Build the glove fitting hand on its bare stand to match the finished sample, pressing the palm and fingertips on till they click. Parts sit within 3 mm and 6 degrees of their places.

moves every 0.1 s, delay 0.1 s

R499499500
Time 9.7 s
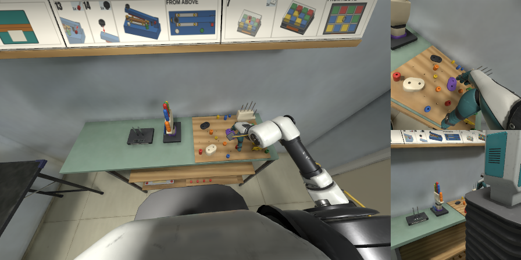C555 R547637336500600500492500600096t515488623i521606624m504606625r487607622l472604602e597607251 E495555

E490498
E466492
E440486
E425482
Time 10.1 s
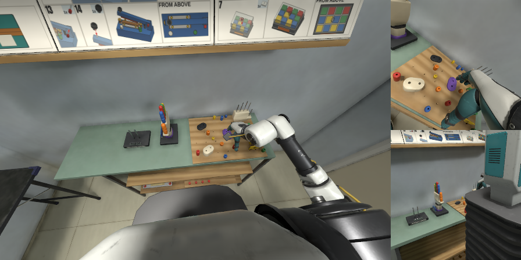C554 R541637338500600500486500599096t515488623i521606624m504606625r487607622l472604602e596607257 E491554

E433484
hold
hold
hold
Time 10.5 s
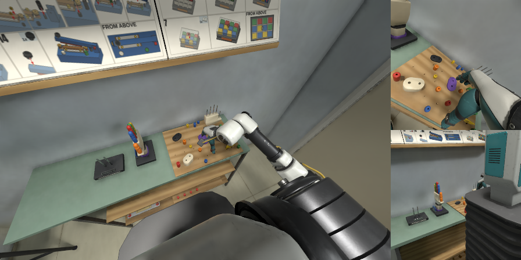C551 R513638345500600500461500592096t515488623i521606624m504606625r487607622l472604602e587608280 E477550

hold
hold
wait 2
B496500500
B485500500
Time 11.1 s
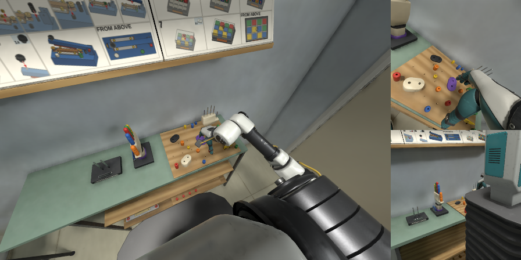C550 R511638346500600500460500592096t515488623i521606624m504606625r487607622l472604602e586608282 E476550

B471501500
B462501500
B465501500
B479500500
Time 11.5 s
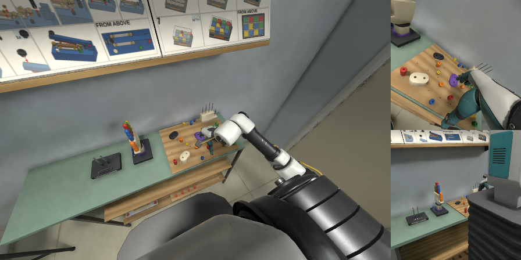C551 R512638344500600500460500592096t515488623i521606624m504606625r487607622l472604602e588607279 E476550

hold
hold
hold
hold
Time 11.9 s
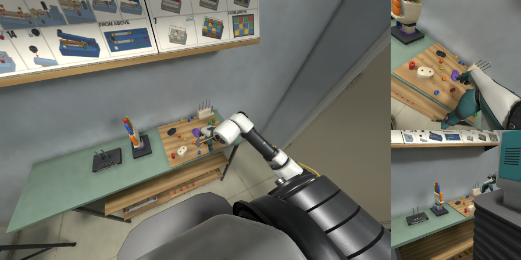C550 R511638347500600500460500592096t515488623i521606624m504606625r487607622l472604602e584609283 E476550

hold
hold
hold
hold
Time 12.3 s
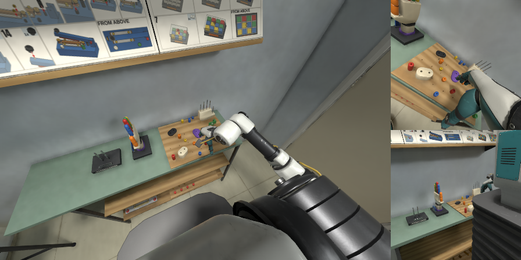C550 R511638345500600500460500592096t515488623i521606624m504606625r487607622l472604602e586608282 E476550

hold
R498499501
hold
R499497499
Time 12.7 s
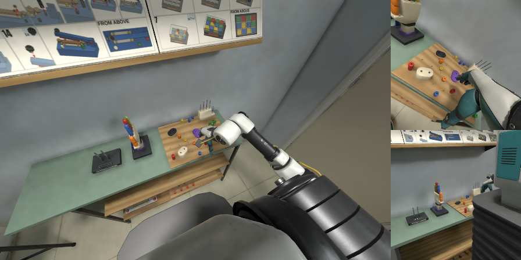C550 R511638345500600500460500592096t515488623i521606624m504606625r487607622l472604602e586608281 E476550

R499492499e502491500
R499484500e502483499
R499478500e501477499
R499479500e501478498
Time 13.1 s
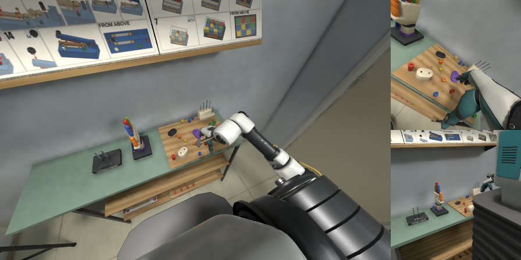C550 R511637346500600500460500592096t515488623i521606624m504606625r487607622l472604602e586608282 E476550

R499487499e501485498
hold
hold
hold
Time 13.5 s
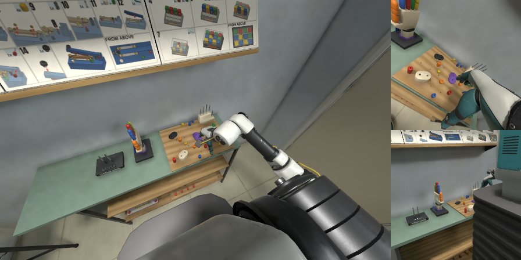C550 R511638346500600500460500592096t515488623i521606624m504606625r487607622l472604602e586609282 E476550

hold
hold
hold
R498498500
R496499500499501502500
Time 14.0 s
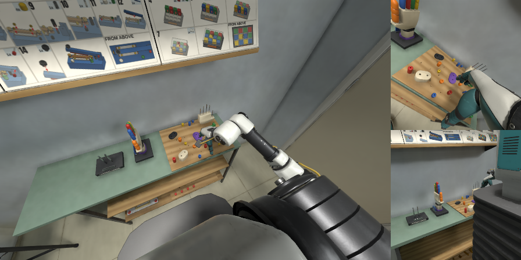C550 R511638346500600500460500592096t515488623i521606624m504606625r487607622l472604602e586609282 E476550

R493499499498502505500
R490499499497504507500
R488498499496505510500
R484497499495506513500
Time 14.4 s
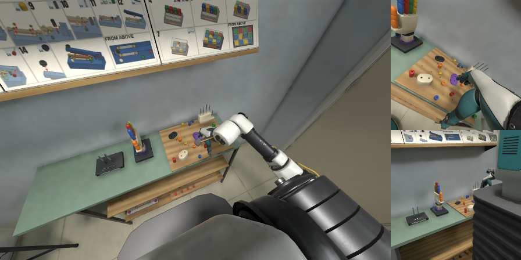C550 R508638346493600497463500593096t515488623i521606624m504606625r487607622l472604602e585609282 E476550

R482496500494508515500
R479495500493510517500
R477494501491511520500
R474492501489512523500
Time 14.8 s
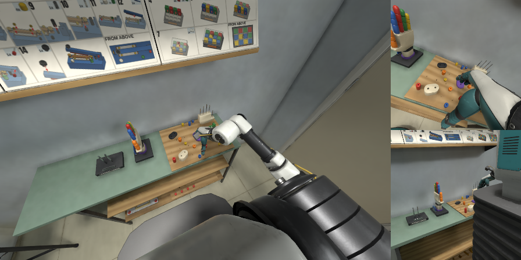C550 R501637346473596491474501596096t515488623i521606624m504606625r487607622l472604602e583611281 E476550

R473490503487514525500
R473486504486515528500
R473484506484517530500
R474482508482518532500
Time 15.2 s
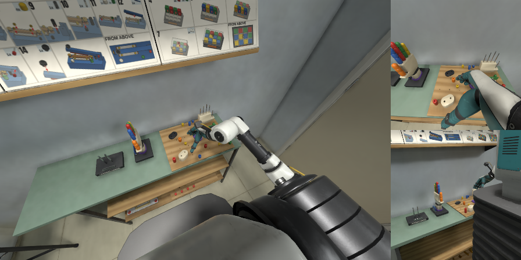C550 R490632347440579485489511599096t515488623i521606624m504606625r487607622l472604602e580614280 E476550

R476479511479519533500
R478477514477520535500
R482475518475521537500
R486475522473522539500
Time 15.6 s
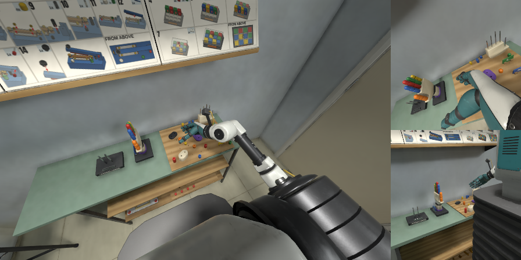C550 R480623352410541487503537593096t515488623i521606624m504606625r487607622l472604602e575617279 E476550

R492475526471523541500
R497477529469523542500
R503480533466523543500
R510484536464524545500
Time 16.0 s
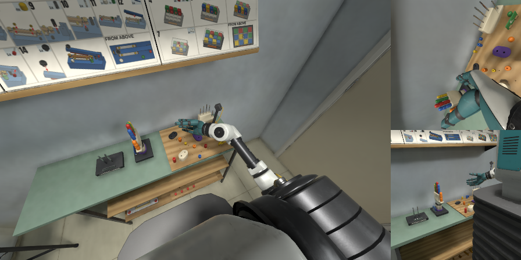C550 R478612363401487511499570571096t515488623i521606624m504606625r487607622l472604602e569621277 E476550

R516490537464524546500
R522496537463524548500
R528498536464524552500
R533493529468525555500
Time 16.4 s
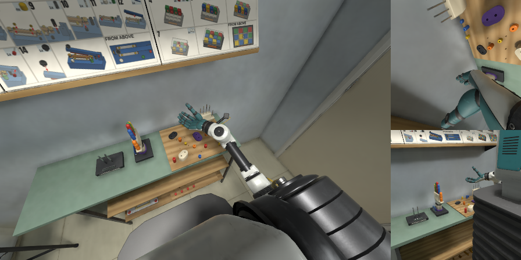C550 R486608379433449554465586537096t515488623i521606624m504606625r487607622l472604602e562625275 E476550

R537484517476525553500
R540478506483525548500
R544479498486525545500
R547488494486525544500
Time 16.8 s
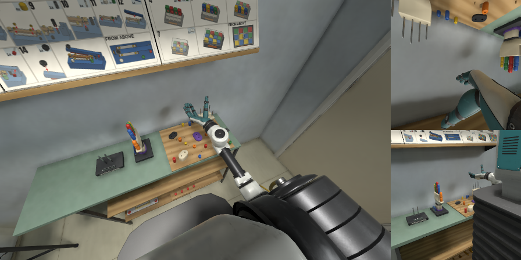C550 R503603387494445583425557533096t515488623i521606624m504606625r487607622l472604602e556628270 E476550

R547498490484524544500
R544506489483523546500
R538508492483522550500
R530505497486520553500
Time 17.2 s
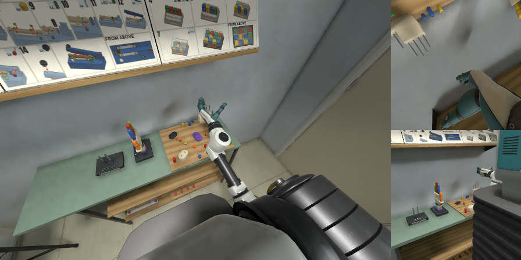C550 R523605384545475586415517550096t515488623i521606624m504606625r487607622l472604602e549630262 E476550

R520501502490518553500
R513501504492517552500
R509505504492517550500
R508512502491518547500
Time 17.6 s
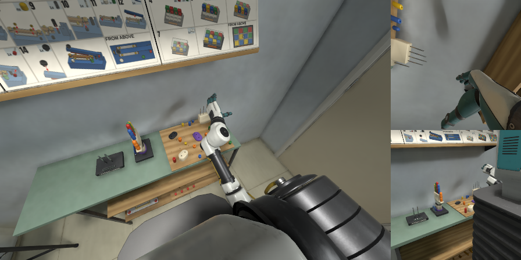C550 R532609384563527573434471569096t515488623i521606624m504606625r487607622l472604602e543631264 E476550

R507518499489519542500
R506522496488520537500
R503523494488519533500
R500522493488519530500
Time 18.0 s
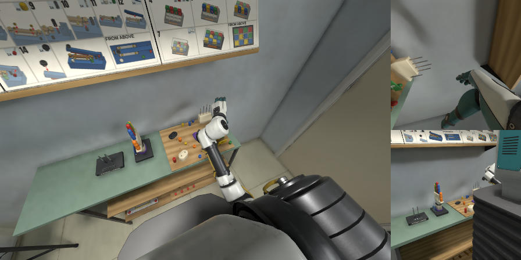C550 R535619383553568551474456586096t515488623i521606624m504606625r487607622l472604602e538631270 E476550

R498520492488519527500
R496517491489518525500
R494515489490517522500
R493514489490516520500
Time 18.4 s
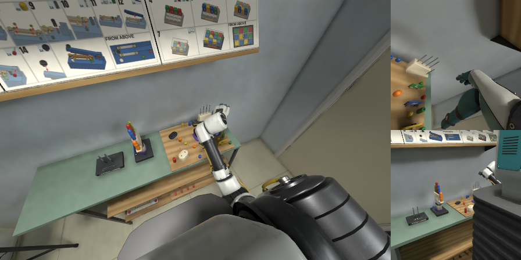C550 R533628379534590529510466593096t515488623i521606624m504606625r487607622l472604602e535630275 E476550

R492511489490515518500
R492509489491514516500
R493507489492513513500
R493506490493512511500
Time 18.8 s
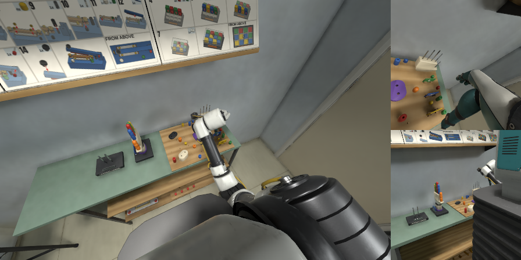C550 R530633375515598513535482592096t515488623i521606624m504606625r487607622l472604602e532629278 E476550

R494505491493510510500
R494503493494509508500
R495501494495507506500
R495501495496506505500
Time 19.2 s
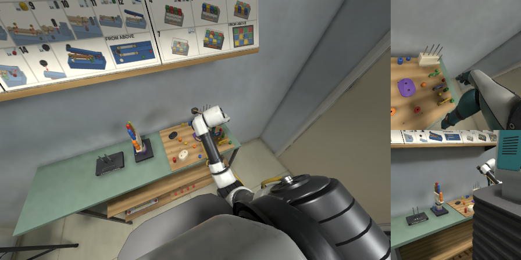C550 R527635372504600503548495588096t515488623i521606624m504606625r487607622l472604602e531628280 E476550

R497500495497504503500
R498499497
R499498498500501501500
hold
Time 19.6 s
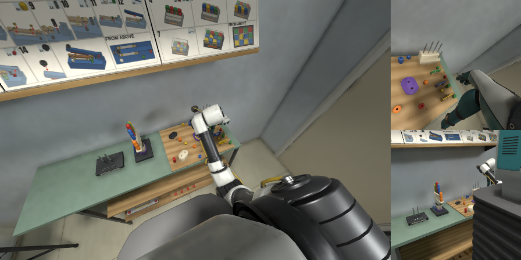C550 R526636370500600500552500585096t515488623i521606624m504606625r487607622l472604602e529627282 E476550

R499499499500500500500
hold
hold
R503506496500504500500t500510501i500490501m500489500r500489500l500492504
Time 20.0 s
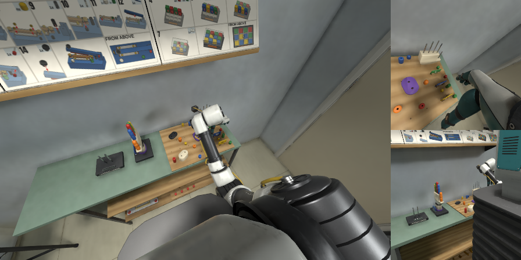C550 R526636370500600500553500585096t515488623i521606624m504606625r487607622l472604602e529627282 E476550

R508515492500509500500t500511501i500488501m500488500r500488500l500491505
R514527488500515500500t500513501i500487500m500488500r500489500
R517534485500519500500t500512500i500489500m500488500r500488500l501493503
R519539484500521500500t500505500i500499500m500497500r500493500l501493502
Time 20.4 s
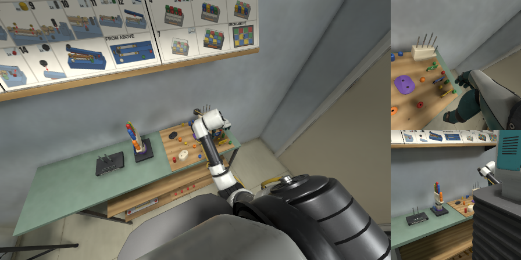C550 R530643367500600500563500577075t515501625i521591625m504593625r488593622l472596607e531628279 E476550

R520540483500522500500t500510500i500495500m500497500r500493500l500492502
R520539484500521499500t500504500m500495500r500496500l500494501
R519537484500521499500t500504500m500495500
R515530487500517499500m500499500
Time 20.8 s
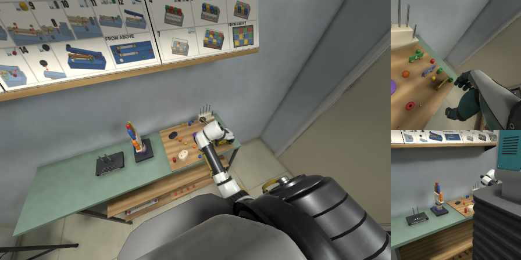C550 R537659361500600500582500557060t515510625i521585625m504586625r488584622l472586609e535630272 E476550

R510522490500512500500t500515499i500492500m500497500
R505511495500506500500t500499500i500499500m500499500
R501504498500503500500t500497500m500498500
Rt500493500i500503500
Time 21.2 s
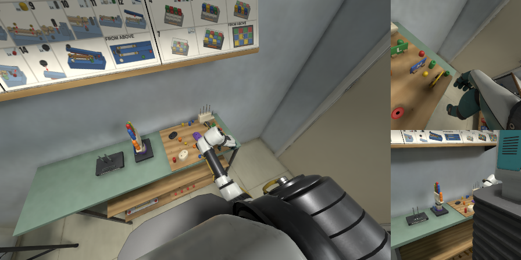C550 R541667358500600500590500544052t515515625i521581625m504583625r488584622l473585609e537631270 E476550

hold
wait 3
R499497499
hold
hold
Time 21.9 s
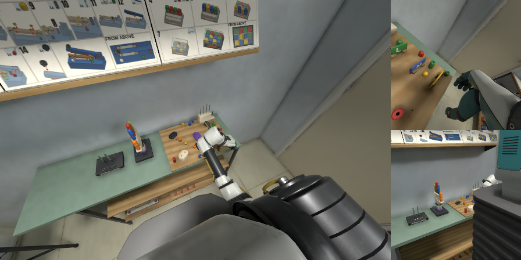C550 R541667358500600500590500544057t515511624i521583625m504583625r488584622l473585609e537631270 E476550

R499499499
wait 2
B501500505
B503500518
B506501536
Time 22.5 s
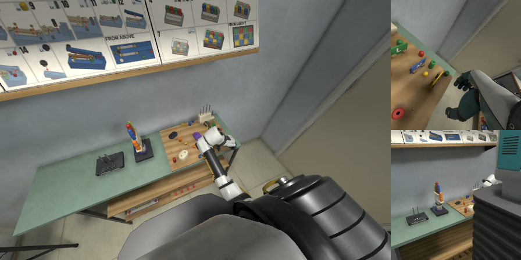C550 R541666358500600500590500544057t515511624i521583625m504583625r488584622l473585609e537631270 E476550

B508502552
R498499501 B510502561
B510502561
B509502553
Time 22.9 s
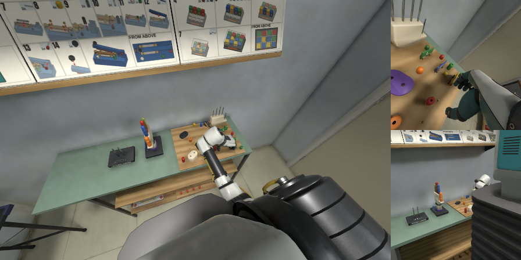C550 R541666358500600500590500544057t515511624i521583625m504583625r488584622l473585609e537631270 E476550

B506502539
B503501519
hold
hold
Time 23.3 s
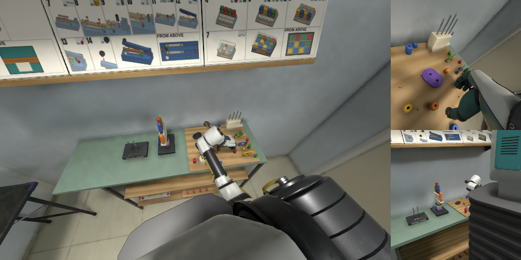C550 R541666358500600499590500544057t515511624i521583625m504583625r488584622l473585609e537631269 E476550

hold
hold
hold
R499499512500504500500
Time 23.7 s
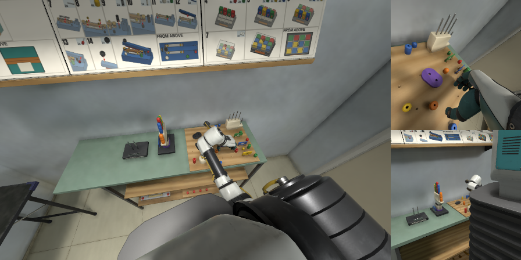C550 R541666358500600500590500544057t515511624i521583625m504583625r488584622l473585609e537631270 E476550

R500499525500509500500
R500499541500514500500
R500499548500517500500
R500498544501515500500
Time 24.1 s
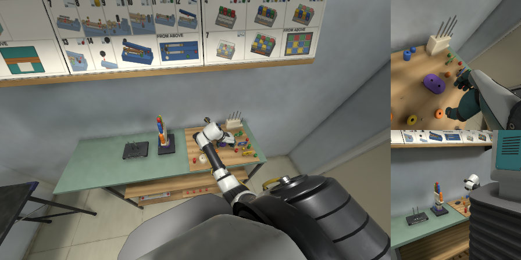C550 R541667366500600499594500535057t515511624i521583625m504583625r488584622l473585609e535628280 E476550

R500499533501512500500
R500501519501507500500
R500502510500504500500
R500504503
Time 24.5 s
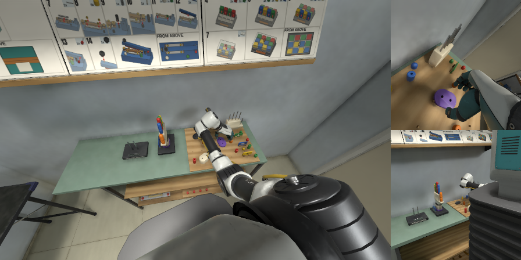C550 R542667380500600500598500519057t515511624i521583625m504583625r488584622l473585609e530621295 E476550

R499506501
hold
hold
hold
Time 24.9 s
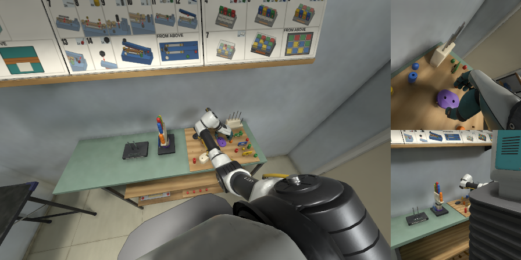C550 R542670381500600499598500518057t515511624i521583625m504583625r488584622l473585609e529620297 E476550

hold
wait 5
R500506499
R500513499501500499500
R499519498
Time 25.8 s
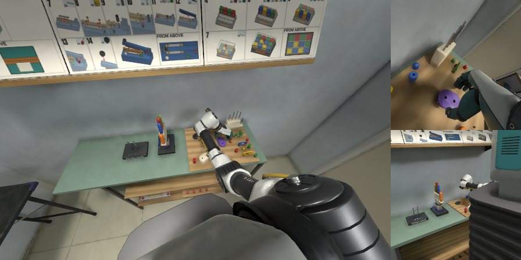C550 R542671381500600500598500518057t515511624i521583625m504583625r488584622l473585609e529620297 E476550

R499517498
R499516499
R499513499
R499508499
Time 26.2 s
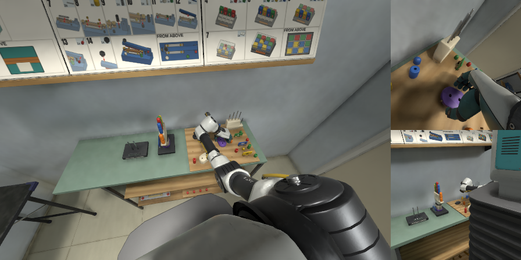C550 R542678381501600500598499518057t515511624i521583625m504583625r488584622l473585609e528620297 E476550

hold
hold
hold
Rt500505500i500495500m500495500r500495500l500496500
hold
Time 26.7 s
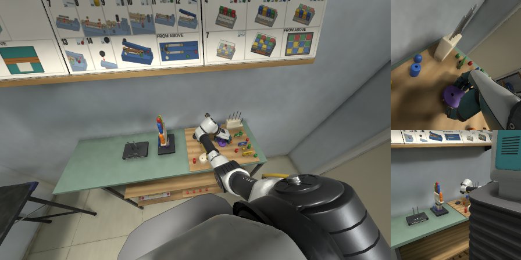C550 R542680381501600500598499518057t515511624i521583625m504583625r488584622l473585609e528620297 E476550

Rt500505500i500495500m500495500r500495500l500496500
Rt500499500i500495500m500500499r500500499l500496500
Rt500513498i500494499m500497499r500498500l500495500
Rt501527495i500488498m500493499r500497500
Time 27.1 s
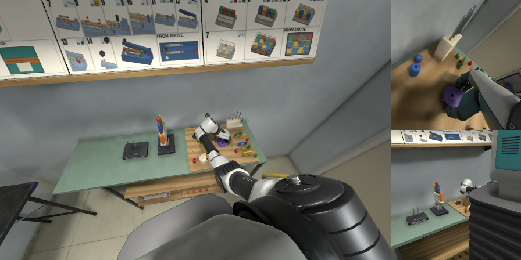C550 R542680381501600500598499518050t515513624i521577626m504579625r487580621l473579609e528620297 E476550

Rt503537490i500483497m500490498r500495500
Rt503535491m500490498
Rt502535490i499480496m500487497r501494499l500497500
Rt501534490
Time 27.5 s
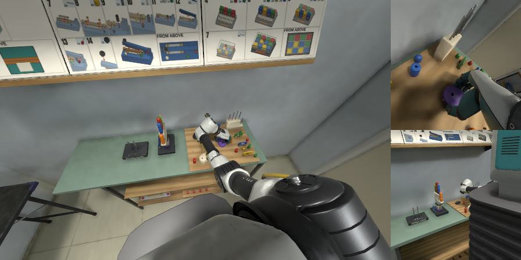C550 R542680381501600500598499518046t516517624i521578626m504579625r487579622l473576609e528620297 E476550

R500492499t501532491i499481496m501488497
R500482499t500529493i500483497m501490498r500496499
R499468495500497500500t499525494i500485497m501491498
R498456488500494500500t499523495i500487498
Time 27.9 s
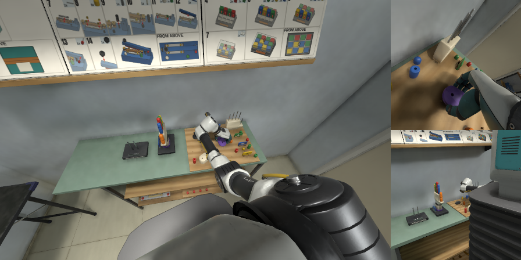C550 R542677381501600500598499518046t516517625i521577625m504579625r487579621l472573609e528620297 E476550

R497450479500489500500t499521496i500488498m500492499r500497500
R497450471500484500500t499520496m500493499
R496453465500481500500t499519496i500489498
R495454463500479500500t499520496
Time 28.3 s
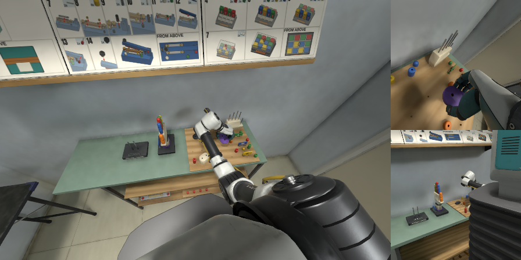C550 R541659373500600501594500533047t516516625i521577625m504579626r487579622l472573609e532625288 E476550

R494455463500479499500t499523495i500487498m500492498
R495454464500479499500t500527494i499486498m500491498r501496499
R495455464500480500500t500528493i499485497
R495457466500481500500
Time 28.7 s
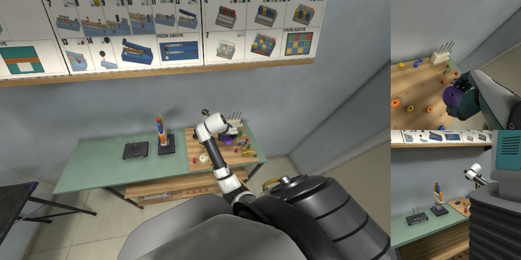C550 R539642360501600501582499557047t515516624i521577625m504578625r487579621l472573609e535629276 E476550

R495463470499483500500
R496470477499487500500t500527494m501491498
R497480485500491500500
Rt500526494i500486498
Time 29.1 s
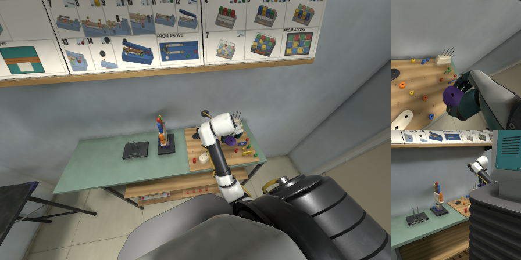C550 R537629350500600501568499573047t515516624i521577625m504578625r488579621l472573609e536631271 E476550

Rt500525495i500487498m500492498r500497500
R499499500t500524495
Rt500523495i500488498
Rt500522495 B500501501
B502507507
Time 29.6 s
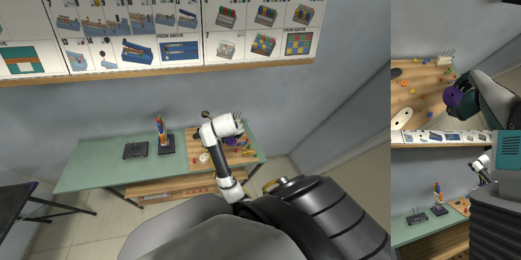C550 R537628348500600502567499575047t515516624i521577625m504578625r487579622l472573609e536631270 E476550

Rt500524495i500487498 B506518517
Rt500527494i500486497 B510531530
Ri499485497m501491498r501496499 B513543541
B515552550
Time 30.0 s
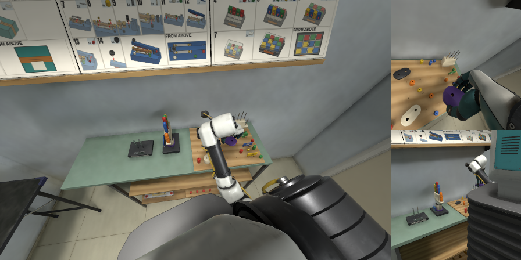C550 R536628348500600502567499575047t515516624i521577625m504578625r487579622l472573609e531631269 E476550

B518560557
B518564561
B518564561
B517560557
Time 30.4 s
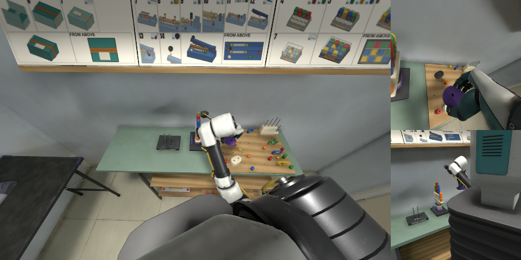C550 R537628348500600502567499575047t515516624i521577625m504578625r488579621l472573609e534631269 E476550

B516554552
B513546544
Ri500486498r500497500 B510535534
B507522521
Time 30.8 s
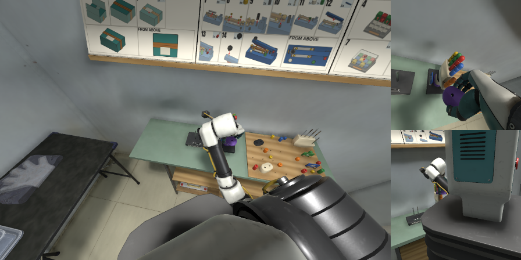C550 R538628348500600501567499574047t515516624i521577625m504578625r488579621l472573609e538631269 E476550

B503509509
hold
hold
Rt501525495i500487498
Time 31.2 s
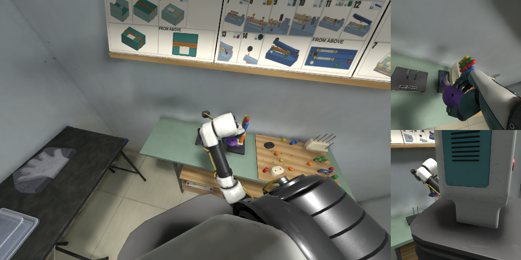C550 R538628349500600502567499574047t515516624i521577626m504578625r488579621l472573609e538631270 E476550

hold
hold
hold
Rm500492499
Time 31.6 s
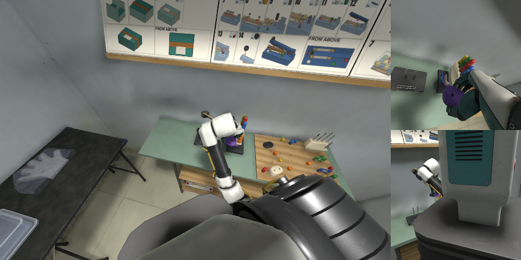C550 R537628348500600502567499574047t515516624i522577626m505578625r488579621l472573609e535631270 E476550

hold
hold
hold
R497499501t501523495i499488498m500492498
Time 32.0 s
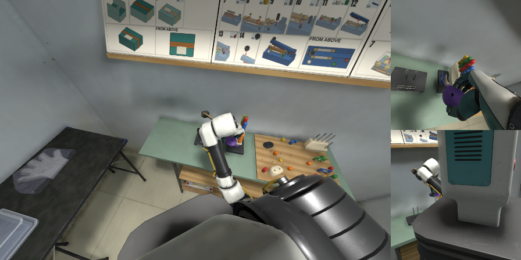C550 R537628349500600502567499575047t515516624i522577626m504578626r488579622l472573609e536631270 E476550

R492503509500497500500
R486509520500493500500t501523496
R478517533500489499500t501524495
R472522542500486499500i500487498
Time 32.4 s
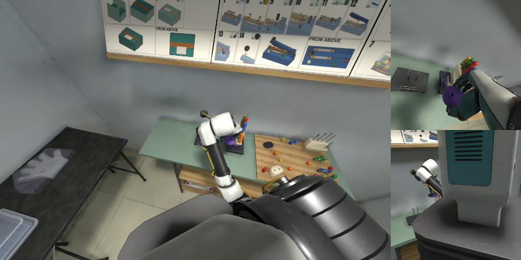C550 R535630352500600501564499577047t515516624i521577626m504578626r488579622l472573609e534630271 E476550

R468525547500485499500t501525495
R468524548500484499500
R469524547501484499500
R471522543501485500500
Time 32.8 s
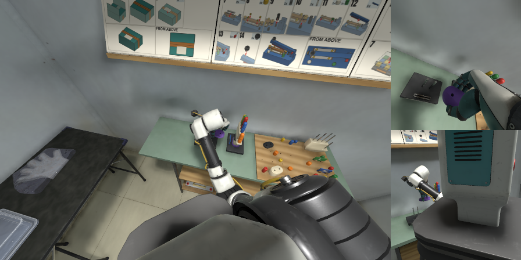C550 R525639369501600500548499588047t515516624i521577626m504578626r488579622l472573609e528628278 E476550

R477518533501489500500
R484512523501492500500
R491508512501495500500
R495506506
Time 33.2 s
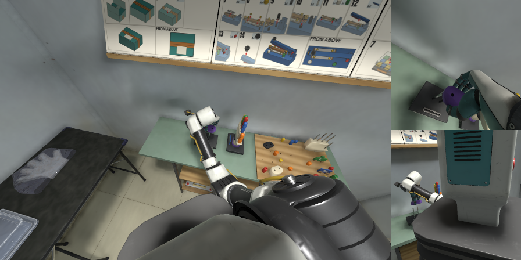C550 R516647382502600501534499594047t515516624i521577626m504578626r488579622l472573609e525625285 E476550

R497506502t501524495
R498506501
R499504499
hold
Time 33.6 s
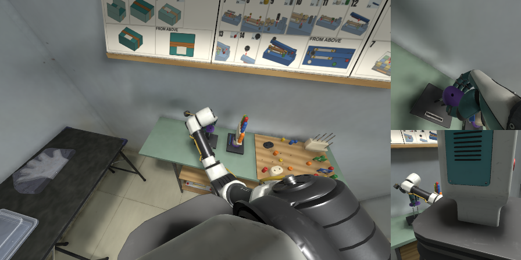C550 R515650385502600501532498595047t516516624i521577626m504578626r488579622l472573609e524625286 E476550

hold
hold
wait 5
R498502500
R497506500
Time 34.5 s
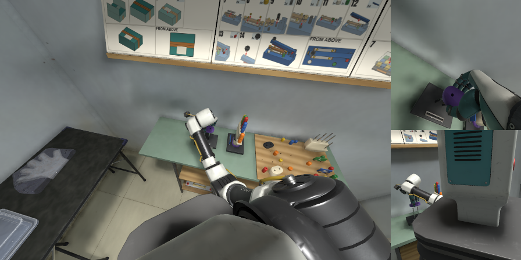C550 R515651384502600501532498595047t516516624i521577626m504578626r488579622l472573609e525625285 E476550

R497508500
R499506499
R500505499
R500503499
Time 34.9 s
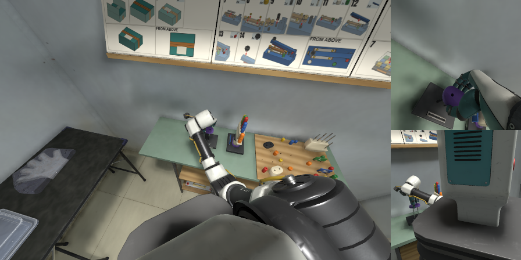C550 R514654385502600501532498595047t516516624i521577626m504578626r488579622l472573609e524625285 E476550

R499503499
R499502499
R499501499500499499500
hold
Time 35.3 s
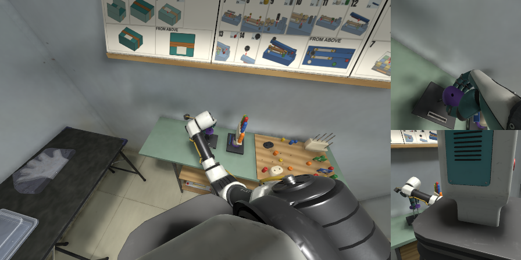C550 R514655385502600501532498595047t516516624i521577626m504578626r488579622l472573609e524626285 E476550

hold
hold
R500507499
R500517499
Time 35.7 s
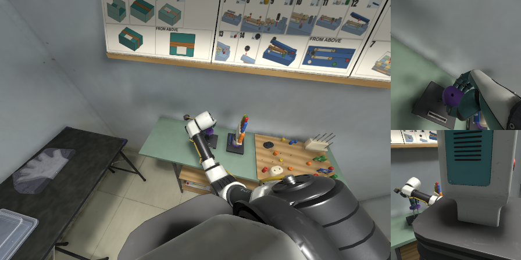C550 R514656385502600501531498595047t516516624i521577626m504578626r488579622l472573609e524626285 E476550

R500528499
R499532499
R499532499
R499529499
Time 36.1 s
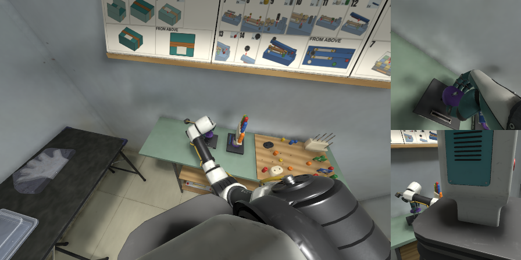C550 R515665385502600501531498595047t516516624i521577626m504578626r488579622l472573609e525626283 E476550

R499521499
R499513499
R499506499
hold
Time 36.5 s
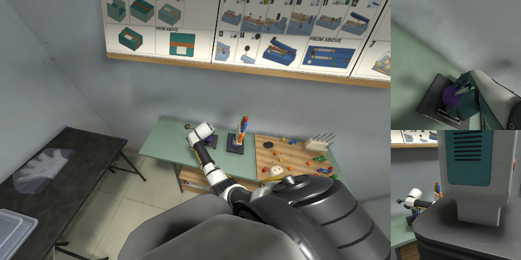C550 R514674385502600501531498595047t516516624i521577626m504578626r488579622l472573609e525627283 E476550

hold
hold
Rt500518497i499491498m500494499
Rt500506500i500497500m500498500r500499500
Rt500499500i500501500m500501500r500501500l500501500
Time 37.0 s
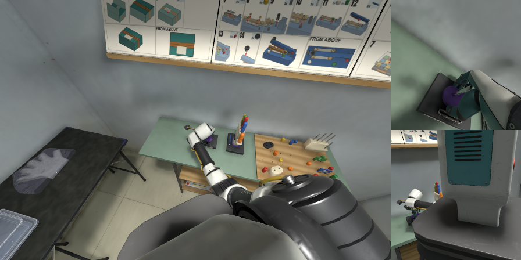C550 R514675385502600501531498595047t516516624i521577626m504578626r488579622l472573609e525627283 E476550

Rt500497500i500503500m500503500r500503500l500504500
Rt500495500i500505500m500505500r500505500l500506500
Rt500493500i500506500m500506500r500506500l500511500
Rt500492500i500504500m500503500r500502500
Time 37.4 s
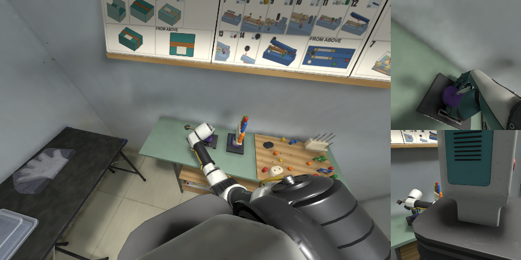C550 R514675385502600501531498595052t515514624i521580626m504582626r488582622l472577610e525627283 E476550

Ri500501500
R500497498t500492500
R500488498t500492500
R500476498500500501500t500491500m500499500
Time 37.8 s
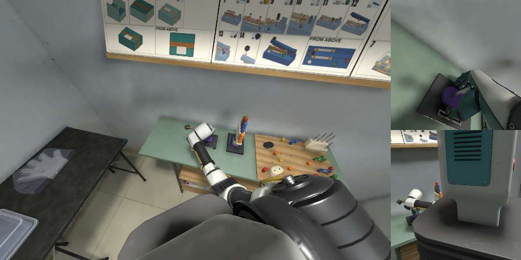C550 R514675385502600502531498595057t515513624i521584626m504585626r488584622l472586610e525627283 E476550

R500460499501499502500t500497500
R501449499501498503500t500503500m500499499
R502443495500497504500
R504444488500496505500t500503500
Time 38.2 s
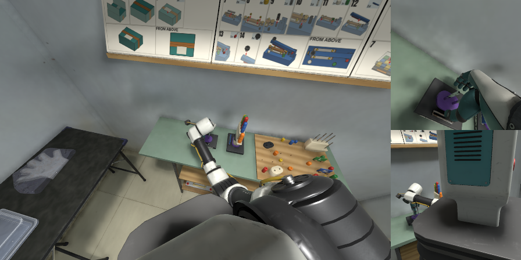C550 R515663385500600502530498595062t515506624i521584626m504584626r488584622l472586610e526627283 E476550

R511455473500495505500t500502500
R517469459500495505500
R522486448500496505500
R523496445500497505500
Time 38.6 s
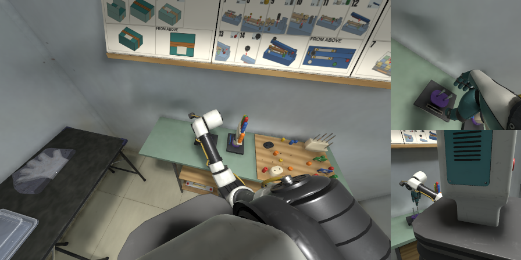C550 R518646376493600503525499597059t515509624i521584626m504584625r488584622l472586610e533628279 E476550

R523504444500497505500
R522506445500496504500
R521507446499496504500
R520506450499497504500
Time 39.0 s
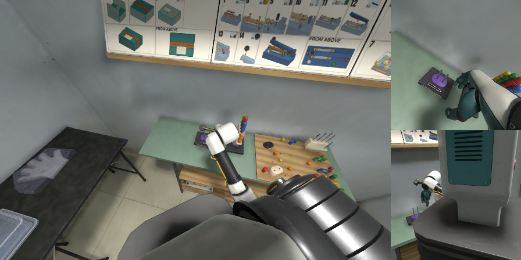C550 R526646356487599503521499598059t515510624i521584626m504584625r488584622l472586610e551630261 E476550

R516504460499498504500
R511502471500498503500
R505501484
hold
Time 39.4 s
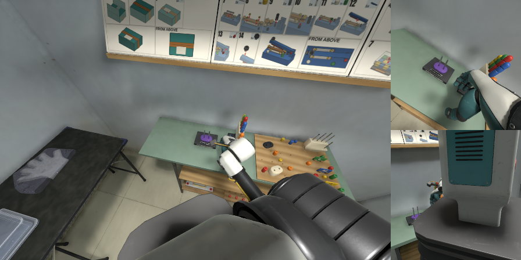C550 R532648341483598502517501598059t515510624i521584626m504584625r488584622l472586610e570623246 E476550

hold
hold
hold
hold
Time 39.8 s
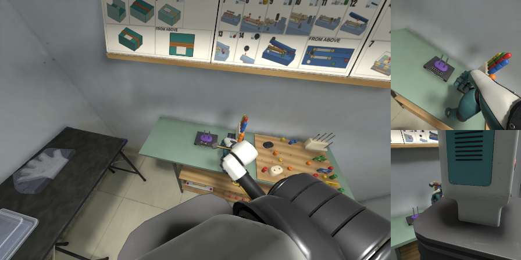C550 R533648339482598502517501599059t515510624i521584626m504584625r488584622l472586610e573622244 E476550

R498499501
hold
hold
hold
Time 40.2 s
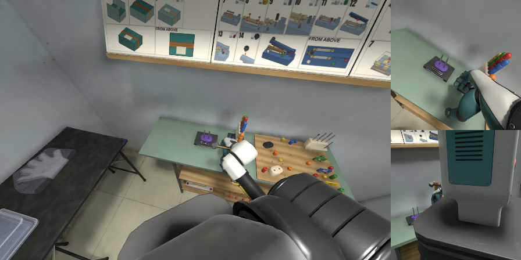C550 R533648339482598502517501599059t515510624i521584626m504584625r488584622l472586610e573622244 E476550

hold
Rt500498500i500503500m500502500r500499500
Rt500491501i501510501m501507501r500484495l501495500
Rt500484500i502514500m501515501r501462477l504472494
Rt500482498i502517498m502518500r502461458l507454472
Rm502515499r504476456l505464456
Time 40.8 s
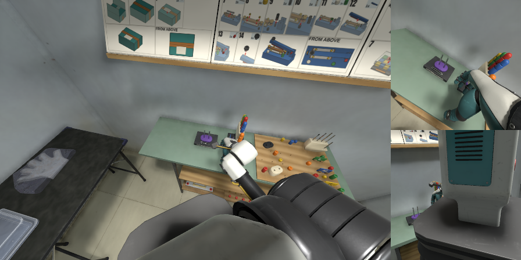C550 R533648339482598502517501599078t515500625i522594626m505592626r486563614l474574609e573622244 E476550

Rm501508499r502493474l504485462
Rr500499491l500499479
Rt500499500r500500495l500501493
Rt500499500r500501495l500501497
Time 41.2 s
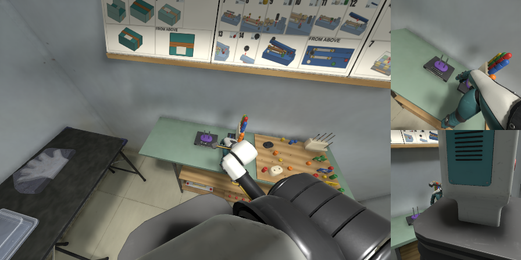C550 R533648339482598502517501599096t515489623i523605624m506606625r490539571l479538563e573622244 E476550

B499498498
B498494494
B496488488
B494482482
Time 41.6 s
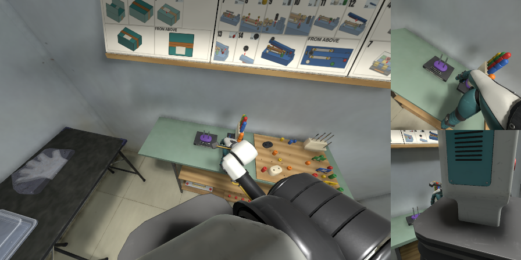C550 R533648339482598502517501599096t515488623i523605624m506606625r490540566l479539560e574622245 E476550

R501500500 B491475476
B489470471
B487466466
B485463462
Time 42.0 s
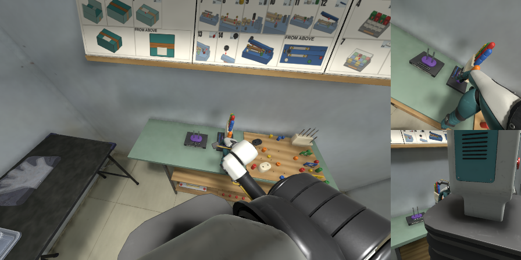C550 R533648339482598502517501599096t515488623i523605624m506606625r490540566l479539560e574622244 E476550

B484460460
B484458458
B484457457
B484458457
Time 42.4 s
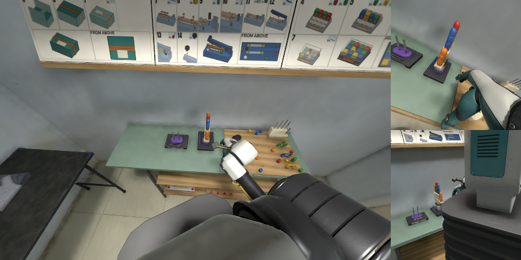C550 R533648339482598502517501599096t515488623i523605624m506606625r490540566l479539560e573622244 E476550

B484459458
B485461460
B486464464
B488468468
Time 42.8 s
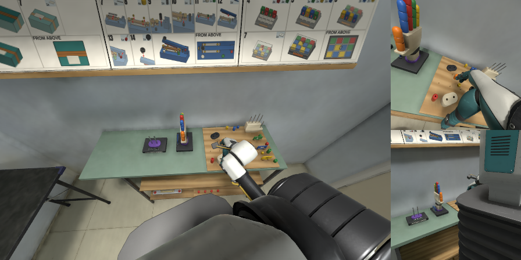C550 R532648339482598502517501599096t515488623i523605624m506606625r490540566l479539560e572622244 E476550

B489473473
B492478478
B494484484
R497499501 B497490490
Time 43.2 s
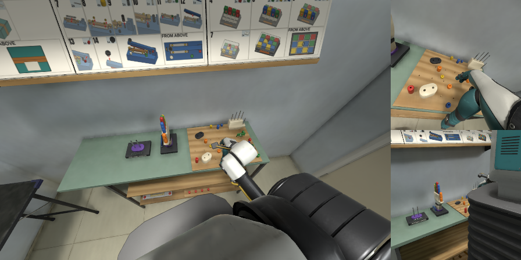C550 R532648339482598502517501599096t515488623i523605624m506606625r490540566l479539560e571622244 E476550

hold
hold
hold
hold
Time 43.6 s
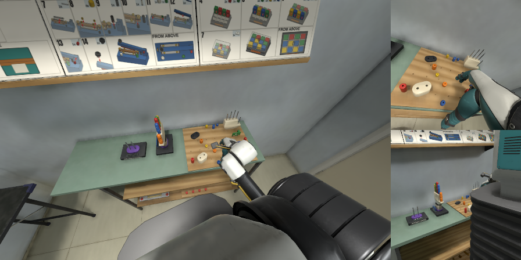C550 R532648339482598502517501599096t515488623i523605624m506606625r490540566l479539560e571623244 E476550

hold
hold
hold
hold
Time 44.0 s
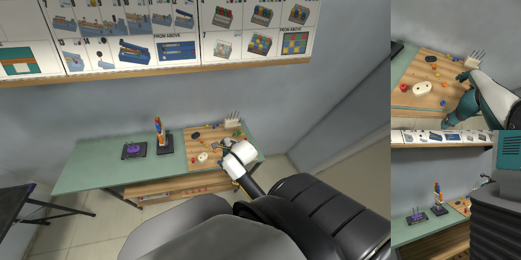C550 R533648339482598502517501599096t515488623i523605624m506606625r490540566l479539560e573622245 E476550

hold
hold
hold
hold
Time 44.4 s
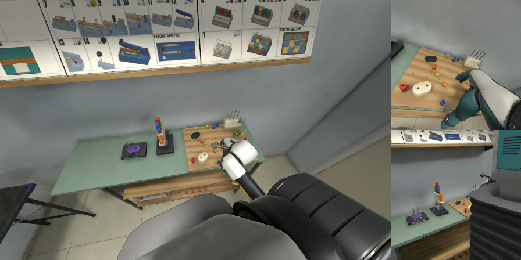C550 R533648339482598502517501599096t515488623i523605624m506606625r490540566l479539560e573622244 E476550

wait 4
R502502510500498502500t500516501i500485501m500488500
R507505521500497504500
R514510535500494506500t500514500i500487500m500488500
R519512544500493508500t500512500i500489500m500488500
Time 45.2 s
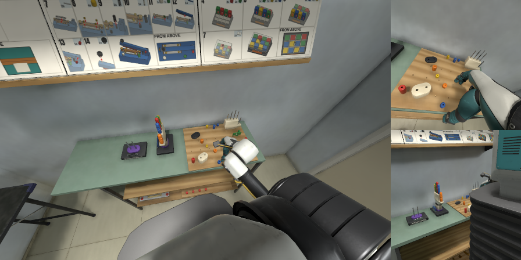C550 R534649343480598502515501599079t515500624i523592626m506597625r490540566l479539560e580619249 E476550

R523514550501492510500t500515500i500488500m500488500
R527513550501492511500t500515500i500488500m500488500
R532513545501492512500t500511500i500488500m500488500
R537512539501492511500t500509500i500488500m500488500
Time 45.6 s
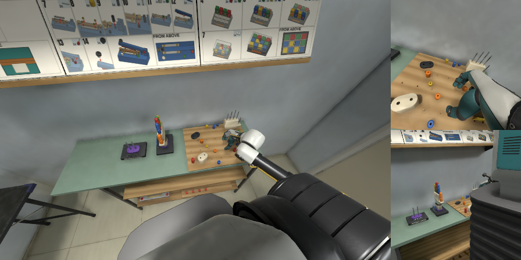C550 R542655359468595499505502600048t515517624i523578625m506582625r490540566l479539560e597603265 E476550

R539510529501493510500t500508500i500488500m500488500
R537507519502494508500t500509500i500495500m500488500
R534505512501495507500t500503500i500495500m500495500
R533505508501495506500t500503500m500495500
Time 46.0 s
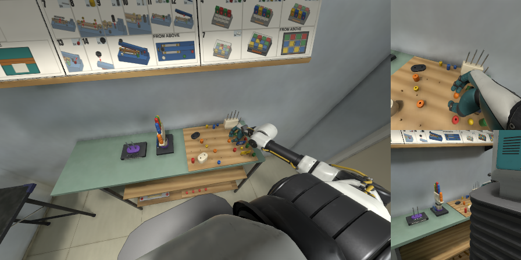C550 R555659370456590496494501600023t515528624i523564626m506566625r490540566l479539560e603591274 E476550

R532505507501496505500t500502499i500498499m500498499
R531504506501496505500t501513496i499494498m500493497r500500498l500500498
R527503505500496505500t500504499i500497499m500498499r500500499l500500499
R521502503500497504500t501511496i499493498m500495498r500500498l500500498
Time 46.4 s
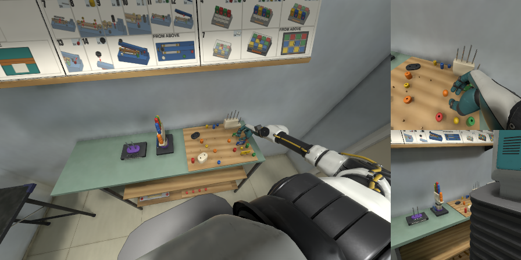C550 R568661373450586495489499599012t515534623i523560625m506561624r490540566l479539559e605584280 E476550

R513503502500498503500t502517493i499490497m499492497r500500497l501500497
R507504500500498502500t500498501i500502501m500501501r500500501l500500501
R503505500t500501501i500500501m500499501r499500500l500501500
R501506499t499488505i501506502m501507503r500500502l500500502
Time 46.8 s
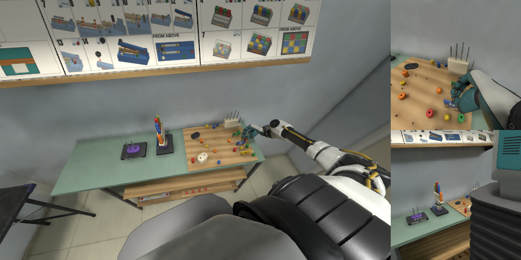C550 R574663374446584494486498599000t516544620i523555623m506555622r490540563l479539557e603585283 E476550

R499505499t499491503i501505501r500500502
hold
hold
hold
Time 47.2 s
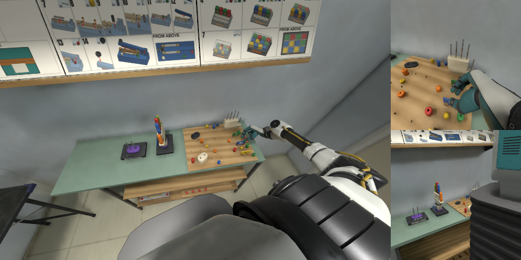C550 R575665374446584493485498599012t515534624i524561625m507561625r490540566l479539559e602588283 E476550

hold
hold
hold
R500497499
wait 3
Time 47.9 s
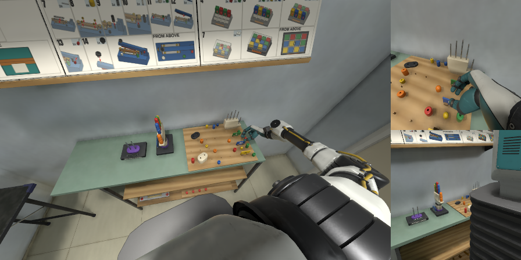C550 R575665374446584493485498599014t515533624i524561625m507562625r490540566l479539559e602588283 E476550

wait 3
R500506499
R501513499
R501519499
R500518499
R500517499
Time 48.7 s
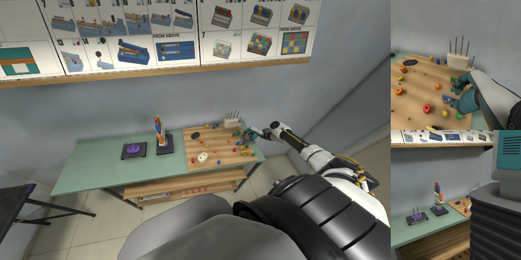C550 R576669374446584493485498599014t515533624i524561625m507562625r490540566l479539559e599592283 E476550

R500514499
R499508500
hold
hold
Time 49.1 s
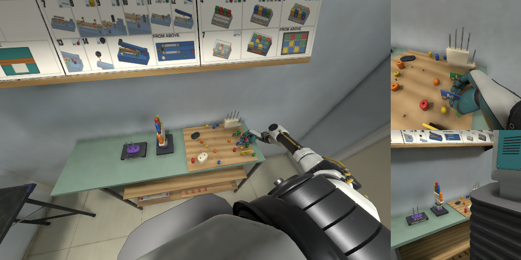C550 R576675374446584493485498599014t515533624i524561625m507562625r490540566l479539559e595597284 E476550

hold
Rt500505500i500496500m500495500
hold
Rt500505500i500495500m500495500
Rt500504500i500495500m500495500
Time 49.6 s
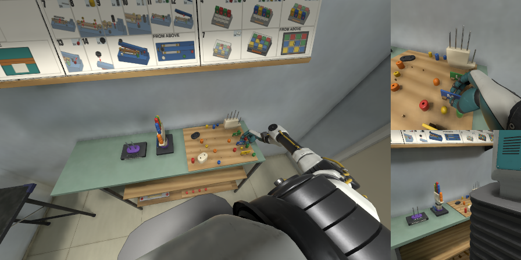C550 R576675374446584493485498599007t515536624i524558625m507558625r490540566l479539559e595597284 E476550

Rt500504500i500495500m500495500
Rt500499500i500495500m499500500
R499498499500501500500t500504498i499499499m499498498
Rt501510496i499497498m499496497r500500498l500500498
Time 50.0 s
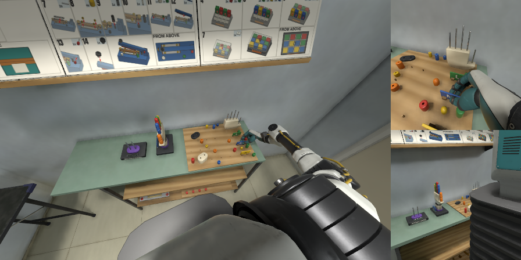C550 R576675374446584493485498599002t515538625i524554626m507555626r490540566l479539559e595597284 E476550

Rt502516494i498495497m500493497r500500497l501500497
Rr500500497
Rt501513495r500500497l501501497
Ri499493498r500500497
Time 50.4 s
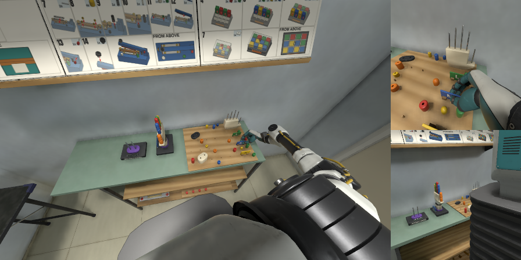C550 R576675374446584494486498599000t515540624i523554625m507554625r490540563l479539557e595597284 E476550

R499496499t501512496r500500497l500500498
R499487499r500500497l500500498
R497477499
R486468497502500501500t501513495i498494497r500501497l500501498
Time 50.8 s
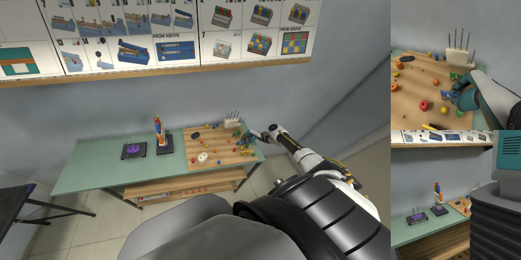C550 R576674374446584494486498599000t515540624i524554625m507554625r491540560l479540554e596596284 E476550

R473468493503501504500
R457478489504501507500
R447490487505502508500r499501499l500501499
R442498487506502509500
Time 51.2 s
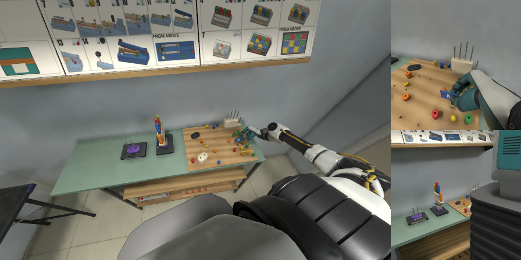C550 R568664372443582497487495599000t515540624i523554625m507554625r491541557l479541552e604587280 E476550

R441499487506502509500
R443499488506502509500r500502499
R446499489505502508500
R456498491504502507500
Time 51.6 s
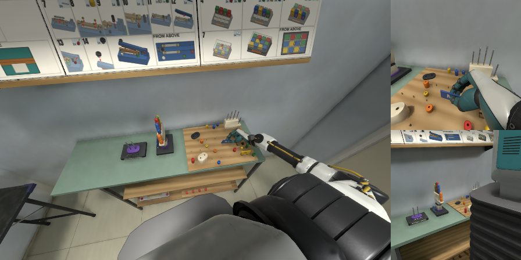C550 R547664368434575504490486598000t515540624i523554625m507554625r490542556l478542551e600596273 E476550

R467498493503501505500
R481498496502501503500
hold
hold
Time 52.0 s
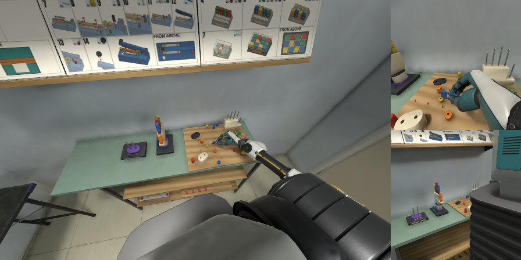C550 R534663366429569509493481598000t515540624i523554625m507554625r490543556l478542551e594606267 E476550

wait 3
R498499499
hold
hold
R498499500 B500502500
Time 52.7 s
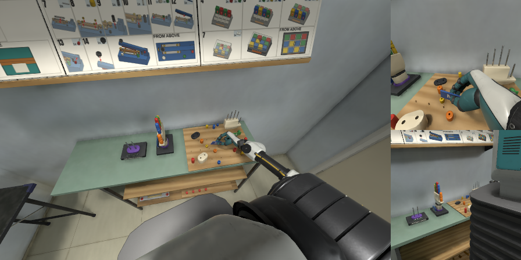C550 R533663366428569509494481598000t515540624i523554625m507554625r490543556l478542551e593607266 E476550

B500509502
B501520504
B501531507
B502541509
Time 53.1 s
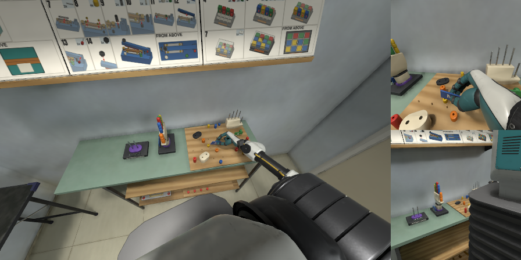C550 R532664365428569509494481598000t515540624i523554625m507554625r490543556l478542551e592607266 E476550

B502550510
B502558512
B501564513
B502568514
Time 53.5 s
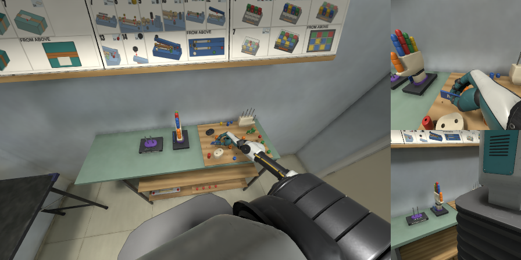C550 R532664365428569509494481598000t515540624i523554625m507554625r490543556l478542551e595607266 E476550

B502571515
B502571515
B502571515
B502569514
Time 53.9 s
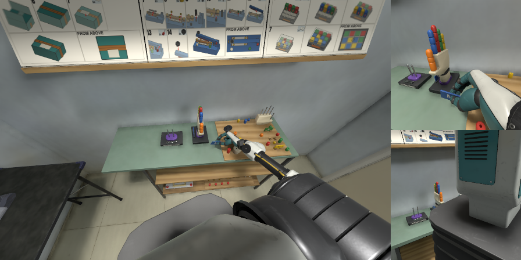C550 R533664366428569509494481598000t515540624i523554625m507554625r490543556l478542551e597607267 E476550

B502564514
B502559513
Rt500512496i499494498m499493496 B501552511
B501543509
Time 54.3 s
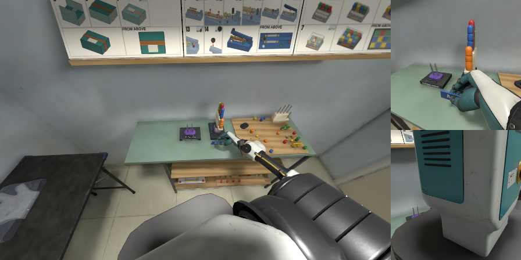C550 R534664366428569509494481598000t515540624i523554625m507554625r490543556l478542551e597607268 E476550

B501533507
R501499500 B501523505
B500513502
hold
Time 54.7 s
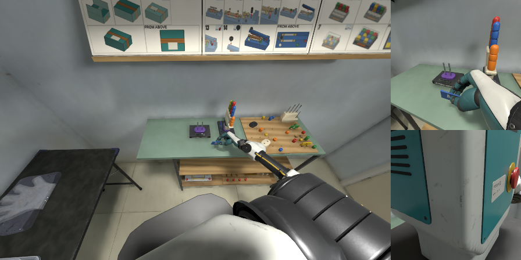C550 R534663366429569509494481598000t515540624i524554625m506554625r490543556l478542551e595607267 E476550

hold
hold
hold
hold
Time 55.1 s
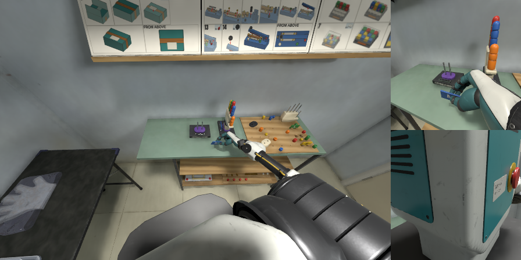C550 R533664366428569509494481598000t515540624i524554625m506554625r490543556l478542551e593606267 E476550

hold
hold
hold
hold
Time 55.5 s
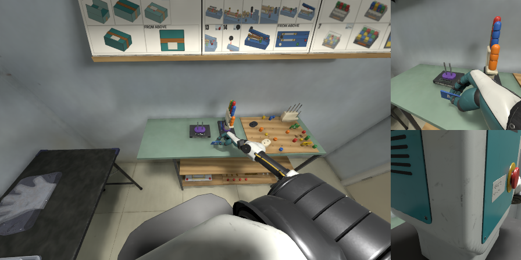C550 R533664366428569509494481598000t515540624i524554625m506554625r490543556l478542551e593607266 E476550

R491498508501501501500
R481498518502501502500
R470498530503502504500
R463498538503503504500
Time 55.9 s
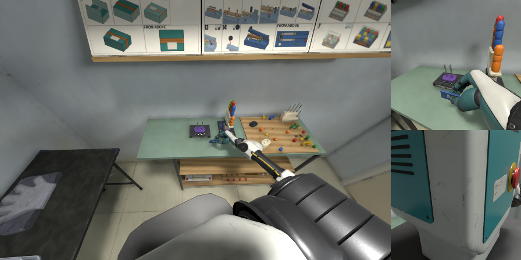C550 R529663370427568511495479598000t515540624i524554625m506554625r490543556l478542551e589610268 E476550

R460498542503503505500
R462498540503503504500
R469499532503503504500
R478500523
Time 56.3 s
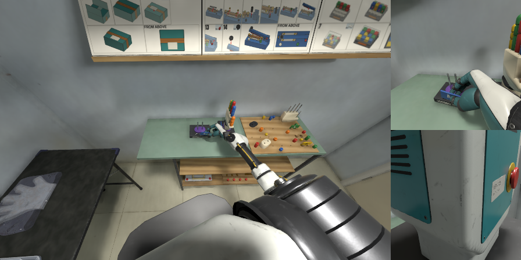C550 R516663385423562516500475597000t515540624i524554625m506554625r490543556l478542551e571620276 E476550

R487501513502501501500
R493502507
R497505502501501501500
R498506501
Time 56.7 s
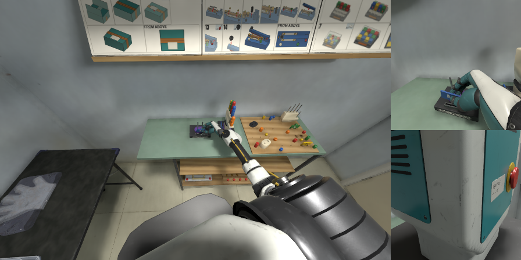C550 R511664391423561518501473596000t515540624i524554625m506554625r490543556l478542551e563622282 E476550

hold
hold
hold
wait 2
R500498499m499494498
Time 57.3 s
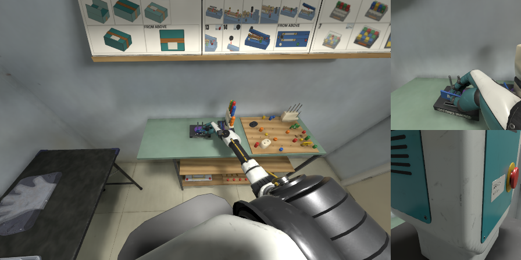C550 R510666391422560519502473596000t515540624i524554625m506554625r490543556l478542551e562622283 E476550

hold
R500498499
hold
hold
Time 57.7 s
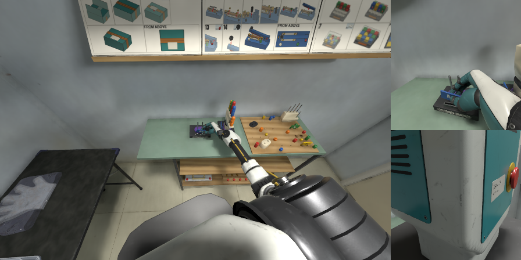C550 R511666391422560519502473596000t514540624i524554625m505554625r490543556l478542551e562622283 E476550

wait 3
R500502499500501498500
R500505498501501497500
R499507498501501498500
R499506499
R499503499
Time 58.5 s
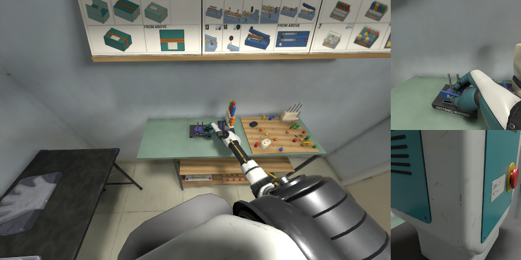C550 R511668391424562520502472596000t514540624i524554625m505554625r490543556l478542551e561623282 E476550

R500501497
R500499496
R500499496499500499500
R499498500493501497500m500493496
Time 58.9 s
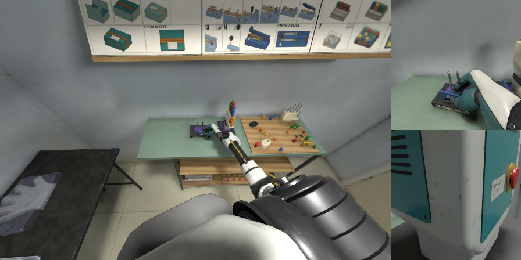C550 R511669390424562520503472596000t514540624i523554625m505554626r490543556l478542551e561623282 E476550

R498498504487501494500
R497498508483501492500
R498499508483501492500
R499499505488501494500
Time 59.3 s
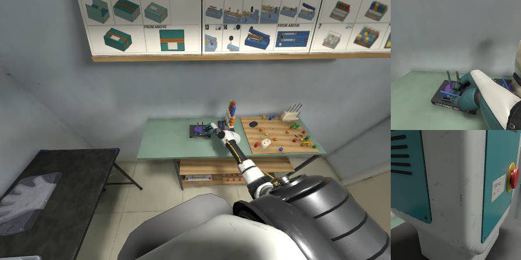C550 R511670391428568512502485599000t514540624i523553625m506555625r490543556l478542551e558623284 E476550

R500498502494501497500
hold
hold
hold
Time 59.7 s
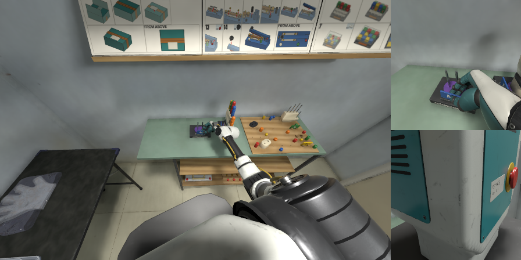C550 R511670392431573505503496600000t514540624i523553625m506554625r490543556l478542551e555623287 E476550

R498498500500500495500
R497498501499500490500
R496499501499500488500
R496499500499500488500
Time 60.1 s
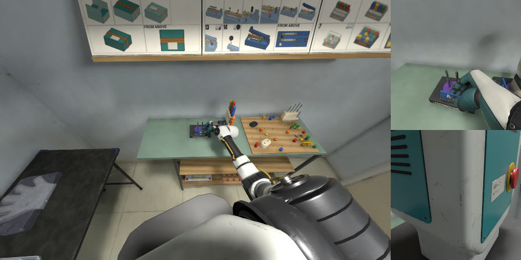C550 R511670393435576504503496600000t514539624i523553625m506554625r490543556l478542551e553623287 E476550

R495500499500500490500
R495500499500500491500
R496501499
R497501499
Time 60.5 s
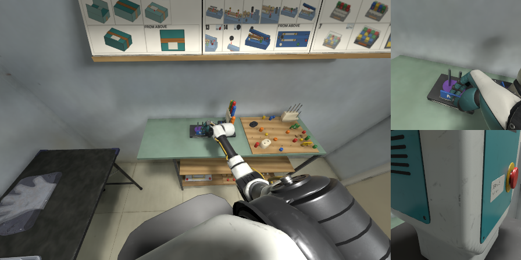C550 R510671393446584504502497600000t514539624i523554625m506554625r490543556l478542551e548624287 E476550

hold
R499499499
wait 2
Rt500506498i499497499m500496498
Rt501500500i500499500m500499500
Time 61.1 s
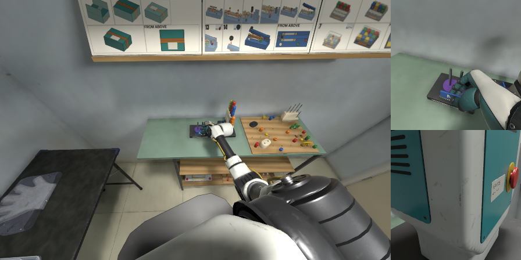C550 R509672393448585504502497600000t514539624i523554625m506554625r490543556l478542551e547624287 E476550

Rt500498500i500502500m500502500
Rt500497500i500504500m500504500
hold
Rr500499501l500500501
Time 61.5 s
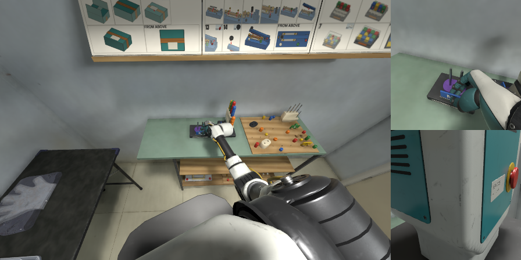C550 R509672393448585504502497600004t514537624i523556625m506556625r490543556l478542551e547624287 E476550

Rt500499500i500502500m500501500r500498504l500500503
Rm500501500r500499503l500499503
R501492498501499499500t501499500r500499506l501498505
R504482495r500499505l500499503
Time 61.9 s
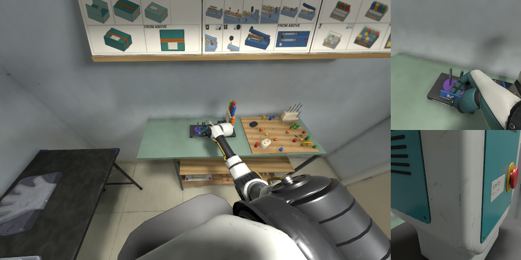C550 R509672393448585504502497600008t514535624i523559625m506559625r490541559l478541553e547624287 E476550

R514473489501497497500r500500504l500500503
R527469479501495495500r500500502l500500502
R538469471502492494500r500500502
R543469467502491493500
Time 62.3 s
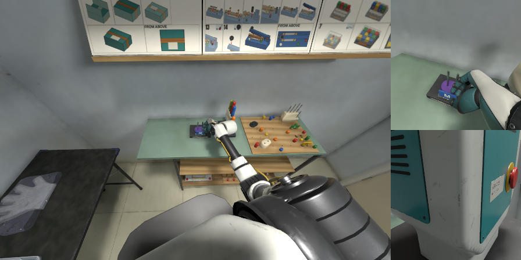C550 R514664389451587503499496600009t515535624i523559625m506559625r490541564l478540558e555624284 E476550

R543470467502490493500l501500501
R542471467501491492500
R536475471501492494500
R527480477501493495500l500499501
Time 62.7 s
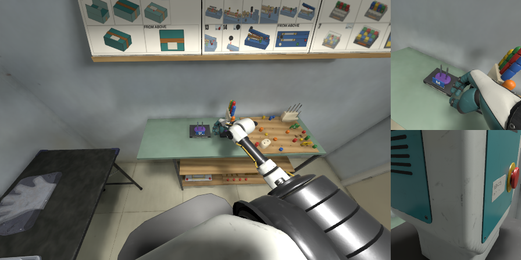C550 R531654377459591500487494599009t515535624i523559625m506559625r490541566l479540559e581614277 E476550

R516486485501495497500
R506493493
R501497498
hold
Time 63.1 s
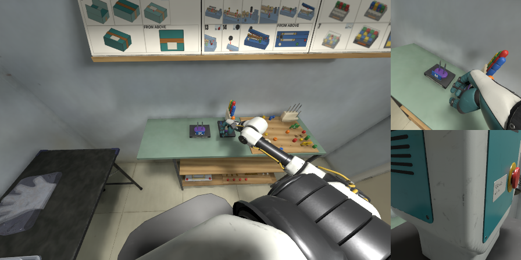C550 R538648370464593499480493598009t515535624i523559625m506559625r490541566l479539560e597599275 E476550

hold
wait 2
R499499500
R499499501
hold
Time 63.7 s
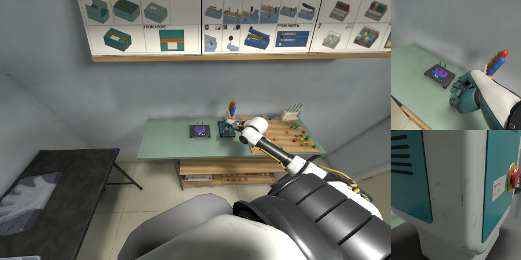C550 R539648370464593499480493598009t515535624i523559625m506559625r490541566l479539560e598599275 E476550

hold
hold
B500500499
B500499489
B500498472
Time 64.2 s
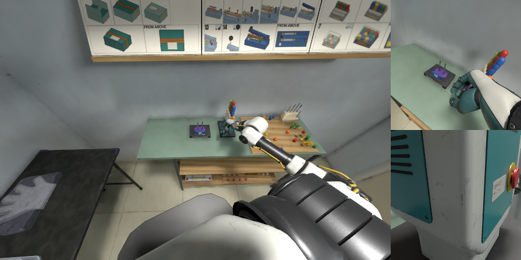C550 R539648371464593499480493598009t515535624i523559625m506559625r490541566l479539560e597599275 E476550

R499499499 B501497458
B501497456
B500498466
B500499483
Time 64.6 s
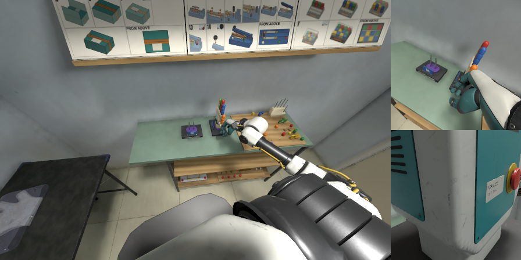C550 R539648371464593499480493598009t515535624i523559625m506559625r490541566l479539560e597599275 E476550

hold
hold
hold
hold
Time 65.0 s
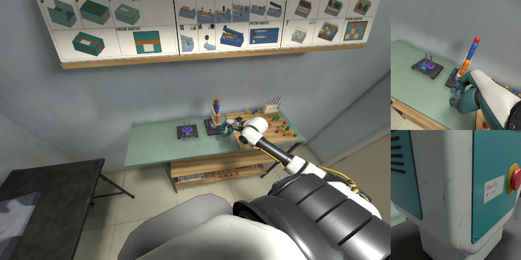C550 R539648371464593499480493598009t515535624i523559625m506559625r490541566l479539560e597599275 E476550

hold
R501499500t500498500i500501500m500502500
R510501503501497498500t500486500i500513500m500514500
R522504506501494495500t500478500i500519500m500519500
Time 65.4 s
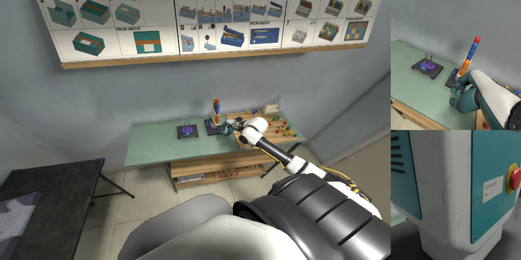C550 R539648371464593499480493598010t515534624i523559625m506560625r490541566l479539560e597599275 E476550

R538507511502491492500t500482500i500518500m500517500
R549509514502489490500
R556510516503487489500
R557510516503487489500
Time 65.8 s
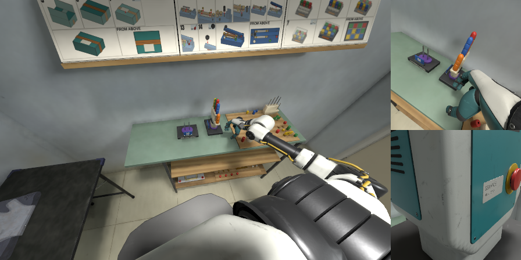C550 R552651374472596498469493595051t515514624i523580625m506580625r490541566l479539560e603590279 E476550

R557510516503487489500
R557510516503487488500
R556510515503487488500
R551510514503487489500
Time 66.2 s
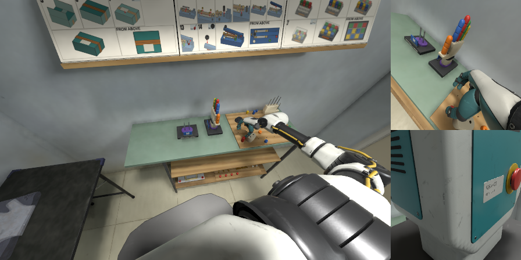C550 R574656380486599498453496588053t515513624i523581625m506581625r490541566l479539560e603585284 E476550

R540508510502489491500
R527506507502492494500
R516505503501496496500
R509505501501498497500
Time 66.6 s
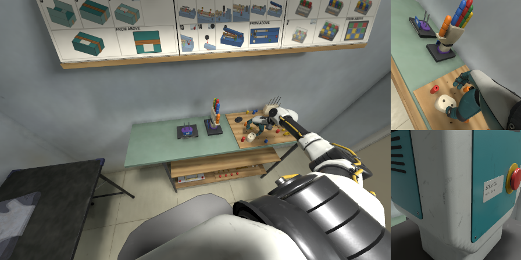C550 R591660384498600499441499581053t515513624i523581625m506581625r490541566l479539560e598589290 E476550

R503506500
R500506500
R499504499
hold
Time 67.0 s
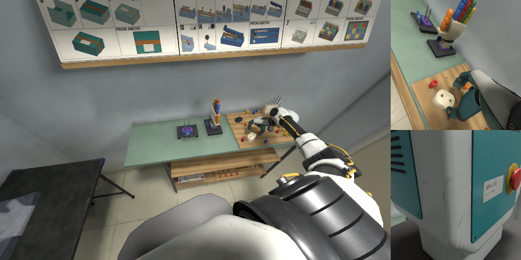C550 R594663385500600500439500579053t515513624i523581625m506581625r490541566l479539560e596591292 E476550

hold
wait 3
R499497499
hold
R499497498
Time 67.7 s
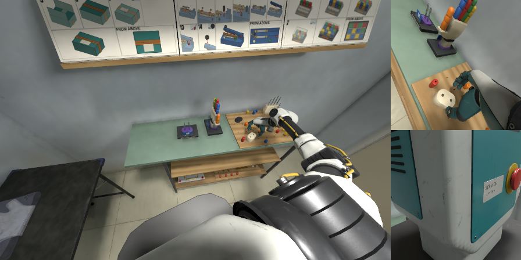C550 R594663385500600500439500579053t515513624i523581625m506581625r490541566l479539560e595591292 E476550

hold
hold
R499498499
hold
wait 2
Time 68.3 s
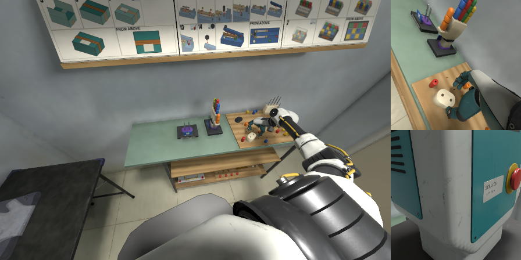C550 R594663385500600500439500579053t515513624i523581625m506581625r490541566l479539560e596591292 E476550

hold
R498506499500499500500
R497514498
R497519498
R498518498500499500500
R499516499
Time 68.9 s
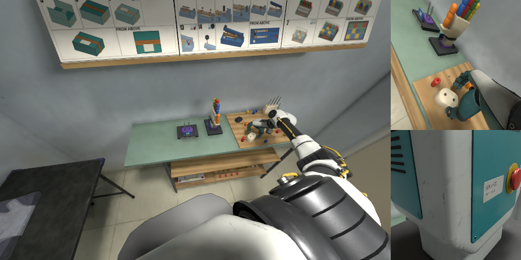C550 R593668385500600500439500579053t515513624i523581625m506581625r490541566l479539560e593594293 E476550

R498514499
R498508499
hold
hold
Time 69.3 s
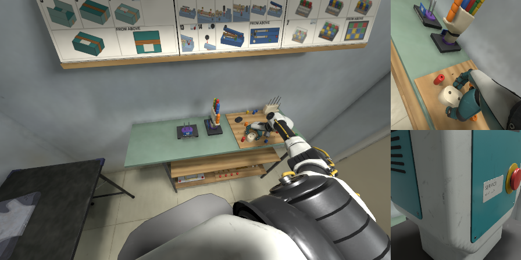C550 R593674385500600500438500578053t515513624i523581625m506581625r490541566l479539560e588597295 E476550

hold
Rt500512500i500489500m500489500
Rt500510499i500496500m500496499l500500499
Rt500504500i500497500m500497500l501500500
Rt500502500i500498500m500498500
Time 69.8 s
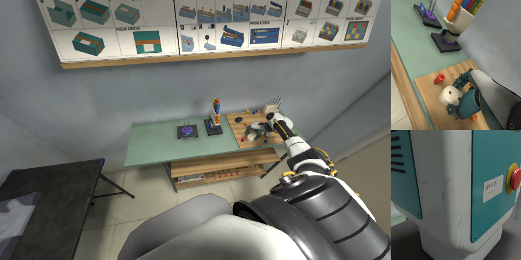C550 R593674385500600500438500578040t515520624i524574625m506574625r490541566l479539560e588597295 E476550

Rt501515497i499490498m500490498r500500498l500501499
Rt502529491i499484496m500485495r500500497l500500497
Rt503535488i498483496m499483494
Rr500500497l501500497
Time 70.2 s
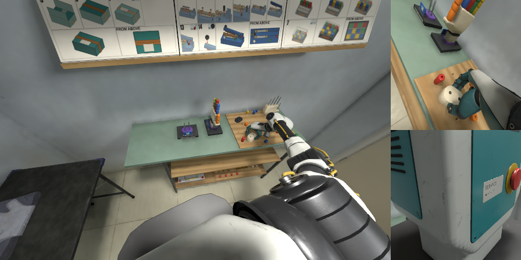C550 R593674385500600500438500578037t515521624i524573625m506573625r490541564l479539558e588597295 E476550

Ri498482496m499483494r500500497
Rl501501498
Rt503532489r500500497l500500498
Rt503530490i499483496m500484495l500500498
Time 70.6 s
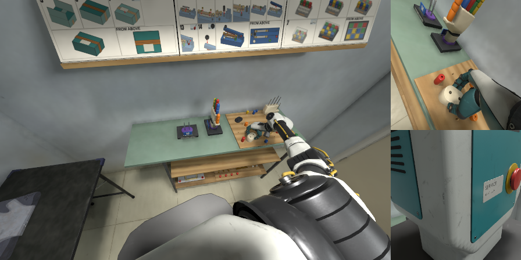C550 R593674385500600500438500578036t515522624i523573625m506573625r490540561l479540555e588597295 E476550

Rt503529491i499484496m500485495r500501497l500500498
Rt502527492i499485497m500486496l500501498
R500491499t502526493i499486497m500487496
R500481499t502524493i499487497r499501499l500501499
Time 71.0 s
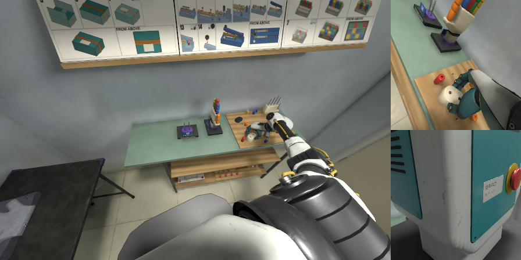C550 R593674385500600500438500578036t515522624i524573625m506573625r490541557l479540552e588597295 E476550

R500465499500502500500m499487496l500501499
R499451498500505500500t502523494i498488497m499488496r499501499
R491448497500509499500r500501499
R476458495500513500500
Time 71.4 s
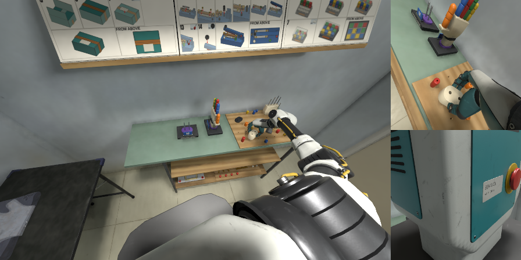C550 R594663385500600500440500580036t515522624i524573625m506573625r490542556l478541551e596591291 E476550

R460471493500516500500t503525493i499487497m499487496
R449481492499517501500t503527492i499486497
R443486492500517501500t503528492m500486496
R440489492500518501500
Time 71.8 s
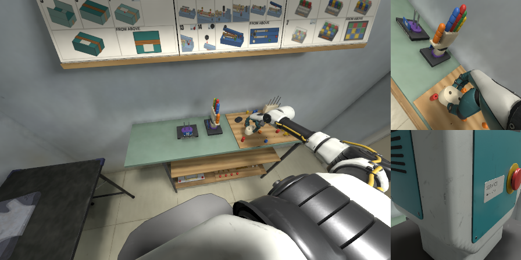C550 R582651383501600500456501590036t515521624i524573625m506573625r490543556l478541551e604581285 E476550

R440489492500518501500
R440489492500518501500
R440490492500518500500
R439490492501518500500t503526493i498487497m499487496
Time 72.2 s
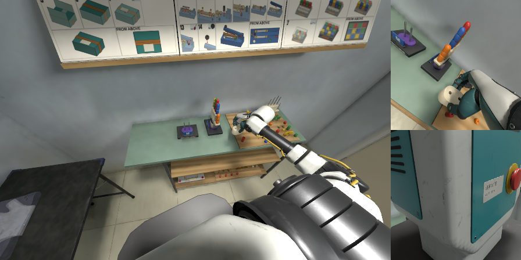C550 R560648380499600499477501597036t515521624i524573625m507573625r490543556l478541551e595599282 E476550

R439490492500517499500
R439491492500517499500
R439491492499517500500
R441491492500517500500
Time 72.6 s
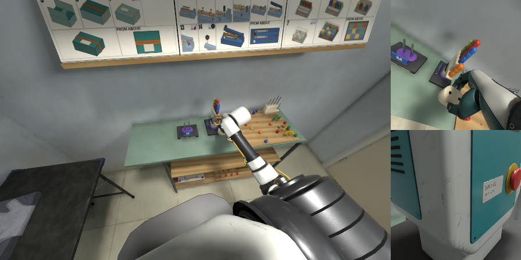C550 R537644378499600500500500600036t516521624i524573625m507573625r490543556l478541551e564622282 E476550

R446491492500515499500
R456493493500512499500
R468494495500509499500
R484497497
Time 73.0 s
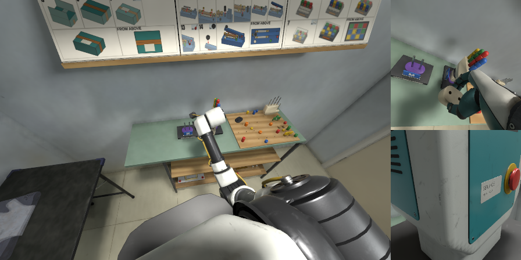C550 R517641375499600500521500598036t516521624i523573625m507573625r490543556l478541551e530628281 E476550

hold
hold
R500498499
hold
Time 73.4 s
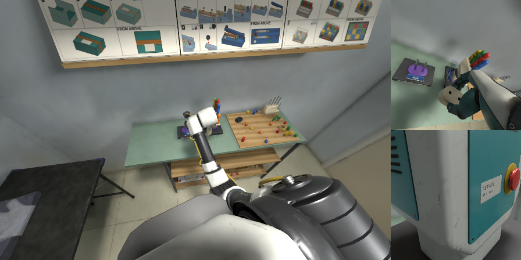C550 R514641375500600500525500597036t516521624i523573625m507573625r490543556l478541551e524627281 E476550

B499498502
B498492509
B496484520
B493475530
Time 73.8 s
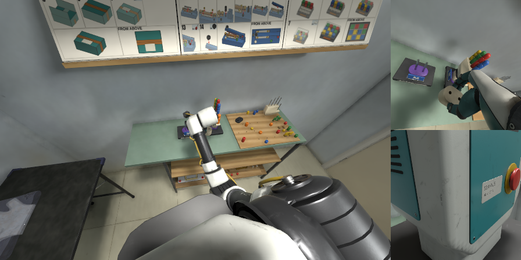C550 R514641375500600500525500597036t516521624i523573625m507573625r490543556l478541551e525627281 E476550

B491468538
B490462545
B489458550
B489455553
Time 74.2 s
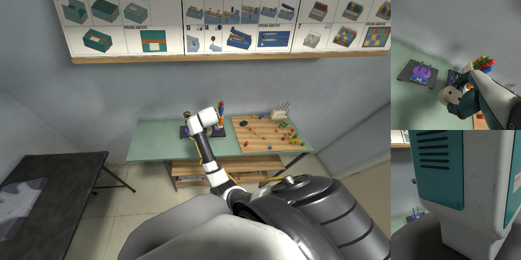C550 R514641375500600500525500597036t516521624i523573625m507573625r490543556l478541551e525627281 E476550

Rt501526492 B489454554
B489455554
B489458550
B490462545
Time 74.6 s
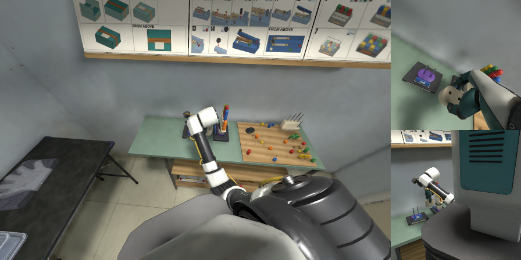C550 R514641375500600500525500597036t515521624i523573625m507573625r490543556l478541551e524627281 E476550

B492468538
B493475530
Rt502527492i499486497m499486495 B495483521
B498492511
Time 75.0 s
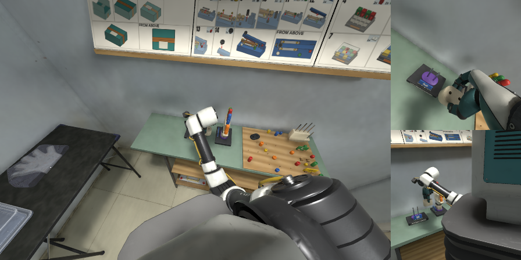C550 R513641375499600500525500597036t515521624i523573625m507573625r490543556l478541551e522627280 E476550

hold
hold
hold
hold
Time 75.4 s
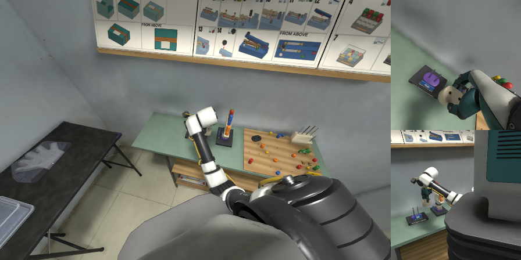C550 R513641375500600500525500597036t515521624i524573625m506573625r490543556l478541551e523627280 E476550

R502499499t502526493i499487497m500487496
hold
hold
hold
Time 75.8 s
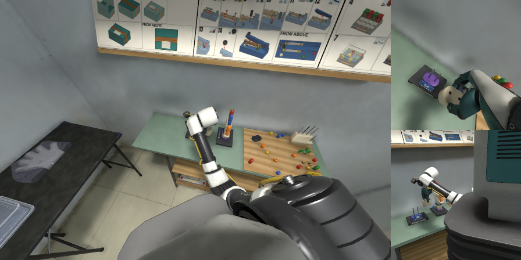C550 R513641375500600500525500597036t515521624i524572625m507573625r490543556l478541551e524627281 E476550

R494498508t503525493i498488497
R490498518
R483498531
R479498538
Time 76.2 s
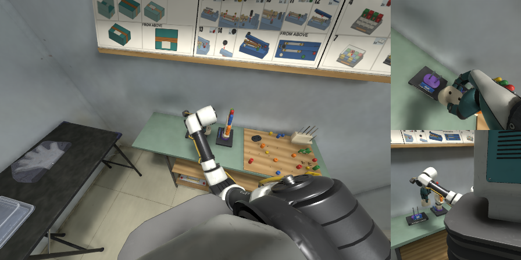C550 R512641378500600500525500597036t515521624i524572625m507572625r490543556l478541551e522626284 E476550

R477498540500500500500
R479498536t502526492i499487497
R485498526500500499500
R490498517
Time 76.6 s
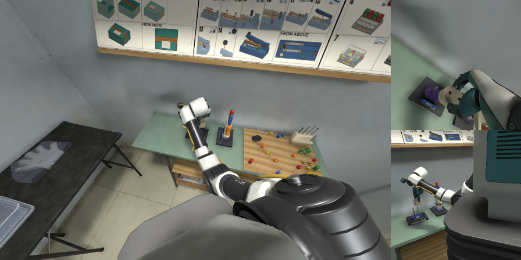C550 R504642392500600499525501597036t515521624i524572625m507572625r490543556l478541551e517619295 E476550

R495500509
R496503505
R498505501
R499505500
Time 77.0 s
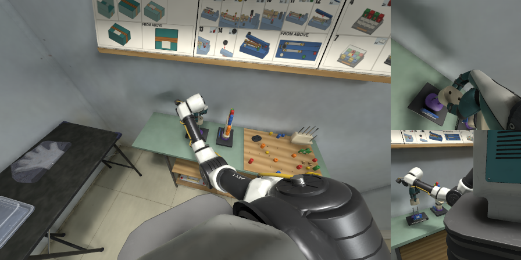C550 R502642397501600499525501597036t515521624i524572625m507572625r490543556l478541551e514616299 E476550

R499503499
hold
hold
hold
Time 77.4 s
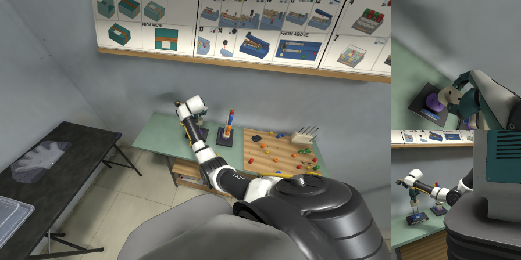C550 R502644398501600499525501597036t515521624i524572625m507572625r490543556l478541551e514616299 E476550

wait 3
R499501499
R498505499500500501500
R498507499
R499506499
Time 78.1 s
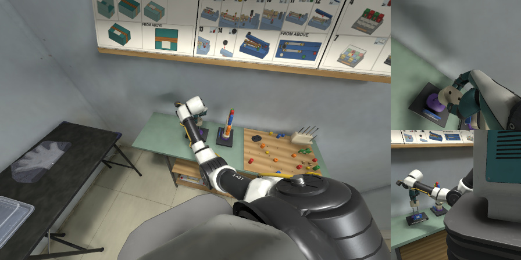C550 R501646398500600499524501597036t515521624i524572625m507572625r490543556l478541551e514616299 E476550

R500505499
R500504499
R500502499
R500501499
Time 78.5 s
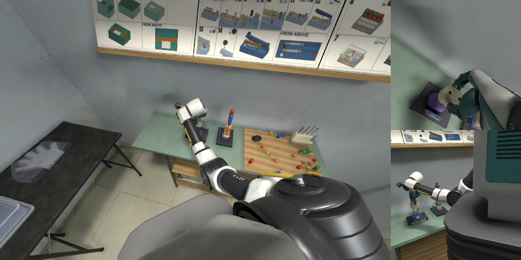C550 R501649398500600499525501597036t515521624i524572625m507572625r490543556l478541551e515617298 E476550

hold
R499499499
hold
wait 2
R499506498
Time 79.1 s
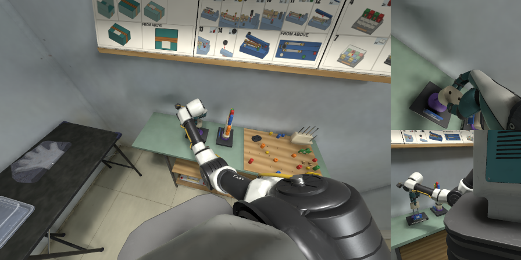C550 R501649398500600499525501597036t515521624i524572625m507572625r490543556l478541551e515617298 E476550

R500515498
R500526498
R500529499
R499529499
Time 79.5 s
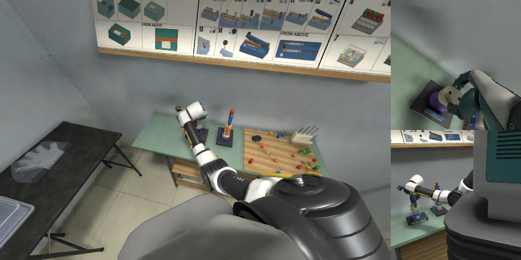C550 R501655398500600499525501597036t515521624i524572625m507573625r490543556l478541551e515617297 E476550

R500525499
R500519499
R500512499
R499505499
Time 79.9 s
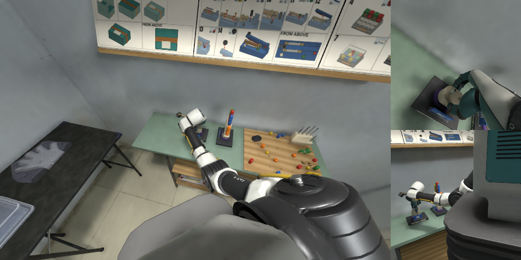C550 R501665398500600499525501597036t516521624i524572625m507572625r490543556l478541551e516618297 E476550

hold
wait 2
Rt501514497i499493499m499493498
Rt500499500i500499500m500499500
Rt500498500i500502500m500502500
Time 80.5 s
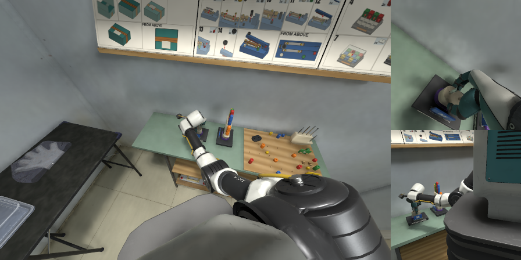C550 R501667398500600499525501597037t515520624i524573625m506573625r490543556l478541551e516618297 E476550

R500498498t500497500i500504500m500504500
Rt500495500i500507500m500507500r500499502l500499501
Ri500504500m500505500r500497503l500498505
Rt500498500m500502500r500498506l500499504
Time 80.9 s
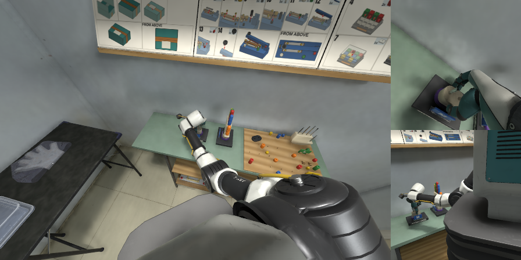C550 R501667398500600499525501597048t515515624i524578625m507578626r490542557l478541552e516618297 E476550

Rr500499504
R500493499l501500502
R500483499r500500502
R501470497500499500500r500500502l500500502
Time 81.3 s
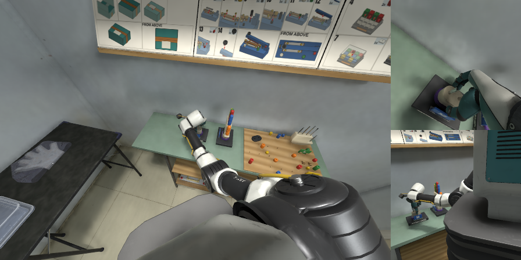C550 R501666398500600499525501597050t515514624i524579625m507579626r490540562l478540556e516618297 E476550

R503459494500497500500r500500502l500500502
R509455486500496500500r500500502
R516457476500495500500r500500502l500500502
R523463467500495500500r500500502
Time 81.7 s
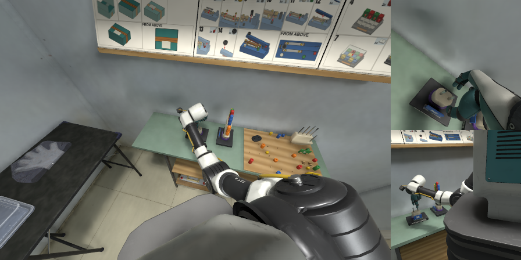C550 R503652395499600500521500598049t515514624i524579625m507579626r490540565l478540558e517619295 E476550

R527467462500495500500l501500501
R528469460500495499500
R528470460499495499500
R527470461499495500500
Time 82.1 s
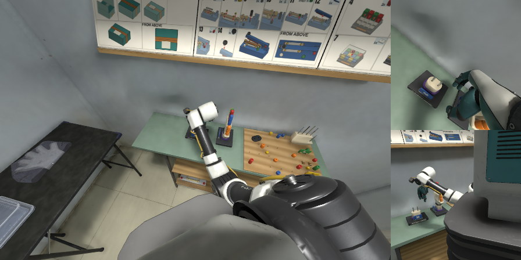C550 R513640382500600500515500599049t515514624i524579625m507579626r490540566l479540559e525625288 E476550

R526471462499495500500
R522475467499496500500
R517481474499497500500
R510488484499498500500
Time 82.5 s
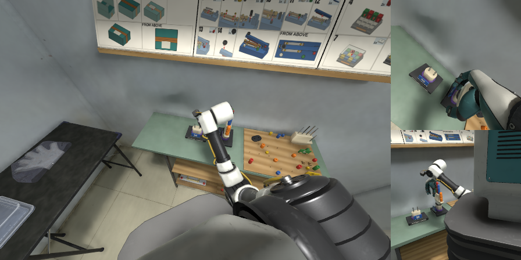C550 R522630368500600500509500600049t515514624i524579625m506579626r490540566l479540559e537627282 E476550

R504494492
hold
hold
hold
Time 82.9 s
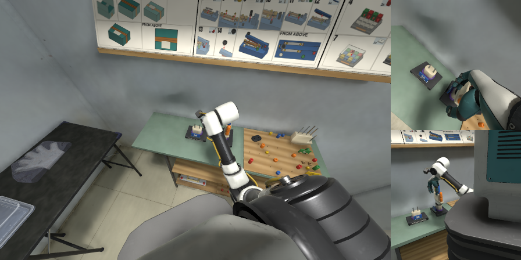C550 R524628365500600499507501600049t515514624i524579625m506579626r490540566l479540559e542627281 E476550

hold
hold
R500499500
hold
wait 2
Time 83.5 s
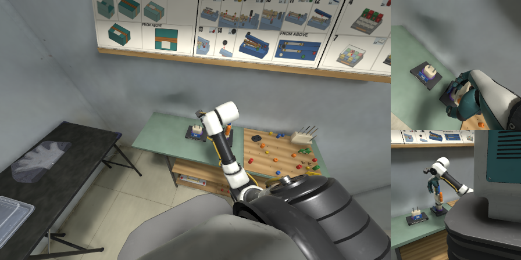C550 R524628366500600499508501600049t515514624i524579625m506579626r490540566l479540559e542627281 E476550

B500499500
B496495500
R499499500 B491487500
B486481500
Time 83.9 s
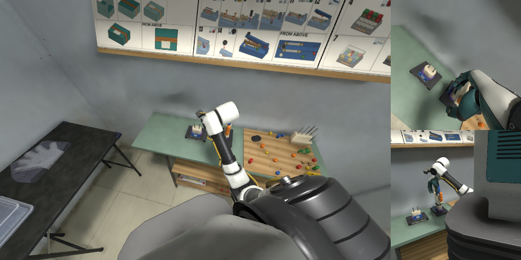C550 R525628366500600499508501600049t515514624i524579625m506579626r490540566l479540559e543627281 E476550

B486479500
B489484500
hold
hold
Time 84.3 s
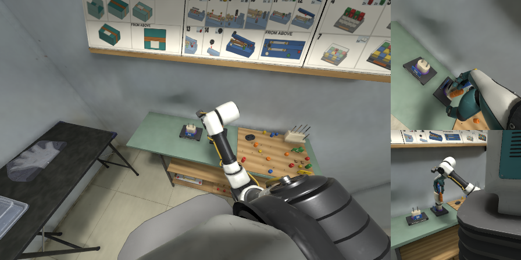C550 R524628366499600499508501600049t515514624i524579625m506579626r490540566l479540559e540627282 E476550

hold
hold
hold
hold
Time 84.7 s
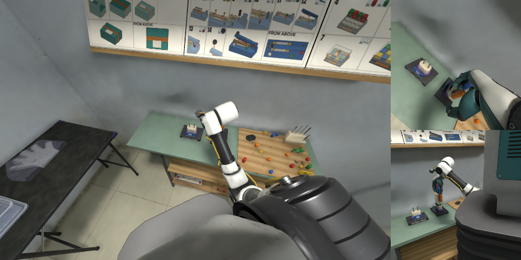C550 R524628366500600499508501600049t515514624i524579625m506579626r490540566l479540559e543627281 E476550

hold
hold
hold
hold
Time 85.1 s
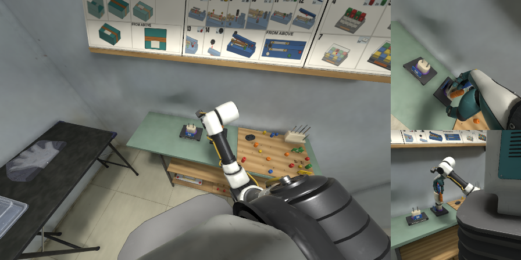C550 R524628366500600499508501600049t515514624i524579625m506579626r490540566l479540559e542627281 E476550

hold
R498499488500499500500t500498500i500502500m500502500
R499501476500497500500t500497500i500503500m500503500
R507508465500495500500
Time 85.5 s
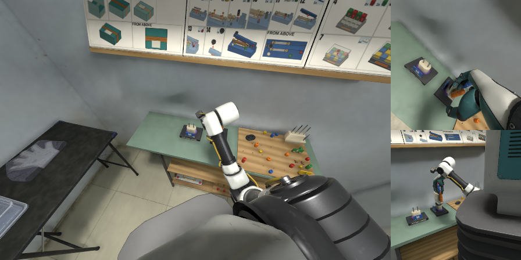C550 R524628364500600499507501600051t515514624i524580625m507580626r490540566l479540559e542628280 E476550

R519516465500493500500
R531521478500493500500
R537522495500494500500
R539522508500495500500
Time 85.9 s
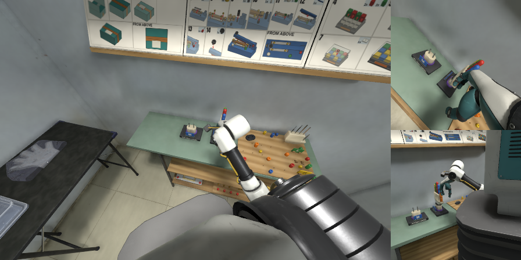C550 R532635354500600500499500600055t515512624i524582625m507582626r490540566l479540559e560627269 E476550

R539522513500496500500
R539522514500496500500
R542523515500496500500
R545524516500495501500
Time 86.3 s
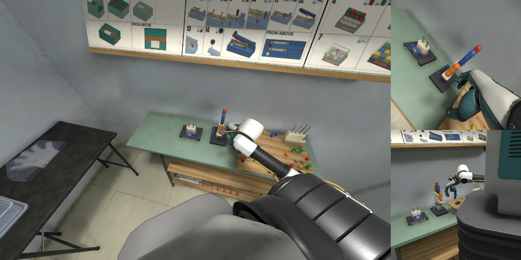C550 R547644358500600499493501600055t515512624i524582625m507582626r490540566l479540559e594605269 E476550

R548525517501495501500
R549527518501495500500
R550527519501495500500
R550527519500495500500
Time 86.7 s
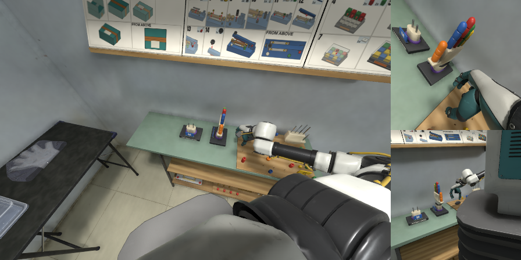C550 R565654364500600499487501599055t515512624i524582625m507582626r490540566l479540559e610575277 E476550

R551525522500494500500
R549524525501495500500
R542519533501495499500
R532513539501495499500
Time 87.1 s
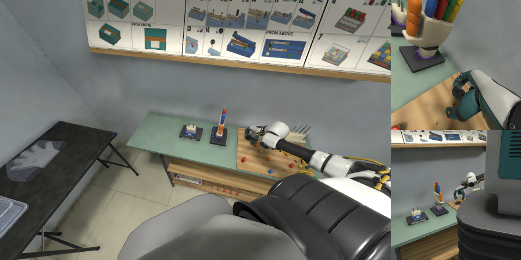C550 R585664373499600500480500598055t515512624i524582625m507582626r490540566l479540559e607582276 E476550

R518507538501495499500
R509503531500496499500
R503501520
R501502511500499500500
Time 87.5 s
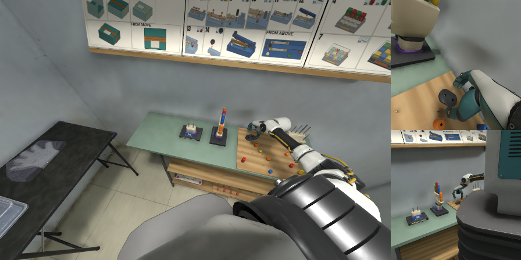C550 R593667385500600500474500597055t515512624i524582625m507582626r490540566l479540559e596596284 E476550

R500504504
R500505501
R499504500
hold
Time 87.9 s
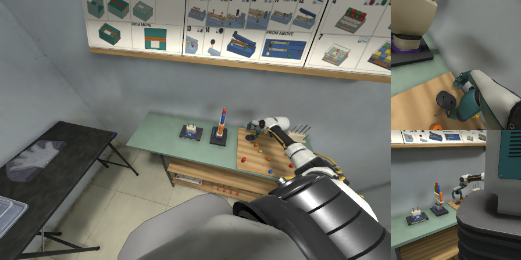C550 R593670388499600500474500597055t515512624i524582625m507582626r490540566l479540559e592599288 E476550

hold
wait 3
R499497498
hold
hold
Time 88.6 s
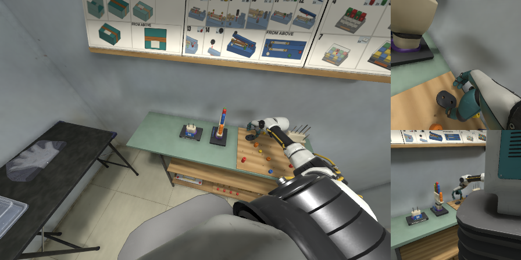C550 R593670388499600500474500597055t515512624i524582625m507582626r490540566l479540559e592599288 E476550

hold
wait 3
R500506499500499499500
R501513499
R501519498
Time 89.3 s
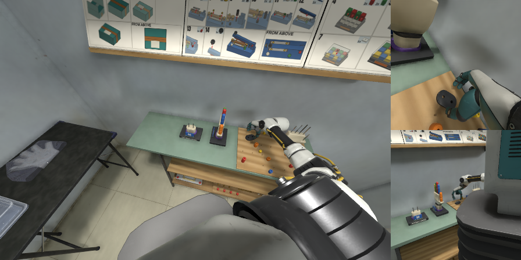C550 R593671388500600500473500596055t515512624i524582625m507582626r490540566l479540559e591599288 E476550

R500518499501499500500
R500516499
R499513499
R499508498
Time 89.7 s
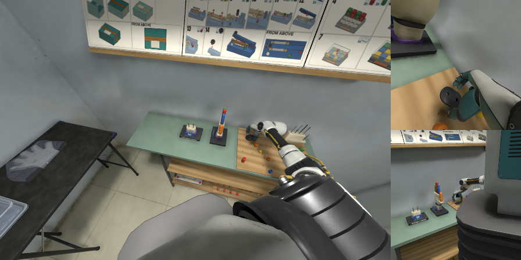C550 R594678387500600500472500596055t515512624i524582625m507582626r490540566l479540559e587603290 E476550

hold
hold
hold
Rt500512500i500489500m500488500
Rt500509500i499496500m500496499r500500499
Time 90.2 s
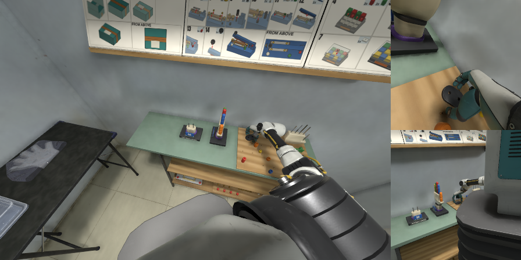C550 R594680387500600501472499596055t515512624i524582625m507582625r490540566l479540559e585604291 E476550

Rt501522496i499490498m499490497r500500497l500500498
Rt503533490i498485496m499486495
Rt503533489i499482496m499483495r500500497l500500497
R499498500i499481496m500482495r500500497
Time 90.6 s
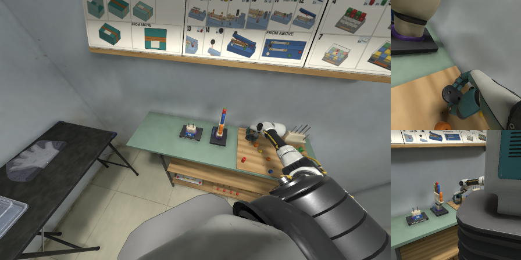C550 R594680387500600500472500596039t515522624i523575625m506575624r490540564l479540558e585604291 E476550

Rr500500497l501501498
Rr500500497l501501498
Rm499484495r500500497l500501498
Rt502531490i498483496l500500498
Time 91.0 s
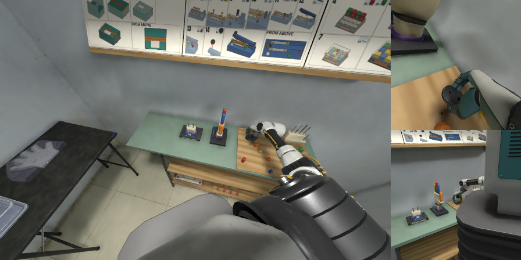C550 R594680387500600500472500596038t515521624i524574625m507574625r490540560l479540555e585604291 E476550

R499492499t502529491i498484497m499485496r500501498l500500498
R499480498t502528491i498485497m499486496r500501498l500501498
R494468493500501499500t502527492
R484463483500502499500t502526492i499486497m500487496r499501499l500501499
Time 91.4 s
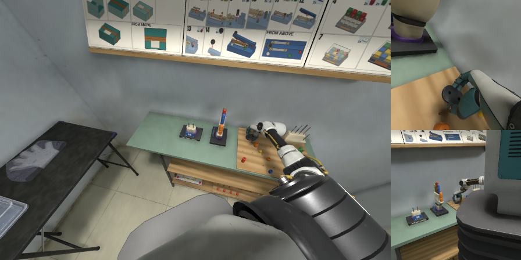C550 R594678387500600500472500596038t515521624i524575625m506575625r490541558l479541552e587603290 E476550

R471467472500504500500t502525493
R462475462500505501500r500502499l500500499
R456482457500506501500
R453485455499506501500
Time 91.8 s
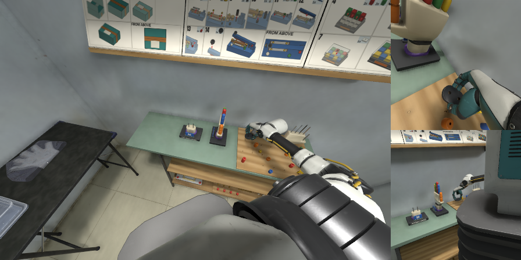C550 R585666379501600501477500597038t515521624i524575625m507575625r490542556l478542551e600594279 E476550

R453485456500506501500
R455485457499507501500
R461487462500506501500
R469489470499505501500
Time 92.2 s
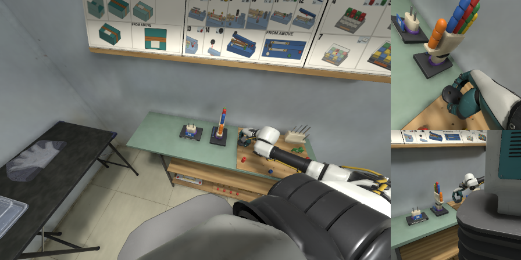C550 R568661363501600501484499599038t515521624i524574625m507575625r490543556l478542551e607586270 E476550

R479493480
R489496491499501500500
R496498498
hold
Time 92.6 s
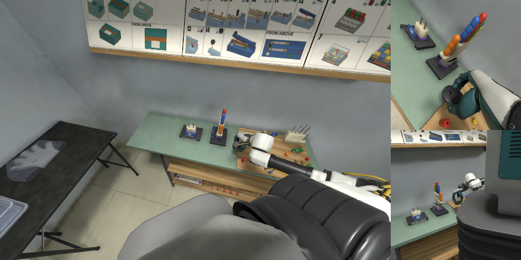C550 R560658354500600500489500599038t515521624i524574625m507575625r490543556l478542551e608586267 E476550

hold
hold
hold
R498500501
hold
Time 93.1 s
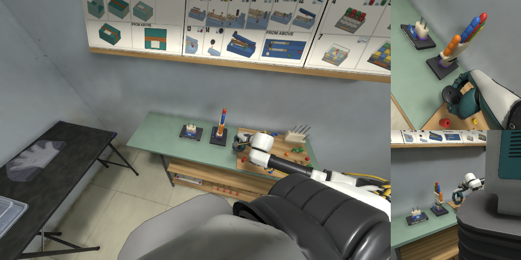C550 R560658354500600500489500599038t515521624i524574625m507575625r490543556l478542551e608586267 E476550

R498500501
R498500500
hold
hold
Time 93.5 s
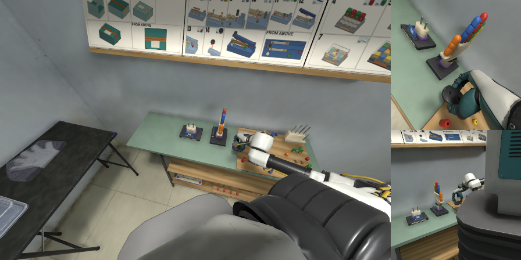C550 R560658354500600500489500599038t515521624i524574625m507575625r490543556l478542551e607588266 E476550

hold
B501508500
B502522499
B503538498
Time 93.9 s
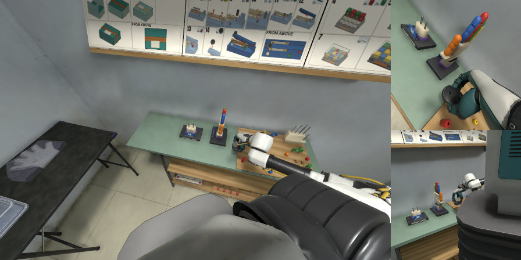C550 R559659354500600500489500599038t515521624i524574625m507575625r490543556l478542551e606588265 E476550

B504550498
B505556498
B506555498
B505548498
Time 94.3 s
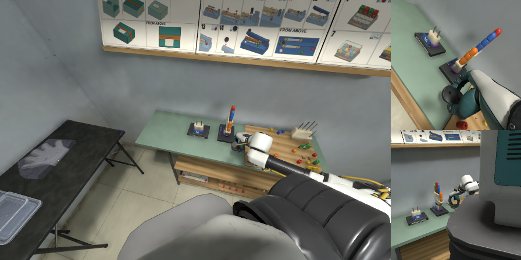C550 R558658354500600500489500599038t515521624i524574625m507575625r490543556l478542551e606589265 E476550

B503535498
B501518499
hold
hold
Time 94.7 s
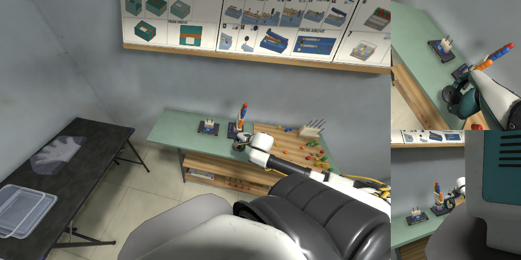C550 R561658355501600500489500599038t515521624i524574625m507575625r490543556l478542551e610588267 E476550

hold
hold
hold
hold
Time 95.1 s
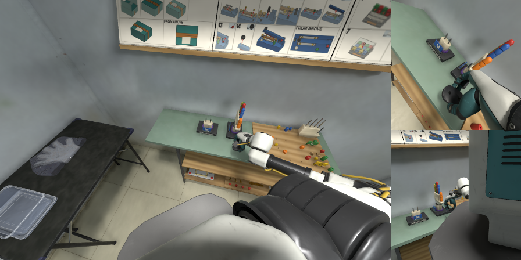C550 R559659354500600500489500599038t515521624i524574625m507575625r490543556l478542551e605588266 E476550

hold
hold
R494497510500502500500
R486495521500504500500
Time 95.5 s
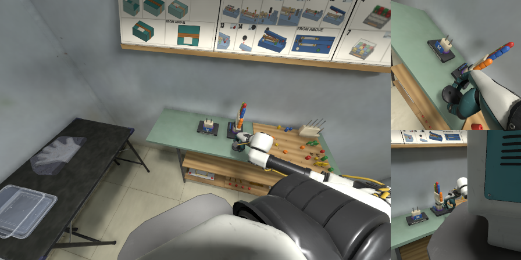C550 R560659354500600500489500599038t515521624i524574625m507575625r490543556l478542551e607588266 E476550

R475492532500506500500
R470492539500507500500
R465491545500508500500
R464490548500508500500
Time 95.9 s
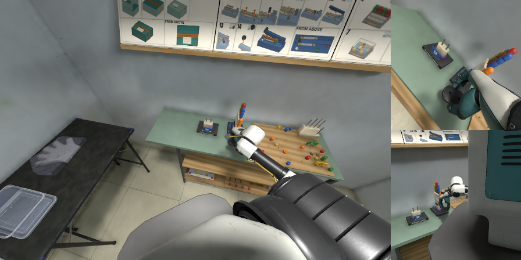C550 R552657365500600500495500600038t515521624i524574625m507575625r490543556l478542551e589610268 E476550

R463489551500509500500
R464489551501509500500
R464489550501509500500
R464488549501509499500
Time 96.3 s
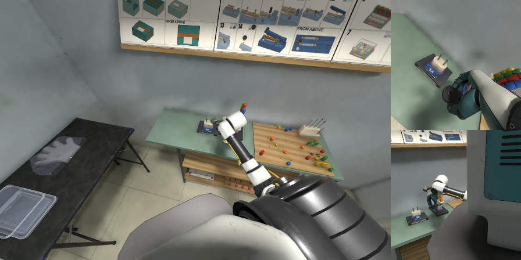C550 R540653383499600500507500600038t515521624i524574625m507575625r490543556l478542551e560623283 E476550

R465488548501509499500
R466489546501509499500
R472491539501508500500
R479493530501506500500
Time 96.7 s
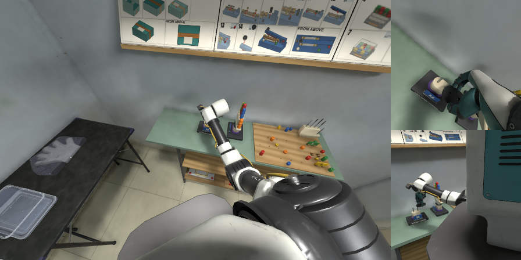C550 R527650401500600500518500598038t515521624i524574625m507575625r490543556l478542551e537618300 E476550

R489497518501504500500
R494500509
R497504503
R499505501
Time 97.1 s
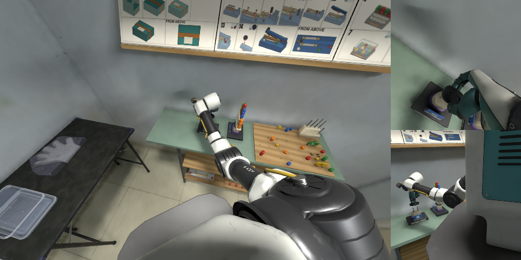C550 R521649410499600500523500597038t515521624i524574625m507575625r490543556l478542551e528612308 E476550

R500504500
hold
hold
hold
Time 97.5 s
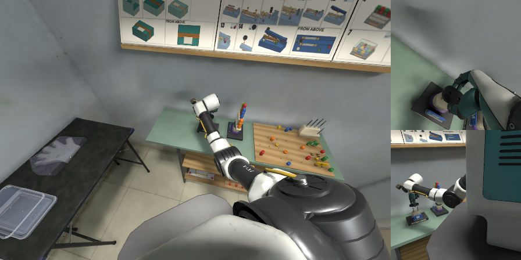C550 R521651411499600500523500597038t515521624i524574625m507575625r490543556l478542551e528612308 E476550

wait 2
R501498498
R501497497
hold
Rt502526492m499488497
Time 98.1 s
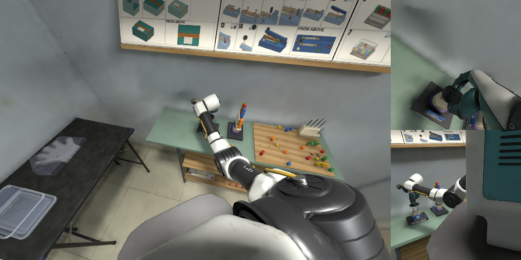C550 R521651411499600500523500597038t515521624i524574625m507575625r490543556l478542551e528612308 E476550

hold
hold
Rt503528492i498485497m499486496
hold
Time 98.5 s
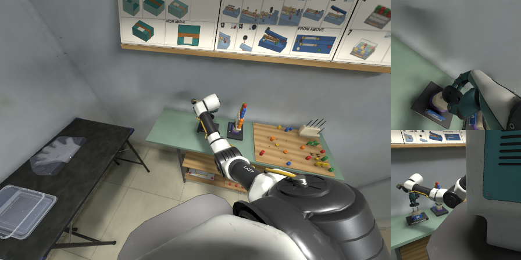C550 R521651411499600500523500597038t515521624i524575625m506575625r490543556l478542551e528612308 E476550

hold
R500502499
R501505499
R501508498500501499500t502527492m500487497
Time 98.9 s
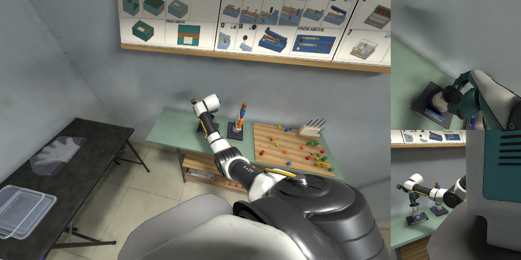C550 R521652411499600500523500597038t515521624i523575625m506574625r490543556l478542551e528612308 E476550

R500506499
R499505499
R499503499
R500502498t502526493i499486497m500488496
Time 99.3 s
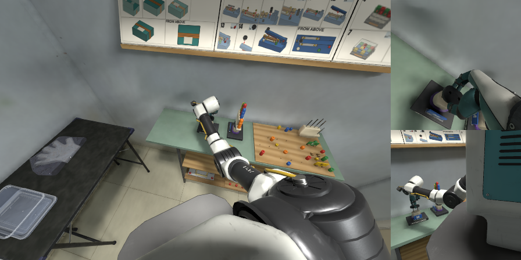C550 R521655411500600500524500597038t515521624i523575625m506575626r490543556l478542551e528613308 E476550

R500502498
R500501499t502525493
R499500499
hold
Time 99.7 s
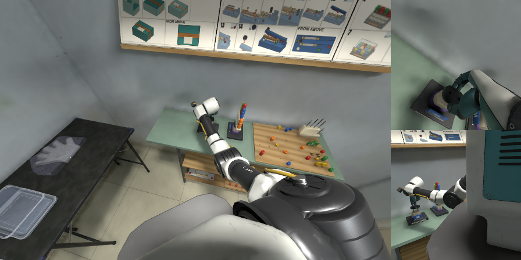C550 R521656411500600500524500597038t515521624i524574625m506574625r490543556l478542551e528613307 E476550

hold
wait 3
R498497499
hold
hold
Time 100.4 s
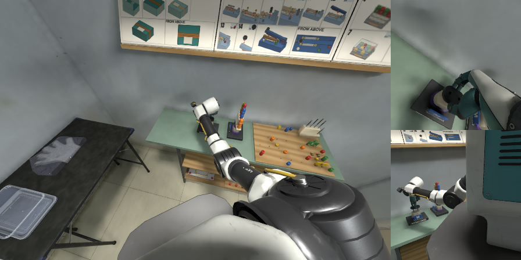C550 R521656411500600500524500597038t515521624i524574625m506575625r490543556l478542551e528613307 E476550

hold
R499504499
R499510499
R499515499
R499515499
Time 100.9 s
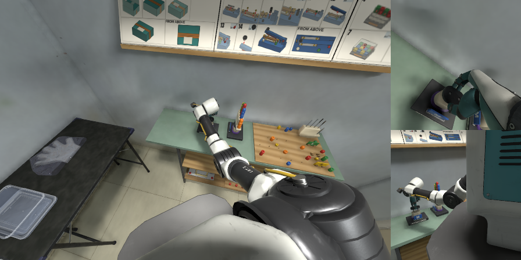C550 R521658411500600500524500597038t514521624i524574625m506574625r490543556l478542551e527613307 E476550

R499512499
R499508499
hold
R499500499
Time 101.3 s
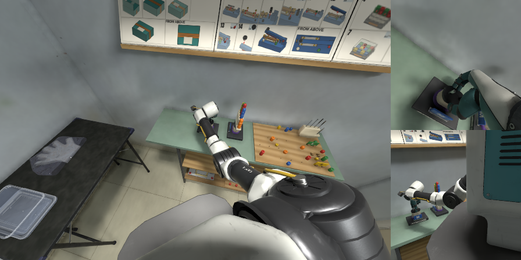C550 R521663411500600500524500597038t514521624i524574625m506574625r490543556l478542551e527613307 E476550

Rt503526492
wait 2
Rt502514497i499493499m500494498
Rt500500501i500500501m500499500
Rt500498500i500502500m500502500
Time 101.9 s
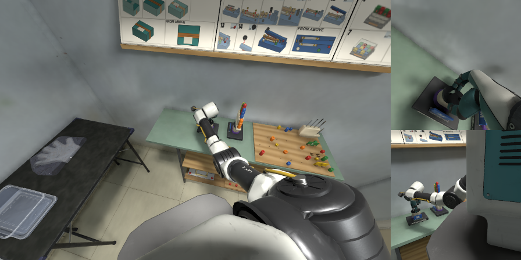C550 R521664411500600500524500597039t514520624i523575625m506575625r490543556l478542551e527613307 E476550

Rt500497500i500504500m500504500
Rt501494500i500506500m500506500r500499502l500499501
Rm500504500r500497503l501497503
R500498498t501497500i500501500m500501500r500498506l500499504
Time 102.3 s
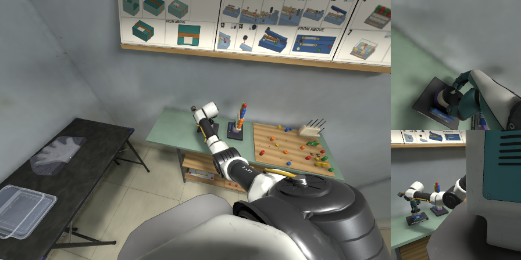C550 R521664411500600500524500597050t515515624i523580626m506580625r490542557l478541551e527613307 E476550

Rr500499504l500499503
R500491498l500501504
R500479499r500500502l501499504
R501467493501500502500l501499504
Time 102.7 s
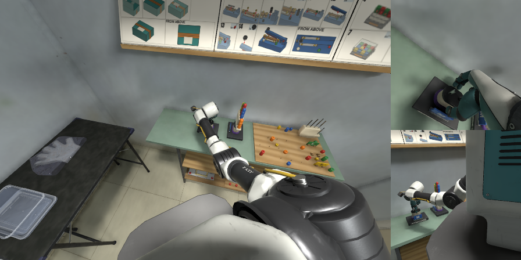C550 R521662411500600500524500597051t515514624i523580626m506580625r490540562l478540556e527613307 E476550

R505460482501500505500r500500502
R509464465502500506500r500500502
R513474450502500507500r500500502
R514487439501500507500
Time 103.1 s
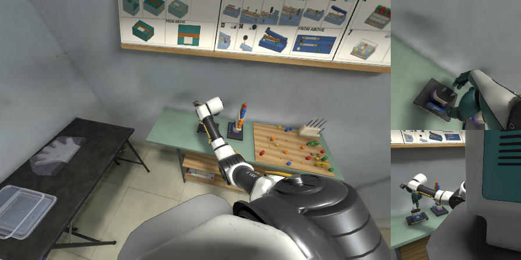C550 R523649403494600503524499597051t515514624i523580626m506580625r490540565l479539560e533617302 E476550

R516493436500500507500
R515495436500500506500
R514496438501500506500
R512497445501500506500
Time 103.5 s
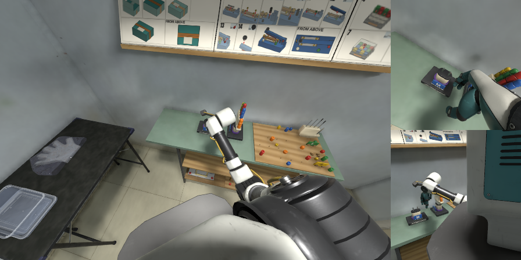C550 R528647380486599505525499597051t515513624i523580626m506580625r490540565l479539560e548626284 E476550

R510497457
R506497472499500503500
hold
hold
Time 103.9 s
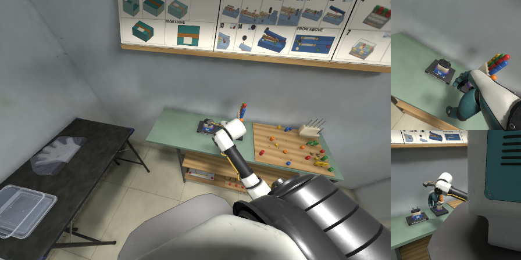C550 R531646366481598506525499597051t515513624i523580626m506580625r490540565l479539560e562626269 E476550

R498500500500499500500
hold
hold
hold
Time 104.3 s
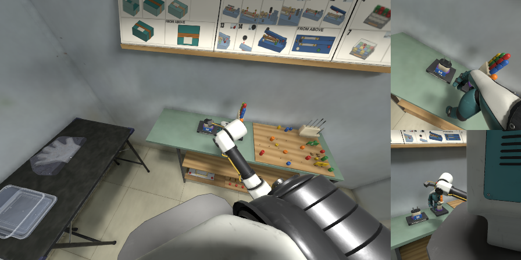C550 R531646365481598505524500597051t515514624i523580626m506580625r490540565l479539560e563626268 E476550

Rt500497500i500504500m500501500r500500502
Rt500490501i499511501m499508501r499499514l501499504
Rt500481500i498520500m499517501r498510539l501501526
Rt500479499i498519499m498522500r496544552l497524546
Rt500485498i498511498m498517499r498560539l491558538
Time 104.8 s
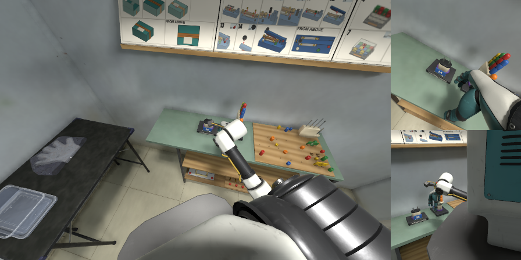C550 R531646365481598505524500597081t515499625i522597626m506593627r489543596l481537578e563626268 E476550

Ri499505499r500548514l493558515
Ri500503499r501524500l496538496
Rr500512498l500515494
Rm500501500l500507496
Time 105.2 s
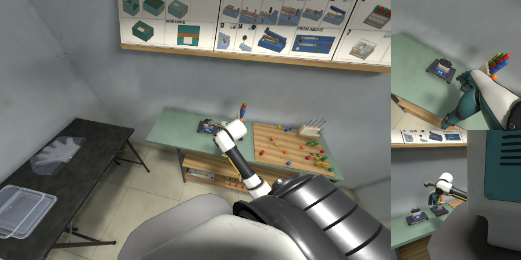C550 R531646365481598505524500597096t515488623i521605624m504606625r488601623l471600605e563626268 E476550

B499498500
B497495500
Rl501499501 B495491500
B493487500
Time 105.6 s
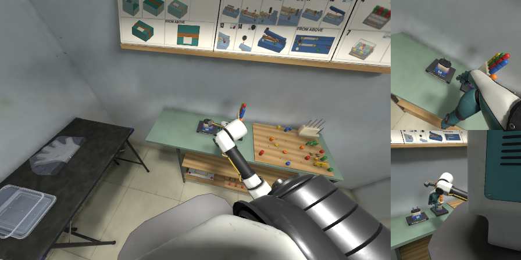C550 R532646365481598505524500597096t515488623i521606624m504606626r488606622l472605602e564626268 E476550

Rl500500501 B491483500
B489480500
B488476500
B486473500
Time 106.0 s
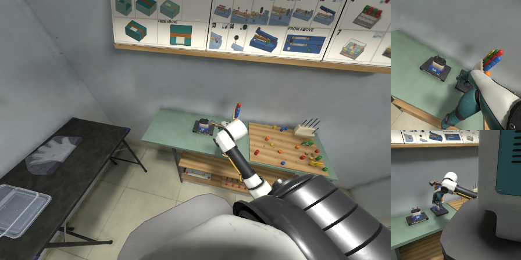C550 R532646365481598505524500597096t515488623i521606624m504606626r488606622l472603603e563626268 E476550

Rl500502499 B485470500
B483468500
B482465500
B480463501
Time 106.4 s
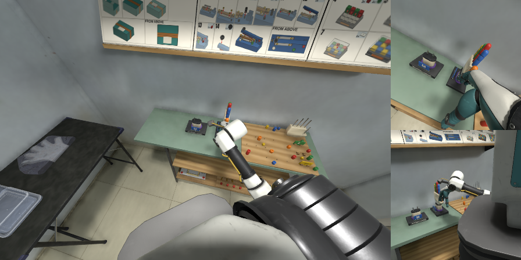C550 R531646365481598505524500597096t515488623i521606624m504606626r488606622l472604602e562626268 E476550

B479460501
B479459500
B478458500
B477457500
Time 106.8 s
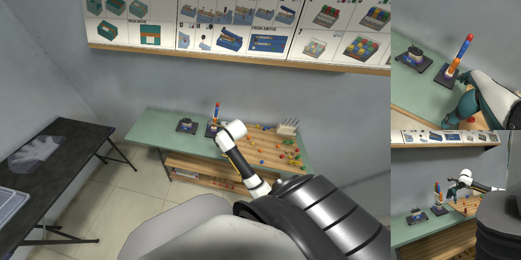C550 R531646365481598505524500597096t515488623i521606624m504606626r488606622l472605602e561626268 E476550

B477457500
B478457500
B478457500
B478458500
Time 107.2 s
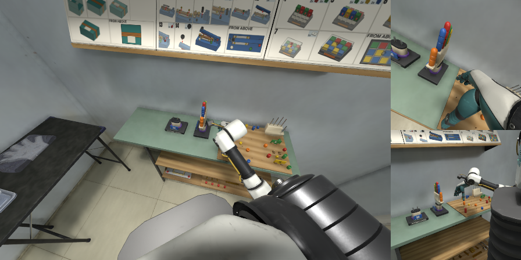C550 R531646365481598505524500597096t515488623i521606624m504606626r488606622l472605602e561626268 E476550

B478459501
B479460501
B479461500
B481464500
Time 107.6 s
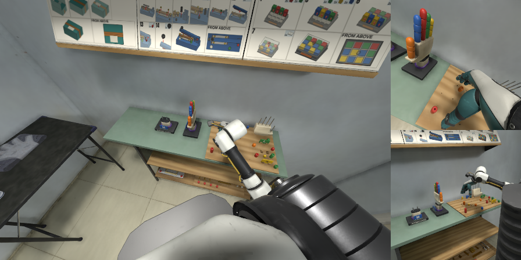C550 R531646365481598505524500597096t515488623i521606624m504606626r488606622l472605602e561626268 E476550

B482466500
B484468500
B485471500
B486474500
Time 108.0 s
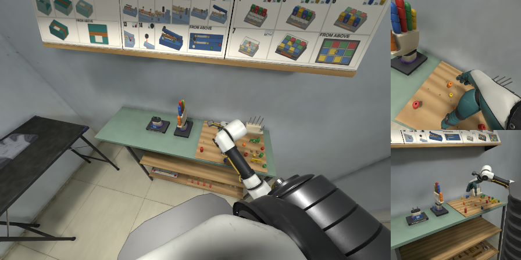C550 R531646365481598505524500597096t515488623i521606624m504606626r488606622l472605602e561626268 E476550

B488478500
B490481500
B492485500
B494488500
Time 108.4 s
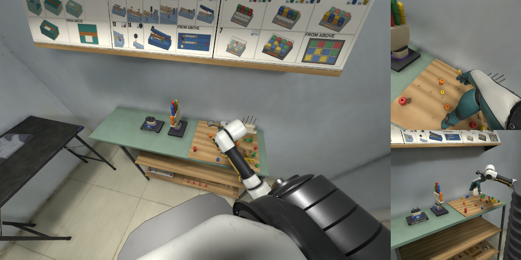C550 R531646365481598505524500597096t515488623i521606624m504606626r488606622l472605602e561626268 E476550

B496492500
hold
hold
hold
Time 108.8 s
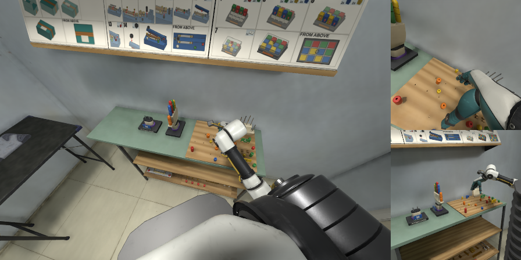C550 R531646365480598505524500597096t515488623i521606624m504606626r488606622l472605602e562626268 E476550

R504498509501500503500t500508501i500493501m500492499r500492500l500494503
R512497520501500506500t500511501i500488501m500488500r500488500l500491505
R521496534502500509500t500515501i500486501m500488500r500489500
R525494543503500512500t500513500i500488500m500488500r500489500l500494503
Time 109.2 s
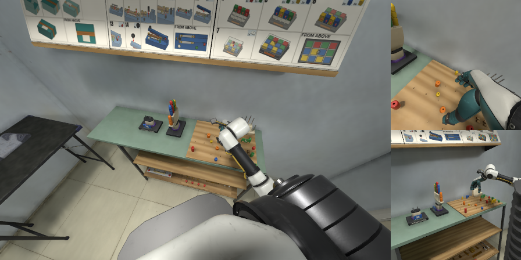C550 R534646370476597506524500597084t515497624i521595625m504597625r488597622l472598606e569623270 E476550

R528493548503500514500t500512500i500489500m500488500r500489500l501491503
R528492550503501515500t500512500i500490500m500488500r500489500l501489502
R529492551504501515500t500502500i500501500m501500500
R530493549504501515500t500510500i500496500m500499500r500494500l500494500
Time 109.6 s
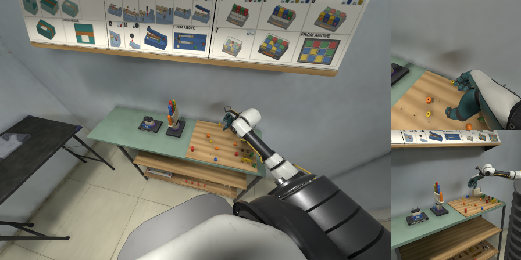C550 R544644387459591509524501597054t515513624i521582626m504582625r488583622l473585609e583611281 E476550

R537495541504500513500t500502500i500496500m500495500r500496500
R544498530503501511500t500503500m500495500r500497500l500496500
R551502512i500497500m500495500
R554506497t500511498i500494499m500498499
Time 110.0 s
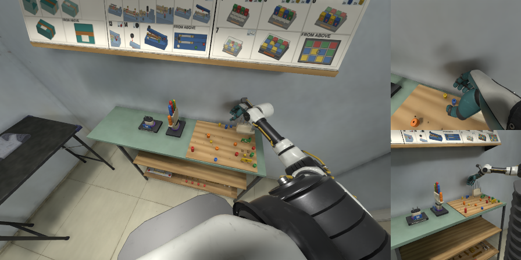C550 R558643402445583513524501597048t515516625i521579626m504579625r488578622l473580609e587602290 E476550

R552507488501500500500t500500499i500499500m500499500
R547506487t500498500m500499500
R534504490i500502500
R523504493
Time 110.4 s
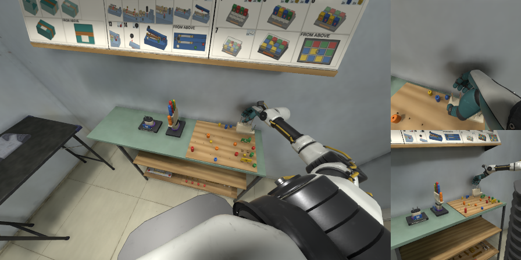C550 R577646399444582514524500597044t515518624i521577626m504577625r488578622l473579609e597591288 E476550

R511504496
R506505498
R502505498
R500506498
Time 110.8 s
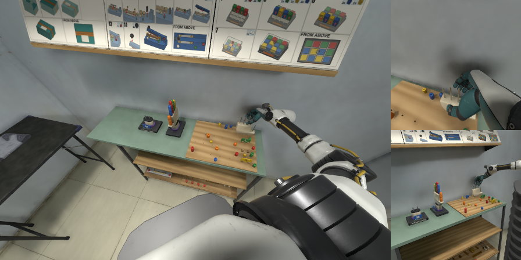C550 R582648397444582514524500597045t515517624i521577625m504577625r488578622l473579609e600588288 E476550

R499503499
hold
hold
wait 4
R501509500500501500500
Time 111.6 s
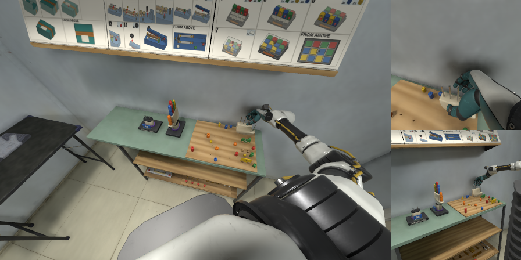C550 R582649397444582514524500597045t515517624i521577625m504577625r488578622l473579609e599590288 E476550

R502519501501502500500
R503526501501503500500
R502524501
R501521500
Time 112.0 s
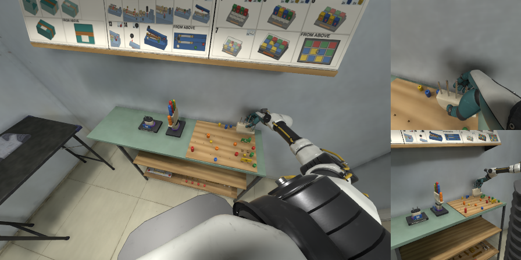C550 R584657398445582516527500596045t515517624i521577625m504577625r488578622l473579609e595594289 E476550

R499517499
R499510499
hold
hold
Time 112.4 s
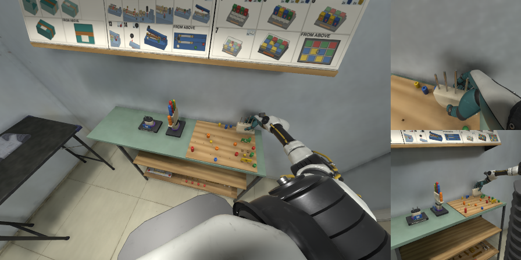C550 R584663398445582516527499596045t515517624i521577625m504577625r488578622l473579609e590599291 E476550

hold
Rt500506500i500494500m500494500r500493500l500494500
Rt500512500i500488500m500488500r500487500l500488500
Rt500511500i500488500m500488500r500488499l500488500
Rt500501500i500501500m500501500r500498499l500497500
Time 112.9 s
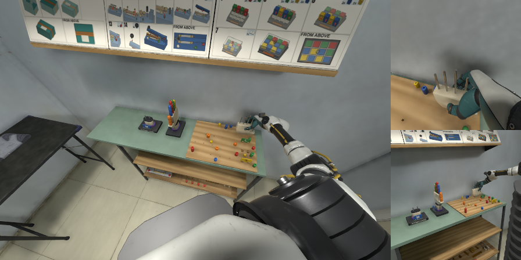C550 R584663398445582516527499596033t515523624i521571625m504571625r488571622l473573609e590599291 E476550

Rt501513496i500498498m500501498r500500499
Rt503527490i499491496m500497497r500498499
Rt503529489i499485495m500493497r500495499
Rt502526490i499484495m500492497
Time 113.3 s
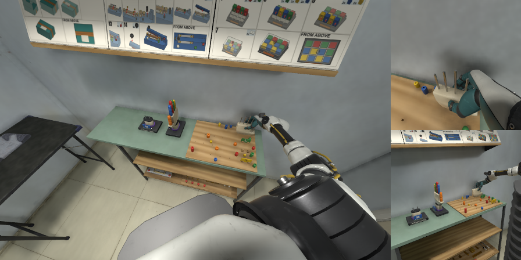C550 R584663398445582516527499596027t516528623i521570625m504571625r487570622l473570609e590599291 E476550

Rt502528489i500480494m500488497r501494498l500496500
hold
Rt502529489l500498500
Ri499481495m501490497l501498500
R499495498
R499485498
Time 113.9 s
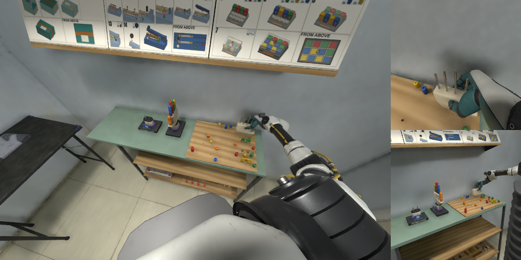C550 R584663398445582516527499596026t516528624i521569625m504569625r488569621l472568609e590599291 E476550

R498473498
R490460495500501500500t503531488i500480494m500488497r500496499
R478457489
R461465482500501500500
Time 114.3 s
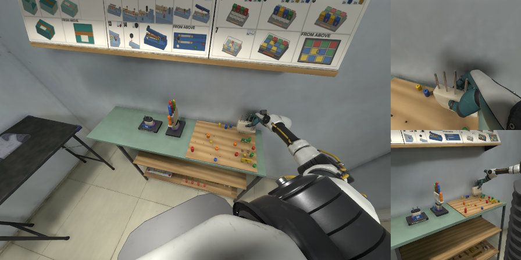C550 R583656398445582516528499596024t516529624i520568625m504568625r488568621l472567610e595595288 E476550

R448477477500501500500
R442487474500502501500t502531488i500482494m501490496r500497500
R440489474500502501500t502530489
R441490474500502501500t501529489i500483494
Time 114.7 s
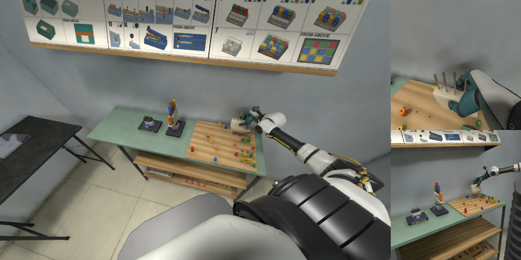C550 R566647391446582517529499596026t515527624i521568625m504568625r487568621l473567609e601591281 E476550

R441489475i499483495m500490497
R442490474500501500500m500491497
R442489475500501500500
R444489476500502500500
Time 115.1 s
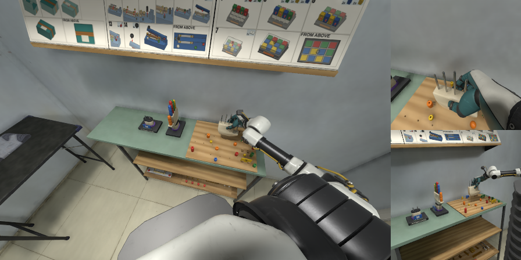C550 R545644381446582518531499595026t515527624i521568626m504568626r487568622l473567609e595603274 E476550

R446490477
R456491481500501501500
R468493486
R483495493
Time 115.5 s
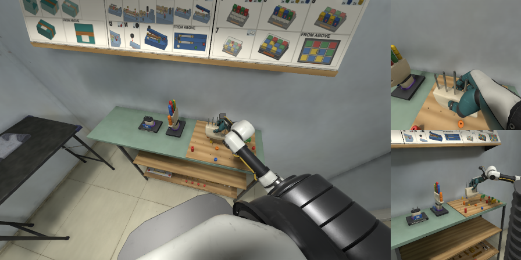C550 R525641373446582520534499594026t515527624i520568626m504568626r487568622l473567609e575620268 E476550

R493498497500500500500
hold
Rt501528490l500499500
hold
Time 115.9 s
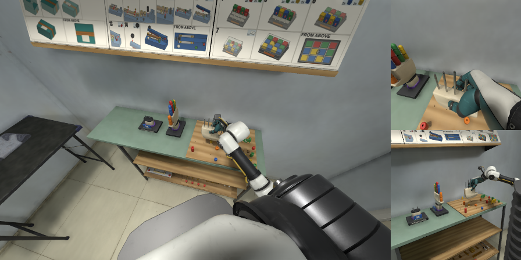C550 R521640372446582520534500594026t515527624i520568626m504568626r487568622l473567609e569624267 E476550

hold
hold
R499498500l501499499
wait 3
Rt500528490l500500501
R499498499 B503505502
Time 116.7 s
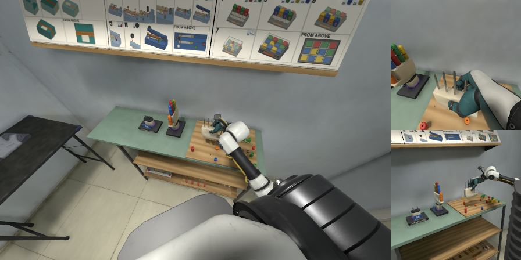C550 R521640372446582520534500594026t515527624i520568626m504568625r487568622l472567609e569624267 E476550

B507515504
Ri500484495l501498499 B513527508
B519538511
B523547513
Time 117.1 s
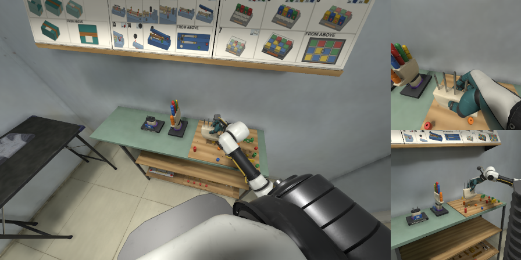C550 R520640372446582520534500594026t515527624i520568626m504568626r487568622l472567610e565624267 E476550

Rl500499500 B526555515
B528559517
B530562518
B530561517
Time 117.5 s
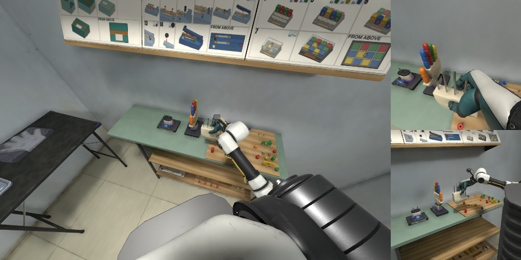C550 R520640371446582520534499594026t515527624i521568626m504568626r487568622l472567609e568624266 E476550

B529560517
B527556516
B523549514
B520540511
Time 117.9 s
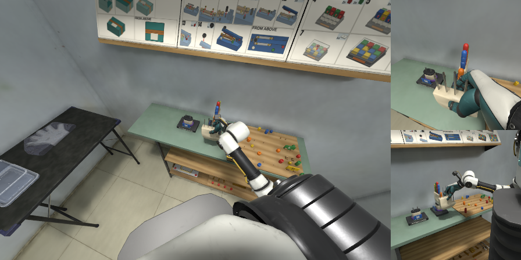C550 R521640372446582520534500594026t515527624i521568626m504568626r487568622l472567609e570624266 E476550

B515530508
B509519505
hold
hold
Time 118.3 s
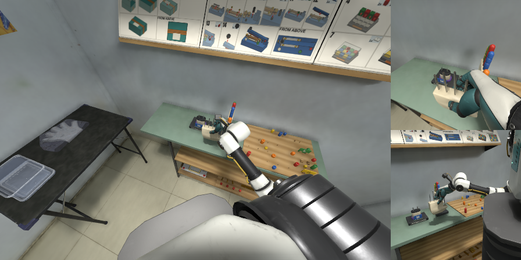C550 R522640372446582520534500594026t515527624i521568626m504568626r487568622l472567609e572623266 E476550

hold
hold
hold
hold
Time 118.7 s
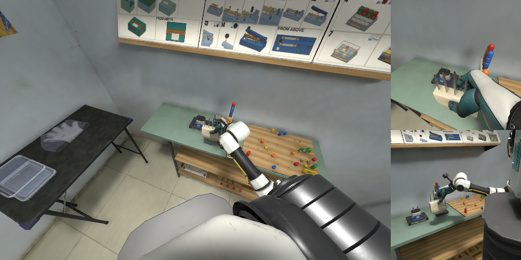C550 R521640372446582520534500594026t515527624i521568626m504568626r487568622l472567609e569623267 E476550

hold
hold
hold
R497495511
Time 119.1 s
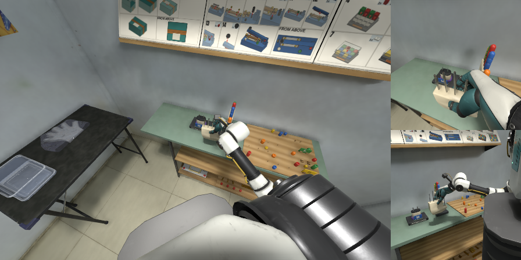C550 R521640372446582520534500594026t515527624i521568626m504568626r487568622l472567609e569624267 E476550

R493492524
R488488542
R487487551500500500500
R485485559m500490496l502499500
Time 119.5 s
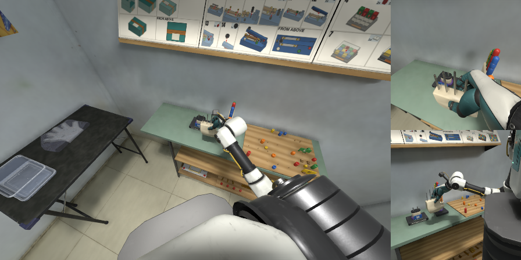C550 R519639380446582520534500594026t515527624i521568626m504568626r487568622l472567609e563624274 E476550

R485484560500500501500
R486484559
R487484556
R489486546
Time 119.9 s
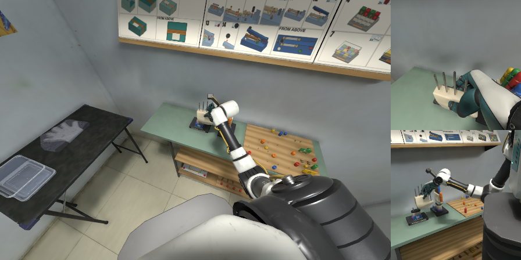C550 R514634402445581519533501594026t515526624i521568626m503568625r487568622l473567609e549621294 E476550

R491489535
R495495521
R497499512r500498500l500500499
R499503505500500500500
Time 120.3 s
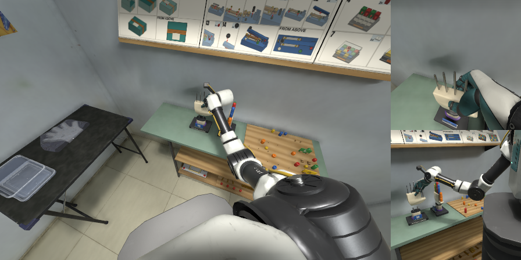C550 R511631417445581519533501594026t515526624i521568626m503568625r487568622l473567609e540613306 E476550

R499504501
R500503499
hold
hold
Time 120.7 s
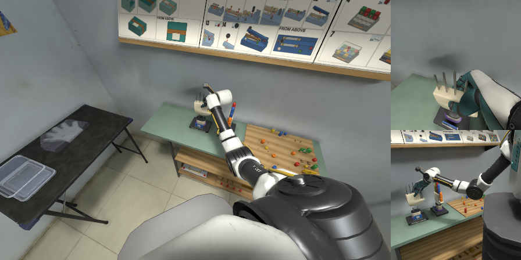C550 R511633419445581519533501594026t514527624i521568626m503568625r487568622l472567608e539612308 E476550

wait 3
R500496498
Rm501490496r501496499l500500501
hold
hold
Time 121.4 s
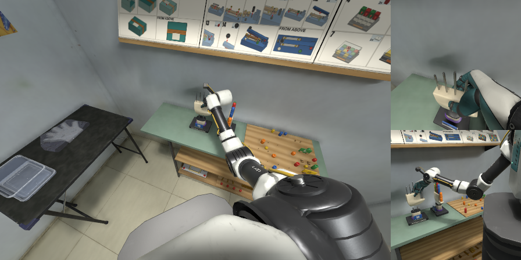C550 R511633419445581519533501594026t514527624i521568626m504568625r487568622l472568609e539613308 E476550

hold
hold
Rt502529489r500497500l500499500
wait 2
R500501498t502530489i500483495r500495499l501498500
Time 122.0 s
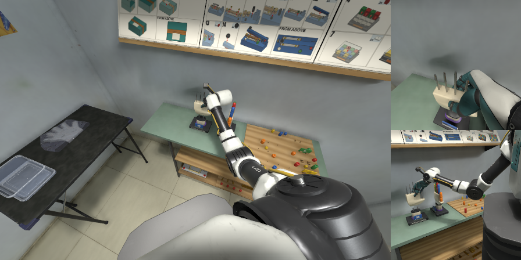C550 R511633419445581519533501594026t514527624i521568626m504568625r487568623l472567609e539613308 E476550

R501504498500501499500
R501507498
R500506498
R500505498500501500500
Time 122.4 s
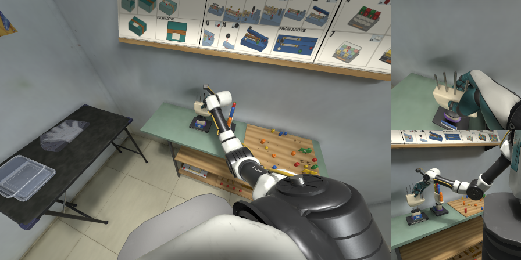C550 R511635419445582519534501594026t515527624i521568626m504568625r487568623l472566610e539613307 E476550

R500502498
R500501499
R499501499
hold
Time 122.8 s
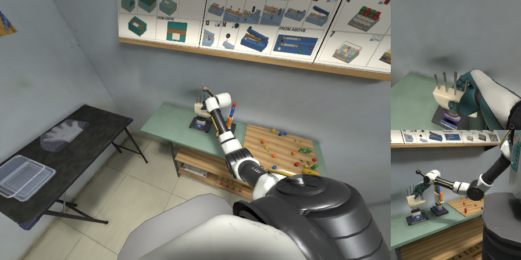C550 R511637419446582520535501594026t515527624i521568626m504568625r487568623l472566610e539613307 E476550

hold
hold
R500500498
R500503498
R500506498
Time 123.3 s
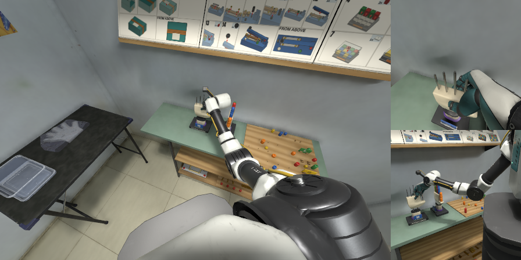C550 R511638419446582520535501594026t515527624i521568626m504568625r487568622l472566610e538614307 E476550

R499505499
R499505499
R500505499
R500505498
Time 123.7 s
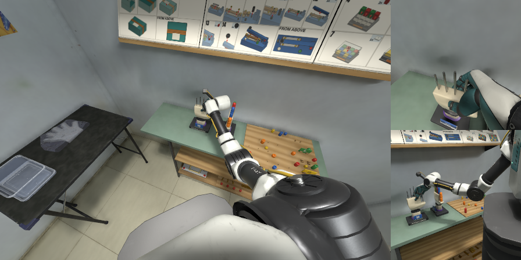C550 R511641419446582519535501594026t515527624i521568626m504568625r487568622l472566610e538614306 E476550

R500505498
R499505498
R499505499
R499505499
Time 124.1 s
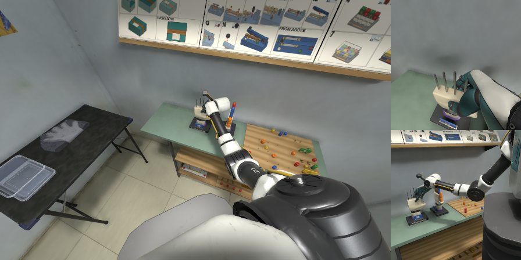C550 R511644419446582520535500594026t515526624i522567626m504568625r487567622l472566610e538614306 E476550

R500504499
R500499499
R499495499
R499494499
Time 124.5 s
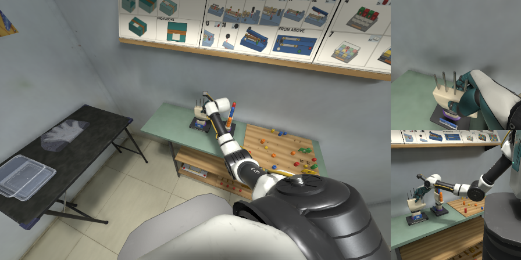C550 R511644419446581520535500594026t515526624i522567626m504567625r487567622l472566610e538614306 E476550

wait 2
R499495499t501523493i499488497m500493498r500497499
Rt500508498i500496499m500498499r500499500
Rt500499500i500501500m500501500r500501500l500501500
Rt500497500i500503500m500503500r500503500l500504500
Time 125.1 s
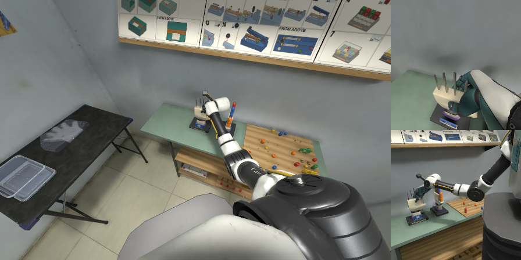C550 R511644418446582519535501594027t515525625i521567626m504568625r487567622l472566610e538614306 E476550

Rt501496500i500505500m500505500r500505500l500504500
Rt501491500i500509500m500509500r500510499l500512500
Rt501493500i500507500m500506500r500507499
Rt500496500
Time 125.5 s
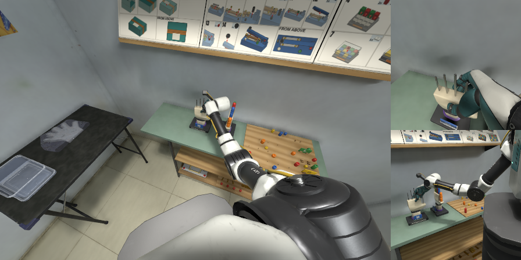C550 R511643419446582520535500594039t515520625i521573626m504574625r487574622l472572610e538614306 E476550

R500499499t500500499
Rt500501500
R500496498i500499500
R501488498
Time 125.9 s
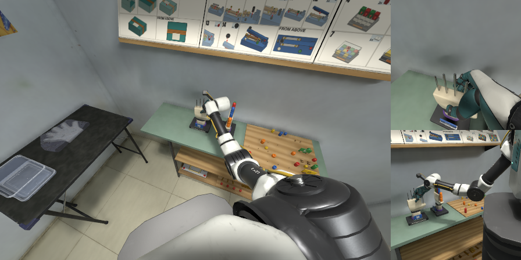C550 R511643419446582520535501594046t515516624i521577626m504577625r487577622l472579610e538614306 E476550

R504477497500500499500
R512464495499501498500
R521456491498502496500
R529453487498503496500
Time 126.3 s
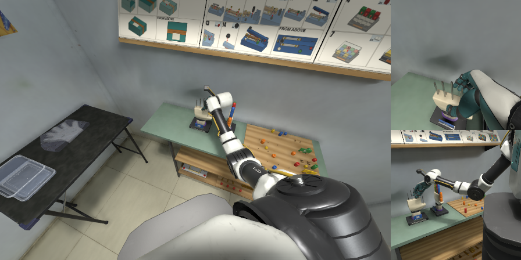C550 R514634418447583520536501593045t515517625i521577626m504577625r487577622l472579610e540614306 E476550

R533454484497503495500
R536458480497503495500
R539462476497503495500
R541468472497503495500
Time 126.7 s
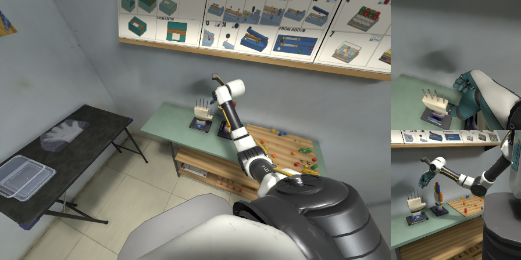C550 R527618412453586519540501592045t515517625i521577626m504577625r487577622l472579610e551611307 E476550

R542472470497503495500
R541475470497502495500
R539478471497502495500
R531482476497502496500
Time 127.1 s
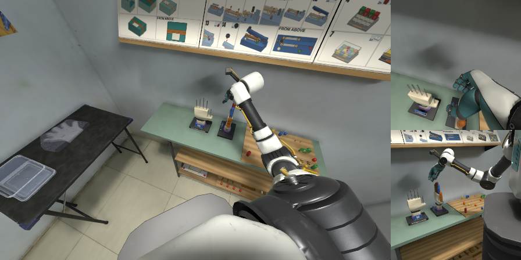C550 R543608401460590518543502590045t515517625i521577626m504577625r487577622l472579610e571606303 E476550

R522486482
R510492490498500499500
R503495496499500499500
hold
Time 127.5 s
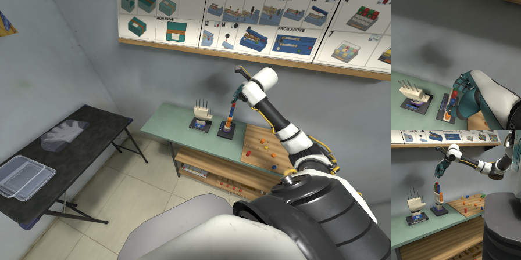C550 R550604395463591516545503589045t515517625i521577626m504577625r487577622l472579610e589594298 E476550

hold
R499499500
hold
hold
R499499500
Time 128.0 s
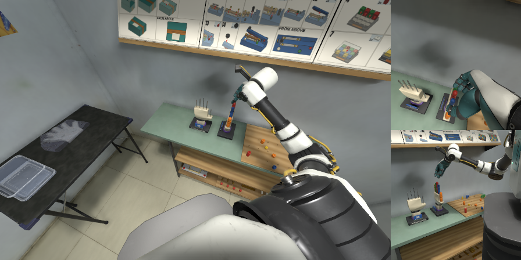C550 R551604395463592516545503589045t515517625i521577626m504577625r487577622l472579610e589594298 E476550

hold
hold
hold
Rt500499500i500502500
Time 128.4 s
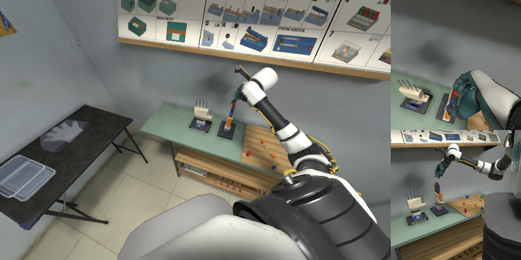C550 R551604395463592516545503589045t515517625i521577626m504577625r487577622l472579610e589594298 E476550

R499499499t500493501i500509501m501505501r501494498l501499500
Rt500483501i501516501m501515501r501478488l503484497
Rt500476499i502523499m502523501r502466468l506465482
Rt500479497i502520497m502523499r502473455l506463460
Rr502487464l503480457
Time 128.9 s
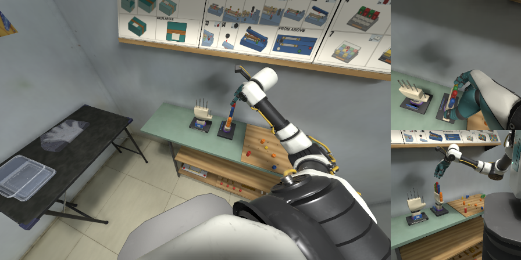C550 R551605395463592516545503589078t515500626i522594627m505592627r488553606l476559604e589594298 E476550

Rl501496472
Rl500500492
Rr500500495l500501497
Rr500500498l500500498 B500500498
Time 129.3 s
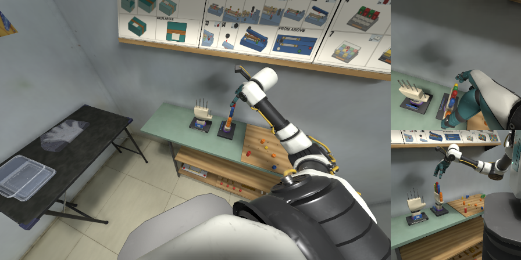C550 R551605395463592516545503589096t515488623i524606624m506606625r490540570l479538562e589594298 E476550

Rr500500498 B500500490
Rr500500498l500500499 B500500478
B500500473
B500500481
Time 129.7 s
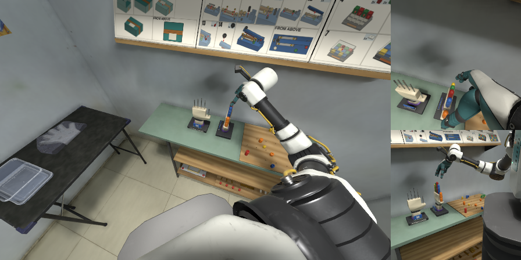C550 R551605395463592516545503589096t515488623i524606624m506606625r490540567l479539560e589594298 E476550

R499498499
hold
hold
hold
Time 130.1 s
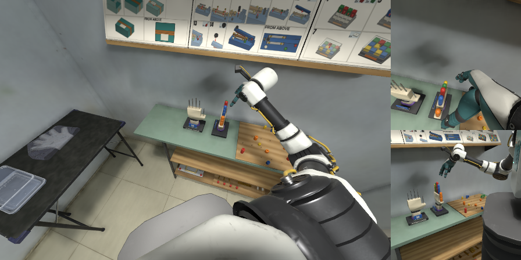C550 R551605396463592516545503589096t515488623i524606624m506606625r490540566l478539560e589594298 E476550

hold
hold
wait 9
R507507498499501498500t500514502i500487502m500492500
R515517496498502496500t500518502i500483502m500488500
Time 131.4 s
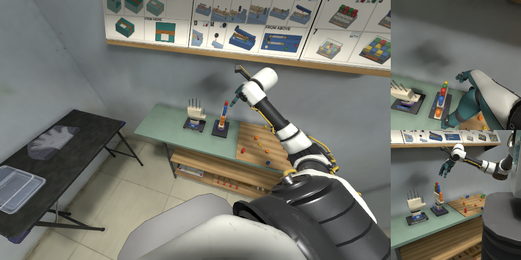C550 R551605395463592516545503589096t515488623i524605624m506606625r490540566l478539560e589594298 E476550

R527530493497504494500t500515501i500486501m500488500
R533537492496504493500t500511500i500490500m500488500
R538542491496505492500t500512500i500490500m500488500
R539543491496505492500t500514500i500490500m500488500
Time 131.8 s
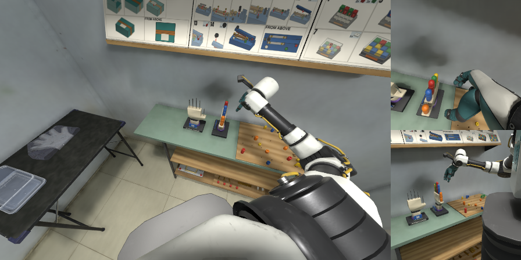C550 R561617393471595513549503587064t515508625i523586626m506589625r490540566l478539560e595591293 E476550

R539544491496505492500t500512500i500489500m500488500
R539544491495505491500t500503500i500495500m500488500
R539544491495506491500t500502500i500494500m500495500
R539544491495506491500t500499500i500498500m500500499
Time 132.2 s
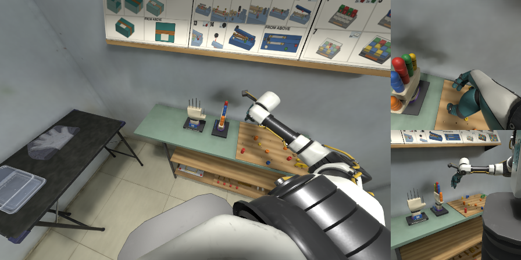C550 R577634390482598509555503583040t515520625i523575626m506574625r490540566l478539560e598590287 E476550

R539545491496505491500t500509498i500493499m500497499r500501499l501500499
R539545491496505491500t500502499i500498499m500497500r500501500l501500500
R536541492496505492500t500508499i500495499m500496500r500500499l500500499
R532536493496505493500t500498501i500502501m500500501r500500501l500500501
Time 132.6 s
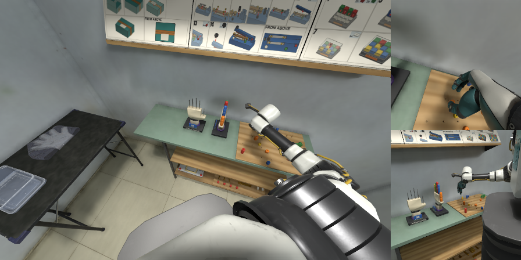C550 R593652386493600504561501579031t515524624i523570625m506571625r490541565l479539559e595598284 E476550

R522526495497503495500i500502501
R514517496499502496500i500502500
R506510498t500498500
R503508498500501499500
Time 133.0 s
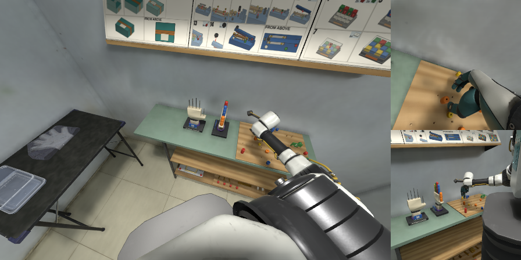C550 R601662384499600500564500577033t515523624i524571625m506571626r490540566l479539560e590603284 E476550

R501507499
R500506499
R500503500500500499500
hold
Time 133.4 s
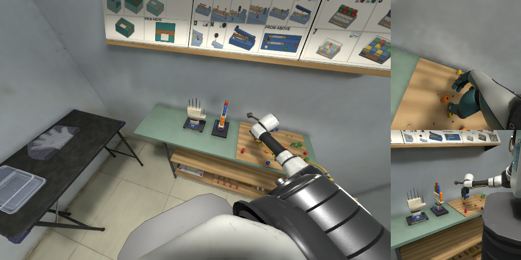C550 R602665384499600500565500576034t515522624i524571625m506571626r490540566l479539560e588605284 E476550

hold
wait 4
R499506499
R499514498
R498519498
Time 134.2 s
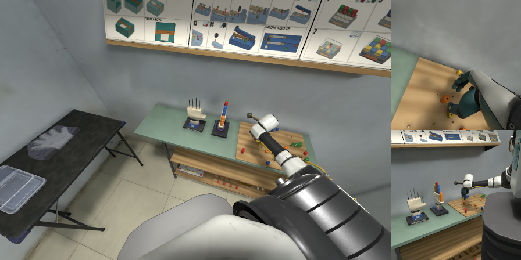C550 R602666384500600500565500576034t515522624i524571625m506571626r490540566l479539560e587606284 E476550

R499518499
R499516499
R499514499
R499509499
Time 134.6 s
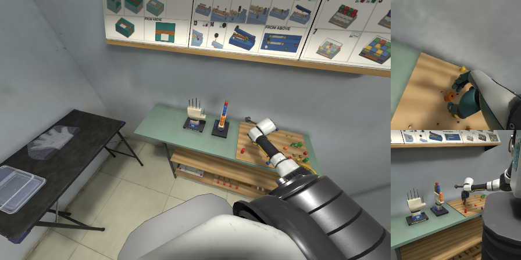C550 R602673384500600500565500576034t515522624i524571625m506571626r490540566l479539560e583609285 E476550

hold
hold
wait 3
Rt500505500i500496500m500494500
hold
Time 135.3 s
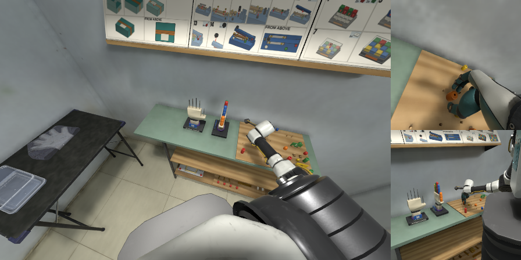C550 R602676384500600500565500576034t515522624i524571625m506571626r490540566l479539560e581611285 E476550

Rt500505500i500495500m500494500
Rt500504500i500495500m500494500
Rt500504500i500495500m500494500
Rt500504500i500495500m500494499
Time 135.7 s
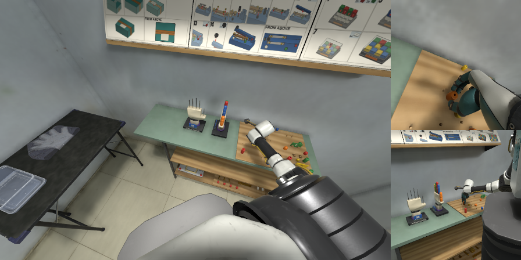C550 R602676384500600500565500576021t515528624i524565625m506564626r490540566l479539560e581611285 E476550

Rt500499500i500495500m500494499
Rt500503499i500499500m500498499
Rt501510497i499498499m500497498r500500498l500500498
Rt501516495i499496498m500496497r500500497
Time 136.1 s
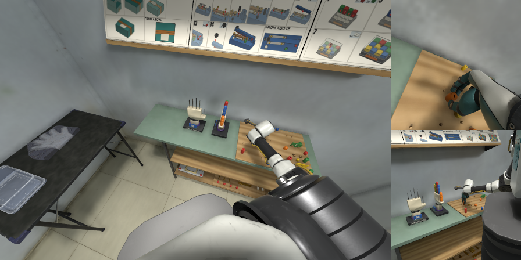C550 R602676384500600500565500576017t515528625i524561626m506559626r490540566l479539560e581611285 E476550

Rt501515496i499494498m499494497l501500497
Rm499493497r500500497
Ri499493498r500500497l501501497
Rr500500497
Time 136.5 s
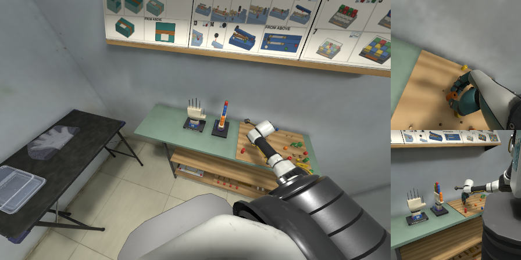C550 R602676384500600500565500576014t516532624i524562625m506560625r490540563l479539557e581611285 E476550

R499492500r500500497l500500498
R499481500t500510497i499494498m500494498r500500497l500500498
R495466498t500508498i499495499m500495499l500500498
R487456494500499500500r499501498l500501498
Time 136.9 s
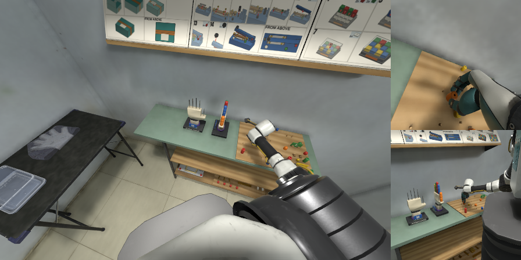C550 R602673384500600500565500576014t516531624i524562625m506559625r491540559l479540554e583610284 E476550

R475451489i499495498
R465452485500498501500t500511497i499494498m500495497r500501498l500501499
R459455483499498501500t500512497m500494497r500501499l500501499
R456457483499498500500t501514496i499494498
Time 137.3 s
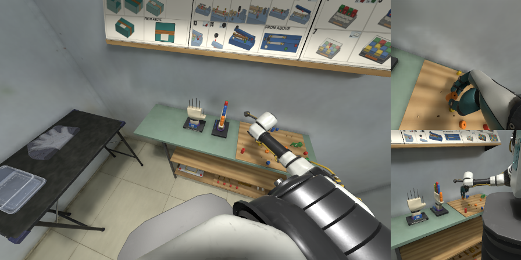C550 R594657381500600501564499577015t515531624i524561625m506559626r490541557l479541552e593602281 E476550

R456457483499498500500r500502499
R456457484499498500500i499493498
R455458484499497500500
R453460486
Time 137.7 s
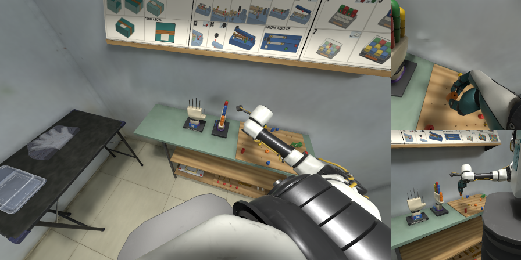C550 R579641375500600500562499579014t515531624i524561625m506559625r490543556l478541551e597597280 E476550

R451464490500497500500
R448469495
R444476501500497500500
R441483506499498500500
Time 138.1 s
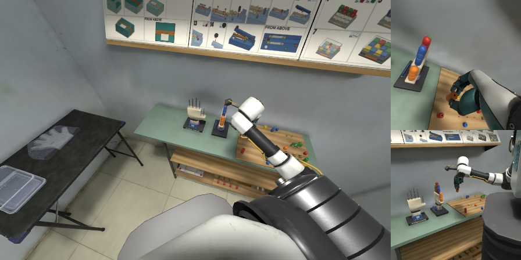C550 R561628371500600501559499581014t515531624i524561625m506559625r490543556l478541551e582610285 E476550

R439489511499497500500
R438494514
R440497516500497500500
R441498518500497500500
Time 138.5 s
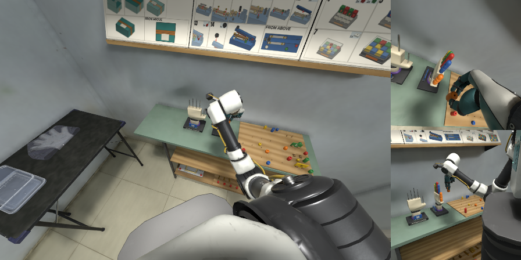C550 R540623374500600500556500583014t515531624i524561625m506559625r490543556l478541551e545622292 E476550

R443498522500497500500
R447498528500497500500
R456499537501497500500
R470498547501496500500
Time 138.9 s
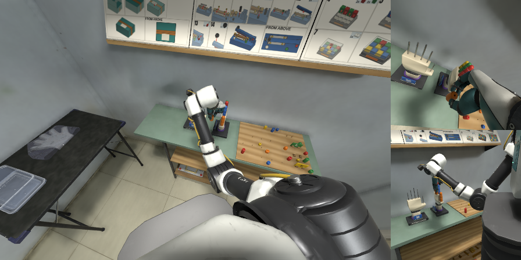C550 R518623383500600499553501585014t515531624i524561625m506559625r490543556l478541551e519618298 E476550

R485499553501496500500
R499498555501496500500
R506499548
R507498537501498501500
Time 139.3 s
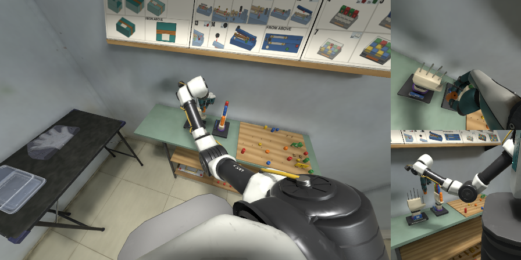C550 R511623402501600499549500587014t515531624i524561625m506559625r490543556l478541551e514608309 E476550

R505499524
R503501513
R502503506501500500500
R501505502
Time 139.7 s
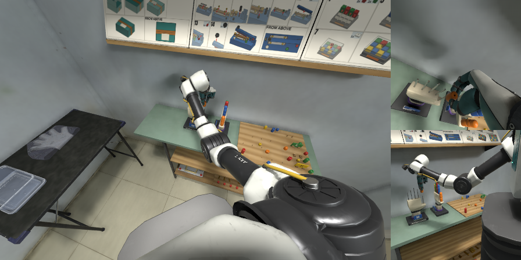C550 R513624413500600499547501588014t515531624i524561625m506559625r490543556l478541551e516600317 E476550

R501505500
hold
R500500499
hold
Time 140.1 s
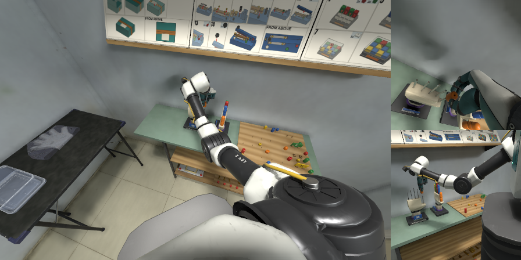C550 R513626415500600500547500588014t515531624i524561625m506559625r490543556l478541551e516600317 E476550

hold
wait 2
R499497498
hold
hold
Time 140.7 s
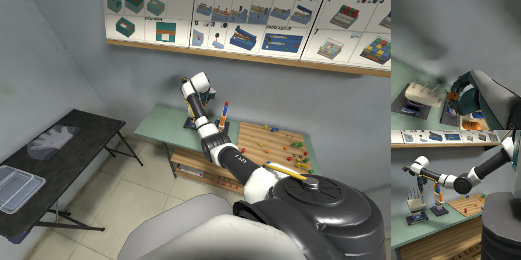C550 R513626415500600500547500588014t515531624i524561625m506559625r490543556l478541551e516600317 E476550

R500498498
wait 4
Ri498492497m500495498
hold
hold
R500503499t500509497i499495498m500497499
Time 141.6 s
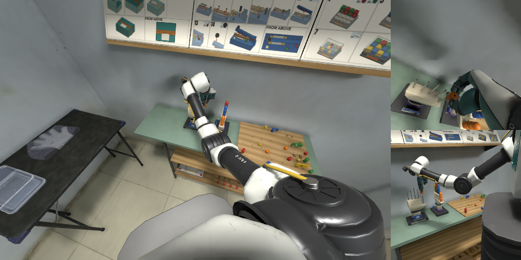C550 R513626414500600500547500588014t515531624i524561625m506559625r490543556l478541551e516601317 E476550

R501508500
R501511499
R501509499t501509498
R500506499
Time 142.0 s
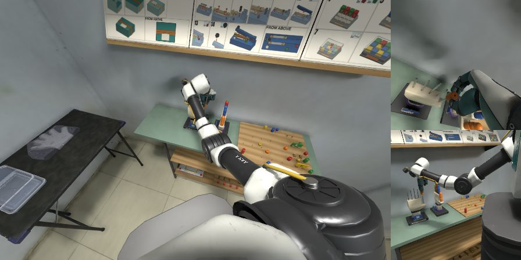C550 R514629415500600500547500588014t515531624i524561625m506559626r490543556l478541551e517601316 E476550

R500504499
R499503498
R499503498
hold
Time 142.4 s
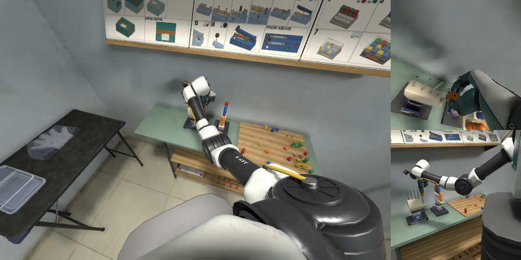C550 R514631415500600500547500588015t515531624i524561625m506559625r490543556l478541551e517602316 E476550

hold
hold
R500499498t501508498i499496499m500495498
R500508498t500507498i500497499m500496498
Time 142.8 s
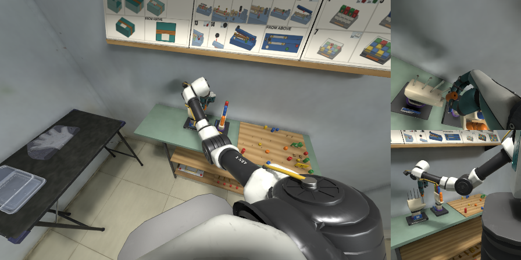C550 R514632415500600500547500588015t515531624i524561625m506559625r490543556l478541551e517602316 E476550

R499519498t500506499i500498500r499500501
R499529499t500505499m500497499l500500501
R499532499r500499502
R500526499t500505499l501499502
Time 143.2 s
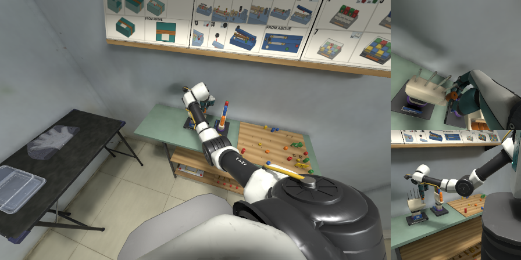C550 R513640415500600500547500588015t515530624i524562625m506559625r490543557l478542552e517603315 E476550

R500517498r500499502
Rt500504499
R500501498m500498499l500500501
hold
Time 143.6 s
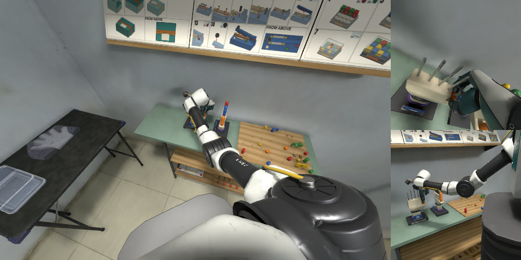C550 R514647415500600500547500588015t515530624i524562625m506559625r490542559l479540553e517605314 E476550

hold
Rt500502500i500499500m500499500
Rt500499500i500499500m500499500
Rt500498500i500502500m500502500
Rt500496500i500504500m500504500
Rt500494500i500508500m500511500r500499502l500499501
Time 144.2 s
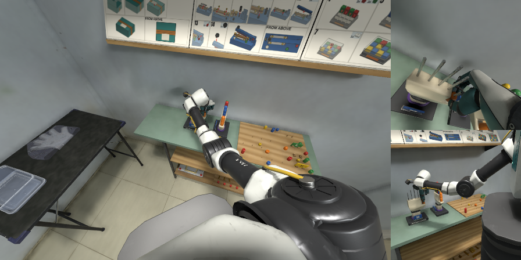C550 R514647415500600500547500588019t515528625i524563626m506560626r490542559l478541554e517605314 E476550

R499498499t500496500i500506500m500508500r500498503l501499503
Rt500499500r500499505l501499504
Ri499500500r500500504l501500504
R499492498r500500502l500500502
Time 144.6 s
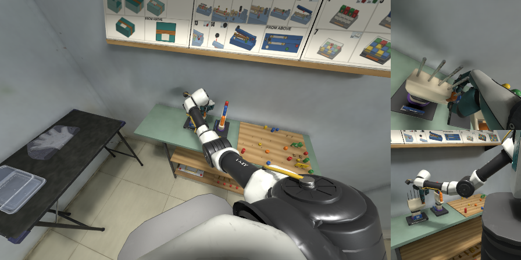C550 R514647415500600500547500588031t515524625i524570626m506569626r490540563l479539557e517604314 E476550

R499481498r500500502l500500501
R502469494
R506461486500501500500
R514466472500503500500
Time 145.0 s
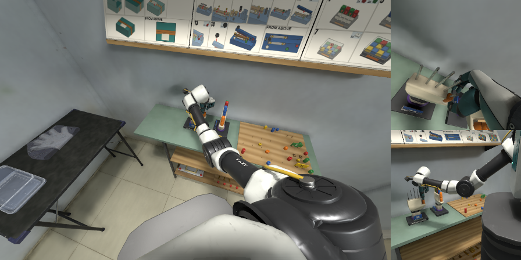C550 R514640414500600500547500588030t515524625i523569626m506569626r490540566l479539559e517604314 E476550

R520480458500505500500
R525493448500507500500
R527499444499508500500
R528499445499508500500
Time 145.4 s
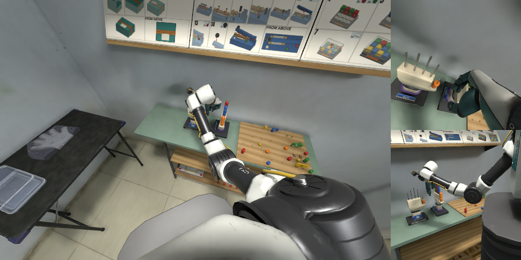C550 R521633399500600501553499585030t515524625i523569626m506569626r490540566l479539559e523613306 E476550

R528499445499507499500
R527499445499507499500
R526499446499507500500
R523499453499506500500
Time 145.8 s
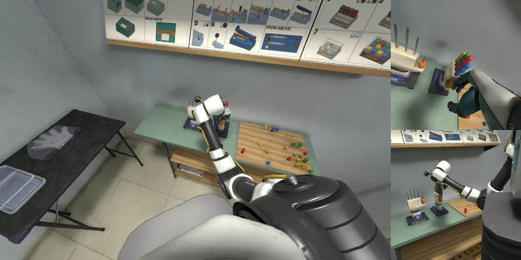C550 R531633379500600501561499579030t515524625i523569626m506569626r490540566l479539559e532623292 E476550

R518499463499505500500
R511500476
hold
R500499497
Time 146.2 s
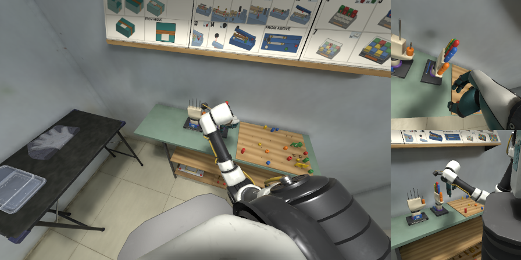C550 R537633366500600500565500576030t515524625i523569626m506569626r490540566l479539559e539627283 E476550

hold
hold
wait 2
R499499499
R499500499
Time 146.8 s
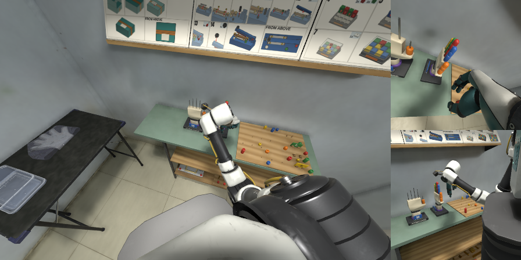C550 R538633366500600500565500576030t515524625i523569626m506569626r490540566l479539559e540627282 E476550

hold
hold
hold
hold
B507501495
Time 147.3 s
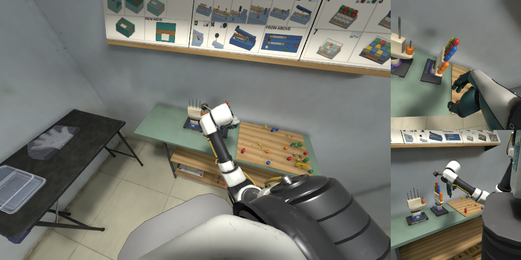C550 R538634366500600500565500576030t515524625i523569626m506569626r490540566l479539559e540627282 E476550

B518502488
B528502482
B531502480
B526502483
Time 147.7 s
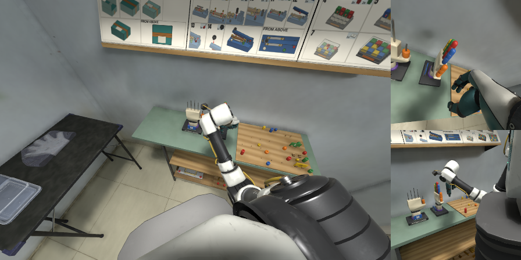C550 R537633367500600500565500576030t515524625i523569626m506569626r490540566l479539559e540627282 E476550

B515501490
hold
hold
R502496495
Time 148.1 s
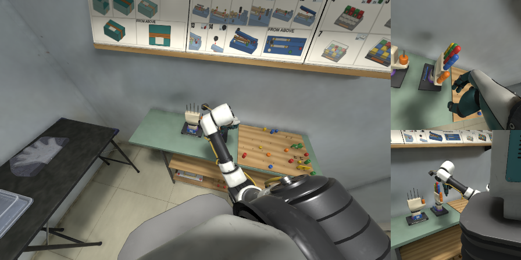C550 R538634365500600500565500576030t515524625i523569626m506569626r490540566l479539559e541627280 E476550

hold
hold
hold
hold
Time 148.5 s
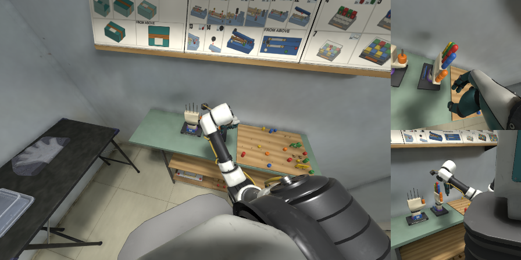C550 R538633366500600500565500576030t515524625i523569626m506569626r490540566l479539559e540627282 E476550

hold
hold
R511503496500502500500
R523509495500504500500
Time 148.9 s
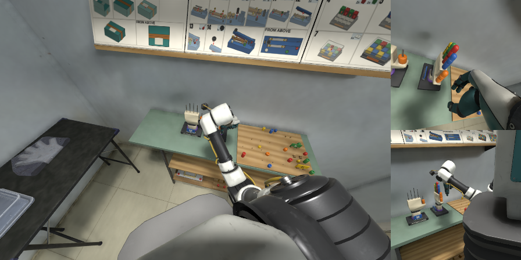C550 R538633366500600500565500576030t515524625i523569626m506569626r490540566l479539559e540627282 E476550

R539516493500507500500
R549519492500509500500
R556522491500510500500
R557522490500510500500
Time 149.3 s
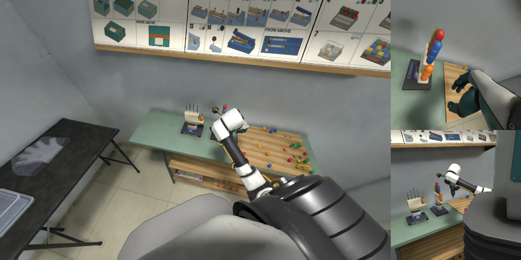C550 R553640364500600500572501570030t515524625i523569626m506569626r490540566l479539559e558625278 E476550

R557523490501510500500
R556523490501510500500
R556523490500511500500
R556523491500511499500
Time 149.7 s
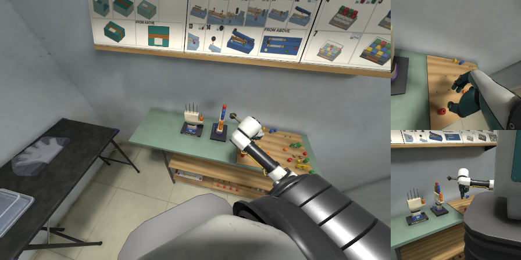C550 R574650360499600500580500560030t515524625i523569626m506569626r490540566l479539559e586612272 E476550

R557523491500511499500
R556523491500510500500
R555521491500510500500
R550520492500509500500
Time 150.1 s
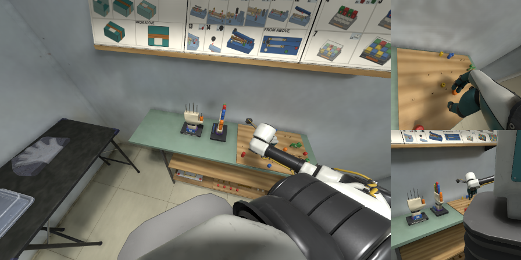C550 R596659356500600500588500548030t515524625i523569626m506569626r490540566l479539559e604592271 E476550

R538515494500507500500
R526511496500505500500
R514507498
R508506498
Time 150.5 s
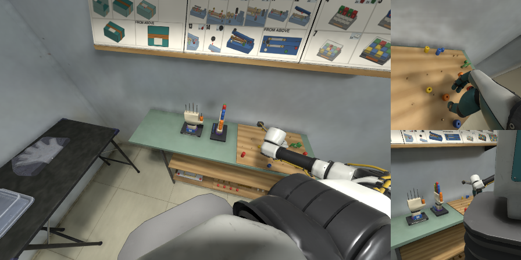C550 R610665354499600500592501540030t515524625i523569626m506569626r490540566l479539559e608583272 E476550

R503506499
R500506499
R499505500
R499501500500501499500
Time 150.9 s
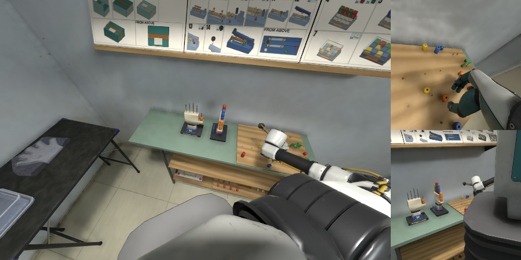C550 R611668354499600500592500540030t515524625i523569626m506569626r490540566l479539559e606587270 E476550

hold
hold
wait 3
R498498501
hold
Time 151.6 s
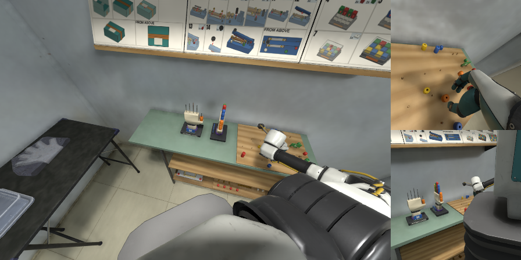C550 R612668354500600500592500539030t515524625i523569626m506569626r490540566l479539559e605589270 E476550

hold
hold
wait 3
R499506500
R499514501501499500500
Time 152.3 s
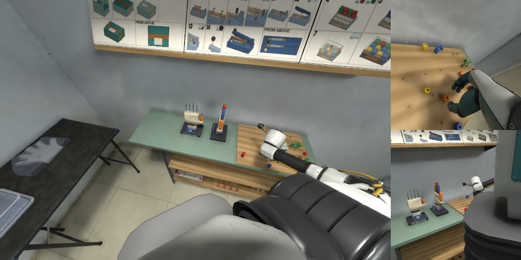C550 R611668354500600500592500539030t515524625i523569626m506569626r490540566l479539559e605590270 E476550

R499519501
R499518501
R499516501500500500500
R499515500
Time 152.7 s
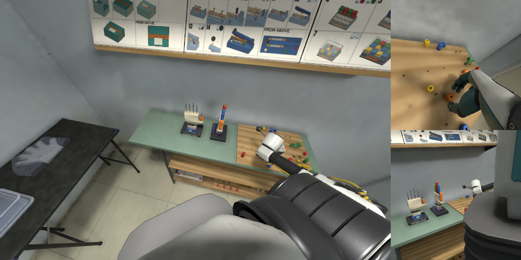C550 R611676354500600501592500540030t515524625i523569626m506569626r490540566l479539559e600598268 E476550

R499509500
hold
hold
hold
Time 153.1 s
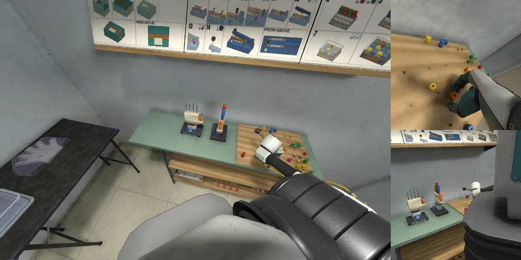C550 R611679354500600501592500540030t515524625i523569626m506569626r490540566l479539559e596603267 E476550

Rt500506500i500494500m500494500
hold
Rt500506500i500494500m500494500
Rt500505500i500494500m500494500
Rt500501500i500494500m500494500
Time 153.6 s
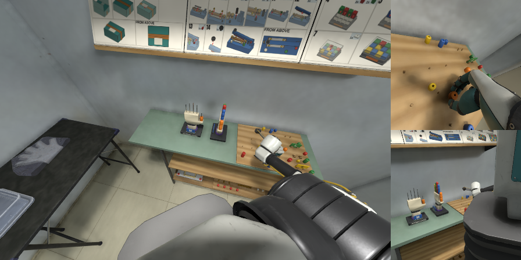C550 R611679354500600501592500540018t515530625i524563626m506563626r490540566l479539559e596603267 E476550

Rt500504499i500498499m500498499
Rt501511496i499497498m500497497r500500498l500500499
Rt501517495i499495498m500496497r500500497l501500497
Rt501516495i499493498m500494497r500500497
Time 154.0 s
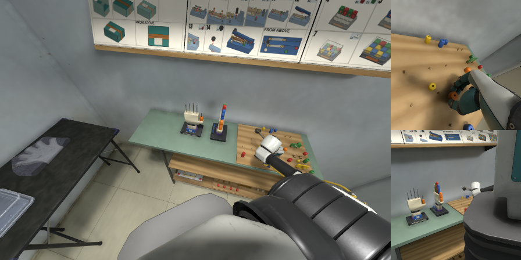C550 R612679354500600501592500540016t516531624i524562626m506562625r490540565l478539558e596603267 E476550

Rt501514496i499492497m500493497r500500497l501501497
Rr500500497
Rr500500497l500500498
R499496500r500500497l500500498
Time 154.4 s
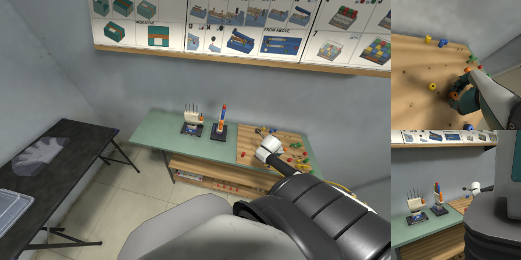C550 R611679354500600501592500540015t515532624i524561625m506562625r490540561l479540555e596603267 E476550

R499487500
R497475500r500501497l500501498
R485464502500498500500
R472460503500497500500
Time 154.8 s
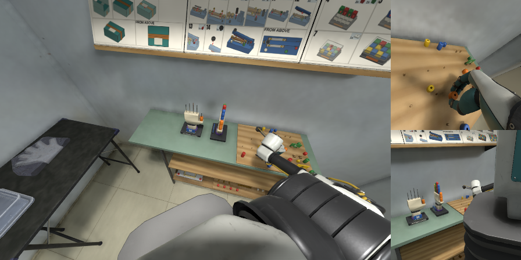C550 R611674354500600501592500540015t515532624i524561625m506562625r490541558l479541552e599599268 E476550

R457464504500495500500r500501499l500501499
R448471505499494500500
R442476506499493500500
R441477507500493500500r499501499
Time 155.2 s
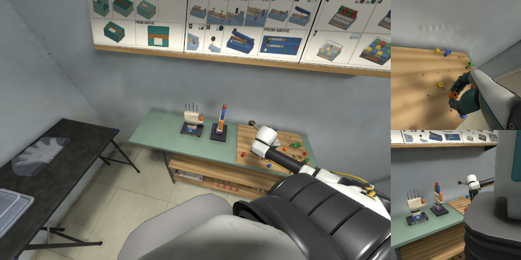C550 R595661356500600501589500546015t515532624i524561625m506562625r490542557l478542551e602594270 E476550

R441477506500493500500
R442478507500493500500
R442479507500492500500
R441481508500492500500
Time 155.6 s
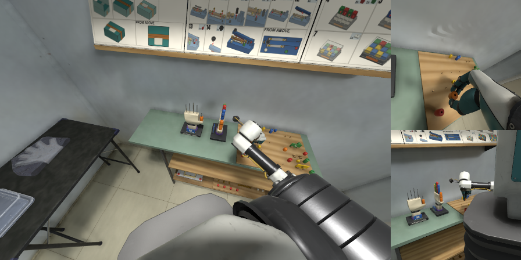C550 R574653359500600501584500554015t515532624i524561625m506562625r490542556l478542551e587612270 E476550

R440485509500493500500
R440488511500493500500
R439491512500493500500
R440494512500492500500
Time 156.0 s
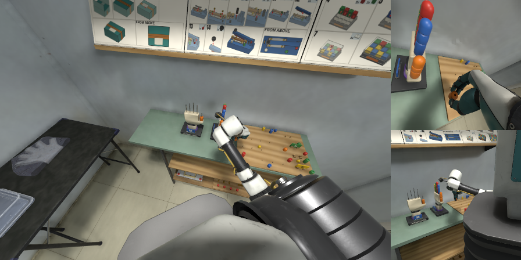C550 R552648363500600501579500562015t515532624i524561625m506562625r489542556l478542551e559626274 E476550

R440497513500493500500
R440498514500493500500t502515495r500501500
R440497515500493500500
R442496517500492500500
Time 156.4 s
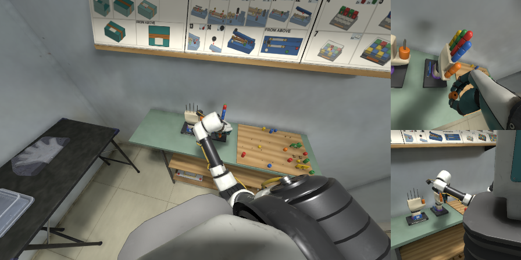C550 R530647368500600500573500569015t516532624i524561625m506562625r490543556l478542551e532629278 E476550

R446491523501491501500
R453485531501490501500
R466477539501489501500
R479472545500489500500
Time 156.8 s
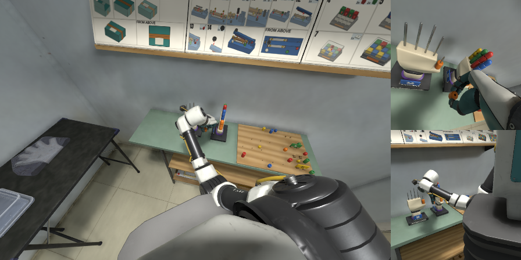C550 R511644378500600500564500577015t516532624i524561625m506562625r490543556l478542551e515624284 E476550

R492467548500490500500
R500466547500491500500
R503469540501492501500
R503475531501494501500
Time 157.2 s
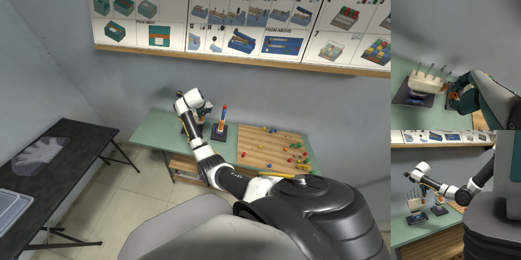C550 R508632396500600500553501585015t516532624i524561625m506562625r490543556l478542551e512614301 E476550

R502485520501496500500
R500493512
R500501505501499500500
R500504502
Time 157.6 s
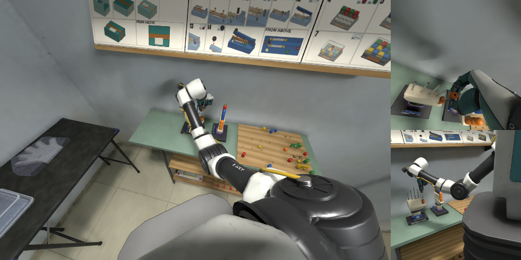C550 R508628404499600500549500587015t516532624i524561625m506562625r490543556l478542551e514608309 E476550

hold
hold
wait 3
R499498498
R499498497
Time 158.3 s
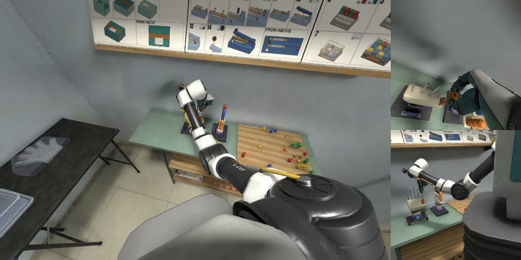C550 R509629404499600501549500587015t516532624i524561625m506562625r490543556l478542551e514608309 E476550

hold
hold
hold
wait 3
R499503499
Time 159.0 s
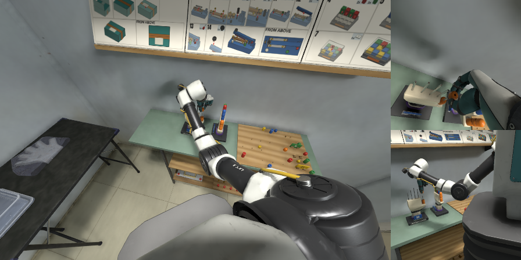C550 R509629404499600501549500587015t516532624i524561625m506562625r490543556l478542551e514609308 E476550

R499508498
R499511498
R500509498
R500506499
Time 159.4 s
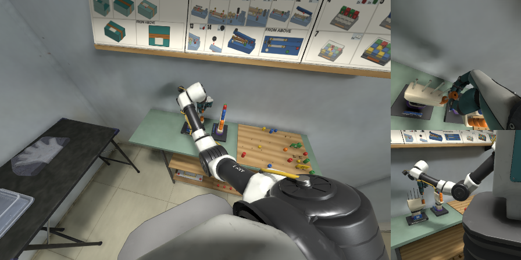C550 R508633404499600501549500587015t516532624i524561625m506562625r490543556l478542551e514609308 E476550

R500504499
R499503499
R499503498
hold
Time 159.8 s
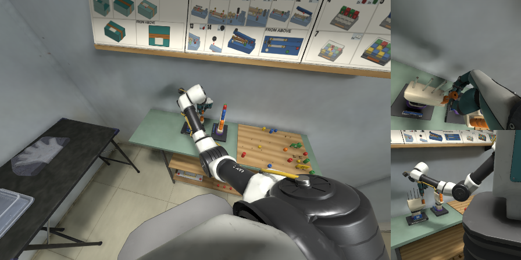C550 R509635404499600501549500587015t516532624i524561625m506562625r490543556l478542551e515610307 E476550

Rt503514496
hold
hold
R500502499t499508498i499496499m500496499
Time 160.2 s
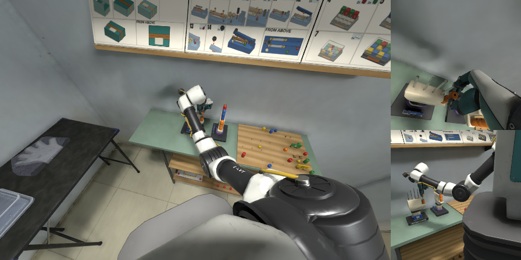C550 R508636404499600501549500587015t517532624i524561625m506562625r490543556l478542551e514610307 E476550

R500511499t499507498
R500516498t499506498i499497499m500497499r500500501
R500515498l501499501
R499509498t500506499r500499502l501499502
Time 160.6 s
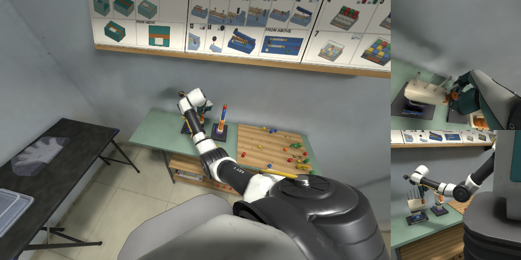C550 R509640404499600501549500587016t515531624i524562625m507562625r490543557l478542551e515611306 E476550

hold
Rt500506499r500499502
Ri500497500m500497499l500500501
R500498499
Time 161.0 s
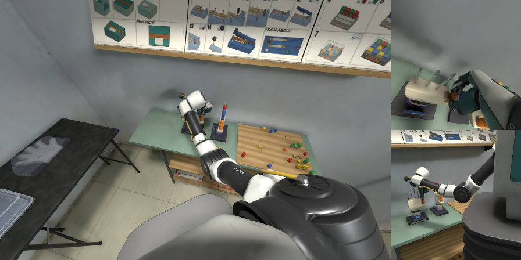C550 R508642404499600501549500587016t515531625i524562625m507562625r490542559l479541553e515612305 E476550

Rt500504499i500498499m500498499
Rt500501500i499499500m500499500
Rt500499500i500501500m500501500l500500499
Rt500497500i500503500m500503500
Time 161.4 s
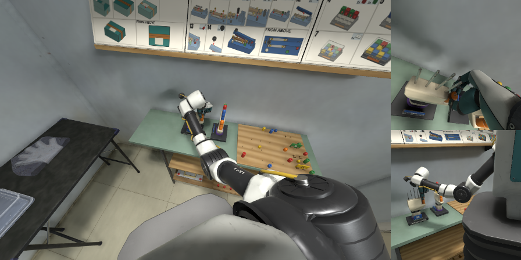C550 R509642404499600501549500587017t515530625i524562626m507562626r490542559l478541554e515612305 E476550

Rt500495500i500505500m500505500
Rt500494500i500507500m500506500r500500502l501499502
Rt500497500i500504500r500499505l501498503
Rl501498503
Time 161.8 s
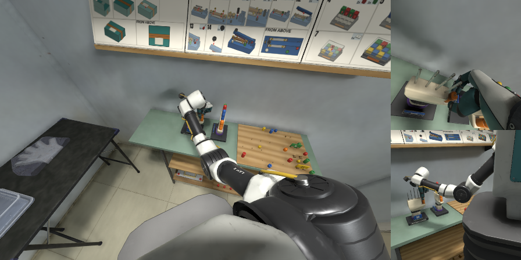C550 R509642404499600501549500587029t515524625i524568626m507568626r490541561l478540554e515612305 E476550

Rr500499503l501499503
Rr500500502l500500502
R499497498
R499487498r500500501l500500501
R500477496l500500501
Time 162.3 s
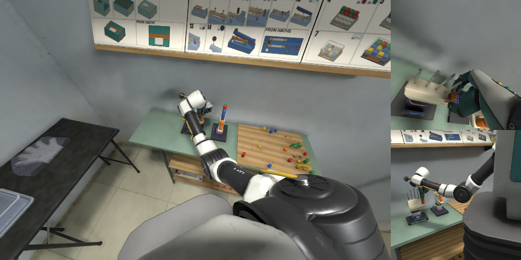C550 R509642404499600501549500587030t515524625i524569626m507570626r490540565l479539558e515611305 E476550

R506471484l500500501
R512475468l500501501
R518484455
R519492451
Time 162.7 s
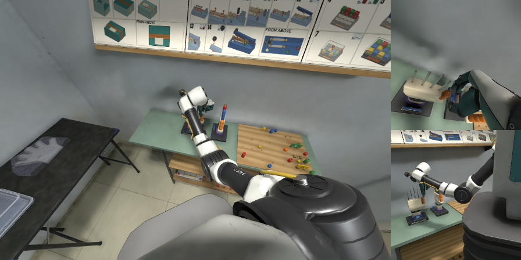C550 R511634399499600501549500587030t515524625i524569626m507570626r490540566l478539559e516613303 E476550

R516498457
R512499468
R506499482
hold
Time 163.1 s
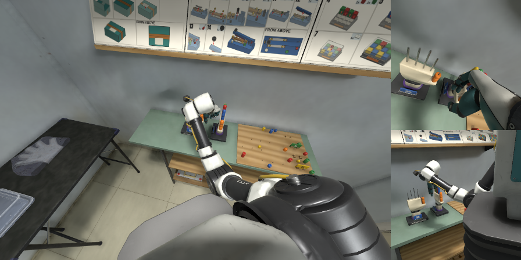C550 R516632384499600501549499587030t515524625i524569626m507570626r490540566l478539559e520621293 E476550

hold
hold
hold
B500500499
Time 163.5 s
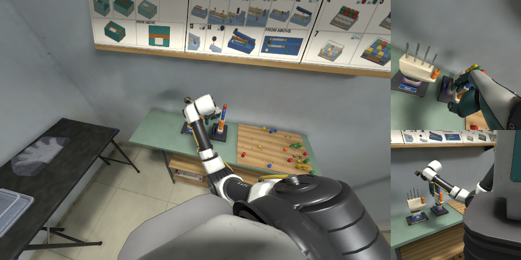C550 R517632382499600501549500587030t515524625i524569626m507570626r490540566l478539559e521622291 E476550

B500500497
B500500496
hold
hold
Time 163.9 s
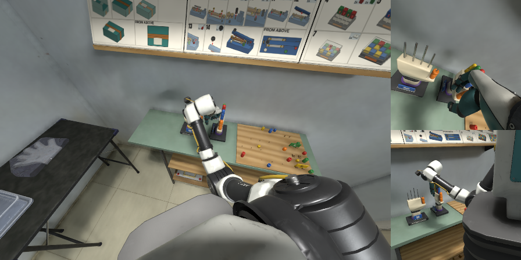C550 R517632382499600501549500587030t515524625i524569626m507570626r490540566l478539559e521622292 E476550

hold
R498499487500502500500t500499500i500502500m500501500
R498499473500504500500
R507503459500507500500
R521506455500509500500
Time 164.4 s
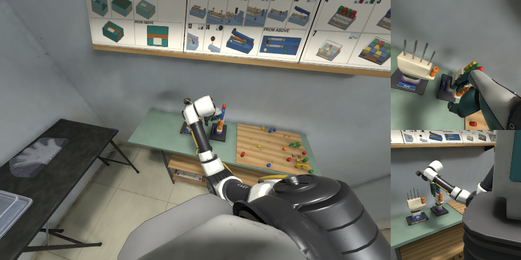C550 R517632378499600501551500586032t515524625i524570626m507570626r490540566l478539559e520623288 E476550

R540511465500510500500
R553513480500510500500
R561515493499509499500
R561515497499508499500
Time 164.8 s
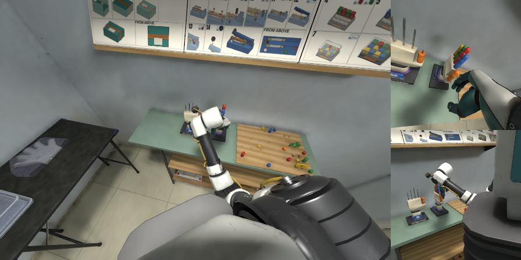C550 R530636366499600502561499579032t515523625i524571626m507570626r490540566l478539559e532629278 E476550

R561514499499508500500
R560513499500508500500
R561513499500508500500
R561514498500508499500
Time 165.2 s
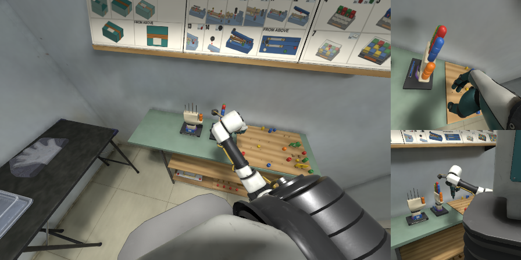C550 R552642364499600501569500572032t515523625i524571626m507570626r490540566l478539559e562625276 E476550

R560514499500508500500
R560513499500508500500
R561513500500508500500
R560513500500508499500
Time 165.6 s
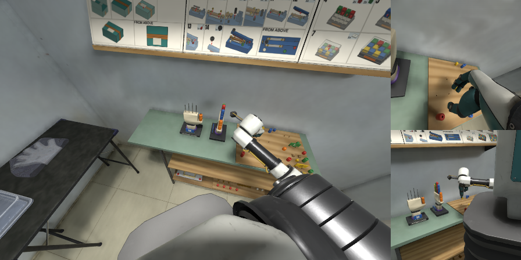C550 R576648364499600500576500565032t515523625i524571626m507570626r490540566l478539559e591606274 E476550

R560514500500508499500
R561514499500508500500
R561514499500508500500
R561513500500508500500
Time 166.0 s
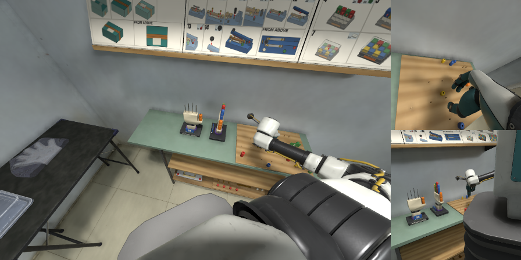C550 R599654363500600500582500557032t515523625i524571626m507570626r490540566l478539559e607582276 E476550

R561513500500508499500
R561512499500507499500
R559513498500507499500
R554512499500507500500
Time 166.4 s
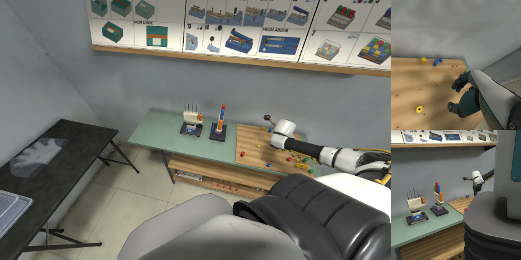C550 R622660363500600500588500548032t515523625i524571626m507570626r490540566l478539559e610574278 E476550

R542510498500506500500
R529507498500504499500
R515505499
R508506499500501499500
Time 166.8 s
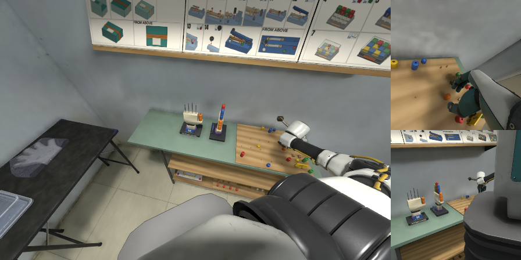C550 R639665363499600500591501541032t515523625i524571626m507570626r490540566l478539559e606583278 E476550

R503506499
R501506499
R499504499
hold
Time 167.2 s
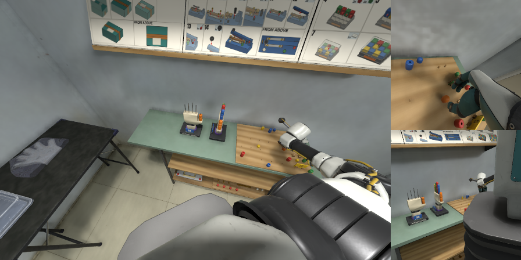C550 R642668363500600500591500540032t515523625i524571626m507570626r490540566l478539559e604588278 E476550

hold
R498497500
hold
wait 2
R499498499
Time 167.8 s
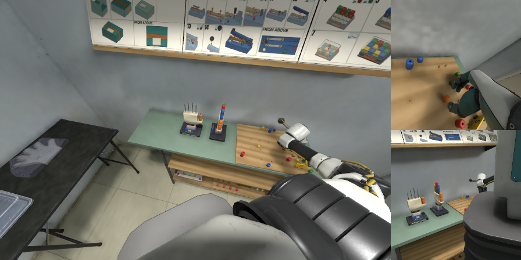C550 R642668363500600500591500540032t515523625i524571626m507570626r490540566l478539559e603589278 E476550

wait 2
R499505499
R498513499500501500500
R498518499
R498518499
R499516499500500499500
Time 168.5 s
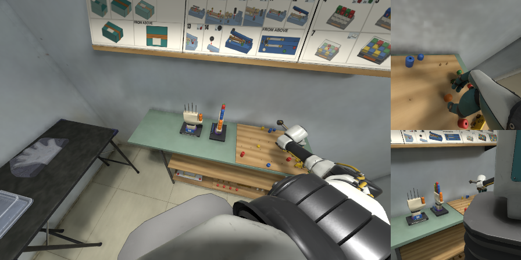C550 R642673363500600500592500540032t515523625i524571626m507570626r490540566l478539559e599595279 E476550

R498514499
R498508499
hold
hold
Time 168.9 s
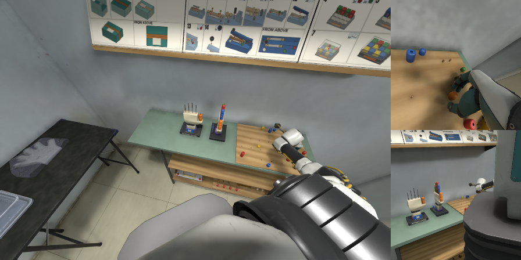C550 R642679363500600500592500540032t515523625i524571626m507570626r490540566l478539559e594600280 E476550

hold
Rt500507500i500494500m500494500
hold
Rt500506500i500494500m500494500
Rt500505500i500494500m500494500
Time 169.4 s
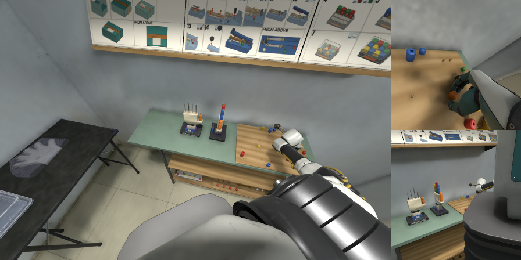C550 R642679363500600500592500540023t515528625i524566626m507566626r490540566l478539559e594600280 E476550

Rt500505500i500494500m500494500
Rt500501499i499493499m500496499
Rt501507498i499497499
Rt501513496i499496498m499496497r500500497l501500498
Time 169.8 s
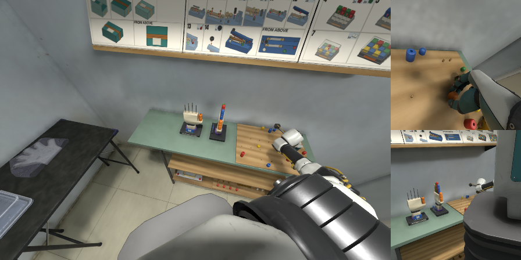C550 R642679363500600500592500540016t515530625i524561626m507561626r490540566l478539559e594600280 E476550

Rt502518494i499495497m499494497
Rt502516495i499493498r500500497l501500497
R499491500r500500497
R499480500t501514496i498492498l501500498
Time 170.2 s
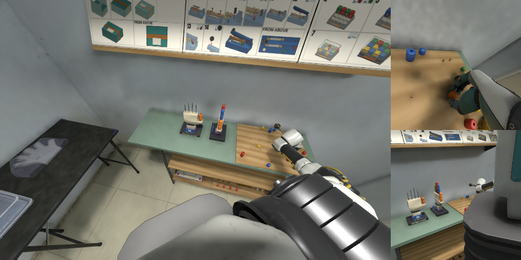C550 R642679363500600500592500540014t515533624i524562625m506561625r490540563l479539557e594600280 E476550

R492467500500499500500r500500497l500500498
R479460501500497500500
R462462502500495500500r500501497l500500498
R449469502500494500500
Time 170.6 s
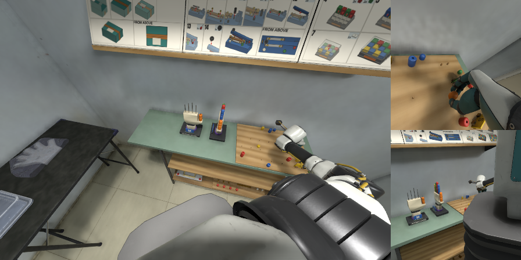C550 R639670363500600500591499541014t515533624i524562626m506561625r490540560l479539554e602591277 E476550

R442476503499493500500i499491497r500501498l500501498
R439478504499492501500
R440478504499492501500
R440478504500492501500r499501499l500501499
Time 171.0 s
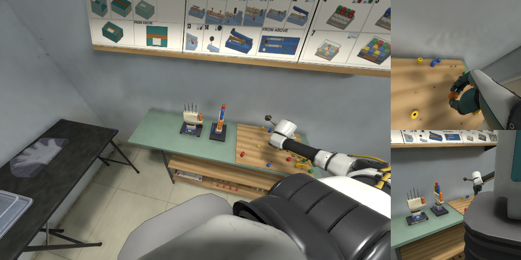C550 R619660365501600500587499549014t515532624i524562626m506561625r490541557l478540552e608580277 E476550

R440478504500492500500
R440479504500492500500
R440478504500492500500r500501499l500501499
R440479504500492500500
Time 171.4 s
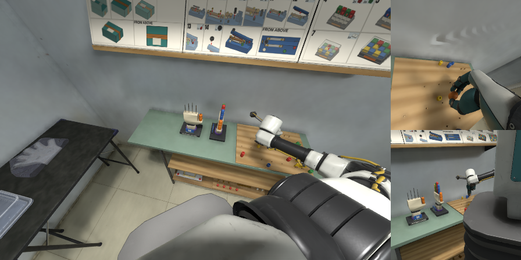C550 R597652366501600500582499558014t515532624i524561626m506561625r490542556l478541551e605586277 E476550

R439479505500492500500
R440480505499492500500
R440480505499492500500
R440480504500492500500
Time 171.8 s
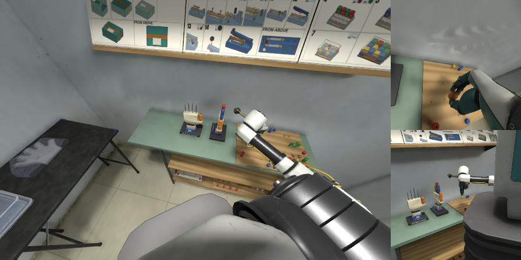C550 R575645368501600500575499566014t515532624i524561626m506561625r490543556l478542551e588608278 E476550

R440479504500492500500
R441479504500492500500
R441479504500492500500
R440480503500492500500
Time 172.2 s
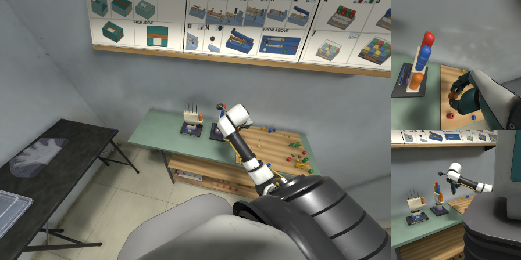C550 R554637370500600500568500573014t515532624i524561626m506561625r490543556l478542551e561622283 E476550

R441480503500492500500
R443480503500492500500
R451482503500493500500
R462486502500495500500
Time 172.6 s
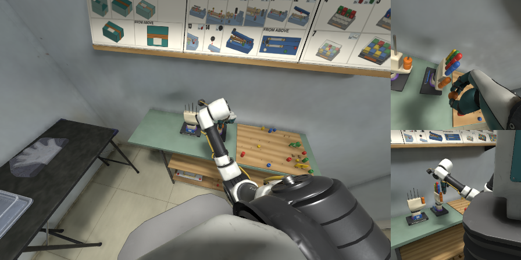C550 R532630372500600500560500580014t515532624i524561626m506561625r490543556l478542551e533625287 E476550

R475490501500497500500
R488494500
hold
hold
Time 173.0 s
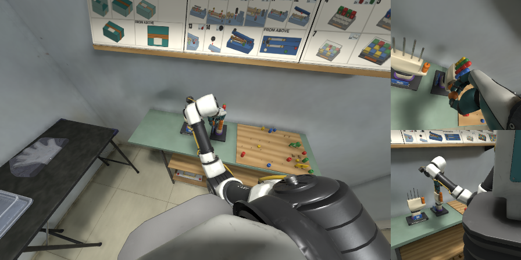C550 R521626373501600500556500583014t515532624i524561626m506561625r490543556l478542551e521623288 E476550

hold
hold
hold
B499495506
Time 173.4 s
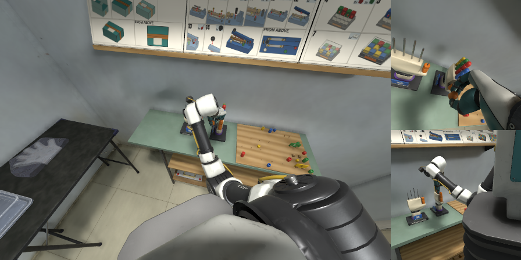C550 R521626373501600500556500583014t515532624i524561626m506561625r490543556l478542551e520623288 E476550

B497486516
B494475527
B493467536
B492460544
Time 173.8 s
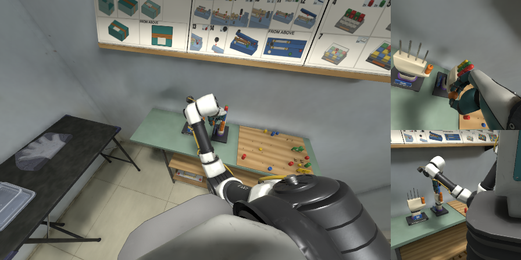C550 R522626373501600500556500583014t515532624i524561626m506561625r490543556l478542551e522624288 E476550

B491457548
B491457548
B492460545
B493465540
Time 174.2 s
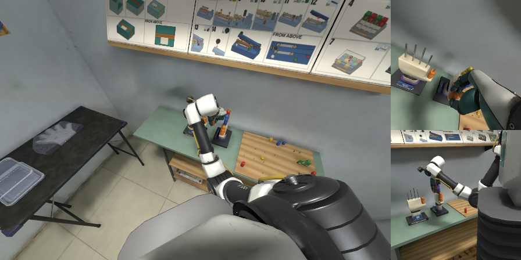C550 R521626373500600500556500583014t515532624i524561626m506561625r490543556l478542551e519623288 E476550

B494473531
B496482520
hold
hold
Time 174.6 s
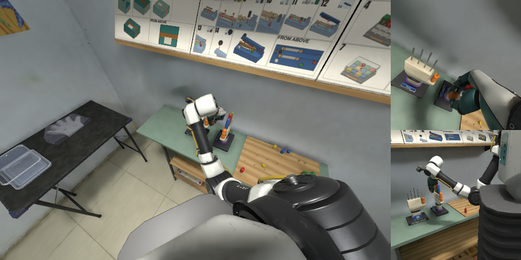C550 R520626372500600500556500583014t515532624i524561626m506561625r490543556l478542551e518623288 E476550

hold
hold
Rt502514496i498491497m500495498
hold
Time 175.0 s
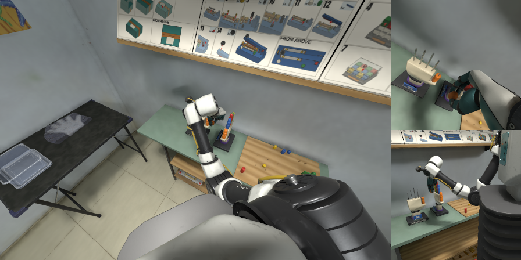C550 R521626373501600500556500583014t515532624i524561626m506561625r490543556l478542551e521623289 E476550

hold
hold
hold
R496498510
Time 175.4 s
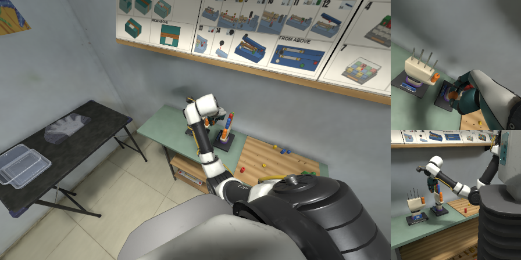C550 R521626373501600500556500583014t515532624i524561626m506561625r490543556l478542551e520623288 E476550

R494498523
R492498537501501500500
R491498542
R491498538
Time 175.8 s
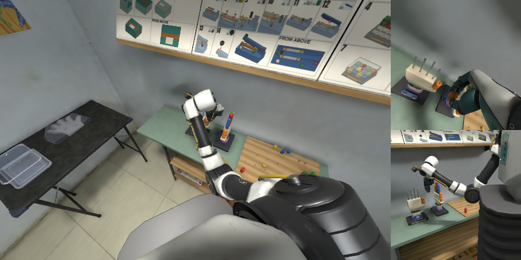C550 R519626383501600500557500582014t515532624i524561626m506561625r490543556l478542551e520621294 E476550

R493499528502500500500
R495501516
R497503508
R498504503
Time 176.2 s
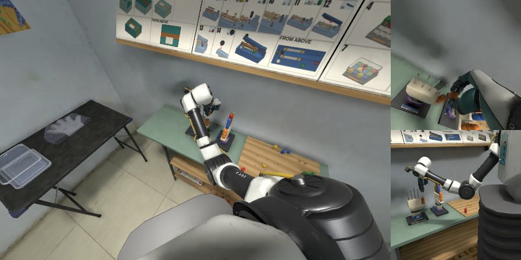C550 R517627393501600501557499582014t515532624i524561626m506561625r490543556l478542551e518615302 E476550

R499505501
R500504500
hold
hold
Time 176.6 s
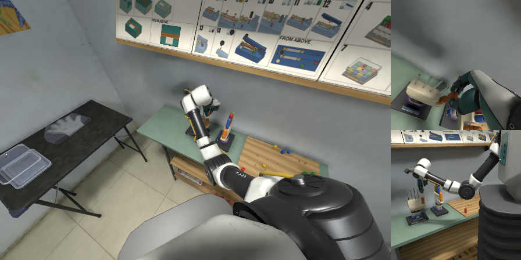C550 R517629394501600502557498582014t515532624i524561626m506561625r490543556l478542551e518615302 E476550

R499498498
hold
Ri498490496
hold
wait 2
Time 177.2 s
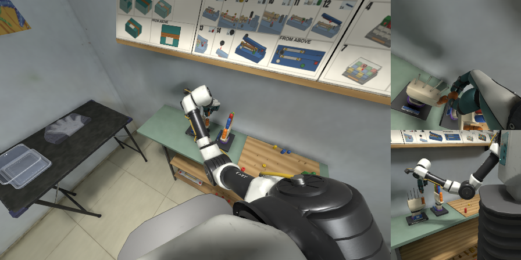C550 R517629394501600502557498582014t514532624i524561625m506561625r490543556l478542551e519615302 E476550

R499503498
R499508498
R499511498
R500510498
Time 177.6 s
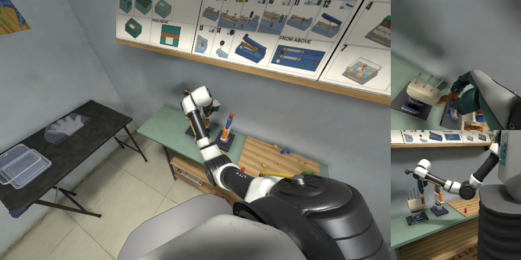C550 R517631394501600502557498582014t514532624i524561625m506561625r490543556l478542551e519616301 E476550

R500507499
R500504499
R499502499
R499502498
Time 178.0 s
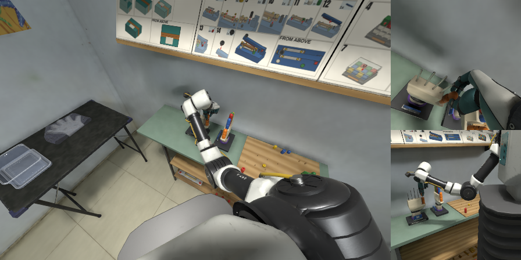C550 R517635394501600502557498582014t514532624i524561625m506561625r490543556l478542551e519617300 E476550

hold
hold
hold
R499501499t503517494i497489496m500494498
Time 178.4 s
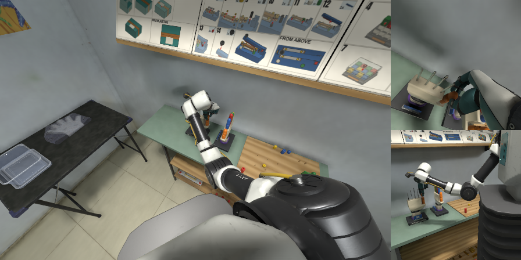C550 R517635393501600502557498582014t515532624i524561625m506561625r490543556l478542551e519617299 E476550

R499504499t503520493i497488496m500493497
R500506498
R500506498
R500507498
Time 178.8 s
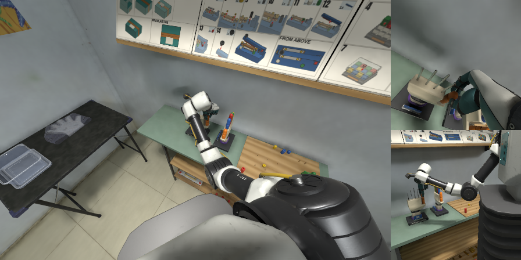C550 R517637394501600502557498582013t515533624i523561625m506560625r490543556l478542551e519617299 E476550

R500508498
hold
hold
R500499498
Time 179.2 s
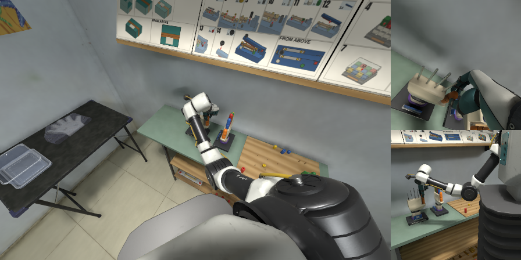C550 R517638394500600502557498582013t515533624i523562625m506560625r490543556l478542551e520618299 E476550

R500496498
R500495498
hold
hold
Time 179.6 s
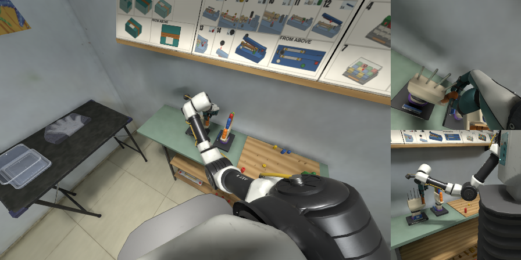C550 R517638393500600501557499582013t515533624i523562625m506561625r490543556l478542551e520618299 E476550

hold
Rt501510497i499493498m500496499
Rt500499500i500499500m500499500
Rt500498500i500502500m500502500
Rt500496500i499504500m500504500
Rt500493500i499506499m500507499r500499502l500499501
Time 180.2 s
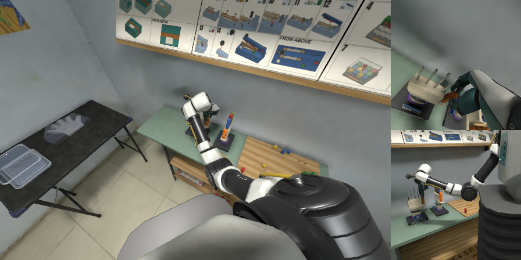C550 R517637393501600502557498582018t515531624i524564626m506563626r490543556l478542551e520618298 E476550

Rt500494500i500506500r500498506l501497503
Ri500502500r500498506l501498506
Rt500499500r500500502l501498505
R499492499i500499500r500500504l500500502
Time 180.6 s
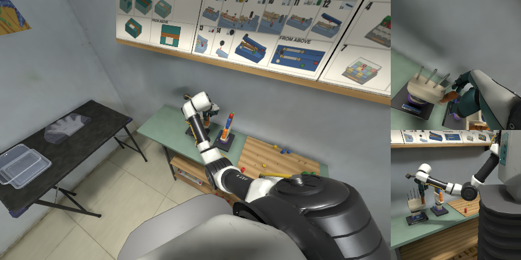C550 R517637393501600502557498582029t515525624i523570626m506569625r490540561l478540555e519618299 E476550

R499481499r500500504l500500502
R494474490500501500500
R486476474501503500500r500500502
R486484457502506500500l501500502
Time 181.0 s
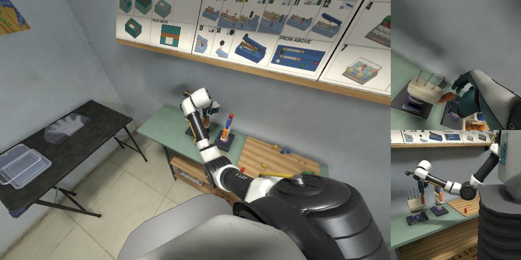C550 R516631392500600502557498582029t515525624i523569626m506569625r490541565l478539558e518617300 E476550

R496491447503508500500
R513496446502509500500
R529499449502509500500
R539500456502508500500
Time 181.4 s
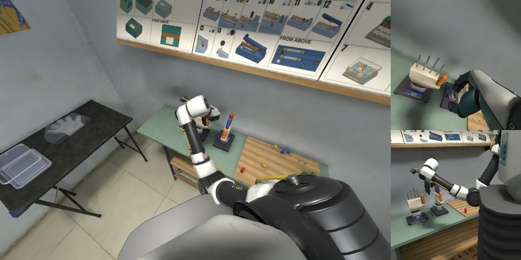C550 R516628374501600505565496575029t515525624i523569626m506569625r490540566l479539559e513622288 E476550

R543499460502508499500
R539498466501507499500
R530498473501505499500
R518499483500503500500
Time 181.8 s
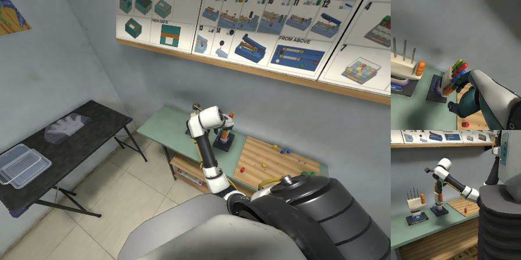C550 R531628359501600508572494569029t515525624i523569626m506569625r490540566l479539560e523628277 E476550

R507499492
hold
hold
R499499500
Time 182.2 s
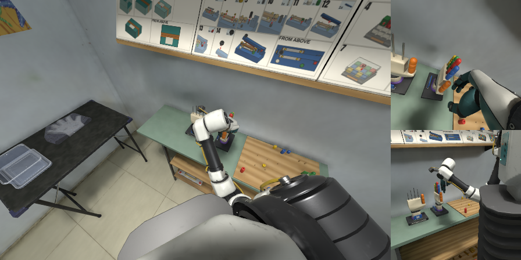C550 R534628356501600508574494567029t515525624i523569626m506569625r490540566l479539560e529630274 E476550

hold
hold
R500499499
R500499500
R500499500
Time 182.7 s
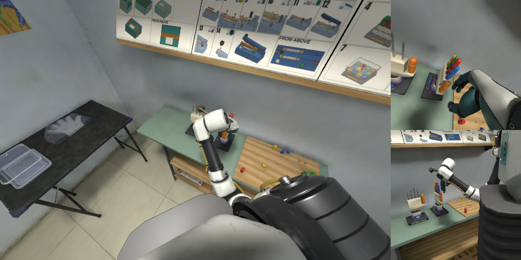C550 R534628356502600508574494567029t515525624i523569626m506569625r490540566l479539560e529630274 E476550

hold
hold
hold
B497502500
B488509500
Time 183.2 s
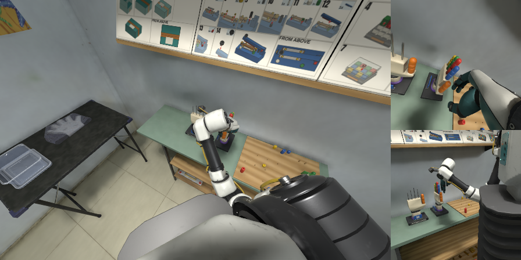C550 R534628357502600508574494567029t515525624i523569626m506569625r490540566l479539560e529630274 E476550

B476517500
B468523500
B467523500
B474519500
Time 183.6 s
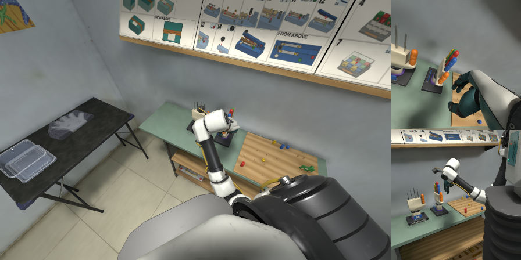C550 R534628355501600508574494567029t515525624i523569626m506569625r490540566l479539560e529630274 E476550

B486510500
B500497500
B511480500
B518466500
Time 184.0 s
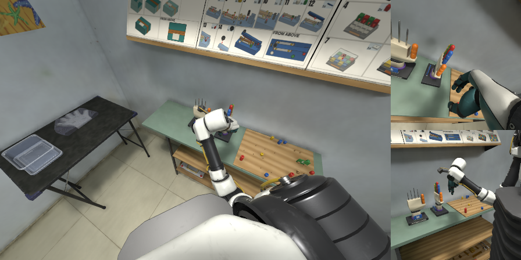C549 R535628359502600508574493567029t515525624i523569626m506569625r490540566l479539560e531630277 E476550

R504501502500500500500 B522456500
B523454501
B521457501
B516468500
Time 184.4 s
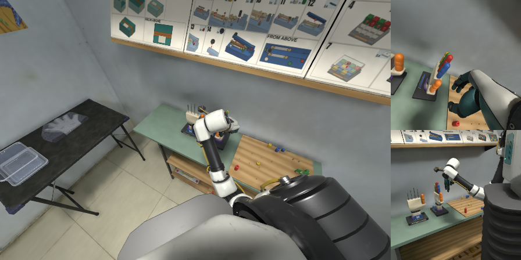C550 R534629356502600508574493567029t515525624i523569626m506569625r490540566l479539560e527630271 E476550

B508483500
hold
hold
hold
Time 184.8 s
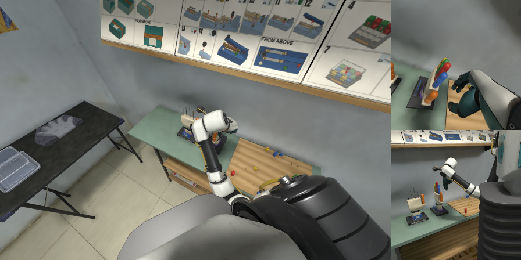C550 R533628355502600508574493567029t515525624i523569626m506569625r490540566l479539560e526630272 E476550

hold
hold
hold
hold
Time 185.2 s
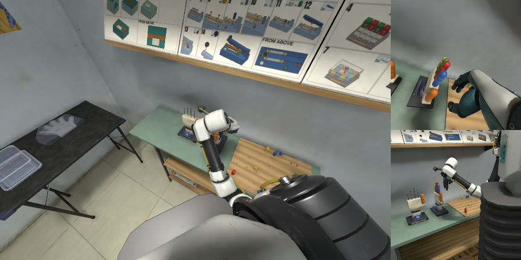C550 R535628357502600508574493567029t515525624i523569626m506569625r490540566l479539560e530630274 E476550

hold
hold
hold
hold
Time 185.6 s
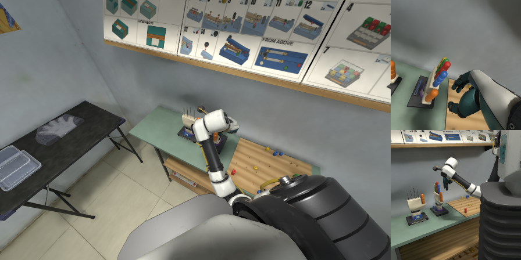C550 R534628357502600508574493567029t515525624i523569626m506569625r490540566l479539560e529630274 E476550

R510504500500502500500
R521509500501504500500
R535515501502506500500
R545519501503507500500
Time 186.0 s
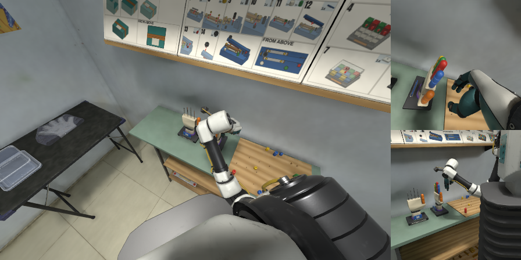C550 R539631357502600509576493565029t515525624i523569626m506569625r490540566l479539560e534630273 E476550

R551522501503508500500
R553523501503509500500
R553523501503509500500
R553523501503509500500
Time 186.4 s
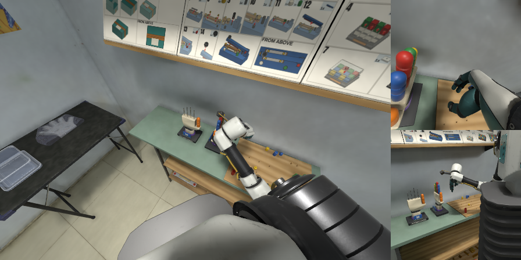C550 R558640358503599512582491556029t515525624i523569626m506569625r490540566l479539560e562626270 E476550

R553523502503509500500
R553523502503509500500
R552523502503509500500
R552523502503510499500
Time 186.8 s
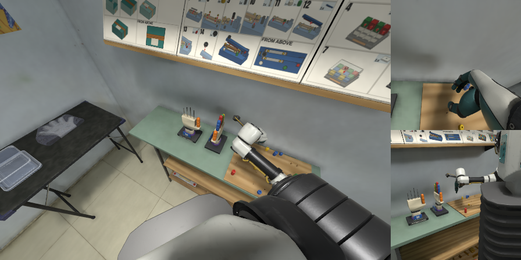C550 R579649358504599515588489546029t515525624i523569626m506569625r490540566l479539560e588612267 E476550

R553523502503510500500
R552523502503509500500
R549521502503508500500
R542519502503507499500
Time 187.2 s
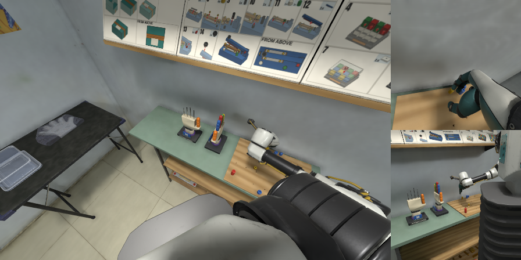C550 R599658359506598518593488534029t515525624i523569626m506569625r490540566l479539560e600598267 E476550

R531513501502506499500
R520510500
R509506500501502500500
R505506500
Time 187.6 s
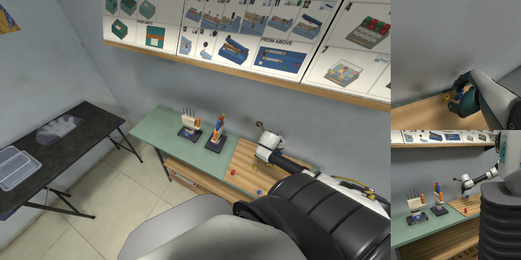C550 R610664359508598520595486528029t515525624i523569626m506569625r490540566l479539560e602595267 E476550

R501506501
R500506500
R499504500
hold
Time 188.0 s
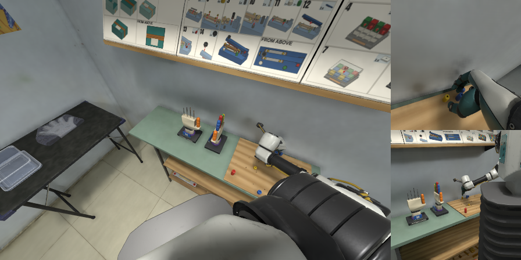C550 R611667359508598521595486527029t515525624i523569626m506569625r490540566l479539560e600598267 E476550

hold
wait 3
R499497501
hold
hold
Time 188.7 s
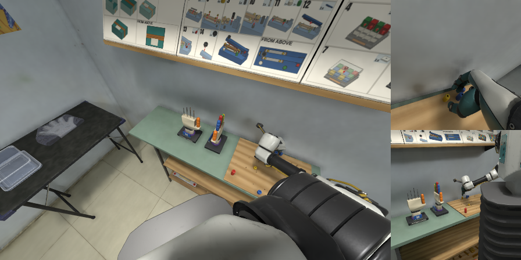C550 R611667359508597521595486527029t515525624i523569626m506569625r490540566l479539560e600599267 E476550

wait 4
R501506503
R502514505
R502520506
R502519505
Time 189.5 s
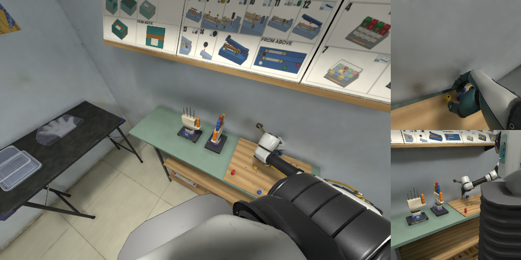C550 R612669361508598521595486527029t515525624i523569626m506569625r490540566l479539560e597602267 E476550

R501516503500501499500
R500514502
R499509500
R499503500500500500500
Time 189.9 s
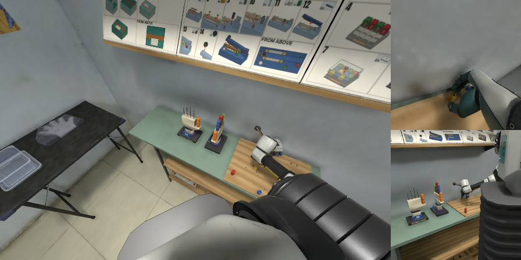C550 R613676362509598520595486526029t515525624i523569626m506569625r490540566l479539560e591609268 E476550

hold
hold
hold
Rt500505500i500495500m500496501
hold
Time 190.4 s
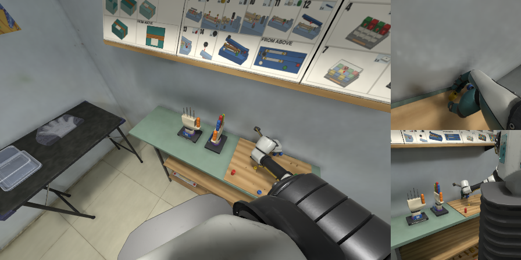C550 R613678362509598520595486527029t515525624i523569626m506569625r490540566l479539560e590609268 E476550

Rt500505500i500494500m500495500
Rt500504500i500494500m500494500
Rt500504500i500494500m500494500
Rt500504500i500494500m500495500
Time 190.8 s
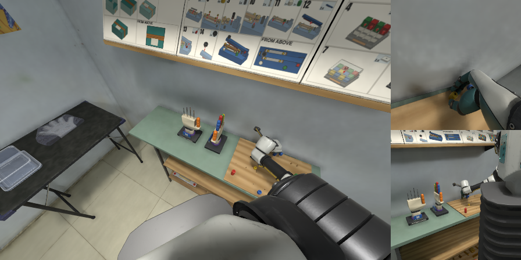C550 R613677362509598520595486526015t515531624i523561626m506562626r490540566l479539560e590609268 E476550

Rt500504500i500494500m500494500
Rt500502499i500498499m500498499
Rt501508497i499497498m500497498r500500499l500500499
Rt501514495i499495497m500495496r500500497l500500497
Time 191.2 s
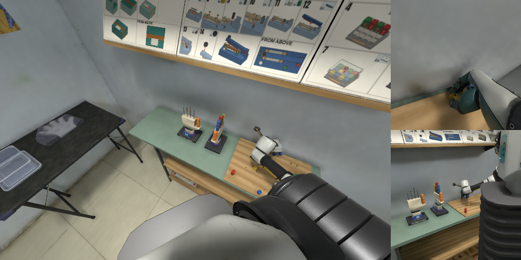C550 R613677362509598520595486526011t515532625i524557626m506558626r490540566l479539559e590609268 E476550

Rt501515495i499494498m500494497l501500497
Ri499493498r500500497
Rr500500497l501501498
Rl500500498
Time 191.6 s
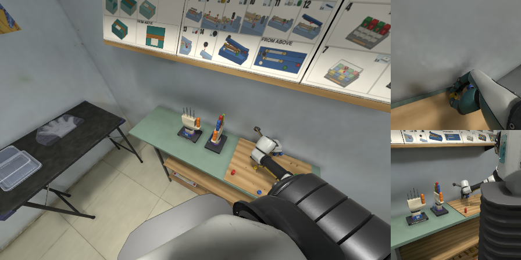C550 R613678362509598520595486526009t515534624i524557625m507559625r490540562l479539556e590609268 E476550

R499492500m499493497r500500497l500500498
R500481500t502513496l500500498
R495468501500498500500r500501497l500501498
R485458501500495500500
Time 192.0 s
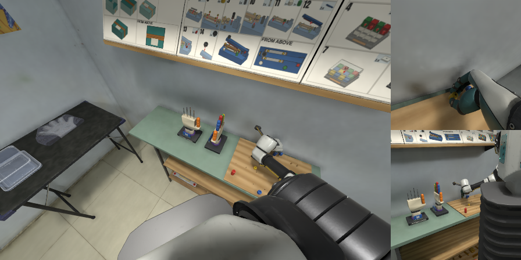C550 R613674362509597520595486526009t515534624i524557625m506558625r490540559l479540553e592608268 E476550

R471454502500491500500
R460456503499488500500r500501498l500501498
R453460504499486500500
R450462505499485500500
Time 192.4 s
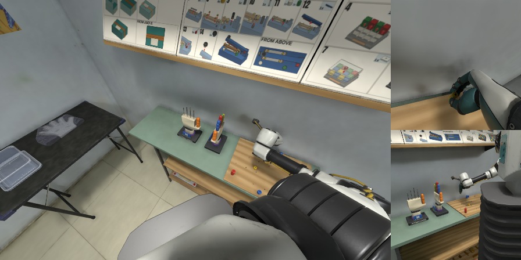C550 R602658363506598521592486538009t515534624i524557625m506558625r490542557l478541551e602596269 E476550

R450462505500484500500r499501499
R451462506500484500500
R451462505500485500500
R451462506500485500500
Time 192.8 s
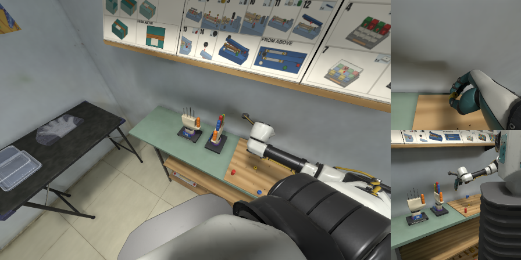C550 R584644365502598522582486555009t515534624i524557625m506558625r490542556l478541551e605590271 E476550

R451463505500485500500
R451463505500485500500
R450462505500485500500
R450462506500485500500
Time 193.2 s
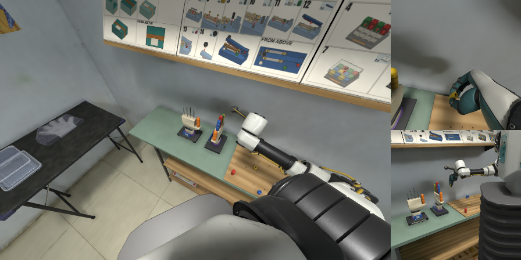C550 R566630367498598522570486570009t515534624i524557625m506558625r490542556l478541551e599598274 E476550

R450462506500484500500
R450463506500484500500
R451463505500485500500
R452464505500486500500i498493497m500495498r500501500
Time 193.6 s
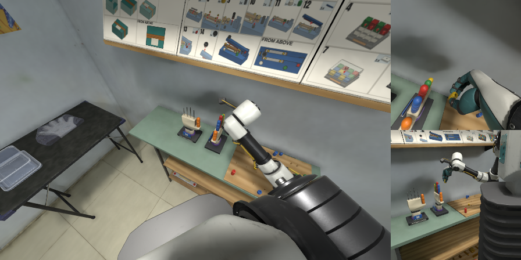C550 R548616369493598521554486583008t515534624i524557625m506558625r490542556l478541551e578615280 E476550

R458468504500487499500
R467475503500489499500
R479484501500493500500
R490492500
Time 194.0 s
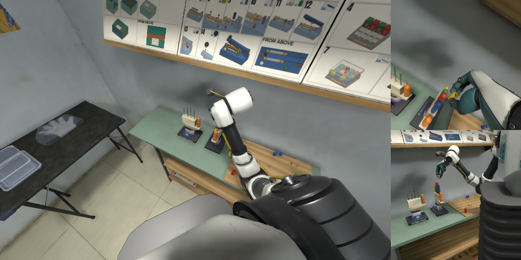C550 R534605371491598520541486590009t515534624i524557625m506558625r490543556l478541551e552622290 E476550

hold
hold
hold
hold
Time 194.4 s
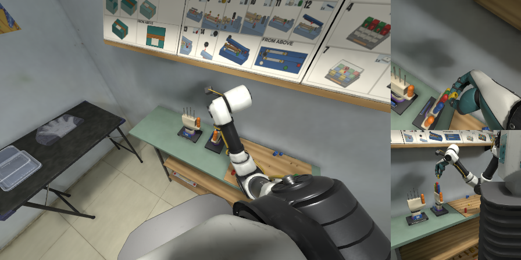C550 R532605371490598519539486591009t515534624i524557625m506558625r490543556l478541551e549622292 E476550

hold
hold
R498499498
hold
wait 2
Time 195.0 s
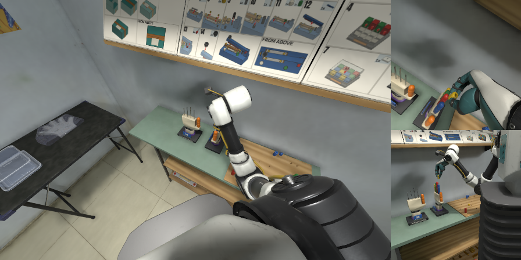C550 R532605371490598519539486591009t515534624i524557625m506558625r490543556l478541551e548622292 E476550

B500500501
B500500509
B500500521
B500500528
B500500520
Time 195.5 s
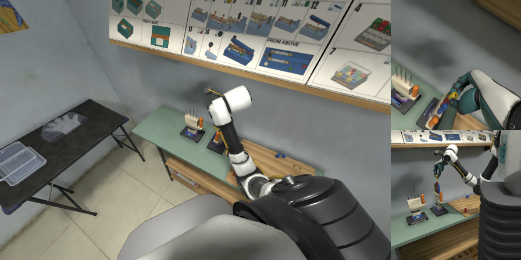C550 R532605371490598520539486591009t515534624i524557625m506558625r490543556l478541551e549622291 E476550

hold
hold
hold
R490500505500497500500
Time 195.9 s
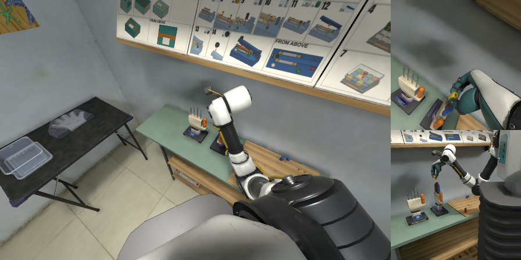C550 R532605371490598519539486591009t515534624i524557625m506558625r490543556l478541551e548622292 E476550

R479502513500494499500
R466504524499491499500
R458506530499489498500
R453507534499487498500
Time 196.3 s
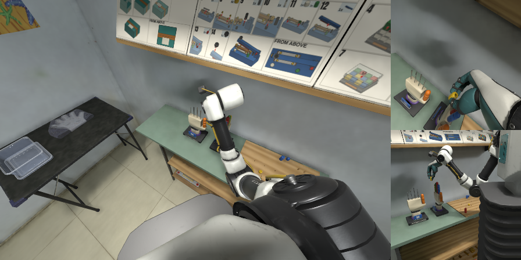C550 R524606377489598518532487594009t515534624i524557625m506558625r490543556l478541551e539622294 E476550

R452507535499486498500
R452506535499486498500
R452506535499486498500
R454506532499487498500
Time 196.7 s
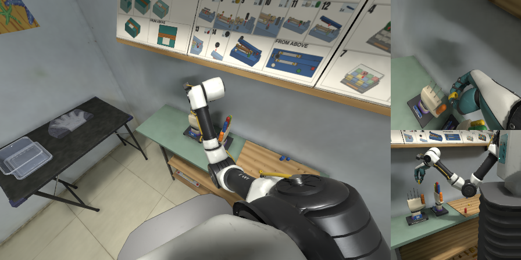C550 R507609390489598513514488598009t515534624i524557625m506558625r490543556l478541551e523617300 E476550

R458506529499488499500
R468505522500491500500
R478503515500494500500
R488503508501496500500
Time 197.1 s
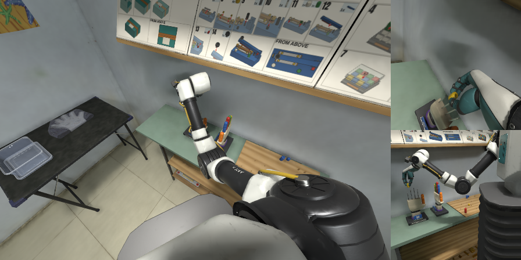C550 R493612401489599510500490599009t515534624i524557625m506558625r490543556l478541551e513610306 E476550

R493504503
R497506501
R498506500
R499504499500500500500
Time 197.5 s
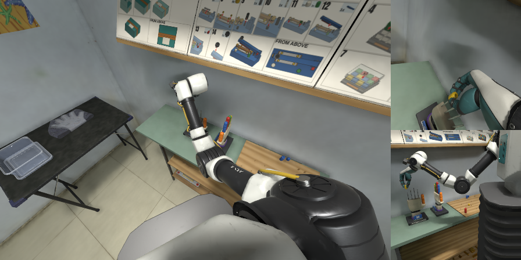C550 R490614403489599510497489599009t515534624i524557625m506558625r490543556l478541551e511609307 E476550

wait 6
R500498498
hold
hold
hold
hold
hold
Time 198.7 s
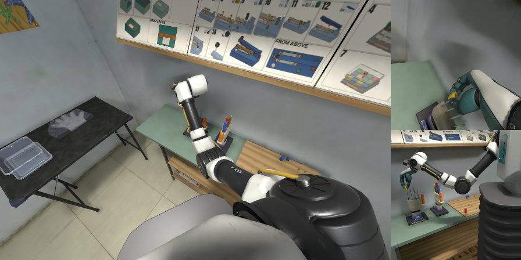C550 R490615403489599510497490599009t515534624i524557625m506558625r490543556l478541551e512610306 E476550

hold
R502503500
R504508500
R504511500
R502509499
R500506499
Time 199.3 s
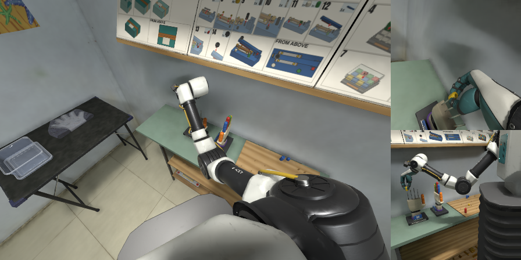C550 R491618403489599510497490599009t515534624i524557625m506558625r490543556l478541551e513611306 E476550

R499504498
R499503499
R499502499
R500501499
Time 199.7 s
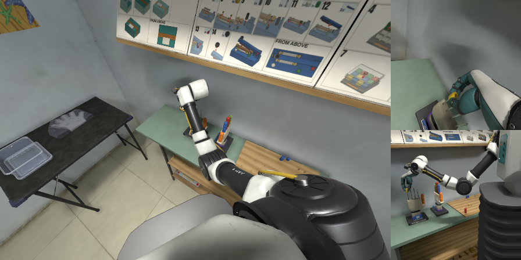C550 R492621403489599510497490599009t515534624i524557625m506558625r490543556l478541551e514612305 E476550

hold
hold
R499498498
hold
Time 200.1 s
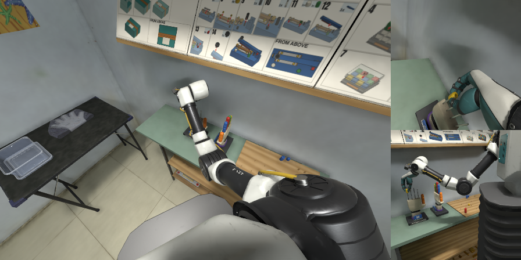C550 R492622403489599510497490599009t515534624i524557625m506558625r490543556l478541551e514612305 E476550

hold
R499499499t501511496i499494498
R499508499t501509497i499495498
R499518499t501508498i499496499m500496498
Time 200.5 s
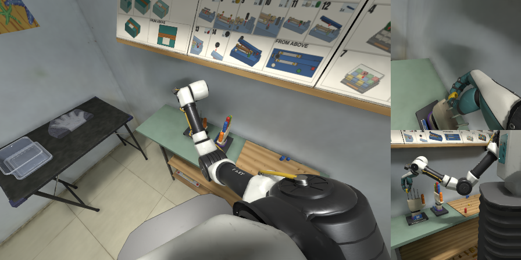C550 R492622403489599510497490599009t515534624i524557625m506558625r490543556l478541551e514612304 E476550

R499527498t500507499m500497499
R500528499t500506499i499497499
R500523498l500500501
R500515499m500497499r500500501
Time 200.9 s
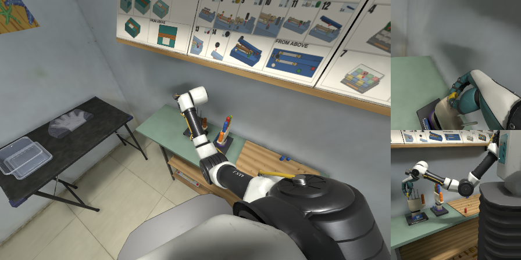C550 R491631403489599510497490599009t515533624i524557625m506558625r490543556l478541551e515614302 E476550

R499506498t501505498r500499501
Rr500499501l501500501
hold
R499498499r500500501
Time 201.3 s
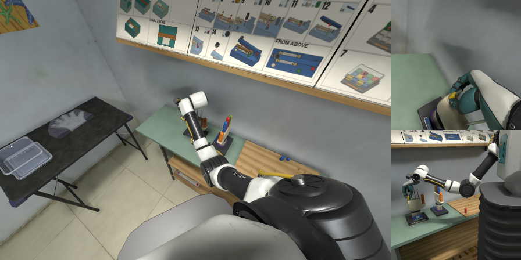C550 R491635403489599510497490599010t515533624i524557625m506558625r490542557l478541552e515615300 E476550

Rt500505499m500498499
Rt500503500i500499500m500499500
Rt500501500i500501500m500500501r500500499
Rt500498500i500502500m500502500
Rt500496500i500504500m500504500
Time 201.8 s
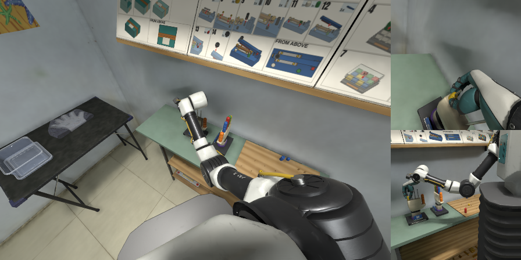C550 R491635403489599510497490599011t515533624i524558626m506559626r490542558l478541552e515615300 E476550

Rt500493500i500508500m500508499r500500502l500499501
Rt500496500r500500503
Rr500499504l501497503
Rm500501500r500500504l501497503
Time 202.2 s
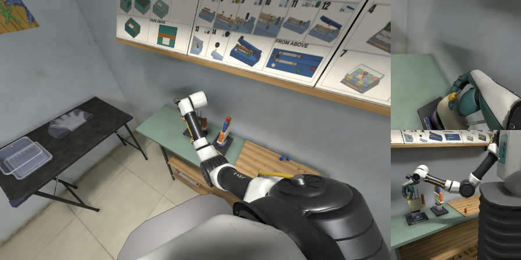C550 R491635403489599510497490599024t515527624i524566625m506566625r490542559l478541553e515615301 E476550

R500492498r500500502l500499505
R500481498r500500502
R502467498r500500502
R504455496500502500500
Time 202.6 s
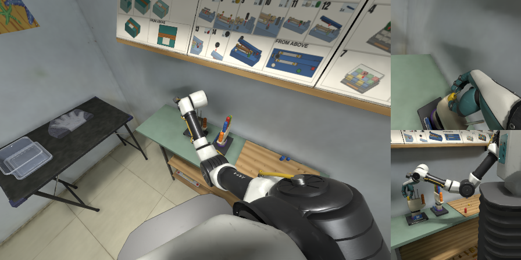C550 R491633403489599510497490599025t515527624i524567625m506567625r490542563l478538558e515615301 E476550

R515455488499506499500r500499501l501500501
R529464477498512499500r500499501
R541478467498516499500
R547485464498518500500r500499501
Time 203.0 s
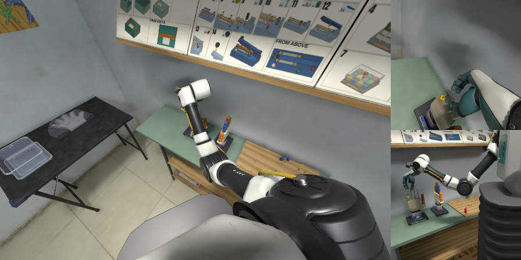C550 R497618399490599510504490599025t515527624i524567625m506567625r490541565l479539559e516613303 E476550

R547487464497519500500
R545487466497518499500
R538488470497516499500
R529491476498512499500
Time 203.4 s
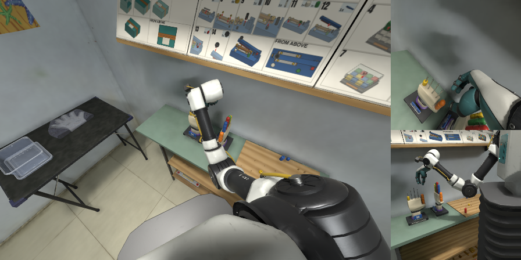C550 R514613387492599510528493596025t515527624i524567625m506567625r490540566l479539560e524618299 E476550

R519494484498508499500
R510497491499504499500
hold
hold
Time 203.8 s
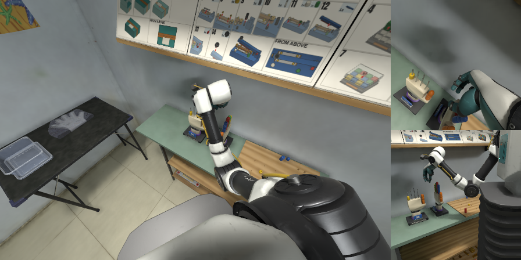C550 R522611380494599509539494592025t515527624i524567625m506567625r490540566l479539560e529620298 E476550

R499498499
hold
R499498499 B500501491
B500502478
B499503471
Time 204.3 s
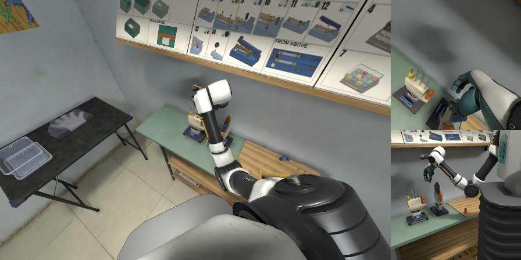C550 R523611380494599509539494592025t515527624i524567625m506567625r490540566l479539560e529620298 E476550

B499503478
hold
hold
hold
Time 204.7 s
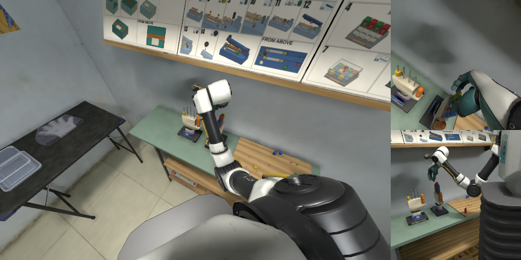C550 R523610380494599509539494592025t515527624i524567625m506567625r490540566l479539560e529620298 E476550

hold
hold
hold
hold
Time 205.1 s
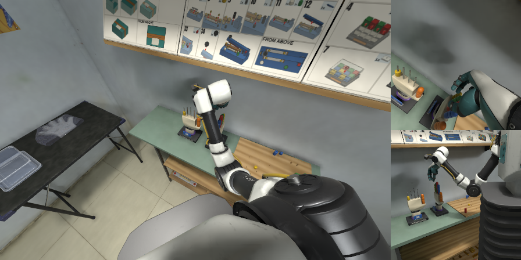C550 R523611380494599508539495592025t515527624i524567625m506567625r490540566l479539560e529620298 E476550

R494498488t500498500i500502500m500502500
R488499476
R484501461500501500500
R486504452500504500500
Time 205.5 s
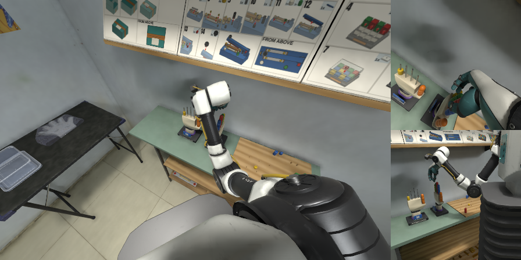C550 R521611376494599509539494592028t515525624i524568625m506569625r490540566l479539560e526621295 E476550

R503513451499509500500
R522522457498513499500
R538528463497516499500
R543529467497517500500
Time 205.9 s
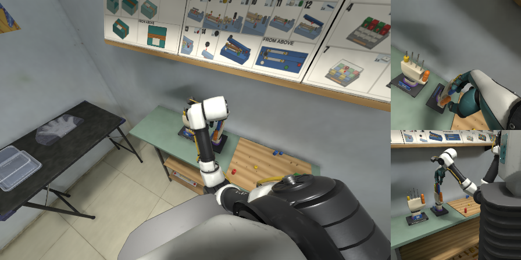C550 R522615360495599509548495588029t515525624i524569625m506569625r490540566l479539560e520626281 E476550

R544529468498517500500
R542529468498517499500
R541529467497518499500
R541528467497518499500
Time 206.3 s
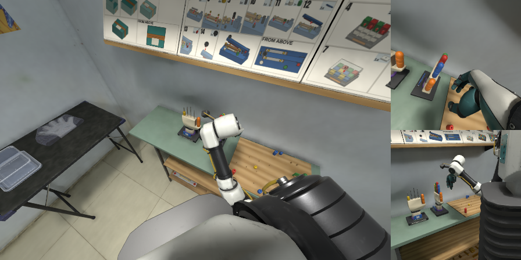C550 R537627347497600507566497575029t515525624i524569625m506569625r490540566l479539560e538631266 E476550

R542529467498518499500
R542529468498517499500
R542529469498517500500
R542529469497517500500
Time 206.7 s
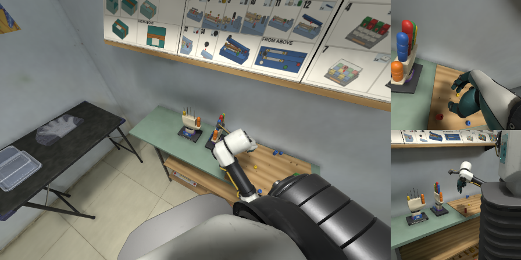C550 R553639335499600504581498558029t515525624i524569625m506569625r490540566l479539560e562627253 E476550

R541529469497517500500
R541529470497518499500
R540531483498516499500
R539533498499513499500
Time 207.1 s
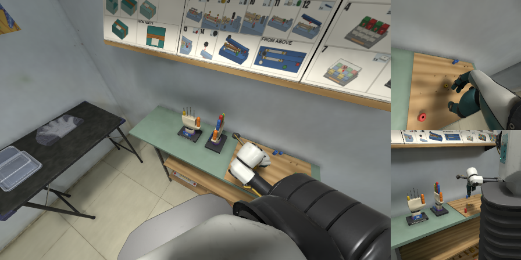C550 R569650323499600501592500539029t515525624i524569625m506569625r490540566l479539560e590610245 E476550

R532531518
R524526529499503500500
R514518528
R508511520
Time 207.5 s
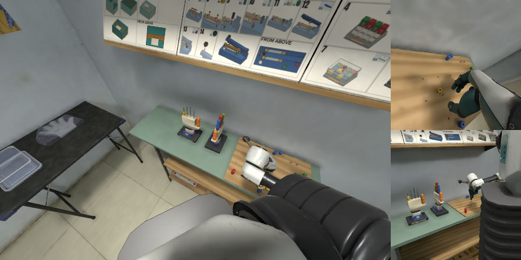C550 R583662326500600500596500528029t515525624i524569625m506569625r490540566l479539560e600599252 E476550

R503508510
R501507506
R500507502
R499506502
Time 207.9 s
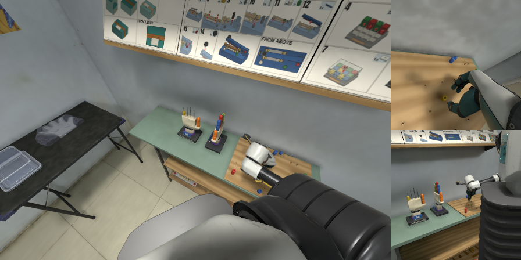C550 R585667331500600499596500528029t515525624i524569625m506569625r490540566l479539560e597603254 E476550

R499504501
hold
hold
hold
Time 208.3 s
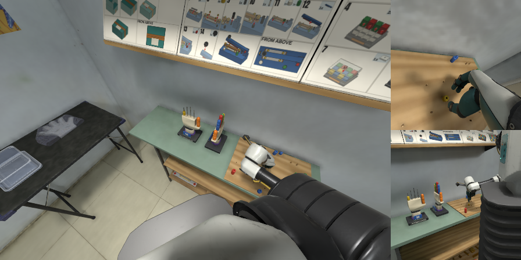C550 R586669332500600500596500528029t515525624i524569625m506569625r490540566l479539560e595605253 E476550

hold
hold
R499500502
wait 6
R497506500
R497514500
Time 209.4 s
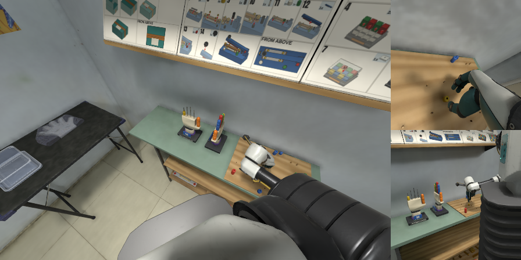C550 R586669332500600500596500528029t515525624i524569625m506569625r490540566l479539560e595606253 E476550

R497519500501500500500
R498518500
R498516500
R499514501
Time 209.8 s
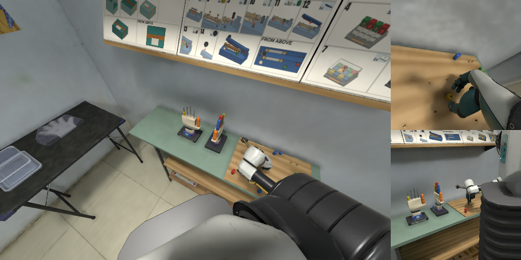C550 R585675332500600500596500528029t515525624i524569625m506569625r490540566l479539560e589611251 E476550

R499509501
hold
hold
hold
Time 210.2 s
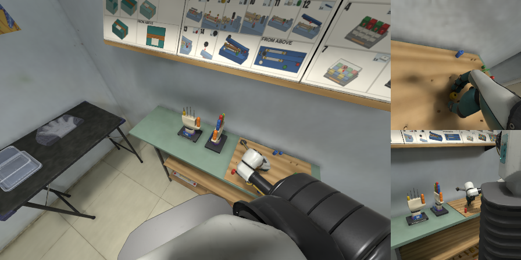C550 R585679332500600501596500528029t515525624i524569625m506569625r490540566l479539560e586614250 E476550

Rt500505500i500495500m500495500
hold
Rt500505500i500494500m500495500
Rt500504500i500494500m500495500
Rt500504500i500494500m500495500
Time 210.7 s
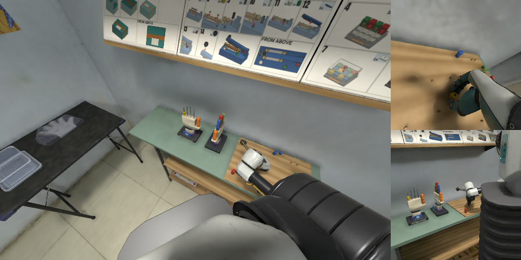C550 R585679332500600501596500528019t515530624i524564626m506564625r490540566l479539560e586614250 E476550

Rt500504500i500494500m500495500
Rt500504500i500494500m500495500
Rt500501500i499497500m500499500
R499499500t501506498i499497498m500498498l500501499
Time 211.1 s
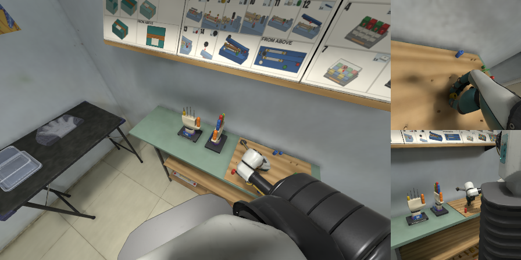C550 R585679332500600501596500528011t515532625i525557626m506559626r490540566l479539560e586614250 E476550

Rt501512496i498496497m500496497r500500497l500500498
Rt501513496i499495498m500495498l501500497
Rt501509497r500500497l501500497
Rr500500497
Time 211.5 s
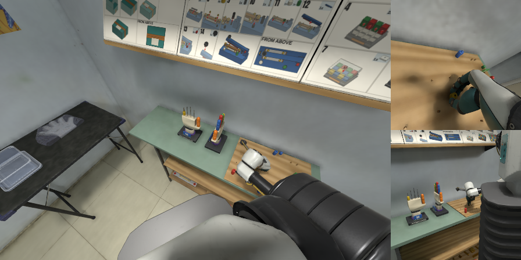C550 R585679332500600501596500528009t515534624i524557625m506559625r490540563l479539558e586614250 E476550

Rr500500497l501500498
Rt500509497r500500497l500500498
hold
R499492500t500510497r500501497l500501498
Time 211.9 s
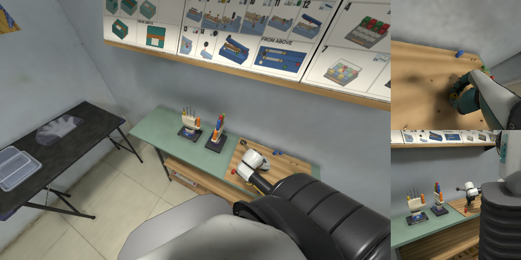C550 R585679332500600501596500528009t515534624i524557626m506559625r490540560l479539555e586614250 E476550

R499481500l500501498
R499472500
R499470500t501511497m499495497r499501499l500501499
R499477501l500501499
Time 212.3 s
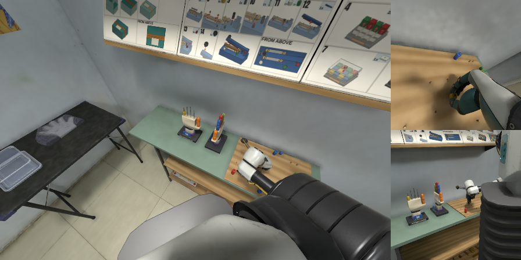C550 R585674332500600501596500528009t515534624i524557626m506559625r490541557l479540552e590610251 E476550

R498486501i498494498r500501499
Rr500501499l500501499
Rt501511497
hold
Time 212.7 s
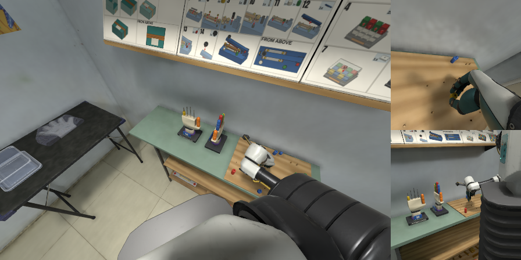C550 R585668332500600501596500528009t515534624i524557626m506559625r490542556l478541551e595605253 E476550

R499499500 B500501500
B503506502
B509517507
B516530512
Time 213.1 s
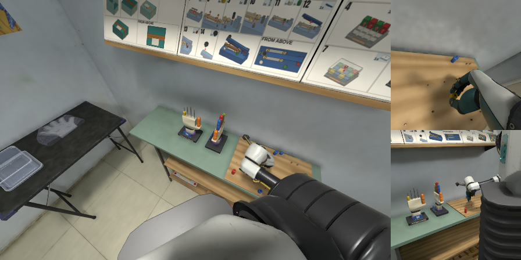C550 R584668332500600501596500528009t515534624i524557626m506559625r490542556l478542551e595605253 E476550

B521541516
B526551519
B529556521
B530559522
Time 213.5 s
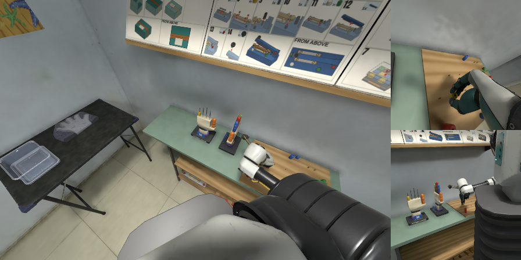C550 R584668332500600501596500528009t515534624i524557626m506559625r490542556l478542551e597606252 E476550

B529557522
B526552520
Rt500511496r500501500 B523545518
B518536514
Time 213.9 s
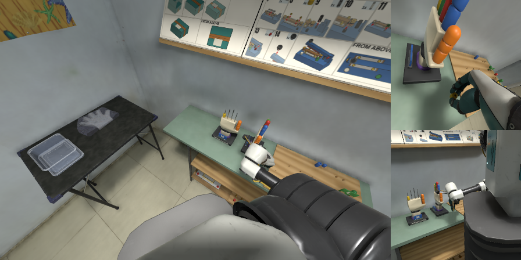C550 R586668332500600501596500528009t515534624i524557626m506559625r490542556l478542551e600605252 E476550

B512524509
B506511504
Ri499493497
Rt500512496
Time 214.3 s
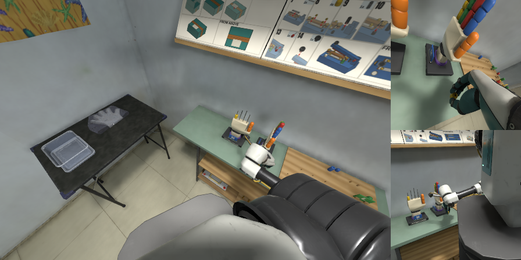C550 R587668332500600501596499528009t515534624i524557626m506559625r490543556l478542551e598605253 E476550

hold
hold
hold
hold
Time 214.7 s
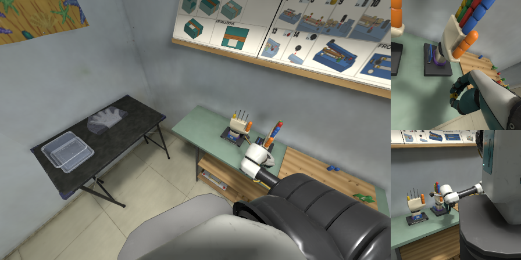C550 R585668332500600501596500528008t514534624i524556625m506559625r490543556l478542551e595605253 E476550

hold
hold
hold
hold
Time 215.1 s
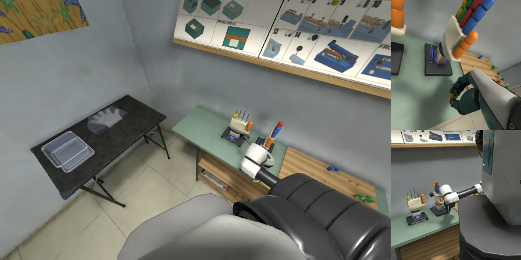C550 R585668332500600501596500528008t514534624i524556625m506559625r490543556l478542551e595605253 E476550

hold
R493491508500498500500t502512496m500494498
R487482516500496500500
R479470527500493500500
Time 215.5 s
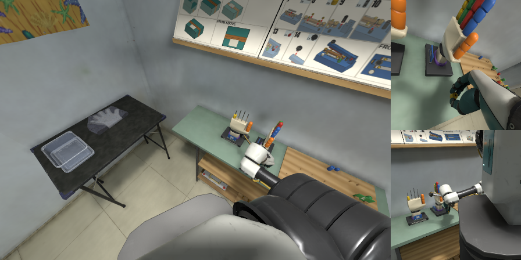C550 R584667334500600501596500529008t514534624i524556625m506559625r490543556l478542551e595605253 E476550

R474463533500491500500
R471459538501490500500
R470458539501490500500
R470458539500490500500
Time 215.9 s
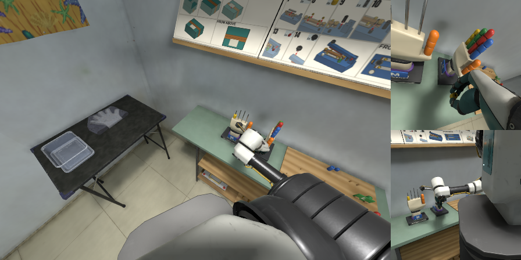C550 R575653346499600501592500540008t514534624i524556625m506559625r490543556l478542551e591609262 E476550

R470457539500490500500
R470457539500490501500
R470458538501490501500
R470458538501490500500
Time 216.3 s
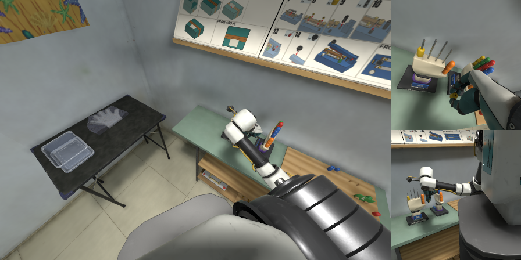C550 R565638361498600501586501551008t514534624i524556625m506559625r490543556l478542551e577617276 E476550

R471458538501489500500
R473458540501489500500
R478460542501489500500
R490467545501489500500
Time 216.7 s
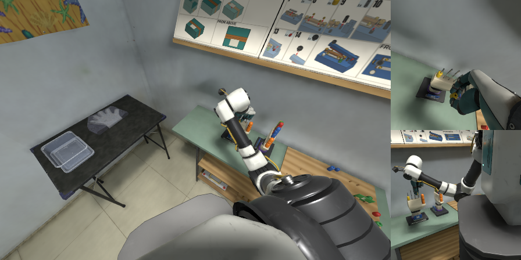C550 R555622376498600501578501563008t514534624i524556625m506559625r490543556l478542551e560618293 E476550

R502476546501489501500
R513487538501491501500
R515494528501494501500
R512500515501497500500
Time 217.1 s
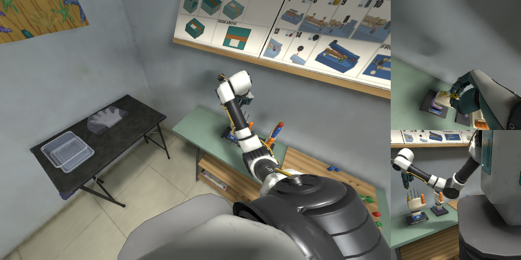C550 R556615392497600501569502573008t514534623i524556625m506559625r490543556l478542551e555610306 E476550

R506503507
R502505502
R500506500
R500504500
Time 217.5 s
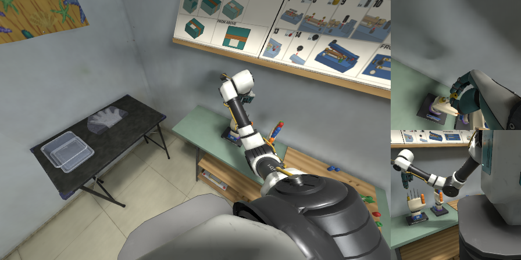C550 R558616395497600502567501574008t514534623i524556625m506559625r490543556l478542551e557608308 E476550

hold
R500499499
hold
hold
hold
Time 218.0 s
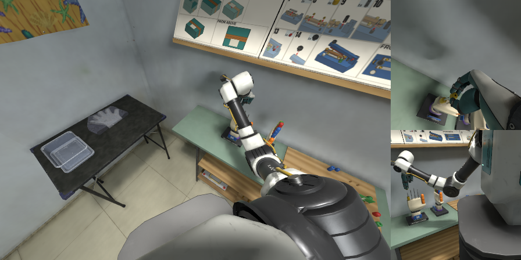C550 R559617396497600502568501574008t514534623i524556625m506559625r490543556l478542551e557609307 E476550

R499498498
R499498497
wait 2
R500498498
hold
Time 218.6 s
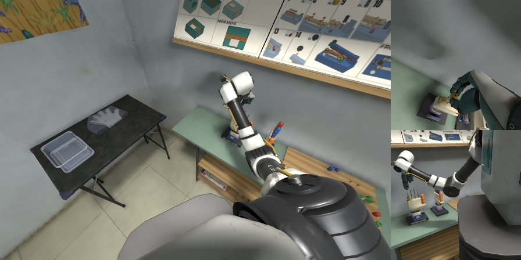C550 R559617395497600502568501574008t514534623i524556625m506559625r490543556l478542551e558609307 E476550

hold
hold
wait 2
R498502500502499497500
R497506501503499495500
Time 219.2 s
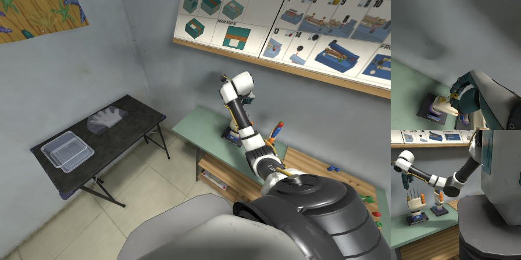C550 R559617395497600502568501574008t514534623i524556625m506559625r490543556l478542551e558609307 E476550

R497510501502500495500
R498509500502500496500t503512497m500493497
R499507499
R500505499
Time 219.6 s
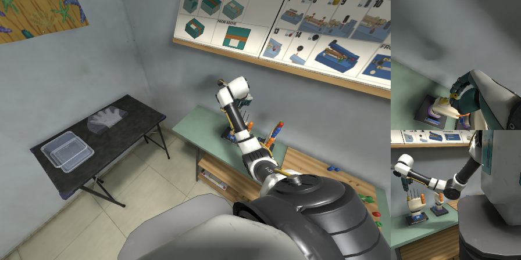C550 R558621396503600505567495574008t515534624i524556625m506558625r490543556l478542551e555611305 E476550

R500503499
R500502499
R499501498
Rt500512496m500495498
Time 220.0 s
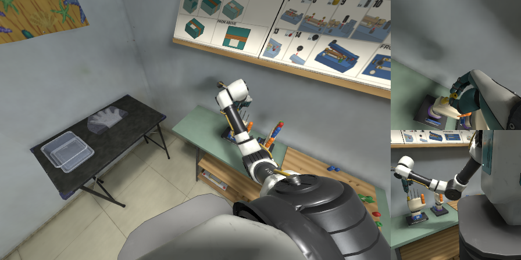C550 R559623396503600505567494574008t516534624i524557625m506558625r490543556l478542551e555612304 E476550

hold
hold
R499502499t501510497i499495498m500495498
R499510499t501509497m500496498
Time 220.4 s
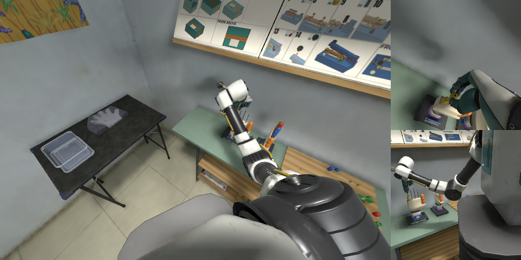C550 R558623396503600505567494574008t515534624i524557625m506558625r490543556l478542551e555613304 E476550

R499515499t501507498i499496499m500497499
R499515499
R499509499t500506498i499497499
R499504499m501497499l501500501
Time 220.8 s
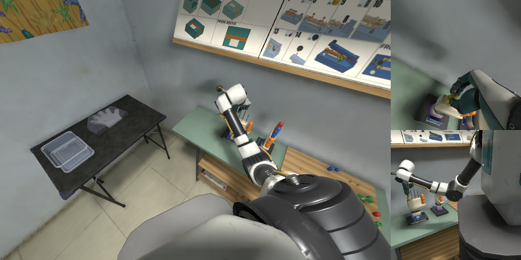C550 R558629396503600505567494574009t515534624i524557625m506559625r490543556l478542551e555614302 E476550

Rt500505499r500500501
hold
Rm500497499l500499501
Rt501504499i499498499m500498499
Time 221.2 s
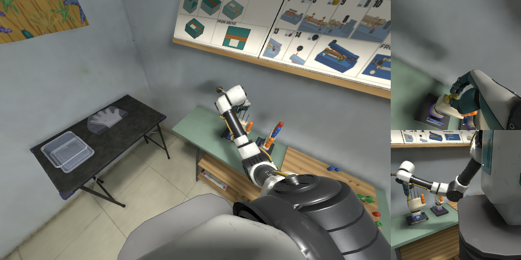C550 R558630396503600505567494574010t515533624i524557625m507559625r490543557l479542552e555614302 E476550

Rt500501500i500499500m500499500l500501500
Rt500499500i500501500m500501500l500501499
Rt500497500i500503500m500503500
Rt500495500i500505500m500505500
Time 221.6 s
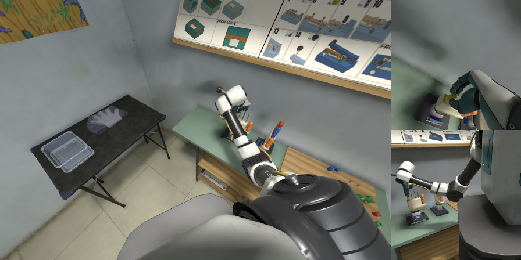C550 R558630396503600505567494574012t515532624i524558625m506560626r490543557l478542552e555614302 E476550

Rt500493500i500509500m500507500r500498503l500500502
Rt500496500i500507500r500499504l501498505
Rt500499500m500502500r500500504l501497504
R500496499r500500504l501498504
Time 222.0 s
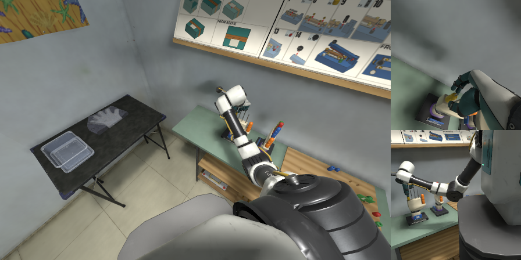C550 R558630396503600505567494574026t515526624i524567625m507567626r490541560l479541555e555614302 E476550

R500486499r500500502l500499504
R500473498r500500502l500500503
R499458496r500500502
R498453491501500500500
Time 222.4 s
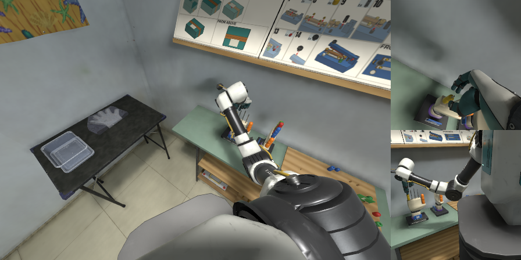C550 R559624396503600505567494574025t515527624i524567625m507567626r490542564l479539559e555613303 E476550

R496468474502499501500r500499501
R494494455r500499501
R493515443501498501500
R494522442502499501500
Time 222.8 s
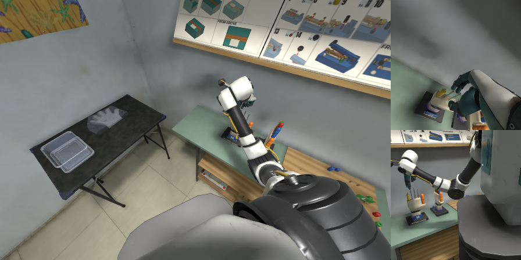C550 R557616385502600507566493575025t515527624i524567625m507567626r490541565l479539559e560613301 E476550

R493526444502499501500
R493525447501499501500
R493520457
R495515469500499501500
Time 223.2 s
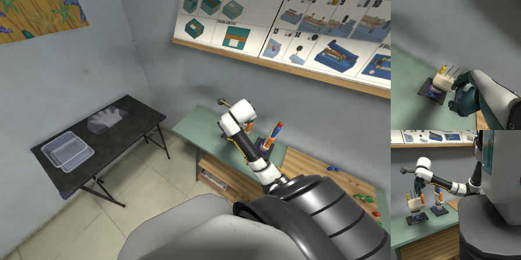C550 R554625365501599510565492576025t515527624i524567625m507567626r490540566l479539559e570619283 E476550

R496508483
hold
hold
hold
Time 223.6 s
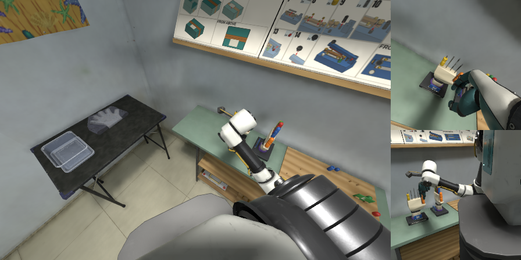C550 R554628359500599510565492576025t515527624i524567625m507567626r490540566l479539559e573620274 E476550

hold
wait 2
R498500501
hold
hold
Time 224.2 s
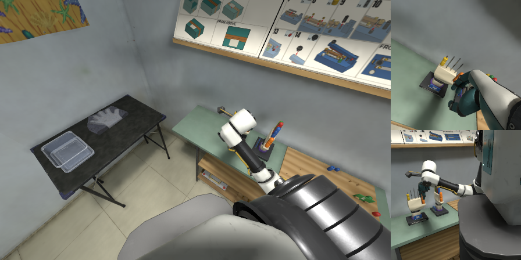C550 R554628359500599510565492576025t515527624i524567625m507567626r490540566l479539559e573620274 E476550

hold
hold
B498498498
B495495493
B491491488
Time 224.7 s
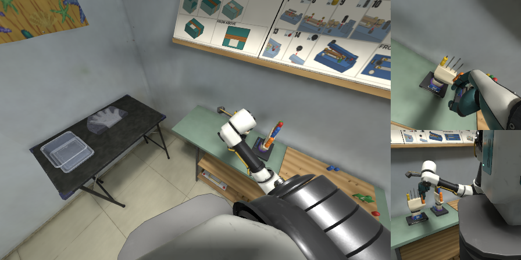C550 R554628359500599510565492576025t515527624i524567625m507567626r490540566l479539559e573620274 E476550

B487487483
B483483478
B479480474
B476477470
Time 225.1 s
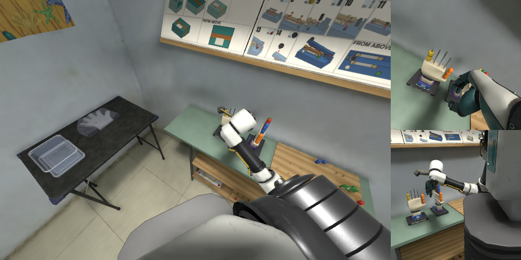C550 R554629359500600510565492576025t515527624i524567625m507567626r490540566l479539559e572620275 E476550

B474474466
B471472463
B469470461
B467469459
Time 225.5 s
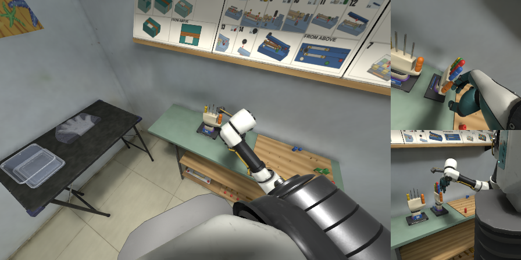C550 R554628359500600510565492576025t515527624i524567625m507567626r490540566l479539559e570620275 E476550

B466468457
B465467456
B465467455
B465467456
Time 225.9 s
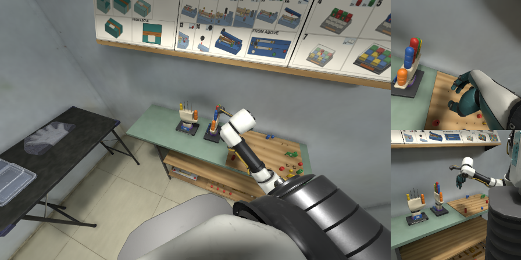C550 R554628359500599510565492576025t515527624i524567625m507567626r490540566l479539559e569620276 E476550

B466468457
B468469459
B470471461
B472473464
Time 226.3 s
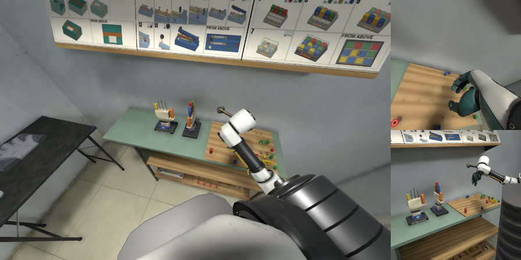C550 R553628359500599510565492576025t515527624i524567625m507567626r490540566l479539559e569621276 E476550

B474475467
B477478471
B481481475
B485485480
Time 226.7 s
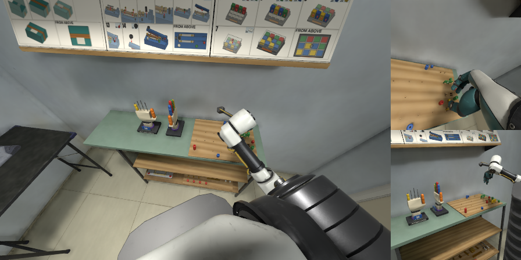C550 R553628360500599510565492576025t515527624i524567625m507567626r490540566l479539559e570621275 E476550

B488488485
B492492490
B496496495
hold
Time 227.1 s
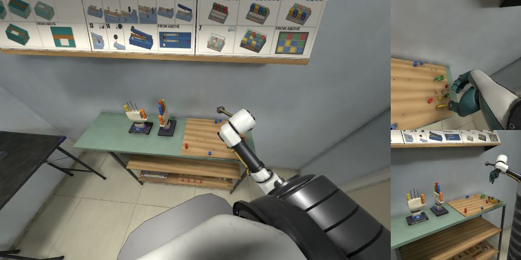C550 R553628360500599510565492576025t515527624i524567625m507567626r490540566l479539559e570621275 E476550

hold
hold
hold
hold
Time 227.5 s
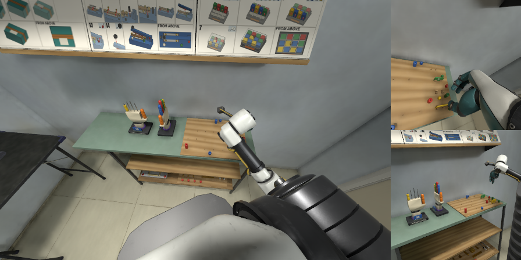C550 R554628359500599510565492576025t515527624i524567625m507567626r490540566l479539559e572621274 E476550

hold
hold
hold
R505508503501499500500t500498500i499501500m500502500
R512519506502498501500t500497500i499502500m500503500
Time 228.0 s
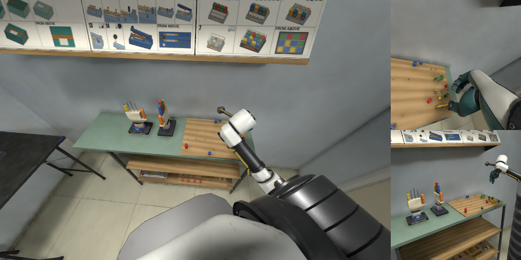C550 R554628360500599510565492576025t515527624i524567625m507567626r490540566l479539559e572621274 E476550

R522533510503498501500i500502500
R528541512504497502500
R531547514505497502500
R531547515506496502500
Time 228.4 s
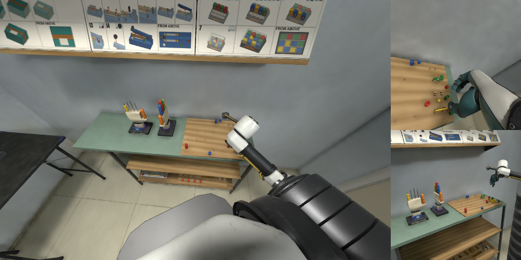C550 R561639363499599513563491577030t515524625i524569625m507570626r490540566l479539559e585613269 E476550

R528544514505497502500
R525538512504497502500
R518528508503498502500
R511519505503498501500
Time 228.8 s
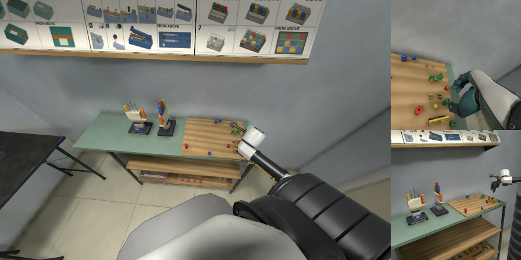C550 R572656368495598519560488579031t515524625i524569625m507570626r490540566l479539559e592608265 E476550

R505511503
R502508502
R500507501
R500507501
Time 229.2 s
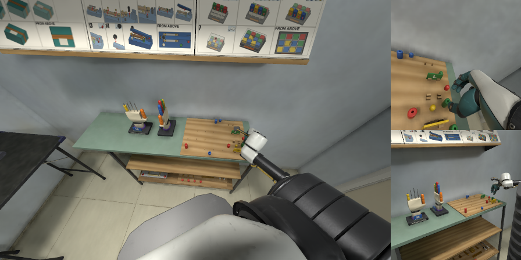C550 R575663370494598521558487580031t515524625i524569625m507570626r490540566l479539559e591609264 E476550

R499504500
R499501500
hold
hold
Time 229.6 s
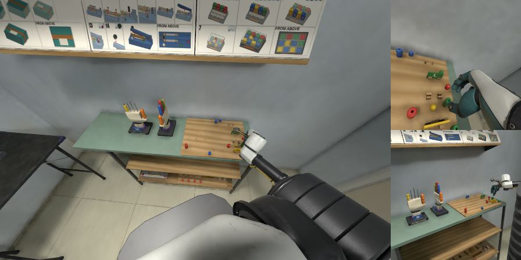C550 R576665370494598521558486580031t515524625i524569625m507570626r490540566l479539559e590610264 E476550

hold
hold
hold
R500498500
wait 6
R498507500
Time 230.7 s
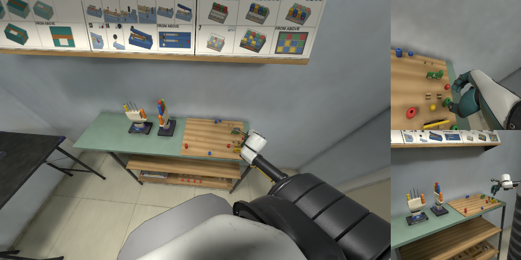C550 R576665370494598521558486580031t515524625i524569625m507570626r490540566l479539559e590610264 E476550

R498515500
R498520500
R498518500
R498516500
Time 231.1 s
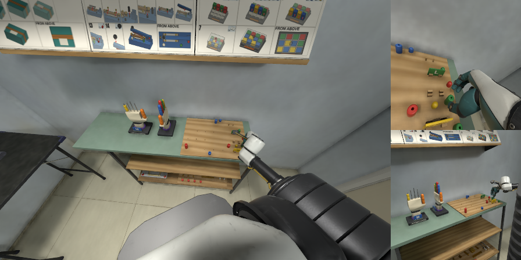C550 R576670370494598521558486580031t515524625i524569625m507570626r490540566l479539559e587613263 E476550

R499514500
R499509500
hold
hold
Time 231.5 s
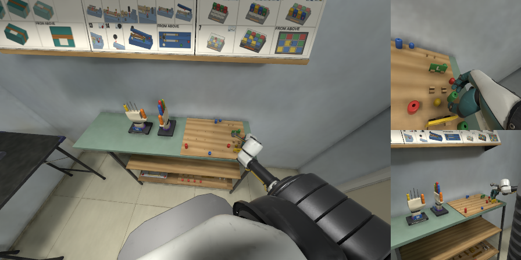C550 R576675370494598521558486580031t515524625i524569625m507570626r490540566l479539559e583616263 E476550

hold
Rt500506500i500495500m500494500
hold
Rt500506500i500495500m500494500
Rt500505500i500495500m500494500
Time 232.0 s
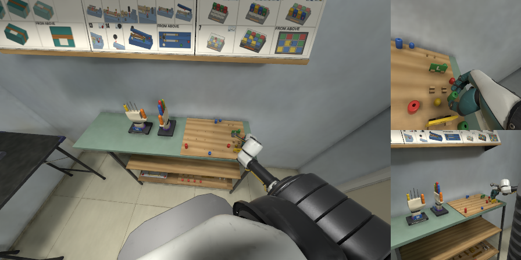C550 R576675370494598521558486580021t515529625i524565625m507565626r490540566l479539559e582616263 E476550

Rt500504500i500495500m500494500
Rt500505500i500495500m500494500
Rt500500499m500499499
Rt501506498i499498499m500497498
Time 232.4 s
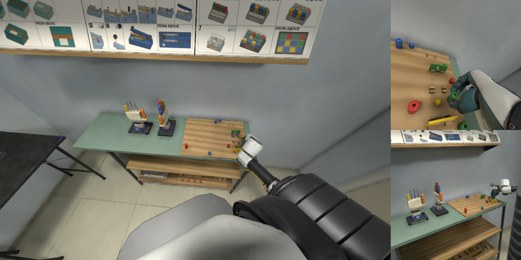C550 R576675370494598521558486580013t515532625i524560626m507559627r490540566l479539559e582616263 E476550

Rt501512496i499496498m499494497r500500497l500500498
Rt502517495i499494498m499493497l501500497
Rt501515496i499494498r500500497
Rm500493497r500500497l501501498
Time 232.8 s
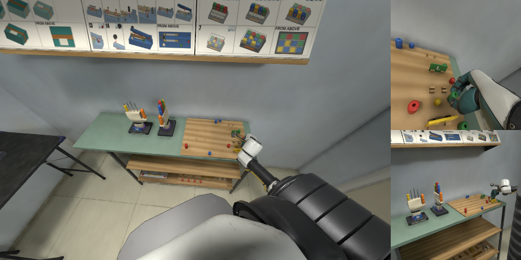C550 R576675370494598521558486580010t515534624i524560625m506559625r490540563l479539557e582616263 E476550

Rt501513496l501500498
Rr500500497l500500498
R499493500
R499484500r500500497l500500498
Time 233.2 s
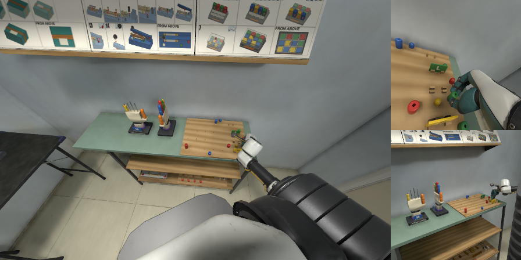C550 R576675370494598521558486580010t515534624i524560625m506559625r491540560l479540554e582616263 E476550

R498471500500501500500
R496459500500503500500r499501498l500501498
R492451499500506500500
R487447499500510499500
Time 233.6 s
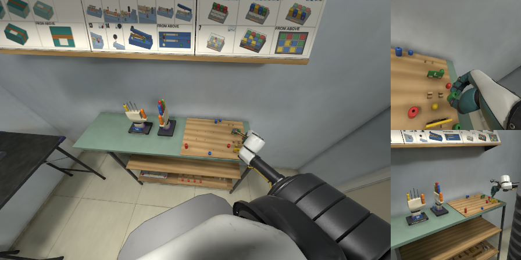C550 R575664370494597522560486579010t515534624i524560625m506559625r490541557l479540552e588612263 E476550

R483446499500513499500t500513496r500501499l500501499
R481446500500514500500
R481448499499514500500
R482450499499513500500r500502499
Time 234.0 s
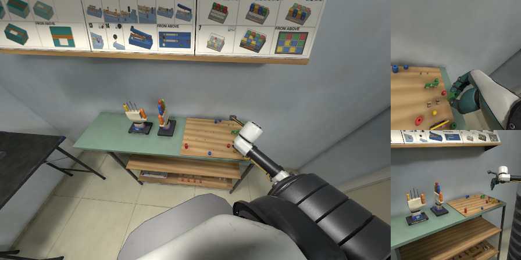C550 R569645370498597523572486568010t515534624i524560625m506559625r490542556l478541551e589610268 E476550

R484457499499511500500
R488466500500509500500
R492478500500506500500
R495488500
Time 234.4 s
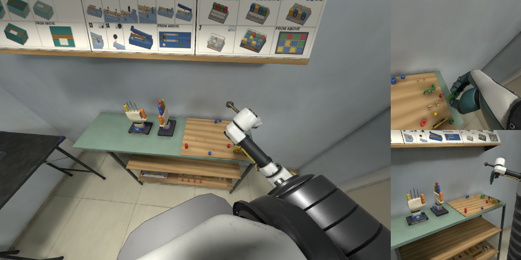C550 R565630369501597522581486557010t515534624i524560625m506559625r490543556l478541551e580615276 E476550

hold
hold
R499499499
hold
B502502506
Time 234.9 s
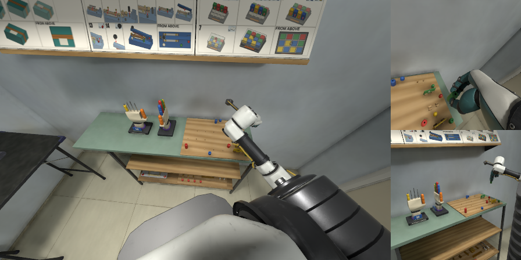C550 R564628369501597522581486556010t515534624i524560625m506559625r490543556l478541551e577616278 E476550

B505507518
B508512532
B511517544
B514521555
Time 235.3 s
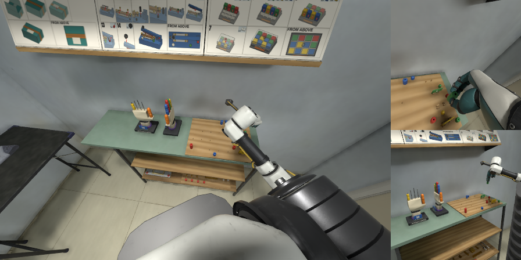C550 R563628369501597522581486556010t515534624i524560625m506559625r490543556l478541551e578616277 E476550

B516525564
B518528572
B519530577
B519531581
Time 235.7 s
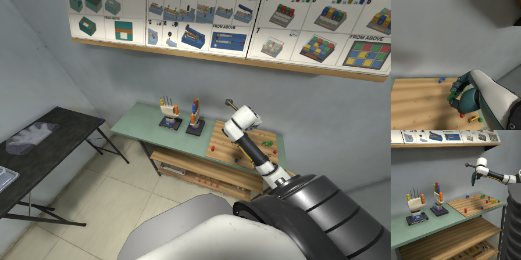C550 R564628369501597522581486556010t515534624i524560625m506559625r490543556l478541551e580616275 E476550

B519531580
B519530579
B518529574
B517527569
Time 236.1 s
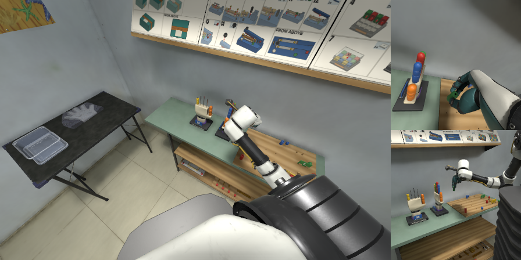C550 R564628369501598522581486556010t515534624i524560625m506559625r490543556l478541551e580616275 E476550

B515523561
B513519551
B510515539
Rt499513496i498494498 B507510526
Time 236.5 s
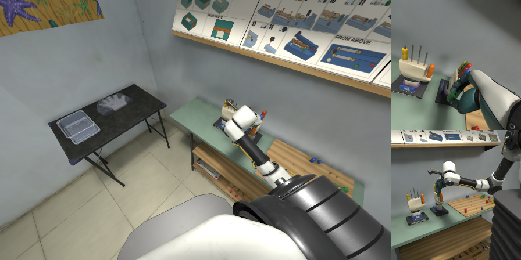C550 R565628369501598522581486556010t515534624i524560625m506559625r490543556l478541551e580616276 E476550

B503504513
hold
hold
hold
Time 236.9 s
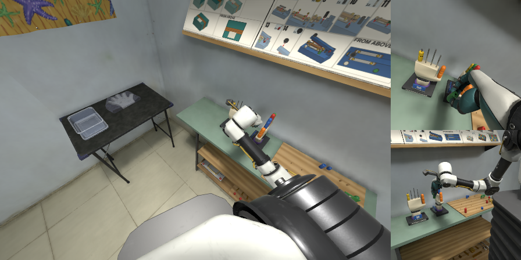C550 R565628369501597522582486556010t514534624i523560625m506559625r490543556l478541551e579616278 E476550

hold
hold
hold
hold
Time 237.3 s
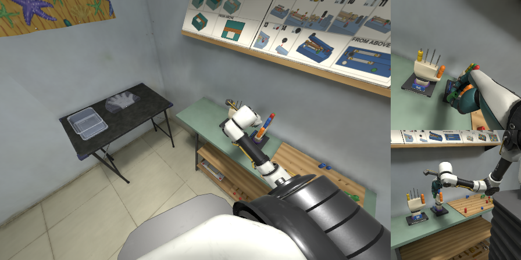C550 R564628369501597522581486556010t514534624i523560625m506559625r490543556l478541551e577616278 E476550

hold
R499493510500501500500
R498487523499503500500
R497479539499505500500
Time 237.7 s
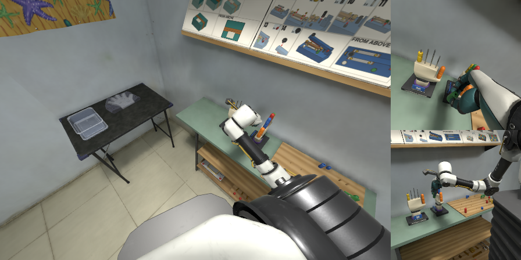C550 R564627371501597522582486556010t514534624i523560625m506559625r490543556l478541551e577616279 E476550

R496476549499506500500
R496473555499506500500
R496472557498506500500
R497471556498506500500
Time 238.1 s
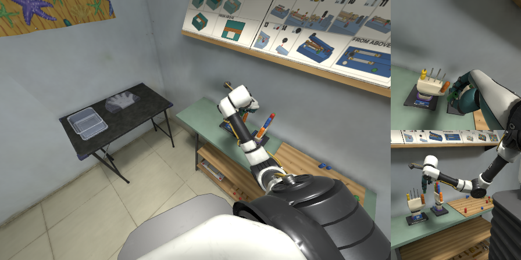C550 R564619389502598520586488550010t514534624i523560625m506559625r490543556l478541551e562615297 E476550

R498471554499507500500
R498475546500506499500
R498480536500505499500
R499488523
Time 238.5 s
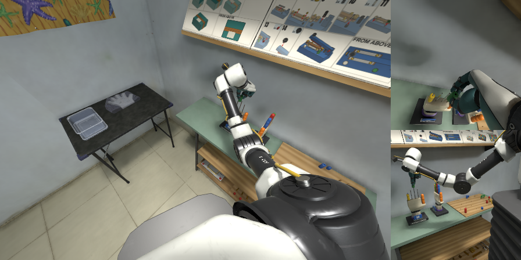C550 R563610409503598517590489543010t514534624i523560625m506559625r490543556l478541551e546603316 E476550

R500495513
R500502505
R499505502501501500500
hold
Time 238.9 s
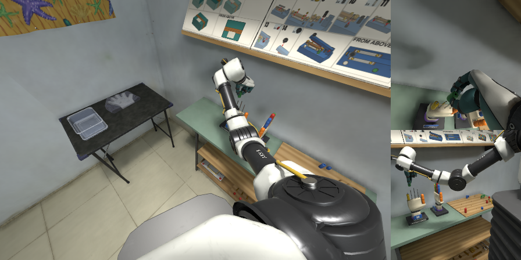C550 R563609414504598517590489542010t514534624i523560625m506559625r490543556l478541551e542597322 E476550

hold
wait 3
R500498498
R500498497
hold
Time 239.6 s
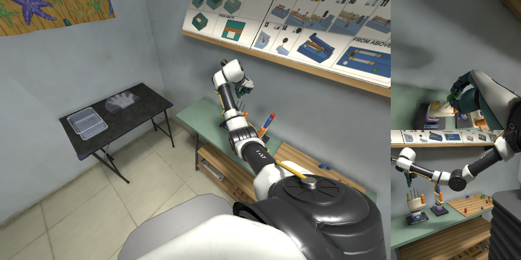C550 R563610414504598517591489541010t514534624i523560625m506559625r490543556l478541551e541598321 E476550

hold
R500497498
hold
hold
hold
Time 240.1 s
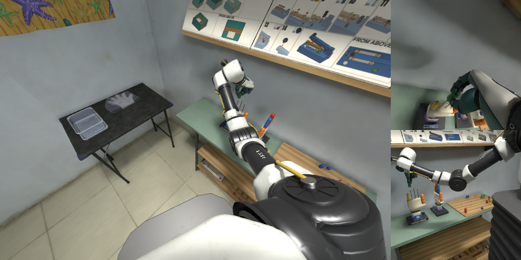C550 R564610414504598517591489541010t514534624i523560625m506559625r490543556l478541551e542598321 E476550

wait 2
R499503499
R500508499
R500511498
R500509498
R500506498t501513496m500494498
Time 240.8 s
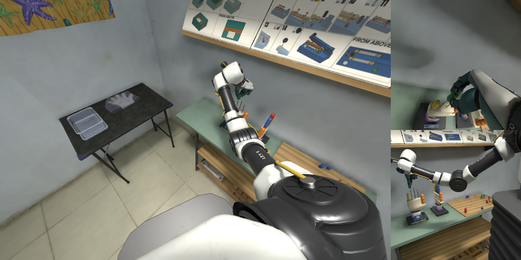C550 R564613414504598517591489541010t514534624i523560625m506559625r490543556l478541551e542599320 E476550

R499504499
R499502499
R499501499
R500500498
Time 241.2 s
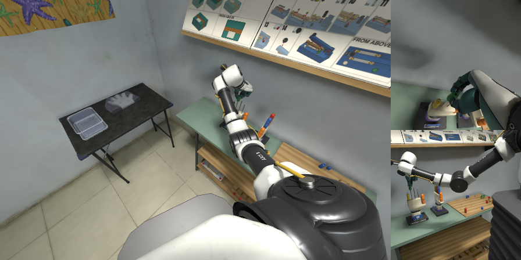C550 R564615414504598517591489541011t514534624i523560625m506559626r490543556l478541551e542600320 E476550

hold
hold
hold
R499502499t502511496i499495498
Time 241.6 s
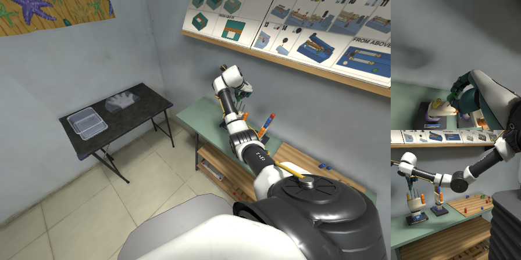C550 R564616414504598517591489541011t514534624i523560625m506559626r490543556l478541551e542600320 E476550

R499510499t502509497m500494497
R499520499t502508498i500496499m500495498
R499527499t501507498i500497499
R499530499m500496498r500500501
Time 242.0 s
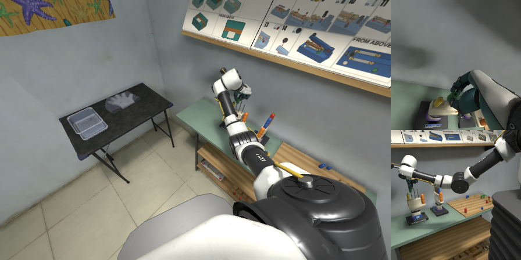C550 R564621414504598517591489541011t515533624i524560625m506559625r490543556l478541551e542601319 E476550

R499528499t500506498
R499522499r500499501l500500501
R499515498
R499507498i499498500m500497499r500499501
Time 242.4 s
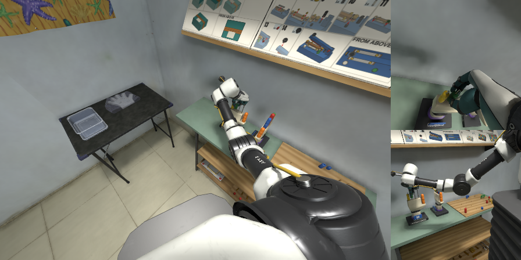C550 R564631414504598517591489541011t515533624i524560625m506559625r490543557l478541552e542604316 E476550

R499502498l501500501
Rr500500501
hold
hold
Rt500502499i500498499m500498499
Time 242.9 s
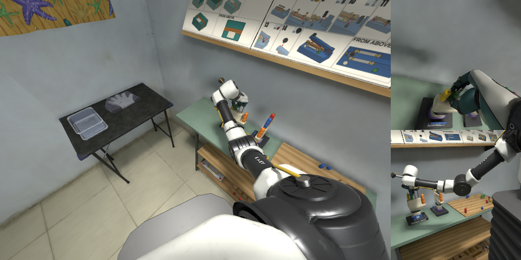C550 R564633414504598517591489541012t515534624i524561626m506560626r490542557l479541552e542605316 E476550

Rt500499500i500499500m500499500
Rt500498500i500502500m500502500
Rt500496500i500505500m500504500
Rt500493500i500508499m500508499r500499502l500499501
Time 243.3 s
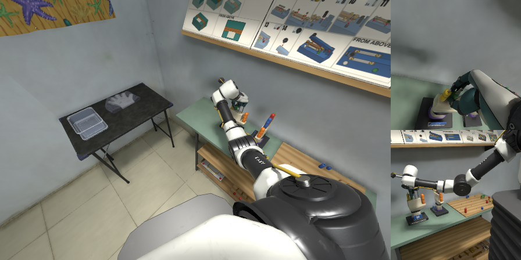C550 R564633414505598517591489541014t515532624i524562626m506561626r490542558l479541553e542604316 E476550

Rt500495501i500506500m500508500
Ri500502500m500504500r500497505l501497503
Rr500499509l501498503
R501492499m500499500l501498503
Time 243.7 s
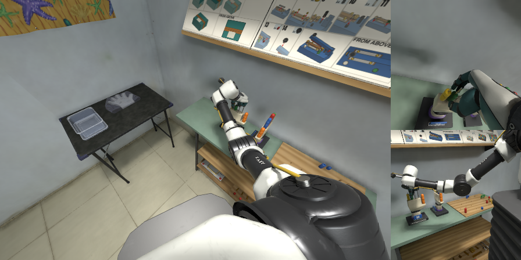C550 R564633414504598517591489541028t515526625i524569625m506569625r490540560l479540554e542605316 E476550

R501482499r499502507l500500502
R500466498
R497453496r500501501l500500501
R488454487r500500499l500500501
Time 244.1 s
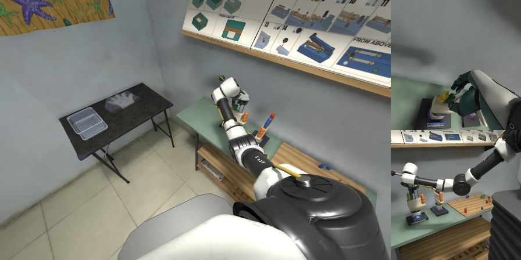C550 R564628414504598517591489541027t515526625i524568625m506568625r490540569l479538558e542604317 E476550

R476469474r500500498
R469487459r500500498l500501501
R471499450r500500498
R480505444
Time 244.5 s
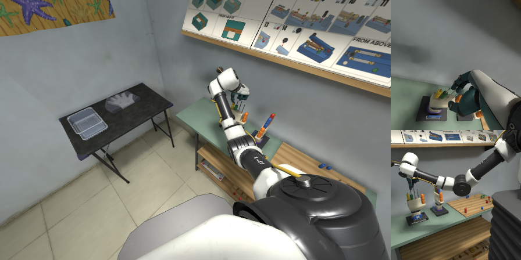C550 R557616406504598518591489541027t515526625i524568625m506568625r490540568l478538559e540606315 E476550

R488509441
R494513443
R497519446
R498523458
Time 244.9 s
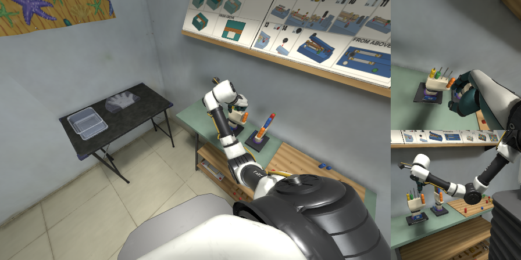C550 R551619386504598518591489541027t515526625i524568625m506568625r490540566l478539559e542618301 E476550

R499524473
R499519487
R499510495
hold
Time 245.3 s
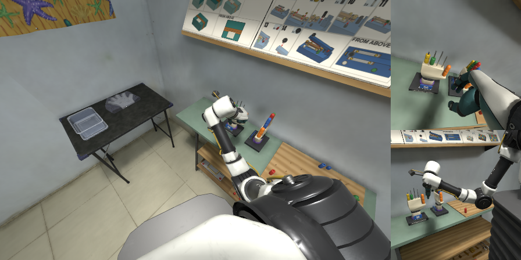C550 R551627374504598518591489541027t515526625i524568625m506568625r490540566l478539559e545624289 E476550

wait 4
R499499500
hold
hold
hold
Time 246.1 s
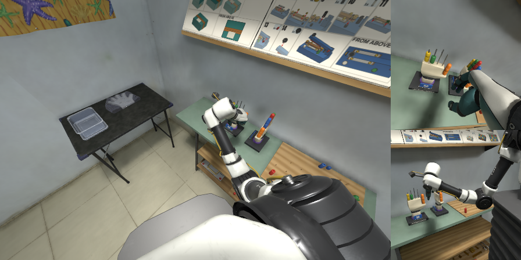C550 R550628374504598517591489541027t515526625i524568625m506568625r490540566l478539559e544624289 E476550

hold
B500499495
B501496486
B501493474
B501491464
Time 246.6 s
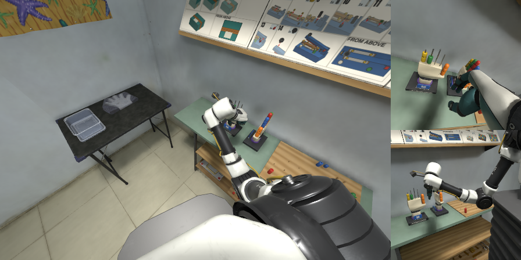C550 R551628374504598518591489541027t515526625i524568625m506568625r490540566l478539559e544624289 E476550

B501489454
B502486445
B502484437
B502482431
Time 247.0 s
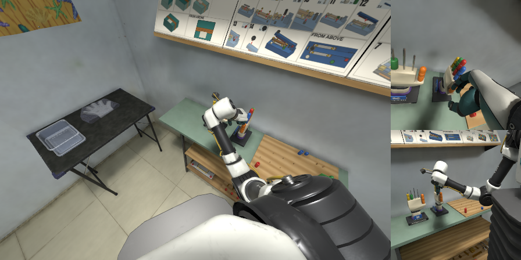C550 R551628374504598517591489541027t515526625i524568625m506568625r490540566l478539559e543624290 E476550

B502481424
B502480420
B502479417
B502478415
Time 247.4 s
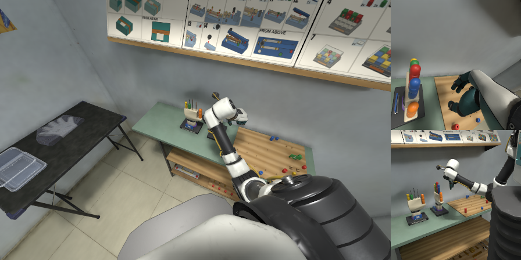C550 R551629374504598517591489541027t515526625i524568625m506568625r490540566l478539559e542624289 E476550

B502478415
B502479417
B502479419
B502481424
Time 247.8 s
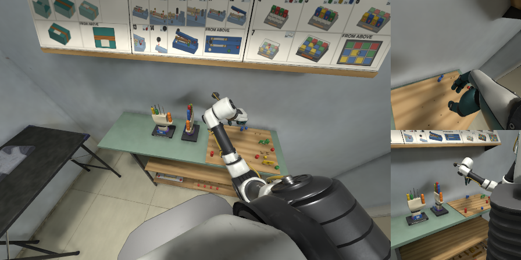C550 R550629374504598517591489541027t515526625i524568625m506568625r490540566l478539559e542624289 E476550

B502482428
B502484435
B502485443
B501488454
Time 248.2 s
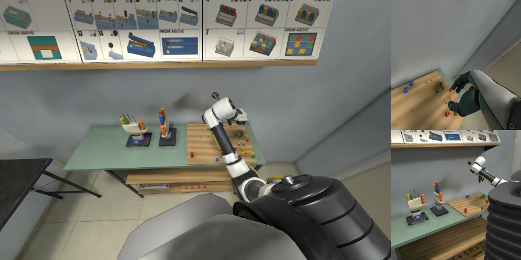C550 R550628374504598517591489541027t515526625i524568625m506568625r490540566l478539559e542624289 E476550

B501491463
B501493473
B501496483
hold
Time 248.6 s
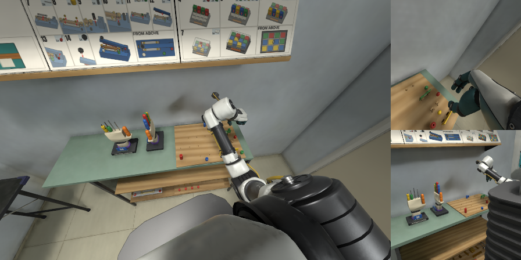C550 R550628374504598517591489541027t515526625i524568625m506568625r490540566l478539559e543624289 E476550

hold
hold
hold
hold
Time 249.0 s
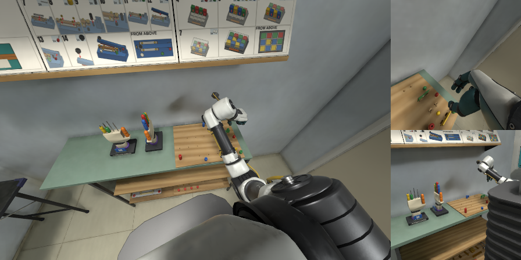C550 R550628374504598517591489541027t515526625i524568625m506568625r490540566l478539559e544624289 E476550

R501507499499504501500t500499500
R501517498498508501500
R501529496496513502500
R502537495495516502500
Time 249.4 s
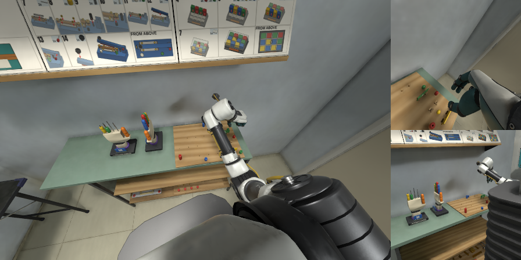C550 R551633374504599516593491535028t514526625i524568625m506568625r490540566l478539559e544624289 E476550

R503542495495518503500
R504544496495519503500
R504544496494519503500
R504543496494518503500
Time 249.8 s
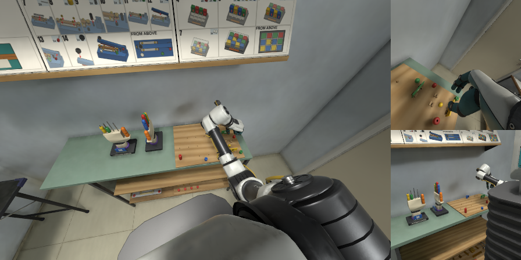C550 R552649372503600508599496513028t514525625i524568625m506568625r490540566l478539559e542624289 E476550

R503537496495516502500
R502530496497513502500
R501520497498509501500
R501514497499506501500
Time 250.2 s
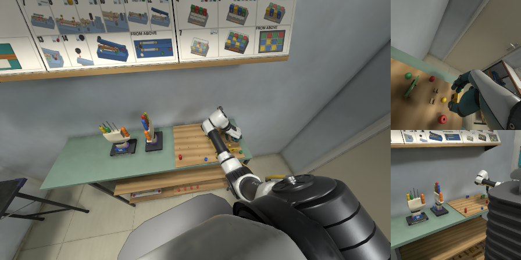C550 R554663371501600501600499493028t514525625i524568625m506568625r490540566l478539559e539623292 E476550

R500509498499503501500
R500507499
R500506499500501500500
R500506499
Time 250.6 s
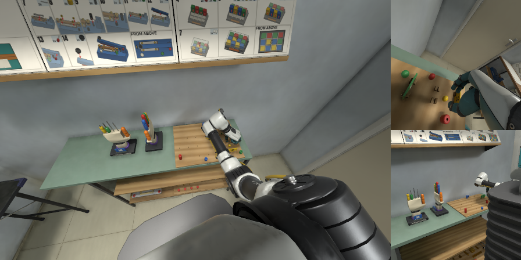C550 R554668370500600500599500489028t514525625i524568625m506568625r490540566l478539559e539623293 E476550

hold
hold
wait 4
R499506499
R500514499
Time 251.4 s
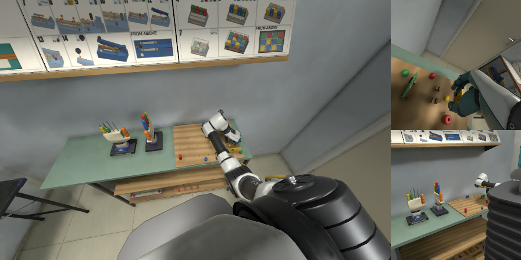C550 R554669370500600500599500488028t514525625i524568625m506568625r490540566l478539559e538623293 E476550

R500519499
R500518500
R499516499
R499514499
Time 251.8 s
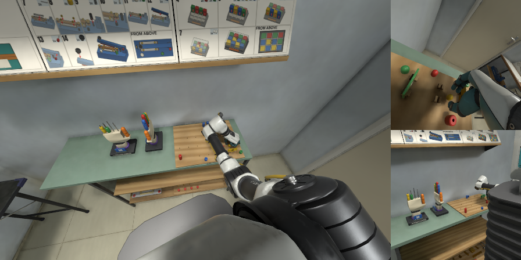C550 R554676370500600500599500488028t514525625i524568625m506568625r490540566l478539559e537623293 E476550

hold
R500502499
hold
hold
hold
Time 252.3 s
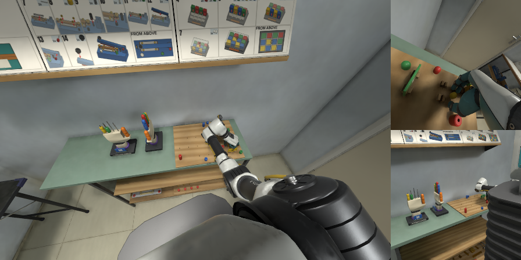C550 R554680370500600500599500488028t514525625i524568625m506568625r490540566l478539559e537623293 E476550

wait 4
Rt501507500i500495500m500495500
hold
Rt500506500i500495500m500494500
Rt500506500i500495500m500494500
Rt500505500i500495500m500494500
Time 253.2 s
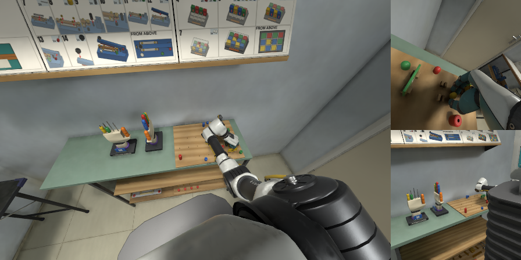C550 R554680370500600500599500488016t515532625i524563625m506563626r490540566l478539559e537623293 E476550

Rt500506500i499494500m500494500
Rt500504498i499498499m500498499
R500499499t501510496i499497498m500497497r500500498l501500499
Rt501515494i499495497m499495496r500500497l501500497
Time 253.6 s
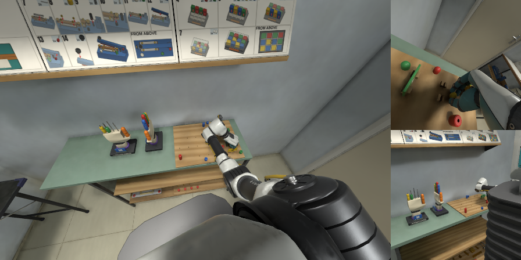C550 R554680370500600500599500488010t515534625i524559626m506559626r490540566l478539559e537623293 E476550

Rt501515495i499493498m499493497r500500497
Rr500500497l501500497
Ri498492498r500500497
Rr500500497l500501498
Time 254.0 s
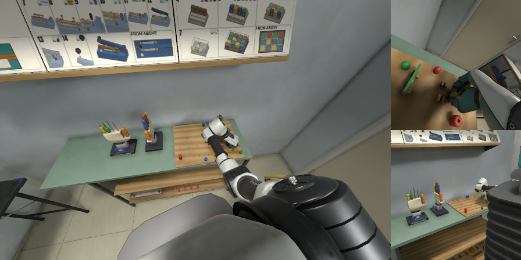C550 R554680370500600500599500488007t515537624i524560625m506559625r490540563l479539556e537623293 E476550

Rr500500497l500500498
R499491499
R499480499r500501497l500501498
R495465501500497500500
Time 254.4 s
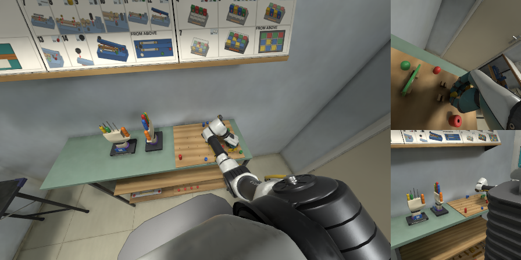C550 R554679370500600500599500488007t515537624i524560626m506558625r490540560l479539553e537623293 E476550

R487454502499492500500
R476449503500486500500t500513496r500501498l500501499
R467451504500481500500
R463454505500479500500
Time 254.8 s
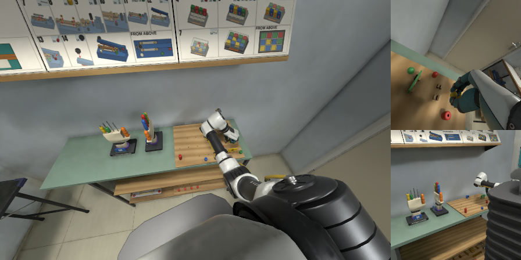C550 R550665371500600500600500497007t515536624i524560626m506558625r490541557l478541552e536623292 E476550

R462456506500478500500r499502499
R463457506500478500500
R463457505500478500500
R463456505500478500500
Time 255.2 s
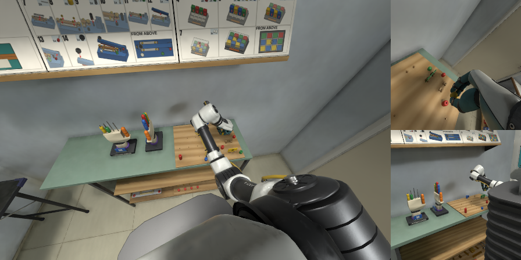C550 R537648374500600500597500525007t514536624i523559625m506558625r490543556l478541551e528623292 E476550

R464457505500479500500
R468462505500481500500
R475471503500485500500
R484481501500491500500
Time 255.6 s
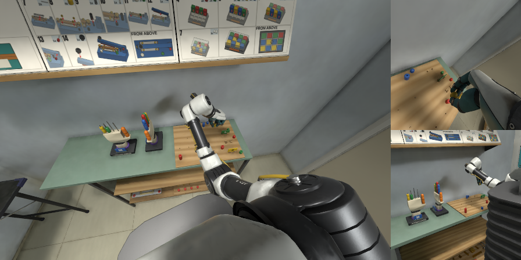C550 R524633376500600500587500550007t514536624i523559625m506558625r489543556l478541551e518620294 E476550

hold
R497496499500499500500
hold
hold
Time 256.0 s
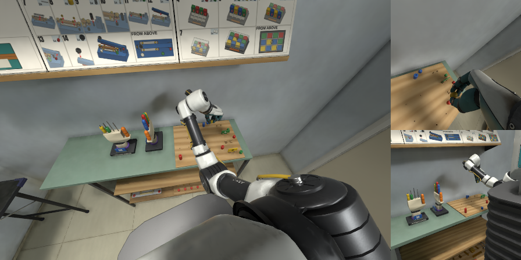C550 R519628377500600499582500557007t514536624i523559625m506558625r489543556l478541551e514619295 E476550

B500501501
B496505510
B489514525
B482523543
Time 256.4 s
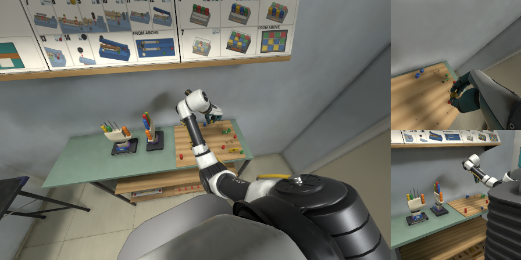C550 R519629376500600499582501557007t514536624i523559625m506558625r489543556l478541551e514619294 E476550

B476530557
R497496495 B472534566
B471536569
B474533563
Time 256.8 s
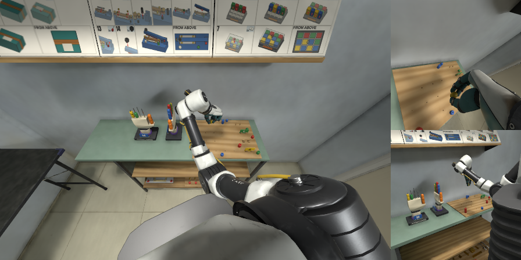C550 R519628376500600500582500557007t514536624i523559625m506558625r489543556l478541551e517619295 E476550

B479527551
B485519536
B493509519
B503502513
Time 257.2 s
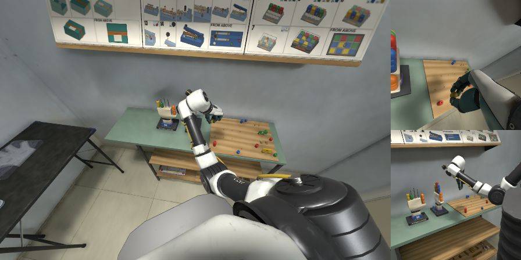C550 R520628378501600500582500557007t514536624i523559625m506558625r489543556l478541551e517619297 E476550

B513499523
B522498540
B528499555
B533499565
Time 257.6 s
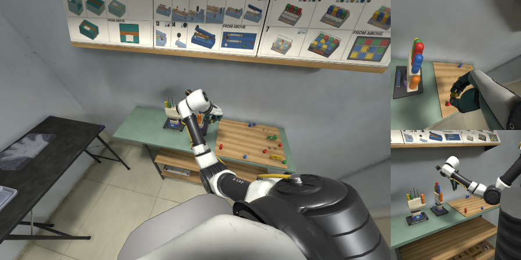C550 R519628378500600500582500557007t514536624i523559625m506558625r489543556l478541551e515619294 E476550

B535500568
B534499566
B529499557
B521499542
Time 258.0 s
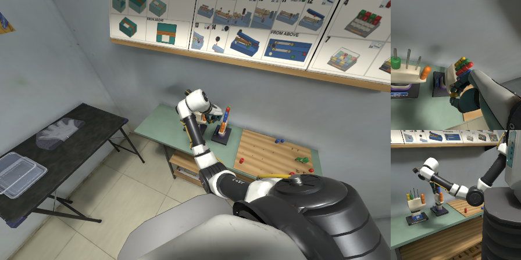C550 R519628377500600499582500557007t514536624i523559625m506558625r489543556l478541551e516619292 E476550

B512500523
hold
hold
hold
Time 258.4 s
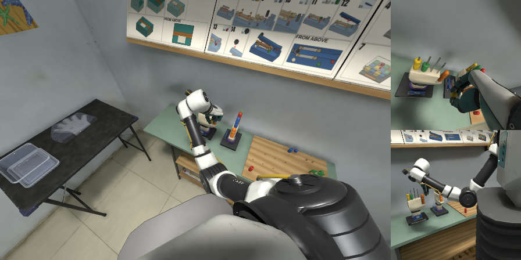C550 R520628376500600500582500557007t514536624i523559625m506558625r489543556l478541551e515619293 E476550

hold
hold
hold
hold
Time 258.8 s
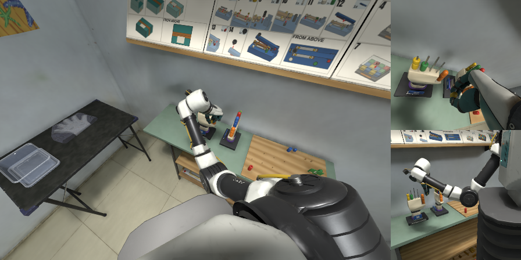C550 R520628377500600499582500557007t514536624i523559625m506558625r489543556l478541551e514619295 E476550

hold
hold
hold
hold
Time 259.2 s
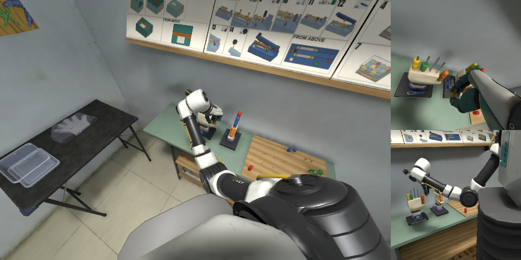C550 R520628377500600500582500557007t514536624i523559625m506558625r489543556l478541551e514619295 E476550

R491493505500497500500
R482487512501494500500i499492497m500494498
R471480522501491500500
R464477528501489500500
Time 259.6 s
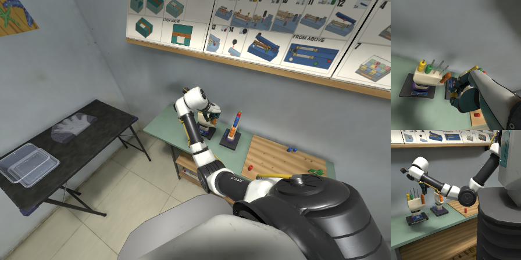C550 R516626380500600500579500561007t514536624i524559625m506558625r489543556l478541551e512617296 E476550

R462474535501486500500
R466475539502485500500
R481480543502485500500
R497486543502486500500
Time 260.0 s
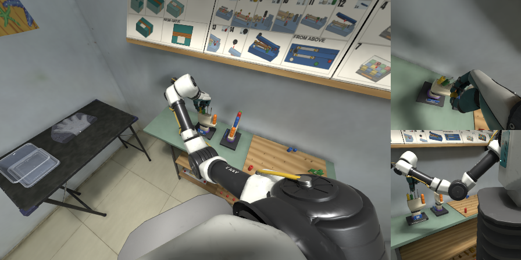C550 R503617394500600501567499574007t514536624i524559625m506558625r489543556l478541551e505607305 E476550

R508493536501489500500
R511497525501492500500
R508501514
R504503507501498500500
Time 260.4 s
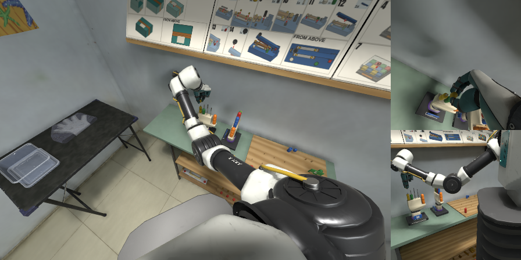C550 R505615407501600501557499582007t514536624i524559625m506558625r489543556l478541551e507600314 E476550

R501505502501499500500
R501505500
R501504499
hold
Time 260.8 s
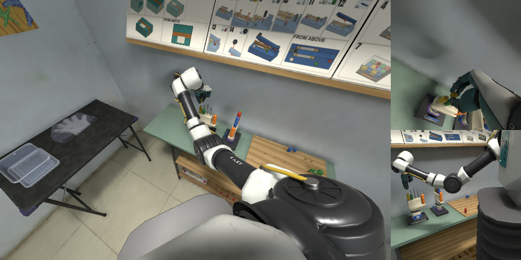C550 R506618408500600502556498583007t514536624i524559625m506558625r489543556l478541551e509600314 E476550

hold
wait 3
R498498498
Rt502512496i498492497m500494497
hold
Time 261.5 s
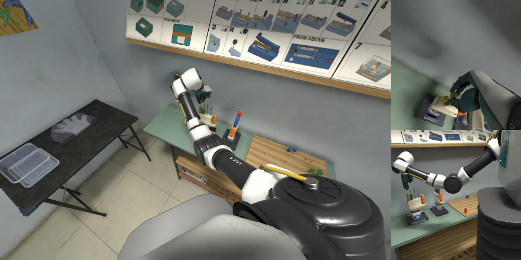C550 R506618408500600502556498583007t514536624i524559625m506558625r489543556l478541551e509601314 E476550

hold
hold
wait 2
R500503499
R500507499
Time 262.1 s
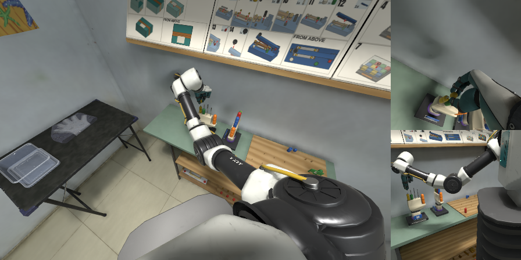C550 R506618408500600502556498583007t514536624i524559625m506558625r489543556l478541551e509601314 E476550

R500510499
R500508499
R500506498
R500504498
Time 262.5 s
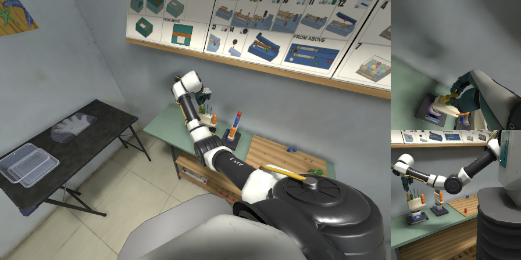C550 R506622408501600502556498583007t514536624i524559625m506558625r489543556l478541551e510602313 E476550

R499503498
R499502499
R499501499
hold
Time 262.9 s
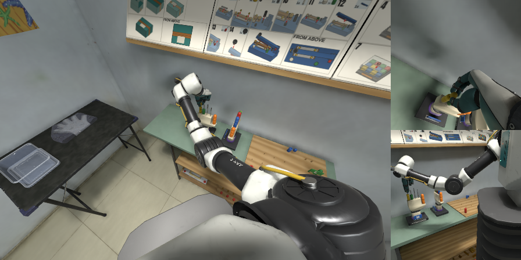C550 R506623408500600502556498583007t514536624i524559625m506558625r489543556l478541551e510602313 E476550

hold
hold
hold
R499501498t502515495i498491497m500493497
R499503498t502518494i498490496m500492496
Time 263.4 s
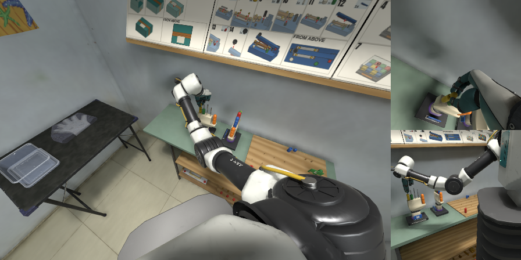C550 R506624409501600502556498583007t514536624i524559625m506558625r489543556l478541551e510602313 E476550

R499505498i498489496
R499506498
R499507498
R499507498
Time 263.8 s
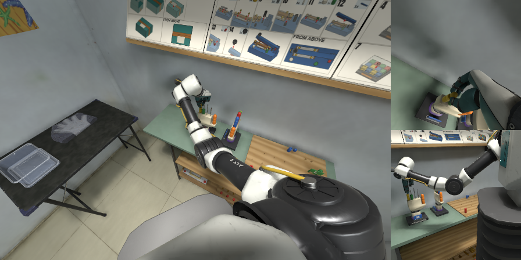C550 R506625409501600503556498583007t515537624i524559625m506558625r489543556l478541551e510603313 E476550

R499506498
hold
R499499498
R499494498
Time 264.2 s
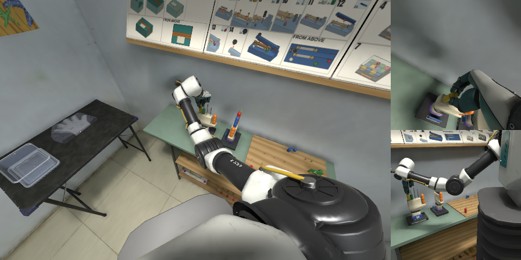C550 R506627409501600503556497583006t514537624i524559625m506558625r489543556l478541551e510603312 E476550

hold
R499494498
hold
hold
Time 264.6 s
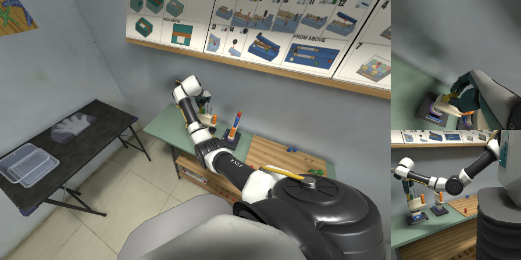C550 R506626408501600502556498583007t514537624i524559625m506558625r489543556l478541551e510603312 E476550

R499498498
hold
hold
hold
Rt502510497i499493498m500494498
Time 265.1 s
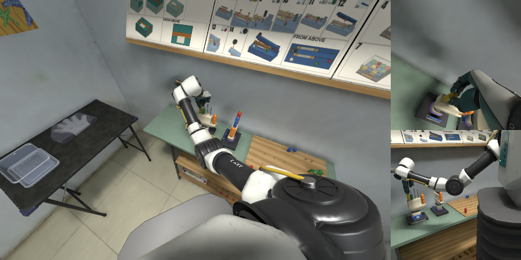C550 R506626408501600502556498583007t515537624i524559625m506559625r489543556l478541551e510603312 E476550

Rt500502500i500499500m500499500
Rt500498500i500502500m500502500
Rt500496500i500504500m500504500
Rt500491499i500507499m500507499r500499501l500499501
Rt500492500i499507500m500508500l501498503
Ri499503500m500504500r500498506l501498505
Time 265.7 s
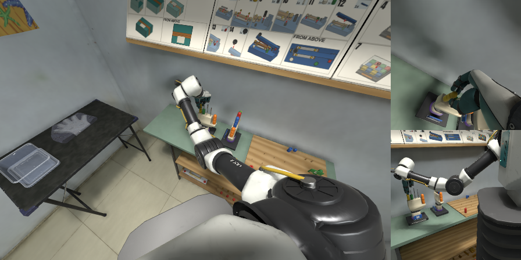C550 R506626408500600502556498583020t515530624i524565625m506565625r490543556l478541551e510603312 E476550

Rm501500500r500499504
R500493498i500498500r501497504
R500482498i500499500m500499500r500499505l500500502
R496474492
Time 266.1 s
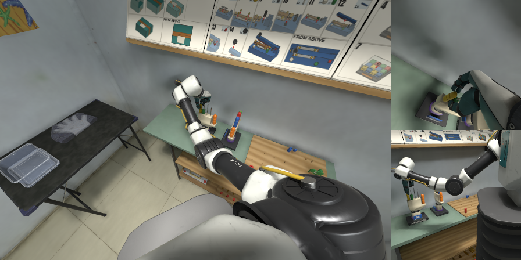C550 R506625408500600502556498583025t514527624i524567625m507567625r490540562l479539556e510603312 E476550

R487476477l500500502
R483485461
R488495449r500500501l501500502
R502501446500499500500
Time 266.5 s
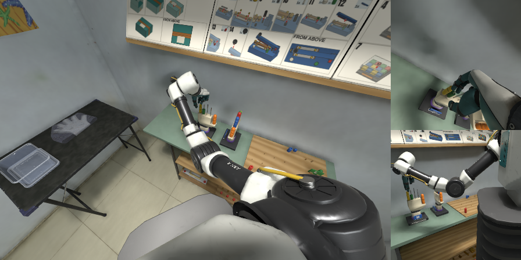C550 R502618399500600503556498583025t514527624i524566625m506567625r490540566l478539558e506605309 E476550

R520507450500498499500
R534510455501498499500
R542511459501498499500
R542510459500498499500
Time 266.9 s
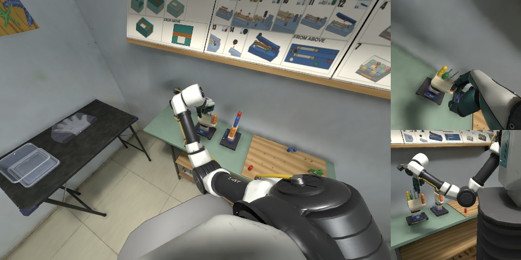C550 R510621382501600504554496584025t514527624i524566625m506566625r490540566l479539560e508616296 E476550

R541509459500498499500
R539510458500498499500
R538509460501498499500
R534508465501498499500
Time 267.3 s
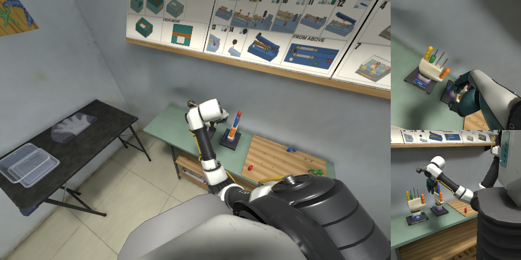C550 R525625366501600505552495586025t514527624i524566625m506566625r490540566l479539560e522626283 E476550

R528506472
R519504481500499499500
R508501490
hold
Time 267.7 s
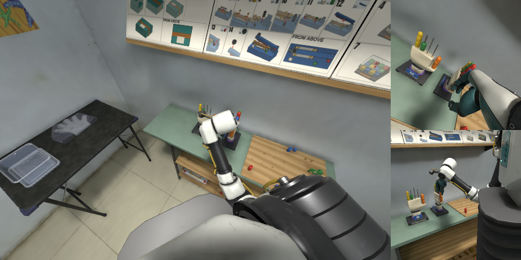C550 R534628357502600506550494587025t514527624i524566625m506566625r490540566l479539560e537630273 E476550

hold
hold
hold
hold
R500499500
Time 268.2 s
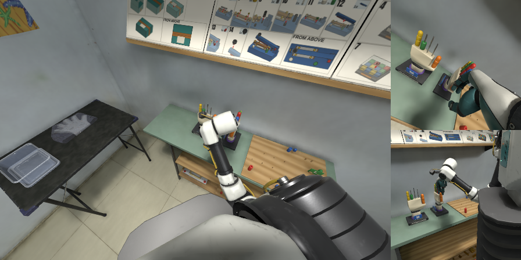C550 R535628356502600506550494587025t514527624i524566625m506566625r490540566l479539560e538630272 E476550

R500499501
hold
R499499500
hold
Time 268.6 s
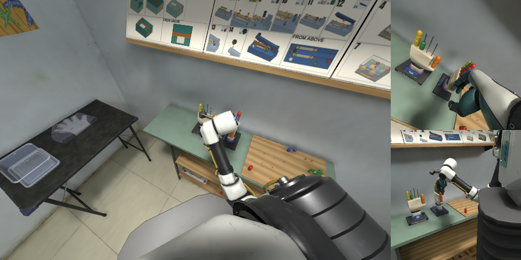C550 R535628357503600506550494587025t514527624i524566625m506566625r490540566l479539560e538630272 E476550

hold
B499499498
B496495489
B491489475
B486483460
B481478446
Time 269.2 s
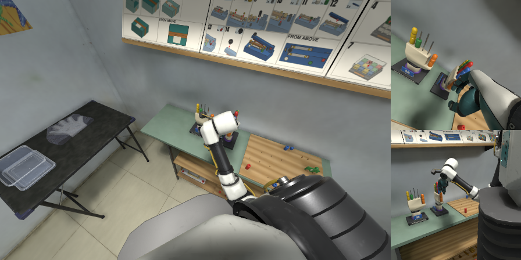C550 R535628357503600506550494586025t514527624i524566625m506566625r490540566l479539560e540630272 E476550

B477473435
B473470428
B472469425
B471469424
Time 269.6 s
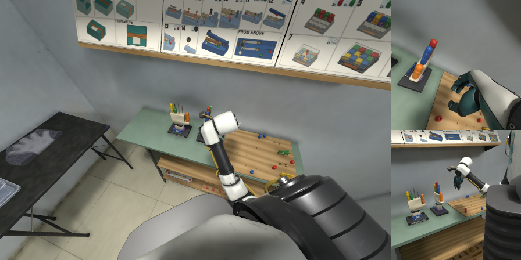C550 R535628356502600506550494587025t514527624i524566625m506566625r490540566l479539560e540630271 E476550

B473470426
R497498499500500500500 B475472431
B479476442
B483481454
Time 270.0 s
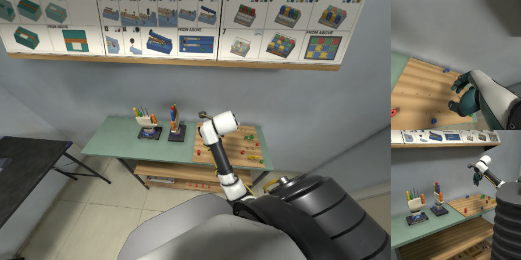C550 R534628357502600506550494587025t514527624i524566625m506566625r490540566l479539560e537630272 E476550

B489487468
B495493484
hold
hold
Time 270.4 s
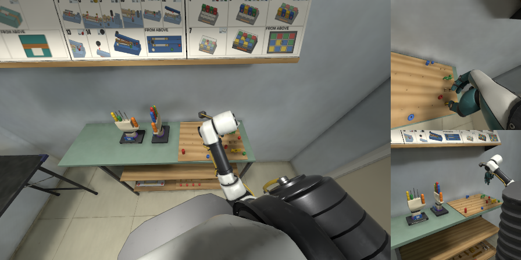C550 R534628357502600506550494587025t514527624i524566625m506566625r490540566l479539560e536630273 E476550

hold
R501499499
hold
hold
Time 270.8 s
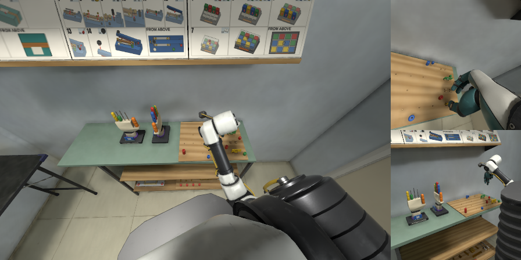C550 R535628357502600506550494587025t514527624i524566625m506566625r490540566l479539560e539630272 E476550

hold
hold
R507507499500499500500t501498500i500502500m500502500
R518516499501498499500t501497500i500503500m500503500
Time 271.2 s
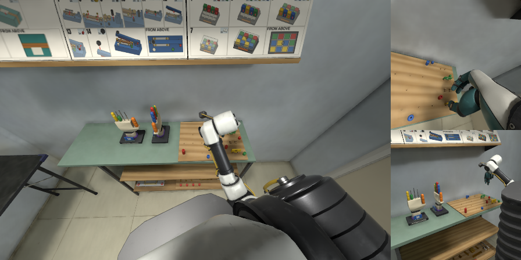C550 R535628357502600506550494587025t514527624i524566625m506566625r490540566l479539560e538630272 E476550

R532528497502497499500i500503500m500503500
R540534497502496499500
R544539496502495499500
R545540496502495499500
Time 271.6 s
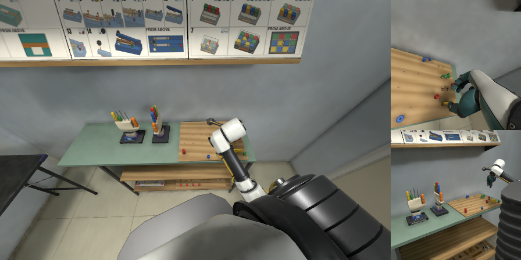C550 R545637356503600507547492588031t515524625i524570625m506570625r490540566l479539560e561627265 E476550

R544541496503495499500
R543540497503496499500
R541537498502496499500
R537533498502496498500
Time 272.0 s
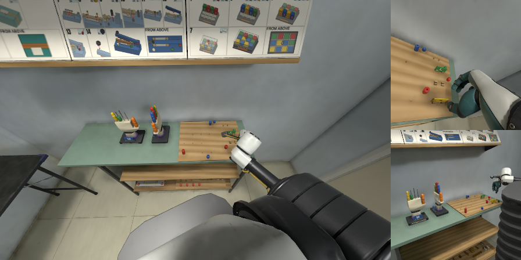C550 R562653355504599510541489591031t515524625i524570625m506570625r490540566l479539560e590611257 E476550

R527525499
R517517499501498499500
R508510500
R504508500
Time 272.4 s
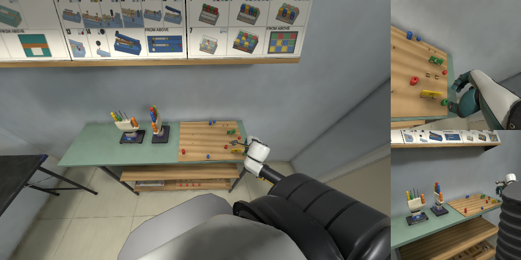C550 R573664354505599512537487592031t515524625i524570625m506570625r490540566l479539560e598602256 E476550

R501507500
R499507500
hold
hold
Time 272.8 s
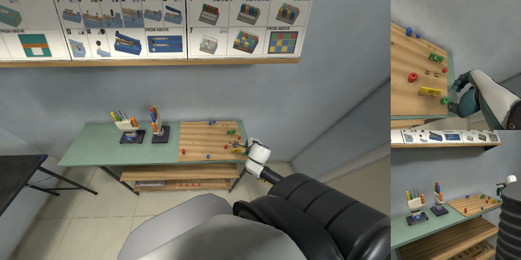C550 R575667354505599512537487592031t515524625i524570625m506570625r490540566l479539560e597603255 E476550

R499499501
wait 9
R498506501501500500500
R498514501
R498519500
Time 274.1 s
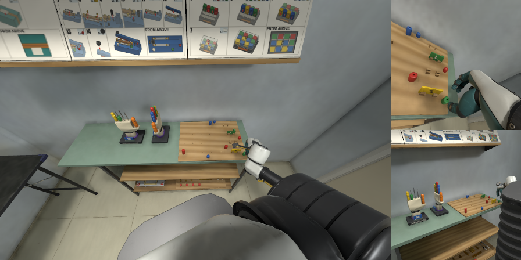C550 R575668354505599513537486592031t515524625i524570625m506570625r490540566l479539560e596604254 E476550

R498518500
R499517500
R499515501
hold
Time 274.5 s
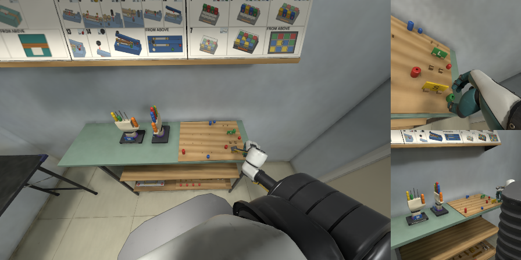C550 R575676355505599513537486592031t515524625i524570625m506570625r490540566l479539560e590611252 E476550

R499503500
R499499500
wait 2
Rt500506500i500495500m500495500
hold
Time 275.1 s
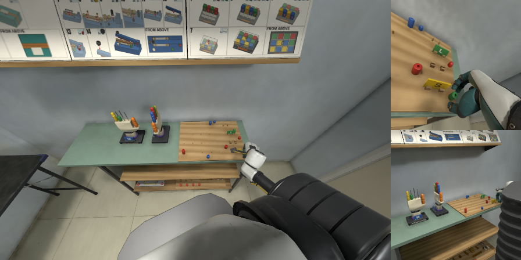C550 R575678354505599513537486592031t515524625i524570625m506570625r490540566l479539560e588612252 E476550

Rt500506500i500495500m500495500
Rt500505500i500495500m500495500
Rt500504500i500495500m500495500
Rt500505500i500495500m500495500
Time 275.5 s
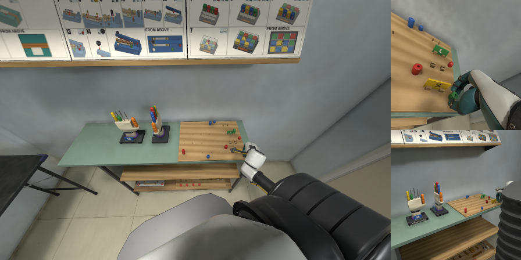C550 R575678354505599513537486592017t515531625i524563626m506563625r490540566l479539560e588612252 E476550

Rt499500500i500494500m500495500
Rt500504499i500498499m500499499
Rt501510497i499497498m500497498r500500498l500500498
Rt501516495i499496498m500495497r500500497
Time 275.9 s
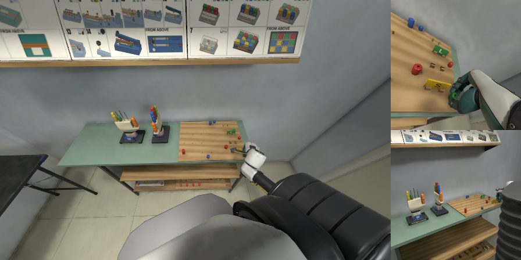C550 R575678355505599513537486592013t515531625i524559626m506560626r490540566l479539560e588612252 E476550

Rt501515495i499494498m500494497r500500497l501500497
Ri499493498m500493497r500500497
Rr500500497l501501498
Rr500500497l500500498
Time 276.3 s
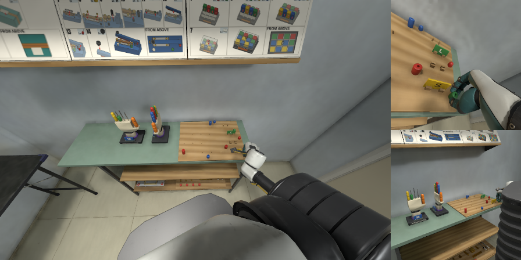C550 R575678354505599513537486592010t516534624i524560625m507560625r490540562l479539556e588612252 E476550

R499493501r500500497l500500498
R499483501
R495470501r500501497l500501498
R490460502500499500500
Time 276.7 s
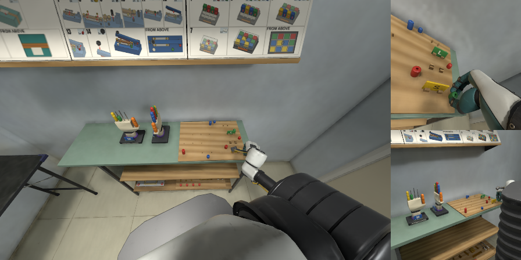C550 R575675355505599513537486592010t516534624i524560625m507560625r490540559l479540554e590611252 E476550

R480455504
R471455507500498500500r500501499l500501498
R463457508500498500500
R460458509500497500500
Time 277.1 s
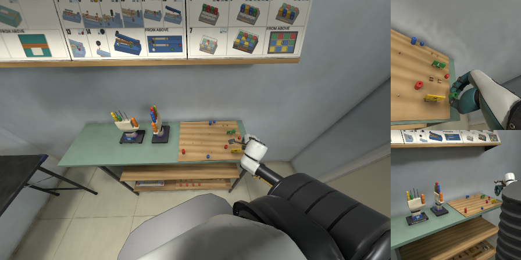C550 R567659356505599514535485593010t516534624i524559625m507560625r490541557l478541551e595605256 E476550

R460459509r500501499l500501500
R463461509500498499500
R468466508500498499500
R475474506
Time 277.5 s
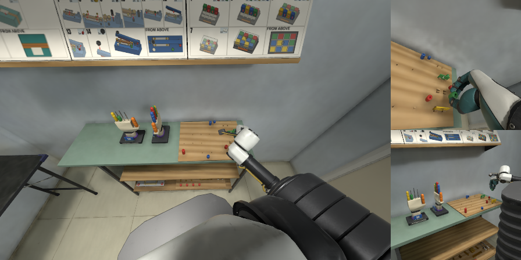C550 R553644360505599514532485593010t516534624i524559625m507560625r490542556l478542551e584615260 E476550

R483483504499499500500
hold
R497496500
hold
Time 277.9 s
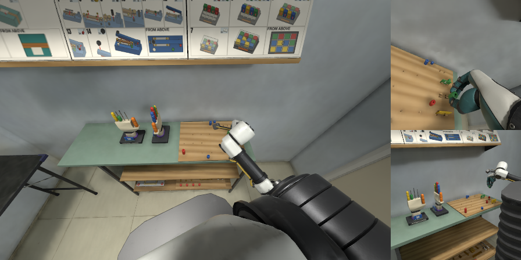C550 R548638361504599513531486594010t516535624i524559625m507560625r490542556l478542551e574621264 E476550

hold
hold
B502505501
B505514503
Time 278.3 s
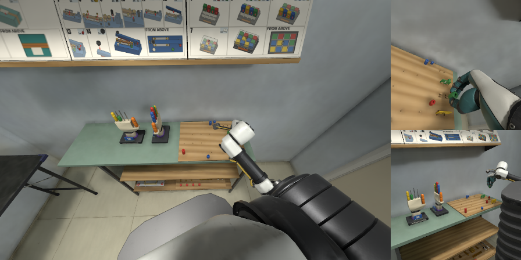C550 R548638361504599514531486594010t516535624i524559625m507560625r490542556l478542551e574621265 E476550

B509525505
B512535507
B516544509
B518552511
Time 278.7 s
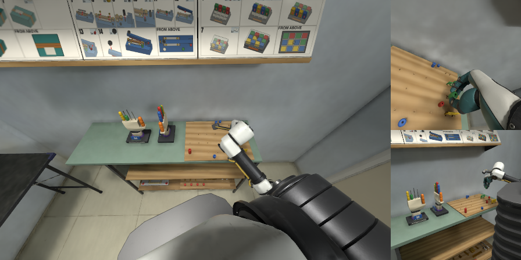C550 R547638361504599514531486594010t516535624i524559625m507560625r490542556l478542551e573622264 E476550

B520558512
B522563513
B524567513
B523567514
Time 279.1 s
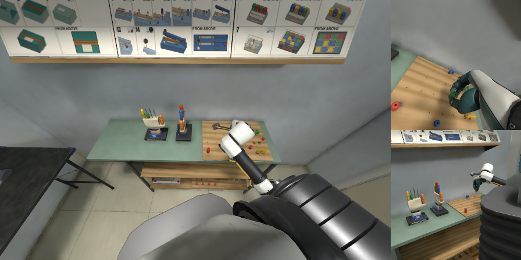C550 R547638361504599514531486594010t516535624i524559625m507560625r490542556l478542551e577622264 E476550

B523567514
B523566514
B522561513
B520557512
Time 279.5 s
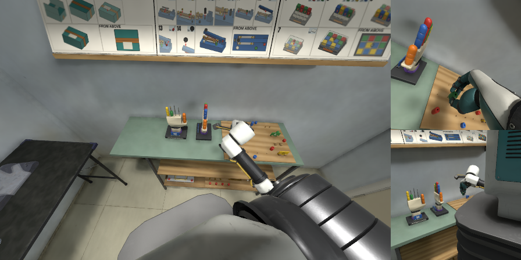C550 R548638361505599513531486594010t516535624i524559625m507560625r490542556l478542551e578621264 E476550

B517549510
B514541508
B511531506
B507521504
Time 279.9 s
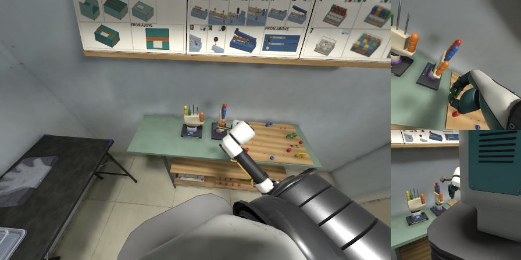C550 R549638361505599513531486594010t516535624i524559625m507560625r490542556l478542551e578621265 E476550

B504510502
Rt502513496i498492498r499501499
hold
R500499500
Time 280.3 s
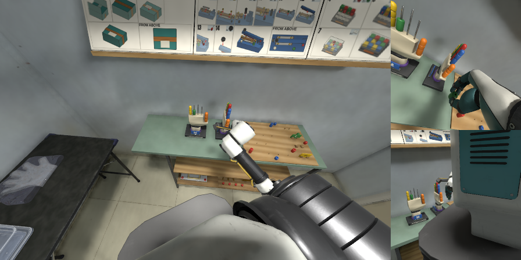C550 R549639361505599513531486594010t516534624i524559626m507560625r490543556l478542551e576621265 E476550

hold
hold
R489494506
R481489515500499500500
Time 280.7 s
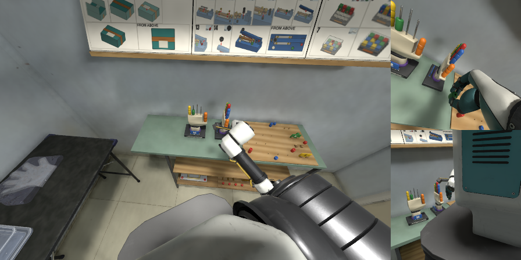C550 R548638361504599514531486594010t516534624i524559626m507560625r489543556l478542551e574622265 E476550

R469482525500498500500
R460478531499497500500
R454475535
R453474535499498500500
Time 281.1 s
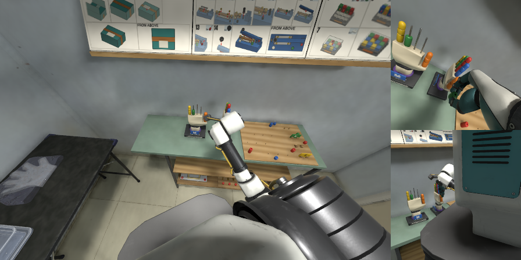C550 R536632371504599513529487595010t516534624i524559626m507560625r489543556l478542551e555627274 E476550

R453473535500497500500
R454473535500497500500
R455473535500497500500
R455473535500497500500
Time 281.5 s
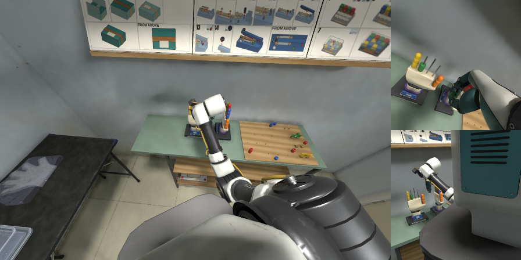C550 R520623384503599512526488596010t516534624i524559626m507560625r489543556l478542551e530624289 E476550

R455474534
R456475533501498501500
R462478527501498501500
R471482521
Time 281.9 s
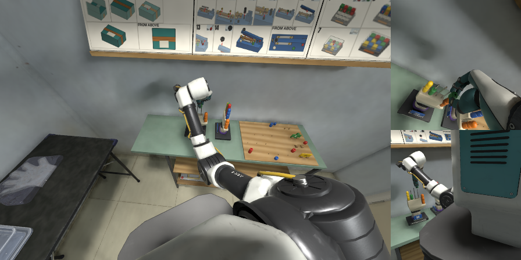C550 R503614398502599512523488597010t516534624i524559626m507560625r489543556l478542551e513614302 E476550

R481490513500499500500t500513496
R489496507500499500500
R494502502
R497504500
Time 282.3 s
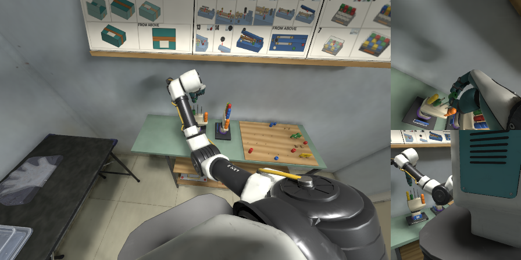C550 R497611403502599512521488597010t516534624i524559626m507560625r489543556l478542551e507607307 E476550

R499504499
hold
hold
hold
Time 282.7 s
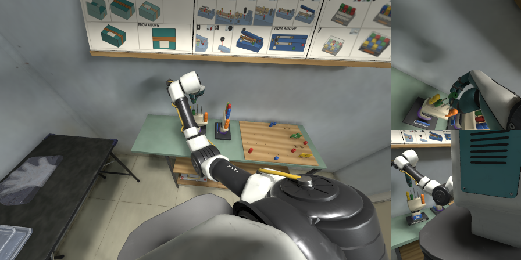C550 R496613403502599512521488597010t516534624i524559626m507560625r489543556l478542551e507607307 E476550

hold
hold
hold
R500498497
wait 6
R497503500
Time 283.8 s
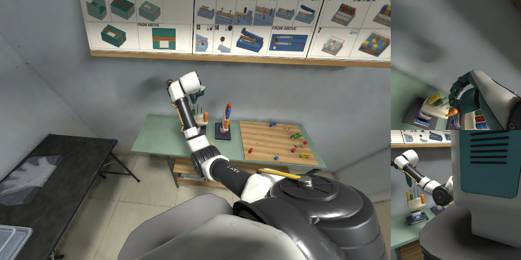C550 R496613403502599512521488597010t516534624i524559626m507560625r489543556l478542551e507607306 E476550

R495508501
R495511501
R498509501
R499506500
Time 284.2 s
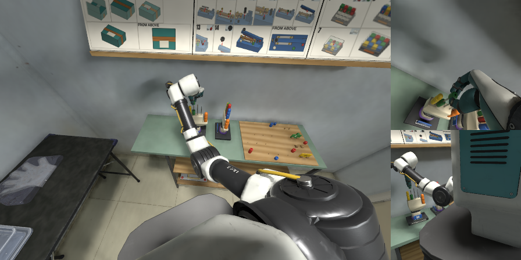C550 R495616404502599512521488597010t516534624i524559626m507560625r489543556l478542551e506608306 E476550

R500504499i498493497m499494498
R499503498
R499502498
hold
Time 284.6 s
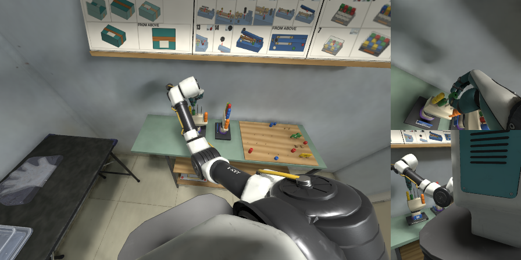C550 R495618404502599512521488597010t516534624i523559625m506560625r489543556l478542551e507609305 E476550

hold
R500499499
hold
hold
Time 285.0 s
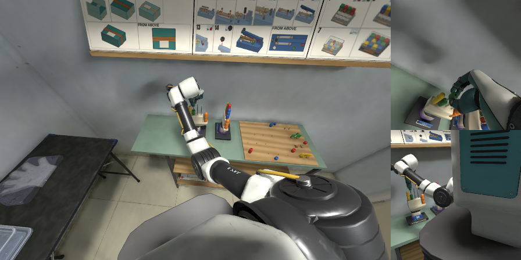C550 R495619404502599512521488597010t516534624i523559625m506560625r489543556l478542551e507609305 E476550

hold
R499499498i499494498
R499504498t500511497i500495499m500495498
R500510498t500509497m500496498
R500514499t500508498i499496499
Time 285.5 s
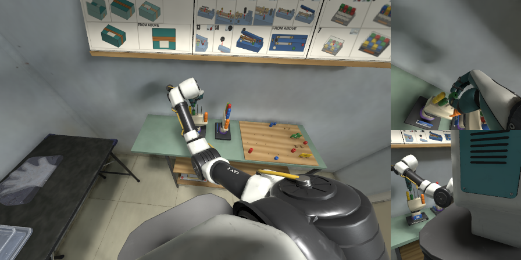C550 R495620404502599512521488597010t516534624i524559626m506560625r489543556l478542551e507609305 E476550

R500515499t500507498m500497499
R499511499i499497499r500500501
R500508498t500507498l501499501
hold
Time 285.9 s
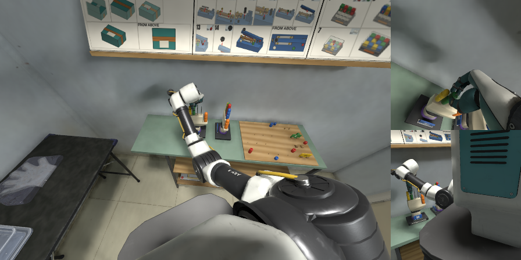C550 R495626404502599512521488597011t516534624i524560626m506560625r490543556l478542551e508611303 E476550

Rt500506498r500500501
R499498499l500500501
Rr500499501
hold
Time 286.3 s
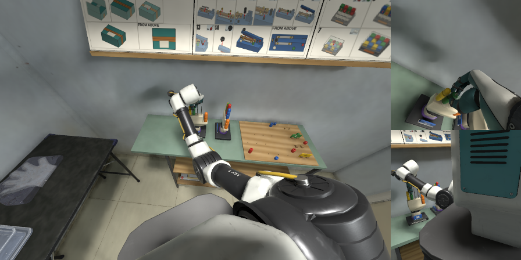C550 R495627404502599512521488597011t516534624i524560626m506560625r490542558l478541552e508611302 E476550

Rt500503499i500499499m500499499
Rt500501500i500501500m500500501r500501499
Rt500498500i500502500m500502500
Rt500496500i500504500m500504500
Rt500492500i500508500m500508499r500500502l500499501
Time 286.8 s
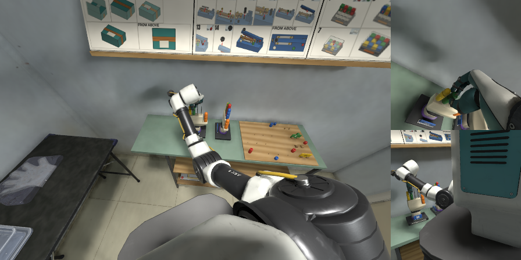C550 R495627404502599512521488597014t516532624i524561626m506561626r490543557l478541553e508611303 E476550

Rt500494500m500506500r500500503l500500502
Rt500497500i500503500r500498505l501498505
Rm501500500r500499504l501499504
R500492499r500500502l500500502
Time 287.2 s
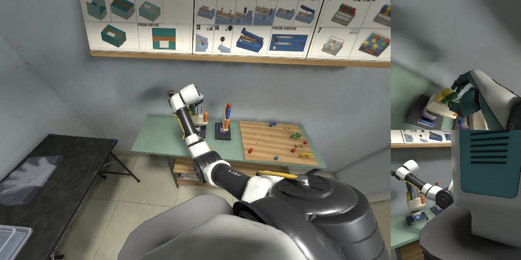C550 R495626404502599512521488597027t515526624i524568626m506568625r490542561l478540555e508611303 E476550

R500482498r500500502l500500502
R504469494r500500502
R512461486l501499502
R522459478r500499501
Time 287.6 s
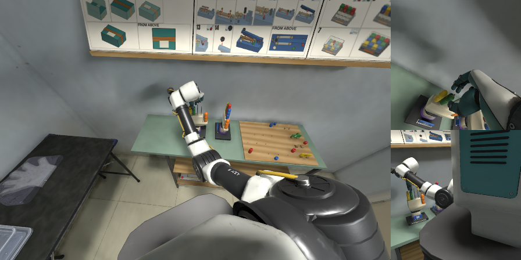C550 R496621403502599512521488597027t515526624i524568626m507568625r490541564l478540559e508610304 E476550

R529462472r500499501
R529470472
R524477477
R515486484
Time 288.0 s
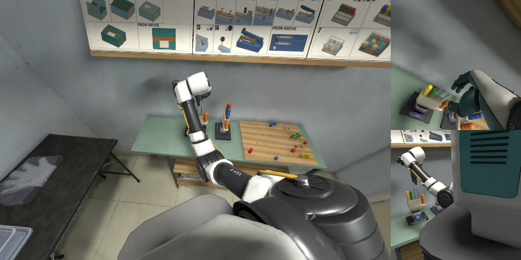C550 R505608395502599513521487597027t515526624i524568626m507568625r490540565l479539560e512612304 E476550

hold
R501497497
hold
hold
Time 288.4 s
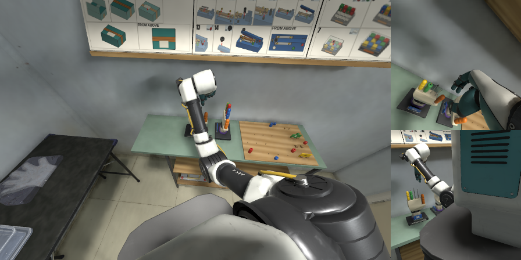C550 R509605391502599512521488597027t515526624i524568626m507568625r490540566l479539560e514613304 E476550

R500498498
B499498500
B497493500
B495488500
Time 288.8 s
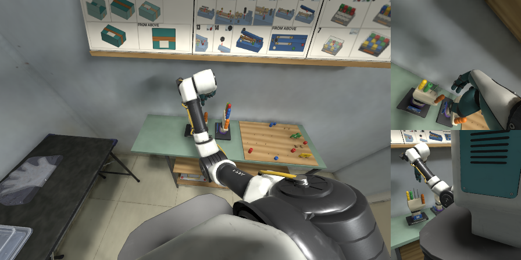C550 R509604391502599512521488597027t515526624i524568626m507568625r490540566l479539560e514613304 E476550

B493484500
B490479500
B488474500
B487470501
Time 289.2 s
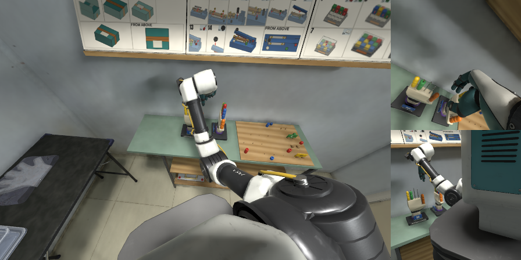C550 R510605391502599512521488597027t515526624i524568626m507568625r490540566l479539560e514613304 E476550

B485467501
B484464500
B482461500
B481458500
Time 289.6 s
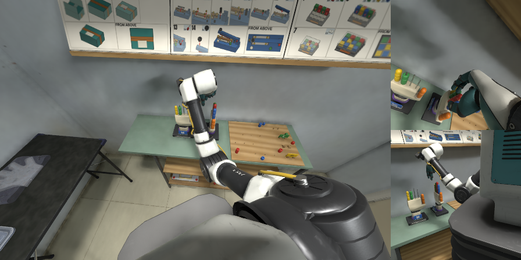C550 R510605391502599512521488597027t515526624i524568626m507568625r490540566l479539560e513613304 E476550

B480456501
B480454500
B479453500
B479453500
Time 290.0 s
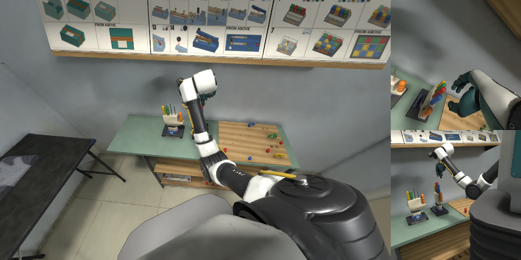C550 R509605391502599512521488597027t515526624i524568626m507568625r490540566l479539560e512613304 E476550

B478453501
B479453501
B479454501
B480455500
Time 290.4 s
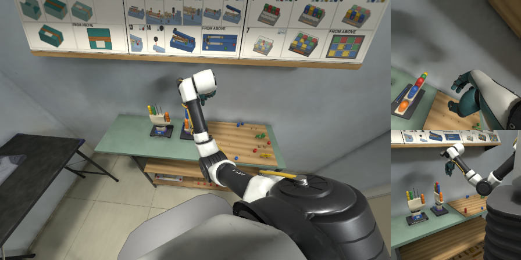C550 R509604391502599512521488597027t515526624i524568626m507568625r490540566l479539560e511613304 E476550

B481458500
B483461500
B484464501
B485467501
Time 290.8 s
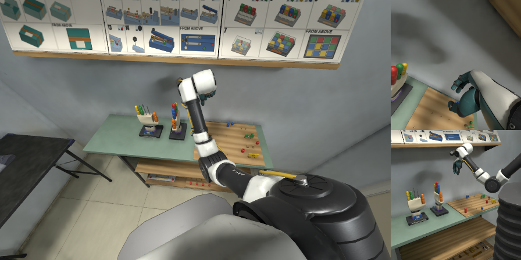C550 R509605391502599512521488597027t515526624i524568626m507568625r490540566l479539560e511612304 E476550

B486471500
B488475500
B491479500
B493483500
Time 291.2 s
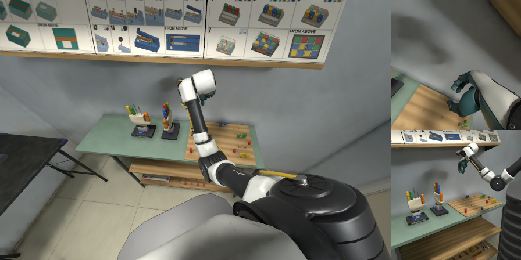C550 R508604391502599512521488597027t515526624i524568626m507568625r490540566l479539560e512612304 E476550

B495489500
B497494500
hold
hold
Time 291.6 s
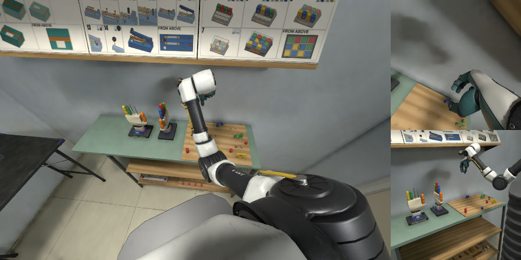C550 R508604391502599512521488597027t515526624i524568626m507568625r490540566l479539560e513612304 E476550

hold
hold
hold
hold
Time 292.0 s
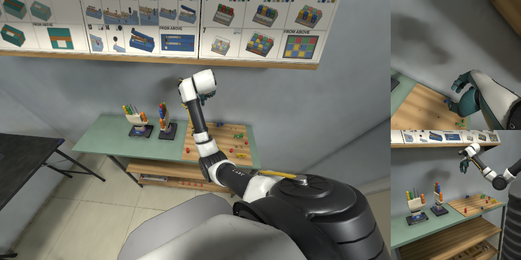C550 R509605391502599512521488597027t515526624i524568626m507568625r490540566l479539560e514612304 E476550

hold
hold
hold
R508505499500497500500t500499500i500501500m500501500
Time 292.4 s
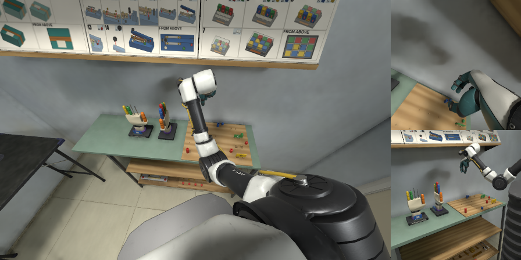C550 R509605391502599512521488597027t515526624i524568626m507568625r490540566l479539560e514613304 E476550

R518513499500495500500
R531525499500491500500
R538531499501489500500t500499500m500501500
R544535500501487500500
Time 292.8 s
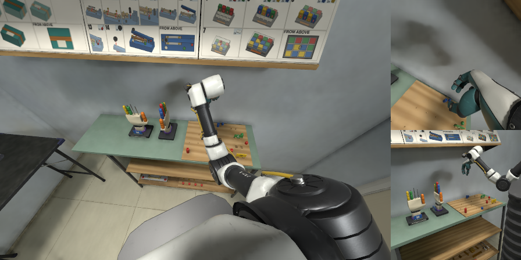C550 R517611391501599512513488598029t515525624i524569626m507569625r490540566l479539560e524616302 E476550

R545536500501487500500
R544536500500486500500
R544537499500486500500
R544536499501486500500
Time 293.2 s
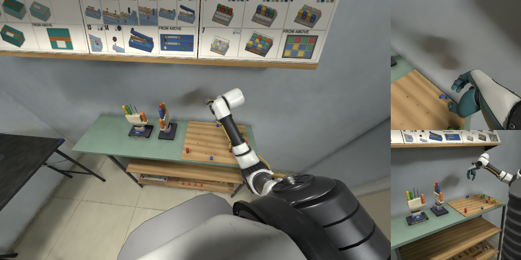C550 R533625391499599512496488599030t515524624i524569626m507569625r490540566l479539560e553619295 E476550

R545537500501487501500
R545537500501487501500
R546537501501487501500
R545537501501486500500
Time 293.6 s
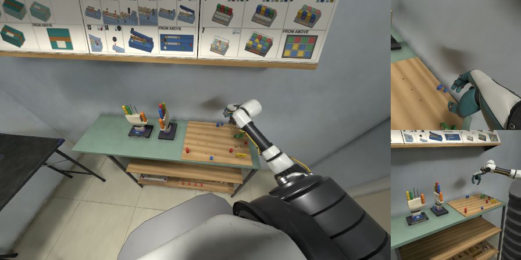C550 R550640391497599512479487597030t515524624i524569626m507570625r490540566l479539560e580610288 E476550

R546538501501486500500
R545537501501487500500
R545536501501487500500
R540532501501488500500
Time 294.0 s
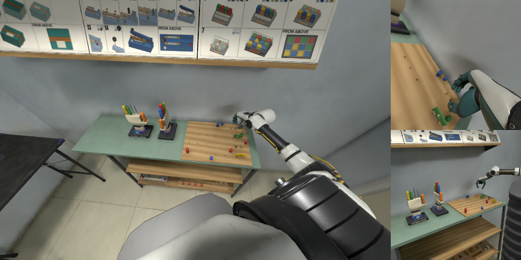C550 R567655392494599512462486591030t515524624i524569626m507570625r490540566l479539560e592601285 E476550

R533527500500490500500
R523520500500493500500
R513513499500495499500
R506508499
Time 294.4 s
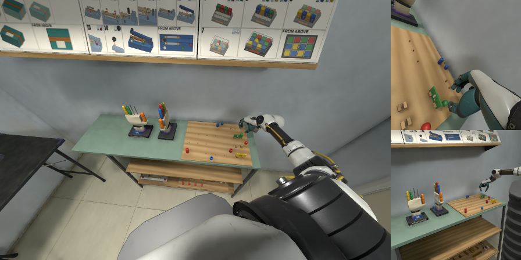C550 R579665392492599512451486586030t515524624i524569626m507570625r490540566l479539560e591599289 E476550

R502506498
R500506499
R500506499500500500500
R499504499
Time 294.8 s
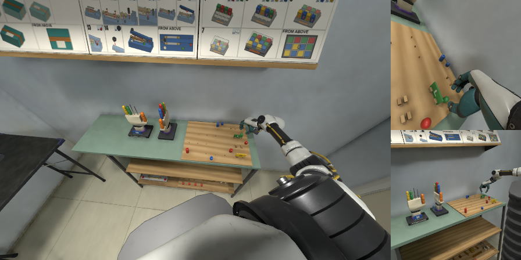C550 R581668392493599512450486585030t515524624i524569626m507570625r490540566l479539560e590600290 E476550

hold
hold
hold
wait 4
R499505501
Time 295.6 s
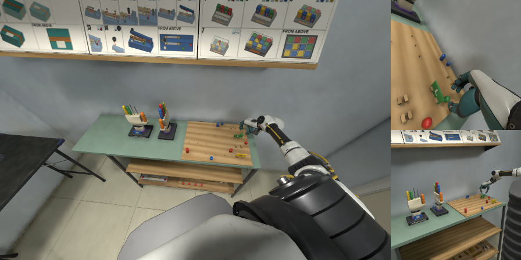C550 R581669392493599512449486585030t515524624i524569626m507570625r490540566l479539560e589600291 E476550

R499513502
R498518503
R498518502
R498516501
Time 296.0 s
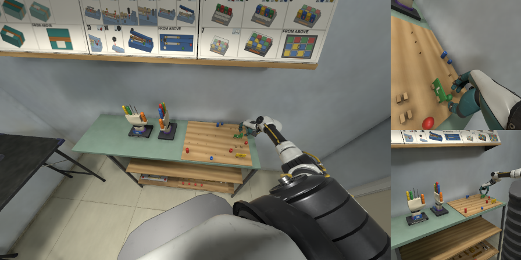C550 R581675393493599512449486585030t515524624i524569626m507570625r490540566l479539560e585603293 E476550

R499513500
R499507499
R499502499
hold
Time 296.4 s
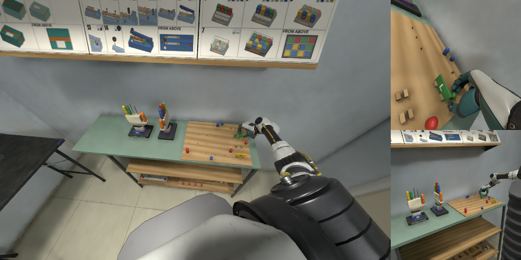C550 R581679393493599512449486585030t515524624i524569626m507570625r490540566l479539560e581604296 E476550

hold
Rt500505500i500494500m500495500
hold
Ri500494500m500495500
Rt500504500i500494500m500495500
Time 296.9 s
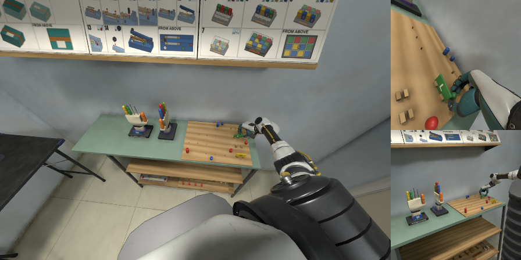C550 R581679394493599512449486585023t515527624i524564626m507566625r490540566l479539560e580604296 E476550

Rt500504500i500494500m500495500
Rt500504500i500494500m500495500
Rt500505500i500495500m500495500
Rt500500499i499499499m500495500
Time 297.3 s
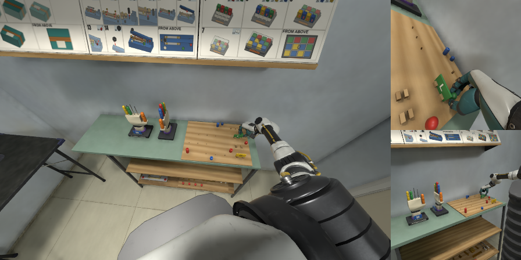C550 R581680394493599512449486585014t515530625i524558626m507560625r490540566l479539560e580604296 E476550

Rt500502500i499498499m500499500
Rt500508498i499494498m499498498l500500499
Rt501514497i499491498m499496498r500500497l500500498
Rt501517495i498490497m499494497l501500497
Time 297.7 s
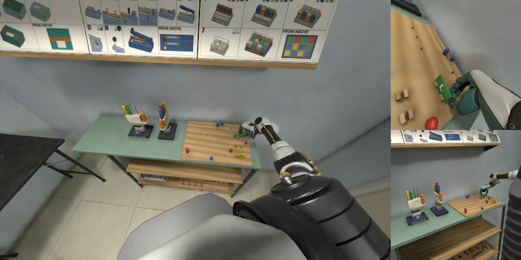C550 R581679394493599512449486585012t515530625i524557626m506558625r490540566l479539559e580604296 E476550

R499497499r500500497
R499487499t502516495m500493497r500500497l501501497
R498474499
R490460499501501500500r500500497l500500498
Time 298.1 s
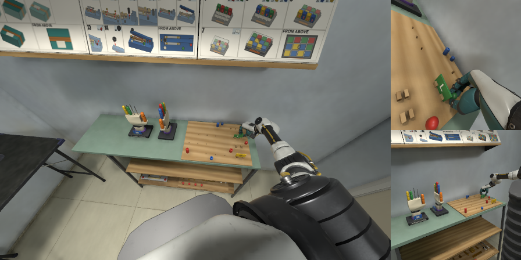C550 R580679393493599512450486585009t514532624i524556626m506557625r490540562l479539556e581604295 E476550

R478453497500504500500i498490496r500501497l500500498
R464452495500507500500
R455456494500508500500r500501498l500501498
R451459494500509501500
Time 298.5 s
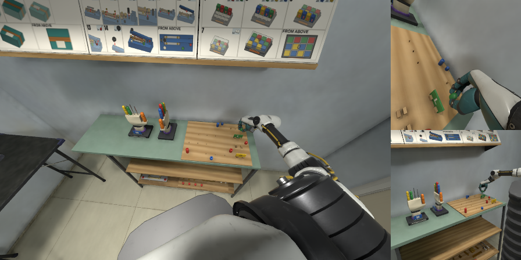C550 R574663393494599512453486587009t514532624i525555626m506557625r490541558l479540553e589601288 E476550

R450460495500510501500
R450460496500510501500t503516495r500501499l500501499
R450461496500510500500
R451460496500510500500
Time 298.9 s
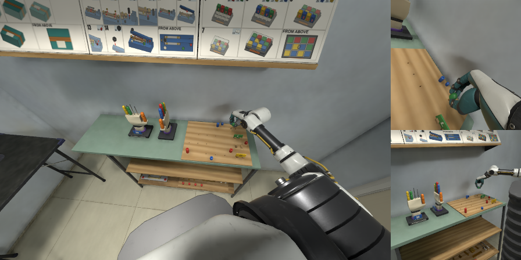C550 R556648391495599513464486592009t514532624i525555626m506557625r490542557l478541552e588605285 E476550

R451460495500510500500
R451460495500509500500
R450460495500509500500
R450460496499510500500
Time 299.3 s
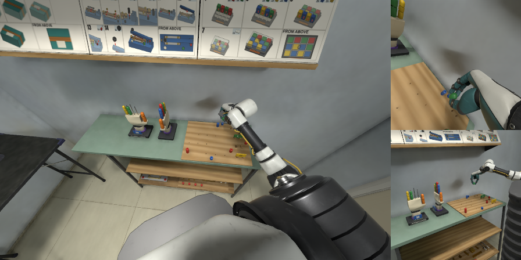C550 R538634390497599514476485596009t514532624i525555626m506557625r490542557l478541551e572615289 E476550

R451461495499510500500
R452461495500509500500
R455463495500508499500
R464470496500507499500
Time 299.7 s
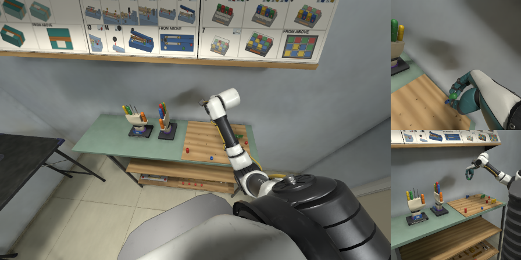C550 R520619389498599514489486598009t514532624i525555626m506557625r490542557l478541551e543621295 E476550

R474478497499505499500
R486487498
R494494498500501500500
hold
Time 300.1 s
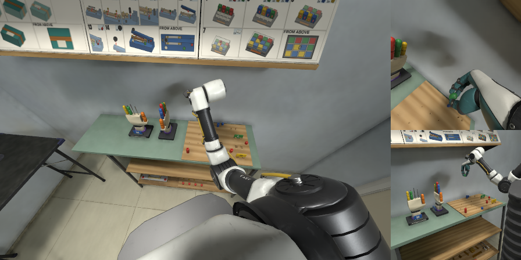C550 R510611388500599514496486599009t514532624i525555626m506557625r490542557l478541551e524618299 E476550

Rt504516495i497491497r499501499
R499498499
hold
hold
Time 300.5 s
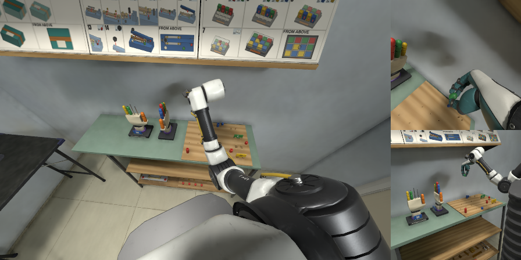C550 R509611388499599514496486599009t515532624i525556626m506557625r490543556l478541551e523618299 E476550

R499498499
hold
hold
B501502500
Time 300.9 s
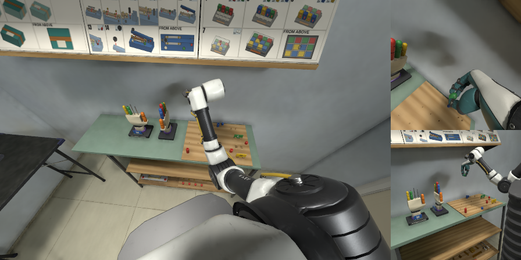C550 R509611388499599514496486599009t516532624i525556626m506557625r490543556l478541551e523618299 E476550

R499498499 B503510500
B506521500
B510532500
B514542500
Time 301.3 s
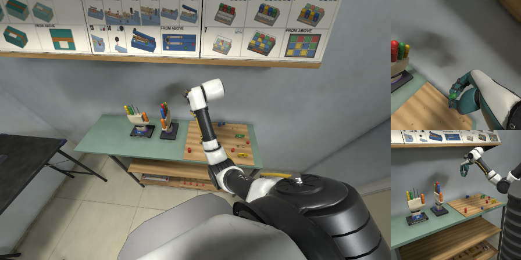C550 R508611388499599514496486599009t516532624i525556626m506557625r490543556l478541551e521618299 E476550

B516551500
Rt501516495i497490496 B518559500
B520564500
B521567500
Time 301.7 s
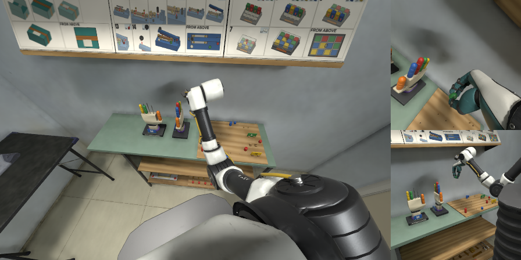C550 R508610388499599514496486599009t516532624i525556626m506557625r490543556l478541551e524618299 E476550

B521567501
B521566501
B520562500
B518557500
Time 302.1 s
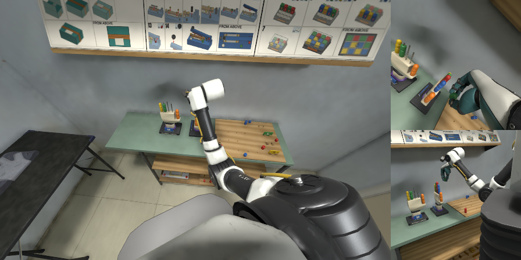C550 R509611388500599514496486599009t515532624i525556626m506557625r490543556l478541551e527618300 E476550

B515550500
B513542500
B510532500
B506521500
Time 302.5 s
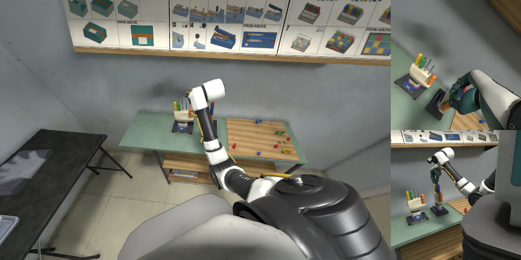C550 R510610388500599514496486599009t515532624i525556626m506557625r490543556l478541551e527618299 E476550

B503510500
hold
hold
hold
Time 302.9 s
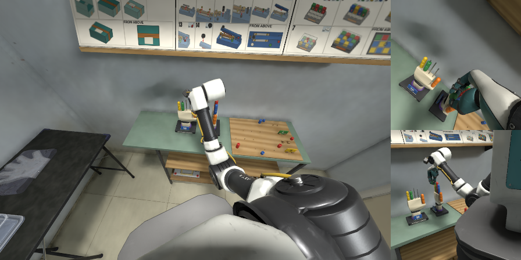C550 R510610388500599514496486599009t515532624i525556626m506557625r490543556l478541551e524618299 E476550

hold
R496498498
hold
hold
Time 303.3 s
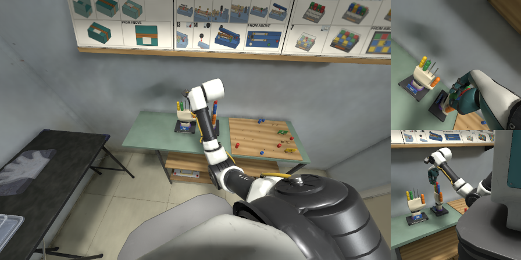C550 R509611388499599514496486599009t515532624i525556626m506557625r490543556l478541551e523618299 E476550

hold
R492498506500502500500
R481498513500504500500
R467498523500507500500
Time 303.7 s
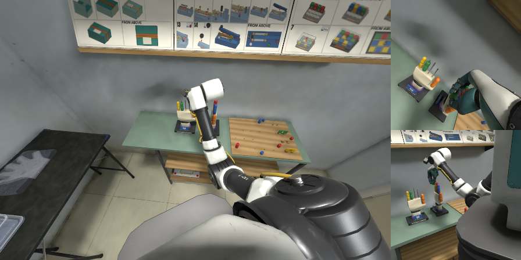C550 R507611390499599514498486599009t515532624i525556626m506557625r490543556l478541551e522618299 E476550

R459498529500508500500
R454498533500510500500
R454498534500510499500
R456498532500510499500
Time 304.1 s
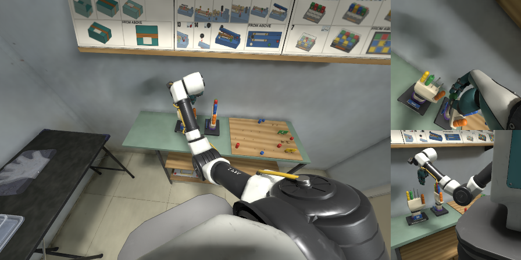C550 R493611401501599513509487599009t515532624i525556626m506557625r490543556l478541551e508610304 E476550

R460498529501509500500
R469499523501507500500
R478500516501505500500
R488501509
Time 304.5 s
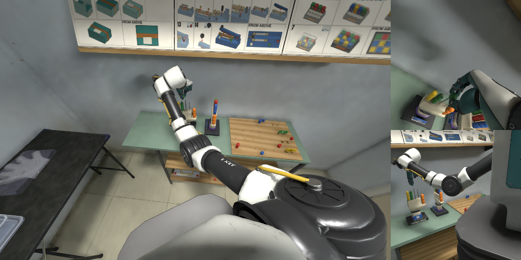C550 R480611412503599512519487597009t515532624i525556626m506557625r490543556l478541551e498597311 E476550

R493503504t501516495
R496505501
R498505499
R499503499
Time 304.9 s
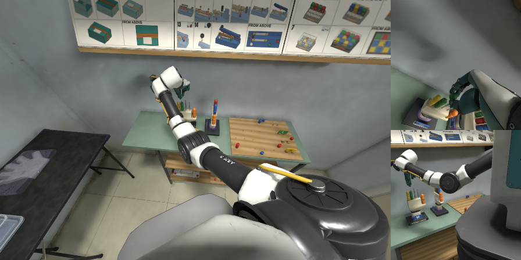C550 R477613414503599513521487597009t515532624i524555626m506557625r490543556l478541551e496593313 E476550

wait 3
R499498498
hold
R499498497500501500500
hold
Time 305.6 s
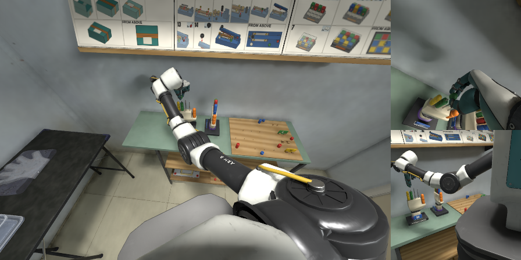C550 R477614414503599513521487597009t515532624i524555626m506557625r490543556l478541551e496594312 E476550

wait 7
R500498499
hold
hold
R500503500
R501509501
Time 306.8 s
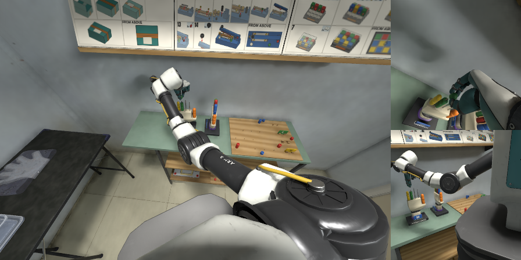C550 R477614414503599513521487597009t515532624i524555626m506557625r490543556l478541551e496594312 E476550

R501512501
R500510500
R499506499
R499504498
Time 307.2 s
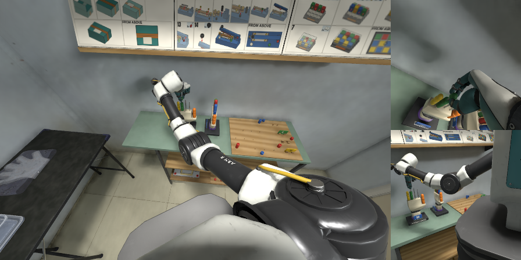C550 R477618415503599513521487597009t515532624i524555626m506557625r490543556l478541551e497595312 E476550

R499502498
R500502498
R500501498
hold
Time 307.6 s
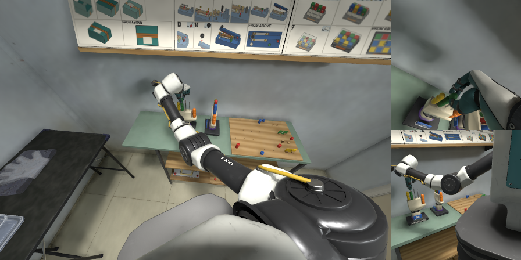C550 R477620415503599513522487597009t515532624i524555626m506557625r490543556l478541551e497595312 E476550

R499499499
hold
hold
R500501498t502520493i497488496m500492496
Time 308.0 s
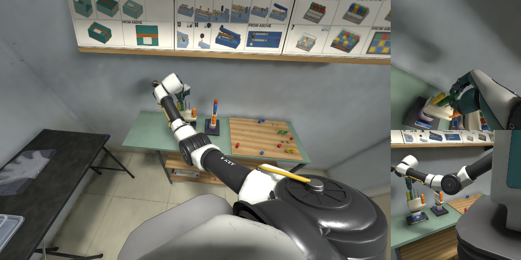C550 R477620415503599513522487597009t515532624i524555626m506557625r490543556l478541551e497595312 E476550

R500503499t502521493m500491496
R500505499i497488495
R499506499
R500507498
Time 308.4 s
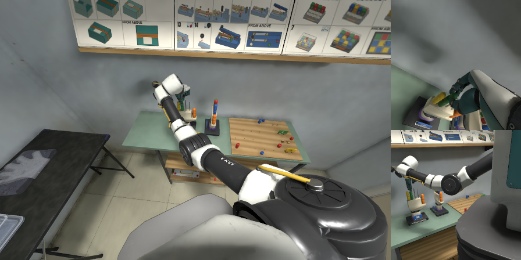C550 R477621415503599513521487597008t514532624i525555626m507557625r490543556l478541551e497596312 E476550

R500508498
Rt504521493
hold
R500499499
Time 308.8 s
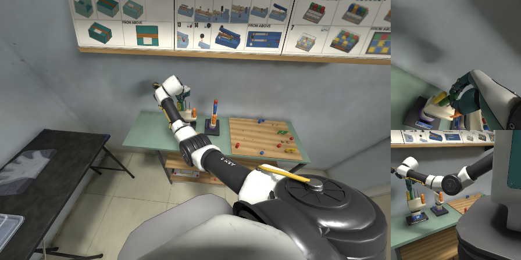C550 R477622415503599513521486597008t513533624i525554625m507557625r490543556l478541551e497596312 E476550

R500495498
R500494498t505521493
hold
hold
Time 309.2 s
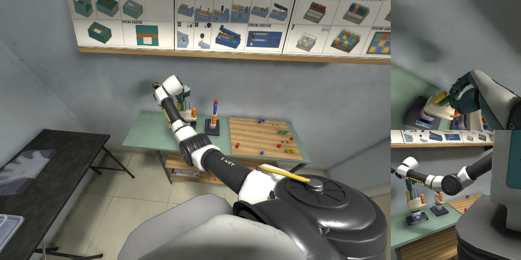C550 R477622415503599512521487597008t514532624i525554626m507557625r490543556l478541551e497596311 E476550

R499495498t503516495i497491497m499493497
Rt501506499i499497499m500497499
Rt500499500i500501500m500501500
Rt500497500i500502500m500503500
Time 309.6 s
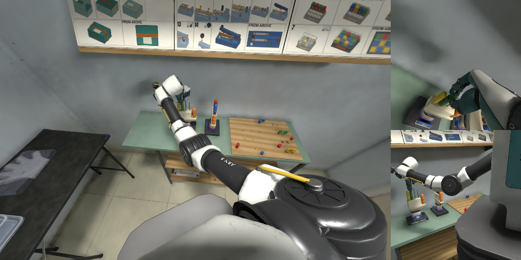C550 R477622414503599512521487597010t514532625i525556626m507558626r490543556l478541551e497596311 E476550

Rt500495499i500504499m500505499
Rt500492499i501510499m500510499r500498504l500499502
Rt501495500i499511500m500507500r500499503l501498505
Rt501500500i499507500r500498507l501498505
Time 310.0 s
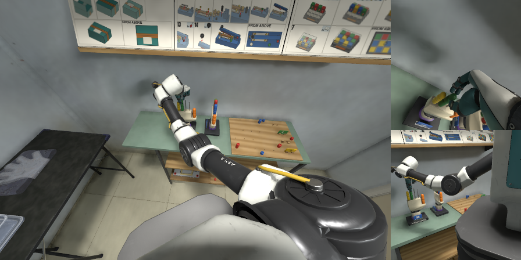C550 R477621415503599513522487597021t514526624i525561625m507564625r490542557l478541552e497596311 E476550

R500497499r500500504l500500502
R500486499r500500503l500500502
R501473498r500500502l501499502
R507463493500501500500r500500502l501499503
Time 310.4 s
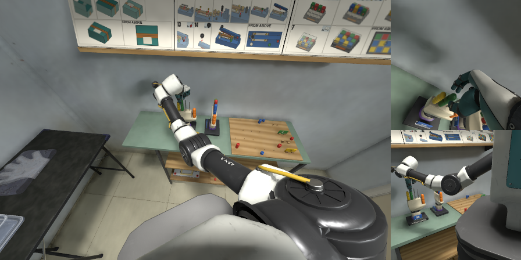C550 R477620415503599513522487597027t515526624i524568625m507568626r490541563l478540556e497595312 E476550

R515463487500503500500r500500502
R528481478500504500500
R539505471500504500500r500499501
R547523466500504500500i499499500
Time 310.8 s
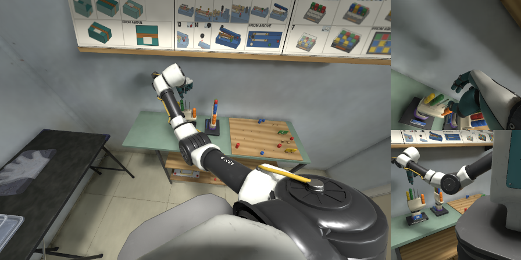C550 R482608411503599513524486596027t515526624i524568625m507568626r490541565l479539559e498596311 E476550

R548527465500504500500
R547529465500504500500
R546529465500504499500
R546529466500503499500
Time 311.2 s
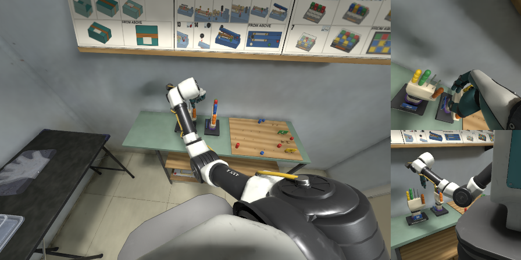C550 R500618398503599513529486595026t515526624i523567625m507568626r490540566l479539559e508612301 E476550

R546528466500503499500
R547528466499504500500
R546528466499504500500
R546527467500504500500
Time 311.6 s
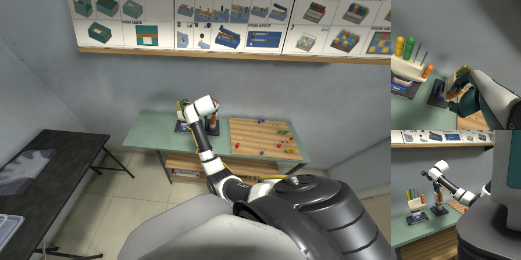C550 R517629386504599513533486593026t515526624i523567625m507568626r490540566l479539559e523624289 E476550

R546528466500504500500
R546527466500504500500
R546528466500503500500
R546528466500503500500
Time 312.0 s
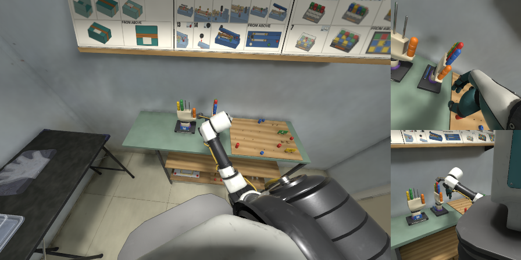C550 R534640373505599513538486591026t515526624i523567625m507568626r490540566l479539559e544629275 E476550

R546528467500504500500
R546528468500504500500
R545528473500504499500
R542525490500504499500
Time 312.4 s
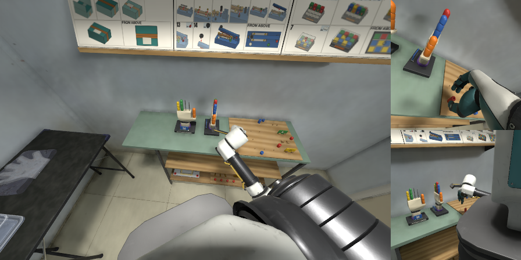C550 R552651361505599513542486589026t515526624i523567625m507568626r490540566l479539559e570624260 E476550

R536520509500505500500
R523511523
R510505527500502500500
R502502521500501499500
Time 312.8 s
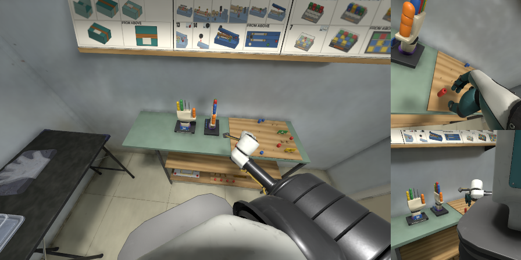C550 R566660361506599513547486587026t515526624i523567625m507568626r490540566l479539559e584616260 E476550

R500503512
R499505505
R499506502
hold
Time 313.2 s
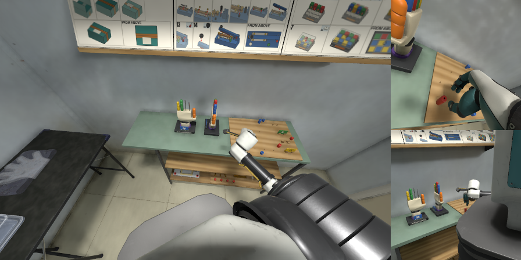C550 R567661367506599512548486587026t515526624i523567625m507568626r490540566l479539559e581617263 E476550

R499501500
hold
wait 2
R499499500
R499500501
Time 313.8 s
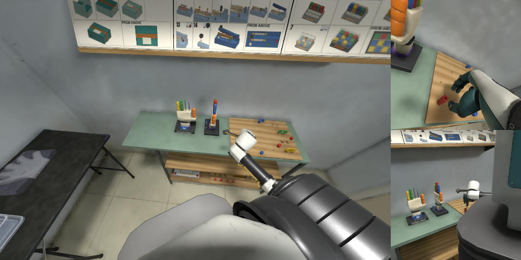C550 R567663367507599513548486587026t515526624i523567625m507568626r490540566l479539559e580618263 E476550

hold
hold
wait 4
R497506501500501500500t500497500i500503500m499503500
R496514501
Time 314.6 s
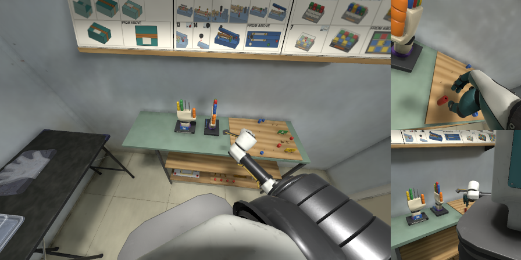C550 R567663368507599513548486587026t515526624i523567625m507568626r490540566l479539559e579618264 E476550

R495519502
R496518502
R497516501
R498514500499500500500
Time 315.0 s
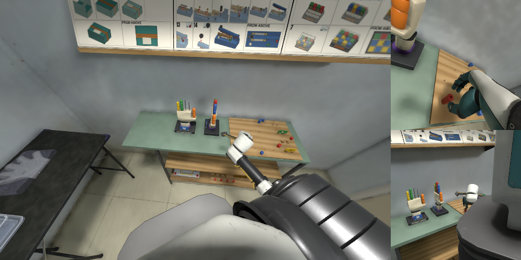C550 R566669368507599513549486586032t515523624i523570625m506571626r490540566l479539559e574622263 E476550

R499508500
R499503500
hold
hold
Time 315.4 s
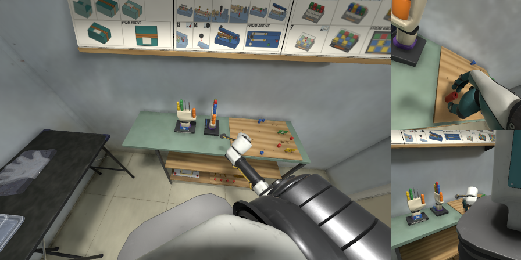C550 R566674368506599512549487586032t515523624i523570625m506571626r490540566l479539559e572623263 E476550

Rt500505500i500495500m500494500
hold
Ri500495500m500494500
Rt500504500i500495500m500494500
Ri500495500m500494500
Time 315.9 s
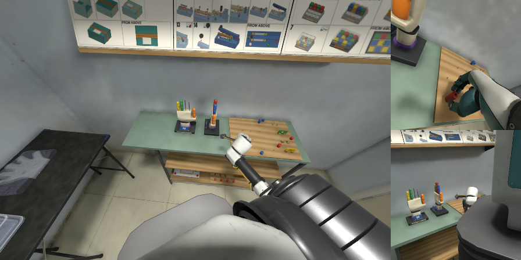C550 R566674368506599512549487586022t515528624i523565625m506565626r490540566l479539559e572623263 E476550

Rt500503500i500495500m500494499
Rt500504500i500495500m500494499
Rt500499500m500499500
Rt500505499i500498499m500498499
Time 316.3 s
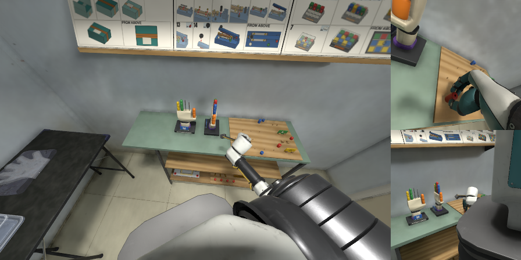C550 R566674368506599512549487586014t515530624i524560626m506559626r490540566l479539559e572623263 E476550

Rt501511497i499497498m500496498r500500497l500501498
Rt501513496i499496498m500495497l501500497
Rt501509497i499496499m500496498r500500497l501501497
R499492500t501509498i499495499m500494498r500500497l501501497
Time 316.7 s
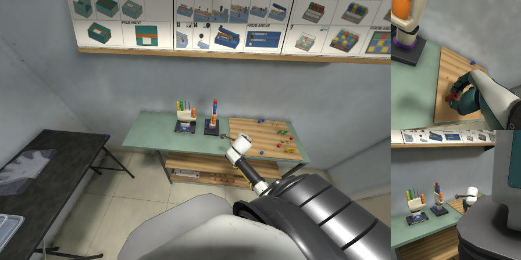C550 R566674368506599512549487586012t515532624i524559625m506559625r490540564l479539557e572623263 E476550

R499480500
R493466502t500509498r500500497l500500498
R482457506500499500500
R468455511500498500500t500510497m500495498r500501497l500500498
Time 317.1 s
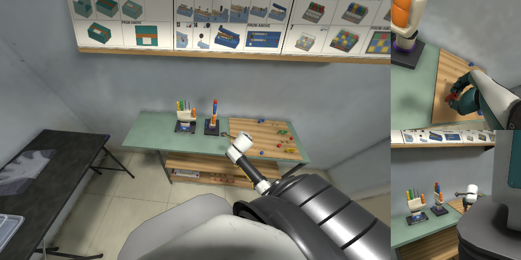C550 R565668368506599512549487586012t516531624i524559626m506558625r490540560l479540554e574621264 E476550

R457458514500497500500
R450462516
R448463517500497500500r500501498l500501499
R448463517500497500500
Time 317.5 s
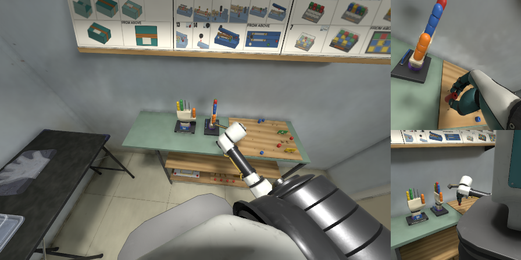C550 R551652373506599512546486588012t515531624i524559626m506558626r490541558l479540552e562626271 E476550

R449464516500497500500
R449464516500497500500r500502499l500501499
R449464516500497500500
R449463516500497500500
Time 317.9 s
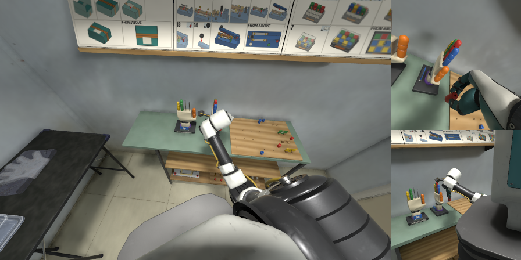C550 R532639380505599512543487589012t515531624i524559626m506558626r490542556l478541551e538628281 E476550

R449464516500497500500
R449463516500496500500
R449464516
R449463516500497500500
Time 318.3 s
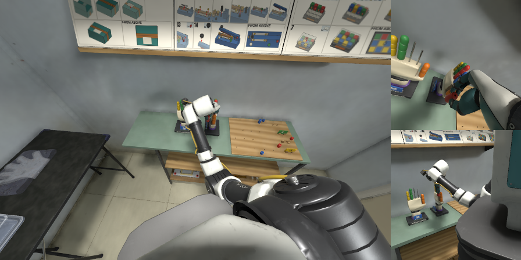C550 R514626386505599512539487591012t515531624i524559626m506558626r490543556l478542551e517622291 E476550

R449463515500497500500
R450463517500496500500
R451464519501496501500
R457468527501496501500
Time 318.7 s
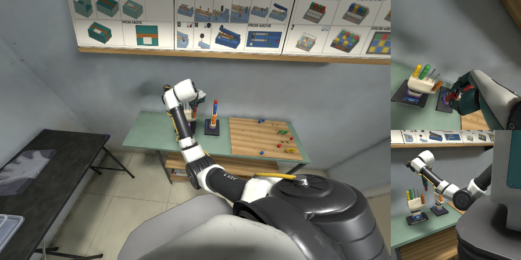C550 R495613393505599512535487593012t515531624i524559626m506558626r490543556l478542551e501610299 E476550

R468474537
R482483541500497500500
R495492536t501512497i499494498m499494497
R501499525t501513496m499493497
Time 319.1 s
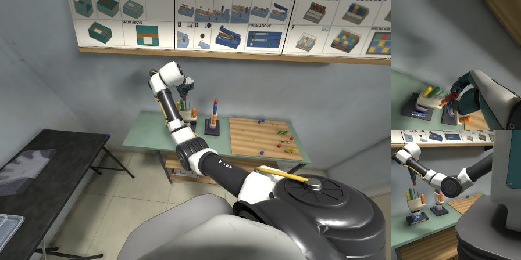C550 R482603406504599512531487594012t515531624i524559626m506558626r490543556l478542551e495596310 E476550

R502502514501499501500t501514496i499493498
R500504506
R500505501
R500505500
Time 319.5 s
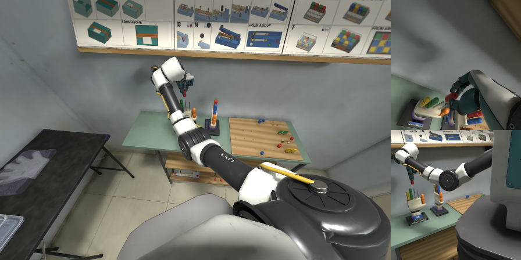C550 R482604413503599512530487595011t515532624i524559626m506558625r490543556l478542551e496591314 E476550

Rt500509497i499495498m500495498
hold
hold
R500498498
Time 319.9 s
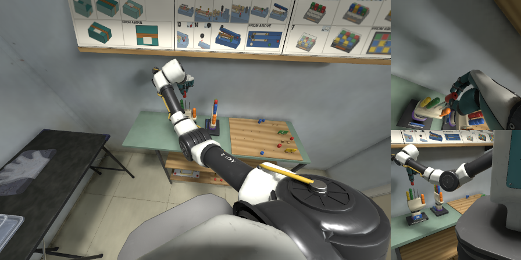C550 R482606414503599512530487595012t515531624i524558625m506558625r490543556l478542551e497592314 E476550

hold
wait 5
R500497497
hold
hold
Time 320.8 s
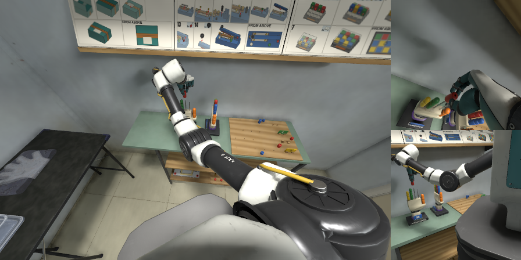C550 R483605414503599512530487595012t515531624i524558625m506558625r490543556l478542551e497592314 E476550

R499499498500500499500
hold
R499498499
R500500500499500500500
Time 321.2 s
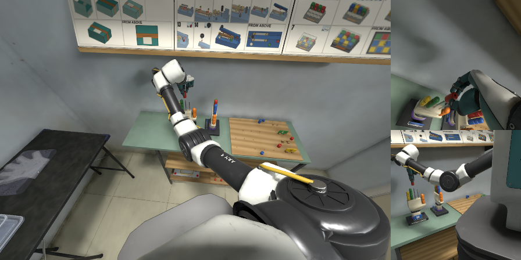C550 R483606413504599512530487595012t515531624i524558625m506558625r490543556l478542551e497592314 E476550

R501504501496500501500
R501508501494500501500
R501509500495500501500
R500509499
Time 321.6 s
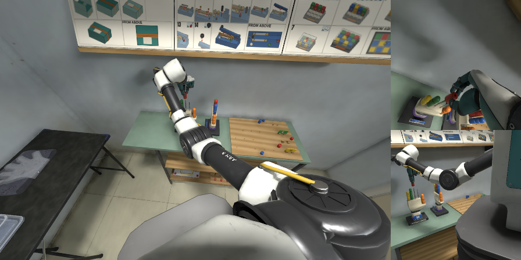C550 R483608414503600507530492595012t515531624i524558625m506558625r490543556l478542551e498591316 E476550

R500506498499500500500
R499504498
R499502498
R499502498
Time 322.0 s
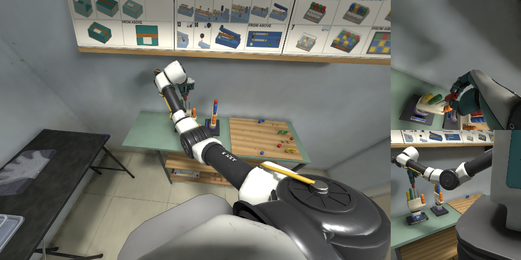C550 R483611414503600505530494595012t515531624i524558625m506558625r490543556l478542551e498591316 E476550

hold
hold
hold
R500499499
R500507499t501507498i499497499m500496498
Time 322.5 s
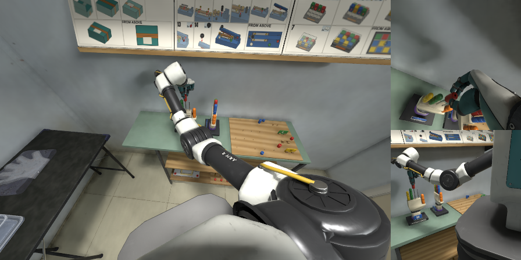C550 R483612414503600505530494595012t515531624i524558625m506558625r490543556l478542551e498591316 E476550

R500517499t500506499r499500501l501500501
R500527498m500497499r500499501
R500531498t500505499i499498499r500499502l501499502
R500533498r500499502
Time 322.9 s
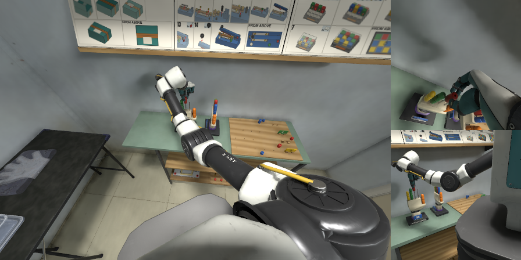C550 R483617414503600505530494595012t515531624i524558625m506558625r490543557l478542551e499593315 E476550

R499530499l500499502
R499522499m500498499r500500502
R500513498t500504499
R500505498r500500501
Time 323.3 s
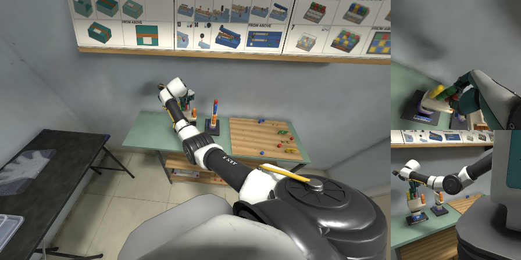C550 R483629414503600505530494595013t515531624i523559625m506558626r490542559l478540554e500596313 E476550

Rl501500501
hold
hold
Rt500503499i500498499
Rt500501500i500499500m500499500
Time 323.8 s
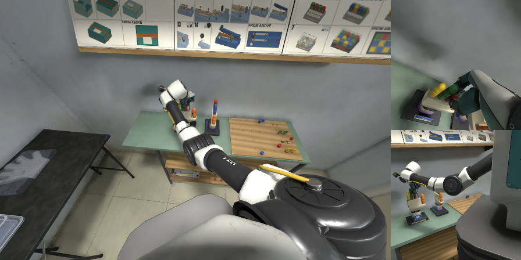C550 R483631414503600506530494595013t515531624i523559625m506558626r490542560l479540555e500597312 E476550

Rt500499500i500501500m500501500
Rt500497500i500503500m500503500
Rt500495500i500505500m500505500
Rt500494500i500508500m500510500r500500502l500500502
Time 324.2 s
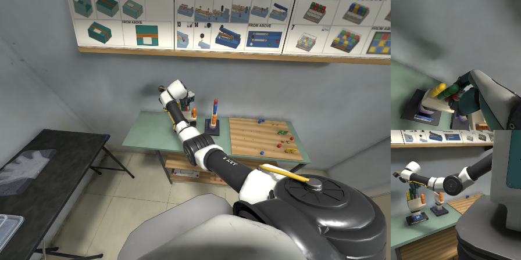C550 R483631414503600505530494595016t515529624i524561625m506560626r490542560l479540555e500597312 E476550

Rt500498500m500507500l500499503
Rr500500502l500499504
R499496499i500501500r500500502
R499486499r500500502
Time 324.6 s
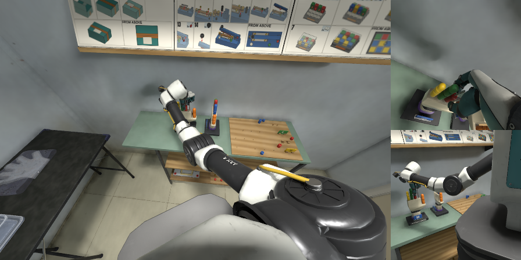C550 R483631414503600505530494595028t515525624i524568625m506568626r490542562l479539558e500597312 E476550

R501473498
R506458497r500499501
R515452494500501500500r500499501
R533462490r500499501
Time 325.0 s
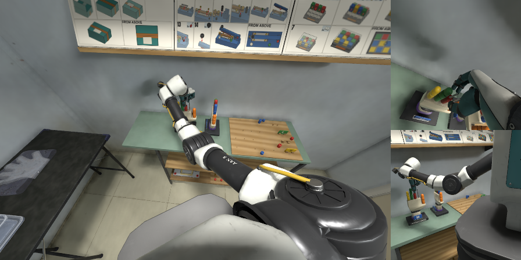C550 R484623414503600506530494595028t515525624i524568625m506568626r490542564l479539559e500596313 E476550

R550478485500502500500r500499501
R560491482500502500500r500499501
R562492482500503500500
R561492482500503499500
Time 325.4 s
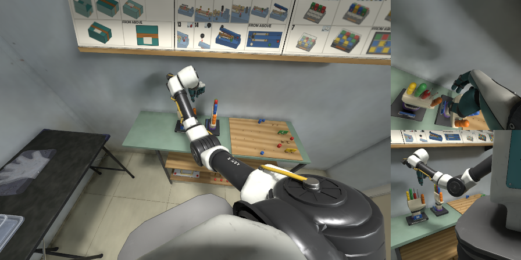C550 R500613409502600506532493595028t515525624i524568625m506568626r490540566l479539559e508601313 E476550

R561492482
R561492482500502499500
R561493482501502500500
R560499483501503500500
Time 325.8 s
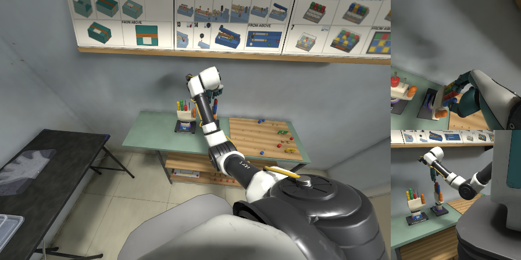C550 R523611403503600506535493594028t515525624i524568625m506568626r490540566l479539559e526609311 E476550

R557509483500503500500
R545526486500503499500
R531539490500503499500
R515541494
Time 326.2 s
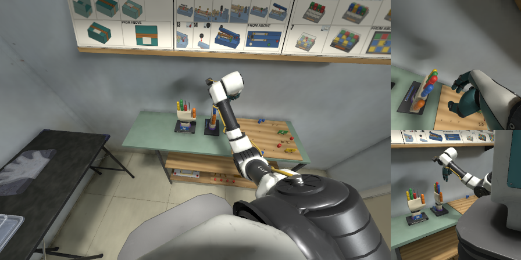C550 R544614397504600507538492592028t515525624i524568625m506568626r490540566l479539559e549613306 E476550

R505532497501502500500
R500518499
R499507499
hold
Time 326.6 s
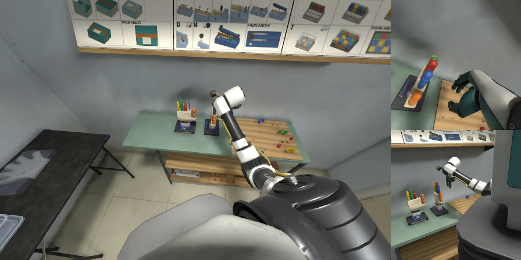C550 R548628396504600508540491591028t515525624i524568625m506568626r490540566l479539559e554617299 E476550

hold
hold
B500500501
hold
hold
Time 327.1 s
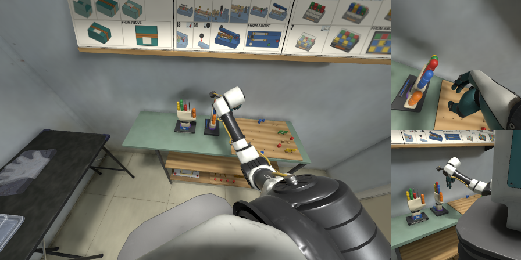C550 R548628396504600508540491591028t515525624i524568625m506568626r490540566l479539559e554617299 E476550

hold
R509502496500501500500t500498500i500502500m501502499
R521507492
R537513487501503500500
R546516485501503500500m500501500
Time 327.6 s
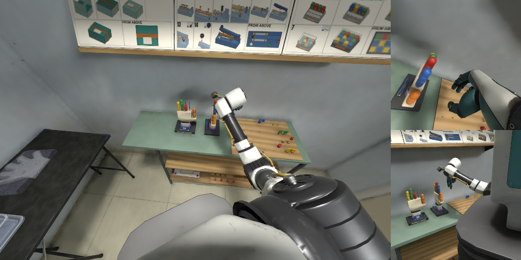C550 R552630395504600507541491591031t515524624i524570625m506570625r490540566l479539559e558616297 E476550

R552519483501504499500
R553520482501504499500
R552520482501504500500
R552520483501504500500
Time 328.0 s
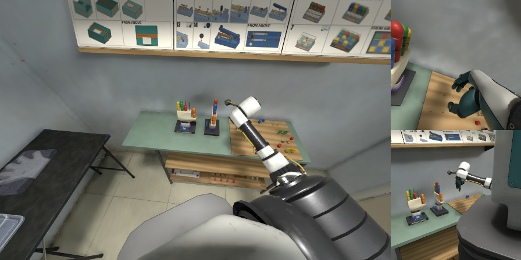C550 R570637389505599509545490589032t515524624i524570625m506571625r490540566l479539559e580610288 E476550

R553519483501504500500
R553520483501504499500
R553520483501504499500
R553520483501504500500
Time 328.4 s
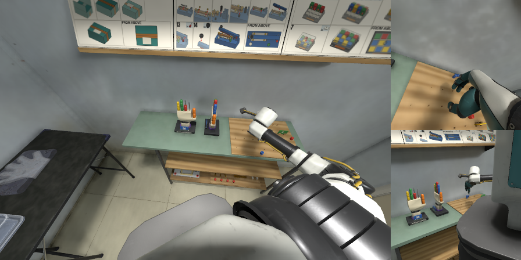C550 R590645383506599510550489586032t515524624i524570625m506571625r490540566l479539559e601592279 E476550

R553520483501504500500
R553520483501504500500
R553520483500504500500
R553519483500504499500
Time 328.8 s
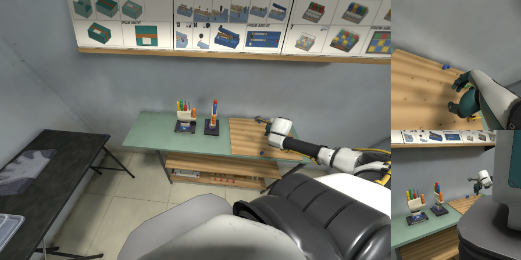C550 R610654376507599511554487583032t515524624i524570625m506571625r490540566l479539559e610573279 E476550

R550518483501504499500
R543516484501503499500
R532512488501502500500
R520508492500502500500
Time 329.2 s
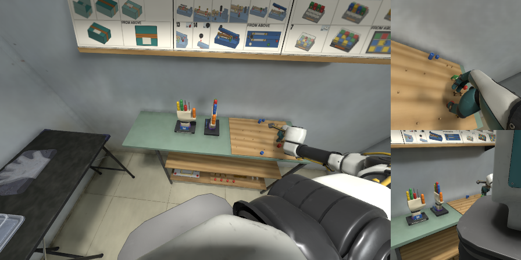C550 R629661370508599511558486580032t515524624i524570625m506571625r490540566l479539559e610574276 E476550

R511506495
R505504497500501499500
R502505498
R500505499
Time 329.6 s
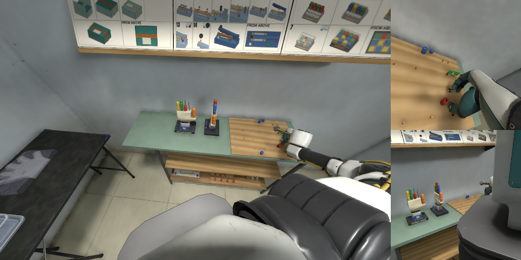C550 R635665368508599511559487579032t515524624i524570625m506571625r490540566l479539559e609580273 E476550

hold
R499500499
hold
R498498499
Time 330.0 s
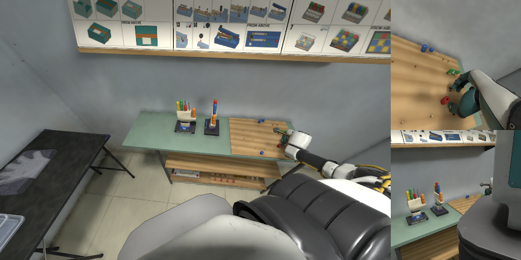C550 R636667368508599511559486579032t515524624i524570625m506571625r490540566l479539559e608583272 E476550

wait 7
R498497500
hold
hold
R499505499
R500512499
R499518499
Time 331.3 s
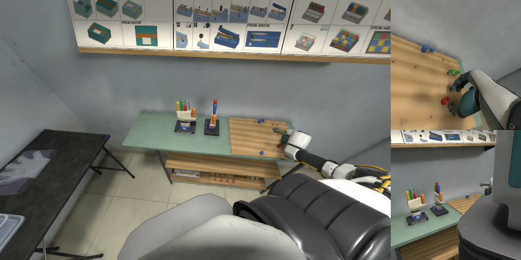C550 R635667368508599511559486579032t515524624i524570625m506571625r490540566l479539559e607584272 E476550

R499517500
R499516500
R499513500
R498507499
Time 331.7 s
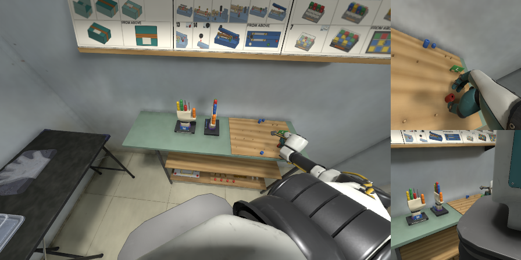C550 R636675368508599511559486579032t515524624i524570625m506571625r490540566l479539559e601594272 E476550

R498502499
hold
hold
hold
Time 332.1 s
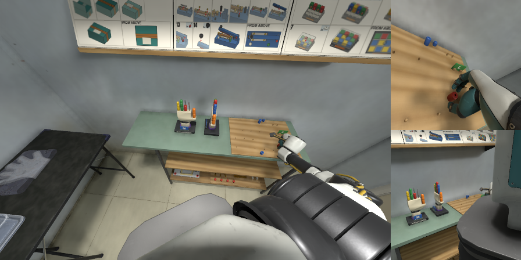C550 R636677368508599511559486579032t515524624i524570625m506571625r490540566l479539559e599597272 E476550

Rt500505500i500495500m500496500
hold
Rt500505500i500495500m500496500
Rt500504500i500495500m500496500
Rt500504500i500495500m500496500
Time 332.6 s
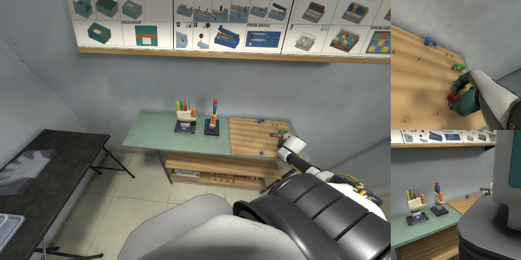C550 R636677368508599511559486579022t515529624i524565625m506566625r490540566l479539559e599597272 E476550

Rt500504500i500495500m500496500
Rt500504500i500495500m500496500
Rt500499500i500500499m500496501
Rt500502499i500498499m499500500
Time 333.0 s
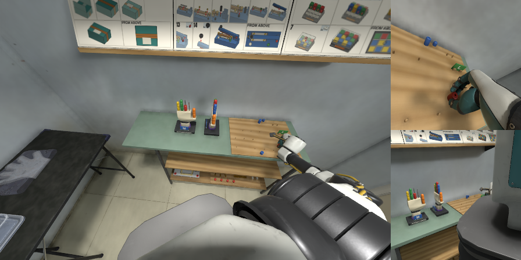C550 R636677368508599511559486579015t515531625i524560626m506562625r490540566l479539559e599597272 E476550

Rt501508498i499496499m500499499r500500499
Rt501514497i499494499m500497498r500500497l500500497
Rt501513496i499493498m500495497l501500497
R499491499i499492497m500494497r500500497
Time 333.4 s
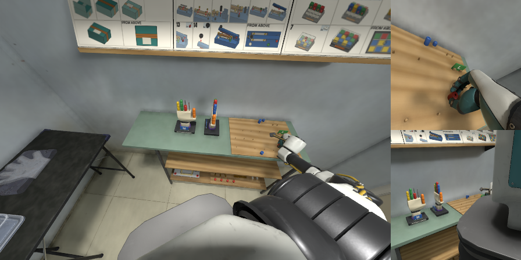C550 R636677368508599511559486579012t515534624i524560626m506562625r490540564l479539557e599597272 E476550

R499479499t501512496r500500497l501501498
R492467501m500494498l500500498
R478459504500501500500t501514496i498493498r500500497l500500498
R461460506l500500498
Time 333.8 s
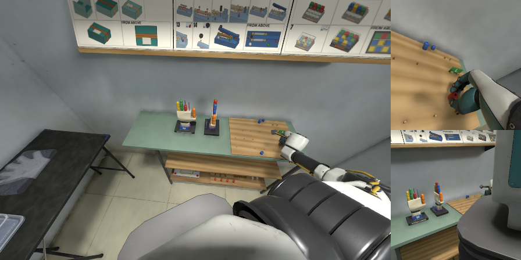C550 R634669369508599511559486579011t515533624i525559625m506561625r490540561l479540555e604590272 E476550

R449466508m499494498r500501497l500501498
R442472509i498492498l500501498
R441473510
R440473510m500493497r499501499l500501499
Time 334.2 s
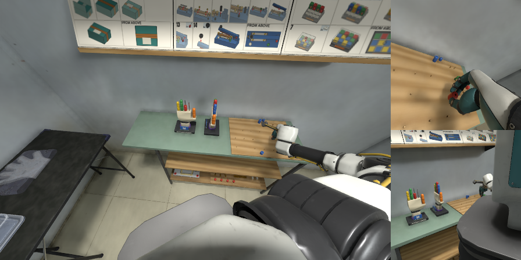C550 R616658372509599511560486579011t515534624i524559626m506561625r490541558l479541552e610575276 E476550

R441473509500501500500
R441474509
R441474510r500501499
R441474510
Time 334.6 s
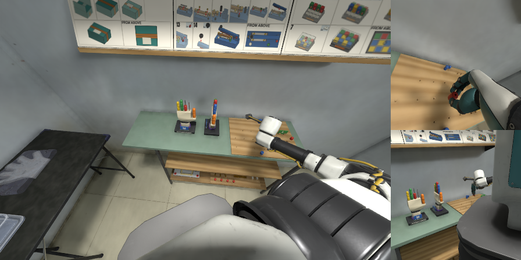C550 R594648376509599511561486578011t515534624i524559626m506561625r490541557l478541551e606586276 E476550

R441475510
R441475510
R441475511500501500500
R441474511
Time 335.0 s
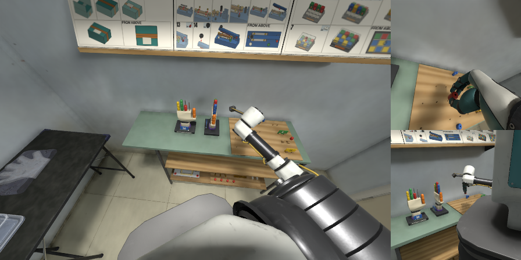C550 R572639380508599511561486578011t515534624i524559626m506561625r490542556l478542551e586609280 E476550

R441474510
R441475510
R441475510
R442475510500501499500
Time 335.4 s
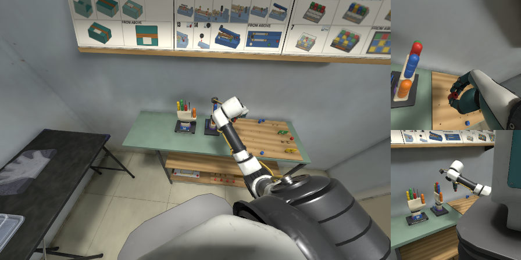C550 R551630384508599511562486578011t515534624i524559626m506561625r490542556l478542551e556621290 E476550

R442475509
R442474509
R442474509
R443474509
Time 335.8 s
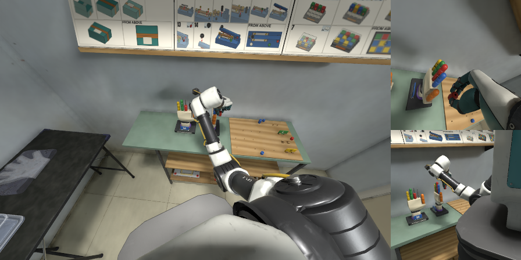C550 R529621388509599511562486577011t515534624i524559626m506561625r490542556l478542551e528620297 E476550

R444475508500501501500
R451478507t500514496r500501499
R461482505
R476488503
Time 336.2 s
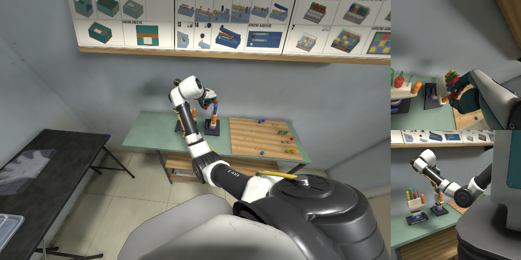C550 R510612392509599511563486576011t515534624i524559626m506561625r490542556l478542551e508611302 E476550

R488493501
R497497499
hold
hold
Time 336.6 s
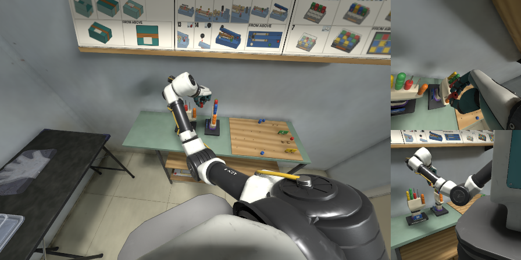C550 R505610393509599511563486576011t515534624i524559626m506561625r490543556l478542551e503608303 E476550

hold
hold
R499499498
R500499498
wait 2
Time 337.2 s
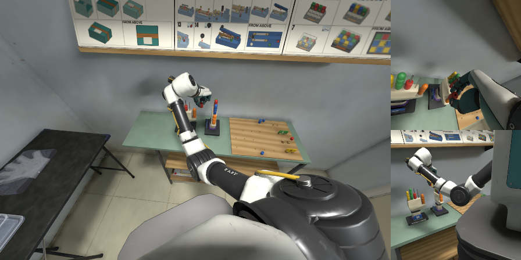C550 R505611393509599511563486576011t515534624i524559626m506561625r490543556l478542551e503608303 E476550

B500498502
B498493507
R500499499 B496484516
B495475524
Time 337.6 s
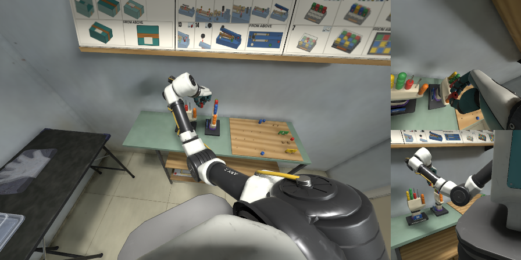C550 R506610393509599511563486576011t515534624i524559626m506561625r490543556l478542551e504608303 E476550

R504499499500500500500 B494468532
B493461538
B492456543
B491453546
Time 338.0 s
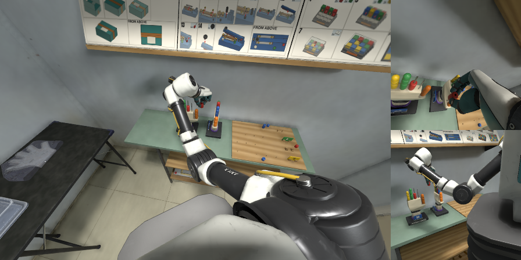C550 R506611393509599511563486576011t515534624i524559626m506561625r490543556l478542551e504608303 E476550

B491451549
B491451549
B492451548
B492455544
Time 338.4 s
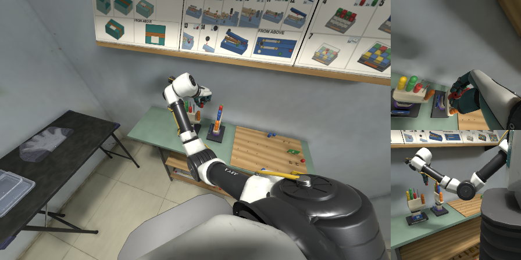C550 R506611393509599511563486576011t515534624i524559626m506561625r490543556l478542551e503608304 E476550

B492459541
B493466534
B495473527
B496480520
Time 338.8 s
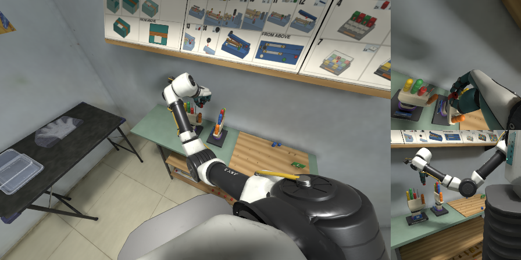C550 R505611393509599511563486576011t515534624i524559626m506561625r490543556l478542551e501608303 E476550

B498489511
hold
hold
hold
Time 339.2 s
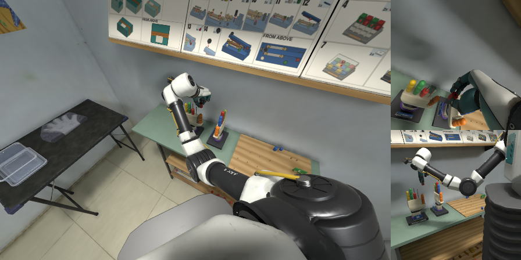C550 R505611393509599511563486577011t515534624i524559626m506561625r490543556l478542551e501608303 E476550

hold
Rt500514495i498492497m501494498
hold
hold
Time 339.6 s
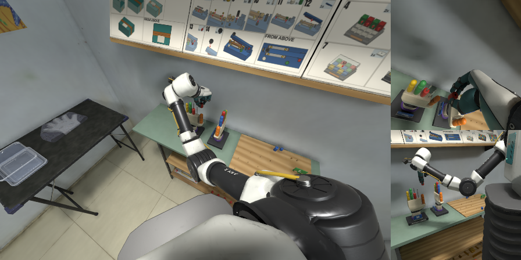C550 R506611393509599511563486576011t515534624i524559626m506561625r490543556l478542551e503608303 E476550

hold
hold
R493495505500500501500
R488492513500499502500
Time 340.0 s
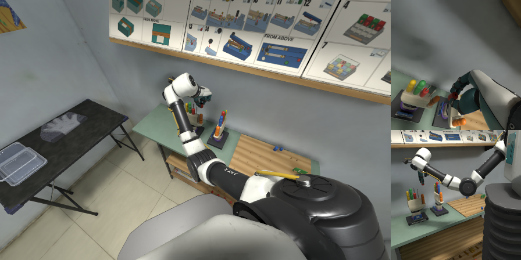C550 R506611393509599511563486576011t514533624i524558625m507561625r490543556l478542551e503608303 E476550

R481489521501499504500t502514495
R478489524501499504500
R479490521501499504500
R484493515500499503500
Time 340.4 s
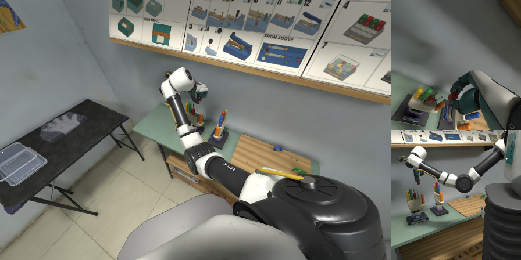C550 R500608400505599511563488577011t514533624i524558625m507561625r490543556l478542551e501602308 E476550

R490497509
R495501504
R498503501501500501500t503514496m499493497
R499505500
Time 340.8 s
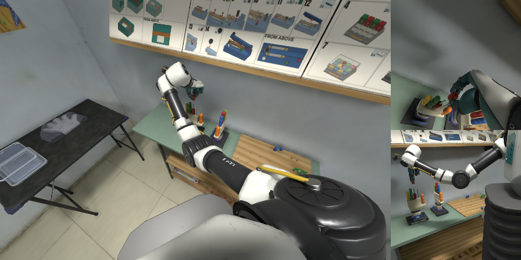C550 R495607405502599511562490578011t514533624i524558625m507561625r490543556l478542551e499597312 E476550

R499503499
hold
hold
hold
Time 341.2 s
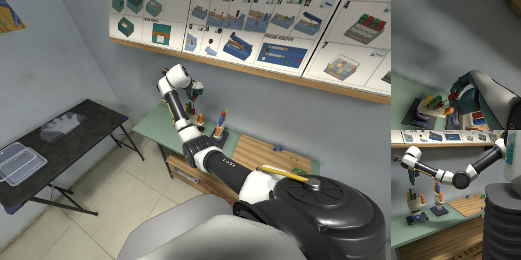C550 R495609405502599511562490577011t515533624i524558625m506560625r490543556l478542551e500598311 E476550

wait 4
R499503499
R499508499
R499511499
R499509499
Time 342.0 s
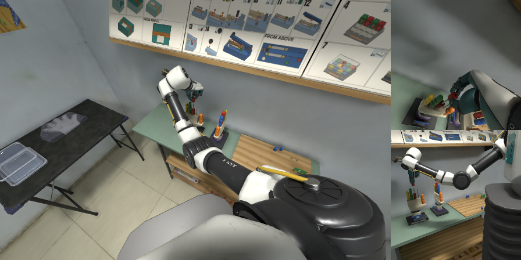C550 R495611405501599511562490577011t515533624i524558625m506560625r490543556l478542551e500599311 E476550

R499507498
R499504498
R499503498
R500502499
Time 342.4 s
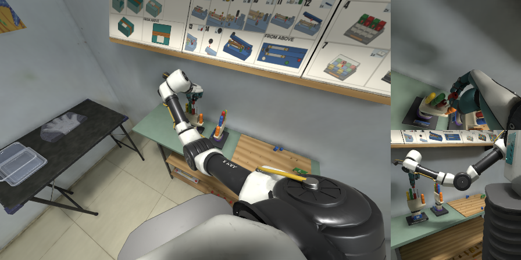C550 R495614405502599511562490577011t515533624i524558625m506560625r490543556l478542551e500600310 E476550

hold
hold
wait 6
R499501498t501512496i499494498m500495498
R499508498t501510497i499495498m500496498
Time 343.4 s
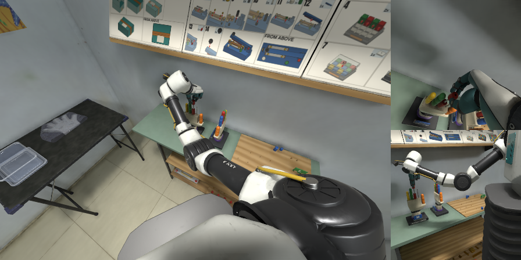C550 R495615405502599511562490577011t515533624i524558625m506560625r490543556l478542551e501601310 E476550

R499515498t501509498m500497499
R500518499t501508498i499496499
R500516499m500497499
R500512499t501507498r500500501
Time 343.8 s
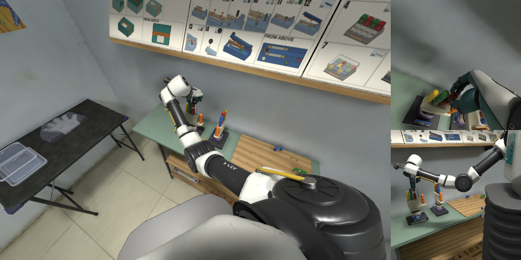C550 R495621405502599511562490577012t515533624i524559626m506561625r490543556l478542551e501602308 E476550

R499506499m500497499
Rr500500501l500500501
Rr500500501
Rm500498499
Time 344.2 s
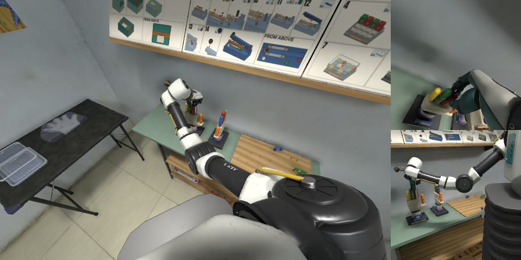C550 R495624405502599511562490577012t515533624i524559626m506561625r490543557l478542552e502603308 E476550

Rt501506498r500499501l501499501
Rt500505499i499497499r500500501
R500498498t500502500i500499500m500499500r500501500l500501500
Rt500499500i500501500m500501500r500501499l499501499
Rt500497500i500503500m500503500r500500499
Rt500495500i500505500m500505500
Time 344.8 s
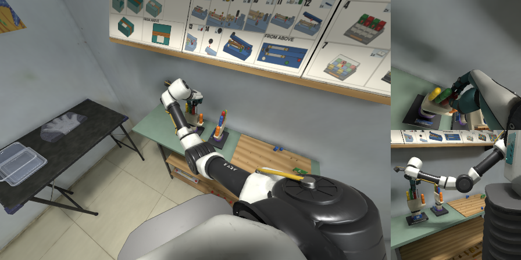C550 R495624405501599511562490577014t515532625i524560626m505562625r490543558l478542552e502603307 E476550

Rt500493500i500510500m500508500r500499502l501498503
Rt500495499i500507499m501504500r500497504l501499503
Ri500503499r500498506l501499505
R499496499t501500500l501499504
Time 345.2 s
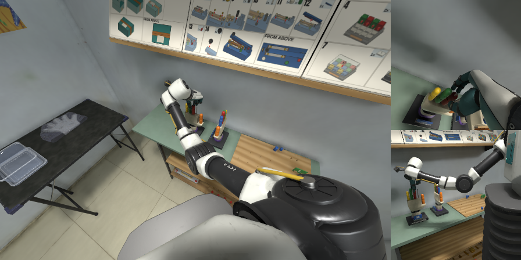C550 R495624405502599511562490577028t515525624i524569626m506569625r490541559l478540554e502603307 E476550

R500486498r500501503
R502476495r500500502l500500502
R511472483500499499500r500500502l500500502
R521476468500498499500
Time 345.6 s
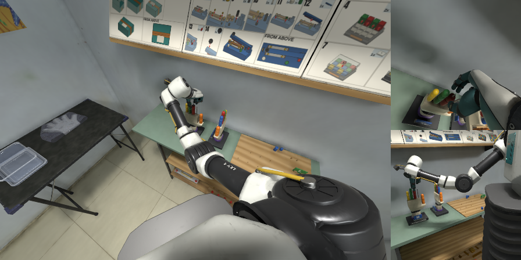C550 R495620405502599512562490577028t515525624i524569625m507568625r490541564l479539558e501603308 E476550

R530484455500498499500
R533489450500498499500
R535493448500497499500
R535493448500497499500
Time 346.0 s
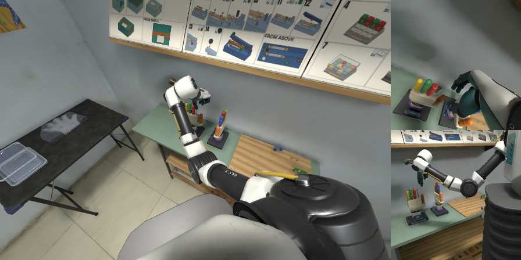C550 R505613391502599512560489579028t515525624i524569625m507568625r490540566l479539560e505611300 E476550

R534494450499497499500
R532494453499498499500
R526495461
R519496470499499499500
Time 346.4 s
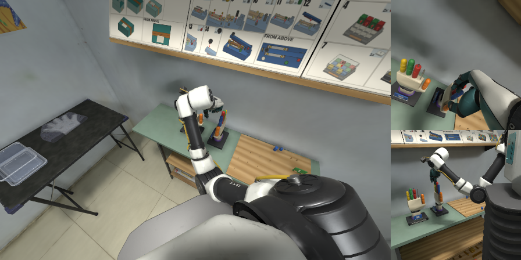C550 R517611373502599512557489581028t515525624i524569625m507568625r490540566l479539560e511620290 E476550

R510497483
hold
R500499499500500499500
hold
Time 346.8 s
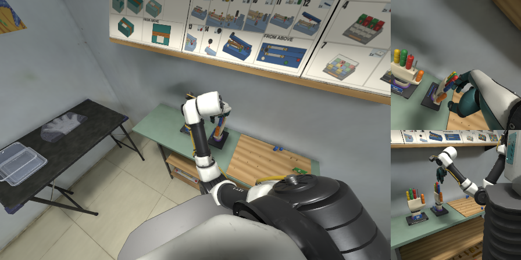C550 R522611365503599512556489582028t515525624i524569625m507568625r490540566l479539560e514623286 E476550

hold
R499498499
B500500496
B500500485
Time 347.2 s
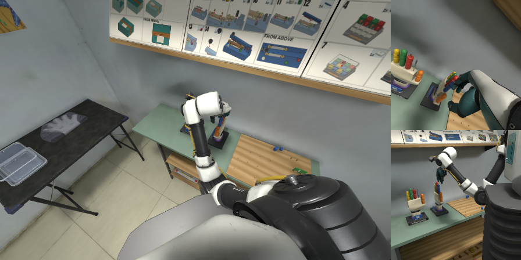C550 R523611365503599512556488582028t515525624i524569625m507568625r490540566l479539560e514623286 E476550

B500500470
B500500454
B500500441
B500500431
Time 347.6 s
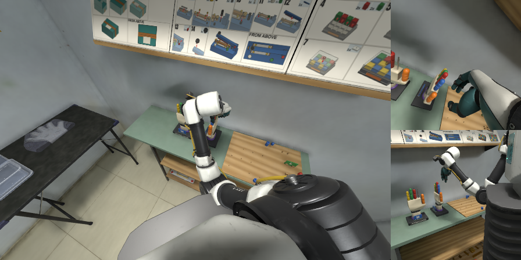C550 R523611365503599512556488582028t515525624i524569625m507568625r490540566l479539560e513623286 E476550

B500500426
B500500425
B500500430
B500500437
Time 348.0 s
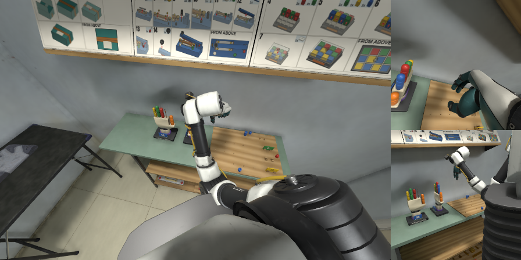C550 R523611365503599512556488582028t515525624i524569625m507568625r490540566l479539560e513623286 E476550

B500500448
B500500462
B500500479
hold
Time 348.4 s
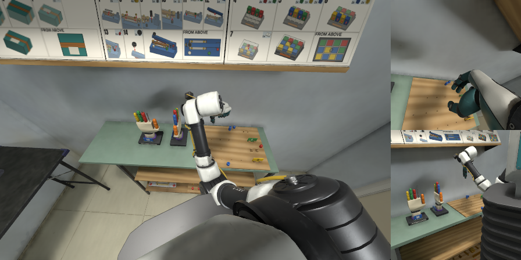C550 R522611365503599512556488582028t515525624i524569625m507568625r490540566l479539560e514623286 E476550

hold
hold
hold
hold
R509505499t500498500i500501500m500502500
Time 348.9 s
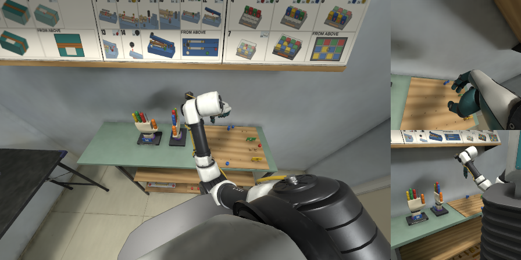C550 R523611365503599512556488582028t515525624i524569625m507568625r490540566l479539560e514623286 E476550

R520512500500499500500
R534522501500498499500m500501500
R542527502500498499500
R548531502500498499500
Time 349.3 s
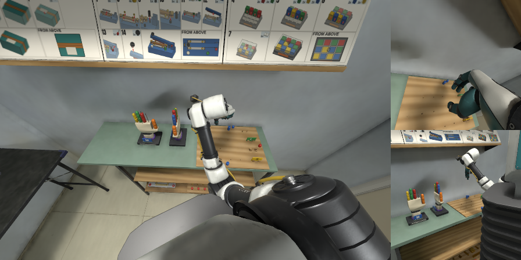C550 R529615366503599512555488583031t515524624i524569625m507570625r490540566l479539560e526626284 E476550

R549531502500497499500
R550532502501497499500
R549532502501497499500
R549532502
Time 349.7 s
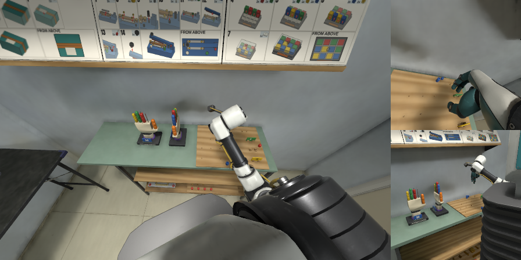C550 R547628367505599512552488584031t515523624i524570625m507570625r490540566l479539560e560625277 E476550

R549532502500498500500
R549533503500497500500
R549533503500497499500
R549532504500497499500
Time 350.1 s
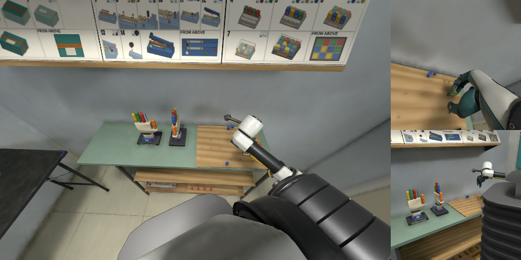C550 R566641367505599512549487586031t515523624i524570625m507570625r490540566l479539560e594605271 E476550

R548532504500498499500
R548532504500497499500
R548532503
R546529503500497499500
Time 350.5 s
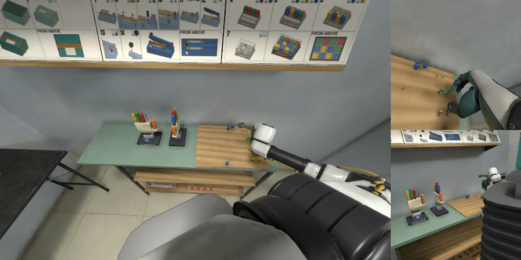C550 R585654369505599512546487588031t515523624i524570625m507570625r490540566l479539560e606587271 E476550

R540525502
R529519502501498499500
R517513501
R508509501
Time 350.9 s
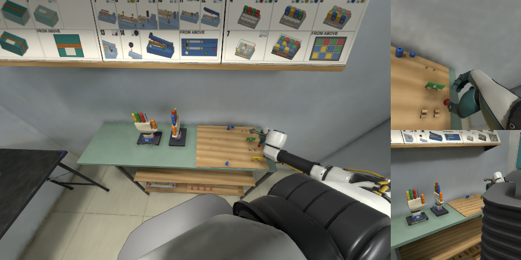C550 R601664369506599512544487589031t515523624i524570625m507570625r490540566l479539560e606587270 E476550

R504507500
R502506500
R501506500
R499504500
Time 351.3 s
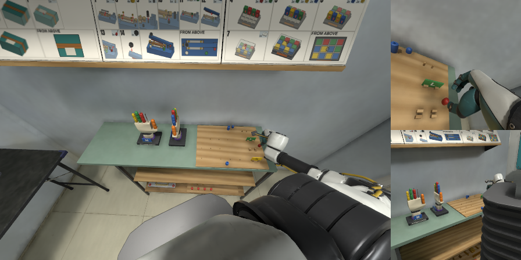C550 R604668370506599513543486589031t515523624i524570625m507570625r490540566l479539560e604591268 E476550

hold
hold
hold
hold
hold
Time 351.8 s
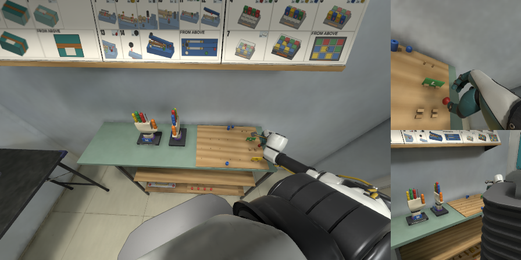C550 R604669370506599513543486589031t515523624i524570625m507570625r490540566l479539560e603593268 E476550

R499499500
hold
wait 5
R500506500
R500514500
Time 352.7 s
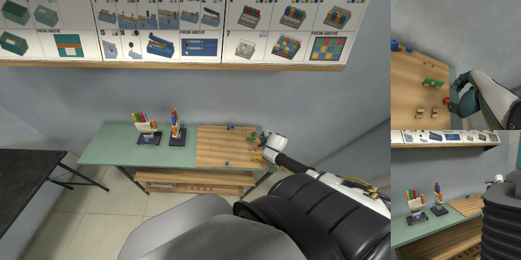C550 R604669370506599513543486589031t515523624i524570625m507570625r490540566l479539560e603594268 E476550

R500519499
R500518499
R500516499
R499513500
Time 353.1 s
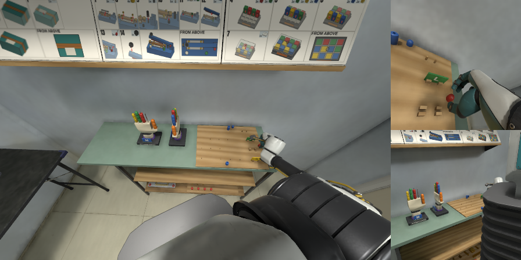C550 R604676370506599513543486589031t515523624i524570625m507570625r490540566l479539560e598601267 E476550

R499508500
hold
hold
Rt500505500i500496500m500495500
hold
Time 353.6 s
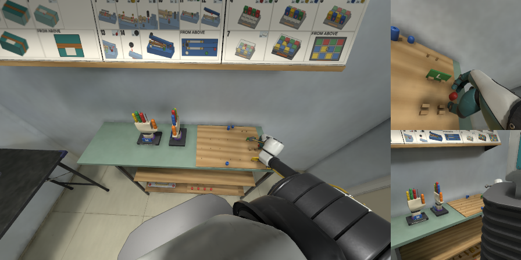C550 R604679370506599513543486589031t515524624i524570625m507570625r490540566l479539560e595605267 E476550

Rt500505500i500496500m500495500
Rt500504500i500496500m500495500
Rt500504500i500496500m500495500
Rt500504500i500496500m500495500
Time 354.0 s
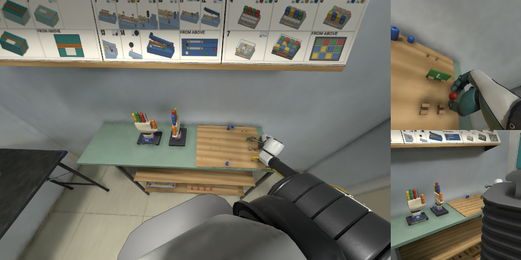C550 R604679370506599513543486589020t515529624i524564625m507563625r490540566l479539560e595605267 E476550

Rt499504500i500496500m500495500
Rt499500500i500496500m500499500
Ri500495500m500501500
Rt500505499i499499500m500497499
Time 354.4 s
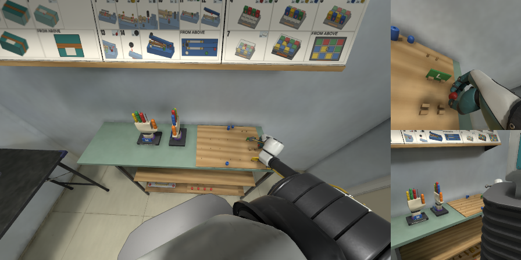C550 R604679370506599513543486589014t515531625i524560625m507559626r490540566l479539560e595605267 E476550

Rt501511497i499498499m499494498r500500498l500500498
Rm499495498r500500497l501500497
R499497500t501511497i499496498
R499487500i499495498m500495498r500500497l501501497
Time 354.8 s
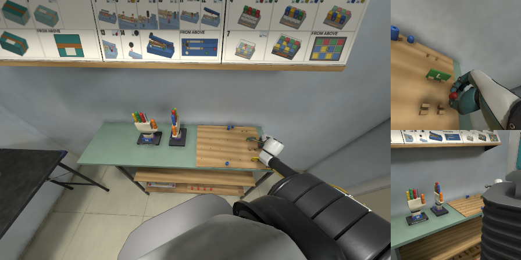C550 R604680370506599513543486589012t515532624i524560625m506559625r490540564l479539558e595605267 E476550

R498475500r500500497
R490462500l500500498
R481454500499501500500r500500497l500500498
R468453501499502500500t500511497m500494498l500500498
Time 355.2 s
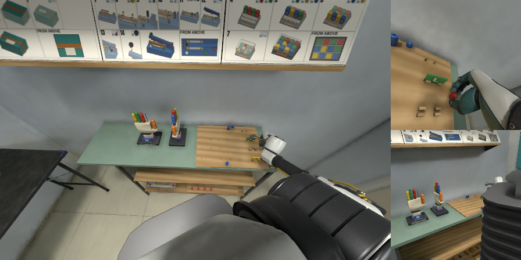C550 R604672370506599513543486589012t515532624i524560625m506559625r491540560l479540555e600598267 E476550

R460455501499503500500t501513496i499494498m500493497r499501497l500501498
R455458501500503500500t501514496l500501498
R454457501500503500500
R455458501500503500500r500501499l500501499
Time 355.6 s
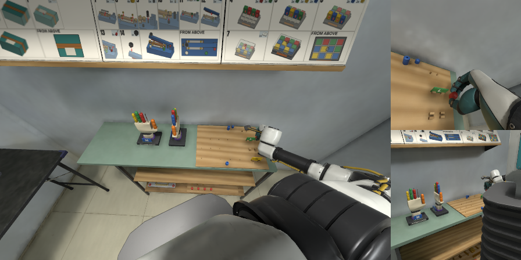C550 R590656370506599512546486588011t515533624i524560625m506559625r490541557l479541552e607586272 E476550

R455458502499503500500l500501499
R455459502499503500500
R454459502500503500500r500502499
R454459501500503500500
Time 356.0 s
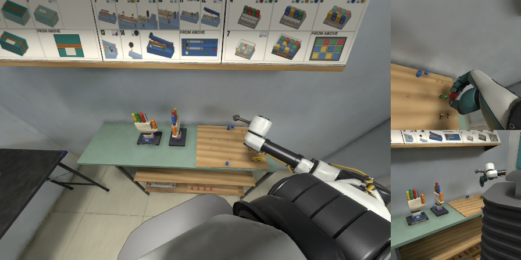C550 R574640371507599512550486586011t515533624i524560625m506559625r490542556l478542551e601594274 E476550

R454459501500503500500
R454459501500503500500
R455459501500503499500
R456460501499503499500
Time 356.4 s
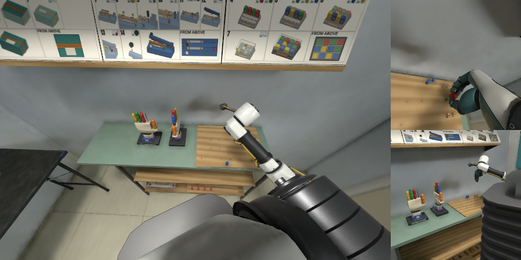C550 R557625371507599512553486584011t515533624i524560625m506559625r490543556l478542551e576616281 E476550

R459462501499503500500
R466469501
R476477500
R487487499500501499500
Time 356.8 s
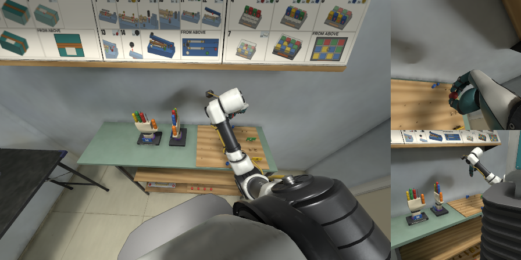C550 R543611372507599511556487582011t515533624i524560625m506559625r490543556l478542551e545622293 E476550

hold
hold
hold
hold
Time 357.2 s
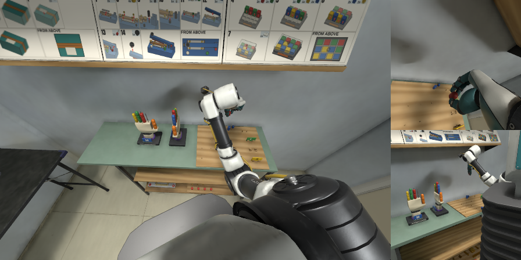C550 R540608372508599511557486581011t515533624i524560625m506559625r490543556l478542551e538622295 E476550

hold
B500500508
B500500522
B500500538
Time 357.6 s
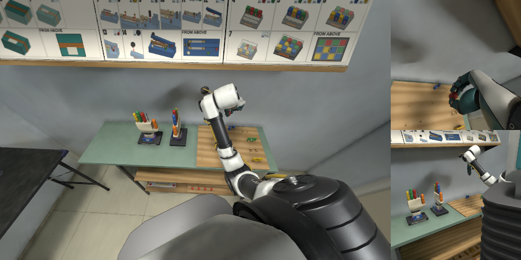C550 R540608372508599511557486581011t515533624i524560625m506559625r490543556l478542551e538622294 E476550

B500500552
B500500563
B500500571
B500500575
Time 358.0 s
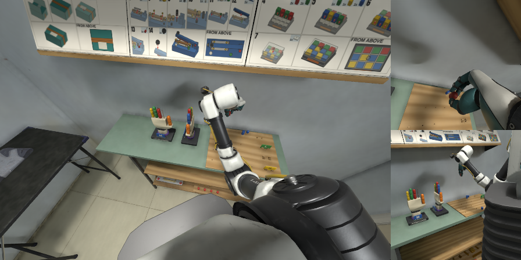C550 R540608372508599511557486581011t515533624i524560625m506559625r490543556l478542551e539622294 E476550

B500500574
B500500570
B500500561
B500500550
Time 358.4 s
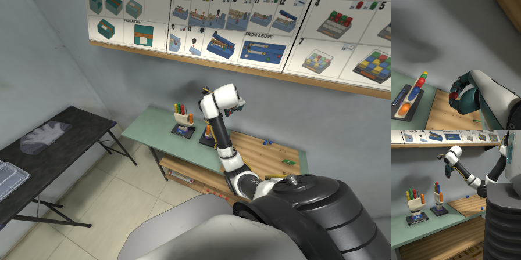C550 R540608372508599511557486581011t515533624i524560625m506559625r490543556l478542551e539622294 E476550

B500500535
B500500519
hold
hold
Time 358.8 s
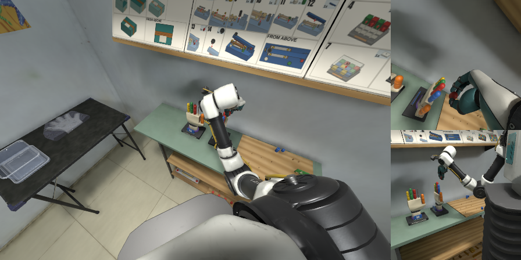C550 R540609372508599511557486581011t515533624i524560625m506559625r490543556l478542551e538622294 E476550

R498498500 B500500500
R490498506
R480498513500501500500
R467498522500502500500
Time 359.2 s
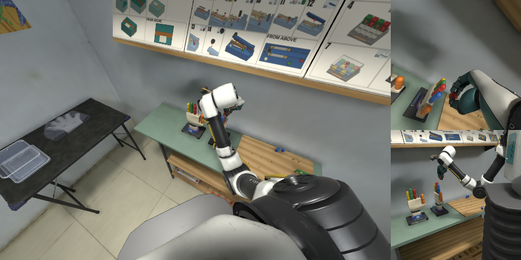C550 R538608374508599511557486581011t515533624i524560625m506559625r490543556l478542551e536622295 E476550

R458498529500502500500t500513496m499492496
R452499533500502500500
R451498535500503500500
R450498535
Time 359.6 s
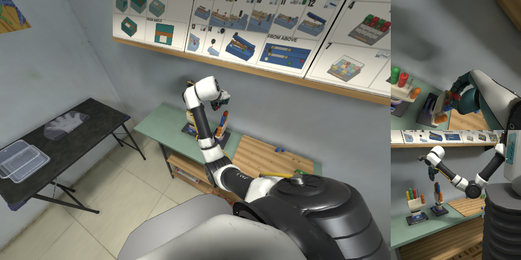C550 R523608385508599510559487580011t515533624i524560625m506558625r490543556l478542551e519617300 E476550

R451497534500502500500
R454498532501502500500
R458498529501503500500
R467499523
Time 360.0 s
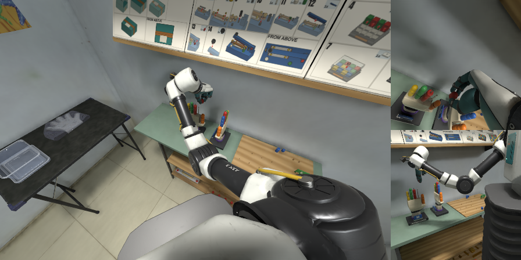C550 R505608398509599510562487578011t515533624i524560625m506558625r490543556l478542551e505606307 E476550

R476499515
R486501508
R492503504
R497505501
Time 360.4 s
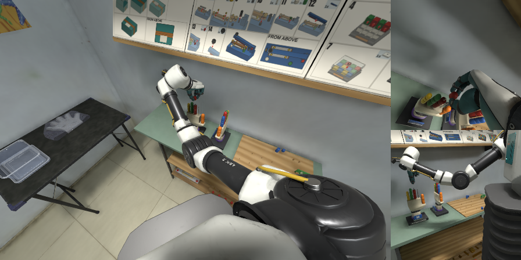C550 R497609404509599510563487577011t515533624i524560625m506558625r490543556l478542551e499598311 E476550

R498506500
R499504499
hold
hold
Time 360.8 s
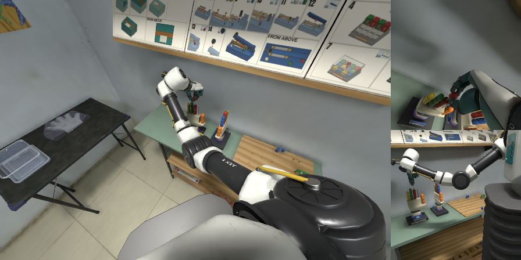C550 R496611405509599510563487577011t515533624i524560625m506558625r490543556l478542551e499598311 E476550

hold
hold
R500498498
hold
R500498498t499513496i498493498m500493497
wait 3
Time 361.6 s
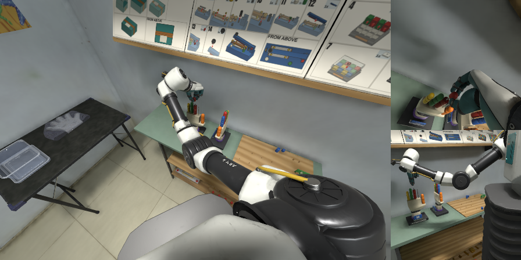C550 R496611405509599510563487577011t515533624i523559625m506558625r490543556l478542551e499598311 E476550

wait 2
R501503499
R503508499
R503511499
R502509499
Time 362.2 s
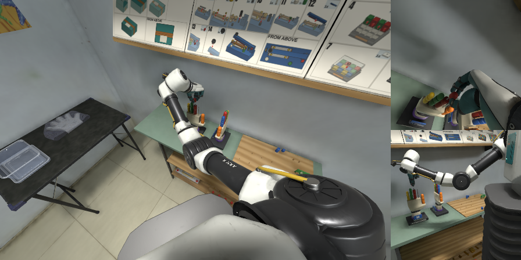C550 R497614405509599510563487577011t515533624i523559625m506558625r490543556l478542551e500599310 E476550

R500506499
R500504498
R499503498
R499502498
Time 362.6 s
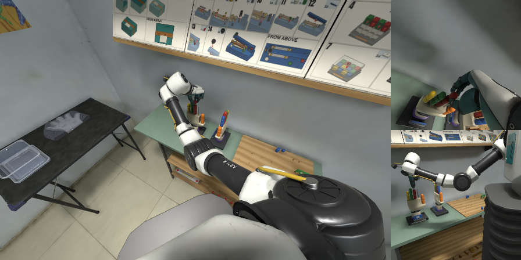C550 R498617405509599510563487577011t515533624i523559625m506558625r490543556l478542551e501601310 E476550

hold
hold
R499503499t500517495i499491497m500491496
R499505499t500518494m500490496
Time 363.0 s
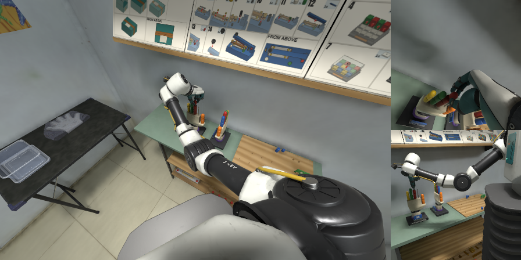C550 R498617405509599510563487577011t514533624i523559625m506558625r490543556l478542551e501601310 E476550

R500507499t501518494
R500508499i498492497m500491496
R500510499
R500512499
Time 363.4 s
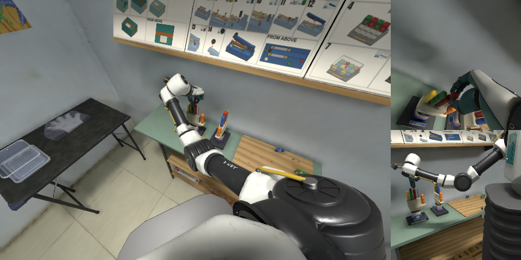C550 R498618406509599511563486576010t514533624i524557625m506558625r490543556l478542551e501601310 E476550

R499512499
R499511499
R499507499498500500500t504520493i499494498
R499504499
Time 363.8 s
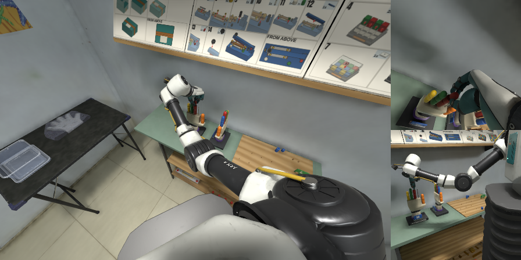C550 R498618406509599512563485576009t513533624i524557624m506558624r490543556l478542551e501601310 E476550

R499503499
hold
hold
R499506499t502519493i498492497
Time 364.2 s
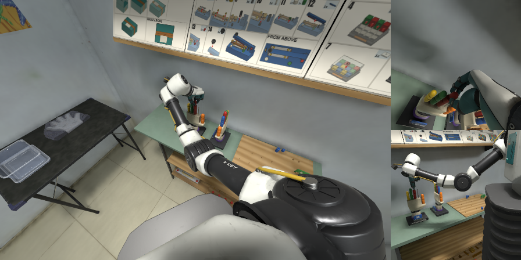C550 R498618405509599510563486576009t515534624i524558625m506558625r490543556l478542551e501601310 E476550

R499509499
R499512499
R499514499
hold
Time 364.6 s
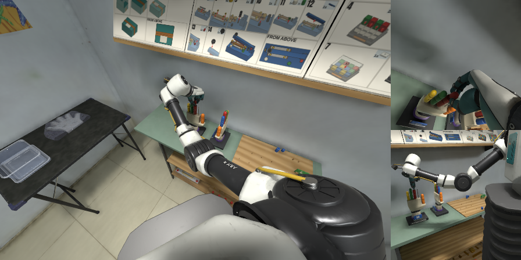C550 R498618406509599511563486576009t514533624i524558624m506558624r490543556l478542551e501601310 E476550

hold
R499508500
R499503500
R499502500
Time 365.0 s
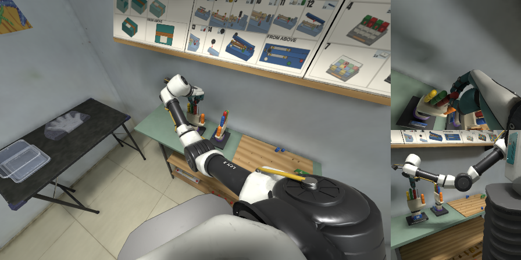C550 R498618406509599511563486576009t514534624i524558624m506558625r490543556l478542551e501601310 E476550

hold
R499502499
hold
hold
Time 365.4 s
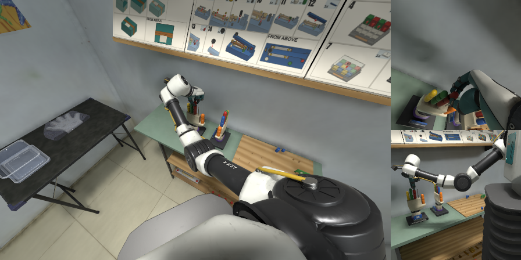C550 R498619405509599510563487577009t514534624i524558625m507558625r490543556l478542551e501601309 E476550

R499502498
R499505498
R499508498
R499510498
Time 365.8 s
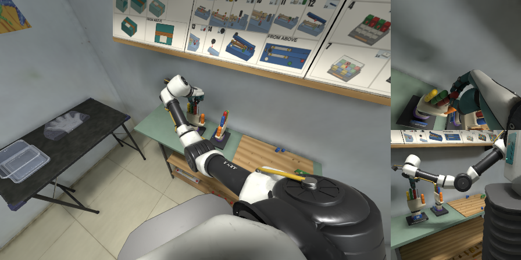C550 R498620405509599510563487576009t514534624i524559625m507559625r490543556l478542551e501602309 E476550

hold
hold
R499498498
R499492498t503517494m499489495
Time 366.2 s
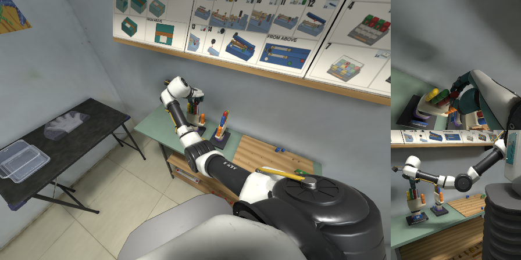C550 R498621405509599510563486576009t514535623i524559625m507559625r490543556l478542551e501602309 E476550

R499491499
hold
hold
R499493498
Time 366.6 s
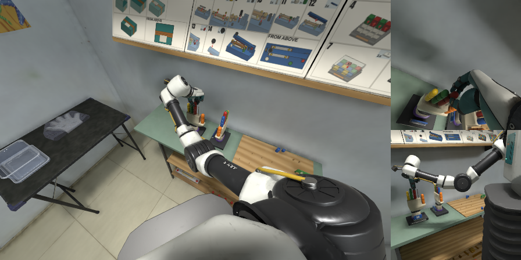C550 R498620405509599509563487577009t515534624i524559625m506558625r490543556l478542551e501602308 E476550

hold
R499498498500500500500
hold
hold
Rt501517494
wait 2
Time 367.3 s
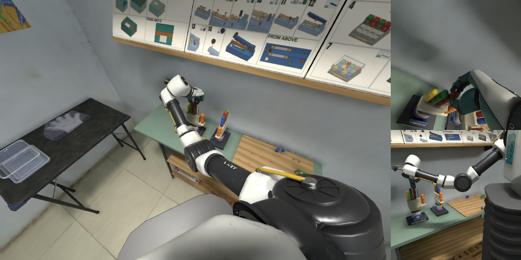C550 R498620405509599509563487577010t515534624i524560625m506559625r490543556l478542551e501602309 E476550

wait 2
Rt501512497i498493498m500492497
Rt500503499i499498499m500498499
Rt500499500i500501500m500501500
Rt500497500i500503500m500503500
Rt500495500i500505500m500506500
Rt500493500i500507500m500509500r500499502l500500503
Ri500506500m500508499r500498506l501498505
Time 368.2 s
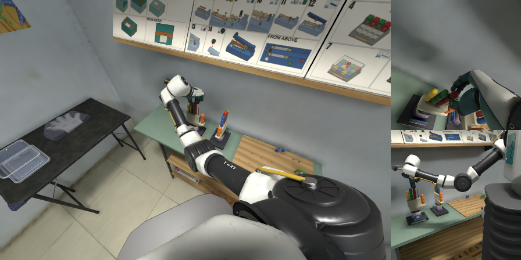C550 R498620405509599509563487577019t515530624i524564625m506564626r490543556l478542551e501602309 E476550

Ri500502500m500503499r500498504l501497504
R500495499r500498506l500498504
R501484498m500499500r500499505l500499504
R504474495
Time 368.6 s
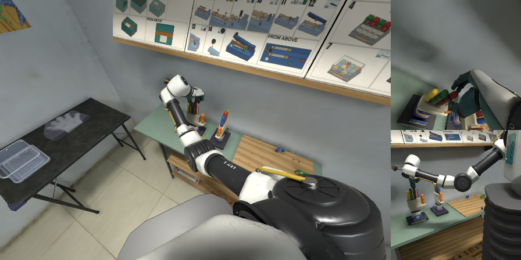C550 R498619405509599509563487577027t515526624i524568625m506569625r490540563l478539557e501602309 E476550

R515473482501501500500r500500502
R527480468
R537489458500502500500
R540493455
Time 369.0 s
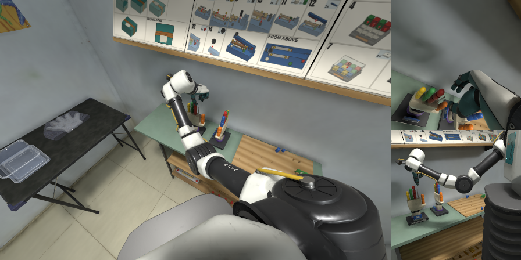C550 R504611397508599510564487576027t515526624i524568625m506568625r490540566l478539559e503604307 E476550

R541495454500502500500
R541496454
R541496455499502499500
R541498455499502499500
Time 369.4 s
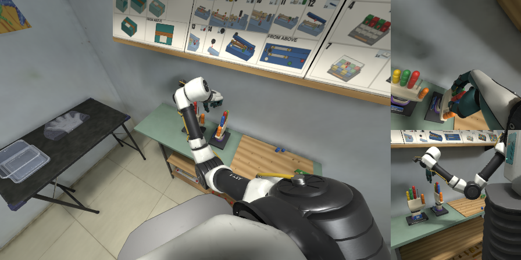C550 R519610381508599511565487575027t515526624i524568625m506568625r490540566l478539559e510615299 E476550

R539506456499502499500
R536518459499502499500
R527532468499502499500
R517540480500502500500
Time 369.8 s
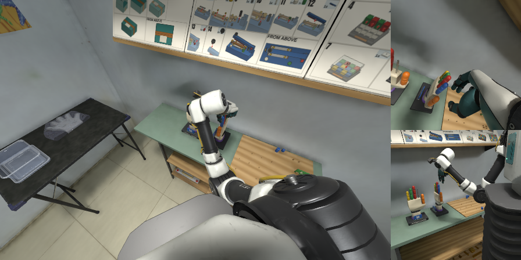C550 R534614365509599510567487573027t515526624i524568625m506568625r490540566l478539559e523624289 E476550

R508539490500502500500
R502529496
R499516499
hold
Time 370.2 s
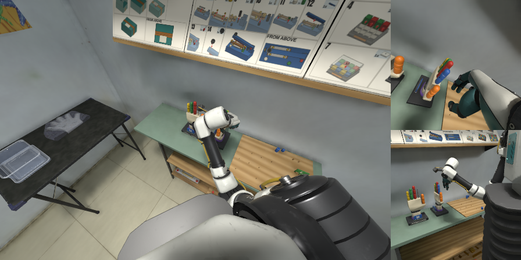C550 R537627362509599509568487572027t515526624i524568625m506568625r490540566l478539559e531629277 E476550

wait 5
R499498500
hold
hold
hold
B500500499
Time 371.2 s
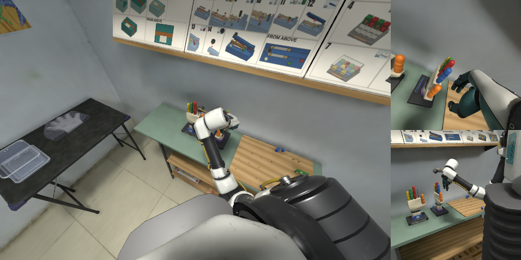C550 R537628362509599509568487572027t515526624i524568625m506568625r490540566l478539559e531629276 E476550

B501499490
B502497475
R499499500 B504495458
B505494445
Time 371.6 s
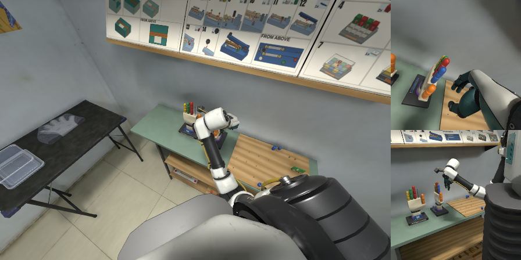C550 R537628362509599509568487572027t515526624i524568625m506568625r490540566l478539559e531629277 E476550

B506493435
B507492428
B507491426
B506492431
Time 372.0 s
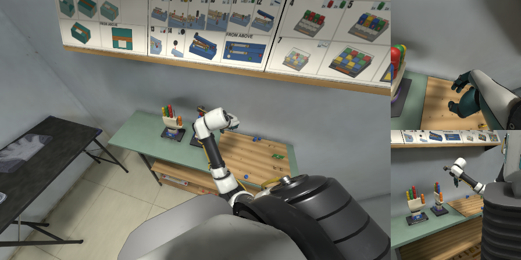C550 R537628362509599509568487572027t515526624i524568625m506568625r490540566l478539559e530629277 E476550

B505493439
B505495451
B503496466
B502498483
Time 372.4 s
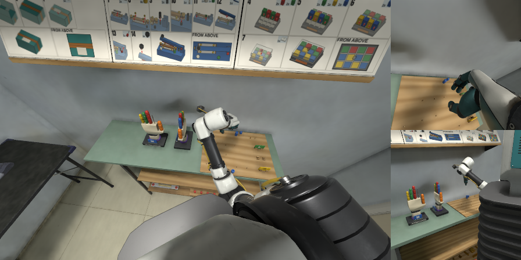C550 R537628362509599509568487572027t515526624i524568625m506568625r490540566l478539559e530629277 E476550

hold
hold
hold
hold
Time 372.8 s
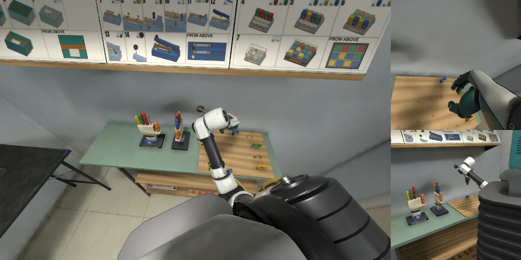C550 R537628362509599509568487572027t515526624i524568625m506568625r490540566l478539559e531629276 E476550

R500499499
hold
hold
hold
R505506506500501500500t500498500i500502500m500501500
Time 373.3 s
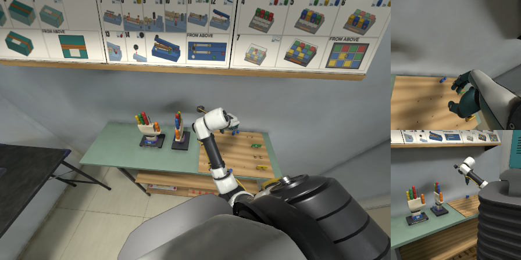C550 R537628362509599509568487572027t515526624i524568625m506568625r490540566l478539559e531629276 E476550

R512514515500502500500
R522525525500503500500
R527531532501503500500
R531536535501504500500
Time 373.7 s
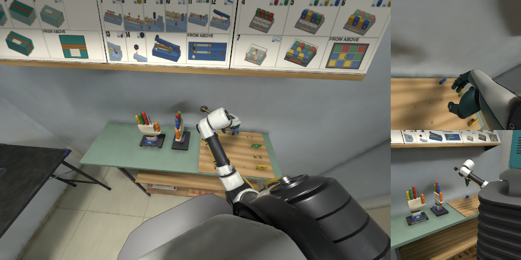C550 R543635369509599509570487570031t515524624i524569625m506569625r490540566l478539559e538629279 E476550

R531536537501504500500
R531536537501504499500
R530535537501504499500
R529534535501504500500
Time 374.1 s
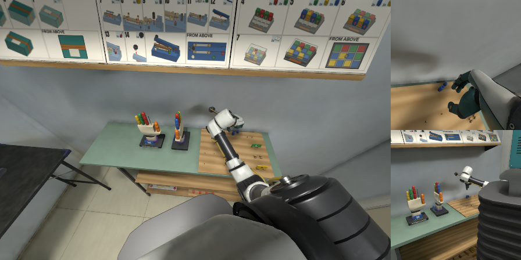C550 R554649382510599509574487566031t515524624i524570625m506569625r490540566l478539559e549625284 E476550

R526530531501504500500
R519522522
R511514514501502499500
R505508507
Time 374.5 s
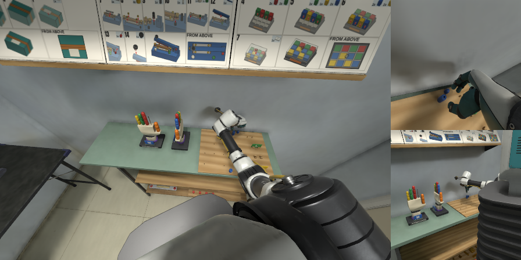C550 R564661393511599508577487563031t515524624i524570625m506569625r490540566l478539559e551621292 E476550

R502507504
R501507501
R500506500
R500503500
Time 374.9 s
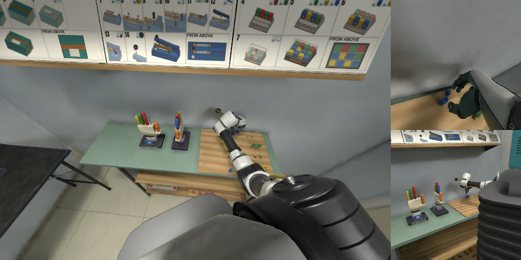C550 R565664395511599509577486562031t515524624i524570625m506569625r490540566l478539559e550621294 E476550

hold
hold
R499498499
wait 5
R499506499
R499513499500500501500
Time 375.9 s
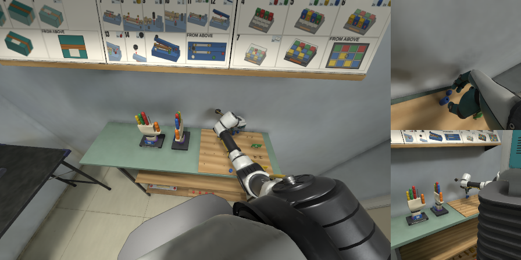C550 R565665395511599509577486562031t515524624i524570625m506569625r490540566l478539559e549621294 E476550

R499518499
R500517499
R499516499
R499514499
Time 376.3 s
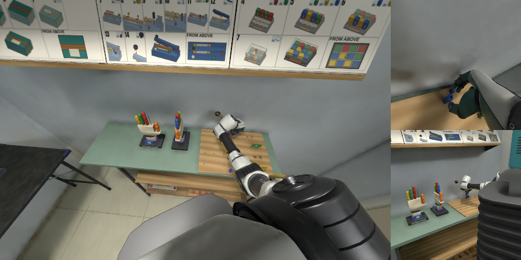C550 R565671395511599508577486562031t515524624i524570625m506569625r490540566l478539559e548621294 E476550

R499508498
hold
R500499499
hold
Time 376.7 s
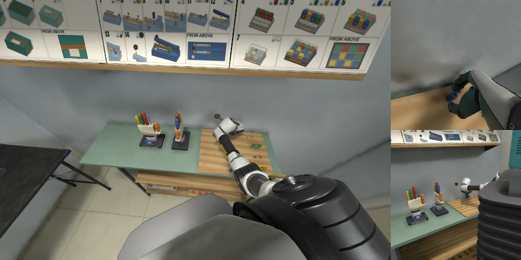C550 R565675395510599509577486562031t515524624i524570625m506569625r490540566l478539559e547621294 E476550

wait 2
Rt500504500i500495500m500496500
hold
Ri500495500m500496500
Rt500503500i500495500m500496500
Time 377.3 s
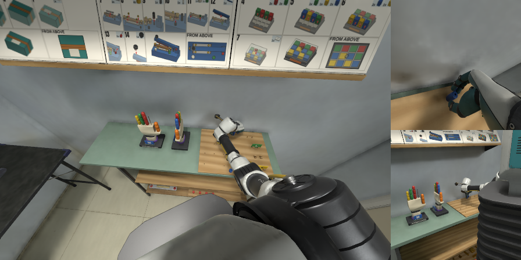C550 R565675395510599509577486562023t515527624i524565625m506566625r490540566l478539559e547621295 E476550

Ri500495500m500496500
Rt500503500i500495500m500496500
Rt500503500i499495500m500496500
Rt500503500i499495500m500496500
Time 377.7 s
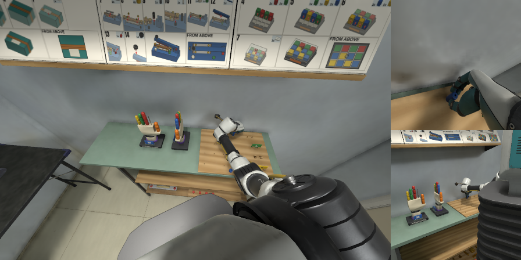C550 R565675395510599509577486562015t515530624i524559625m506561625r490540566l478539559e547621295 E476550

Rt500499501i500499500m500496501
Rt501503499i500498499m500500499
Rt501510497i499496498m500498498r500500498l500500498
Rt501514496i499495498m500497498r500500497l501500497
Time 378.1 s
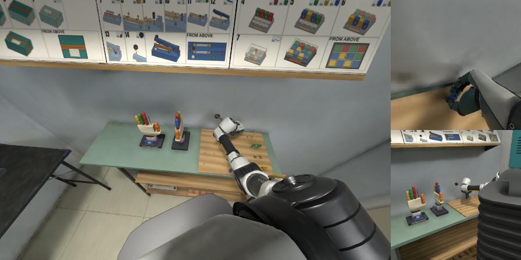C550 R565675395510599509577486562014t515530624i524557625m506559625r490540566l478539559e547621295 E476550

Rt501512497m500496498
Ri499494498m500495498r500500497l501501497
Ri498493498m500494498r500500497
Rr500500497l500500498
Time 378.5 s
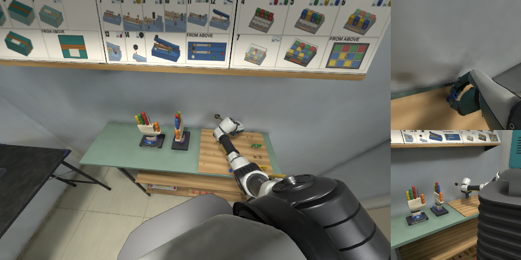C550 R565675395510599509577486562011t515532624i524557625m506560625r490540562l479540555e547621295 E476550

R499492499t502511497r500500497l500500498
R499483499
R498470496r500501498l500501498
R495459490
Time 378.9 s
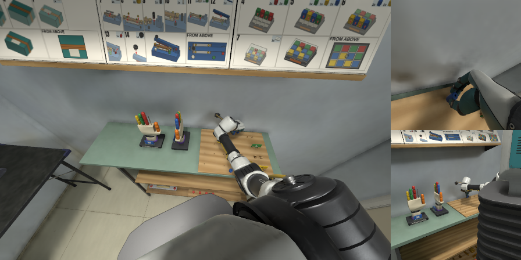C550 R565672395510599509577486562012t515532624i523557625m506559625r491540558l479540553e547621294 E476550

R490454481
R485453473500499500500t502513496r499501499l500501499
R482457467
R480458464500499500500r499501499l500501499
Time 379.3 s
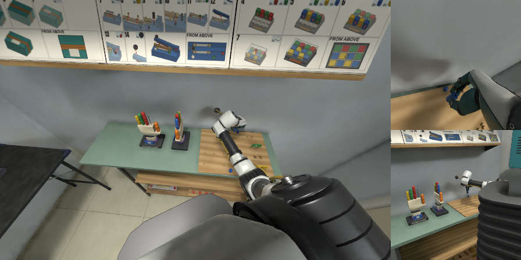C550 R561656388510599509577486563011t515532624i523557626m506559625r490541557l478541551e551622290 E476550

R479458464499499500500m500494497r500501499
R479458464499499500500
R480460465499499500500
R481461466
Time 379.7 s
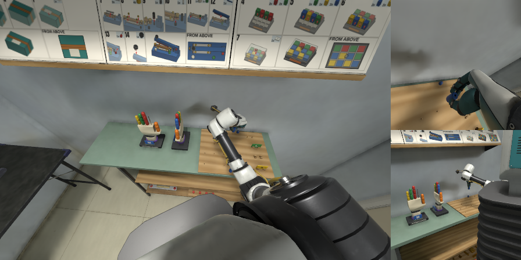C550 R554641375510599509576486564011t515532624i523557626m506559625r490542556l478542551e551625283 E476550

R483467471499499500500
R486473477
R491483485500499500500
R495491493
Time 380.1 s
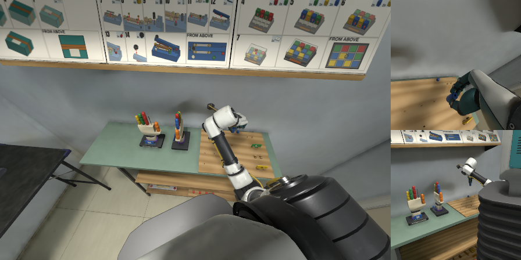C550 R548629365510599509575486565011t515532624i523557626m506559625r490542556l478542551e546627280 E476550

Rt501508498i500495499m499497499r500501500
R499498499499500500500
Ri499495498
hold
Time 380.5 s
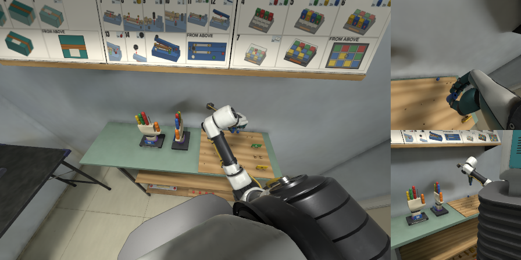C550 R548628364510599509575487565012t515532624i524557626m506559625r490543556l478542551e545628280 E476550

B500500501
B499501509
Rt501509497m500496498 B497503523
Rt501510497i499494498 B495504541
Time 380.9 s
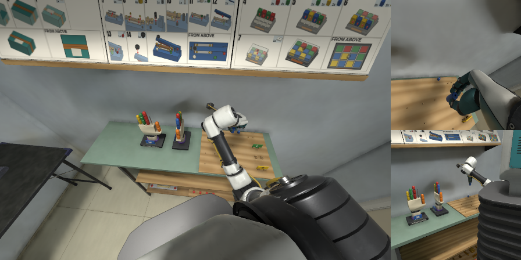C550 R547628363510599509575487565012t515532624i524557625m505559625r490543556l478542551e545628279 E476550

B494506555
B493507566
B492508571
B492507573
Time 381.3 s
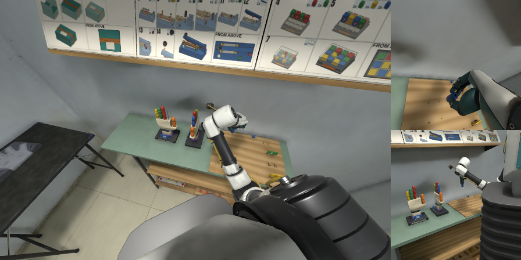C550 R547628363510599509575487565011t514532624i524557625m505559625r490543556l478542551e546628279 E476550

B492507568
B493506560
B495505547
B497503532
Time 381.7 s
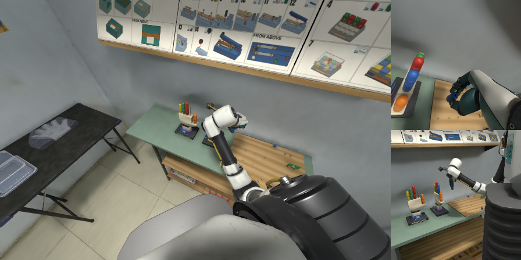C550 R548628364510599509575487565011t514532624i524557625m505559625r490543556l478542551e546628279 E476550

B499501514
hold
hold
hold
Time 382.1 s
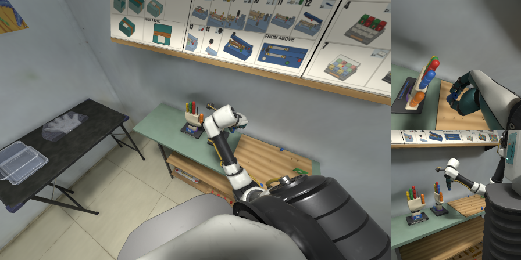C550 R548628364510599509575487565011t514532624i524557625m505559625r490543556l478542551e545628280 E476550

hold
hold
R496488500
R493477502500499500500
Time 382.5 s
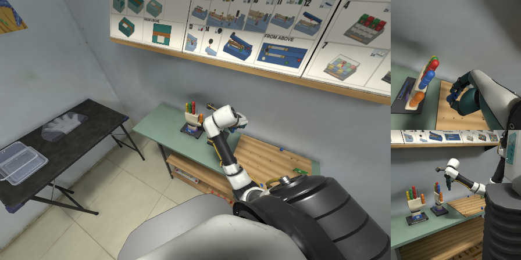C550 R547628364510599509575487565011t514532624i524557625m505559625r490543556l478542551e545628280 E476550

R482465507
R470462512500498501500
R457465516
R451470519500498501500
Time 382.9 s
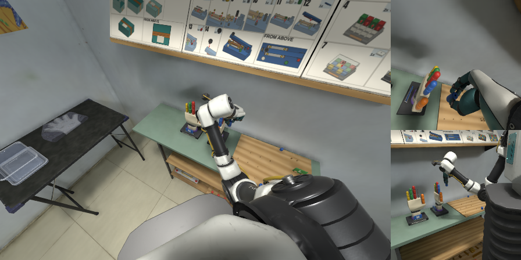C550 R540616367509599509574487566011t514532624i524557625m505559625r490543556l478542551e535625288 E476550

R448474520
R449474520500498501500
R449476520
R449476520501498501500t503511497i498493497
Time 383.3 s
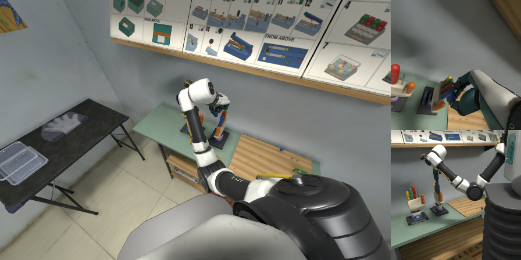C550 R521606375508599509572488568011t514532624i524557625m505559624r490543556l478542551e513617296 E476550

R449477521501498501500t503513496i498492497m500495498
R450478523501498501500
R458485531501498502500
R469494538501497502500
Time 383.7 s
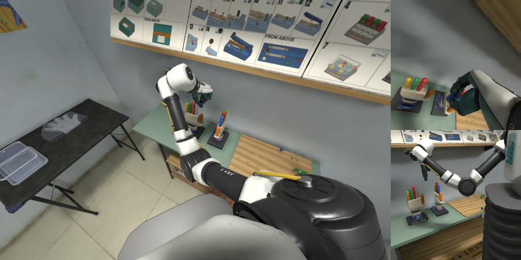C550 R503599384507599509571488569011t515532624i524557625m505559624r490543556l478542551e498606302 E476550

R489506540
R506514536
R513515525500499501500
R511511515
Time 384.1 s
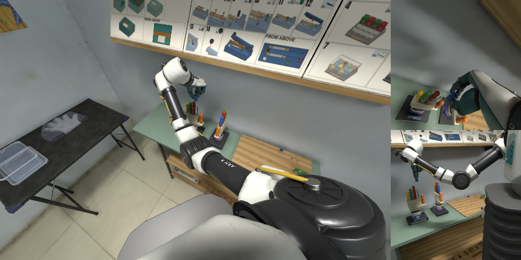C550 R499602398505599510570489571011t515532624i524557625m505559624r490543556l478542551e498598310 E476550

R505507507
R502507503
R500506501501500500500
R500506500
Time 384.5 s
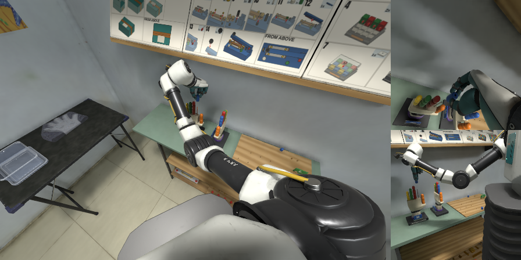C550 R501605402505599509569490572011t515532624i524557625m505559624r490543556l478542551e501598312 E476550

R500504499
hold
hold
hold
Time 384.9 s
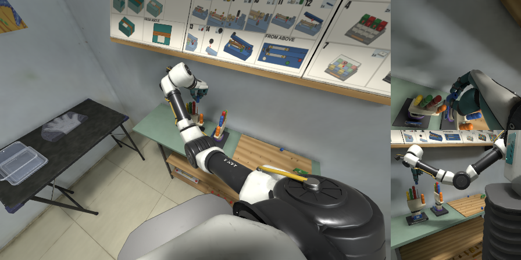C550 R501607402505599510569490571011t515532624i524557625m505559624r490543556l478542551e501599311 E476550

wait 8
R499502498
R498506499
R498509499
R498509499
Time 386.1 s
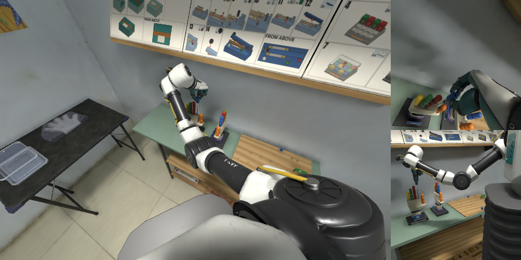C550 R501608402505599510569490571011t515532624i524557625m505559624r490543556l478542551e501600311 E476550

R499509499
R499509499
R500508499
R500508498
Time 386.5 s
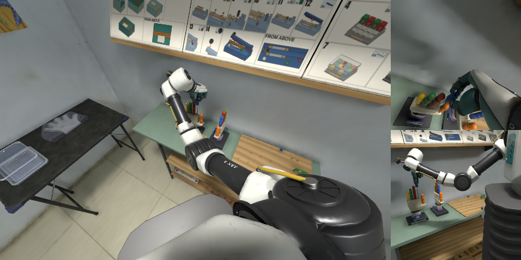C550 R501612402505599510569490571011t515532624i524557625m505559624r490543556l478542551e502601310 E476550

R500506498
R499504498
R499502499
R499502499
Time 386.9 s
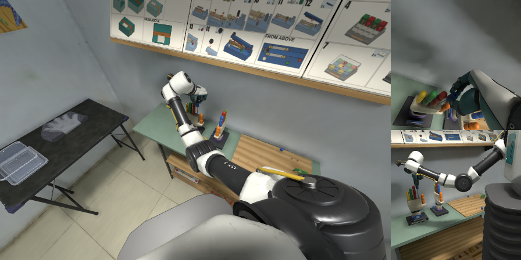C550 R501616402505599510569490572011t515532624i524557625m505559624r490543556l478542551e502602309 E476550

hold
hold
hold
R500500498t501511497i498494498
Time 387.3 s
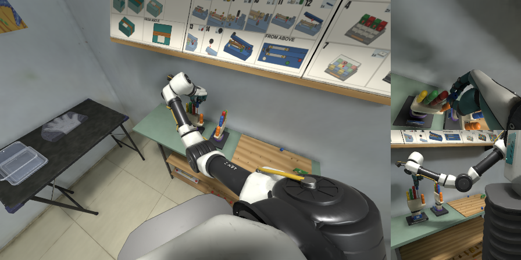C550 R501617402505599510569490571011t515532624i524557625m505559624r490543556l478542551e502603309 E476550

R499506498t501509498m501497499
R499514499t501508498i499495498
R499522499t501507498m500498499
R500527498t501505499i499496499
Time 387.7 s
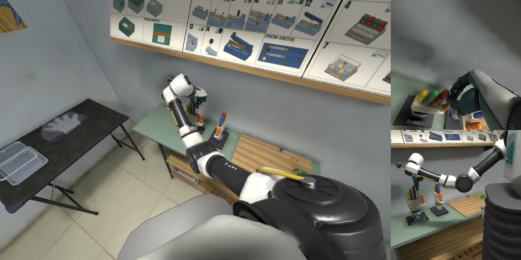C550 R501619402505599510569490571011t514532624i524557625m506559625r490543556l478542551e503604308 E476550

R500527498t501503499i499497499m500499499r500499501l501499501
R499523498r500499502l501499502
R499516498t501504499
R499510498m500498500r500500502l500500502
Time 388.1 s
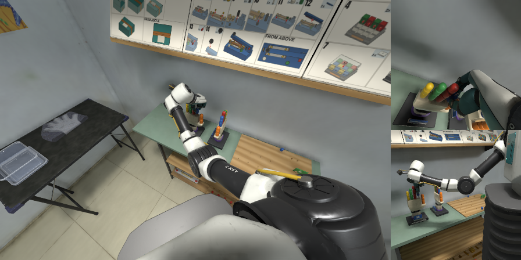C550 R501629402505599510569490572012t515531624i524558625m506560624r490542557l479541552e504607306 E476550

R499505498
hold
hold
hold
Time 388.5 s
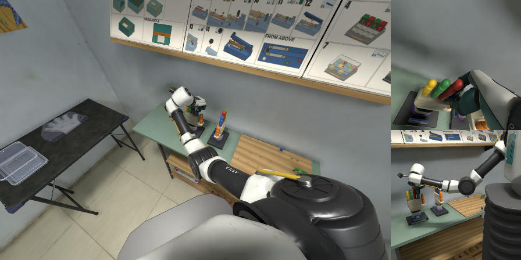C550 R501633402505599510569489571012t515532624i524558625m506560625r490542559l478541554e504607305 E476550

Rt500503499i499497499m500499499
Rt500501500i500499500m500499500
Rt500499500i500501500m500501500
Rt500497500i500503500m500503500
Rt500495500i500505500m500505500
R500498499t500495500i500509499m500508500r500499503l500500502
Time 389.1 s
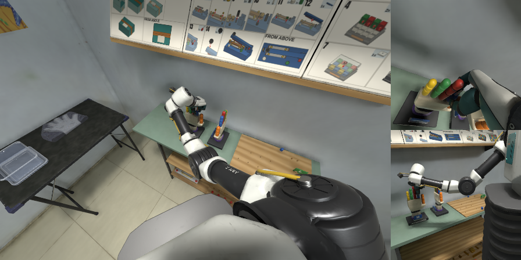C550 R501633402505599510569490571015t515530624i524560626m506561625r490542559l478541554e504607305 E476550

Rt500497500m500505500r500498503
Ri499504500r500498504
R500495499i499500500r500499503l500500502
R499485499
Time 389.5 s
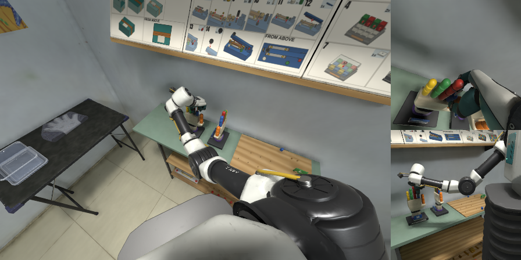C550 R501633402505599510569490571027t514526624i524569625m506568625r490540563l478541556e505607305 E476550

R500472498i500499500r500500502l500500502
R501456497l501498503
R505448492
R516456479l500499501
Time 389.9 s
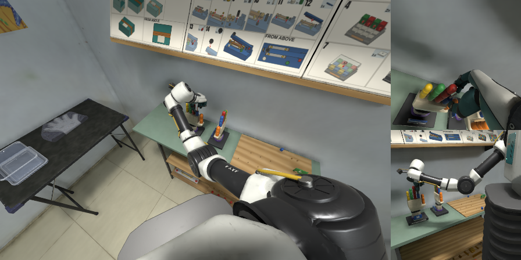C550 R501625402505599510569490572027t514526624i524568625m506568625r490540565l478540558e504606306 E476550

R528472463500501500500
R538486453500502499500
R541490449
R541492449499502499500
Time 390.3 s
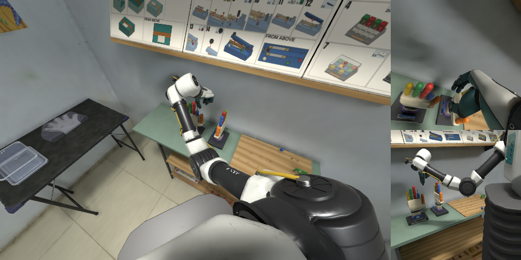C550 R510612391504599511570489571027t514526624i524568625m506568625r490540566l478539559e507610303 E476550

R540494450499502499500
R539500451499503499500
R537510453
R530527462499502499500
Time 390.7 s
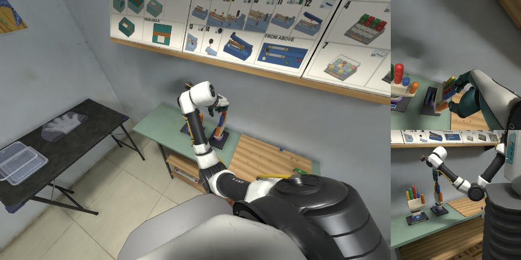C550 R525610373505599511571489569027t514526624i524568625m506568625r490540566l478539559e515620294 E476550

R521540474499502499500
R511541486499502499500
R504532494
R499518498500501499500
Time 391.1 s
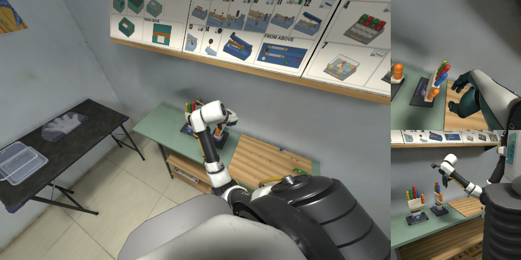C550 R534623362506599510573489567027t514526624i524568625m506568625r490540566l478539559e526628280 E476550

hold
hold
hold
hold
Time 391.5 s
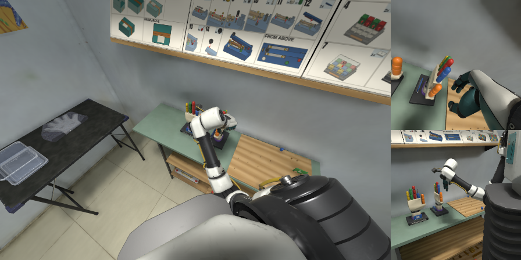C550 R534628362507599509574488567027t514526624i524568625m506568625r490540566l478539559e527629277 E476550

hold
R500499500
hold
hold
R499498500
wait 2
B500500496
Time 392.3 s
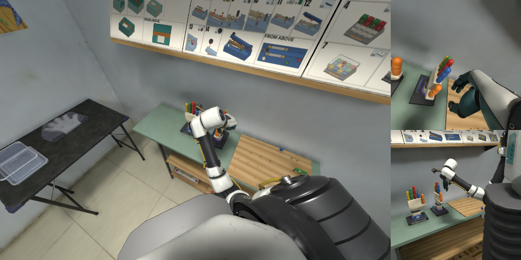C550 R534628362507599509574488567027t514526624i524568625m506568625r490540566l478539559e527629277 E476550

B500500485
B500500475
B500500475
hold
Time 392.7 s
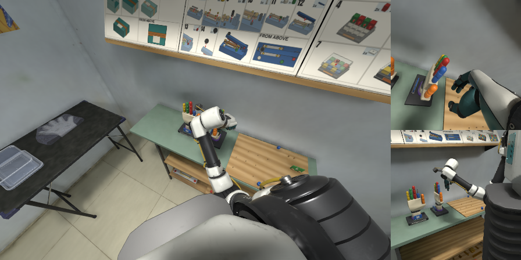C550 R534628362507599509574488567027t514526624i524568625m506568625r490540566l478539559e527629277 E476550

R499499499
hold
hold
hold
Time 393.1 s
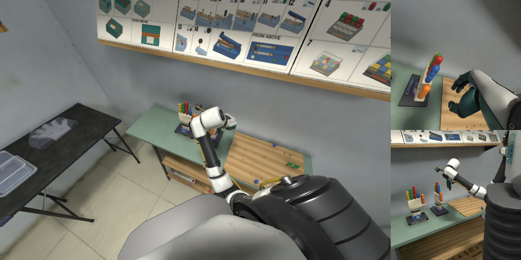C550 R534628362507599509574488567027t514526624i524568625m506568625r490540566l478539559e527629277 E476550

hold
R506504491t501498500i500502500m500502500
R515510483500501500500
R525519472500502499500
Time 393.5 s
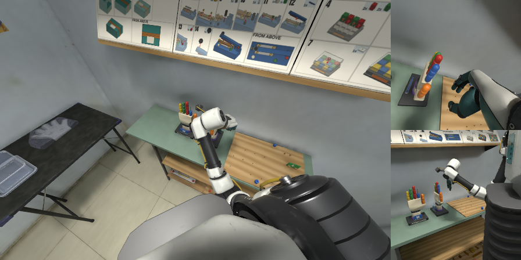C550 R535629360507599509574489567029t515525624i524569625m506569625r490540566l478539559e528629276 E476550

R531523466500503499500
R535527461500503499500
R537528460500503499500
R537529459500503499500
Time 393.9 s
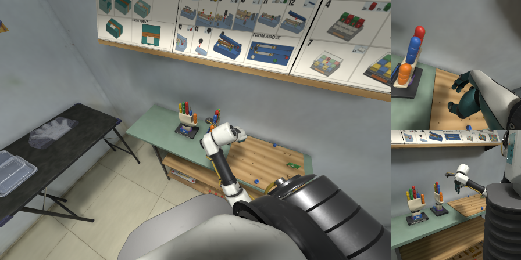C550 R547639348508599509576488564031t515524624i524570625m506570625r490540566l478539559e542631262 E476550

R536528460500504499500
R536528460500504499500
R536528460500503499500
R536528460500503499500
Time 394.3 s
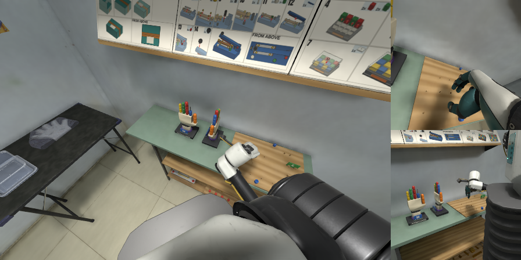C550 R561650333510599509579487560031t515524624i524570625m506570625r490540566l478539559e565625244 E476550

R535528461499503499500
R533526464499503499500
R530524468500503499500
R522518476
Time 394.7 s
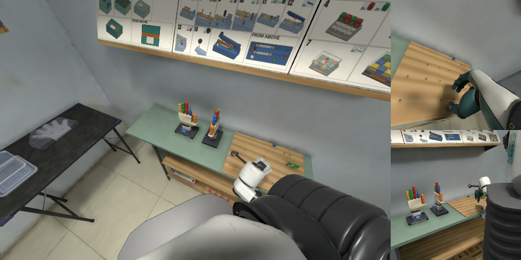C550 R574661318511599508580486558031t515524624i524570625m506570625r490540566l478539559e585610230 E476550

R514513484500502500500
R506508492
R503508495
R501507498
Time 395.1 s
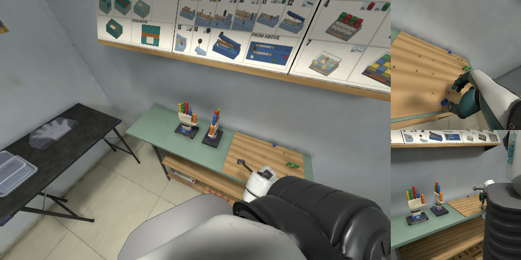C550 R580666312511599508582486556031t515524624i524570625m506570625r490540566l478539559e591602226 E476550

R500507499
R499504500
hold
R498499501
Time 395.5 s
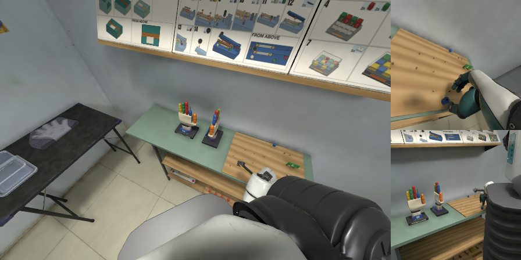C550 R580668312511599508582486556031t515524624i524570625m506570625r490540566l478539559e590602225 E476550

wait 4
R498499501
hold
hold
hold
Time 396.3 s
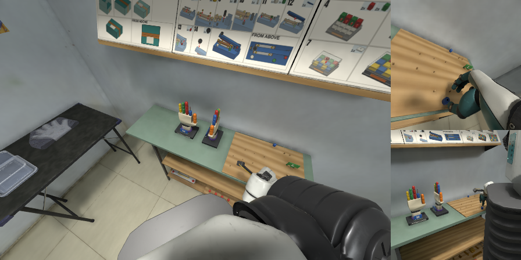C550 R580669312511599508582486556031t515524624i524570625m506570625r490540566l478539559e590603225 E476550

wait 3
R499507500
R499514500
R499519499
R499518500
R499517500
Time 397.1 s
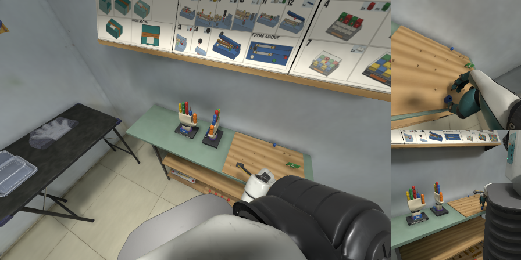C550 R580673312511599508582486556031t515524624i524570625m506570625r490540566l478539559e587605224 E476550

R499514500
R498509500
hold
hold
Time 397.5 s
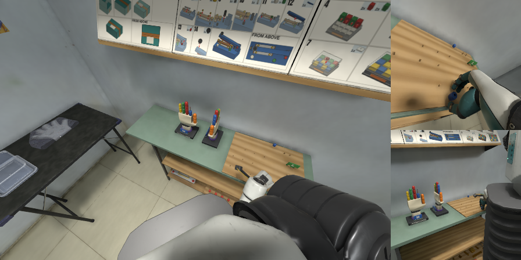C550 R580679311511599508582486556031t515524624i524570625m506570625r490540566l478539559e583608223 E476550

hold
Rt500504500i500496500m500495500
hold
Ri500496500m500495500
Rt500503500i500496500m500495500
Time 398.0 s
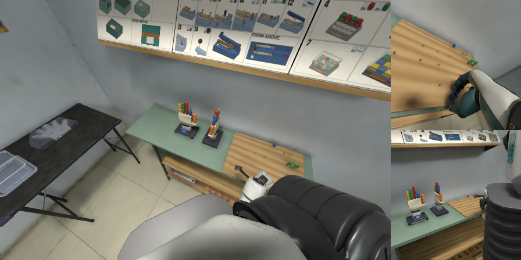C550 R580679312511599508582486556025t515527624i524567625m506566625r490540566l478539559e583608223 E476550

Ri500496500m500495500
Rt500503500i500495500m500495500
Rt500503500i500495500m500495500
Rt500503500i500495500m500495500
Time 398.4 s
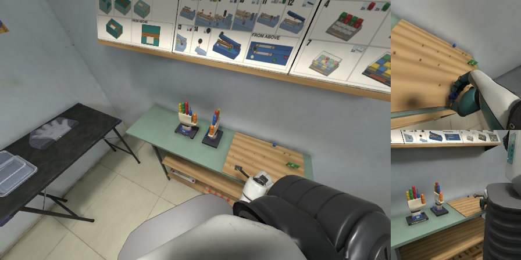C550 R580679311511599508582486556016t515529624i524562625m506560625r490540566l478539559e583608223 E476550

Rt499498500i500499500m500497500
Rt500505499i499498499m500498499
Rt501511497i499496498m500497497r500501498l501500498
Rm500497498r500500497
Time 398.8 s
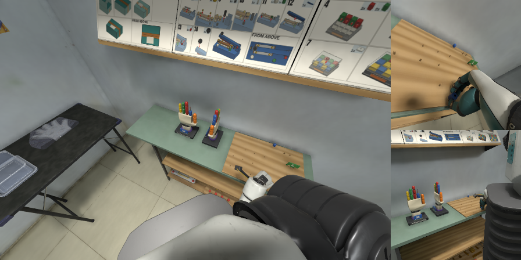C550 R580679312511599508582486556013t515530624i523559625m506557625r490540566l478539559e583608223 E476550

R499497500m500496499r500500497l501501497
R499487500i499495499m500495499r500500497
R498474502t500509498m500495498r500500497l500500498
R491461507r500500497l500500498
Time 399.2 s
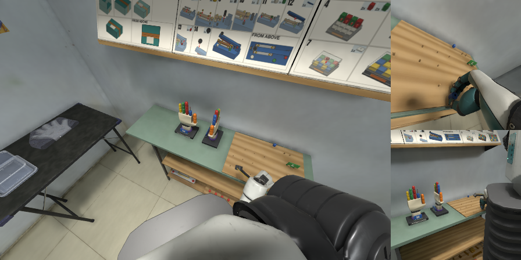C550 R580677311511599508582486556012t516531624i524559625m506557626r490540562l479540556e583608223 E476550

R482454513499499499500t500510497r500500497l500500498
R472453520t501512497i499495498l500501498
R465455526500498499500t501513496i499494498m499494497r500501498l500501498
R461458528500498500500t501514496l500501498
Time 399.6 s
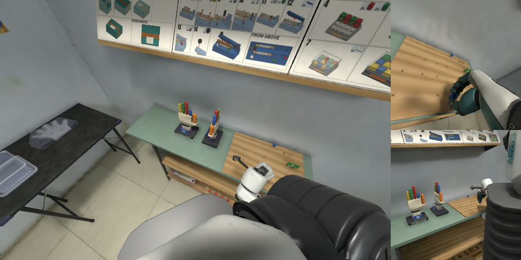C550 R573660317512599508581486557011t516531624i524558625m506557625r491540559l479541553e586608227 E476550

R461459529t501513496r499501498l500501498
R462460528500499500500r499501499
R465462526500499500500
R471469521500498500500r500502499
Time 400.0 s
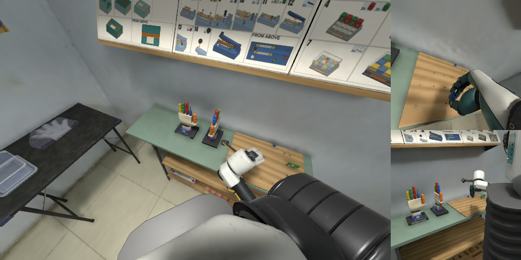C550 R560645327511599508580486558011t516532624i524559625m506557625r490541557l478542551e566623236 E476550

R478477516
R487488509
hold
R499498500
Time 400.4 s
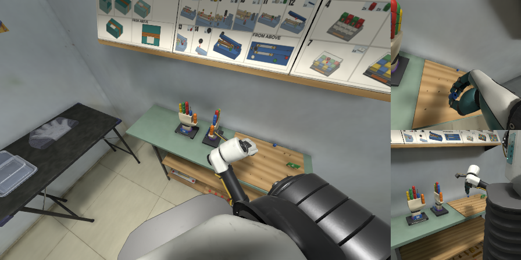C550 R553638332511599508579486560011t516532624i524559625m506557625r490543556l478542551e551630246 E476550

hold
hold
R498499500 B500500505
B500500519
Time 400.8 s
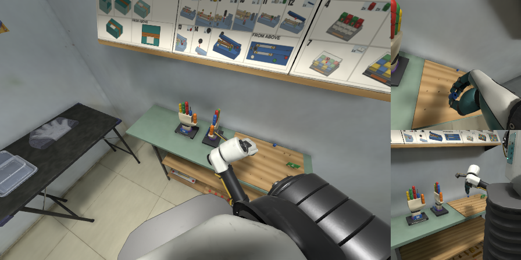C550 R553638333511599508579486560011t516532624i524559625m506557625r490543556l478542551e550630246 E476550

B500500535
B500500545
B500500541
B500500526
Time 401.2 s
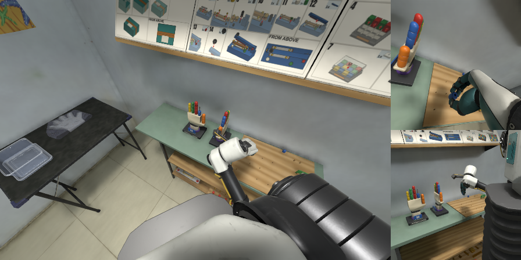C550 R553638333511599508579486560011t516532624i524559625m506557625r490543556l478542551e550630245 E476550

hold
hold
R499497500 B500500500
R497488502
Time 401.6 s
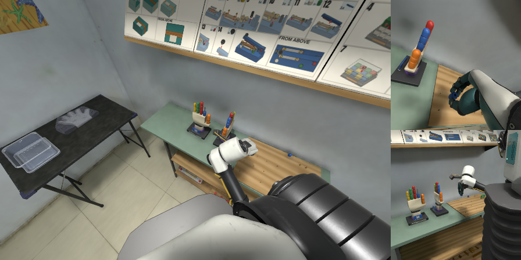C550 R553638333511599508579486560011t516532624i524559625m506557625r490543556l478542551e550630246 E476550

R494477507500499500500
R487467518
R481464530500498500500
R474467540
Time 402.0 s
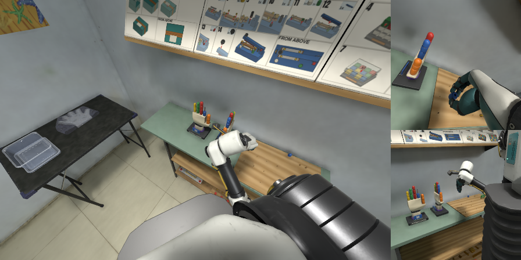C550 R550629337511599509579486560011t516532624i524559625m506557625r490543556l478542551e547631253 E476550

R470472546500498501500t500512496i499493497
R468477548
R469478549500498501500
R469479548
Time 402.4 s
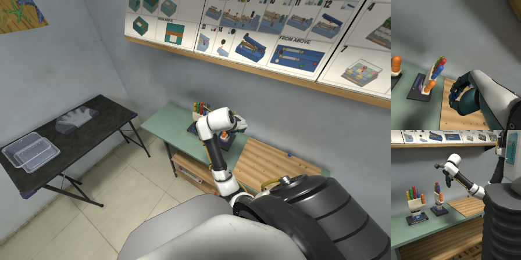C550 R540620354510599509578487562010t515532624i524558625m506557625r490543556l478542551e532629275 E476550

R469478548501498501500
R469479548
R469479548501498501500
R469479548
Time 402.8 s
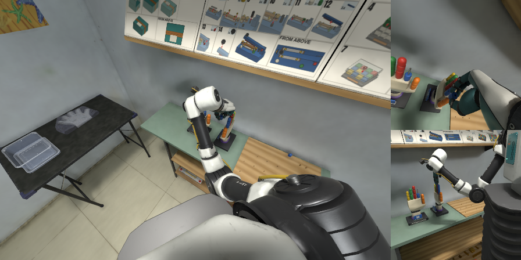C550 R529612373509599509576488563010t515532624i524558625m506557625r490543556l478542551e519621293 E476550

R469478547501498501500
R469479548
R470482546501498501500
R474492539501498501500
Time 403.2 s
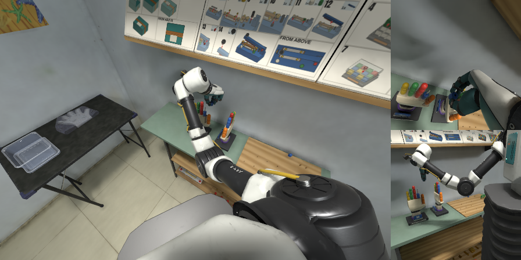C550 R518605391508599509575488565010t515532624i524558625m506557625r490543556l478542551e511609306 E476550

R480503529
R489510516
R495511505501499501500
R499509499
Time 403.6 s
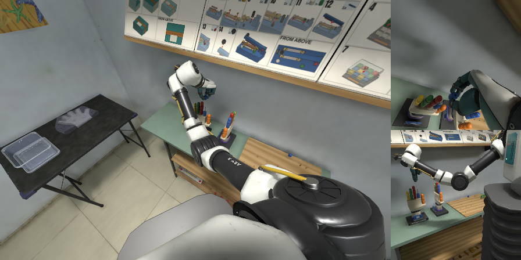C550 R512606401507599509574488566010t515532624i524558625m506557625r490543556l478542551e507600313 E476550

R500508498
R500507499
R500507498
R499504498
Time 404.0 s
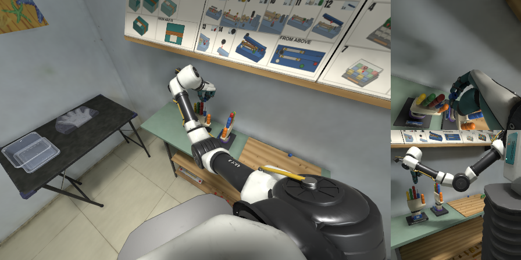C550 R511610402506599510574489566010t515532624i524558625m506557625r490543556l478542551e507602312 E476550

hold
R499498499
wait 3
R500498498
R500497497
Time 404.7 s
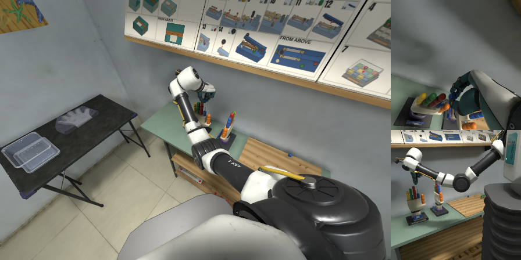C550 R511611402506599510574489566010t515532624i524558625m506557625r490543556l478542551e507603311 E476550

hold
hold
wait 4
R502503499
R505507499
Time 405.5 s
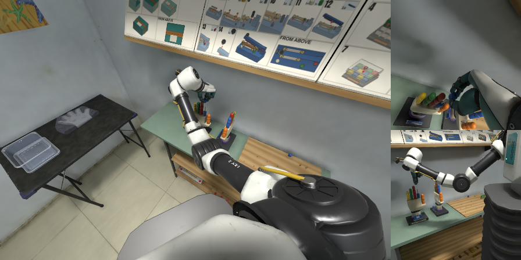C550 R512611401506599510574489566010t515532624i524558625m506557625r490543556l478542551e507603311 E476550

R505510499
R502510499
R500510498t501513496m500495498
R499509498
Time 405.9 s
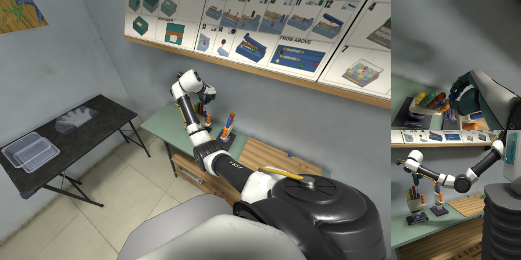C550 R513614401506599510574489566010t515532624i524558625m506557625r490543556l478542551e509605310 E476550

R499509499
R499509499
R500507498
R500504498
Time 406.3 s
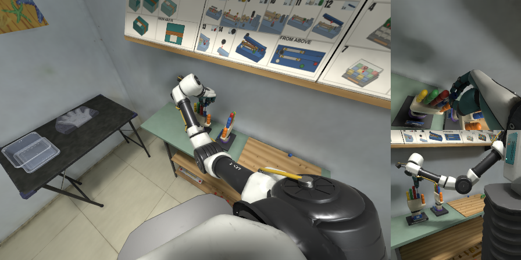C550 R513619402506599510574489566010t515532624i524558625m506557625r490543556l478542551e510606309 E476550

R500502499
R499502499
hold
hold
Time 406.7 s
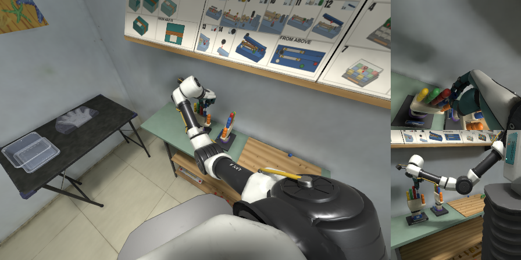C550 R513621401506599510574489566010t515532624i524558625m506557625r490543556l478542551e510607308 E476550

hold
R500499499t501511497i498495499
R500507499t501509498i499496499
R500515499t501508498m500496498
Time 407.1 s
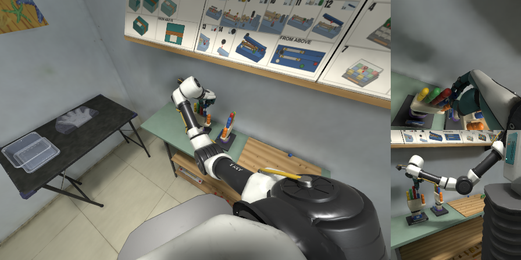C550 R513621401506599510574489566011t515532624i524558625m506557625r490543556l478542551e510607308 E476550

R499518498t500507499i499496499
R499514498t500506499m500497499
R499507498i499497499
Rt500506498r500500501l500500501
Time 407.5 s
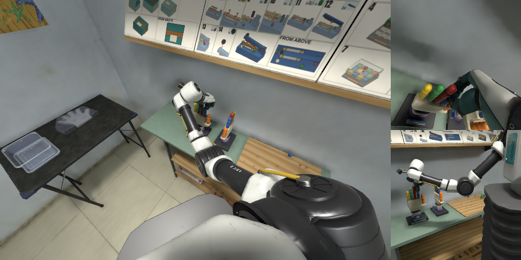C550 R513627401506599510574489566011t516531624i524559625m506557625r490543556l478542551e511609307 E476550

hold
Rt500505499m500498499r500499501
Rt500505499r500499501l501499501
Rt500502499i500498499m500499499
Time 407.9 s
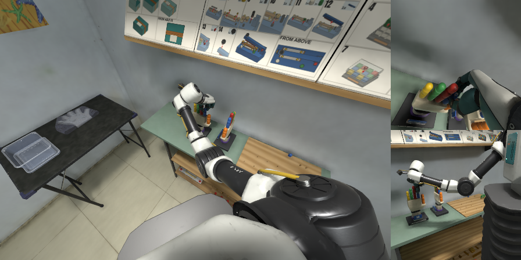C550 R513628401506599510574489566012t516531624i524559625m506557625r490543557l478542552e511609306 E476550

Rt500500499i500499500m500499500r500501499l500500499
Rt500498500i500502500m500502500r500501499l500501499
Rt500496500i500504500m500504500
Rt500493501i500509500m500511500r500499502l500499501
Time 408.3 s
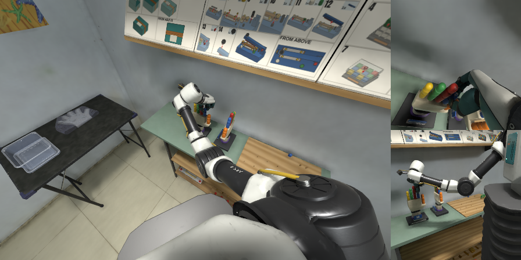C550 R513628401506599510574489566014t516530624i524560626m506558625r490543557l478541551e511609306 E476550

Rt500496500l501498503
Rt500499500i500504500m500505500r500498506l500498505
Rl500499505
R500492499r500500504
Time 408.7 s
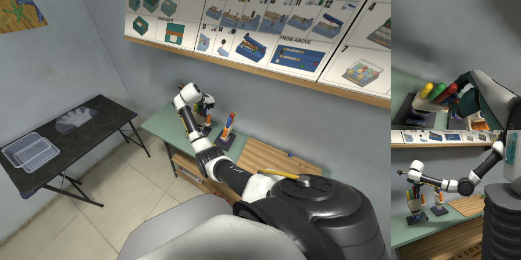C550 R513628401506599510574489566028t515525624i524568626m506568625r490541560l478540554e511609306 E476550

R500481499r500500502l501499502
R497468494m501500500r500500502l501500502
R491461486501502500500
R487467472501504500500r500500502
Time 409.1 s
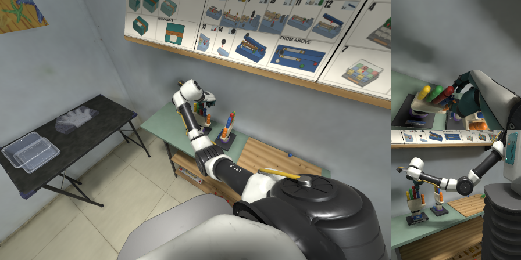C550 R513623401506599510574489566027t516526624i524568625m506568625r490541564l479539558e510608308 E476550

R486481457501506500500
R498496448500507500500
R517504448501507500500
R536507454501507500500
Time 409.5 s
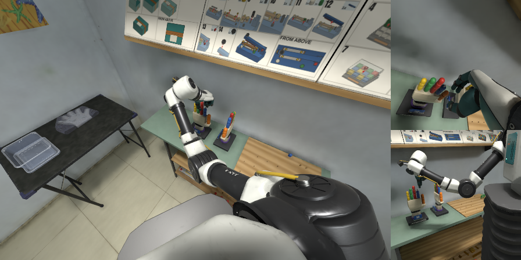C550 R509614388507599511578488561027t516526624i524568625m507568625r490540566l479539559e504610301 E476550

R547508459501507499500
R550508463500507499500
R550508463501507500500
R547510465501507500500
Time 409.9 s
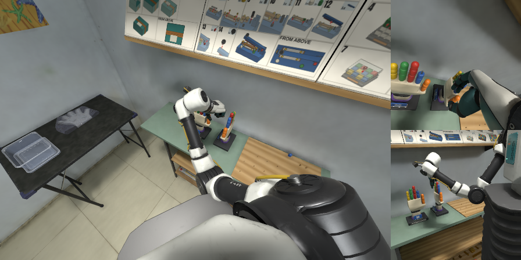C550 R524617372508599512583487554027t516526624i524568625m507568625r490540566l479539559e513621290 E476550

R544515466501507500500
R536519473500507499500
R524522481500505499500
R511517491500504499500
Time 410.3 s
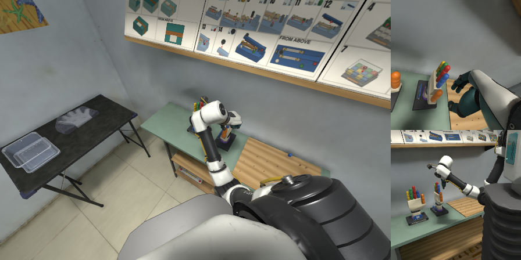C550 R540623360508599513588487546027t516526624i524568625m507568625r490540566l479539559e530628281 E476550

hold
R499502500
R498499500500500500500
R499499499
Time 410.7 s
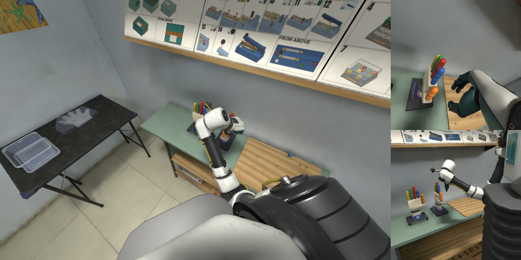C550 R543628358510599513589486543027t516526624i524568625m507568625r490540566l479539559e533629277 E476550

hold
B498494495
B495484486
B492475479
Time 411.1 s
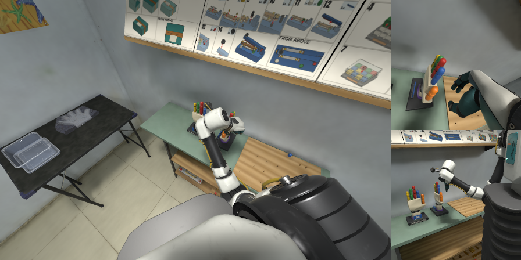C550 R544628358510599513589486543027t516526624i524568625m507568625r490540566l479539559e534629277 E476550

B491472476
B492475479
B495484487
hold
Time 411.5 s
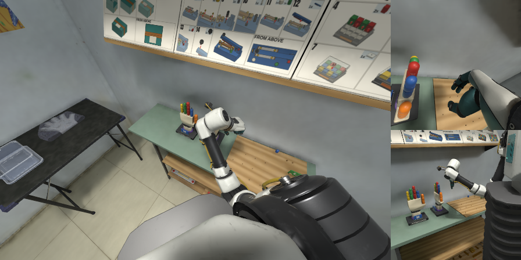C550 R543629358509599512589486543027t516526624i524568625m507568625r490540566l479539559e533629277 E476550

hold
hold
hold
hold
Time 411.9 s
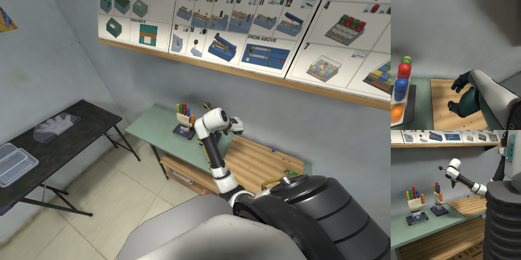C550 R543628357510599513589486543027t516526624i524568625m507568625r490540566l479539559e533629277 E476550

hold
hold
hold
hold
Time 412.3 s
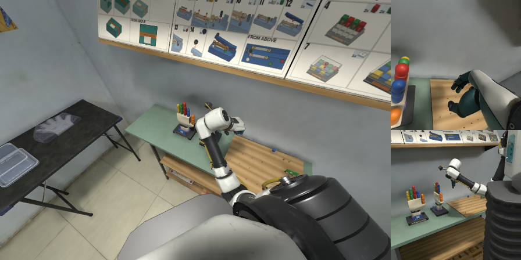C550 R544628358509599512589486543027t516526624i524568625m507568625r490540566l479539559e533629277 E476550

hold
hold
R510504500500502500500t499499500i500501500m500501500
R522509499501504500500
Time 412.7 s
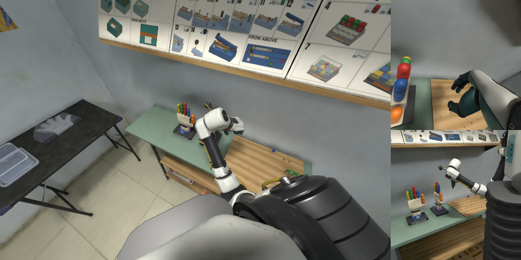C550 R544628358509599513589486543027t516526624i524568625m507568625r490540566l479539559e534629277 E476550

R537516499501507500500
R546520500502509500500t500499500
R552524500502511500500
R554524500502511500500
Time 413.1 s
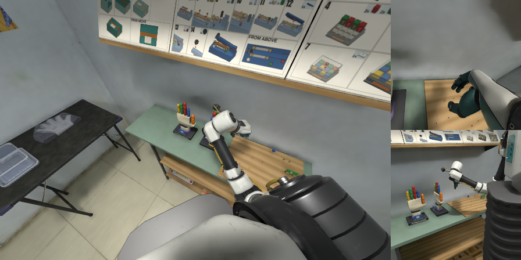C550 R555634358510599513592486536029t515525624i524569625m507569625r490540566l479539559e550628276 E476550

R554524500502511501500
R554524500502511500500
R554524500502511500500
R554525500502511500500
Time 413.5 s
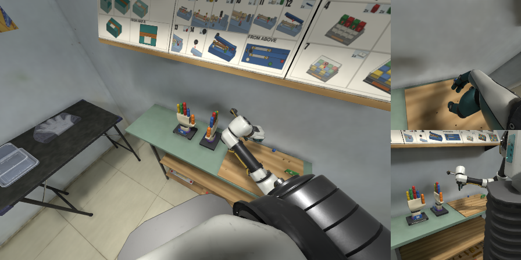C550 R576644358511598514597486522030t515524624i524569626m507569625r490540566l479539559e574620273 E476550

R554524500502511500500
R553524500502511500500
R553524501502511500500
R553524501502511500500
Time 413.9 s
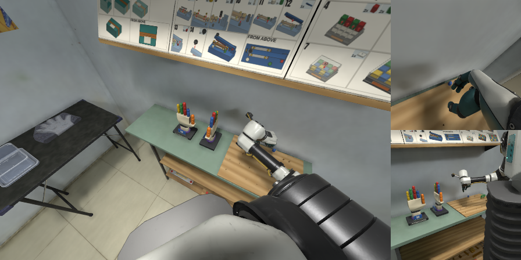C550 R597654358513598515599485507030t515524624i524569625m507569625r490540566l479539559e590608272 E476550

R550523501502510500500
R544520500502509500500
R533515500502507500500
R521510500
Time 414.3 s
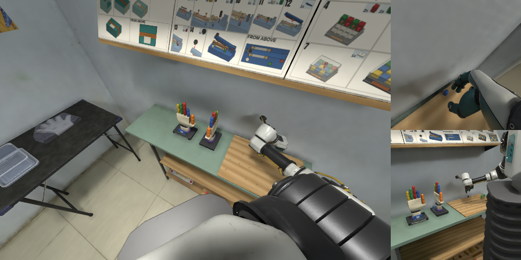C550 R616663358515598515599486494030t515524624i524569625m507569625r490540566l479539559e594603273 E476550

R511506500501502500500
R505506500
R502506499
R500507500
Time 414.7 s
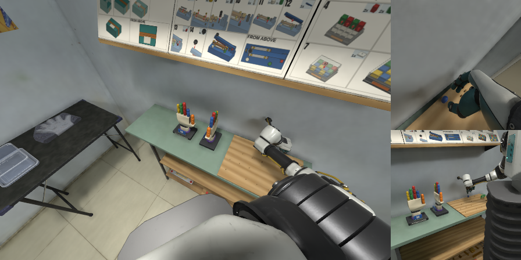C550 R622667358515598516599487489030t515524624i524569626m507569625r490540566l479539559e594603274 E476550

hold
hold
hold
hold
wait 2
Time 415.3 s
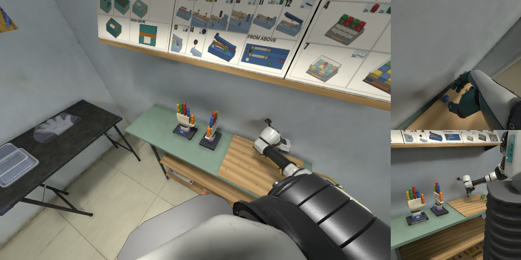C550 R623669358515598516599486489030t515524624i524569625m507569625r490540566l479539559e592605274 E476550

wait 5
R500506503500501499500
R502513505
R501519506
R501518505
R500516503
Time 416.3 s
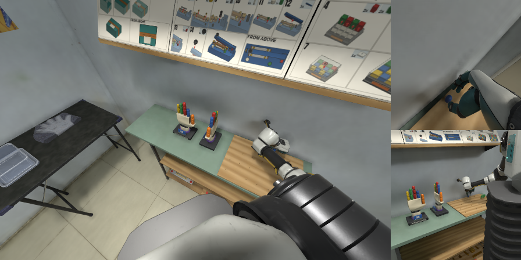C550 R624674360516598515598486489030t515524624i524569626m507569625r490540566l479539559e588609276 E476550

R500514501
R499508500
hold
R499500499
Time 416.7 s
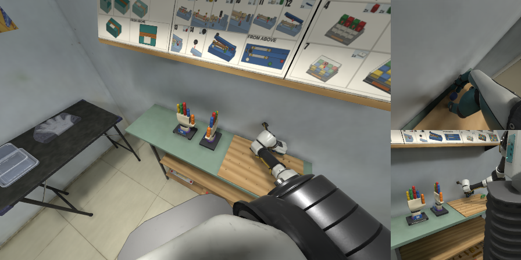C550 R624679361516597516598486489029t515525624i524569626m507569625r490540566l479539559e583612278 E476550

hold
hold
Rt500503501i500494500m500495500
hold
Rt500504500i500494500m500495500
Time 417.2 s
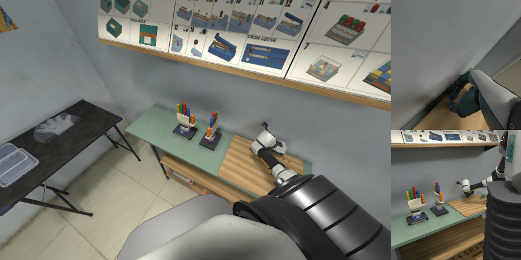C550 R624679361516597516598486489025t515526625i524566626m507566625r490540566l479539559e583612278 E476550

Rt500506500i500494500m500495500
Rt500506500i500494500m500495500
Rt500505500i499494500m500494500
Ri499494500m500494500
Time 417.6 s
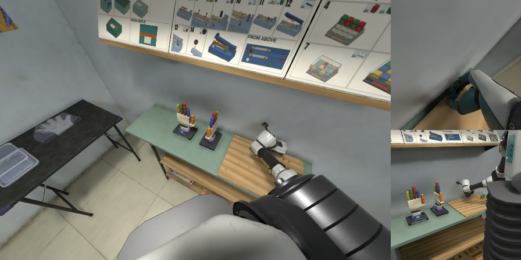C550 R624679361516597516598486489014t515531625i524559626m507560626r490540566l479539559e583612278 E476550

Rt501505498i499497499m499498499
Rt501511497i499496498m499497498r500500498l500500498
Rt501517495i499494497m499495497r500500497
Rt501517495l501500497
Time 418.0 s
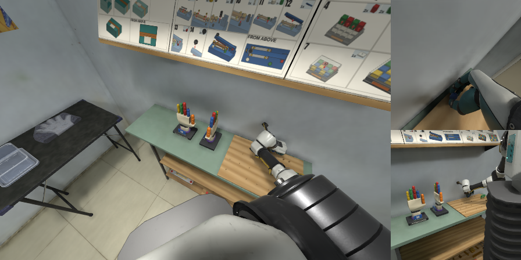C550 R624680361516597516598486489011t515532625i524557626m506559625r490540565l479539558e583612278 E476550

Ri498492497m500493497r500500497
Ri498492497r500500497l501500498
Rl500500498
R500493499r499500497l500500498
R500483499
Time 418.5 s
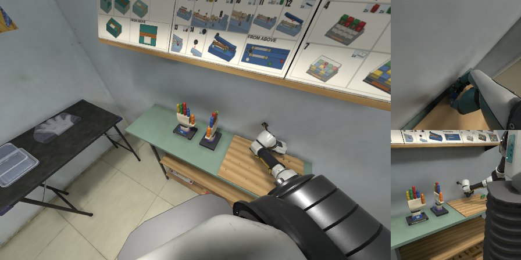C550 R624680361516597516598486489010t515533624i524557626m506558625r491540561l479539555e583612278 E476550

R495470498r500501497l500501498
R486460495500498500500t501511497i499494498m500495498l500501498
R474458491500496500500t501512497r500501498
R463462487500494500500t501513496i499493498m500494497l500501499
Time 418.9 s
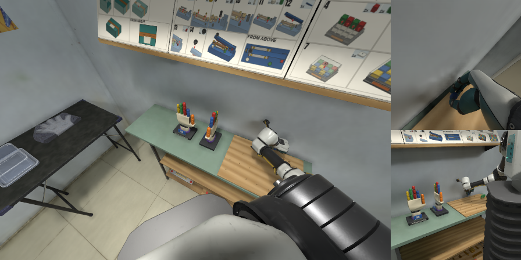C550 R622671360516597516598486489010t515532624i524557626m506559625r490541558l479540553e589608275 E476550

R455468485499493500500t501515496r499501499l500501499
R452470484499493500500t501516495i498492497m499493497
R453471485499493500500r500501499
R455472485500493500500r500501499
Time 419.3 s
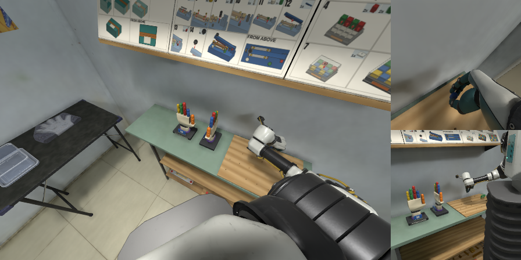C550 R607658355515597517599485497010t514533625i524557626m506559625r490542557l478541551e596602270 E476550

R460476487500494501500t502515495
R469481490500495501500
R479488494
R489494497499498500500t502513496i498493497m500494497
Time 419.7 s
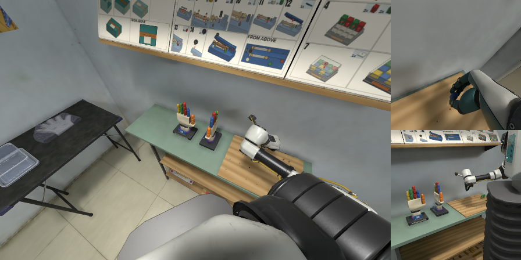C550 R593649350513597519599486505010t514533624i524557626m506559625r490543556l478541551e596603267 E476550

Rt501511497i499494498m500495498
hold
hold
R499498500i498494498
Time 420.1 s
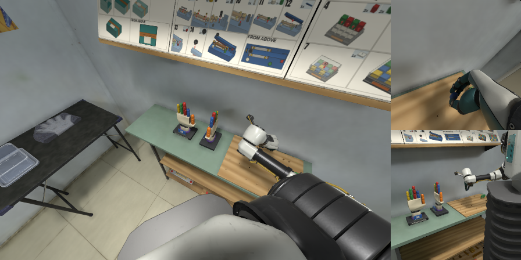C550 R590648349513598518599486507010t514533624i524557625m506559625r490543556l478541551e595604267 E476550

B500501501
B502508507
B504521518
B507536530
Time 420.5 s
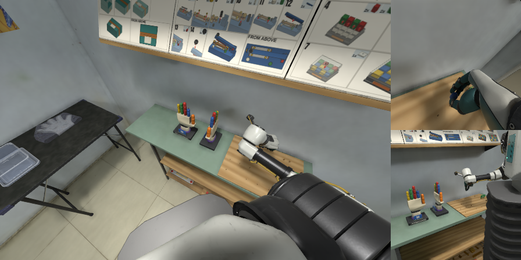C550 R590648349512598518599486507010t514532625i524557626m506559625r490543556l478541551e594604267 E476550

B509548540
B510557548
B510560551
B510559550
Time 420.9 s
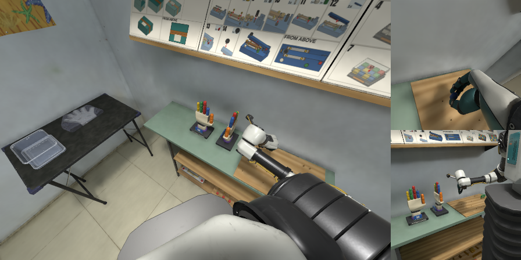C550 R589648349513598518599486507010t514532625i524557626m506559625r490543556l478541551e594605266 E476550

B509553545
B507543537
B505529525
B503513512
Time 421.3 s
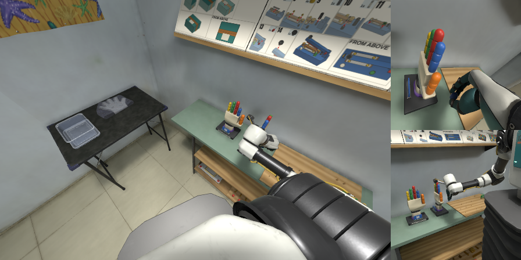C550 R592648349513598518599486507010t514532625i524557626m506559625r490543556l478541551e598604267 E476550

hold
hold
hold
hold
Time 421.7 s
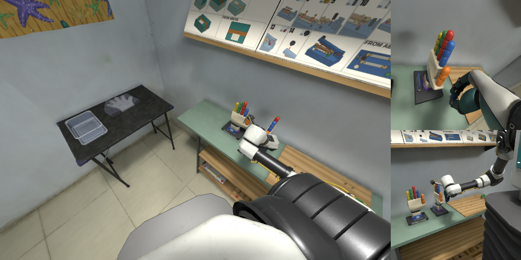C550 R591648350513598518599486507010t514532625i524557626m506559625r490543556l478541551e596604267 E476550

hold
hold
hold
hold
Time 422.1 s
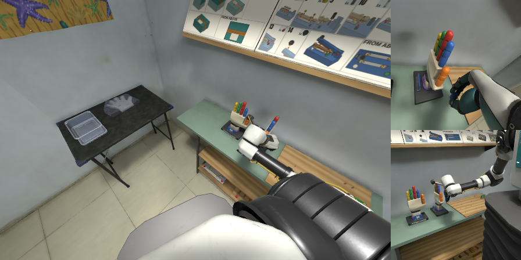C550 R590648349513598518599486507010t514532625i524557626m506559625r490543556l478541551e596604267 E476550

hold
hold
hold
R490498492500498500500
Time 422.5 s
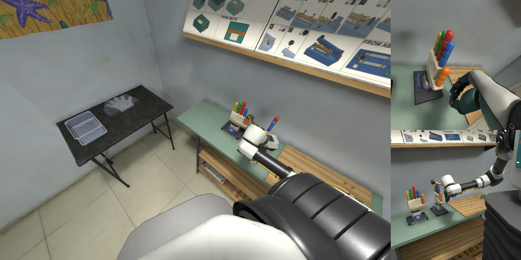C550 R590648349512598518599486507010t514532625i524557626m506559625r490543556l478541551e595604267 E476550

R481496486500496500500
R470488488500493500500
R465478499500491500500
R471471518499490500500
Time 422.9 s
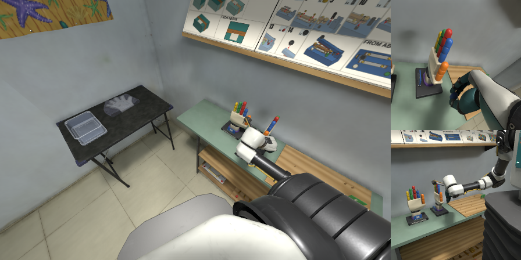C550 R585647346512598519598486512010t514532625i524557626m506559625r490543556l478541551e593607263 E476550

R482468536499490500500
R491466548499491500500
R495466551500493500500
R496466551500493500500
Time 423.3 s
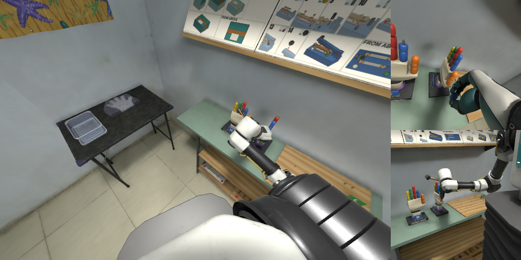C550 R577636357509598519596487524010t514532625i524557626m506559625r490543556l478541551e586612273 E476550

R495467550500493500500t502512496i499493497m500494497
R495466549500493500500t502514496i498492497
R495467549501493500500t502515495m500493497
R495466549501493500500
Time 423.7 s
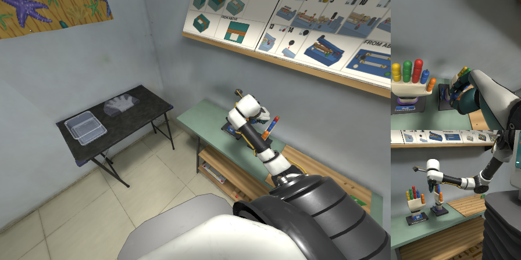C550 R576623375507598519594487533010t514532624i524557625m506558625r490543556l478541551e577612289 E476550

R496468547501493499500
R496473539500494499500
R497479530500495499500
R497488519501497500500
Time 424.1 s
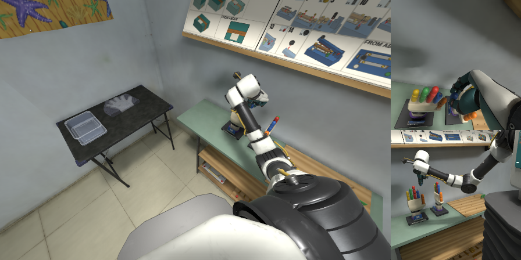C550 R575612393505598519590487541010t514533624i524557625m506558625r490543556l478541551e566608305 E476550

R499495511t501513497m500494498
R499502504t501510497i499493498m500495498
R499504501
R499503499t501511497i499494498
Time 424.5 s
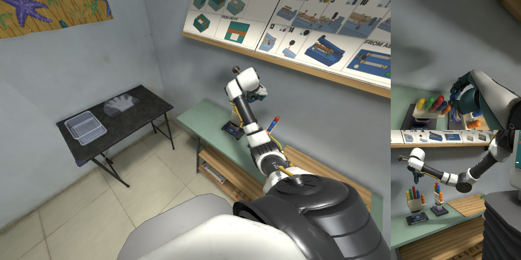C550 R575610399505598519589487543010t514532625i524557625m506558625r490543556l478541551e562606309 E476550

hold
hold
hold
hold
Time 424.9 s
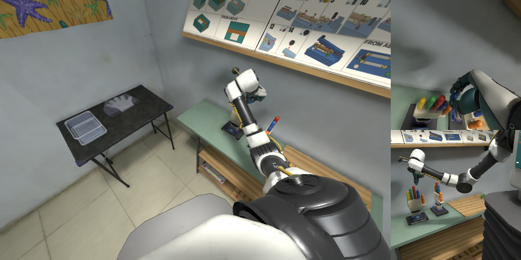C550 R575611399505598520589487543010t514532625i524557625m506558625r490543556l478541551e562606309 E476550

hold
R499498498
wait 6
R500503499
R501507500
R501510500
R500510500
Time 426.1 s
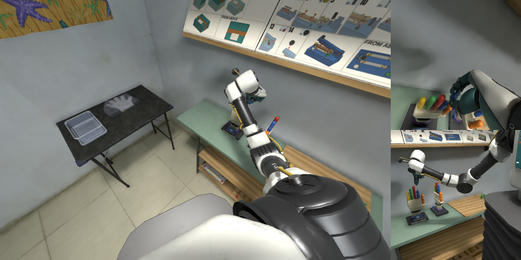C550 R575613399505598520589487543010t514532625i524557625m506558625r490543556l478541551e562607308 E476550

R499510499
R499509498
R499508498
R499507499
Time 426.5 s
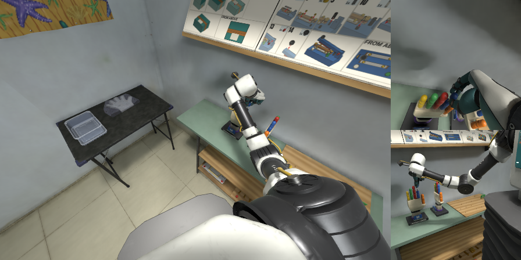C550 R575617399505598520589487543010t514532625i524557625m506558625r490543556l478541551e562608307 E476550

R499506499
R500504499
R500503499
R500502499t502512497
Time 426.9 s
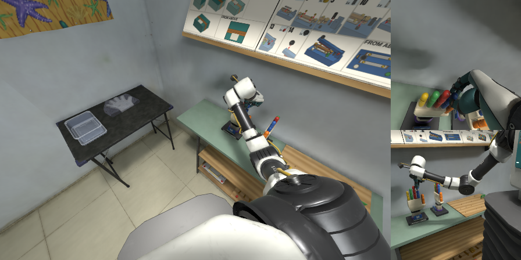C550 R575620399505598520589487543010t514532625i524557625m506558625r490543556l478541551e562609305 E476550

hold
R499501499t503514496i498493498
Rt503515495i498492497m500494497
Rt502516495
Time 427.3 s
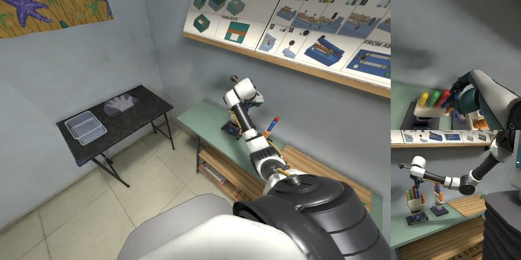C550 R575620400505598520589487543010t514532625i524557626m506558625r490543556l478541551e562609306 E476550

hold
hold
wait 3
R500498499
R500496499
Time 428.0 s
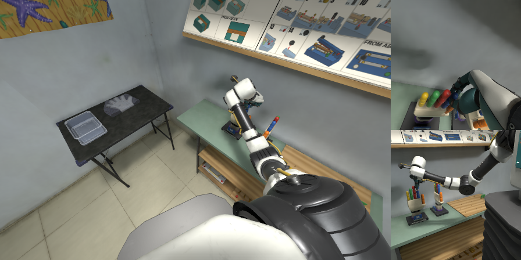C550 R575621400505598520589487543010t514533624i524557625m507558625r490543556l478541551e562609306 E476550

R500495500
Rt502511497i499494498m499496499
R499497499
R499499498
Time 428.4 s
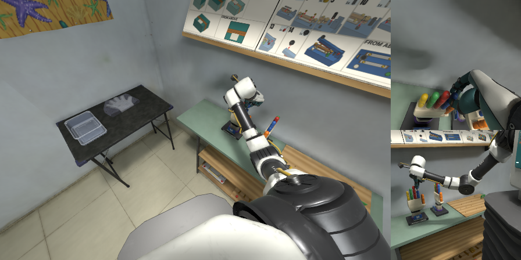C550 R575620400505598520589487543010t514533624i524557626m506559625r490543556l478541551e562609306 E476550

R499500498i498493498m500495498
R499501499
R499502499
R500503499
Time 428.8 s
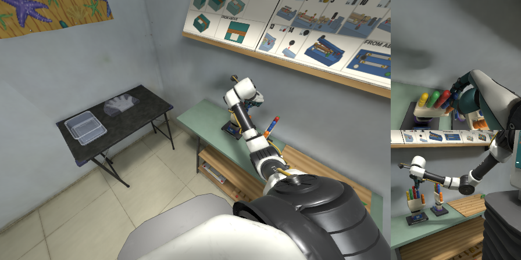C550 R575620400505598520589487543010t515533624i524557626m506558625r490543556l478541551e562609306 E476550

Rt502512497i498492497
Rt502514496m500494497
Rt502515495i498491496
hold
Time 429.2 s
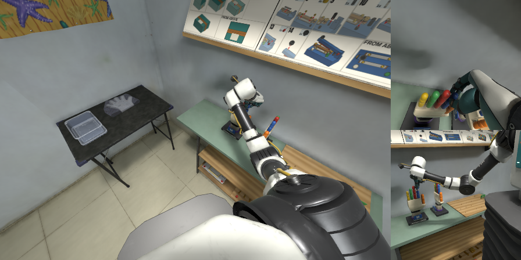C550 R576621400505598520589487543010t515532624i523557626m506558625r490543556l478541551e562609306 E476550

R499502499
Rt501515496
hold
hold
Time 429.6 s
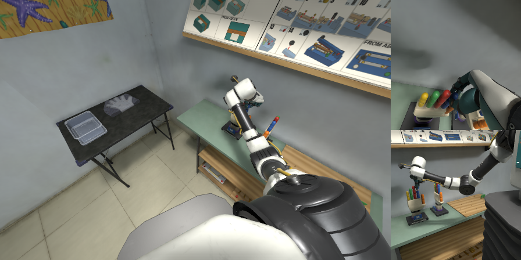C550 R576621400505598520589487543010t514532624i523557625m506558625r490543556l478541551e562609306 E476550

hold
R499498500
R499495500
R499495500
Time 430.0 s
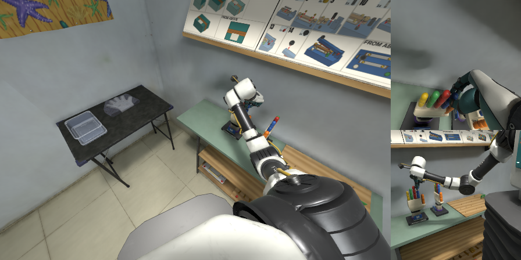C550 R576620400505598520589487543010t514532625i523557625m506558625r490543556l478541551e562609306 E476550

Rt501511497i499494498m500497499
hold
R498499499
R499500499
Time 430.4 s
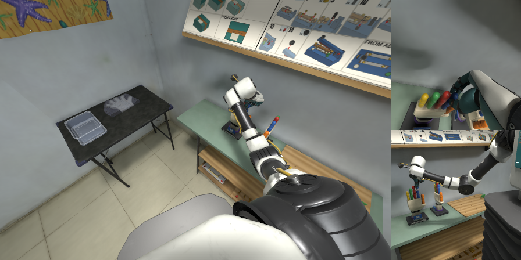C550 R575620400505598520589487543010t514532625i524557625m506559625r490543556l478541551e562609306 E476550

R499502499
R500502499
R499502499
R499502498t502513496i499493498m500495498
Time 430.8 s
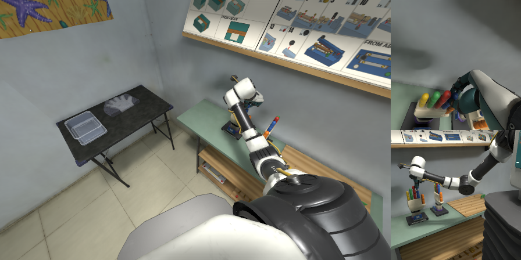C550 R575621400505598520589487543010t514532625i524557625m506559625r490543556l478541551e561609306 E476550

Rt502514496
Rt502515495i498491497m500494497
hold
Rm500494498
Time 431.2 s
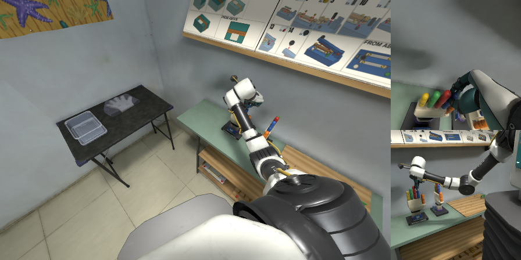C550 R575621400505598520589487543010t514533624i524557626m506559625r490543556l478541551e562609306 E476550

hold
hold
hold
hold
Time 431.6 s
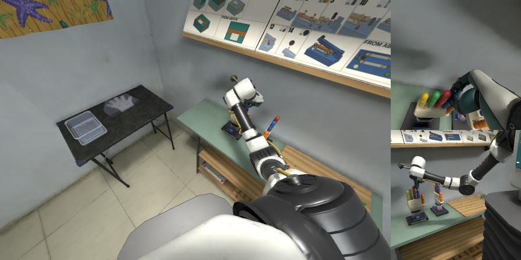C550 R575621400505598520589487543010t514533624i524557626m507559625r490543556l478541551e562609306 E476550

R500498499
R500495499
R500495499
R500495499t502510497i498493497m499495498
R500497499
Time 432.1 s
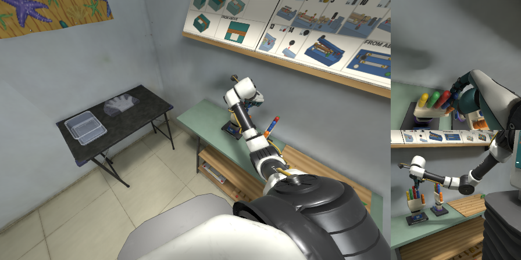C550 R575620400505598520589487543010t514533624i524557626m507559625r490543556l478541551e562609306 E476550

R500499499
hold
R499502498
R499502498
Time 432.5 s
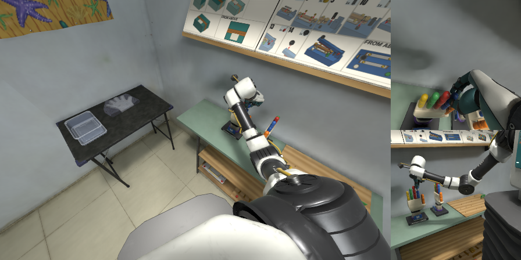C550 R576620400505598520589487543010t514532624i523557625m506558625r490543556l478541551e562609306 E476550

R499503498
hold
Rt502513496m500495498
Rt501514496i499492497
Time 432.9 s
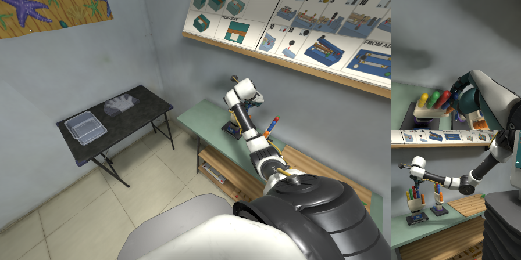C550 R576621400505598520589486543010t515533624i523557625m506558625r490543556l478541551e562609306 E476550

Rt501515496i498491497m500494498
Ri498491497
hold
hold
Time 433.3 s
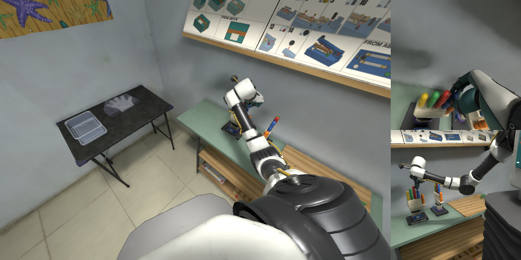C550 R576621400505598520589487543010t514533624i524557625m506558625r490543556l478541551e562609306 E476550

hold
hold
R499498499
R498495499
R497494500
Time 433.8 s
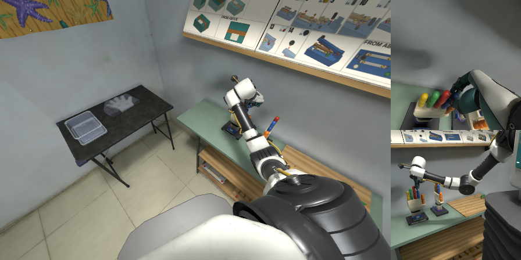C550 R576621400505598520589487543010t514533624i524557625m506559625r490543556l478541551e562609306 E476550

R497495500t501510497i499494498m500495498
R498498499
hold
R499501498m500496498
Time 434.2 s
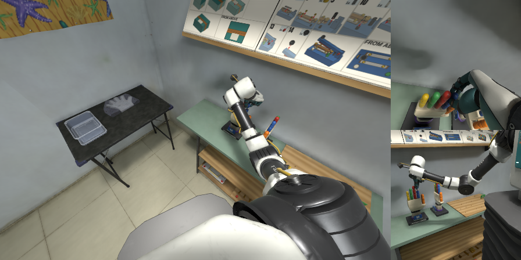C550 R575620400505598520589487543010t514532625i524557625m506558625r490543556l478541551e561609306 E476550

R499501499
R499502499
R499502499
hold
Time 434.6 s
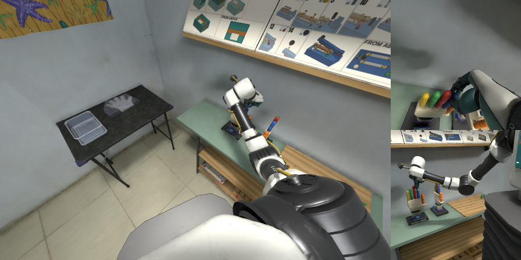C550 R575621400505598520589487543010t514533624i524557625m506559625r490543556l478541551e561609306 E476550

Rt502512497i498493498m500495498
Rt502513496i498492497m500494498
Rt502515496i498491497
hold
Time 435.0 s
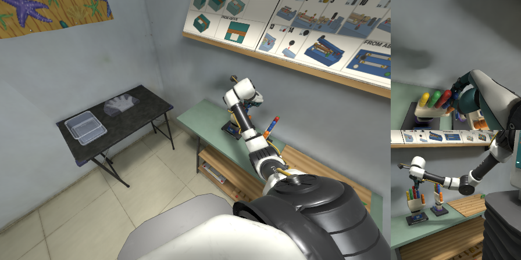C550 R575621400505598520589487543010t514533624i524557625m506559625r490543556l478541551e561609306 E476550

hold
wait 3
R499496499
R499491499
R499486499
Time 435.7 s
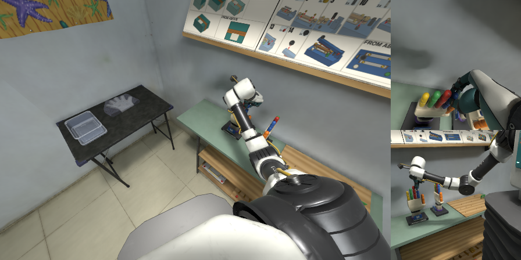C550 R575621400505598520589487543010t514533625i524557626m507559625r490543556l478541551e561609306 E476550

R499484499t502510497i499494498m500495498
R499488498
R500493498
Rt501511497
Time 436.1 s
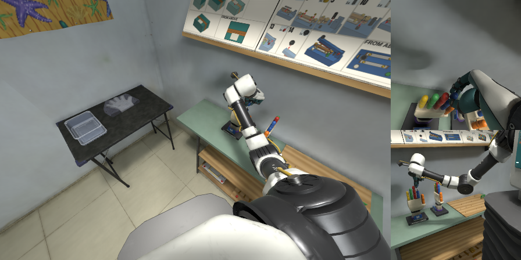C550 R575616400505598520589487543010t515533625i524557626m507559625r490543556l478541551e561608307 E476550

hold
hold
R499498499
hold
hold
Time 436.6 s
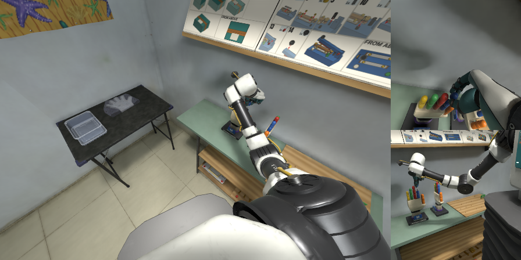C550 R575616400505598520589487543010t514533625i524557626m507559625r490543556l478541551e561607307 E476550

R500502497
R501506496
R501509496
R501508498500499500500
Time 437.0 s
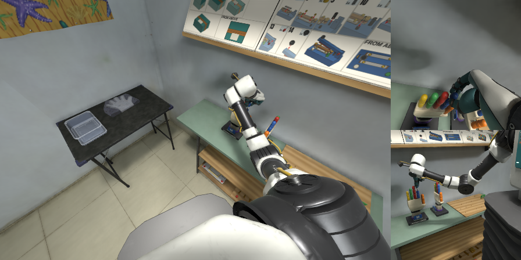C550 R575618399505598520589487543010t514533625i524557626m507559625r490543556l478541551e562608306 E476550

R500506498
R499504499
R499502499
R499502499
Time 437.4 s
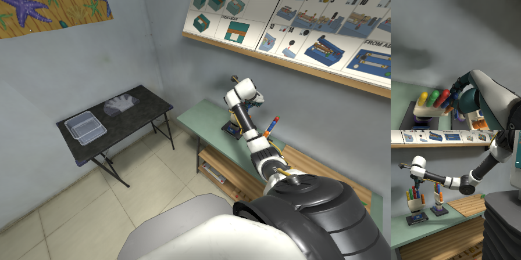C550 R575621399505598520589487544010t514533625i524557626m507559625r490543556l478541551e562609305 E476550

hold
R499502499t502513496i498493497m499494498
Rt502514496i498492497
Rt503515495m499493497
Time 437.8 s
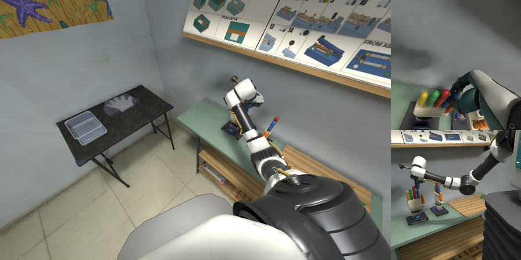C550 R575621399505598520589487544010t514533625i524556625m506559625r490543556l478541551e563609305 E476550

hold
hold
Rt502514496
hold
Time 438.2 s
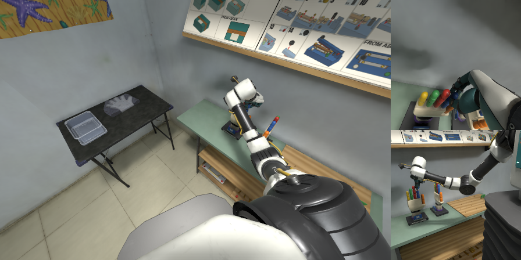C550 R575621399505598520589487544009t515533624i524557625m506558625r490543556l478541551e563609305 E476550

hold
R499498500
R499496501
R499495501
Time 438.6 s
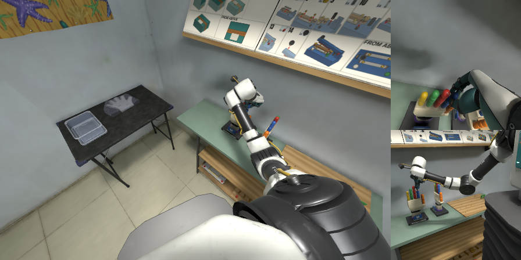C550 R575621399505598520589487544009t515533625i524557625m506558625r490543556l478541551e562609305 E476550

R499496501t501510497i498494498m500496499
R499497500
R499499499t500510497
R499500499
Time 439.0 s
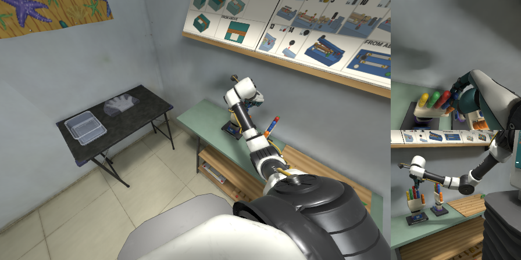C550 R575620400505598520589487544010t515533625i523557625m506558626r490543556l478541551e562609306 E476550

R500502499
R500502499
R500503498
Rt501512497i499493498m500495498
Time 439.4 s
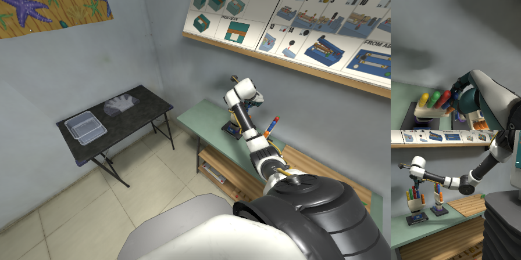C550 R575621400505598520589487544010t514533624i523557625m506558626r490543556l478541551e562609306 E476550

Rt501513496i499492497m500494497
Rt501515496i498491497
hold
R499502499
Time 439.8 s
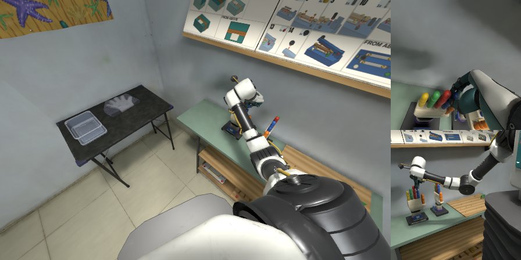C550 R576621400505598520589487544009t514533624i524557625m506558625r490543556l478541551e562609306 E476550

hold
hold
hold
hold
R499499498
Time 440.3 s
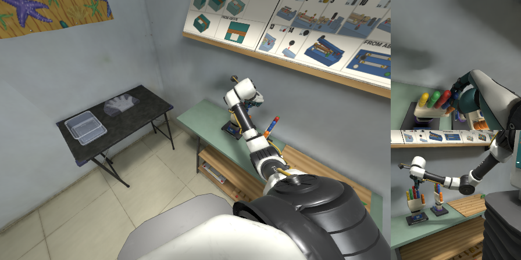C550 R576621400505598520589487544009t514533625i523557626m506558625r490543556l478541551e562609306 E476550

R498496498
R498495497
R498496497t501512496i499492497m500495498
R498498497t501510497i499494498m500496499
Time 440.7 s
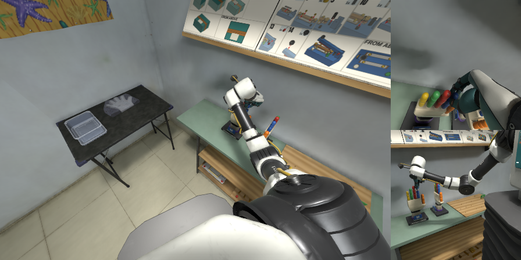C550 R575620399504598520589487544009t514533625i523556626m506558625r490543556l478541551e562609305 E476550

hold
R499500499m500496498
R499501499
R499502499
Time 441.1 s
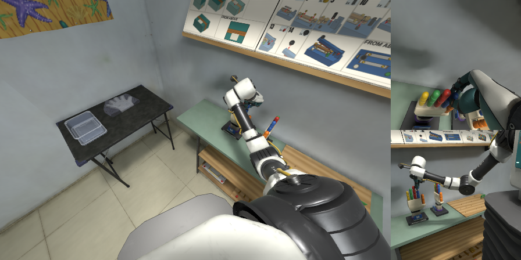C550 R575621399505598520589487544010t514533625i524556626m506559625r490543556l478541551e562609305 E476550

R499502499
hold
R499500498
hold
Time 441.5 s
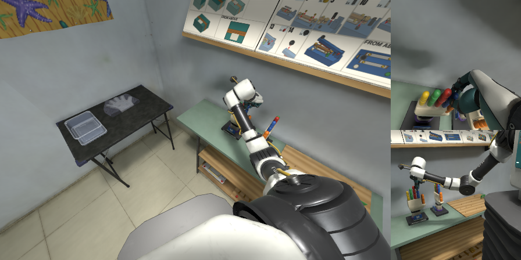C550 R575622399505598520589487544010t514533625i524556626m506559625r490543556l478541551e562609305 E476550

hold
R500502499t502514496i498492497m500493498
R499504499t503520493i498489495m500491496
R499506499
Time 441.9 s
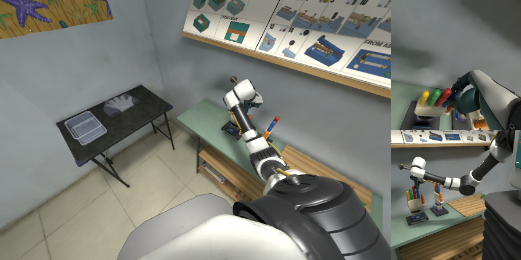C550 R575622399505598520589487544009t514533625i524556625m506558625r490543556l478541551e562609305 E476550

R499506499
R499508499i497490496m499491496
R499509499
hold
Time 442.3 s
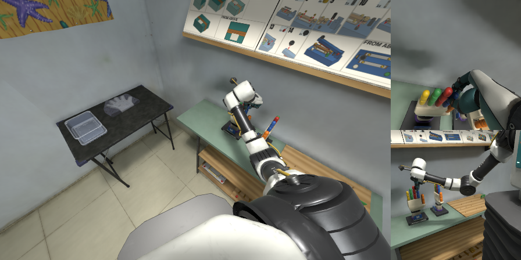C550 R575623400505598520589486544009t514534624i524556625m506559625r490543556l478541551e562610305 E476550

hold
R499500499
R499496498
hold
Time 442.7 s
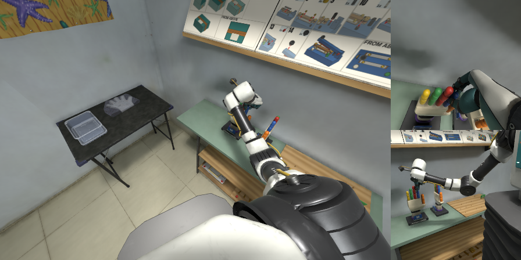C550 R575624400505598520589487544009t514534624i524557625m506559625r490543556l478541551e562610304 E476550

R499496498
Rt502516495m500492497
Rt502513496i498491496m500493497
Rt502515495i498490496
Rt501508498i499495498m500496498
Rt500501500i499500500m499500500
Rt500498500i500502500m500502500
Rt500496500i500504500m500504500
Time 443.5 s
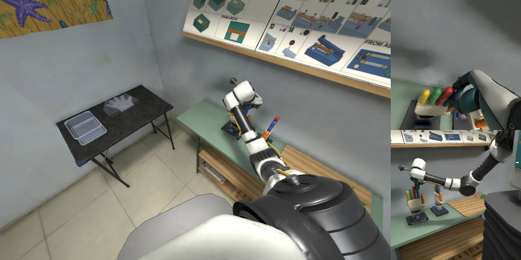C550 R575624399505598520589487544012t514533625i524559626m506560626r490543556l478541551e561610304 E476550

Rt500492500i500509500m500508500r500499502l500499501
R500498499t500494500i500509500m500507500r500497503l501497503
Rt501497500i499505500m500504500r500498506l501498505
Rr500499504
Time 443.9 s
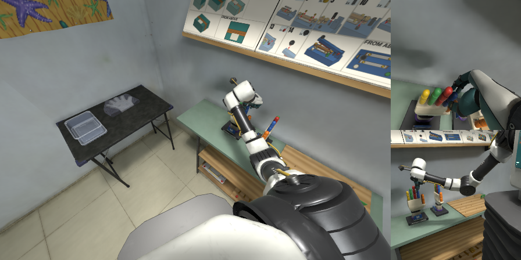C550 R575623399505598520589487544027t514526625i524568626m506568626r490540559l479539553e562610304 E476550

R499492499i500499500m500499500l500500503
R499480499i500499500r500500502
R492473491r500500502l500500502
R480477478r500500502
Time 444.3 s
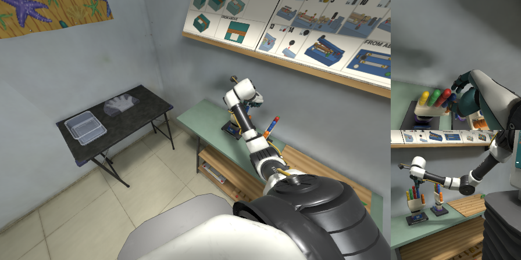C550 R575620399505598520589487544027t515526625i524567626m506567625r490540563l478539557e562609305 E476550

R467490465r500500502l500500502
R460501457r500500502
R466506463
R480504478
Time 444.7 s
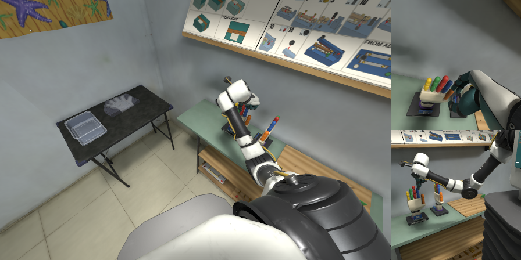C550 R563617387505598520589487544026t515526625i524567626m506567625r490540565l478539559e558614301 E476550

hold
hold
hold
hold
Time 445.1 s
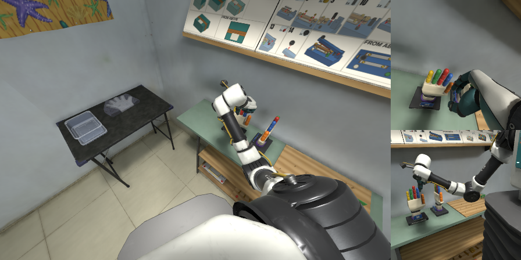C550 R560618384505598520589487544026t515526625i524567626m506567625r490540566l478539559e555617298 E476550

R498498498
R490500490t500489500i500511500m500512500
R477505476t500477500i500523500m500522500
R469508467t500468500i500532500m500527501
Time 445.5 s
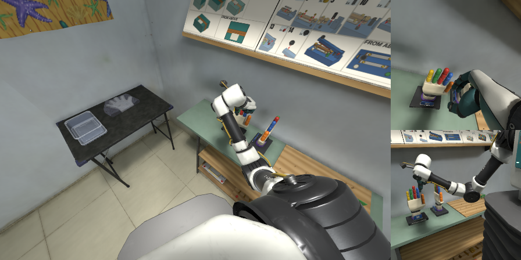C550 R558618382505598520589487544039t515520625i524574626m506574626r490540566l478539559e554617298 E476550

R471507469t500473498i500527498m500527499
R481503479t500484498m500518499
R491501490
hold
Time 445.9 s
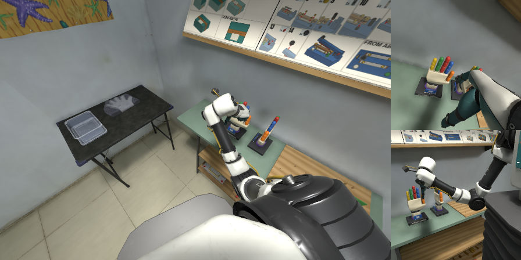C550 R549621373505598520589487544096t515489623i524603625m506605625r490540566l478539559e544624290 E476550

hold
hold
hold
hold
R498498499
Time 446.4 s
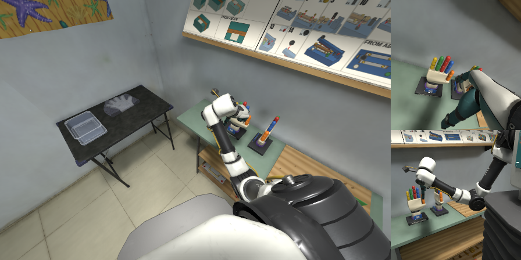C550 R549621372505598520589487544096t515488623i524603625m506606625r490540566l478539559e543624290 E476550

hold
R498499500
hold
hold
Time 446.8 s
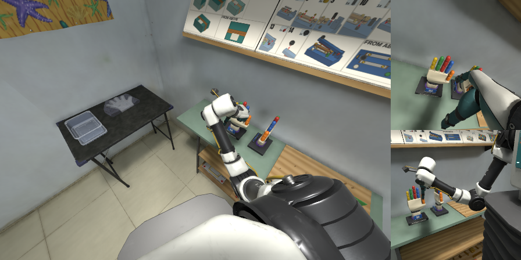C550 R549621373505598520589487544096t515488623i524603625m506606625r490540566l478539559e543624290 E476550

hold
R505494507499498500500t500510501i500495500m500494500
R511490516498496499500t500516501i500489500m500488500
R518485528496493499500t500514501m500488500
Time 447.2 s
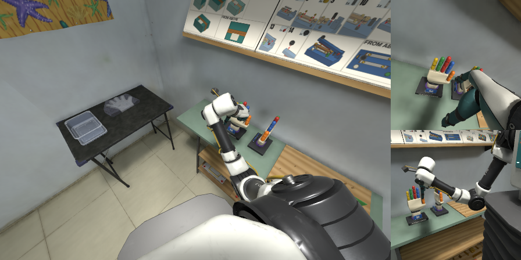C550 R550620374504598519588487545091t515494624i523598627m506602625r490540566l478539559e544623291 E476550

R523482535494491499500t500512500i500495498m500488500
R526479541494490498500t500513500i500492499m500488500
R527478542494489498500t500513500i500488500m500488500
R525478541494489498500t500511500i500487500m500488500
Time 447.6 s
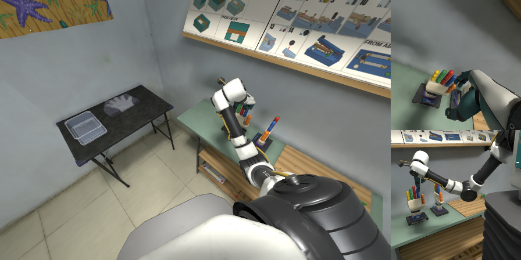C550 R559614387504599512582490556059t515512625i523587625m506586625r490540566l478539559e552615302 E476550

R524479537495490499500t500509500i500488500m500488500
R519484529496492499500t500509500i500488500m500488500
R514488521498494499500t500509500i500488500m500488500
R507494512499496499500t500510500i500488500m500488500
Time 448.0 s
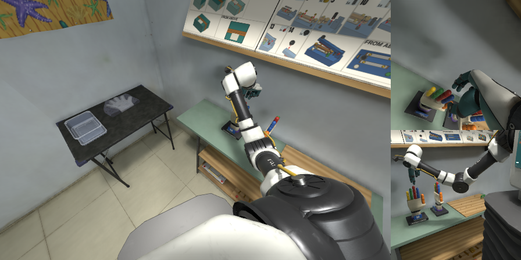C550 R567608400504600505575493566031t515524625i523570625m506570625r490540566l478539559e556604313 E476550

R504499506t500511500i500489500m500489500
R501503502t500503499i500498499m500498499
R500505500t501510497i499495498m500495498r500500498l501501498
Rt500502499i500498499m500498499r500500501l501500500
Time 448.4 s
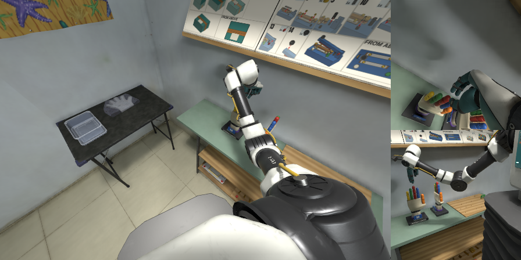C550 R569608403505600504573493568012t515534624i523560625m506560625r490540566l478539559e557602315 E476550

R499501499500499500500t501508498i500495500m500495499r500500499l500500499
Rt501512496i499493499m500493498r500500497l500500498
Rt501515495i499492498m500493497r500500497l501500497
Rt499495502i500502501m500502501r500500502l500500502
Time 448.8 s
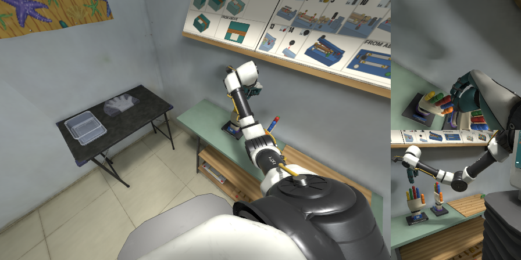C550 R569609404505600504572494569000t516544621i523554624m506553623r490540563l479539557e557602314 E476550

Rt500500501i500499499m500500501r500501501l500500501
Rt499492503i501503501m500504502r500500502l500500502
R500498498r500500502l500500501
Rm500503501
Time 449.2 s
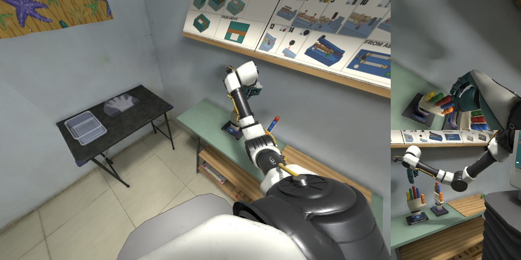C550 R569609403505600504572493569001t515540623i524556625m506555624r490540565l479539559e557602314 E476550

Rr500500501
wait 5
R501502498500501500500
R501507498
R502510497
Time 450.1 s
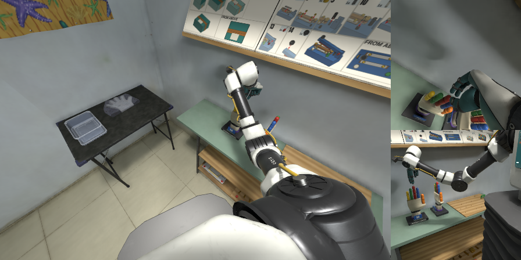C550 R570610403505600504573494568006t515536624i524557625m506557625r490540566l478539559e557602314 E476550

R501509498
R500505498501501499500
hold
R499499498
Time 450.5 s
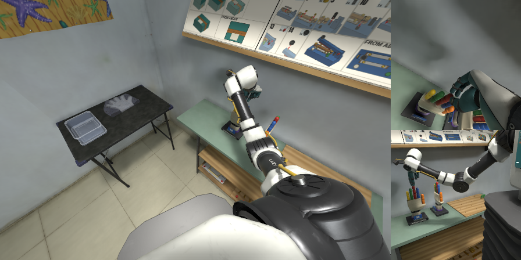C550 R570614403505600504573493568006t515536624i524557625m506557625r490540566l478539559e558604313 E476550

hold
hold
R500499499
R500501499
R499502499
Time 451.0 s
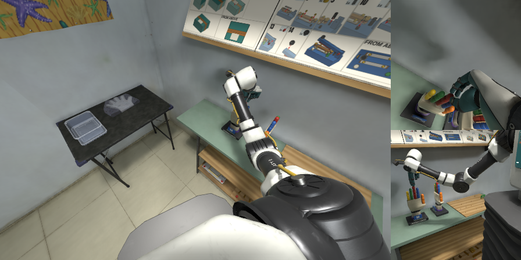C550 R570614403506600505574493567006t515536624i524557625m506557625r490540566l478539559e558604312 E476550

R499503498
R499502498
R499503498
R499503499
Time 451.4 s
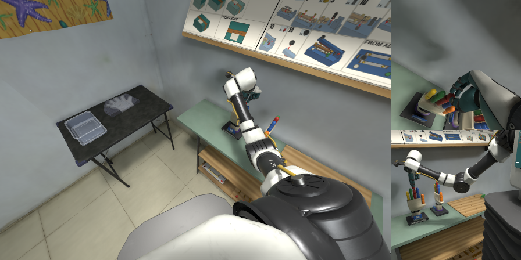C550 R570615403506600505574492567006t515536624i524557625m506558625r490540566l478539559e558605312 E476550

R499505499
R499506499i499500500m500498500
R499506499
R499507499
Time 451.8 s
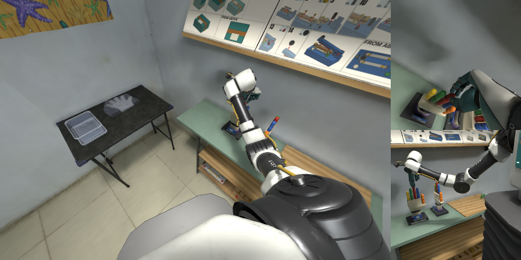C550 R571616403506600505574492567007t515536624i524557625m506559626r490540566l478539559e558605312 E476550

R499507498
R498508498m500497499
R498510498
hold
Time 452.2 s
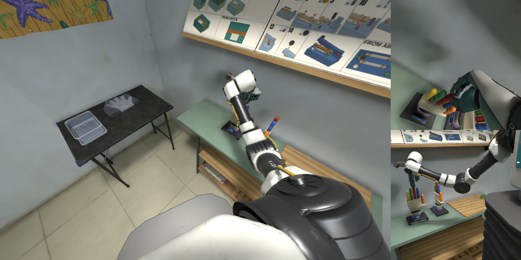C550 R571617404506600506573491567007t515536624i523558625m506559626r490540566l478539559e558605312 E476550

R498510498t501501500
R499499500500500500500
R499499499499500500500i500499500m500496498
hold
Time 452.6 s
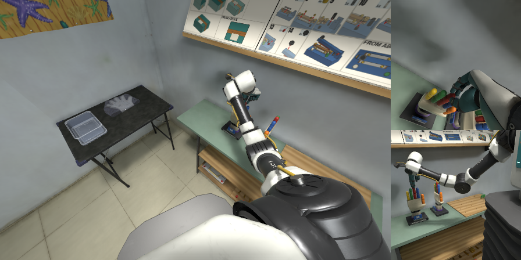C550 R571617404506600507573491567008t515535625i523558625m506559626r490540566l478539559e558606311 E476550

Rm500496498
Ri501500500
Rt501503499
R498497498499500501500
R497488497498499502500t501503499m500495498
R494480494
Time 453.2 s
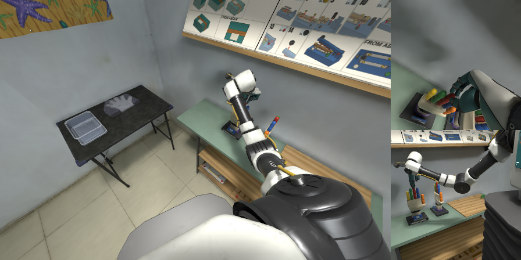C550 R571617403506600506574492567008t515535624i524558625m506559626r490540566l478539559e558605311 E476550

R481484481499499501500i499499500
R469495467t500499501i499500500m500501501
R460506457m500503502
R463507459m500503501
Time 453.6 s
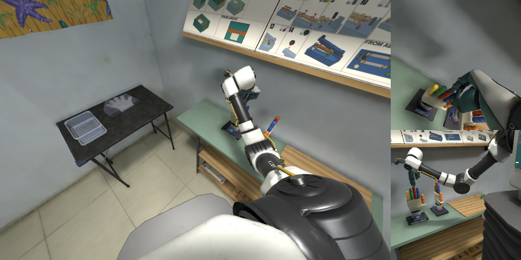C550 R565613397504600504573494568003t515537624i524557625m506554624r490540566l478539559e556607310 E476550

R476506473
R489502488m500501500
hold
hold
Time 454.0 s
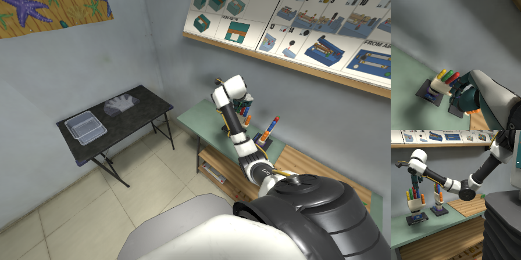C550 R555615387504600504573494568006t515536625i524557625m506557625r490540566l478539559e552614304 E476550

hold
hold
R485502484t500494500i500506500m500507500
R473506471t500482500i500516500m500519500
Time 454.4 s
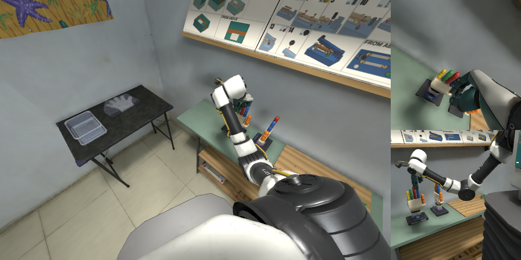C550 R555615387504600504573494568006t515536625i524557625m506557625r490540566l478539559e551614304 E476550

R469507467t500471499i500523500m500524500
R477504474t500465499i500535500m500534500
R487502486t500471499i500531500m500530501
Rt500482499m500521500
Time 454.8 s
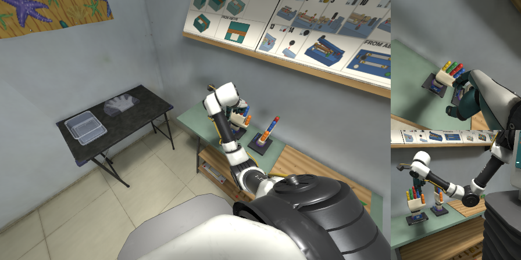C550 R546617378504600504573494568062t515508625i524584626m507585626r490540566l478539559e543620298 E476550

Rt500491498i500508499m500509499
Rt500496499i500504499m500503499
hold
hold
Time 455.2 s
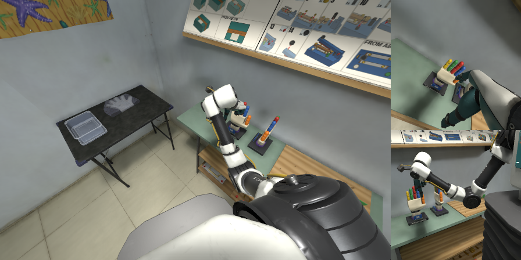C550 R545618376504600504573494568096t515489623i524605625m507606626r490540566l478539559e541620297 E476550

hold
hold
hold
R499498499
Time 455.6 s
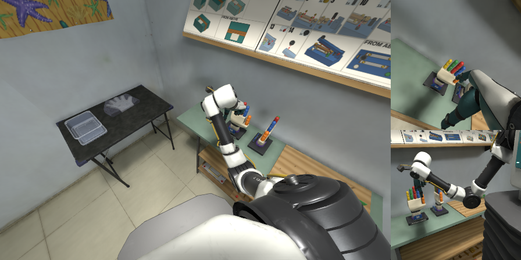C550 R544618376504600504573494568096t515488623i524606624m507606625r490540566l478539559e541620297 E476550

hold
hold
hold
R499499499
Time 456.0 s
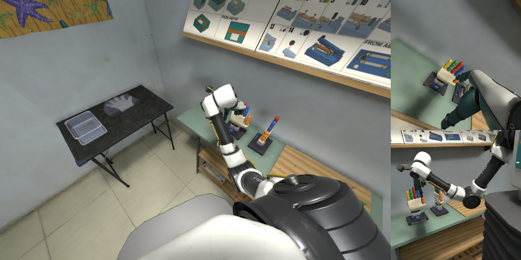C550 R544618376504600504573494568096t515488623i524606624m507606625r490540566l478539559e541620297 E476550

hold
hold
hold
hold
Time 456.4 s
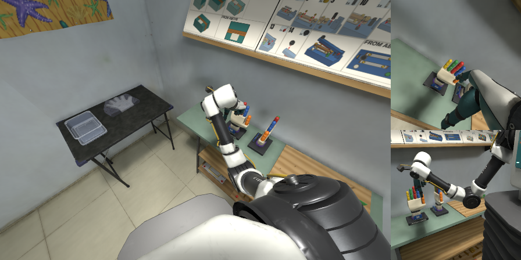C550 R544618376504600504573494568096t515488623i524606624m507606625r490540566l478539559e541620297 E476550

done
